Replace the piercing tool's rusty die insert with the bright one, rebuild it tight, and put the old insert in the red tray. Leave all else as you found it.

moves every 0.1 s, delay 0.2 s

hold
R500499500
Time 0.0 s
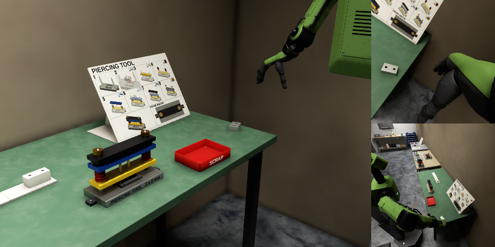C521 R589596613500600503424498565096t515488623i521606624m504606625r487607622e642485589

hold
R499498500
hold
R499499500500500500500
R500500500
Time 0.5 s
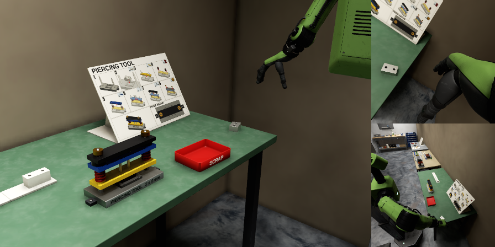C521 R589595613500600503424498565096t515488623i521606624m504606625r487607622e643485589

hold
R500497499
R500490499e500491500
R500482500e501483500
R500475500e505478500
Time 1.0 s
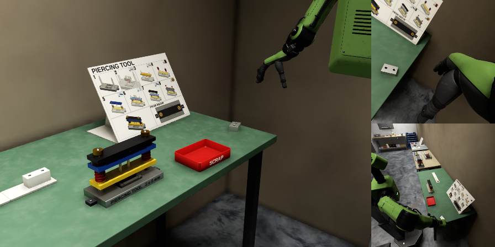C521 R589594613500600503424498565096t515488623i521606624m504606625r487607622e643483589

R500471499e507476499
R501471499e507476499
R501475500e502477500
R501481500e495478501
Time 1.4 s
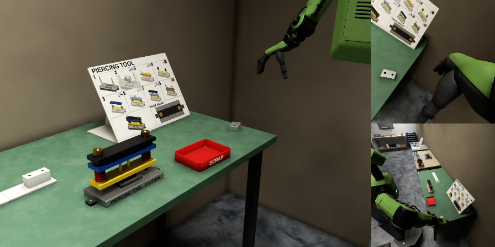C521 R589583613498600503424497565096t515488623i521606624m504606625r487607622e644473589

R500490500e493486501
hold
hold
hold
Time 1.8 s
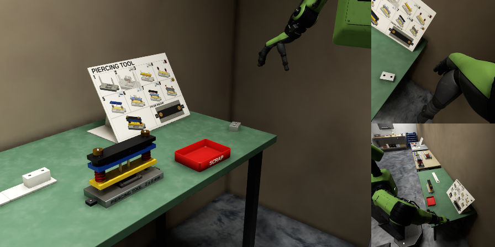C521 R589578613500600503424498565096t515488623i521606624m504606625r487607622e643467589

hold
hold
B501500503
B502500508
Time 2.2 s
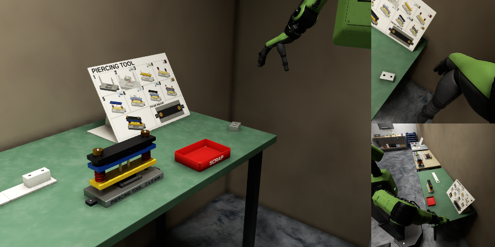C521 R589578613500600503424498565096t515488623i521606624m504606625r487607622e643467589

B503500516
B505500523
R498500499 B507500531
B509500537
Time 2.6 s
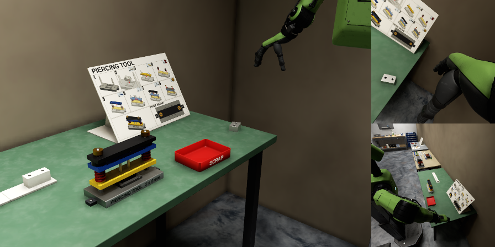C521 R583578612499600503422498562096t515488623i521606624m504606625r487607622e637467590

B510500544
B511501550
R499500500 B512501556
B514501561
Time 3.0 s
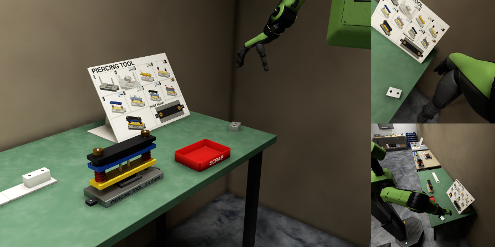C521 R561578609499600503415498552096t515488623i521606624m504606625r487607622e618467594

B515501565
B516501571
R499500499 B517501575
B518501578
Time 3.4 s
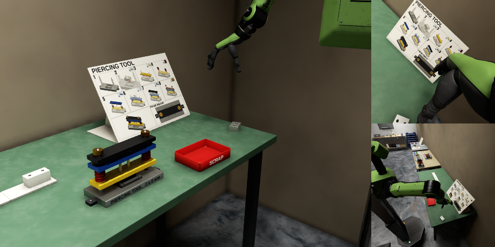C521 R531578599499600502406498535096t515488623i521606624m504606625r487607622e589467594

B519501581
B519502584
B520502587
R499499499 B520502587
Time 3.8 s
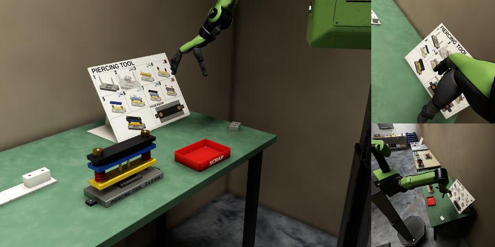C521 R496578578498600502401498512096t515488623i521606624m504606625r487607622e553467588

B520502587
B520502588
R501499499 B520502587
B519502585
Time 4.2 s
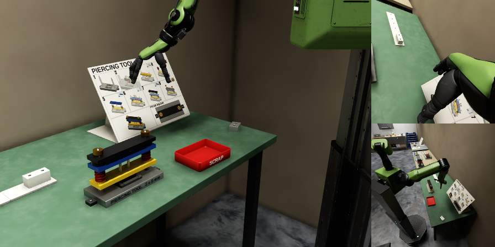C521 R464578547498600502401498486096t515488623i521606624m504606625r487607622e517467571

B519502584
B519502582
B518502579
B517502576
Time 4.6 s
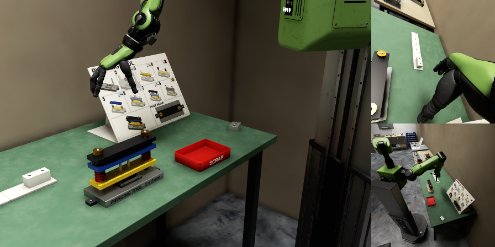C521 R443578511498600501407498463096t515488623i521606624m504606625r487607622e488467547

B516502571
B516501567
R501500501 B514501561
B513501557
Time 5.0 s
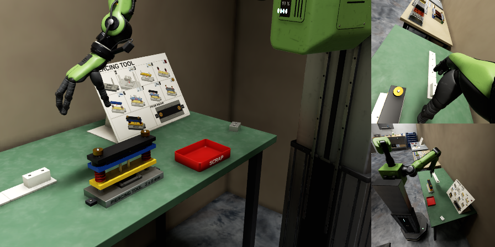C521 R432578476497600501417498444096t515488623i521606624m504606625r487607622e469467521

B511501552
B510501546
B509501539
B507501532
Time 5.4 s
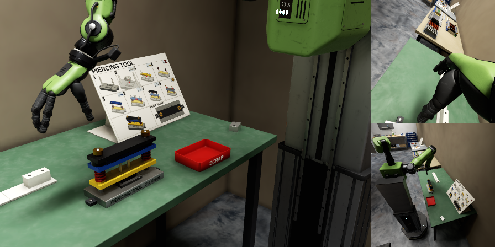C521 R428578450497600500427498432096t515488623i521606624m504606625r487607622e458467500

R500499501 B505501525
B504501518
B503501511
R500500501 B499501504
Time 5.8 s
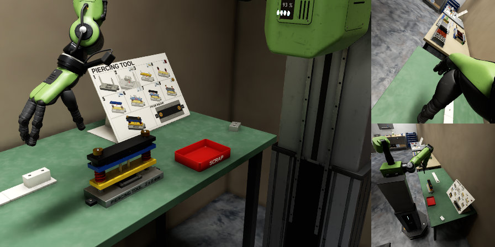C521 R428578437497600500432498426096t515488623i521606624m504606625r487607622e454467489

B488501502
B472501502
B458500505
B448500508
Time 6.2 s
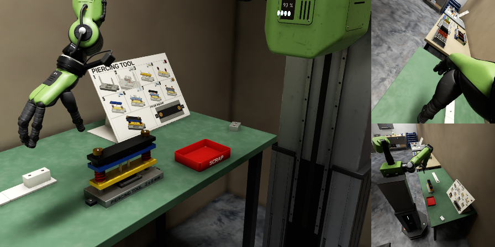C521 R430579440498600500432499427096t515488623i521606624m504606625r487607622e457467493

B446500507
B450500506
B462499506
B478499505
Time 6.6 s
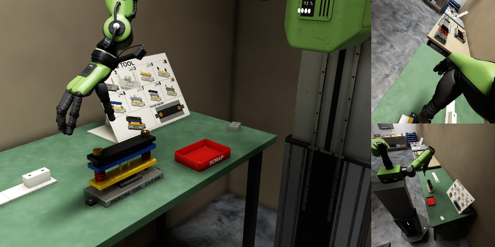C521 R447577456497600500432498426096t515488623i521606624m504606625r487607622e472467508

hold
hold
hold
hold
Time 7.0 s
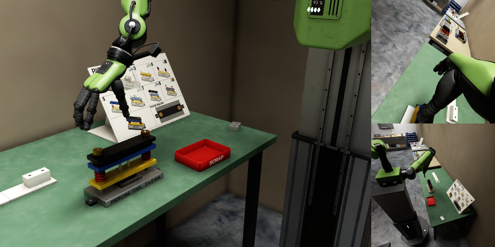C521 R451578458497600500433498426096t515488623i521606624m504606625r487607622e476467511

hold
hold
hold
hold
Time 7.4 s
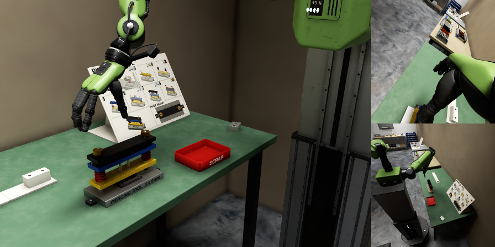C521 R451578458497600500433498426096t515488623i521606624m504606625r487607622e476467511

hold
hold
R499498500501497500500 B500500500
R496497499502493499500t500501500r500499500
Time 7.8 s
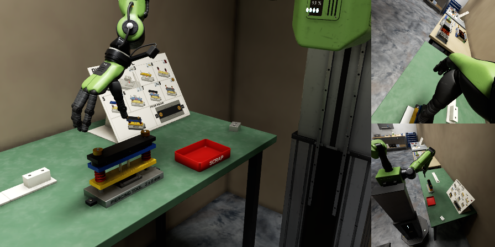C521 R450578458497600500433498426096t515488623i521606624m504606625r487607622e476467511

R495497499503491499500t500505501i500497501m500498500
R496498499503491499500t500502501i500498501r500498500
R497497500503490499500
R496496500503488499500i500499500m500498500r500498500
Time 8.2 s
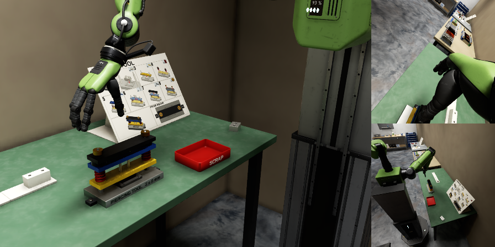C521 R449577458498600503442502419096t515491624i521604625m504605625r487605622e476467511

R496495500503488499500
R496495500503487498500t500502501i500499500m500498500r500498500
R496494501503486498500t500506501
R495492501503485499500t500503500m500497500r500498500
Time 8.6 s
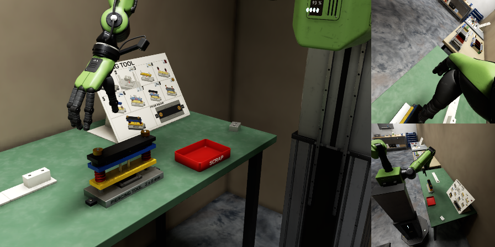C521 R447575458500600507457507410095t515491624i521598626m504603625r488603622e477466511

R495491502502485499500t500506501i500503499m500498500
R496490503502484499500t500516503i500497501m500495501r500498500
R496490503502483498500t500499500i500503498m500498500r500498500
R496489504502483498500t500496498m500498500r500497500
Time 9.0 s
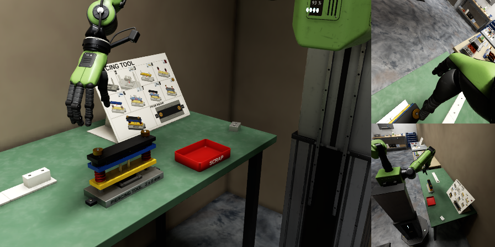C521 R445572459499599511478510403083t515500626i521595627m504600625r488601622e477465512

R496487504501483499500t500492498i500503499m500501500r500498500
R496485505501483499500t500507501i500497501m500496500r500498500
R496484505501483499500t500500499i500498500m500499500
R497484506500483499500t500509501i500495501m500498500r500498500
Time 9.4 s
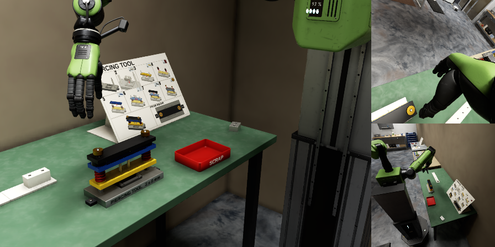C521 R443566460498599512503512401085t515498625i521598626m504598626r488598622e477464512

R497483505499483498500t500497499i500501499
R497482506499483498500t500505500i500499500m500497500r500498500
R497481506499484499500t500516500i500492501m500494500r500498500
R497480507498484499500t500498500i500499500m500500499r500497500
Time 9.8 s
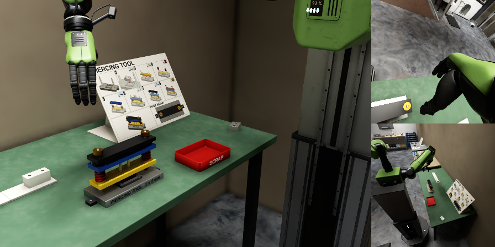C521 R442559463498599511528511405079t515502625i521595626m504595626r488596622e478463512

R498480507498484498500t500504500i500497500m500497500r500498500
R499481508498484498500t500492499i500503499m500499500r500498500
R499482507498486498500i500500499m500499500
R499482507497486499500t500501500i500500499m500497500r500498500
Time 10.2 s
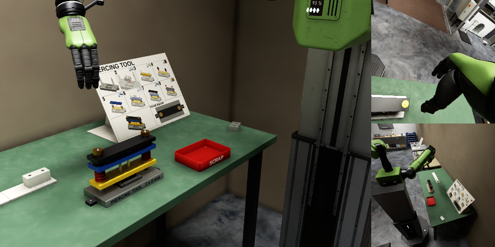C521 R441551465497600507550507414069t515507625i521591626m504591625r488593622e478462512

R500483507497487498500t500499499i500500499m500499500
R500483507497488498500t500504500i500498500m500498500r500497500
R500485507497489499500t501515499i500491500m500495499r500498500
R500486506497489499500t500503500i500497500m500498500r500498500
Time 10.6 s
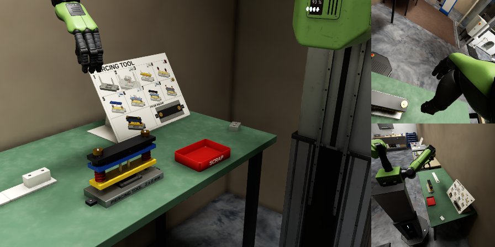C521 R441544468498600502565503424070t515505625i521591625m504590625r488591621e479461513

R500487505498490499500t500496500
R500488504498492499500r500499500
R501492503m500501500
R501497501
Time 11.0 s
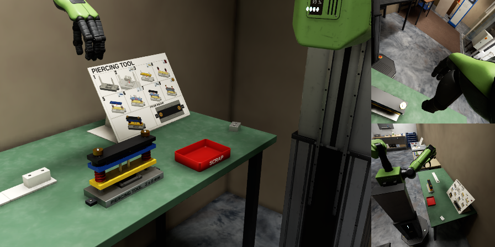C521 R441538470499600498575499434065t515507625i521588625m504588625r488589621e479460512

hold
hold
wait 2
Rt500497500i501503501m500501500r500498500
Rt500492500i501509501m500506501r500484496
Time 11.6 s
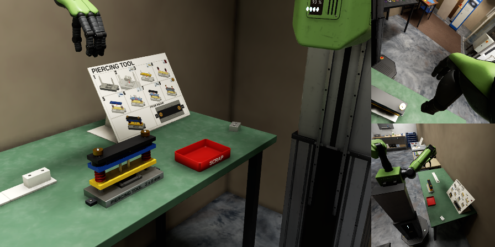C521 R441538470500600497576498435067t515506625i521588625m504588625r488589621e479460513

Rt500486499i502511500m501512500r500463481
Rt500485498i502511499m502515500r502456458
Ri502509498m502512499r503472454
Rr502490470
hold
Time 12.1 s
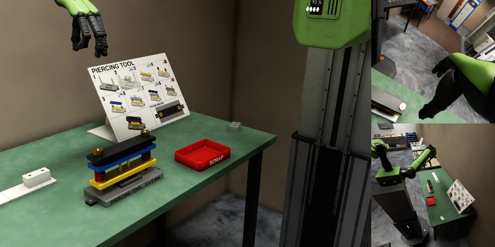C521 R441538470500600497576498435096t515491624i523603625m506602626r489544589e479460513

Rr500500494
R500500500
R500502500e500504500
R500507500e500509500
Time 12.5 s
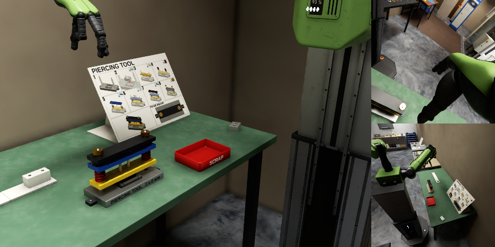C521 R441538470500600497576498435096t515488623i524603625m506606625r490540567e479460513

R500513500e500514500
R500518500e500518500
R500523500e500521499
R500526500e499523499
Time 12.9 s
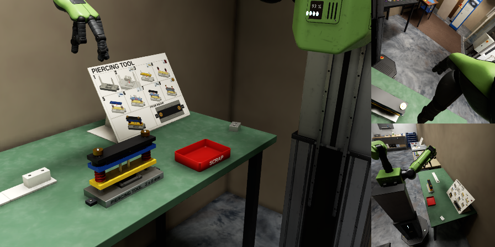C521 R441541470500600497576498435096t515488623i524603625m506606625r490540566e479465513

R500525500e500523499
R501522499e500522500
R501521499e500522500
R500522500e500522500
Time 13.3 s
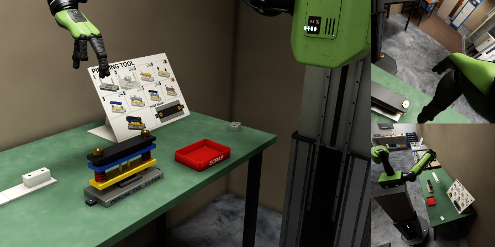C521 R441552470500600498576499435096t515488623i524603625m506606625r490540566e479475513

R500522500e500522500
R500521500e500522500
R500522500e500522500
R500522500e500522499
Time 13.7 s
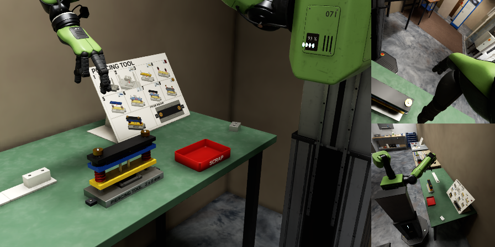C521 R441561470500600498576499435096t515488623i524603625m506606625r490540566e479484513

R500522500e500522499
R500522499e500522500
R500522499e500522500
R500522500e500522500
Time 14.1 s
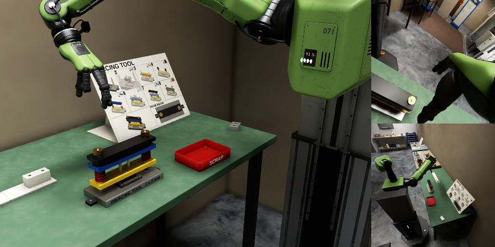C521 R441570470500600498576499435096t515488623i524603625m506606625r490540566e479493513

R500521500e500521500
R501522500e500522500
R501521499e500522500
R500521500e500522500
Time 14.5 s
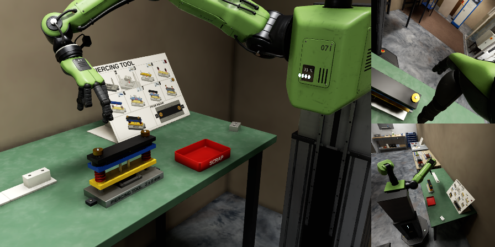C521 R441580470500600498576499435096t515488623i524604625m506606625r490540566e479503513

R500519500e500521500
R500515500e501519500
R500510500e501513500
Re500506500
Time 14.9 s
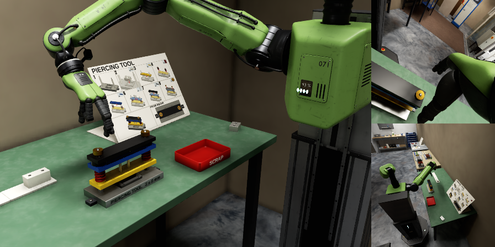C521 R441588470500600497576498435096t515488623i524604625m506606625r490540566e479511513

hold
hold
R501501500
hold
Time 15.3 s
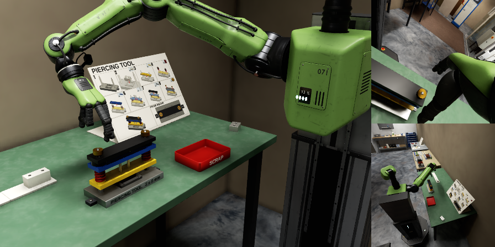C521 R441590470500600497576498435096t515488623i524604625m506606625r490540566e479512513

hold
hold
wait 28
R500503499500504500500t500510501i500495500m500494500
R500506499500509499500t500514501i500491500m500490500
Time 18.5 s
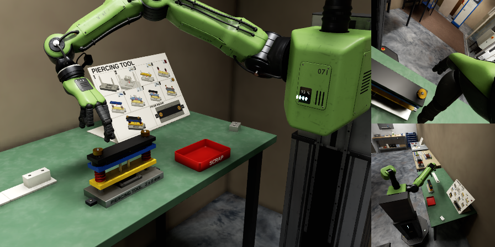C521 R441590470500600497576498435096t515488623i524604625m506606625r490540566e479513513

R500509500501513499500t500509501i500490500m500487500
R500511500501514498500t500508500i500493498m500487500
R500512500501515498500t500507500i500491499m500487500
R500511500500515497500t500510500i500488500m500488500
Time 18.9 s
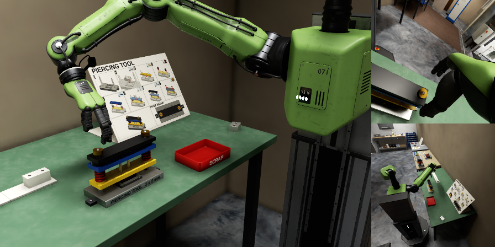C521 R441593470501600498566498425079t515500624i524593626m506594625r490540566e479514516

R500509499500514498500t500503500i500498500m500499500
R501507498500511498500t501516499i500493500m500494499r500500499
R501504498500506499500t500503500i500496500m500497500r500499500
Rt500504500i500495500m500495500r500500501
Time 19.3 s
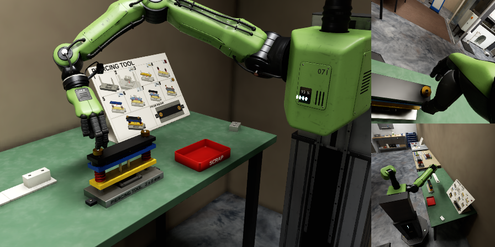C521 R441597470504600498549497413061t515509624i524584625m506584625r490540566e479515521

Rt500510499i500494500m500495500r499500500
Rt502530493i499486498m500487497r500500497
R500501500t500505500i500496500m500497500r500500499
R500505500t499489502i500505501m500504502r500500501e500506500
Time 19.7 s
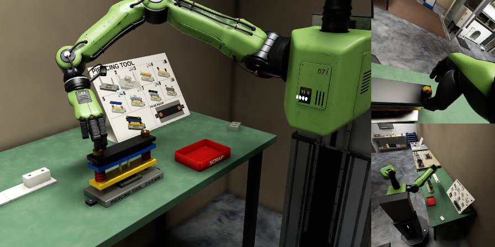C521 R441598470505600498547496412040t516521624i524576625m506576625r490540566e479515521

R500511500i501508501m500507502r500500502e500513500
R500515500e500516500
R500513500e500513500
hold
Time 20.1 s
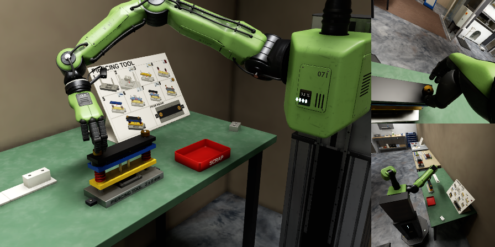C521 R441601470505600498547496412044t515518624i524577626m506577625r490540566e479520521

Rt500499500
hold
hold
hold
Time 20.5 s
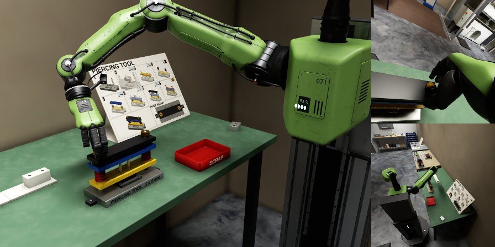C521 R441604470505600498547496412047t515516625i524578625m506578625r490540566e479521521

Rt500506500i500495500m500495500
hold
Ri500495500m500495500
Rt500505500i500495500m500495500
Rt500504500i500495500m500495500
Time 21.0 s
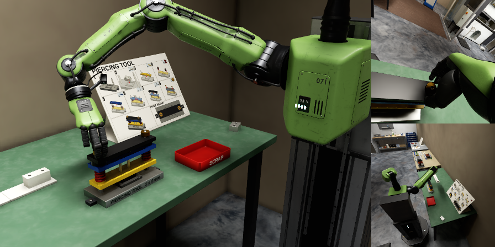C521 R441604470505600498547496412037t515521625i524573625m506573625r490540566e479521521

Rt500505500i500495500m500495500
Rt500505500i500495500m500495500
Rt500505500i500495500m500495500
Rt500505500i500495500m500495500
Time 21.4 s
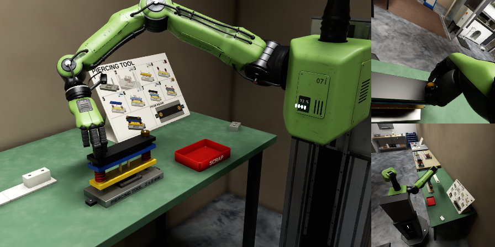C521 R441604470505600498547496412025t515527625i524566625m506566625r490540566e479521521

Rt500500499i500497500m500495500
Rt501513496i499494498m500495497r500500499
Rt504533487i497484494m499486493r500500497
Rt507548473i496476489m499478487
Rt507550470i496475488m499477487r500500497
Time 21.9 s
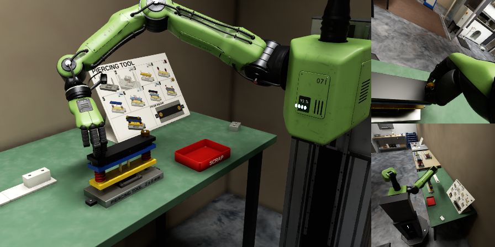C521 R441604470505600498547496412019t515529624i524563625m506562625r490540565e479521521

Ri494474488r500500497
hold
Ri496473487m501478488r500500497
Ri492475488
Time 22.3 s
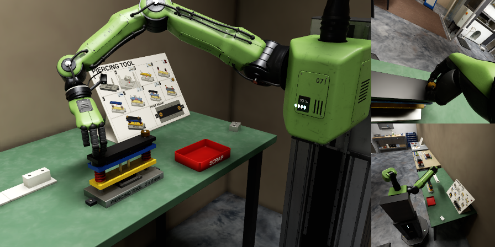C521 R441604470504600498547496412014t515532624i526562625m504560624r490540561e479521521

Rr500501497
hold
R501499498501496501500
R501499497501492503500i492474488r500501499
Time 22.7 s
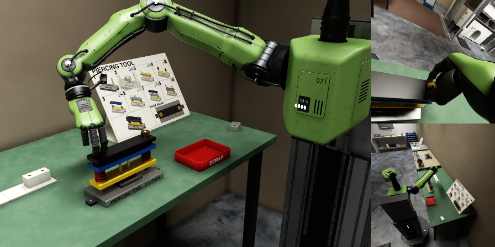C521 R441604470505600498547496412014t515532624i527561625m505560624r490541558e479521521

R501499497500489504500
R501499498499488504500
R501499499499487503500t505548470i492473487m500480489r500501499
R501499499499488503500
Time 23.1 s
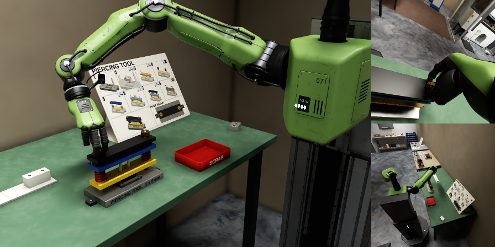C521 R440604470501600499556498417014t518532624i527562625m505559624r490542557e479521518

hold
R502499499500497501500
Rt500548470i493471486m499482489
hold
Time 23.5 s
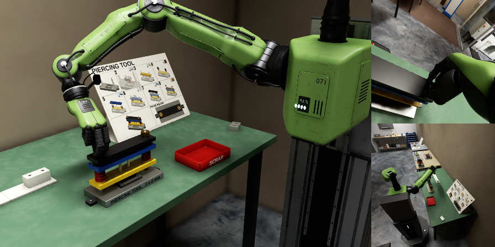C521 R440604470498600497566499425014t521532624i526563625m506558624r490543556e478520516

R501499500500498500500
R501500500500493501500
R501500500500489502500t499548470
R502500500500487502500
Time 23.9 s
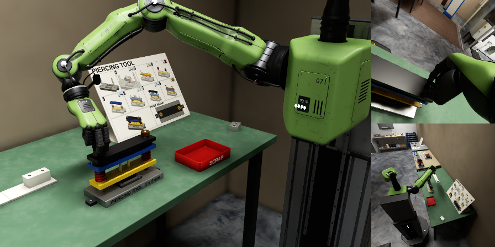C521 R440604470498600497568500426014t521532624i525563625m505558624r490543556e478520515

R502499500500487501500
R502499500501487501500t496547471m500482490
R502499500501488501500
R502499500500492501500
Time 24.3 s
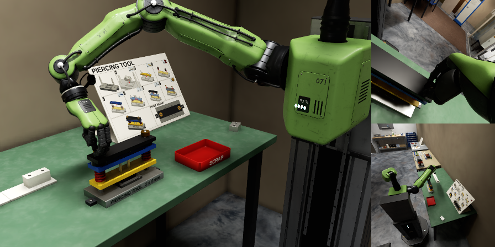C521 R440604469496600497579501439013t523533624i524564626m505558624r490543556e478521510

R501499499500496500500t494547471i496469485m501483489
hold
hold
R501499501501494500500t493547470m500483490
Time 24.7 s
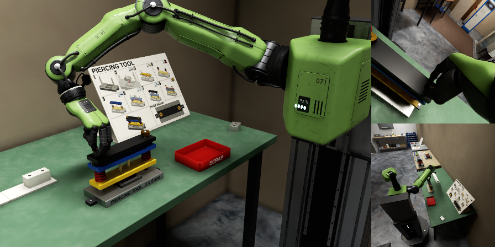C521 R441604469496600497584502446013t523532624i523564626m505557624r490543556e477521508

R501499501501490499500
R501499500501487499500
R501499499501487499500t494547471m502481488
R501499499501487499500
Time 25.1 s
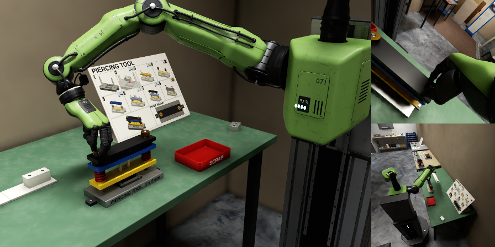C521 R441604470497600497588501453013t520533624i523564625m503558624r490543556e477522505

R500499498501488499500t498546472i496471486m502478487
R500499497500492500500
Rt510545474i496477488m501473485
R499499495
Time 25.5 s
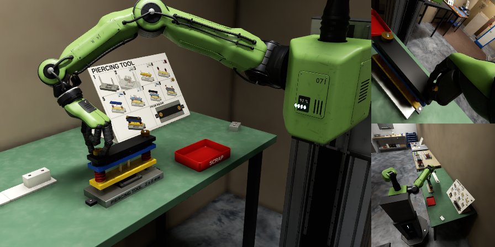C521 R442604471501600498595499469012t503534622i524558624m505563625r490543556e476524500

Rt520542476i496481490
R498498492501499502500t523542477
R497498492500495501500t524543476
R497498493499490500500t524544474i496482491m499474486
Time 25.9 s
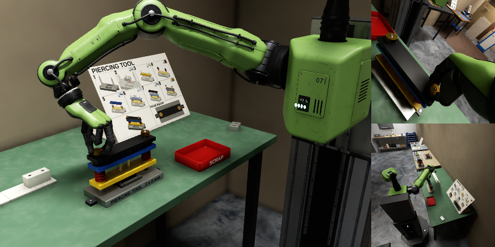C521 R442604471501600497595498470009t496536620i523555623m506563625r490543556e476524500

R498498494498488499500
R498499494497488499500
R499499497496488499500
R499499497496489499500
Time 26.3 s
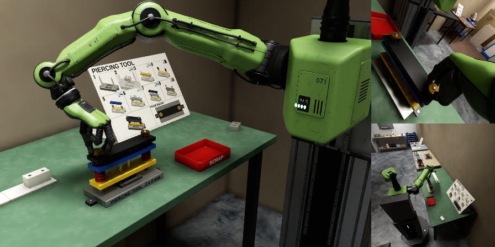C521 R442604470504600495598496483009t502535621i528555624m507563625r490543556e475527496

R500499496497493499500
R500499496499497500500
Rt517544473
hold
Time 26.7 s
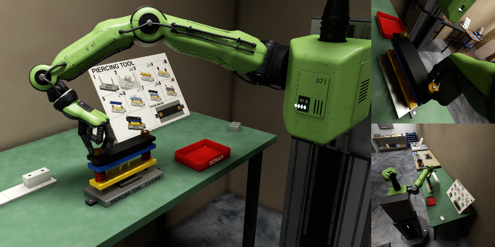C521 R442604470506599491600493495009t502535621i528556624m507564626r490543556e475529494

Rt513536483i492485492m498479490
Rt505513496i497495498m499492497
R500498496t501499500i501500500m500501500
Rt502498500i502501500m501501500
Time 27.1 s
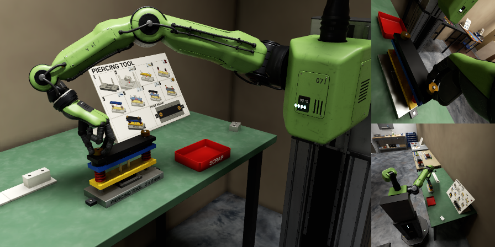C521 R442604471506599492600493496010t501535621i526557624m506564626r490543556e475529494

Rt501498500i501503500m501503500
Rt500497500i500503500m500504500
Rt506487501i499511500m500510499r500498504
Rt509486502i497517500m499509499r500497506
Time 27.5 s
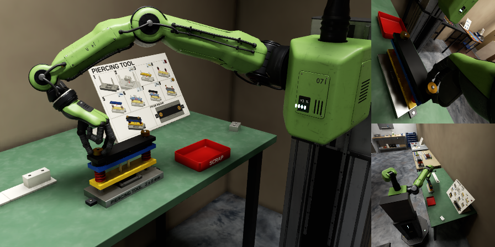C521 R442604470506599492600494496017t502532621i529560624m507567626r490543556e475528494

Rt509490502i495515500m499505499r500498508
Rt506496502i496506501
R500500500500501500500t504499501i498499501r500500504
R500500500503507501500
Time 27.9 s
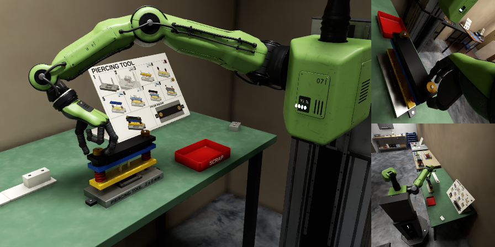C521 R442603469506599492600494496043t511518624i525577625m506576625r490540563e475528494

R500500500505514502500
R501500500505517503500
R501500499503518503500
R501500499501518503500
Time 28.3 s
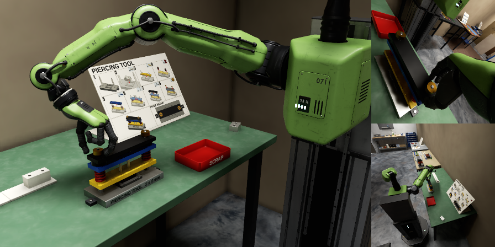C521 R441604469503600496598497483043t514518624i524575625m506576625r490540566e476526497

R501500500500518503500i499500500
R501500501499518502500
R500500500499518501500
R500500500499518501500
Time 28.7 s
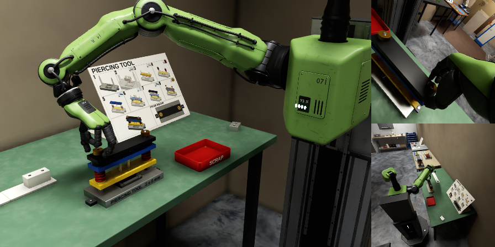C521 R441604470498600498591501458043t514518624i524575625m506576625r490540566e477522505

R500500500499518500500
R500499500499518499500
R500499500500518498500
R500500500501518497500
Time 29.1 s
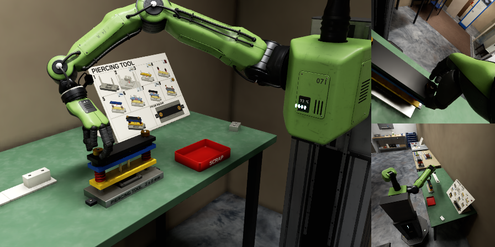C521 R441604470496600497577501436043t514518624i523575625m506576625r490540566e478520513

R499501500501518496500
R499500500501518495500
R500500500501516495500
R500500500501510496500
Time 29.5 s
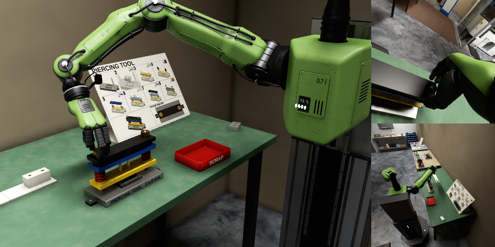C521 R440604470501600499557499418043t514518624i523575625m506576625r490540566e479521519

hold
R500499499500501500500
Rt501504500i500496500m500497500
R500500500t501505500i500495500m500496500
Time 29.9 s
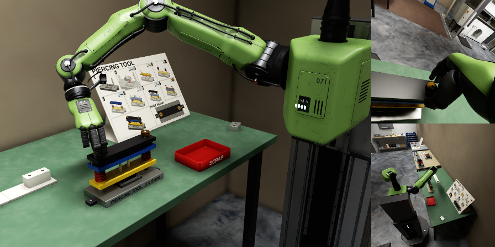C521 R441604470505600500546497411043t514518624i523575625m506576625r490540566e479521520

Rt501505500i500495500m500496500
Rt500504500i500495500m500496500
Rt500504500i500495500m500496500
Rt500504500i500495500m500496500
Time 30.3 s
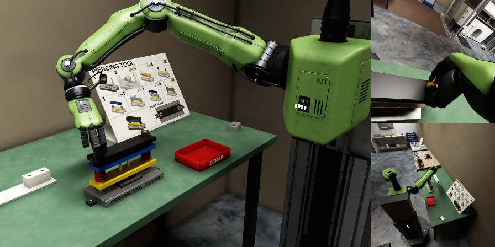C521 R440604470505600500546497411033t515523624i523570626m506571625r490540566e479521520

Rt500504500i500495500m500496500
Rt500505500i500497500m500496501
Rt500505500i500500499m500496501
Rt500499500m500495500
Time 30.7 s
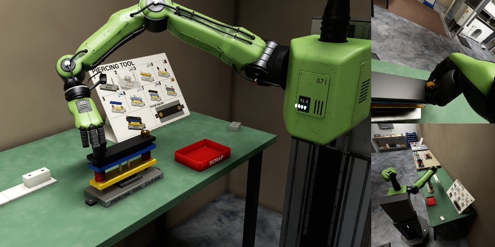C521 R440604470505600500546497411024t515527625i524565626m506566625r490540566e479521520

R500500500500498500500
R501500500499492502500t500507498i500495499m500497498
R501500500499486504500t501513497i499493499m500495497r500500497
R501500500498483505500t501511498m500496498
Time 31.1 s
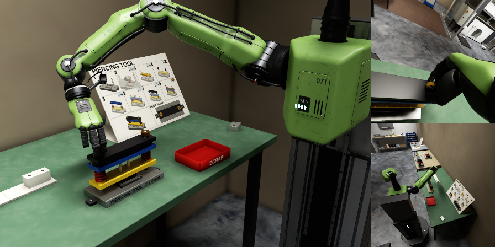C521 R441604470504600500548498412023t515527625i524566625m506564626r490540566e479521520

R501499500498482505500t500511497m500495498r500500497
R500499500499482504500r500500497
R500499500500482503500
R500499500501482502500r500500497
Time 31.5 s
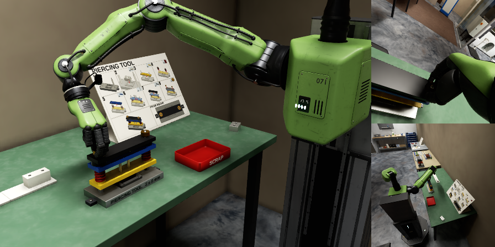C521 R441604470498600497568499427020t516529624i523564625m506563625r490540563e478520515

R500499500501482501500
R500500500501482500500r500501497
R500500500501482499500
R499500500501482498500
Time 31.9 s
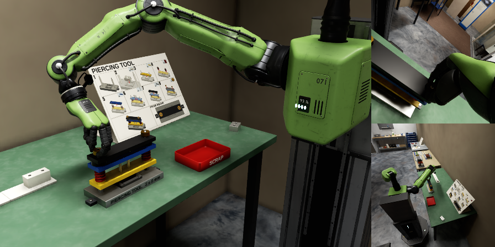C521 R441604470496600497585501447020t516530624i523565625m506563625r490540559e477521507

R499500500501482498500i500493498r500501499
R499500500500482497500t500511497m500494498r500501499
R499500501498482497500t500513497i499492498m500493498r500501499
R499500501496482497500t500511497i499493498m500494498r500501499
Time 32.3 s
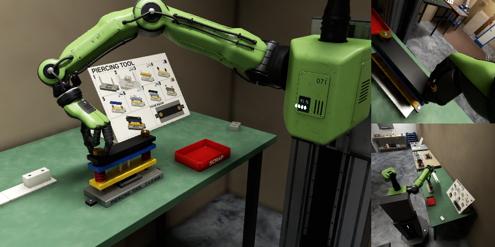C521 R441604469500600497596499471020t515530624i524564625m506563625r490541557e476525498

R499499501494484497500t501512497i498492498m500493497r500501499
R499499501496490498500t501514496
Rt501512497
Rt501513496i499491497
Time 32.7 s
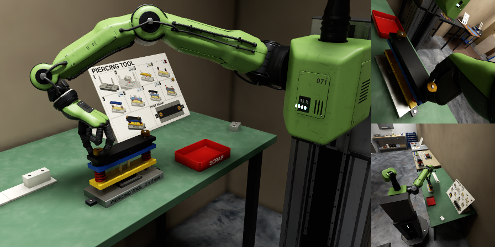C521 R441604469505600492600494494019t515530624i524565625m506564626r490543556e475528494

Rm500492497
Rt501510497i499493498m500494497
Rt500503499i499498499m500498499
Rt500499500i500501500m500501500
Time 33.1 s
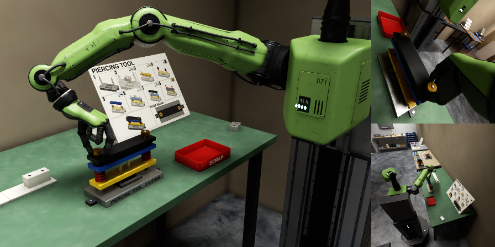C521 R441604469506599492600494496021t515530624i524565625m506564626r490543556e475529494

Rt500498500i500502500m500502500
Rt500497500i500503500m500503500
Rt500496500i500504500m500504500
Rt500491500i500508500m500510499r500498504
Rm500508499r500499505
Rr500499505
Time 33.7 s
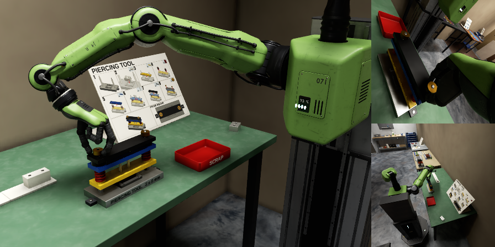C521 R441603470506599492600494496029t514526624i524570625m507569626r490543556e475529494

Rm500501500r500499506
R501500500500501500500r500499505
R501500499503507501500
R501500499505514503500r500500502
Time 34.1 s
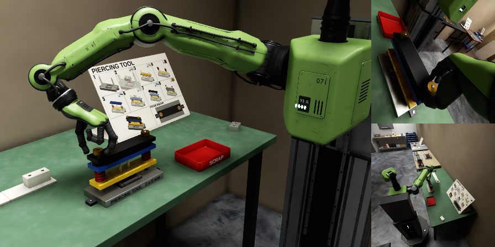C521 R441603470506599492600494495042t514519624i524575625m507576625r490541563e475528494

R501499499505517503500
R501499500503518503500
R501500500501518503500
R501500500500518503500
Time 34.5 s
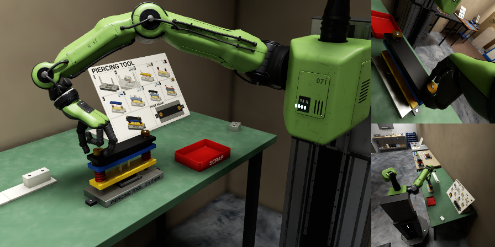C521 R441603469501600497597498476042t514519624i524575625m507576625r490540566e476525498

R500500500499518502500
R500500500499518502500
R500500500499518500500
R500500500499518499500
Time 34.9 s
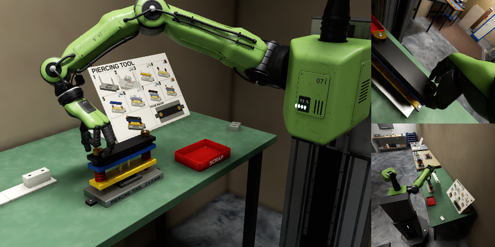C521 R441604470497600497588502452042t514519624i524575625m507576625r490540566e477521507

R500500500499518499500
R500499500500518498500
R500499500500518497500
R500499500501517496500
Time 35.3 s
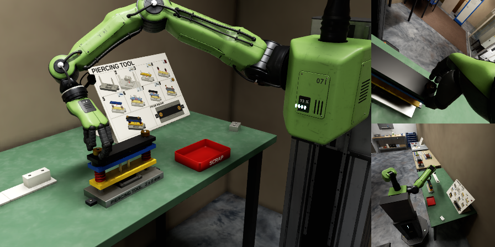C521 R441604470497600497572501431042t514519624i524575625m507576625r490540566e478520515

R499500500501518495500
R499500500502517495500
R500500500501510496500
hold
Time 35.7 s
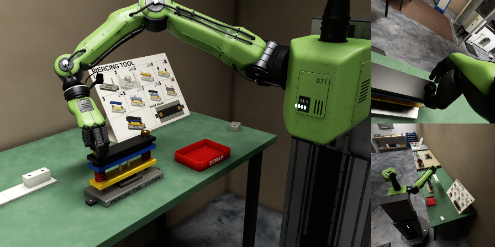C521 R440604470503600499552498414042t514519624i524575625m507576625r490540566e479521520

R500500499500500500500
Rt501504500i500496500m500496500
Rt501505500i500495500m500495500
Ri500495500m500495500
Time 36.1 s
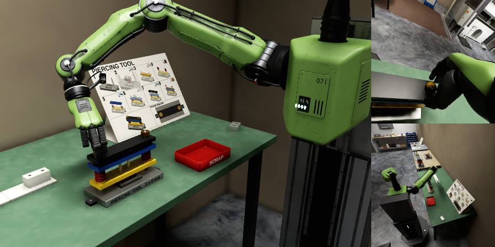C521 R440604470505600500547498412042t514519624i524575625m507576625r490540566e479521520

Rt500504500i500495500m500495500
Rt500503500i500495500m500495500
Rt500503500i500495500m500495500
Rt500503500i500495500m500495500
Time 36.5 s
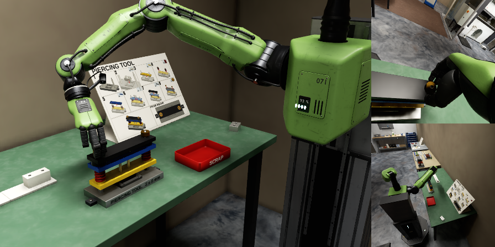C521 R440604470505600500547498412029t515524624i524568625m507569625r490540566e479521520

Rt500504500i500499500m500495500
Rt500504500m500495500
Rt500499500i500498500m500499500
Rt500504499i499494499m500497499r500500499
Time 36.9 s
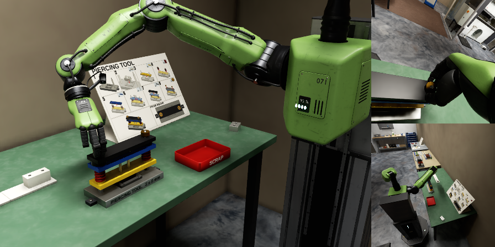C521 R440604470505600500547498412022t515528624i524566626m507563626r490540566e479521520

Rt500509498i499492498m499495498r500500497
R500500500500499500500t501510498
R500500501499493502500i499494498r500500497
R501500500498486504500m500496498r500500497
R501500500498483505500t500508498i499493498
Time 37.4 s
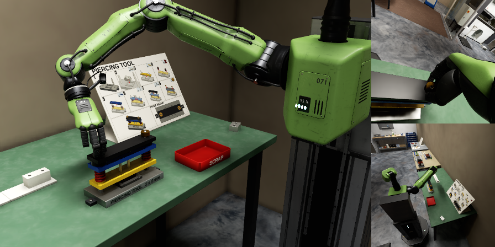C521 R441604470504600499550498413019t516529624i524564626m506562626r490540563e479521519

R501500500499482505500i499494498r500500497
R500500500499482504500
R500500501500482503500r500501497
R500500501500482502500r500501497
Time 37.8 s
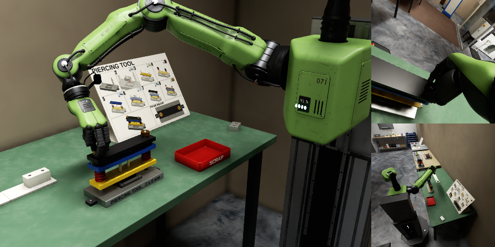C521 R441604470497600497570500429019t516529624i524564625m506562625r490541559e478520515

R500500500501482501500t500509497i499493498
R500500500501482500500t500510497i499492498m500494498r500501498
R500500500501482499500t500512496
R499500500501482498500i498492498r500501499
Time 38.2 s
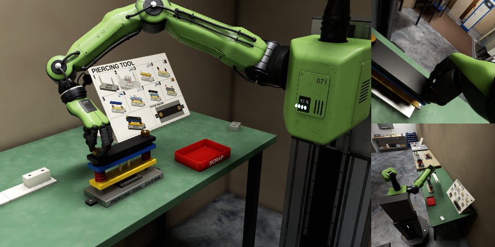C521 R441604470496600497586502449019t515530624i524564625m506563625r490542556e477521507

R499500500501482498500r500501500
R499500500500482497500m500494497
R499500501498482497500
R499500501496482497500
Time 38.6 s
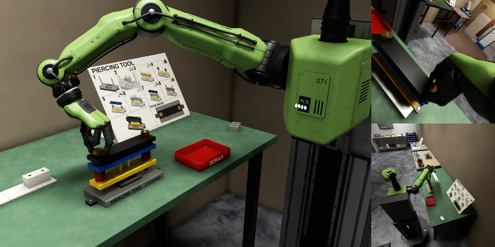C521 R441604469500600497596499474019t515530624i524564625m506563625r490543556e476525498

R499500501495484497500
R499499501496490498500
hold
hold
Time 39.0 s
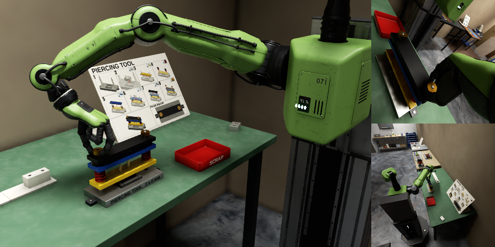C521 R442604469506599492600494495019t514530623i524564625m506563625r490543556e475528494

R500499500500500500500t501508498i499493498m500495498
Rt500503499i500498499m500498499
Rt500499500i500501500m500501500
Rt500498500i500502500m500502500
Rt500497500i500503500m500503500
R500500500t500496500i500504500m500504500
Rt500492501i500509500m500511500r500498504
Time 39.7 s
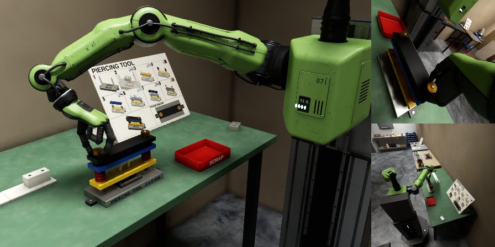C521 R441603469506599491600494496023t514528624i524567626m505565626r490543556e475528494

Rt501493501i500507500m501509500r500499505
R500500500m501505500r500499505
Rt501497500r500499505
Rr500499505
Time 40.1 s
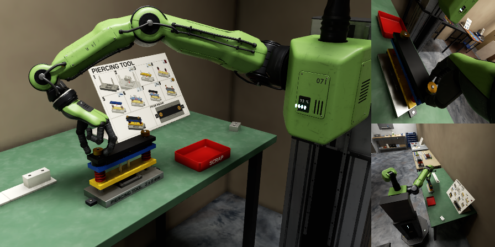C521 R441604470506599491600494496040t515521624i524575626m506575626r490542560e475528494

Rr500499504
R500500500500501500500
R500499499503507501500
R500498499505514502500
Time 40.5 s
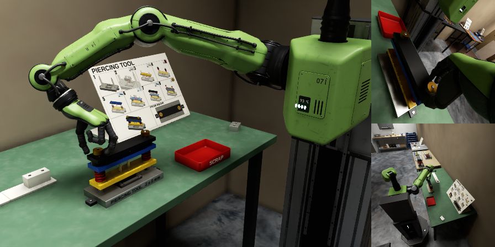C521 R441604470506599491600494496042t515519624i524575626m506575626r490540566e475528494

R501498499505517503500
R501499500503518503500
R501500500502518503500
R500500500500518503500
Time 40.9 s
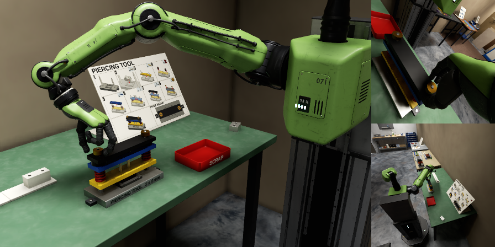C521 R441603469501600497597498477042t515519624i524575626m506575626r490540566e476525498

R500499500499518502500
R500499500498518501500
R501499500499518500500
R500500500499518499500
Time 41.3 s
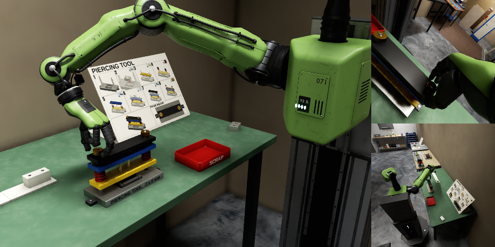C521 R441603470497600498588502452042t515519624i524575626m506575626r490540566e477521507

R500500500499518499500
R500501500500518498500
R500501500501518497500
R500501500501517496500
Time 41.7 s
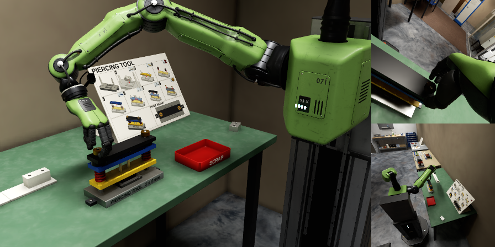C521 R441603470497600497572500431042t515519624i524575626m506575626r490540566e478520515

R500500500501518495500
R500500500501517495500
R500500500501511497500
hold
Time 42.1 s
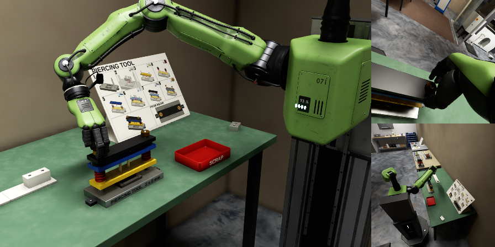C521 R441604470503600499552498414042t515519624i524575626m506575626r490540566e479521520

hold
Rt500504500i500495500m500495500
Rt500505500
Rt500505500i500494500m500494500
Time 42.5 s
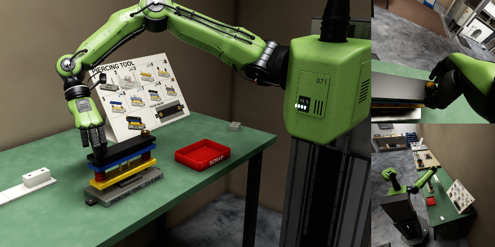C521 R440604470505600499546497411042t515519624i524575626m506575626r490540566e479521520

Rt500504500i500494500m500494500
Rt500504500i500494500m500494500
Rt500504500i500494500m500494500
Rt500504500i500494500m500494500
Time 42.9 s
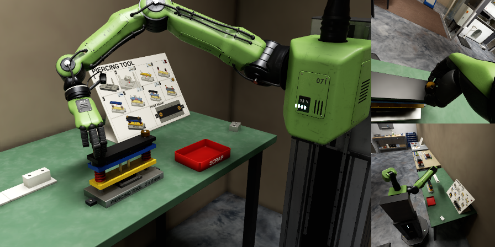C521 R441604470505600499546497411028t515525624i524567626m506567626r490540566e479521520

Rt500504500i499499500m500494500
R500500500t500504500m500500499
Rt500505499i499495499m500497498
Rt500509497i499491498m500494497r500500497
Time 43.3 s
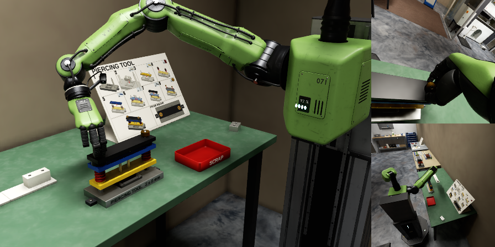C521 R441603470505600499546497411021t515528625i524565626m506562626r490540566e479521520

Rt500509497
R500500500500499500500t500509497r500500497
R500500501499493502500t501511497m499494498r500500497
R500499501499486504500t501512497i499492497
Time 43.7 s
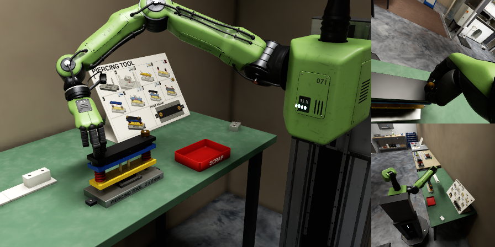C521 R441604470505600499547497412019t515529624i524563626m507561625r490540563e479521520

R500499501499482505500t501513497i499491497m499493497r500500497
R500499500499481505500i499490497r500501497
R500499501499482504500
R500499501499482503500i498490497r500501498
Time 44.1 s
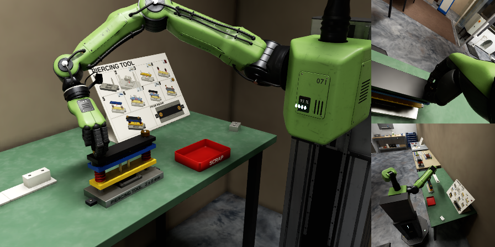C521 R441603470499600498565499424018t515530624i524564626m506561625r490541559e478520516

R500499501500482502500
R499499500500481501500r500501498
R499499500501481500500
R499499500501482499500
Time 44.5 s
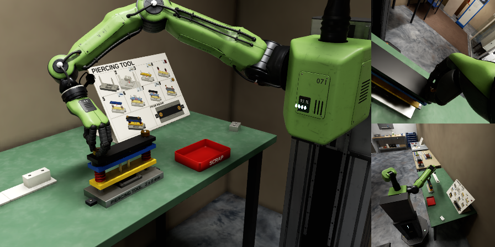C521 R441603470497600497583501444018t515530624i524564626m506561625r490542557e477521509

R499500500501482498500
R499500501501482498500
R498499501499482497500
R498499501498482497500
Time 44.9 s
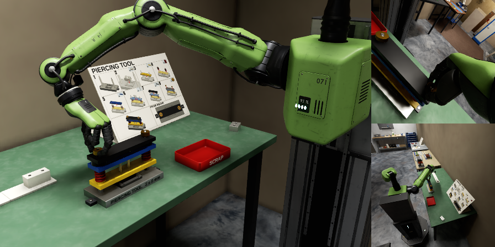C521 R441603469500600498594500467018t514530624i524564626m506561625r490542556e476523501

R498499502496482497500
R498499502494483497500
R498499501496489498500
hold
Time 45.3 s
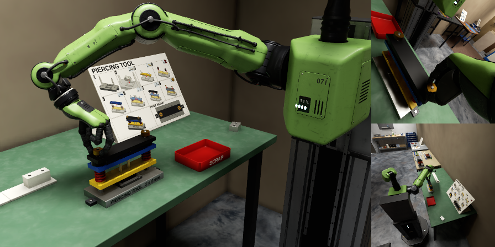C521 R442603469505600493599494492018t514530624i524564626m505562626r490542556e475528495

R498499501499499500500
hold
hold
Rt502509498i499492498m500494498r500501500
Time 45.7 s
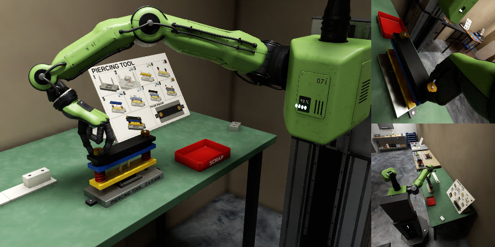C521 R442603469506599491600494496019t514530624i524564626m505562626r490543556e475528494

Rt501503499i500497499m500498499r500501500
Rt500499500i500501500m500501500r500499500
Rt500498500i500502500m500502500r500499500
Rt500496500i499503500m500503500
Rt500495500i500503499m500503499
Rt501490500i499510499m500511499r500499504
Rt501493500i500508499m501512498r500498506
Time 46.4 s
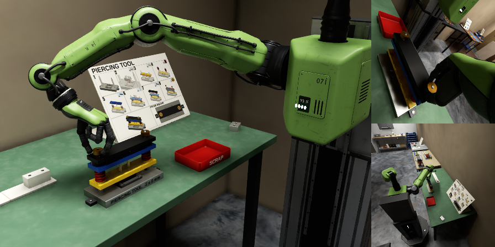C521 R441603470506599491600494496026t514526624i524568626m505567626r490542556e475528494

Rt501495500i500505500m501507500r500499507
Rm501501500r500499506
R501500499501501500500r500500504
R501500499503507501500i500499500
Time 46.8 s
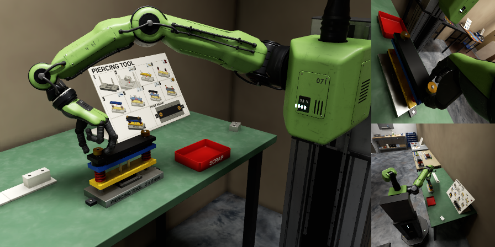C521 R441603470506599491600494496043t515519624i524576625m506577625r490540564e475528494

R501499499505514503500m500499500
R501499499505518503500
R501500499504518503500
R501500500502518503500
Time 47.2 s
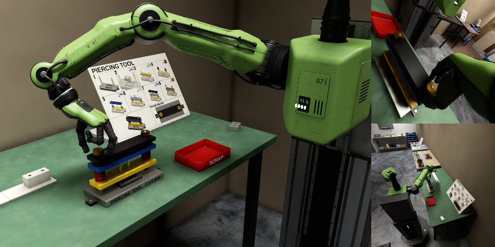C521 R441603470502600496598497479042t515518624i524575625m507575625r490540566e476526497

R500500500500518503500
R500500500499518502500
R500500500498518502500
R501500500498518500500
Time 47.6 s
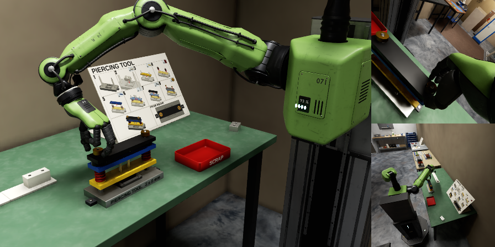C521 R441603470497600498589502455042t515518624i524575625m507575625r490540566e477522504

R501500500499518499500
R501500500500518498500
R500500499500517498500
R500500500500518497500
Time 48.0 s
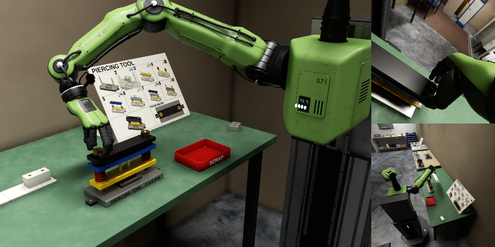C521 R441603470497600498574501433042t515518624i524575625m507575625r490540566e478520513

R500500500501518496500
R499500500502518495500
R499500499502516495500
R499500499501510497500
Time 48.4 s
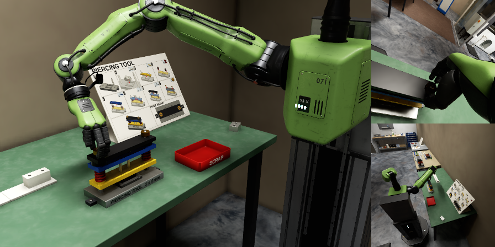C521 R441604470502600499555498416042t515518624i524575625m507575625r490540566e479521518

R500500500500504499500
hold
Rt500504500i500496500m500496500
Rt500505500i500495500m500495500
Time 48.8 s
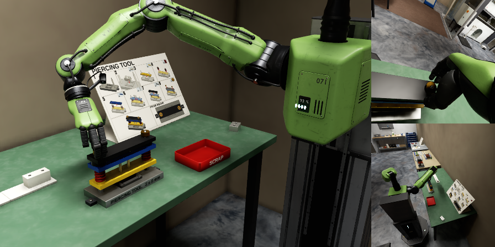C521 R441604470505600500546497411042t515518624i524575625m507575625r490540566e479521520

Ri500495500m500495500
Rt500504500i500495500m500495500
Rt500504500i500495500m500495500
Ri500495500m500495500
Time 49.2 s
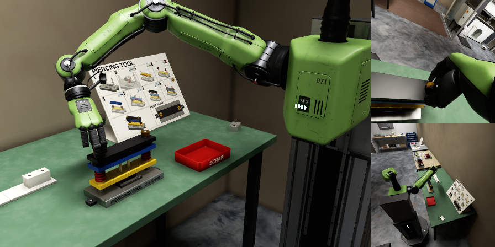C521 R441604470505600500546497411031t515523624i524569625m507569625r490540566e479521520

Rt500504500i500495500m500495500
Rt500504500i500495500m500495500
Rt500504500i500499500m500498500
Rt500503499i499498499
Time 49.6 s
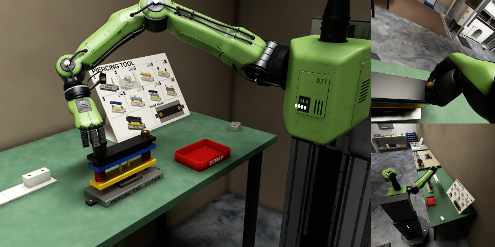C521 R441604470505600500547497412022t515527625i524564626m507563626r490540566e479521520

Rt501509498i499495498m499496498r500500498
R500500500t501514496i499492498m499493497r500500497
R500500500500499500500r500500497
R500499500499493502500t501514496i499492498m500493497r500500497
R501499500498486504500r500500497
R501500500498483505500i498491497r500500497
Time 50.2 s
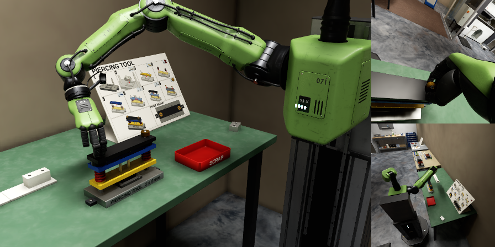C521 R441604470504600499550498413019t515529624i524563626m506563625r490540562e479521520

R501500500499482505500r500501497
R501500500499482504500
R501499500500481503500r500501497
R500499500500482502500
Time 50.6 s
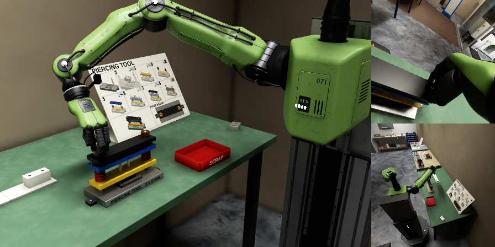C521 R441604470497600497570500429019t515529624i524563625m506562625r490541558e478520515

R500499500501482501500
R500499500501482500500r500501499
R499499500501482499500
R499499500501482499500
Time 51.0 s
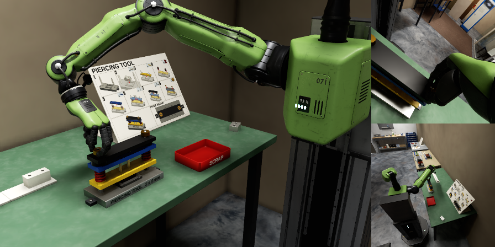C521 R441604470497600497586501450019t515529624i524563625m506562625r490542556e477521507

R499499500501482498500
R499498500499482497500
R499498500498482497500
R499498501496482497500
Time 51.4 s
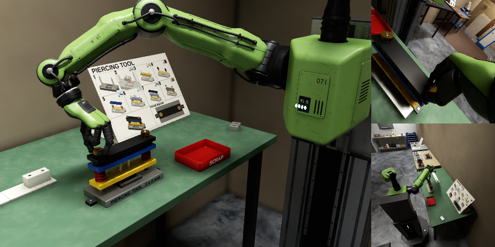C521 R441603469501600497596498474019t515529624i524563625m506562625r490543556e476525498

R499498501495484497500
R499498501496490498500
hold
hold
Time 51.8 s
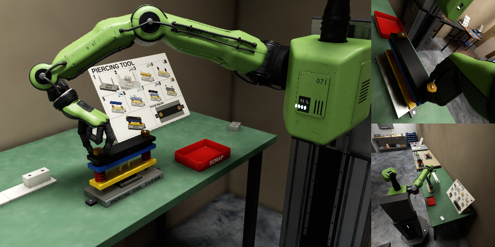C521 R442603469506599492600494495019t515529624i524563625m506562625r490543556e475528494

Rt500510497i499493498m500495498
Rt500503499i500498499m500498499
Rt500499500i500501500m500501500
Rt500498500i500502500m500502500
Rt500497500i500503500m500503500
R500500500500500500500t500496500i500504500m500504500
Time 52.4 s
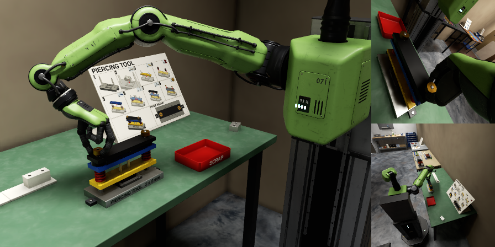C521 R442603469506599492600494496022t515528624i524565626m506564626r490543556e475528494

Rt500492500i500509500m500510500r500498504
Rr500499505
Rr500499505
Rr500499506
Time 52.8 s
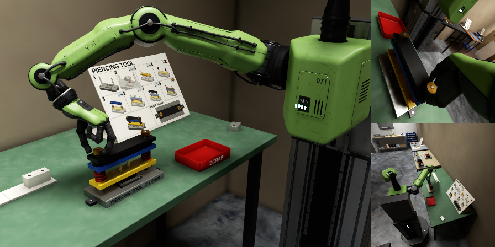C521 R441603470506599491600494496036t515522624i524572626m506572626r490541558e475528494

R500499500500501500500r500499505
R500500499503507501500
R501500499505514503500
R501500499505518503500r500500501
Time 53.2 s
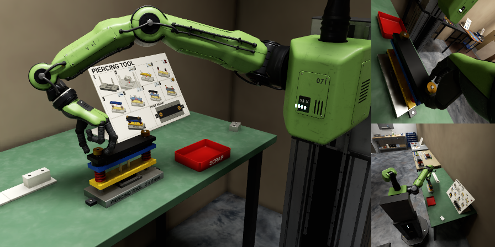C521 R441603469506600492600494494041t515519624i524575626m506575626r490540565e475528494

R501500500503518503500
R500500500501518503500
R500500500500518503500
R500499500499518502500
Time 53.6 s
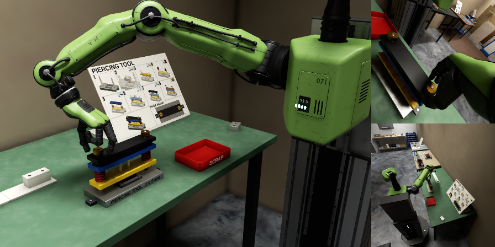C521 R441603469500600498595500470042t515519624i524575626m506575626r490540566e476523500

R500499500499518501500
R500500500499518500500
R500501500499518500500
R500500500499517499500
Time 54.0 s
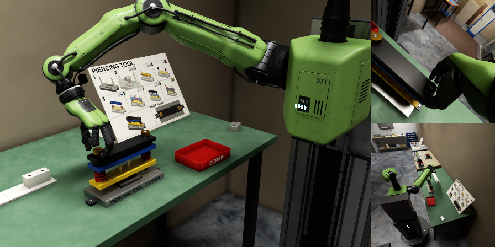C521 R441603470496600498584502446042t515519624i524575626m506575626r490540566e477521509

R500499500500517498500
R500499500500518496500
R500500500501518496500
R500500500501518495500
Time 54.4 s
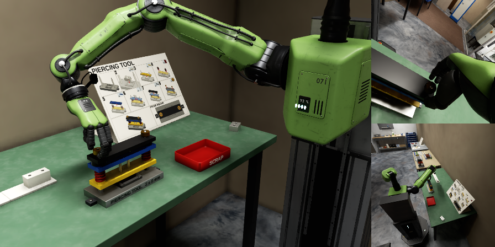C521 R441603470498600498568500426042t515519624i524575626m506575626r490540566e478520516

R500500499502517495500
R500500499501511497500
hold
R500500500500500500500
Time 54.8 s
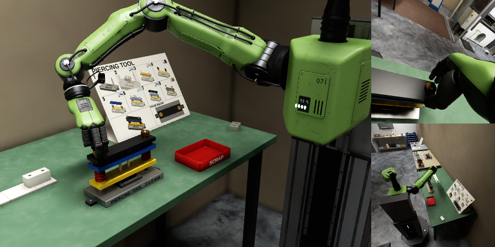C521 R441603470505600500547498412042t515519624i524575626m506575626r490540566e479521520

Rt500503501i500495500m500495500
Rt500504501i500494500
Rt500504500i500494500m500494500
Rt500506500i500494500m500494500
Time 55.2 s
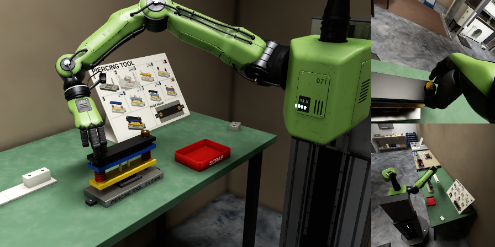C521 R440603470505600500546497411036t515521625i524571626m506572626r490540566e479521520

Rt500505500i500494500m500494500
Rt500505500i500494500m500494500
Rt500505500i500494500m500494500
Rt500503500i500499500m500494500
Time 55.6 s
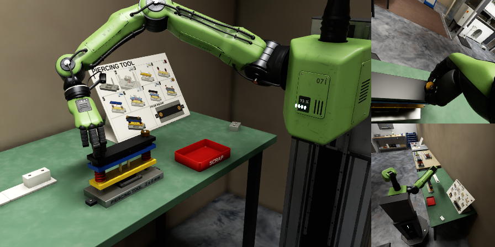C521 R440603470505600500547497412023t515527625i524565626m506564626r490540566e479521520

Rt500504499i499496499m500498499
Rt501510497i499494498m500497497r500500498
R500500500500499500500t501511497i499493498m500496497r500500497
R501500500499493502500r500500497
R501499500499486504500m500495498r500500497
R501499500498482505500r500500497
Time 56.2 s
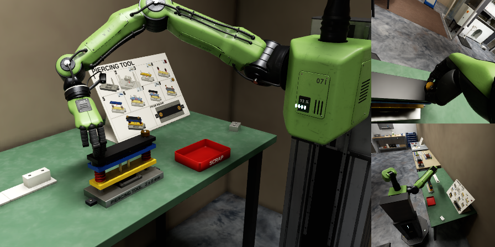C521 R440603470504600500548498412020t515529624i524564626m506563625r490540564e479521520

R500500501498482505500t501510497r500500497
R500499501499482504500t500511497i498493498r500500497
R500499500500482503500t500511497m500494498r500501497
R500500500500482502500t500512496i498491497
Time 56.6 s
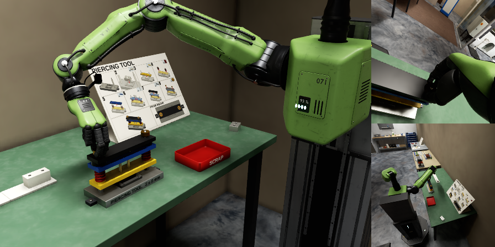C521 R441603470498600497568499427019t516529624i525564626m506563625r490540560e478520515

R500499500501482501500t501513496m500493497r500501498
R499499500501482500500r500501498
R499499500501482499500
R499499500501482498500r500501499
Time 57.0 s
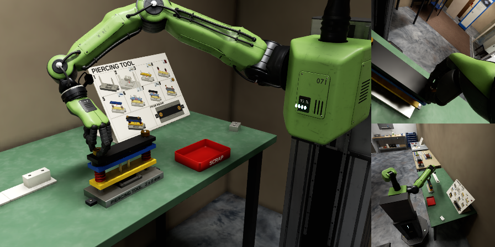C521 R441603470497600497585501447019t515529624i524564626m506563625r490541557e477521507

R498499500501482498500
R498499501500482497500
R498499501498482497500
R499499502496482497500
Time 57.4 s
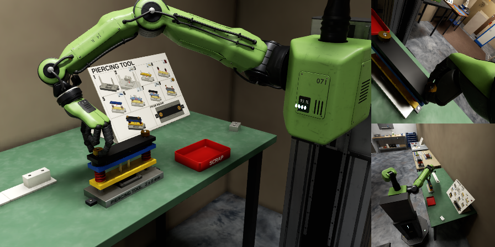C521 R441603469500600497596499471019t515529624i524564626m507563625r490543556e476525498

R499499502494484497500
R499499501496490498500
hold
R499499501500499500500
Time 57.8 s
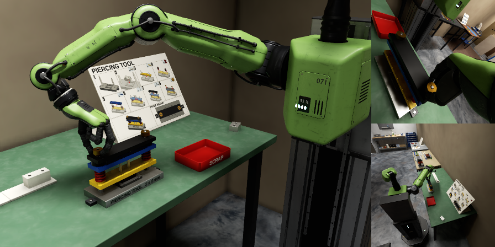C521 R442603469506599492600494494019t515530624i524564626m507563625r490543556e475528494

hold
hold
Rt501509498i499493498m499494498
Rt500503499i500498499m500498499
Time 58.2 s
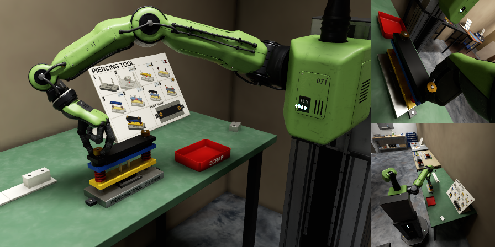C521 R441603469506599492600494496021t515529624i524565626m506564626r490543556e475529494

Rt500499500i500501500m500501500
Rt500498500i500502500m501502500
Rt500497500i500503500m500503500
Rt500496500i500504500m500504500
R500499500t500491500i500509500m500510499r500498504
Rm500508499r500497506
Rr500498508
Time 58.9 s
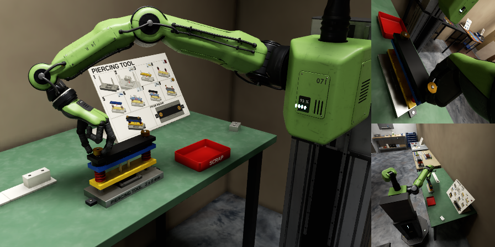C521 R441603470506599491600494496029t514525624i524569626m506569626r490543556e475528494

Rm500501500
R500500500500501500500r500500504
R501500500502507501500
R501500499505514502500
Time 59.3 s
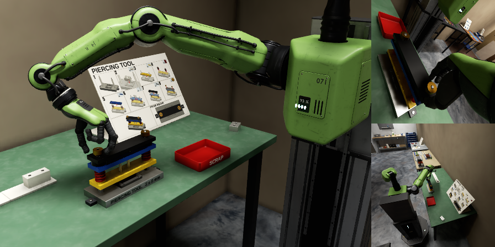C521 R441603470506599492600494496042t514519624i524576626m506576625r490540564e475528494

R501499499505518503500
R500499499504518503500
R501500500502518503500
R501501500500518503500
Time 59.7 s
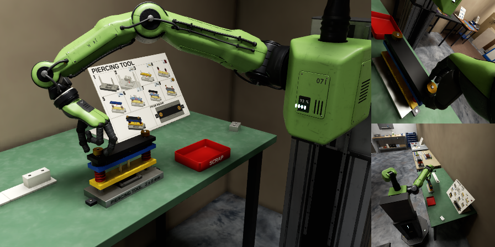C521 R441603470501600497597498476042t514519624i524576626m506576625r490540566e476525498

R501500500499518502500
R500499500499518501500
R500499500499518500500
R500500500499518500500
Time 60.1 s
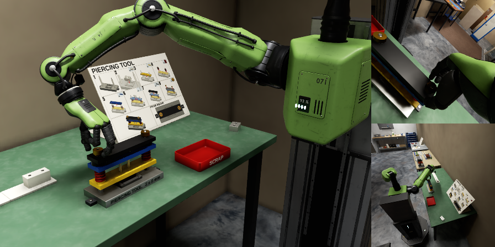C521 R441603470497600498588501452042t514519624i524576626m506576625r490540566e477521507

R500501500499518499500
R500500500500518498500
R500500500501518496500
R500500500501517496500
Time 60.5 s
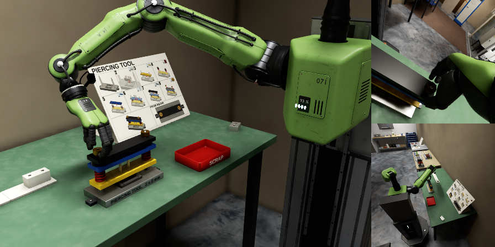C521 R441603470498600498572500431042t514519624i524576626m506576625r490540566e478520515

R500501500501517495500
R499500500501517495500
R499500500501511496500
hold
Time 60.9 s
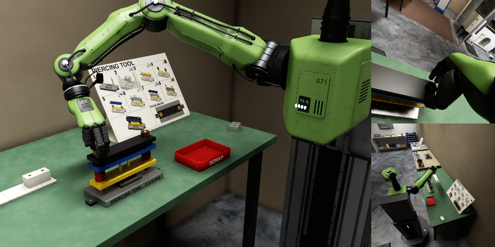C521 R441604470503600499552498415042t514519624i524576626m506576625r490540566e479521520

R500500499
Rt501503500i499495499m500496500
Rt501504500i499494499m500495500
R500500500500500500500i500495500m500495500
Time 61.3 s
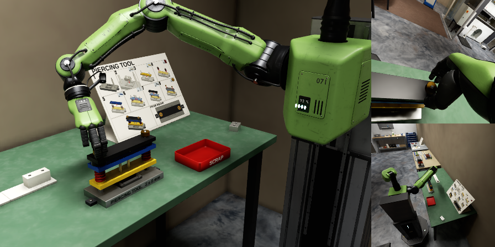C521 R441603470506600500546497411042t514519624i524575626m506576625r490540566e479521520

Rt500504500i500496500m500495500
Ri500496500m500495500
Rt500503500i500496500m500495500
Rt500503500i500496500m500495500
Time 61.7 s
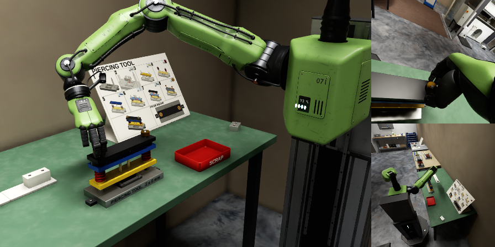C521 R441603470506600500546497411031t515523624i524569625m506569625r490540566e479521520

Rt500503500i500496500m500495500
Rt500503500i500501500m500499500
R500500500t500503501m500501500
Rt500503501
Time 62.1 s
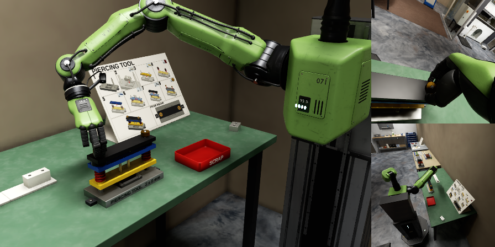C521 R441603470506600500546497411023t515527624i524565626m506564626r490540566e479521520

Rt500505500
R501500500500499500500t500506500
R501500500499493502500t500504499i500498500m500497499
R501500500498486504500t500508497i499496499m500495498r500501498
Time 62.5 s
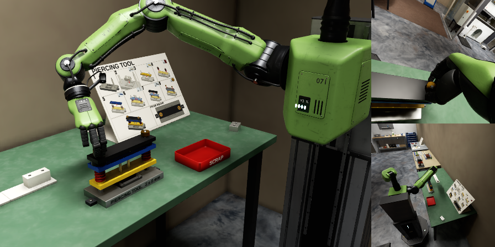C521 R441603470506600500546497411022t515530625i524567625m506565626r490540566e479521520

R501499499498482505500t501511496i499494498m500493497r500500497
R501499499499481505500r500500497
R501499499499482504500t500511497r500500497
R501498499499482503500r500500497
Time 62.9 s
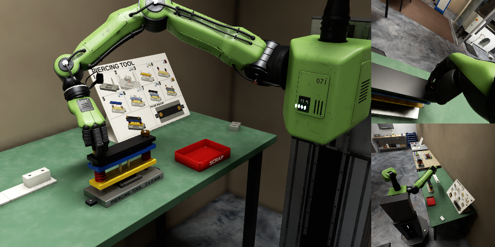C521 R441603470500600498563499422019t516531624i524566625m506564625r490540563e478520516

R501499500500482502500r500500497
R500499500501482501500
R500499500501482500500t499510497i500496499m500495498r500501497
R500499500501482499500
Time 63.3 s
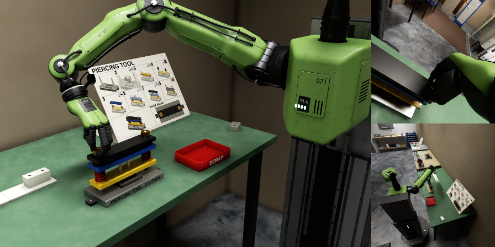C521 R441603470497600497581501441019t516531624i524566625m507564625r490540560e477521509

R500499500501482498500
R499499500501482498500r500501499
R499498500499482497500
R499498501497482497500
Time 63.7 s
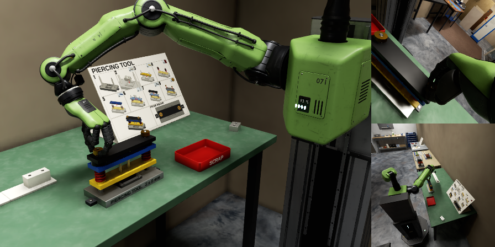C521 R441603470499600498594500465019t515531624i524566625m507564625r490541557e476524500

R500499501495483497500t501511497i499495499m499494498r500501499
R500499501495484497500t501512497m499492497
R500498501496489498500i499494499
Rt501513496
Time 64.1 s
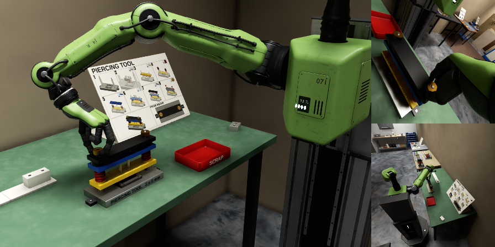C521 R441603470504600493599495489019t515531624i524566625m506565625r490543556e475528495

hold
hold
Rt501507498i499497499m500496498
Rt500499500i500500499m500499500
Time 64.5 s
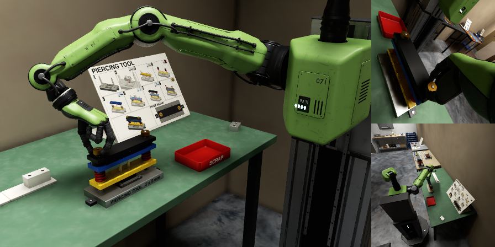C521 R441603470506599491600494496020t515531624i524566625m505565626r490543556e475528494

Rt500498500i500502500m500502500
Rt500498500i500503500m500503500
Rt500497500i500504501m500504500
Rt500491500i500508500m500507500r500499502
Rt500490500m500507500r500499505
Ri500503500m501505500r500499505
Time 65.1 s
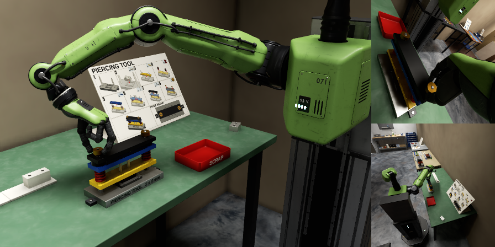C521 R441603470506599491600494496030t515526624i524571625m505570626r490543556e475528494

Rr500499506
Rr500499505
R501500499502504501500r500499504
R501500499505511502500
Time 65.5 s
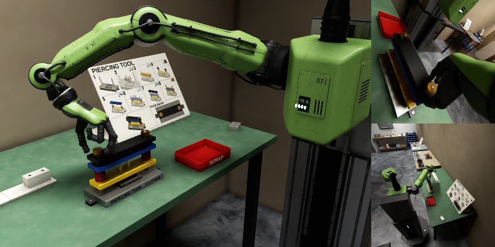C521 R441603470506599491600494496041t515519624i524575625m506575626r490541564e475528494

R501500499505516503500
R501500499504518503500
R501499500503518503500
R500500500501518503500
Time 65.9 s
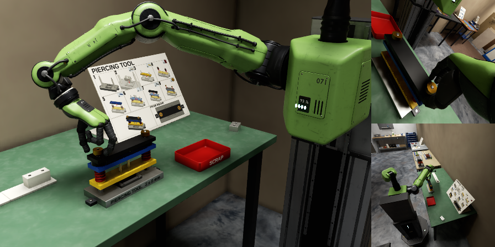C521 R441603470501600497597498476041t515519624i524575625m506575626r490540566e476525498

R500500500500518502500
R500500500499518502500
R501500500499518501500
R501500500499518500500
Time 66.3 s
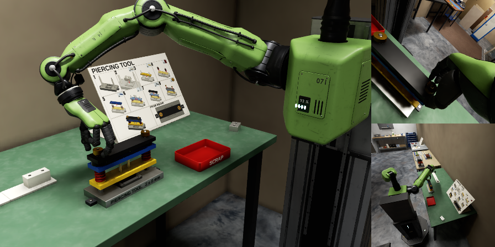C521 R441603470497600498588502452041t515519624i524574625m506575626r490540566e477522506

R500500500499518499500
R500501500500518498500
R500500500500517497500
R500500500501517496500
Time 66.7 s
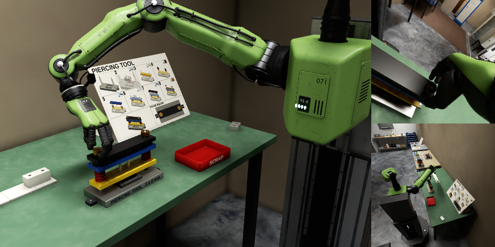C521 R441603470498600498572500431041t515519624i524574625m506575626r490540566e478520514

R500500500501518495500
R499500500501518495500
R499500500501514496500
R499500500501507498500
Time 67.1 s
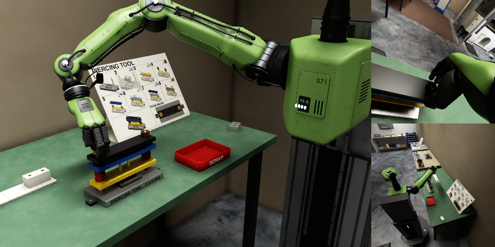C521 R441603470504600499552498414041t515519624i524574625m506575626r490540566e479521519

hold
hold
Rt500505500i500495500m500494500
hold
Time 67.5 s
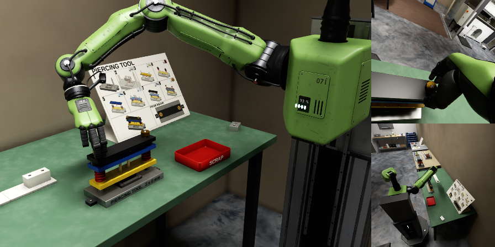C521 R440604470505600500546497411041t515519624i524574625m506575626r490540566e479521520

Rt500505500i499495500m500494500
Rt500504500i499495500m500494500
Rt500504500i500495500m500494500
Rt500504500i500495500m500494500
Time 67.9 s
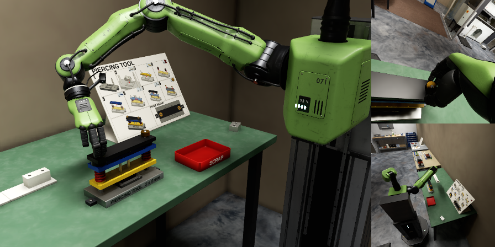C521 R440604470505600500546497411029t515524624i523568625m506567626r490540566e479521520

Rt500504500i500499500m500494500
Rt500504500m500499499
Rt500505500
Rt500503499i500496499m500495498
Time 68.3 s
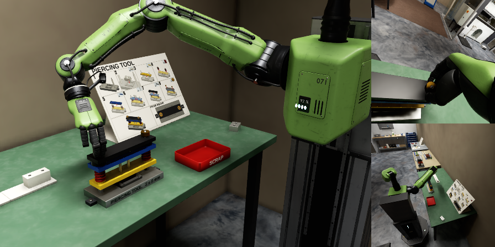C521 R440603470505600500546497411021t515528625i524566626m506563626r490540566e479521520

Rt500508498i499493499m500491498r500500498
Rt501510497i499491498m499490497r500500497
R501500500500496501500t501512496m499490496r500500497
R501500501499489503500t501513496r500500497
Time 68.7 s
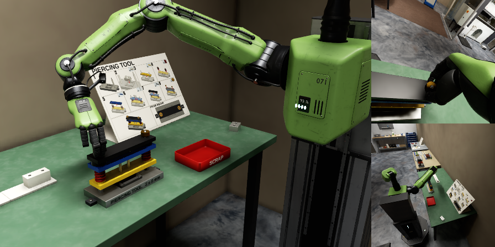C521 R440603470505600500546497411019t515530624i524564626m506562626r490540564e479521520

R501499500498484505500r500500497
R501499501498482505500
R500499501499482504500t501511497i499494498m500493497r500501497
R500499501499482503500t500509497m500494497
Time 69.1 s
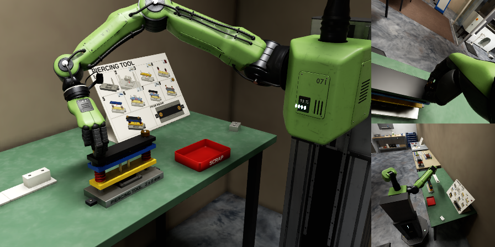C521 R441603470500600498563499422018t516530624i524564626m506562626r490540560e478521517

R500499501499481503500t500510497i499493498m500493497r500501497
R500499500500481502500t500512497i499492498m500492497r500501498
R500499500501482501500
R499498500502482499500r500501499
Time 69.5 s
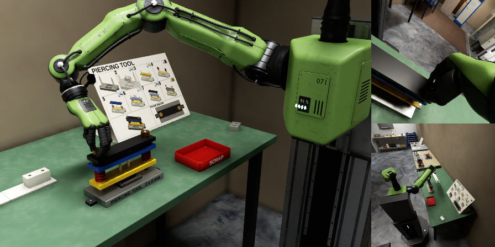C521 R441603470496600497581501441018t515530624i524565625m506562626r490542557e478521510

R499498500501482499500
R499498500501482498500t501512496m500491496
R499498501500482498500
R499498501498482497500
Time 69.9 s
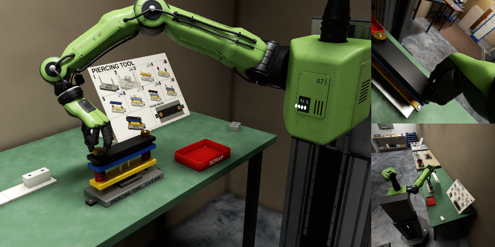C521 R441603469499600498593500464018t515530624i524565626m506562626r490543556e476523502

R499498501496481497500
R499498502495482497500
R499498502495486497500
hold
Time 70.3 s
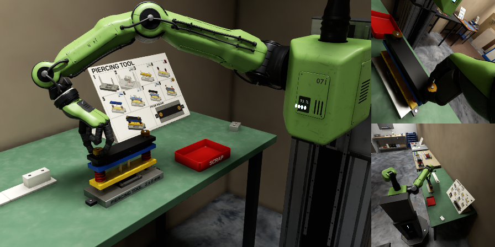C521 R441603469504600493599495489018t515530624i524565626m506562626r490543556e475527495

R499498501499498500500
hold
hold
Rt501506499i499496499m500495498
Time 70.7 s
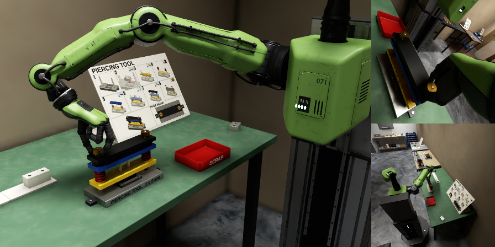C521 R441603469506599491600494496019t515530624i524565626m506563626r490543556e475528494

Rt500499500i500499500m500499500
Rt500498500i500501500m500501500
Rt500497500i500503500m500503500
Rt500497500i500504500m500503499
Rt500493500i500507500m500510499r500499502
Rt500492500i500507499m500512498r500499505
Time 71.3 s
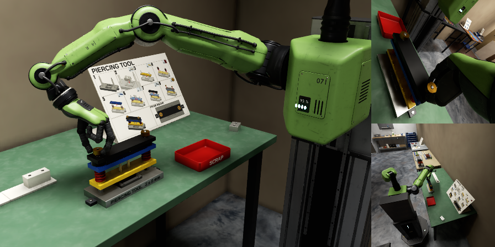C521 R441603470506599491600494496025t514527624i524568626m506566627r490543556e475528494

Rm500508499r500499505
Rm500502500r500499506
Rt501498500i500501500r500499505
R501500500502503500500m500499500r500499504
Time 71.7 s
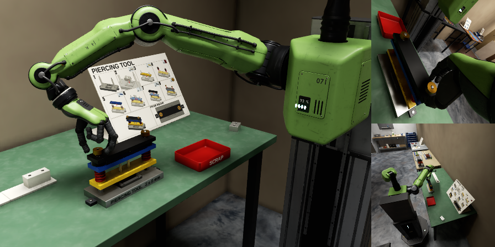C521 R441603470506599491600494496041t514520624i524575625m506577625r490541562e475528494

R501500499504510502500m500499500
R501500499505516503500
R501500499505518503500
R501500500503518503500
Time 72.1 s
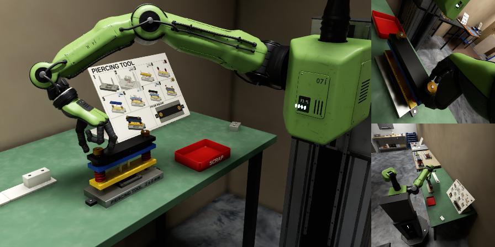C521 R441603470503600495598497483042t515519624i524575625m506575625r490540566e476526496

R500500500501518503500
R501500501499518502500
R501499501499518502500
R500499500499518501500
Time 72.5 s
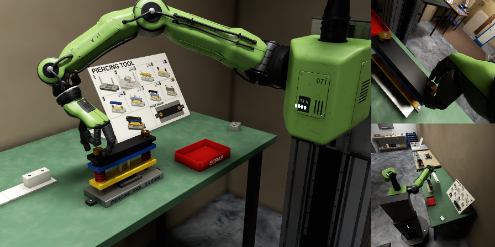C521 R441603470498600498591501458042t515519624i524575625m506575625r490540566e477522504

R500499500499518500500
R500500500499518499500
R500500500500518498500
R500500499501518497500
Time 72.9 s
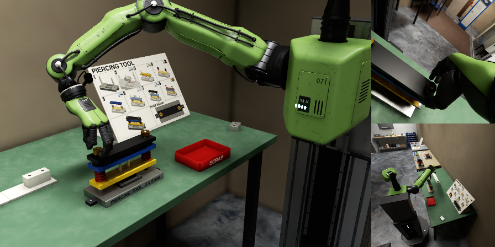C521 R441603470497600497577501436042t515519624i524575625m506575625r490540566e478520512

R500500499501518496500
R500500499501518495500
R499500500501517495500
R500500500501514496500
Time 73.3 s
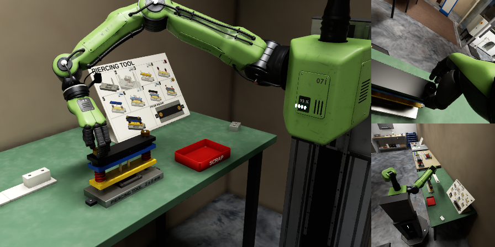C521 R441603470502600499557498418042t515519624i524575625m506575625r490540566e479520518

hold
hold
R500500500500500500500
Rt500504501i500496501m500495500
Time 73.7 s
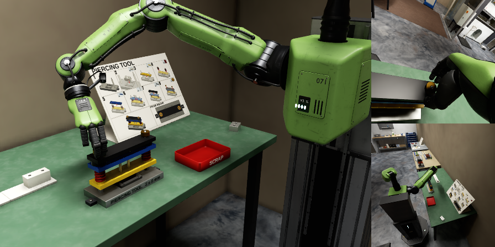C521 R441603470505600500546497411042t515519624i524575625m506575625r490540566e479521520

hold
Rt500505500i500495500m500495500
Rt500506500i500493500m500495500
Rt500505500i500493500m500495500
Rt500505500i500494500m500494500
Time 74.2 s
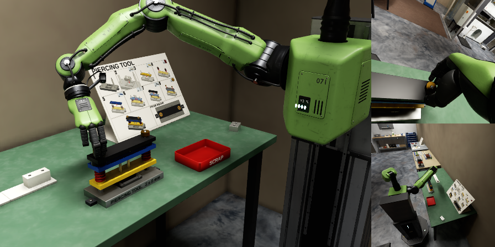C521 R441603470505600499546497411032t515523625i524570626m506570625r490540566e479521520

Rt500505500i500493500m500495500
Rt500505500i500498500m500494500
Rt500503499i499496499m500498499
Rt500509497i499494498m500496498r500500499
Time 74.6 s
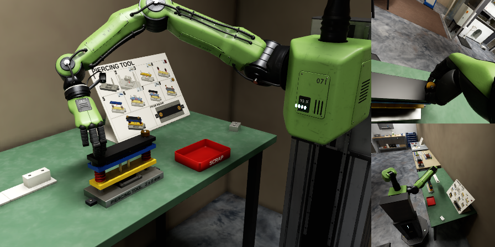C521 R441603470505600500546497411021t515528625i524564627m506564626r490540566e479521520

Rt501514495i499492497m499494496r500500497
R500500500t501515496i499491497m499493497
R500500500500496501500t501514496r500500497
R501500500499489503500r500500497
R501500500499484505500
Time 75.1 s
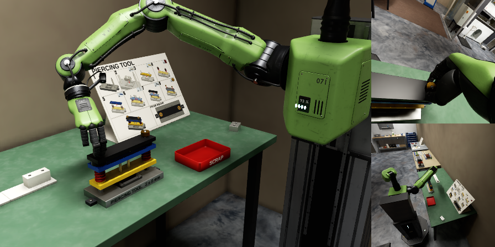C521 R441603470505600499547497412019t515529624i524563626m506563625r490540563e479521520

R501500500498482505500r500500497
R501500500499482504500
R500499500499482503500r500501497
R500499499500482503500
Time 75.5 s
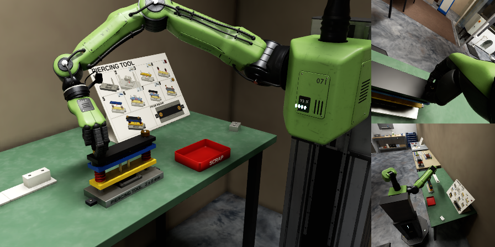C521 R441603470499600498565499424019t516529624i524563626m506563625r490540559e478520515

R500499500500482502500
R500499500501482501500r500501499
R499499500501482500500
R499499500501482499500
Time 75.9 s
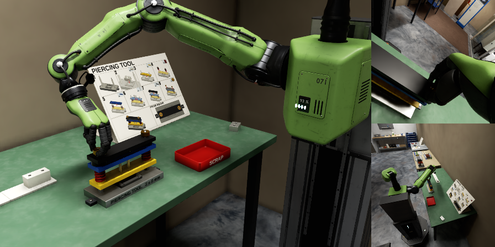C521 R441603470497600497583501444019t516529624i524563626m506563625r490541557e477521508

R500499500501482498500r500501499
R499499500500482497500
R499499500498482497500
R499499500496482497500
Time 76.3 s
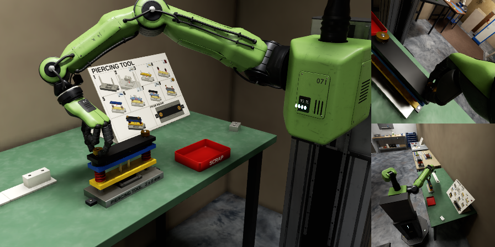C521 R441603470500600497595499467019t516529624i524563626m506563625r490543556e476524499

R499499501495482497500
R500499500495486498500
R500499500
hold
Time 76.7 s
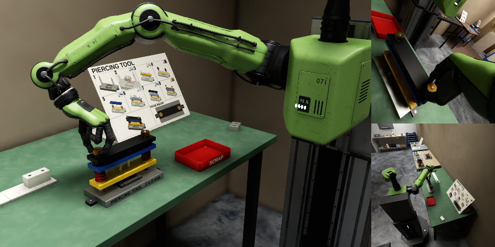C521 R441603470505600492600494493019t516530624i524563626m506563626r490543555e475528494

hold
Rt500510497i498494498m500495498
Rt500503499i499498499m500498499
Rt500499500i500501500m500501500
Rt500498500i501502500m500502500
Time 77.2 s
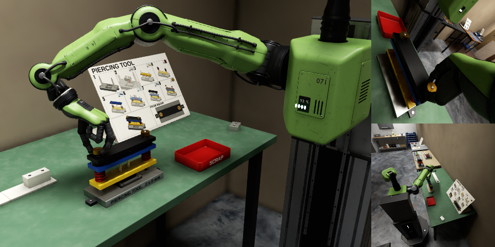C521 R442603470506599491600494496021t516528624i524565626m506564626r490543555e475528494

Rt500497500i500503500m500503500
Rt500496500i500504500m500504500
Rt500491500i500510500m500510500r500498505
Rt500493500i500508500r500499505
Rr500500506
Rr500499506
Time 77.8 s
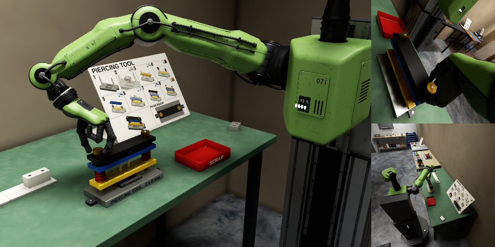C521 R441603469506599491600494496036t516521624i524573626m506572626r490541558e475528494

R500500500501501500500
R500500500503507501500m501500499r500499503
R501500499505513502500
R501499499505517503500i499500500
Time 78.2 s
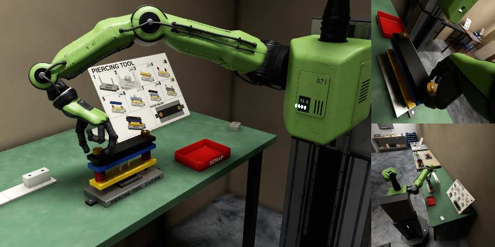C521 R441603470506600492600494494042t515519624i524575626m506576626r490540565e475528495

R501499499504518503500
R501500500502518503500
R501501500500518503500
R500500500499518502500
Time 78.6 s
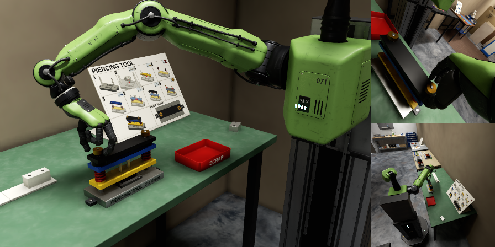C521 R441603469500600498595499470042t515519624i523576626m507576625r490540566e476523500

R500500500499518501500
R500500500499518500500
R500500500499518499500
R500500500499518499500
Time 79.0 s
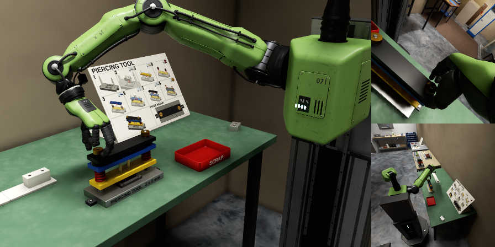C521 R441603470497600498584502446042t515519624i523576626m507576625r490540566e477521509

R500500500500518498500
R500500500501518497500
R500500500501518496500
R499500500501518495500
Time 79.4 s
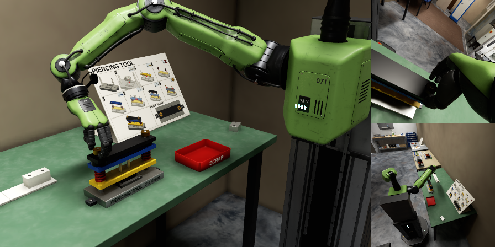C521 R441603470499600498567500426042t515519624i523576626m507576625r490540566e478520516

R499500500502516495500
R499500500501510496500
R500499499500504499500e501501503
hold
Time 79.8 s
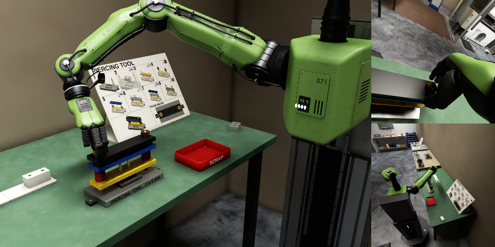C521 R441603470505600500548498412042t515519624i523576626m507576625r490540566e479521520

Rt500504500i500495499m500497500
Ri500494499m500496500
Rt499504500i500495500m500496500
Rt499504500i500496500m500496500
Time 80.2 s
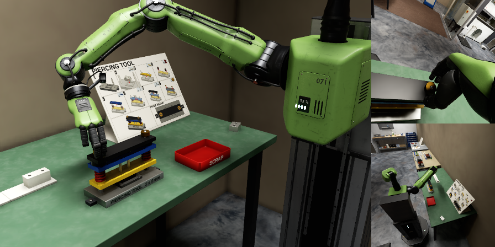C521 R441603470505600500546497411038t516521624i523573625m507574625r490540566e479521520

R500500500i500496500m500496500
Rt500504500i500496500m500496500
Rt500504500i500496500m500496500
Rt500504500i500496500m500496500
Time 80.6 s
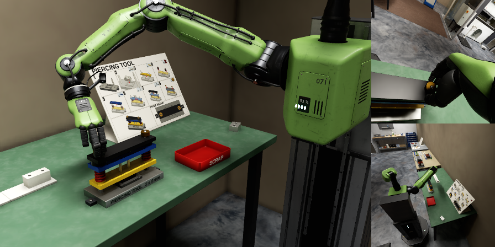C521 R441603470505600500546497411028t515525624i523567625m507569625r490540566e479521520

Rt500504500i500501500m500496500
Rt500499500i500501500m500496500
R500500500500499500500t500501500i500499500m500501500
R501500501499493502500t501506498i500496499m500499499
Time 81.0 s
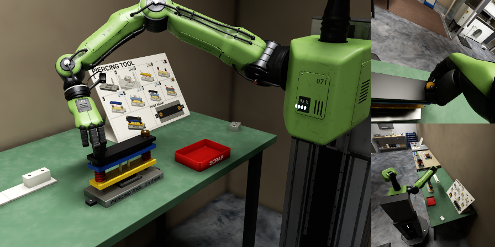C521 R441603470505600500546497411023t515528625i524567625m507564625r490540566e479521520

R501500501499486504500t501511497i499494498m500496498r500500497
R501499500499482505500t501508498i499495499
R501499499499482505500t500508498i499494499m500495498r500500497
R501499500499482504500r500500497
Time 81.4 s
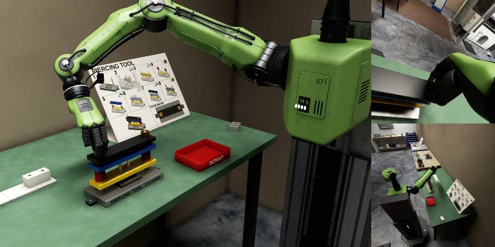C521 R441603470501600499560499420020t516530624i524565625m507565625r490540563e479521517

R501498500499482503500
R501499500500482502500r500500497
R500499500500482501500
R500499500501482500500r500501497
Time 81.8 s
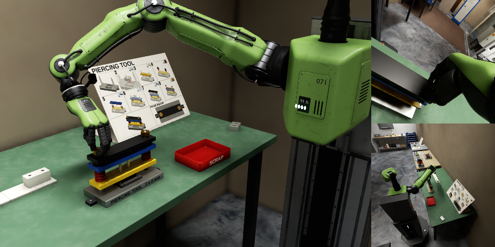C521 R441603470497600497579501439020t516530624i524565625m507564625r490540560e478521511

R499499499501482499500
R499499499501482499500e497507477
R499498500501482498500t499508498i500495499r500501499
R499498501499482498500
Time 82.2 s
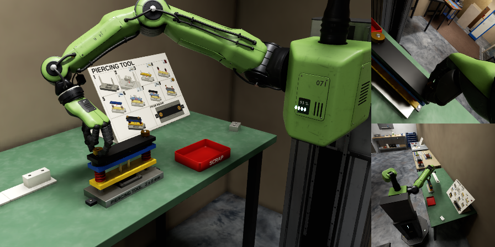C521 R441603470499600497592500461020t516530624i524565625m507564625r490541557e477524503

R499500501498482497500t499509497i499494498m499494498r500501499
R499499502496482497500t499508498i499495498m499495498
R499499501494484497500t500509498i499494498m500494498
R499499501496490498500t500510497
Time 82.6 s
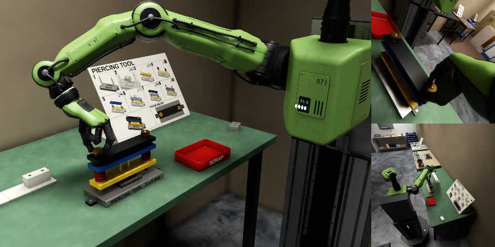C521 R441603470504600494599495486020t515530624i524565625m506565625r490543556e475527496

Rt501511497i499493498m500492497
R500499500500499500500
hold
hold
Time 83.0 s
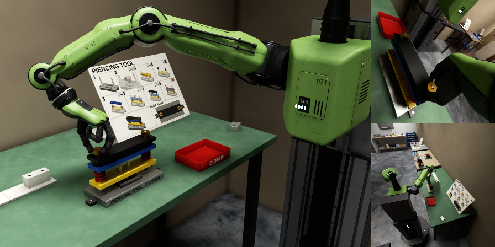C521 R441603470506599491600494496019t515531624i524564625m506565625r490543556e475529494

Rt500508498i499495499m500494498
Rt500503499i500498499m500498499
Rt500499500i500501500m500501500
Rt500498500i500502500m500502500
Rt500497500i500503500m500503500
Rt500496500i500504500m500504500
Rt500491501i500508500m500507500r500498504
Ri499507500r500499505
Rt500494500r500499505
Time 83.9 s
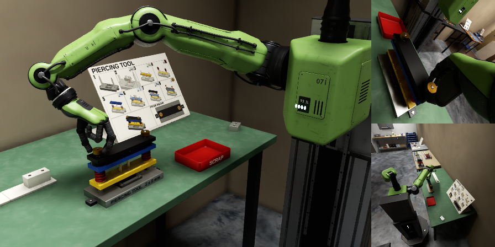C521 R441603470506599491600494496029t515526624i525569625m506570626r490543556e475528494

Rr500499506
hold
hold
R500500500500501500500r500500501
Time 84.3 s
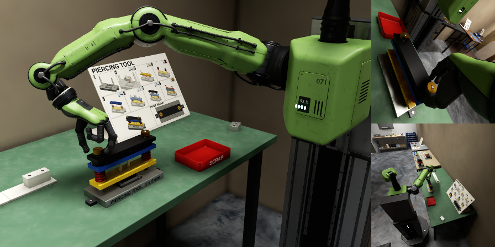C521 R441603470506599491600494496041t514519624i524575625m506575626r490540564e475528494

R501500500503507501500r500500501
R501500499505514503500
R501500499505517503500
R501500499504518503500
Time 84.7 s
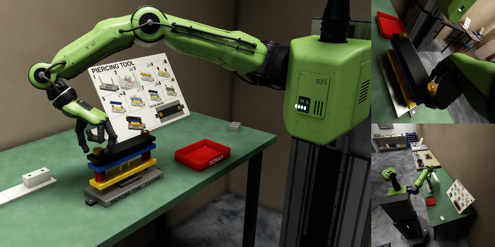C521 R441603470505600494599495489041t514519624i524575625m506575626r490540566e475527496

R501500500502518503500
R500500500500518503500
R500500500499518502500
R501500500499518501500
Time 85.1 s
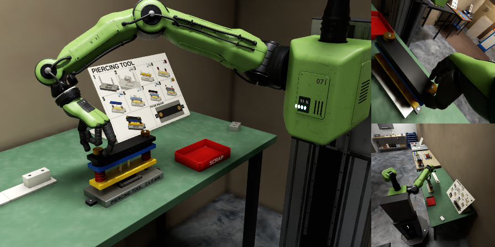C521 R441603470499600498593500464041t514519624i524575625m506575626r490540566e477523502

R501500500499518500500
R500500500499518500500
R500499500500518499500
R500499500500518498500
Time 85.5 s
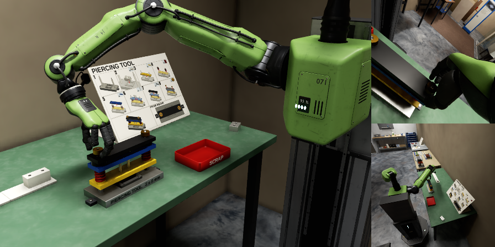C521 R441603470497600498581501441041t514519624i524575625m506575626r490540566e478521511

R500500500501518497500
R500500500501518496500
R500500500501518495500
R499500500501517495500
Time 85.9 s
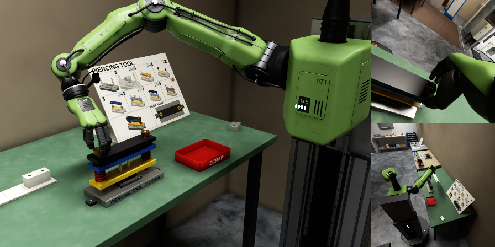C521 R441603470500600499563499422041t514519624i524575625m506575626r490540566e479521517

R500501500501510497500
R500500500
hold
R500500500500500500500t501504500i500496500m500495499
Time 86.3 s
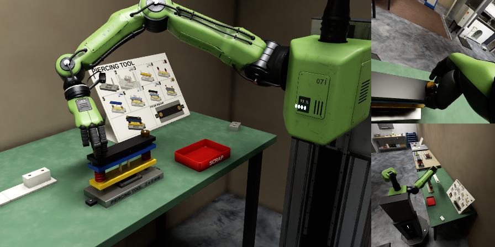C521 R441603470506600500547497412041t514519624i524575625m506575626r490540566e479521520

R500500500i500495500
Rt500504500i500495500m500495500
Rt500503500i500495500m500496500
Rt500503500i500495500m500496500
Rt500503500i500495500m500495500
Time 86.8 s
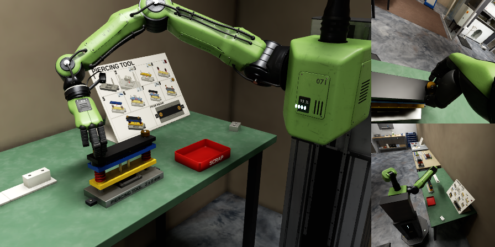C521 R441603470506600500547497412032t515523624i524570625m506570625r490540566e479521520

Rt500503500i500495500m500496500
Rt500503500i500500499m500496500
Rt500504500i500501500m501500500
Rt500504500i500501500m500501500
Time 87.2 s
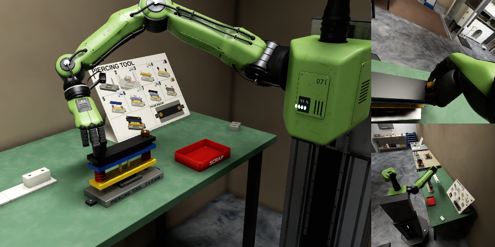C521 R441603470506600500547497412024t515526624i524566626m506565625r490540566e479521520

Rt500504500
Rt500501499i500498499m500497499
Rt500505498i499496499m500494498r500500498
Rt500504499m500495499r500500497
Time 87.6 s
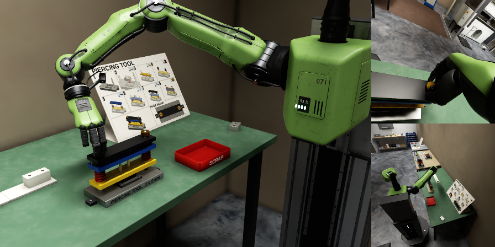C521 R441603470505600500547497412021t515529624i524566625m506564625r490540566e479521520

R500499500500499500500t500506499r500500497
R501499500500493502500t501508498i500496499r500500497
R501500500499486504500m500495498r500500497
R501500500498483505500r500500497
R501500500498482505500r500500497
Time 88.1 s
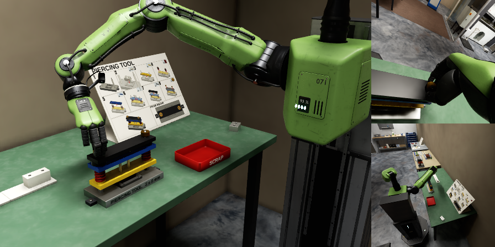C521 R441603470503600499555498417020t516530624i524566625m506564625r490540561e479521518

R501499500499482504500t499508498r500501497
R501499500500482503500
R501499500500482502500r500501498
R500499500500482501500t500509498r500501498
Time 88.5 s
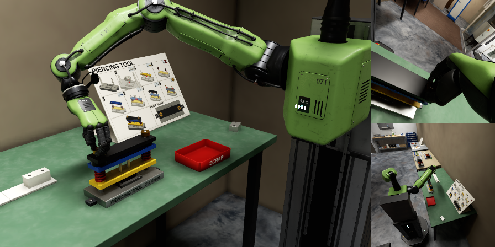C521 R441603470497600497575500433020t515530624i524566625m506563625r490541558e478521513

R500499500501482500500i499495499m500495498
R500499500501482499500r500501499
R500499500501482498500t500510497m500494498
R499499500500482498500
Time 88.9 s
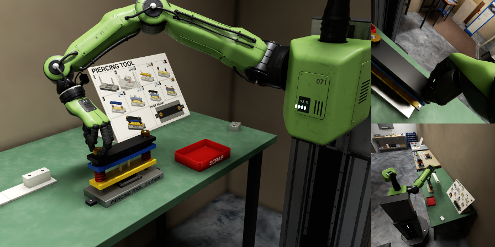C521 R441603470498600497589501455019t515530624i524565625m506563625r490542556e477522505

R499499500499482498500t501512496m500493497
R499499500498482497500i499494499
R500498501496482497500t501511497i499494498
R500498501494483497500
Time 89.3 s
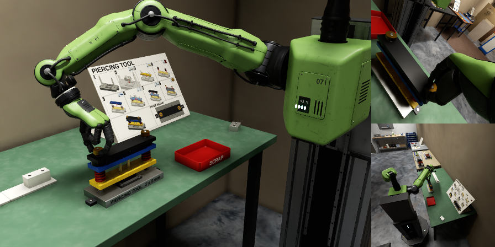C521 R441603470502600496598497480019t515531624i524566625m507564625r490543556e476526497

R500498501496489498500
hold
hold
Rt501508498i499496499m499494498
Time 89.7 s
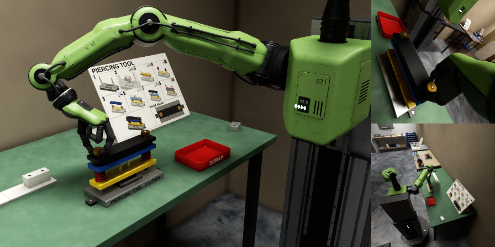C521 R441603469506599491600493496019t515531624i524566625m507564625r490543556e475528494

Rt500503499i500498499m500498499
Rt500499500i500501500m500501500
Rt500498500i500502500m501502500
Rt500497500i500503500m500503500
Rt500496500i500504500m500504500
Rt500491500i500508500m500510499r500498504
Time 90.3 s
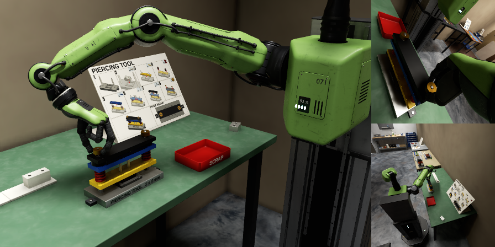C521 R441602470506599491600494496023t515529624i524568625m507566626r490543556e475528494

Ri500505500m500508499r500499505
Rr500500507
Rt500497500m500501500r500499506
R500500500500501500500r500499505
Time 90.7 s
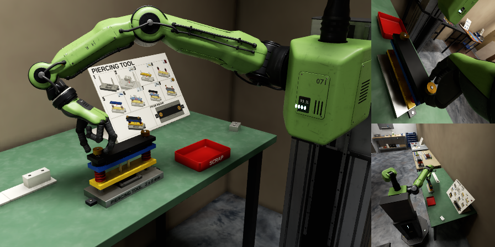C521 R441602470506599491600493496039t515520624i524575625m507575625r490541560e475528494

R500500500503507501500
R501500499505514503500
R501500499505517503500
R501500500504518503500
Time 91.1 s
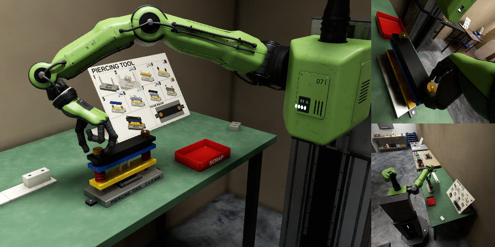C521 R441603470505600494599495489042t515519624i524575625m507575625r490540566e476527496

R501500500502518503500
R501500500500518503500
R500500500499518502500
R500501500499518502500
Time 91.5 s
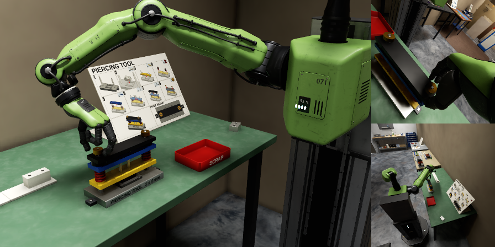C521 R441603470499600498593500464042t515518624i524575625m507575625r490540566e477523503

R501500500499518501500
R501500500499518499500
R500499500500518498500
R499499500500518498500
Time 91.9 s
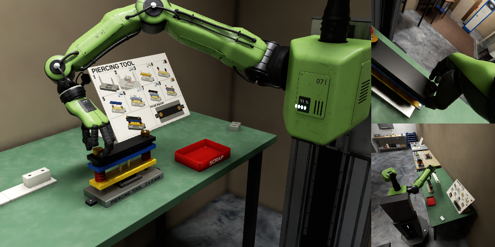C521 R441603470497600497581501441042t515518624i524575625m507575625r490540566e478521511

R499500500500517497500
R500500500501517496500
R500500500502518495500
R499500500502517495500
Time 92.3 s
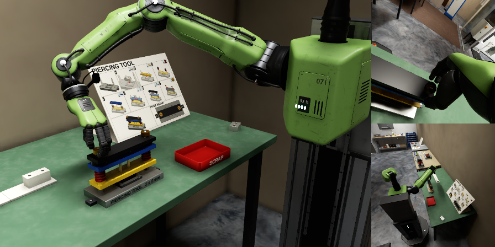C521 R441603470500600498563499422042t515518624i524575625m507575625r490540566e479521517

R500501500501511497500
R500500500
hold
Rt500504500i500497500m500496500
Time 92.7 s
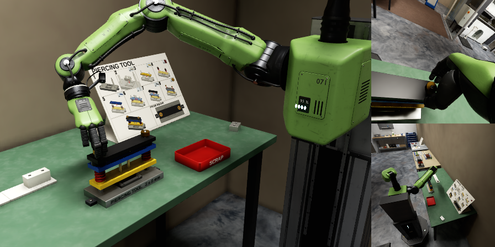C521 R441603470506600500546497411042t515518624i524575625m507575625r490540566e479521520

R500500500500500500500i500496500
Rt500504500i500496500m500496500
Rt500503500i500496500m500496500
Rt500503500i500496500m500496500
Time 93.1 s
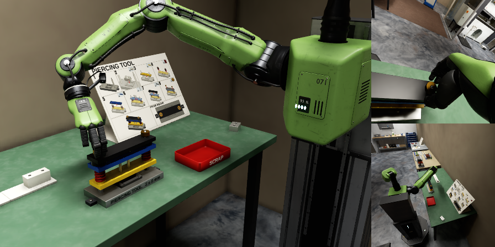C521 R441603470506600500546497411035t515522624i524571625m507572625r490540566e479521520

Rt500503500i500496500m500496500
Rt500503500i500496500m500496500
Rt500503500i500496500m500496500
Rt500503500i500496500m500496500
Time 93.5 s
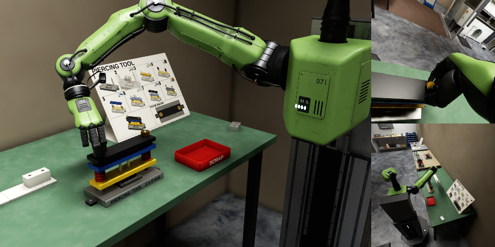C521 R440603470506600500546497411027t515525624i524567625m507567625r490540566e479521520

Rt500503500i500501500m500495500
Rt500503500m500501500
Rt500500501i499498500m500499500
Rt500505499i499495499m499496498r500500499
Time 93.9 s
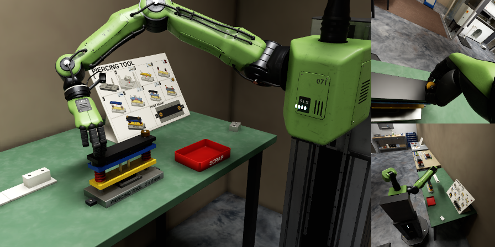C521 R441603470506600500546497411022t515528624i524566625m507564626r490540566e479521520

Rt501510497i499492498m499493497r500500497
R500500500500499500500t501512496
R500499500499493502500t501508498i499495499m500496499r500500497
R501499500499486504500r500500497
R501499500498482505500t501508498i499493499m500495499
R501499500498482505500t500507498i500494498m500496498r500500497
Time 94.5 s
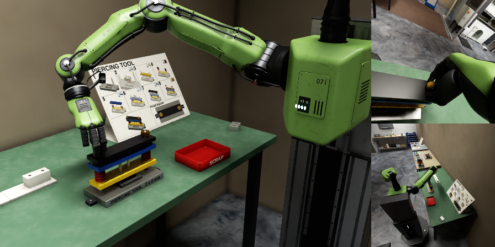C521 R441603470504600499552498415019t515530624i523565625m506563625r490540562e479521518

R501500500499482504500
R501499500500482503500r500501497
R501499500500482502500t500509498i499494499
R500498500500482501500t500508498i499495499r500501498
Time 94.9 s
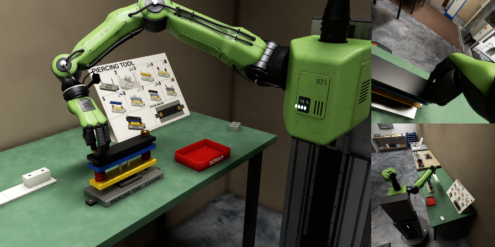C521 R441603470498600497572500431019t515529624i524564625m506563625r490541559e478521513

R500498500501482500500r500501499
R500498499501482499500m500496499
R500498500501482499500t501509497i499494498r499501499
R499498500500482498500t501507498
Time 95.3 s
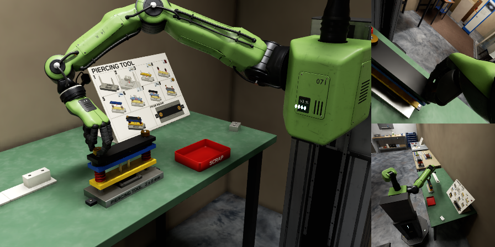C521 R441603470497600497588501452019t515530624i524564625m506563625r490542557e477522505

R499499500499482497500t501508498
R499499501498482497500t501509498i499493498m500495498
R499498501496482497500t501510497i499492498m500494498
R499498502494483497500t501511497m500494497
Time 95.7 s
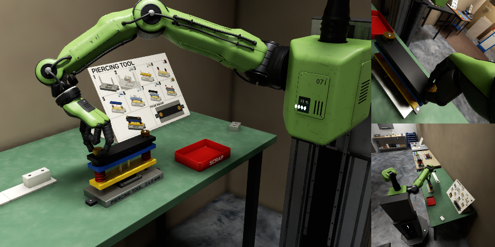C521 R441603469501600496597498477019t515530624i524565625m506563625r489543556e476526497

R499499502496490498500
Ri499491497
hold
R500498501500500500500
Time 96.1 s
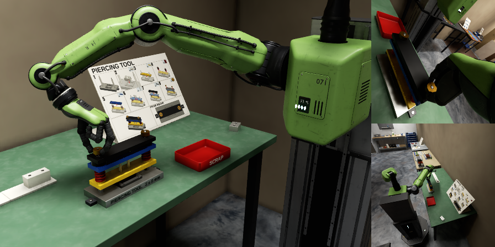C521 R441603469506599491600493496019t514531624i524565626m506563625r489543556e475528494

hold
Rt502508498i499494498m500495498
Rt500503499i500498499m500498499
Rt500499500i500501500m500501500
Rt500498500i500502500m500502500
Rt500497500i500503500m500503500
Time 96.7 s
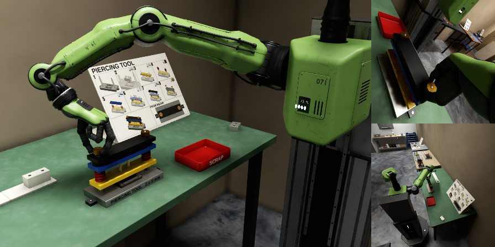C521 R441603469506599491600493496020t514530624i524565625m506564625r489543556e475528494

R500500500t500496500i500504500m500504500
Rt501492500i500508500m500510499r500498504
Rt501492501m500508500r501499505
Rr501499505
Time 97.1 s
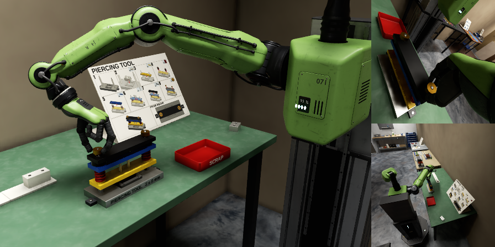C521 R441602470506599491600494496028t514526624i524569625m506568626r489543556e475528494

Rr500499506
R500500500500501500500r500499505
R500500500503507501500
R500499499505514502500
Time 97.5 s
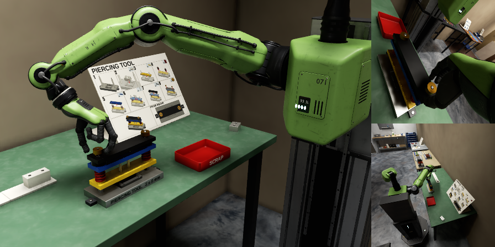C521 R441602470506599491600494496041t515519625i524575625m506575625r490541563e475528494

R501499499505517503500r500500501
R501500499504518503500
R501501500502518503500
R500500500500518503500
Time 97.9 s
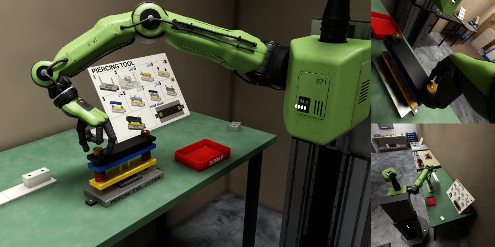C521 R441603470502600497597498477042t515519625i524575625m506575626r490540566e476525498

R500500500499518502500
R501500500499518501500
R501500500499518501500
R500500499499518500500
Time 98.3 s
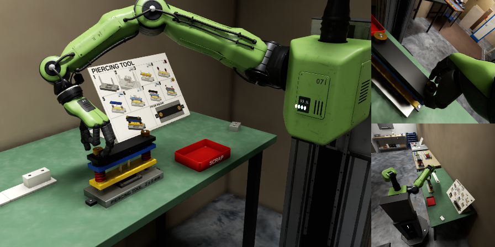C521 R441603470497600498588501452042t515519625i524575625m506575626r490540566e477521507

R500500500500518499500
R500500500500518497500
R500500500501518497500
R500500500501518496500
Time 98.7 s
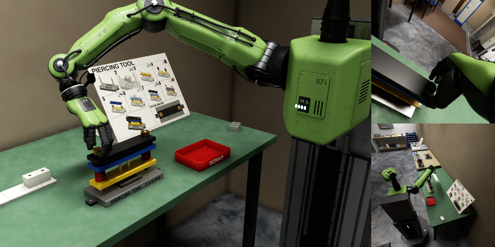C521 R441603470498600498572500431042t515519625i524575625m506575626r490540566e478520514

R499500500501518495500
R499499500501517495500
R500500500501511497500
hold
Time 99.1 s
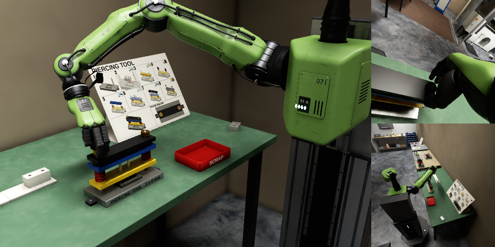C521 R440603470503600499552498415042t515519625i524575625m506575626r490540566e479521520

hold
Rt500505500i500496500m500495500
Rt500506500i500495500
Rt500506500i500495500m500494500
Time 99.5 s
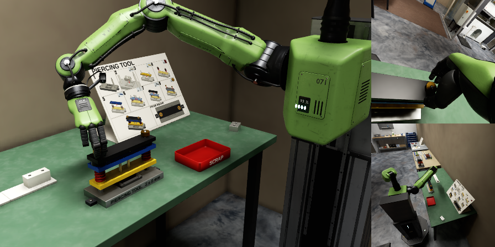C521 R441603470506600500546497411041t515519625i524575625m506575626r490540566e479521520

R500499500500500500500t500505500i500495500m500495500
Rt500505500i500495500m500495500
Rt500505500i500495500m500494500
Rt500505500i499495500m500494500
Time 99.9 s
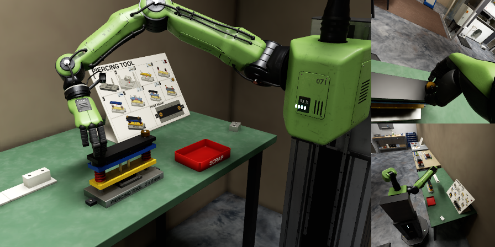C521 R440603470506600500546497411027t515526625i524568625m506567626r490540566e479521520

Rt500500499i499495500m500497500
Rt500505498i499498499m500498498
Rt501511497i499497498m500496497r500500498
Rt501516496i499495498m500493497r500500497
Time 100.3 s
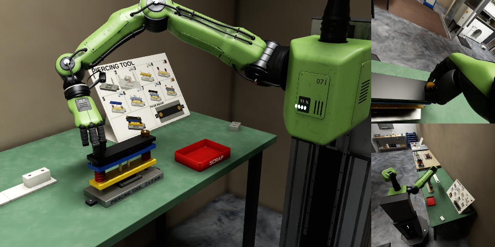C521 R441603470506600500546497411022t515527625i524564626m506564626r490540566e479521520

Ri499494499r500500497
R500500500500499500500i499493498r500500497
R501500500500493502500r500500497
R501499500499486504500r500500497
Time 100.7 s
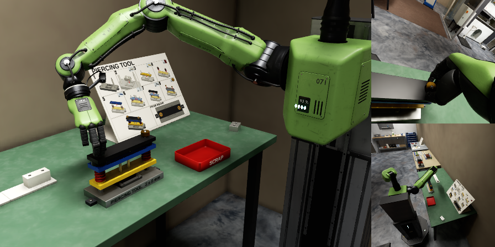C521 R440603470506600500546497411020t515530624i524565625m506564625r490540563e479521520

R501499500498482505500
R501499500498482505500r500501497
R501499500499482504500
R501499500500482503500
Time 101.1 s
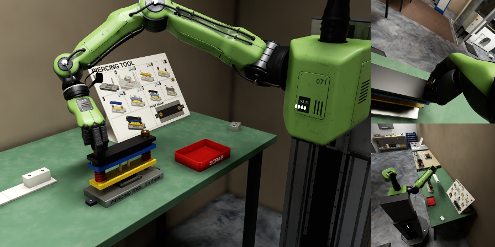C521 R441603470500600498563499422019t515530624i523565625m506563625r490541560e478521516

R501499499500482502500r500501498
R501499499500482501500
R500499500501482500500
R500499500501482499500
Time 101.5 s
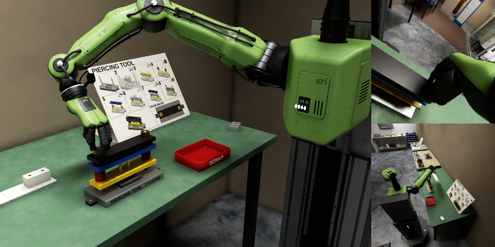C521 R441603470497600497581501441019t515530624i523565625m506563625r490542557e478521509

R500499500501482499500
R500498500500482498500
R500498500499482497500
R499499501498482497500
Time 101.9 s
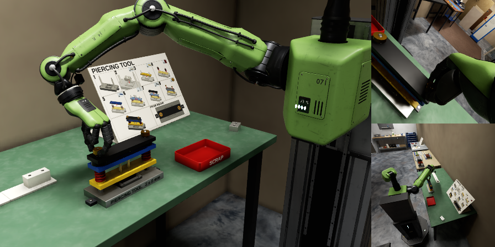C521 R441603469499600497593500464019t515530624i523565625m506563625r490542556e476523501

R499499501496482497500
R500498501494483497500
R500499501496489498500
hold
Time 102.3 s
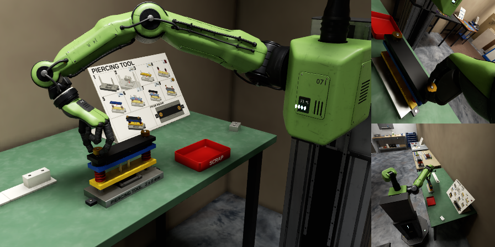C521 R441603469504600493599495490019t515530624i523565625m506564626r490542556e475528495

hold
Rt500510497i500495499m500494497r500501500
Rt500503499i500498500m500498499r500501500
Rt500499500i500501500m500501500r500499500
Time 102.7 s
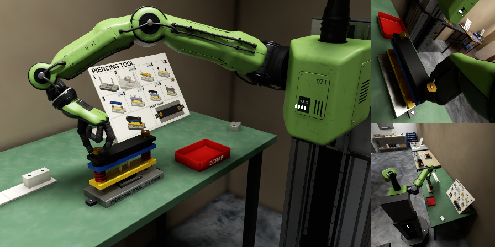C521 R441603469506599491600493496021t515529624i524565625m506564626r490543556e475528494

Rt500498500i500502500m500502500r500499500
Rt500497500i500503500m500503500
Rt500496500i500504500m500504500
Rt500491500i500509500m500510500r500499504
Ri500506500m500508500r500498506
Ri500504500r500499507
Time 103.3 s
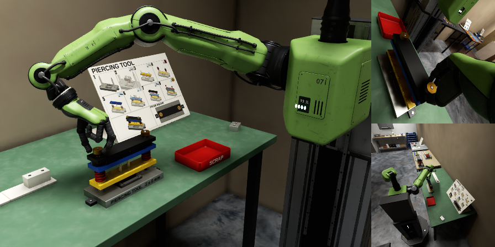C521 R441602470506599491600493496032t515524624i524571625m506570626r490542557e475528494

Rr500500506
R500500500500501500500r500500504
R501499499503507501500
R501499499505514503500
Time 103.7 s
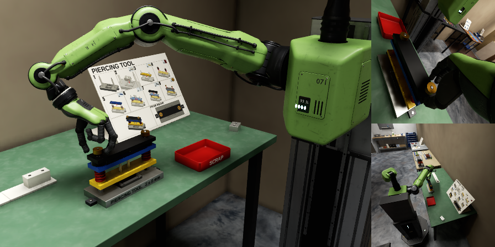C521 R441602470506599491600494496042t515518624i524575625m506575626r490540565e475528494

R501500499505518503500
R500500500504518503500
R500500500502518503500
R501500500500518503500
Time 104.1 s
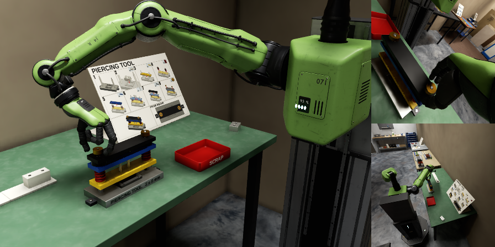C521 R441603470501600497596499473042t515518624i524575625m506575626r490540566e476525498

R501500500499518502500
R501500500499518501500
R500500500499518500500
R500500500499518500500
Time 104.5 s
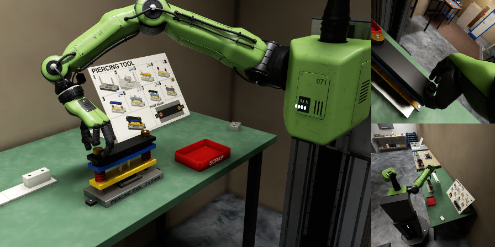C521 R441603470497600498586501449042t515518624i524575625m506575626r490540566e477521507

R500500500499518499500
R500500500500518498500
R500500501501517496500
R500500500502518496500
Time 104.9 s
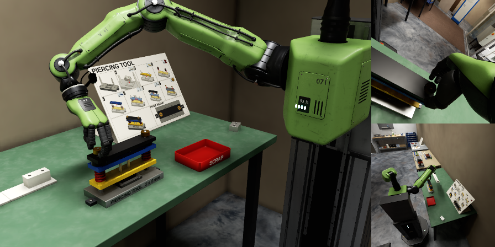C521 R441603470498600498570500428042t515518624i524575625m506575626r490540566e478520515

R499500500502518495500
R499500500501517495500
R500500500501510497500
R500500499500504499500
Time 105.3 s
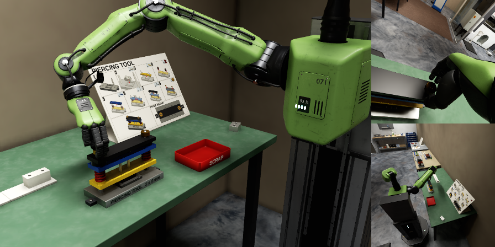C521 R441603470505600500549497413042t515518624i524575625m506575626r490540566e479521520

R500500499
Rt500504500i500496500m500495499
Rt500505500i500495500m500494499
Rt500505500i500495500m500494500
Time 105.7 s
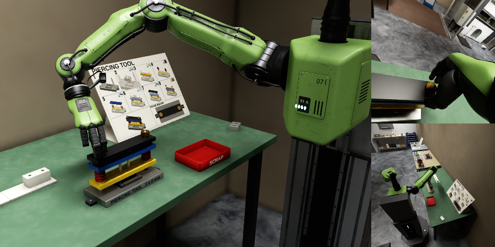C521 R441603470506600500546497411040t515519624i524574625m506574626r490540566e479521520

Rt500504500i500495500m500495500
Rt500504500i500495500m500495500
Rt500504500i500495500m500495500
Rt500504500i500495500m500495500
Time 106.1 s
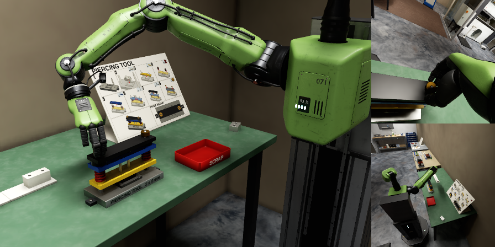C521 R441603470506600500546497411027t515525624i524567625m506566625r490540566e479521520

Rt500504500i500495500m500495500
Rt500505500i499500500m500501500
Rt500503499i499498499m500498499
Rt501509498i499495499m500495498r500500498
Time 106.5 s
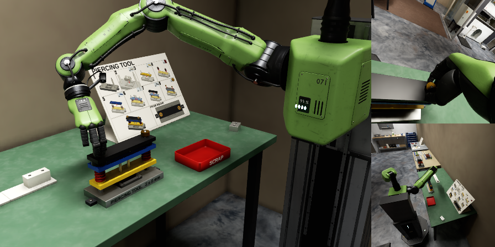C521 R441603470506600500546497411021t515528625i524564626m506564626r490540566e479521520

Rt501513496i499491498m500492497r500500497
R500500500500499500500t501513496m500492497r500500497
R500500500500493502500t501514496i499491497m500491497r500500497
R501500500499486504500r500500497
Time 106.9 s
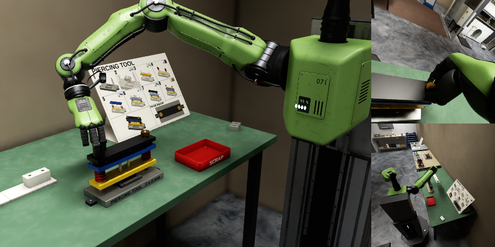C521 R441603470506600500547497412019t515529624i524563626m506563625r490540563e479521520

R501499500498482505500r500500497
R501500500498481505500m499492497r500501497
R501500500499482504500
R500500500500482503500r500501498
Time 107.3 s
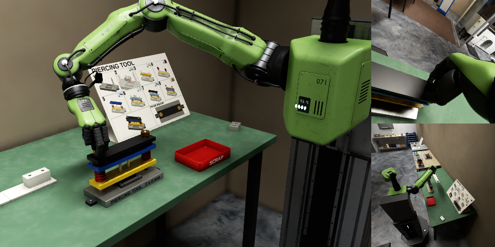C521 R441603470499600498565499424019t515529624i524563625m506563626r490541559e478520516

R500500500500482502500
R499500500500482501500r500501498
R499499501501482500500
R499499500501482499500
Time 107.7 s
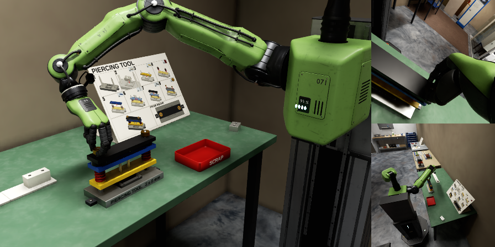C521 R441603470497600497583501444018t515529624i524563625m506562625r490542557e478521509

R499499500501482499500
R498499500500482498500
R499499500499482497500
R499499500498482497500
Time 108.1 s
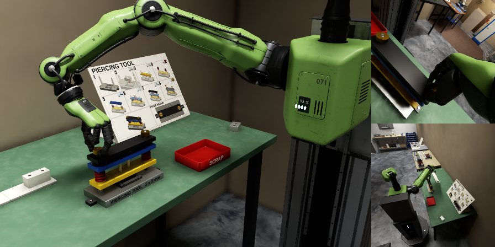C521 R441603469500600497594499467018t515530624i524563625m505562626r490542556e476523501

R499499501496482497500
R499498501494483497500
R499499501496489498500
hold
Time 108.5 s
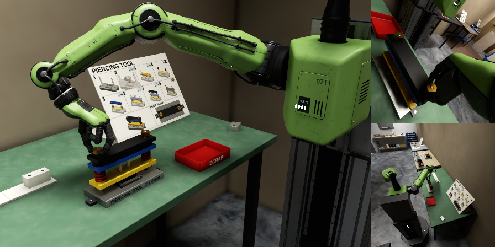C521 R442603469505600492600494492018t515530624i524563625m505562626r490542556e475528495

hold
Rt500510497i498493498m500494497r500501500
Rt500503499i499498499m500498499r500501500
Rt500499500i500501500m500501500r500499500
Rt500498500i500502500m500502500r500499500
Rt500497500i500503500m500503500
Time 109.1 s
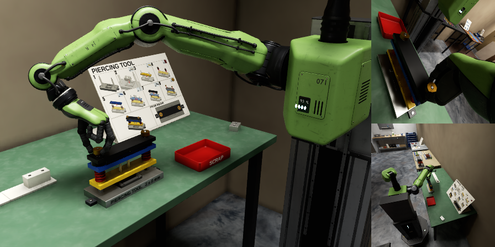C521 R441603469506599491600493496021t515529624i524565626m505564626r490542556e475528494

R500499500t500496500i500504500m500504500
Rt500491500i500509500m500511499r500499504
Rm501509499r500498506
Rr500498506
Rm501501500r500499506
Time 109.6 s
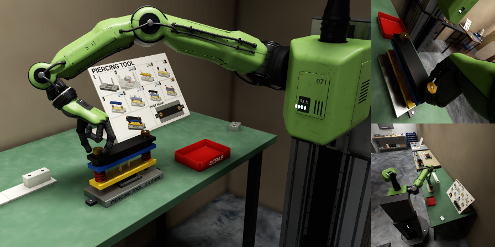C521 R441602470506599491600493496036t515522624i524572626m505573626r490541558e475528494

Ri499500500r500500504
hold
hold
R500499500
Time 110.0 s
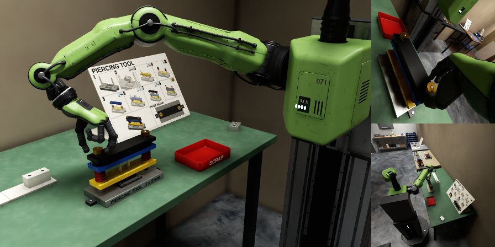C521 R441602470506599491600493496042t515519624i523575626m507575625r490540565e475528494

R500494500e500494501
R500487500e500487501
R501482500e500481501
R501483500e500482501
R500489500e500488500
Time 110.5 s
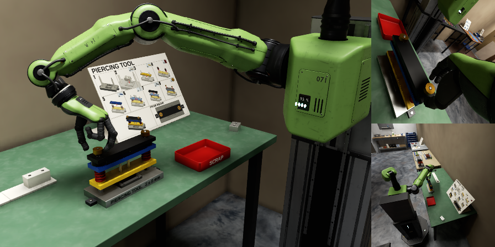C521 R441599470506599491600493496042t515519624i523575626m507575625r490540566e475524494

R500496500
hold
hold
hold
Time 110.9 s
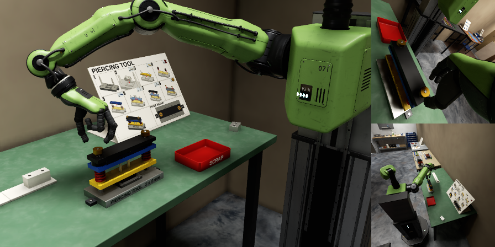C521 R441595470506599491600493496042t515519624i523575626m507575625r490540566e475521494

R500499499502504501500
R500499498504509502500
R500500497505513503500
R500501497504515504500
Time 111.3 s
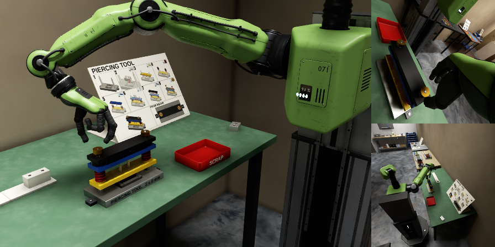C521 R441595469505600493600494492042t515519624i523575626m507575625r490540566e475520495

R499500497502517505500
R500500498501518504500
R500500498499519504500
R500500498498519504500
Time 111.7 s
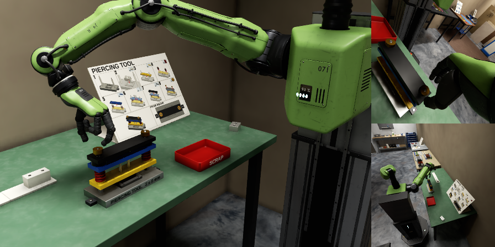C521 R441595468498600498595501470042t515519624i523575626m507575625r490540566e477516500

R499499498497517503500
R499499499497516502500
R499499499498514501500
R499499499499511500500
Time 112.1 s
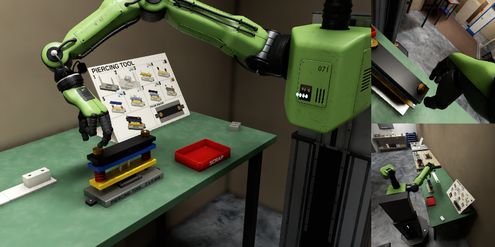C521 R440595468493600496584504446042t515519624i523575626m507575625r490540566e478512509

R499499499499506500500
hold
hold
R501500500500500500500
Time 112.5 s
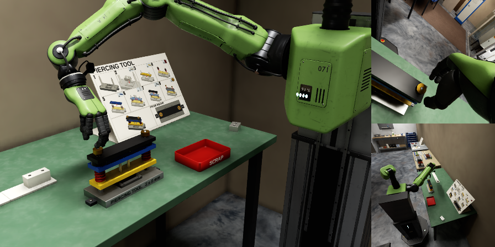C521 R439595468492600496576504435042t515519624i523575626m507575625r490540566e478512512

Ri500501500
Rt516507501i501510500m500504501r500500502
R500500500t540526494i502535495m500521503r500499516
Rt551547478i503553483m499554494r497525547
Rt535561461i502549476m498559485r493576547
Rt498562455m498545480r493597516
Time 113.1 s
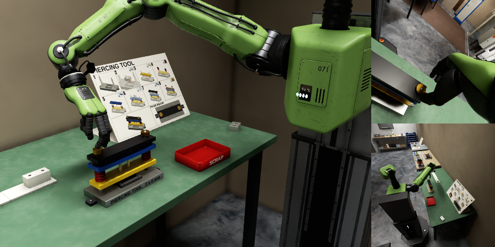C521 R439595468492600495576503435047t545534623i525600624m507590628r490538577e478512512

Rt486540470r496577482
Rt491516486i500507493m499510491r500526486
Rt498501500i497494506m499499501r500505495
Rt499486510i491464524m499462517r501477514
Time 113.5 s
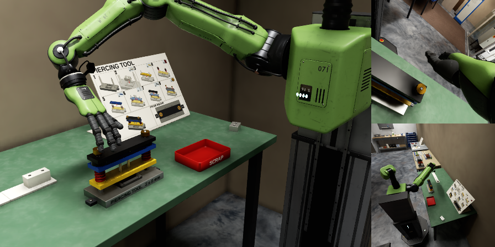C521 R439595468492600495576503435027t559601576i527638602m505646609r483639604e478512512

Rt489471514i491430528m500413505r504429510
Rt477459508i495422514m502408468r506407475
Rt467457495i499445500m503442450r505433448
Rt476471492i501475496
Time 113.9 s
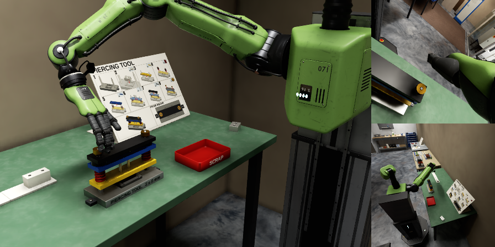C521 R439595468492600495576503435000t551582588i517588628m504579621r486585619e478512512

Rt488487494i501491497
Rt496496498m500500497r501500495
R500500500500501500500t498497499i500498500
R499500501500505499500i500498500m500500499
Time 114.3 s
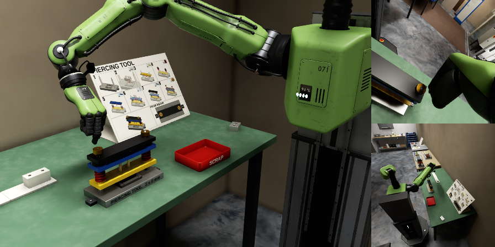C521 R439595468492600495576503435000t523547581i518548624m506543575r490540567e478512512

R498500502500509498500
R498500502500512498500i500501500
R498500502500512498500i500502501
hold
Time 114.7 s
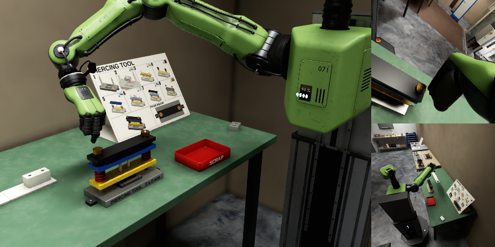C521 R439595468493600496570502429000t522544580i518546624m506544574r490540566e479512515

Ri499500500
R500500499500501500500i500499500
hold
hold
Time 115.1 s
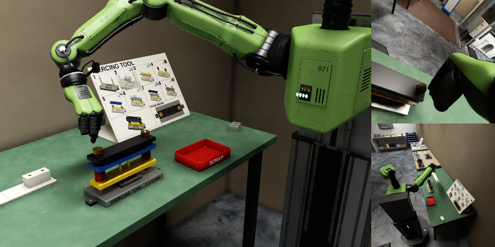C521 R438595469494600497564501423000t521544580i517548625m506544574r490540566e479512516

hold
R501504500e500505500
R501511500e500511500
R500515500e500515500
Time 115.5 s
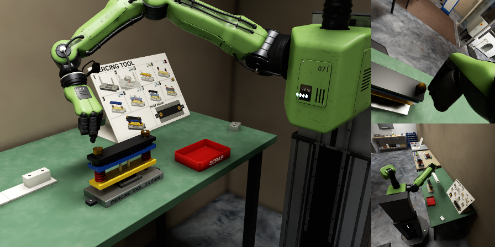C521 R438596469494600497563501423000t521544580i518547624m506544574r490540566e479513516

R500511500e500512500
Re500506500
R500501500
hold
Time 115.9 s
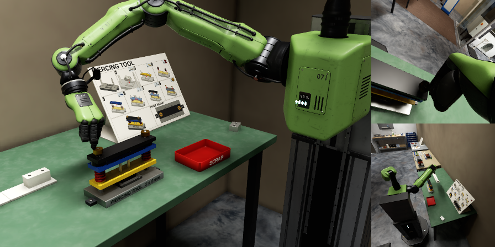C521 R438600469494600497564501423000t521544580i518546624m506544574r490540566e479517516

hold
R503501497i499502501
R506502495
R507502495500500499500
R507502498501500498500i499505502
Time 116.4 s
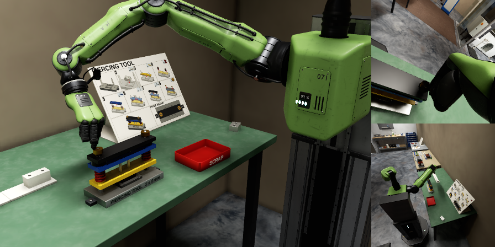C521 R439600468494600497563501423000t521544580i518545624m506544574r490540566e479517516

R506502501501500497500i498507502
R505502502501500497500
R505502503501500496500
R504501504501500496500
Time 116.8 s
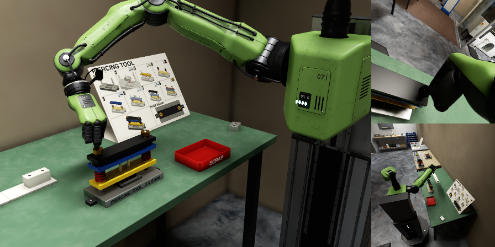C521 R441600467497600498563500423000t521544580i518545624m506544574r490540566e479516516

R502501505501500497500i499506502
R501501506500499497500i499506502
R499502507i499506502
R497502506500500499500i499504501
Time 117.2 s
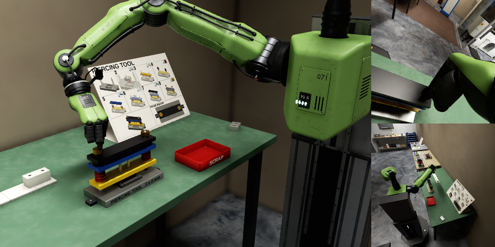C521 R442600469501600499564499423000t521544580i517548625m506544574r490540566e479517516

R496503504i499501500
R495503503i499501500
R494503502500500501500i500496499
R492504501500500502500i501493498
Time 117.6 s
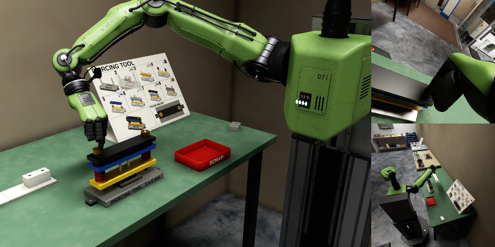C521 R442600471502600499564498423000t521544580i516555627m506544574r490540566e478518517

R491504499499500503500
R492503497499500503500i501492498
R494503496499500504500i501493498e500500499
R494503496499500504500
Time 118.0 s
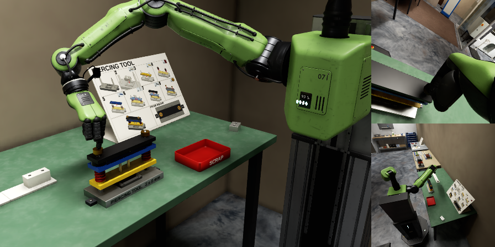C521 R440599471499600498564499423000t521544580i516553626m506544574r490540566e479519517

R495503496
R499502495500500502500i500499500e501499499
R500501495
R502501495
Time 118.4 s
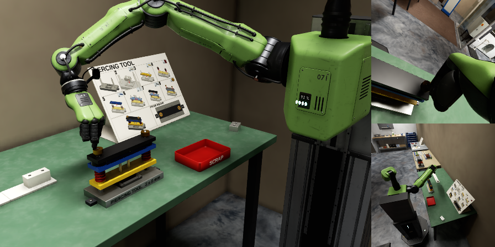C521 R439600469496600497564500423000t521544580i518545624m506544574r490540566e479518516

R504501496i500502501
R504500497i500502501
R505500499500500499500i499503501
R506500500500500498500i499505502
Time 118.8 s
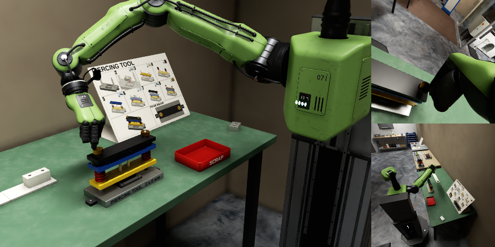C521 R439600468494600497564502423000t521544580i518544623m506544574r490540566e479517516

R506500501500500497500
R505500502501500497500i499505502
R504500503501500497500i499505502
R503501504501500497500i499505501
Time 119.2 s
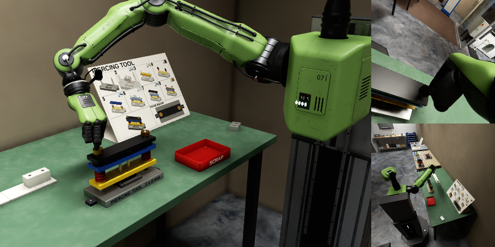C521 R441600468497600497564500423000t521544580i517546624m506544574r490540566e479517516

R502501505501501497500i499504501
R500500506501501497500i499503501
R499500506i500499500
R498500506i500497499
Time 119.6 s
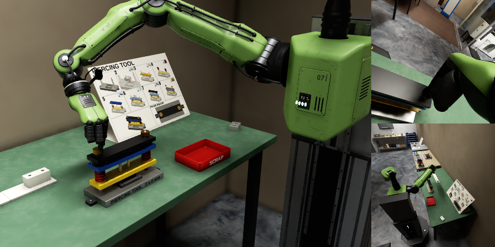C521 R442600469501600499564498423000t521544580i517552626m506544574r490540566e479518516

R496500504i501495498e499502500
R495501503i501492498
R493501502500500502500i502488497
R492501501499500503500
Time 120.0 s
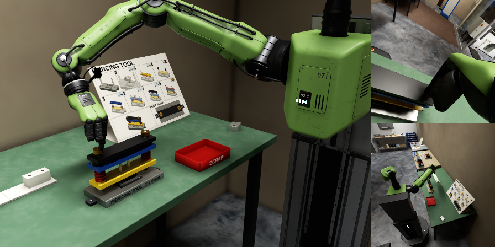C521 R442600471503600499564497423000t521544580i516558627m506544574r490540566e478518517

R492501499499500503500i502485496
R491501499499500504500i502484495
R491501498499500504500i502483495
R491501496499501504500
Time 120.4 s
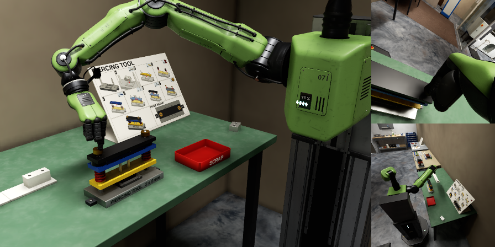C521 R441600471500600498564498423000t521544580i516559627m506544574r490540566e478518517

R492501496499501504500i503482494
R495501496499500503500i503481494
R498501497i503484495
R500500498500500502500i503484494
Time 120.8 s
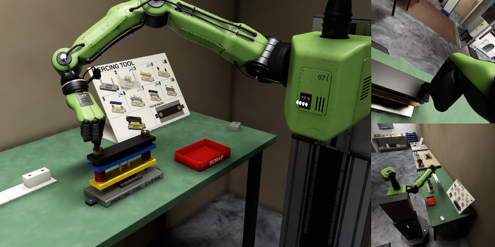C521 R439600469496600497564500423000t521544580i516554626m506544574r490540566e479517516

R500500499i503484494
Ri503484493
R500500501500500500500
Ri503486494
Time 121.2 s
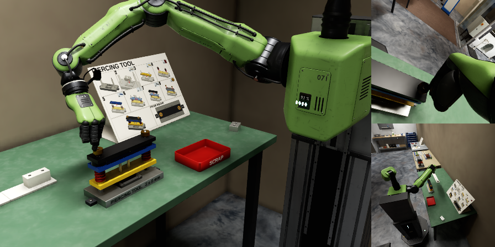C521 R439600467494600497564501423000t521544580i517548625m506544574r490540566e479517516

Ri503486494
R500499503
Ri503487494
Ri502488495
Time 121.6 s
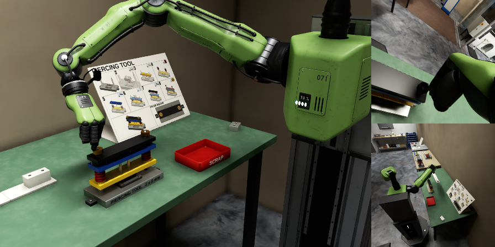C521 R439600467494600496564501423000t521544580i517547624m506544574r490540566e479517516

hold
hold
R503497503
R503491505e500492499
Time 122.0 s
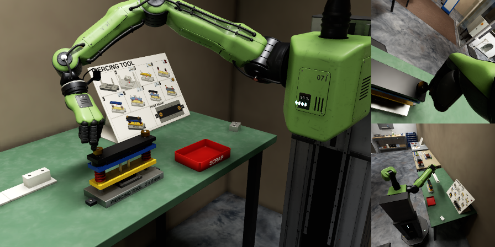C521 R438600467493600496564502423000t521544580i520548625m506544574r490540566e479517516

R503484505i499488495e499485499
R502481504i499495498e500484499
R501490500i498503501e500491499
hold
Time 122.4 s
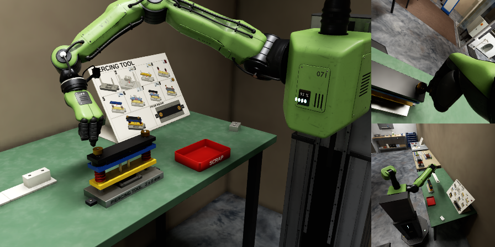C521 R439596468494600496564501423000t521543581i520541622m506544574r490540566e479512517

R500501497i499503501
hold
hold
R500499500i499504502
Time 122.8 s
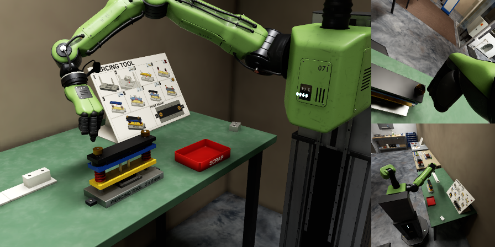C521 R439595468494600497564501423000t521543581i518544623m506544574r490540566e479511516

R499500501t499501505i499510503m500500502
Rt498496523i499526505m499503518
Rt496475540i501544503m498518538
Rt495452536i506547498m499551545
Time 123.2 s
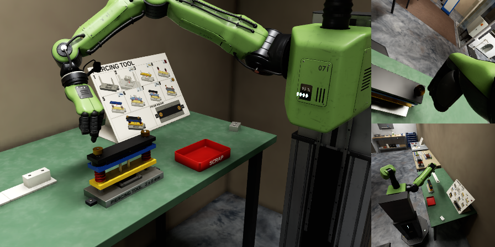C521 R439594468494600496564501423000t521544584i517551626m506543576r490540566e479511516

Rt496451518i506534495m501553531
Ri505516496m502541510
Rt499486498m501519500
Rt500495499
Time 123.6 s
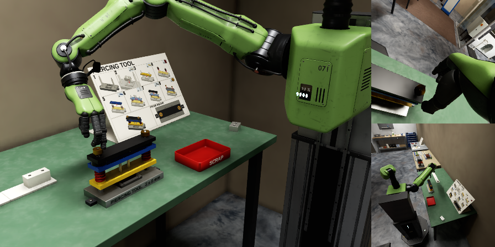C521 R439594468494600496564501423088t515496625i523603625m505594626r490540566e479511516

hold
R501501500t500512501i500489501m500492500
R503503502500501498500t500511501i500484501m500488500
R505504505500502496500t500512500i500486500m500488500
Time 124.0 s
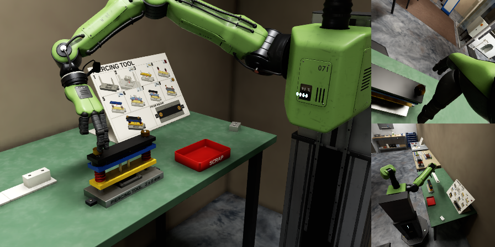C521 R439594468494600496564501423096t515488623i524605624m506606625r490540566e479511516

R505505506501502496500t500512500i500488500m500488500
R504504504501502497500t500513500i500487500m500488500
R502502502t500514500i500488500m500488500
Rt500511500i500495500m500488500
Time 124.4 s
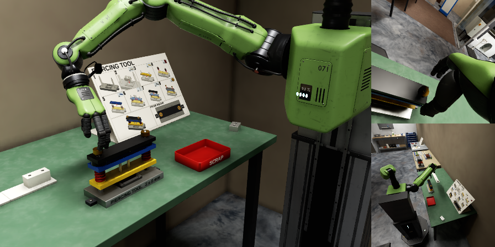C521 R441596470499600497562499422067t515506624i524585625m506589625r490540566e479513518

Rt500503500i500497500m500495500
Rt500502500m500496500
R500501500i500498500
R500505500t500507499i499496499m500496499r500500498e500505500
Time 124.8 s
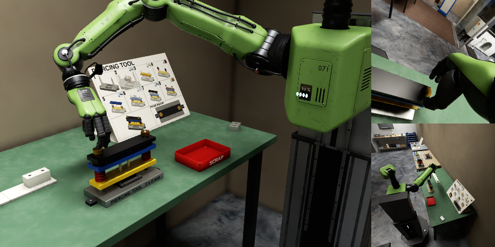C521 R441597470499600497561498421045t515517624i524576625m506577625r490540566e478513518

R500512500t500502500i500499500m500499500r499500500e500512500
R500516500i500501500r500500501e500517500
R500514500t500498501r500500501e500515500
Re500508500
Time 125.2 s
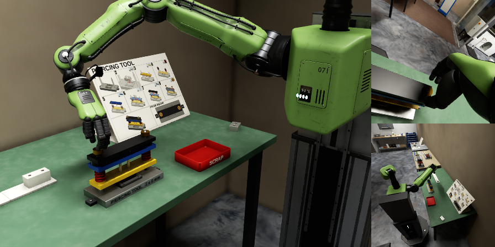C521 R441600470499600497561498421039t515520624i524574625m506574625r490540565e478517518

Rt500499500
hold
hold
hold
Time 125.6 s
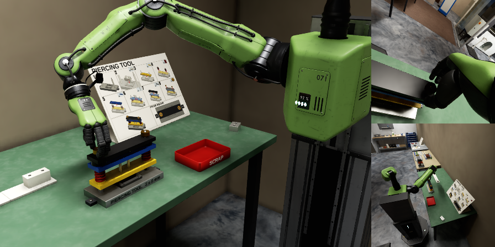C521 R441603470499600497561498421041t515519625i524575625m506575625r490540566e478519518

Rt500505500i500496500m500495500
hold
Rt500505500i500496500m500495500
Rt500504500i500496500m501495500
Rt500504500i500496500m501495500
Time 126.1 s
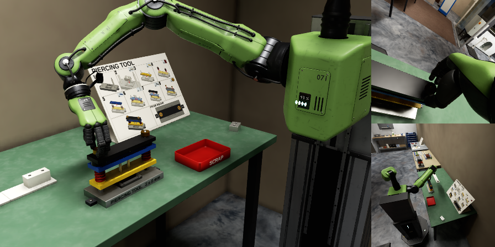C521 R441603470499600497561498421034t515523624i524572625m506570625r490540566e478519518

Rt500504500i500496500m500495500
Rt500504500i500496500m500495500
Rt500505500i500496500m500495500
Rt500499500i500496501m500500499
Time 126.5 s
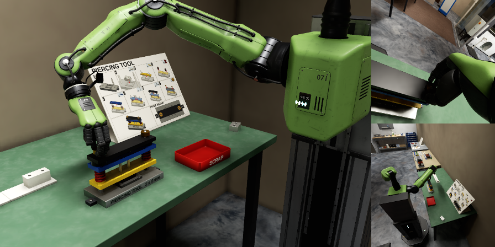C521 R441603470499600497561498421024t515527624i524567625m506565625r490540566e478519518

Ri500496500m500500499
Rt500503499i500499500m500498499
Rt501509498i499498499m500495499r500500499
Rt501513497i499496498m499493498r500500497
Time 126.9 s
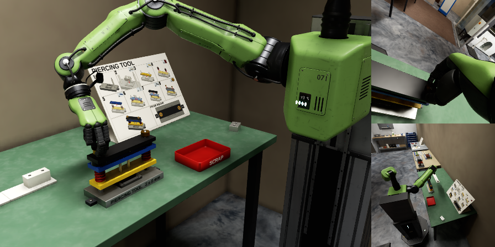C521 R441603470499600497561498421021t515528624i524564626m507564625r490540566e478519518

Ri499495498
R500498499r500500497
R500496499r500500497
Rm500493498r500500497
Rt500513497i499495499r500500497
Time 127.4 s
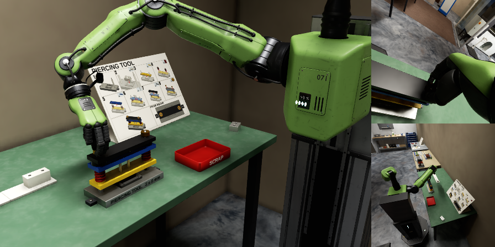C521 R441603470499600497561498421020t515528624i523563625m506563626r490540562e478519518

Rt500514496i499494498m500492496r500501497
Rt500515496r500501497
Rm500492496
Rr500501498
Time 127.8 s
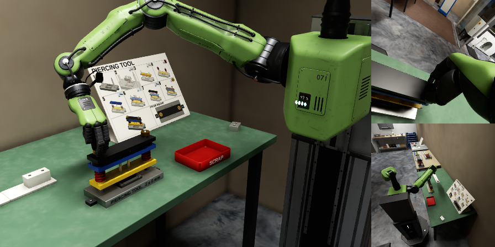C521 R441602470499600497561498421019t515529625i523563625m506563625r490541557e478519518

hold
R500499500
Rr500501500
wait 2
R501498500500493501500
R501498500499486503500
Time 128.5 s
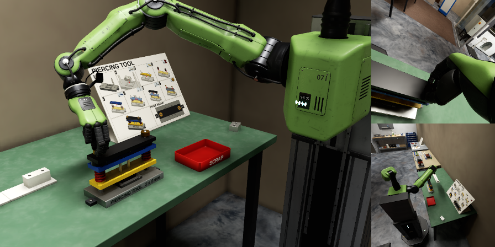C521 R441603470499600497561498421019t515529625i523563625m507563625r490543556e478519518

R501498499499483503500
R501498499500483503500
R501498499501483502500
R501498499501482501500
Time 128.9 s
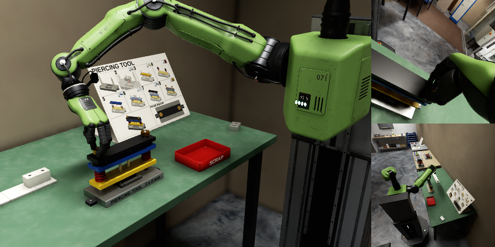C521 R441602470496600496577500436019t516529625i523563625m507563625r490543556e478519513

R500499499502482500500
R500499499502483499500t498514496m499491497
R500499499502483498500
R500499500501483497500
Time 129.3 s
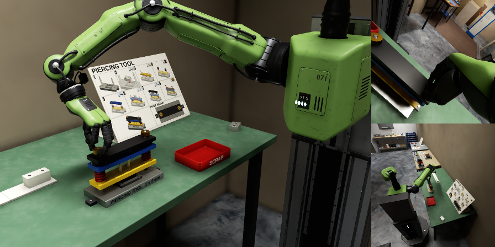C521 R441602470497600497591501458019t516529625i523563625m506563625r490543556e477520504

R500499500500483497500
R500499499498483497500
R500499500496483497500
R500499500495484497500
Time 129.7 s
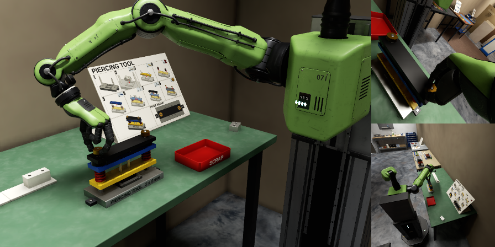C521 R442602470502600496598497481019t515529625i523563625m506563626r490543556e476524496

R500499499497490498500
hold
hold
Rt498511497i500496499m500493497
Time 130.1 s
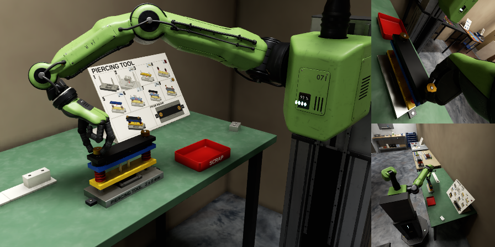C521 R442602470506599492600493497019t515529625i523563625m506563626r490543556e475527493

Rt499504499i500499500m500498499
Rt500499500i500501500m500501500
Rt500498500i500502500m500502500
Rt500497500i500503500m500503500
Rt500496500i500504500m500504500
Rt500491500i500509500m500510500r500498504
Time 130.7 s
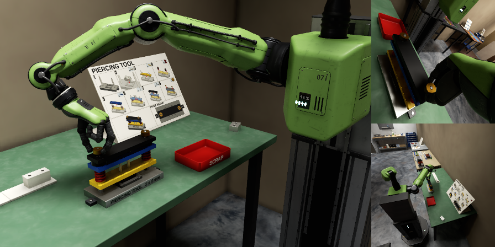C521 R442602469506600492600494496025t515526625i524566625m506565626r490543556e475527493

Rt500493500i500507500m500509499r500499505
Ri500505500m500506499r500499505
Rr500499505
Rr500499505
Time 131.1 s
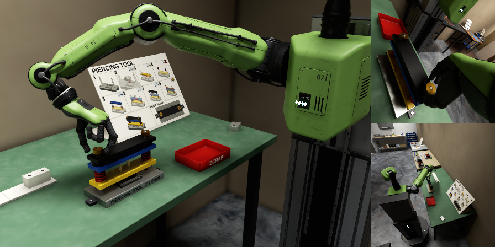C521 R442602469506600492600494496041t515519625i524574625m506575625r490541561e475527493

hold
R500500500500501500500
R500500500502507501500
R501500500505514503500
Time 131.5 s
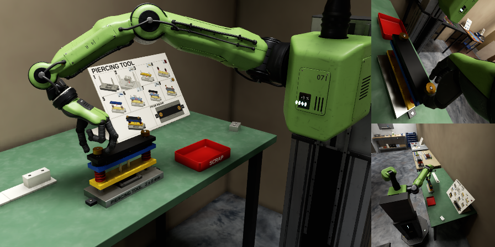C521 R442602469506600492600494496042t515518625i524575625m506576625r490540566e475527493

R501500500505517503500
R501500500503518503500
R501500500501518504500
R501500500499518503500
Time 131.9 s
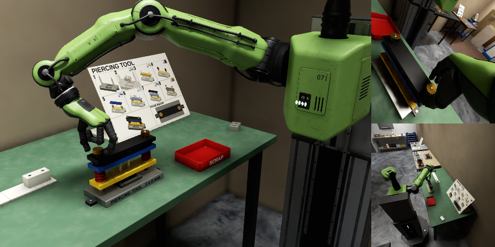C521 R442602470501600498596499474042t515518625i524575625m506576625r490540566e476523498

R501500501498518502500
R500499501498518501500
R500499500499518501500
R500500500499518500500
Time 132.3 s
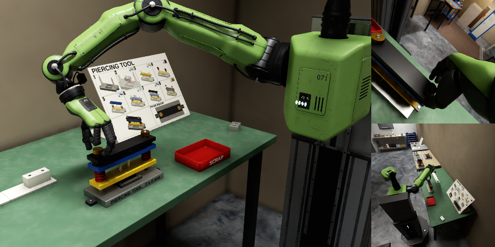C521 R441602470496600497586501449042t515518625i524575625m506576625r490540566e477519507

R501500500499518499500
R500499500499518498500
R500499499500518497500
R500500499501518496500
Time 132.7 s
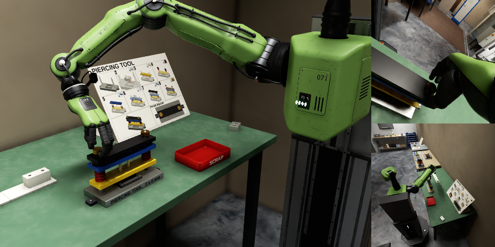C521 R441602470497600496570500429042t515518625i524575625m506576625r490540566e478519515

R500500500502518495500
R499500500501517495500
R499500500501510497500
R500500500
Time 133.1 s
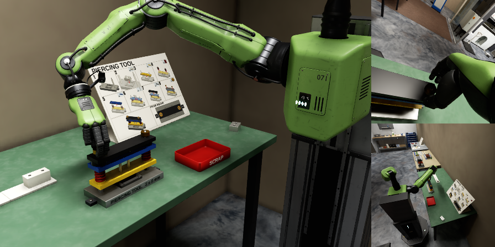C521 R441603470503600498549497413042t515518625i524575625m506576625r490540566e479519520

R500500500500500500500
Rt500505500i500496500m500496500
Rt500506500i500495500m500495500
Rt500506500i500495500m500495500
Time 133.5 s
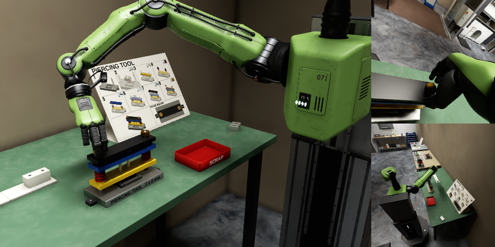C521 R441603470504600498547497412040t515519625i524574625m506575625r490540566e479519521

Rt500505500i500495500m500495500
Rt500505500i500495500m500495500
Rt500505500i500495500m500495500
Rt499505500i500495500m500495500
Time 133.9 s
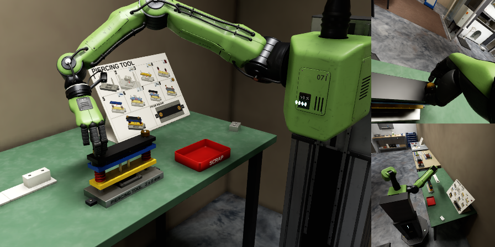C521 R441603470504600498547497412026t516526625i524567625m506568625r490540566e479519521

Rt499500500i500495500m500495500
R501500499500499500500t500502499i500499500m500499500
R501500500499493502500t501508498i499498499m500498499
R501500500499486504500t501514496i499496498m500496498r500500497
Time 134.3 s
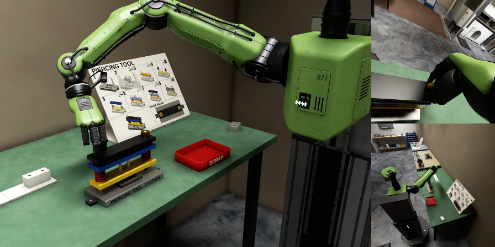C521 R441602470504600498547497412022t515527625i524563626m506564626r490540566e479519521

R501500500499483505500t501517495i499494498m500494497
R501500500499482505500i499493498r500500497
R501500500499482504500r500500497
R501499500500482503500t500514496
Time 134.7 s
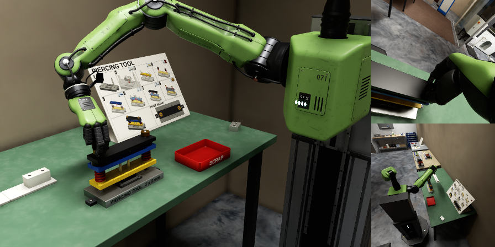C521 R441603470498600497566499424019t516530624i524564625m506564625r490540563e478519517

R501499500501482502500r500500497
R501499499501482501500
R501499499502482500500r500501497
R500499499502482499500
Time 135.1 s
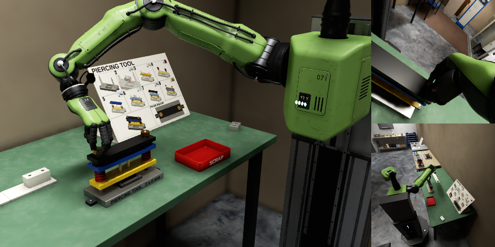C521 R441603470496600496583501444019t516530624i524563625m506564625r490540559e477519510

R500499499502482498500
R500499500501482498500r500501498
R500499500500482497500
R500499500498482497500
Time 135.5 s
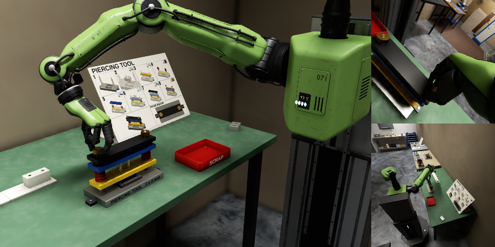C521 R441603470500600497595500468019t516530624i524563625m506564625r490542557e476522500

R500499500496482497500
R500499500495483497500
R500499500496489498500
hold
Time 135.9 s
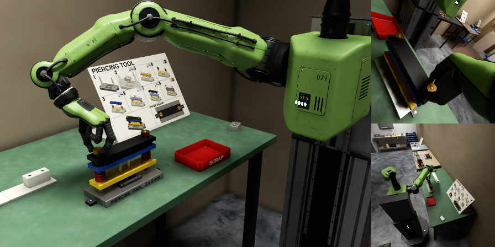C521 R442602470505600493600494493019t516530624i524563625m506564625r490542556e475526494

hold
hold
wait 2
R501498499
hold
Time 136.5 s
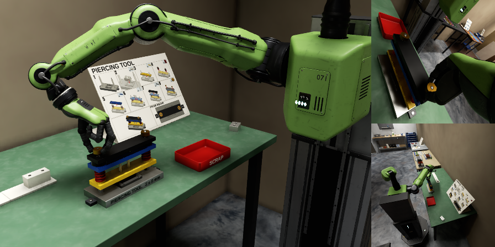C521 R442602470506599492600494496019t516530624i524563625m506564625r490542556e475527494

hold
Rt499510497i499495499m500495498r500501500
Rt500504499i500498499m500498499r500501500
Rt500499500i500501500m500501500r500499500
Rt500498500i500502500m500502500r500499500
Rt500497500i500503500m500503500
Rt500496500i500504500m500505500
Rt499491500i500509500m500509500r500499504
Rm500507500r500499506
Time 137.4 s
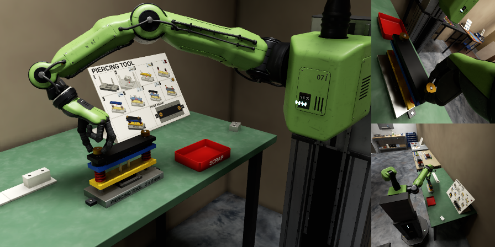C521 R442602469506599492600494497025t516527624i524566625m506567625r490542556e475527493

Rt499495500r500500507
Ri499502500r500499506
R500500500501501500500
R501500499503507501500r500499502
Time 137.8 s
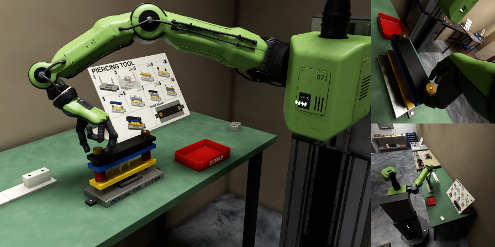C521 R442602469506599492600494497041t515519625i524575625m506575625r490541563e475527493

R501500499505514503500r500500501
R501499499504518504500
R501499500503518503500
R501499501501518503500
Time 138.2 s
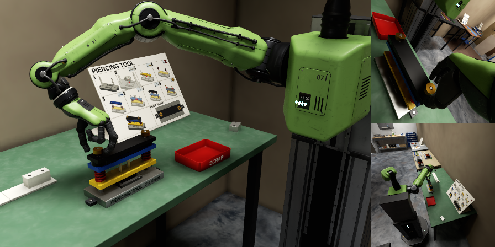C521 R442602469503600496599497483042t515518625i523575625m506575625r490540566e476524496

R500500500500518503500
R500500500499518502500
R501499500498518501500
R501499500498518501500
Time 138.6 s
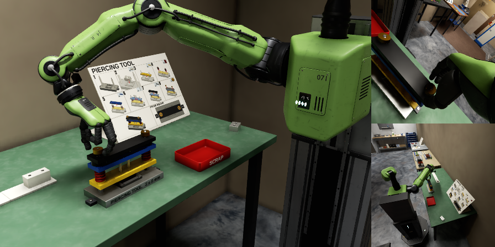C521 R441602469497600498591501458042t515518625i523575625m506575625r490540566e477520504

R500500500498518500500
R500501500499518499500
R500500500500518497500
R500500500500518496500
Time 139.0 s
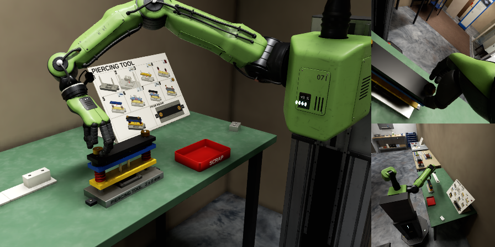C521 R441602470496600496577501436042t515518625i523575625m506575625r490540566e478518513

R500500500501518496500
R500500500501517495500
R499500500501516495500
R499500499501511497500
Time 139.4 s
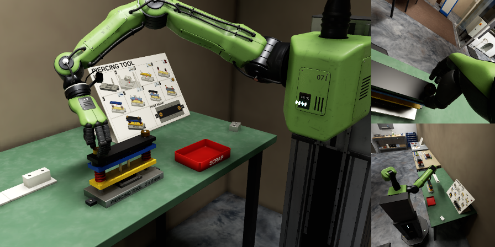C521 R441602470501600498557498418042t515518625i523575625m506575625r490540566e479519519

hold
hold
Rt500505500i500496500m500496500
Ri500495500m500495500
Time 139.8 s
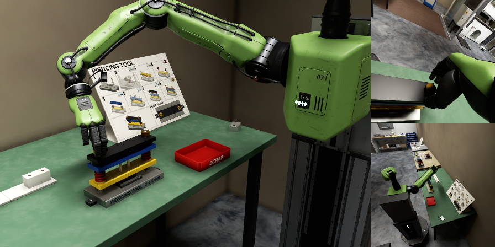C521 R441602470504600499546497411042t515518625i523575625m506575625r490540566e479519521

Rt500505500i500495500m500495500
Rt500505500i500495500m500495500
Rt500504500i500495500m500495500
Rt500505500i500495500m500495500
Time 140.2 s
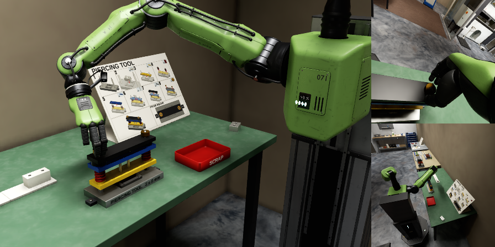C521 R441602470504600498546497412031t515524625i523570625m506570625r490540566e479519521

Rt500505500i500495500m500495500
Rt500500499i500495500m500495500
R501500500t500499500i500497500m500495500
Rt500502500i500499500m500499500
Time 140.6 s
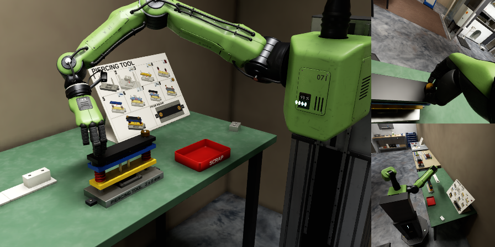C521 R441602470504600498547497412022t515527625i523564626m506563625r490540566e479519521

Rt500509499i500497499m500499499
Rt501515496i499495498m500497498r500500497
R500500500500499500500t502517495i499493498m500494497
R501499500499493502500r500500497
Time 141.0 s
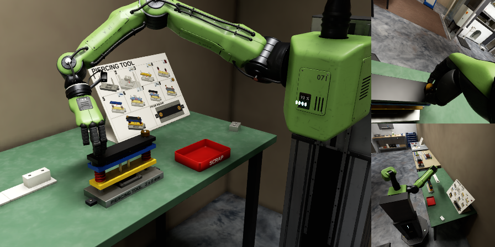C521 R441602470504600498547497412020t515528625i524563626m506562625r490540566e479519521

R501499500499486504500t502514496i499492498r500500497
R502499500499482505500t501514496
R501499500499481505500r500500497
R501499500499482504500
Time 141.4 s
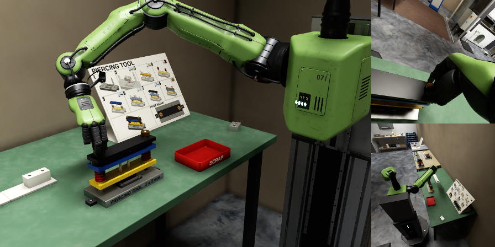C521 R441602470501600498558498418019t515529624i524564626m506562625r490540561e479519518

R500499500500482503500r500501497
R500499500501482502500
R500499500501482501500
R500500500501482500500r500501499
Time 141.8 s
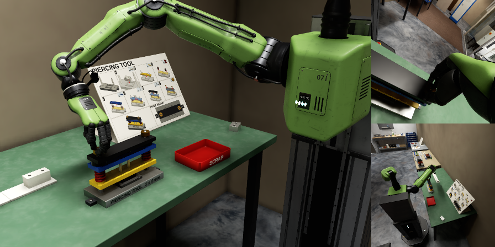C521 R441602470496600496577500437019t515529624i524563626m506562625r490541558e478519511

R500500500502482499500
R500499500502482498500
R499500500501482498500t502514496r500501499
R499500500500482497500
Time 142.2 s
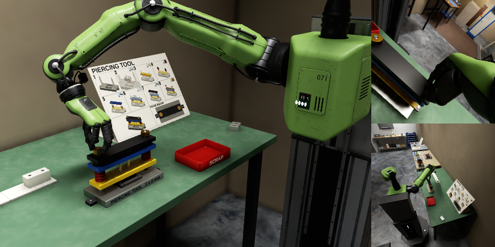C521 R442602470498600497591501459019t515529624i524563626m506562625r490542557e476521502

R500500500498482497500
R500500500496482497500
R500499501495484497500
R500499501496490498500
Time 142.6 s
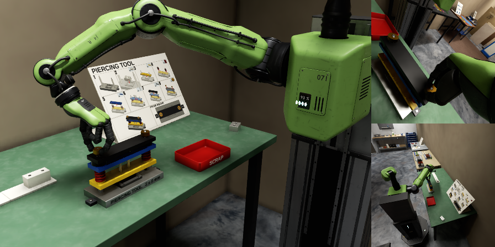C521 R442602469503600496599496484019t515529624i524563626m506562625r490543556e475525495

hold
R500499500500499500500
hold
hold
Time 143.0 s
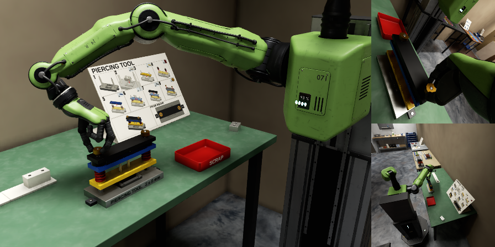C521 R442602469506599492600493496019t515529624i524563626m506562625r490543556e475526494

Rt501510497i499493498m500496498
Rt500503499i500498499m500498499
Rt500499500i500501500m500501500
Rt500498500i500502500m500502500
Rt500497500i500503500m500503500
Rt500496500i500504500m500504500
Rt500491500i500510500m500511500r500498504
Rt500493500r500497506
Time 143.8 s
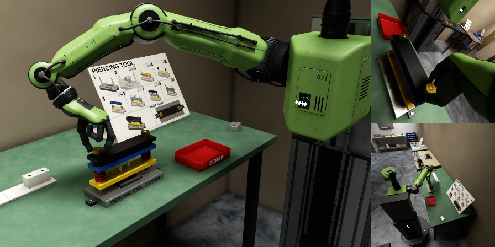C521 R442602469506599492600493496026t515525624i524567626m506565625r490543556e475527493

Rr500498507
Ri500501500r500499506
Rr500500504
hold
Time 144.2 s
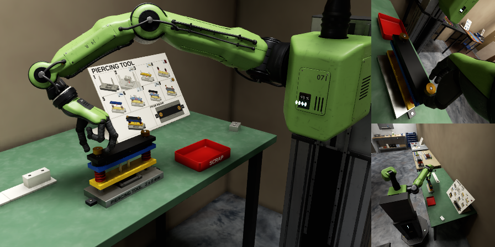C521 R442602469506599492600493496042t515519624i524576626m506575625r490540564e475527493

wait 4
R500501500
hold
hold
hold
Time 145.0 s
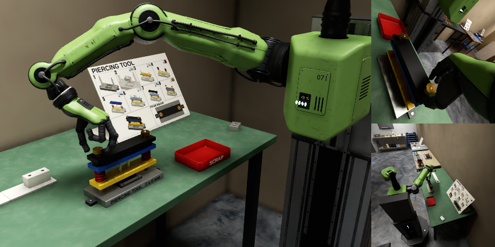C521 R442602469506599492600493496042t515518624i524575626m506575625r490540566e475527493

R500497500
R500491500e500492500
R500485500e500485500
R501485500e500483500
R501491500
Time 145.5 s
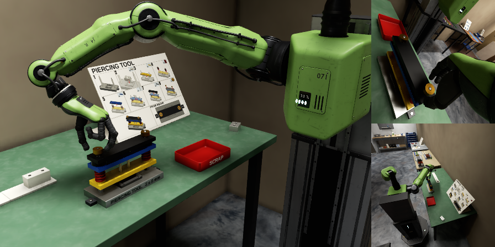C521 R442599469506599492600493496042t515518624i524575626m506575625r490540566e475524493

hold
R500500500
R500500500
hold
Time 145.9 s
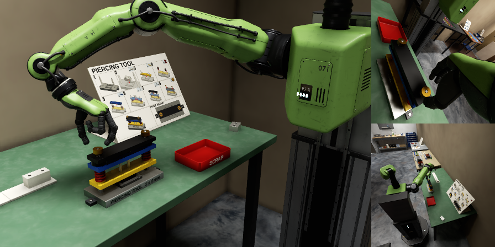C521 R442597469506599492600493496042t515518624i524575626m506575625r490540566e475521493

hold
R500499499502503501500
R499499497504507502500
R498498496505511504500
R498498496504514505500
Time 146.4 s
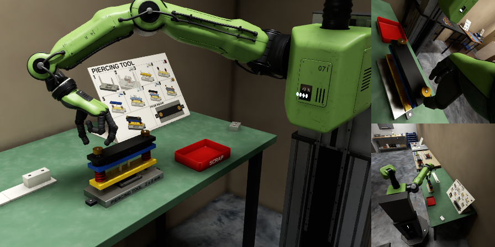C521 R442597469506600493600494493042t515518624i524575626m506575625r490540566e475521494

R498498497503516505500
R498498497501517506500
R498498497498518506500
R498498496496519506500
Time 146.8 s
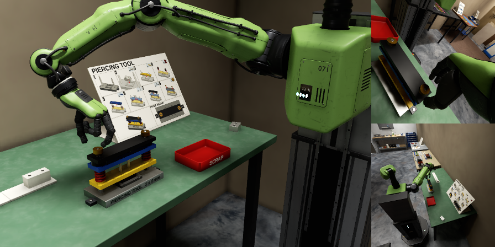C521 R440596468498600499596502473042t515518624i524575626m506575625r490540566e476516498

R498498497496519505500
R498498497496518504500
R498497497496517503500
R498497496496516502500
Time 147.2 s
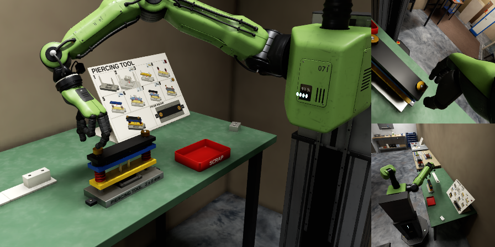C521 R439595467490599496585507448042t515518624i524575626m506575625r490540566e478512507

R498498497497514501500
R498499498498512500500
R498499499498507500500
R499499499499503500500
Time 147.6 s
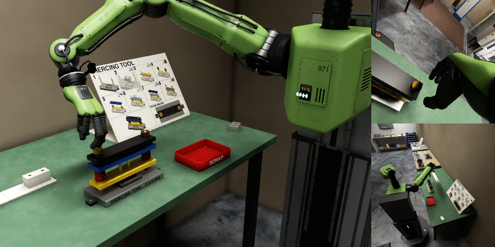C521 R437594465486599494571506430042t515518624i524575626m506575625r490540566e479510514

hold
hold
R501500500
Rt508504501i500506500m500502501r500500501
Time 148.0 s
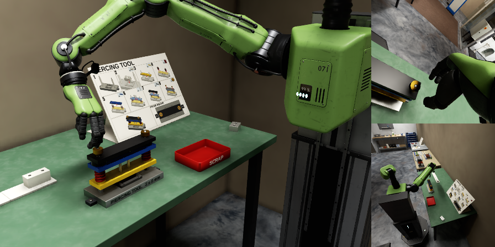C521 R437594465486599494568505427042t515518624i524575626m506575625r490540566e479510515

Rt534521496i501522498m500515503r500499510
Rt550542482i502551486m500537501r498514539
Rt542559465i502556475m498565483r494560552
Rt511563456i501539476m498554480r493601520
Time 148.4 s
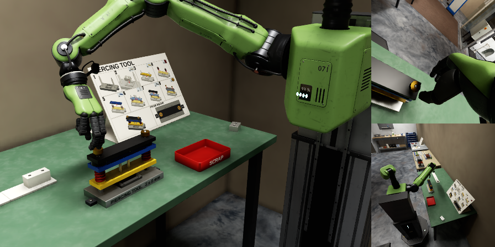C521 R437594465486599493568505427045t550538620i525602623m506593629r490539582e479510515

Rt486547466i500517485m498530483
Rt492519484i500506494
Rt497503498i498497504m500499501
Rt500489508i492472522m499469516r501487509
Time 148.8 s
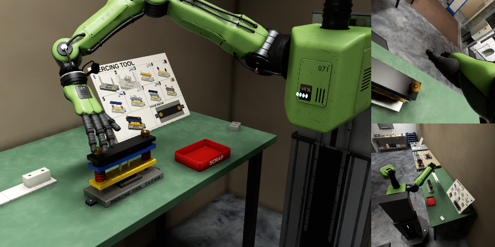C521 R437594465486599493568505427028t560601575i526641599m504647609r483639604e479510515

Rt490477514i490439529m500424510r503446518
Rt478464510i493425520m502407471r506410491
Rt467458498i499441505m502436450r506423457
Rt473467492m502476460r499460451
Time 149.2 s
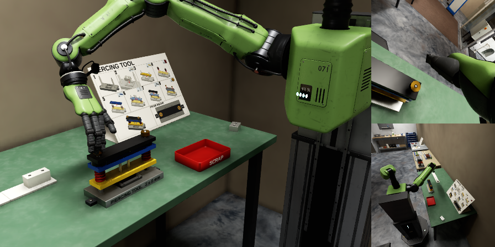C521 R437594465486599493568505427000t550579589i516584629m504567616r490580618e479510515

Ri500489498
Rt494494496m500499495r501498490
Rt496497498i500494498r501500495
R500503500r501500497
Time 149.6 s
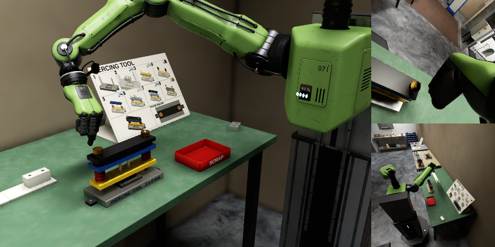C521 R437594465486599493568505427000t523546581i516554626m506543576r489540569e479510515

R500511500e500509500
R500518500i500499500e500518500
R500521499i500499500e500522500
R499516499i500499500e501517500
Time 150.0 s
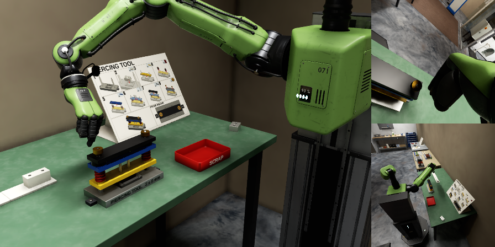C521 R437598465486599494568505427000t521545580i517549625m506543574r490540566e479514515

hold
hold
R501499500
hold
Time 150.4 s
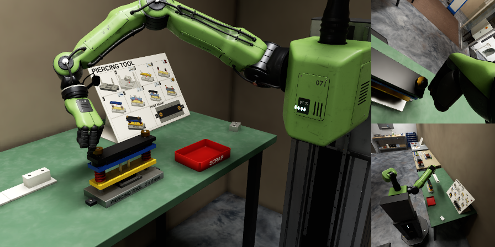C521 R437602465486599493568505427000t521544580i517548625m506543574r490540566e479519515

R500501500
hold
R504500499500500499500
R508500498500500498500
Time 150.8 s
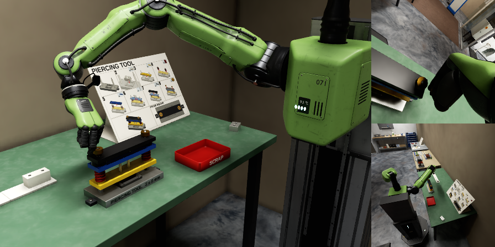C521 R437603465486599494568505427000t521544580i517548625m506543574r490540566e479519515

R510500499501500497500
R509500501501500496500
R508499502501500495500
R508499502501500495500
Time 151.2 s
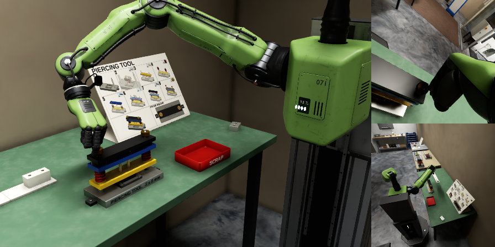C521 R440603465490599494568503427000t521544580i517548625m506543574r490540566e480518515

R508499503502500495500
R507500504502500495500
R505500505501500495500
R504500506501500495500
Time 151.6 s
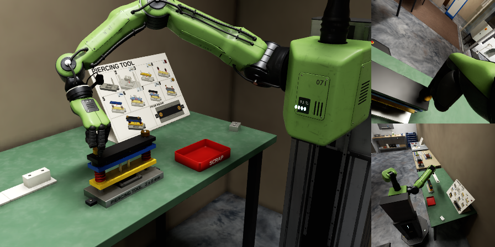C521 R444602466497600497568500427000t521544580i517548625m506543574r490540566e479519515

R503500507502500495500
R501500508502500496500
R499500508501500496500
R498500509501500497500
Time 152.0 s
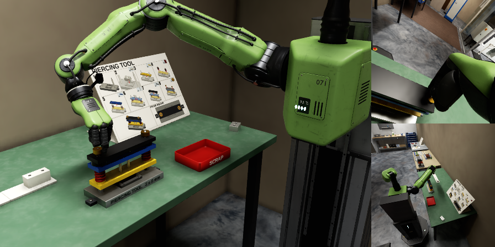C521 R445602469503600499568497427000t521544580i517549625m506543574r490540566e479520516

R496500508
R494501507
R493501506i500497499
R492501505500500501500i501496499
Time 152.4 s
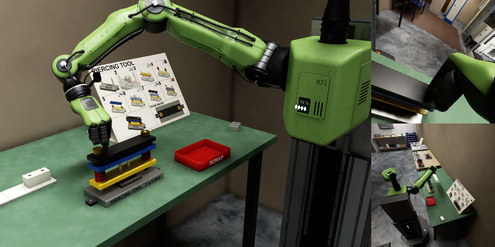C521 R444603472507600499568495427000t521544580i517550625m506543574r490540566e478522516

R491501503499500502500
R491501502499500503500
R490500500499501504500i500497499
R490500497499501504500
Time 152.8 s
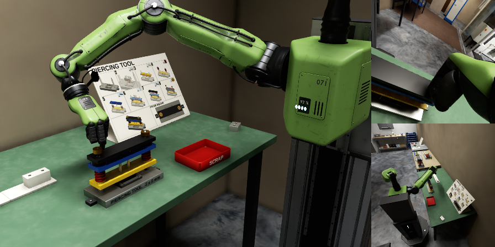C521 R441603474505600498568496427000t521544580i518547624m506543574r490540566e478523517

R492499495499500505500i499500500
R494499494499500505500i499502500
R495499493498500505500
R496500493498500505500
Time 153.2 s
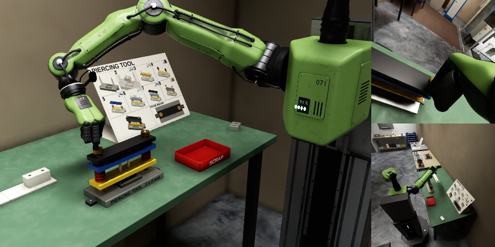C521 R438603473498600497568499427000t521544580i518545624m506543574r490540566e478522516

R498499492499500504500
R499499491499500504500
R501500490499500504500
R503500492i499503501
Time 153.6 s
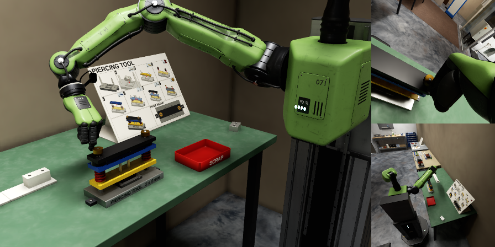C521 R436602470492600495568502427000t521544580i518545623m506543574r490540566e478521516

R505500493500500502500i499504501
R506500493e502496499
R506500494i499505502e501500500
R504501497i499506502
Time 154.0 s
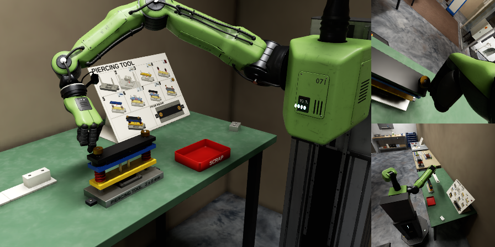C521 R437602467488599494568504427000t521544580i518544623m506543574r490540566e479518515

Ri499506502
Ri499506502
hold
R504500499500500499500i500499500
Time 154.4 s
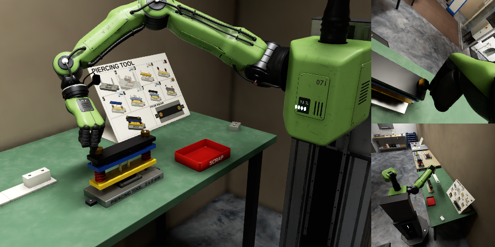C521 R438602466489599495568504427000t521544580i517550625m506543574r490540566e479519515

R508501498500500498500i501496499
R510501498500500497500
R509501500501500496500
R509500503501500495500
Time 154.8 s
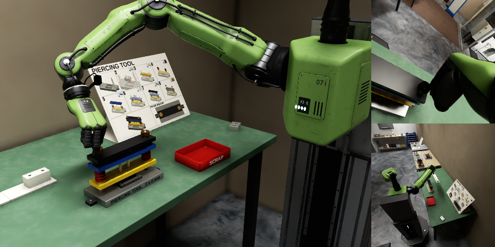C521 R441603465491599495568502427000t521544580i517549625m506543574r490540566e479519515

R508500505502500495500i500498499
R506500506502500494500
R505500508502500494500i500497499
R502500510501500495500i500497499
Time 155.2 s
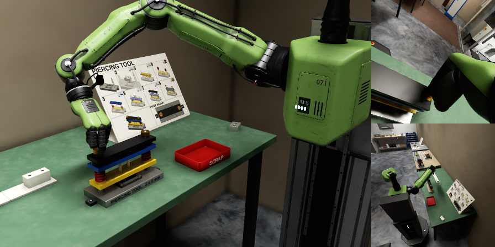C521 R444603467498600497568499427000t521544580i517550625m506543574r490540566e479519515

R499500510501500496500i500497499
R497500510501500497500
R494499509501500498500
R492499507
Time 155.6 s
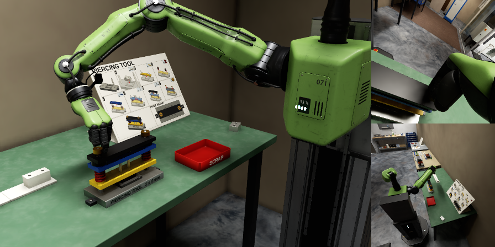C521 R445603471505600498568496427000t521544580i517551625m506543574r490540566e478521516

R490500506500500502500
R488500503499500503500
R486499500499500505500
R484499496498501506500
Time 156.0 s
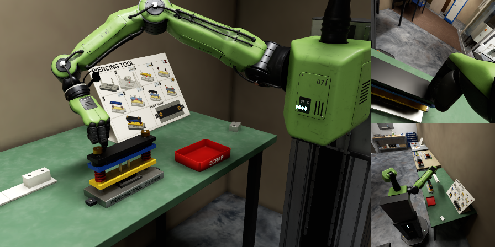C521 R443603474505600498568495427000t521544580i517552626m506543574r490540566e478523517

R484500493498501507500i500494498
R491499489498500506500i500497499
R496499489499500506500i499500500
R499499490499500506500i500501500
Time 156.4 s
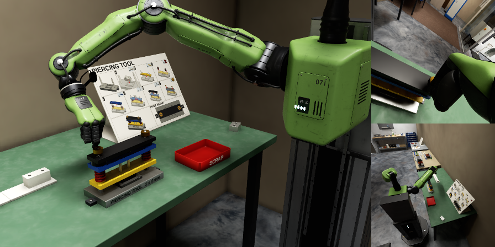C521 R437603472497600496568499427000t521544580i518542623m506543574r490540566e478522516

R501500489499500504500
R504500489499500503500
R507500489i499504501
R509500492i499505502
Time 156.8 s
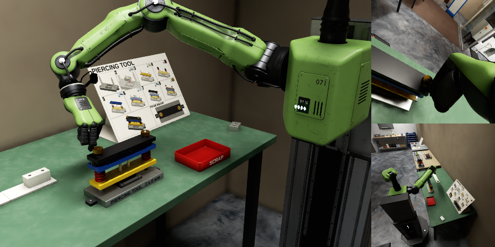C521 R437602468490599495568503427000t521543581i518541622m506543574r490540566e479520515

R511500494500500499500i499505502
R512501497500500497500
R512501500501500496500i499506502
R510500503501500495500i499505501
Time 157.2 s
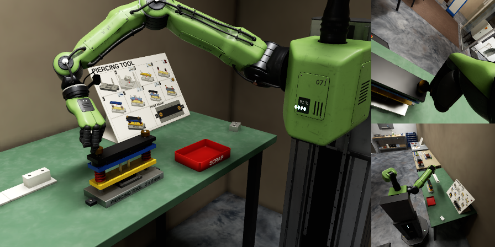C521 R440602465491599495568502427000t521544580i517547624m506543574r490540566e479519515

R509500505501500494500
R506500507502500494500
R504501508502500494500
R501500509502500495500i499501500
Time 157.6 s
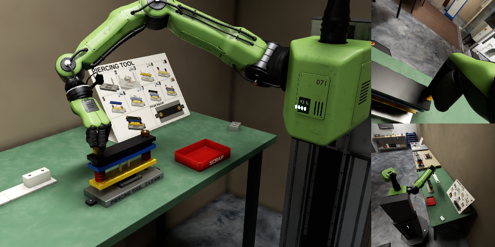C521 R444603467499600497568499427000t521544580i517550625m506543574r490540566e479519516

R500500511501500496500
R497500511501500497500i500499500
R494500510
R491500508
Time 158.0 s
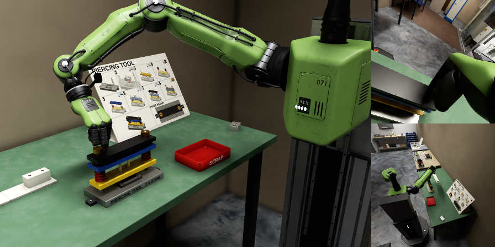C521 R444603471505600499568496427000t521544580i517551626m506543574r490540566e478521516

R490501506500501502500i500496499
R488501503499501503500
R486500500499500505500
R484500496498500506500i500494498
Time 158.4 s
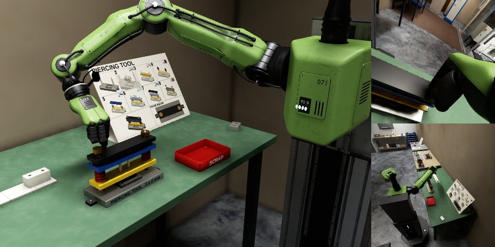C521 R443603474505600498568495427000t521544580i517554626m506543574r490540566e478523517

R483500492498501507500i500493498
R486499488498501507500i500496499
R495499488499500506500i500498499
R501498489499500506500i499501500
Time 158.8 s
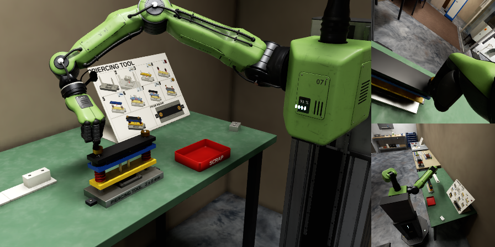C521 R437603472497600496568499427000t521544580i518543623m506543574r490540566e478522516

R502499490499500505500i499502501
R503501491499500503500i499504502
R505501491i498506502
R505500494i498506502
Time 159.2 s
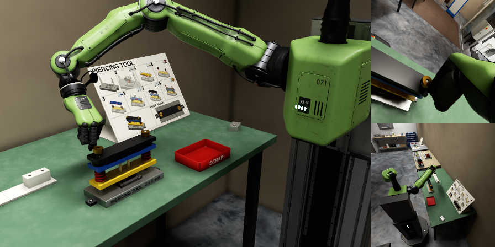C521 R437602468490599495568503427000t521544580i518542622m506543574r490540566e479520515

Ri499504501
Ri499504501
R501501500499500500500i499504501
Ri499505501
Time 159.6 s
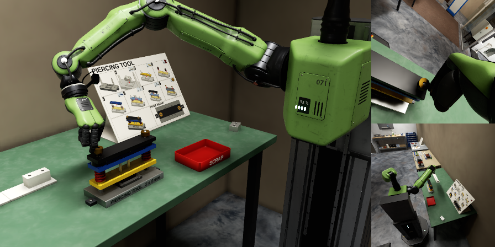C521 R438602466490599495568503427000t521544580i518546624m506543574r490540566e479519515

hold
Ri498505502
Ri498506502
Ri499504501
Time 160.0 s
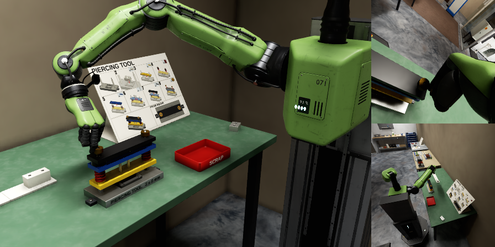C521 R438602466489599494568503427000t521544580i517548625m506543574r490540566e479519515

Ri499502500
R501500499i500498499
R505500498500500499500i500498500
R508500497501500498500
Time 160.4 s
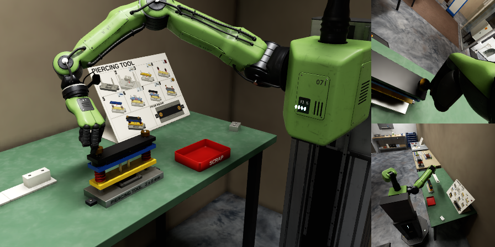C521 R438602466490599494568503427000t521544580i517550625m506543574r490540566e479519515

R510499498501500497500i500499500
R509499500501500496500
R508499503501501495500
R507499505502500495500
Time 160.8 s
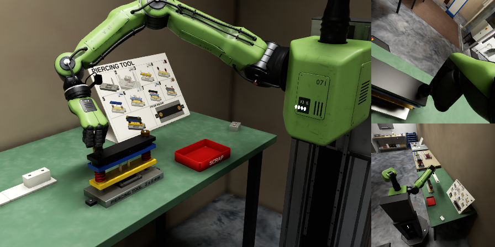C521 R442602466494600495568501427000t521544580i517549625m506543574r490540566e479518515

R505499507502500494500
R503500508502500495500
R501500509501500495500
R499500509501500496500i500498499
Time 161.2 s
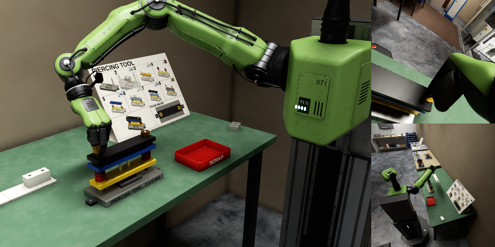C521 R444602468501600498568498427000t521544580i517549625m506543574r490540566e479519515

R496501510501500497500
R493502509
R490501507500500501500
R489500504499500502500i500499500
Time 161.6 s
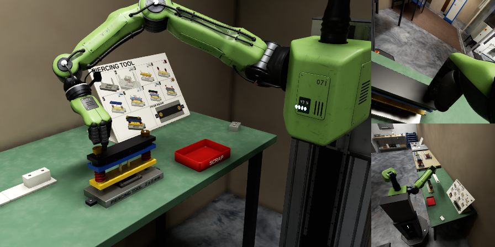C521 R444602472506600499568495427000t521544580i518546624m506543574r490540566e478521516

R487500501499500504500i500501500
R488500498499500504500i500501500
R491500496499500505500i499504501
R493499495498500506500i499503501
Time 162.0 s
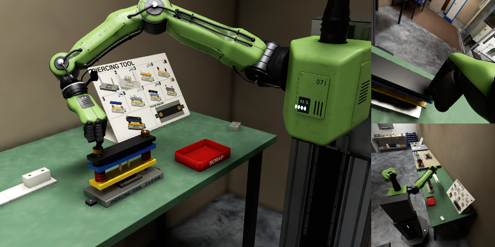C521 R439602473502600498568497427000t521544580i518543622m506543574r490540566e478522516

R495499493498500506500i499504502
R497500491499500505500i499504502
R499500490499500504500
R502500490499500504500i499507502
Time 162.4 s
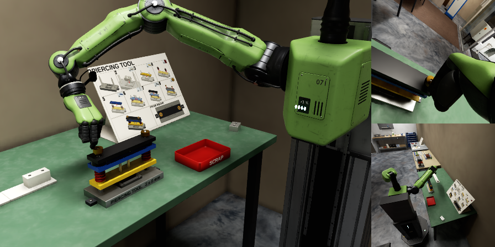C521 R437602471494600496568501427000t521544580i518544623m506543574r490540566e478521516

R505500490
R508499491i499506502
R509499493i499506502
R510500495500500499500i499506502
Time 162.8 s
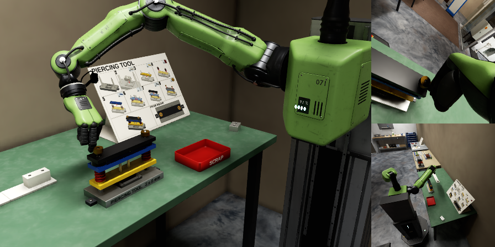C521 R438602467490599495568503427000t521544580i517547624m506543574r490540566e479519515

R510500498500500497500
R509500501501500496500i500498500
R508500503501500495500i501496499
R507500505501500495500
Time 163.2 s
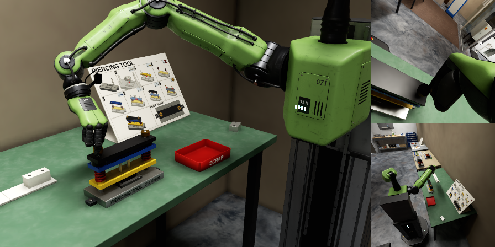C521 R442602466494600496568501427000t521544580i517552626m506543574r490540566e480518515

R506500507502500494500i500499500
R504500509502500494500i500497499
R502501509502500495500
R499501509501500496500i501496499
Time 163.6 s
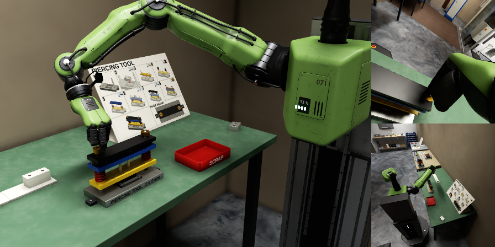C521 R444602468502600498568497427000t521544580i517550625m506543574r490540566e479519516

R496501509
R493501508500500499500i500496499
R491501507i500496499
R490500504500500502500
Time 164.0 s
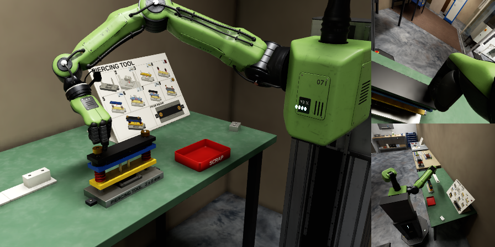C521 R444602472506600499568495427000t521544580i518547624m506543574r490540566e478521516

R489500501499500504500
R489500498499500505500
R491499496499500505500i499504502
R493499494499500505500i499505502
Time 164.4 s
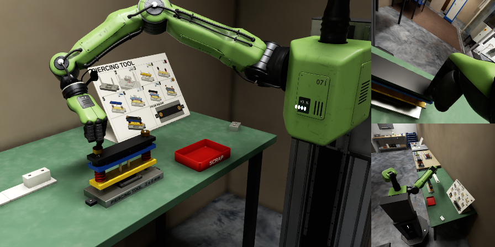C521 R440602474502600497568497427000t521544580i518543623m506543574r490540566e478522517

R495499492498500505500i499505502
R497499491498500505500
R499499489499500505500i499505502
R502499488499500504500i499506502
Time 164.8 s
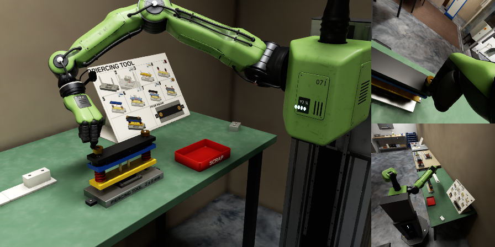C521 R437602471495600495568500427000t521544580i518544623m506543574r490540566e478521516

R506499489i499507502
R507500491499500501500
Ri499504501
Ri499506502
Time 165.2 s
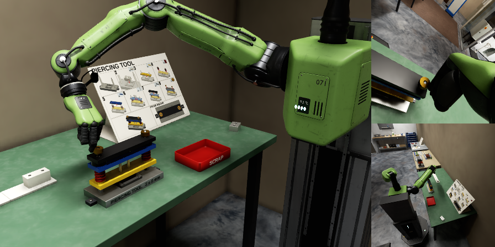C521 R438601467491599495568502427000t521544580i517550625m506543574r490540566e479519515

Ri499506502
Ri500497499
Ri501493498
Ri501494498
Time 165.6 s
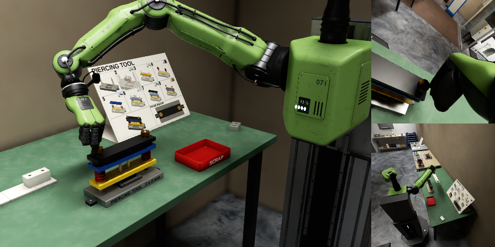C521 R438601467490599494568502427000t521544580i516554626m506543574r490540566e479519515

hold
hold
hold
Ri500502501
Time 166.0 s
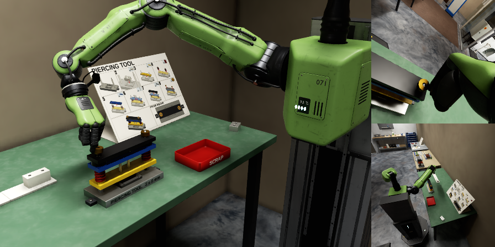C521 R438601466490599494568502427000t521544580i517547624m506543574r490540566e479519515

R500499500500500500500
R499497498500500501500i500503501
R498496497500499502500i500501500
R498497498
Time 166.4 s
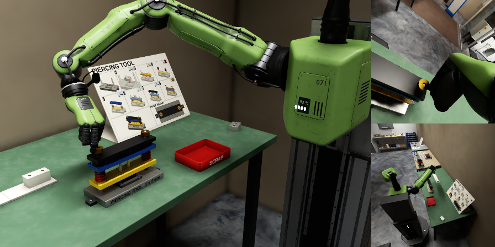C521 R438601466490599494568503427000t521544580i517548625m506543574r490540566e479519515

R499499499500500501500
Ri499502501
Ri499502501
R500499500
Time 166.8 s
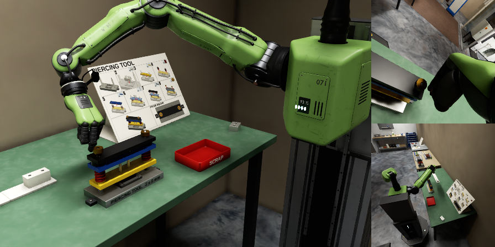C521 R437600466488599494568504427000t521544580i518547624m506543574r490540566e480518515

R500494500e500494501
R500486500e500486500
R501482500e500482500
R501485500e500485500
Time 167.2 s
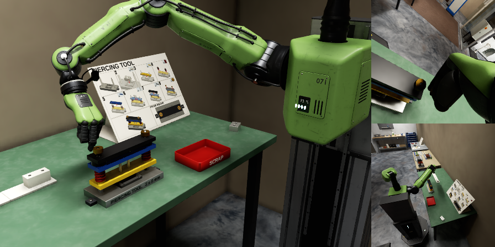C521 R437598466488599494568504427000t521544580i517547624m506543574r490540566e480515515

R501493500
R500498500
hold
hold
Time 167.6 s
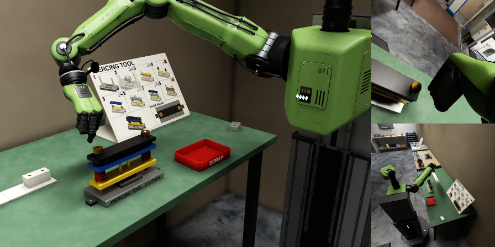C521 R437594466488599494568504427000t521544580i517547624m506543574r490540566e479512515

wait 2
Rt500500506i499508502m500500503
Rt499494526i498526505m499504521
Rt496472541i502544503m499522541
Rt495449535i504544500m500547545
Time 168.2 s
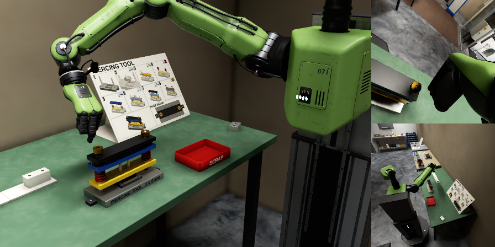C521 R437594466488599494568504427000t521544584i517551625m506543577r490540566e480512515

Rt496454517i507533496m501550528
Rt498470501i504519496m501539509
R500500500t499488497i503510497m501521500
hold
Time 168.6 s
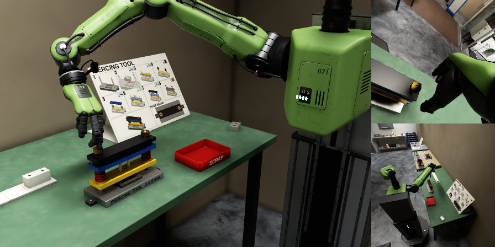C521 R437594466488599494568504427086t515495625i522600626m506592626r490540566e480512515

Rt500499500i501502499
R501501501500501499500t500510501i501493500m500494499
R503503503500502497500t500512501i500488500m500488499
R505505505501503495500t500512501m500488500
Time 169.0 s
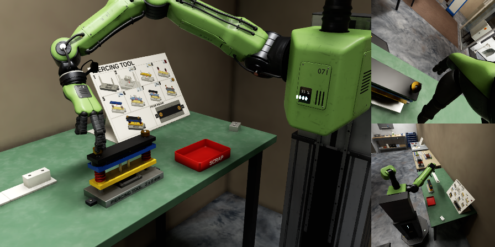C521 R437594466488599494568504427096t515488623i523603625m506606626r490540566e480512515

R505506507501504495500t500512500i500489500m500487500
R505507508501504495500t500512500i500487500m500487500
R505508508501504494500t500512500i500487500m500488500
R505507506502504495500t500511500i500490500m500489500
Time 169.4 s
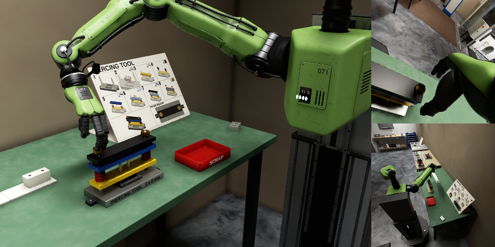C521 R439596468494600495565500424068t515505625i523588625m506589625r490540566e479514517

Rt500504500i500499500m500498500r500500499
Rt500499500i500499500m500499500r500500499
Rt500499500m500499500r500500501
Rt500505500i500496500m500496500r500500499
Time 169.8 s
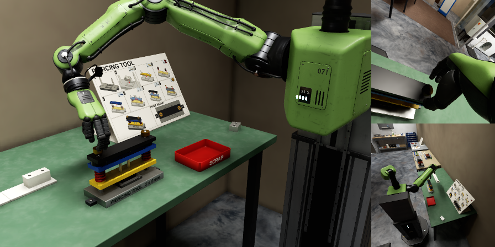C521 R441598470500600497561498421048t515516625i523578625m506579625r490540566e478515518

R500501500t500501500i501500500m500499500r500500501
R500506500t500506500i500497500m500497500r500500499e500506501
R501511500t500501500i500499500m500499500r500500501e500511501
R500511500t500505499i500497500m500498500r500500499e500511501
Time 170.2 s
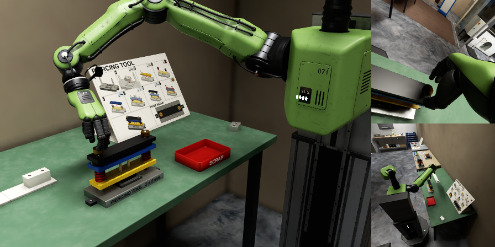C521 R441599470500600497561498421044t515517625i524576625m506576625r490540566e478516518

Rt500499500i500501500m501500500r500500501
hold
hold
Rm499500500
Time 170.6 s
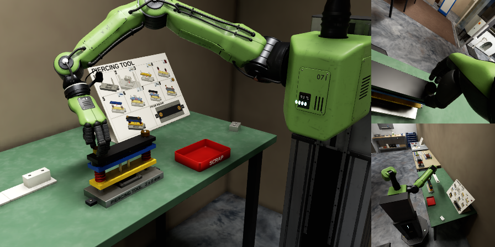C521 R441602470500600497561498421040t515520624i524574625m507575625r490540566e478519518

Rm499500500
Rt500506500i500495500m500495500
hold
Ri500495500m500495500
Rt500505500i500495500m500495500
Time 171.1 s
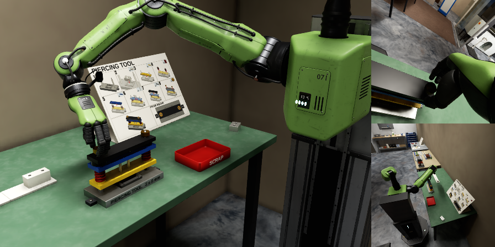C521 R441602470500600497561498421036t515522625i524573625m506572625r490540567e478519518

Rt500505500i500495500m500495500
Rt500505500i500495500m500495500
Rt500505500i500495500m500495500
Rt500500499i500499500m500495500
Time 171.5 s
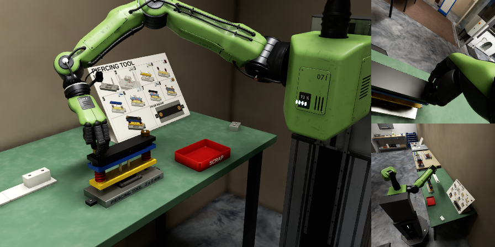C521 R441602470500600497561498421024t515528625i524566625m507566625r490540567e478519518

Rt500504498i500498499m500499499r500500499
Rt501510497i499496498m500497498r500500497
Rt501514497i499494499m499496498
Rt501510498i499495499r500500497
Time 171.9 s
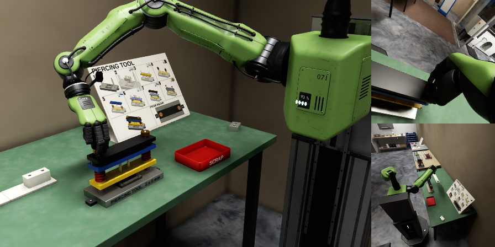C521 R441602470500600497561498421021t515529624i524565625m507564625r490540566e478519518

Rr500500497
Ri499494498r500500497
Rr500500497
Rt501510497r500501497
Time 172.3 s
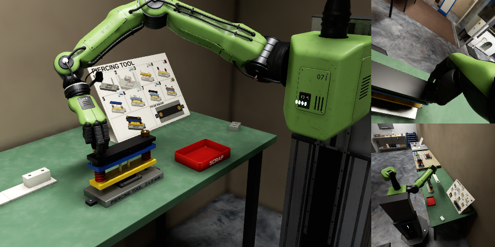C521 R441602470500600497561498421019t515530624i524565626m506564625r490540562e478519518

Rr500501497
hold
R500498499t501511497r500501498
R500496500i499494498m500495498
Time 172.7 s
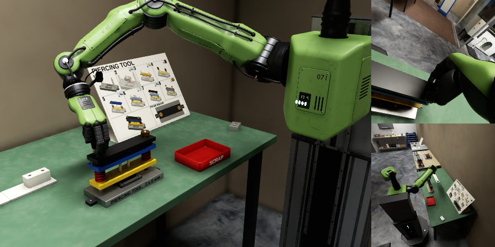C521 R441602470500600497561498421019t515530624i523565625m506564625r490541558e478519518

Ri499493498r500501499e500497501
R501498500t501512497r500501499
hold
hold
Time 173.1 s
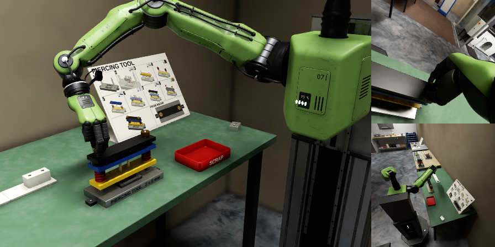C521 R441601470500600497561498421019t515530624i523565625m506563625r490542556e478518518

hold
R500498500t501513496
R500492500e500492501
R500484500e500484501
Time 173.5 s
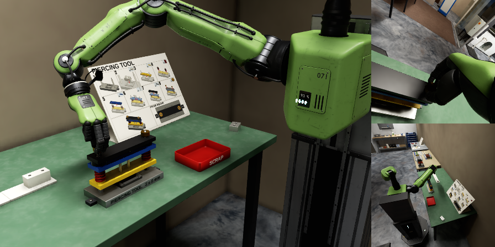C521 R441601470500600497561498421019t515530624i523565625m506563625r490543556e478518518

R501478500e500478501
R501479500e500478501
R501483500e500483500
hold
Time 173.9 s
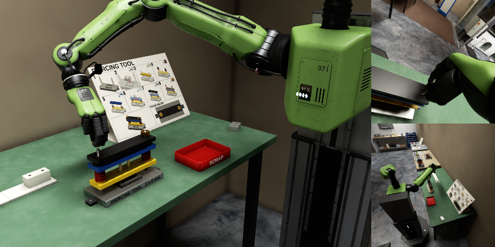C521 R441594470500600497561498421019t515531624i523565625m506563625r490543556e478510518

hold
hold
hold
Rt500512497i499492498m500494498
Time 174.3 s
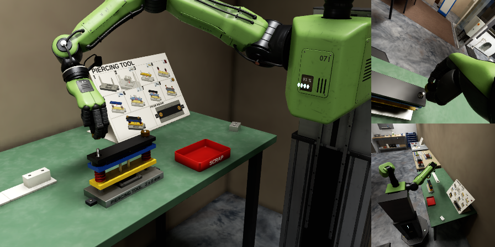C521 R441591470500600497561498421019t515531624i523565625m506563625r490543556e478508518

B499500500
B490500500
B477500500
B466500500
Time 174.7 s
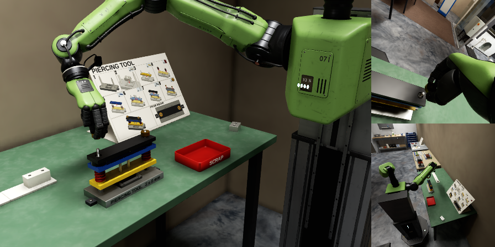C521 R441591471500600498561498421019t514530624i523564625m506563625r490543556e479508519

B467500500
B478500500
hold
hold
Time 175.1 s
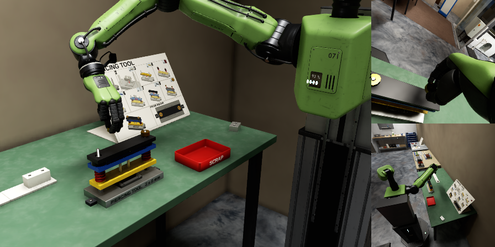C521 R451590481499600497561498421019t514530624i523564625m506563625r490543556e488508528

B500500500
B497500500
B496500500
B495500500
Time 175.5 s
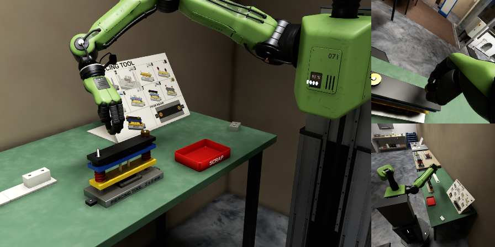C521 R450591480500600498561498421019t514530624i523564625m506563625r490543556e488508528

B494500500
B493500500
B493500500
B492500500
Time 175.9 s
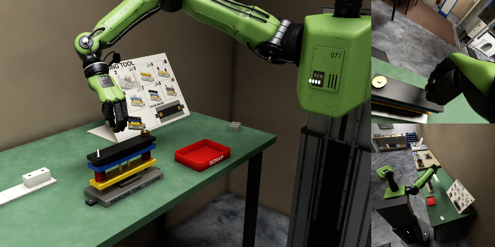C521 R452591482500600497561498421019t514530624i523564625m506563625r490543556e490508530

B491500500
B491500500
B491500500
B490500500
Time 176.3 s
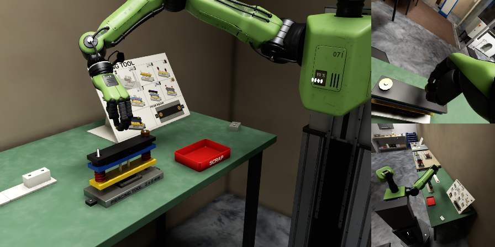C521 R455591485500600497561498421019t514530624i523564625m506563625r490543556e492508532

B489500500
B489500500
B489500500
B489500500
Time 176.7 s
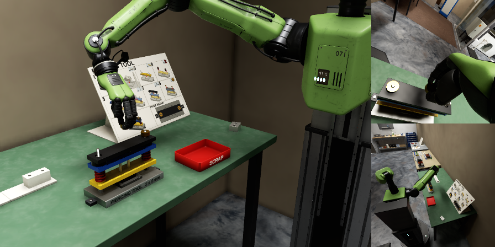C521 R458591488500600497561498421019t514530624i523564625m506563625r490543556e495508535

B488500500
B488500500
B489500500
B490500500
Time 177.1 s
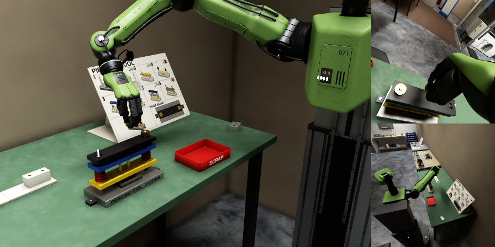C521 R461591491500600497561498421019t514530624i523564625m506563625r490543556e499508539

B490500500
B490500500
B490500500
B491500500
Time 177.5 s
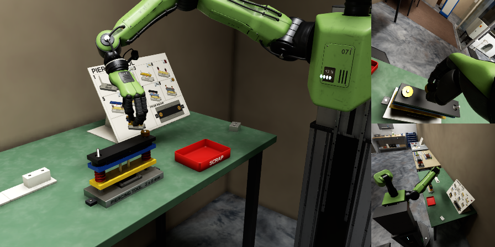C521 R464591494500600497561498421019t514530624i523564625m506563625r490543556e502508542

B491500500
B492500500
B493500500
Rt502513496 B494500499
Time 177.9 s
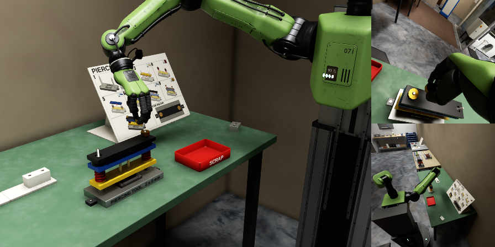C521 R467591497500600497561498421019t514530624i523564625m506563625r490543556e504508545

B495500499
B495500500
B496500500
hold
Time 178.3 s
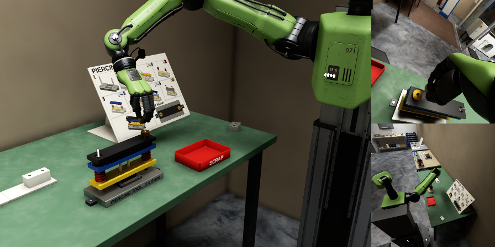C521 R468591499500600497561498421019t515530624i523564625m506563625r490543556e506508547

B499500500
hold
hold
hold
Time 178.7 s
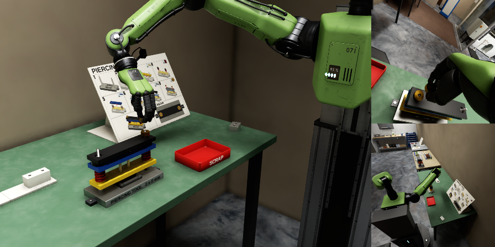C521 R469591499500600497561498421019t515530624i523564625m506563625r490543556e506508547

hold
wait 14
R495501505500501500500
R490501511
R486500516500502500500
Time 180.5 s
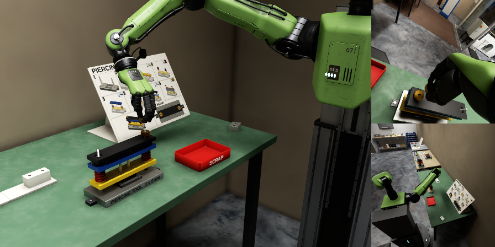C521 R468591500500600497561498421019t515530624i523564625m506563625r490543556e506508547

R484499518500503500500
R483499521500503500500
R483501523500503500500
R484506526501504500500
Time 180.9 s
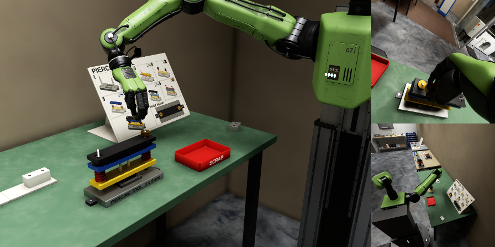C521 R462591508500600497558498419019t515530624i523564625m506563625r490543556e505512550

R486512528501505500500
R491519527500505500500
R496524524500505500500
R499526522500505500500
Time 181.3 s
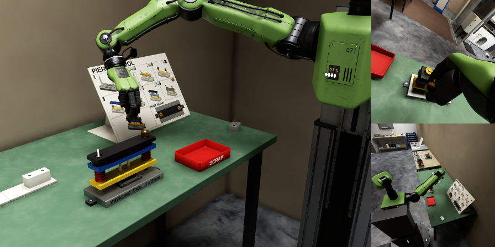C521 R456596519500600497553498415019t515530624i523564625m506563625r490543556e504518554

R501525520500505500500t500512497
R503525518500504500500
R504525517500504500500
R504523518501504500500
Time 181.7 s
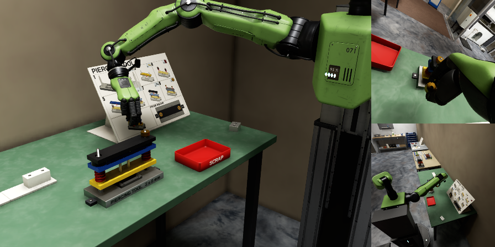C521 R457607528500600497547498412019t514530624i523564625m506563625r490543556e504524559

R504520517500504500500
R504517515500503501500
R503514511500503501500
R502508506
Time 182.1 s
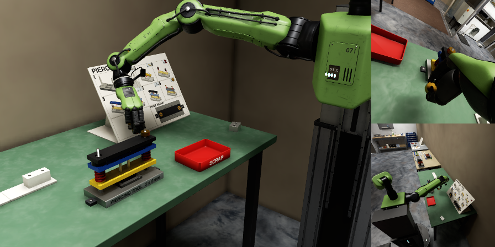C521 R459615535499600497542498409019t514530624i523564625m506563625r490543556e505528564

hold
hold
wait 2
R500500500
R500504500t502513497e500505499
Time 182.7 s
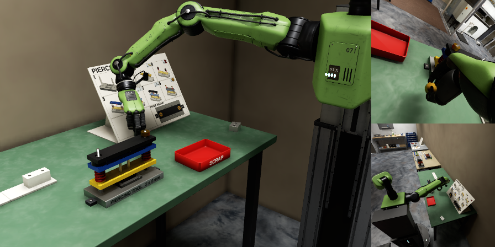C521 R459618537499600497540498408019t514530624i523564625m506563625r490543556e506529565

R500512500e500513499
R500521500e500520499
R500526500e500524500
R500529500e500524500
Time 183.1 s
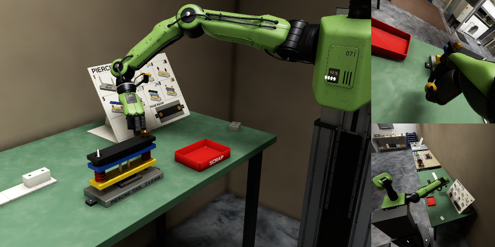C521 R459622537498600498540498408019t515530624i523564625m506563625r490543556e506534565

R500526500e500524500
R499522500e500523499
R499516499e500521499
R499508499e500512499
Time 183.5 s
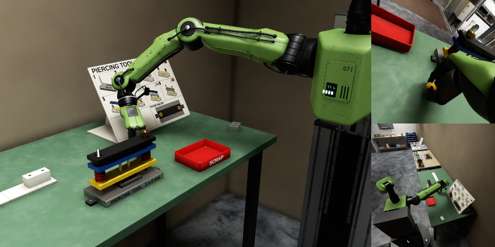C521 R459633537498600498540499408019t515530625i523564625m506563625r490543556e506544565

hold
hold
hold
hold
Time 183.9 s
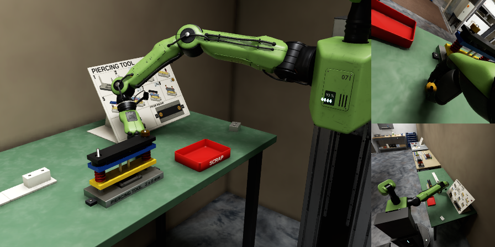C521 R459635537498600497540498408019t515530625i523564625m506563625r490543556e506547565

hold
R501502500
R501503500e500504499
R500503500e500504499
hold
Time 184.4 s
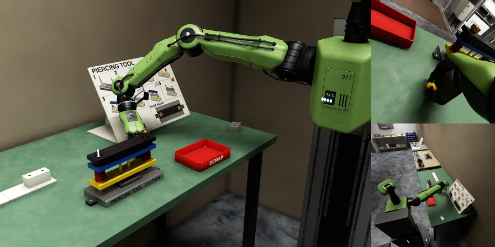C521 R459636537498600497540498408019t515530625i523564625m506563625r490543556e506548565

hold
hold
R501501500
hold
R501502500
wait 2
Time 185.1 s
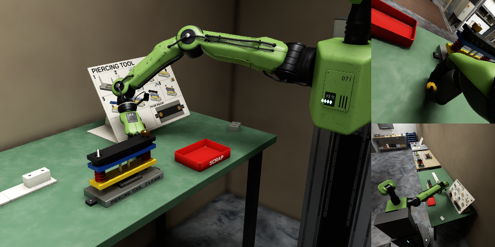C521 R459637537498600497540498408019t514530624i523564625m506563625r490543556e506548565

Rt501510497i499494498m500496498
Rt500504499i500498499m500498499
Rt500499500i500501500m500501500
Rt500498500i500502500m500502500
Rt500497500i500503500m500503500
Rt500496500i500504500m500504500
Rt501491500i500509501m500510501r500498504
Rr500499505
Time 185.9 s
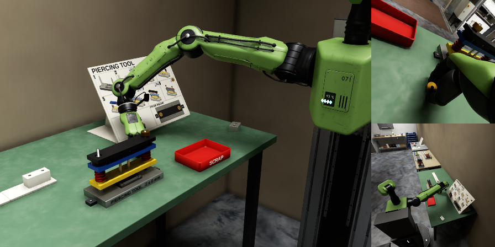C521 R459637537498600497540498408025t514527625i523567625m506566625r490543556e506548565

Ri500505500r500499506
Rr500499506
Rr500499505
hold
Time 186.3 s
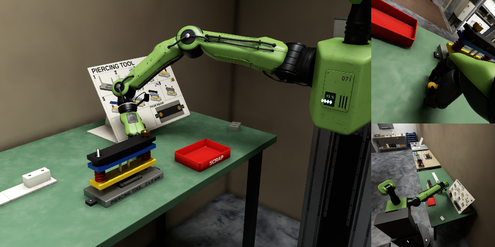C521 R459637537498600497540498408041t515519625i523575626m506575626r490541562e506548565

hold
hold
R500498500
R500492500e500494499
R500483499e500485499
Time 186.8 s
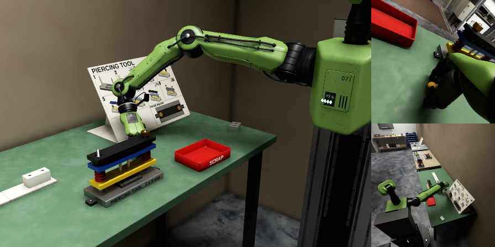C521 R459637537499600497540498408042t515518625i523575625m506575626r490540566e506548565

R501476499e500478499
R501472500e500476499
R501472500e500476499
R501473500e500476499
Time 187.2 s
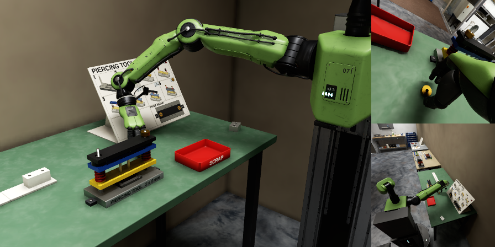C521 R459628537499600497540498409042t515518625i523575625m506575626r490540566e506540565

R501477500e500477499
R501484500e500480500
hold
R501499500
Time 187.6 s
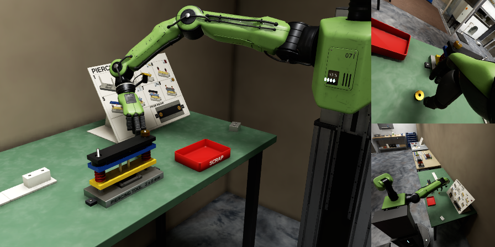C521 R459618537499600497540498409042t515518625i523575625m506575626r490540566e506531565

hold
hold
hold
R499492495500498500500
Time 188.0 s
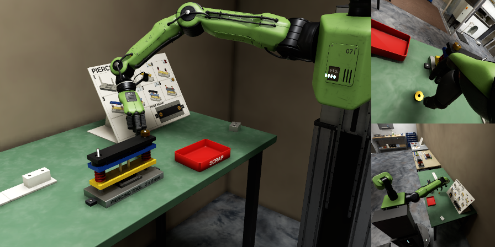C521 R459618537499600497540498408042t515518625i523575625m506575626r490540566e506530565

R497486491500496500500
R495480486500495500500
R495478485500495500500
R495475484501494500500
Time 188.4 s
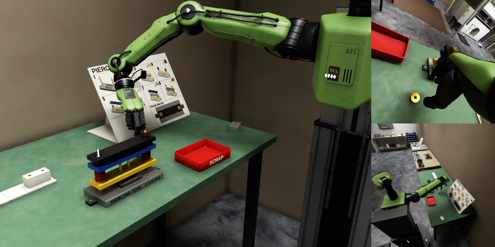C521 R458614533499600497544498410042t515518625i523575625m506575626r490540566e505528562

R496473484501494500500
R497472483500494500500
R498470482500494500500
R499470481500493500500
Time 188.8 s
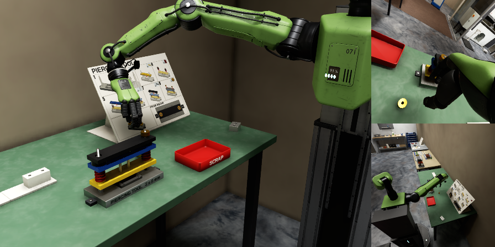C521 R456603527499600498552498415042t515518625i523575625m506575626r490540566e504523556

R501472480500493500500
R506479477500494500500
R512489474500495500500
R516502474
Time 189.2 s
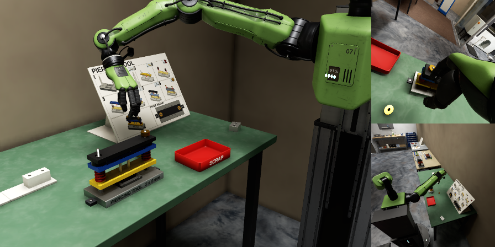C521 R456592518499600498560499420042t515518625i523575625m506575626r490540566e504517551

R518510477500498500500
R519513480
R518511482
R516508484499500500500
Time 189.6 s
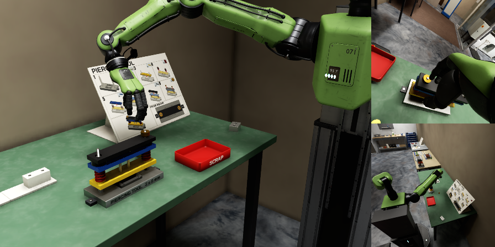C521 R463594508500600498563499422042t515518625i523575625m506575626r490540566e505513548

R514504487
R509502493
hold
hold
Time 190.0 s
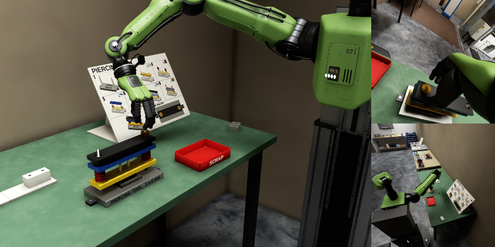C521 R468597502500600498563498422042t515518625i523575625m506575626r490540566e505511547

hold
hold
hold
R501500499501504499500
R501501498501507498500
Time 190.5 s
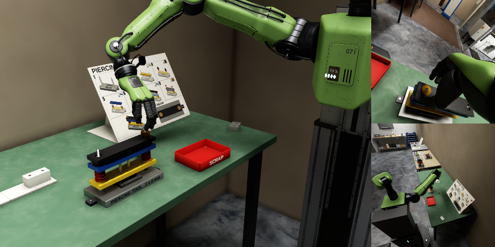C521 R468597502500600497563498422042t515518625i523575625m506575626r490540566e505511548

R501502498501509498500
R501502498500508498500
R501502499500505499500
hold
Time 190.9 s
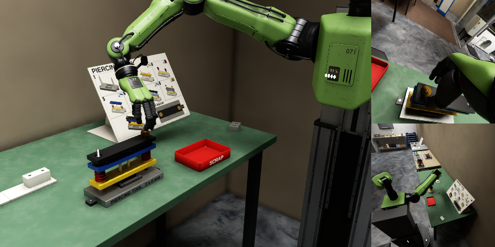C521 R469597502502600498555498416042t515518625i523575625m506575626r490540566e506512549

hold
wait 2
R500500500
R500505500e500505500
R500511500e500512500
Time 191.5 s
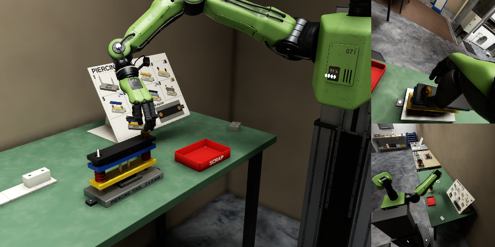C521 R469598502502600498553497415042t515518625i523575625m506575626r490540566e506512550

R500516500e500516500
R499513499e500513500
R500507499
hold
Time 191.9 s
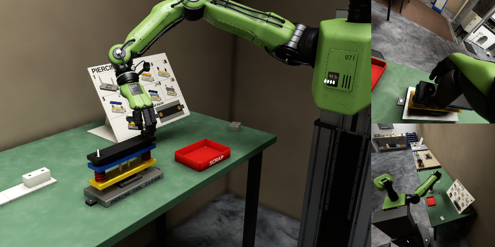C521 R469603502502600498553497415042t515518625i523575625m506575626r490540566e506517550

hold
hold
hold
Rt500505500i500496500m501495500
R500500500t500506500i500495500
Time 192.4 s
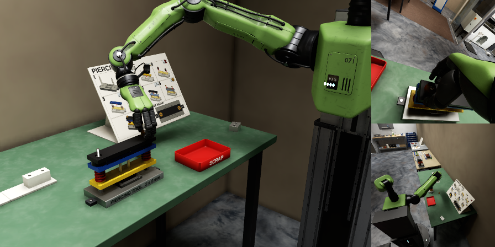C521 R469604502502600498553497415042t515518625i523575625m506575626r490540566e506517550

Ri500495500m500494500
Rt500505500i500495500m500494500
Rt500504500i500495500m500494500
Rt500505500i500495500m500494500
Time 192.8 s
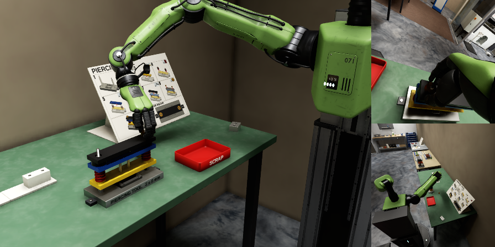C521 R469604502502600498553497415029t515524625i523569625m506568626r490540566e506518550

Rt500505500i500495500m500494500
Rt500502500i500495500m500499500
Rt501510497i499495498m500494497
Rt503531488i498486495m499485493r500500498
Rt506545476i497478491m498478488r500500497
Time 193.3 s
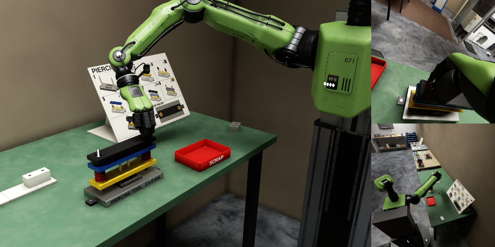C521 R469604502502600498553497415021t515528625i524564626m507563626r490540566e506518550

Rt504538482i497482493m499482491r500500497
Rt504539481i496480492m497480490r500500497
Rt504544476i495477490m495478488r500500497
Rt505547472i496475489m497476487
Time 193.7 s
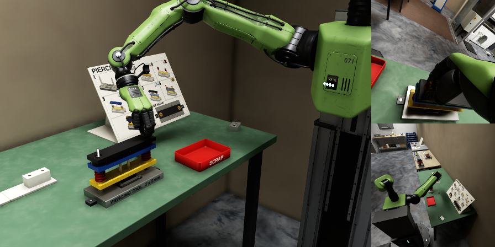C521 R469604502502600498552497415017t517530624i524564625m508561625r490541562e506518550

Ri496475489r500501497
Rt507548470i494475489m499475486
R502499499500499500500i490479490r500501497
R502499499500494502500i491477489
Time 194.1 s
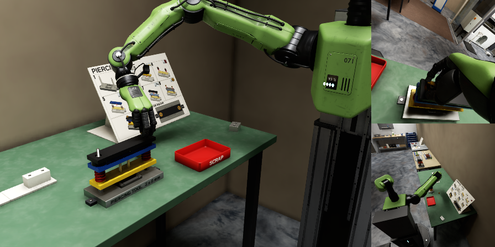C521 R469604502502600498552497415014t516532624i528560624m505560625r490541558e506518550

R500499498499489503500
R501499499499486503500i494475488r500501499
R502499500499485503500
R503499500500485503500
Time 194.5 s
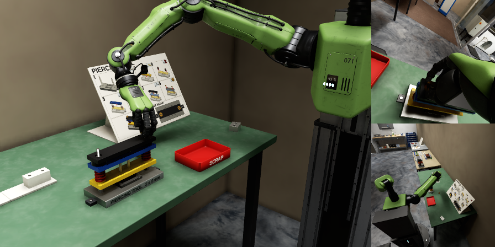C521 R468604502499600497563498422012t519532624i531560624m505559625r490542556e505517547

R502499500500485502500i489476488m500478487
R502499500500485501500
R502499500500484501500t500547471i491473487m500480488
R502499500501484500500
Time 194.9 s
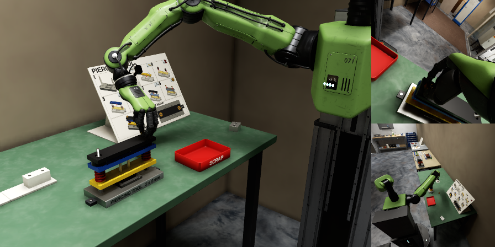C521 R469604502497600496577500436013t522532623i524564625m504557624r490543556e504517542

R503499499501484499500
R503499500501485499500
R503499501501486498500t494546471i496470486m500483489
R503498501501490499500
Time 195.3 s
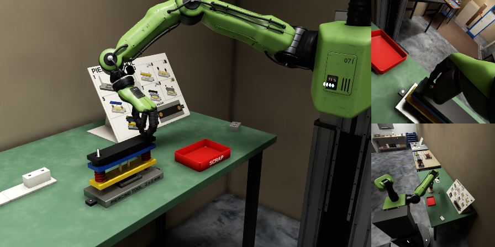C521 R469604501497600497589501454012t526533623i523565625m505555624r490543556e503518535

Rt491546471m500485490
R503498502
Rt489546471m500486491
R503498502500498499500
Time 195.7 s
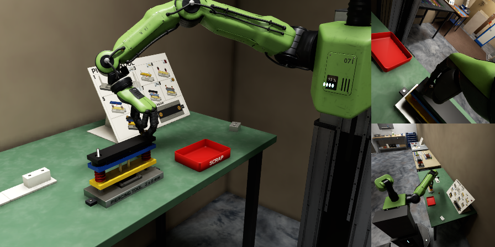C521 R469604501499600498592500461011t527533623i523565625m505554623r490543556e503519532

R502498502500493499500
R502498502500489498500t489545472m501485490
R502499501500491498500
hold
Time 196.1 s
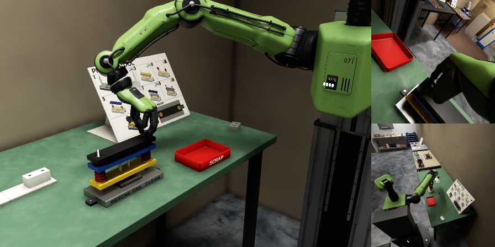C521 R469604501500600498595499468011t526534623i522565625m504554624r490543556e503521530

hold
R502498503498493499500
R502498503498488498500
R502498503498490498500
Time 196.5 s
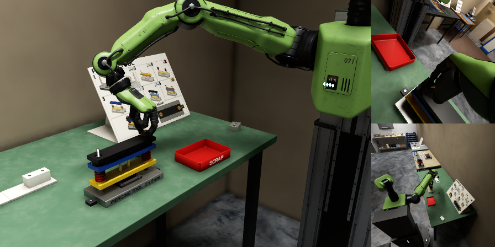C521 R469604501501600497596498474011t526534623i523565625m505555624r490543556e503521528

hold
hold
R502498503498494499500
R502499503496489498500
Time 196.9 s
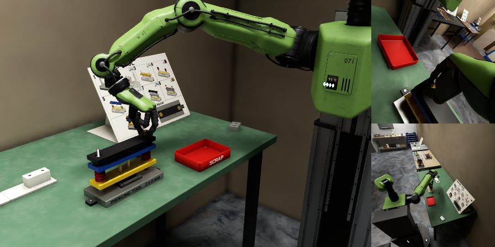C521 R469604501503600495598497482013t523533623i523565626m505557624r490543556e502523526

R502499501497491498500t496545472i496471486m499477487
R501499499t502544474i496474488m499473485
Rt510544475i496479490
R500497494t518541478i496484492m497471484
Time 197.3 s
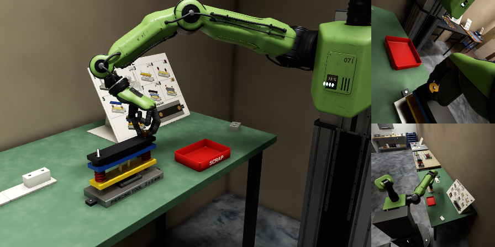C521 R470604503507599492599493491009t497536620i524556623m507564626r490543556e502525525

R499497491499499502500t527542477i498485492m498472484
hold
R498495489
R498495489500499502500t523535486i501489495m499479490
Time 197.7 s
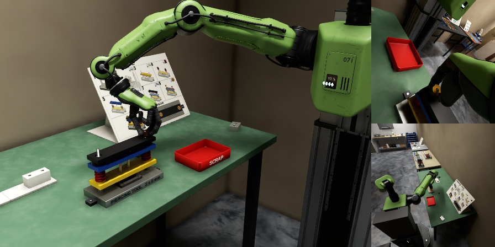C521 R470605504507599492599492492006t490536618i519551621m506562625r490543556e502525526

Rt508513497i500497498m500492497
Rt499499500i499501500m501500500
Rt497498498i497500499m500501499
R499497491t496498498i498499499m500502499
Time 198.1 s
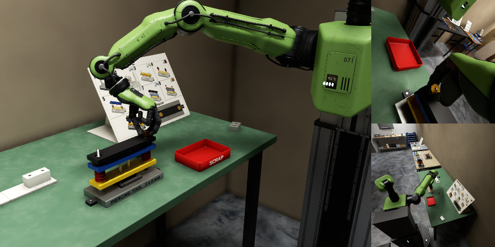C521 R470604503507599492599492492012t494534620i522556623m506565626r490543556e502525525

R497498495t498495500i499497498m500504500
R496499501t510486504i500510500m500511500r500498504
Rt517486506i502515501m500509500r500497506
R499499501500501500500t518490505i503517501r500498507
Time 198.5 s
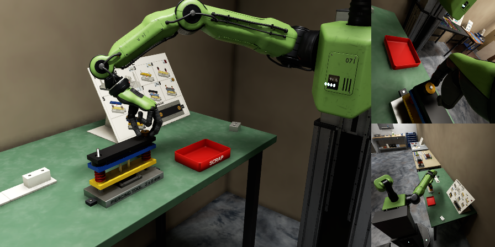C521 R470604501506600492600494493024t493529619i520565624m506570626r490542557e502525524

Rt513496503i503508501r500500506
Rt508499501i502499500
Ri501495500r500500502
Rt502500500
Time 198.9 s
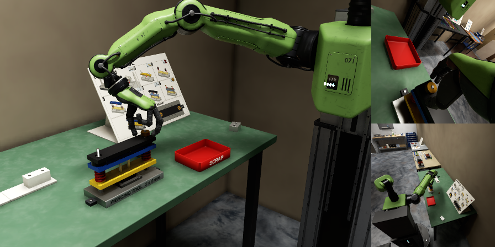C521 R470603501506600492599494492044t512519624i523579625m506575626r490540565e502525525

R500500498t501500500
hold
Rt501500500
R500500500
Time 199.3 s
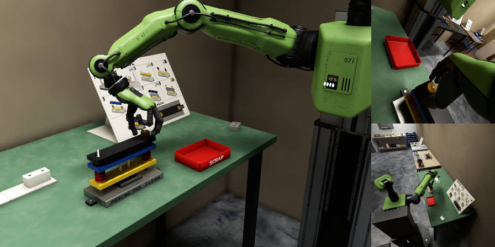C521 R470604501506600492599494492042t514519624i523575625m506575626r490540566e502525525

hold
R500495500e500495500
R500488500e500488500
R500483500e500482500
R501486500e500484500
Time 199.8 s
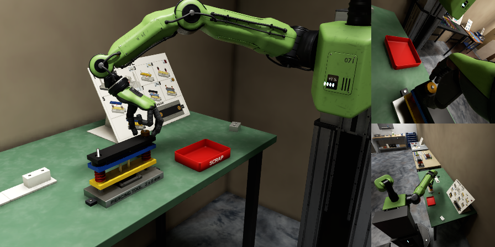C521 R470602501506600492599494492042t515519624i523575625m506575626r490540566e502523525

R501493500e500492500
Re500498500
hold
hold
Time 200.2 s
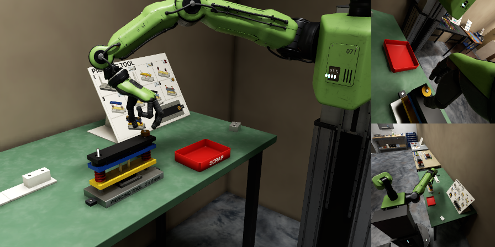C521 R470598501506600492599494492042t515519624i523575625m506575626r490540566e502519525

hold
R500499498502504501500
R499498497504508502500
R498498496505511504500
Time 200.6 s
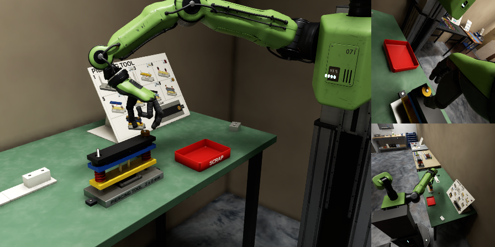C521 R470598501505600493599494490042t515519624i523575625m506575626r490540566e502518525

R497498496504514504500
R497497497502516505500
R498497497500517505500
R498497497498518505500
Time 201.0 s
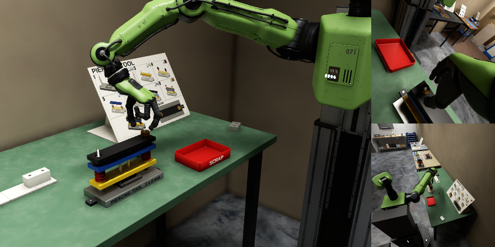C521 R468597500499600498596501471042t515519624i523575625m506575626r490540566e503515527

R498497496497518505500
R498497496496517504500
R498497496496517503500
R497496497496516502500
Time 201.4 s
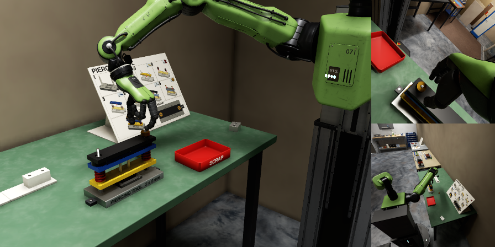C521 R467596498491600496585506448042t515519624i523575625m506575626r490540566e504510536

R497496497497515501500
R497497497498513501500
R498498498498510500500
R499499499499506500500
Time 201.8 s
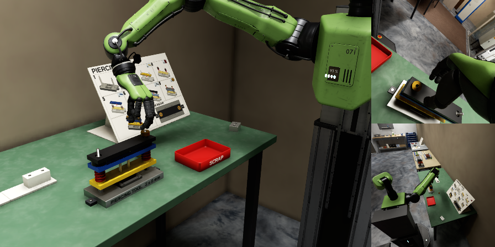C521 R465594497488599495571505430042t515519624i523575625m506575626r490540566e506508543

hold
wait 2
Rt504502500i501504500
Rt530516498i502520499m500512502r500499507
Rt549538485i502541493m500534501r499508533
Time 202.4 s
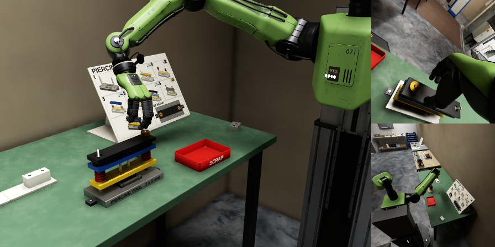C521 R465594497488599494568504426042t515519624i523575625m506575626r490540566e506508545

Rt546556468i502555478m499557491r495549553
Rt517563457i501544475m498557479r494593531
Rt488552462i500522484m498540477r494590498
Rt487527479i500509492
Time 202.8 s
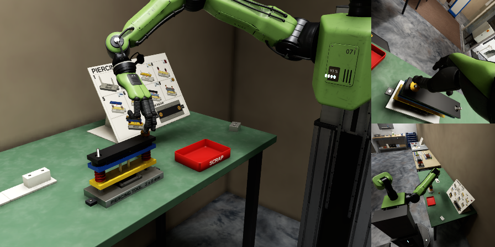C521 R465594497488599494568504426046t570565603i526627612m506624623r488568616e506508545

Rt493507495i499499501m500505496
Rt500492507i494478518m499478515r500495504
Rt495478513i491445528m499430519r502457518
Rt483465512i492422520m501402485r505413500
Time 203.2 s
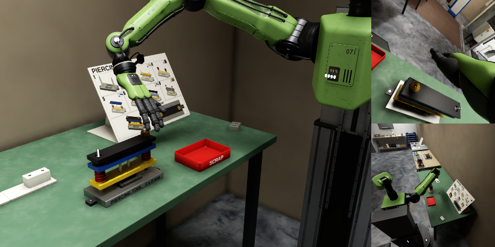C521 R465594497488599494568504426028t559601575i525639602m504650606r483640603e506508545

Rt470457501i498433506m503423456r506415461
Rt471464493i501464496m502466457r505451447
Rt482479493
Rt490490496m500498493
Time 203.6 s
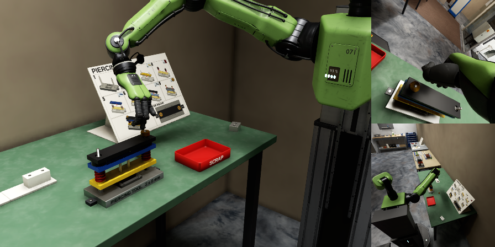C521 R465594497488599494568504427000t536561587i517555627m506546588r489544588e506508545

Rt498498498i500498500m500500496r500500497
R500502500t498498499i500496499
R500508500i500497499e500508500
R501517500i500499500e500517500
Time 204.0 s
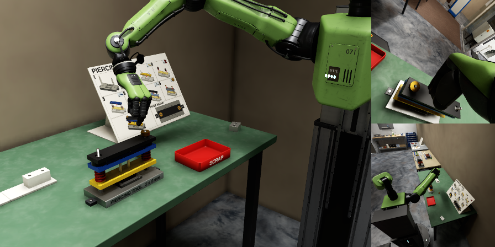C521 R465594497488599494568504426000t523546581i517549625m506543575r490540567e506508545

R500522499t499499500e500522500
R499519499i500502501e500520500
R500513499e500514500
hold
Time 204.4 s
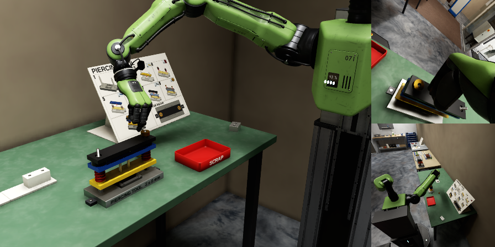C521 R465601497488599495568504426000t521544581i517547624m506544575r490541567e506516545

R501500500
hold
hold
hold
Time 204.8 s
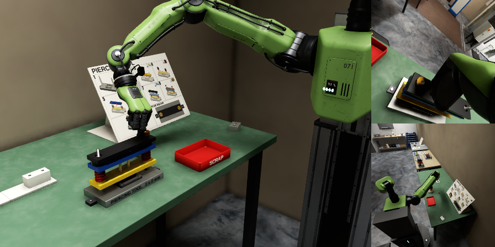C521 R465603497488599494568504427000t521544581i517548625m506544575r490541567e506518545

R505500499500500498500
R510500498501500497500
R512500500501500495500
R511499502501500494500
R509499504502500494500
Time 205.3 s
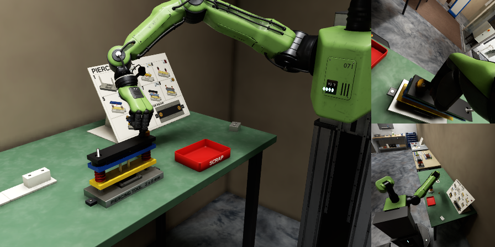C521 R467603497491599495568503427000t521544581i517548625m506544575r490541567e506517545

R508500505502500494500
R506500507502500494500
R504500509502500494500i500498499
R501500510502500495500
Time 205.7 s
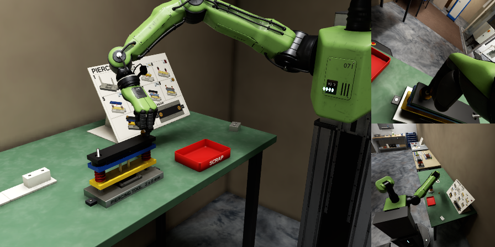C521 R471603498499600497568499427000t521544581i517550625m506544575r490541567e506518545

R499500510501500496500
R497500510i501494498
R494501510500500499500i501492498
R492501508i501492498
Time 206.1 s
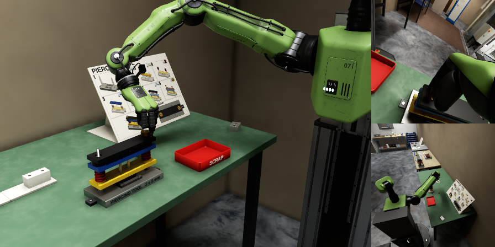C521 R472603502506600499568495426000t521544581i516553626m506544575r490541567e505520546

R490501505500500502500i501489497
R488500502499500504500
R485500499498501506500
R483500496498501507500i501491497
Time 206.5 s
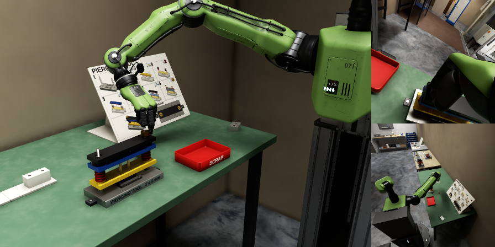C521 R471603505507600499568495427000t521544581i517552626m506544575r490541567e505521546

R481499493498501508500i501491497
R489500489499500506500
R497499489499500506500i500501500
R501498491499500505500i500501500
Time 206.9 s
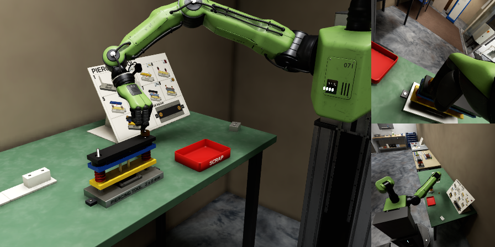C521 R465603504499600497568499427000t521544580i518543623m506544575r490541567e505521546

R501500491499501504500
R503501490499500502500i499502501
R506500491499500501500i499503501
R509500493
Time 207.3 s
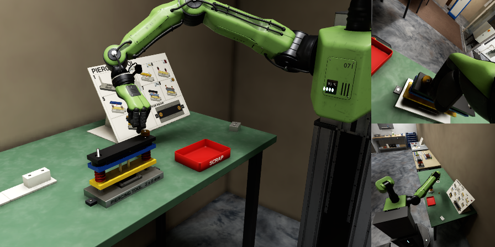C521 R465603500492600496567502426000t521543581i518542622m506544575r490541567e506519545

R510500495500500499500i499504502
R511500497501500497500i499504502
R511500499501500496500i499505502
R511501502502500495500i498507502
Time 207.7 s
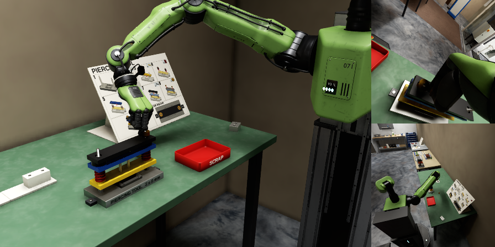C521 R467603497492600495568502426000t521543581i518543623m506544575r490541567e506517545

R509501505502500494500i499505502
R507500507502500494500i499503501
R505499508501500495500i500498500
R502500509501500495500i501497499
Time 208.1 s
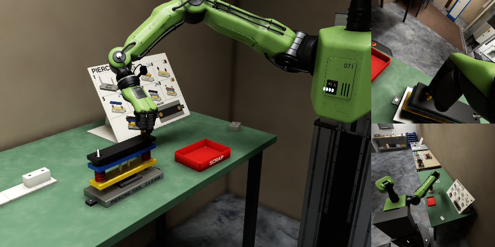C521 R471603499499600498568499427000t521544580i517552626m506544575r490541567e506518545

R499500509502500496500i500498499
R497500510501500497500i501494498
R495500509i501492497
R492500508500500500500i501493498
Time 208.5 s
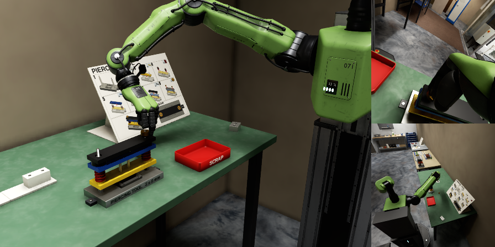C521 R472603502506600500568496426000t521544580i516553626m506544575r490541567e505520546

R489500506500500502500i501492498
R486500503499501504500i501492497
R485500500499501505500i501489497
R483500496498501507500
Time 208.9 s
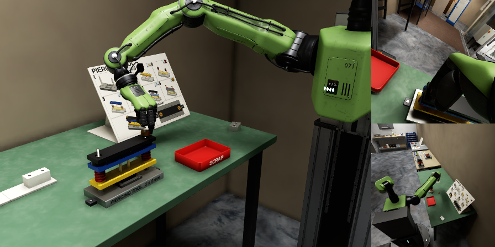C521 R471603505507600499568495427000t521544580i517554626m506544575r490541567e505521546

R485499492498500507500i500497499
R493500491498500506500i500501501
R498498492499500506500i499503501
R500498491499500505500
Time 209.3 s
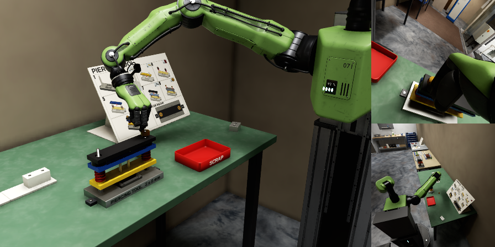C521 R465603504498600497568499427000t521544580i518543623m506544575r490541567e505521546

R501499489499500504500
R503500489
R505499491i499503501
R505499495500500501500i499504501
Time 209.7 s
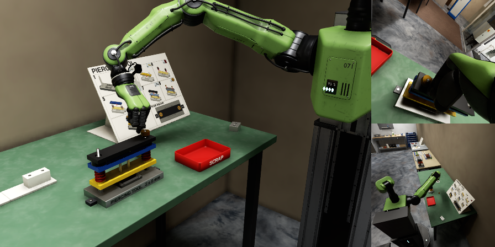C521 R464603500492600495568502427000t521543580i518543623m506544575r490541567e506519545

Ri499505502
Ri499505502
Ri499506502
R502501499i499507502
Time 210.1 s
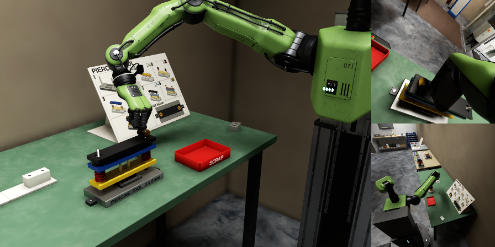C521 R465603498491599495568503427000t521543580i518545623m506544575r490541567e506518545

R505502498500500500500
R507503497500500499500i500501500
R509502498500500498500i500497499
R509501500501500496500i501496499
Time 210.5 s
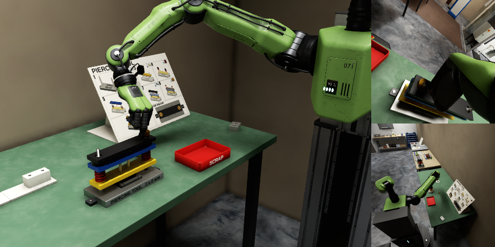C521 R467603498492600495568502427000t521544580i517552626m506544575r490541567e506518545

R510500502502500495500i501495499
R509500504502500494500i501495498
R507500506502500494500i500497499
R504500509502501495500i500499500
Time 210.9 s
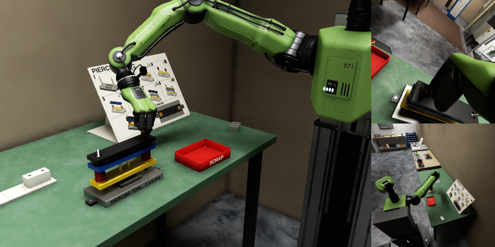C521 R471604498497600497568500427000t521544580i517549625m506544575r490541567e506518545

R501500511501500495500
R499501511501500496500i500498499
R496501510i501495499
R494501509501500499500i501496499
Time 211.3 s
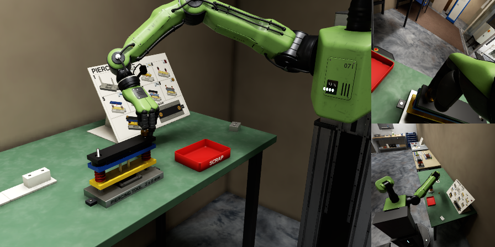C521 R473604501505600499568496427000t521544580i517552626m506544575r490541567e505520545

R491501508500500500500i501493498
R489501506499500502500
R487500503499501504500i501492497
R485500500499501505500i501492497
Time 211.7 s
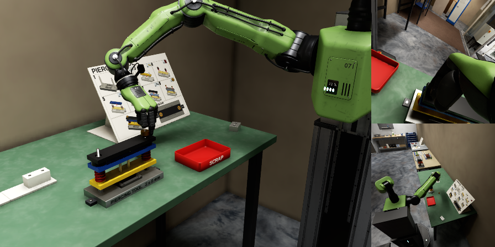C521 R471604505507600499568495427000t521544580i517552626m506544575r490541567e505521546

R484500496498501507500
R484500492498501507500i500493497
R491499490499500506500i500497499
R496498491499500506500i499501501
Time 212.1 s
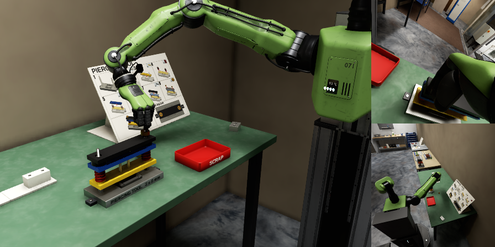C521 R467604505500600497568498426000t521544580i519541622m506544575r490541567e505521546

R499498491498500505500
R501500490499500504500i499502501
R503501489499500503500i499503501
R506500489i499504502
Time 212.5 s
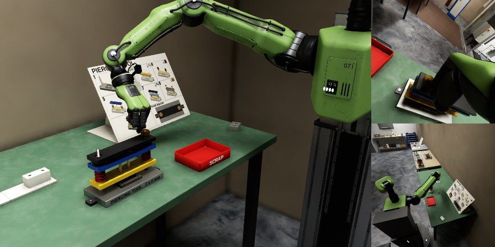C521 R465603501493600495568501426000t521543581i519540622m506544575r490541567e505519545

R509500492500500500500i499505502
R510501495501500499500i499504502
R511501497501500497500i498507502
R511500500501500496500i498506502
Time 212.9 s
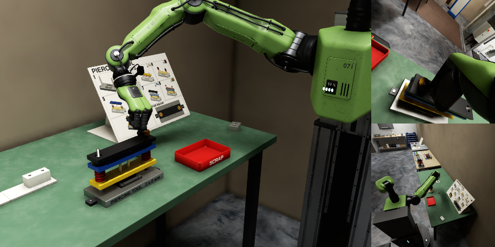C521 R466603498491599495568502426000t521543581i518543623m506544575r490541567e506518545

R510500503501500495500i498506502
R509499506501500494500i498505501
R507499507502500494500i499501500
R505500508502500494500i500498499
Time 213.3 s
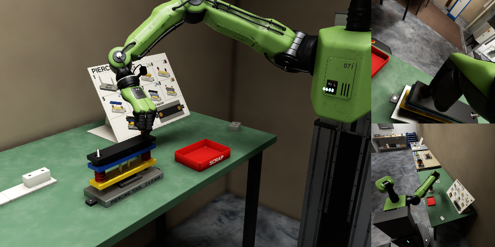C521 R471604498497600497568500427000t521544580i517550625m506544575r490541567e506518545

R502501509502500495500i500499500
R498500510501500496500i500499500
R495499510501500498500
R494500509i501496499
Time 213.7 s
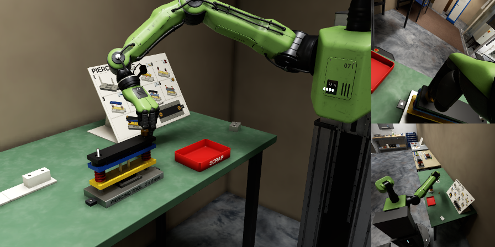C521 R473604501505600499568496427000t521544580i517550625m506544575r490541567e505519545

R492500508i501495499
R489500506499501502500i501491497
R487500503499501504500i501490497
R485500500499501505500
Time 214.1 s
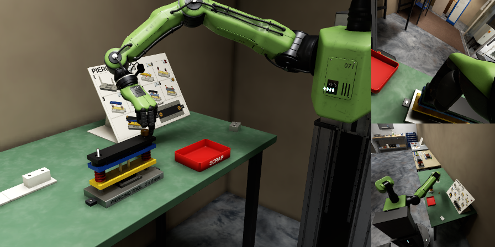C521 R471603505507600500568495427000t521544580i517554626m506544575r490541567e505521546

R483500496498500507500i500493498
R487500492498500507500i500498499
R493499490499500506500
R497498491499500506500i500501500
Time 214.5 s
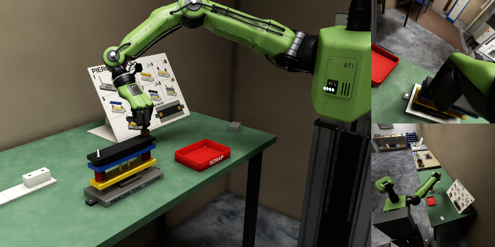C521 R466604505500600497568498427000t521544580i518542622m506544575r490541567e505521546

R499499491499500505500i499502501
R500501491499500504500i499504502
R503501490499500503500i498505502
R506500491i498507503
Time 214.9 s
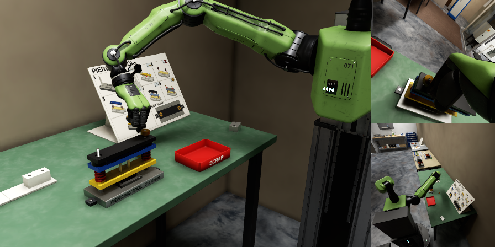C521 R464603501493600496568502427000t521544580i519540621m506544575r490541567e505519545

R506499494i499504501
hold
Ri499504502
Ri498508503
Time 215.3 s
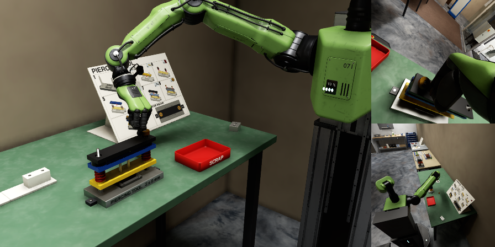C521 R465603498491599495568503427000t521543581i518544623m506544575r490541567e506518545

R502500500i498506502
R505500498500500499500i498506502
R508501497500500498500
R509500497501500497500
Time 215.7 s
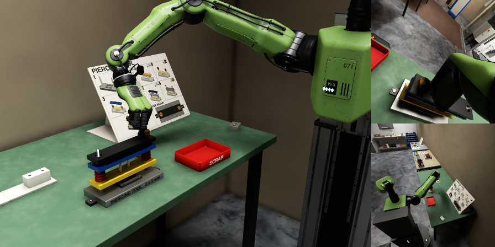C521 R466603498491599495568502427000t521544580i517550625m506544575r490541567e506518545

R509499499501500496500i500498499
R508499502501500495500i500497499
R507499505501500495500i500498499
R506499507502500494500i500499500
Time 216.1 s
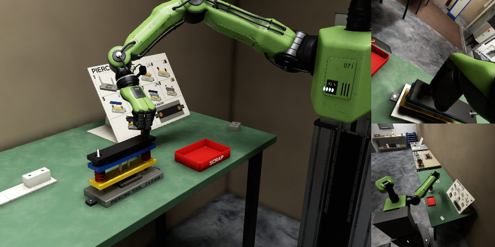C521 R470603497495600496568500427000t521544580i517549625m506544575r490541567e506517545

R504500509502500494500
R502501510502500495500
R499501511501500496500i501497499
R496501511501500497500i501495499
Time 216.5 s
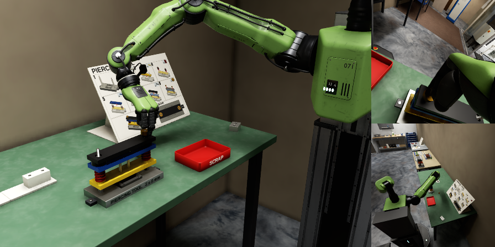C521 R472603500503600499568497427000t521544580i517551625m506544575r490541567e506519545

R494501510
R491501508i501494498
R489500506499500502500i500495498
R487500503499501504500i501492497
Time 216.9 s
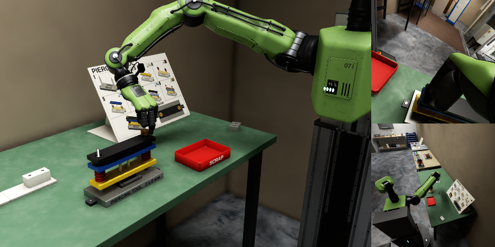C521 R472603504507600500568495427000t521544580i517552626m506544575r490541567e505521546

R486501500499501505500i501490497
R484501496498501507500i501488496
R487500491498500507500
R494499490499500506500i499501500
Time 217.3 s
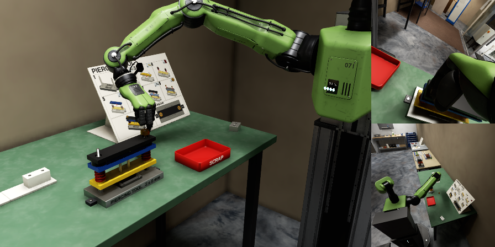C521 R468603506503600498568497426000t521544580i518544623m506544575r490541567e505521546

R498499492499500506500i499505502
R499500491499500505500i499506502
R500501490499500504500i499506502
R504501489i498507502
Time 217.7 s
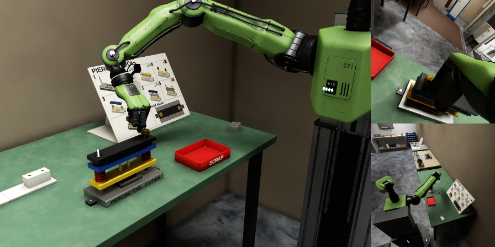C521 R465603502494600496568501427000t521543581i518542622m506544575r490541567e505520546

R507501490500500501500i498507503
R509501492i498508503
R511500494500500499500i499505502
R511500498500500497500i499504501
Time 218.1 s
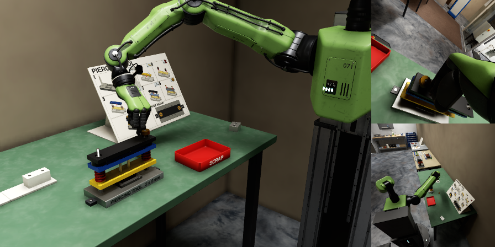C521 R465603498491600496568503426000t521543581i518545623m506544575r490541567e506518545

R509500501501500496500i499502500
R508500503501500495500i500501500
R508500504502500494500
R507499507502500494500
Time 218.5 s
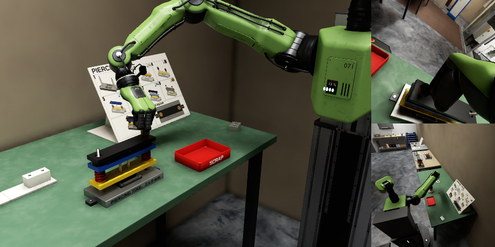C521 R469603498495600496568500427000t521544580i517549625m506544575r490541567e506518545

R505499509502500494500
R502500511501500495500
R499500511501500496500
R496500511501500497500
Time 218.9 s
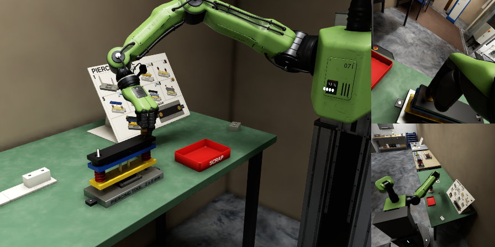C521 R472603500504600499568497427000t521544580i517550625m506544575r490541567e506519545

R493500510i500499500
R491500508i500498499
R489500506499500502500i500496499
R488501503499500504500i501492497
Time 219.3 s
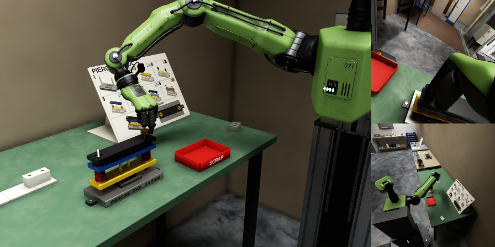C521 R472603504508600500568495427000t521544580i517553626m506544575r490541567e505521546

R486500499499501505500i501490497
R484500496499501507500
R482500493498501508500i500489496
R483500488498501508500
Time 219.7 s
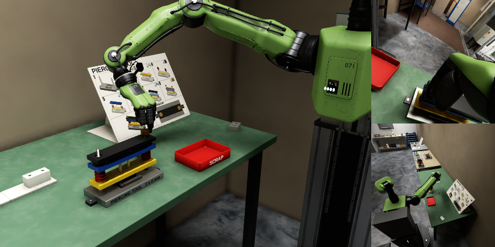C521 R470603506505600499568496427000t521544580i518553626m506544575r490541567e505521546

R493501487499500506500
R500499490499500505500
R502499492499501504500i499504502
R503500492499501503500i499505502
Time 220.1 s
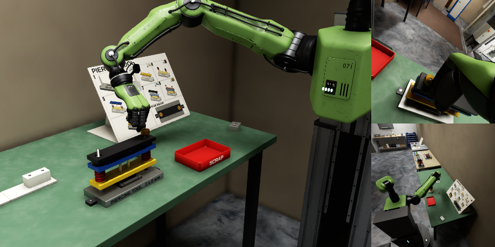C521 R464603502495600496568501427000t521544580i519541621m506544575r490541567e505519545

R504500491499500502500i498507503
Ri498508503
R504500497i498509504
Ri498508503
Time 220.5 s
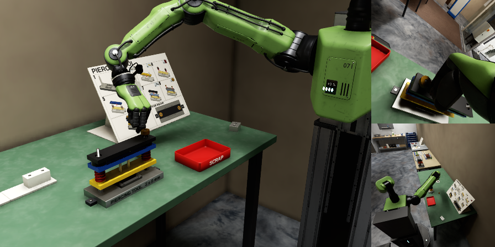C521 R465603499491599495568502426000t521544580i518541622m506544575r490541567e506518545

Ri498507502
Ri499506502
Ri499504501
R504501499500500499500
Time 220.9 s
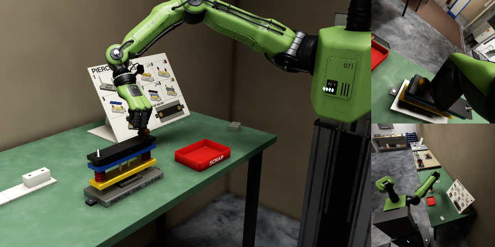C521 R466603498491599495568502426000t521544580i517549625m506544575r490541567e506518545

R507501497
R509500497501500497500i500498500
R509500499501500496500i501496499
R509500502501500495500
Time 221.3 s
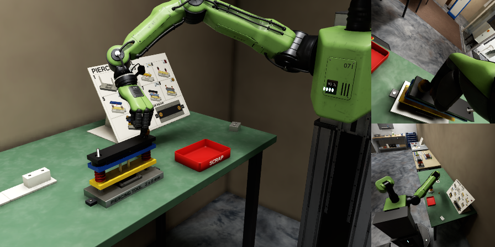C521 R468603498493600495568501427000t521544580i517551625m506544575r490541567e506517545

R508500505502500495500i500498500
R507500507502500494500
R505501508502500494500i500497499
R503501509502500495500
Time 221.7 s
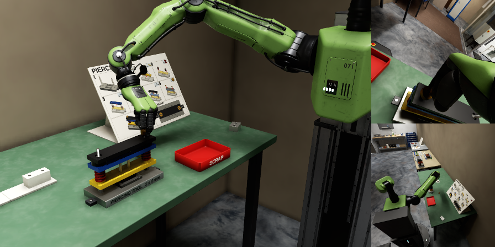C521 R471603499500600497568498427000t521544580i517550625m506544575r490541567e506518545

R500500510501500496500i501496499
R496500510501500497500
R493500510i501495498
R491500507500500501500
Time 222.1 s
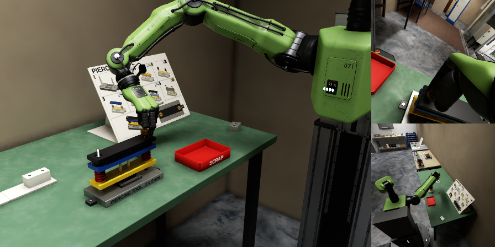C521 R473603502507600499568495426000t521544580i517549625m506544575r490541567e505520546

R490500504
R489500501499500504500
R489500499499500505500
R490499497498500505500i499503502
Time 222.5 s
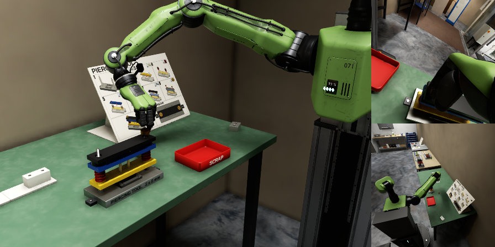C521 R470603506506600499568495426000t521544580i518543622m506544575r490541567e505521546

R492499495498500506500i499505502
R493499492499500506500i498505502
R495500490499500506500i498506502
R498500489499500505500i498507503
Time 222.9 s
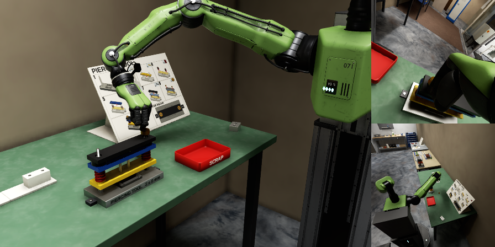C521 R466603504499600497568498426000t521544580i518542622m506544575r490541567e505521546

R501500490499500504500
R504500490499500503500i498508503
R506500490i498507502
hold
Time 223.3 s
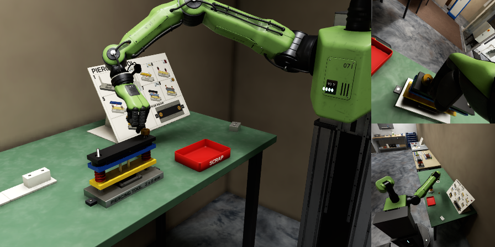C521 R464603501492600496568502426000t521544580i518545623m506544575r490541567e506519545

hold
Ri499500500
R500500499i499500500
Ri500498499
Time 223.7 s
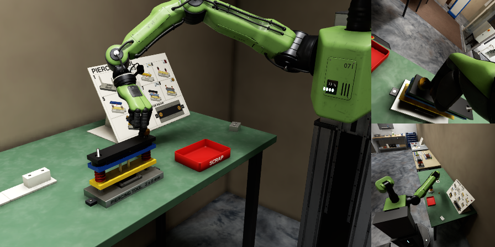C521 R466603498491600495568502426000t521544580i517551625m506544575r490541567e506518545

Ri500497499
R499498498500500501500
R498496497499500502500
Ri500498499
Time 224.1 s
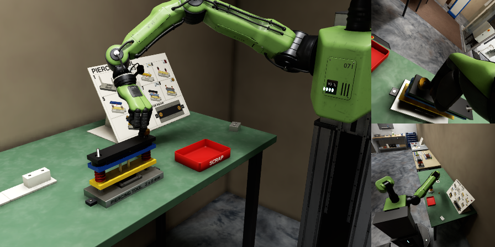C521 R466603498491600495568503426000t521544580i517549625m506544575r490541567e506518545

Ri500499500
hold
hold
R500498500
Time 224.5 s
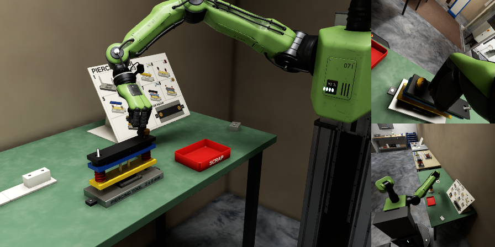C521 R465602498490599495568503426000t521544580i517548624m506544575r490541567e506517545

R500492500e500491499
R500484500e500483499
R500480500e500479499
R501485500e500484500
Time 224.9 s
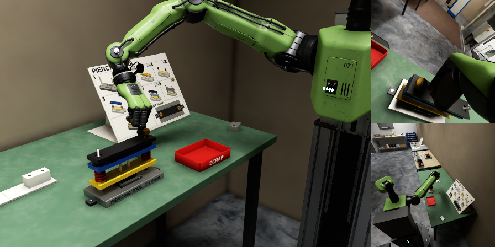C521 R465599498490599495568503426000t521544580i517547624m506544575r490541567e506514545

R500492500
hold
hold
hold
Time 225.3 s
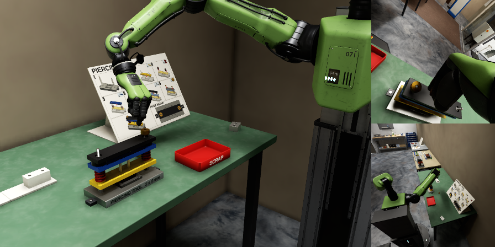C521 R465594498489599495568503426000t521544580i517547624m506544575r490541567e506510545

hold
Rt500500501i500503501
Rt500499515i499516504m500500509
Rt497484536i500535504m499508529
Rt495456541i503542502m499535546
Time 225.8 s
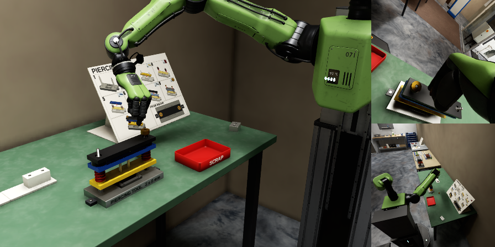C521 R465594498489599495568503426000t521544585i517553626m506543577r490541567e506510545

Rt495451526i506536498m500555538
Rt497462506i506528495m502551518
Rt499481497m502531502
Rt500492498m501512499
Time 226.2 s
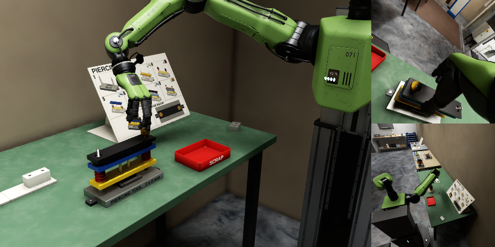C521 R465594498489599495568503426086t515496625i522598627m505594626r490541567e506510545

hold
R501500500t500509501i501495501m500495500
R503502502501500498500t500512501i500488501m500487500
R504504505501501497500t500514501i500489500m500487500
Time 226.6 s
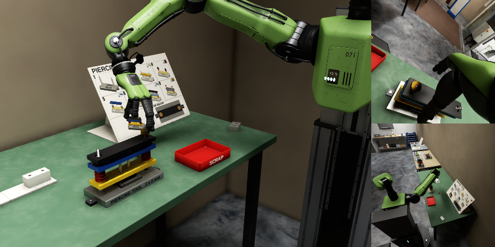C521 R465594498490599495568503426096t515490624i523603625m506605625r490541567e506510545

R505506506501501496500t500512500i500493499m500488500
R506506507501501495500t500513500i500492499m500488500
R507506507502501495500t500512500i500489500m500488500
R506505506502501496500t500511500i500489500m500488500
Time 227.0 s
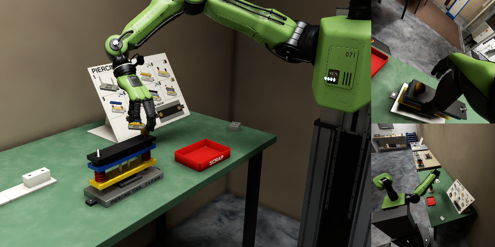C521 R467596500495600496567500426066t515508624i523590626m506587625r490541567e506512546

R504503504501500497500t500503500i500490500m500495500
R502501502500500499500t500502500i500495500m500496500
R500500500t500499500i501500500m500499500
Rt500505500i500499500m500497500r500500499
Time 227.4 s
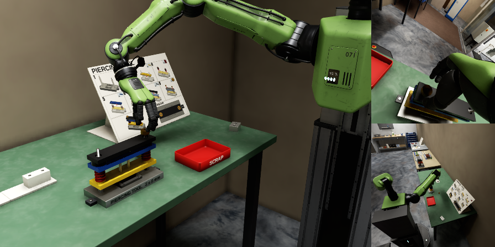C521 R469598502500600497566498425046t515516624i523577626m506577625r490541567e505513546

Rt500502500i500498500m500499500
Rt500504500i500496500m500498500
Rt499500500i500499500m500500501
Rt500499500m500501500
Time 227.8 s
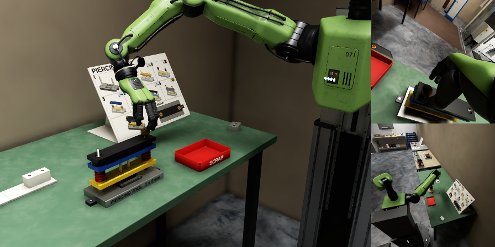C521 R469598502499600497566498425040t515519625i524574626m506575625r490541566e505513546

Rt500499500m500501500
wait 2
R500502500
R500507500e500506500
R500512500e500512500
R500512499e500512500
hold
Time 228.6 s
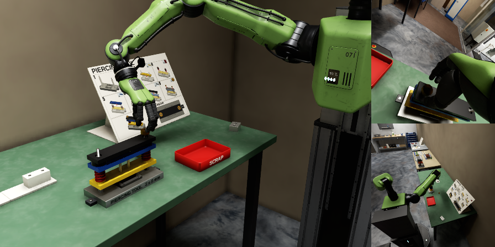C521 R469600502499600497566499425042t515518625i524575626m506576625r490541566e505515546

hold
hold
hold
hold
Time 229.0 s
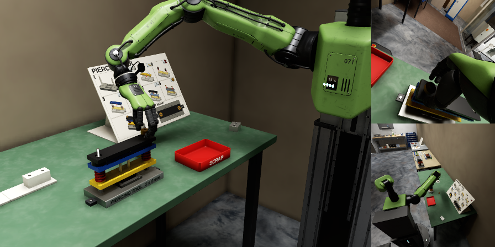C521 R469602502499600497566499425042t515518625i524575626m506576625r490541566e505517546

Rt500505500i500495500m500496500
Rm500495500
Rt500505500i500494500m500495500
Rt500505500i500494500m500495500
Rt500504500i500494500m500495500
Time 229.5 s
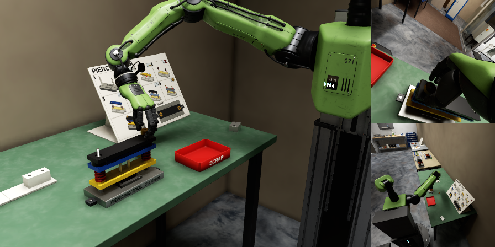C521 R469602502499600497566499425034t515523625i524570626m506571625r490541566e505517546

Rt500505500i500494500m500495500
Rt500505500i500494500m500495500
R500500500t500501500i500499500m500495500
Rm500495500
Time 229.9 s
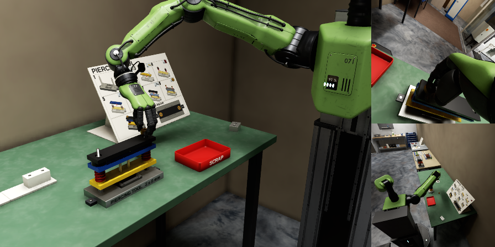C521 R469602502499600497566499425023t515527625i524565626m506565625r490541566e505517546

Rt500500499m500494500
Rt501507499i499493499m500498499
Rt501512498i499491498m500497498r500500497
Rt501514496i499491497m500496497
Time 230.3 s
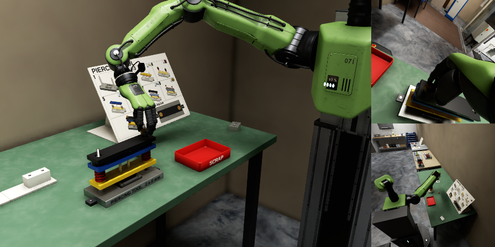C521 R469602501499600497566499425022t515527625i524565626m506561626r490541566e505517546

Rt501512497m500496498r500500497
Rr500500497
R500499500
R500497500t502512497r500501497
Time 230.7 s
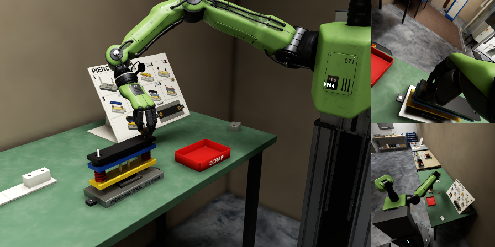C521 R469602502499600497566499425019t514529624i525563626m506562625r490541562e505517546

R500496500e500496500
Rm499495498r500501497
Rt502513497i498491498
Rr500501498
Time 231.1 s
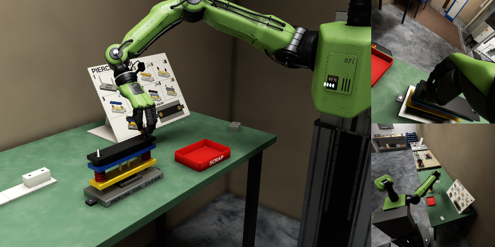C521 R469601502499600497566498425019t514529624i525563626m506562625r490542559e505516546

Rr500501498
Rt502513496i498490497
R500498500t502514496
R500493500e500493499
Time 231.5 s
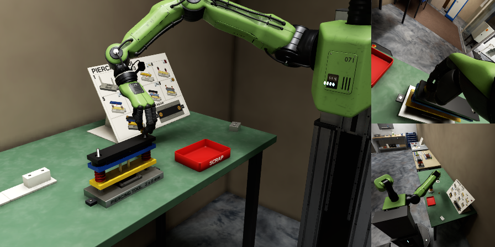C521 R469601502499600497566498425018t514529625i524564626m506561625r490543556e505516546

R500485500m500495498e500484499
R500480499e500479499
R501481500t502515496i498489497e500480500
R501487500e500486500
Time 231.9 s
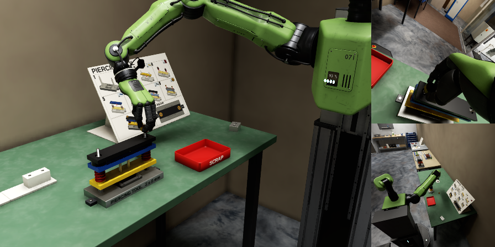C521 R469597502499600497566498425018t514529624i524563626m506561625r490543556e505511546

hold
hold
hold
hold
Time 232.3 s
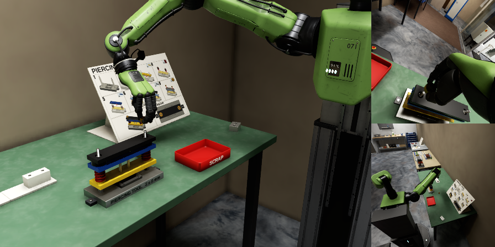C521 R469593502499600497566499425018t514529624i524563626m506561625r490543556e505507546

R495497504500501500500
R489496509500503500500
R485496513500504500500
R484495516500504500500
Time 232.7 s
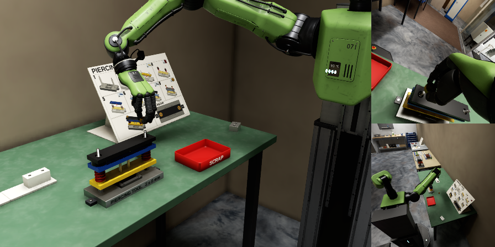C521 R467592503499600497566499424018t514529624i524563626m506561625r490543556e505508547

R483495518500505500500
R483496521500505500500
R485503523501506500500
R488512524501506500500
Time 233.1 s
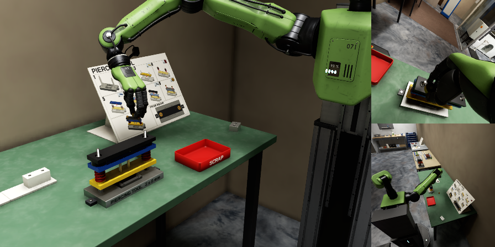C521 R461590510499600497560498420018t514529624i524563626m506561625r490543556e505511550

R493520524500506500500
R496525524500506500500
R499527522500506500500
R502527521500505500500
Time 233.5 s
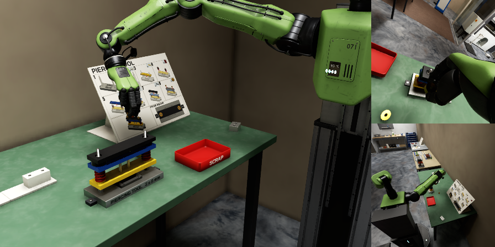C521 R457596520499600497553498415018t514529624i524563626m506561625r490543555e504517555

R504527519500505500500
R505527518500505500500
R506527517500505500500
R508527517501505500500
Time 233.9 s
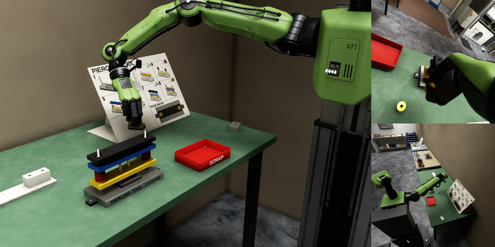C521 R458608529499600497546498411018t514529624i524563626m506561625r490543555e505523561

R509527516500505500500
R510526516500505500500
R511524516500505500500
R512523517500505500500
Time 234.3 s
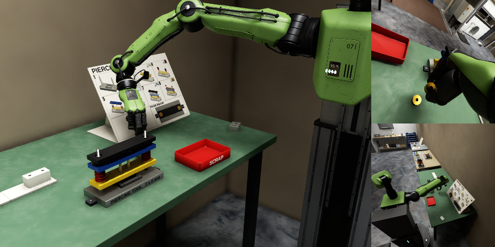C521 R461619536499600498540498408018t514529624i524563626m506561625r490543555e506528567

R511521515500504500500
R510518512500504501500
R509515510500503500500
R508512508500503500500
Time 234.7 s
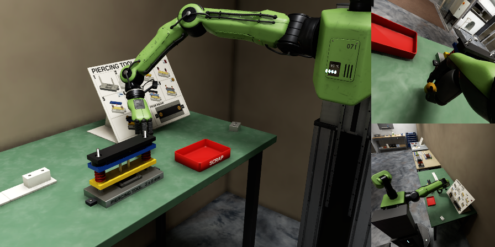C521 R466628543498600498534498406018t514529624i524563626m506561625r490543555e508533572

R505507505
hold
Rt503514496i498488496m501495498
hold
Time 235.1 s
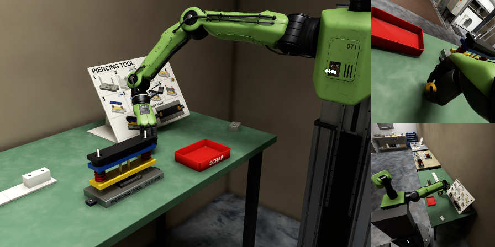C521 R469633546498600498530498405018t514529624i524563626m506561625r490543555e509534574

R500500500
R500504500e500504499
R500510500e500510499
R500513499e500513499
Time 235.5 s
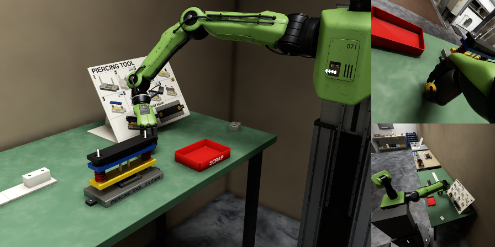C521 R469633546498600498530498405018t515529624i525563626m507561625r490543555e509535574

R499509499e500509499
hold
hold
hold
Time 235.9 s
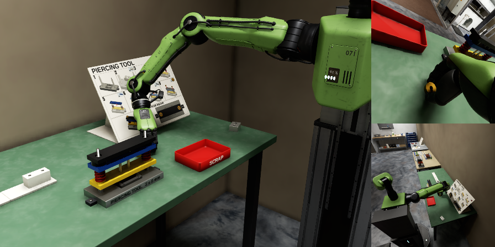C521 R468637546498600498530498405018t515528624i525562626m507560625r490543555e509539574

hold
Rt502512497i498492497m500497498
Rt501504499i499497499m500499499
Rt500499500i500501500m500501500
Rt500498500i500502500m500502500
Rt500497500i500503500m500503500
R501501501t500496500i500504500m500504500
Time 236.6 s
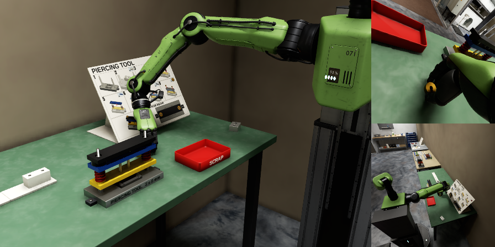C521 R468637546498600498530499405022t515527625i525564626m507562625r490543555e509539574

Rt500490500i499512500m500512501r500498505
Rt500494500i499509500r500499505
Rr500500506
Rr500499506
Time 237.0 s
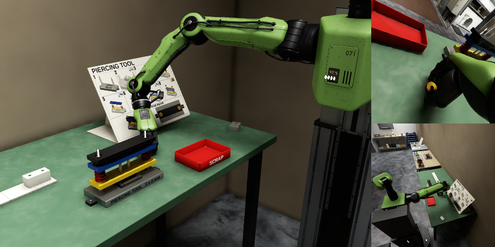C521 R469637546498600498530498405040t515519625i524574626m507573625r490541559e509539574

hold
Rr500499503
hold
hold
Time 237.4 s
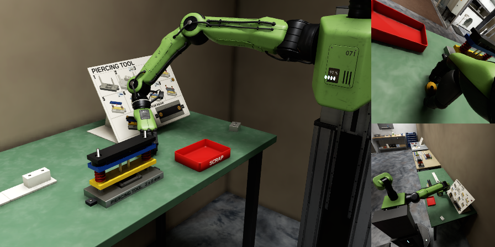C521 R469637546498600498530498405042t515518625i524575626m507575626r490540566e509539574

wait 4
R500498500
R500491500e500491500
R501482500e500482500
R501475500e500476500
R502472500e500476499
R501472500e500476499
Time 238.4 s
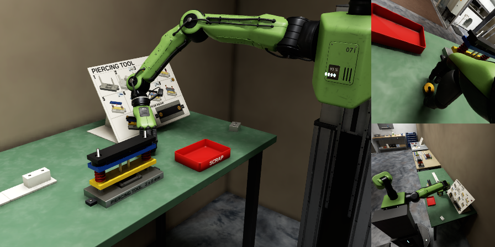C521 R468632546498600498530498405042t515518625i524575626m507575626r490540566e509533574

R501473500e500476499
R501477500e500477500
R501484500e500480500
hold
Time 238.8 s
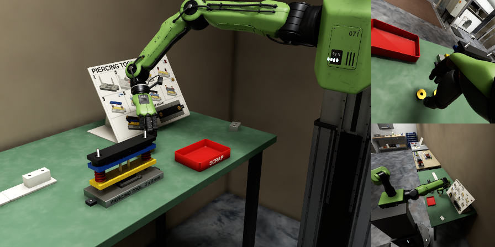C521 R468621546499600497531498405042t515518625i524575626m507575626r490540566e509522574

hold
hold
hold
hold
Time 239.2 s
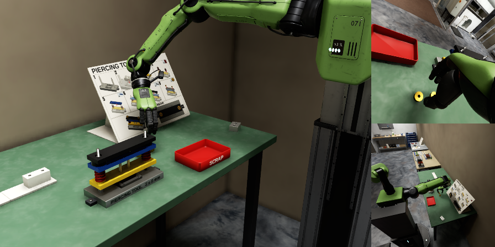C521 R469618546498600498530498405042t515518625i524575626m507575626r490540566e509520574

R499495493500498500500
R497490487500495500500t500498500i500502500m500503500
R495485482500492500500
R495482479500491500500t500497500i500503500m500503500
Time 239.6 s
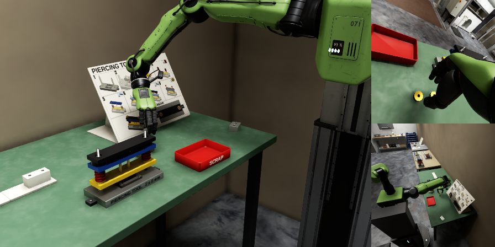C521 R468617544498600498532498405042t515518625i524575626m507575626r490540566e508519573

R496481477500490500500t500496500i500503500m500503500
R497480476500489500500
R499479474500489500500t500496500i500504500m500504500
R500478472500488500500
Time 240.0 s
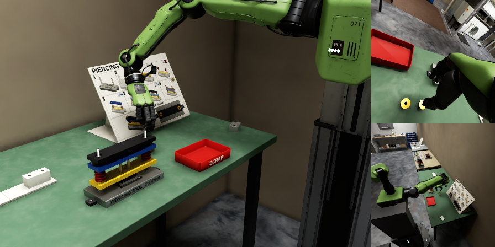C521 R466610536498600498545499411050t515515625i524579626m507579626r490540566e505514565

R504480470500488500500t500496500i500505500m500504500
R507481470500488500500
R511484470500488500500t500495500i500504500m500505500
R513487471500488500500i500503500
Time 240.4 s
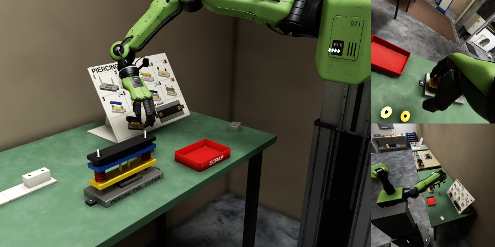C521 R467602523499600497559499420058t515511625i524584626m507583626r490540566e503508556

R514488473500489500500t500495500i500504500m500505500
R513488476500491500500t500495500i500504500m499504500
R512489480500493500500t501495500i500504500m499504500
R510491485500494500500
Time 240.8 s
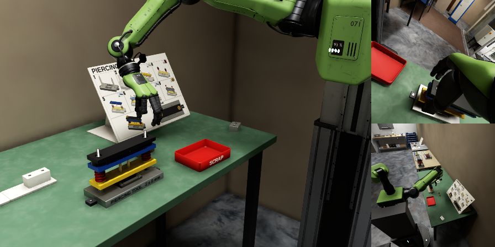C521 R471596511500600498572499431068t514505625i524588626m507589626r490540566e503502547

R506495492
hold
hold
hold
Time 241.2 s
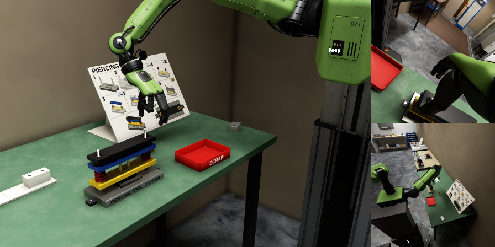C521 R475593506500600498577499436075t515502625i524591626m506592626r490540566e503499544

hold
B501500500
B509500500
B524500500
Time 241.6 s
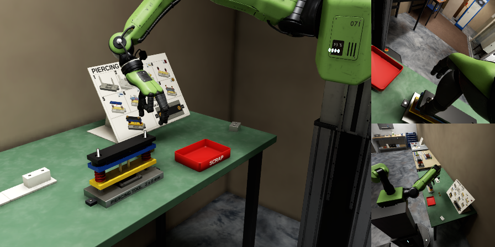C521 R475593506500600498577499436075t515502625i524591626m506592626r490540566e503499544

B540500500
B550500501
B552500501
R500500499 B546500501
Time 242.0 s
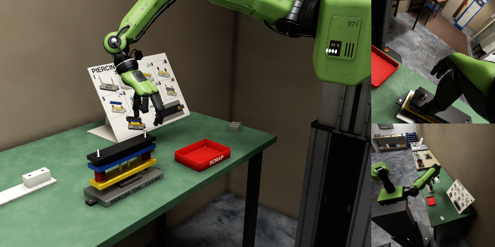C521 R467593498499600497576499436075t515502625i524591626m506592626r490540566e493499534

B534500500
B517500500
hold
hold
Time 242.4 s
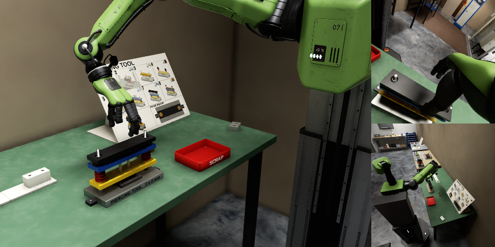C521 R454594484500600498577498436075t515502625i524591626m506592626r490540566e483499523

hold
hold
hold
R499501501i499502500
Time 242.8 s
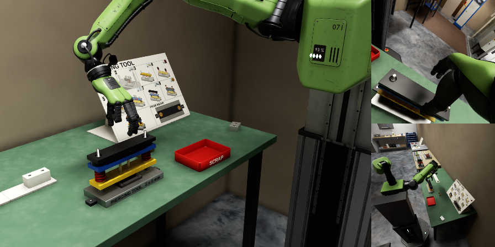C521 R455593485500600497577499436075t515502625i524591626m506592626r490540566e483499524

R501500503t500504501i499500500m500498500
R501500503500499500500t500502500
Rt500502500i500498500
R500501499500500499500i500498499
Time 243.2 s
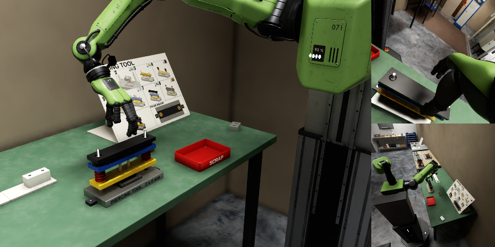C521 R455593486500600498577499436073t515503625i523592626m506591626r490540566e483499524

Rt500501500i500501500m500498500
Rt500507500i500498500m500495499r500500498
Rt500501500i500499500m500499500r501500500
R500499500t500505500i500495500m500498500r500500499
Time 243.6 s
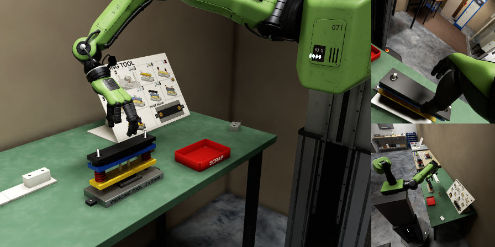C521 R455594486501600497577498436071t516505625i523591626m506589626r490540566e483500524

R500502500t499496499i500500499m501503500r500500501
R500509500i500501500e500508501
R500518500m500502500r500500501e500517501
R500524500e500523500
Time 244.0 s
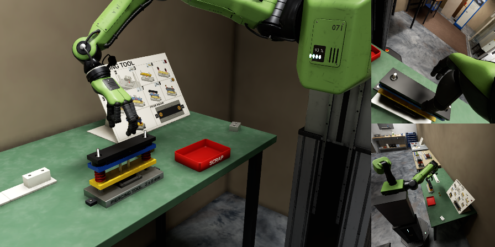C521 R455595486500600498577498436068t515506624i523589625m507589625r490540565e483501524

R499526499e500524500
R500525499e500523500
R500520499e500522501
R500512499e500514501
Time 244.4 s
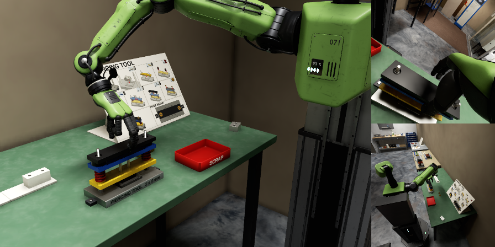C521 R455605486500600498577498436071t515504624i523590626m506589625r490540566e483511524

hold
hold
hold
hold
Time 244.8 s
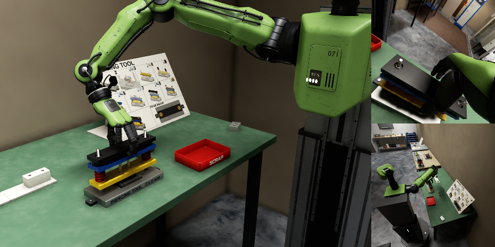C521 R455608485501600497577498436071t515504624i523590626m506589625r490540566e483515524

hold
Rt500507501i500496500m500495500
hold
Rt500506500i500496500m500495500
Rt500503500i500496500m500495500
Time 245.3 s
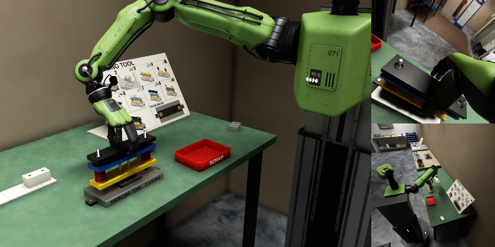C521 R455608486501600497577498436062t515509625i523586626m506586625r490540566e483515524

Rt500503500i500496500m500495500
Rt500503500i500496500m500495500
Rt500503500i500495500m500495500
Rt500504500i500495500m500495500
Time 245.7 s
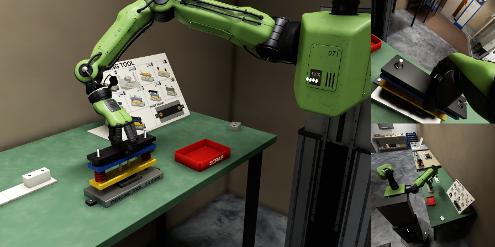C521 R455608486501600497577498436053t515513625i523582626m506580625r490540566e483515524

Rt500504500i500495500m501500500
Rt500504500i500495500m500501500
Rt500504500i500499500
Rt501507499i500496499m500495499
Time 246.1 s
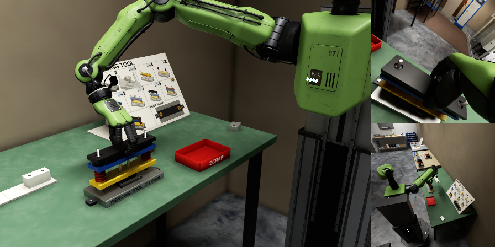C521 R455608485501600497577498436046t515517625i523577626m506579626r490540566e483515524

Rt502520496i499489498m500488497r500500498
Rt503532491i499482496m500483495r500500497
Rt503534489i498481496m499482495r500500497
Rt503535488i498480495m499481494r500500497
Rr500500497
Rt503534489r500500497
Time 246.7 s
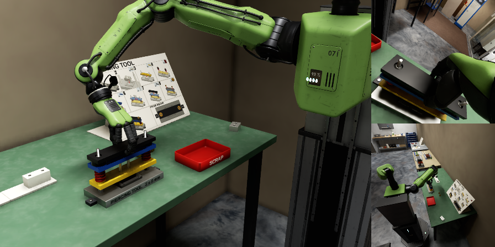C521 R455609486500600497577498436042t515519624i523576625m506576625r490540563e483515524

Rr500501497
R500498500
R500496500r500501497e500496501
R500495500e500495501
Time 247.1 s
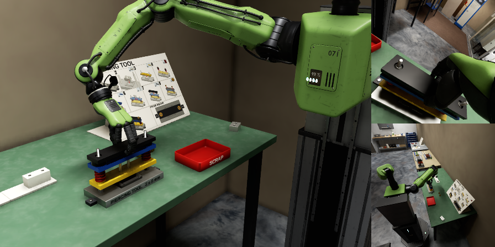C521 R455609486501600497577498436042t515519624i523576625m506576625r490541559e483515524

hold
Rr500501499
hold
hold
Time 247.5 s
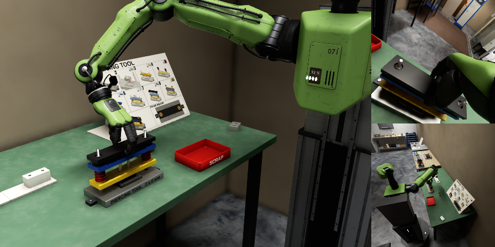C521 R455608486501600498577498436042t515519624i523576625m506576625r490542556e483514524

R500495499
R500494499
R500493499e500495500
R500493500e500495500
hold
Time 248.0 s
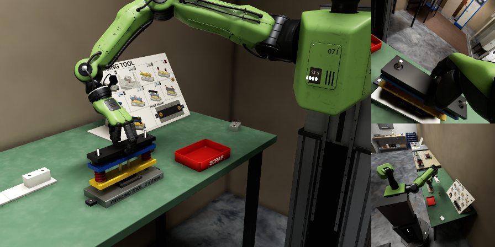C521 R455607486501600497577498436042t515519624i523576625m506576625r490543556e483513524

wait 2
Rt504540485i498477495m499479493
Rt505548478i498472492m499474490
Rt506549477
Rt506549477i498471491
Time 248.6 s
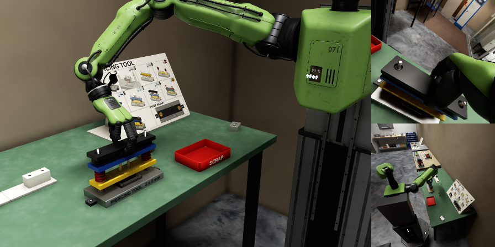C521 R455607486501600497577498436042t515520624i523576625m506576625r490543556e483513524

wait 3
R500493499e500495500
R500488499e500489500
R501484499e500486500
R501484500e500490500
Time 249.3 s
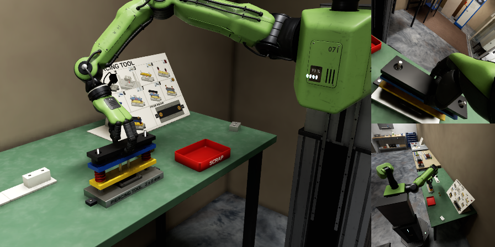C521 R455606486501600497577498436041t515520624i525576625m506576625r490543556e483511524

Re500496500
R500495499
hold
hold
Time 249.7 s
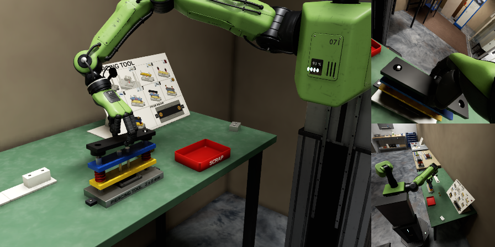C521 R455602486501600497577498436041t515520624i525576625m506576625r490543556e483508524

hold
R501493499
R501486499e500489500
R501478499e501481500
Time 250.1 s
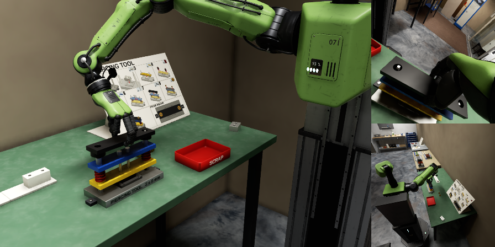C521 R455602486501600497577498436041t515520624i525576625m506576625r490543556e483508524

R501474499e500478501
R501475500e500479500
R501483500e500487500
Re500496500
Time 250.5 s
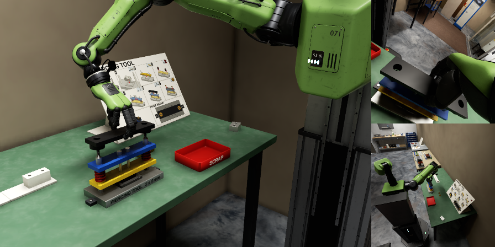C521 R454595486501600497577498436041t515520624i525576625m506576625r490543556e483500524

R501497499
hold
hold
hold
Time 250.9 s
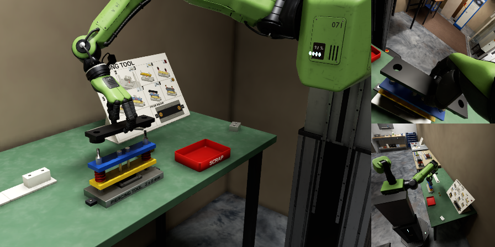C521 R455593486501600497577498436041t515520624i525576625m506576625r490543556e483499524

R501494499
R501491499e500494500
R500488499e500492500
R501489499
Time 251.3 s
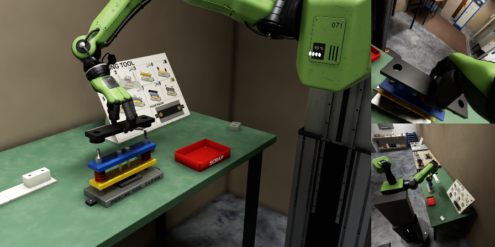C521 R455592486501600497577498436041t515520624i525576625m506576625r490543556e483498524

hold
hold
hold
B501500500
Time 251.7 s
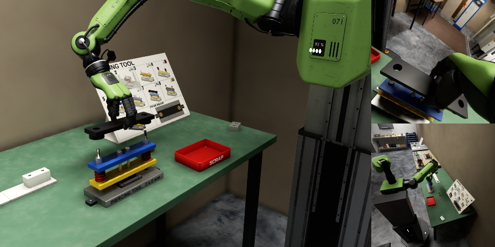C521 R455590486501600497577497436041t515520624i525576625m506576625r490543556e483496524

R501496500 B507500500
B518500500
B530500500
B542500500
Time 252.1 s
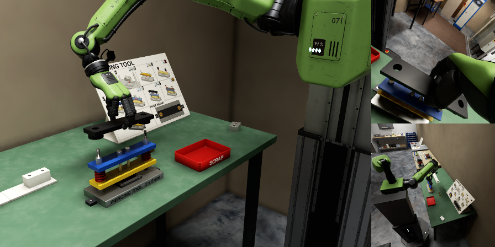C521 R453589484500600497577498436041t515520624i525576625m506576625r490543556e481496522

B552500500
B559500500
Rt507549476i496471491 B564500500
B567500500
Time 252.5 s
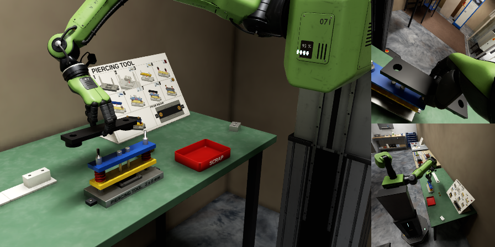C521 R438590469501600497577498436041t515520624i525576625m506576625r490543556e466496507

B568500500
B565500500
B561500500
B554500500
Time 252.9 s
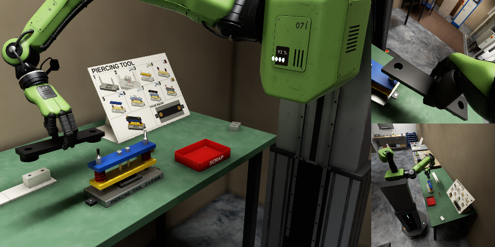C521 R419590449501600498577498436041t517520624i524576625m506576625r490543556e447496487

B546500500
B536500500
B524500500
B511500501
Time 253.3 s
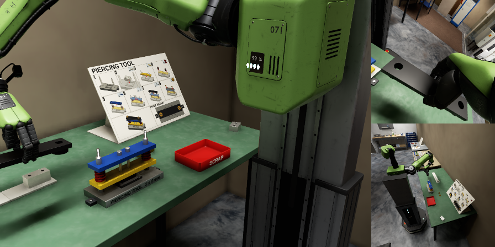C521 R405590434501600498577498436041t517520624i524576625m506576625r490543556e434496473

R503495501t504549477
hold
hold
hold
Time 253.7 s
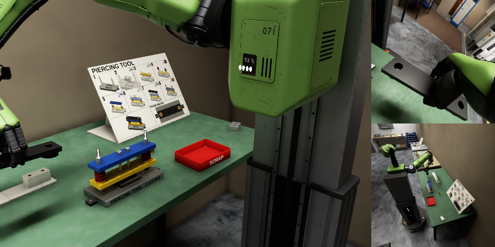C521 R404590432501600497577498436041t516520624i524576625m506576625r490543556e431496470

hold
hold
hold
R508497497
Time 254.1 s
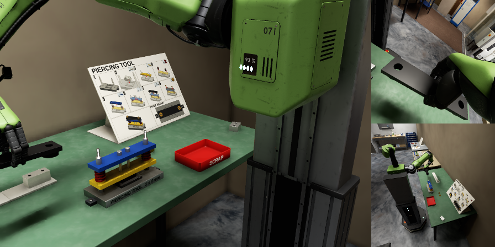C521 R403590432501600498577498436041t516520624i524576625m506576625r490543556e432496470

R513499492
R516501488
R518501487
R520499486
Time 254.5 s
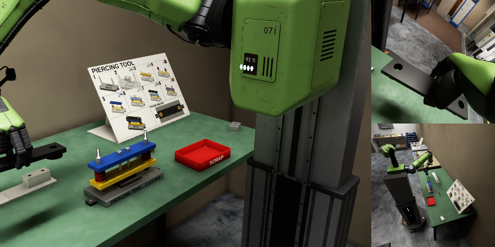C521 R407591430501600497577498436041t516520624i524576625m506576625r490543556e432495470

R522497486
R523495486
R522494486
R519493487
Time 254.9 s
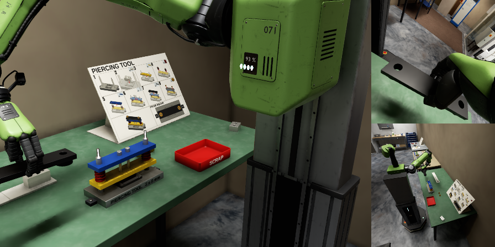C521 R416592424501600498577498436041t516520624i524576625m506576625r490543556e433491469

R515492490
R509493494
hold
hold
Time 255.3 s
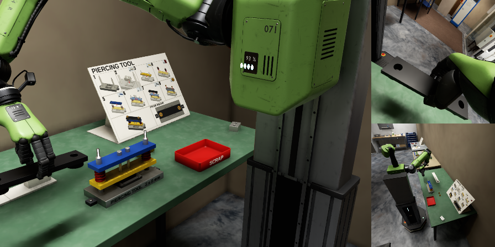C521 R422590420500600498577498436041t516520624i524576625m506576625r490543556e434488468

hold
R501498499e501502501
R501502499e501506501
R501508499e501512500
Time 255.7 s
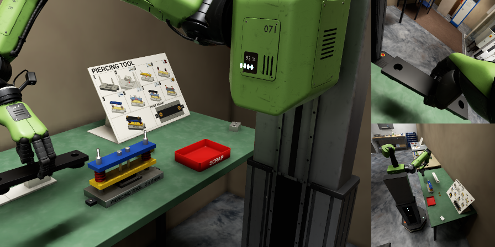C521 R422591420501600497577498436041t515520624i524576625m506576625r490543556e434488468

R500515499e501517500
R500520499e500521499
R500523499e500523499
R501522498e500522499
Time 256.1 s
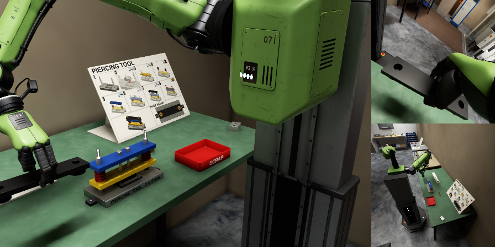C521 R422598420501600497577498436041t516520624i524576625m506576625r490543556e433496468

R501521498e500522499
R501521498e500522500
R501521499t504549477e500522500
R501521499e500522500
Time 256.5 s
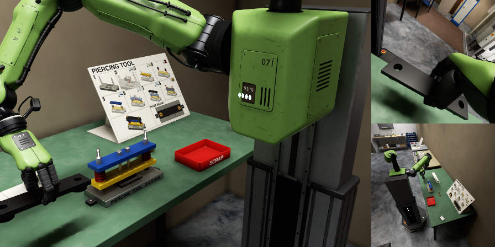C521 R422608420500600498577498436041t516520624i524576625m506576625r490543556e433506468

R500520498e501521500
R500520498e501521500
R500520498e501521500
R501520498e501522500
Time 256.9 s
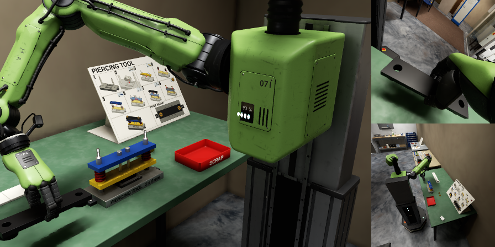C521 R422618420500600498577498436041t514520624i524576625m506576625r490543556e433516468

R501520498e500521500
R501520498e500521500
R500518499e501521500
R500513499e501518501
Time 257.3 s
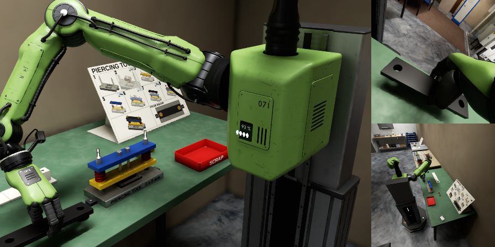C521 R422628420500600498577498436041t514520624i524576625m506576625r490543556e433526468

R500506499e501511501
Re501504500
hold
hold
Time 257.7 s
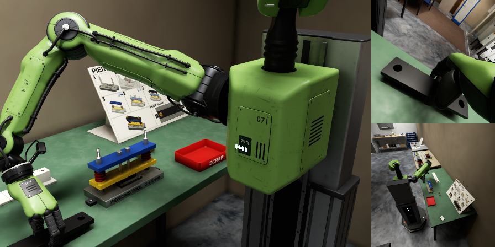C521 R422633420501600497577498436041t514520624i524576625m506576625r490543556e434531468

R501497499
hold
R501498499e501501500
R501501499e501505500
R501505499e501508500
R501505499e501508500
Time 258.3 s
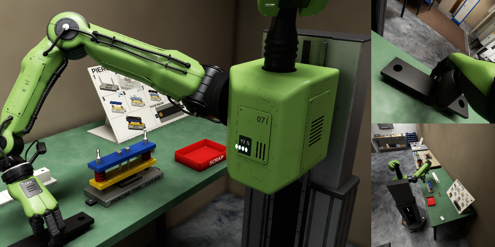C521 R422633420501600497577498436041t514520624i524576625m506576625r490543556e434532468

Re500505500
hold
hold
hold
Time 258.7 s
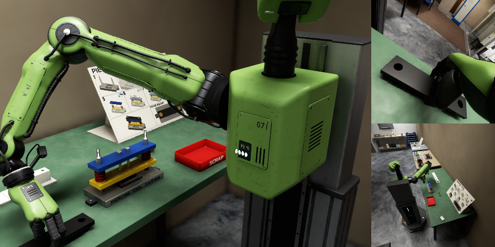C521 R422635420501600497577498436041t514520624i524576625m506576625r490543556e434533468

R500499499e501502501
R500500499e500503500
hold
hold
R500503500t506546481i497473492m500476492
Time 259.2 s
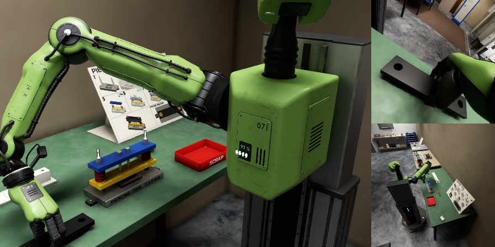C521 R422635420501600498577498436041t514520624i524576625m506576625r490543556e434534468

Rt502522495i498488498m500489497
Rt500499500i500501500m499500500
Rt500499500i500502500m499502500
Rt500498500i500503500m500503500
Rt500497499i500503500m500504500
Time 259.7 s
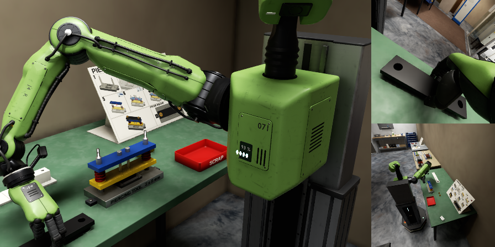C521 R422635420500600498577498436045t514517624i524577625m506577625r490543556e434534468

Rt500489499i500509500m500509500r500499503
Rt501486500i500514500m500514500r500498506
Rt501490501i500509500m500509500r500498508
Ri500502500m500502500
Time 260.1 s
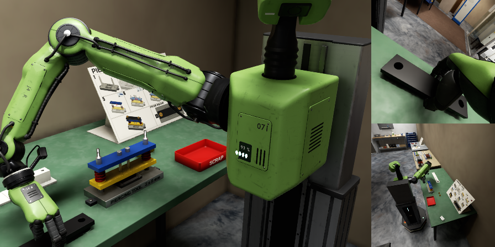C521 R422636420500600498577498436060t514510624i524584626m506585626r490542558e434534468

Rt501500500r500500504
Rt500501500
hold
hold
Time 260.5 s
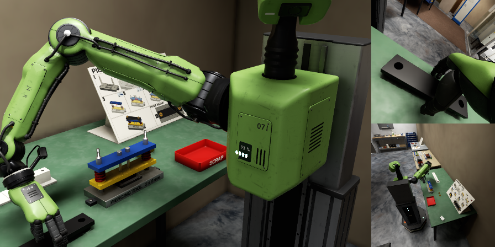C521 R422636420500600498577498436071t515504625i524590626m506590626r490541566e434534468

R500499499
R500496499e500496500
R500490500e500490500
R500483500e500483501
R501478500e500479501
R501474500e501477501
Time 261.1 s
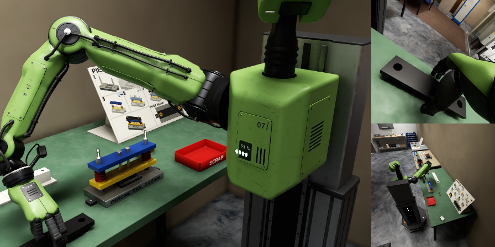C521 R422633420501600498577498436071t515504625i524590626m506590626r490541566e434531468

R501472500e501476501
R500473500e500476501
R500475501e500477501
R500477501e500477500
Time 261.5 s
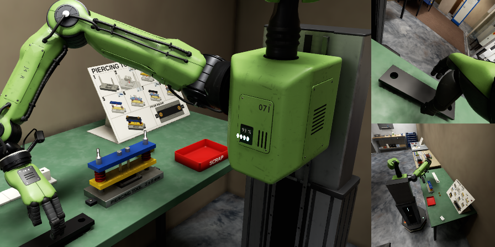C521 R422622420501600497577497436071t515504625i524590626m506590626r490541566e434520468

R501476501e500477500
R501476501e500477500
R501475501e500477501
R501476501e500477500
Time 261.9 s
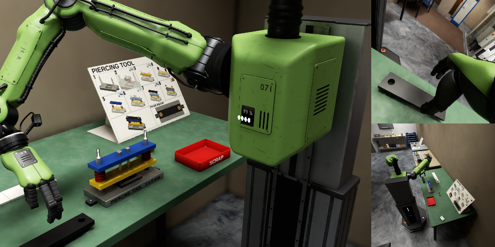C521 R422612420501600497577497436071t515504625i524590626m506590626r490541566e434510468

R501477501e500477500
R501476501e500477500
R500476500e500477500
R500477500e500477500
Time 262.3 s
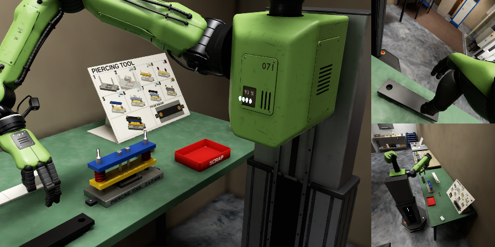C521 R422603420501600497577497436071t515504625i524590626m506590626r490541566e434500468

R501482501e499479499
R501489501e499486500
R500495500
hold
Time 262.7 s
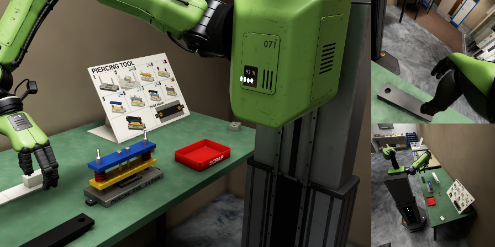C521 R422594420501600497577498436071t515504625i524590626m506590626r490541566e434492468

hold
hold
hold
R488503507
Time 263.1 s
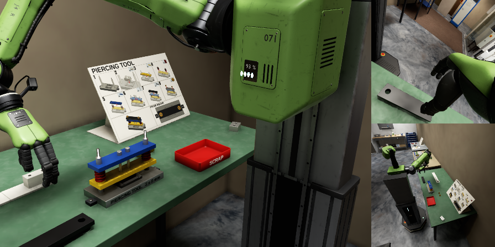C521 R422594420501600497577498436071t515504625i524590626m506590626r490541566e434492468

R476506515500500501500
R470505520
R470500520
R472496519
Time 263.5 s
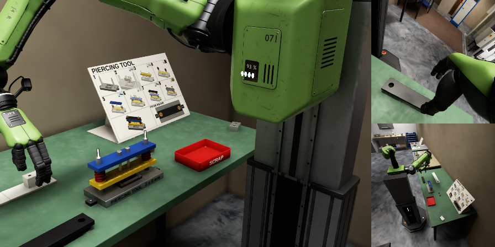C521 R414595425500600497577498436071t515504625i524590626m506590626r490541566e432496469

R475494517
R484495510
hold
R499500500
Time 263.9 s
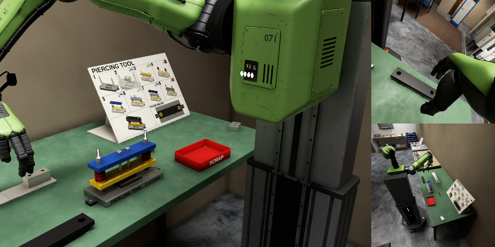C521 R404593432500600497577498436071t515504625i524590626m506590626r490541566e432499471

hold
hold
R500500499500501500500 B494500500
B483500500
B471500501
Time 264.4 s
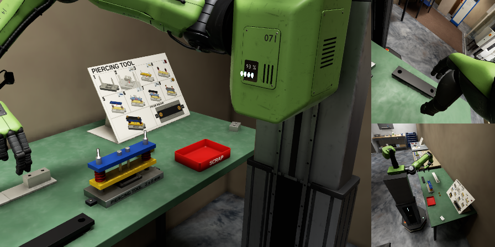C521 R404593432500600497577499436071t515504625i524590626m506590626r490541566e432499471

B460500501
B450500501
B441500501
R501499501 B436500501
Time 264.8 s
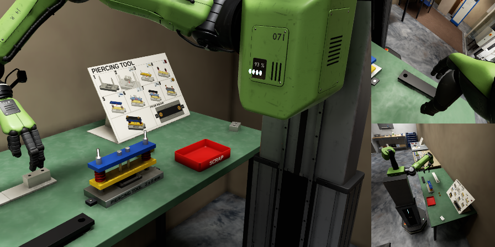C521 R413593441500600498577499436071t515504625i524590626m506590626r490541566e443499482

B433500501
B431500501
B433500502
B436500502
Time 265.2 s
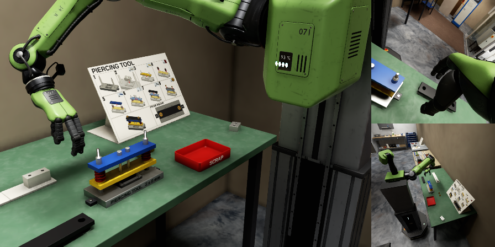C521 R431593461500600497577498436071t515504625i524590626m506590626r490541566e462499502

B442500501
B450500501
B460500501
B471500501
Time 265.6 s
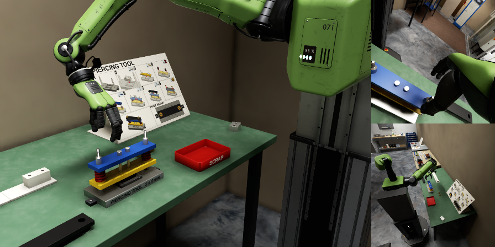C521 R449593479500600497577498436071t515504625i524590626m506590626r490541566e478499519

B483500500
hold
hold
hold
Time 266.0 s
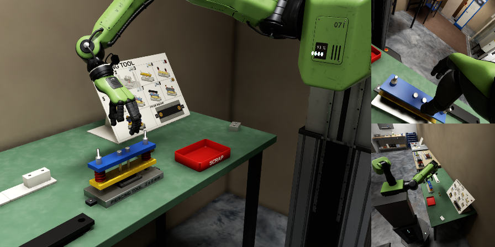C521 R457593487500600497577498436071t515504625i524590626m506590626r490541566e484499525

hold
hold
hold
hold
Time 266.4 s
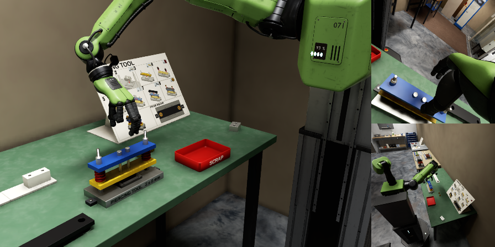C521 R456593486500600497577498436071t515504625i524590626m506590626r490541566e484499525

hold
hold
Rt500497500i500504500m500502500r500499503
Rt500492500i499510500m500507500r500497519
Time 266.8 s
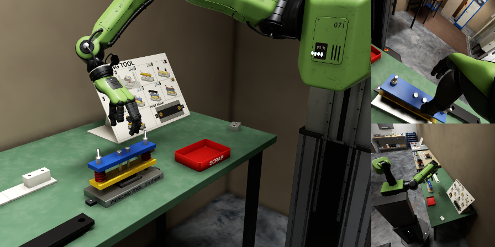C521 R456593486500600497577498436071t515504625i524590626m506590626r490541566e484499525

Rt500487499i498513499m499512500r498519546
Rt500487498i498511498m498513499r497552551
Rm498509500r498566532
Rr500541509
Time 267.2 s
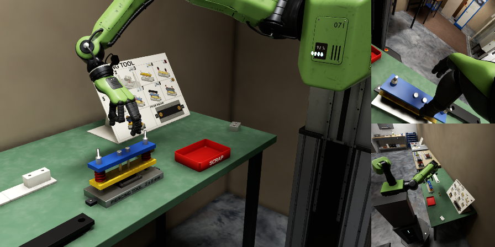C521 R456593486500600497577498436093t515493624i522602625m505599626r489547603e484499525

Rt500499500m500502500r500518498
Rr500508498
R500499500t500512502i500489502m500494500r500497499
R498497501i500484502m500488500r500488500
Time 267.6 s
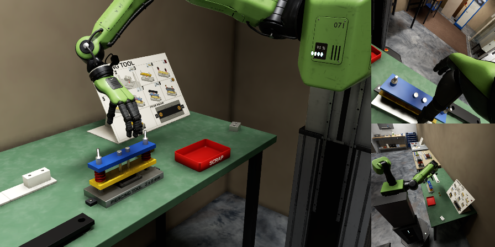C521 R456593486500600497577498436096t515487623i521605624m504606626r488602622e484499525

R497496501t500513501m500489500
R498497501t500503500i500496500m500490500r500495500
Rt500503500i500499500m500495500r500497500
Rt500500499i500501500m500500499
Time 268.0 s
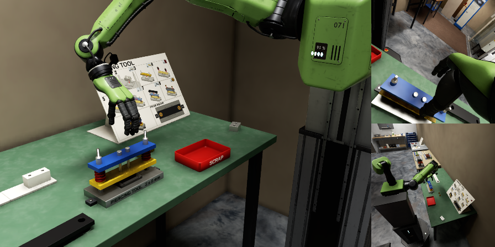C521 R456592487500600497577498436076t515501625i521590626m504595626r488593622e484499525

R500500500t500516500i499492500m500498500r500498500
Rt500502500i500499500
R500501500
R502502500
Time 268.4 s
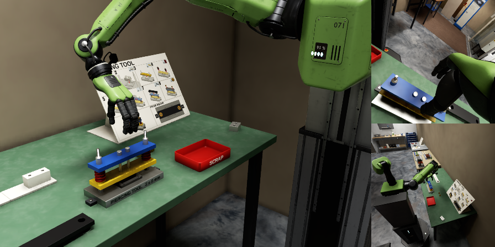C521 R455592487500600497577498436065t515509625i521586626m504591625r488590622e484499525

R503503500
R502503500
hold
R500500500
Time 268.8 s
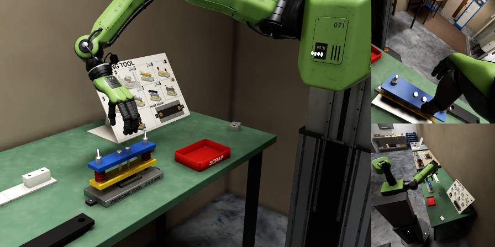C521 R456593487500600497577498436070t515505625i521589626m504589626r488590622e484499525

hold
R500500500
R500505500e500506500
R500514500e500514500
R500522500e500521500
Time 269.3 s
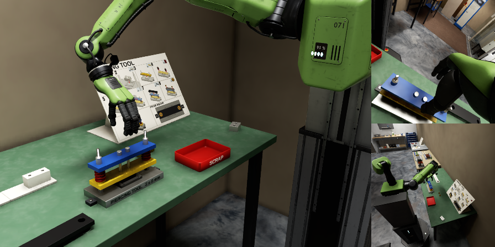C521 R456594487500600497577498436070t515505625i521589626m504589626r488590622e484500525

R500527499e500524500
R500528499e500524500
R500526499e500524500
R500524499e500523500
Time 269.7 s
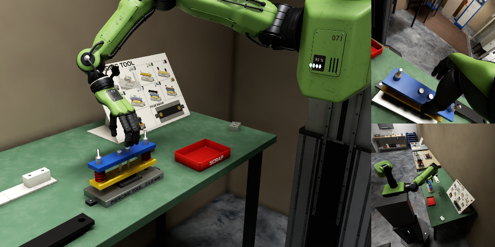C521 R456605487499600498577499436070t515505625i521589626m504589626r488590622e484510525

R499521499e500522500
R499515499e501519501
hold
hold
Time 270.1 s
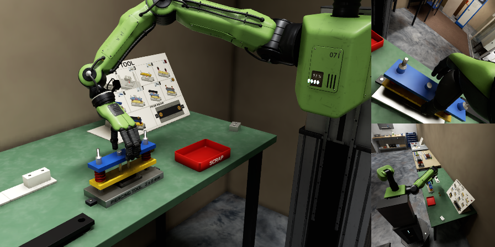C521 R456613487500600497577499436070t515505625i521589626m504589626r488590622e484519525

hold
hold
hold
Rt500503500i500497500m500495500r500495500
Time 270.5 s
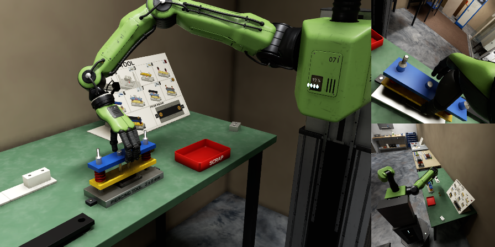C521 R456613487500600497577498436070t515505625i521589626m504589626r488590622e484519525

hold
Rt500503500m500495500r500495500
Rt500503500i500497500m500495500r500495500
Rt500503500m500495500r500495500
Rt500503500i500497500m500495500r500495500
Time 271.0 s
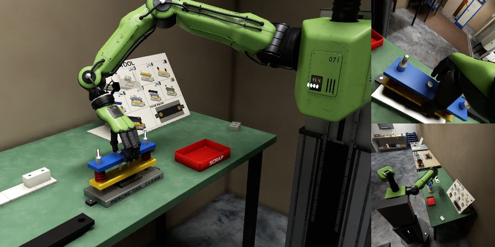C521 R456613487500600497577498436063t515507625i521586626m504584626r488585622e484519525

Rt500504500i500496500m500495500r500495500
Rt500504500m500495500r500495500
Rt500504500i500496500m500494500r500495500
Rt500504500i500495500m500500499r500495500
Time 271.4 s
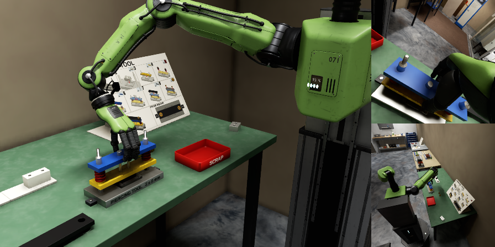C521 R456613487500600497577498436054t515512625i521582626m504578626r488578622e484519525

Rt500504500i500495500r500500499
Rt500505500i500494500r500501500
Rt500500499i500493499
Rt500508499m500497500r500498500
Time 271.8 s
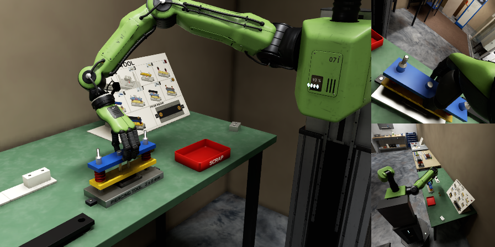C521 R456613486500600497577498436047t515516625i521577626m504577625r488576622e484519525

Rt502524495i499486497m500493499r500496499
R500500501t503538488i499478494m500489497r500494499
Rt503539487i499477494m500489497
Rt504539487i499475493m500488497r500494499
R500496500e500496500
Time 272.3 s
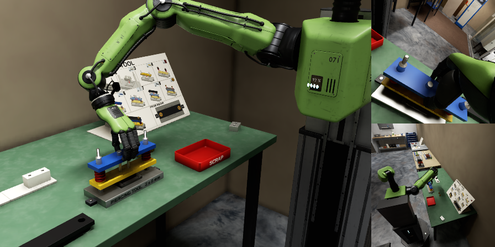C521 R456613487500600497577498436042t515519624i521575626m504576625r487576622e484519525

R500492500e500492500
R500491500e500491500
hold
hold
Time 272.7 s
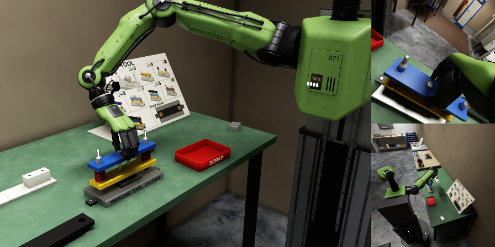C521 R456612487500600498577498437042t515519624i520575625m504576625r487576622e484517525

hold
hold
hold
hold
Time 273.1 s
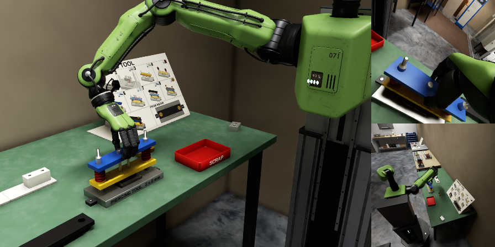C521 R456612487500600498577498437042t515519624i520575625m504576625r487576621e484517525

R500497499
R500501499e500503501
R500504499e500507501
R500504499e500507501
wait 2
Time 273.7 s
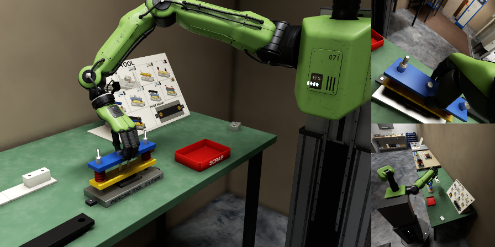C521 R456613487500600497577498437042t515518624i520575625m504575625r487575621e484519525

hold
Rt501521496i500487498m500494499r500497500
Rt499500500i499500500m500499500r500499500
Rt500499500i500501500m500501500r500502500
Rt500498500i500503500m500503500r500503500
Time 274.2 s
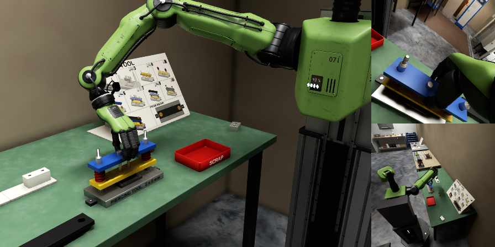C521 R456613487500600497577498437044t515517625i520575626m504576625r487576621e484519525

Rt500497500i500504500m500504500r500504500
Rt500492500i500508500m500508500r500507500
Rt500494500i500505500m500505500r500505500
Rt500497500m500502500
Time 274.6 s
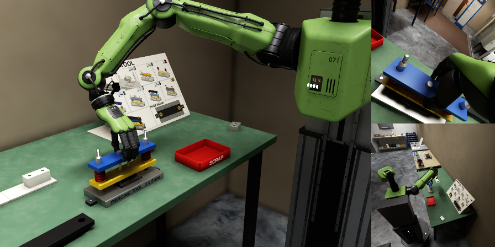C521 R456614487500600497577498436054t515512625i520581626m504581625r487581621e484519525

hold
Rt500501500
hold
Ri501499500
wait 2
R498495499
R497492498
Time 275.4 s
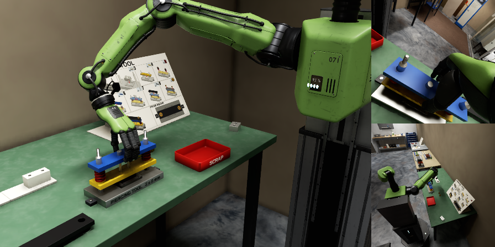C521 R456614487500600497577498436058t515510625i521583626m504583625r487583621e484519525

R498494498
hold
hold
hold
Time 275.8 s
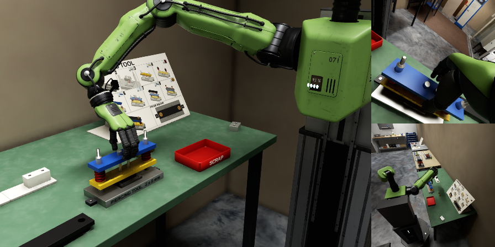C521 R455612486500600497577498436058t515510625i521583626m504583625r487583621e484519525

R500502500
R500506500e500506500
R500507500e500508500
R500504499
R500500499
hold
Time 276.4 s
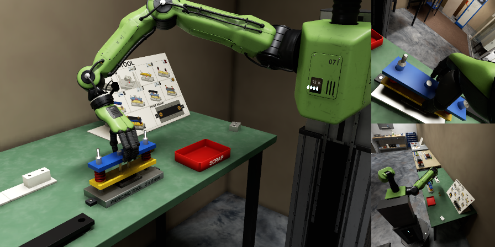C521 R455614486500600497577498436058t515510625i521583626m504583625r487583621e484521525

hold
hold
Rt500505500i500495500m500495500r500495500
hold
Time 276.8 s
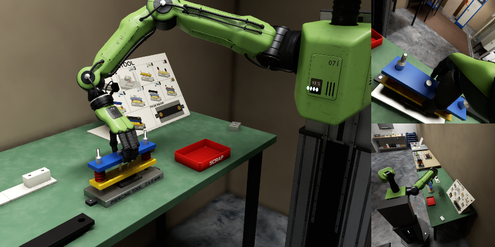C521 R455614486500600497577498436058t515510625i521583626m504583625r487583621e484521525

R500500500i500495500m500495500r500495500
Rt500504500i500494500m500495500r500495500
Rt500504500i500494500m500495500r500495500
Rt500504500i500500499m501500500r501500500
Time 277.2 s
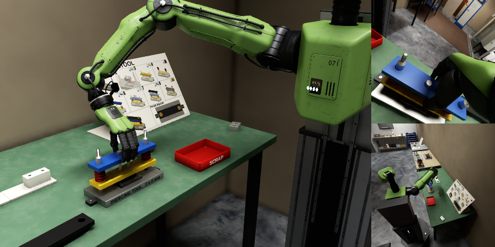C521 R455614486500600497577498436047t515515625i521577626m504577626r487577621e484521525

Rt501511498i499493498m500497499r500499500
Rt502529492i499482496m500491497r500496499
Rt504543484i499473493m500485496r500493499
Rt504544482i499471491m501484495r501492499
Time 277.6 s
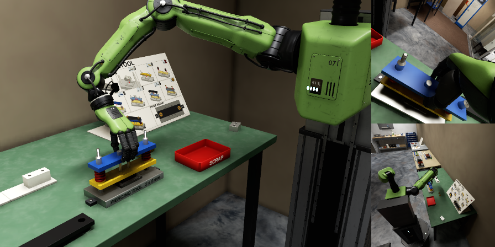C521 R455614486500600497577498436042t515519624i521576625m504576625r487576621e484521525

Rt505545482i499470491m501483495
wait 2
Rt505545481r500492498
hold
R500499500
R500495500e500496501
R500490500e500491501
R500487500e500489501
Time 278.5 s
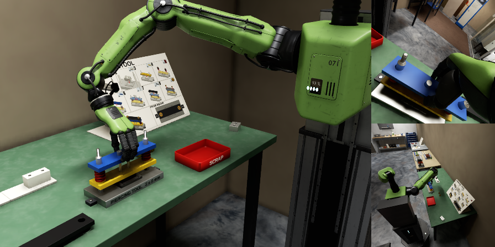C521 R455614486500600498577498437042t515519624i520575625m504575625r487575621e484520524

hold
R500491500
hold
hold
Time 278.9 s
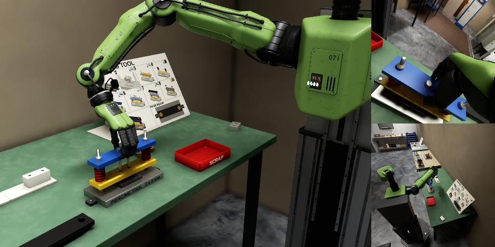C521 R455611486500600498577498437042t515519624i520575625m504575625r487576621e484518525

hold
R500493500
R500487500
R500479500e501483501
R500473500e501478501
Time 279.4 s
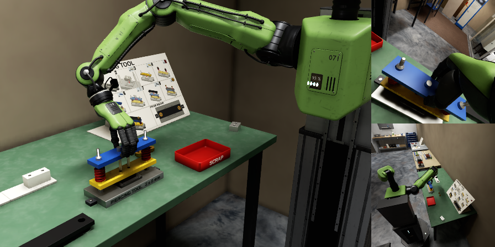C521 R455610486500600498577498437042t515519624i520575625m504576625r487576621e484515525

R500469500e501475502
R501470500e501475501
R502475500e500479501
R502484500
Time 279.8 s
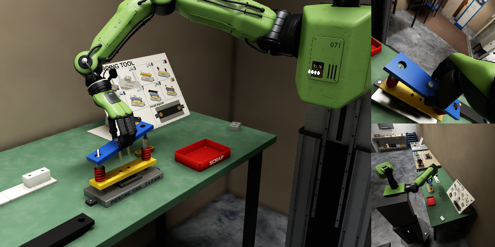C521 R455600486501600497577498437042t515519624i520575625m504576626r487572620e484506525

hold
Rt502546481r500497500
hold
hold
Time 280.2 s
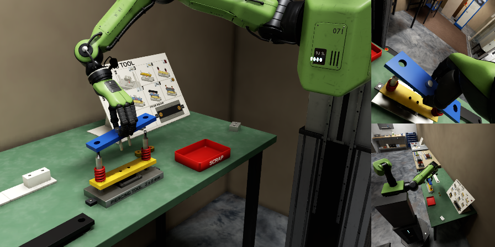C521 R455596486500600497577498436041t517519624i520575625m504575626r487571620e484502525

hold
R501496500
R501497500
R501497499500499500500
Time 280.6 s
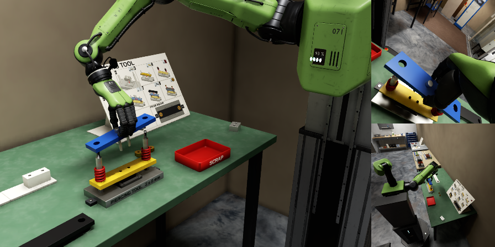C521 R455596486500600497577498436042t516519625i520575625m504575626r487571621e484502525

R501496499500496501500
R501495499501495501500
Re500500495
R502496499500499500500t501545481i501470491e500502499
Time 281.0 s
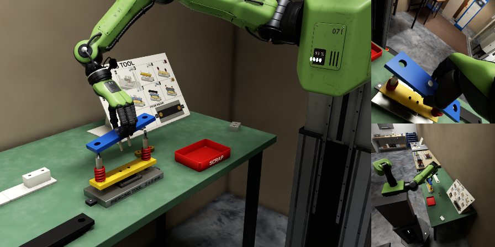C521 R455596486500600497579498439042t516519625i520575625m504575626r487571621e484502523

Re501505501
hold
R500496499
hold
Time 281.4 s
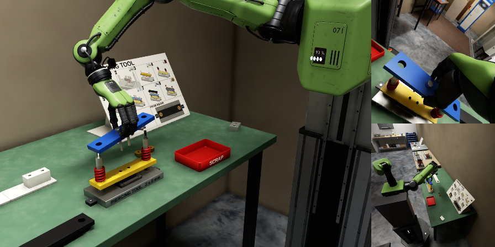C521 R455595486500600497580498440042t515519624i522575626m504575626r487572621e484502523

hold
R501496499500503500500
R501495498500505500500
hold
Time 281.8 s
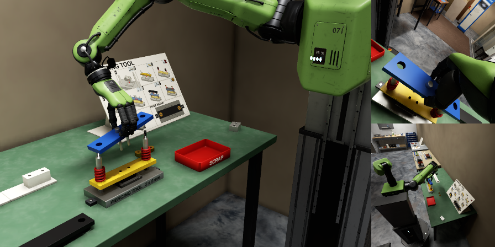C521 R455595486500600497580498440042t514519624i522575626m505575626r487573621e484502524

Rt504546481i498472491
hold
hold
hold
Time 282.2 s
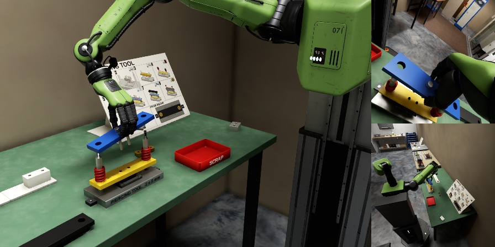C521 R456595486500600497578498437042t514519624i521575625m504575626r487573621e484501525

R500497499
R500501499e500505500
R501507499e500511500
R501510499t505546481i500471491m500483494e500514500
R500506499e500510499
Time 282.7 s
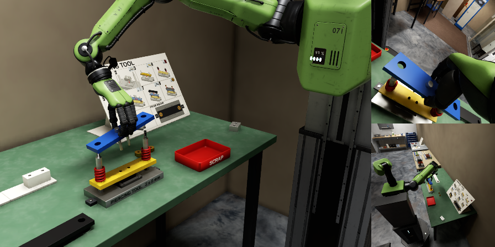C521 R455596486500600497578498437042t514519624i521575625m504575626r487572621e484503525

Re500505499
hold
hold
hold
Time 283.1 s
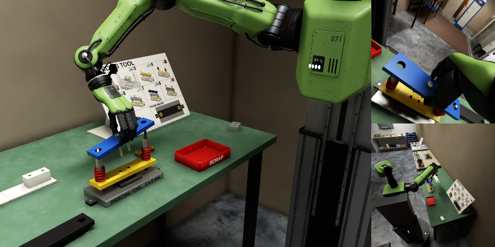C521 R455599486500600497578498437042t515519624i522575626m504575626r487572621e484506525

hold
R500500499e500502500
R501505499e500508500
R501510499e500513500
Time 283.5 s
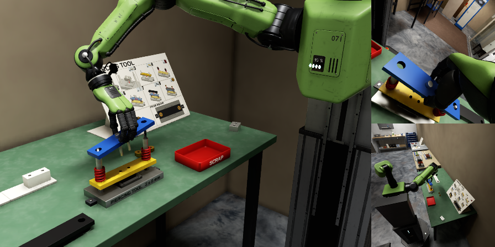C521 R455599486500600497578498437042t515519624i522575626m504575626r487572621e484506525

R501510499e500513500
R500505500e500509499
Re500504499
Rt506546481m500483494
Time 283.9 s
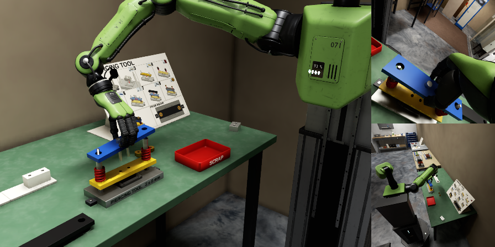C521 R455604486500600497578498437042t515519624i523575626m504575626r487572621e484511525

hold
hold
R502498500
R502503500e500506499
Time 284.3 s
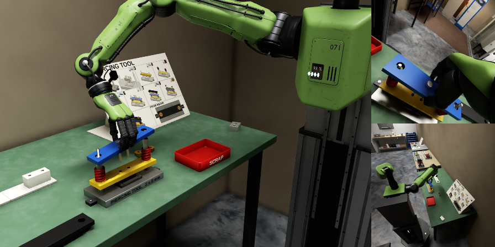C521 R455604486500600497578498437042t515519624i523575626m504575626r487572621e484511525

R502509500e500512499
R501510500e500514499
R501505500e500510499
Re500504499
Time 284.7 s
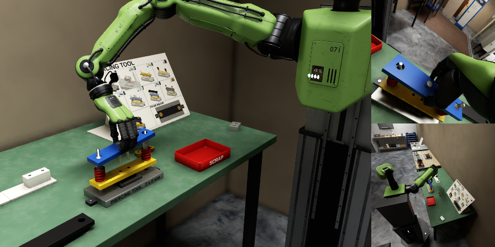C521 R455608486500600497578498437042t515519624i523575626m504575626r487572621e484515525

R501497500
hold
hold
R501498500
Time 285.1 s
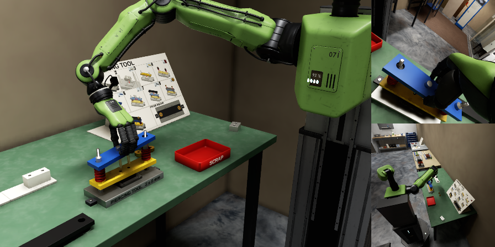C521 R455609486500600497578498437042t516519624i523575626m504575626r487572621e484515525

R501503500e500506499
R501509500e500512499
R501511500e500514499
R500508500r501498501e500510499
hold
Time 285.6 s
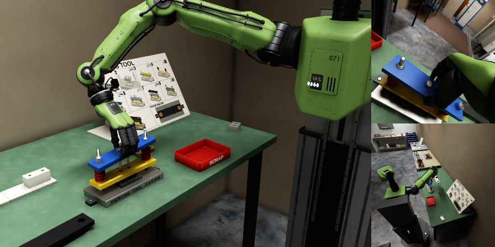C521 R455611486499600497578498437042t516518625i523575626m504575626r487572620e484519525

hold
hold
R500502500t502530492i498482496m500490497r500499501
Rt500505500i500497500m500498500r500499500
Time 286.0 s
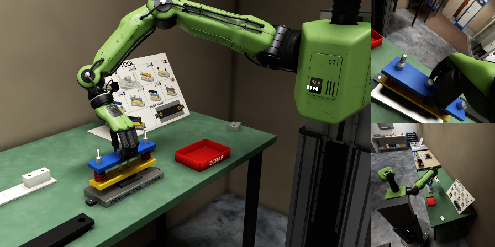C521 R455613486499600496578498437042t516518625i523575626m504575626r488572620e484520525

R500502500t500499500i500501500m500501500r500501500
Rt500498500i500503500m500503500r500503500
Rt500498500i500504500m500504500r500505501
Rt500494499i500506500m500506500r500509502
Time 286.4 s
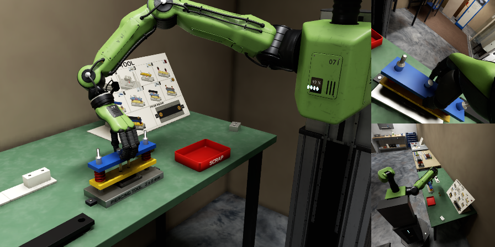C521 R455613486499600496578498437047t516515625i523577626m504577626r488572619e484520525

Rt500487499i499512500m500513500r500517502
Rt499489499m500511499r500517501
Rt499494500i498506499m500506499r500508500
Rt499499500
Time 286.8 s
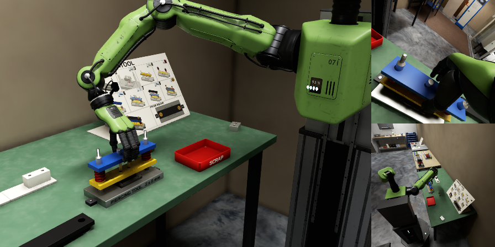C521 R455613486500600497578498437069t516504624i523588626m504589626r487589622e484520524

Rt500501500
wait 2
R500498500
R500492500e500493500
R500484500e500484500
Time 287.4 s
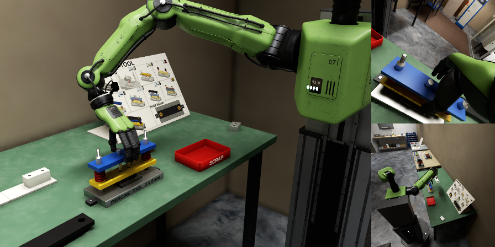C521 R455613486500600497578498437071t515504624i521590625m504590625r487590621e484520524

R501478500e500478500
R502479500e500478500
R501484500e500483500
R500492500e500492500
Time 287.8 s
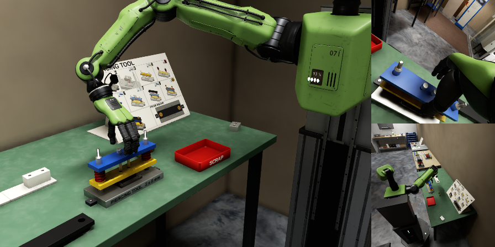C521 R455605486500600497578498437071t515504624i521590625m504590625r487590621e484512524

hold
hold
hold
hold
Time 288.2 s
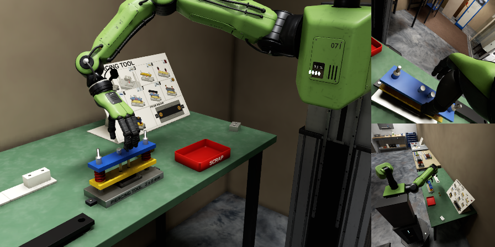C521 R455603486500600497578498437071t515504624i521590625m504590625r487590621e484510524

hold
Rt500499501i500502501r500498500
Rt500494501i501508501m501505501r500484497
Rt500488500i502512500m502511501r501458479
Rt500487498i502511499m502514500r502456459
Rt500491498i502507498m502511499r503471455
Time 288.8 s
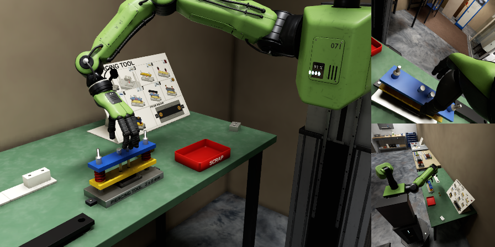C521 R455603486500600497578498437085t515497625i522599626m505595626r487568615e484510524

Ri501503499m501506499r502491471
hold
Rr500500494
Rt500504501i500498500m500498500r500500496
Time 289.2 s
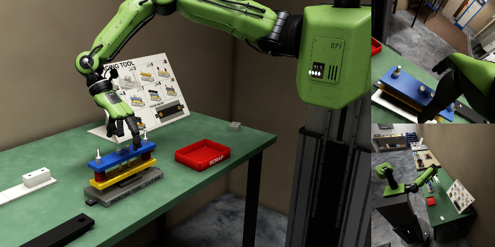C521 R455603486500600497578498437096t515488623i524604625m506606625r490540570e484510524

R500500500500501500500t500515501i500489501m500490500
R500499500t500516501i500488500m500488500
R500498500500501500500i500492499m500488500
Rm500495500
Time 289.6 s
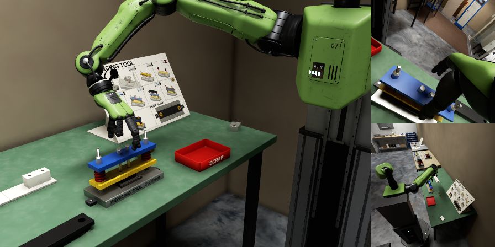C521 R455603486500600497577498436080t515501624i524594626m506597625r490540567e484510525

R500500500i500496500m500495500
Rt500501500m500496500
R500500500
hold
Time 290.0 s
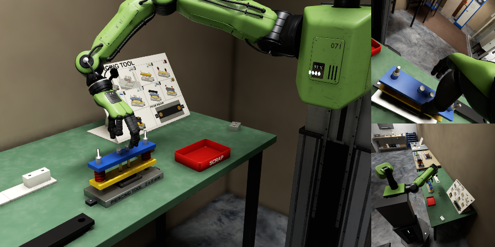C521 R455603486500600497577498436070t515505624i524589625m506590625r490540567e484510525

R500501500
R500506500e500506499
R500515499e500515499
R500522499e500522499
R500523499e500523499
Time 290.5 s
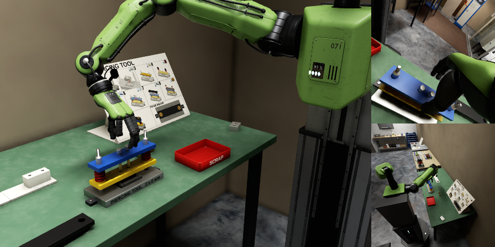C521 R455605486500600497577499436068t515505624i524588625m506588625r490540567e484513525

R500518500e500519500
R500510500e500511500
R500503500
hold
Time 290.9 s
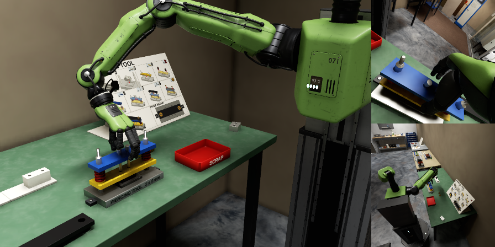C521 R455613486500600497577498436068t515505624i524588625m506588625r490540567e484521525

hold
hold
Rt500505500i500495500m500495500
hold
Rt500505500i500495500m500495500
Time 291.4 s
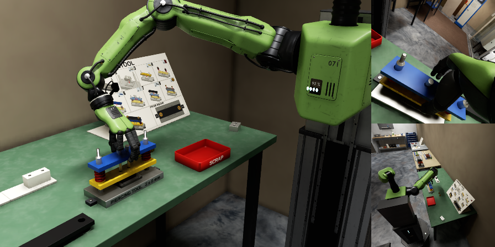C521 R455614486500600497577498436068t515506624i524588625m506588625r490540567e484521525

Rt500505500i500495500m500495500
Ri500495500m500495500
Rt500504500i500495500m500495500
Rt500504500i500495500m500495500
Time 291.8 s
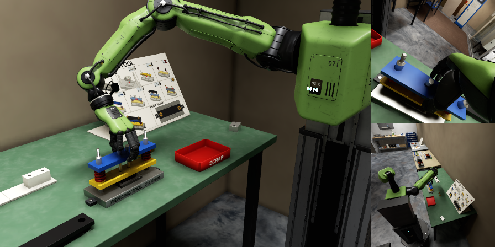C521 R455614486500600497577498436054t515512624i524581625m506581625r490540567e484521525

Rt500504500i500495500m500495500
Rt500504500i500499500m500498500
Rt500510499i500495499m500495499r500501499
Rt502529493i499486497m500487496r500500497
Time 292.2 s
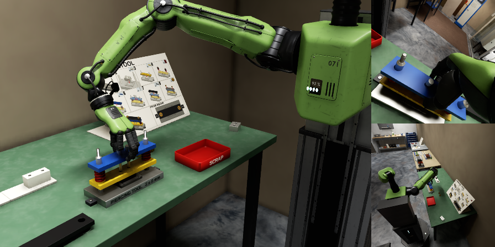C521 R455614486500600497577498436046t515516624i524576625m506576626r490540567e484521525

Rt504545484i498477494m499478492
Rt505547481i497475493m499476491r500500497
Rt505548479i497473492m499474490r500500497
Rr500500497
Rr500500497
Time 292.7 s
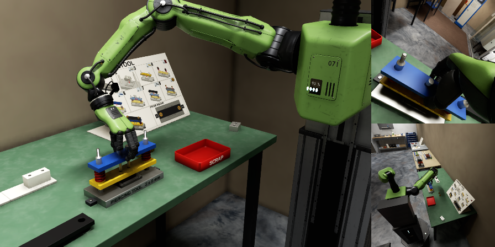C521 R455614486500600497577498436042t515519624i523575625m506575625r490540563e484521525

Rr500500497
hold
R501494500r500501498e500495499
R501487500e500487500
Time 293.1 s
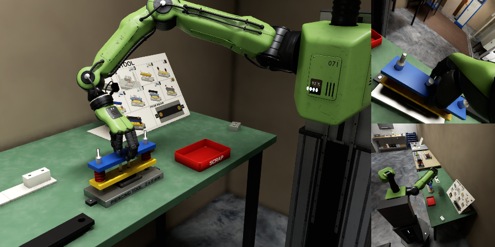C521 R455614486500600497577499436041t515519624i524575625m507575625r490540559e484521525

R501482499e500483500
R501482499r500501499e500485499
R501486500
hold
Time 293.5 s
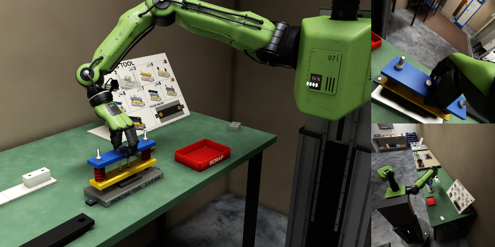C521 R455610486500600497577498436041t515519624i524575625m507575625r490541557e484515525

Rt506548479r499501499
Re501501499
hold
R501495499
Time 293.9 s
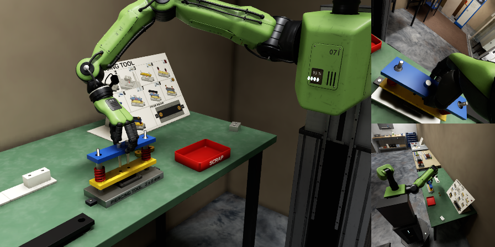C521 R455608486500600497577498436041t515519624i523575625m507575625r490542556e484514525

R501490499e500495499
R500482499e500486499
R500475499e500479499
R501472499e500476499
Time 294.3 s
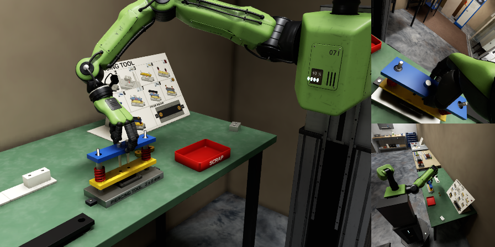C521 R455606486500600497577498436041t515519624i523575625m507575625r489543556e484512525

R502474500e500476499
R501479500e500481499
R501489500
hold
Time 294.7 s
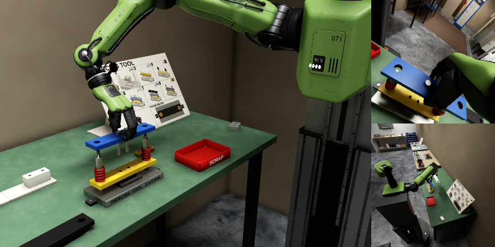C521 R455596486500600497577498436041t515519624i523575625m507575625r489543556e484502525

hold
hold
hold
hold
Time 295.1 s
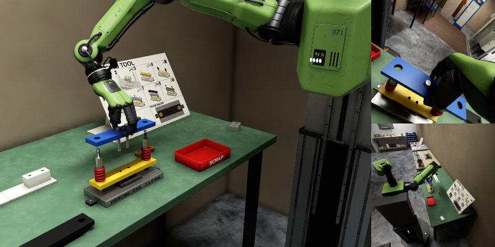C521 R455595486500600497577498436041t515519624i523575625m507575625r489543556e484502525

hold
hold
R498497503
R495498506
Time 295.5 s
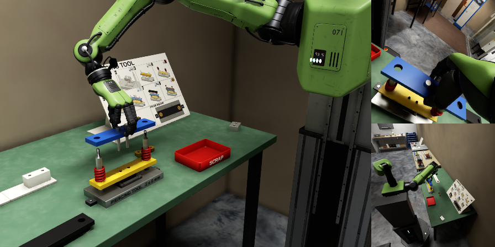C521 R455595486500600497577498436041t515519624i523575625m507575625r489543556e484502525

R493499509
R492498511
R490497512
R489495512
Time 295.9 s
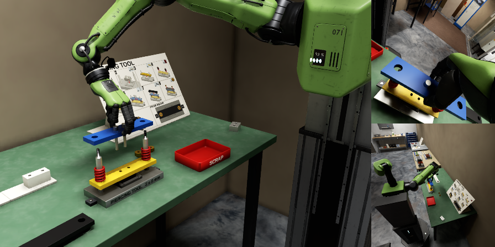C521 R452596490500600497577498436041t515519624i523575625m507575625r489543556e484504526

R489493513
R489493514501500500500
R489492514
R488490514
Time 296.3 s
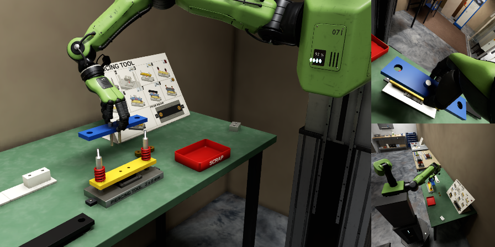C521 R447595495500600497577498436041t515519624i523575625m507575625r489543556e483507527

R488487514
R489485514
R490484512
R491484511
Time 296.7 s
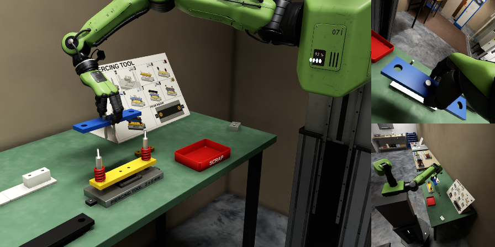C521 R442591502500600498577498436041t515519624i523575625m507575625r489543556e483508528

R492484511
R493484510
R494485508
R495485507
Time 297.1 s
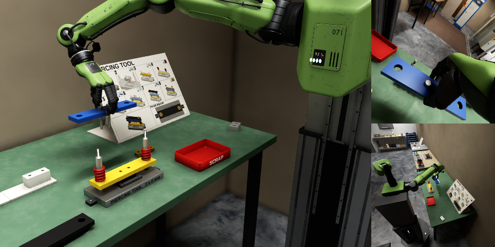C521 R439586507500600498577498436041t515519624i523575625m507575625r489543556e483509529

R497486506
R498488504
R499491502
hold
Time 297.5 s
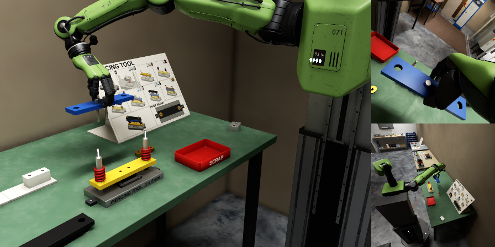C521 R437582509500600498577498436041t515519624i523575625m507575625r489543556e483510529

hold
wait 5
R501497499
R501501499e500505500
R502508499e500512500
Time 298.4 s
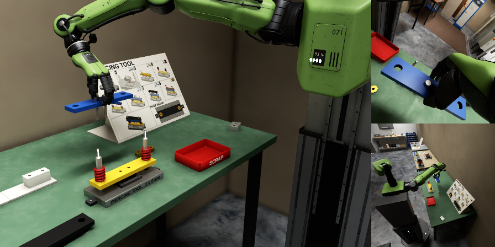C521 R436581509500600498577498436041t515519624i523575625m507575625r489543556e483510529

R501514500e500517500
R501519500e500520500
R501522500e500521500
R501519499e500521500
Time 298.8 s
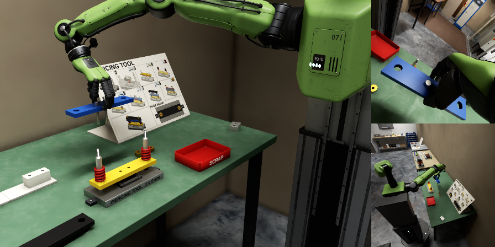C521 R436587509500600498577499436041t515519624i523575625m507575625r489543556e483516529

R501518499e500521500
R501518499e500521500
R501518499e500521500
R500518500e500521500
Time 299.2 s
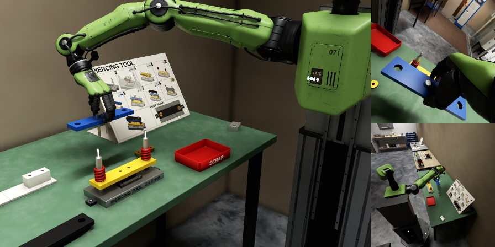C521 R437597509500600498577499436041t515519624i523575625m507575625r489543556e483525529

R500518500e500521500
R501518499e500521500
R501517499e500521500
R501518499e500521500
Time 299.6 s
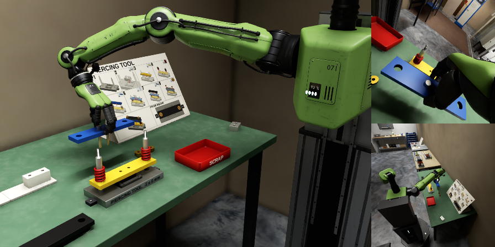C521 R437606509500600498577499436041t515519624i523575625m507575625r489543556e483535529

R500519500e500521500
R500518500e500521500
R500518500e500521500
R501517499e500521500
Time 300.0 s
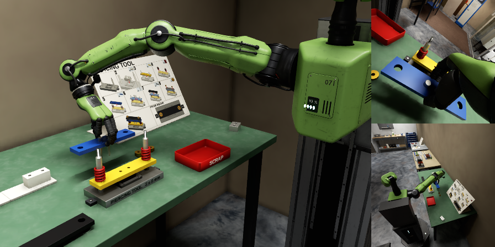C521 R437616509500600498577499436041t515519624i523575625m507575625r489543556e483544529

R501514499e500520500
R501508499e500516500
Re500509500
R501497499
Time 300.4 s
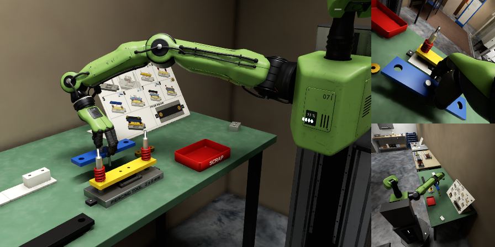C521 R437624509500600498577498436041t515519624i523575625m507575625r489543556e483552529

hold
hold
R501497500
hold
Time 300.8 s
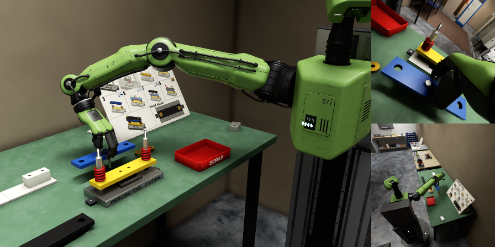C521 R436624509500600498577498436041t515519624i523575625m507575625r489543556e483553529

R501500500e500505500
R501507500e500511500
R501512500e500516500
R500510500e500514500
R501503499e500509500
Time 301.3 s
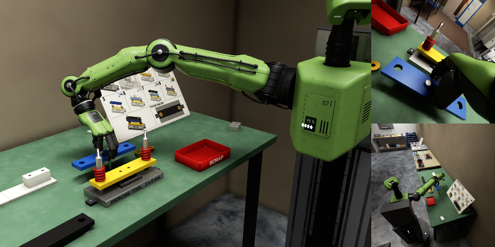C521 R437627509500600498577499436041t515519624i523575625m507575625r489543556e483556529

R501498499
hold
hold
hold
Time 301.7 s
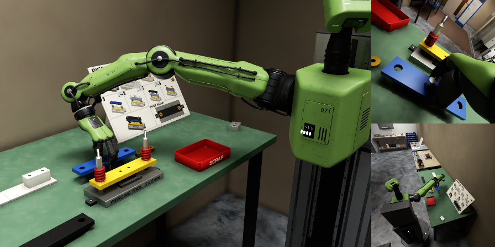C521 R436630509500600498577498436041t515519624i523575625m507575625r489543556e483558529

hold
R501501500e500504500
R501507500e500510500
R501510500e500514500
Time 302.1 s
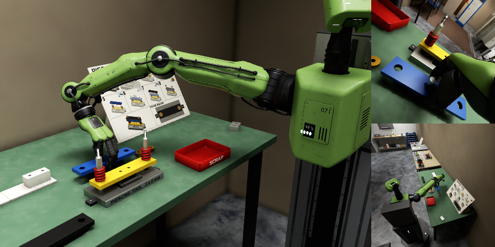C521 R436630509500600498577498436041t515519624i523575625m507575625r489543556e483559529

R501506499e500511500
R501500499e500505500
hold
hold
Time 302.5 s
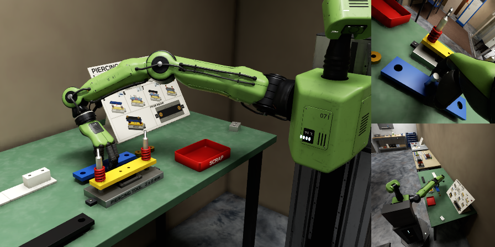C521 R436634509500600498577498436041t515519624i523575625m507575625r489543556e483563529

hold
hold
hold
hold
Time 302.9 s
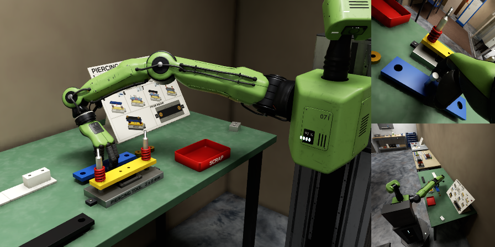C521 R437634509500600498577498436041t515519624i523575625m507575625r489543556e483563529

hold
hold
R501498500
R501502500e500506500
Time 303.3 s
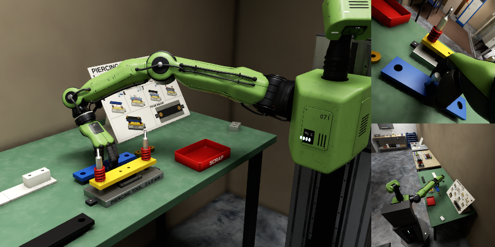C521 R437634509500600498577498436041t515519624i523575625m507575625r489543556e483563529

R501506500e500510500
R500505500e500510500
hold
hold
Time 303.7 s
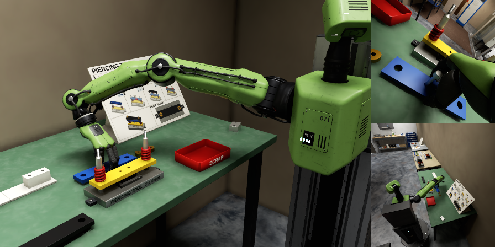C521 R437637509500600498577498436041t515519624i523575625m507575625r489543556e483566529

hold
hold
R501497499
R501498499
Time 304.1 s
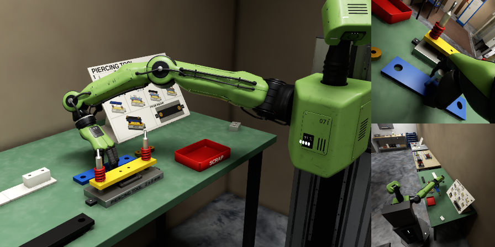C521 R436637509500600498577499436041t515519624i523575625m507575625r489543556e483566529

R501499499e500502500
R501499500e500504501
R501499500
hold
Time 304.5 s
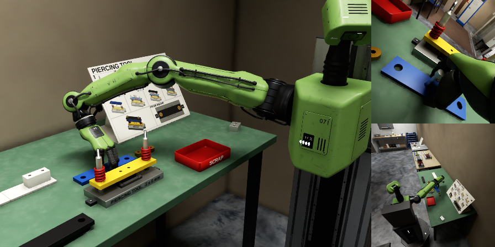C521 R436637509500600498577499436041t515519624i523575625m507575625r489543556e483567529

hold
R501500500
R501501500
hold
Rt505548478i498474493
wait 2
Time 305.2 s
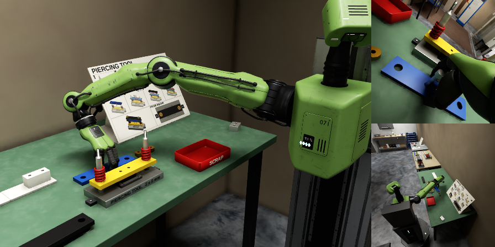C521 R437637509500600498577499436041t515518624i524575625m507575625r489543556e483567529

R501504500t502532491i499484497m499484496
Rt500506500i500497500m500497500
Rt500499500i500502500m500502500
Rt500499500i500504500m500503500
Rt500499499i500505500m500505500
Rt500494499i500507500m500507500r500499502
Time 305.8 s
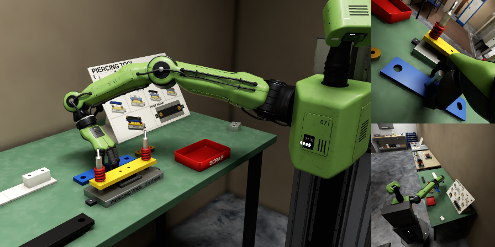C521 R437637509500600498577499436045t515515625i524575625m506575625r489543556e483567529

Rt500488499i500515500m500514500r500499505
Rt500491500i500517500m500515500r500499505
Rt500497500i500516499m500513500r501499506
Rt500502500i500510499m500508500r501499505
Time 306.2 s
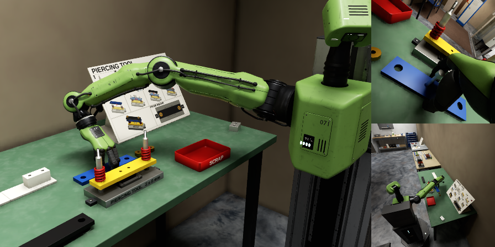C521 R437638509500600498577498436063t515507624i524584625m506585625r489542559e483567529

Ri500502500m500503501r500499504
Rt500509500i500494501m500497501
Rt501522499i499485501m500489500r500500499
Rt502534495i499479500m500482499r500500497
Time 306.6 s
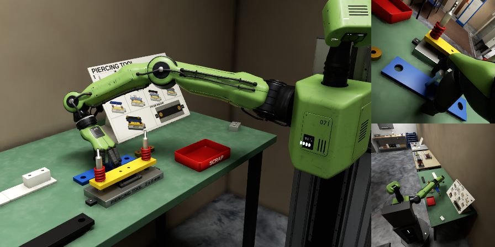C521 R437638509500600497577498436072t515506624i524595625m506591624r490540565e483567529

Rt502530494i499482499m500483498
Rt501519496m500490499r500500497
R498503500t500508498i500492499m500492499r500500497
R497501499500500501500t499500500i500497500m500497500
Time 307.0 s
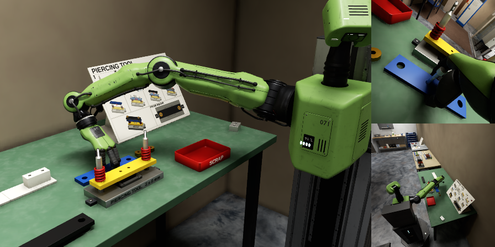C521 R437638509500600498577498436043t516524623i523582625m506581624r490540563e483567529

R496500498t499495501i500501501m500500501r500501497
Rr500501499
R497500499500500501500r500500502
Rt500494500i500498499r500499506
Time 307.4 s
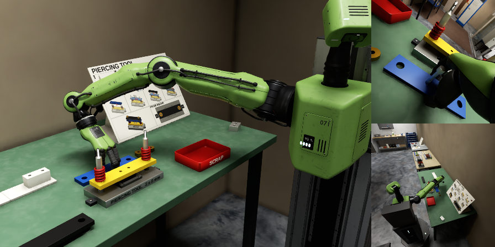C521 R437637509500600497577498436047t516520624i524582626m507582625r490541559e483568528

Rt500489500i500502499m499503500r500499506
R499500500t500491500m499504500
R499497500i500503500e500496500
R500494500i500501500e500493500
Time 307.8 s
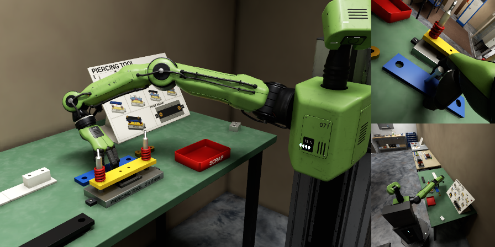C521 R436637509499600497577499436058t515511625i524584625m506584625r490540565e483568528

R501494500
Rm501499500
R500500500
Rm500499500
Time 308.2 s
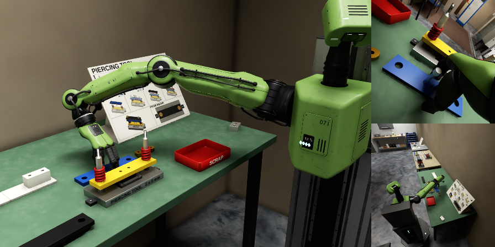C521 R436635509499600497577499436063t515509625i524586625m506586626r490540566e483566528

hold
hold
R500497500e500497500
R500491500e500491500
R500485499e500485500
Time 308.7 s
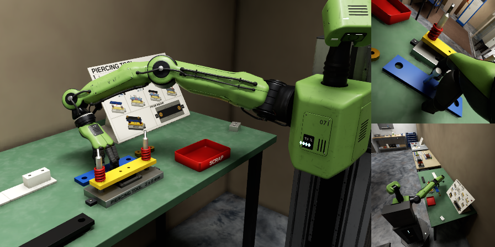C521 R436636509499600497577499436063t515508625i524586625m506586626r490540566e483566528

R501485499e500485500
R501491500e500491500
hold
R500501500
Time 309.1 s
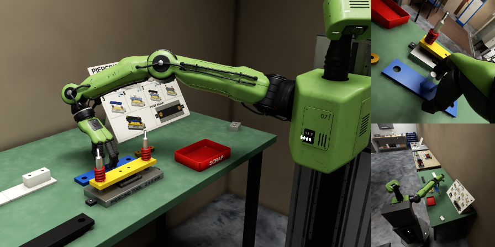C521 R436630509499600497577499436063t515508625i524586625m506586626r490540566e483560528

hold
hold
hold
R500497500
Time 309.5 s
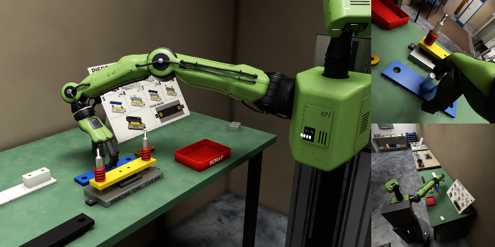C521 R436630509499600497577499436063t515508625i524586625m506586626r490540566e483560528

R500491500e500491500
R500484500e500483500
R501477500e500478500
R501473500e500477500
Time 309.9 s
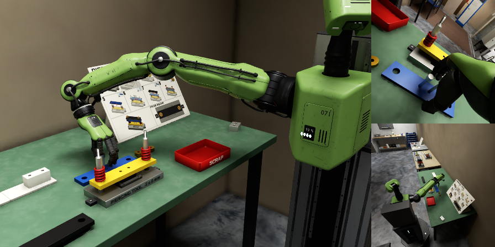C521 R436626509499600497577499436063t515508625i524586625m506586626r490540566e483557528

R500472500e500476500
R500474500e500476500
R501476500e500477500
R501476500e500477500
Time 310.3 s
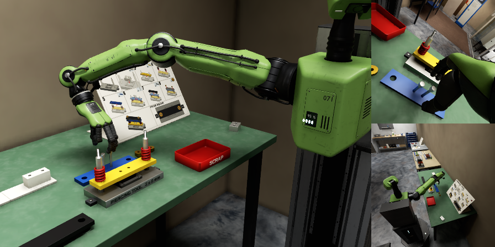C521 R436615509500600497577499436063t515508625i524586625m506586626r490540566e483547528

R501476500e500477500
R501477500e500477500
R501477500e500477500
R501477500e500477500
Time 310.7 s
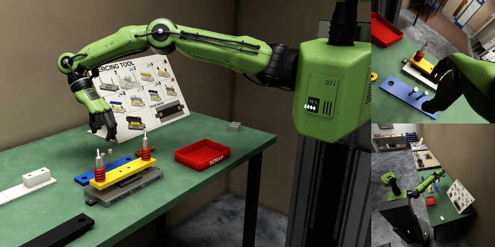C521 R436605509500600497577498436063t515508625i524586625m506586626r490540566e483537528

R500479500e500477500
R500484500e500480500
R501491500e500488500
hold
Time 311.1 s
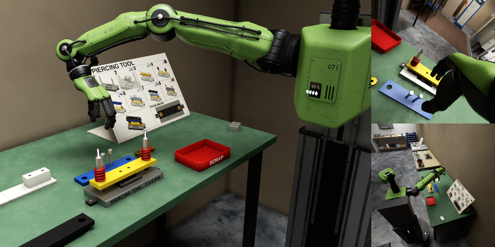C521 R436597509499600497577499436063t515508625i524586625m506586626r490540566e483527528

hold
hold
hold
R501500499t500499500m500501500
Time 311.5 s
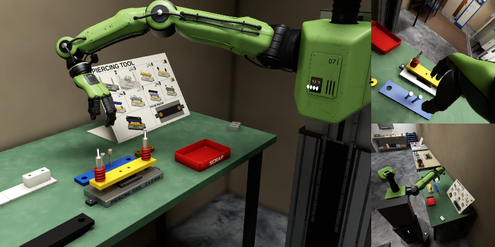C521 R436596509499600497577499436063t515508625i524586625m506586626r490540566e483526528

R503504497t500497500i500502500m500503500
R505509494500500499500
R509515490
R512520486
R515523482
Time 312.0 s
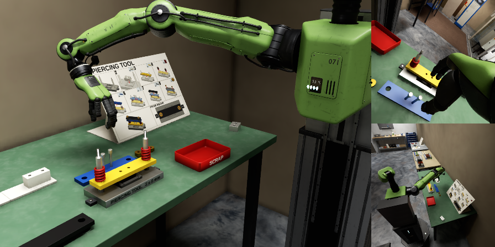C521 R438599507500600497577498436067t515506625i524587625m506588626r490540566e483526528

R517522479
R519519476
R520515475
R521510475
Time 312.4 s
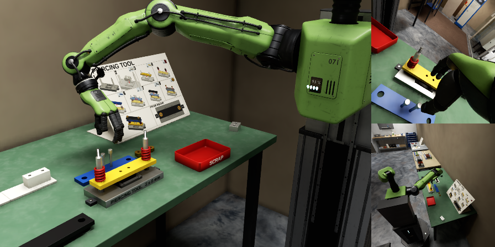C521 R444608499500600498577498436067t515506625i524588625m506588626r490540566e483525527

R520506476
R518502479
R515499483
R510498490
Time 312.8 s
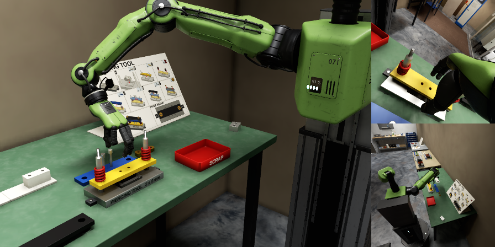C521 R452613489500600498577498436068t515506625i524588625m506588626r490540566e484522525

R504499496500500501500
hold
hold
hold
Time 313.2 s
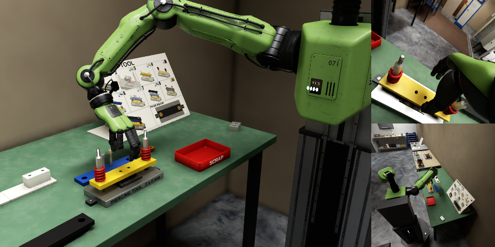C521 R455612485499600498577499436068t515506625i524588625m506588626r490540566e484519524

hold
R500501501
R500502502
hold
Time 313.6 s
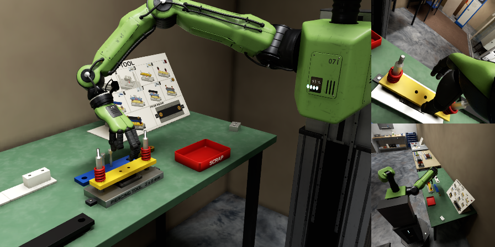C521 R455612485499600498577499436068t515506625i524588625m506588626r490540566e484519524

hold
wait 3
R500502500e500503501
R500509500e500510501
R500518500e500518501
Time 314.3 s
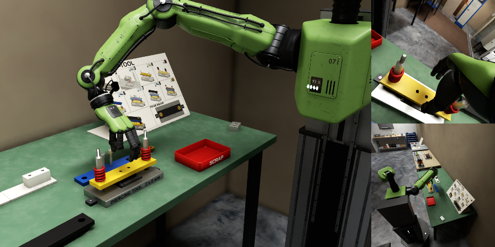C521 R455613486500600498577499436068t515506625i524588625m506588626r490540566e484520525

R500524500e500523500
R500525499e500524500
R500523499e500523500
R500517499e500520501
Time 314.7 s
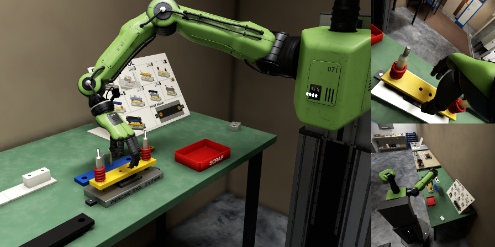C521 R455621486499600498577499436068t515506625i524588625m506588626r490540566e484529525

R500508500e500511501
Re500503501
hold
hold
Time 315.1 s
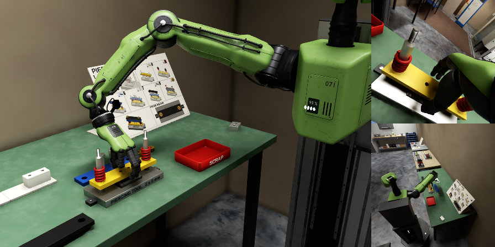C521 R455627486500600498577499436068t515506625i524588625m506588626r490540566e484534525

hold
Rt500503500i500496500m500497500
Rt500505500i500494500m500495500
Rm500495500
Rt500504500i500495500m500495500
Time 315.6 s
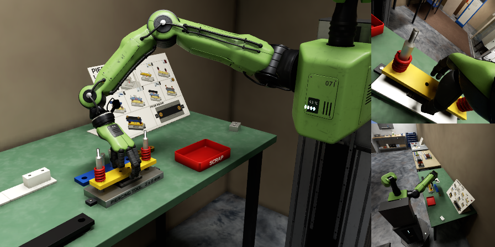C521 R455627486500600498577499436064t515507625i524585625m506587626r490540566e484534525

Rt500504500i500495500m500495500
Rt500504500i500495500m500495500
Rt500504500i500495500m500495500
Rt500504500i500500501m500494500
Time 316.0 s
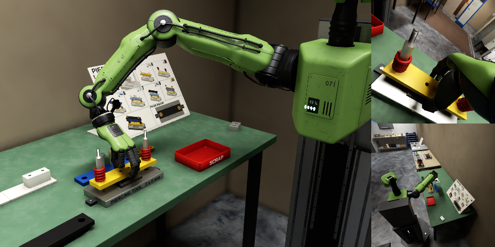C521 R455627486500600498577499436052t515512625i524579625m506580626r490540566e484534525

R500500500t500504500i500501500m500499500
Rt500504500
Rt500506499i500496499m500495498
Rt502524495i499486498m500485496r500500498
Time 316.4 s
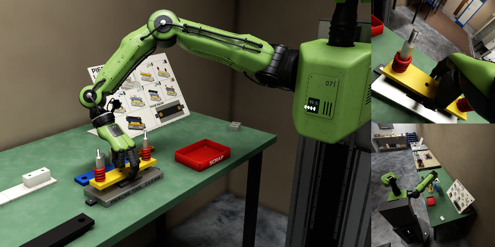C521 R455627486500600498577499436046t515518625i524578625m506578626r490540566e484534525

Rt504541486i498477495m499476492r500500497
Rt505547480i497474493m499473490r500500497
Rt505548479i497474493m499473490r500500497
Rr500500497
hold
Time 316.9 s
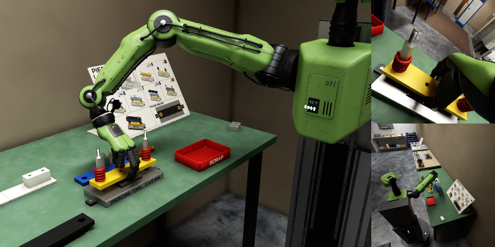C521 R455627486500600498577499436041t515519624i523576625m506576625r490540562e484534525

Rm500473489r500501497
R499500500
hold
Ri498473492r500501498
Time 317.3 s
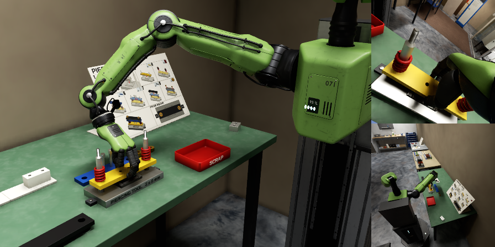C521 R455627486499600498577499436041t515520624i523576625m506576625r490541558e484534525

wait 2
R500498501r500501499
R500493501e500494501
R500485500e500486501
R500480500e500482500
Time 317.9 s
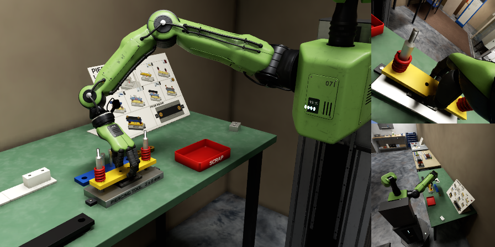C521 R455626486500600498577499436041t515520624i524576625m507576626r490543556e484533525

R500482500e500486500
R500486500e500494500
Re501499500
hold
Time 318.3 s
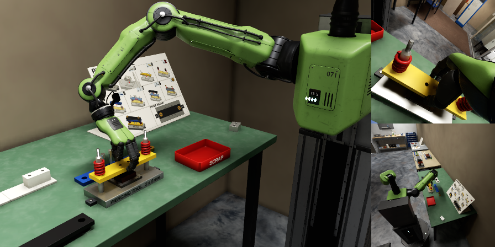C521 R455621486500600498577499436041t515520624i524576625m507576626r490543556e484527525

hold
R500494499
R500488499
R500479500e501486501
R500473500e501479501
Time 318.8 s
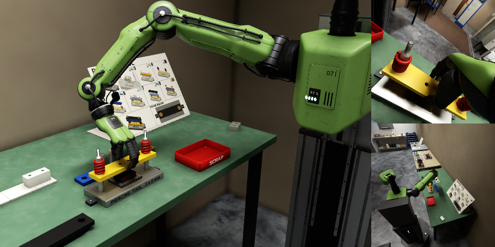C521 R455620486500600498577499436041t515520624i524576625m507576626r490543556e484526525

R500470500e501476501
R500473500e501478500
R500479500e500485500
Re500494500
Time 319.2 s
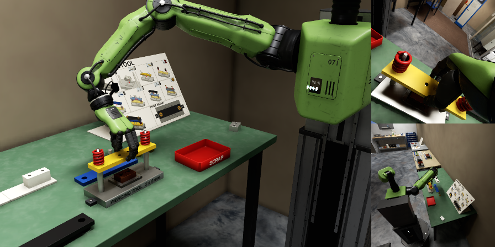C521 R455611486500600498577498436041t515520624i524576625m507576626r490543556e484517525

hold
hold
hold
hold
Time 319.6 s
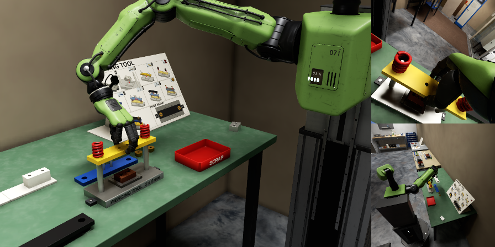C521 R455608486500600498577498436041t515520624i524576625m507576626r490543556e484515525

R500493499
R500486499
R500477500e501483501
R500471500e501478501
R500469500e501475500
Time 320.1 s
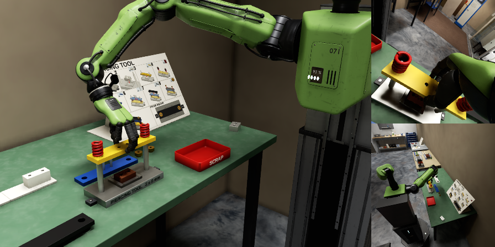C521 R455606486500600498577499436041t515520624i524576625m507576626r490543556e484511525

R501472499e501476500
R501478499e500482500
R502487499e500492500
R501494499500500500500e500499500
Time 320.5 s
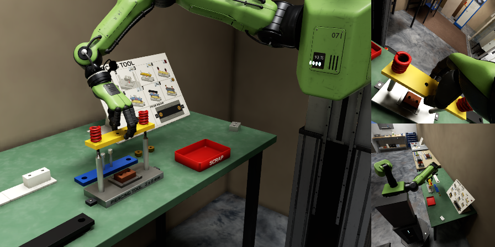C521 R455595486500600497577498436041t515519625i524576625m507576626r490543556e484501525

Re500502500
hold
hold
hold
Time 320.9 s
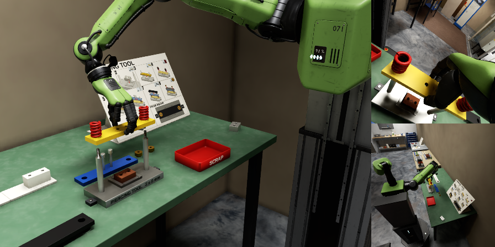C521 R455594486500600497577498436041t515519625i524576625m507576626r490543556e484501525

B505500500
B515500500
B528500500
B539500500
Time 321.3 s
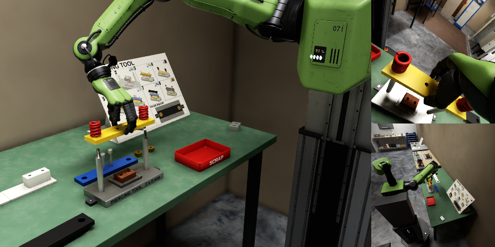C521 R454593485500600497577498436041t515519625i524576625m507576626r490543556e482501523

B550500500
B558500500
B564500500
B566500500
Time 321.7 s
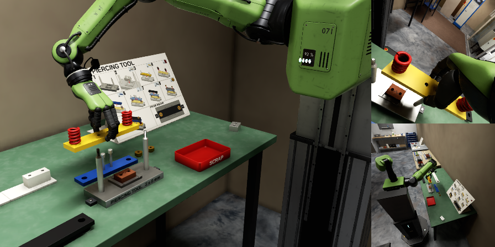C521 R440594470500600497577498436041t515519625i524576625m507576626r490543556e469501509

B568500500
B565500500
B561500500
B553500500
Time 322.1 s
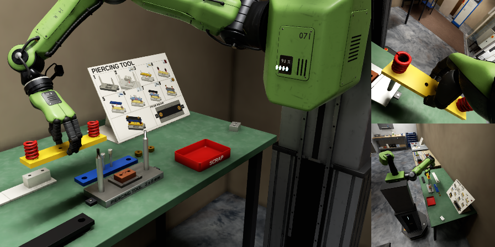C521 R421594450500600497577498436041t515519625i524576625m507576626r490543556e450500489

Rt506547479m498473490 B543500500
B531500500
B519500500
hold
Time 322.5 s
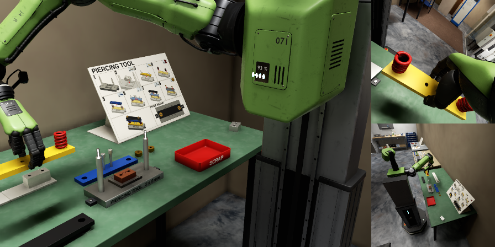C521 R407594436500600498577498436041t516519625i524576625m506575626r490543556e437500475

hold
hold
hold
hold
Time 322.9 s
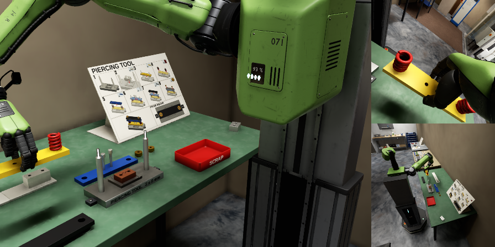C521 R407594435500600497577498436041t517519625i523576625m505575626r490543556e436501474

R498496501
R496495505
R496495507t503548479
R496495506
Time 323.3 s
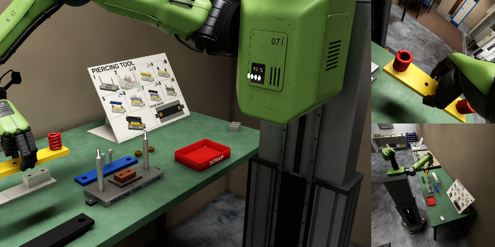C521 R406594436500600497577498436041t517519625i523576625m505575626r490543556e436501474

R495495505
R494495504
R496495502
R499496501
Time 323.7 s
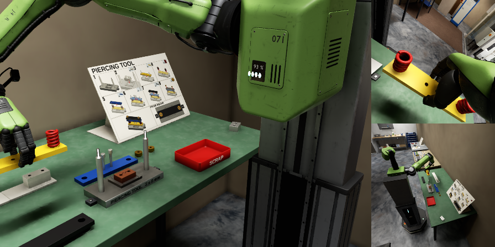C521 R404593439500600497577499436041t517519625i523576625m505575626r490543556e436501475

hold
hold
Rt503548479
hold
R501496498
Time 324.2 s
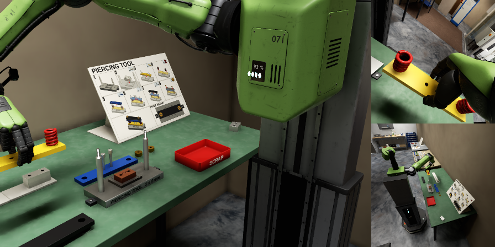C521 R403593439500600497577498436041t517519625i523576625m505575626r490543556e436502475

hold
hold
hold
R501497500
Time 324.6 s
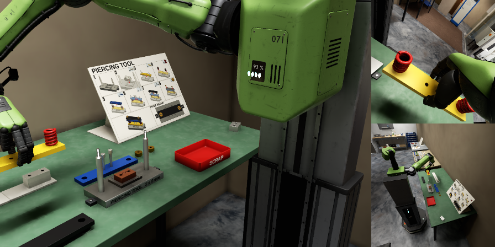C521 R403593439500600498577499436041t516519625i523576625m505575626r490543556e436501474

R501502500e500505500
R501508499t503548479i498474493e500511500
R501515499e500517499
R500519499e500520499
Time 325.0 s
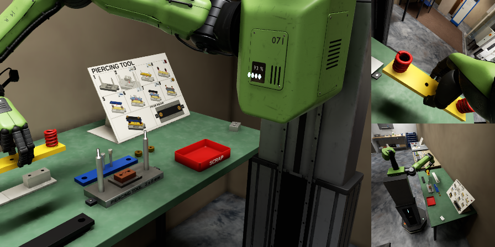C521 R404595439500600497577498436041t516519625i524576625m505575626r490543556e436504475

R501524499e500523499
R501524499e500523499
R500522499e500523499
R500519499e500522499
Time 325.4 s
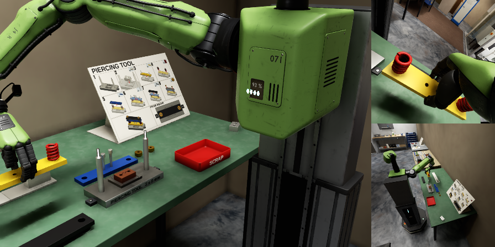C521 R404606439500600498577499436041t514519625i524575625m506576626r490543556e435513474

R500520498e500522499
R500520498e500522499
R500521499e500522499
R500520499e500522500
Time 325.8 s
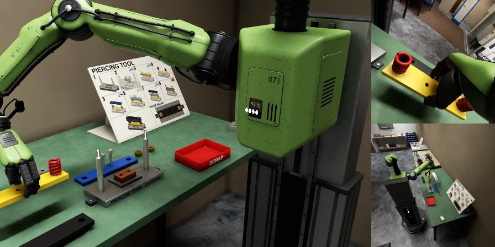C521 R404616439499600498577499436041t514519625i524575625m506576626r490543556e435523474

R500520499e500522500
R500520499e500522499
R500520499e500522499
R500520499e500522499
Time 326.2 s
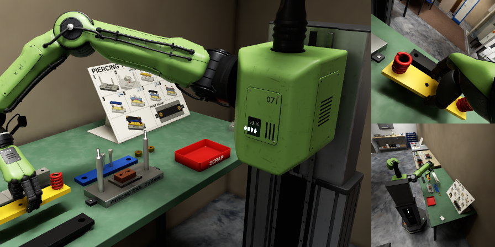C521 R404626439499600498577499436041t514519625i524575625m506576626r490543556e435533474

R500518499e500521500
R500514499e501520500
R500507498e501513500
hold
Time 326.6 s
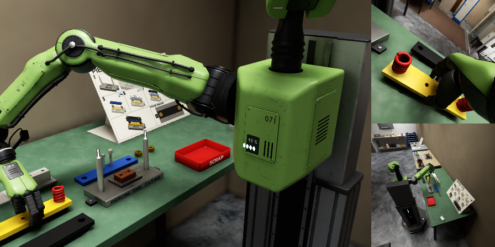C521 R404635439500600498577498436041t514519625i524575625m506576626r490543556e436543475

hold
hold
hold
hold
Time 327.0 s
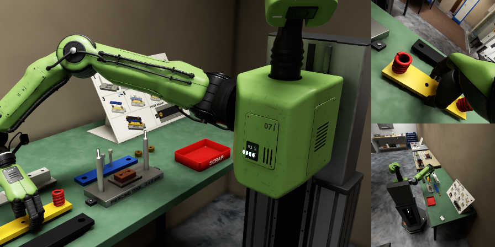C521 R404635439500600497577498436041t514519625i524575625m506576626r490543556e436544474

R500499500
R501502500e500505500
R501504499e500508500
R500502499t506548478e500507499
hold
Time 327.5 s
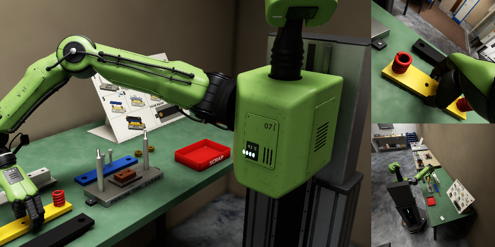C521 R404637439500600497577498436041t514519625i524575625m506576626r490543556e436546475

hold
hold
hold
hold
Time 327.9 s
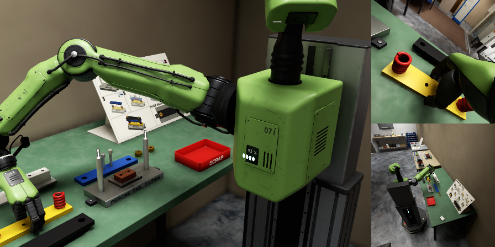C521 R404637439500600497577498436041t515519624i524575625m506575626r490543556e436546475

R500500499
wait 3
R500503499t504536488i498482496m500481494
Rt501511498i499495499m500494499
Rt500499500i500501500m500501500
Rt500499500i500503500m500503500
R500503500t500498499i500504500m500504500
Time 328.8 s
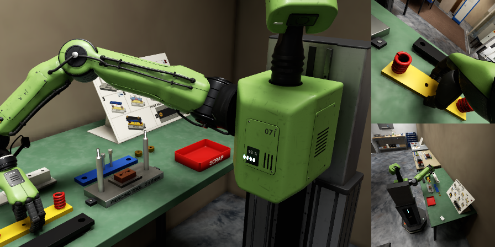C521 R404637439500600497577498436043t515517625i524575625m506575626r490543556e436547475

Rt499497499i500505500m500505500
Rt500488499i500514500m500514500r500498505
Rt500489500i500518500m500517500r500499505
Rt500494501i500517499m500515500r500499505
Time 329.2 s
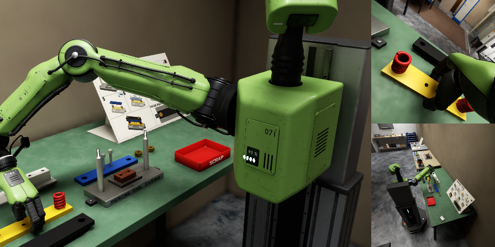C521 R404638439500600497577498436050t515513624i524578625m506579625r490543556e436547475

Rt500500501i500510499m500510500r500499505
Ri500497500r500499505
Rt500502500i500493501m500498501
Rm500495501
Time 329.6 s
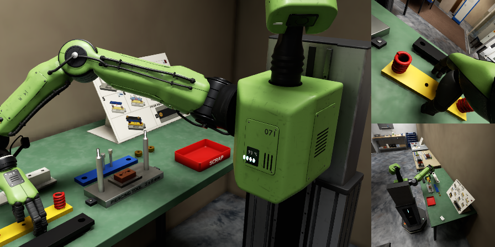C521 R404638439500600497577498436077t515505625i524597625m506595625r490540564e436547475

Ri500494500
Rm500495500
Rm500495500
Rm500495500
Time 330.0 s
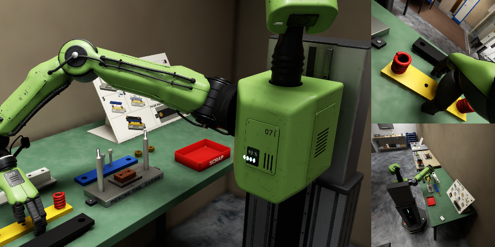C521 R404637439500600497577498436070t515506624i524588625m506594625r490540566e436547475

R499499500t500505500i500497500e499496499
R500494500t501522498i499489500m500490499r500500498e499491499
R500486500t502534494i499483499m500484498r500500497e500484499
R501480500t500493500i500504500m500500501r500500501e500480500
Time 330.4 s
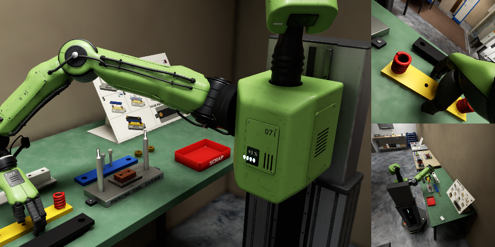C521 R404637439500600497577498436062t515510624i524585625m506589625r490540566e436545474

R501475500t499480501e500477500
R501472500t499478502e500476501
R500473501e500476500
R500476501e500477500
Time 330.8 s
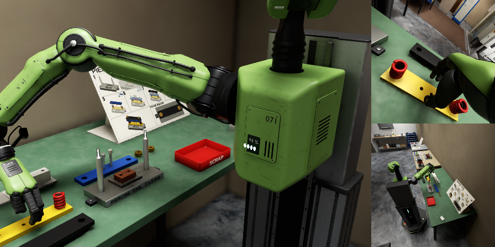C521 R404628439500600497577498436060t515510624i523585625m506586626r490540566e436536474

R501476501e500477500
R501476500e500477500
R501477500e500477500
R501476500e500477500
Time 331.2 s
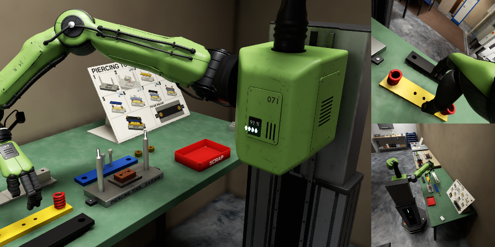C521 R403618439500600497577498436065t515507624i523586625m506587626r490540566e436526475

R501477500e500477500
R501476500e500477500
R501476500e500477500
R500475500e500477500
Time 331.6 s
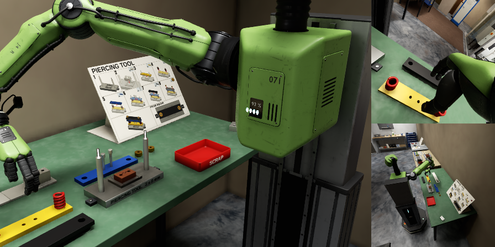C521 R404608439500600497577498436065t515507624i523586625m506587626r490540566e436516475

R500475500e500477500
R501476500e500477500
R501479501e500478500
R501484501e499481500
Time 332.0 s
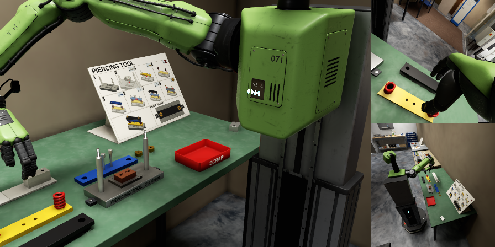C521 R403598439500600497577498436065t515507624i523586625m506587626r490540566e436506474

R501491500e500488500
Re500495500
hold
R499499500
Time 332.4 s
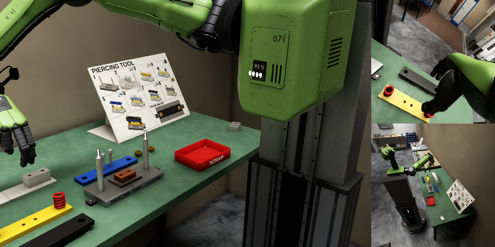C521 R404592439500600497577499436065t515507624i523586625m506587626r490540566e436501474

hold
hold
B498500498
B491500488
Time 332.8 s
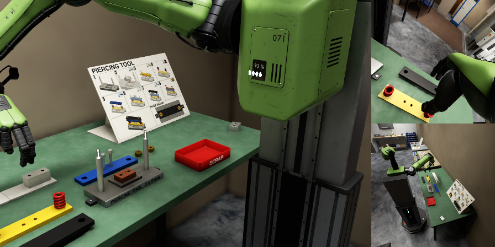C521 R404592439500600497577499436065t515507624i523586625m506587626r490540566e436501474

B478501471
B464502452
R504498507 B454502440
B448503434
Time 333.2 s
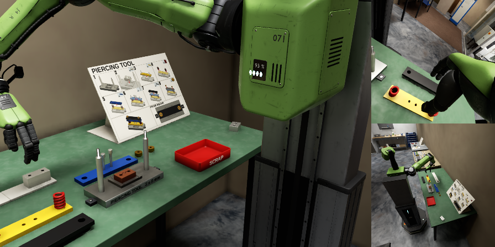C521 R407593450500600498573499432065t515507624i523586625m506587626r490540566e444501489

B448503432
B451503437
B460502449
R498500497 B471501463
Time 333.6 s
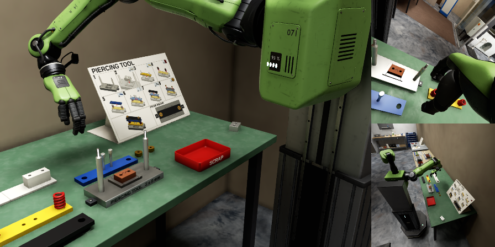C521 R428592495499600497559498419065t515507624i523586625m506587626r490540566e470501525

B485501481
R497501496
R496501495
hold
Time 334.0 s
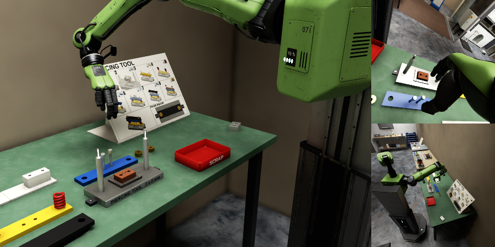C521 R441592515498600497551498414065t515507624i523586625m506587626r490540566e482501537

hold
hold
R505500494500498500500
R508502486500495499500t500501500i500499500m500499499
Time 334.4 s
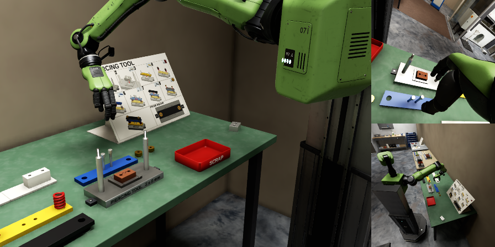C521 R439592513499600498552499414065t515507624i523586625m506587626r490540566e481501536

R511503479500493499500
R514502476500492500500t500502500
R517500473500491500500t500506500i500497500m500498500r500500499
R519498472499490500500t500501500i500499500m501500500r500499500
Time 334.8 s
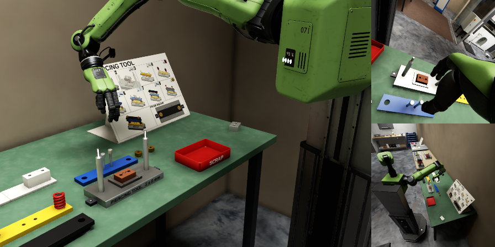C521 R443593507500600498558498418063t515508624i523586625m506586625r490540566e480498532

R518494472499490500500t500506500i500496500m500497500r500500499
R517490473500490500500t500499500i501500500m500500501r500500501
R516486475500491500500t500505500i500498500m500498500r500500499
R514484479500492500500t500499500m501500500r500500501
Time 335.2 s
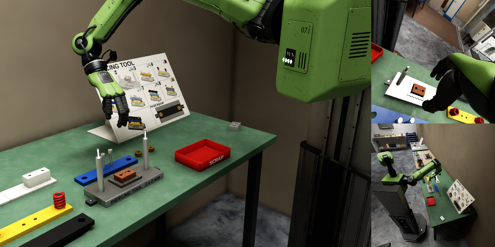C521 R450591495500600497569498427056t515512624i523583625m506584625r490540566e479493526

R511483483499494500500t500504500i500497500m500497500r500500499
R509485488500495500500t500498500i500499500m500498500r500500501
R505491494
R502497498t500498500i500501500
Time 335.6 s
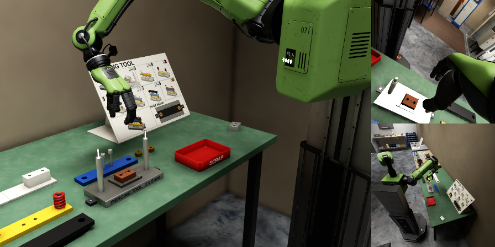C521 R455585487500600497576499435053t515514624i524581625m506582625r490540566e481486521

hold
hold
Rr500500499
hold
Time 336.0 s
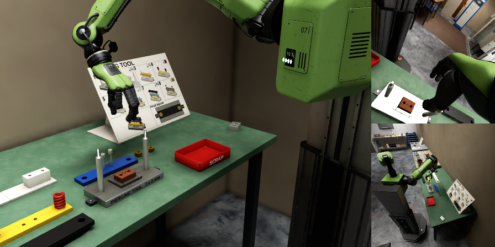C521 R456584486500600498577498436054t515512624i524581625m506581625r490540567e481485520

R500504500e500504501
R500511500e500511501
R500519500e500518501
R500524500e500523500
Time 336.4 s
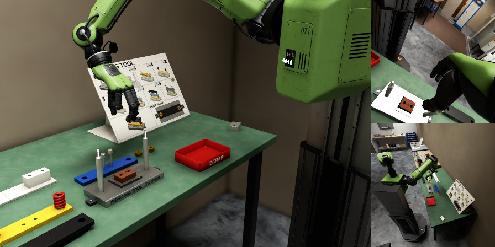C521 R456586486500600498577499436055t515512624i524581625m506581625r490540566e481487520

R500528500e499525500
R500526500e499524500
R500524499e500523501
R500522499e500523501
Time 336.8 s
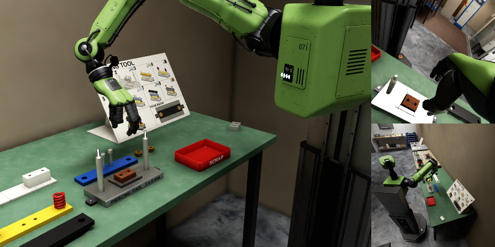C521 R456597486500600498577499436055t515512624i524581625m506581625r490540566e481498520

R500523499e500523501
R500524500e500523501
R500523500e500523501
R500518499e501521501
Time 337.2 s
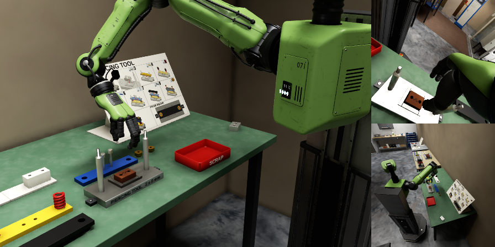C521 R456607486500600498577499436055t515512624i524581625m506581625r490540566e481507520

R500510499e502514501
hold
hold
R500500500500500500500
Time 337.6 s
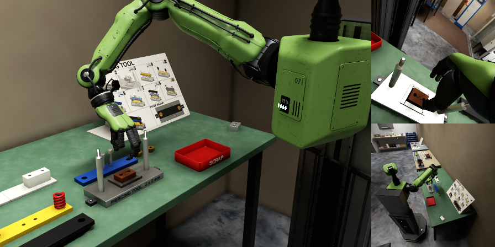C521 R456612486500600498577498436055t515512624i524581625m506581625r490540566e481513521

R500501500
hold
R500499500
R498495500
R496494500
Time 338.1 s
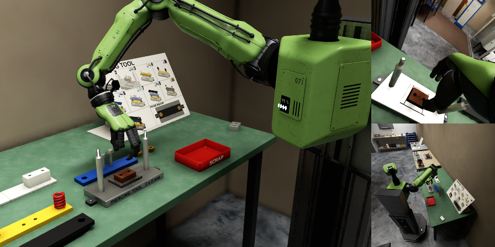C521 R456611486500600498577498436055t515512624i524581625m506581625r490540566e481513521

hold
hold
hold
hold
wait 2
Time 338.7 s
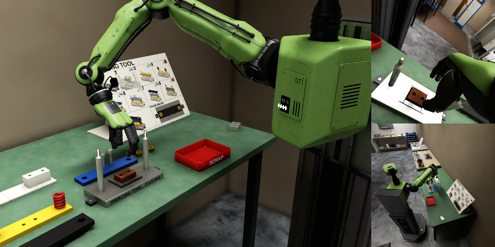C521 R455610486500600498577498436055t515512624i524581625m506581625r490540566e481513520

R501501500
hold
R500500500
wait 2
R500504499e500504500
R500511499e500512500
R500520500e500520500
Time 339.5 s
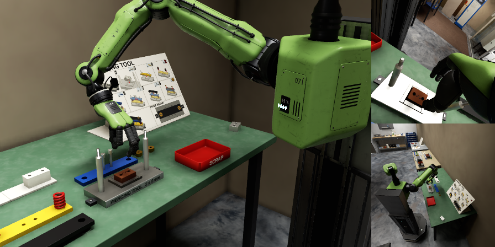C521 R455610486500600498577498436055t515512624i524581625m506581625r490540566e481513520

R500525500e499523500
R500529500e499526500
R500528499e499525500
R500525499e500524500
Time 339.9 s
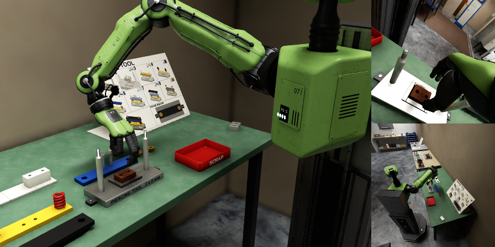C521 R455619486500600498577498436055t515512624i524581625m506581625r490540566e481523520

R500521499e501522501
R500514499e502518501
hold
R500501500
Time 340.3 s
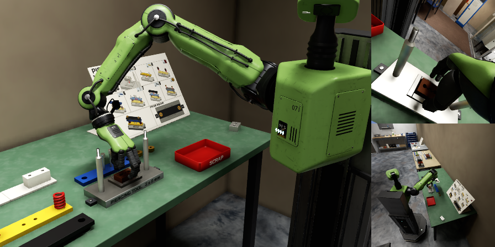C521 R455629486500600498577498436055t515512624i524581625m506581625r490540566e481532520

hold
hold
hold
Rt500505500i500495500m500495500
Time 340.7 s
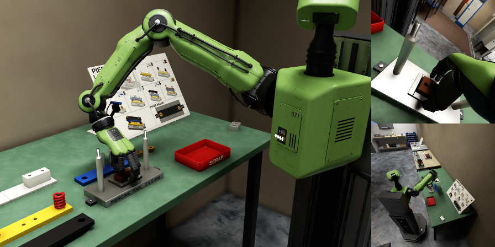C521 R455630486500600497577498436055t515512624i524581625m506581625r490540566e481533520

R500500500
Rt500505500i500495500m500495500
Rt500504500i500495500m500495500
Rt500504500i500495500m500495500
Rt500504500i500495500m500495500
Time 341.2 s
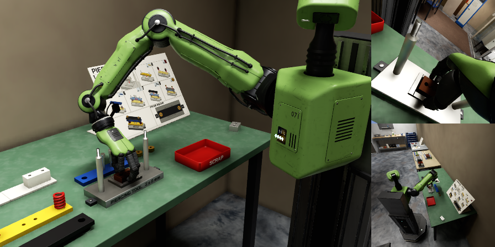C521 R455630486500600498577498436044t515517624i524576625m506576625r490540566e481533520

Rt500504500i500495500m500495500
Rt500504500i500498500m499500500
Rt500505500i500501500m500501500
Rt500506499i500496499m500496499
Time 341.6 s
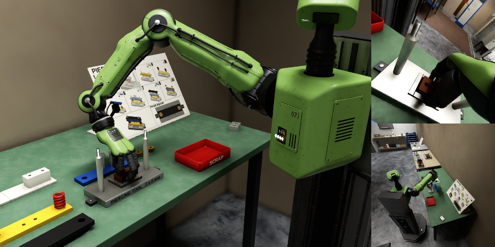C521 R455630486500600498577498436034t515522625i524571626m506571626r490540566e481533520

Rt501516496i499490498m500490497r500501498
Rt502525492i498484496m500485495r500500497
Rt502527491r500500497
Rt502528491i498484496m499485495r500500497
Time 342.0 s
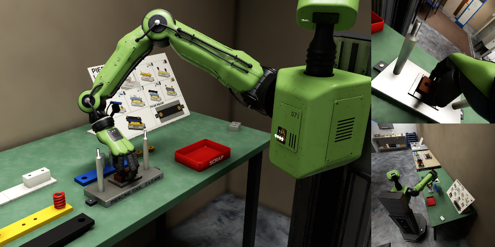C521 R455630486500600498577498436031t515524624i524570625m506570625r490541564e481533520

Rr500500497
Rr500500497
Rr500501497
R500499500
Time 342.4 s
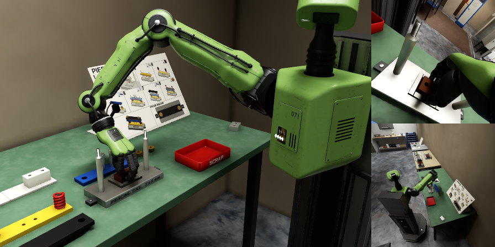C521 R455630486500600498577498436030t515524624i524569625m506569625r490540560e481533521

R500496500r500501498e500496500
R500491500e500491500
R500490500r500501498e500490500
R500494500
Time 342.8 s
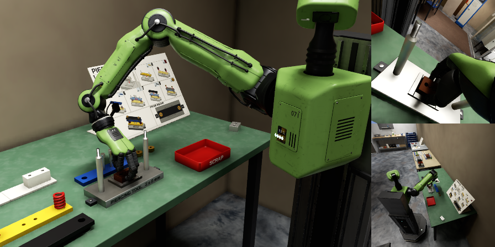C521 R455628486501600497577498436030t515524624i524569626m506569625r490542557e481531521

hold
hold
R500498499
hold
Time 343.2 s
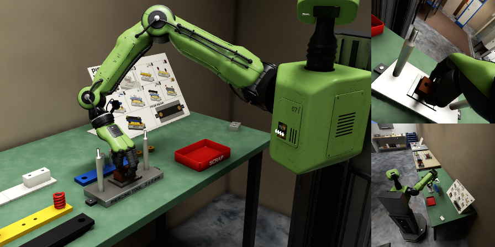C521 R455627486500600497577498436030t515524624i524569625m506569625r490543556e481530521

hold
R501495500e500495500
R500489500e500489500
R500482500e500482500
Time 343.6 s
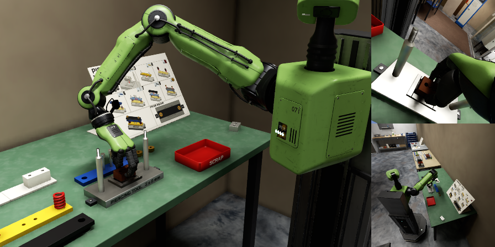C521 R455626486500600498577498436030t515524624i524569625m506569625r490543556e481529521

R501475499e501478501
R501470499e502474501
R501470500e502474501
R500474500e501476501
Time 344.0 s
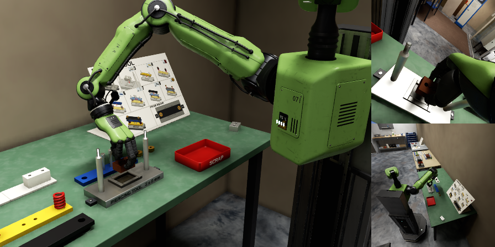C521 R455617486501600497577498436030t515524624i524569625m506569625r490543556e482520521

R500475500e500477500
R501475500e500476500
R501476500e500477500
R501475500e500477500
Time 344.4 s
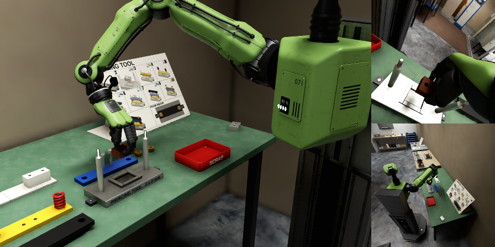C521 R455606486501600497577498436030t515524624i524569625m506569625r490543556e482510521

R500476500e500477500
R500475501e500477501
R501476501e500477501
R501479500e500478500
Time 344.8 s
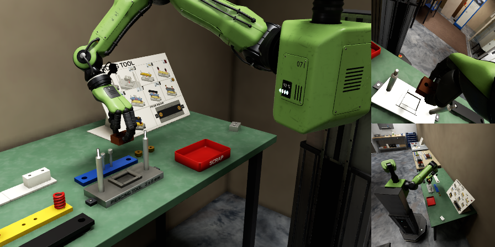C521 R455597486501600497577498436030t515524624i524569625m506569625r490543556e482500521

R501485500e499482499
R501492500
hold
hold
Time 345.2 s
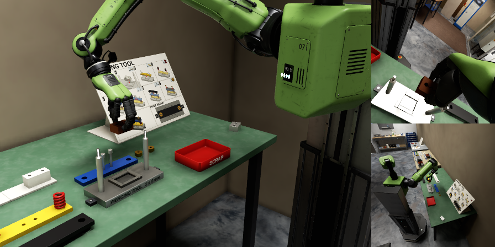C521 R455591486500600497577498436030t515524624i524569625m506569625r490543556e481493521

hold
R500498499
hold
B493500501
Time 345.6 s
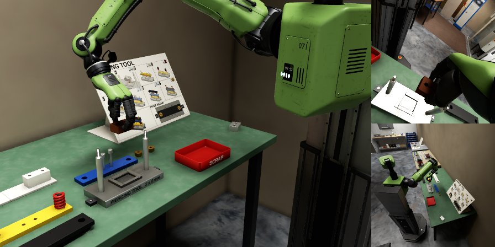C521 R455591486500600497577498436030t515524624i524569625m506569625r490543556e481493521

B478500501
B464500504
B457499509
B461499510
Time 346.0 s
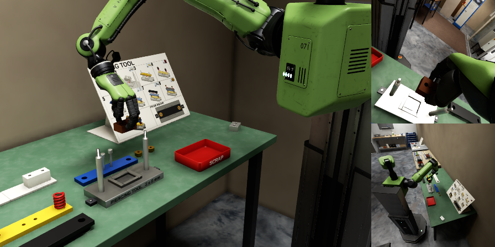C521 R461591491501600498576498435030t515524624i524569625m506569625r490543556e489493526

B474499509
hold
hold
B500499499
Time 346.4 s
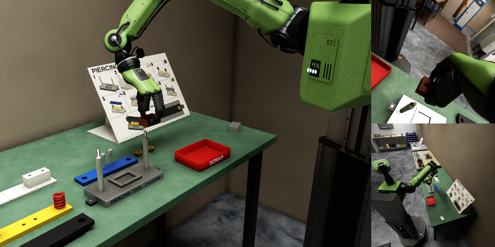C521 R473590495500600497577498436030t515524624i524569625m506569625r490543556e498493529

B498499497
B496499497
B495499498
B494499499
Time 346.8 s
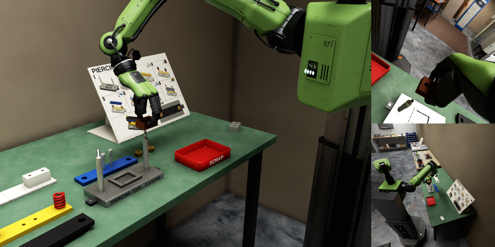C521 R473590495500600497577498436030t515524624i524569625m506569625r490543556e499493529

B494499500
B493499500
B492499500
B491499500
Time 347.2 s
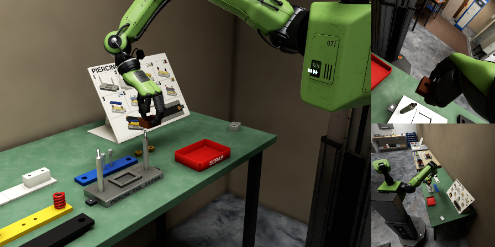C521 R475591496500600498577498436030t515524624i524569625m506569625r490543556e501493531

Rt504528491r500501500 B491499500
B491499500
B490499500
B489499500
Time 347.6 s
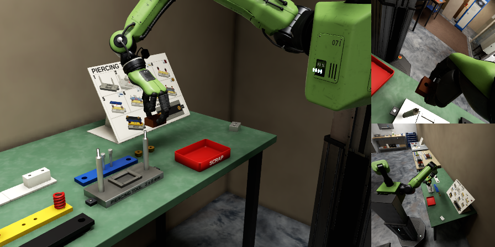C521 R478591497500600498577498436030t516524625i524569625m506569625r490543556e504493532

B489499499
B489499499
B489499499
Rt502529490m500487495 B489499499
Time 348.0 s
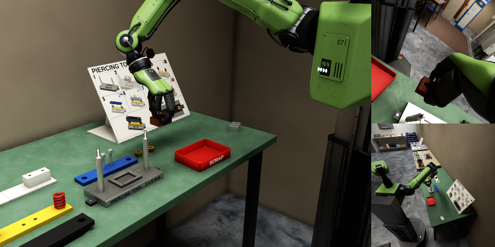C521 R482591499500600497577498436030t516524625i524569625m506569625r490543556e508493534

B489499499
B489499499
B489499499
B489499499
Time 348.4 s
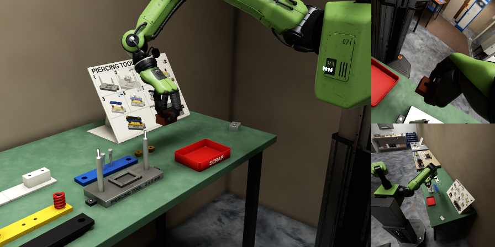C521 R486591502500600497577498436030t516524624i524569626m506569625r490543556e513493536

B489499499
B490499499
B491499499
B492499499
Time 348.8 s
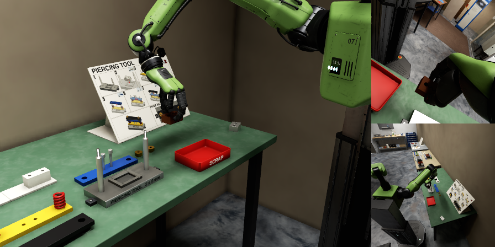C521 R490591504500600497577498436030t516524624i524569626m506569625r490543556e517493539

B492499500
B493499500
Rt501528490 B493499500
B494499500
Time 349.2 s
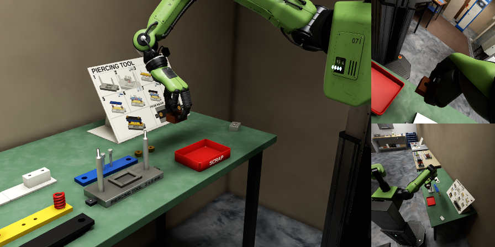C521 R493591505500600497577498436030t516524624i524569626m506569625r490543556e520493540

B495499500
B497499500
B498499500
B498499501
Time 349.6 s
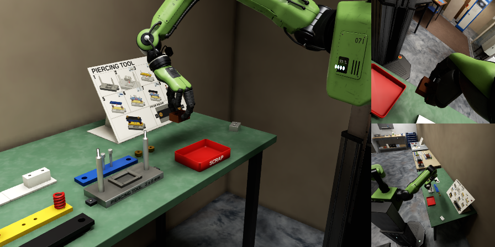C521 R495591507500600497577498436030t515524624i524569625m506569625r490543556e521493541

hold
hold
hold
hold
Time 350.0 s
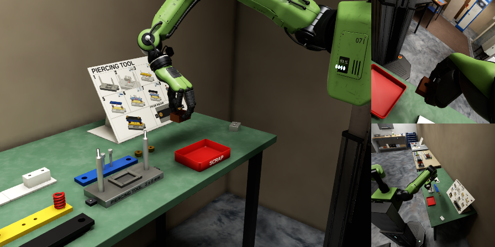C521 R496591507500600497577498436030t515524624i524569625m506569625r490543556e522493542

B500500500
hold
hold
hold
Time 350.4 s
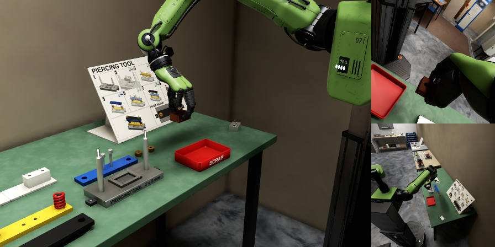C521 R495591507500600498577498436030t515524624i524569625m506569625r490543556e522493542

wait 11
R500497500
R500491500e500492500
R501484500t503528491e500484500
R501480499e500480500
R501483499e500484500
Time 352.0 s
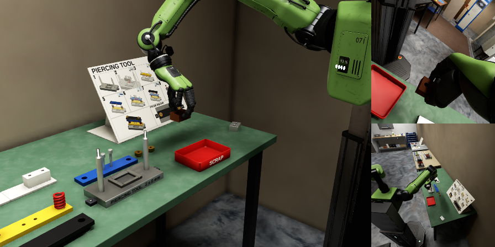C521 R495588507500600497577498436030t515524624i524569625m506569625r490543556e522490542

R500490500e500491500
hold
hold
hold
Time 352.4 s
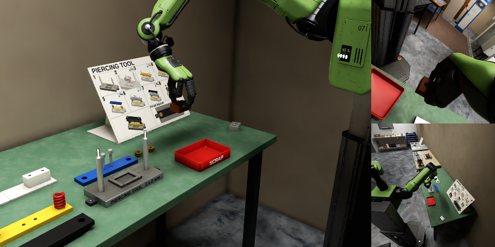C521 R496583507500600498577498436030t515524624i524569625m506569625r490543556e522486542

R501498499
hold
R502505501500501500500
R503514503500503500500
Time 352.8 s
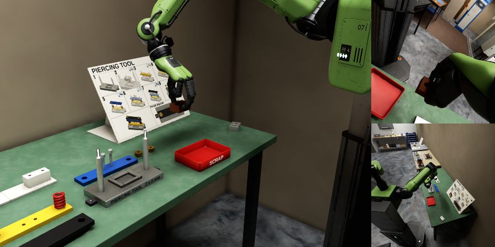C521 R496583507500600497577498436030t515524624i524569625m506569625r490543556e522486542

R505522506500505500500
R506525507500506500500
R509529509500507500500
R511531510500508501500
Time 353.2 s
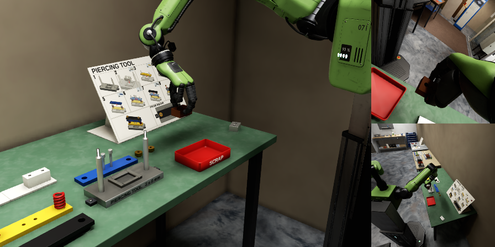C521 R497590509500600498574498432030t515524624i524569625m506569625r490543556e521490544

R512533513500510500500
R514534515500511500500
R515534517500512500500
R514532519500513501500
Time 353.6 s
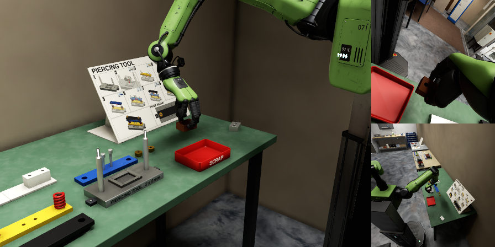C521 R501604514500600497564498423030t515524624i524569625m506569625r490543556e520499552

R513530520500513501500
R514527520500513500500
R514525518500513499500
R513522516500513500500
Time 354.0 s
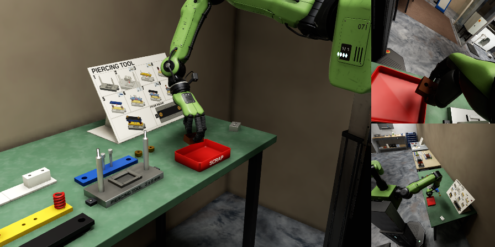C521 R507617522499600497549498413030t515524624i524569625m506569625r490543556e523508563

R513519514500511500500
R512514512500509500500
R508508508500506500500
R503503503
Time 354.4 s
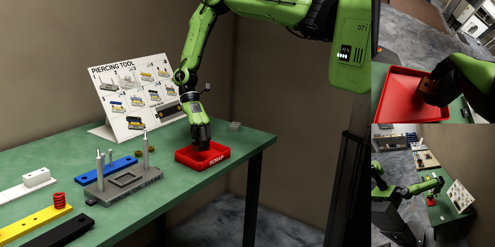C521 R513626529499600497533498406030t515524624i524569625m506569625r490543556e529515572

hold
hold
R500501499
R500506499e499507499
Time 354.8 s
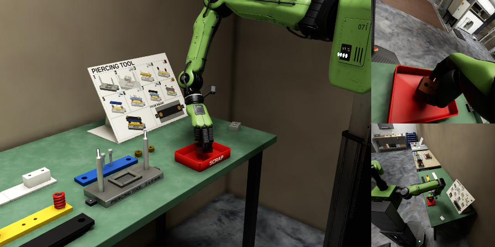C521 R514628531499600497530498404030t515524624i524569625m506569625r490543556e530515574

R500513499e499514499
R499517499e499518499
R499515499e499516499
hold
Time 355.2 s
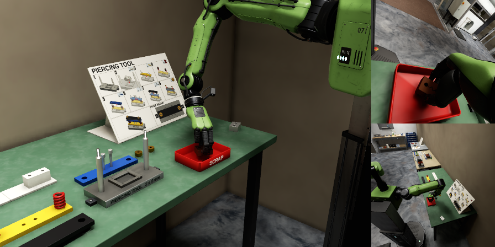C521 R515632531499600497530498405030t515524624i524569625m506569625r490543556e530520573

hold
hold
hold
hold
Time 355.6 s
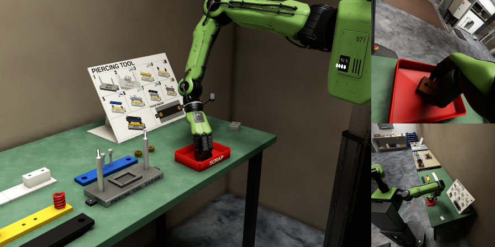C521 R514634530499600497530498405030t515524624i524569625m507569625r490543556e529522573

R500501500
R500502500
hold
hold
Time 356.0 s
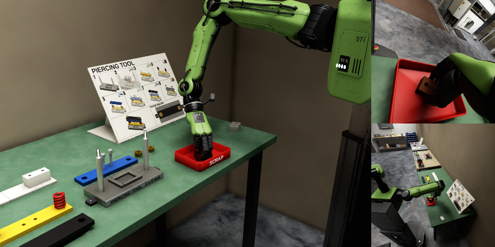C521 R514634530499600497530498405030t515524624i524569625m507569625r490543556e529522573

R500503500t502518496i499491498m499492498
Rt500503500i500498500m500499500
Rt500499500i500501500m500501500
Rt500498500i500503500m500503500
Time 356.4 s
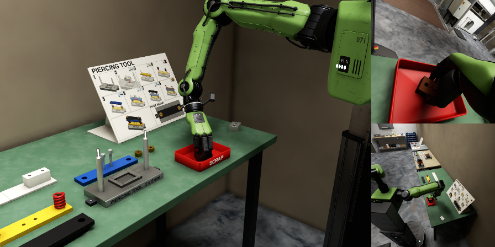C521 R514635530499600497530498405032t515522625i524569625m506569625r490543556e529523573

Rt500497500i500504500m500504500
Rt500495500i500506500m500506500r500499501
Rt500495500i500506500m500506500r500498505
Rr500499505
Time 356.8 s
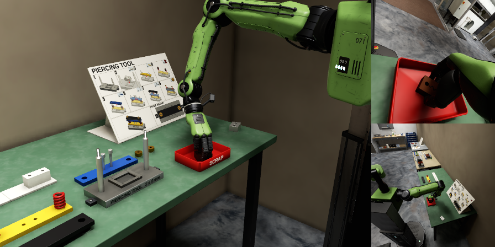C521 R514635531499600497530498405040t515519625i524574626m506574625r490543556e529523573

Rt500499500r500499505
Rr500499505
hold
Rr500499503
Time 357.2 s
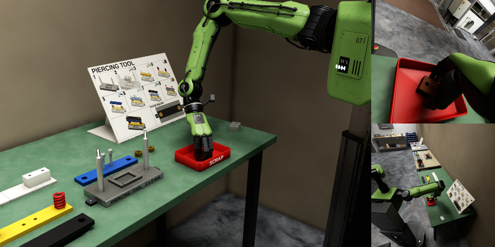C521 R514635530499600497530498405047t515516625i524578626m506578625r490541563e529523573

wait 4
R500500501
hold
hold
hold
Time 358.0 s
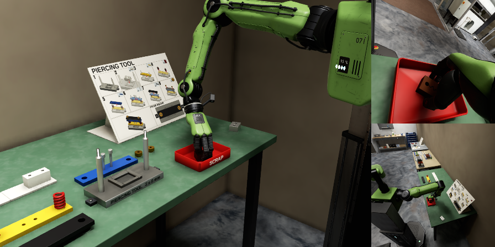C521 R514635531499600497530498405047t515516625i524578626m506578625r490540566e530523573

R500498500
R500492500e500492499
R500484500e500484499
R501477500e500479500
R501472500e500476500
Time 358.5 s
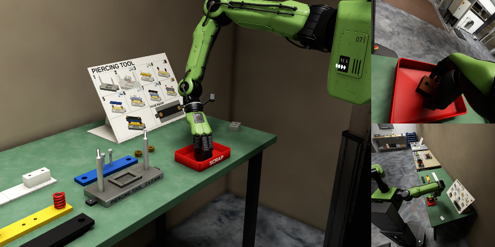C521 R514633531499600497530498405047t515516625i524578626m506578625r490540566e529520573

R501471500e500476500
R501472500e500476500
R501478501e500478500
R502486501e500483500
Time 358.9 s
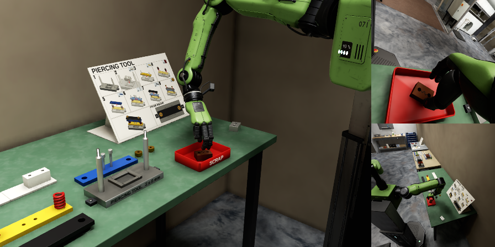C521 R514622530500600496530497405047t515516625i524578626m506578625r490540566e530510573

hold
hold
hold
hold
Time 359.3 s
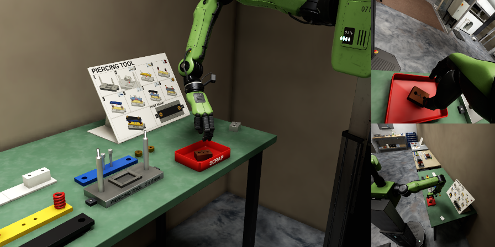C521 R515618531499600497530498405047t515516625i524578626m506578625r490540566e530506574

hold
B504500500
B515500500
B526500500
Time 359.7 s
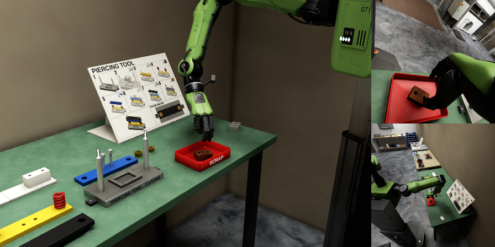C521 R514618531499600497530498405047t515516625i524578626m506578625r490540566e529506573

B528500500
B518500501
B506500497
B500500489
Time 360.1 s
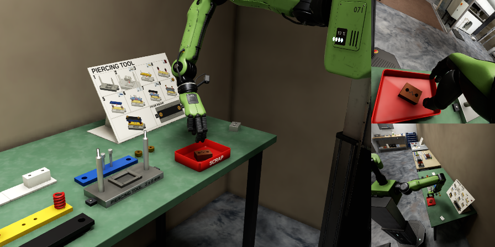C521 R505618526499600497529498404047t515516625i524578626m506578625r490540566e521506569

B499500476
B500500465
B501500455
R498501500 B502500447
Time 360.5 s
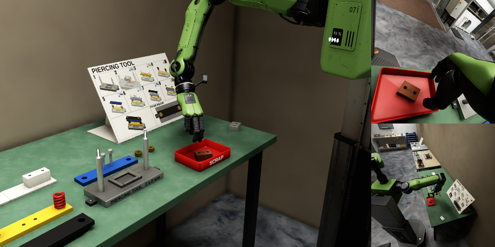C521 R508617531498600497525498403047t515516625i524578626m506578625r490540566e526506575

B501500439
B501500432
B501500425
R500500500 B502500421
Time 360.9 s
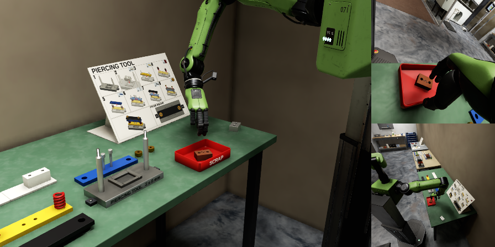C521 R515618549498600498510498401047t515516625i524578626m506578625r490540566e542506589

B501500419
B501500418
R501500500 B501500417
B502500418
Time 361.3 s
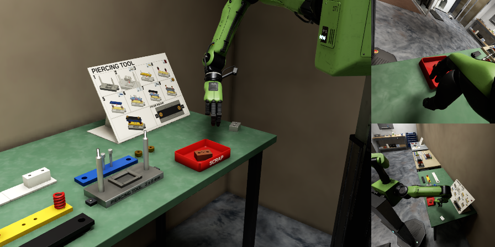C521 R532618571498600498487498401047t515516625i524578626m506578625r490540566e568506605

B502500421
B502500425
B501500431
B501500439
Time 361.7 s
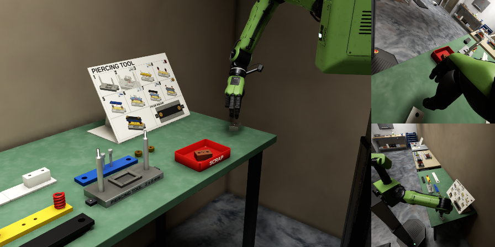C521 R554618589497600499464498407047t515516625i524578626m506578625r490540566e596506614

B501500447
R499499499 B501500456
B500500465
B500500476
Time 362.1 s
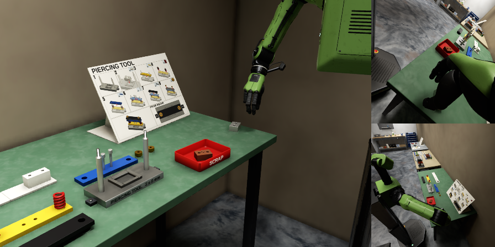C521 R573618599497600499448498414047t515516625i524578626m506578625r490540566e617506616

B500500487
R499500499
hold
hold
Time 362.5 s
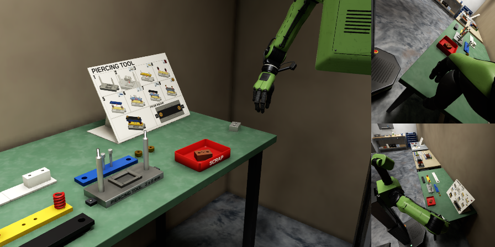C521 R580618601497600499443498418047t515516625i524578626m506578625r490540566e623506616

hold
hold
R495497501500504500500
R489493501500508500500i500501500m500501500
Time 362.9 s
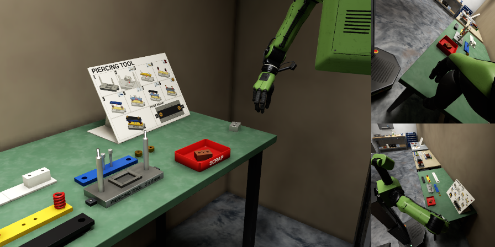C521 R579618601497600499443498418047t515516625i524578626m506578625r490540566e622506616

R485491502500510500500
R484490502500512500500t500499500
R483489502500514500500
R482488502500515500500i500501500m500501500
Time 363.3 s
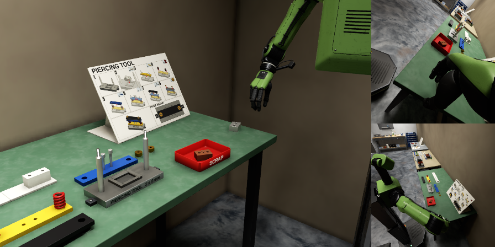C521 R575615602497600500435498424048t515516625i524578626m506578625r490540566e624504615

R482488502500515500500
R482489502500516500500t500499500i500501500m500501500
R482489501500517501500
R483489500500518501500t500498500i500501500m500501500
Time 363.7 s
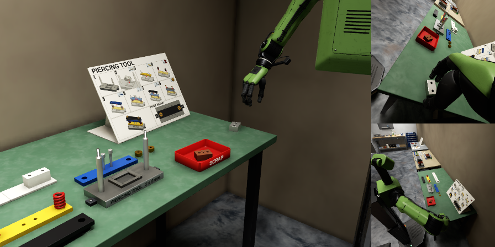C521 R568610603498600500420498440049t515515625i524579626m506579625r490540566e625502615

R485490500500518500500t500499500
R486491500500519500500t500499500i500501500m500501500
R487492499500519500500
R489493499501519500500t500499500i500501500m500501500
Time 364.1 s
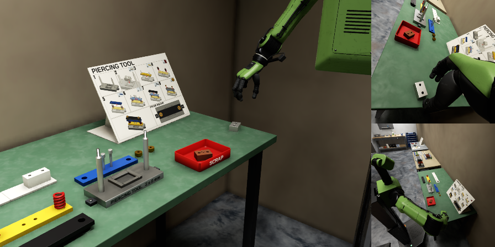C521 R561606604498600501407499463052t515514625i524580626m506580625r490540566e626500615

R491493498501518500500i500501500
R492493497500518501500t500499500i500501500m500501500
R493493497500517501500t500499500i500501500
R493493498500517500500t500498500i500501500m500501500
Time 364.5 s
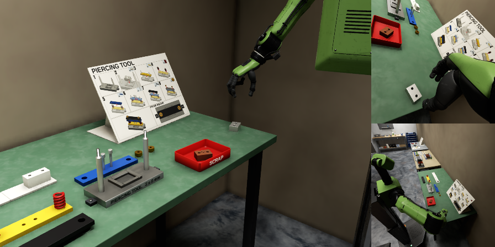C521 R557603603499600502401499489053t515513625i524581626m506581625r490540566e624498614

R494493497500516500500t500499500i500501500
R494494497500515500500t500499500i500501500m500501500
R495495497500514500500i500501500
R495496498500512500500t500499500i500501500m500501500
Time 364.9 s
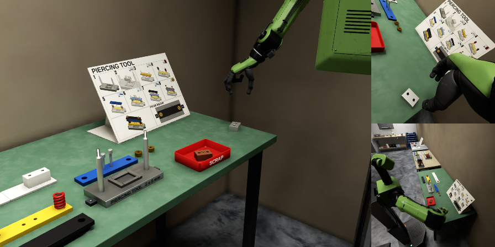C521 R554600602498600502401498514056t515512625i524582626m506582625r490540566e619494614

R496498498500511500500i500501500m500501500
R497499498500509500500
R498500498500505500500
R499500499500502500500
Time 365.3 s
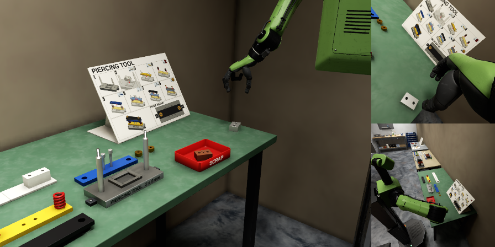C521 R553599601499600502405498531057t515511625i524583626m507583625r490540566e611490612

hold
hold
hold
R500505500e500505500
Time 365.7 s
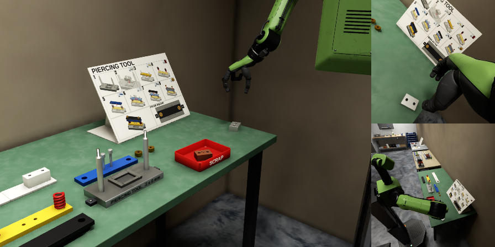C521 R552599601499600502406498534058t515511625i524583626m507583625r490540566e609490612

R500512500e500512500
R500521500e497518499
R500527500e494522499
R499530499e491523498
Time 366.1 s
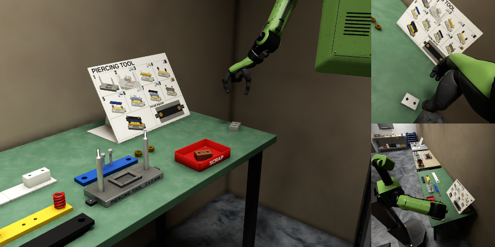C521 R553602601499600502406498534058t515511625i524583626m507583625r490540566e609494612

R499526499e495522499
R499524499e499523500
R500523500e502523500
R500519500e507523501
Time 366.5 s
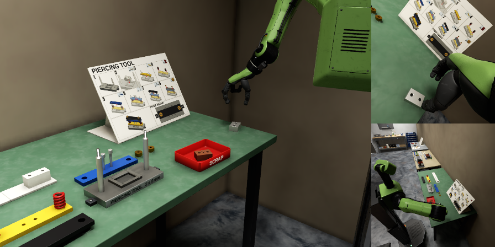C521 R553613601501600502406500534058t515511625i524583626m507583625r490540566e608504612

R499510500e506514501
hold
R500499499
hold
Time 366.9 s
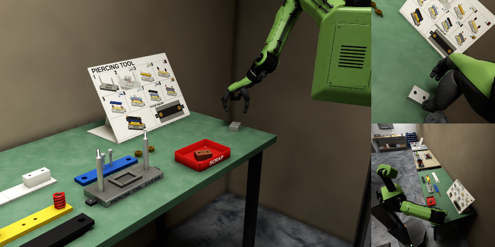C521 R552620601499600502406498534058t515511625i524583626m507583625r490540566e609510612

hold
R501501501
R501501502
hold
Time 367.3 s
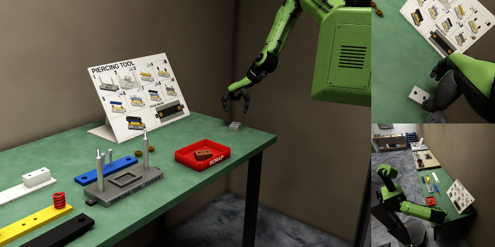C521 R552619601499600502406498534058t515511625i524583626m507583625r490540566e610510612

hold
R500500500
hold
hold
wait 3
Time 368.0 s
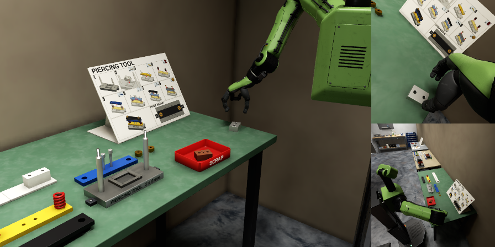C521 R553620601499600502406498534058t515511625i524583626m507583625r490540566e610511612

hold
R501503500e501503500
R501509500e501510500
R500517500e499516500
R499524500e495520499
R499528500e493522499
R499527500e495523499
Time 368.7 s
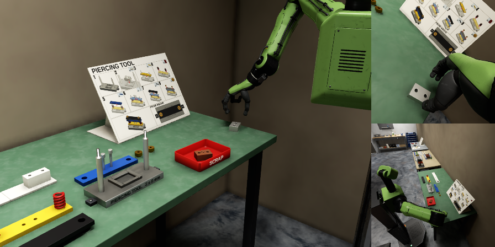C521 R553624602499600502406498534058t515511625i524583626m507583625r490540566e610517612

R499522499e501523500
R500515499e506520501
Re505510501
R500501500
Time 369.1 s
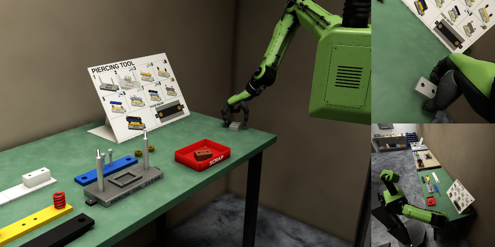C521 R553635602500600502406499534058t515511625i524583626m507583625r490540566e610526612

hold
hold
hold
Rt500505500i500495500m500495500
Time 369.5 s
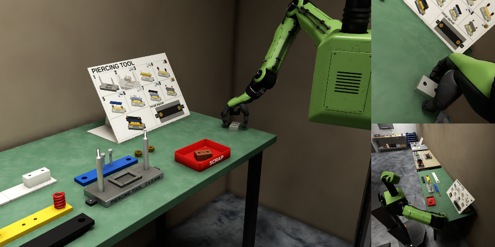C521 R553635601499600502406498534058t515511625i524583626m507583625r490540566e610526612

hold
Ri500495500m500495500
Rt500504500i500495500m500495500
Rt500504500i500495500m500495500
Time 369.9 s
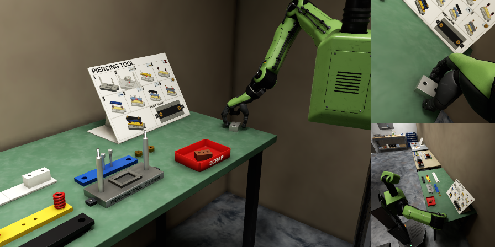C521 R553635602499600502406498534049t515515625i524579626m506579625r490540566e610526612

Rt500504500i500495500m500495500
Rt500504500i500494500m500495500
Rt500505500i500494500m500495500
Rt500505500i500494500m500495500
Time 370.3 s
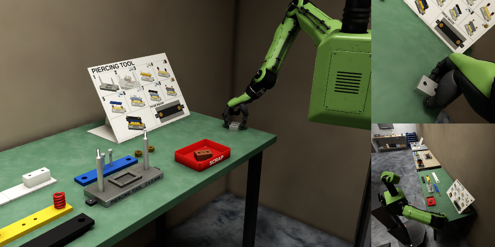C521 R553635602499600502406498534039t515519625i524573626m506573625r490540566e610526612

Rt500502500i500500499m500498500
Rt500509498i499495499m500496499
Rt501520495i498490498m499492497r500500497
Rt503529491i498485496m499487495
Rr500500497
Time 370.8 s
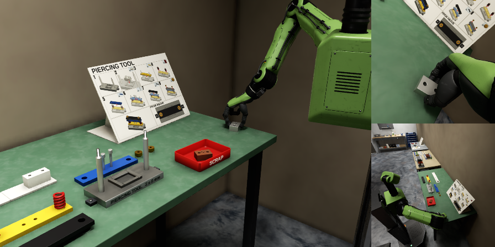C521 R553635602499600502406498534032t515523625i524569626m506569626r490540565e610526612

Rt503529490i498483495m500485494r500500497
hold
Rr500500497
hold
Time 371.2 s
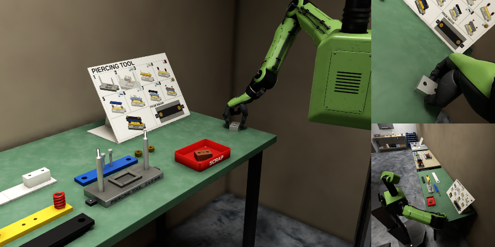C521 R553636602499600502406498534030t515524624i523569625m507569625r490540561e611527612

Rm499486495r500501497
hold
hold
Rr500501499
hold
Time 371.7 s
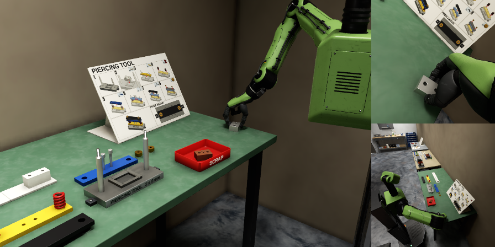C521 R553636602499600502406498534030t515524624i523569625m507569625r490542557e611527612

hold
R499499499r500501499
R499494499e499494500
R500486499e499487500
R500478500e501480500
R501472499e505477501
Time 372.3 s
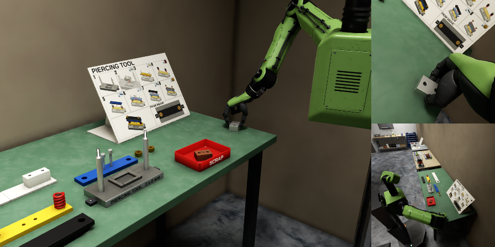C521 R553633602499600502406498534030t515524624i523569625m506569625r490543556e610524612

R500469500e507477501
R500471500e504477500
R500473500e501477500
R501474499e500477500
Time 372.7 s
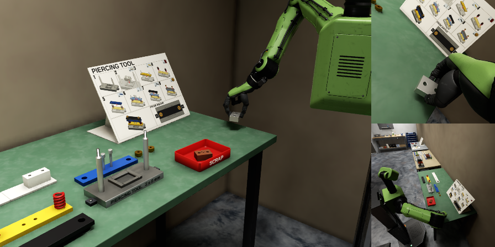C521 R552622602497600503406496534030t515524624i523569625m506569625r490543556e612514612

R501474500e500477500
R501477500e497477499
R501484500e493479499
R500492500
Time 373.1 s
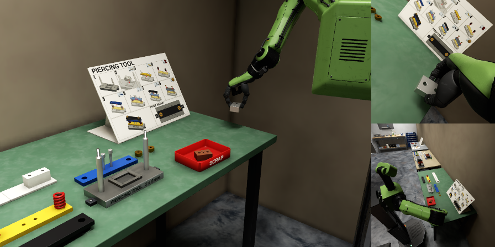C521 R553612602498600503406497534030t515524624i523569625m506569625r490543556e612504612

hold
hold
hold
R500499499
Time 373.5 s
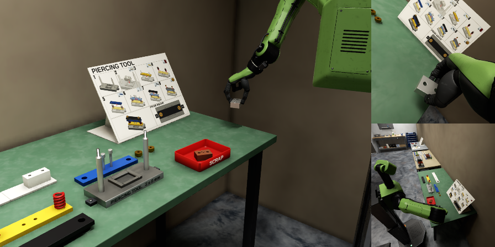C521 R553610602499600502406498534030t515524624i523569625m506569625r490543556e611502612

R500499499500499500500
R500498499500496500500
R500498500500493500500
R500498501500491500500
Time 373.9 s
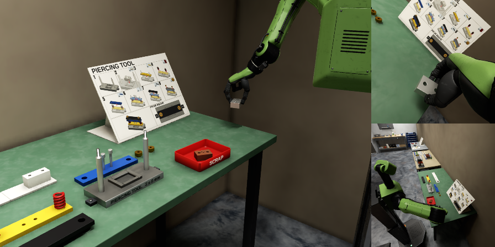C521 R553610602499600502405498532030t515524624i523569625m506569625r490543556e612502612

R500498501500490500500
R499498500500489500500
R499498500500488500500
R500499501500487500500
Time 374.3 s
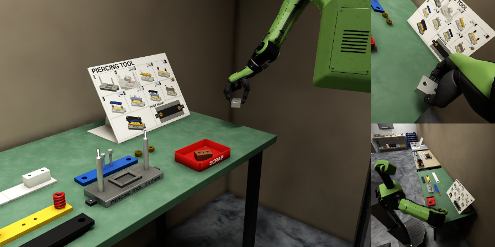C521 R553610602498600502402498518030t515524624i523569625m506569625r490543556e617503613

R500499501500487500500
R500498501500486500500
R500498500500485500500
R500497500500485500500
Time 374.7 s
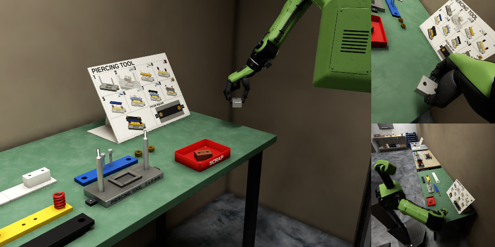C521 R552610603498600502400498498030t515524624i523569625m506569625r490543556e620504614

R499497501500485500500
R499495501500484500500
R499494501500483500500
R499494501500483500500
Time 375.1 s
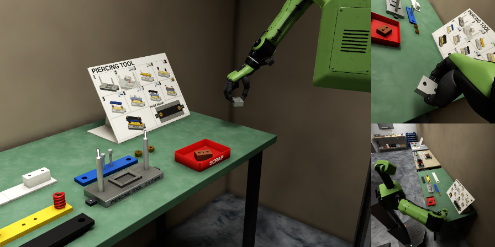C521 R552609603498600502403498476030t515524624i523569625m506569625r490543556e620504613

R500493500500483500500
R500491500500483500500
R499489501500483500500t502529491i499484496
R499488501500482499500
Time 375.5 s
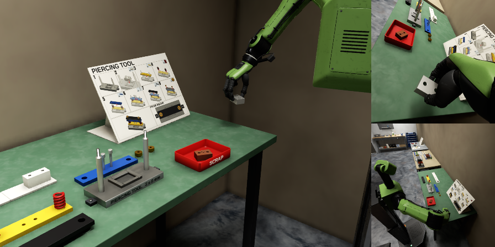C521 R552606603497600501412498453030t515524624i523569625m506569625r490543556e618502613

R499488500500482499500
R499488500500483500500
R500487501500483500500
R500487502500483500500
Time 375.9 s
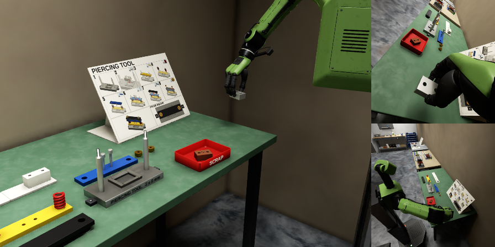C521 R551601604497600500427498432030t514523624i525568626m507569625r490543556e613498611

R500487501500483500500
R499486500500484500500
R499486500500484500500
R499487500500484500500
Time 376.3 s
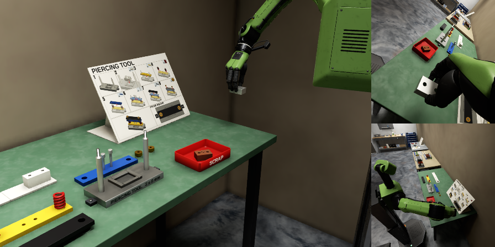C521 R551596604497600500446498416030t514523624i525568626m507569625r490543556e608495610

R500488501500485500500
R499489501500486500500
R499490501500487499500t504529490m499485494
R499492501500487499500
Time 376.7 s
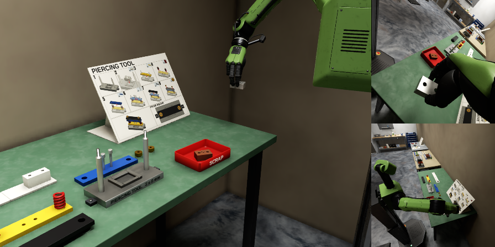C521 R551591605497600499465498406030t514523624i525568626m507569625r490543556e603492607

R500495501500488500500
R500497500500489500500
R500498500500490500500
R499499500500490500500
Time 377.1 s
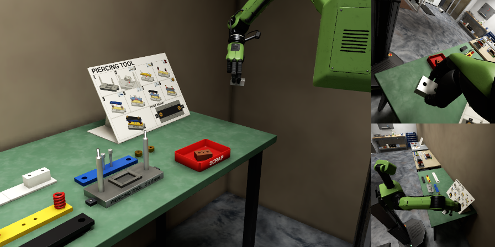C521 R551589605497600499482498402030t515523624i525568626m507569625r490543556e597491605

R499500500500492500500
R499500500500495500500
R500499500
Rt505529491
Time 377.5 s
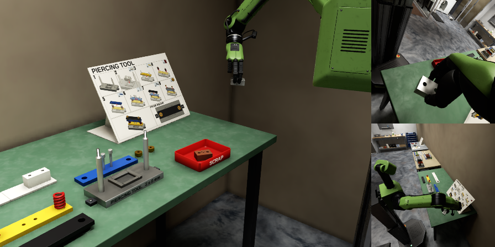C521 R550589605498600498494498400030t515523624i525568626m507569625r490543556e593491604

hold
hold
B500500505
B500500515
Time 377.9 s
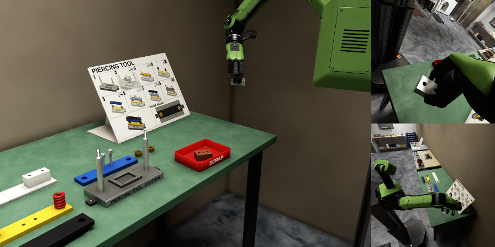C521 R551589605497600498494498400030t516523624i525568626m507568625r490543556e593491604

B500500527
B500500537
R498499498 B500500546
B500500554
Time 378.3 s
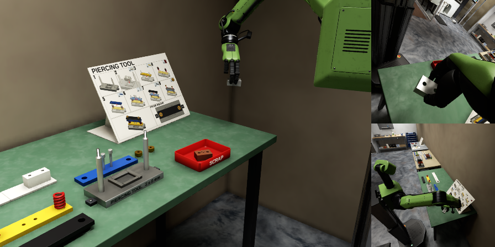C521 R543589600497600498501498400030t516523625i525568626m507568625r490543556e586491602

B500500562
B500500569
B500500575
Rt502529491i497484495m499487495 B500500579
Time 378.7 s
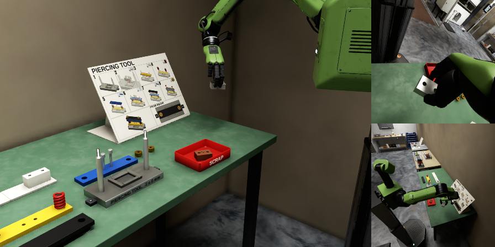C521 R524589585498600498518498402030t516523625i525568626m507568625r490543556e565491595

B500500582
B500500584
B500500584
B500500583
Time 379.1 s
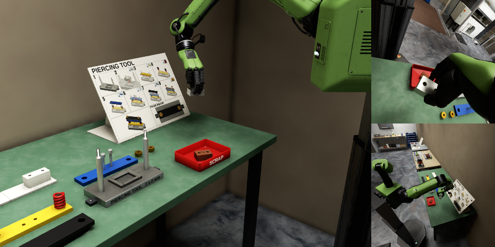C521 R503589560498600498541498409030t516523624i523568626m506568625r490543556e541491579

B500500580
B500500578
B500500573
B500500566
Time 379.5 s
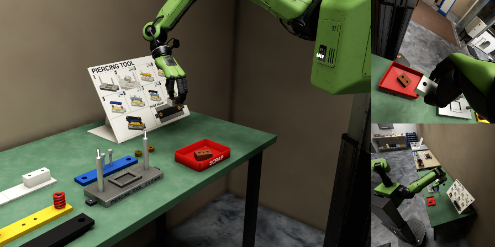C521 R489589531499600497561498421030t516523624i523568626m506568625r490543556e521491558

R500498499500500500500 B500500559
B500500551
R500499500 B500500542
B500500532
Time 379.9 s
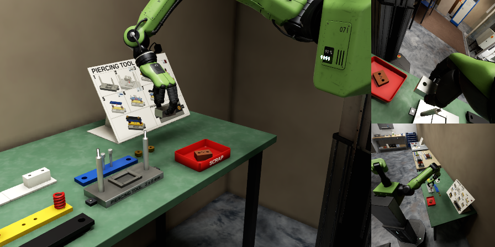C521 R483589507500600497574499433030t516523624i523568626m506568625r490543556e510491540

Rt501529491 B500500522
B500500511
R501499501 B505500503
B517500499
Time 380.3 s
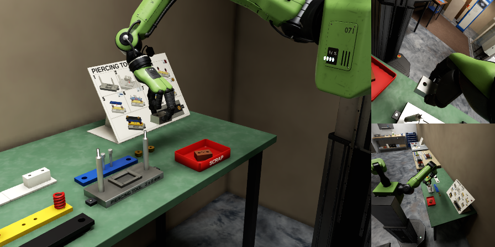C521 R481589498500600497578499438030t514523624i523568626m506568625r490543556e506491532

B533500499
B547500499
B554500499
B555500499
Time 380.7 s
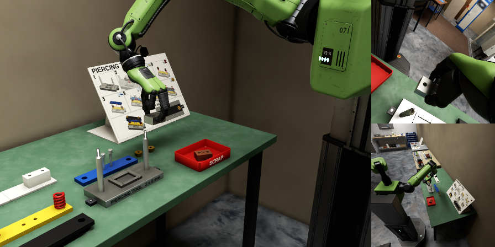C521 R472589493500600497578498438030t514523624i523568626m506568625r490543556e496491527

B548500499
B536500499
B520500500
hold
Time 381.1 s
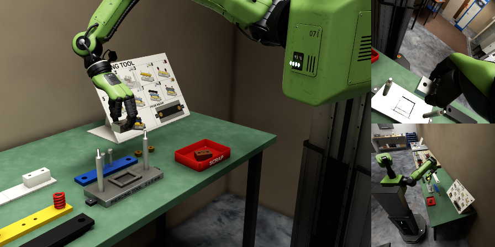C521 R453590482500600497578498438030t514523624i523568626m506568625r490543556e479491517

R503497501
hold
Rt504529491
hold
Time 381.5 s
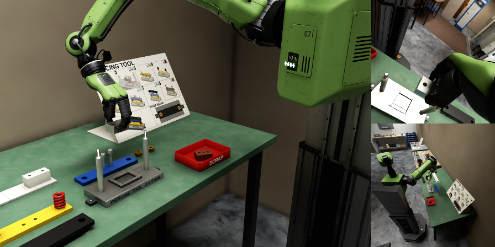C521 R453589482500600497578498438030t514523624i523568626m506568625r490543556e478491516

hold
hold
hold
hold
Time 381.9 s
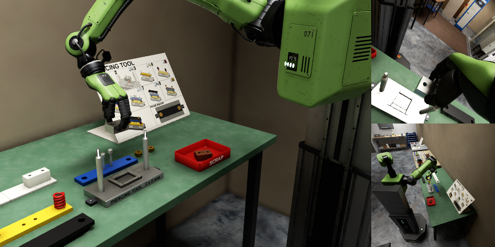C521 R452589481500600497578498438030t515523624i523568626m506568625r490543556e478491516

hold
R501502500
R503506502
R505511504
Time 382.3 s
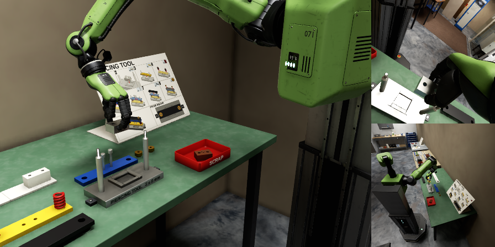C521 R453590481500600497578498438030t515523624i523568626m506568625r490543556e478491516

R504513505500501500500
R504514506
R503514506
R504512505
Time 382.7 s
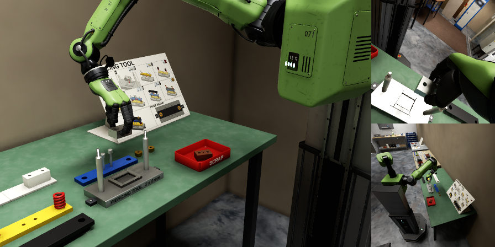C521 R454595483500600497578498437030t515523624i523568626m506568625r490543556e477494517

R503509503
R503505502
hold
hold
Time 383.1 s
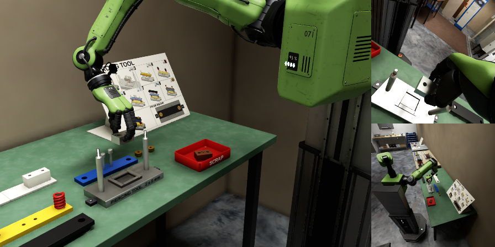C521 R455600485500600497578498437030t515523624i523568626m506568625r490543556e476497518

R500498499
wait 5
R500500499
R501506499e500507500
R501514499e500515501
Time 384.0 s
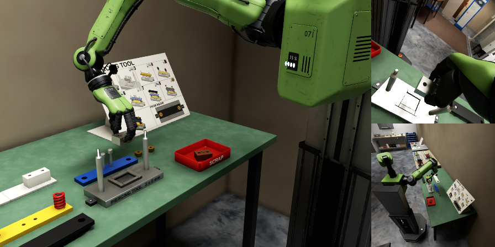C521 R455600485500600497578498437030t515523624i523568626m506568625r490543556e476497518

R500521500e500521500
R499526500e499523499
R500526499e499524499
R500523498e500523500
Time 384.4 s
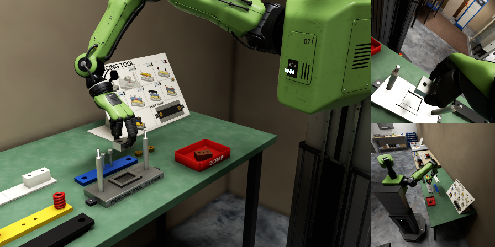C521 R455607485500600497578498437030t515523624i523568626m506568625r490543556e476505518

R499522498e500522500
R499522499e500523500
R500523499e500523500
R500522499e500522501
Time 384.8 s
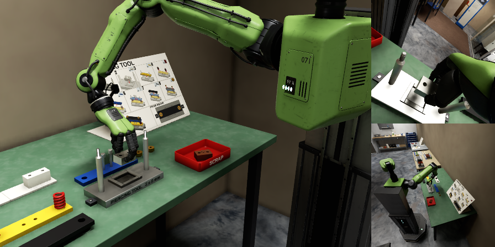C521 R456617485499600497578499437030t515523624i523568626m506568625r490543556e476515517

R500518499e501521501
R500510499e501514501
Re501506501
hold
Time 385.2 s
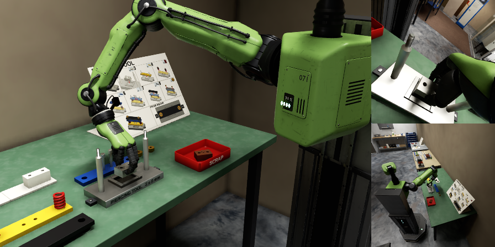C521 R455626485500600497578498437030t515523624i523568626m506568625r490543556e476523518

R501499500
hold
hold
R499498500500501500500
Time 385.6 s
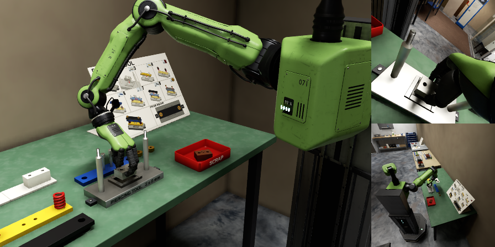C521 R455626485500600497578498437030t515523624i523568626m506568625r490543556e476523518

R499497500500502500500
R499497500
hold
hold
hold
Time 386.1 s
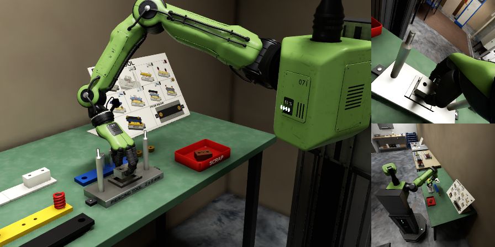C521 R455625485500600497577498436030t515523624i523568626m506568625r490543556e476523518

hold
hold
R500500499
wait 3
R501501500
R501505500e500507500
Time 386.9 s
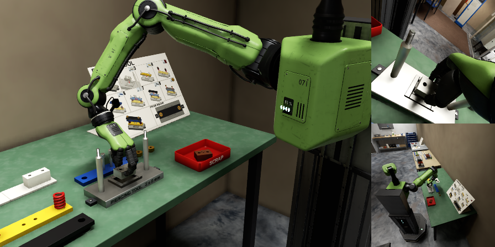C521 R455626485500600497577498436030t515523624i523568626m506568625r490543556e476523518

R500508499e500510500
R499507499e500509499
hold
hold
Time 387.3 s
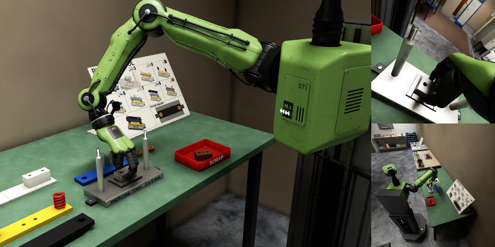C521 R455629485500600497577498436030t515523624i523568626m506568625r490543556e476526518

hold
R500500500
R500502500e500503500
R500504500e500505499
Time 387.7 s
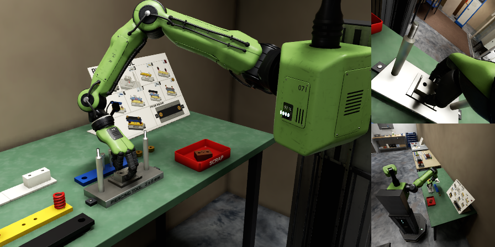C521 R455629485500600497577498436030t515523624i523568626m506568625r490543556e476526518

hold
hold
hold
R500500500
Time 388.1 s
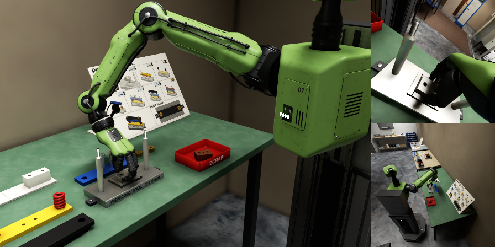C521 R455630485500600497577498436030t515523624i523568626m506568625r490543556e476527518

R500501500
R500502500
hold
hold
R500501500
hold
R500500500
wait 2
Rt502521495i499489497m500491497
Rt500506499i500497499m500497499
Rt500499500i500501500m500501500
Rt500498500i500502500m500502500
R500501500t500497500i500503500m500503500
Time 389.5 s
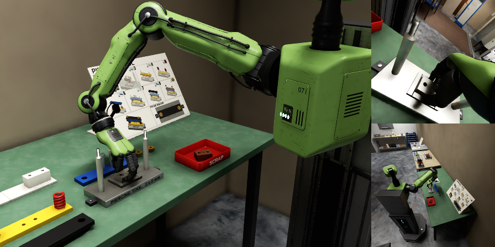C521 R455630485500600497577498436033t514522625i524569626m506569625r490543556e476527518

Rt500496500i500505500m500504500
Rt501490500i500512500m500510500r500498505
Ri500513500r500499505
Rt500496500i500511500m500507500r500499505
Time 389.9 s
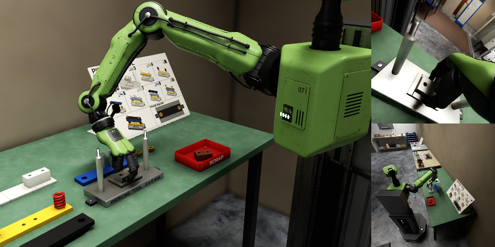C521 R455630485500600497577498436044t515516625i523574626m506575625r490542557e476527518

Ri500501500r500499505
Rt500502500i500497500m500501500r500499505
Rm500499500
hold
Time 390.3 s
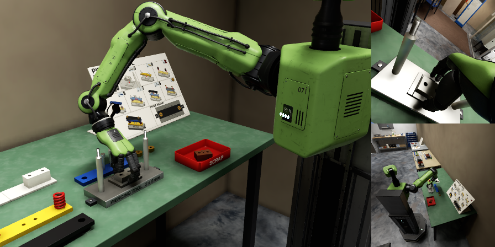C521 R455630485500600497577498436055t515512625i524582626m506581625r490540564e476527518

hold
R500499500
R500496500e500496499
R500489500e500490499
R500482499e500482499
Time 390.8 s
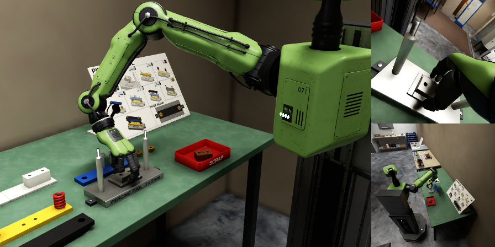C521 R455630485500600497577498436052t515513625i524581626m506580625r490540566e476527518

R501477500e500479500
R501472500e501476501
R500473500e501476501
R500475500e500476500
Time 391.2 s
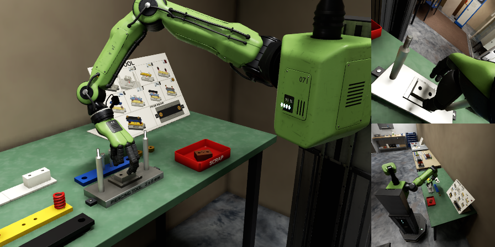C521 R455620485501600497577497436052t515513625i524581626m506580625r490540566e476518518

R501476501e500477500
R501475501e500477500
R501476501e500477500
R501476500e500477499
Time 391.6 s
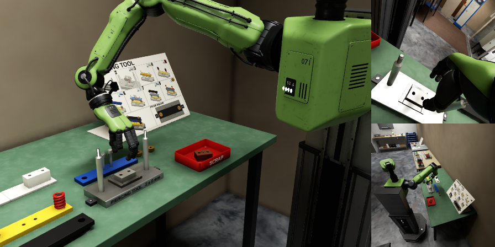C521 R455610485501600496577497436052t515513625i524581626m506580625r490540566e476508518

R501476500e500477499
R500475500e500477499
R501477501e500478499
R501482501e499479499
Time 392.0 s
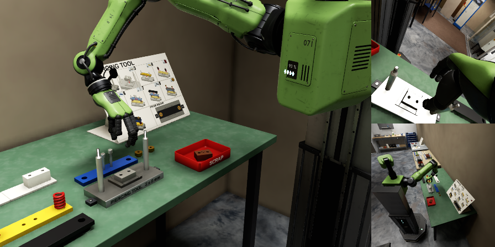C521 R455600485501600497577497436052t515513625i524581626m506580625r490540566e476498518

R501488501e499485499
hold
hold
hold
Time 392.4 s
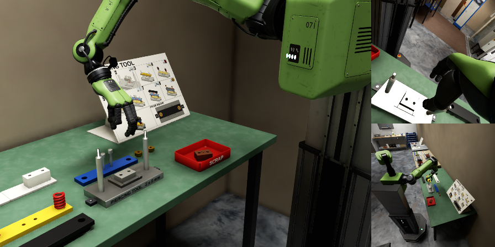C521 R455594485500600497577498436052t515513625i524581626m506580625r490540566e476492518

B505500505
B517500519
R499500498 B533501537
B546502553
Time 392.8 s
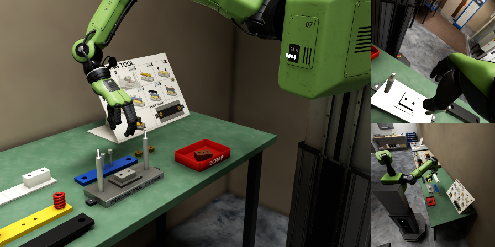C521 R453594482500600496578498437052t515513625i524581626m506580625r490540566e473492515

R495502494 B555503561
B557503563
B553503558
B542502547
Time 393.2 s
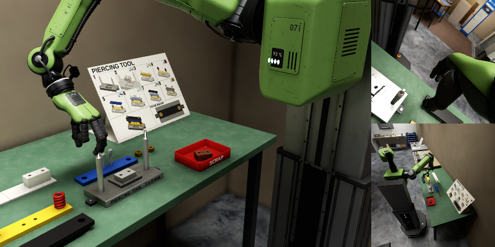C521 R434595446501600497587498451052t515513625i524581626m506580625r490540566e450492483

B528501530
B512500512
hold
R502499504
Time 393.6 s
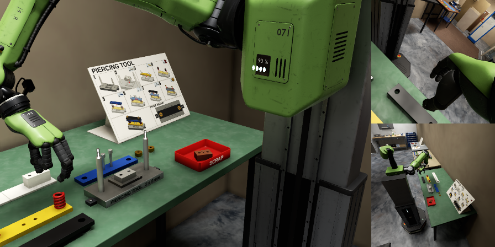C521 R427595423501600498592498460052t515513625i524581626m506580625r490540566e438492461

hold
hold
R497501498t500499500i500501500m500501500
R492500504500503500500t500492500i500507500m500508500
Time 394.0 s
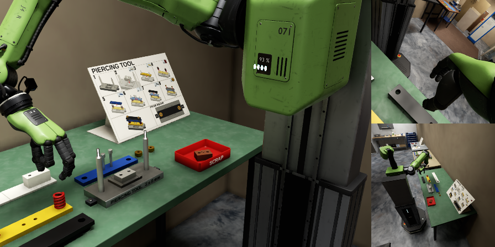C521 R427594425501600497591498459052t515513625i524581626m506580625r490540566e438492462

R485500510500505500500
R478498513500507500500
R473495514500509500500
R471492515500510500500
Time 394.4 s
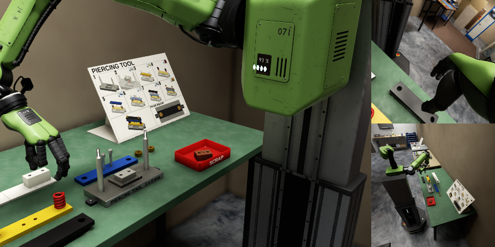C521 R422594428501600497589498454067t515506625i524587626m506588625r490540566e438494465

R471489515500509500500
R474487514501508500500
R476486512501508501500
R480486510500507500500
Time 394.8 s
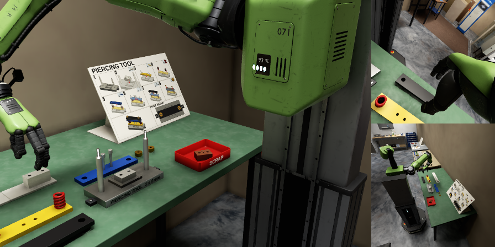C521 R410590434500600497582498443068t515506625i524588626m506588625r490540566e437496470

R485486507500505500500
R492491503
R497496501
hold
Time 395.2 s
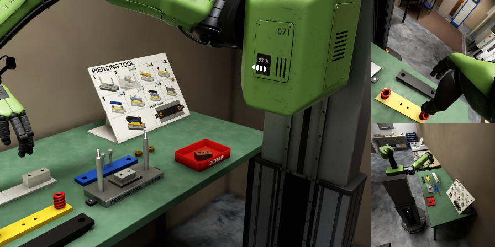C521 R403585438500600497577498437068t515506625i524588626m506588625r490540566e438497473

hold
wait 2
R500500500500501500500
hold
R500500500
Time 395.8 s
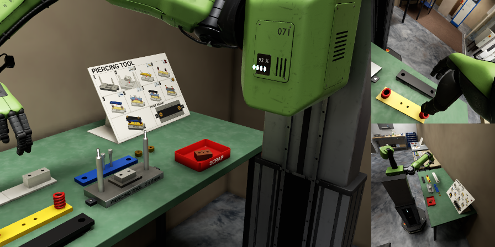C521 R403585438500600497577498437068t515506625i524588626m506588625r490540566e438497473

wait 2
R500502500
R500505500e500505499
R500511500e500511499
R500517499e500517499
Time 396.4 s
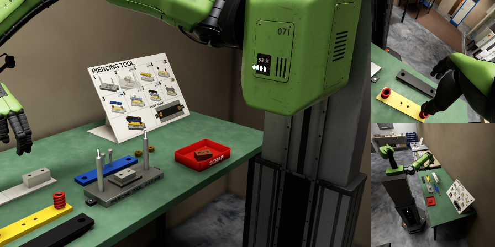C521 R403585438500600497577499436068t515506625i524588626m506588625r490540566e437498473

R500522499e500521499
R500526499e500524499
R499528500e499525499
R499527500e500524499
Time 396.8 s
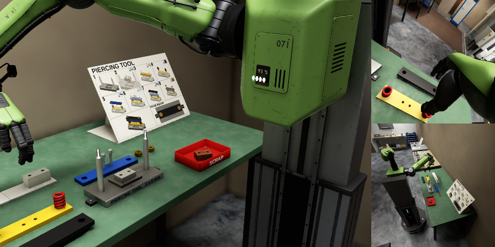C521 R403593438500600497577498436068t515506625i524588626m506588625r490540566e437506473

R499526499e500524499
R500524499e500523500
R500523499e500523500
R499524499e500523500
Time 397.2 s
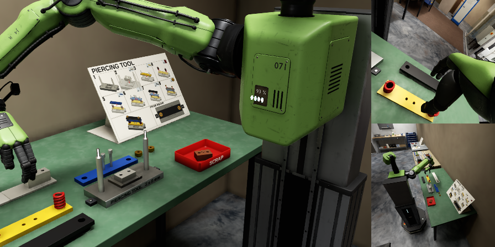C521 R403604438499600498577499436068t515506625i524588626m506588625r490540566e437516473

R499523499e500523500
R499524500e500523500
R499524500e500523500
R500524499e500523500
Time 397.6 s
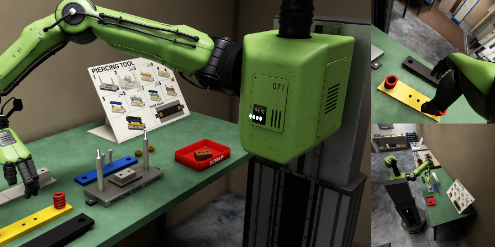C521 R403614438499600498577499436068t515506625i524588626m506588625r490540566e437527473

R500524499e500523499
R499524499e500523499
R499523499e500523500
R499520499e500522500
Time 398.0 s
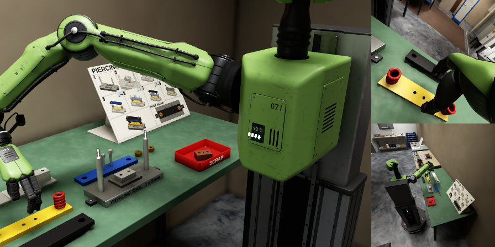C521 R403624438499600498577499436068t515506625i524588626m506588625r490540566e437536473

R500514499e501519500
R500508500
hold
hold
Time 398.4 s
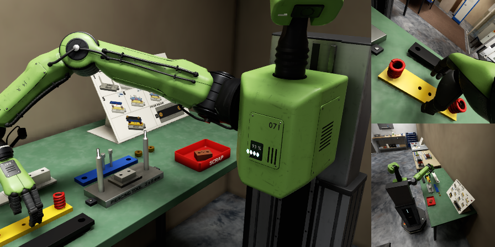C521 R403632438500600497577498436068t515506625i524588626m506588625r490540566e438544473

hold
hold
R500502501
R500503501
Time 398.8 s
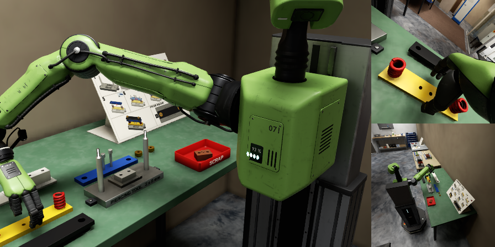C521 R403632438500600497577498436068t515506625i524588626m506588625r490540566e438544473

R500503501
hold
hold
hold
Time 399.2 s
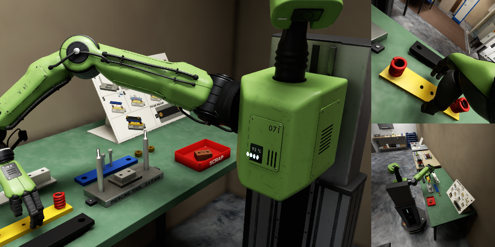C521 R403633438500600498577499436068t515506625i524588626m506588625r490540566e437544473

R500502500
R500507500e500508500
R500512500e500512499
R500512499e500511499
hold
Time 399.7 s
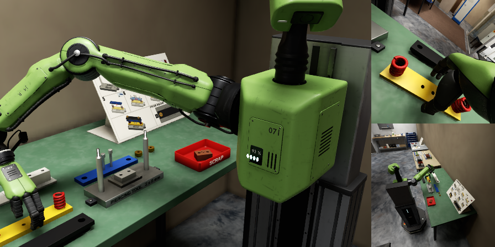C521 R403635438500600497577498436068t515506625i524588626m506588625r490540566e437547473

hold
hold
hold
hold
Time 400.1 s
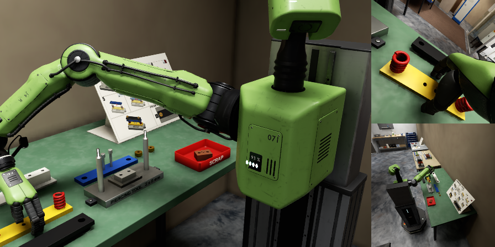C521 R403637438500600497577498436068t515506625i524588626m506588625r490540566e437549473

R501503502
R502505502
R501505502
hold
Ri501501500
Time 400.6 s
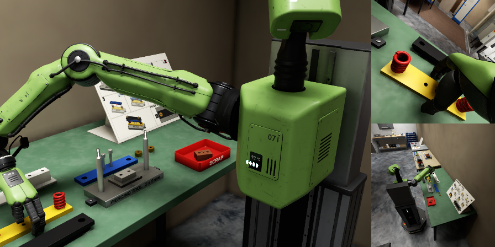C521 R404638438500600497577498436068t515505625i523587626m506588625r490540566e437549474

R500505501
Rm501500501
R500503501
R500502501e499498499
R500501501e499498499
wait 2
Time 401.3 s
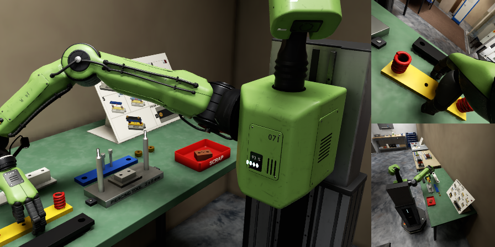C521 R403637439500600497577498436068t515505625i524588626m506589625r490540566e437549474

Rm501499500
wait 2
R500501499
R499501499
hold
R499501499
hold
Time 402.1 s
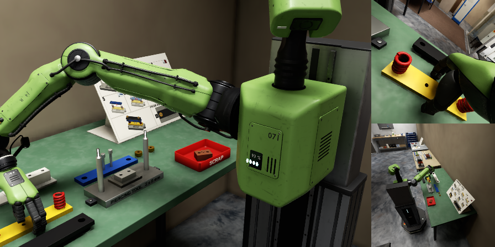C521 R404637439500600497577498436068t515505625i524588626m507588625r490540566e437549474

Rm499500501
R499501499500500501500t500501500i500499500m499498500
Rt500504500i500495500m499495500
hold
Rt500504500i500495500m500495500
Rt500504500i500495500m500495500
Rt500504500i500495500m500495500
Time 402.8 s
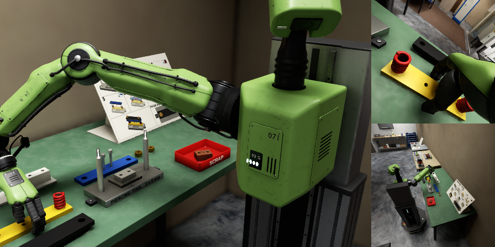C521 R403637439500600497577498436061t515509625i524584625m506584625r490540566e437549474

Rt500504500i500495500m500495500
Rt500504500i500495500m500495500
Rt500504500i499495500m500495500
Rt500504500i499495500m500495500
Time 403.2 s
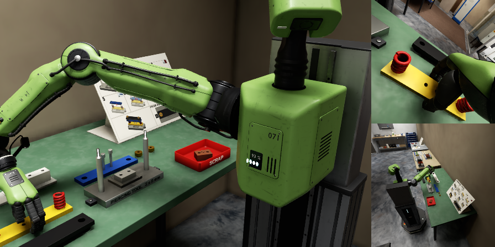C521 R403637438500600497577498436051t515513625i524580626m506578625r490540566e437549474

Rt500499500i500494500m500501500
Rt500499500i500495500m500501500
R499501501t500502500i500499500m500498500
Rt501517497i499492498m500491498r500500498
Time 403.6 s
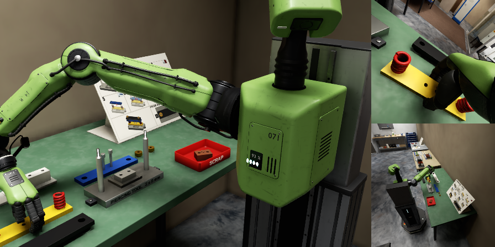C521 R404637438500600497577498436047t515514625i524576626m507577625r490540566e437549474

Rt502530493i498485497m499485496r500500497
R500498500t503535490i498481496m499482494r500500497e500497499
R500492500t503534490m499482494r500500497e500491499
R500486500t503535489i499480495m500480493r500500497e500486499
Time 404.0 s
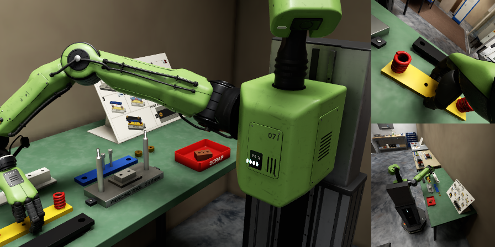C521 R403637439500600497577498436042t515518624i523575625m506575625r490540563e437548474

R500483499m500481494r500500497e500486499
Rr500501497
R501491498
Ri497482495r500501497
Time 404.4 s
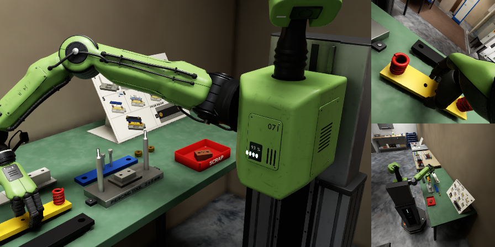C521 R403633439499600497577499436042t515517625i525574625m507575626r490541559e437544474

R500494499e501499499
Re500503499
Rt504536488r500501499
hold
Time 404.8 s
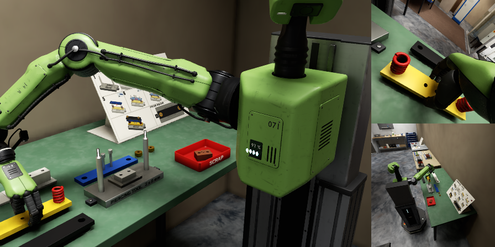C521 R403633439500600497577498436042t515517625i523574625m507574626r490542556e437543474

hold
R500493499
R500487499e500492499
R501480499e500484499
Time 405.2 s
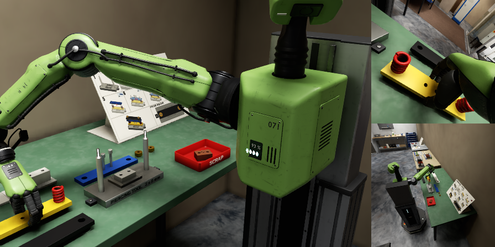C521 R403632439500600497577498436042t515518624i523574625m507574626r490543556e437543474

R502474500e500478499
R502471500e500476499
R501466500e501474500
R501467500e501475499
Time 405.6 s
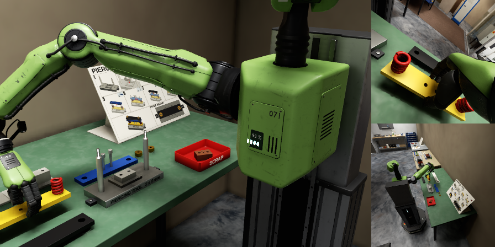C521 R403624439500600497577498436042t515518624i523574625m507574626r490543556e437534474

R501469500e500475499
R502473500501500501500e500476499
R502473500e500476499
R502472500e500476499
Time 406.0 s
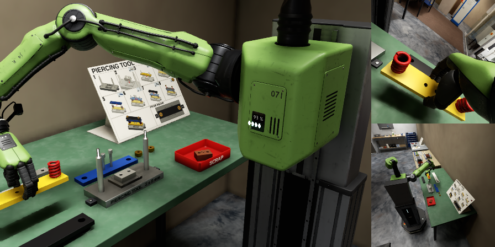C521 R403612439501600497577497436042t515518624i523574625m507574626r490543556e437524474

R501472500e500476499
R501473500e500476499
R502473500e500476499
R502473500e500476500
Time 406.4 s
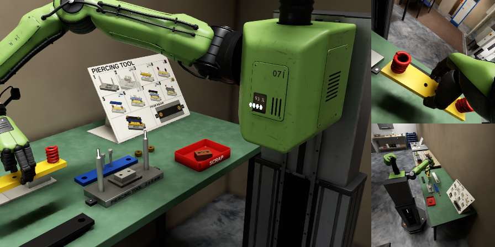C521 R403602439501600497577498436042t515518624i523574625m507574626r490543556e437514474

R502475500e500477499
R501481500e500480499
R502488499
hold
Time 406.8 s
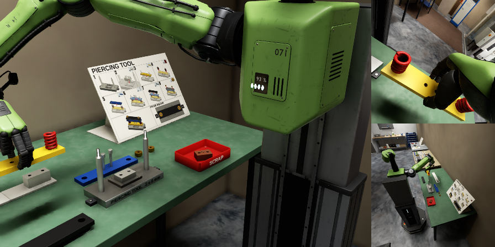C521 R403594439500600497577498436042t515518624i523574625m507574626r490543556e437505474

R500496499
hold
hold
hold
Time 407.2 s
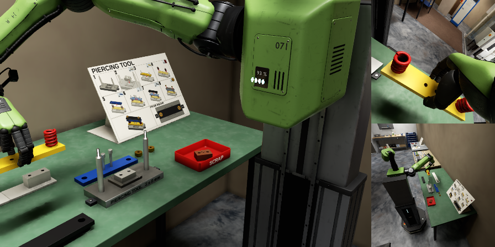C521 R403593439500600497577498436042t515518624i523574625m507574626r490543556e437504474

B497500500
B489500500
B476500499
B463500499
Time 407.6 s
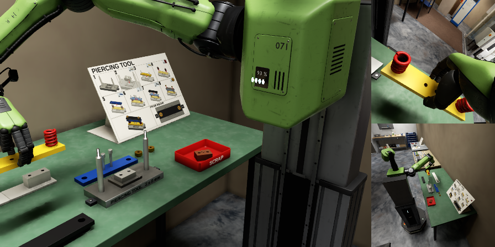C521 R404594439500600497577498436042t515518624i523574625m507574626r490543556e438504474

B452500498
B444500498
B438500498
B434500499
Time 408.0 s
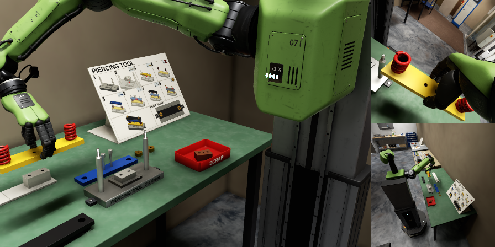C521 R417593453500600497577498436042t515518624i523574625m507574626r490543556e451504488

B433500500
B434500500
B439500501
B446500501
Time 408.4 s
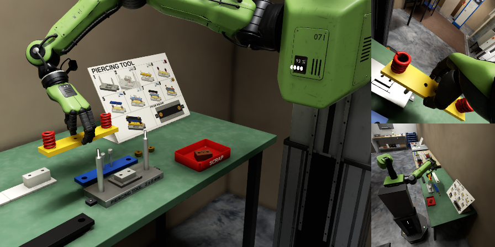C521 R436593474500600497577498436042t515518624i523574625m507574626r490543556e470504508

B454500501
Rt502536489i499482496m498481493 B465500500
B478500500
B491500500
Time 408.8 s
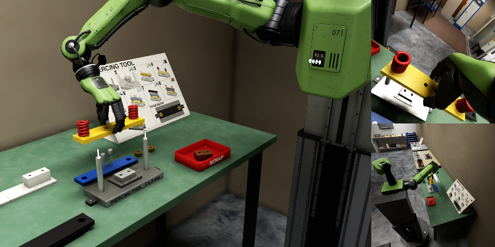C521 R450593488500600497577498436042t515518624i524574625m507574626r490543556e483504523

hold
hold
hold
hold
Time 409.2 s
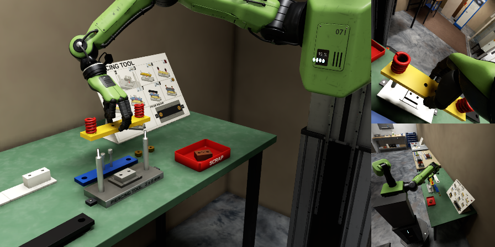C521 R451593489500600497577498436042t515518625i524575626m506575626r490543556e485504525

hold
hold
hold
R504498497500500500500
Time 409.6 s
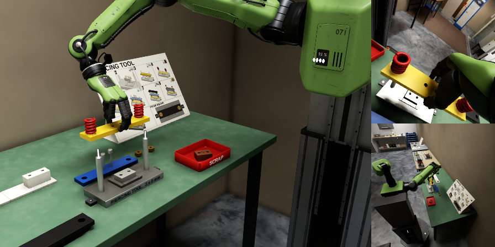C521 R451593489500600497577498436042t515518625i524575626m506575626r490543556e485504524

R507499495
R509499494
R508499493
R508500493
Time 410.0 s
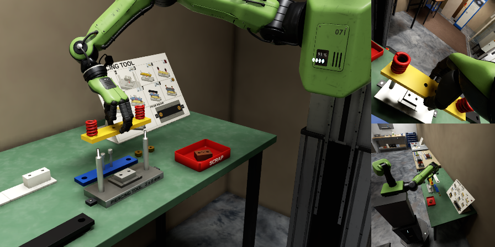C521 R453594488500600497577498437042t515518625i524575626m506575626r490543556e485503524

R508500494
R506498496
hold
hold
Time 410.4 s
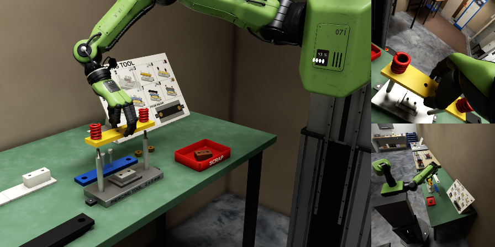C521 R455595486501600497577498437042t515518625i524575626m506575626r490543556e485503524

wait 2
R501499499
R501502499e500505499
R501503499e500507500
Re500505499
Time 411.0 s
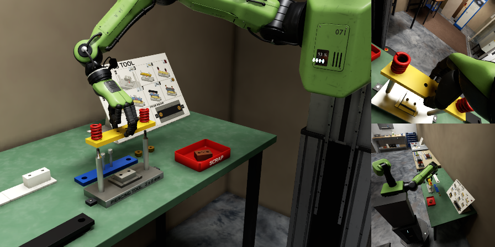C521 R456596486500600497577498436042t515518625i524575626m506575626r490543556e485503524

hold
hold
hold
hold
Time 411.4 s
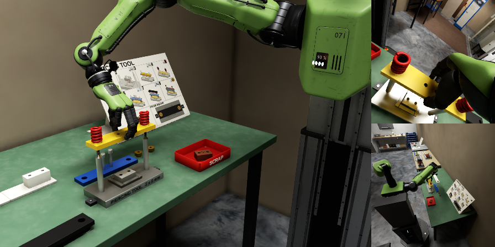C521 R456597485500600497577498436042t515518625i524575626m506575626r490543556e485504524

R501498500
R501504500e500507500
R501510499e500514499
R500513499e500518499
R500509499e501514499
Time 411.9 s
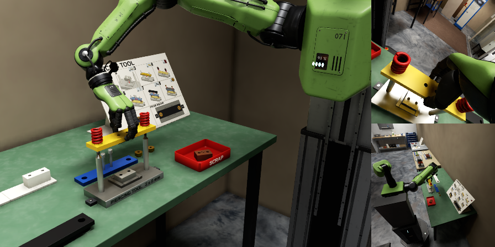C521 R456600486500600497577498436042t515518625i524575626m506575626r490543556e485507524

R500502499e500507499
Re500502499
hold
hold
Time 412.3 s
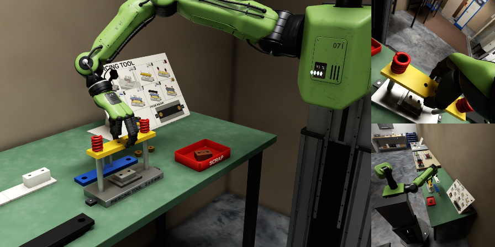C521 R455603486500600497577498437042t515518625i524575626m506575626r490543556e485511524

hold
R501498499
R501504499e500507500
R501511499e500515500
R500517499e500520499
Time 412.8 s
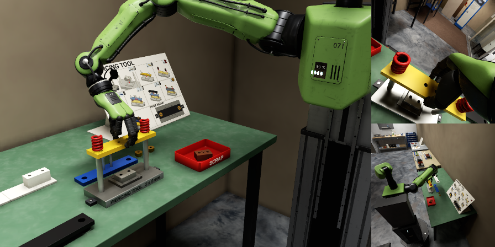C521 R456604486500600497577498436042t515518625i524575626m506575626r490543556e485511524

R500517499e500521499
R501511499e500515500
Re500506499
hold
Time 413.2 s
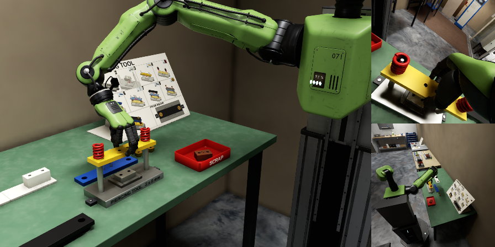C521 R455612486500600497577498436042t515518625i524574626m506574626r490543556e485519524

hold
hold
hold
R501500499e500504499
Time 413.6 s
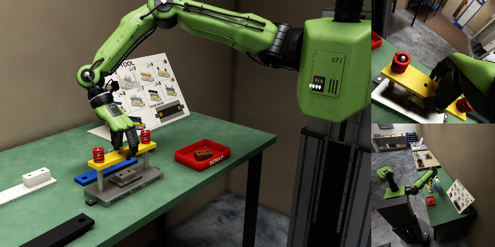C521 R456612486500600497577498436042t515518625i524574626m506574626r490543556e485519524

R501508499e500511499
R500516499e500518499
R500522499e500523499
R500524499e500524499
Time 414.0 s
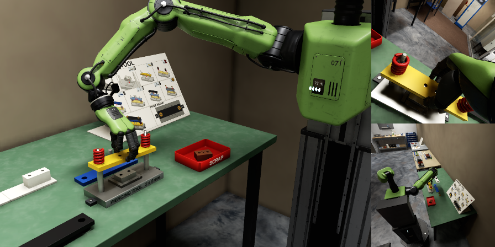C521 R456616485500600497577498436042t514517625i524574626m505574625r490543556e485523524

R500520499e500522499
R501513499e501519500
Re500510500
hold
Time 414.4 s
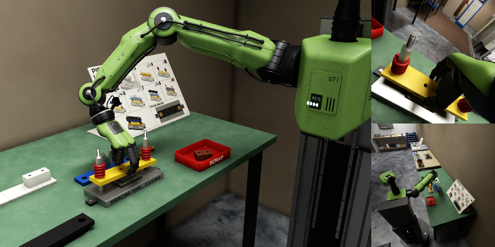C521 R456626485500600497577498436042t514517625i524574626m505574625r490543556e485533524

hold
hold
hold
R501498500
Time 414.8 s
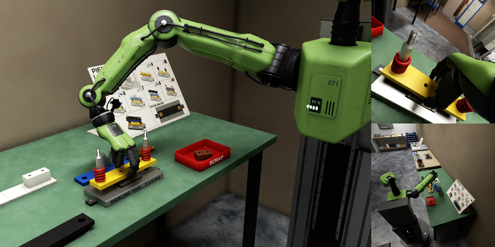C521 R456626485500600497577498436042t514517625i524574626m505574625r490543556e485533524

R501499500e500502500
Re500504500
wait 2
R501502499t501522495i499489498m501488496
Rt500504500i500498500m500498500
Rt500499500i500501500m500501500
R500502500t500498500i500503500m499503500
Rt500498500i500504500m500504500
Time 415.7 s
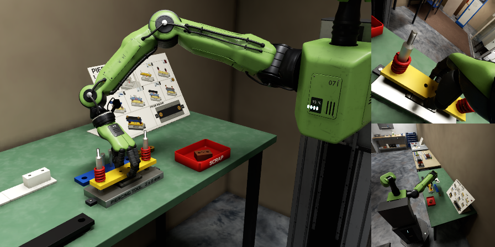C521 R456626485500600497577499436045t514515625i524575626m506575626r490543556e485534523

Rt500495500i500506500m500506500r500499502
Rt501489500i500513500m500513500r500499505
Rt501492500i500510500m500509500r500499505
Rr500499506
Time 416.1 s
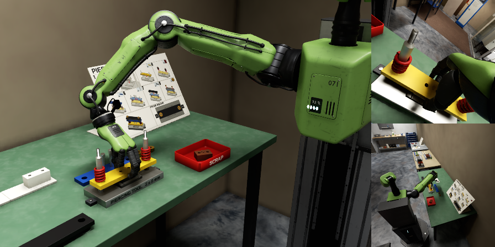C521 R456627485500600497577499436059t514509625i524583626m506583626r490542558e485534523

Rm501501500r500499505
Rt500501500r500499504
hold
Ri500499500
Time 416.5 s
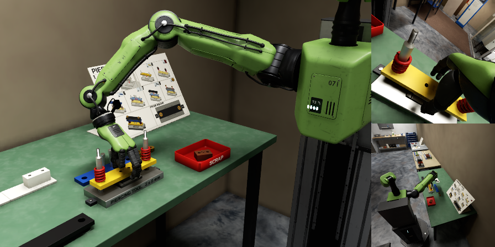C521 R456627485500600497577499436069t515505625i524589626m506588626r490540565e485534523

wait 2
R500498500
R500493500e500495500
R500484500e500486500
R500477500e500478500
R501474500e500476500
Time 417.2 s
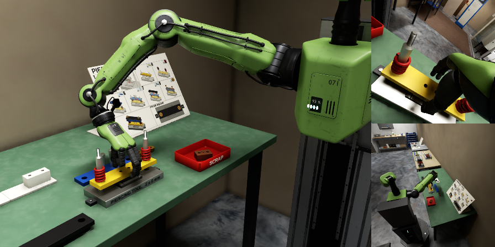C521 R456624485500600497577498436068t515505625i524588626m506588626r490540566e485531524

R501477500e500477500
R500483500e500482500
hold
hold
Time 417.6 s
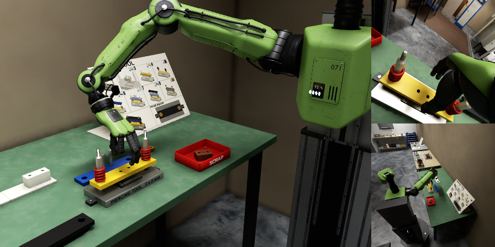C521 R456614485500600497577498436068t515505625i524588626m506588626r490540566e485522524

hold
hold
hold
R495499506t500499500i500502500m500501500
R489498512
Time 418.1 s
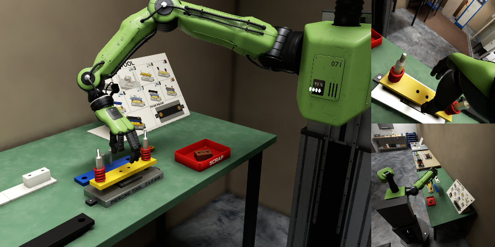C521 R456614485500600497577498436068t515505625i524588626m506588626r490540566e485522524

R484496517
R482494520
R480490522
R480486522
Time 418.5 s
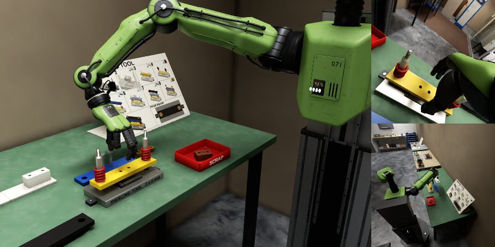C521 R451613491500600497577498436070t515505625i524590626m506589626r490540566e485524525

R481483522
R482481523
R485480521
R488479517
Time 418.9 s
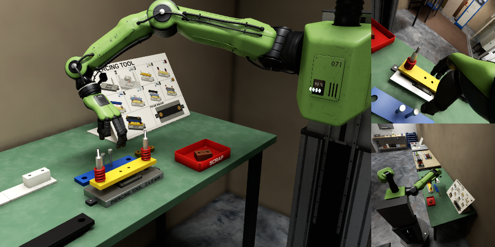C521 R443607500500600497577498436070t515505625i524590626m506589626r490540566e484527527

R491481513501501500500
R493484509
R496490505
hold
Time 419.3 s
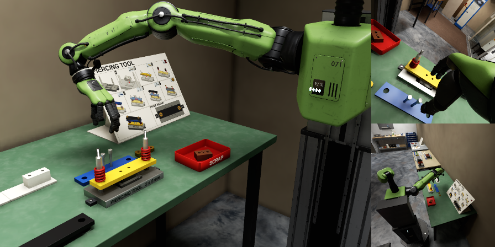C521 R438599507500600497577498436070t515505625i524590626m506589626r490540566e484528527

hold
hold
R500502500
R500508500e500508500
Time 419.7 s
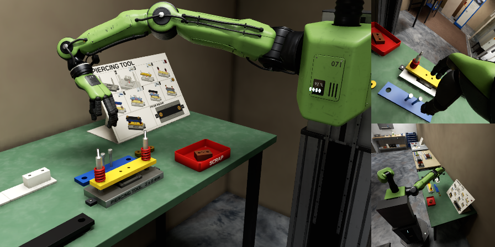C521 R437597508500600497577498436070t515505625i524590626m506589626r490540566e484528527

R500517500e500517500
R500524500e500523501
R500528500e500524501
R500527500e500523500
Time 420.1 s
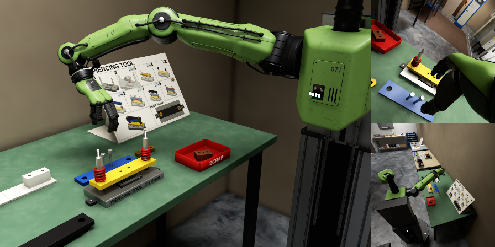C521 R437603508500600498577498436070t515505625i524590626m506589626r490540566e484534527

R500524499e500523500
R500522499e500522500
R500517499e500521500
R500509500e500514500
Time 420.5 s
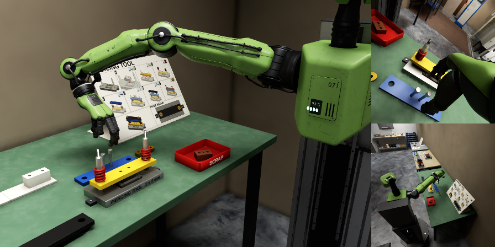C521 R437614508500600498577499436070t515505625i524590626m506589626r490540566e484544527

hold
hold
hold
R500501500
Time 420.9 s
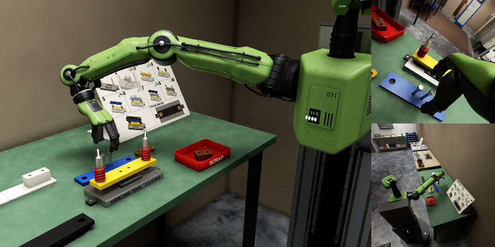C521 R437616508500600497577498436070t515505625i524590626m506589626r490540566e484547527

hold
R499504498499501502500
R497507495499502504500
R497506495
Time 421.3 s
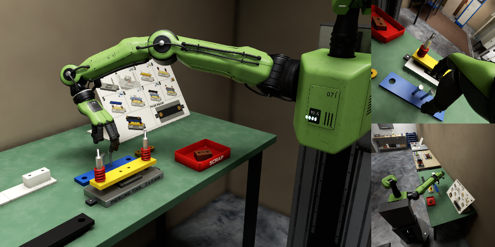C521 R437617508499600497576499435070t515505625i524590626m506589626r490540566e484547527

R499503497
R500501499
hold
hold
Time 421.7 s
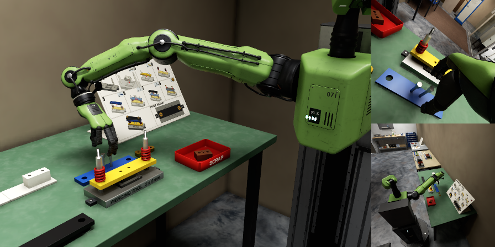C521 R436619507496600497575501434070t515505625i524590626m506589626r490540566e484547528

R500503500e500504501
R500511500e500511501
R500519500e500518501
R500525500e500522501
R500525500e500523501
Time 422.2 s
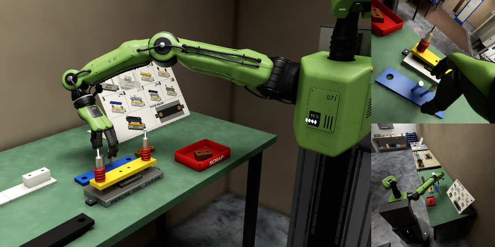C521 R436623507496600497575501434070t515505625i524590626m506589626r490540566e484551528

R500522499e500522501
R500514499e500517500
hold
R500500500
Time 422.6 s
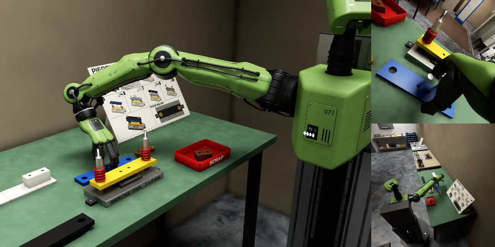C521 R436632507497600497575500434070t515505625i524590626m506589626r490540566e484560528

hold
hold
R500501500
R500504500e500503501
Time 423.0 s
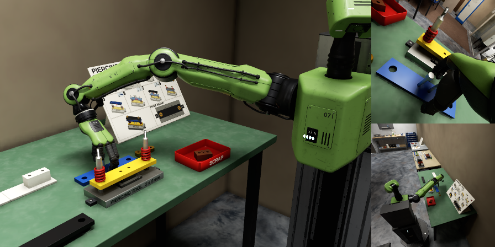C521 R436632507496600497576501434070t515505625i524590626m506589626r490540566e484560528

R500509500e500509501
R500513500e500514501
R500512500e500512501
R500506500
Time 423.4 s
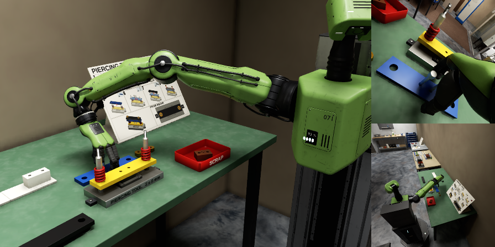C521 R436636507496600497575501434070t515505625i524590626m506589626r490540566e484564528

hold
hold
hold
hold
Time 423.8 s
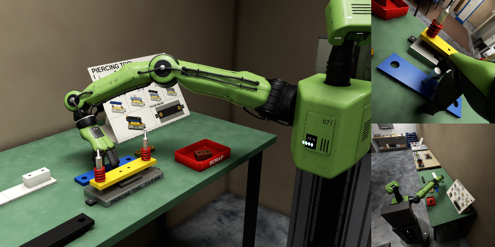C521 R436637507496600497576501434070t515505625i524590626m506589626r490540566e484565528

R501501502500500499500
R503501503500500498500
R504501504500500498500
R503501504501500498500
R502501503m500501500
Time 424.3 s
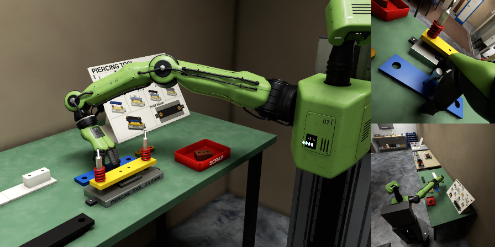C521 R437637508498600497576499434070t515505625i524590626m506589626r490540566e484566528

R501501501500500499500
hold
Rm500501500
Rt500502500i500497500m500496500
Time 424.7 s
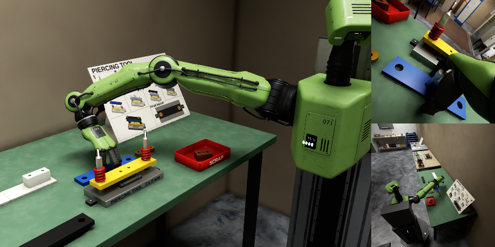C521 R438637509500600497575498434070t515505625i524590626m506589625r490540566e484566529

Rt500503500m500495500
Ri500496500
Rt500503500i500496500m500495500
Rt500503500i500496500m500495500
Rt500503500i500496500m500495500
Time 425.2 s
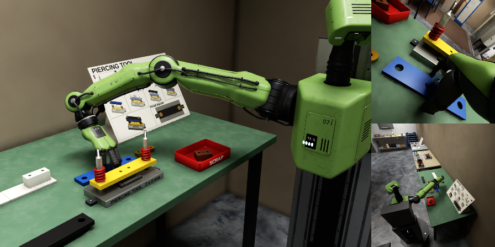C521 R438637509500600497575498434064t515507625i524586626m506585625r490540566e484566529

Rt500503500i500496500m500495500
Rt500503500i500495500m500495500
Rt500503500i500495500m500495500
Rt500504500i500495500m500495500
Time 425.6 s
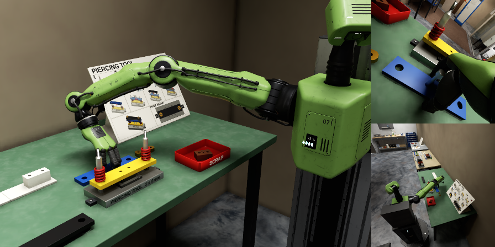C521 R438637509500600497575498434055t515511625i524581626m506580625r490540566e484566528

Rt500504500i500498500m501500500
Rt500504500m500501500
Rt500505500
Rt500505500i499500500
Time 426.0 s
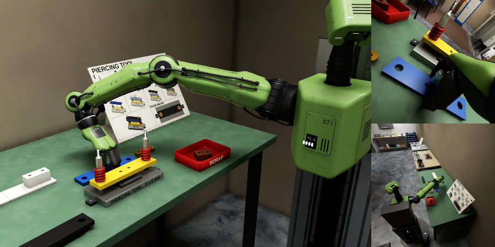C521 R438637508500600497575498434047t515515625i524577626m507578625r490540566e484566528

R500500500t500505500
R500496500t500504499i499496499m500498499e500497500
R500489500t501517496i499489498m500491498r500500498e500489500
R500483500t502530492i499483497m500485496r500500497e500483500
R500483500t503533489i499481496m500483495r500500497e500483500
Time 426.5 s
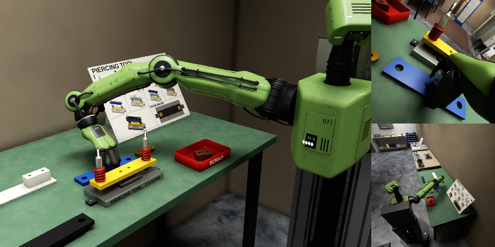C521 R438636509500600497575498434043t515520624i523577625m506578625r490540565e484565528

R501492500t502523492i499486497m500487497r500500497e500491500
Rt498486507i501503503m500502504r500500503
Rt497482509i501504503m500503505
Rt498487506i501501502m500501503
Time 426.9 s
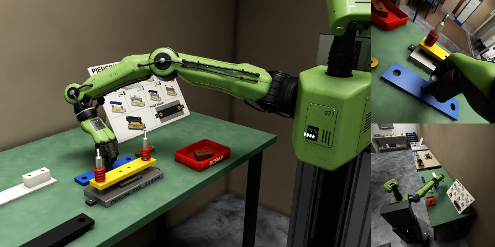C521 R438631509500600497575498434000t517548618i523560623m506561622r490540562e484560528

Rt500500501i501496500m500496500
Rt500504500i500496500m500495500
Rt500504500i500495500m500495500
Rt500503500i500495500m500496500
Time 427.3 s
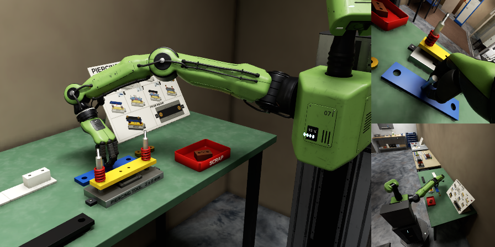C521 R438631509500600497575498434009t515536624i524560625m506561625r490540566e484560528

Rt500503500i500495500m500495500
Rt500503500i500495500m500495500
Rt500503500i500495500m500495500
Rt500494500i500504500m500505500
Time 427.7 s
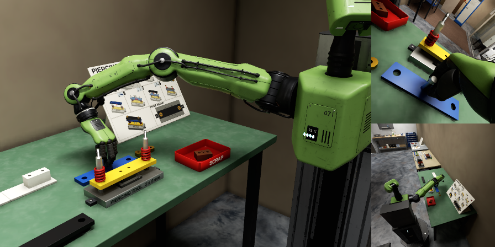C521 R438631509500600497575498434000t515540624i524554626m506555625r490540566e484560528

Rt500485500i500516500m500516499
Rt500477500i499519500m500525499
Rt500474500i500526500m500526500
Rt500478500i500522500m500519500
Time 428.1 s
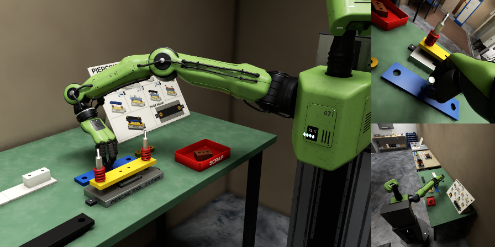C521 R438631509500600497575498434025t515527624i524566626m506569625r490540566e484560528

hold
Rm500504500
hold
hold
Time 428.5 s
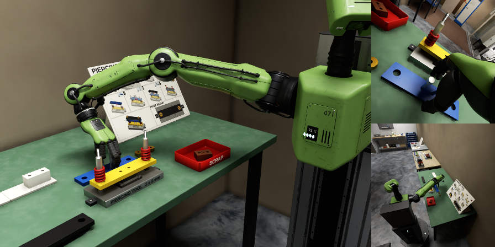C521 R438631509500600497575498434067t515506624i524587626m506588625r490540566e484560528

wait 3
R500502500
R500508500e500508499
R500515500e500515499
R499516500e500518499
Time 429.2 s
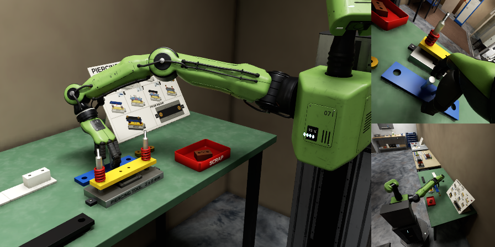C521 R438633509500600497575498434068t515505624i524588626m506588625r490540566e484561528

R499510499
hold
hold
hold
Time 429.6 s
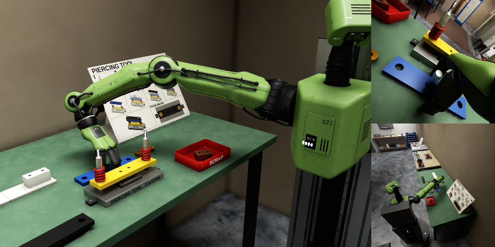C521 R438637508500600497575498434068t515505624i524588626m506588625r490540566e484566528

hold
R500501500
R500501500500500500500
hold
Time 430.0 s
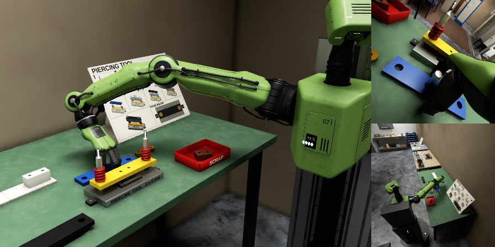C521 R438637508500600497575498434068t515505624i524588626m506588625r490540566e484566528

hold
Rt500506500i500496500m500495500
hold
Rt500506500m500495500
Rt500505500i500496500m500495500
Rt500504500i500496500m500495500
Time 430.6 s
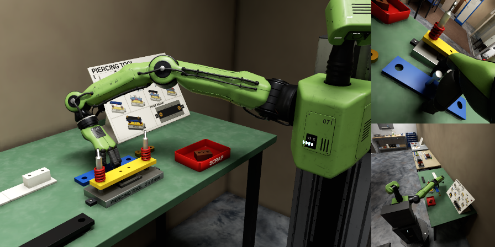C521 R438637508500600497575498434060t515510624i524585626m506584625r490540566e484566528

Rt500504500i500496500m500495500
Rt500504500i500495500m500495500
Rt500504500m500495500
Rt500504500i500495500m500501500
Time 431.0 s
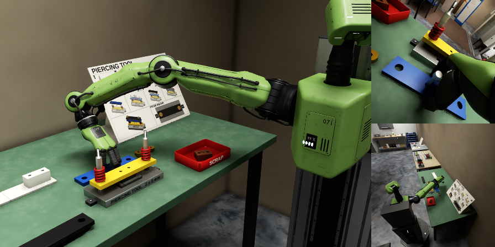C521 R438637508500600497575498434050t515515624i524582626m506578625r490540566e484566528

Rt500499500i500495500m500501500
Ri500495500
Rt499500500i500499500m500499500
Rt501514498i499493499m500493499r500500499
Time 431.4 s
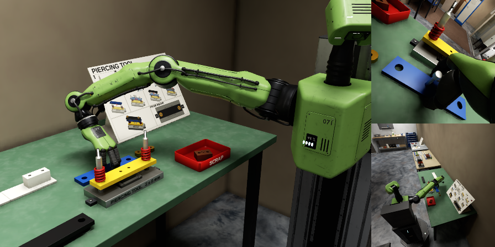C521 R438637508500600497575498434047t515516624i524578626m506579625r490540566e484566528

Rt502528494i498487498m500487497r500500497
Rt503535489i498481496m499483495
Rr500500497
Rt503535488i498480495m499482494r500500497
Rt503535489
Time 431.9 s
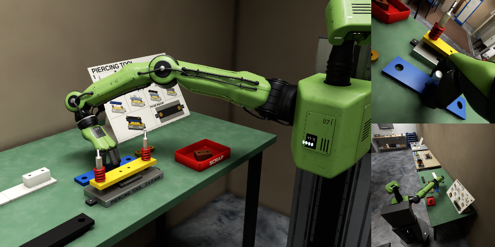C521 R438637509500600497575498434042t515520624i523577626m506577625r490540563e484566528

Rr500500497
hold
Rr500501497
hold
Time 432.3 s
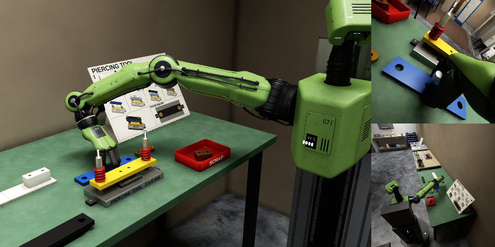C521 R438637509500600497575498434042t515520624i523576625m506576625r490540559e484566528

hold
Rr500501499
hold
hold
Rr500501499
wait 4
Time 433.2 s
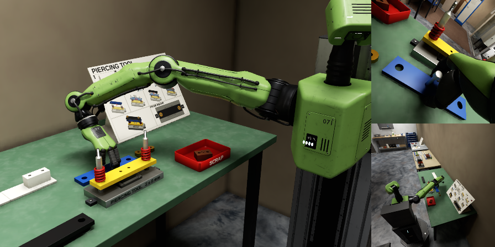C521 R438637509500600497575498434042t515520624i523576625m506576625r490543556e484566528

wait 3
R500498499
R500493499e500493500
R500487499e500486500
R501483500e500484500
R502484500
hold
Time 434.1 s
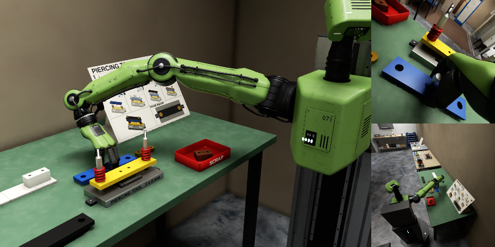C521 R438634508500600497575498434042t515519624i523576625m506576625r490543556e484562528

hold
hold
hold
hold
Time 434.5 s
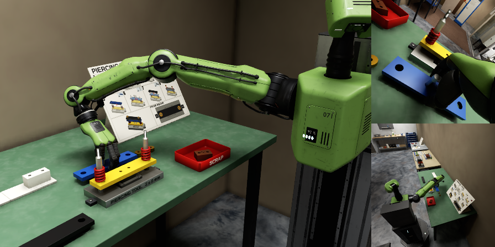C521 R438633509500600497575498434042t515519624i523576625m506576625r490543556e484561528

hold
hold
R501495499
R501490499e500493499
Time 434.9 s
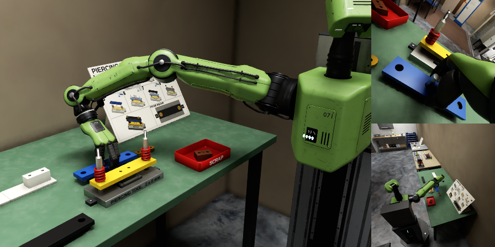C521 R438633509500600497575498434042t515519624i523576625m506576625r490543556e484561528

R501485500e500487499
R501479500e500481500
R502475500e500479500
R501470500t502535488i499481496e500476499
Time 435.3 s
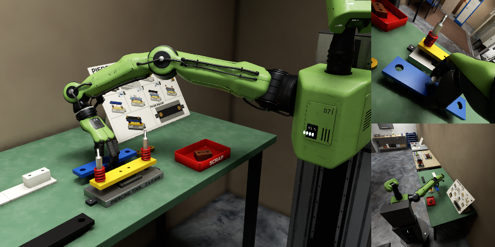C521 R438628509500600497575498434042t515519624i523576625m506576625r490543556e484557528

R501467500e500475499
R501469499e500475499
R501471499e500476499
R502473500e500477499
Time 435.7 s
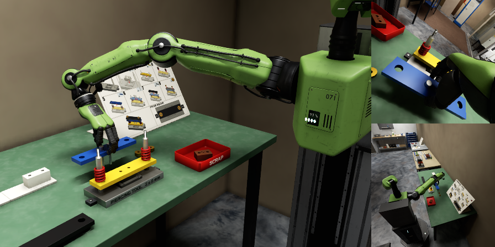C521 R437617509500600497575498434042t514519624i524576625m506576625r490543556e484546528

R502472500e500476500
R502472500e500476500
R502473499e500476499
R502474500e500477499
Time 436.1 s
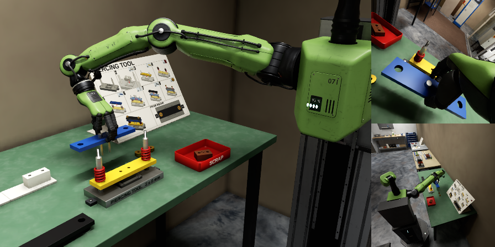C521 R437607509501600497575497434042t514519624i524576625m506576625r490543556e484536528

R501472500e500476499
R501472500e500476499
R501472499e500476499
R502472499e500476499
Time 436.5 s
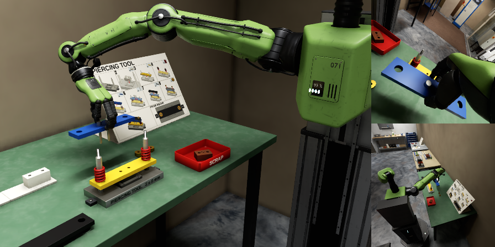C521 R437597509500600497575498434042t514519624i524576625m506576625r490543556e484526528

R502472499e500476499
R502472500e500476500
R502474500t504535488e500477500
R501476500e500477500
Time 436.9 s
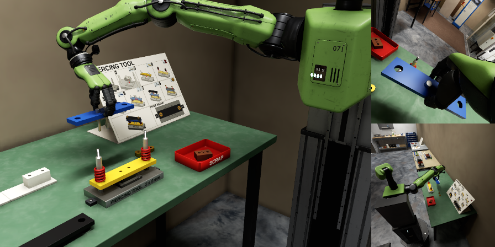C521 R437587508501600497575497434042t514519624i524576625m506576625r490543556e484516528

R502481500e500481500
R502487500e500488500
hold
hold
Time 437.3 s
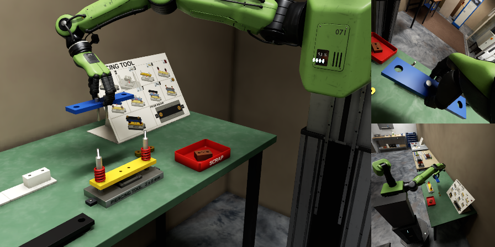C521 R438580509500600497575498434042t514519624i524576625m506576625r490543556e484509528

hold
hold
R501495498
R503499496
R505503494
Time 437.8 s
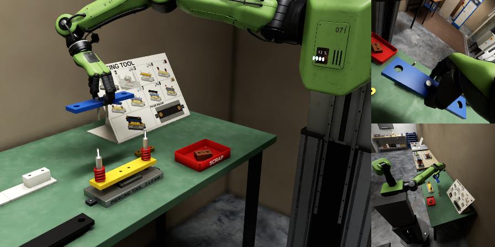C521 R438581509500600497575498434042t514519624i524576625m506576625r490543556e484509528

R506506492t505535488
R506506491
R508508489
R509508487
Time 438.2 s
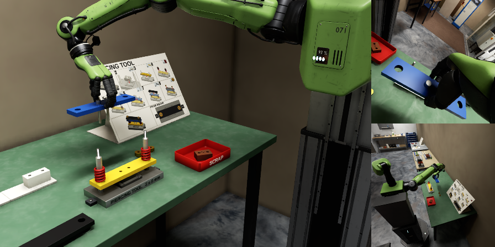C521 R439584506500600497575498434042t515519624i524576626m506576625r490543556e484508528

R511508485
R512507485500499500500
R512507485
R513506485
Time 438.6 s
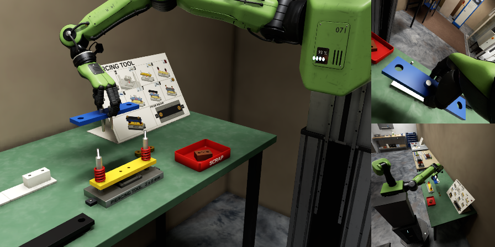C521 R443589501500600497576498435042t515519624i524576626m506576625r490543556e484507527

R513505484
R514504484
R514502484
R514501485
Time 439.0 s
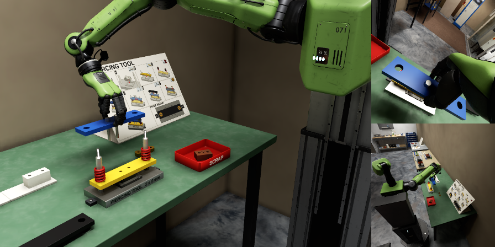C521 R448593494500600498576498435042t515519624i524576626m506576625r490543556e485505526

R512500487
R511500489
R510498490
R510497491
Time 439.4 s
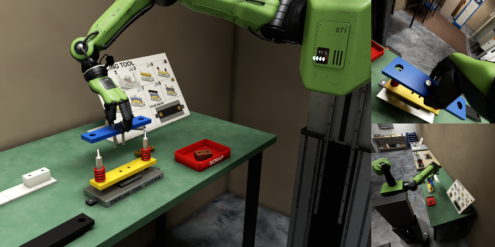C521 R453595489500600497576498435042t515519624i524576626m506576625r490543556e485503525

R506496494
hold
hold
hold
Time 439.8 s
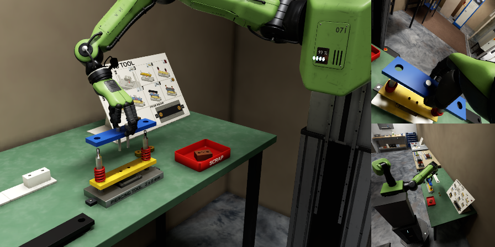C521 R456595486500600497576498435042t515519624i524576626m506576625r490543556e485502524

R501497499
hold
R501499499t502535488e500502500
R501502499e500506500
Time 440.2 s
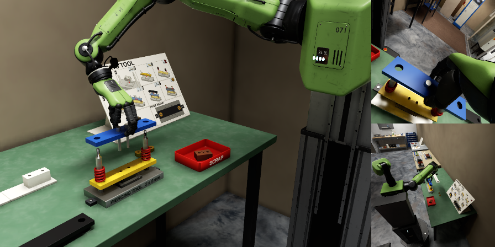C521 R456595486500600497576498435042t515519624i524576626m506576625r490543556e485502524

R501504500e500507500
Re500505500
R500497499
hold
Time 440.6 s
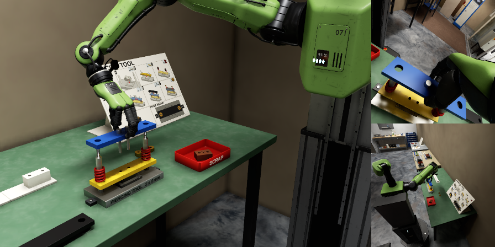C521 R456597486500600497576498435042t515519624i524576626m506576625r490543556e485504524

hold
hold
R500497500
hold
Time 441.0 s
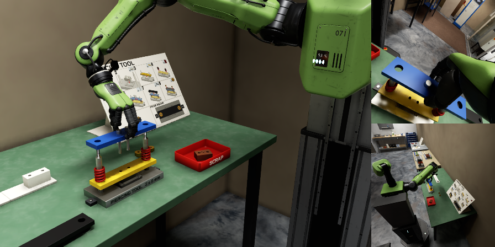C521 R456597486500600497576498435042t515519624i524576626m506576625r490543556e485504524

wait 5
R501496499
hold
hold
hold
R501499499e500503500
R501505499e500509500
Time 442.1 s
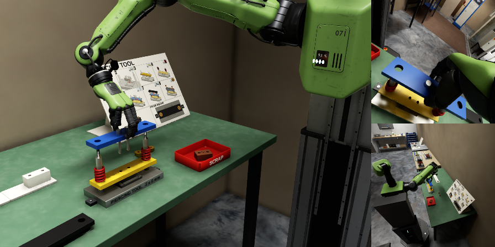C521 R456597486500600497576498435042t515519624i524576626m506576625r490543556e485504524

R501512499e500515500
R500513499e500517499
R500508499e500512499
Re500506499
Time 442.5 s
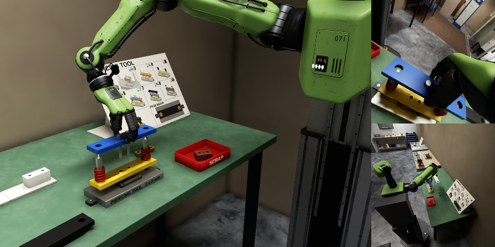C521 R456602486500600497576498435042t515519624i524576626m506576625r490543556e485509524

hold
hold
hold
hold
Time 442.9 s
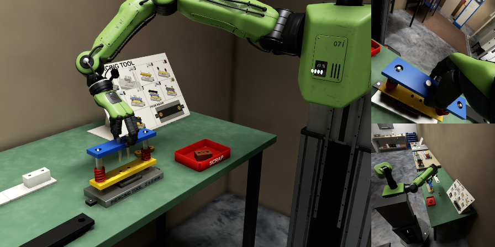C521 R456603486500600497576498435042t515519624i524576626m506576625r490543556e485510524

R500499499e500503500
R501505499e500509500
R501512499e500515500
R501515500e500518500
R501513500e500516500
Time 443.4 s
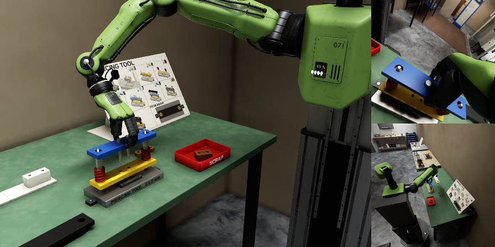C521 R456605486500600497576498435042t514519624i524576626m506576625r490543556e485513524

R501505499e500509500
Re500503499
hold
hold
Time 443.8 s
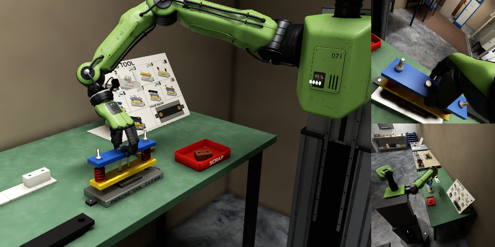C521 R455611486500600497576498435042t514519624i524576626m506576625r490543556e485517524

hold
hold
hold
R501497499
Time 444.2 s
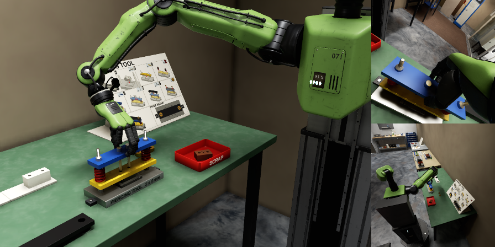C521 R455610486500600497576498435042t514519624i524576626m506576625r490543556e485517524

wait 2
R501498499
R501501499t505536488m500483495e500504500
R501503499e500507500
R501502499e500507500
hold
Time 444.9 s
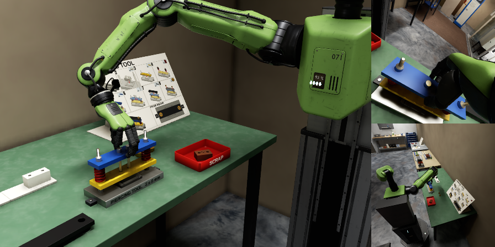C521 R456612486500600497576498435042t515519624i524576626m506576625r490543556e485519524

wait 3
R501497499
R501500499e500503500
R501502499e500506500
R501502499e500506500
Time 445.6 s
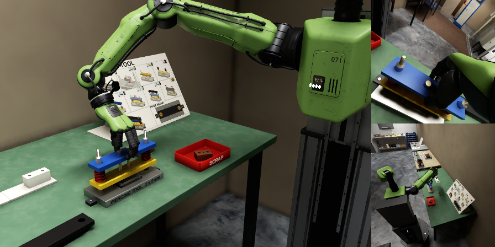C521 R455613486500600497576498435042t515519624i524576626m507576625r490543556e485520524

hold
hold
Rt504535489i498483496m499484495
R501503500t501517497i499492499m499492498
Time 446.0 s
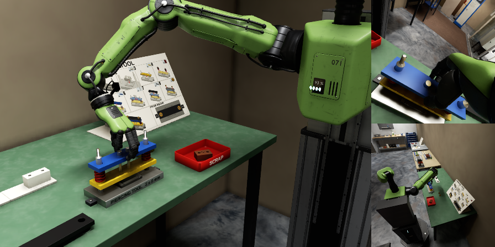C521 R455613486500600497576498435042t515519624i524575626m507576625r490543556e485521524

Rt499500500i500501500m500500501
Rt500498500i500502500m500502500
Rt500498500i500503500m500503500
Rt500498500i500504500m500504500
Rt500491500i500508500m500508500r500499503
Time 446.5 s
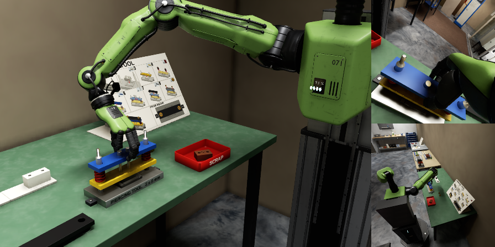C521 R456614486500600497576498435047t515516625i524577626m507577626r490543556e485521524

Rt500488500i500510500m500511500r500499505
Rt500492500i500507500m500507500r500499505
Rr500499506
Rr500499505
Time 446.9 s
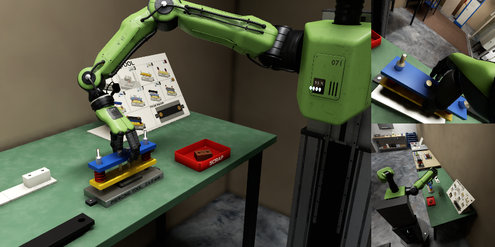C521 R456614486500600497576498435066t515506625i524587626m507587626r490542559e485521524

Rr500499504
hold
Rt500501500
hold
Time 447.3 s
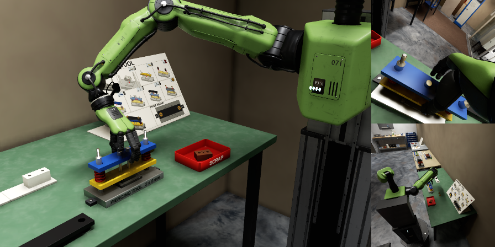C521 R456614486500600497576498435068t515505625i524588626m507588626r490540566e485521524

hold
hold
hold
R500500500
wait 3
R500495500e500495500
R500487500e500487500
R500478500e500480500
R501473500e500476500
R501471500e500475501
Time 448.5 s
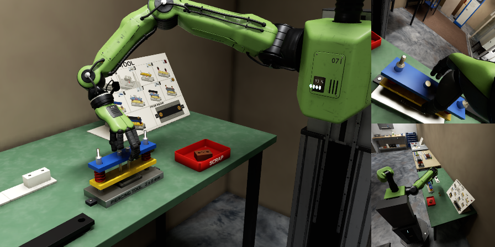C521 R455611486500600497576498435068t515505625i524588626m507588626r490540566e485517524

R500474500e500476500
R500476500e500477500
R501480501e500478500
R501486500e500483500
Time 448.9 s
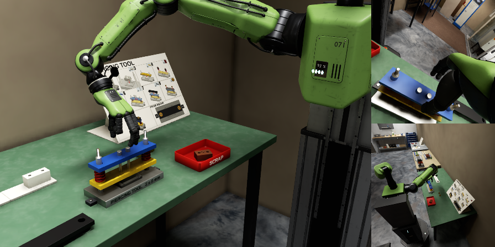C521 R455599486500600497576498435068t515505625i524588626m507588626r490540566e485506524

Re500493500
hold
hold
hold
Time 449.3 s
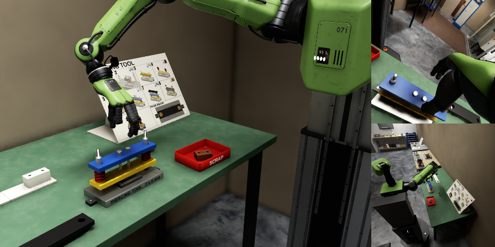C521 R456595486500600497576498435068t515505625i524588626m507588626r490540566e485502524

hold
B502500500
B509500500
B520500500
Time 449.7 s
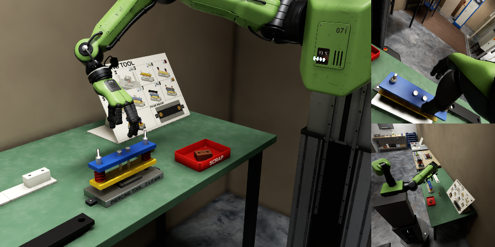C521 R456595486500600497576498435068t515505625i524588626m507588626r490540566e485502524

B533500500
B544500500
B554500500
B561500500
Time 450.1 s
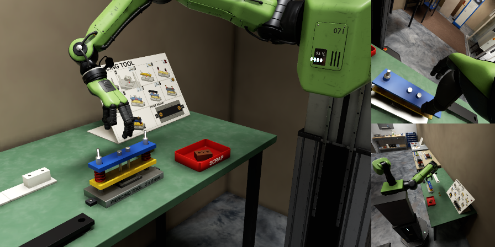C521 R449594479500600497576498435068t515505625i524588626m507588626r490540566e477502515

B566500501
B568500501
B567500501
B565500500
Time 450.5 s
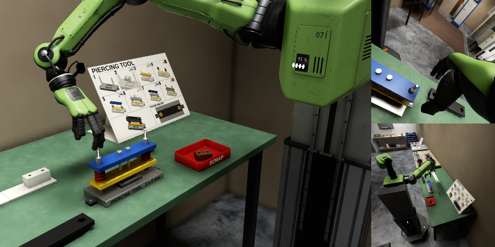C521 R431595460500600497576498435068t515505625i524588626m507588626r490540566e459502496

B559500500
B552500500
B542500500
B531500500
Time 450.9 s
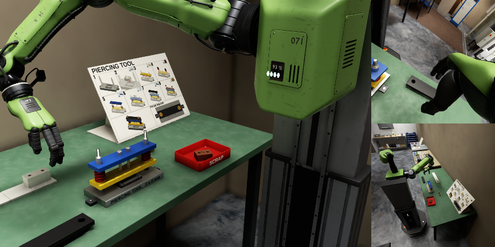C521 R413595440500600497576498435068t515505625i524588626m507588626r490540566e442502477

R502499502 B519500500
hold
hold
hold
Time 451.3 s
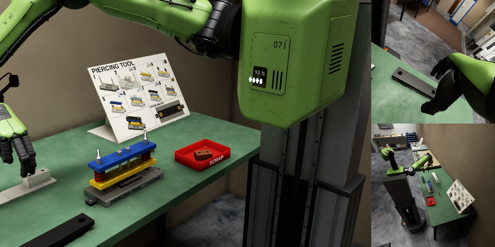C521 R405595432500600497576498435068t515505625i524588626m507588626r490540566e435502470

hold
hold
R506503494
R514506490
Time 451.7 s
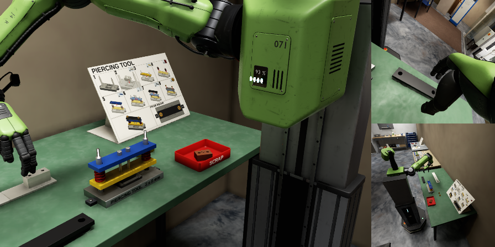C521 R406595432500600497576498435068t515505625i524588626m507588626r490540566e435502471

R521506486
R523504484500499500500
R523502483
R522499483
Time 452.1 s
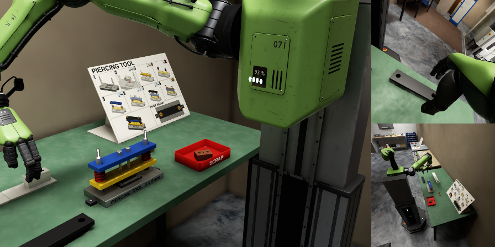C521 R412597428500600497576498435068t515505625i524588626m507588626r490540566e436500469

R519496486
R515494489
R509496494
hold
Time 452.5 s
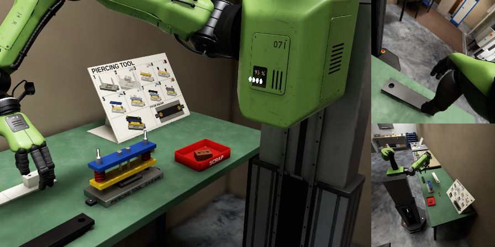C521 R420596421500600498577498436068t515505625i524588626m507588626r490540566e437496468

R501500500
hold
R500500500500499500500
R500503500e500504499
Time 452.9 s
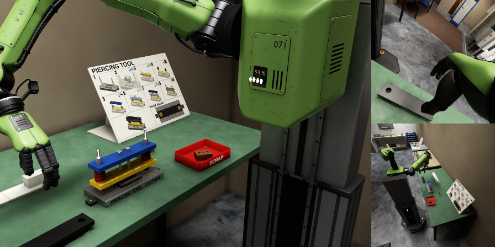C521 R422596420500600497577498436068t515505625i524588626m507588626r490540566e437496468

R500509500500500500500e500510500
R500517500e500517501
R500523500e500521500
R500528499e499525499
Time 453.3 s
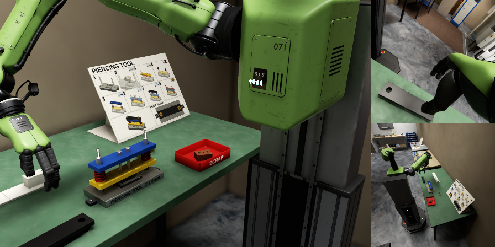C521 R422598420500600497577498436068t515505625i524588626m507588626r490540566e437499468

R500528499e499525499
R500525499e500523499
R500524499e500523500
R499524499e500523500
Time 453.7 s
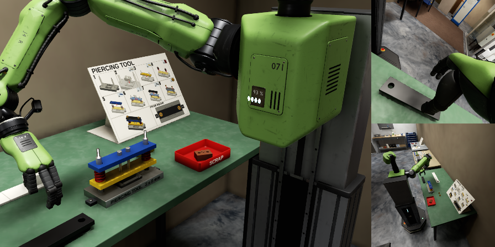C521 R422609421499600498577499436068t515505625i524588626m507588626r490540566e437510468

R499524499e500523500
R499523499e500523500
R500523499e500523500
R500523499e500523500
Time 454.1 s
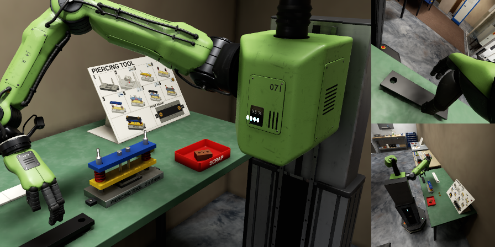C521 R422619421499600498577499436068t515505625i524588626m507588626r490540566e437520468

R500522499e500522500
R500517499e501520501
R500509499e501512500
hold
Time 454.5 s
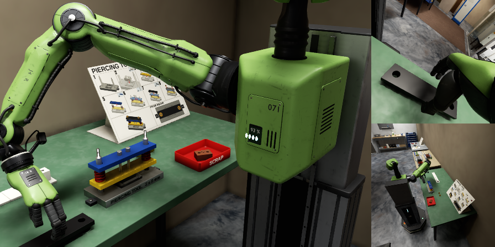C521 R422629421500600497577499436068t515505625i524588626m507588626r490540566e437529468

hold
hold
hold
hold
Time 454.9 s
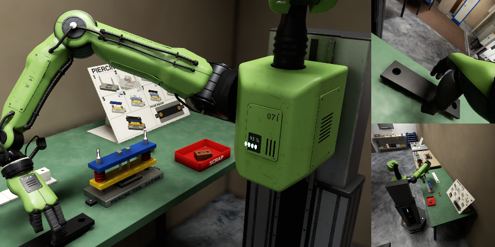C521 R422630420500600497577498436068t515505625i524588626m507588626r490540566e437530468

R501501500500499500500
R502501500
R501501500500499500500
hold
hold
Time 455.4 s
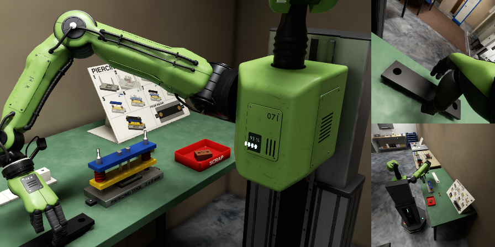C521 R422630420500600497578498437068t515505625i524588626m507588626r490540566e437530467

hold
R500502500
R500508500e500508500
R501514500e500514500
R500514499e500515500
R500508499
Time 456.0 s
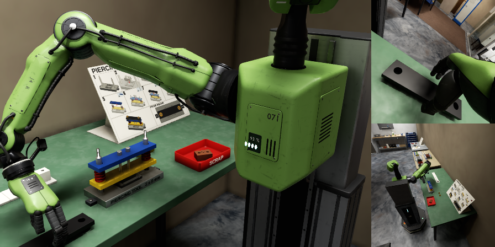C521 R422633421500600497578498437068t515505625i524588626m507588626r490540566e437533467

R500502500
hold
hold
hold
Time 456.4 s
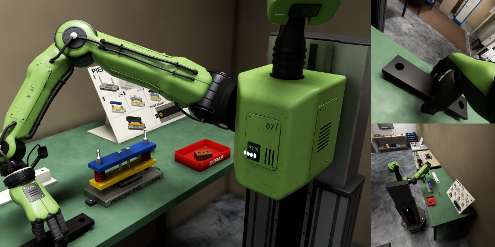C521 R422635420500600497578498437068t515505625i524588626m507588626r490540566e437535467

Rt500501500i499498500m500498500
Rt500504500i499496500m500495500
Ri500496500
Rt500504500i500496500m500495500
Rt500504500i500496500m500495500
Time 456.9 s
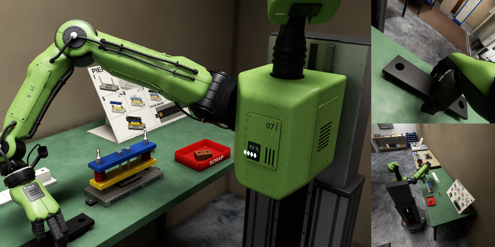C521 R422636420500600497578498437063t515508625i523585626m507585626r490540566e437535467

Rt500504500i500496500m500495500
Rt500504500i500495500m500494500
Rt500504500i500495500m500494500
Rt500504500i500495500m500499500
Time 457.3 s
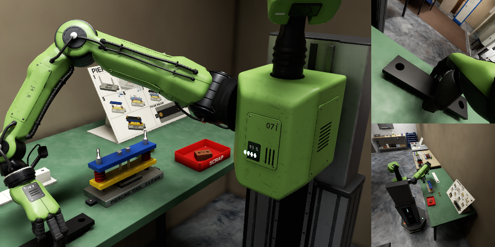C521 R422636420500600497578498437053t515512625i524581626m507579626r490540566e437535467

Rt500504500i500498500m500500499
Rt500504500i500500499
Rt500501500
Rt501511498i499492499m500493499r500500499
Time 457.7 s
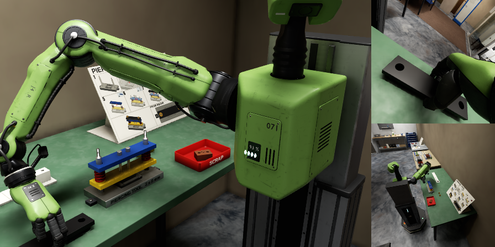C521 R422636420500600497578498437046t515517625i524578625m507578625r490540566e437535467

Rt502526494i499484498m499485497r500500497
Rt503538487i498478495m499479493
Rr500500497
Rt504539486i498478494m499480493r500500497
hold
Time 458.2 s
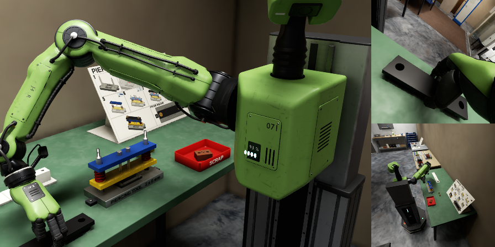C521 R422636420500600497578498437042t515519624i523576625m506576625r490540563e437535467

Ri498478495r500500497
hold
R500496500r500501497
R500490500e500491500
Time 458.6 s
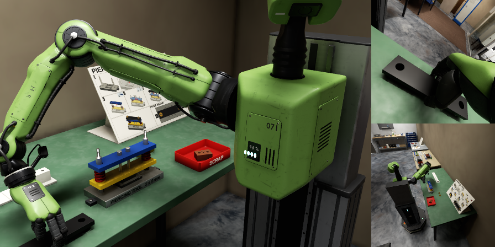C521 R422636420500600497578498437042t515519624i523576625m506576625r490540559e437535467

R500485499e500486500
R501484499r500501499e501486500
R502486499
R501491499e501496500
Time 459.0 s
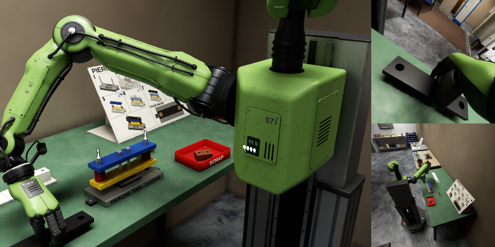C521 R422632421500600497578498437042t515519625i523576625m506576625r490542557e437531467

Re501501499
hold
hold
hold
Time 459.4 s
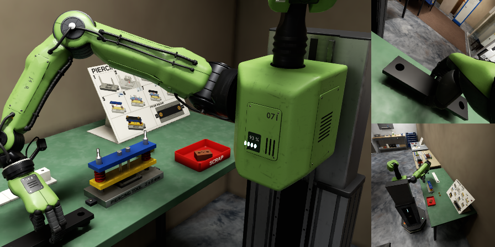C521 R422631421500600497578498437042t515519625i523576625m506576625r490542556e437530468

R501493499
R501487499
R501480499e501484500
R501474499e501479500
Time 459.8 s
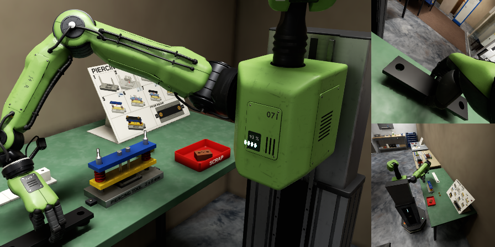C521 R422629421500600497578498437042t515519625i523576625m506576625r490542556e437528467

R501469499t503538486r500501499e501475500
R501465500e501473501
R501469500e501474500
R501472501e501476500
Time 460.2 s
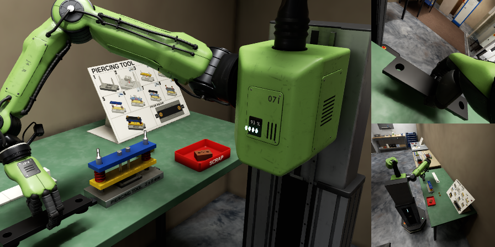C521 R422618420501600497578497437042t515519624i523576625m506576625r490543556e437518468

R502474501e500476499
R502472500e501475500
R502471500e501475500
R501471500e501475500
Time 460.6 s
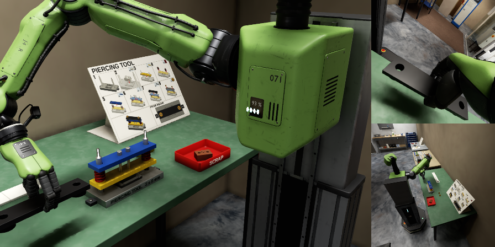C521 R422608420501600497578497437042t515519624i523576625m506576625r490543555e437508468

R501473501e500476499
R502474501e500476499
R502473500e501476500
R502474500e500476499
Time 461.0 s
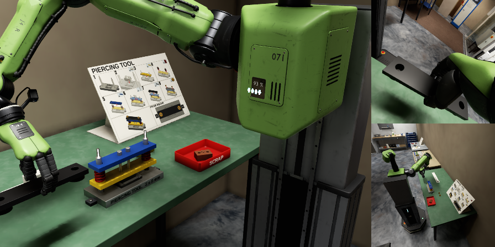C521 R422598420501600497578497437042t515519624i523576625m506576625r490543555e437498468

R502478500e500478499
R502486500
hold
R500496499
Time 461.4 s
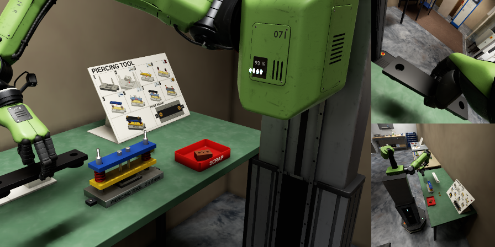C521 R422590421500600497578498437042t515519624i523576625m506576625r490543555e437490468

hold
Rt502539486
hold
B499500500
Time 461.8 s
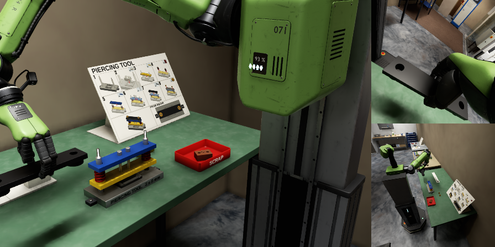C521 R422590421500600497578498437042t515519624i523576625m506576625r490543555e437490468

B492500500
B480500500
B467500500
B456500500
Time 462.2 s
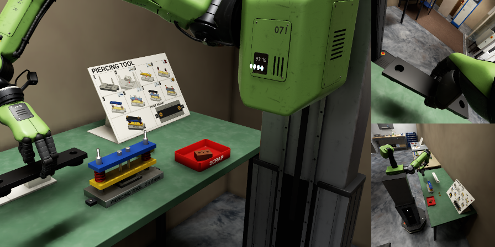C521 R424591422501600498578498437042t513519624i523575625m506576625r490543555e439490470

B447500501
B440500501
B435500501
Rt505539486m500480493 B432500501
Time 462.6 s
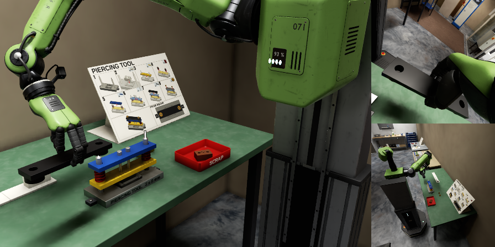C521 R439590438500600497578498437042t513519624i523575625m506576625r490543555e454490485

B432500501
B436500501
B442500501
B449500501
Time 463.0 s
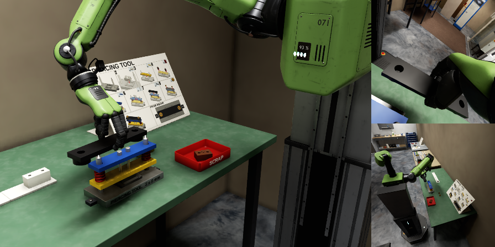C521 R458590459500600497578498438042t513519624i523575625m506576625r490543555e472490505

B459500500
B471500500
Rt506539486 B483500500
hold
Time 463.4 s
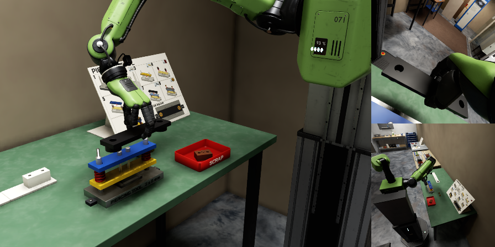C521 R470590472500600497578498438042t513519624i524575625m506576625r490543555e485490518

hold
hold
hold
hold
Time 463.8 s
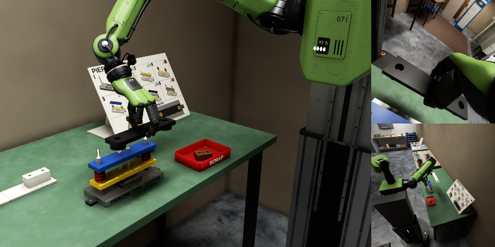C521 R470590472500600497578498438042t515519625i524576625m506576625r490543555e486490519

R499498504
R495501506
R490503508
R488503510
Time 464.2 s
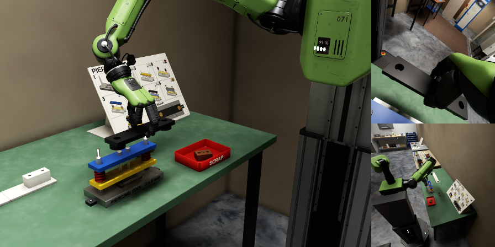C521 R470591474500600497578498438042t515519625i524576626m506576625r490543555e485491520

R488503512500501501500
R488502513
R487501512
R487500512
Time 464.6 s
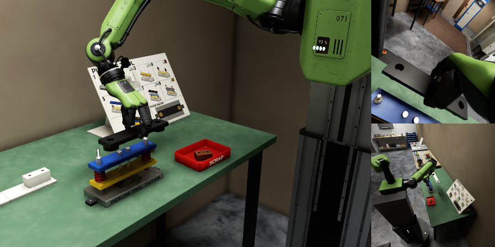C521 R464594479500600497578498437042t515519625i523576625m506576625r490543555e484494522

R486499511
R487498511501501500500
R489496509
R492495507
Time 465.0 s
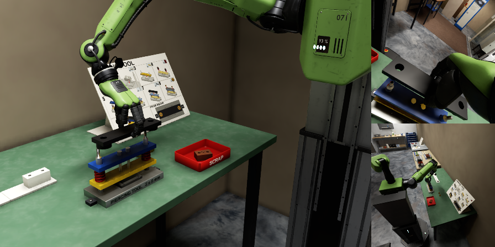C521 R459595485500600497577498437042t515519625i524576626m506576625r490543555e483497523

R495495503
hold
hold
hold
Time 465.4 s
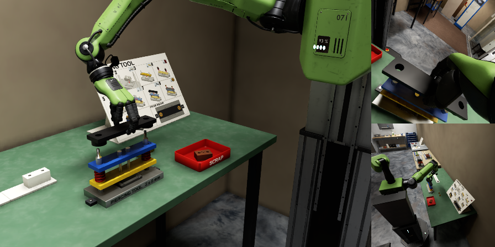C521 R456594487500600498577499436042t515519625i523576625m506576625r490543555e483498523

R501497499
hold
R500494498
R498490497
R497489496
hold
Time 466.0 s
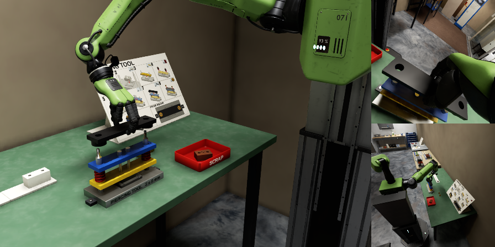C521 R456594487500600498577498436042t515519625i523576626m506576625r490543555e483497523

hold
hold
R501496499499500500500
R501497499e501502501
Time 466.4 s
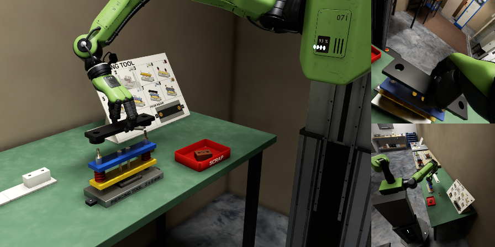C521 R455592486500600498577499436042t515519625i523576625m506576625r490543555e483497523

R501502499t503539486m499481494e501507500
R500510499e500514499
R500516499e500519499
R500518499e500521499
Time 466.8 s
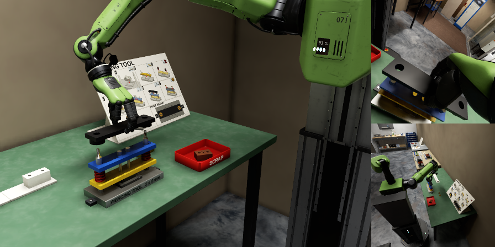C521 R456595486500600497577498436042t515519625i523576626m506576625r490543555e483500523

R500514499e500518499
R501506499e500511499
Re500504499
hold
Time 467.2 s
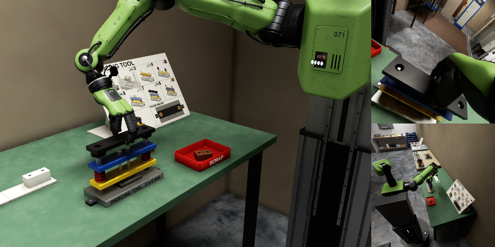C521 R455602486500600497577498436042t515519625i523576626m506576626r490543555e484507523

hold
hold
hold
R501500499e500504499
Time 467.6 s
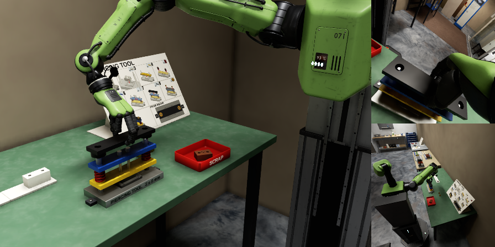C521 R455602486500600497577498436042t515519625i523576626m506576626r490543555e484507523

R501506499e500509499
R501510499e500514499
R500508499e500512499
Re500506499
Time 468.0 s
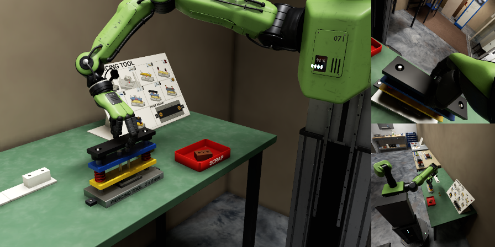C521 R456605486500600497577498436042t515519625i523576626m506576626r490543555e483510523

hold
R501495499
hold
hold
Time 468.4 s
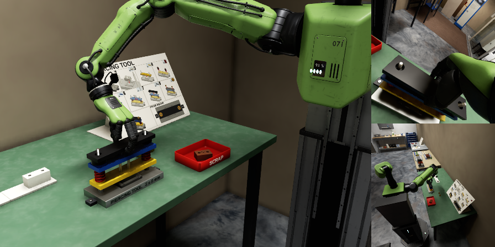C521 R455606486500600497577498436042t515519625i523576626m506576626r490543555e484511523

R500498499
R501501499e500505499
R501504499e500508499
R501504499e500508499
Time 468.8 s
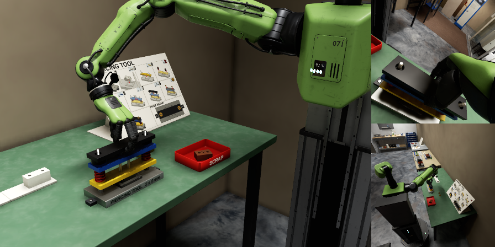C521 R455607486500600497577498436042t515519625i523576626m506576626r490543555e483512523

Re500505499
hold
R500499499
hold
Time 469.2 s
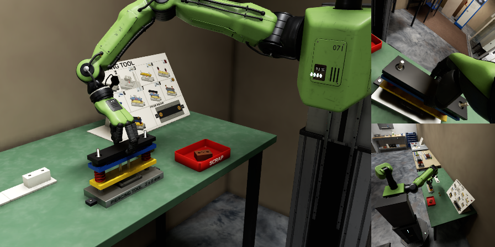C521 R455608486500600497577498436042t515519625i523576626m506576626r490543555e484514523

hold
R500502499t501523495i499487498m500489497
Rt500502500i500499500m500499500
Rt500499500i500501500m500501500
Rt500498500i500503500m500503500
Rt500498500i500504500m500504500
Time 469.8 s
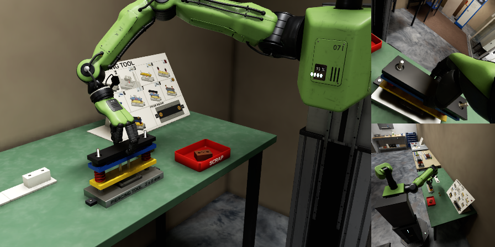C521 R456608486499600497577499436045t515517625i524577626m506577626r490543555e484514523

R500501500t500492499i500507500m500507500r500499502
Rt500487499i500512500m500512500r500498506
Rt500491500i500508500m500507500r500497507
Rt500496500i500503499r500498506
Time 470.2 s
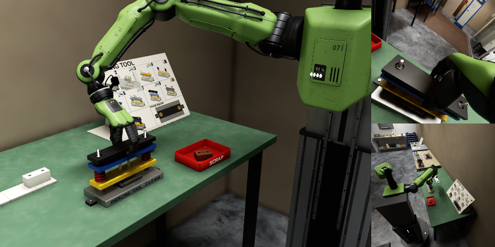C521 R455609486499600497577499436061t515509624i524585626m506585626r490542558e483514523

Rr500499504
Rr500500503
hold
hold
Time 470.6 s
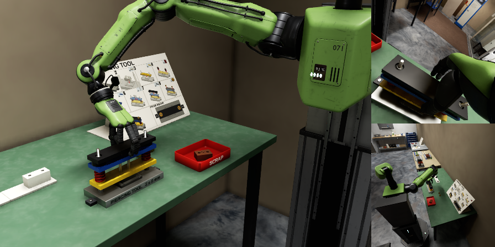C521 R455609486500600497577499436068t515505624i524588625m506588626r490540565e483514523

R500498500
R500492500e500494500
R500484500e500485500
R501476500e500478500
R501473500e500476500
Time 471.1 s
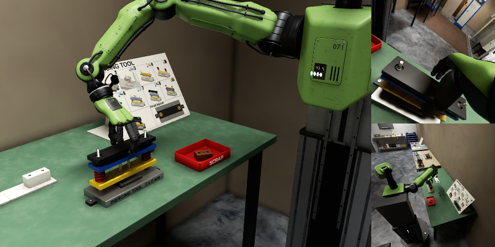C521 R455606486500600497577498436068t515505624i524588625m506588626r490540566e484511523

R501474500e500476500
R501479500e500478499
R500488500e500485499
Re500494499
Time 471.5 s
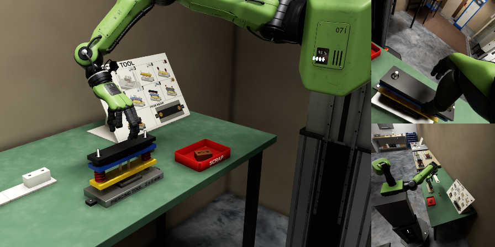C521 R455595486500600497577498436068t515505624i524588625m506588626r490540566e484501523

R500500500
hold
hold
hold
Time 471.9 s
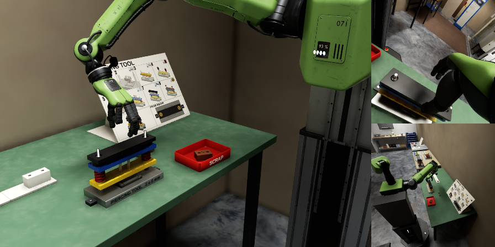C521 R455594486500600497577498436068t515505624i524588625m506588626r490540566e484500523

B496500500
B483500500
B467500501
B454500501
B451500500
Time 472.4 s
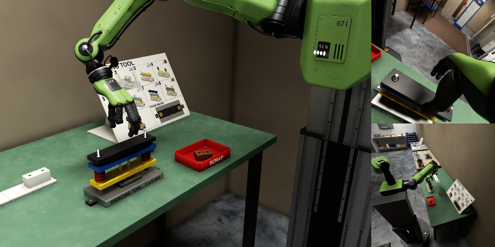C521 R457595488500600497577498436068t515505624i524588625m506588626r490540566e488500528

B455500500
B468500500
B485500500
hold
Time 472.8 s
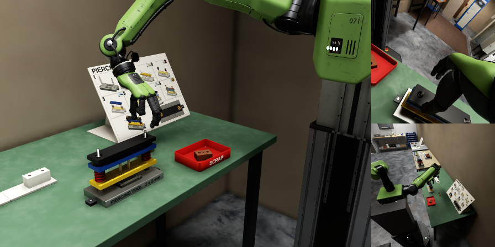C521 R472594504500600497577498436068t515505624i524588625m506588626r490540566e500500541

hold
hold
hold
hold
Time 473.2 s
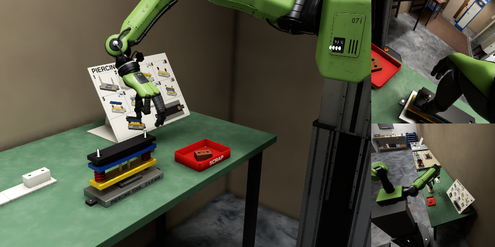C521 R472595504500600497577498436068t515505624i524588625m506588626r490540566e501500542

hold
hold
R496502505500503500500t500505500i500494500m500496499
R492502512500506500500t500513500i500487500m500488499
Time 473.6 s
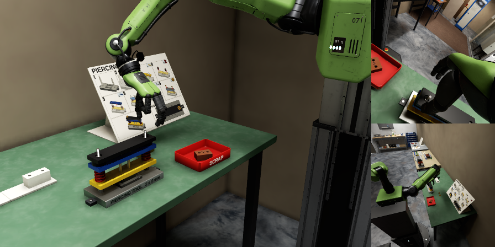C521 R473594504500600497577498436068t515505624i524588625m506588626r490540566e501500542

R489503517500508500500m500488500
R487503519500509500500t500509499i500496500m500496499
R486506522500510500500t500501500i500498500m500498500
R487508525501511500500t500504499i500497500m500496499
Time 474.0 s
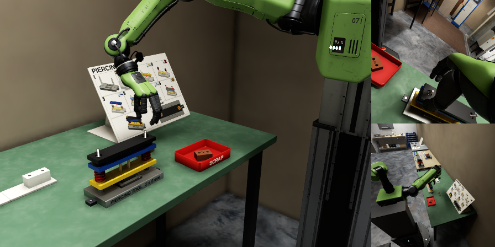C521 R469595509500600497571498430045t515517624i524576625m506577625r490540566e501503547

R489511527501511500500t501519497i499489499m500488498r500500498
R492513528500511500500t500504500i500498500m500498500r500500501
R495516527500511500500t500495501i500503500m500503501r500500501
R499519527500510500500i501506501
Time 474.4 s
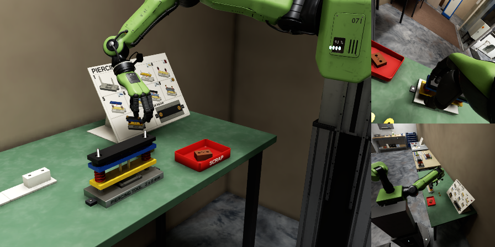C521 R464599520500600497560498420027t515528623i523570625m506570624r490540565e502508554

R503522526500509500500
R505523525500508500500
R507521524500508500500
R506519522500507500500
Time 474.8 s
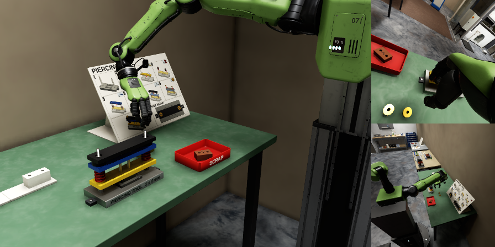C521 R464607532499600497547498412041t515519624i524575625m506575625r490540566e504514563

R506517520501507500500
R506515518501506500500
R506513516500505500500
R504510513500504501500
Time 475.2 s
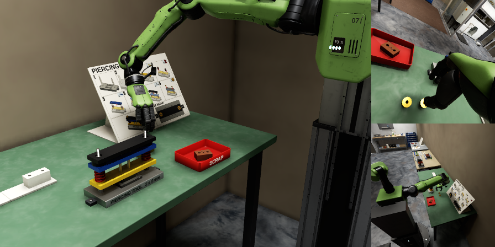C521 R467615541499600498538498407041t515519624i524575625m506575625r490540566e507518569

R503506508500503500500
hold
hold
hold
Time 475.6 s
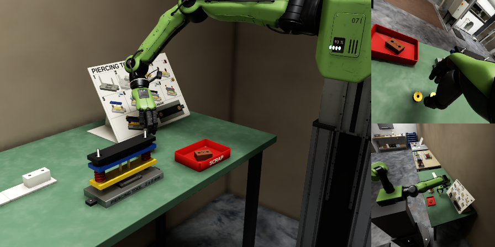C521 R469619546499600497533498406041t515519624i524575625m506575625r490540566e508520572

hold
R500500500
R500505500e500505500
R500513500e500513500
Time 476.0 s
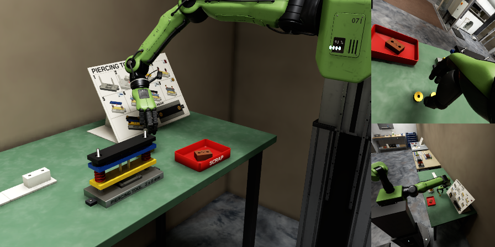C521 R468619546499600498533498406041t515519624i524575625m506575625r490540566e508520572

R499521500e500520500
R499525500e500523500
R499525499e500523500
R499519499e500520500
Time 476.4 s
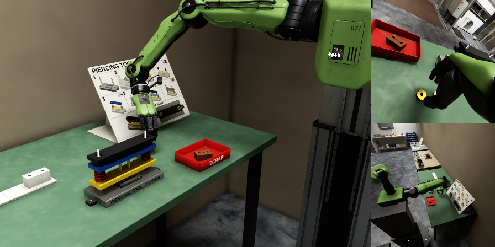C521 R469626546499600498533498406041t515519624i524575625m506575625r490540566e508527572

R499511499e500512500
R500503500e500504500
hold
hold
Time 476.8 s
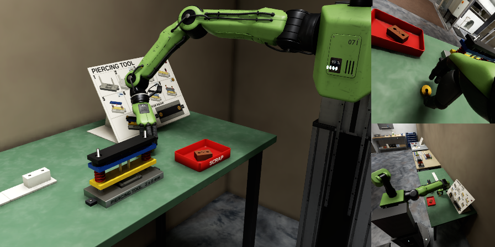C521 R468632546499600498533498406041t515519624i524575625m506575625r490540566e508533572

hold
hold
R501501501
R501501502
hold
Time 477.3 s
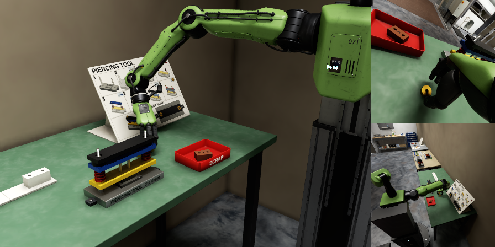C521 R468632546499600497533498406041t515519624i524575625m506575625r490540566e508533572

hold
hold
R500502500
R500508500e500507500
R500513500e500513500
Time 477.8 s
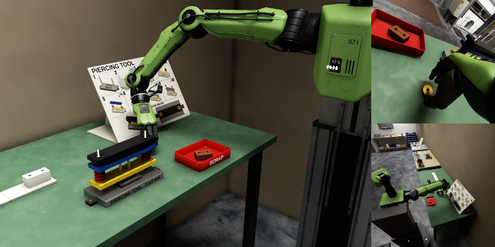C521 R469632546499600497533498406041t515519624i524575625m506575625r490540566e508533572

R500514500e500513500
R500508500
hold
hold
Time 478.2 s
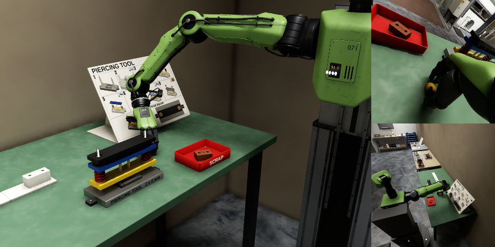C521 R469637546499600498533498406041t515519624i524575625m506575625r490540566e508538572

hold
hold
Rt500503500i500497500m500498500
Rt500505500i500495500m500496500
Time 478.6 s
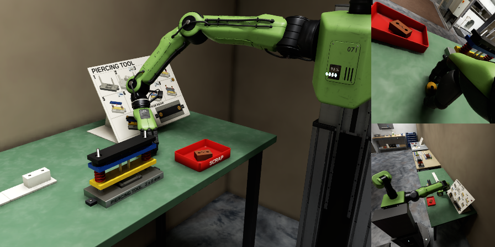C521 R469637546499600498533498406041t515519624i524575625m506575625r490540566e508538572

Rt500505500i500495500m500496500
Rt500504500i500495500m500496500
Rt500503500i500495500m500496500
Rt500503500i500495500m500496500
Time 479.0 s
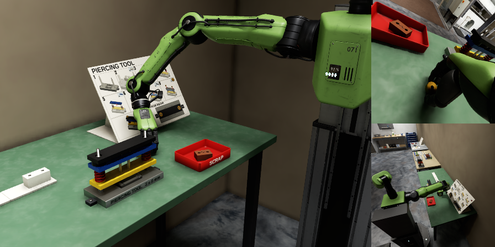C521 R469637546499600498533498406031t515524624i524570625m506570625r490540566e508538572

Rt500503500i500494500m500496500
Rt500504500i500494500m500496500
Rt500504500i500494500m500496500
Rt500499500i499499499m500496500
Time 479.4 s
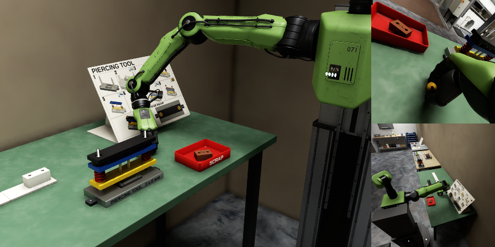C521 R469637546499600498533498406022t515527624i524563626m506565625r490540566e508538572

Rt500502499i499497499m500499500
Rt500509498i499495499m500498499r500500498
Rt501515496i499493498m500496498r500500497
Rt501516496i499492498m500495498r500500497
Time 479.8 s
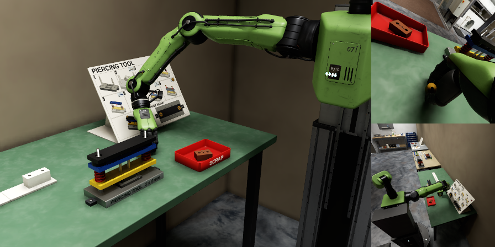C521 R469637546499600498533498406021t515527624i524562626m506564625r490540566e508538572

Ri498492497m500494497r500500497
Rr500500497
Rt502514496r500500497
Ri499492498r500500497
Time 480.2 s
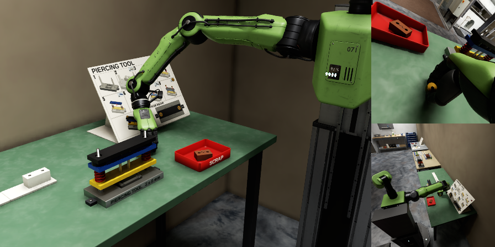C521 R469637546499600498533498406019t515529624i524561625m507563625r490540561e508538572

hold
Rr500501497
R500496499e500496500
R500488499e500488500
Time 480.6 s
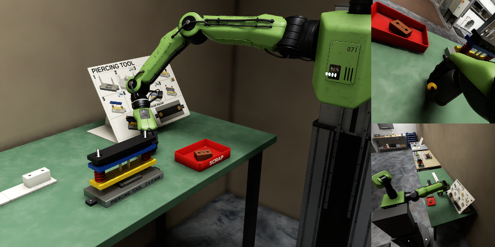C521 R469637546499600498533498406019t515529624i524561626m507563625r490540558e508538572

R500480500m499494498r500501499e500481500
R501477500e500478500
R501480500e500480500
R501487500e500487500
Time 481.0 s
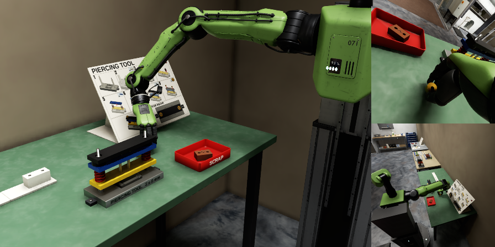C521 R468630546499600497533498406018t515529624i524561626m506564625r490542556e508531572

Rr500501500
R500500500
hold
Rt500512497i499497499m500492497
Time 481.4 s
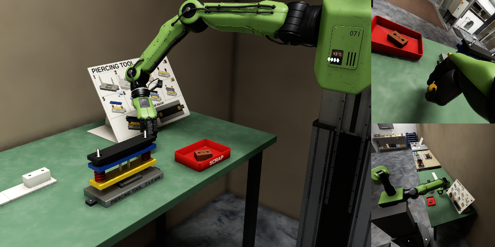C521 R469627546499600497533498406016t516531624i524558625m506564625r490543556e508528572

hold
R498497497500499500500
R495492493500498500500
R492488489500497500500
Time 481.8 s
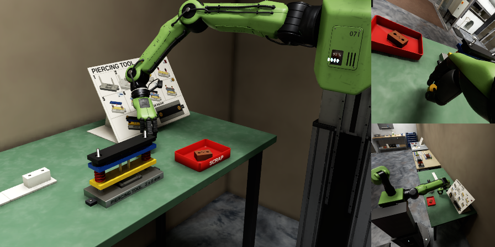C521 R468627546499600498533498406016t516531624i523558625m506564625r490543556e508528572

R491485486500496500500
R490482484500495500500
R490480484500494500500
R490478483500494500500
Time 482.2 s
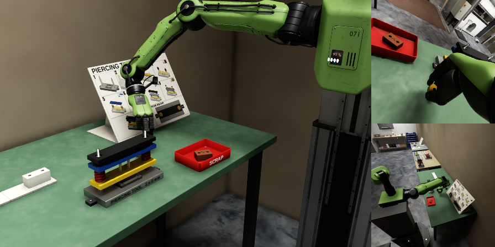C521 R465621541499600498538498408016t516531624i523558625m506564625r490543556e506525568

R491478482500494500500t499512497
R491476481500493500500
R492474481500493500500
R492472480500492500500
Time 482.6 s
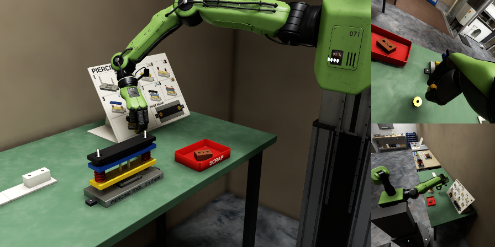C521 R461612533499600498547498412016t515531624i523558625m506564625r490543556e503520561

R493471480500491500500
R495470479500490500500
R497470479500489500500
R500472479500488500500
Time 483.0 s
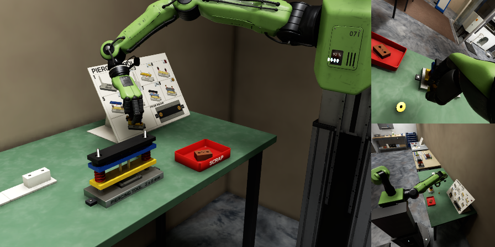C521 R457600525500600498558498418016t515531624i523558625m506564625r490543556e501515553

R503477479500486500500
R507484479500486500500t499512496m500491496
R509491480500486500500
R511497482500486500500
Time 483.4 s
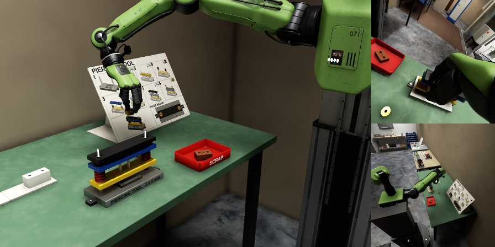C521 R458590516500600498572498431016t515531624i523558625m506564625r490543556e501510545

R512501484500487500500
R512504485500488500500
R512506486499488500500
R511507487499489500500
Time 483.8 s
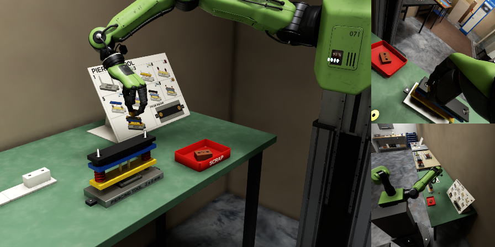C521 R463590508501600498584498446016t515531624i523558625m506564625r490543556e500508537

R511508489500490500500
R510508490500491500500
R509507491500492500500
R507505493500494500500t498512496i500498499
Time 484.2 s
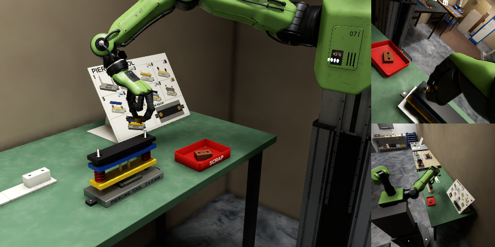C521 R467594503501600497591498459016t515531624i523558625m506564625r490543556e500508532

hold
hold
hold
Rt500508498i500501500m500492497
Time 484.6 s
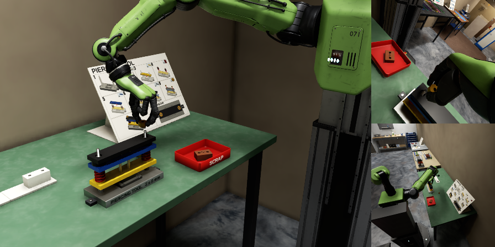C521 R469595501501600497593498464016t514531624i524558625m506565625r490543556e500507529

hold
R501501500
R501504500t499506499m500493498e500504500
R500506500t499504499m500494498e500507499
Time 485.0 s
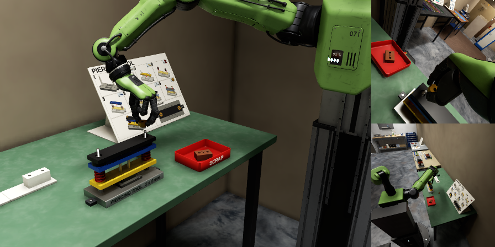C521 R469595502501600497593498464017t514530624i524559625m506565625r490543556e500508530

R500504500r500500501e500506499
Rt500505499i499498500m501495498
Rr500499501
hold
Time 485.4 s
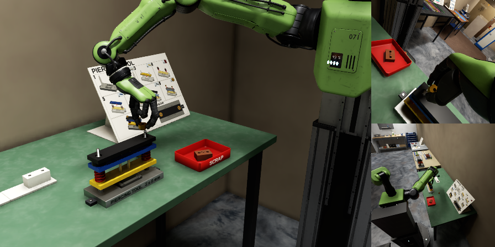C521 R469597502501600497593498464018t514529624i524559625m506564625r490543557e500509530

Rt501507498
Rt501509498i500498499m499494498
R501500501500504500500t501510497r500501499
R503501502500508500500i500497499
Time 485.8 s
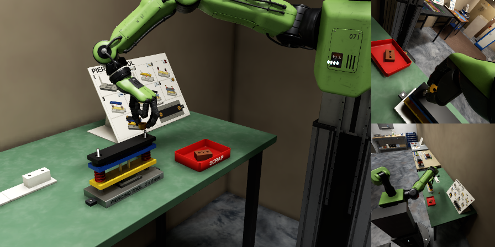C521 R469597502501600497593498464017t514529624i523558625m507564625r490542557e500509530

R504500503500511499500t501509498m500493497
R504500503500512499500
R503500502500508499500
hold
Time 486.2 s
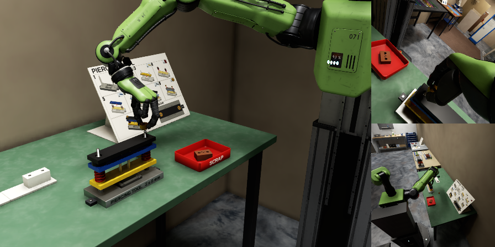C521 R470597503502600497587497451017t515529624i524557625m506564625r490543556e500508535

R500500499500501500500
hold
hold
hold
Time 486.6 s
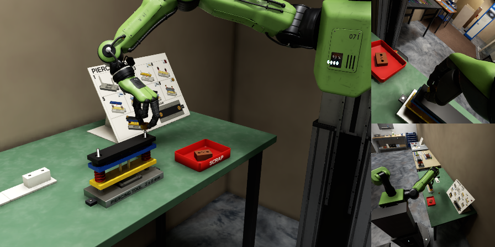C521 R471597503502600497586497448017t515529624i524557625m506564625r490543556e500508536

R500502500e500504500
R500506500e500508500
R500508500e500509499
R500505500e500506499
hold
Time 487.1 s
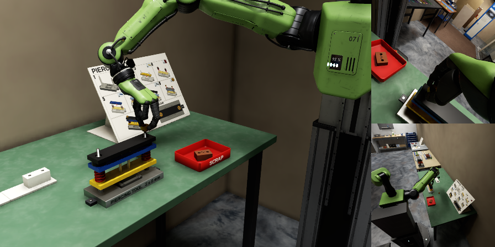C521 R471599503502600497586497449017t515529624i524557625m506564625r490543556e500510536

hold
hold
hold
hold
R501503500e500503499
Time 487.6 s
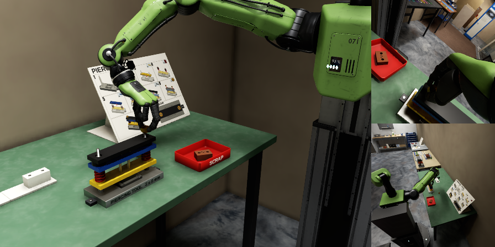C521 R471600503502600497586497449017t515529624i524557625m506564625r490543556e500511536

R501507500e500507499
R500508500e500509500
hold
hold
Rt501511497i499497499r500500499
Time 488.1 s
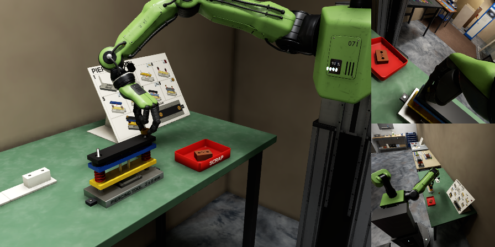C521 R471602503502600497586497449016t515529624i524557625m506564625r490543556e500513536

hold
hold
R501500499500504500500t501512497
R501500499501509500500i499496499
R501500499501513499500t501513496m499493497
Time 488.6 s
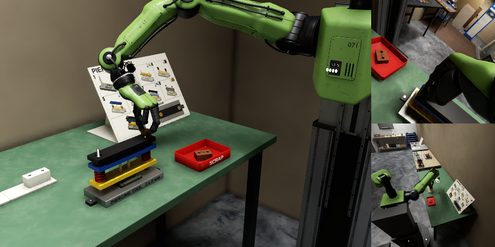C521 R471602503502600497585497448016t515530624i523557625m506564625r490543555e501513537

R501500498501515499500i499495498m499492497
R501500498501517498500
R501500499501518497500t501514496i499496498
R501500499501517497500
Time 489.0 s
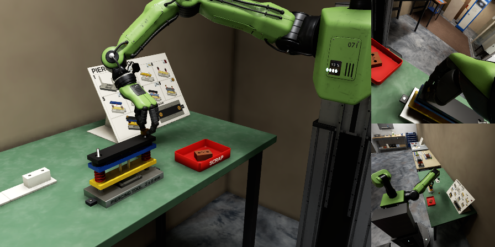C521 R471602503503600498574497433016t516529624i523557624m505563624r490543555e501512542

R500500498501516497500
R500500498501514497500
R500500499501511497500
R500500499501506498500
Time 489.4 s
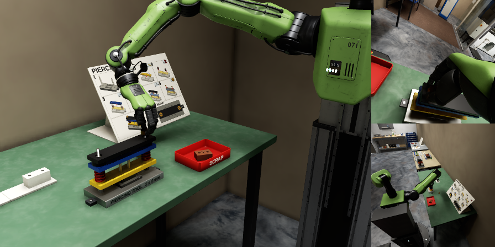C521 R471602503507600499555495417016t516529624i523557624m505563624r490543555e502513548

hold
hold
Rt500510497i500497499m500495498
Rt500503499i500499499m500498499
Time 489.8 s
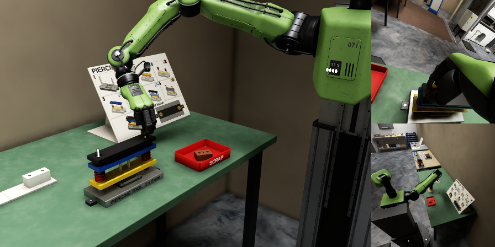C521 R471602503509600499549495413018t516528624i523557624m505564624r490543555e503513549

Rt500499500i500501500m500501500
Rt500498500i500502500m500502500
Rt500497500i500504500m500503500
Rt500496500i500504500m500504500
Rt500491500i500514501m500510501r500498505
Rt500493500i500513501m501508501r500499505
R501500500i500510501r500499505
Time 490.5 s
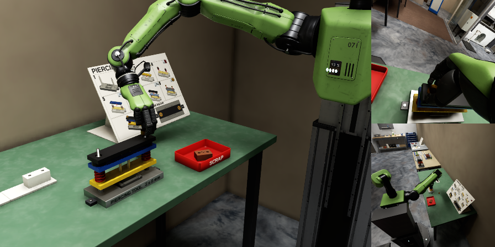C521 R471602502509600499549495413029t516523624i523564625m505570625r490542557e503513549

Rt499499500r500499505
Rr500499505
Ri500501500r500499504
hold
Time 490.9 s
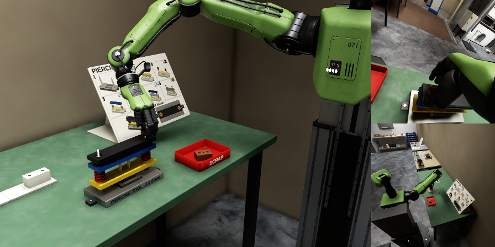C521 R471603502509600499549495413041t515519624i523574626m506575625r490540564e503513549

R499500499499494502500
R498500499498488505500
R498500499498485506500
R498499499498484506500
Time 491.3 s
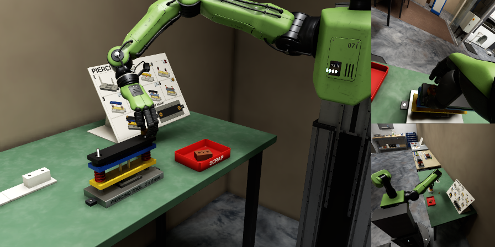C521 R470603502506600498556495417041t515519624i523575625m506575625r490540566e502513547

R498499499499484505500
R498499499499484505500
R499500500500485503500
R500500500500484502500
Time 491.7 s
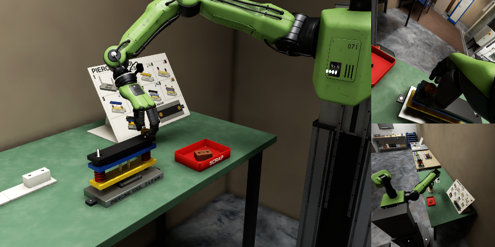C521 R469602502499600497574498432041t515519624i523575625m506575625r490540566e502512542

R500501500501484500500
R499500499501484500500
R500500499501485499500
R500500499501485498500
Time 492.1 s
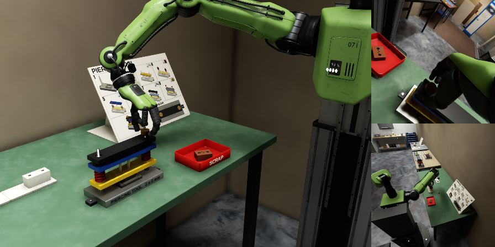C521 R469602502499600497587500451041t515519624i523575625m506575625r490540566e500513534

R500500500500484498500
R500500500499485498500
R500500500499491498500
hold
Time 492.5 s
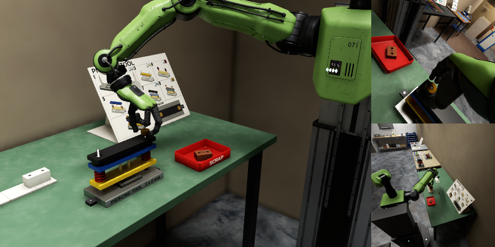C521 R469602501502600497596497472041t515519624i523575625m506575625r490540566e500515527

hold
R500500499500500500500
R500501499t500504500i500496500m500496500
Rt500505500i500495500m500495500
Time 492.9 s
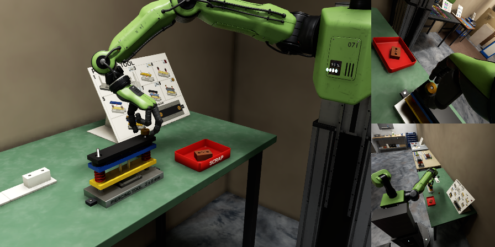C521 R470602501503600497597496474041t515519624i523575625m506575625r490540566e500516526

Ri500495500m500495500
Rt500504500i500495500m500495500
Rt500503500i500495500m500495500
Rt500504500i500495500m500495500
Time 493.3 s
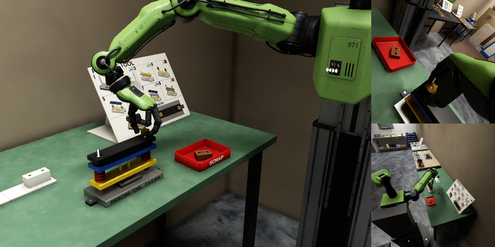C521 R470603501503600497597497475030t515524624i523569626m506569625r490540566e499516526

Rt500504500i500494500m500495500
R500500500500500500500t500504500i500494500m500495500
Rt500500499i500498500m500499500
R499500500t500505499i499497499m500498499r500500499
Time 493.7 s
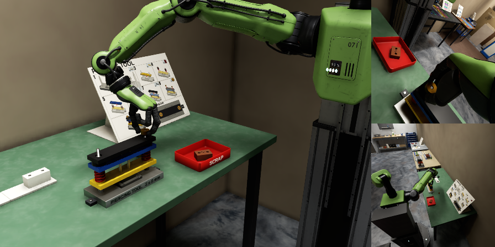C521 R470603501503600497597496475022t515527625i524564626m506563626r490540566e500516526

Rt501511497i499495497m500495497r500500497
Rt501514496i499493497m500493497
R500500500500501500500t501513497i499492498r500500497
R500500500501507501500r500500497
R501500500501513502500m499493497
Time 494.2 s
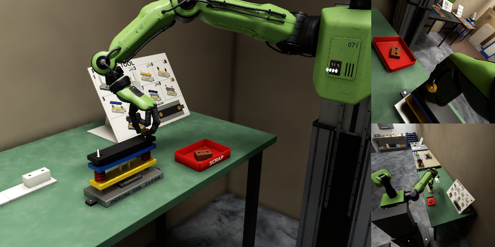C521 R469603501503600497597497474020t515529624i524564625m507563625r490540563e499516526

R501500500500516502500r500500497
R500500500499517502500
R500500500499517501500r500501497
R500500500499517501500
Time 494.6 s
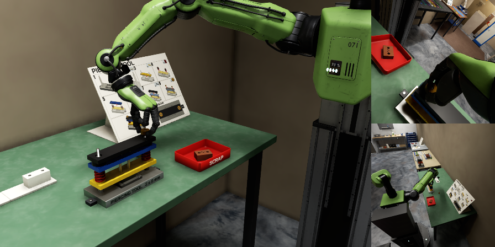C521 R469603501499600497589500454019t514529624i524563626m506563625r490540559e500513533

R500500499499517500500
R499500499499517499500t503513497r500501499
R499500500500517498500
R499500500501517497500
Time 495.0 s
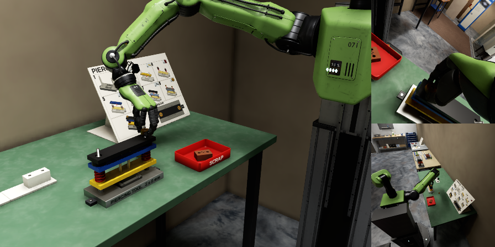C521 R469603502498600496575499434019t515528624i524563626m506562625r490541557e501512541

R499500499501517497500t502513496r500501499
R499500499501516497500
R500500500500510498500
hold
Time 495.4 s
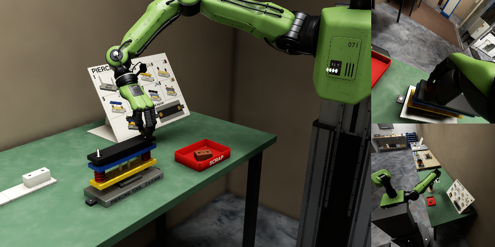C521 R469603502502600498557497418019t515529624i524563626m506562625r490543556e502512547

hold
R500499500
R500498500500500499500
hold
R500498500
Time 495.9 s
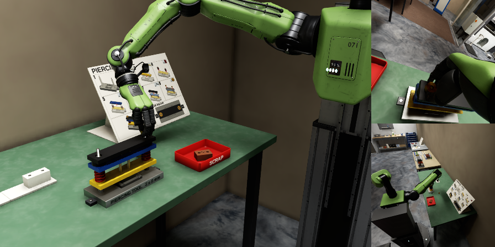C521 R469603502503600498554496416019t515529624i524563626m506562625r490543556e502512548

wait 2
R500498499t501510498i499494498m500496499
Rt500503499i500498499m500499499
Rt500499500i500501500m500501500
Rt500498500i500502500m500502500
Rt500497500i500503500m500503500
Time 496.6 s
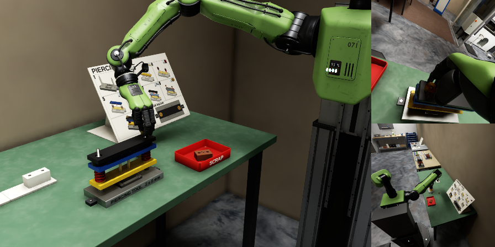C521 R469602502503600498554496416022t515527624i524564626m506563625r490543556e502512548

Rt500496500i500504500m500504500
Rt500491500i500510500m500510500r500498504
Rt500494500r500497506
Rr500498507
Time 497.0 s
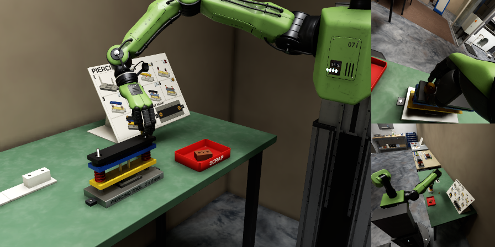C521 R469602502503600498554496416032t515522624i524570626m506569625r490542557e502512548

Rm501502500r500500506
R500500500
hold
Rr500500501
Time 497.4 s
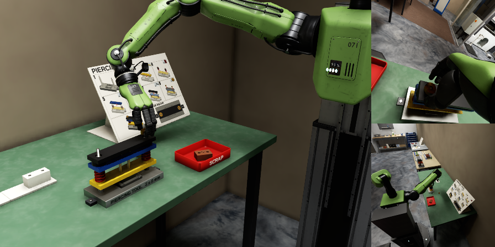C521 R469602502503600498554496416042t515519624i524575626m507575625r490541565e502512548

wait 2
R500498500
R500491500e500492499
R500484500e500484499
R501481500e500480499
R501486500e500485499
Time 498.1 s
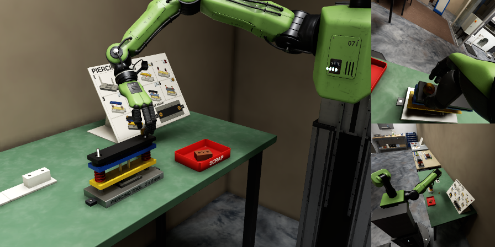C521 R468599502503600498554496416042t515519624i524575626m507575625r490540566e503509548

hold
hold
hold
hold
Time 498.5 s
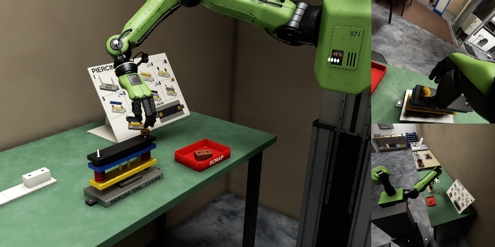C521 R469595502503600498554496416042t515519624i524575626m507575625r490540566e502505548

hold
Rt501500500i500501500
Rt520507500i500511500m500508502r500499503
Rt544530491i501534495m500531502r499502523
Rt550551475i502555480m499553494r496534551
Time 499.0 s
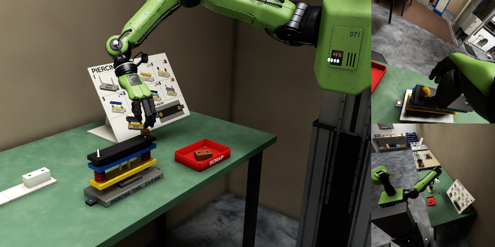C521 R469595502503600498554496416042t516519624i524576626m507575625r490540566e502506548

Rt530564459i502550474m498564477r493587539
Rt494559458i501528482m498539481r494595507
Rt486535474i500510492m499516488r497564483
Rt491515487i500504496m499506493r499524484
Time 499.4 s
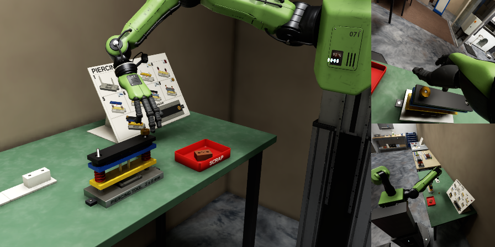C521 R469595502503600498554496416045t572578593i527635605m505641614r484600621e502505548

Rt498499501i495489510m499493506r500505495
Rt497484510i490458525m499450519r501470516
Rt487469514i492425526m500407499r504420510
Rt476458506i496425511m502412459r507406471
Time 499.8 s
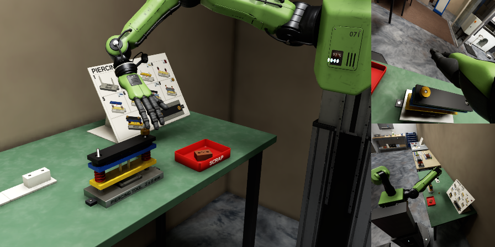C521 R469595502503600498554496416023t558600577i523633607m504643612r483639603e502505548

Rt470459495i499454500r506437451
Rt479473493r503481459
Rt487486495i500496499m500498493
Rt496496499m500500495r500500494
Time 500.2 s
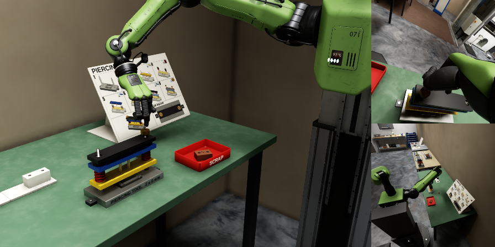C521 R469595502503600498554496416000t530553584i517552626m506544581r490540576e502506548

R500500499500499501500t498498499i501497499
R498500496499496504500t498498499i500497499
R497500493499492507500t498499499
R495499492498491508500i500499500
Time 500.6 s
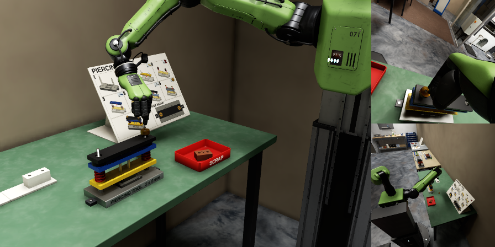C521 R468595502502600497555497417000t523545581i517549625m506544574r490540566e502505547

R494499493499491508500
R494499494499491507500
R495500495499492506500
R497500497499495504500
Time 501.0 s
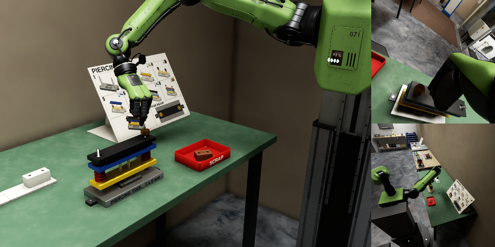C521 R466595498492600495566502425000t521544580i517548624m506544574r490540566e502504544

hold
hold
hold
hold
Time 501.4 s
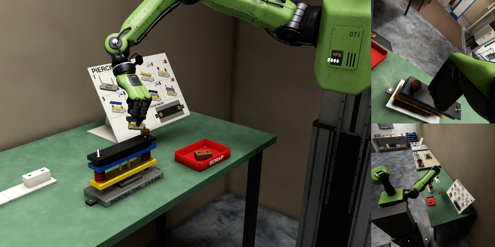C521 R465595497487599494570504429000t521544580i517547624m506544574r490540566e502503543

R500501499
R500506499e500506500
R500514500e500514500
R500519500e500520500
R500518500e500518500
R500511499e500511500
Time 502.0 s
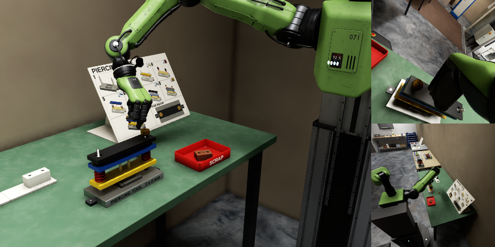C521 R465599497487599494570504429000t521544580i517547624m506544574r490540566e502508543

hold
hold
hold
hold
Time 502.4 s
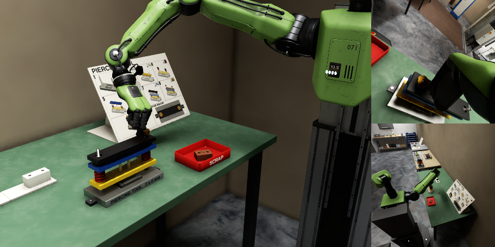C521 R465603497487599494570504429000t521544580i517547624m506544574r490540566e502511543

R499501505501500499500
R498501510501500497500
R499501512501501496500
R501501512501501495500
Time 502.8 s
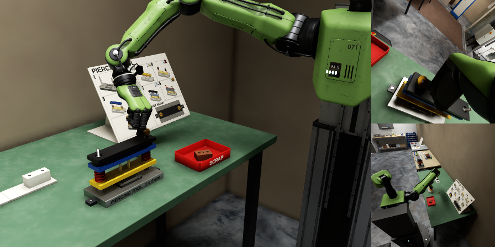C521 R464603498489599494570504429000t521544580i517547624m506544574r490540566e502512543

R504501511501500495500
R507502510501500494500
R509501508502500494500
R511501506502500494500
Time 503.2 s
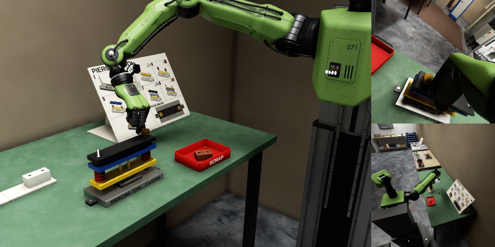C521 R464603503495600495570500428000t521544580i518545624m506544574r490540566e502514544

R511500502502499495500
R511501499502499495500
R511501497i499505502
R511501495501500498500
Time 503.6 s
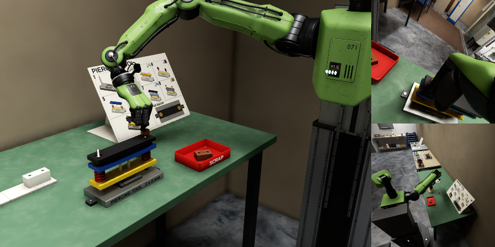C521 R468603506503600497570496428000t521544580i518543623m506544574r490540566e501515544

R510501492i499508503
R508500489
R505500488500500502500i498510503
R502500487499500504500i498511503
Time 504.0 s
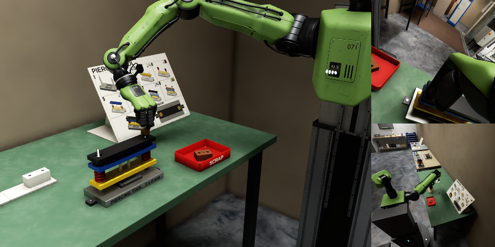C521 R472604504506600498569495428000t521544580i518542622m506544574r490540566e502514544

R498499488498500505500i498509503
R495498490498500506500i498509502
R493499492498500506500i499504501
R493500495499500506500i501496499
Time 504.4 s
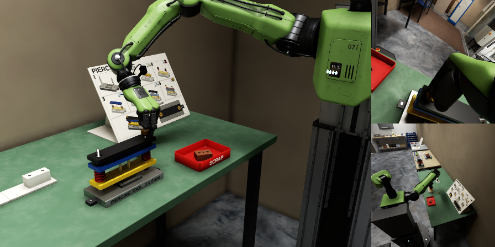C521 R472604499501600497570497428000t521544580i516552626m506544574r490540566e502512543

R492499497499500505500i501496499
R491499500499500505500i501494498
R490499502
R491500504499500502500
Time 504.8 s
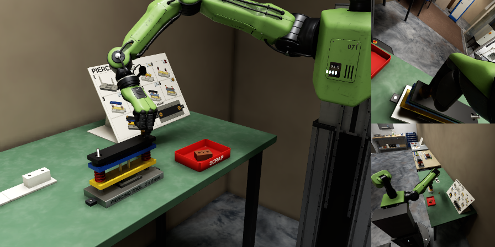C521 R469603497493600495570501428000t521544580i517551625m506544574r490540566e502511543

R492500506
R494499508500500500500
R497500509501500498500i500497499
R500501509501500497500i501497499
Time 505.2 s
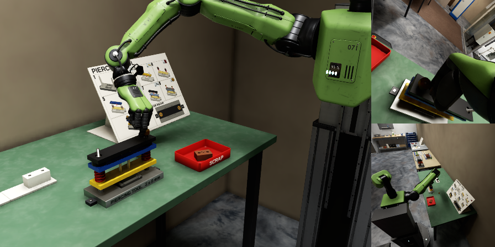C521 R465603499491599494570502428000t521544580i517550625m506544574r490540566e502512544

R502501510501500496500i501496499
R505501511501500495500i501496499
R508501511502500494500i500497499
R510500507502500494500i500499500
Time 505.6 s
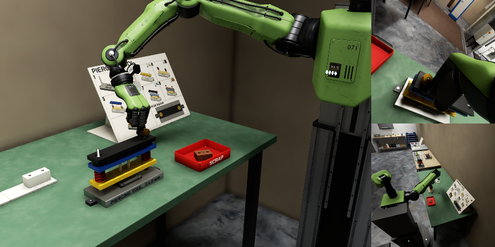C521 R464603503495600495570500428000t521544580i518546624m506544574r490540566e502514544

R511501503502499495500
R510501500502500495500i500503501
R510501498502500496500i500502500
R510500496i499505502
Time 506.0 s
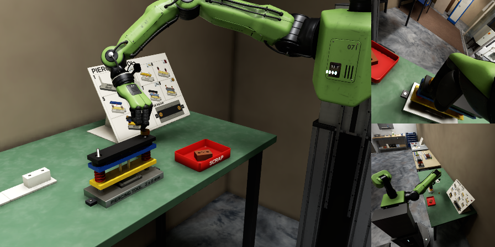C521 R468603506503600497570496428000t521544580i518543623m506544574r490540566e501515544

R509499492i499507502
R508499490i498508502
R505500487499500502500
R501500487499500503500i498508502
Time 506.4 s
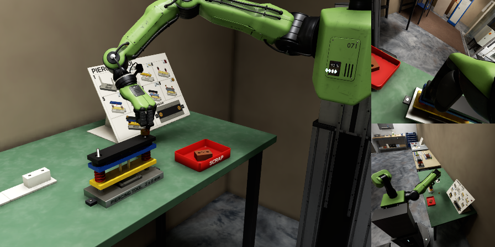C521 R472604505505600499569495428000t521543580i518543623m506544574r490540566e501513544

R497500488498500505500
R493500489498500506500
R492500491498500506500i499506501
R491500493498500505500i499503501
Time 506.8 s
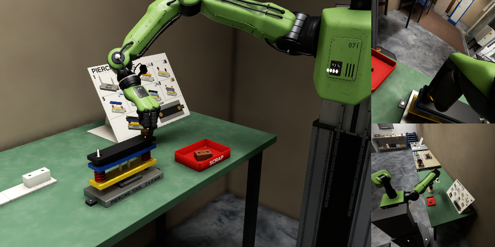C521 R473604500501600497570498428000t521544580i517549625m506544574r490540566e502511543

R491500496498500505500
R491499499499500505500
R490499502499500504500i500498499
R492501503500500503500i501497499
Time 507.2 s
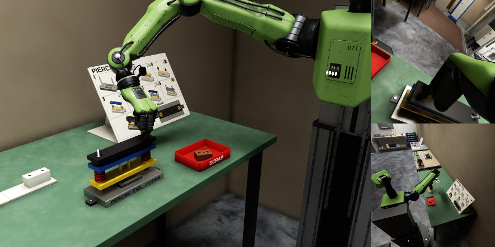C521 R469604497494600495570501428000t521544580i517551626m506544574r490540566e502511543

Ri500498500
R498499501i500497499
hold
Ri500498499
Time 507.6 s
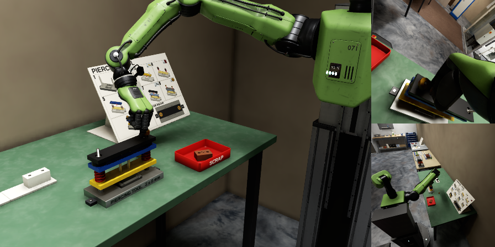C521 R466604498490599495570503428000t521544580i517550625m506544574r490540566e502512543

R501500501
R499500504500500500500i500501500
R497500508500500499500
R497500510500500498500i500500501
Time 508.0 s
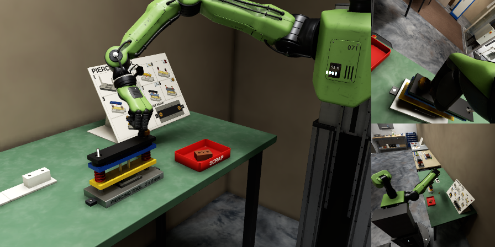C521 R466603498490599495570503428000t521544580i517547624m506544574r490540566e502512543

R499500511500500497500
R502501511501500495500
R506501511501500494500
R509501509502500494500
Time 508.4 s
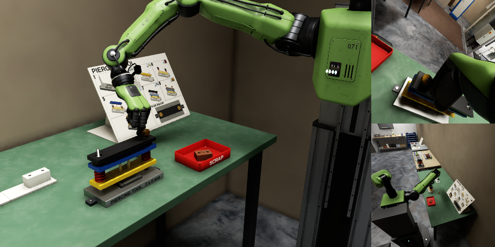C521 R464603502492600495570502428000t521544580i517548624m506544574r490540566e502513544

R510500507502500495500i500502501
R511501503502500495500
R511501500502500495500i499503502
R511502497501500495500i499504502
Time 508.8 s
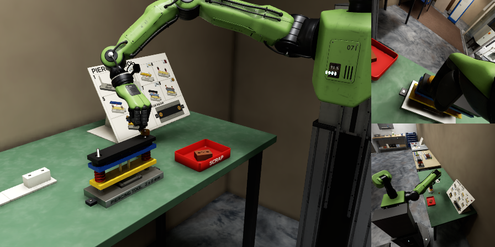C521 R467603505500600497569498428000t521544580i518543622m506544574r490540566e501514544

R510502495i499506503
R509501493
R508500490
R506499487501500502500i498510503
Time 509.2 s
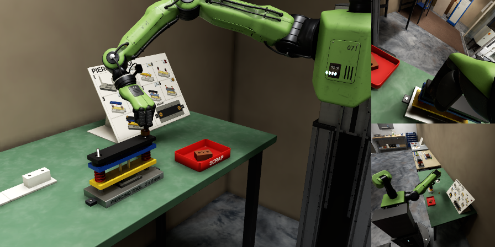C521 R471604505506600498569494428000t521543580i519540621m506544574r490540566e502515544

R502499486500500504500i498509503
R497499487499500505500i498509503
R494499490498500505500i498509502
R493500493498500505500
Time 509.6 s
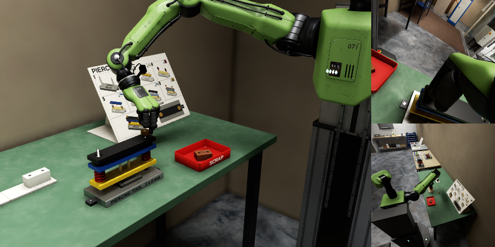C521 R473603500502600498569497428000t521544580i517548625m506544574r490540566e502512543

R493500495498500506500i500501500
R493499496498500506500i500498499
R492499498499500505500
R491500502499500503500
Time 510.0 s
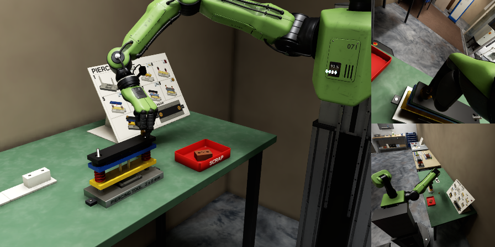C521 R470603497495600495570500428000t521544580i517550625m506544574r490540566e502511543

R491501505
R492501507500500501500
R493500508
R496501510501500498500
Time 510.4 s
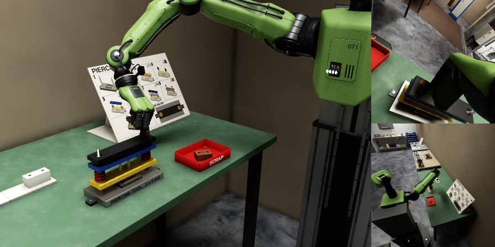C521 R466603498490599494569503428000t521544580i517548625m506544574r490540566e502512543

R499502511501500497500
R502502511501500496500i500502501
R505501510501500495500
R508501508502500494500i500503501
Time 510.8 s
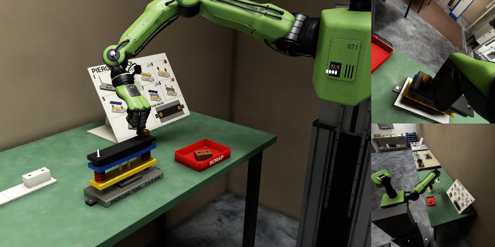C521 R464603502492600495569502428000t521544580i517546624m506544574r490540566e502513544

R510501506502500494500i499504501
R511500503502499494500
R511500500502499495500i499504501
R511500497501500496500
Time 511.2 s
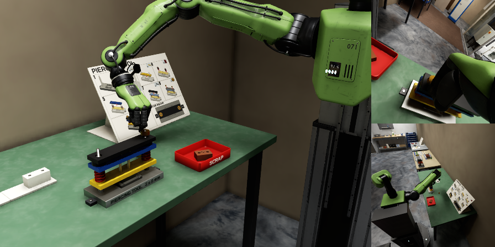C521 R467604505500600497569498428000t521544580i518544623m506544574r490540566e501515544

R511500495501500497500
R511500492
R510500489i499508503
R507499487500500502500i498509503
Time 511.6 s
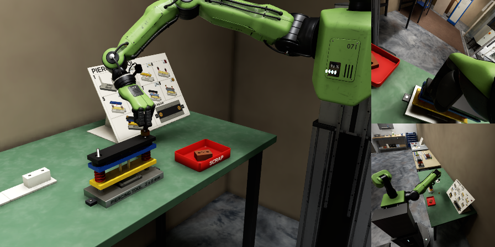C521 R470604505505600498569495428000t521543581i518541622m506544574r490540566e501514544

R502499486499500503500i498509503
R497499487498500504500i498509503
R494500490498500505500i498509502
R493500493498500505500i499505501
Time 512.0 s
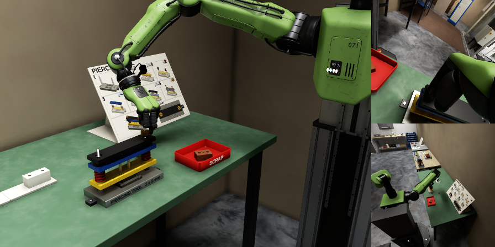C521 R473604501502600498570497428000t521544580i517549625m506544574r490540566e502512543

R494501495498500505500i500499500
R493500497498500505500i500497499
R492500499499500505500
R491500501499500503500
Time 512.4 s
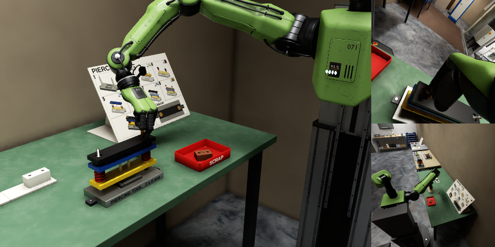C521 R470604498495600495570500428000t521544580i517551626m506544574r490540566e502511543

R492501503500500502500i500499500
R495500503
R498500501500500501500i500497499
Ri501495499
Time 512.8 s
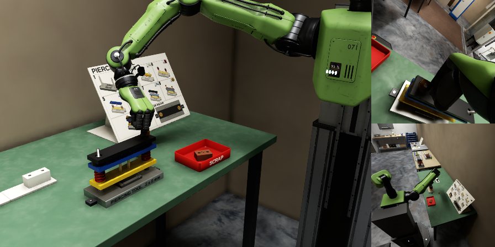C521 R466604498491599495570503428000t521544580i517552626m506544574r490540566e502512543

R500500500
R500500501i501494498
R498500504
R496499507500500499500
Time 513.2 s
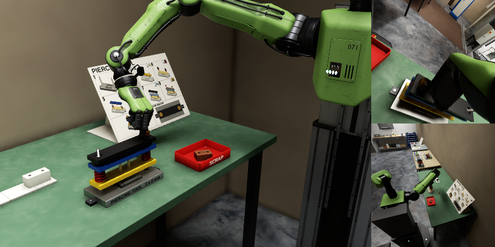C521 R466604498490599494570503428000t521544580i517550625m506544574r490540566e502512543

R497499510500500498500i501496499
R499500512501500497500
R502501512501500495500
R506501510502500495500
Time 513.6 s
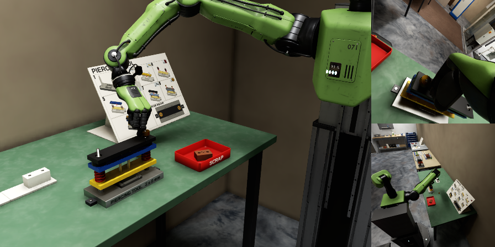C521 R464604501491599494570502428000t521544580i518546624m506544574r490540566e502513544

R508500507502500494500i499501501
R509500506502500494500
R509501503502500495500i499503501
R510501501501500495500
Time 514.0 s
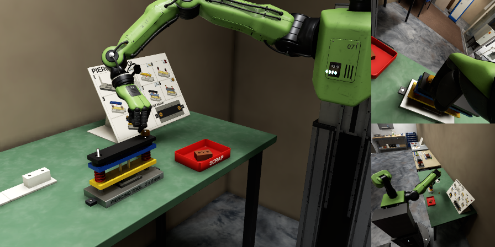C521 R466604505498600497569499428000t521544580i518543623m506544574r490540566e501515544

R511500498501500496500
R511500495501500497500
R510499492i499504502
R508499489i499506502
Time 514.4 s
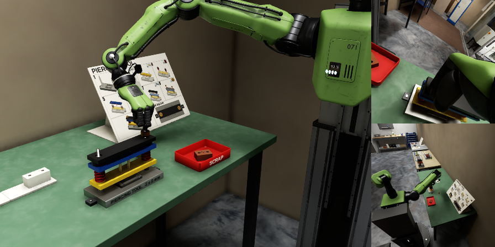C521 R470604505504600498569496428000t521543580i518541622m506544574r490540566e501515544

R505498487500499502500i498508503
R502498486499499503500
R498498486498500505500i497513505
R493498485498500507500i497515506
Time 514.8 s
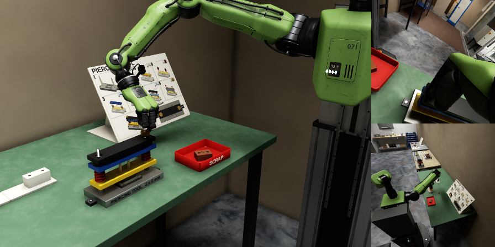C521 R473604503504600498569496428000t521544580i519537620m506544574r490540566e502513543

R490499488499500506500i498511503
R491500494499500505500
R493499499498500505500i500498500
R493499501498500505500i500497499
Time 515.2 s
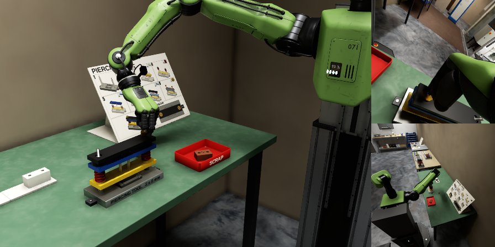C521 R470604497497600496570500428000t521544580i517552626m506544574r490540566e502511542

R492500502499500504500
R491501503
R492501506i500499500
R494500508
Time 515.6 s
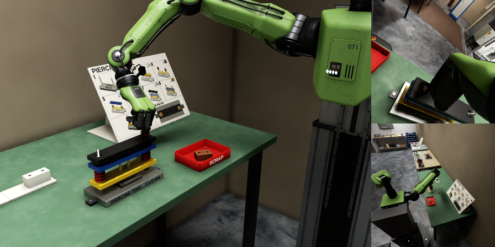C521 R467603498491599494570502428000t521544580i517550625m506544574r490540566e502512543

R497500509500500499500i500498499
R499500510501500497500
R502501510502500495500i501493498
R506501510502500494500i502490497
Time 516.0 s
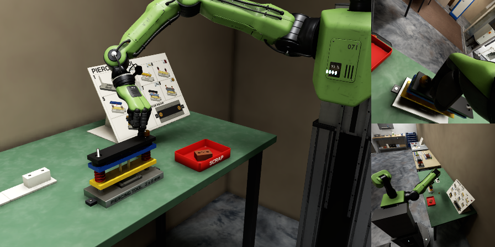C521 R464603501491599494570502428000t521544580i516553626m506544574r490540566e502513544

R510501509501500494500i500499500
R510500507501500495500i500501500
R510501503502499495500i500502501
R510500499502499495500i500503501
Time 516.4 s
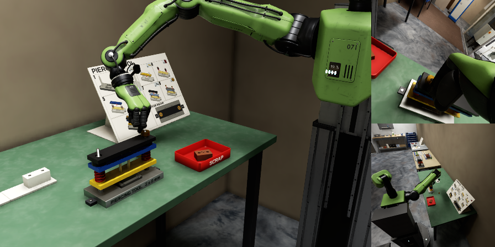C521 R466604505498600496569498428000t521544580i518543623m506544574r490540566e501515545

R510500497502500496500i499503501
R510500496501500497500i498507503
R511499493i498509503
R511499490500500500500i498511504
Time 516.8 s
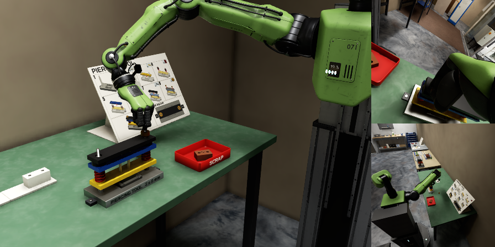C521 R469604505504600498569496428000t521543581i519540622m506544574r490540566e501515544

R509499488500500501500i498511505
R503499487499500503500i497513505
R500498485499500505500i497515506
R497497483498499506500i496518507
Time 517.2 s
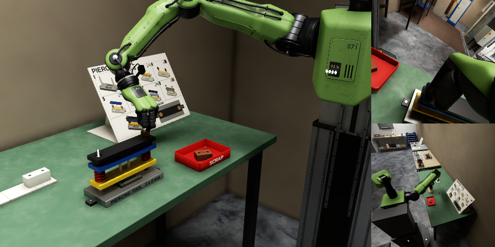C521 R472604503504600498569496428000t521543581i520535619m506544574r490540566e502513544

R493497482499499507500i496521508
R490497481499499508500i496523508
R485497482499499508500i495525509
R496503491501500499500i495527509 B500500500
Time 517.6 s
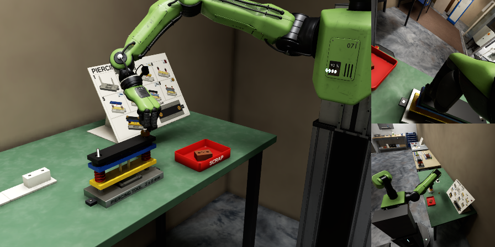C521 R473604502499600496569497428000t521542581i520533618m506544574r490540566e502512544

Ri495528510
Ri495529509
Ri494531509
R494502493
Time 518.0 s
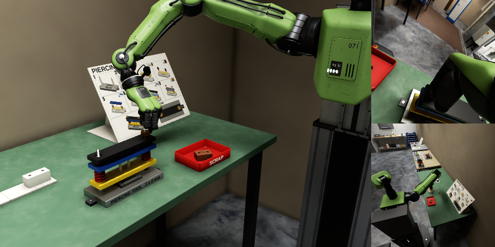C521 R474605502501600496568496427000t521542581i520534618m506544574r490540566e502513545

R495503492i494532508
R495502495503499499500i494534508
R494501499504499497500i494535508
R495500502504499496500i494534508
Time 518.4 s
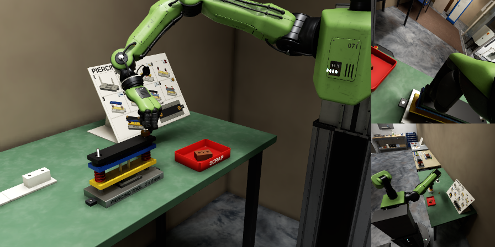C521 R474605502500600496569497427000t521542581i519537620m506544574r490540566e502513545

R496499503502499496500i495533505
R499498508502499496500i497520500
R500497513501499496500i498510500
R500498510i501489499
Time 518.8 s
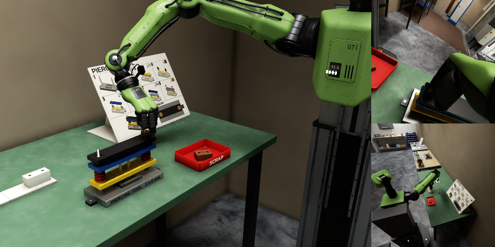C521 R472604503506600500570496428000t521544580i514570629m506544574r490540566e501514543

R499499503i503481498
Ri503482497
R500500498i502490498
R501499499i501493498
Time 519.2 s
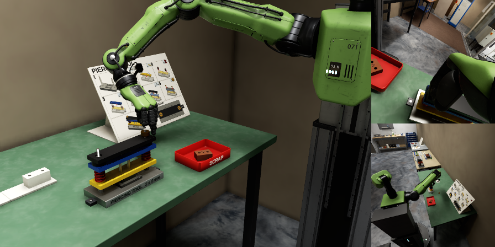C521 R472604507509600500570494429000t521544580i516559627m506544574r490540566e501515544

R501494499i501495499e500493498
R501486499i500496499e500486499
R501480499e500480499
R501481500e500481499
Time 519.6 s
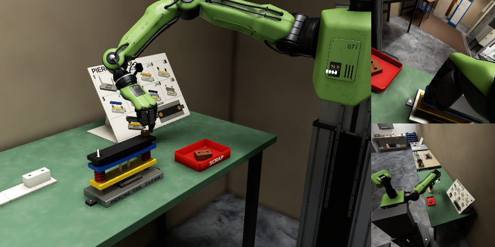C521 R472602506509600501570494428000t521544580i517549625m506544574r490540566e501512544

R501488500e500487499
hold
R499500500
R499500500
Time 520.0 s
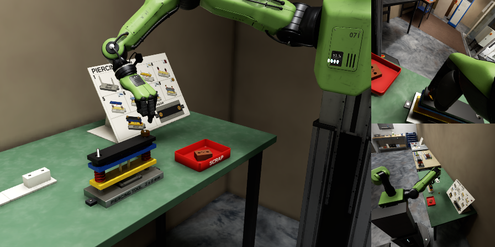C521 R472595506509600501570494429000t521544580i517548624m506544574r490540566e501507544

hold
hold
Rt500500502i500503501
Rt499499516i499516504m500500510
Rt497483536i500536504m499510531
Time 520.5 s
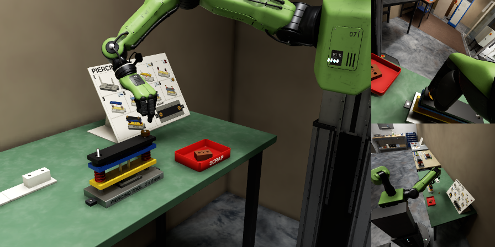C521 R472596506509600501570494428000t521544580i517548625m506544574r490540566e501507544

Rt495455540i504544501m499540547
Rt496451525i505537497m500553538
Rt497463506i506525495m502545517
Rt499482498m502528502
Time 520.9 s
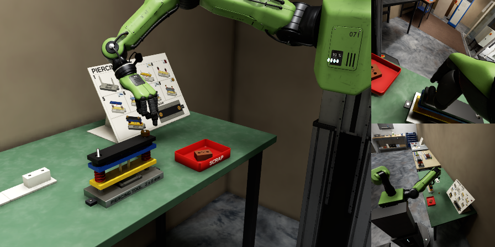C521 R472596506509600501570494428047t517516623i519587629m505567618r490540566e501507544

Rm501513499
hold
hold
Rt500499500
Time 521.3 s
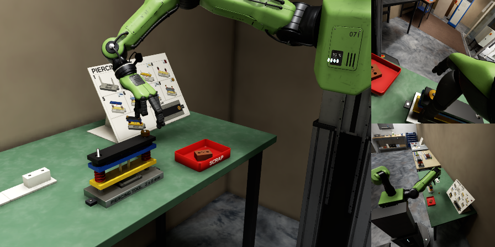C521 R472596506509600501570494428096t515489623i523601626m507606625r490540566e501507544

hold
hold
R500500500500499500500t500501500i501502499m500499500
R500500499499496501500t500509501i501494499m500490500
R500500498499493502500t500512501i500492499m500488500
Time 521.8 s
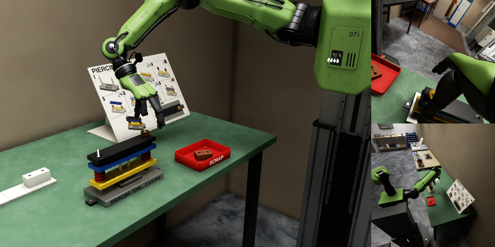C521 R472596506509600501570494429096t515488623i523601626m507606625r490540566e501507543

R499499497498490503500t500515501i500492499m500488500
R499499496498487503500t500513500i500490499m500488500
R499500496498486503500t500513500i500487500m500488500
R499500496499485502500t500513500i500487500m500488500
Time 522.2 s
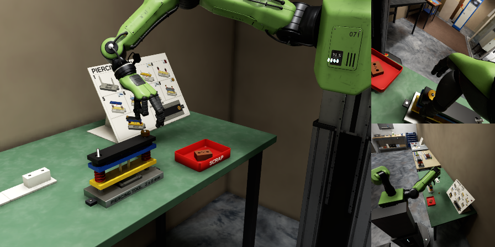C521 R471595505506600499578495437075t515502624i524592625m506593625r490540566e501507540

R498500496499484502500t500506500i500495500m500489500
R498500496499483501500t500503500i500495500m500495500
R498500496498484500500t500502500m500496500
R498500496498485500500t500503500
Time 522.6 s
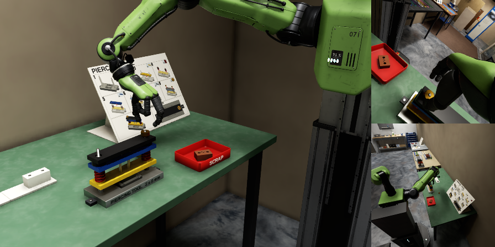C521 R471595503503600498590496456048t515515624i524579625m506578625r490540566e500507532

R498500496497486500500t500502500
R499500497495487500500t500507499i500497500m500496499r500501498
R499500498494488501500t500502500i500499500m500499500r500501500
R499500499494491501500m500501500
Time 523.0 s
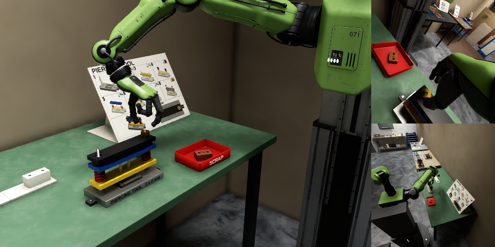C521 R470595502504600495597495477043t515517624i524575625m506575625r490540566e500509527

R499500499496495501500t500498500i500501500r500500501
Rt500499500i500501500
hold
hold
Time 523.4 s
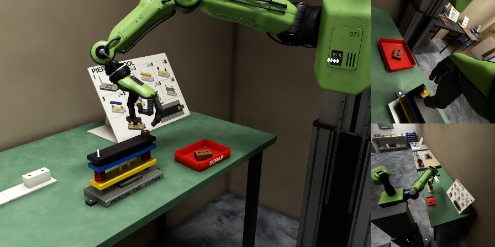C521 R470595501503599488599495488041t515519624i524574625m506575625r490541566e500509526

R500502500
R500509500e500509500
R501517500e500517500
R500520500e500521500
R499516500e500517500
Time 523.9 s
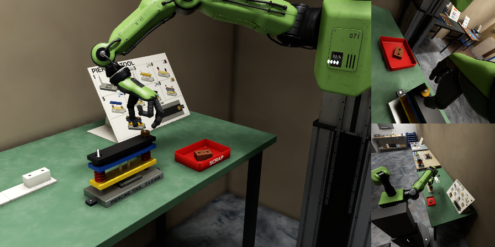C521 R470599501503599488599495488041t515519624i524575625m506575625r490541566e500513526

R500509500e500510500
hold
hold
hold
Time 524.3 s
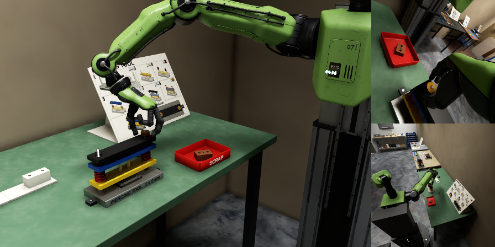C521 R470604501503599488599495488041t515519624i524575625m506575625r490541566e500518526

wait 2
R500500500t500504500i500496500m500496500
R500500500t500505500
Ri500495500m500495500
Rt500503500i500496500m500495500
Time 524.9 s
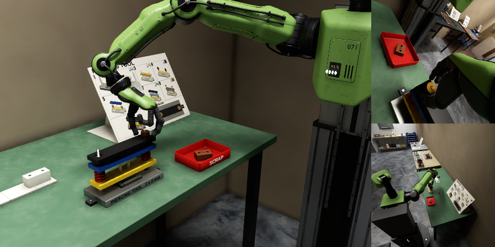C521 R470604501503599488599495488037t515521624i524573625m506573625r490541566e500518526

Rt500503500i500496500m500496500
Rt500503500i500496500m500495500
Rt500503500i500496500m500495500
Rt500503500i500496500m500495500
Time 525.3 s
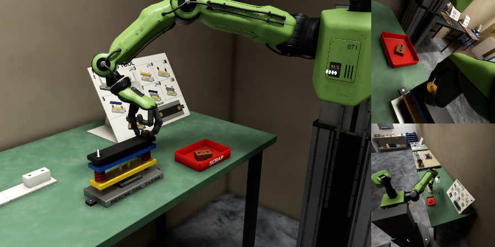C521 R470604501503599488599495488028t515525624i524568625m506567625r490541566e500518526

Rt500504500i500495500m500495500
Rt500499500i501500500m500495500
Rt500501500i500499500m500499500
Rt502521494i498490497m499492496r500500498
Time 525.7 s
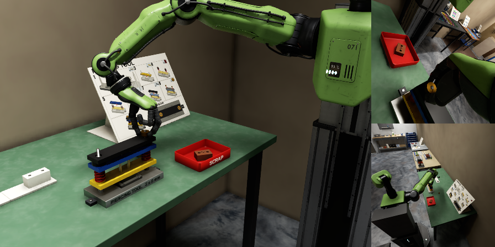C521 R470604501503599488599495488021t515527624i524564626m506561626r490541566e500518526

Rt504537484i497482493m499485491r500500497
Rt504537483i497481492m499483491r500500497
Rt505537483i497479492m499483492r500500497
Rt505541479i496476490m499480490r500500497
R500500500503503500500t506542478r500500497
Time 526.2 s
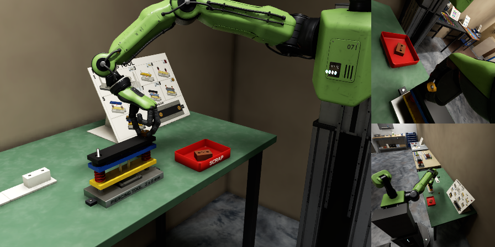C521 R470604501503599488599495488016t515530624i524563625m506560624r490541563e500518526

R500500499506507500500t506543476i496475489r500500497
R500499498507511500500t508547472i498473487m502479488r500501497
R501499499506512501500t509547471i494472487m503479487r500501497
R502499501503514501500m502483490
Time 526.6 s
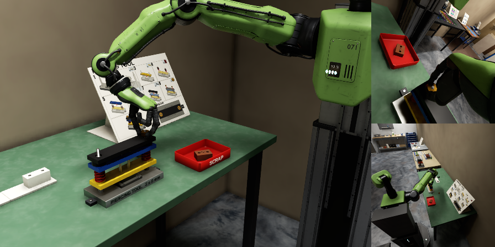C521 R469604501502600493598497481012t514532623i528562625m502556623r490541559e500517526

R502499502501516502500i493471486r500501498
R502499502500517502500
R502500501500517502500
R502499500499517501500
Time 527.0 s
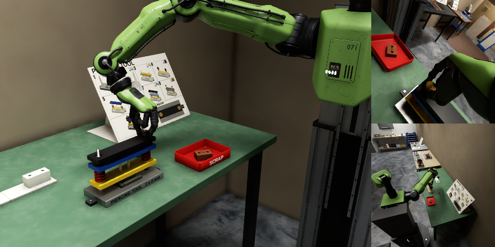C521 R469604501499600498592500461012t512533623i526563625m504556623r490542556e500515531

R502499500499517500500
R501499501499518499500t515546472i495471486m501481489r500501500
R501499500499518499500
R500499500500518498500t519545472m501479488
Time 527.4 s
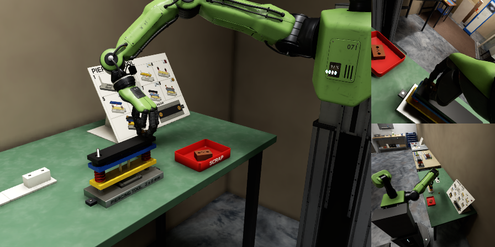C521 R469604501498600497580500440011t507533622i524561625m503557624r490543556e501513540

R500499501500517497500
R500499501501517497500
R499499500501518497500t524544472
R499499500501518496500
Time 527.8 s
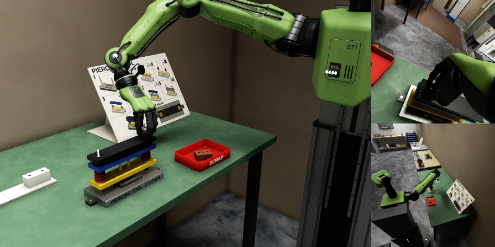C521 R469604502501600498564498423009t503535621i525560625m504558624r490543556e502513546

R499499501501517495500t526543472i494472485
R503499503501510496500t518541475i495471487m500480488
R504499502500504498500
R505499502
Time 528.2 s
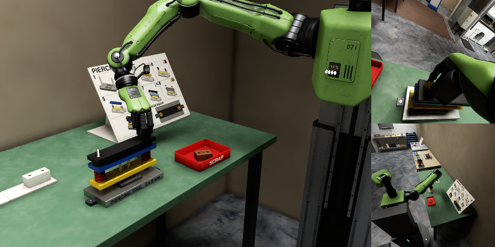C521 R468604501506600499543496410000t504542619i524561625m505552622r490543556e503513550

Rt518539475i494468485m499478487
hold
Rt518537477i494471487
Rt514520488i496481491m499485490r500499502
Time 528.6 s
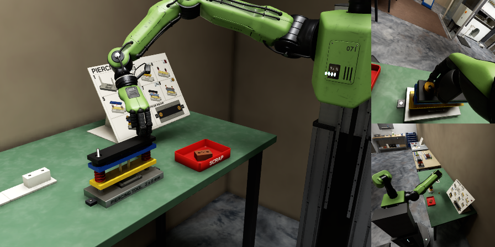C521 R468604501507600499542496409000t503548618i524560626m506554624r490543556e503514550

Rt510491504i500504499m500504498r500497506
Rt508468508i502518500m500517499r500498506
Rt508461509i501519500m499517500r500498507
R502500504t510456509i500515501r500499505
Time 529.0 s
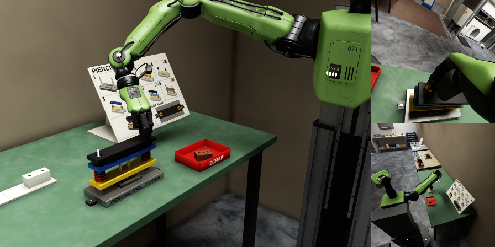C521 R469604501507600499542496409000t505554615i523559625m507561625r490541560e503514550

Rt515456506i499505500
Rt517460503
Rt507492500i500499500
Rt499510501
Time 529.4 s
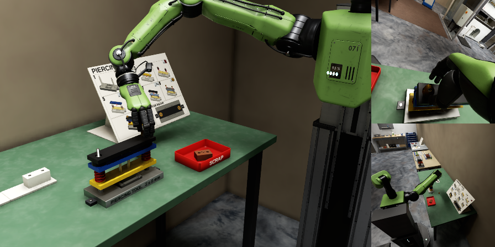C521 R469604502507600499542496409051t516510624i524576625m507575625r490540566e503514551

R502498497t495515501
Rt496511500
hold
hold
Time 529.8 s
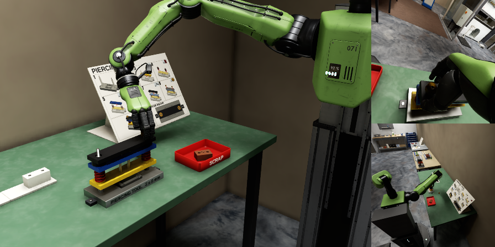C521 R469604502507600499542496409046t516515625i524575625m507575625r490540566e503514550

R500500501500499501500
R501500501500493503500
R502500501499487504500
R501500500499484505500
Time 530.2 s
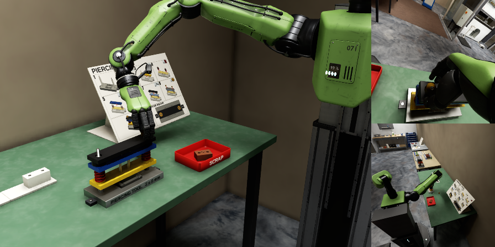C521 R469604502506600499543496410042t515518624i524575625m507575625r490540566e503513550

R500499499499483505500
R500500499499482504500
R501500500499483503500
R501500500500483502500
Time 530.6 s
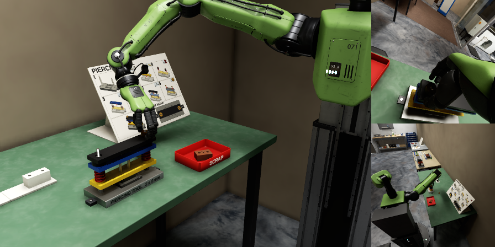C521 R469604502500600498563498423042t515518624i524575625m507575625r490540566e502513545

R501500500500483501500
R500500499500483501500
R500500499501483500500
R499500500501483499500
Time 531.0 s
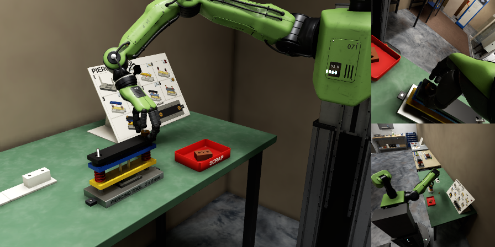C521 R470604501498600497581500441042t515518624i524575625m507575625r490540566e501513538

R499500500501483498500
R500500500500483498500
R500500499500484497500
R500500499500490498500
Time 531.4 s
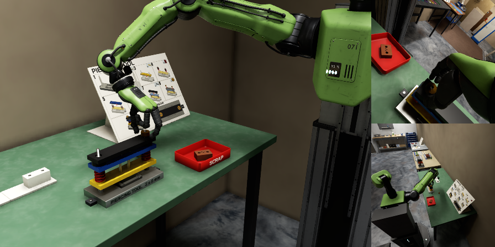C521 R470604501500600497593499462042t515518624i524575625m507575625r490540566e500515529

hold
hold
hold
hold
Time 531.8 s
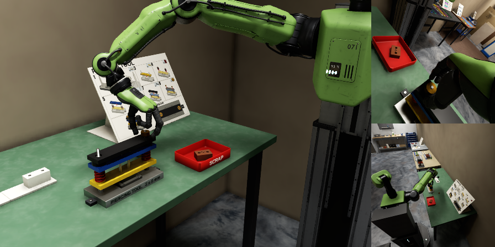C521 R470604501502600497597497474042t515518624i524575625m507575625r490540566e500517526

R499500500t500503500i500496500m500496500
Rt500504500i500495500m500495500
Rt500504500i500495500m500495500
Rt500504500i500495500m500495500
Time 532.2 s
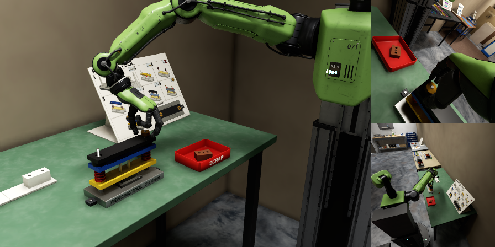C521 R470604501502600497596497474037t515520624i524572625m507572625r490540566e500517526

Rt500504500i500495500m500495500
Rt500504500i500495500m500495500
Rt500504500i500495500m500495500
Rt500504500i500495500m500495500
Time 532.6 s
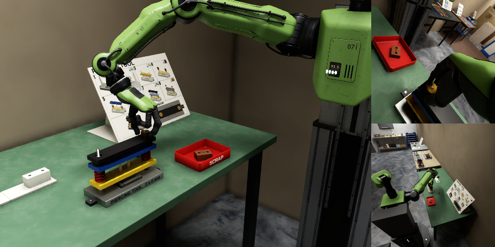C521 R470604501502600497596497474026t515525624i524566625m507566625r490540566e500517526

Rt500504500i500499500m500495500
Rt499500500i500498500m500499500
Rt502520494i498489497m499491496r500500499
Rt504537483i497479492m499482491r500500497
Rt505537483m499482491
Rt505537483i496478491m498481490r500500497
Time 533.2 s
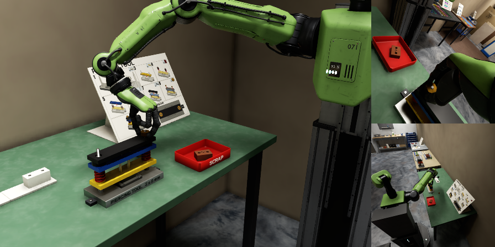C521 R470604501502600497596497474018t515529624i524563626m506562625r490540565e500517526

Rt506540480i495476490m497479489r500500497
Rt507543477i494475489m499479489
Rt508545475i492474488m499478488r500501497
R500499501500501500500t508549470m497475486
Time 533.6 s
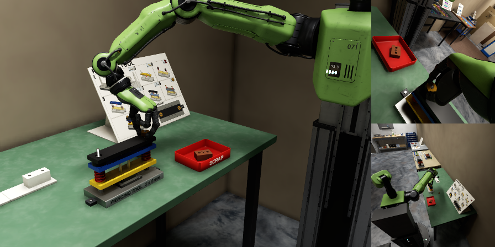C521 R470604501502600497596497474015t515530624i530559625m508561625r490540561e500517526

R501499501500506501500i488478489m498475485r500501497
R501499500500513502500t510548470i490477488
R501499499500516503500i491476487m499474484r500501498
R500499498500517502500
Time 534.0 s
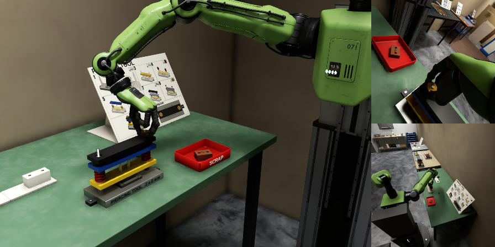C521 R469604502501600497595498468014t512532623i528558625m506562625r490541558e500516529

R500499497500518502500
R499499497499518501500t518547470i494476488m499471483r500501499
R499498496499518501500
R498498496500517500500t522548470
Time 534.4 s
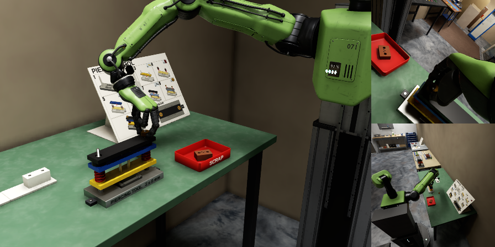C521 R470604503499600497585500447013t505532623i525558624m505563625r490542556e501513537

R498498498500511500500
Rt523549469m498473484
hold
Rt525549468
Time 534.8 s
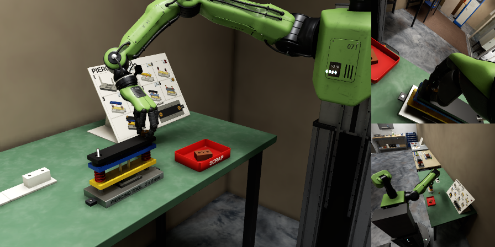C521 R470604502499600497574499433014t504531623i523559625m507562625r490543556e502513542

R498499498500502501500
R498499498500507500500
R497499498500513499500
R498499499500515498500i496473486
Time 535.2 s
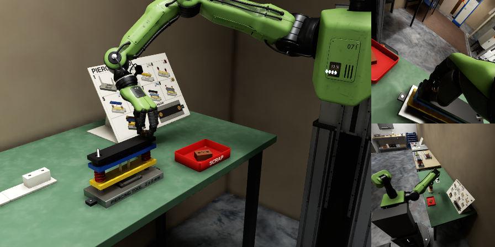C521 R470604502499600497572499430014t506532623i523560625m506560624r490543556e502513543

R498499499501513498500
R499499499501508499500i495472485m499476486
hold
R499498499500502501500
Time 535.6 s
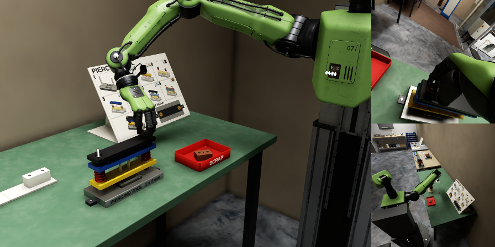C521 R469604502502600498560497420012t504533622i525559625m506560624r490543556e502514546

Rt525547469i494471484m499475485
R499499499500502501500t521540480i495478490m499481490
Rt508514496i498492497m500493497
Rt501499500i501500500m501501500
Rt500496500i505500500m500504501
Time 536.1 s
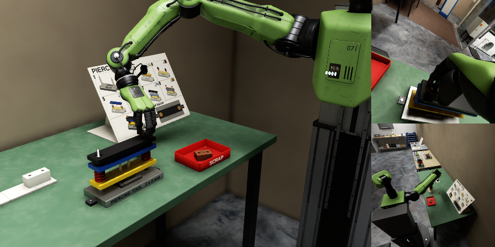C521 R469604501501600498560497420011t505534622i520562626m506558624r490543556e503514547

R502499502t499495500i502501500m500505501
Rt500495500i501502499m500505500
Rt506487501i500511499m500514500r500498504
Rt508488502i499515499m500513500r500499505
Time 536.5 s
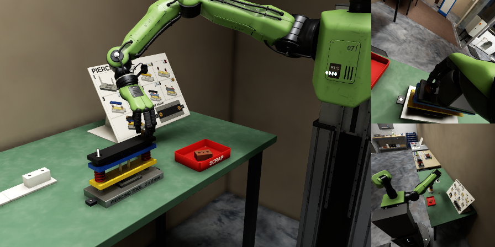C521 R469603502501600498559497419020t504529622i525564626m506563625r490543556e503514547

Rt508492502i499509500m500508501r500500507
Rt505498501i499502500r500499506
hold
Rt502501500r500499503
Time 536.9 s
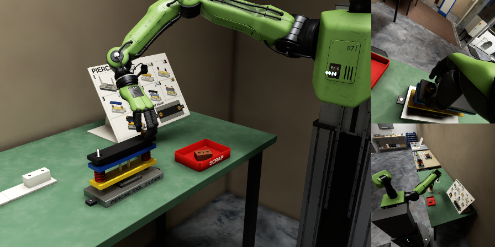C521 R469604502502600498559497419043t513518624i524576625m506575625r490541563e503514547

R500500500
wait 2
R501497500e500495500
R501491500e500489500
R501483500e500482500
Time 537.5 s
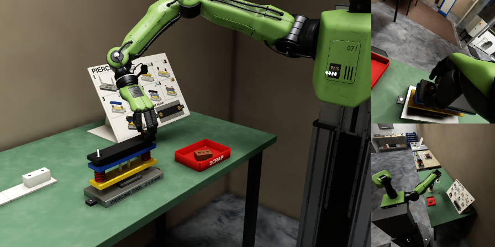C521 R469604502501600498559497419042t515519624i524575625m506575625r490540566e503513547

R500479500e500479500
R500479500e500479500
R500486500e500485500
hold
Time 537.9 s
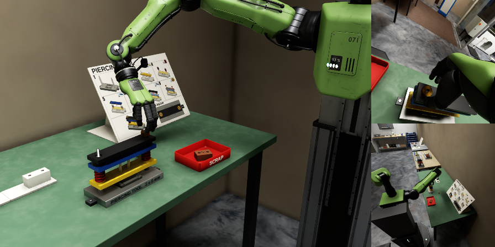C521 R469596502501600498559498419042t515519624i524575625m506575625r490540566e503505547

hold
R500500500
hold
hold
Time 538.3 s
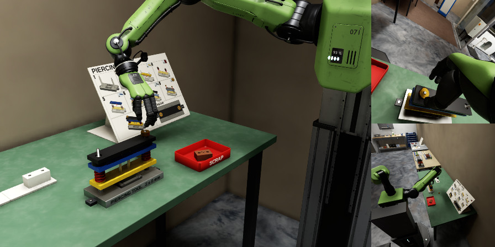C521 R469594502501600498559498419042t515519624i524575625m506575625r490540566e503504547

R495501505500500501500
R489501510500500502500
R485498515
R483494518
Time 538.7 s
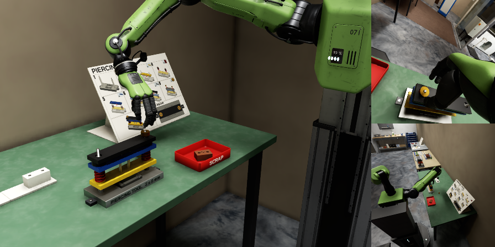C521 R467594504500600498559498419042t515519624i524575625m506575625r490540566e502505547

R483492521
R483493523
R485499527500502500500
R488507530500504500500
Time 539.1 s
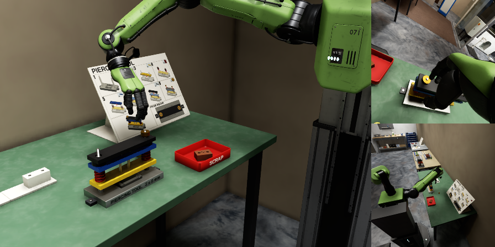C521 R460592512500600497559498419042t515519624i524575625m506575625r490540566e502507549

R494515529500505500500
R498520527500506500500
R501522524501506500500
R502522521501506501500
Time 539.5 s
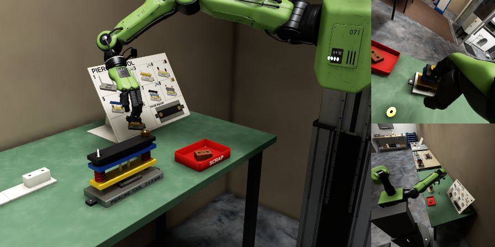C521 R457597524500600497553497415042t515519624i524575625m506575625r490540566e502513555

R503521519500506501500
R505520518500506500500
R505517515500505500500
R504513512500504500500
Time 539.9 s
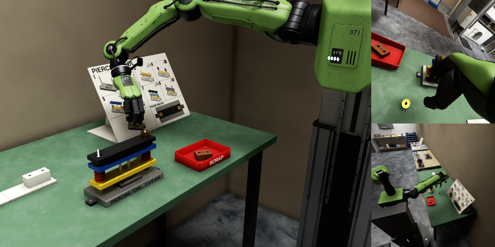C521 R458606533499600497545498411042t515519624i524575625m506575625r490540566e503518561

R502508507
R501503502
hold
hold
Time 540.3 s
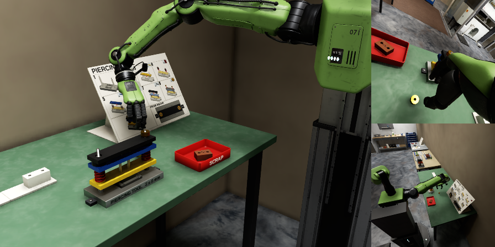C521 R459610537499600497542498409042t515519624i524575625m506575625r490540566e504520563

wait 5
R500501500
R500507500e500507499
R500516500e500516499
R500524499e500523500
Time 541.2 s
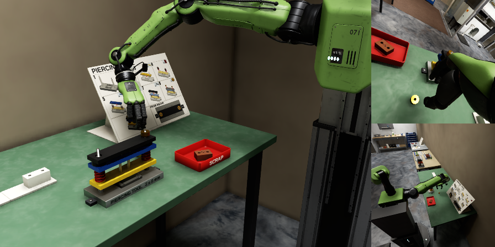C521 R459611537499600497542498409042t515519624i524575625m506575625r490540566e504521563

R499528499e500524500
R500529500e500524500
R500527500e500524500
R499525500e500523500
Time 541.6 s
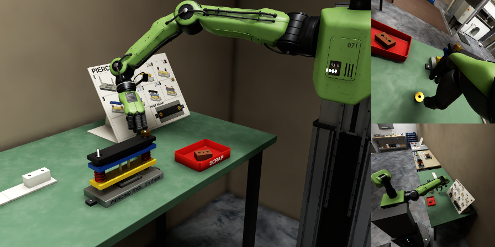C521 R460622536499600498542498409042t515519624i524575625m506575625r490540566e504531563

R498523500e500523499
R498518500e500522499
R499509499e500514499
hold
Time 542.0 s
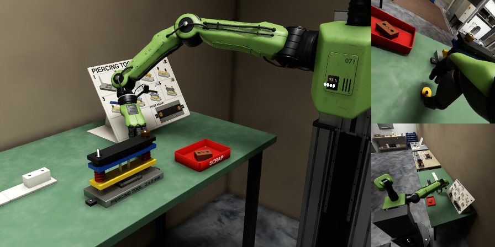C521 R459631537499600497542498409042t515519624i524575625m506575625r490540566e504541563

hold
R501500500
hold
hold
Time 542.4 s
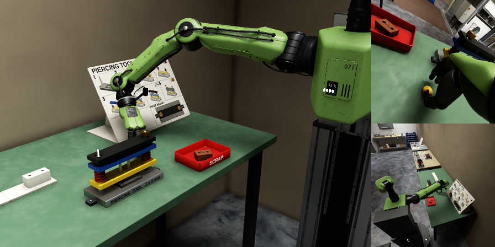C521 R459632536499600497542498409042t515519624i524575625m506575625r490540566e504542563

R500502500500503500500
R500504500500506500500
R499505500500508500500
R498506501500509500500
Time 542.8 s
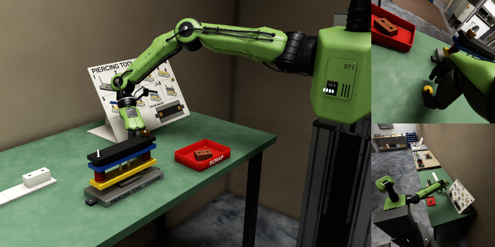C521 R459633536499600497539498408042t515519624i524575625m506575625r490540566e505542564

R499504500500507500500
R500502500
hold
hold
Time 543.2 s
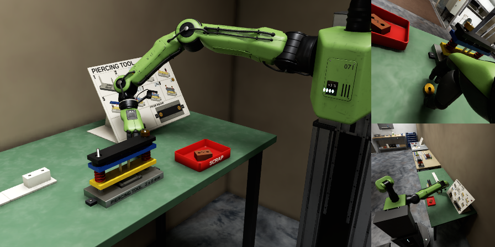C521 R459634537499600497530498405042t515519624i524575625m506575625r490540566e505543566

hold
hold
hold
R500501500
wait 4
R500504500e500504500
R500508500e500508500
R500508500e500508500
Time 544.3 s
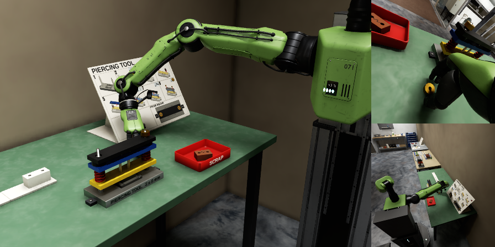C521 R459635537499600498530498405042t515519624i524575625m506575625r490540566e505544566

hold
hold
hold
hold
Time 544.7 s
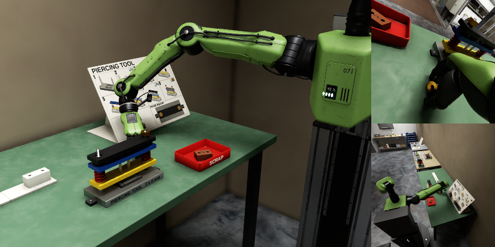C521 R459637537499600497530498405042t515519624i524575625m506575625r490540566e505546566

hold
Rt500504500i500496500m500495500
hold
Rt500504500i500496500m500495499
Rt500503500i500496500m500495500
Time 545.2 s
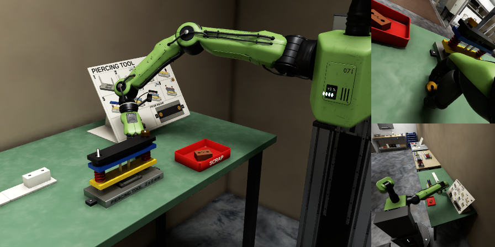C521 R459637537499600497530498405036t515521624i524572625m506571625r490540566e505546566

Rt500503500i500496500m500495500
Rt500503500i500496500m500496500
Rt500503500i500496500m500495500
Rt500504500i500496500m500495500
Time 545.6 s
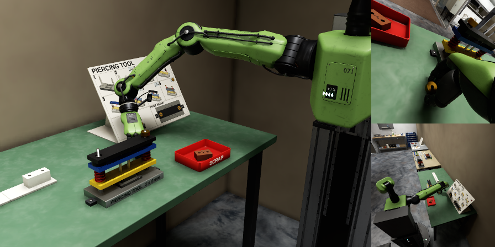C521 R459637537499600497530498405027t515525624i524568625m506566625r490540566e505546566

Rt500504500i500496500m500495500
Rt500501500i500496500m501500500
Ri499500500m500499499
Rt500505499i499499500m500497499r500500499
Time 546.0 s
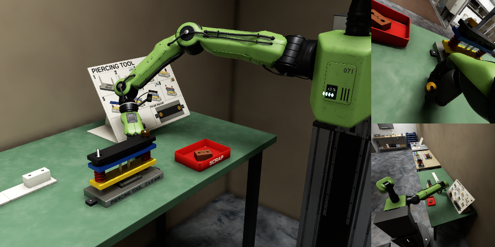C521 R459637537499600497530498405021t515527624i524564625m506562626r490540566e505546566

Rt501509498i499498499m500495498r500500497
Ri500497499
Rt500508498i500496499r500500497
R500499499t500508498m500495499r500500497
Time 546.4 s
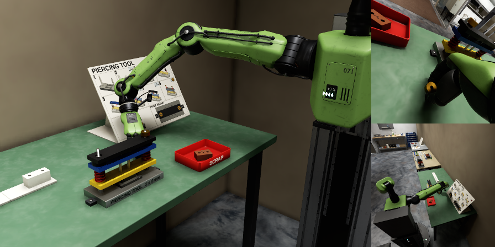C521 R459637537499600497530498405020t516528624i524564625m506561625r490540563e505546566

R500493500e500492500
R500484500i499496499r500500497e500484499
R501476500t500509498m499495498e500478499
R501474499r500501497e500476499
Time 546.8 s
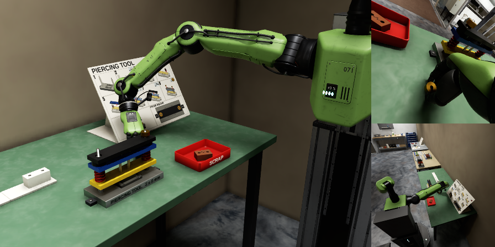C521 R458634537499600497530498405019t516528624i524564625m507561626r490541560e505543566

R501476500i499495499e500476500
R501482500r500501498e500480500
Rt500510498r500501498e500489500
Rr500501499
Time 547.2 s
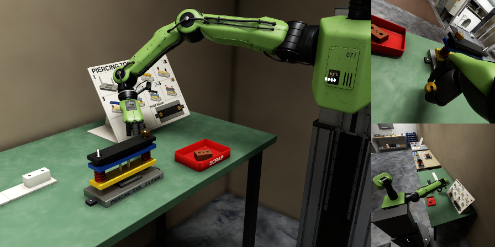C521 R459624537499600497530498405019t516528624i523563625m506561626r490542557e505533566

hold
hold
hold
hold
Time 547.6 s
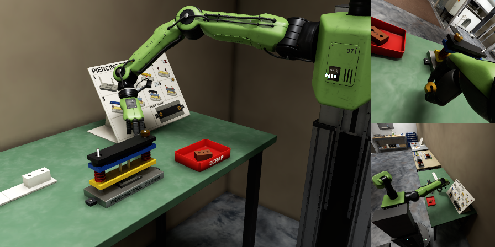C521 R459624537499600497530498405019t516528624i523563626m506561626r490542556e505533566

B507500500
B521500500
B537500500
R497501496501500500500 B549500500
B556500500
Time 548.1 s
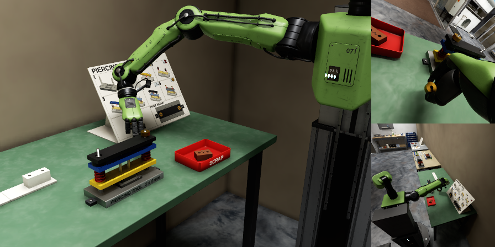C521 R456624534499600497530497405019t516528624i523563626m506561626r490542556e500533561

B558500500
B553500500
Rt499510497r500501500 B543500500
B530500500
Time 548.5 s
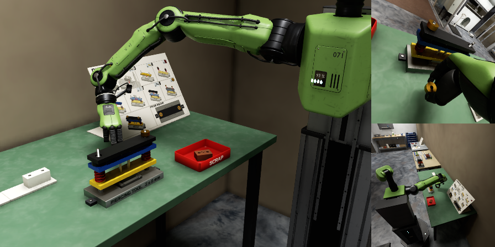C521 R439624516499600498530498405019t516528624i523563626m506561626r490542556e484532543

B515500500
hold
hold
Ri500495498
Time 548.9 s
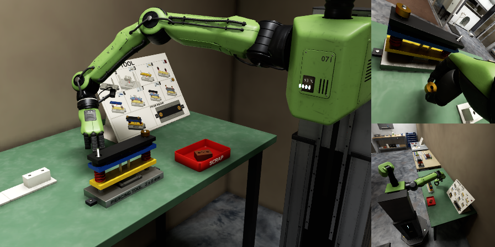C521 R432624508499600498530499405019t515529624i523563626m506561626r490543556e479532537

hold
Rm500494497
hold
hold
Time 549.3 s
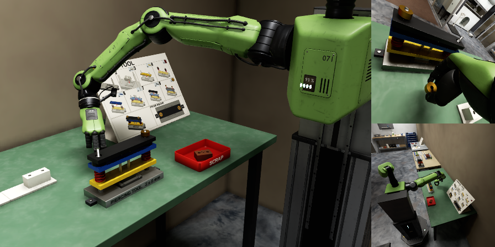C521 R432624508499600498530498405019t515529624i524563625m506561626r490543556e479532538

R499494496500498500500
R497489491500496500500
R496484487500494500500
R496483487500493500500
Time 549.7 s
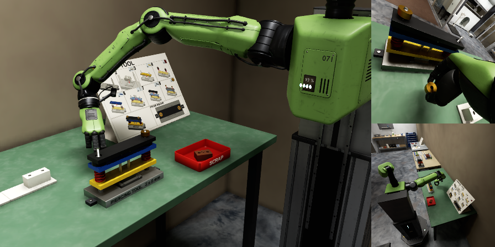C521 R432623507499600498532498405019t515528624i524563625m506561625r490543556e478531536

R497480486500493500500
R497479485500493500500
R497477484500492500500t501511497m500495498
R497475484500491500500
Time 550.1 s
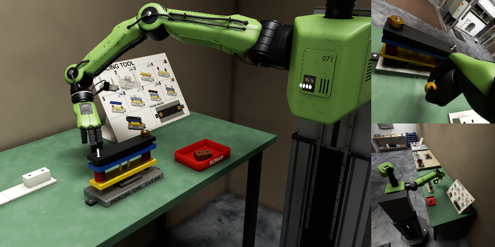C521 R430615502499600498541498409019t515528624i524563625m506561625r490543556e477528531

R497474484500491500500
R498474484500491500500
R499472482500490500500
R500470481500489500500
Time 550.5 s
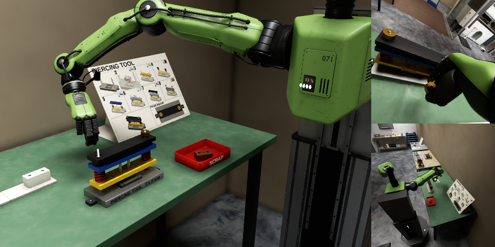C521 R429605495499600497552498415019t515529624i524563625m506561625r490543556e476523525

R502471481500488500500
R504474482500487500500
R506478482500486500500
R509484482500486500500
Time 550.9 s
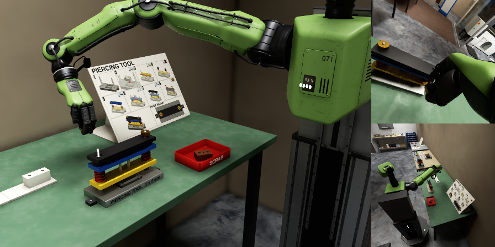C521 R429593487499600498565498424019t515529624i524563625m506561625r490543556e475517517

R510491483500487500500
R510496485500487500500
R511502487500487500500
R512507487500488500500
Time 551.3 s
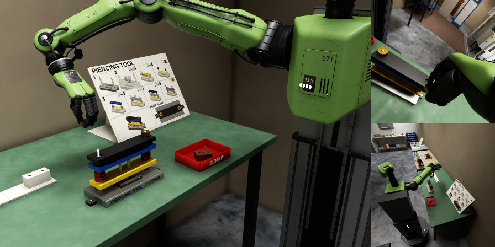C521 R432588480500600497579499438019t515529624i524563625m506561625r490543556e475514510

R512510488500489500500
R511511489500489500500
R511512490500490500500
R510511490500491500500
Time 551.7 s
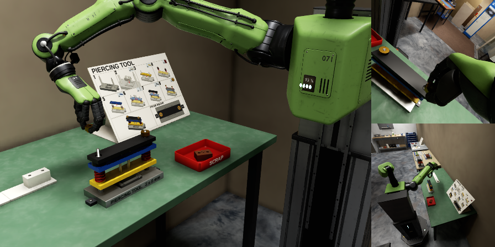C521 R437591474500600497588498453019t515529624i524563625m506561625r490543556e475513504

R508509492500492500500
R507508494500493500500
R504505496
hold
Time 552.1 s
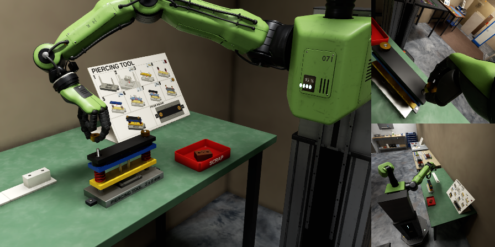C521 R441595470501600498594498465019t515529624i524563625m506561625r490543556e475514499

hold
Rt502511498i499495499
hold
hold
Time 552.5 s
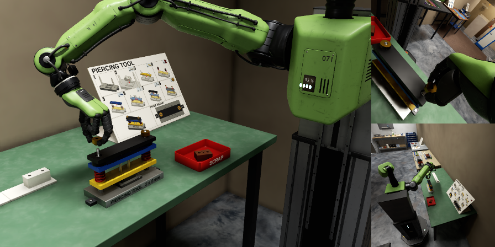C521 R441596470501600498594499467019t515529624i524563625m506561625r490543556e475514499

hold
hold
hold
R501499498500499500500
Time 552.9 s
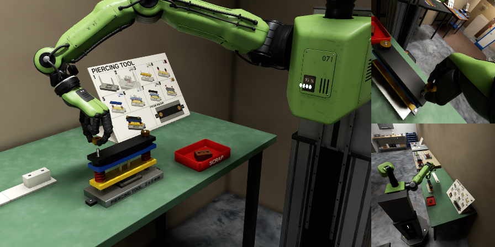C521 R441596470501600498594499467019t516529625i524563625m506561625r490543556e475514499

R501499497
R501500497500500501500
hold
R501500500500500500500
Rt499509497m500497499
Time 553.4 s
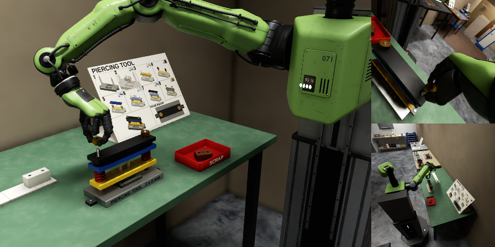C521 R442596469500600498594499467018t516529625i524564625m506561625r490543556e475513498

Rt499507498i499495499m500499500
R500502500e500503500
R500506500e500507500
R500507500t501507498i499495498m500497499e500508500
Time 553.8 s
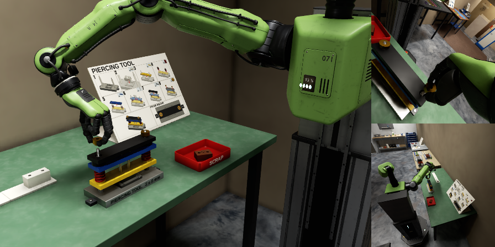C521 R442596469500600498595499467018t515529624i524564626m506561625r490543556e475514498

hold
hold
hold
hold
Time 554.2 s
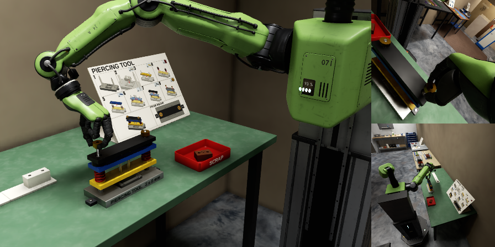C521 R441598469500600498595499467018t515529624i524564625m506560625r490543556e475516498

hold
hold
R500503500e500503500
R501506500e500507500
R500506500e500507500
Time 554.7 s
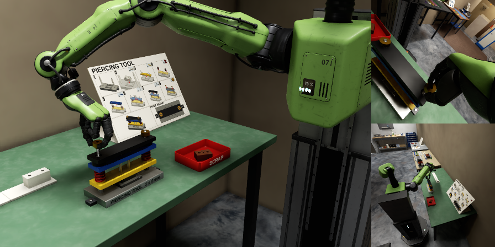C521 R442599469500600498595499467018t515529624i524564625m506560625r490543556e475516498

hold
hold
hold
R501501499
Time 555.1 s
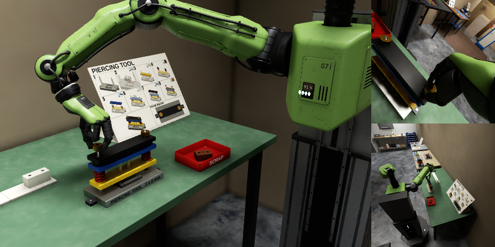C521 R441600469500600498595499467018t515529624i524563625m506560625r490543556e475518498

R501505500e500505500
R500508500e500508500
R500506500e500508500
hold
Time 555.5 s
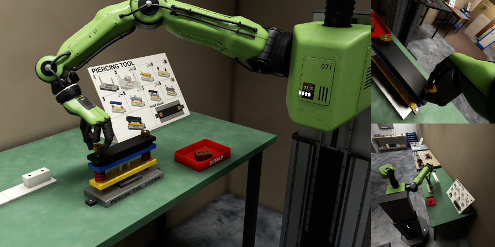C521 R442602469500600498595499467018t515529624i524563625m506560625r490543556e475520498

hold
Rt502508498
Rt502509498
hold
R501500500t502508498
Rm500498499
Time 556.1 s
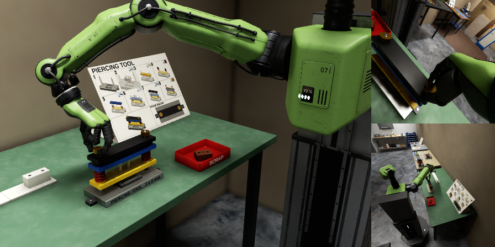C521 R442603469500600498595499467018t515528624i524563625m506560625r490543556e475520498

R501500500500505501500
R501500500500512502500m500499500
R501500500499516502500
R501500500499516501500
R501500500499516500500t502509498m500498499
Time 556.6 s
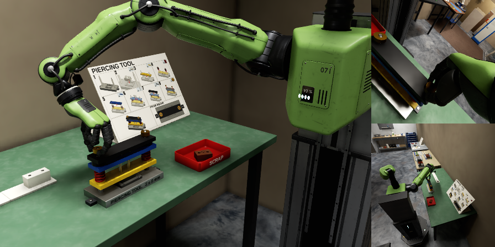C521 R441603469498600497589501455019t515528624i524563625m506560625r490543556e476518503

R501500499499516500500t503511498m500497499
R501500499499516499500t503512497i499495499
R501500500500516498500
R501500500501516497500
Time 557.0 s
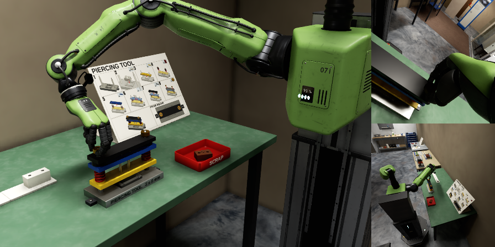C521 R441603469497600497577500436018t515528624i524562625m506559625r490543556e477517510

R501500499501516497500
R501500499501516497500t504512497
R501500500501516496500
R501500500501511497500
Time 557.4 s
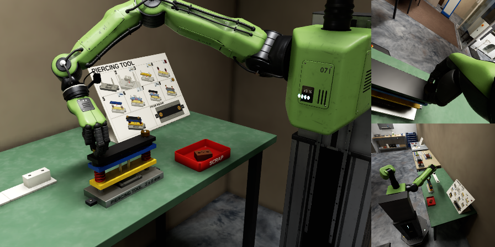C521 R441603469501600498560498420018t514528624i524562625m506559625r490543556e477517516

R501500499501505498500
hold
hold
R502499499
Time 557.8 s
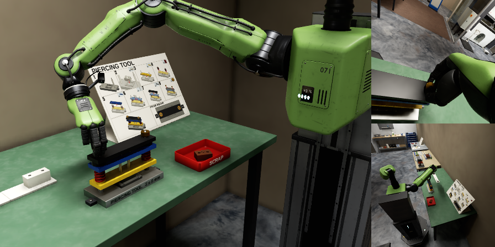C521 R441603469504600499551497414018t515528624i524562625m506559625r490543556e478517518

R502497499
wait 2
Rt503509498i499497499m500498499
Rt501503500i500499500m500499500
Rt500499500i500501500m500501500
Rt500498500i500502500m500502500
R501499500t501498500i500504500m500504500
Rt501497499i500505500m500505500
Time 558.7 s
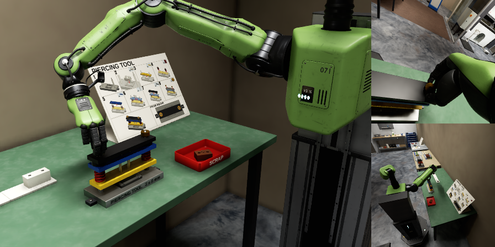C521 R441602469504600499551497414022t514525625i524563625m506560625r490543556e478517518

Rt501491499i500510500m500513500r500498504
Rt500493500m500512500r500499505
Rt500497500i500506500r500499505
Rr500499505
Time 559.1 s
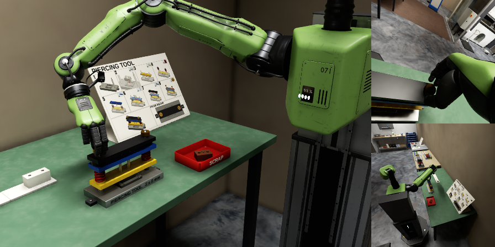C521 R441602469504600499551497414040t515517624i524573625m506572625r490542559e478517518

Rr500499504
Rt500501500r500499503
Rr500499502
hold
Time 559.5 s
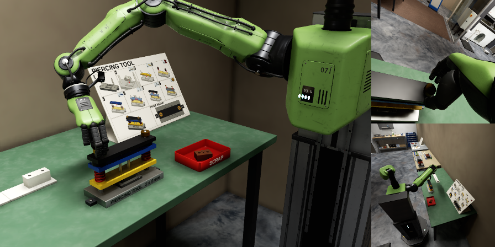C521 R441602469504600499551497414042t515518624i524575625m506575625r490540566e478517518

hold
R500497500
R500491500e500491500
R500484500e500483500
R501482500e500481500
R502486500e500486500
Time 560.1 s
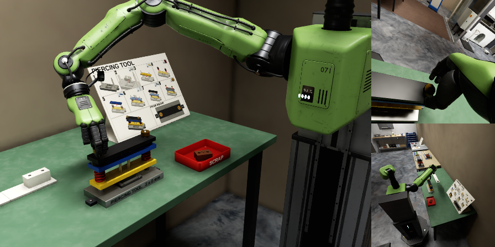C521 R441600469504600499551497414042t515518624i524575625m506575625r490540566e478514518

Re500494500
hold
hold
hold
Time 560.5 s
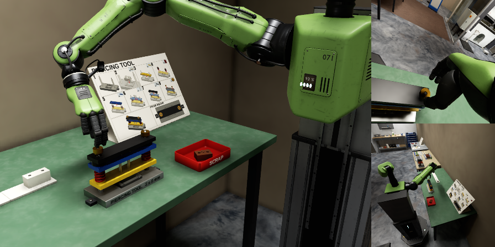C521 R441595469504600499551497414042t515518624i524575625m506575625r490540566e478510518

hold
Rt501501500i500502500
Rt520507500i501516500m500507502r500500503
Rt544530491i502537494m500529502r499502522
R500500500t550551475i502553482m499550495r496534551
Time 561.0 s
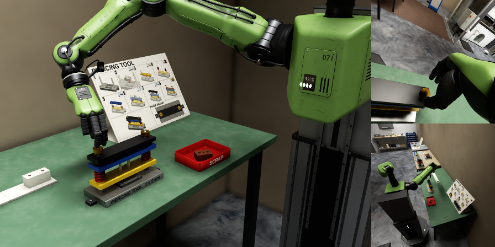C521 R441595469504600499551497414044t520520625i524580626m506577626r490540567e478510518

Rt530564459i502547475m498562479r493586540
Rt494560457i501525483m498541481r493601503
Rt485536473i500509492r496568478
Rt494511491i500504496m500508492r500516489
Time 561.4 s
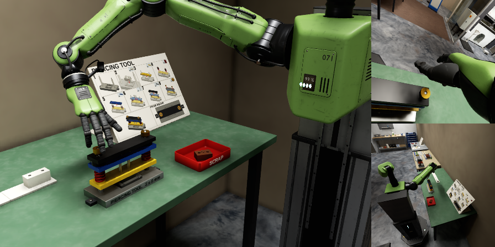C521 R441595469504600499551497414037t570588585i527637603m504643612r483620616e478510518

Rt498498503i495489510m500493505r501497502
Rt497483511i491457525m499446518r502467518
Rt486470513i492426525m501405496r505422506
Rt474459505i496426511m502414462r506412472
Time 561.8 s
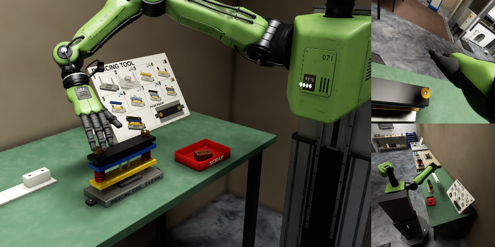C521 R441595469504600499551497414016t558596582i521624615m504630619r483630610e478510518

Rt469459496i499455500m501455455r505441448
Rt477472492i500479496
Rt488488496i500494498r501497483
Rt495497496i501495499m501499494r500499495
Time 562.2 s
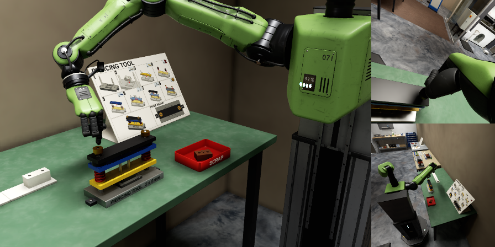C521 R441595469504600499551497414000t527548585i517553626m506544580r490541571e478510518

R499500499500499501500t498498499m501500495r500500498
R497500497499495504500t499498499
R496500495498491507500t499499499m500500499
R495500494498490508500t500500499
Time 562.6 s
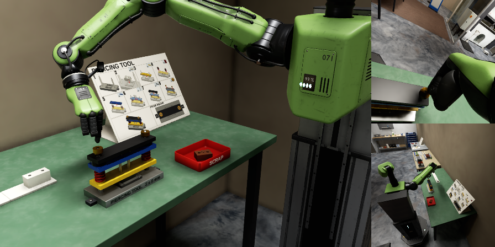C521 R440595469502600499554498416000t521544581i518548625m507544575r490540566e478510517

R494501494498490508500
R494500494498489508500
R495500494499490507500
hold
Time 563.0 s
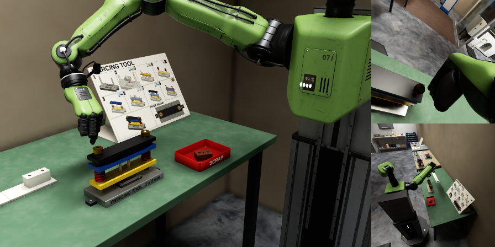C521 R438595466490599495566503425000t521544580i518548624m506543574r490540566e477509514

R499500499
hold
hold
hold
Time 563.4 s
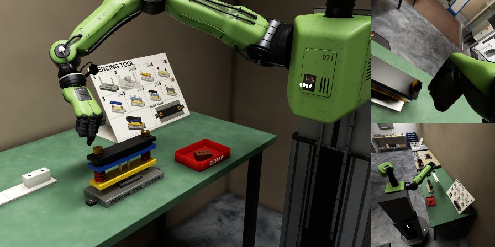C521 R437595465487599495569505428000t521544580i518548624m506543574r490540566e477508512

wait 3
R500501500
R500506500e500507500
R501514499e500515500
R500519499e500520500
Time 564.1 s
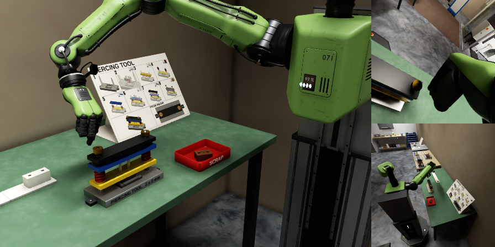C521 R437596466487599495569505428000t521544580i518548624m506543574r490540566e477509512

R499517499e500517500
R500510500e500511500
hold
hold
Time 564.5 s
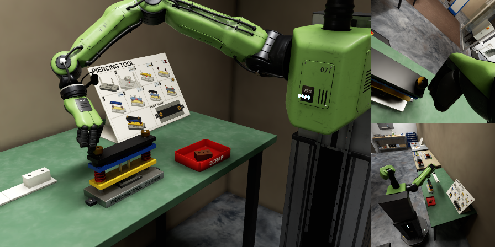C521 R437603465488599495569505428000t521544580i518548624m506543574r490540566e477516512

hold
R500500500
hold
R499500503
R498500508500500498500
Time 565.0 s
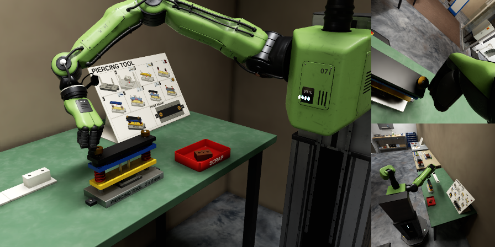C521 R437603465488599495569505428000t521544580i518548624m506543574r490540566e477516512

R498501511501500497500
R500501512501500495500
R503501511502500494500
R505501511502500494500i500498499
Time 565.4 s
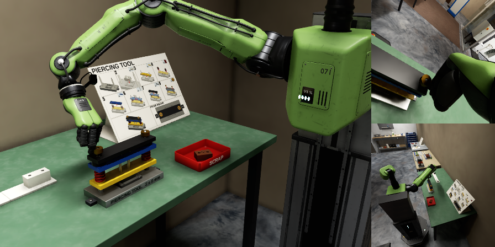C521 R436603469491599495569503428000t521544580i517549625m506543574r490540566e477518513

R508501510502500494500
R509500508501500495500
R510501505502499495500i499505502
R510502501502499495500
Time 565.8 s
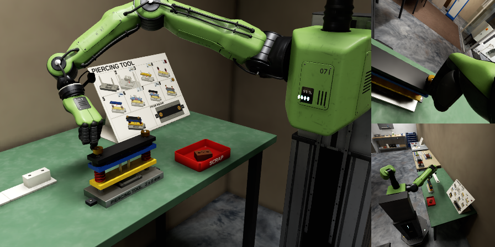C521 R438603473499600497569498428000t521544580i518543622m506543574r490540566e476520514

R511501498502500495500i499506502
R511501496
R510500493501500498500i498508503
R508500491501500500500i498510504
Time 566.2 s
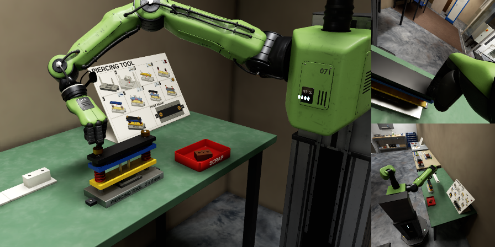C521 R442603474505600499569495428000t521544580i518541621m506543574r490540566e476520514

R505500489500500502500
R503500488499500503500i498509503
R499499488499500504500
R495499489498500506500i499507502
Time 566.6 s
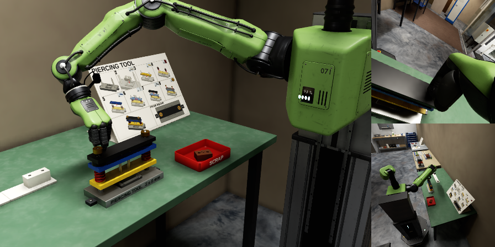C521 R445603470505600499569496428000t521544580i518546624m506543574r490540566e477518513

R494500490498500506500i500501500
R494500493498500506500i500498499
R493500496498500505500i500496499
R492500498498500505500i500501501
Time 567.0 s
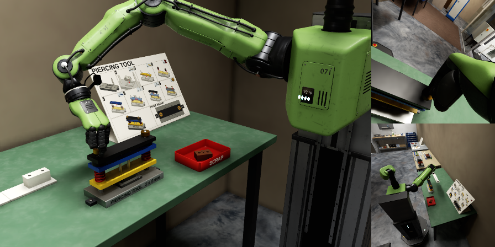C521 R442603466497600497569500428000t521544580i517551625m506543574r490540566e477516512

R490500500499500504500i500497500
R490500503499500503500i501496499
R492500506i500498500
R494500508500500500500i500498499
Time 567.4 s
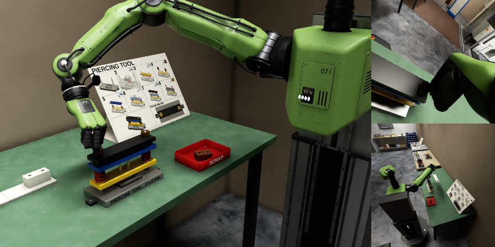C521 R438603466491599495569503428000t521544580i517550625m506543574r490540566e477516513

R495501510501500498500i501495499
R498501511501500497500
R501501511501500496500i501495499
R505500510501500495500i501496499
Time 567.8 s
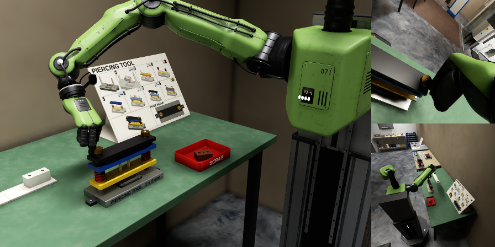C521 R436603469492600495569502428000t521544580i517549625m506543574r490540566e477518514

R507500508502500495500
R509501506502499494500
R509501504502499494500i499503501
R509501502502500495500
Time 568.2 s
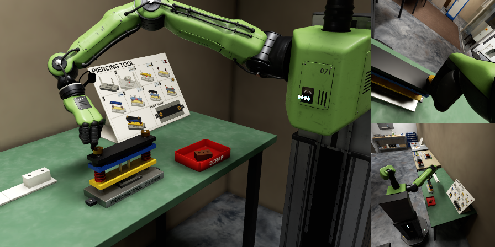C521 R438603473499600497569498428000t521544580i518543623m506543574r490540566e476520514

R510500499502500496500i499504502
R510500496501500497500i499506502
R510500493
R508499491i499505502
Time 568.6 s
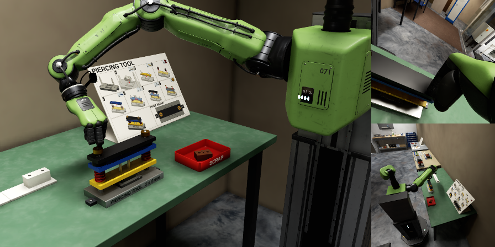C521 R442604474506600499569496428000t521544580i518543623m506543574r490540566e476520514

R505499489500500502500
R502499488499500503500i499506502
R499499488499500505500i498508502
R495499488498500506500i498508502
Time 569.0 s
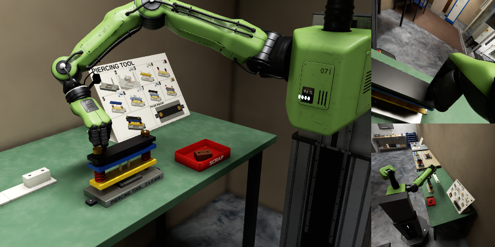C521 R445604471505600499569496428000t521544580i518544623m506543574r490540566e477518513

R493500490498500506500i498506502
R492501492498500506500i499505501
R492500495498500506500
R492499498498500505500i500499500
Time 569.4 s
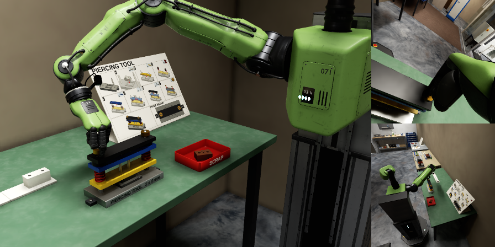C521 R443604466497600497569500428000t521544580i517551625m506543574r490540566e477516512

R491499501499500504500i500499500
R490500503499500503500i500498499
R493500503i501497499
R497500502i501497499
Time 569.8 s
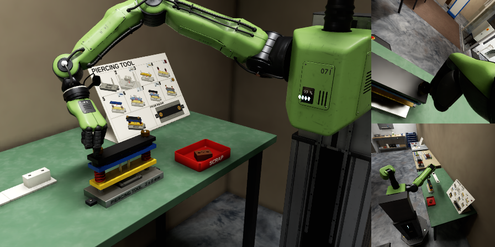C521 R439603466491599495569503428000t521544580i517550625m506543574r490540566e477517513

Ri500499500
hold
Ri500498499
R499500503i500497499
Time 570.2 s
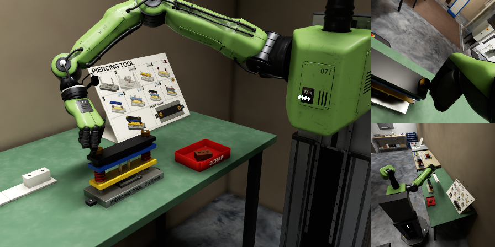C521 R438603466490599495569503428000t521544580i517550625m506543574r490540566e477517513

R497500506
R496500509501500498500i500497499
R497501511501500497500i501494498
R501502511501500496500
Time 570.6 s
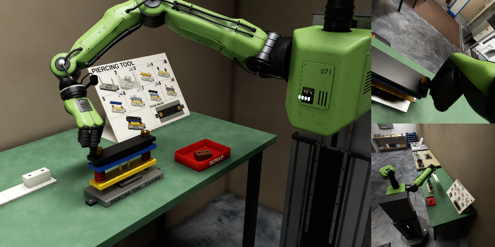C521 R437603468491599495569503428000t521544580i516552626m506543574r490540566e477518513

R505502511501500495500
R509501510502500494500i501495498
R509501507502499494500i500498499
R509501503502499495500i500500501
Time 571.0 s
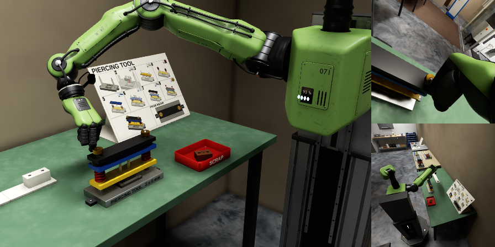C521 R437603473497600496569499428000t521544580i518542622m506543574r490540566e476519514

R509501501502500495500i500502501
R510500499502500496500i499503501
R510500497501500497500i499506502
R509499494i499507502
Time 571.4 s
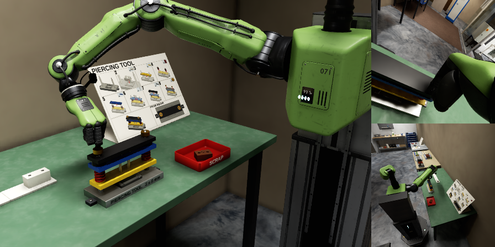C521 R441604474504600499569496428000t521543580i518542623m506543574r490540566e476520514

R508499491
R506499489500500501500i498508503
R503499488499500503500i498508503
R499500488499500505500
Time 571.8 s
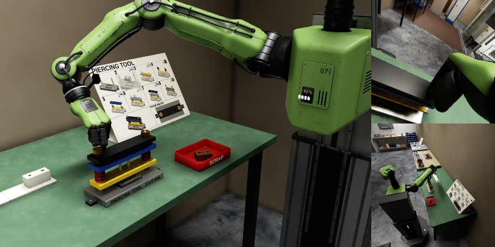C521 R445604471505600499569496428000t521543580i518544623m506543574r490540566e477519514

R496500489498500506500
R495500491498500506500
R493499494498500505500
R492499496498500505500i500498500
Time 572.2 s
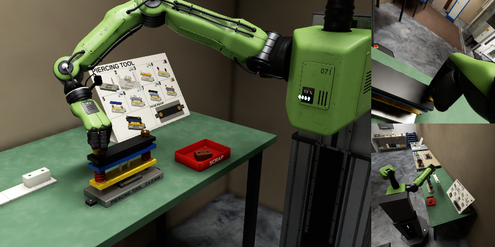C521 R443604467498600497570499428000t521544580i517551625m506543574r490540566e477517513

R491499498498500505500i500497499
R491500500499500504500i500498499
R491500503i501497499
R492500505500500501500
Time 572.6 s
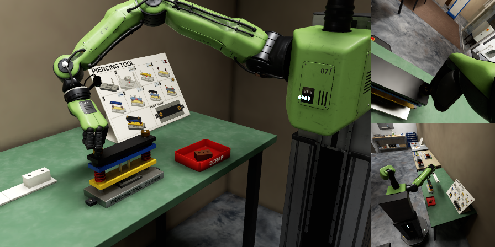C521 R440604466491600495569502428000t521544580i517550625m506543574r490540566e477516513

R493500508
R495501510500500499500
R498501511501500497500
R501501511501500496500
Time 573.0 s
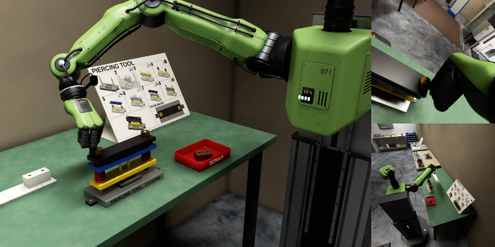C521 R436603468490599495569503428000t521544580i517549625m506543574r490540566e477518513

R504501511501500495500
R507500509502500494500i499501500
R508500507502500494500i499501500
R509501504502499495500
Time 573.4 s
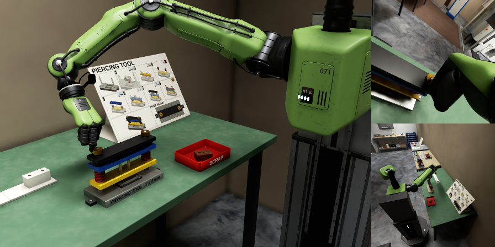C521 R437603473497600497569500428000t521544580i518544623m506543574r490540566e476519514

R510501502502500495500
R510500499502500496500i499502501
R511500497501500497500i499503501
R510500494
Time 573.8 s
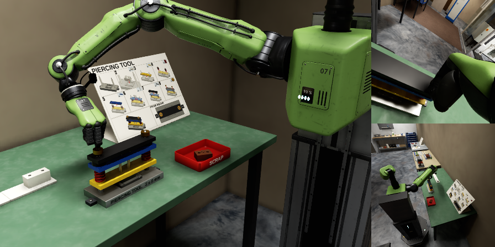C521 R441604474504600499569497428000t521543580i518543623m506543574r490540566e476520514

R509500491i499505502
R506499489500500501500i499506502
R502499487500500503500i498507502
R499499487499500505500i498507502
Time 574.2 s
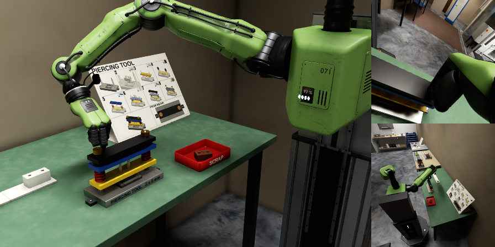C521 R445604471505600499569496428000t521544580i518543623m506543574r490540566e477519514

R495499488498500506500i498510503
R493500491498500506500i498508502
R492500494498500506500
R492499497498500505500i500501500
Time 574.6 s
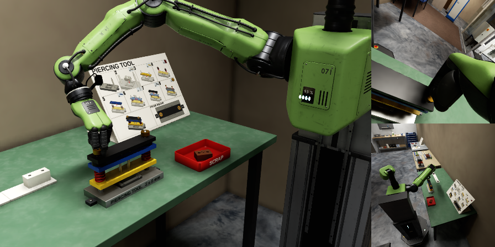C521 R443604467498600497569499428000t521544580i517551625m506543574r490540566e477517513

R493499498498500505500i500498499
R492500500499500504500
R491501503499500503500
R492501504
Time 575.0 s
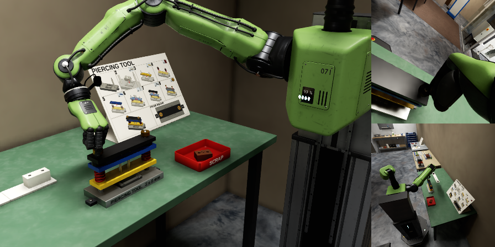C521 R440604466492600495569502428000t521544580i517549625m506543574r490540566e477516513

hold
hold
hold
R498501504i500499500
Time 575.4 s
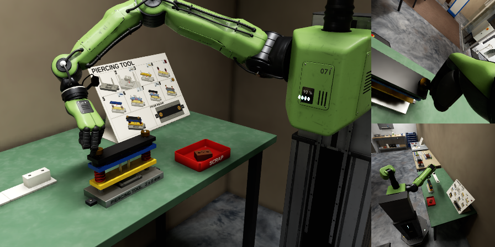C521 R438604466490599495569503428000t521544580i517549625m506543574r490540566e477517513

R496501508
R496500511501500498500i500498499
R498500512501500496500i501496499
R502501512501500495500i501495498
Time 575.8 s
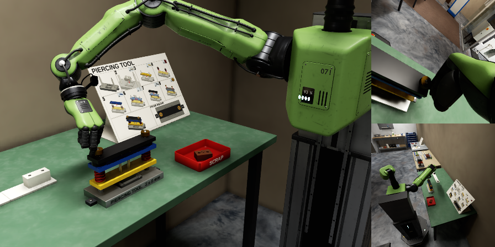C521 R436603468491599495569503428000t521544580i517551626m506543574r490540566e477518513

R505501511501500495500
R508500508502500494500i500500499
R509500505502499494500
R509500503502499495500
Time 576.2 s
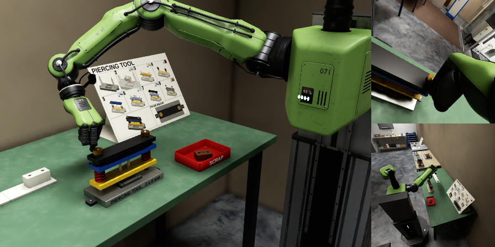C521 R438604473498600496569499428000t521544580i518544623m506543574r490540566e476520514

R508500501502500495500
R509500499502500496500i500502501
R510501496501500497500i499503501
R510501493
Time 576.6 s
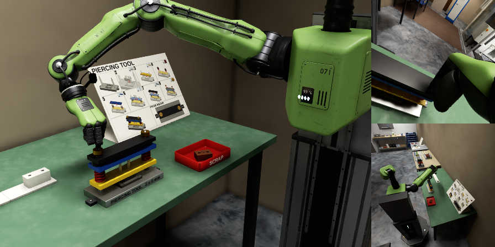C521 R441604474504600499569496428000t521543580i518542623m506543574r490540566e476520514

R508500490500500501500i499505502
R504500489499500502500i499506502
R501500488499500504500i499506502
R498500488499500505500i499507502
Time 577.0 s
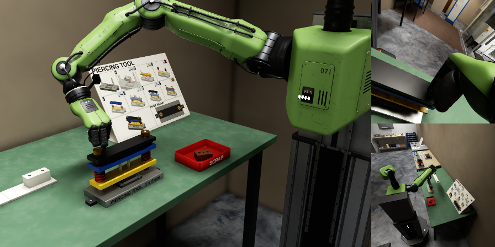C521 R445604471505600499569496428000t521543580i518543623m506543574r490540566e477519514

R494500488498500506500i499507502
R492500490498500506500i498508502
R491500493498500506500
R491500496498500506500i499505501
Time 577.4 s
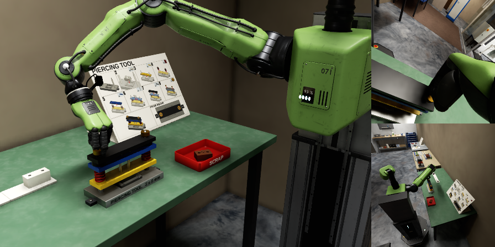C521 R444604466498600497570499428000t521544580i517549625m506543574r490540566e477517513

R491499499498500505500i499503500
R491499501499500504500i500499500
R491500503
R492500506i500498499
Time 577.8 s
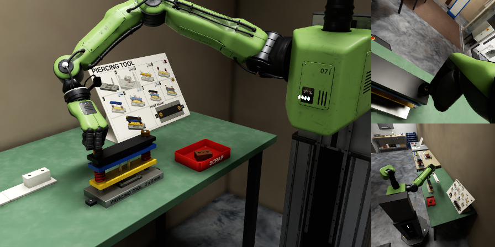C521 R440604466491599495569503428000t521544580i517551625m506543574r490540566e477516513

R493500508i501497499
R496500509500500498500i500498499
R499500510501500497500i501496499
R502500510502500496500
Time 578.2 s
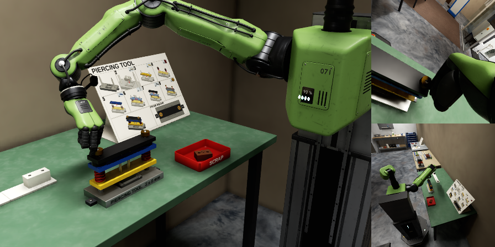C521 R437604468491599495569503428000t521544580i517552626m506543574r490540566e477518513

R505501510502500495500i501493498
R510500509502500494500
R511499507502500494500
R511500503502500495500
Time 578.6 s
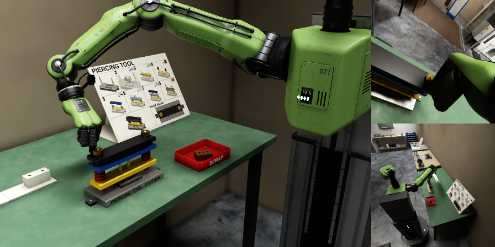C521 R437604472497600497569500428000t521544580i518544623m506543574r490540566e476519514

R511501499502499495500
R511501497501499496500
R511501497501500497500
R509499499501500496500i498508503
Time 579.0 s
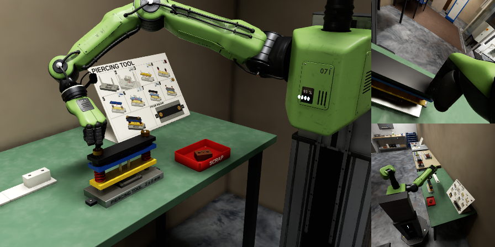C521 R441604473504600499569497428000t521544580i518541622m506543574r490540566e476520514

R507498501502500496500i498509503
R504498502502500497500
Ri499504501
Ri500502501
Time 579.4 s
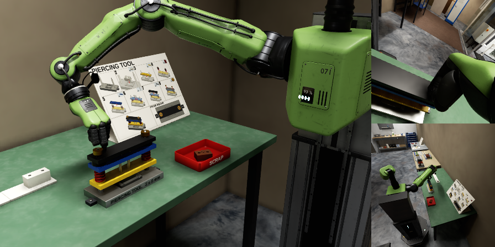C521 R444604473509600501569494428000t521544580i517547624m506543574r490540566e476520514

R501500501500500500500
R501499500i500501500
R500495500e500495500
R500487500e500487500
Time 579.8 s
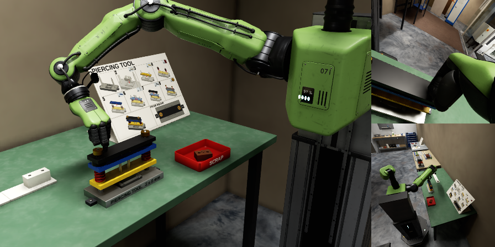C521 R444604474510600501569494428000t521544580i517548625m506543574r490540566e476520514

R500481500e500481500
R501482500e500482500
R501488500e500488500
hold
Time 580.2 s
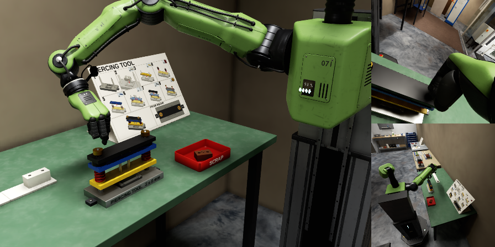C521 R444597474509600501569494428000t521544580i517548624m506543574r490540566e476513514

hold
hold
hold
hold
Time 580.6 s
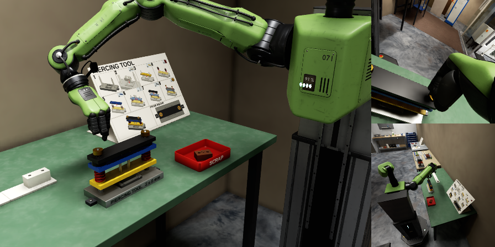C521 R444596474510600501569494428000t521544580i517548624m506543574r490540566e476512514

Rt500500506i499507502m500500503
Rt498493527i500525505m499504520
Rt496470542i502541503m498522541
Rt495452534i506544498m499547544
Rt496456516i506532495m501550528
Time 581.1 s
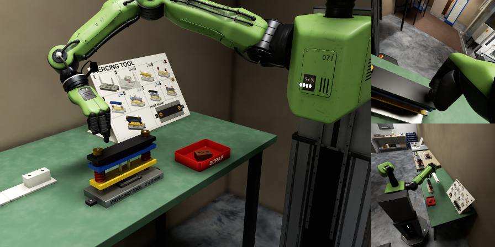C521 R444596474509600501569494428010t519536608i517574629m505548598r490540566e476512514

Rt498472502i505519496m502537508
Rt499487498m501521500
hold
hold
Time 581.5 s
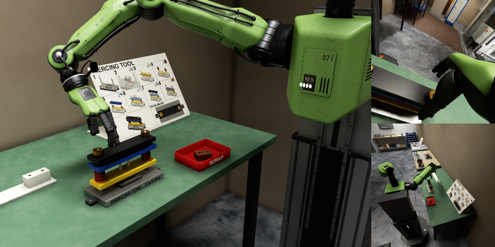C521 R444596474509600501569494428096t515491624i524604625m506602625r490540566e476512514

hold
R500500499499496501500t500503501i500495501m500496500
R499500498498493502500t500511501i500486501m500488500
R499499497498490503500t500511501i500487500m500488500
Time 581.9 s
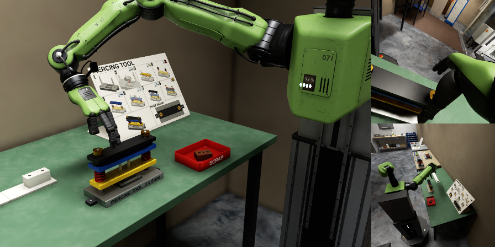C521 R444596474509600501570494429096t515489623i524604625m506605625r490540566e476512513

R498499497498488503500t500512500i500489500m500488500
R498500497498486503500t500511500i500489500m500488500
R498501497498485503500t500512500i500488500m500488500
R498500497499485502500t500513500i500489500m500488500
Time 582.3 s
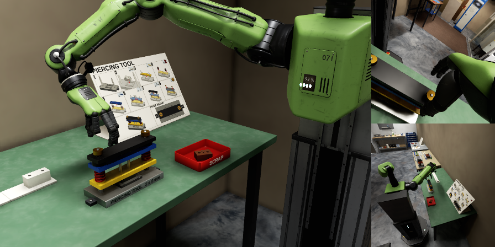C521 R443596473504600499581496442069t515504624i524587626m506589625r490540566e476512509

R498500497499485501500t500511500i500495500m500495500
R498500496499485501500t500503500i500496500m500495500
R498500496499485500500t500502500i500498500m500496500
R498500497499486500500i500497500m500498500r500500499
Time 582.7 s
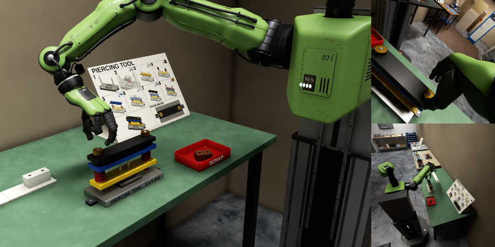C521 R443596471503600497592497461046t515517625i524576626m506578625r490540566e475513502

R497500497498487500500t500507499i500496499m500497499r500500497
R498500498498489500500t500501500i500499500m500499500r500500499
R499500498499491499500i500502500r500500501
Rt500498500
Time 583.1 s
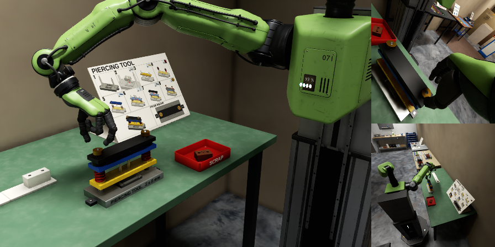C521 R442596470503600495598496480038t515520624i524573625m506574625r490540564e474516496

R499500499500498500500
hold
hold
R501501500
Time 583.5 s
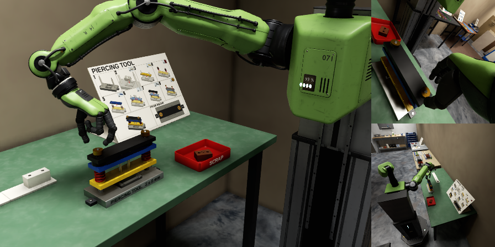C521 R442596469504600495599495484042t515518624i524575625m506575625r490540566e474517494

R501505500e500505500
R500513500e500513500
R500519500e500519500
R499518499e500519500
R500511499e500512500
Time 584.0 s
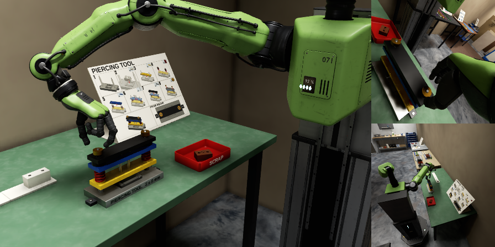C521 R442600470504600495599495484042t515518624i524575625m506575625r490540566e474521494

hold
hold
hold
hold
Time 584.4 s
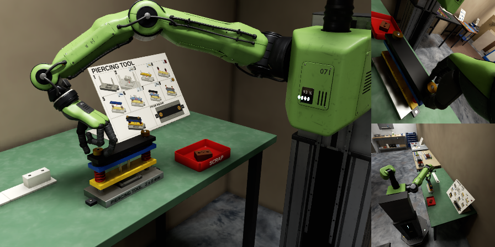C521 R442604469504600495599495484042t515518624i524575625m506575625r490540566e474524494

hold
R500501500
R500501500t500504500i500496500m500496500
Rt500505500i500495500m500495500
Rt500505500i500495500m500495500
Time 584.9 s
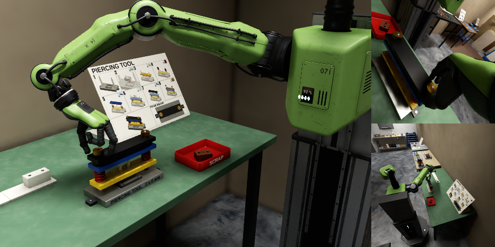C521 R442604469504600495599495484042t515518624i524575625m506575625r490540566e474524494

Rt500504500i500495500m500495500
Rt500503500i500495500m500495500
Rt500503500i500495500m500495500
Rt500504500i500495500m500495500
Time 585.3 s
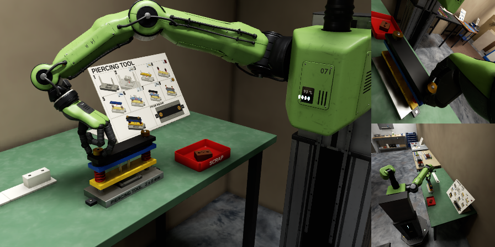C521 R442604469504600495599495484029t515524624i524568625m506568625r490540566e474524494

Rt500504500i500495500m501495500
Rt500504500i500499500m501500500
R499500500t500503499i499498499m500498499
Rt501509497i499495498m499495497r500500498
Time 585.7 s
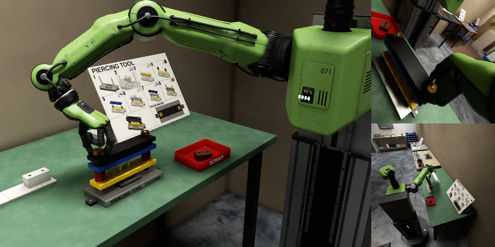C521 R442604469504600495599495484021t515528624i524564626m507564626r490540566e474524494

Rt501514495i499491497m499491496r500500497
R500500500500501500500t501515495i499491497r500500497
R500499499501507502500t501514496r500500497
R501499499502514503500r500500497
R501499500502517503500i498491498r500500497
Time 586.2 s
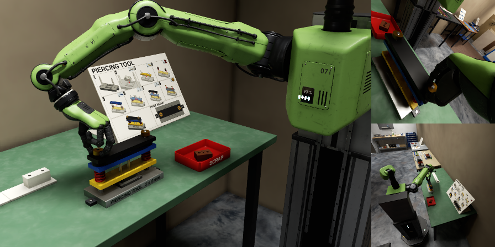C521 R442604469503600496598496480018t515530623i524563625m506562625r490540562e474524495

R501499500501518503500r500500497
R500499500500518502500
R500499500499518502500t502515496r500501497
R500500500499518501500
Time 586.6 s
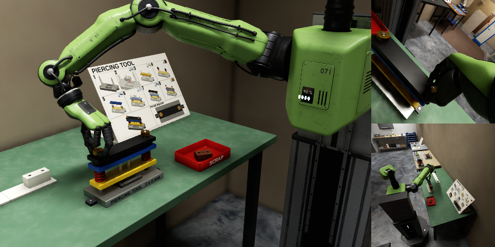C521 R441604470499600498590500456018t515529624i524563625m506562624r490540559e475520502

R500500500499518500500
R500500500500518499500m500494498r500501499
R500500500500518498500
R499500499500518497500
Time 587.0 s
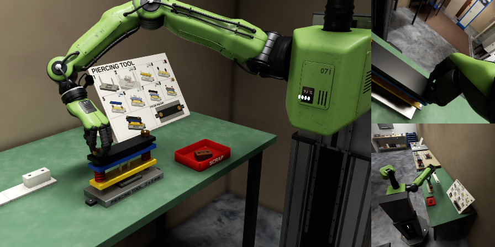C521 R441604470498600497576500435018t514529624i524562625m506562624r490542556e476518511

R499500499501518497500
R499499500502518496500
R499499500502516496500
R499500500501510497500
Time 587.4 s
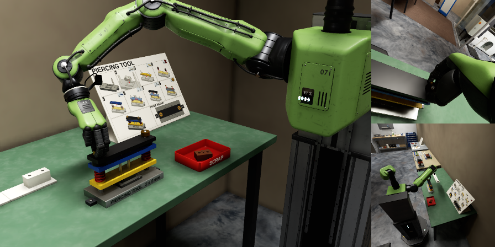C521 R441604470502600499556498417018t514530624i524563625m506562625r490542556e477518517

R500499500500504499500
hold
hold
Rt502511497i498493498m500495498r500501500
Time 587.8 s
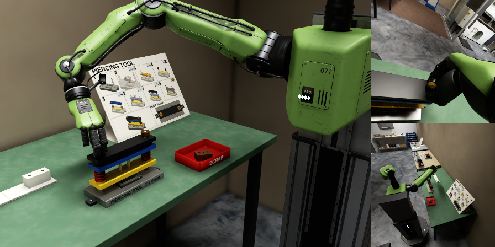C521 R441604470505600499548497412018t514530624i524563626m506562625r490542556e477519519

Rt501504499i499498499m500498499r500501500
Rt500499500i500501500m500501500r500499500
Rt500498500i500502500m500502500r500499500
R500500500t500497500i500503500m500503500
Rt500496500i500504500m500504500
Rt500491500i500510500m500511500r500499504
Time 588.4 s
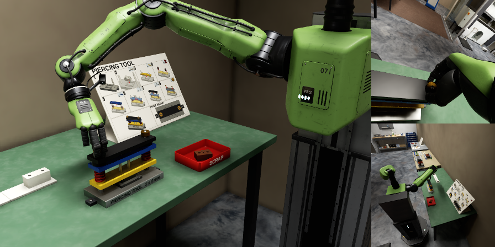C521 R441604470505600499548497413022t514527624i524565626m505564625r490542556e477519519

Rt500493500r500498506
Rm501506500r500499507
Rt501498500r500500506
R500500500500499500500r500500504
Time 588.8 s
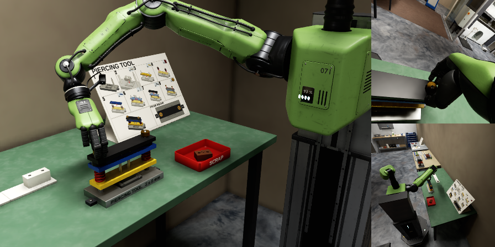C521 R441604470505600499548497413040t514519624i524575626m506574625r490540561e477519519

R501500500499493502500
R501499499499486504500
R501500499499483505500
R500500499499482504500
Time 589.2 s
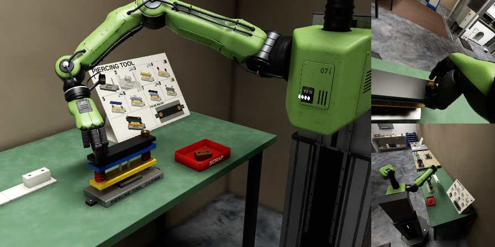C521 R441604470503600498554497416042t515518624i524576626m506575625r490540566e477518517

R501500500499482503500
R501499500499482502500
R501500500500482502500
R500500499501482501500
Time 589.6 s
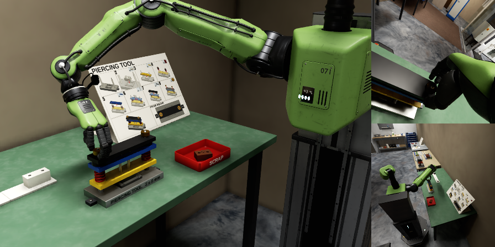C521 R441604470498600497574500433042t515518624i524576626m506575625r490540566e476518511

R500500499501482500500
R500500499501482499500
R500501500501482498500
R500501500501483497500
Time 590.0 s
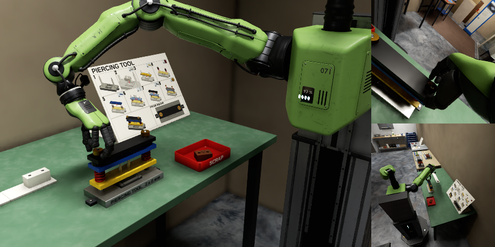C521 R441604469498600497589501454042t515518624i524576626m506575625r490540566e475520502

R500500500499483497500
R500500500498484497500
R500500500498489498500
hold
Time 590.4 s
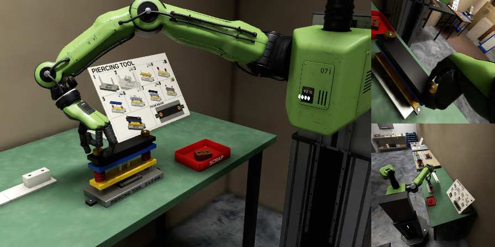C521 R441604469502600496597497478042t515518624i524576626m506575625r490540566e474524495

hold
hold
hold
R499499500t500504500i499495499m500496500
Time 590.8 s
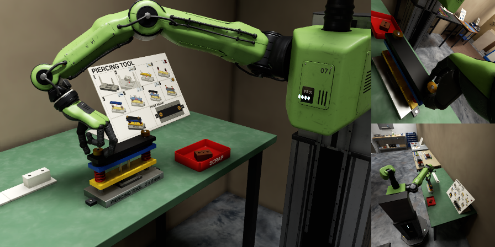C521 R442604469504600496599496484042t515518624i524576626m506575625r490540566e474524494

Ri499494499
Rt500504500i500495500m500496500
Rt500503500i500496500m500496500
Rt500503500i500496500m500496500
Rt500503500i500496500m500496500
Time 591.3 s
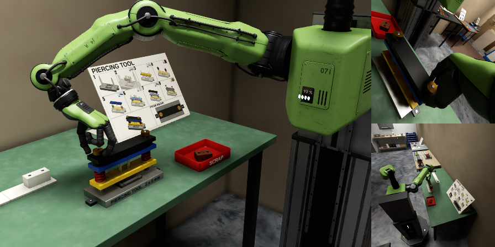C521 R441604469504600496599496484033t515522624i524570625m506570625r490540566e474524494

Rt500503500i500496500m500496500
Rt500503500i500496500m500496500
Rt500503500i500501500m500495500
Rt499504500m500501500
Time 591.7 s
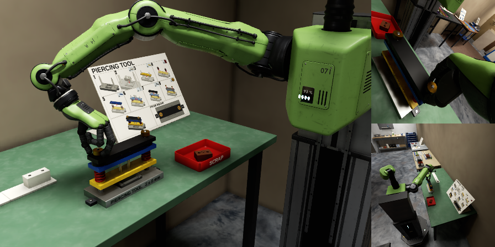C521 R441604469504600496599496484025t515526624i524566625m506566625r490540566e474524494

hold
Rt500499500i500499500m500499499
Rt500504499i499496499m500494498r500500499
Rt501511497i499493499m500491498r500500497
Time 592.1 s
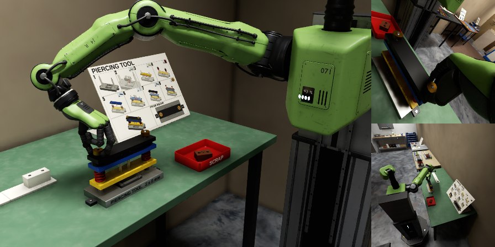C521 R441604469504600496599496484023t515529624i524567625m506566625r490540566e474524494

R500500500500501500500t501517495i499491498m499490497
R500500500501507501500r500500497
R501500500502513502500t501512496i499494498m500493497r500500497
R501499500502516503500t501512497
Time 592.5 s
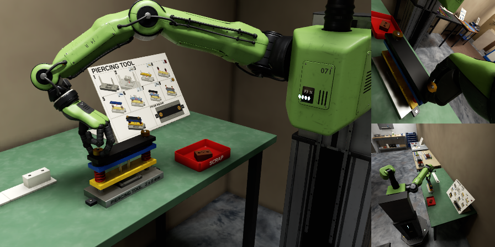C521 R441604469503600496598496483019t515530624i524565625m506563625r490540563e474524495

R500499500501517503500r500500497
R500499500500517502500t503514496
R501499500499516501500r500501497
R501499499499510501500
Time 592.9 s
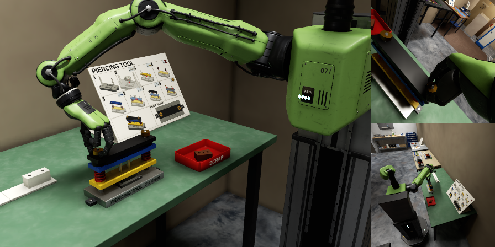C521 R441604469499600498592500460019t514530624i524565625m507563625r490540559e475520502

Rr500501498
Rt504516495i499493498m499492497r500501499
Rt504518495i499492498m499491497r500501499
R501499500500501500500t505524491i498489496m499489495
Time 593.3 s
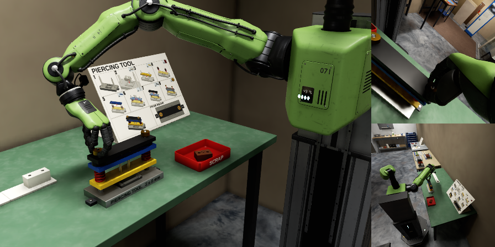C521 R441604470498600497587501450018t514530624i524564625m506562625r490542556e476519505

R500499500500507500500t507539481i496481493m499482491r500501500
R500499500499513500500t510548471i496475489m499477487
R500499500499516500500
R501499499500517498500t511548470i493475489m500476487
R501498499501517497500i488481491m499475486
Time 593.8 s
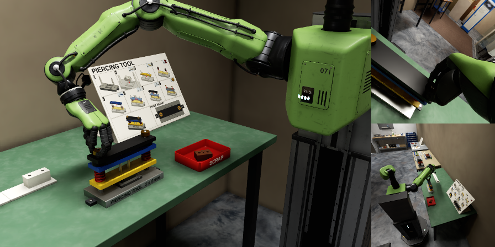C521 R441604470497600497580500440013t513533623i530559624m505561624r490543556e476518510

R501499499501517497500i490479490
R499499498501517497500
R500500499501515496500i499472488m499476487r500500499
R502499500501515496500
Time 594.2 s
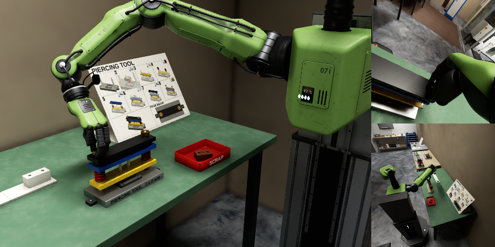C521 R441604470500600498563498422015t513532624i523564625m506560624r490543556e477518516

R502499500501513496500
R502500500501508497500t513548469
hold
R502499500500501499500t515548469i493474487m497476486
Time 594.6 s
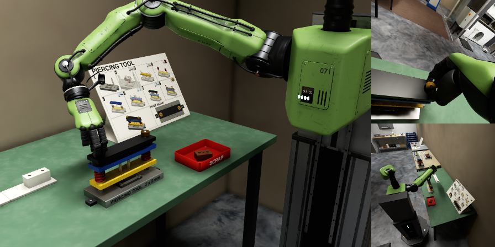C521 R440604470505600499547497412014t511532623i527562625m508560625r490543555e478519519

hold
hold
Rt517548469
R501500500
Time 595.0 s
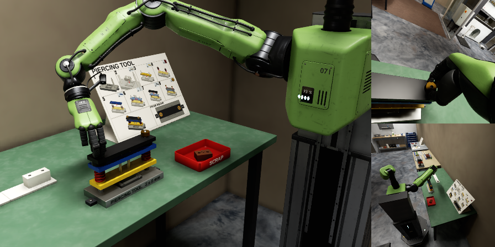C521 R441604470506600499545496411014t509532623i522562625m506560625r490543555e478519519

Rt510528489i499486495m499487494
Rt499500500i500499500m500499500
Rt500499500i500501500m500501500
Rt501498500i499503500m501502500
Rt501498500i499504500m500503500
Rt503492500i500508500m500508500r500499503
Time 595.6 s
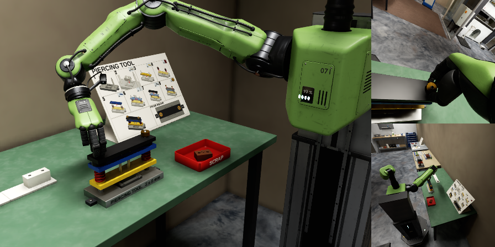C521 R441604470506600499545496411019t508529624i523564625m506562625r490543555e478519519

Rt505486500i501511500m500514500r500498506
Rt505491501i501507500m500510500r500497507
Rr500499506
Rt502501500r500500504
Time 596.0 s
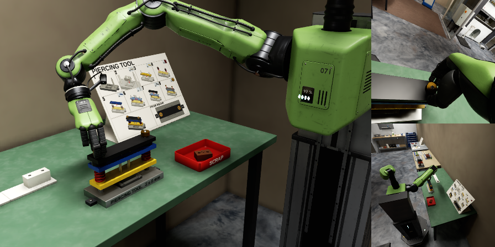C521 R441604470506600499545496411040t512519624i523574625m506574625r490541560e478519519

R500500500500496501500t501501500r500500503
R500500500499490503500m500499500
R501499499499485505500
R501499499498484505500
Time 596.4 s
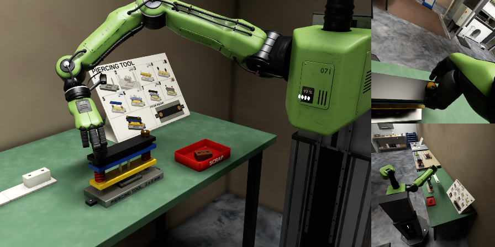C521 R441604470505600499548497413042t515518624i523575625m506576625r490540565e477519518

R501500500499484504500
R501500500499483503500
R501500500500483503500
R501500499500484502500
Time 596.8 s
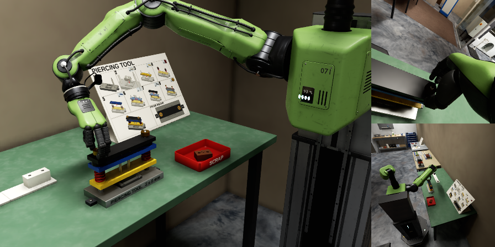C521 R441604470499600498567499426042t515518624i523575625m506575625r490540566e477518513

R500500500500484501500
R500500500501484500500
R500501500501483500500
R500500499501483499500
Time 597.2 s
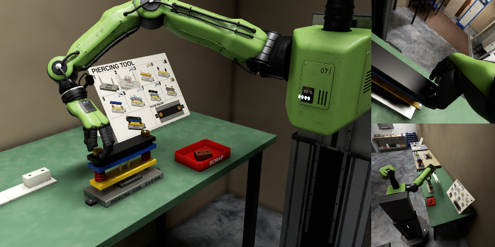C521 R441604470497600497583500444042t515518624i523575625m506575625r490540566e476519506

R500499500501484498500
R500499500500484498500
R500500500500487498500
hold
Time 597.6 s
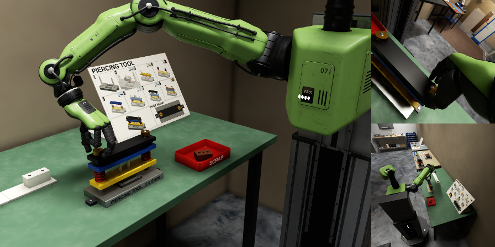C521 R441604469500600498594499466042t515518624i523575625m506575625r490540566e475521498

R500500500
hold
hold
hold
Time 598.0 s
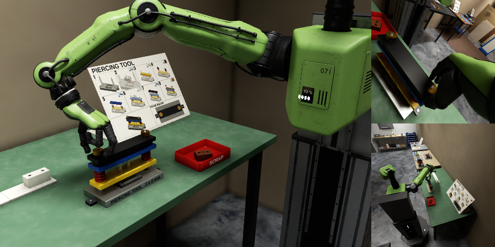C521 R441604469502600497597498474042t515518624i523575625m506575625r490540566e475522496

hold
R499501500t500504500i500496500m500496500
Rt500505500i500495500m500495500
Rt500505500i500495500m500495500
Rt500504500i500495500m500495500
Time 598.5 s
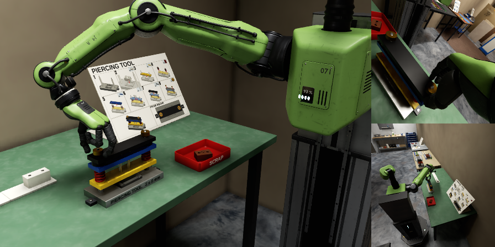C521 R441604470501600498596498474038t515520624i523573625m506573625r490540566e475523496

Rt500504500i500495500m500495500
Rt500504500i500495500m500495500
Rt500504500i500495500m500495500
Rt500505500i501500500m500495500
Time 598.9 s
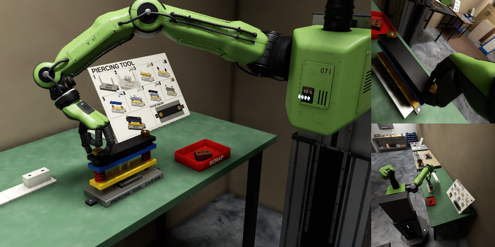C521 R441604470501600498596498474026t515525624i523567625m506566625r490540566e475523496

Rt500505500m501500500
Rt501508498i499494498m500495498
R500500500t503527490i498484495m499486493r500500498
Rt504536482i497478492m499479489r500500497
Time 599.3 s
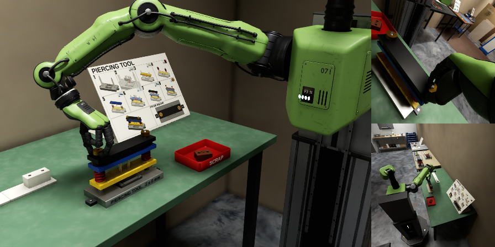C521 R441604469501600498596498474019t515530624i524565625m506564626r490540566e475523496

Rt505535483m499481491r500500497
Rt505535483m499481491r500500497
Rt506540479i495477491m499479489r500500497
Rr500500497
Rt508542477i496476490m502479489r500500497
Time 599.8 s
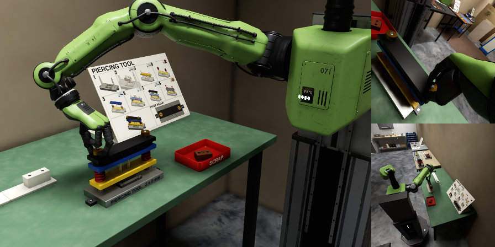C521 R441604469502600498596498474016t514531624i525563625m505562625r490540562e475523496

R501499500500501500500t509546471i496470486r500501497
R502499500500507501500t508546471i494470486
R502499502500513502500t508548470i492468485m502482491r500501498
R502499502499516502500r500501499
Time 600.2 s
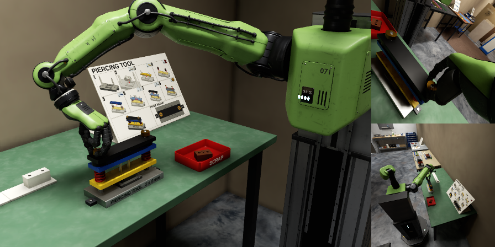C521 R441604469501600498596498472012t515533623i525564626m503555623r490541558e475522497

R502499501499517502500
R502500501499517501500t513547470m501480488r500502499
R501500501499517500500
R501500500499517500500
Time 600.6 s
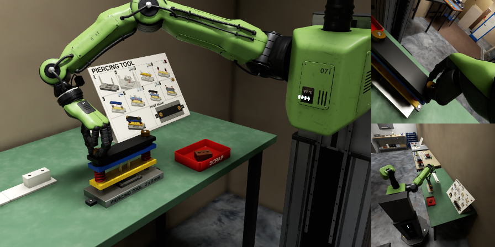C521 R441604469498600497588501452010t508534623i526562625m504557624r490542556e476519505

R500499501500517499500
R500499501500517498500t519546471i493470485m499479488
R499499501500516498500
R499499501501515498500t523545471m499477487
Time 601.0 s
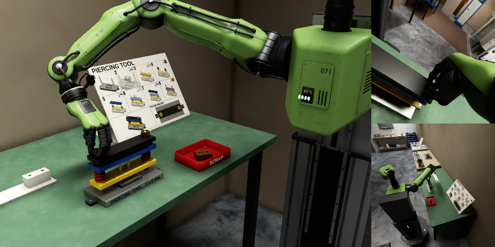C521 R441604470498600497574500433009t504536622i526561625m506558624r490544556e477518512

R499500501501513498500
Rt525544470i493470484m499476486
R500500501500503499500
Rt523545469i493467482m500479487
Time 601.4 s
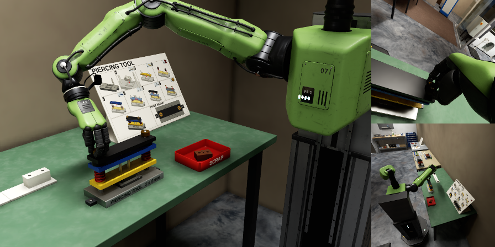C521 R441604470501600498560498420009t505536622i526562626m505558624r490544556e477518516

R501500501500501500500
hold
Rt520538480i494474488m500484492
Rt507513496i497491497m500494498
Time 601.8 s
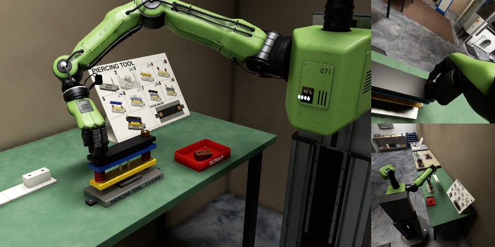C521 R440604470501600498559498419009t506536622i526562626m504557624r490544556e477518516

Rt500499500i500501500m501502501
R502500500t500497500i500501500m503505501
Rt501496500i500502500m501504500
Rt501496500i500503500m501504500
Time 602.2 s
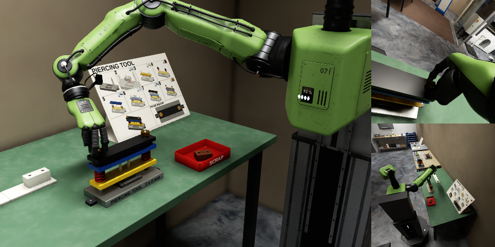C521 R440604470501600498559498419012t505535622i526565626m503558624r490544556e477518517

Rt506487501i500510499m502513500r500498504
Rt508484502i498511499m502519500r500497506
Rt507489501i498507499m502514500r500497507
Rt504496501i498502500m501504501r500499506
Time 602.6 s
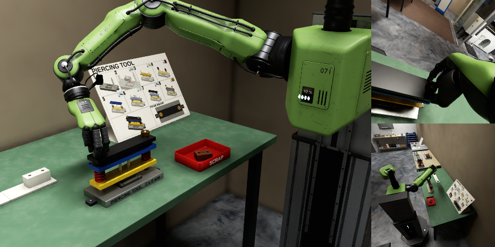C521 R441604470501600498559498419030t509525623i526572626m505568625r490542558e477518517

R500500500500499500500i499499500
R500499500500494501500m500497500r500500502
R501499499499488503500t501501500r500500501
R501500499499485503500
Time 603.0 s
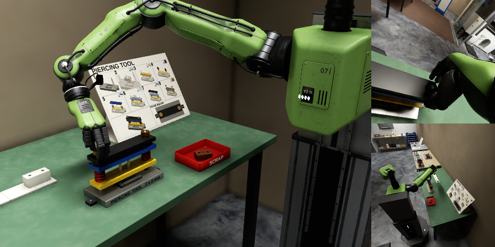C521 R441604470501600498560498420043t514518624i524575625m506576626r490540565e477518516

R501500500500484503500
R500500500500484502500
R500500500500484501500
R501500500501484500500
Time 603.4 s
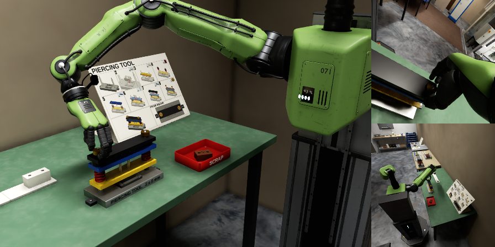C521 R441604470497600497576500435042t515518624i523575625m506575625r490540566e476518510

R500500499501485500500
R500500499501485499500
R500500500501485499500
R499500500501484498500
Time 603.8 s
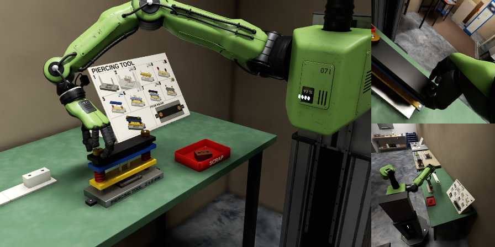C521 R441604469498600497588501453042t515518624i523575625m506575625r490540566e475519503

R499499500500485498500
R500500500500491498500
R500500500
hold
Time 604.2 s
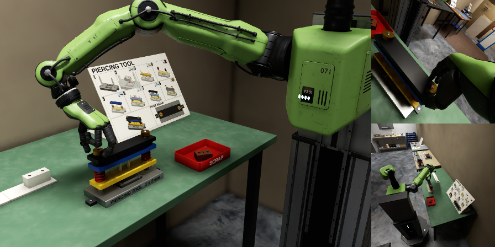C521 R441604469501600497596498473042t515518624i523575625m506575625r490540566e475522496

R500500500500500500500
hold
hold
Rt500503500i500496500m500496500
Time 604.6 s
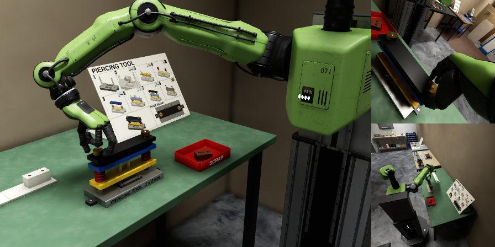C521 R441604470502600498597498474042t515518624i523575625m506575625r490540566e475523496

Rt500504500
Rt500504500i500495500m500496500
Rt500504500i500495500m500496500
Rt500503500i500496500m500496500
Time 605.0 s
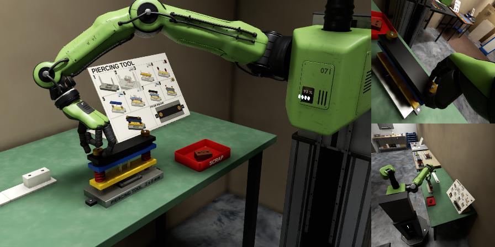C521 R441604470502600498597498474036t515521624i523572625m506571625r490540566e475523496

Rt500503500i500495500m500496500
Rt500503500i500495500m500496500
Rt500504500i501500500m500496500
Rt500504500i500501500m500496500
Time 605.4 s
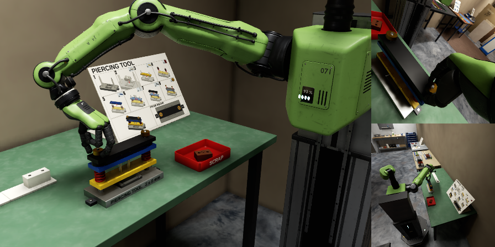C521 R441604469502600498597498474027t515525624i524567626m506567625r490540566e475523496

Rt500504500m500495500
Rt500504500m500501500
Rt500499500i500499500m500499500
Rt501518494i499489497m500490496r500500499
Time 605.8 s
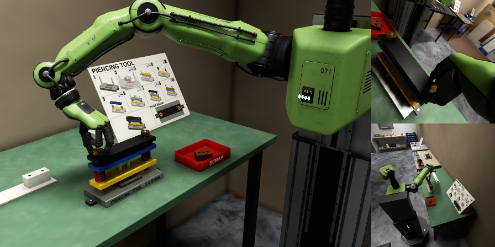C521 R441604469501600498597498474022t515529624i524567626m506564626r490540566e475523496

Rt503533485i498481493m499481491r500500497
Rt503531487i498483494m500484492
R500499500t504535484i497482494m500483492r500500497
Rm500483492r500500497
Rt505539480i496480492m499481490
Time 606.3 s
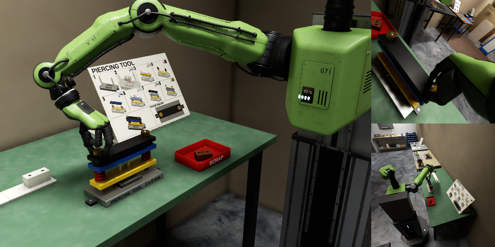C521 R441604469502600498597498474016t515532623i525564625m506562625r490540563e475523496

Rt504534483i496482493m500483491r500500497
R501499499500501500500
R501499499500507501500t505536482i496481493m500481491r500501497
R501499500500513502500t505536482m498482491
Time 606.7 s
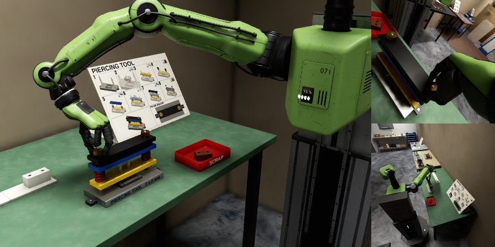C521 R441604469502600498597498474016t515532624i525564625m506562625r490540559e475522496

R501499501500516502500t504534483i496482493m497483491
R501500500499517502500t506539479i496480492m497480490r500501499
R501500499499517502500t509543475i496477490m499478488
R501500499499517501500t512546471i496475489m501477487r499501499
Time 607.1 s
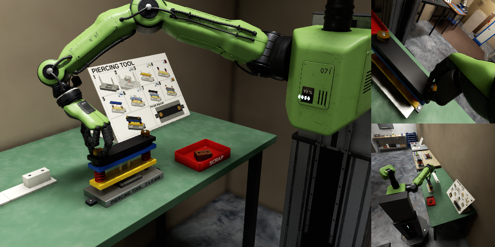C521 R441604470499600498590500457016t512532623i524564625m505562625r490541557e475519503

R501499498499517500500r499501499
R501499499499517499500i494477490
R501499500500516498500t514546471i492479490
R502499500501515497500
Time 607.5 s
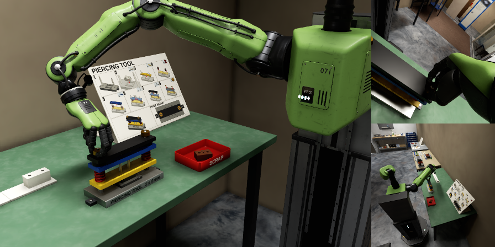C521 R441604470497600497577500436013t510533623i529561624m506561624r489543556e476518511

R503499500501514497500i487478489m499481489
R503499500501512497500
Rt517544472i489476488
R503499500500502499500
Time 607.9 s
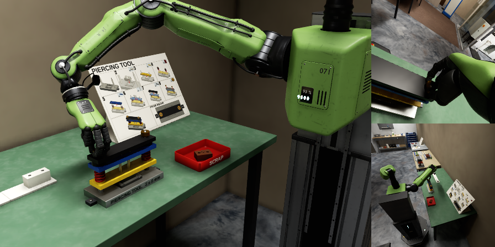C521 R440604470500600498562498421009t509535622i531560624m506558623r489543555e477518516

Rt518543471i488475487
hold
R503499500t517537480i492478490m499485492
Rt506513496i498492498m500495498
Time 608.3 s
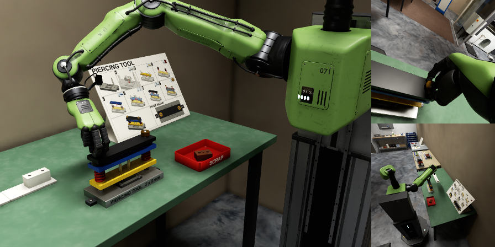C521 R440604470501600498559498419010t509535622i527562624m506558623r489543555e477518516

Rt500499500i502499500m500501500
Rt499499499i505500499m499502500
Rt500499499i503501499m500504500
Rt501498500i502503500m500504500
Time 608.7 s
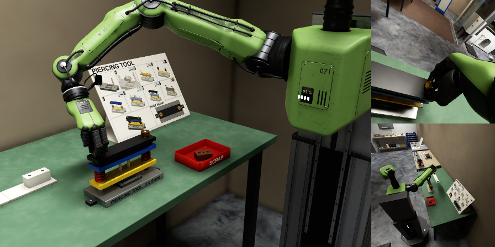C521 R440604469501600498559498419015t508532623i527564625m507559624r489543555e477518516

Rt505487502i499512501m501514501r500498504
Rt507481502i498513501m500519501r500499505
Rt507484501i497508500m500514501r500500506
Rt503495500i497503500m500504500r501499506
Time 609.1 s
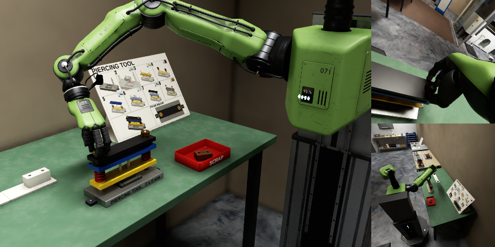C521 R441604470501600498558498419033t511524623i528572625m507570624r489542558e477518517

Rt501501500i497501500
Rm500498500r500499503
hold
Rr500500501
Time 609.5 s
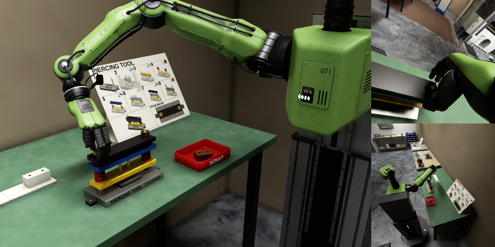C521 R441604470501600498559498419049t515515624i524578625m507578625r490541564e477518516

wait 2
R500498500
R500491500e500492500
R500482500e500483500
R501475500e500477500
R501473500e500476500
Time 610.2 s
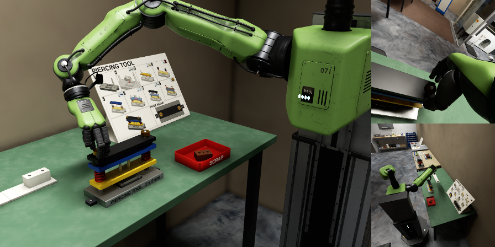C521 R441602470501600498559498419048t515515624i524578625m507578625r490540566e477515516

R501475500e500476500
R501480500e500478500
R501488500e499485500
hold
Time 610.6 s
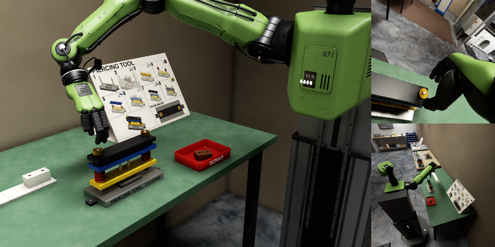C521 R441591470501600498559497419048t515515624i524578625m507578625r490540566e477505516

R500500500
hold
hold
hold
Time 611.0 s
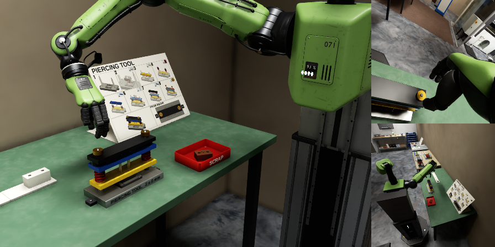C521 R441589470501600498559498419048t515515624i524578625m507578625r490540566e477503516

R500497500
R500493500e500493500
R500486500e500486500
R501479500e500479500
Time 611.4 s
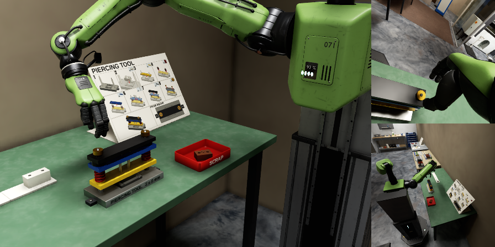C521 R441588470501600498559498419048t515515624i524578625m507578625r490540566e477502516

R501474500e500477500
R501471500e501475500
R501472500e501475500
R500475500e500476500
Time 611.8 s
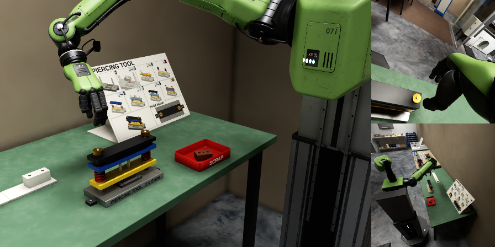C521 R441578470502600498559497419048t515515624i524578625m507578625r490540566e477493516

R500475500e500477500
R501476500e500477500
R501477500e500477500
R501477501e500477500
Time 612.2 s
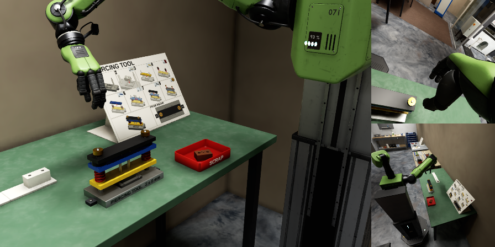C521 R441567470502600498559497419048t515515624i524578625m507578625r490540566e477483516

R501477501e500477500
R501480500e500478500
R501486500e499483499
hold
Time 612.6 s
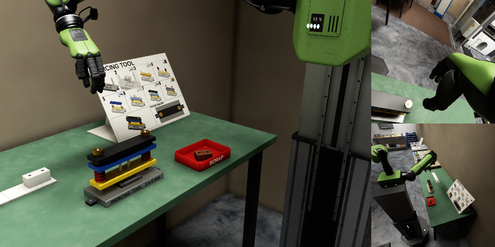C521 R441558470502600498559497419048t515515624i524578625m507578625r490540566e477473516

R500499500
hold
hold
hold
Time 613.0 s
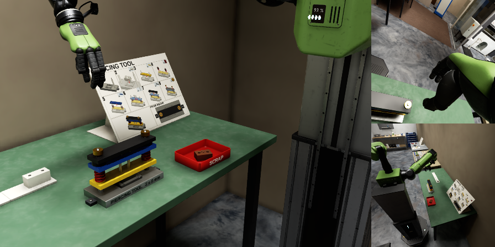C521 R441557470501600498559498419048t515515624i524578625m507578625r490540566e477471516

R508506494500499501500t500496500i500505500m500505500
R516512488500497502500t500487500i500513500m500513500
R522511484500495502500t500480500i500520500m500521500
R525504482499494501500t500477499i500522499m500523500
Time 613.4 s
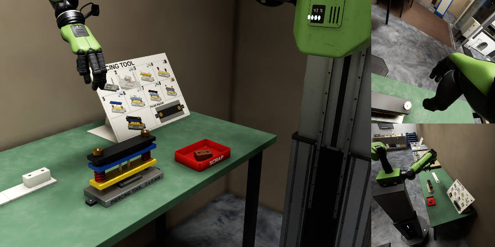C521 R444559468500600498560498420058t515510624i524584625m507583625r490540566e477470516

R526497482499494500500
R525493484500494500500
R522491486500495500500
R518491488500496500500
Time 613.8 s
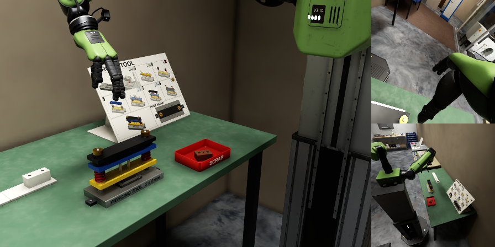C521 R454559460499600498567499426096t515488623i524606624m507606625r490540566e478466512

R511494494
hold
hold
hold
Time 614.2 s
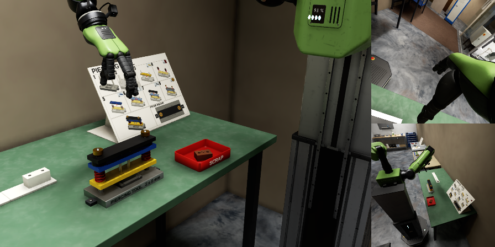C521 R459557457499600498570499428096t515488623i524606624m507606625r490540566e480463511

hold
hold
hold
R501499500
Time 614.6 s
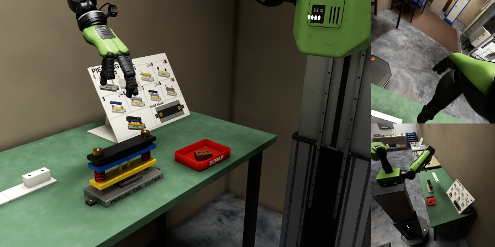C521 R459557457500600498569499428096t515488623i524606624m507606625r490540566e480463511

hold
hold
R500500500500500500500
hold
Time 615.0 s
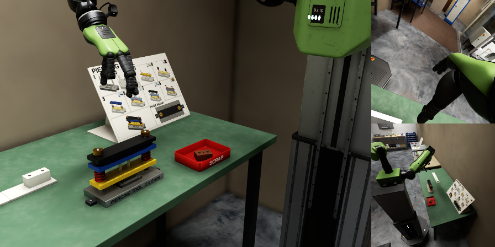C521 R459557457500600498569498428096t515488623i524606624m507606625r490540566e480463511

hold
hold
hold
hold
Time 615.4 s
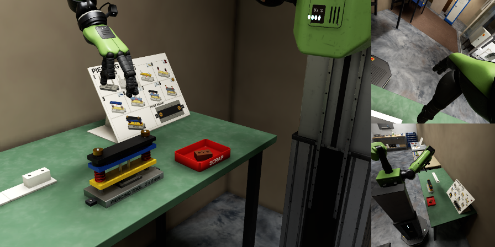C521 R459557457500600498569498428096t515488623i524606624m507606625r490540566e480463511

done
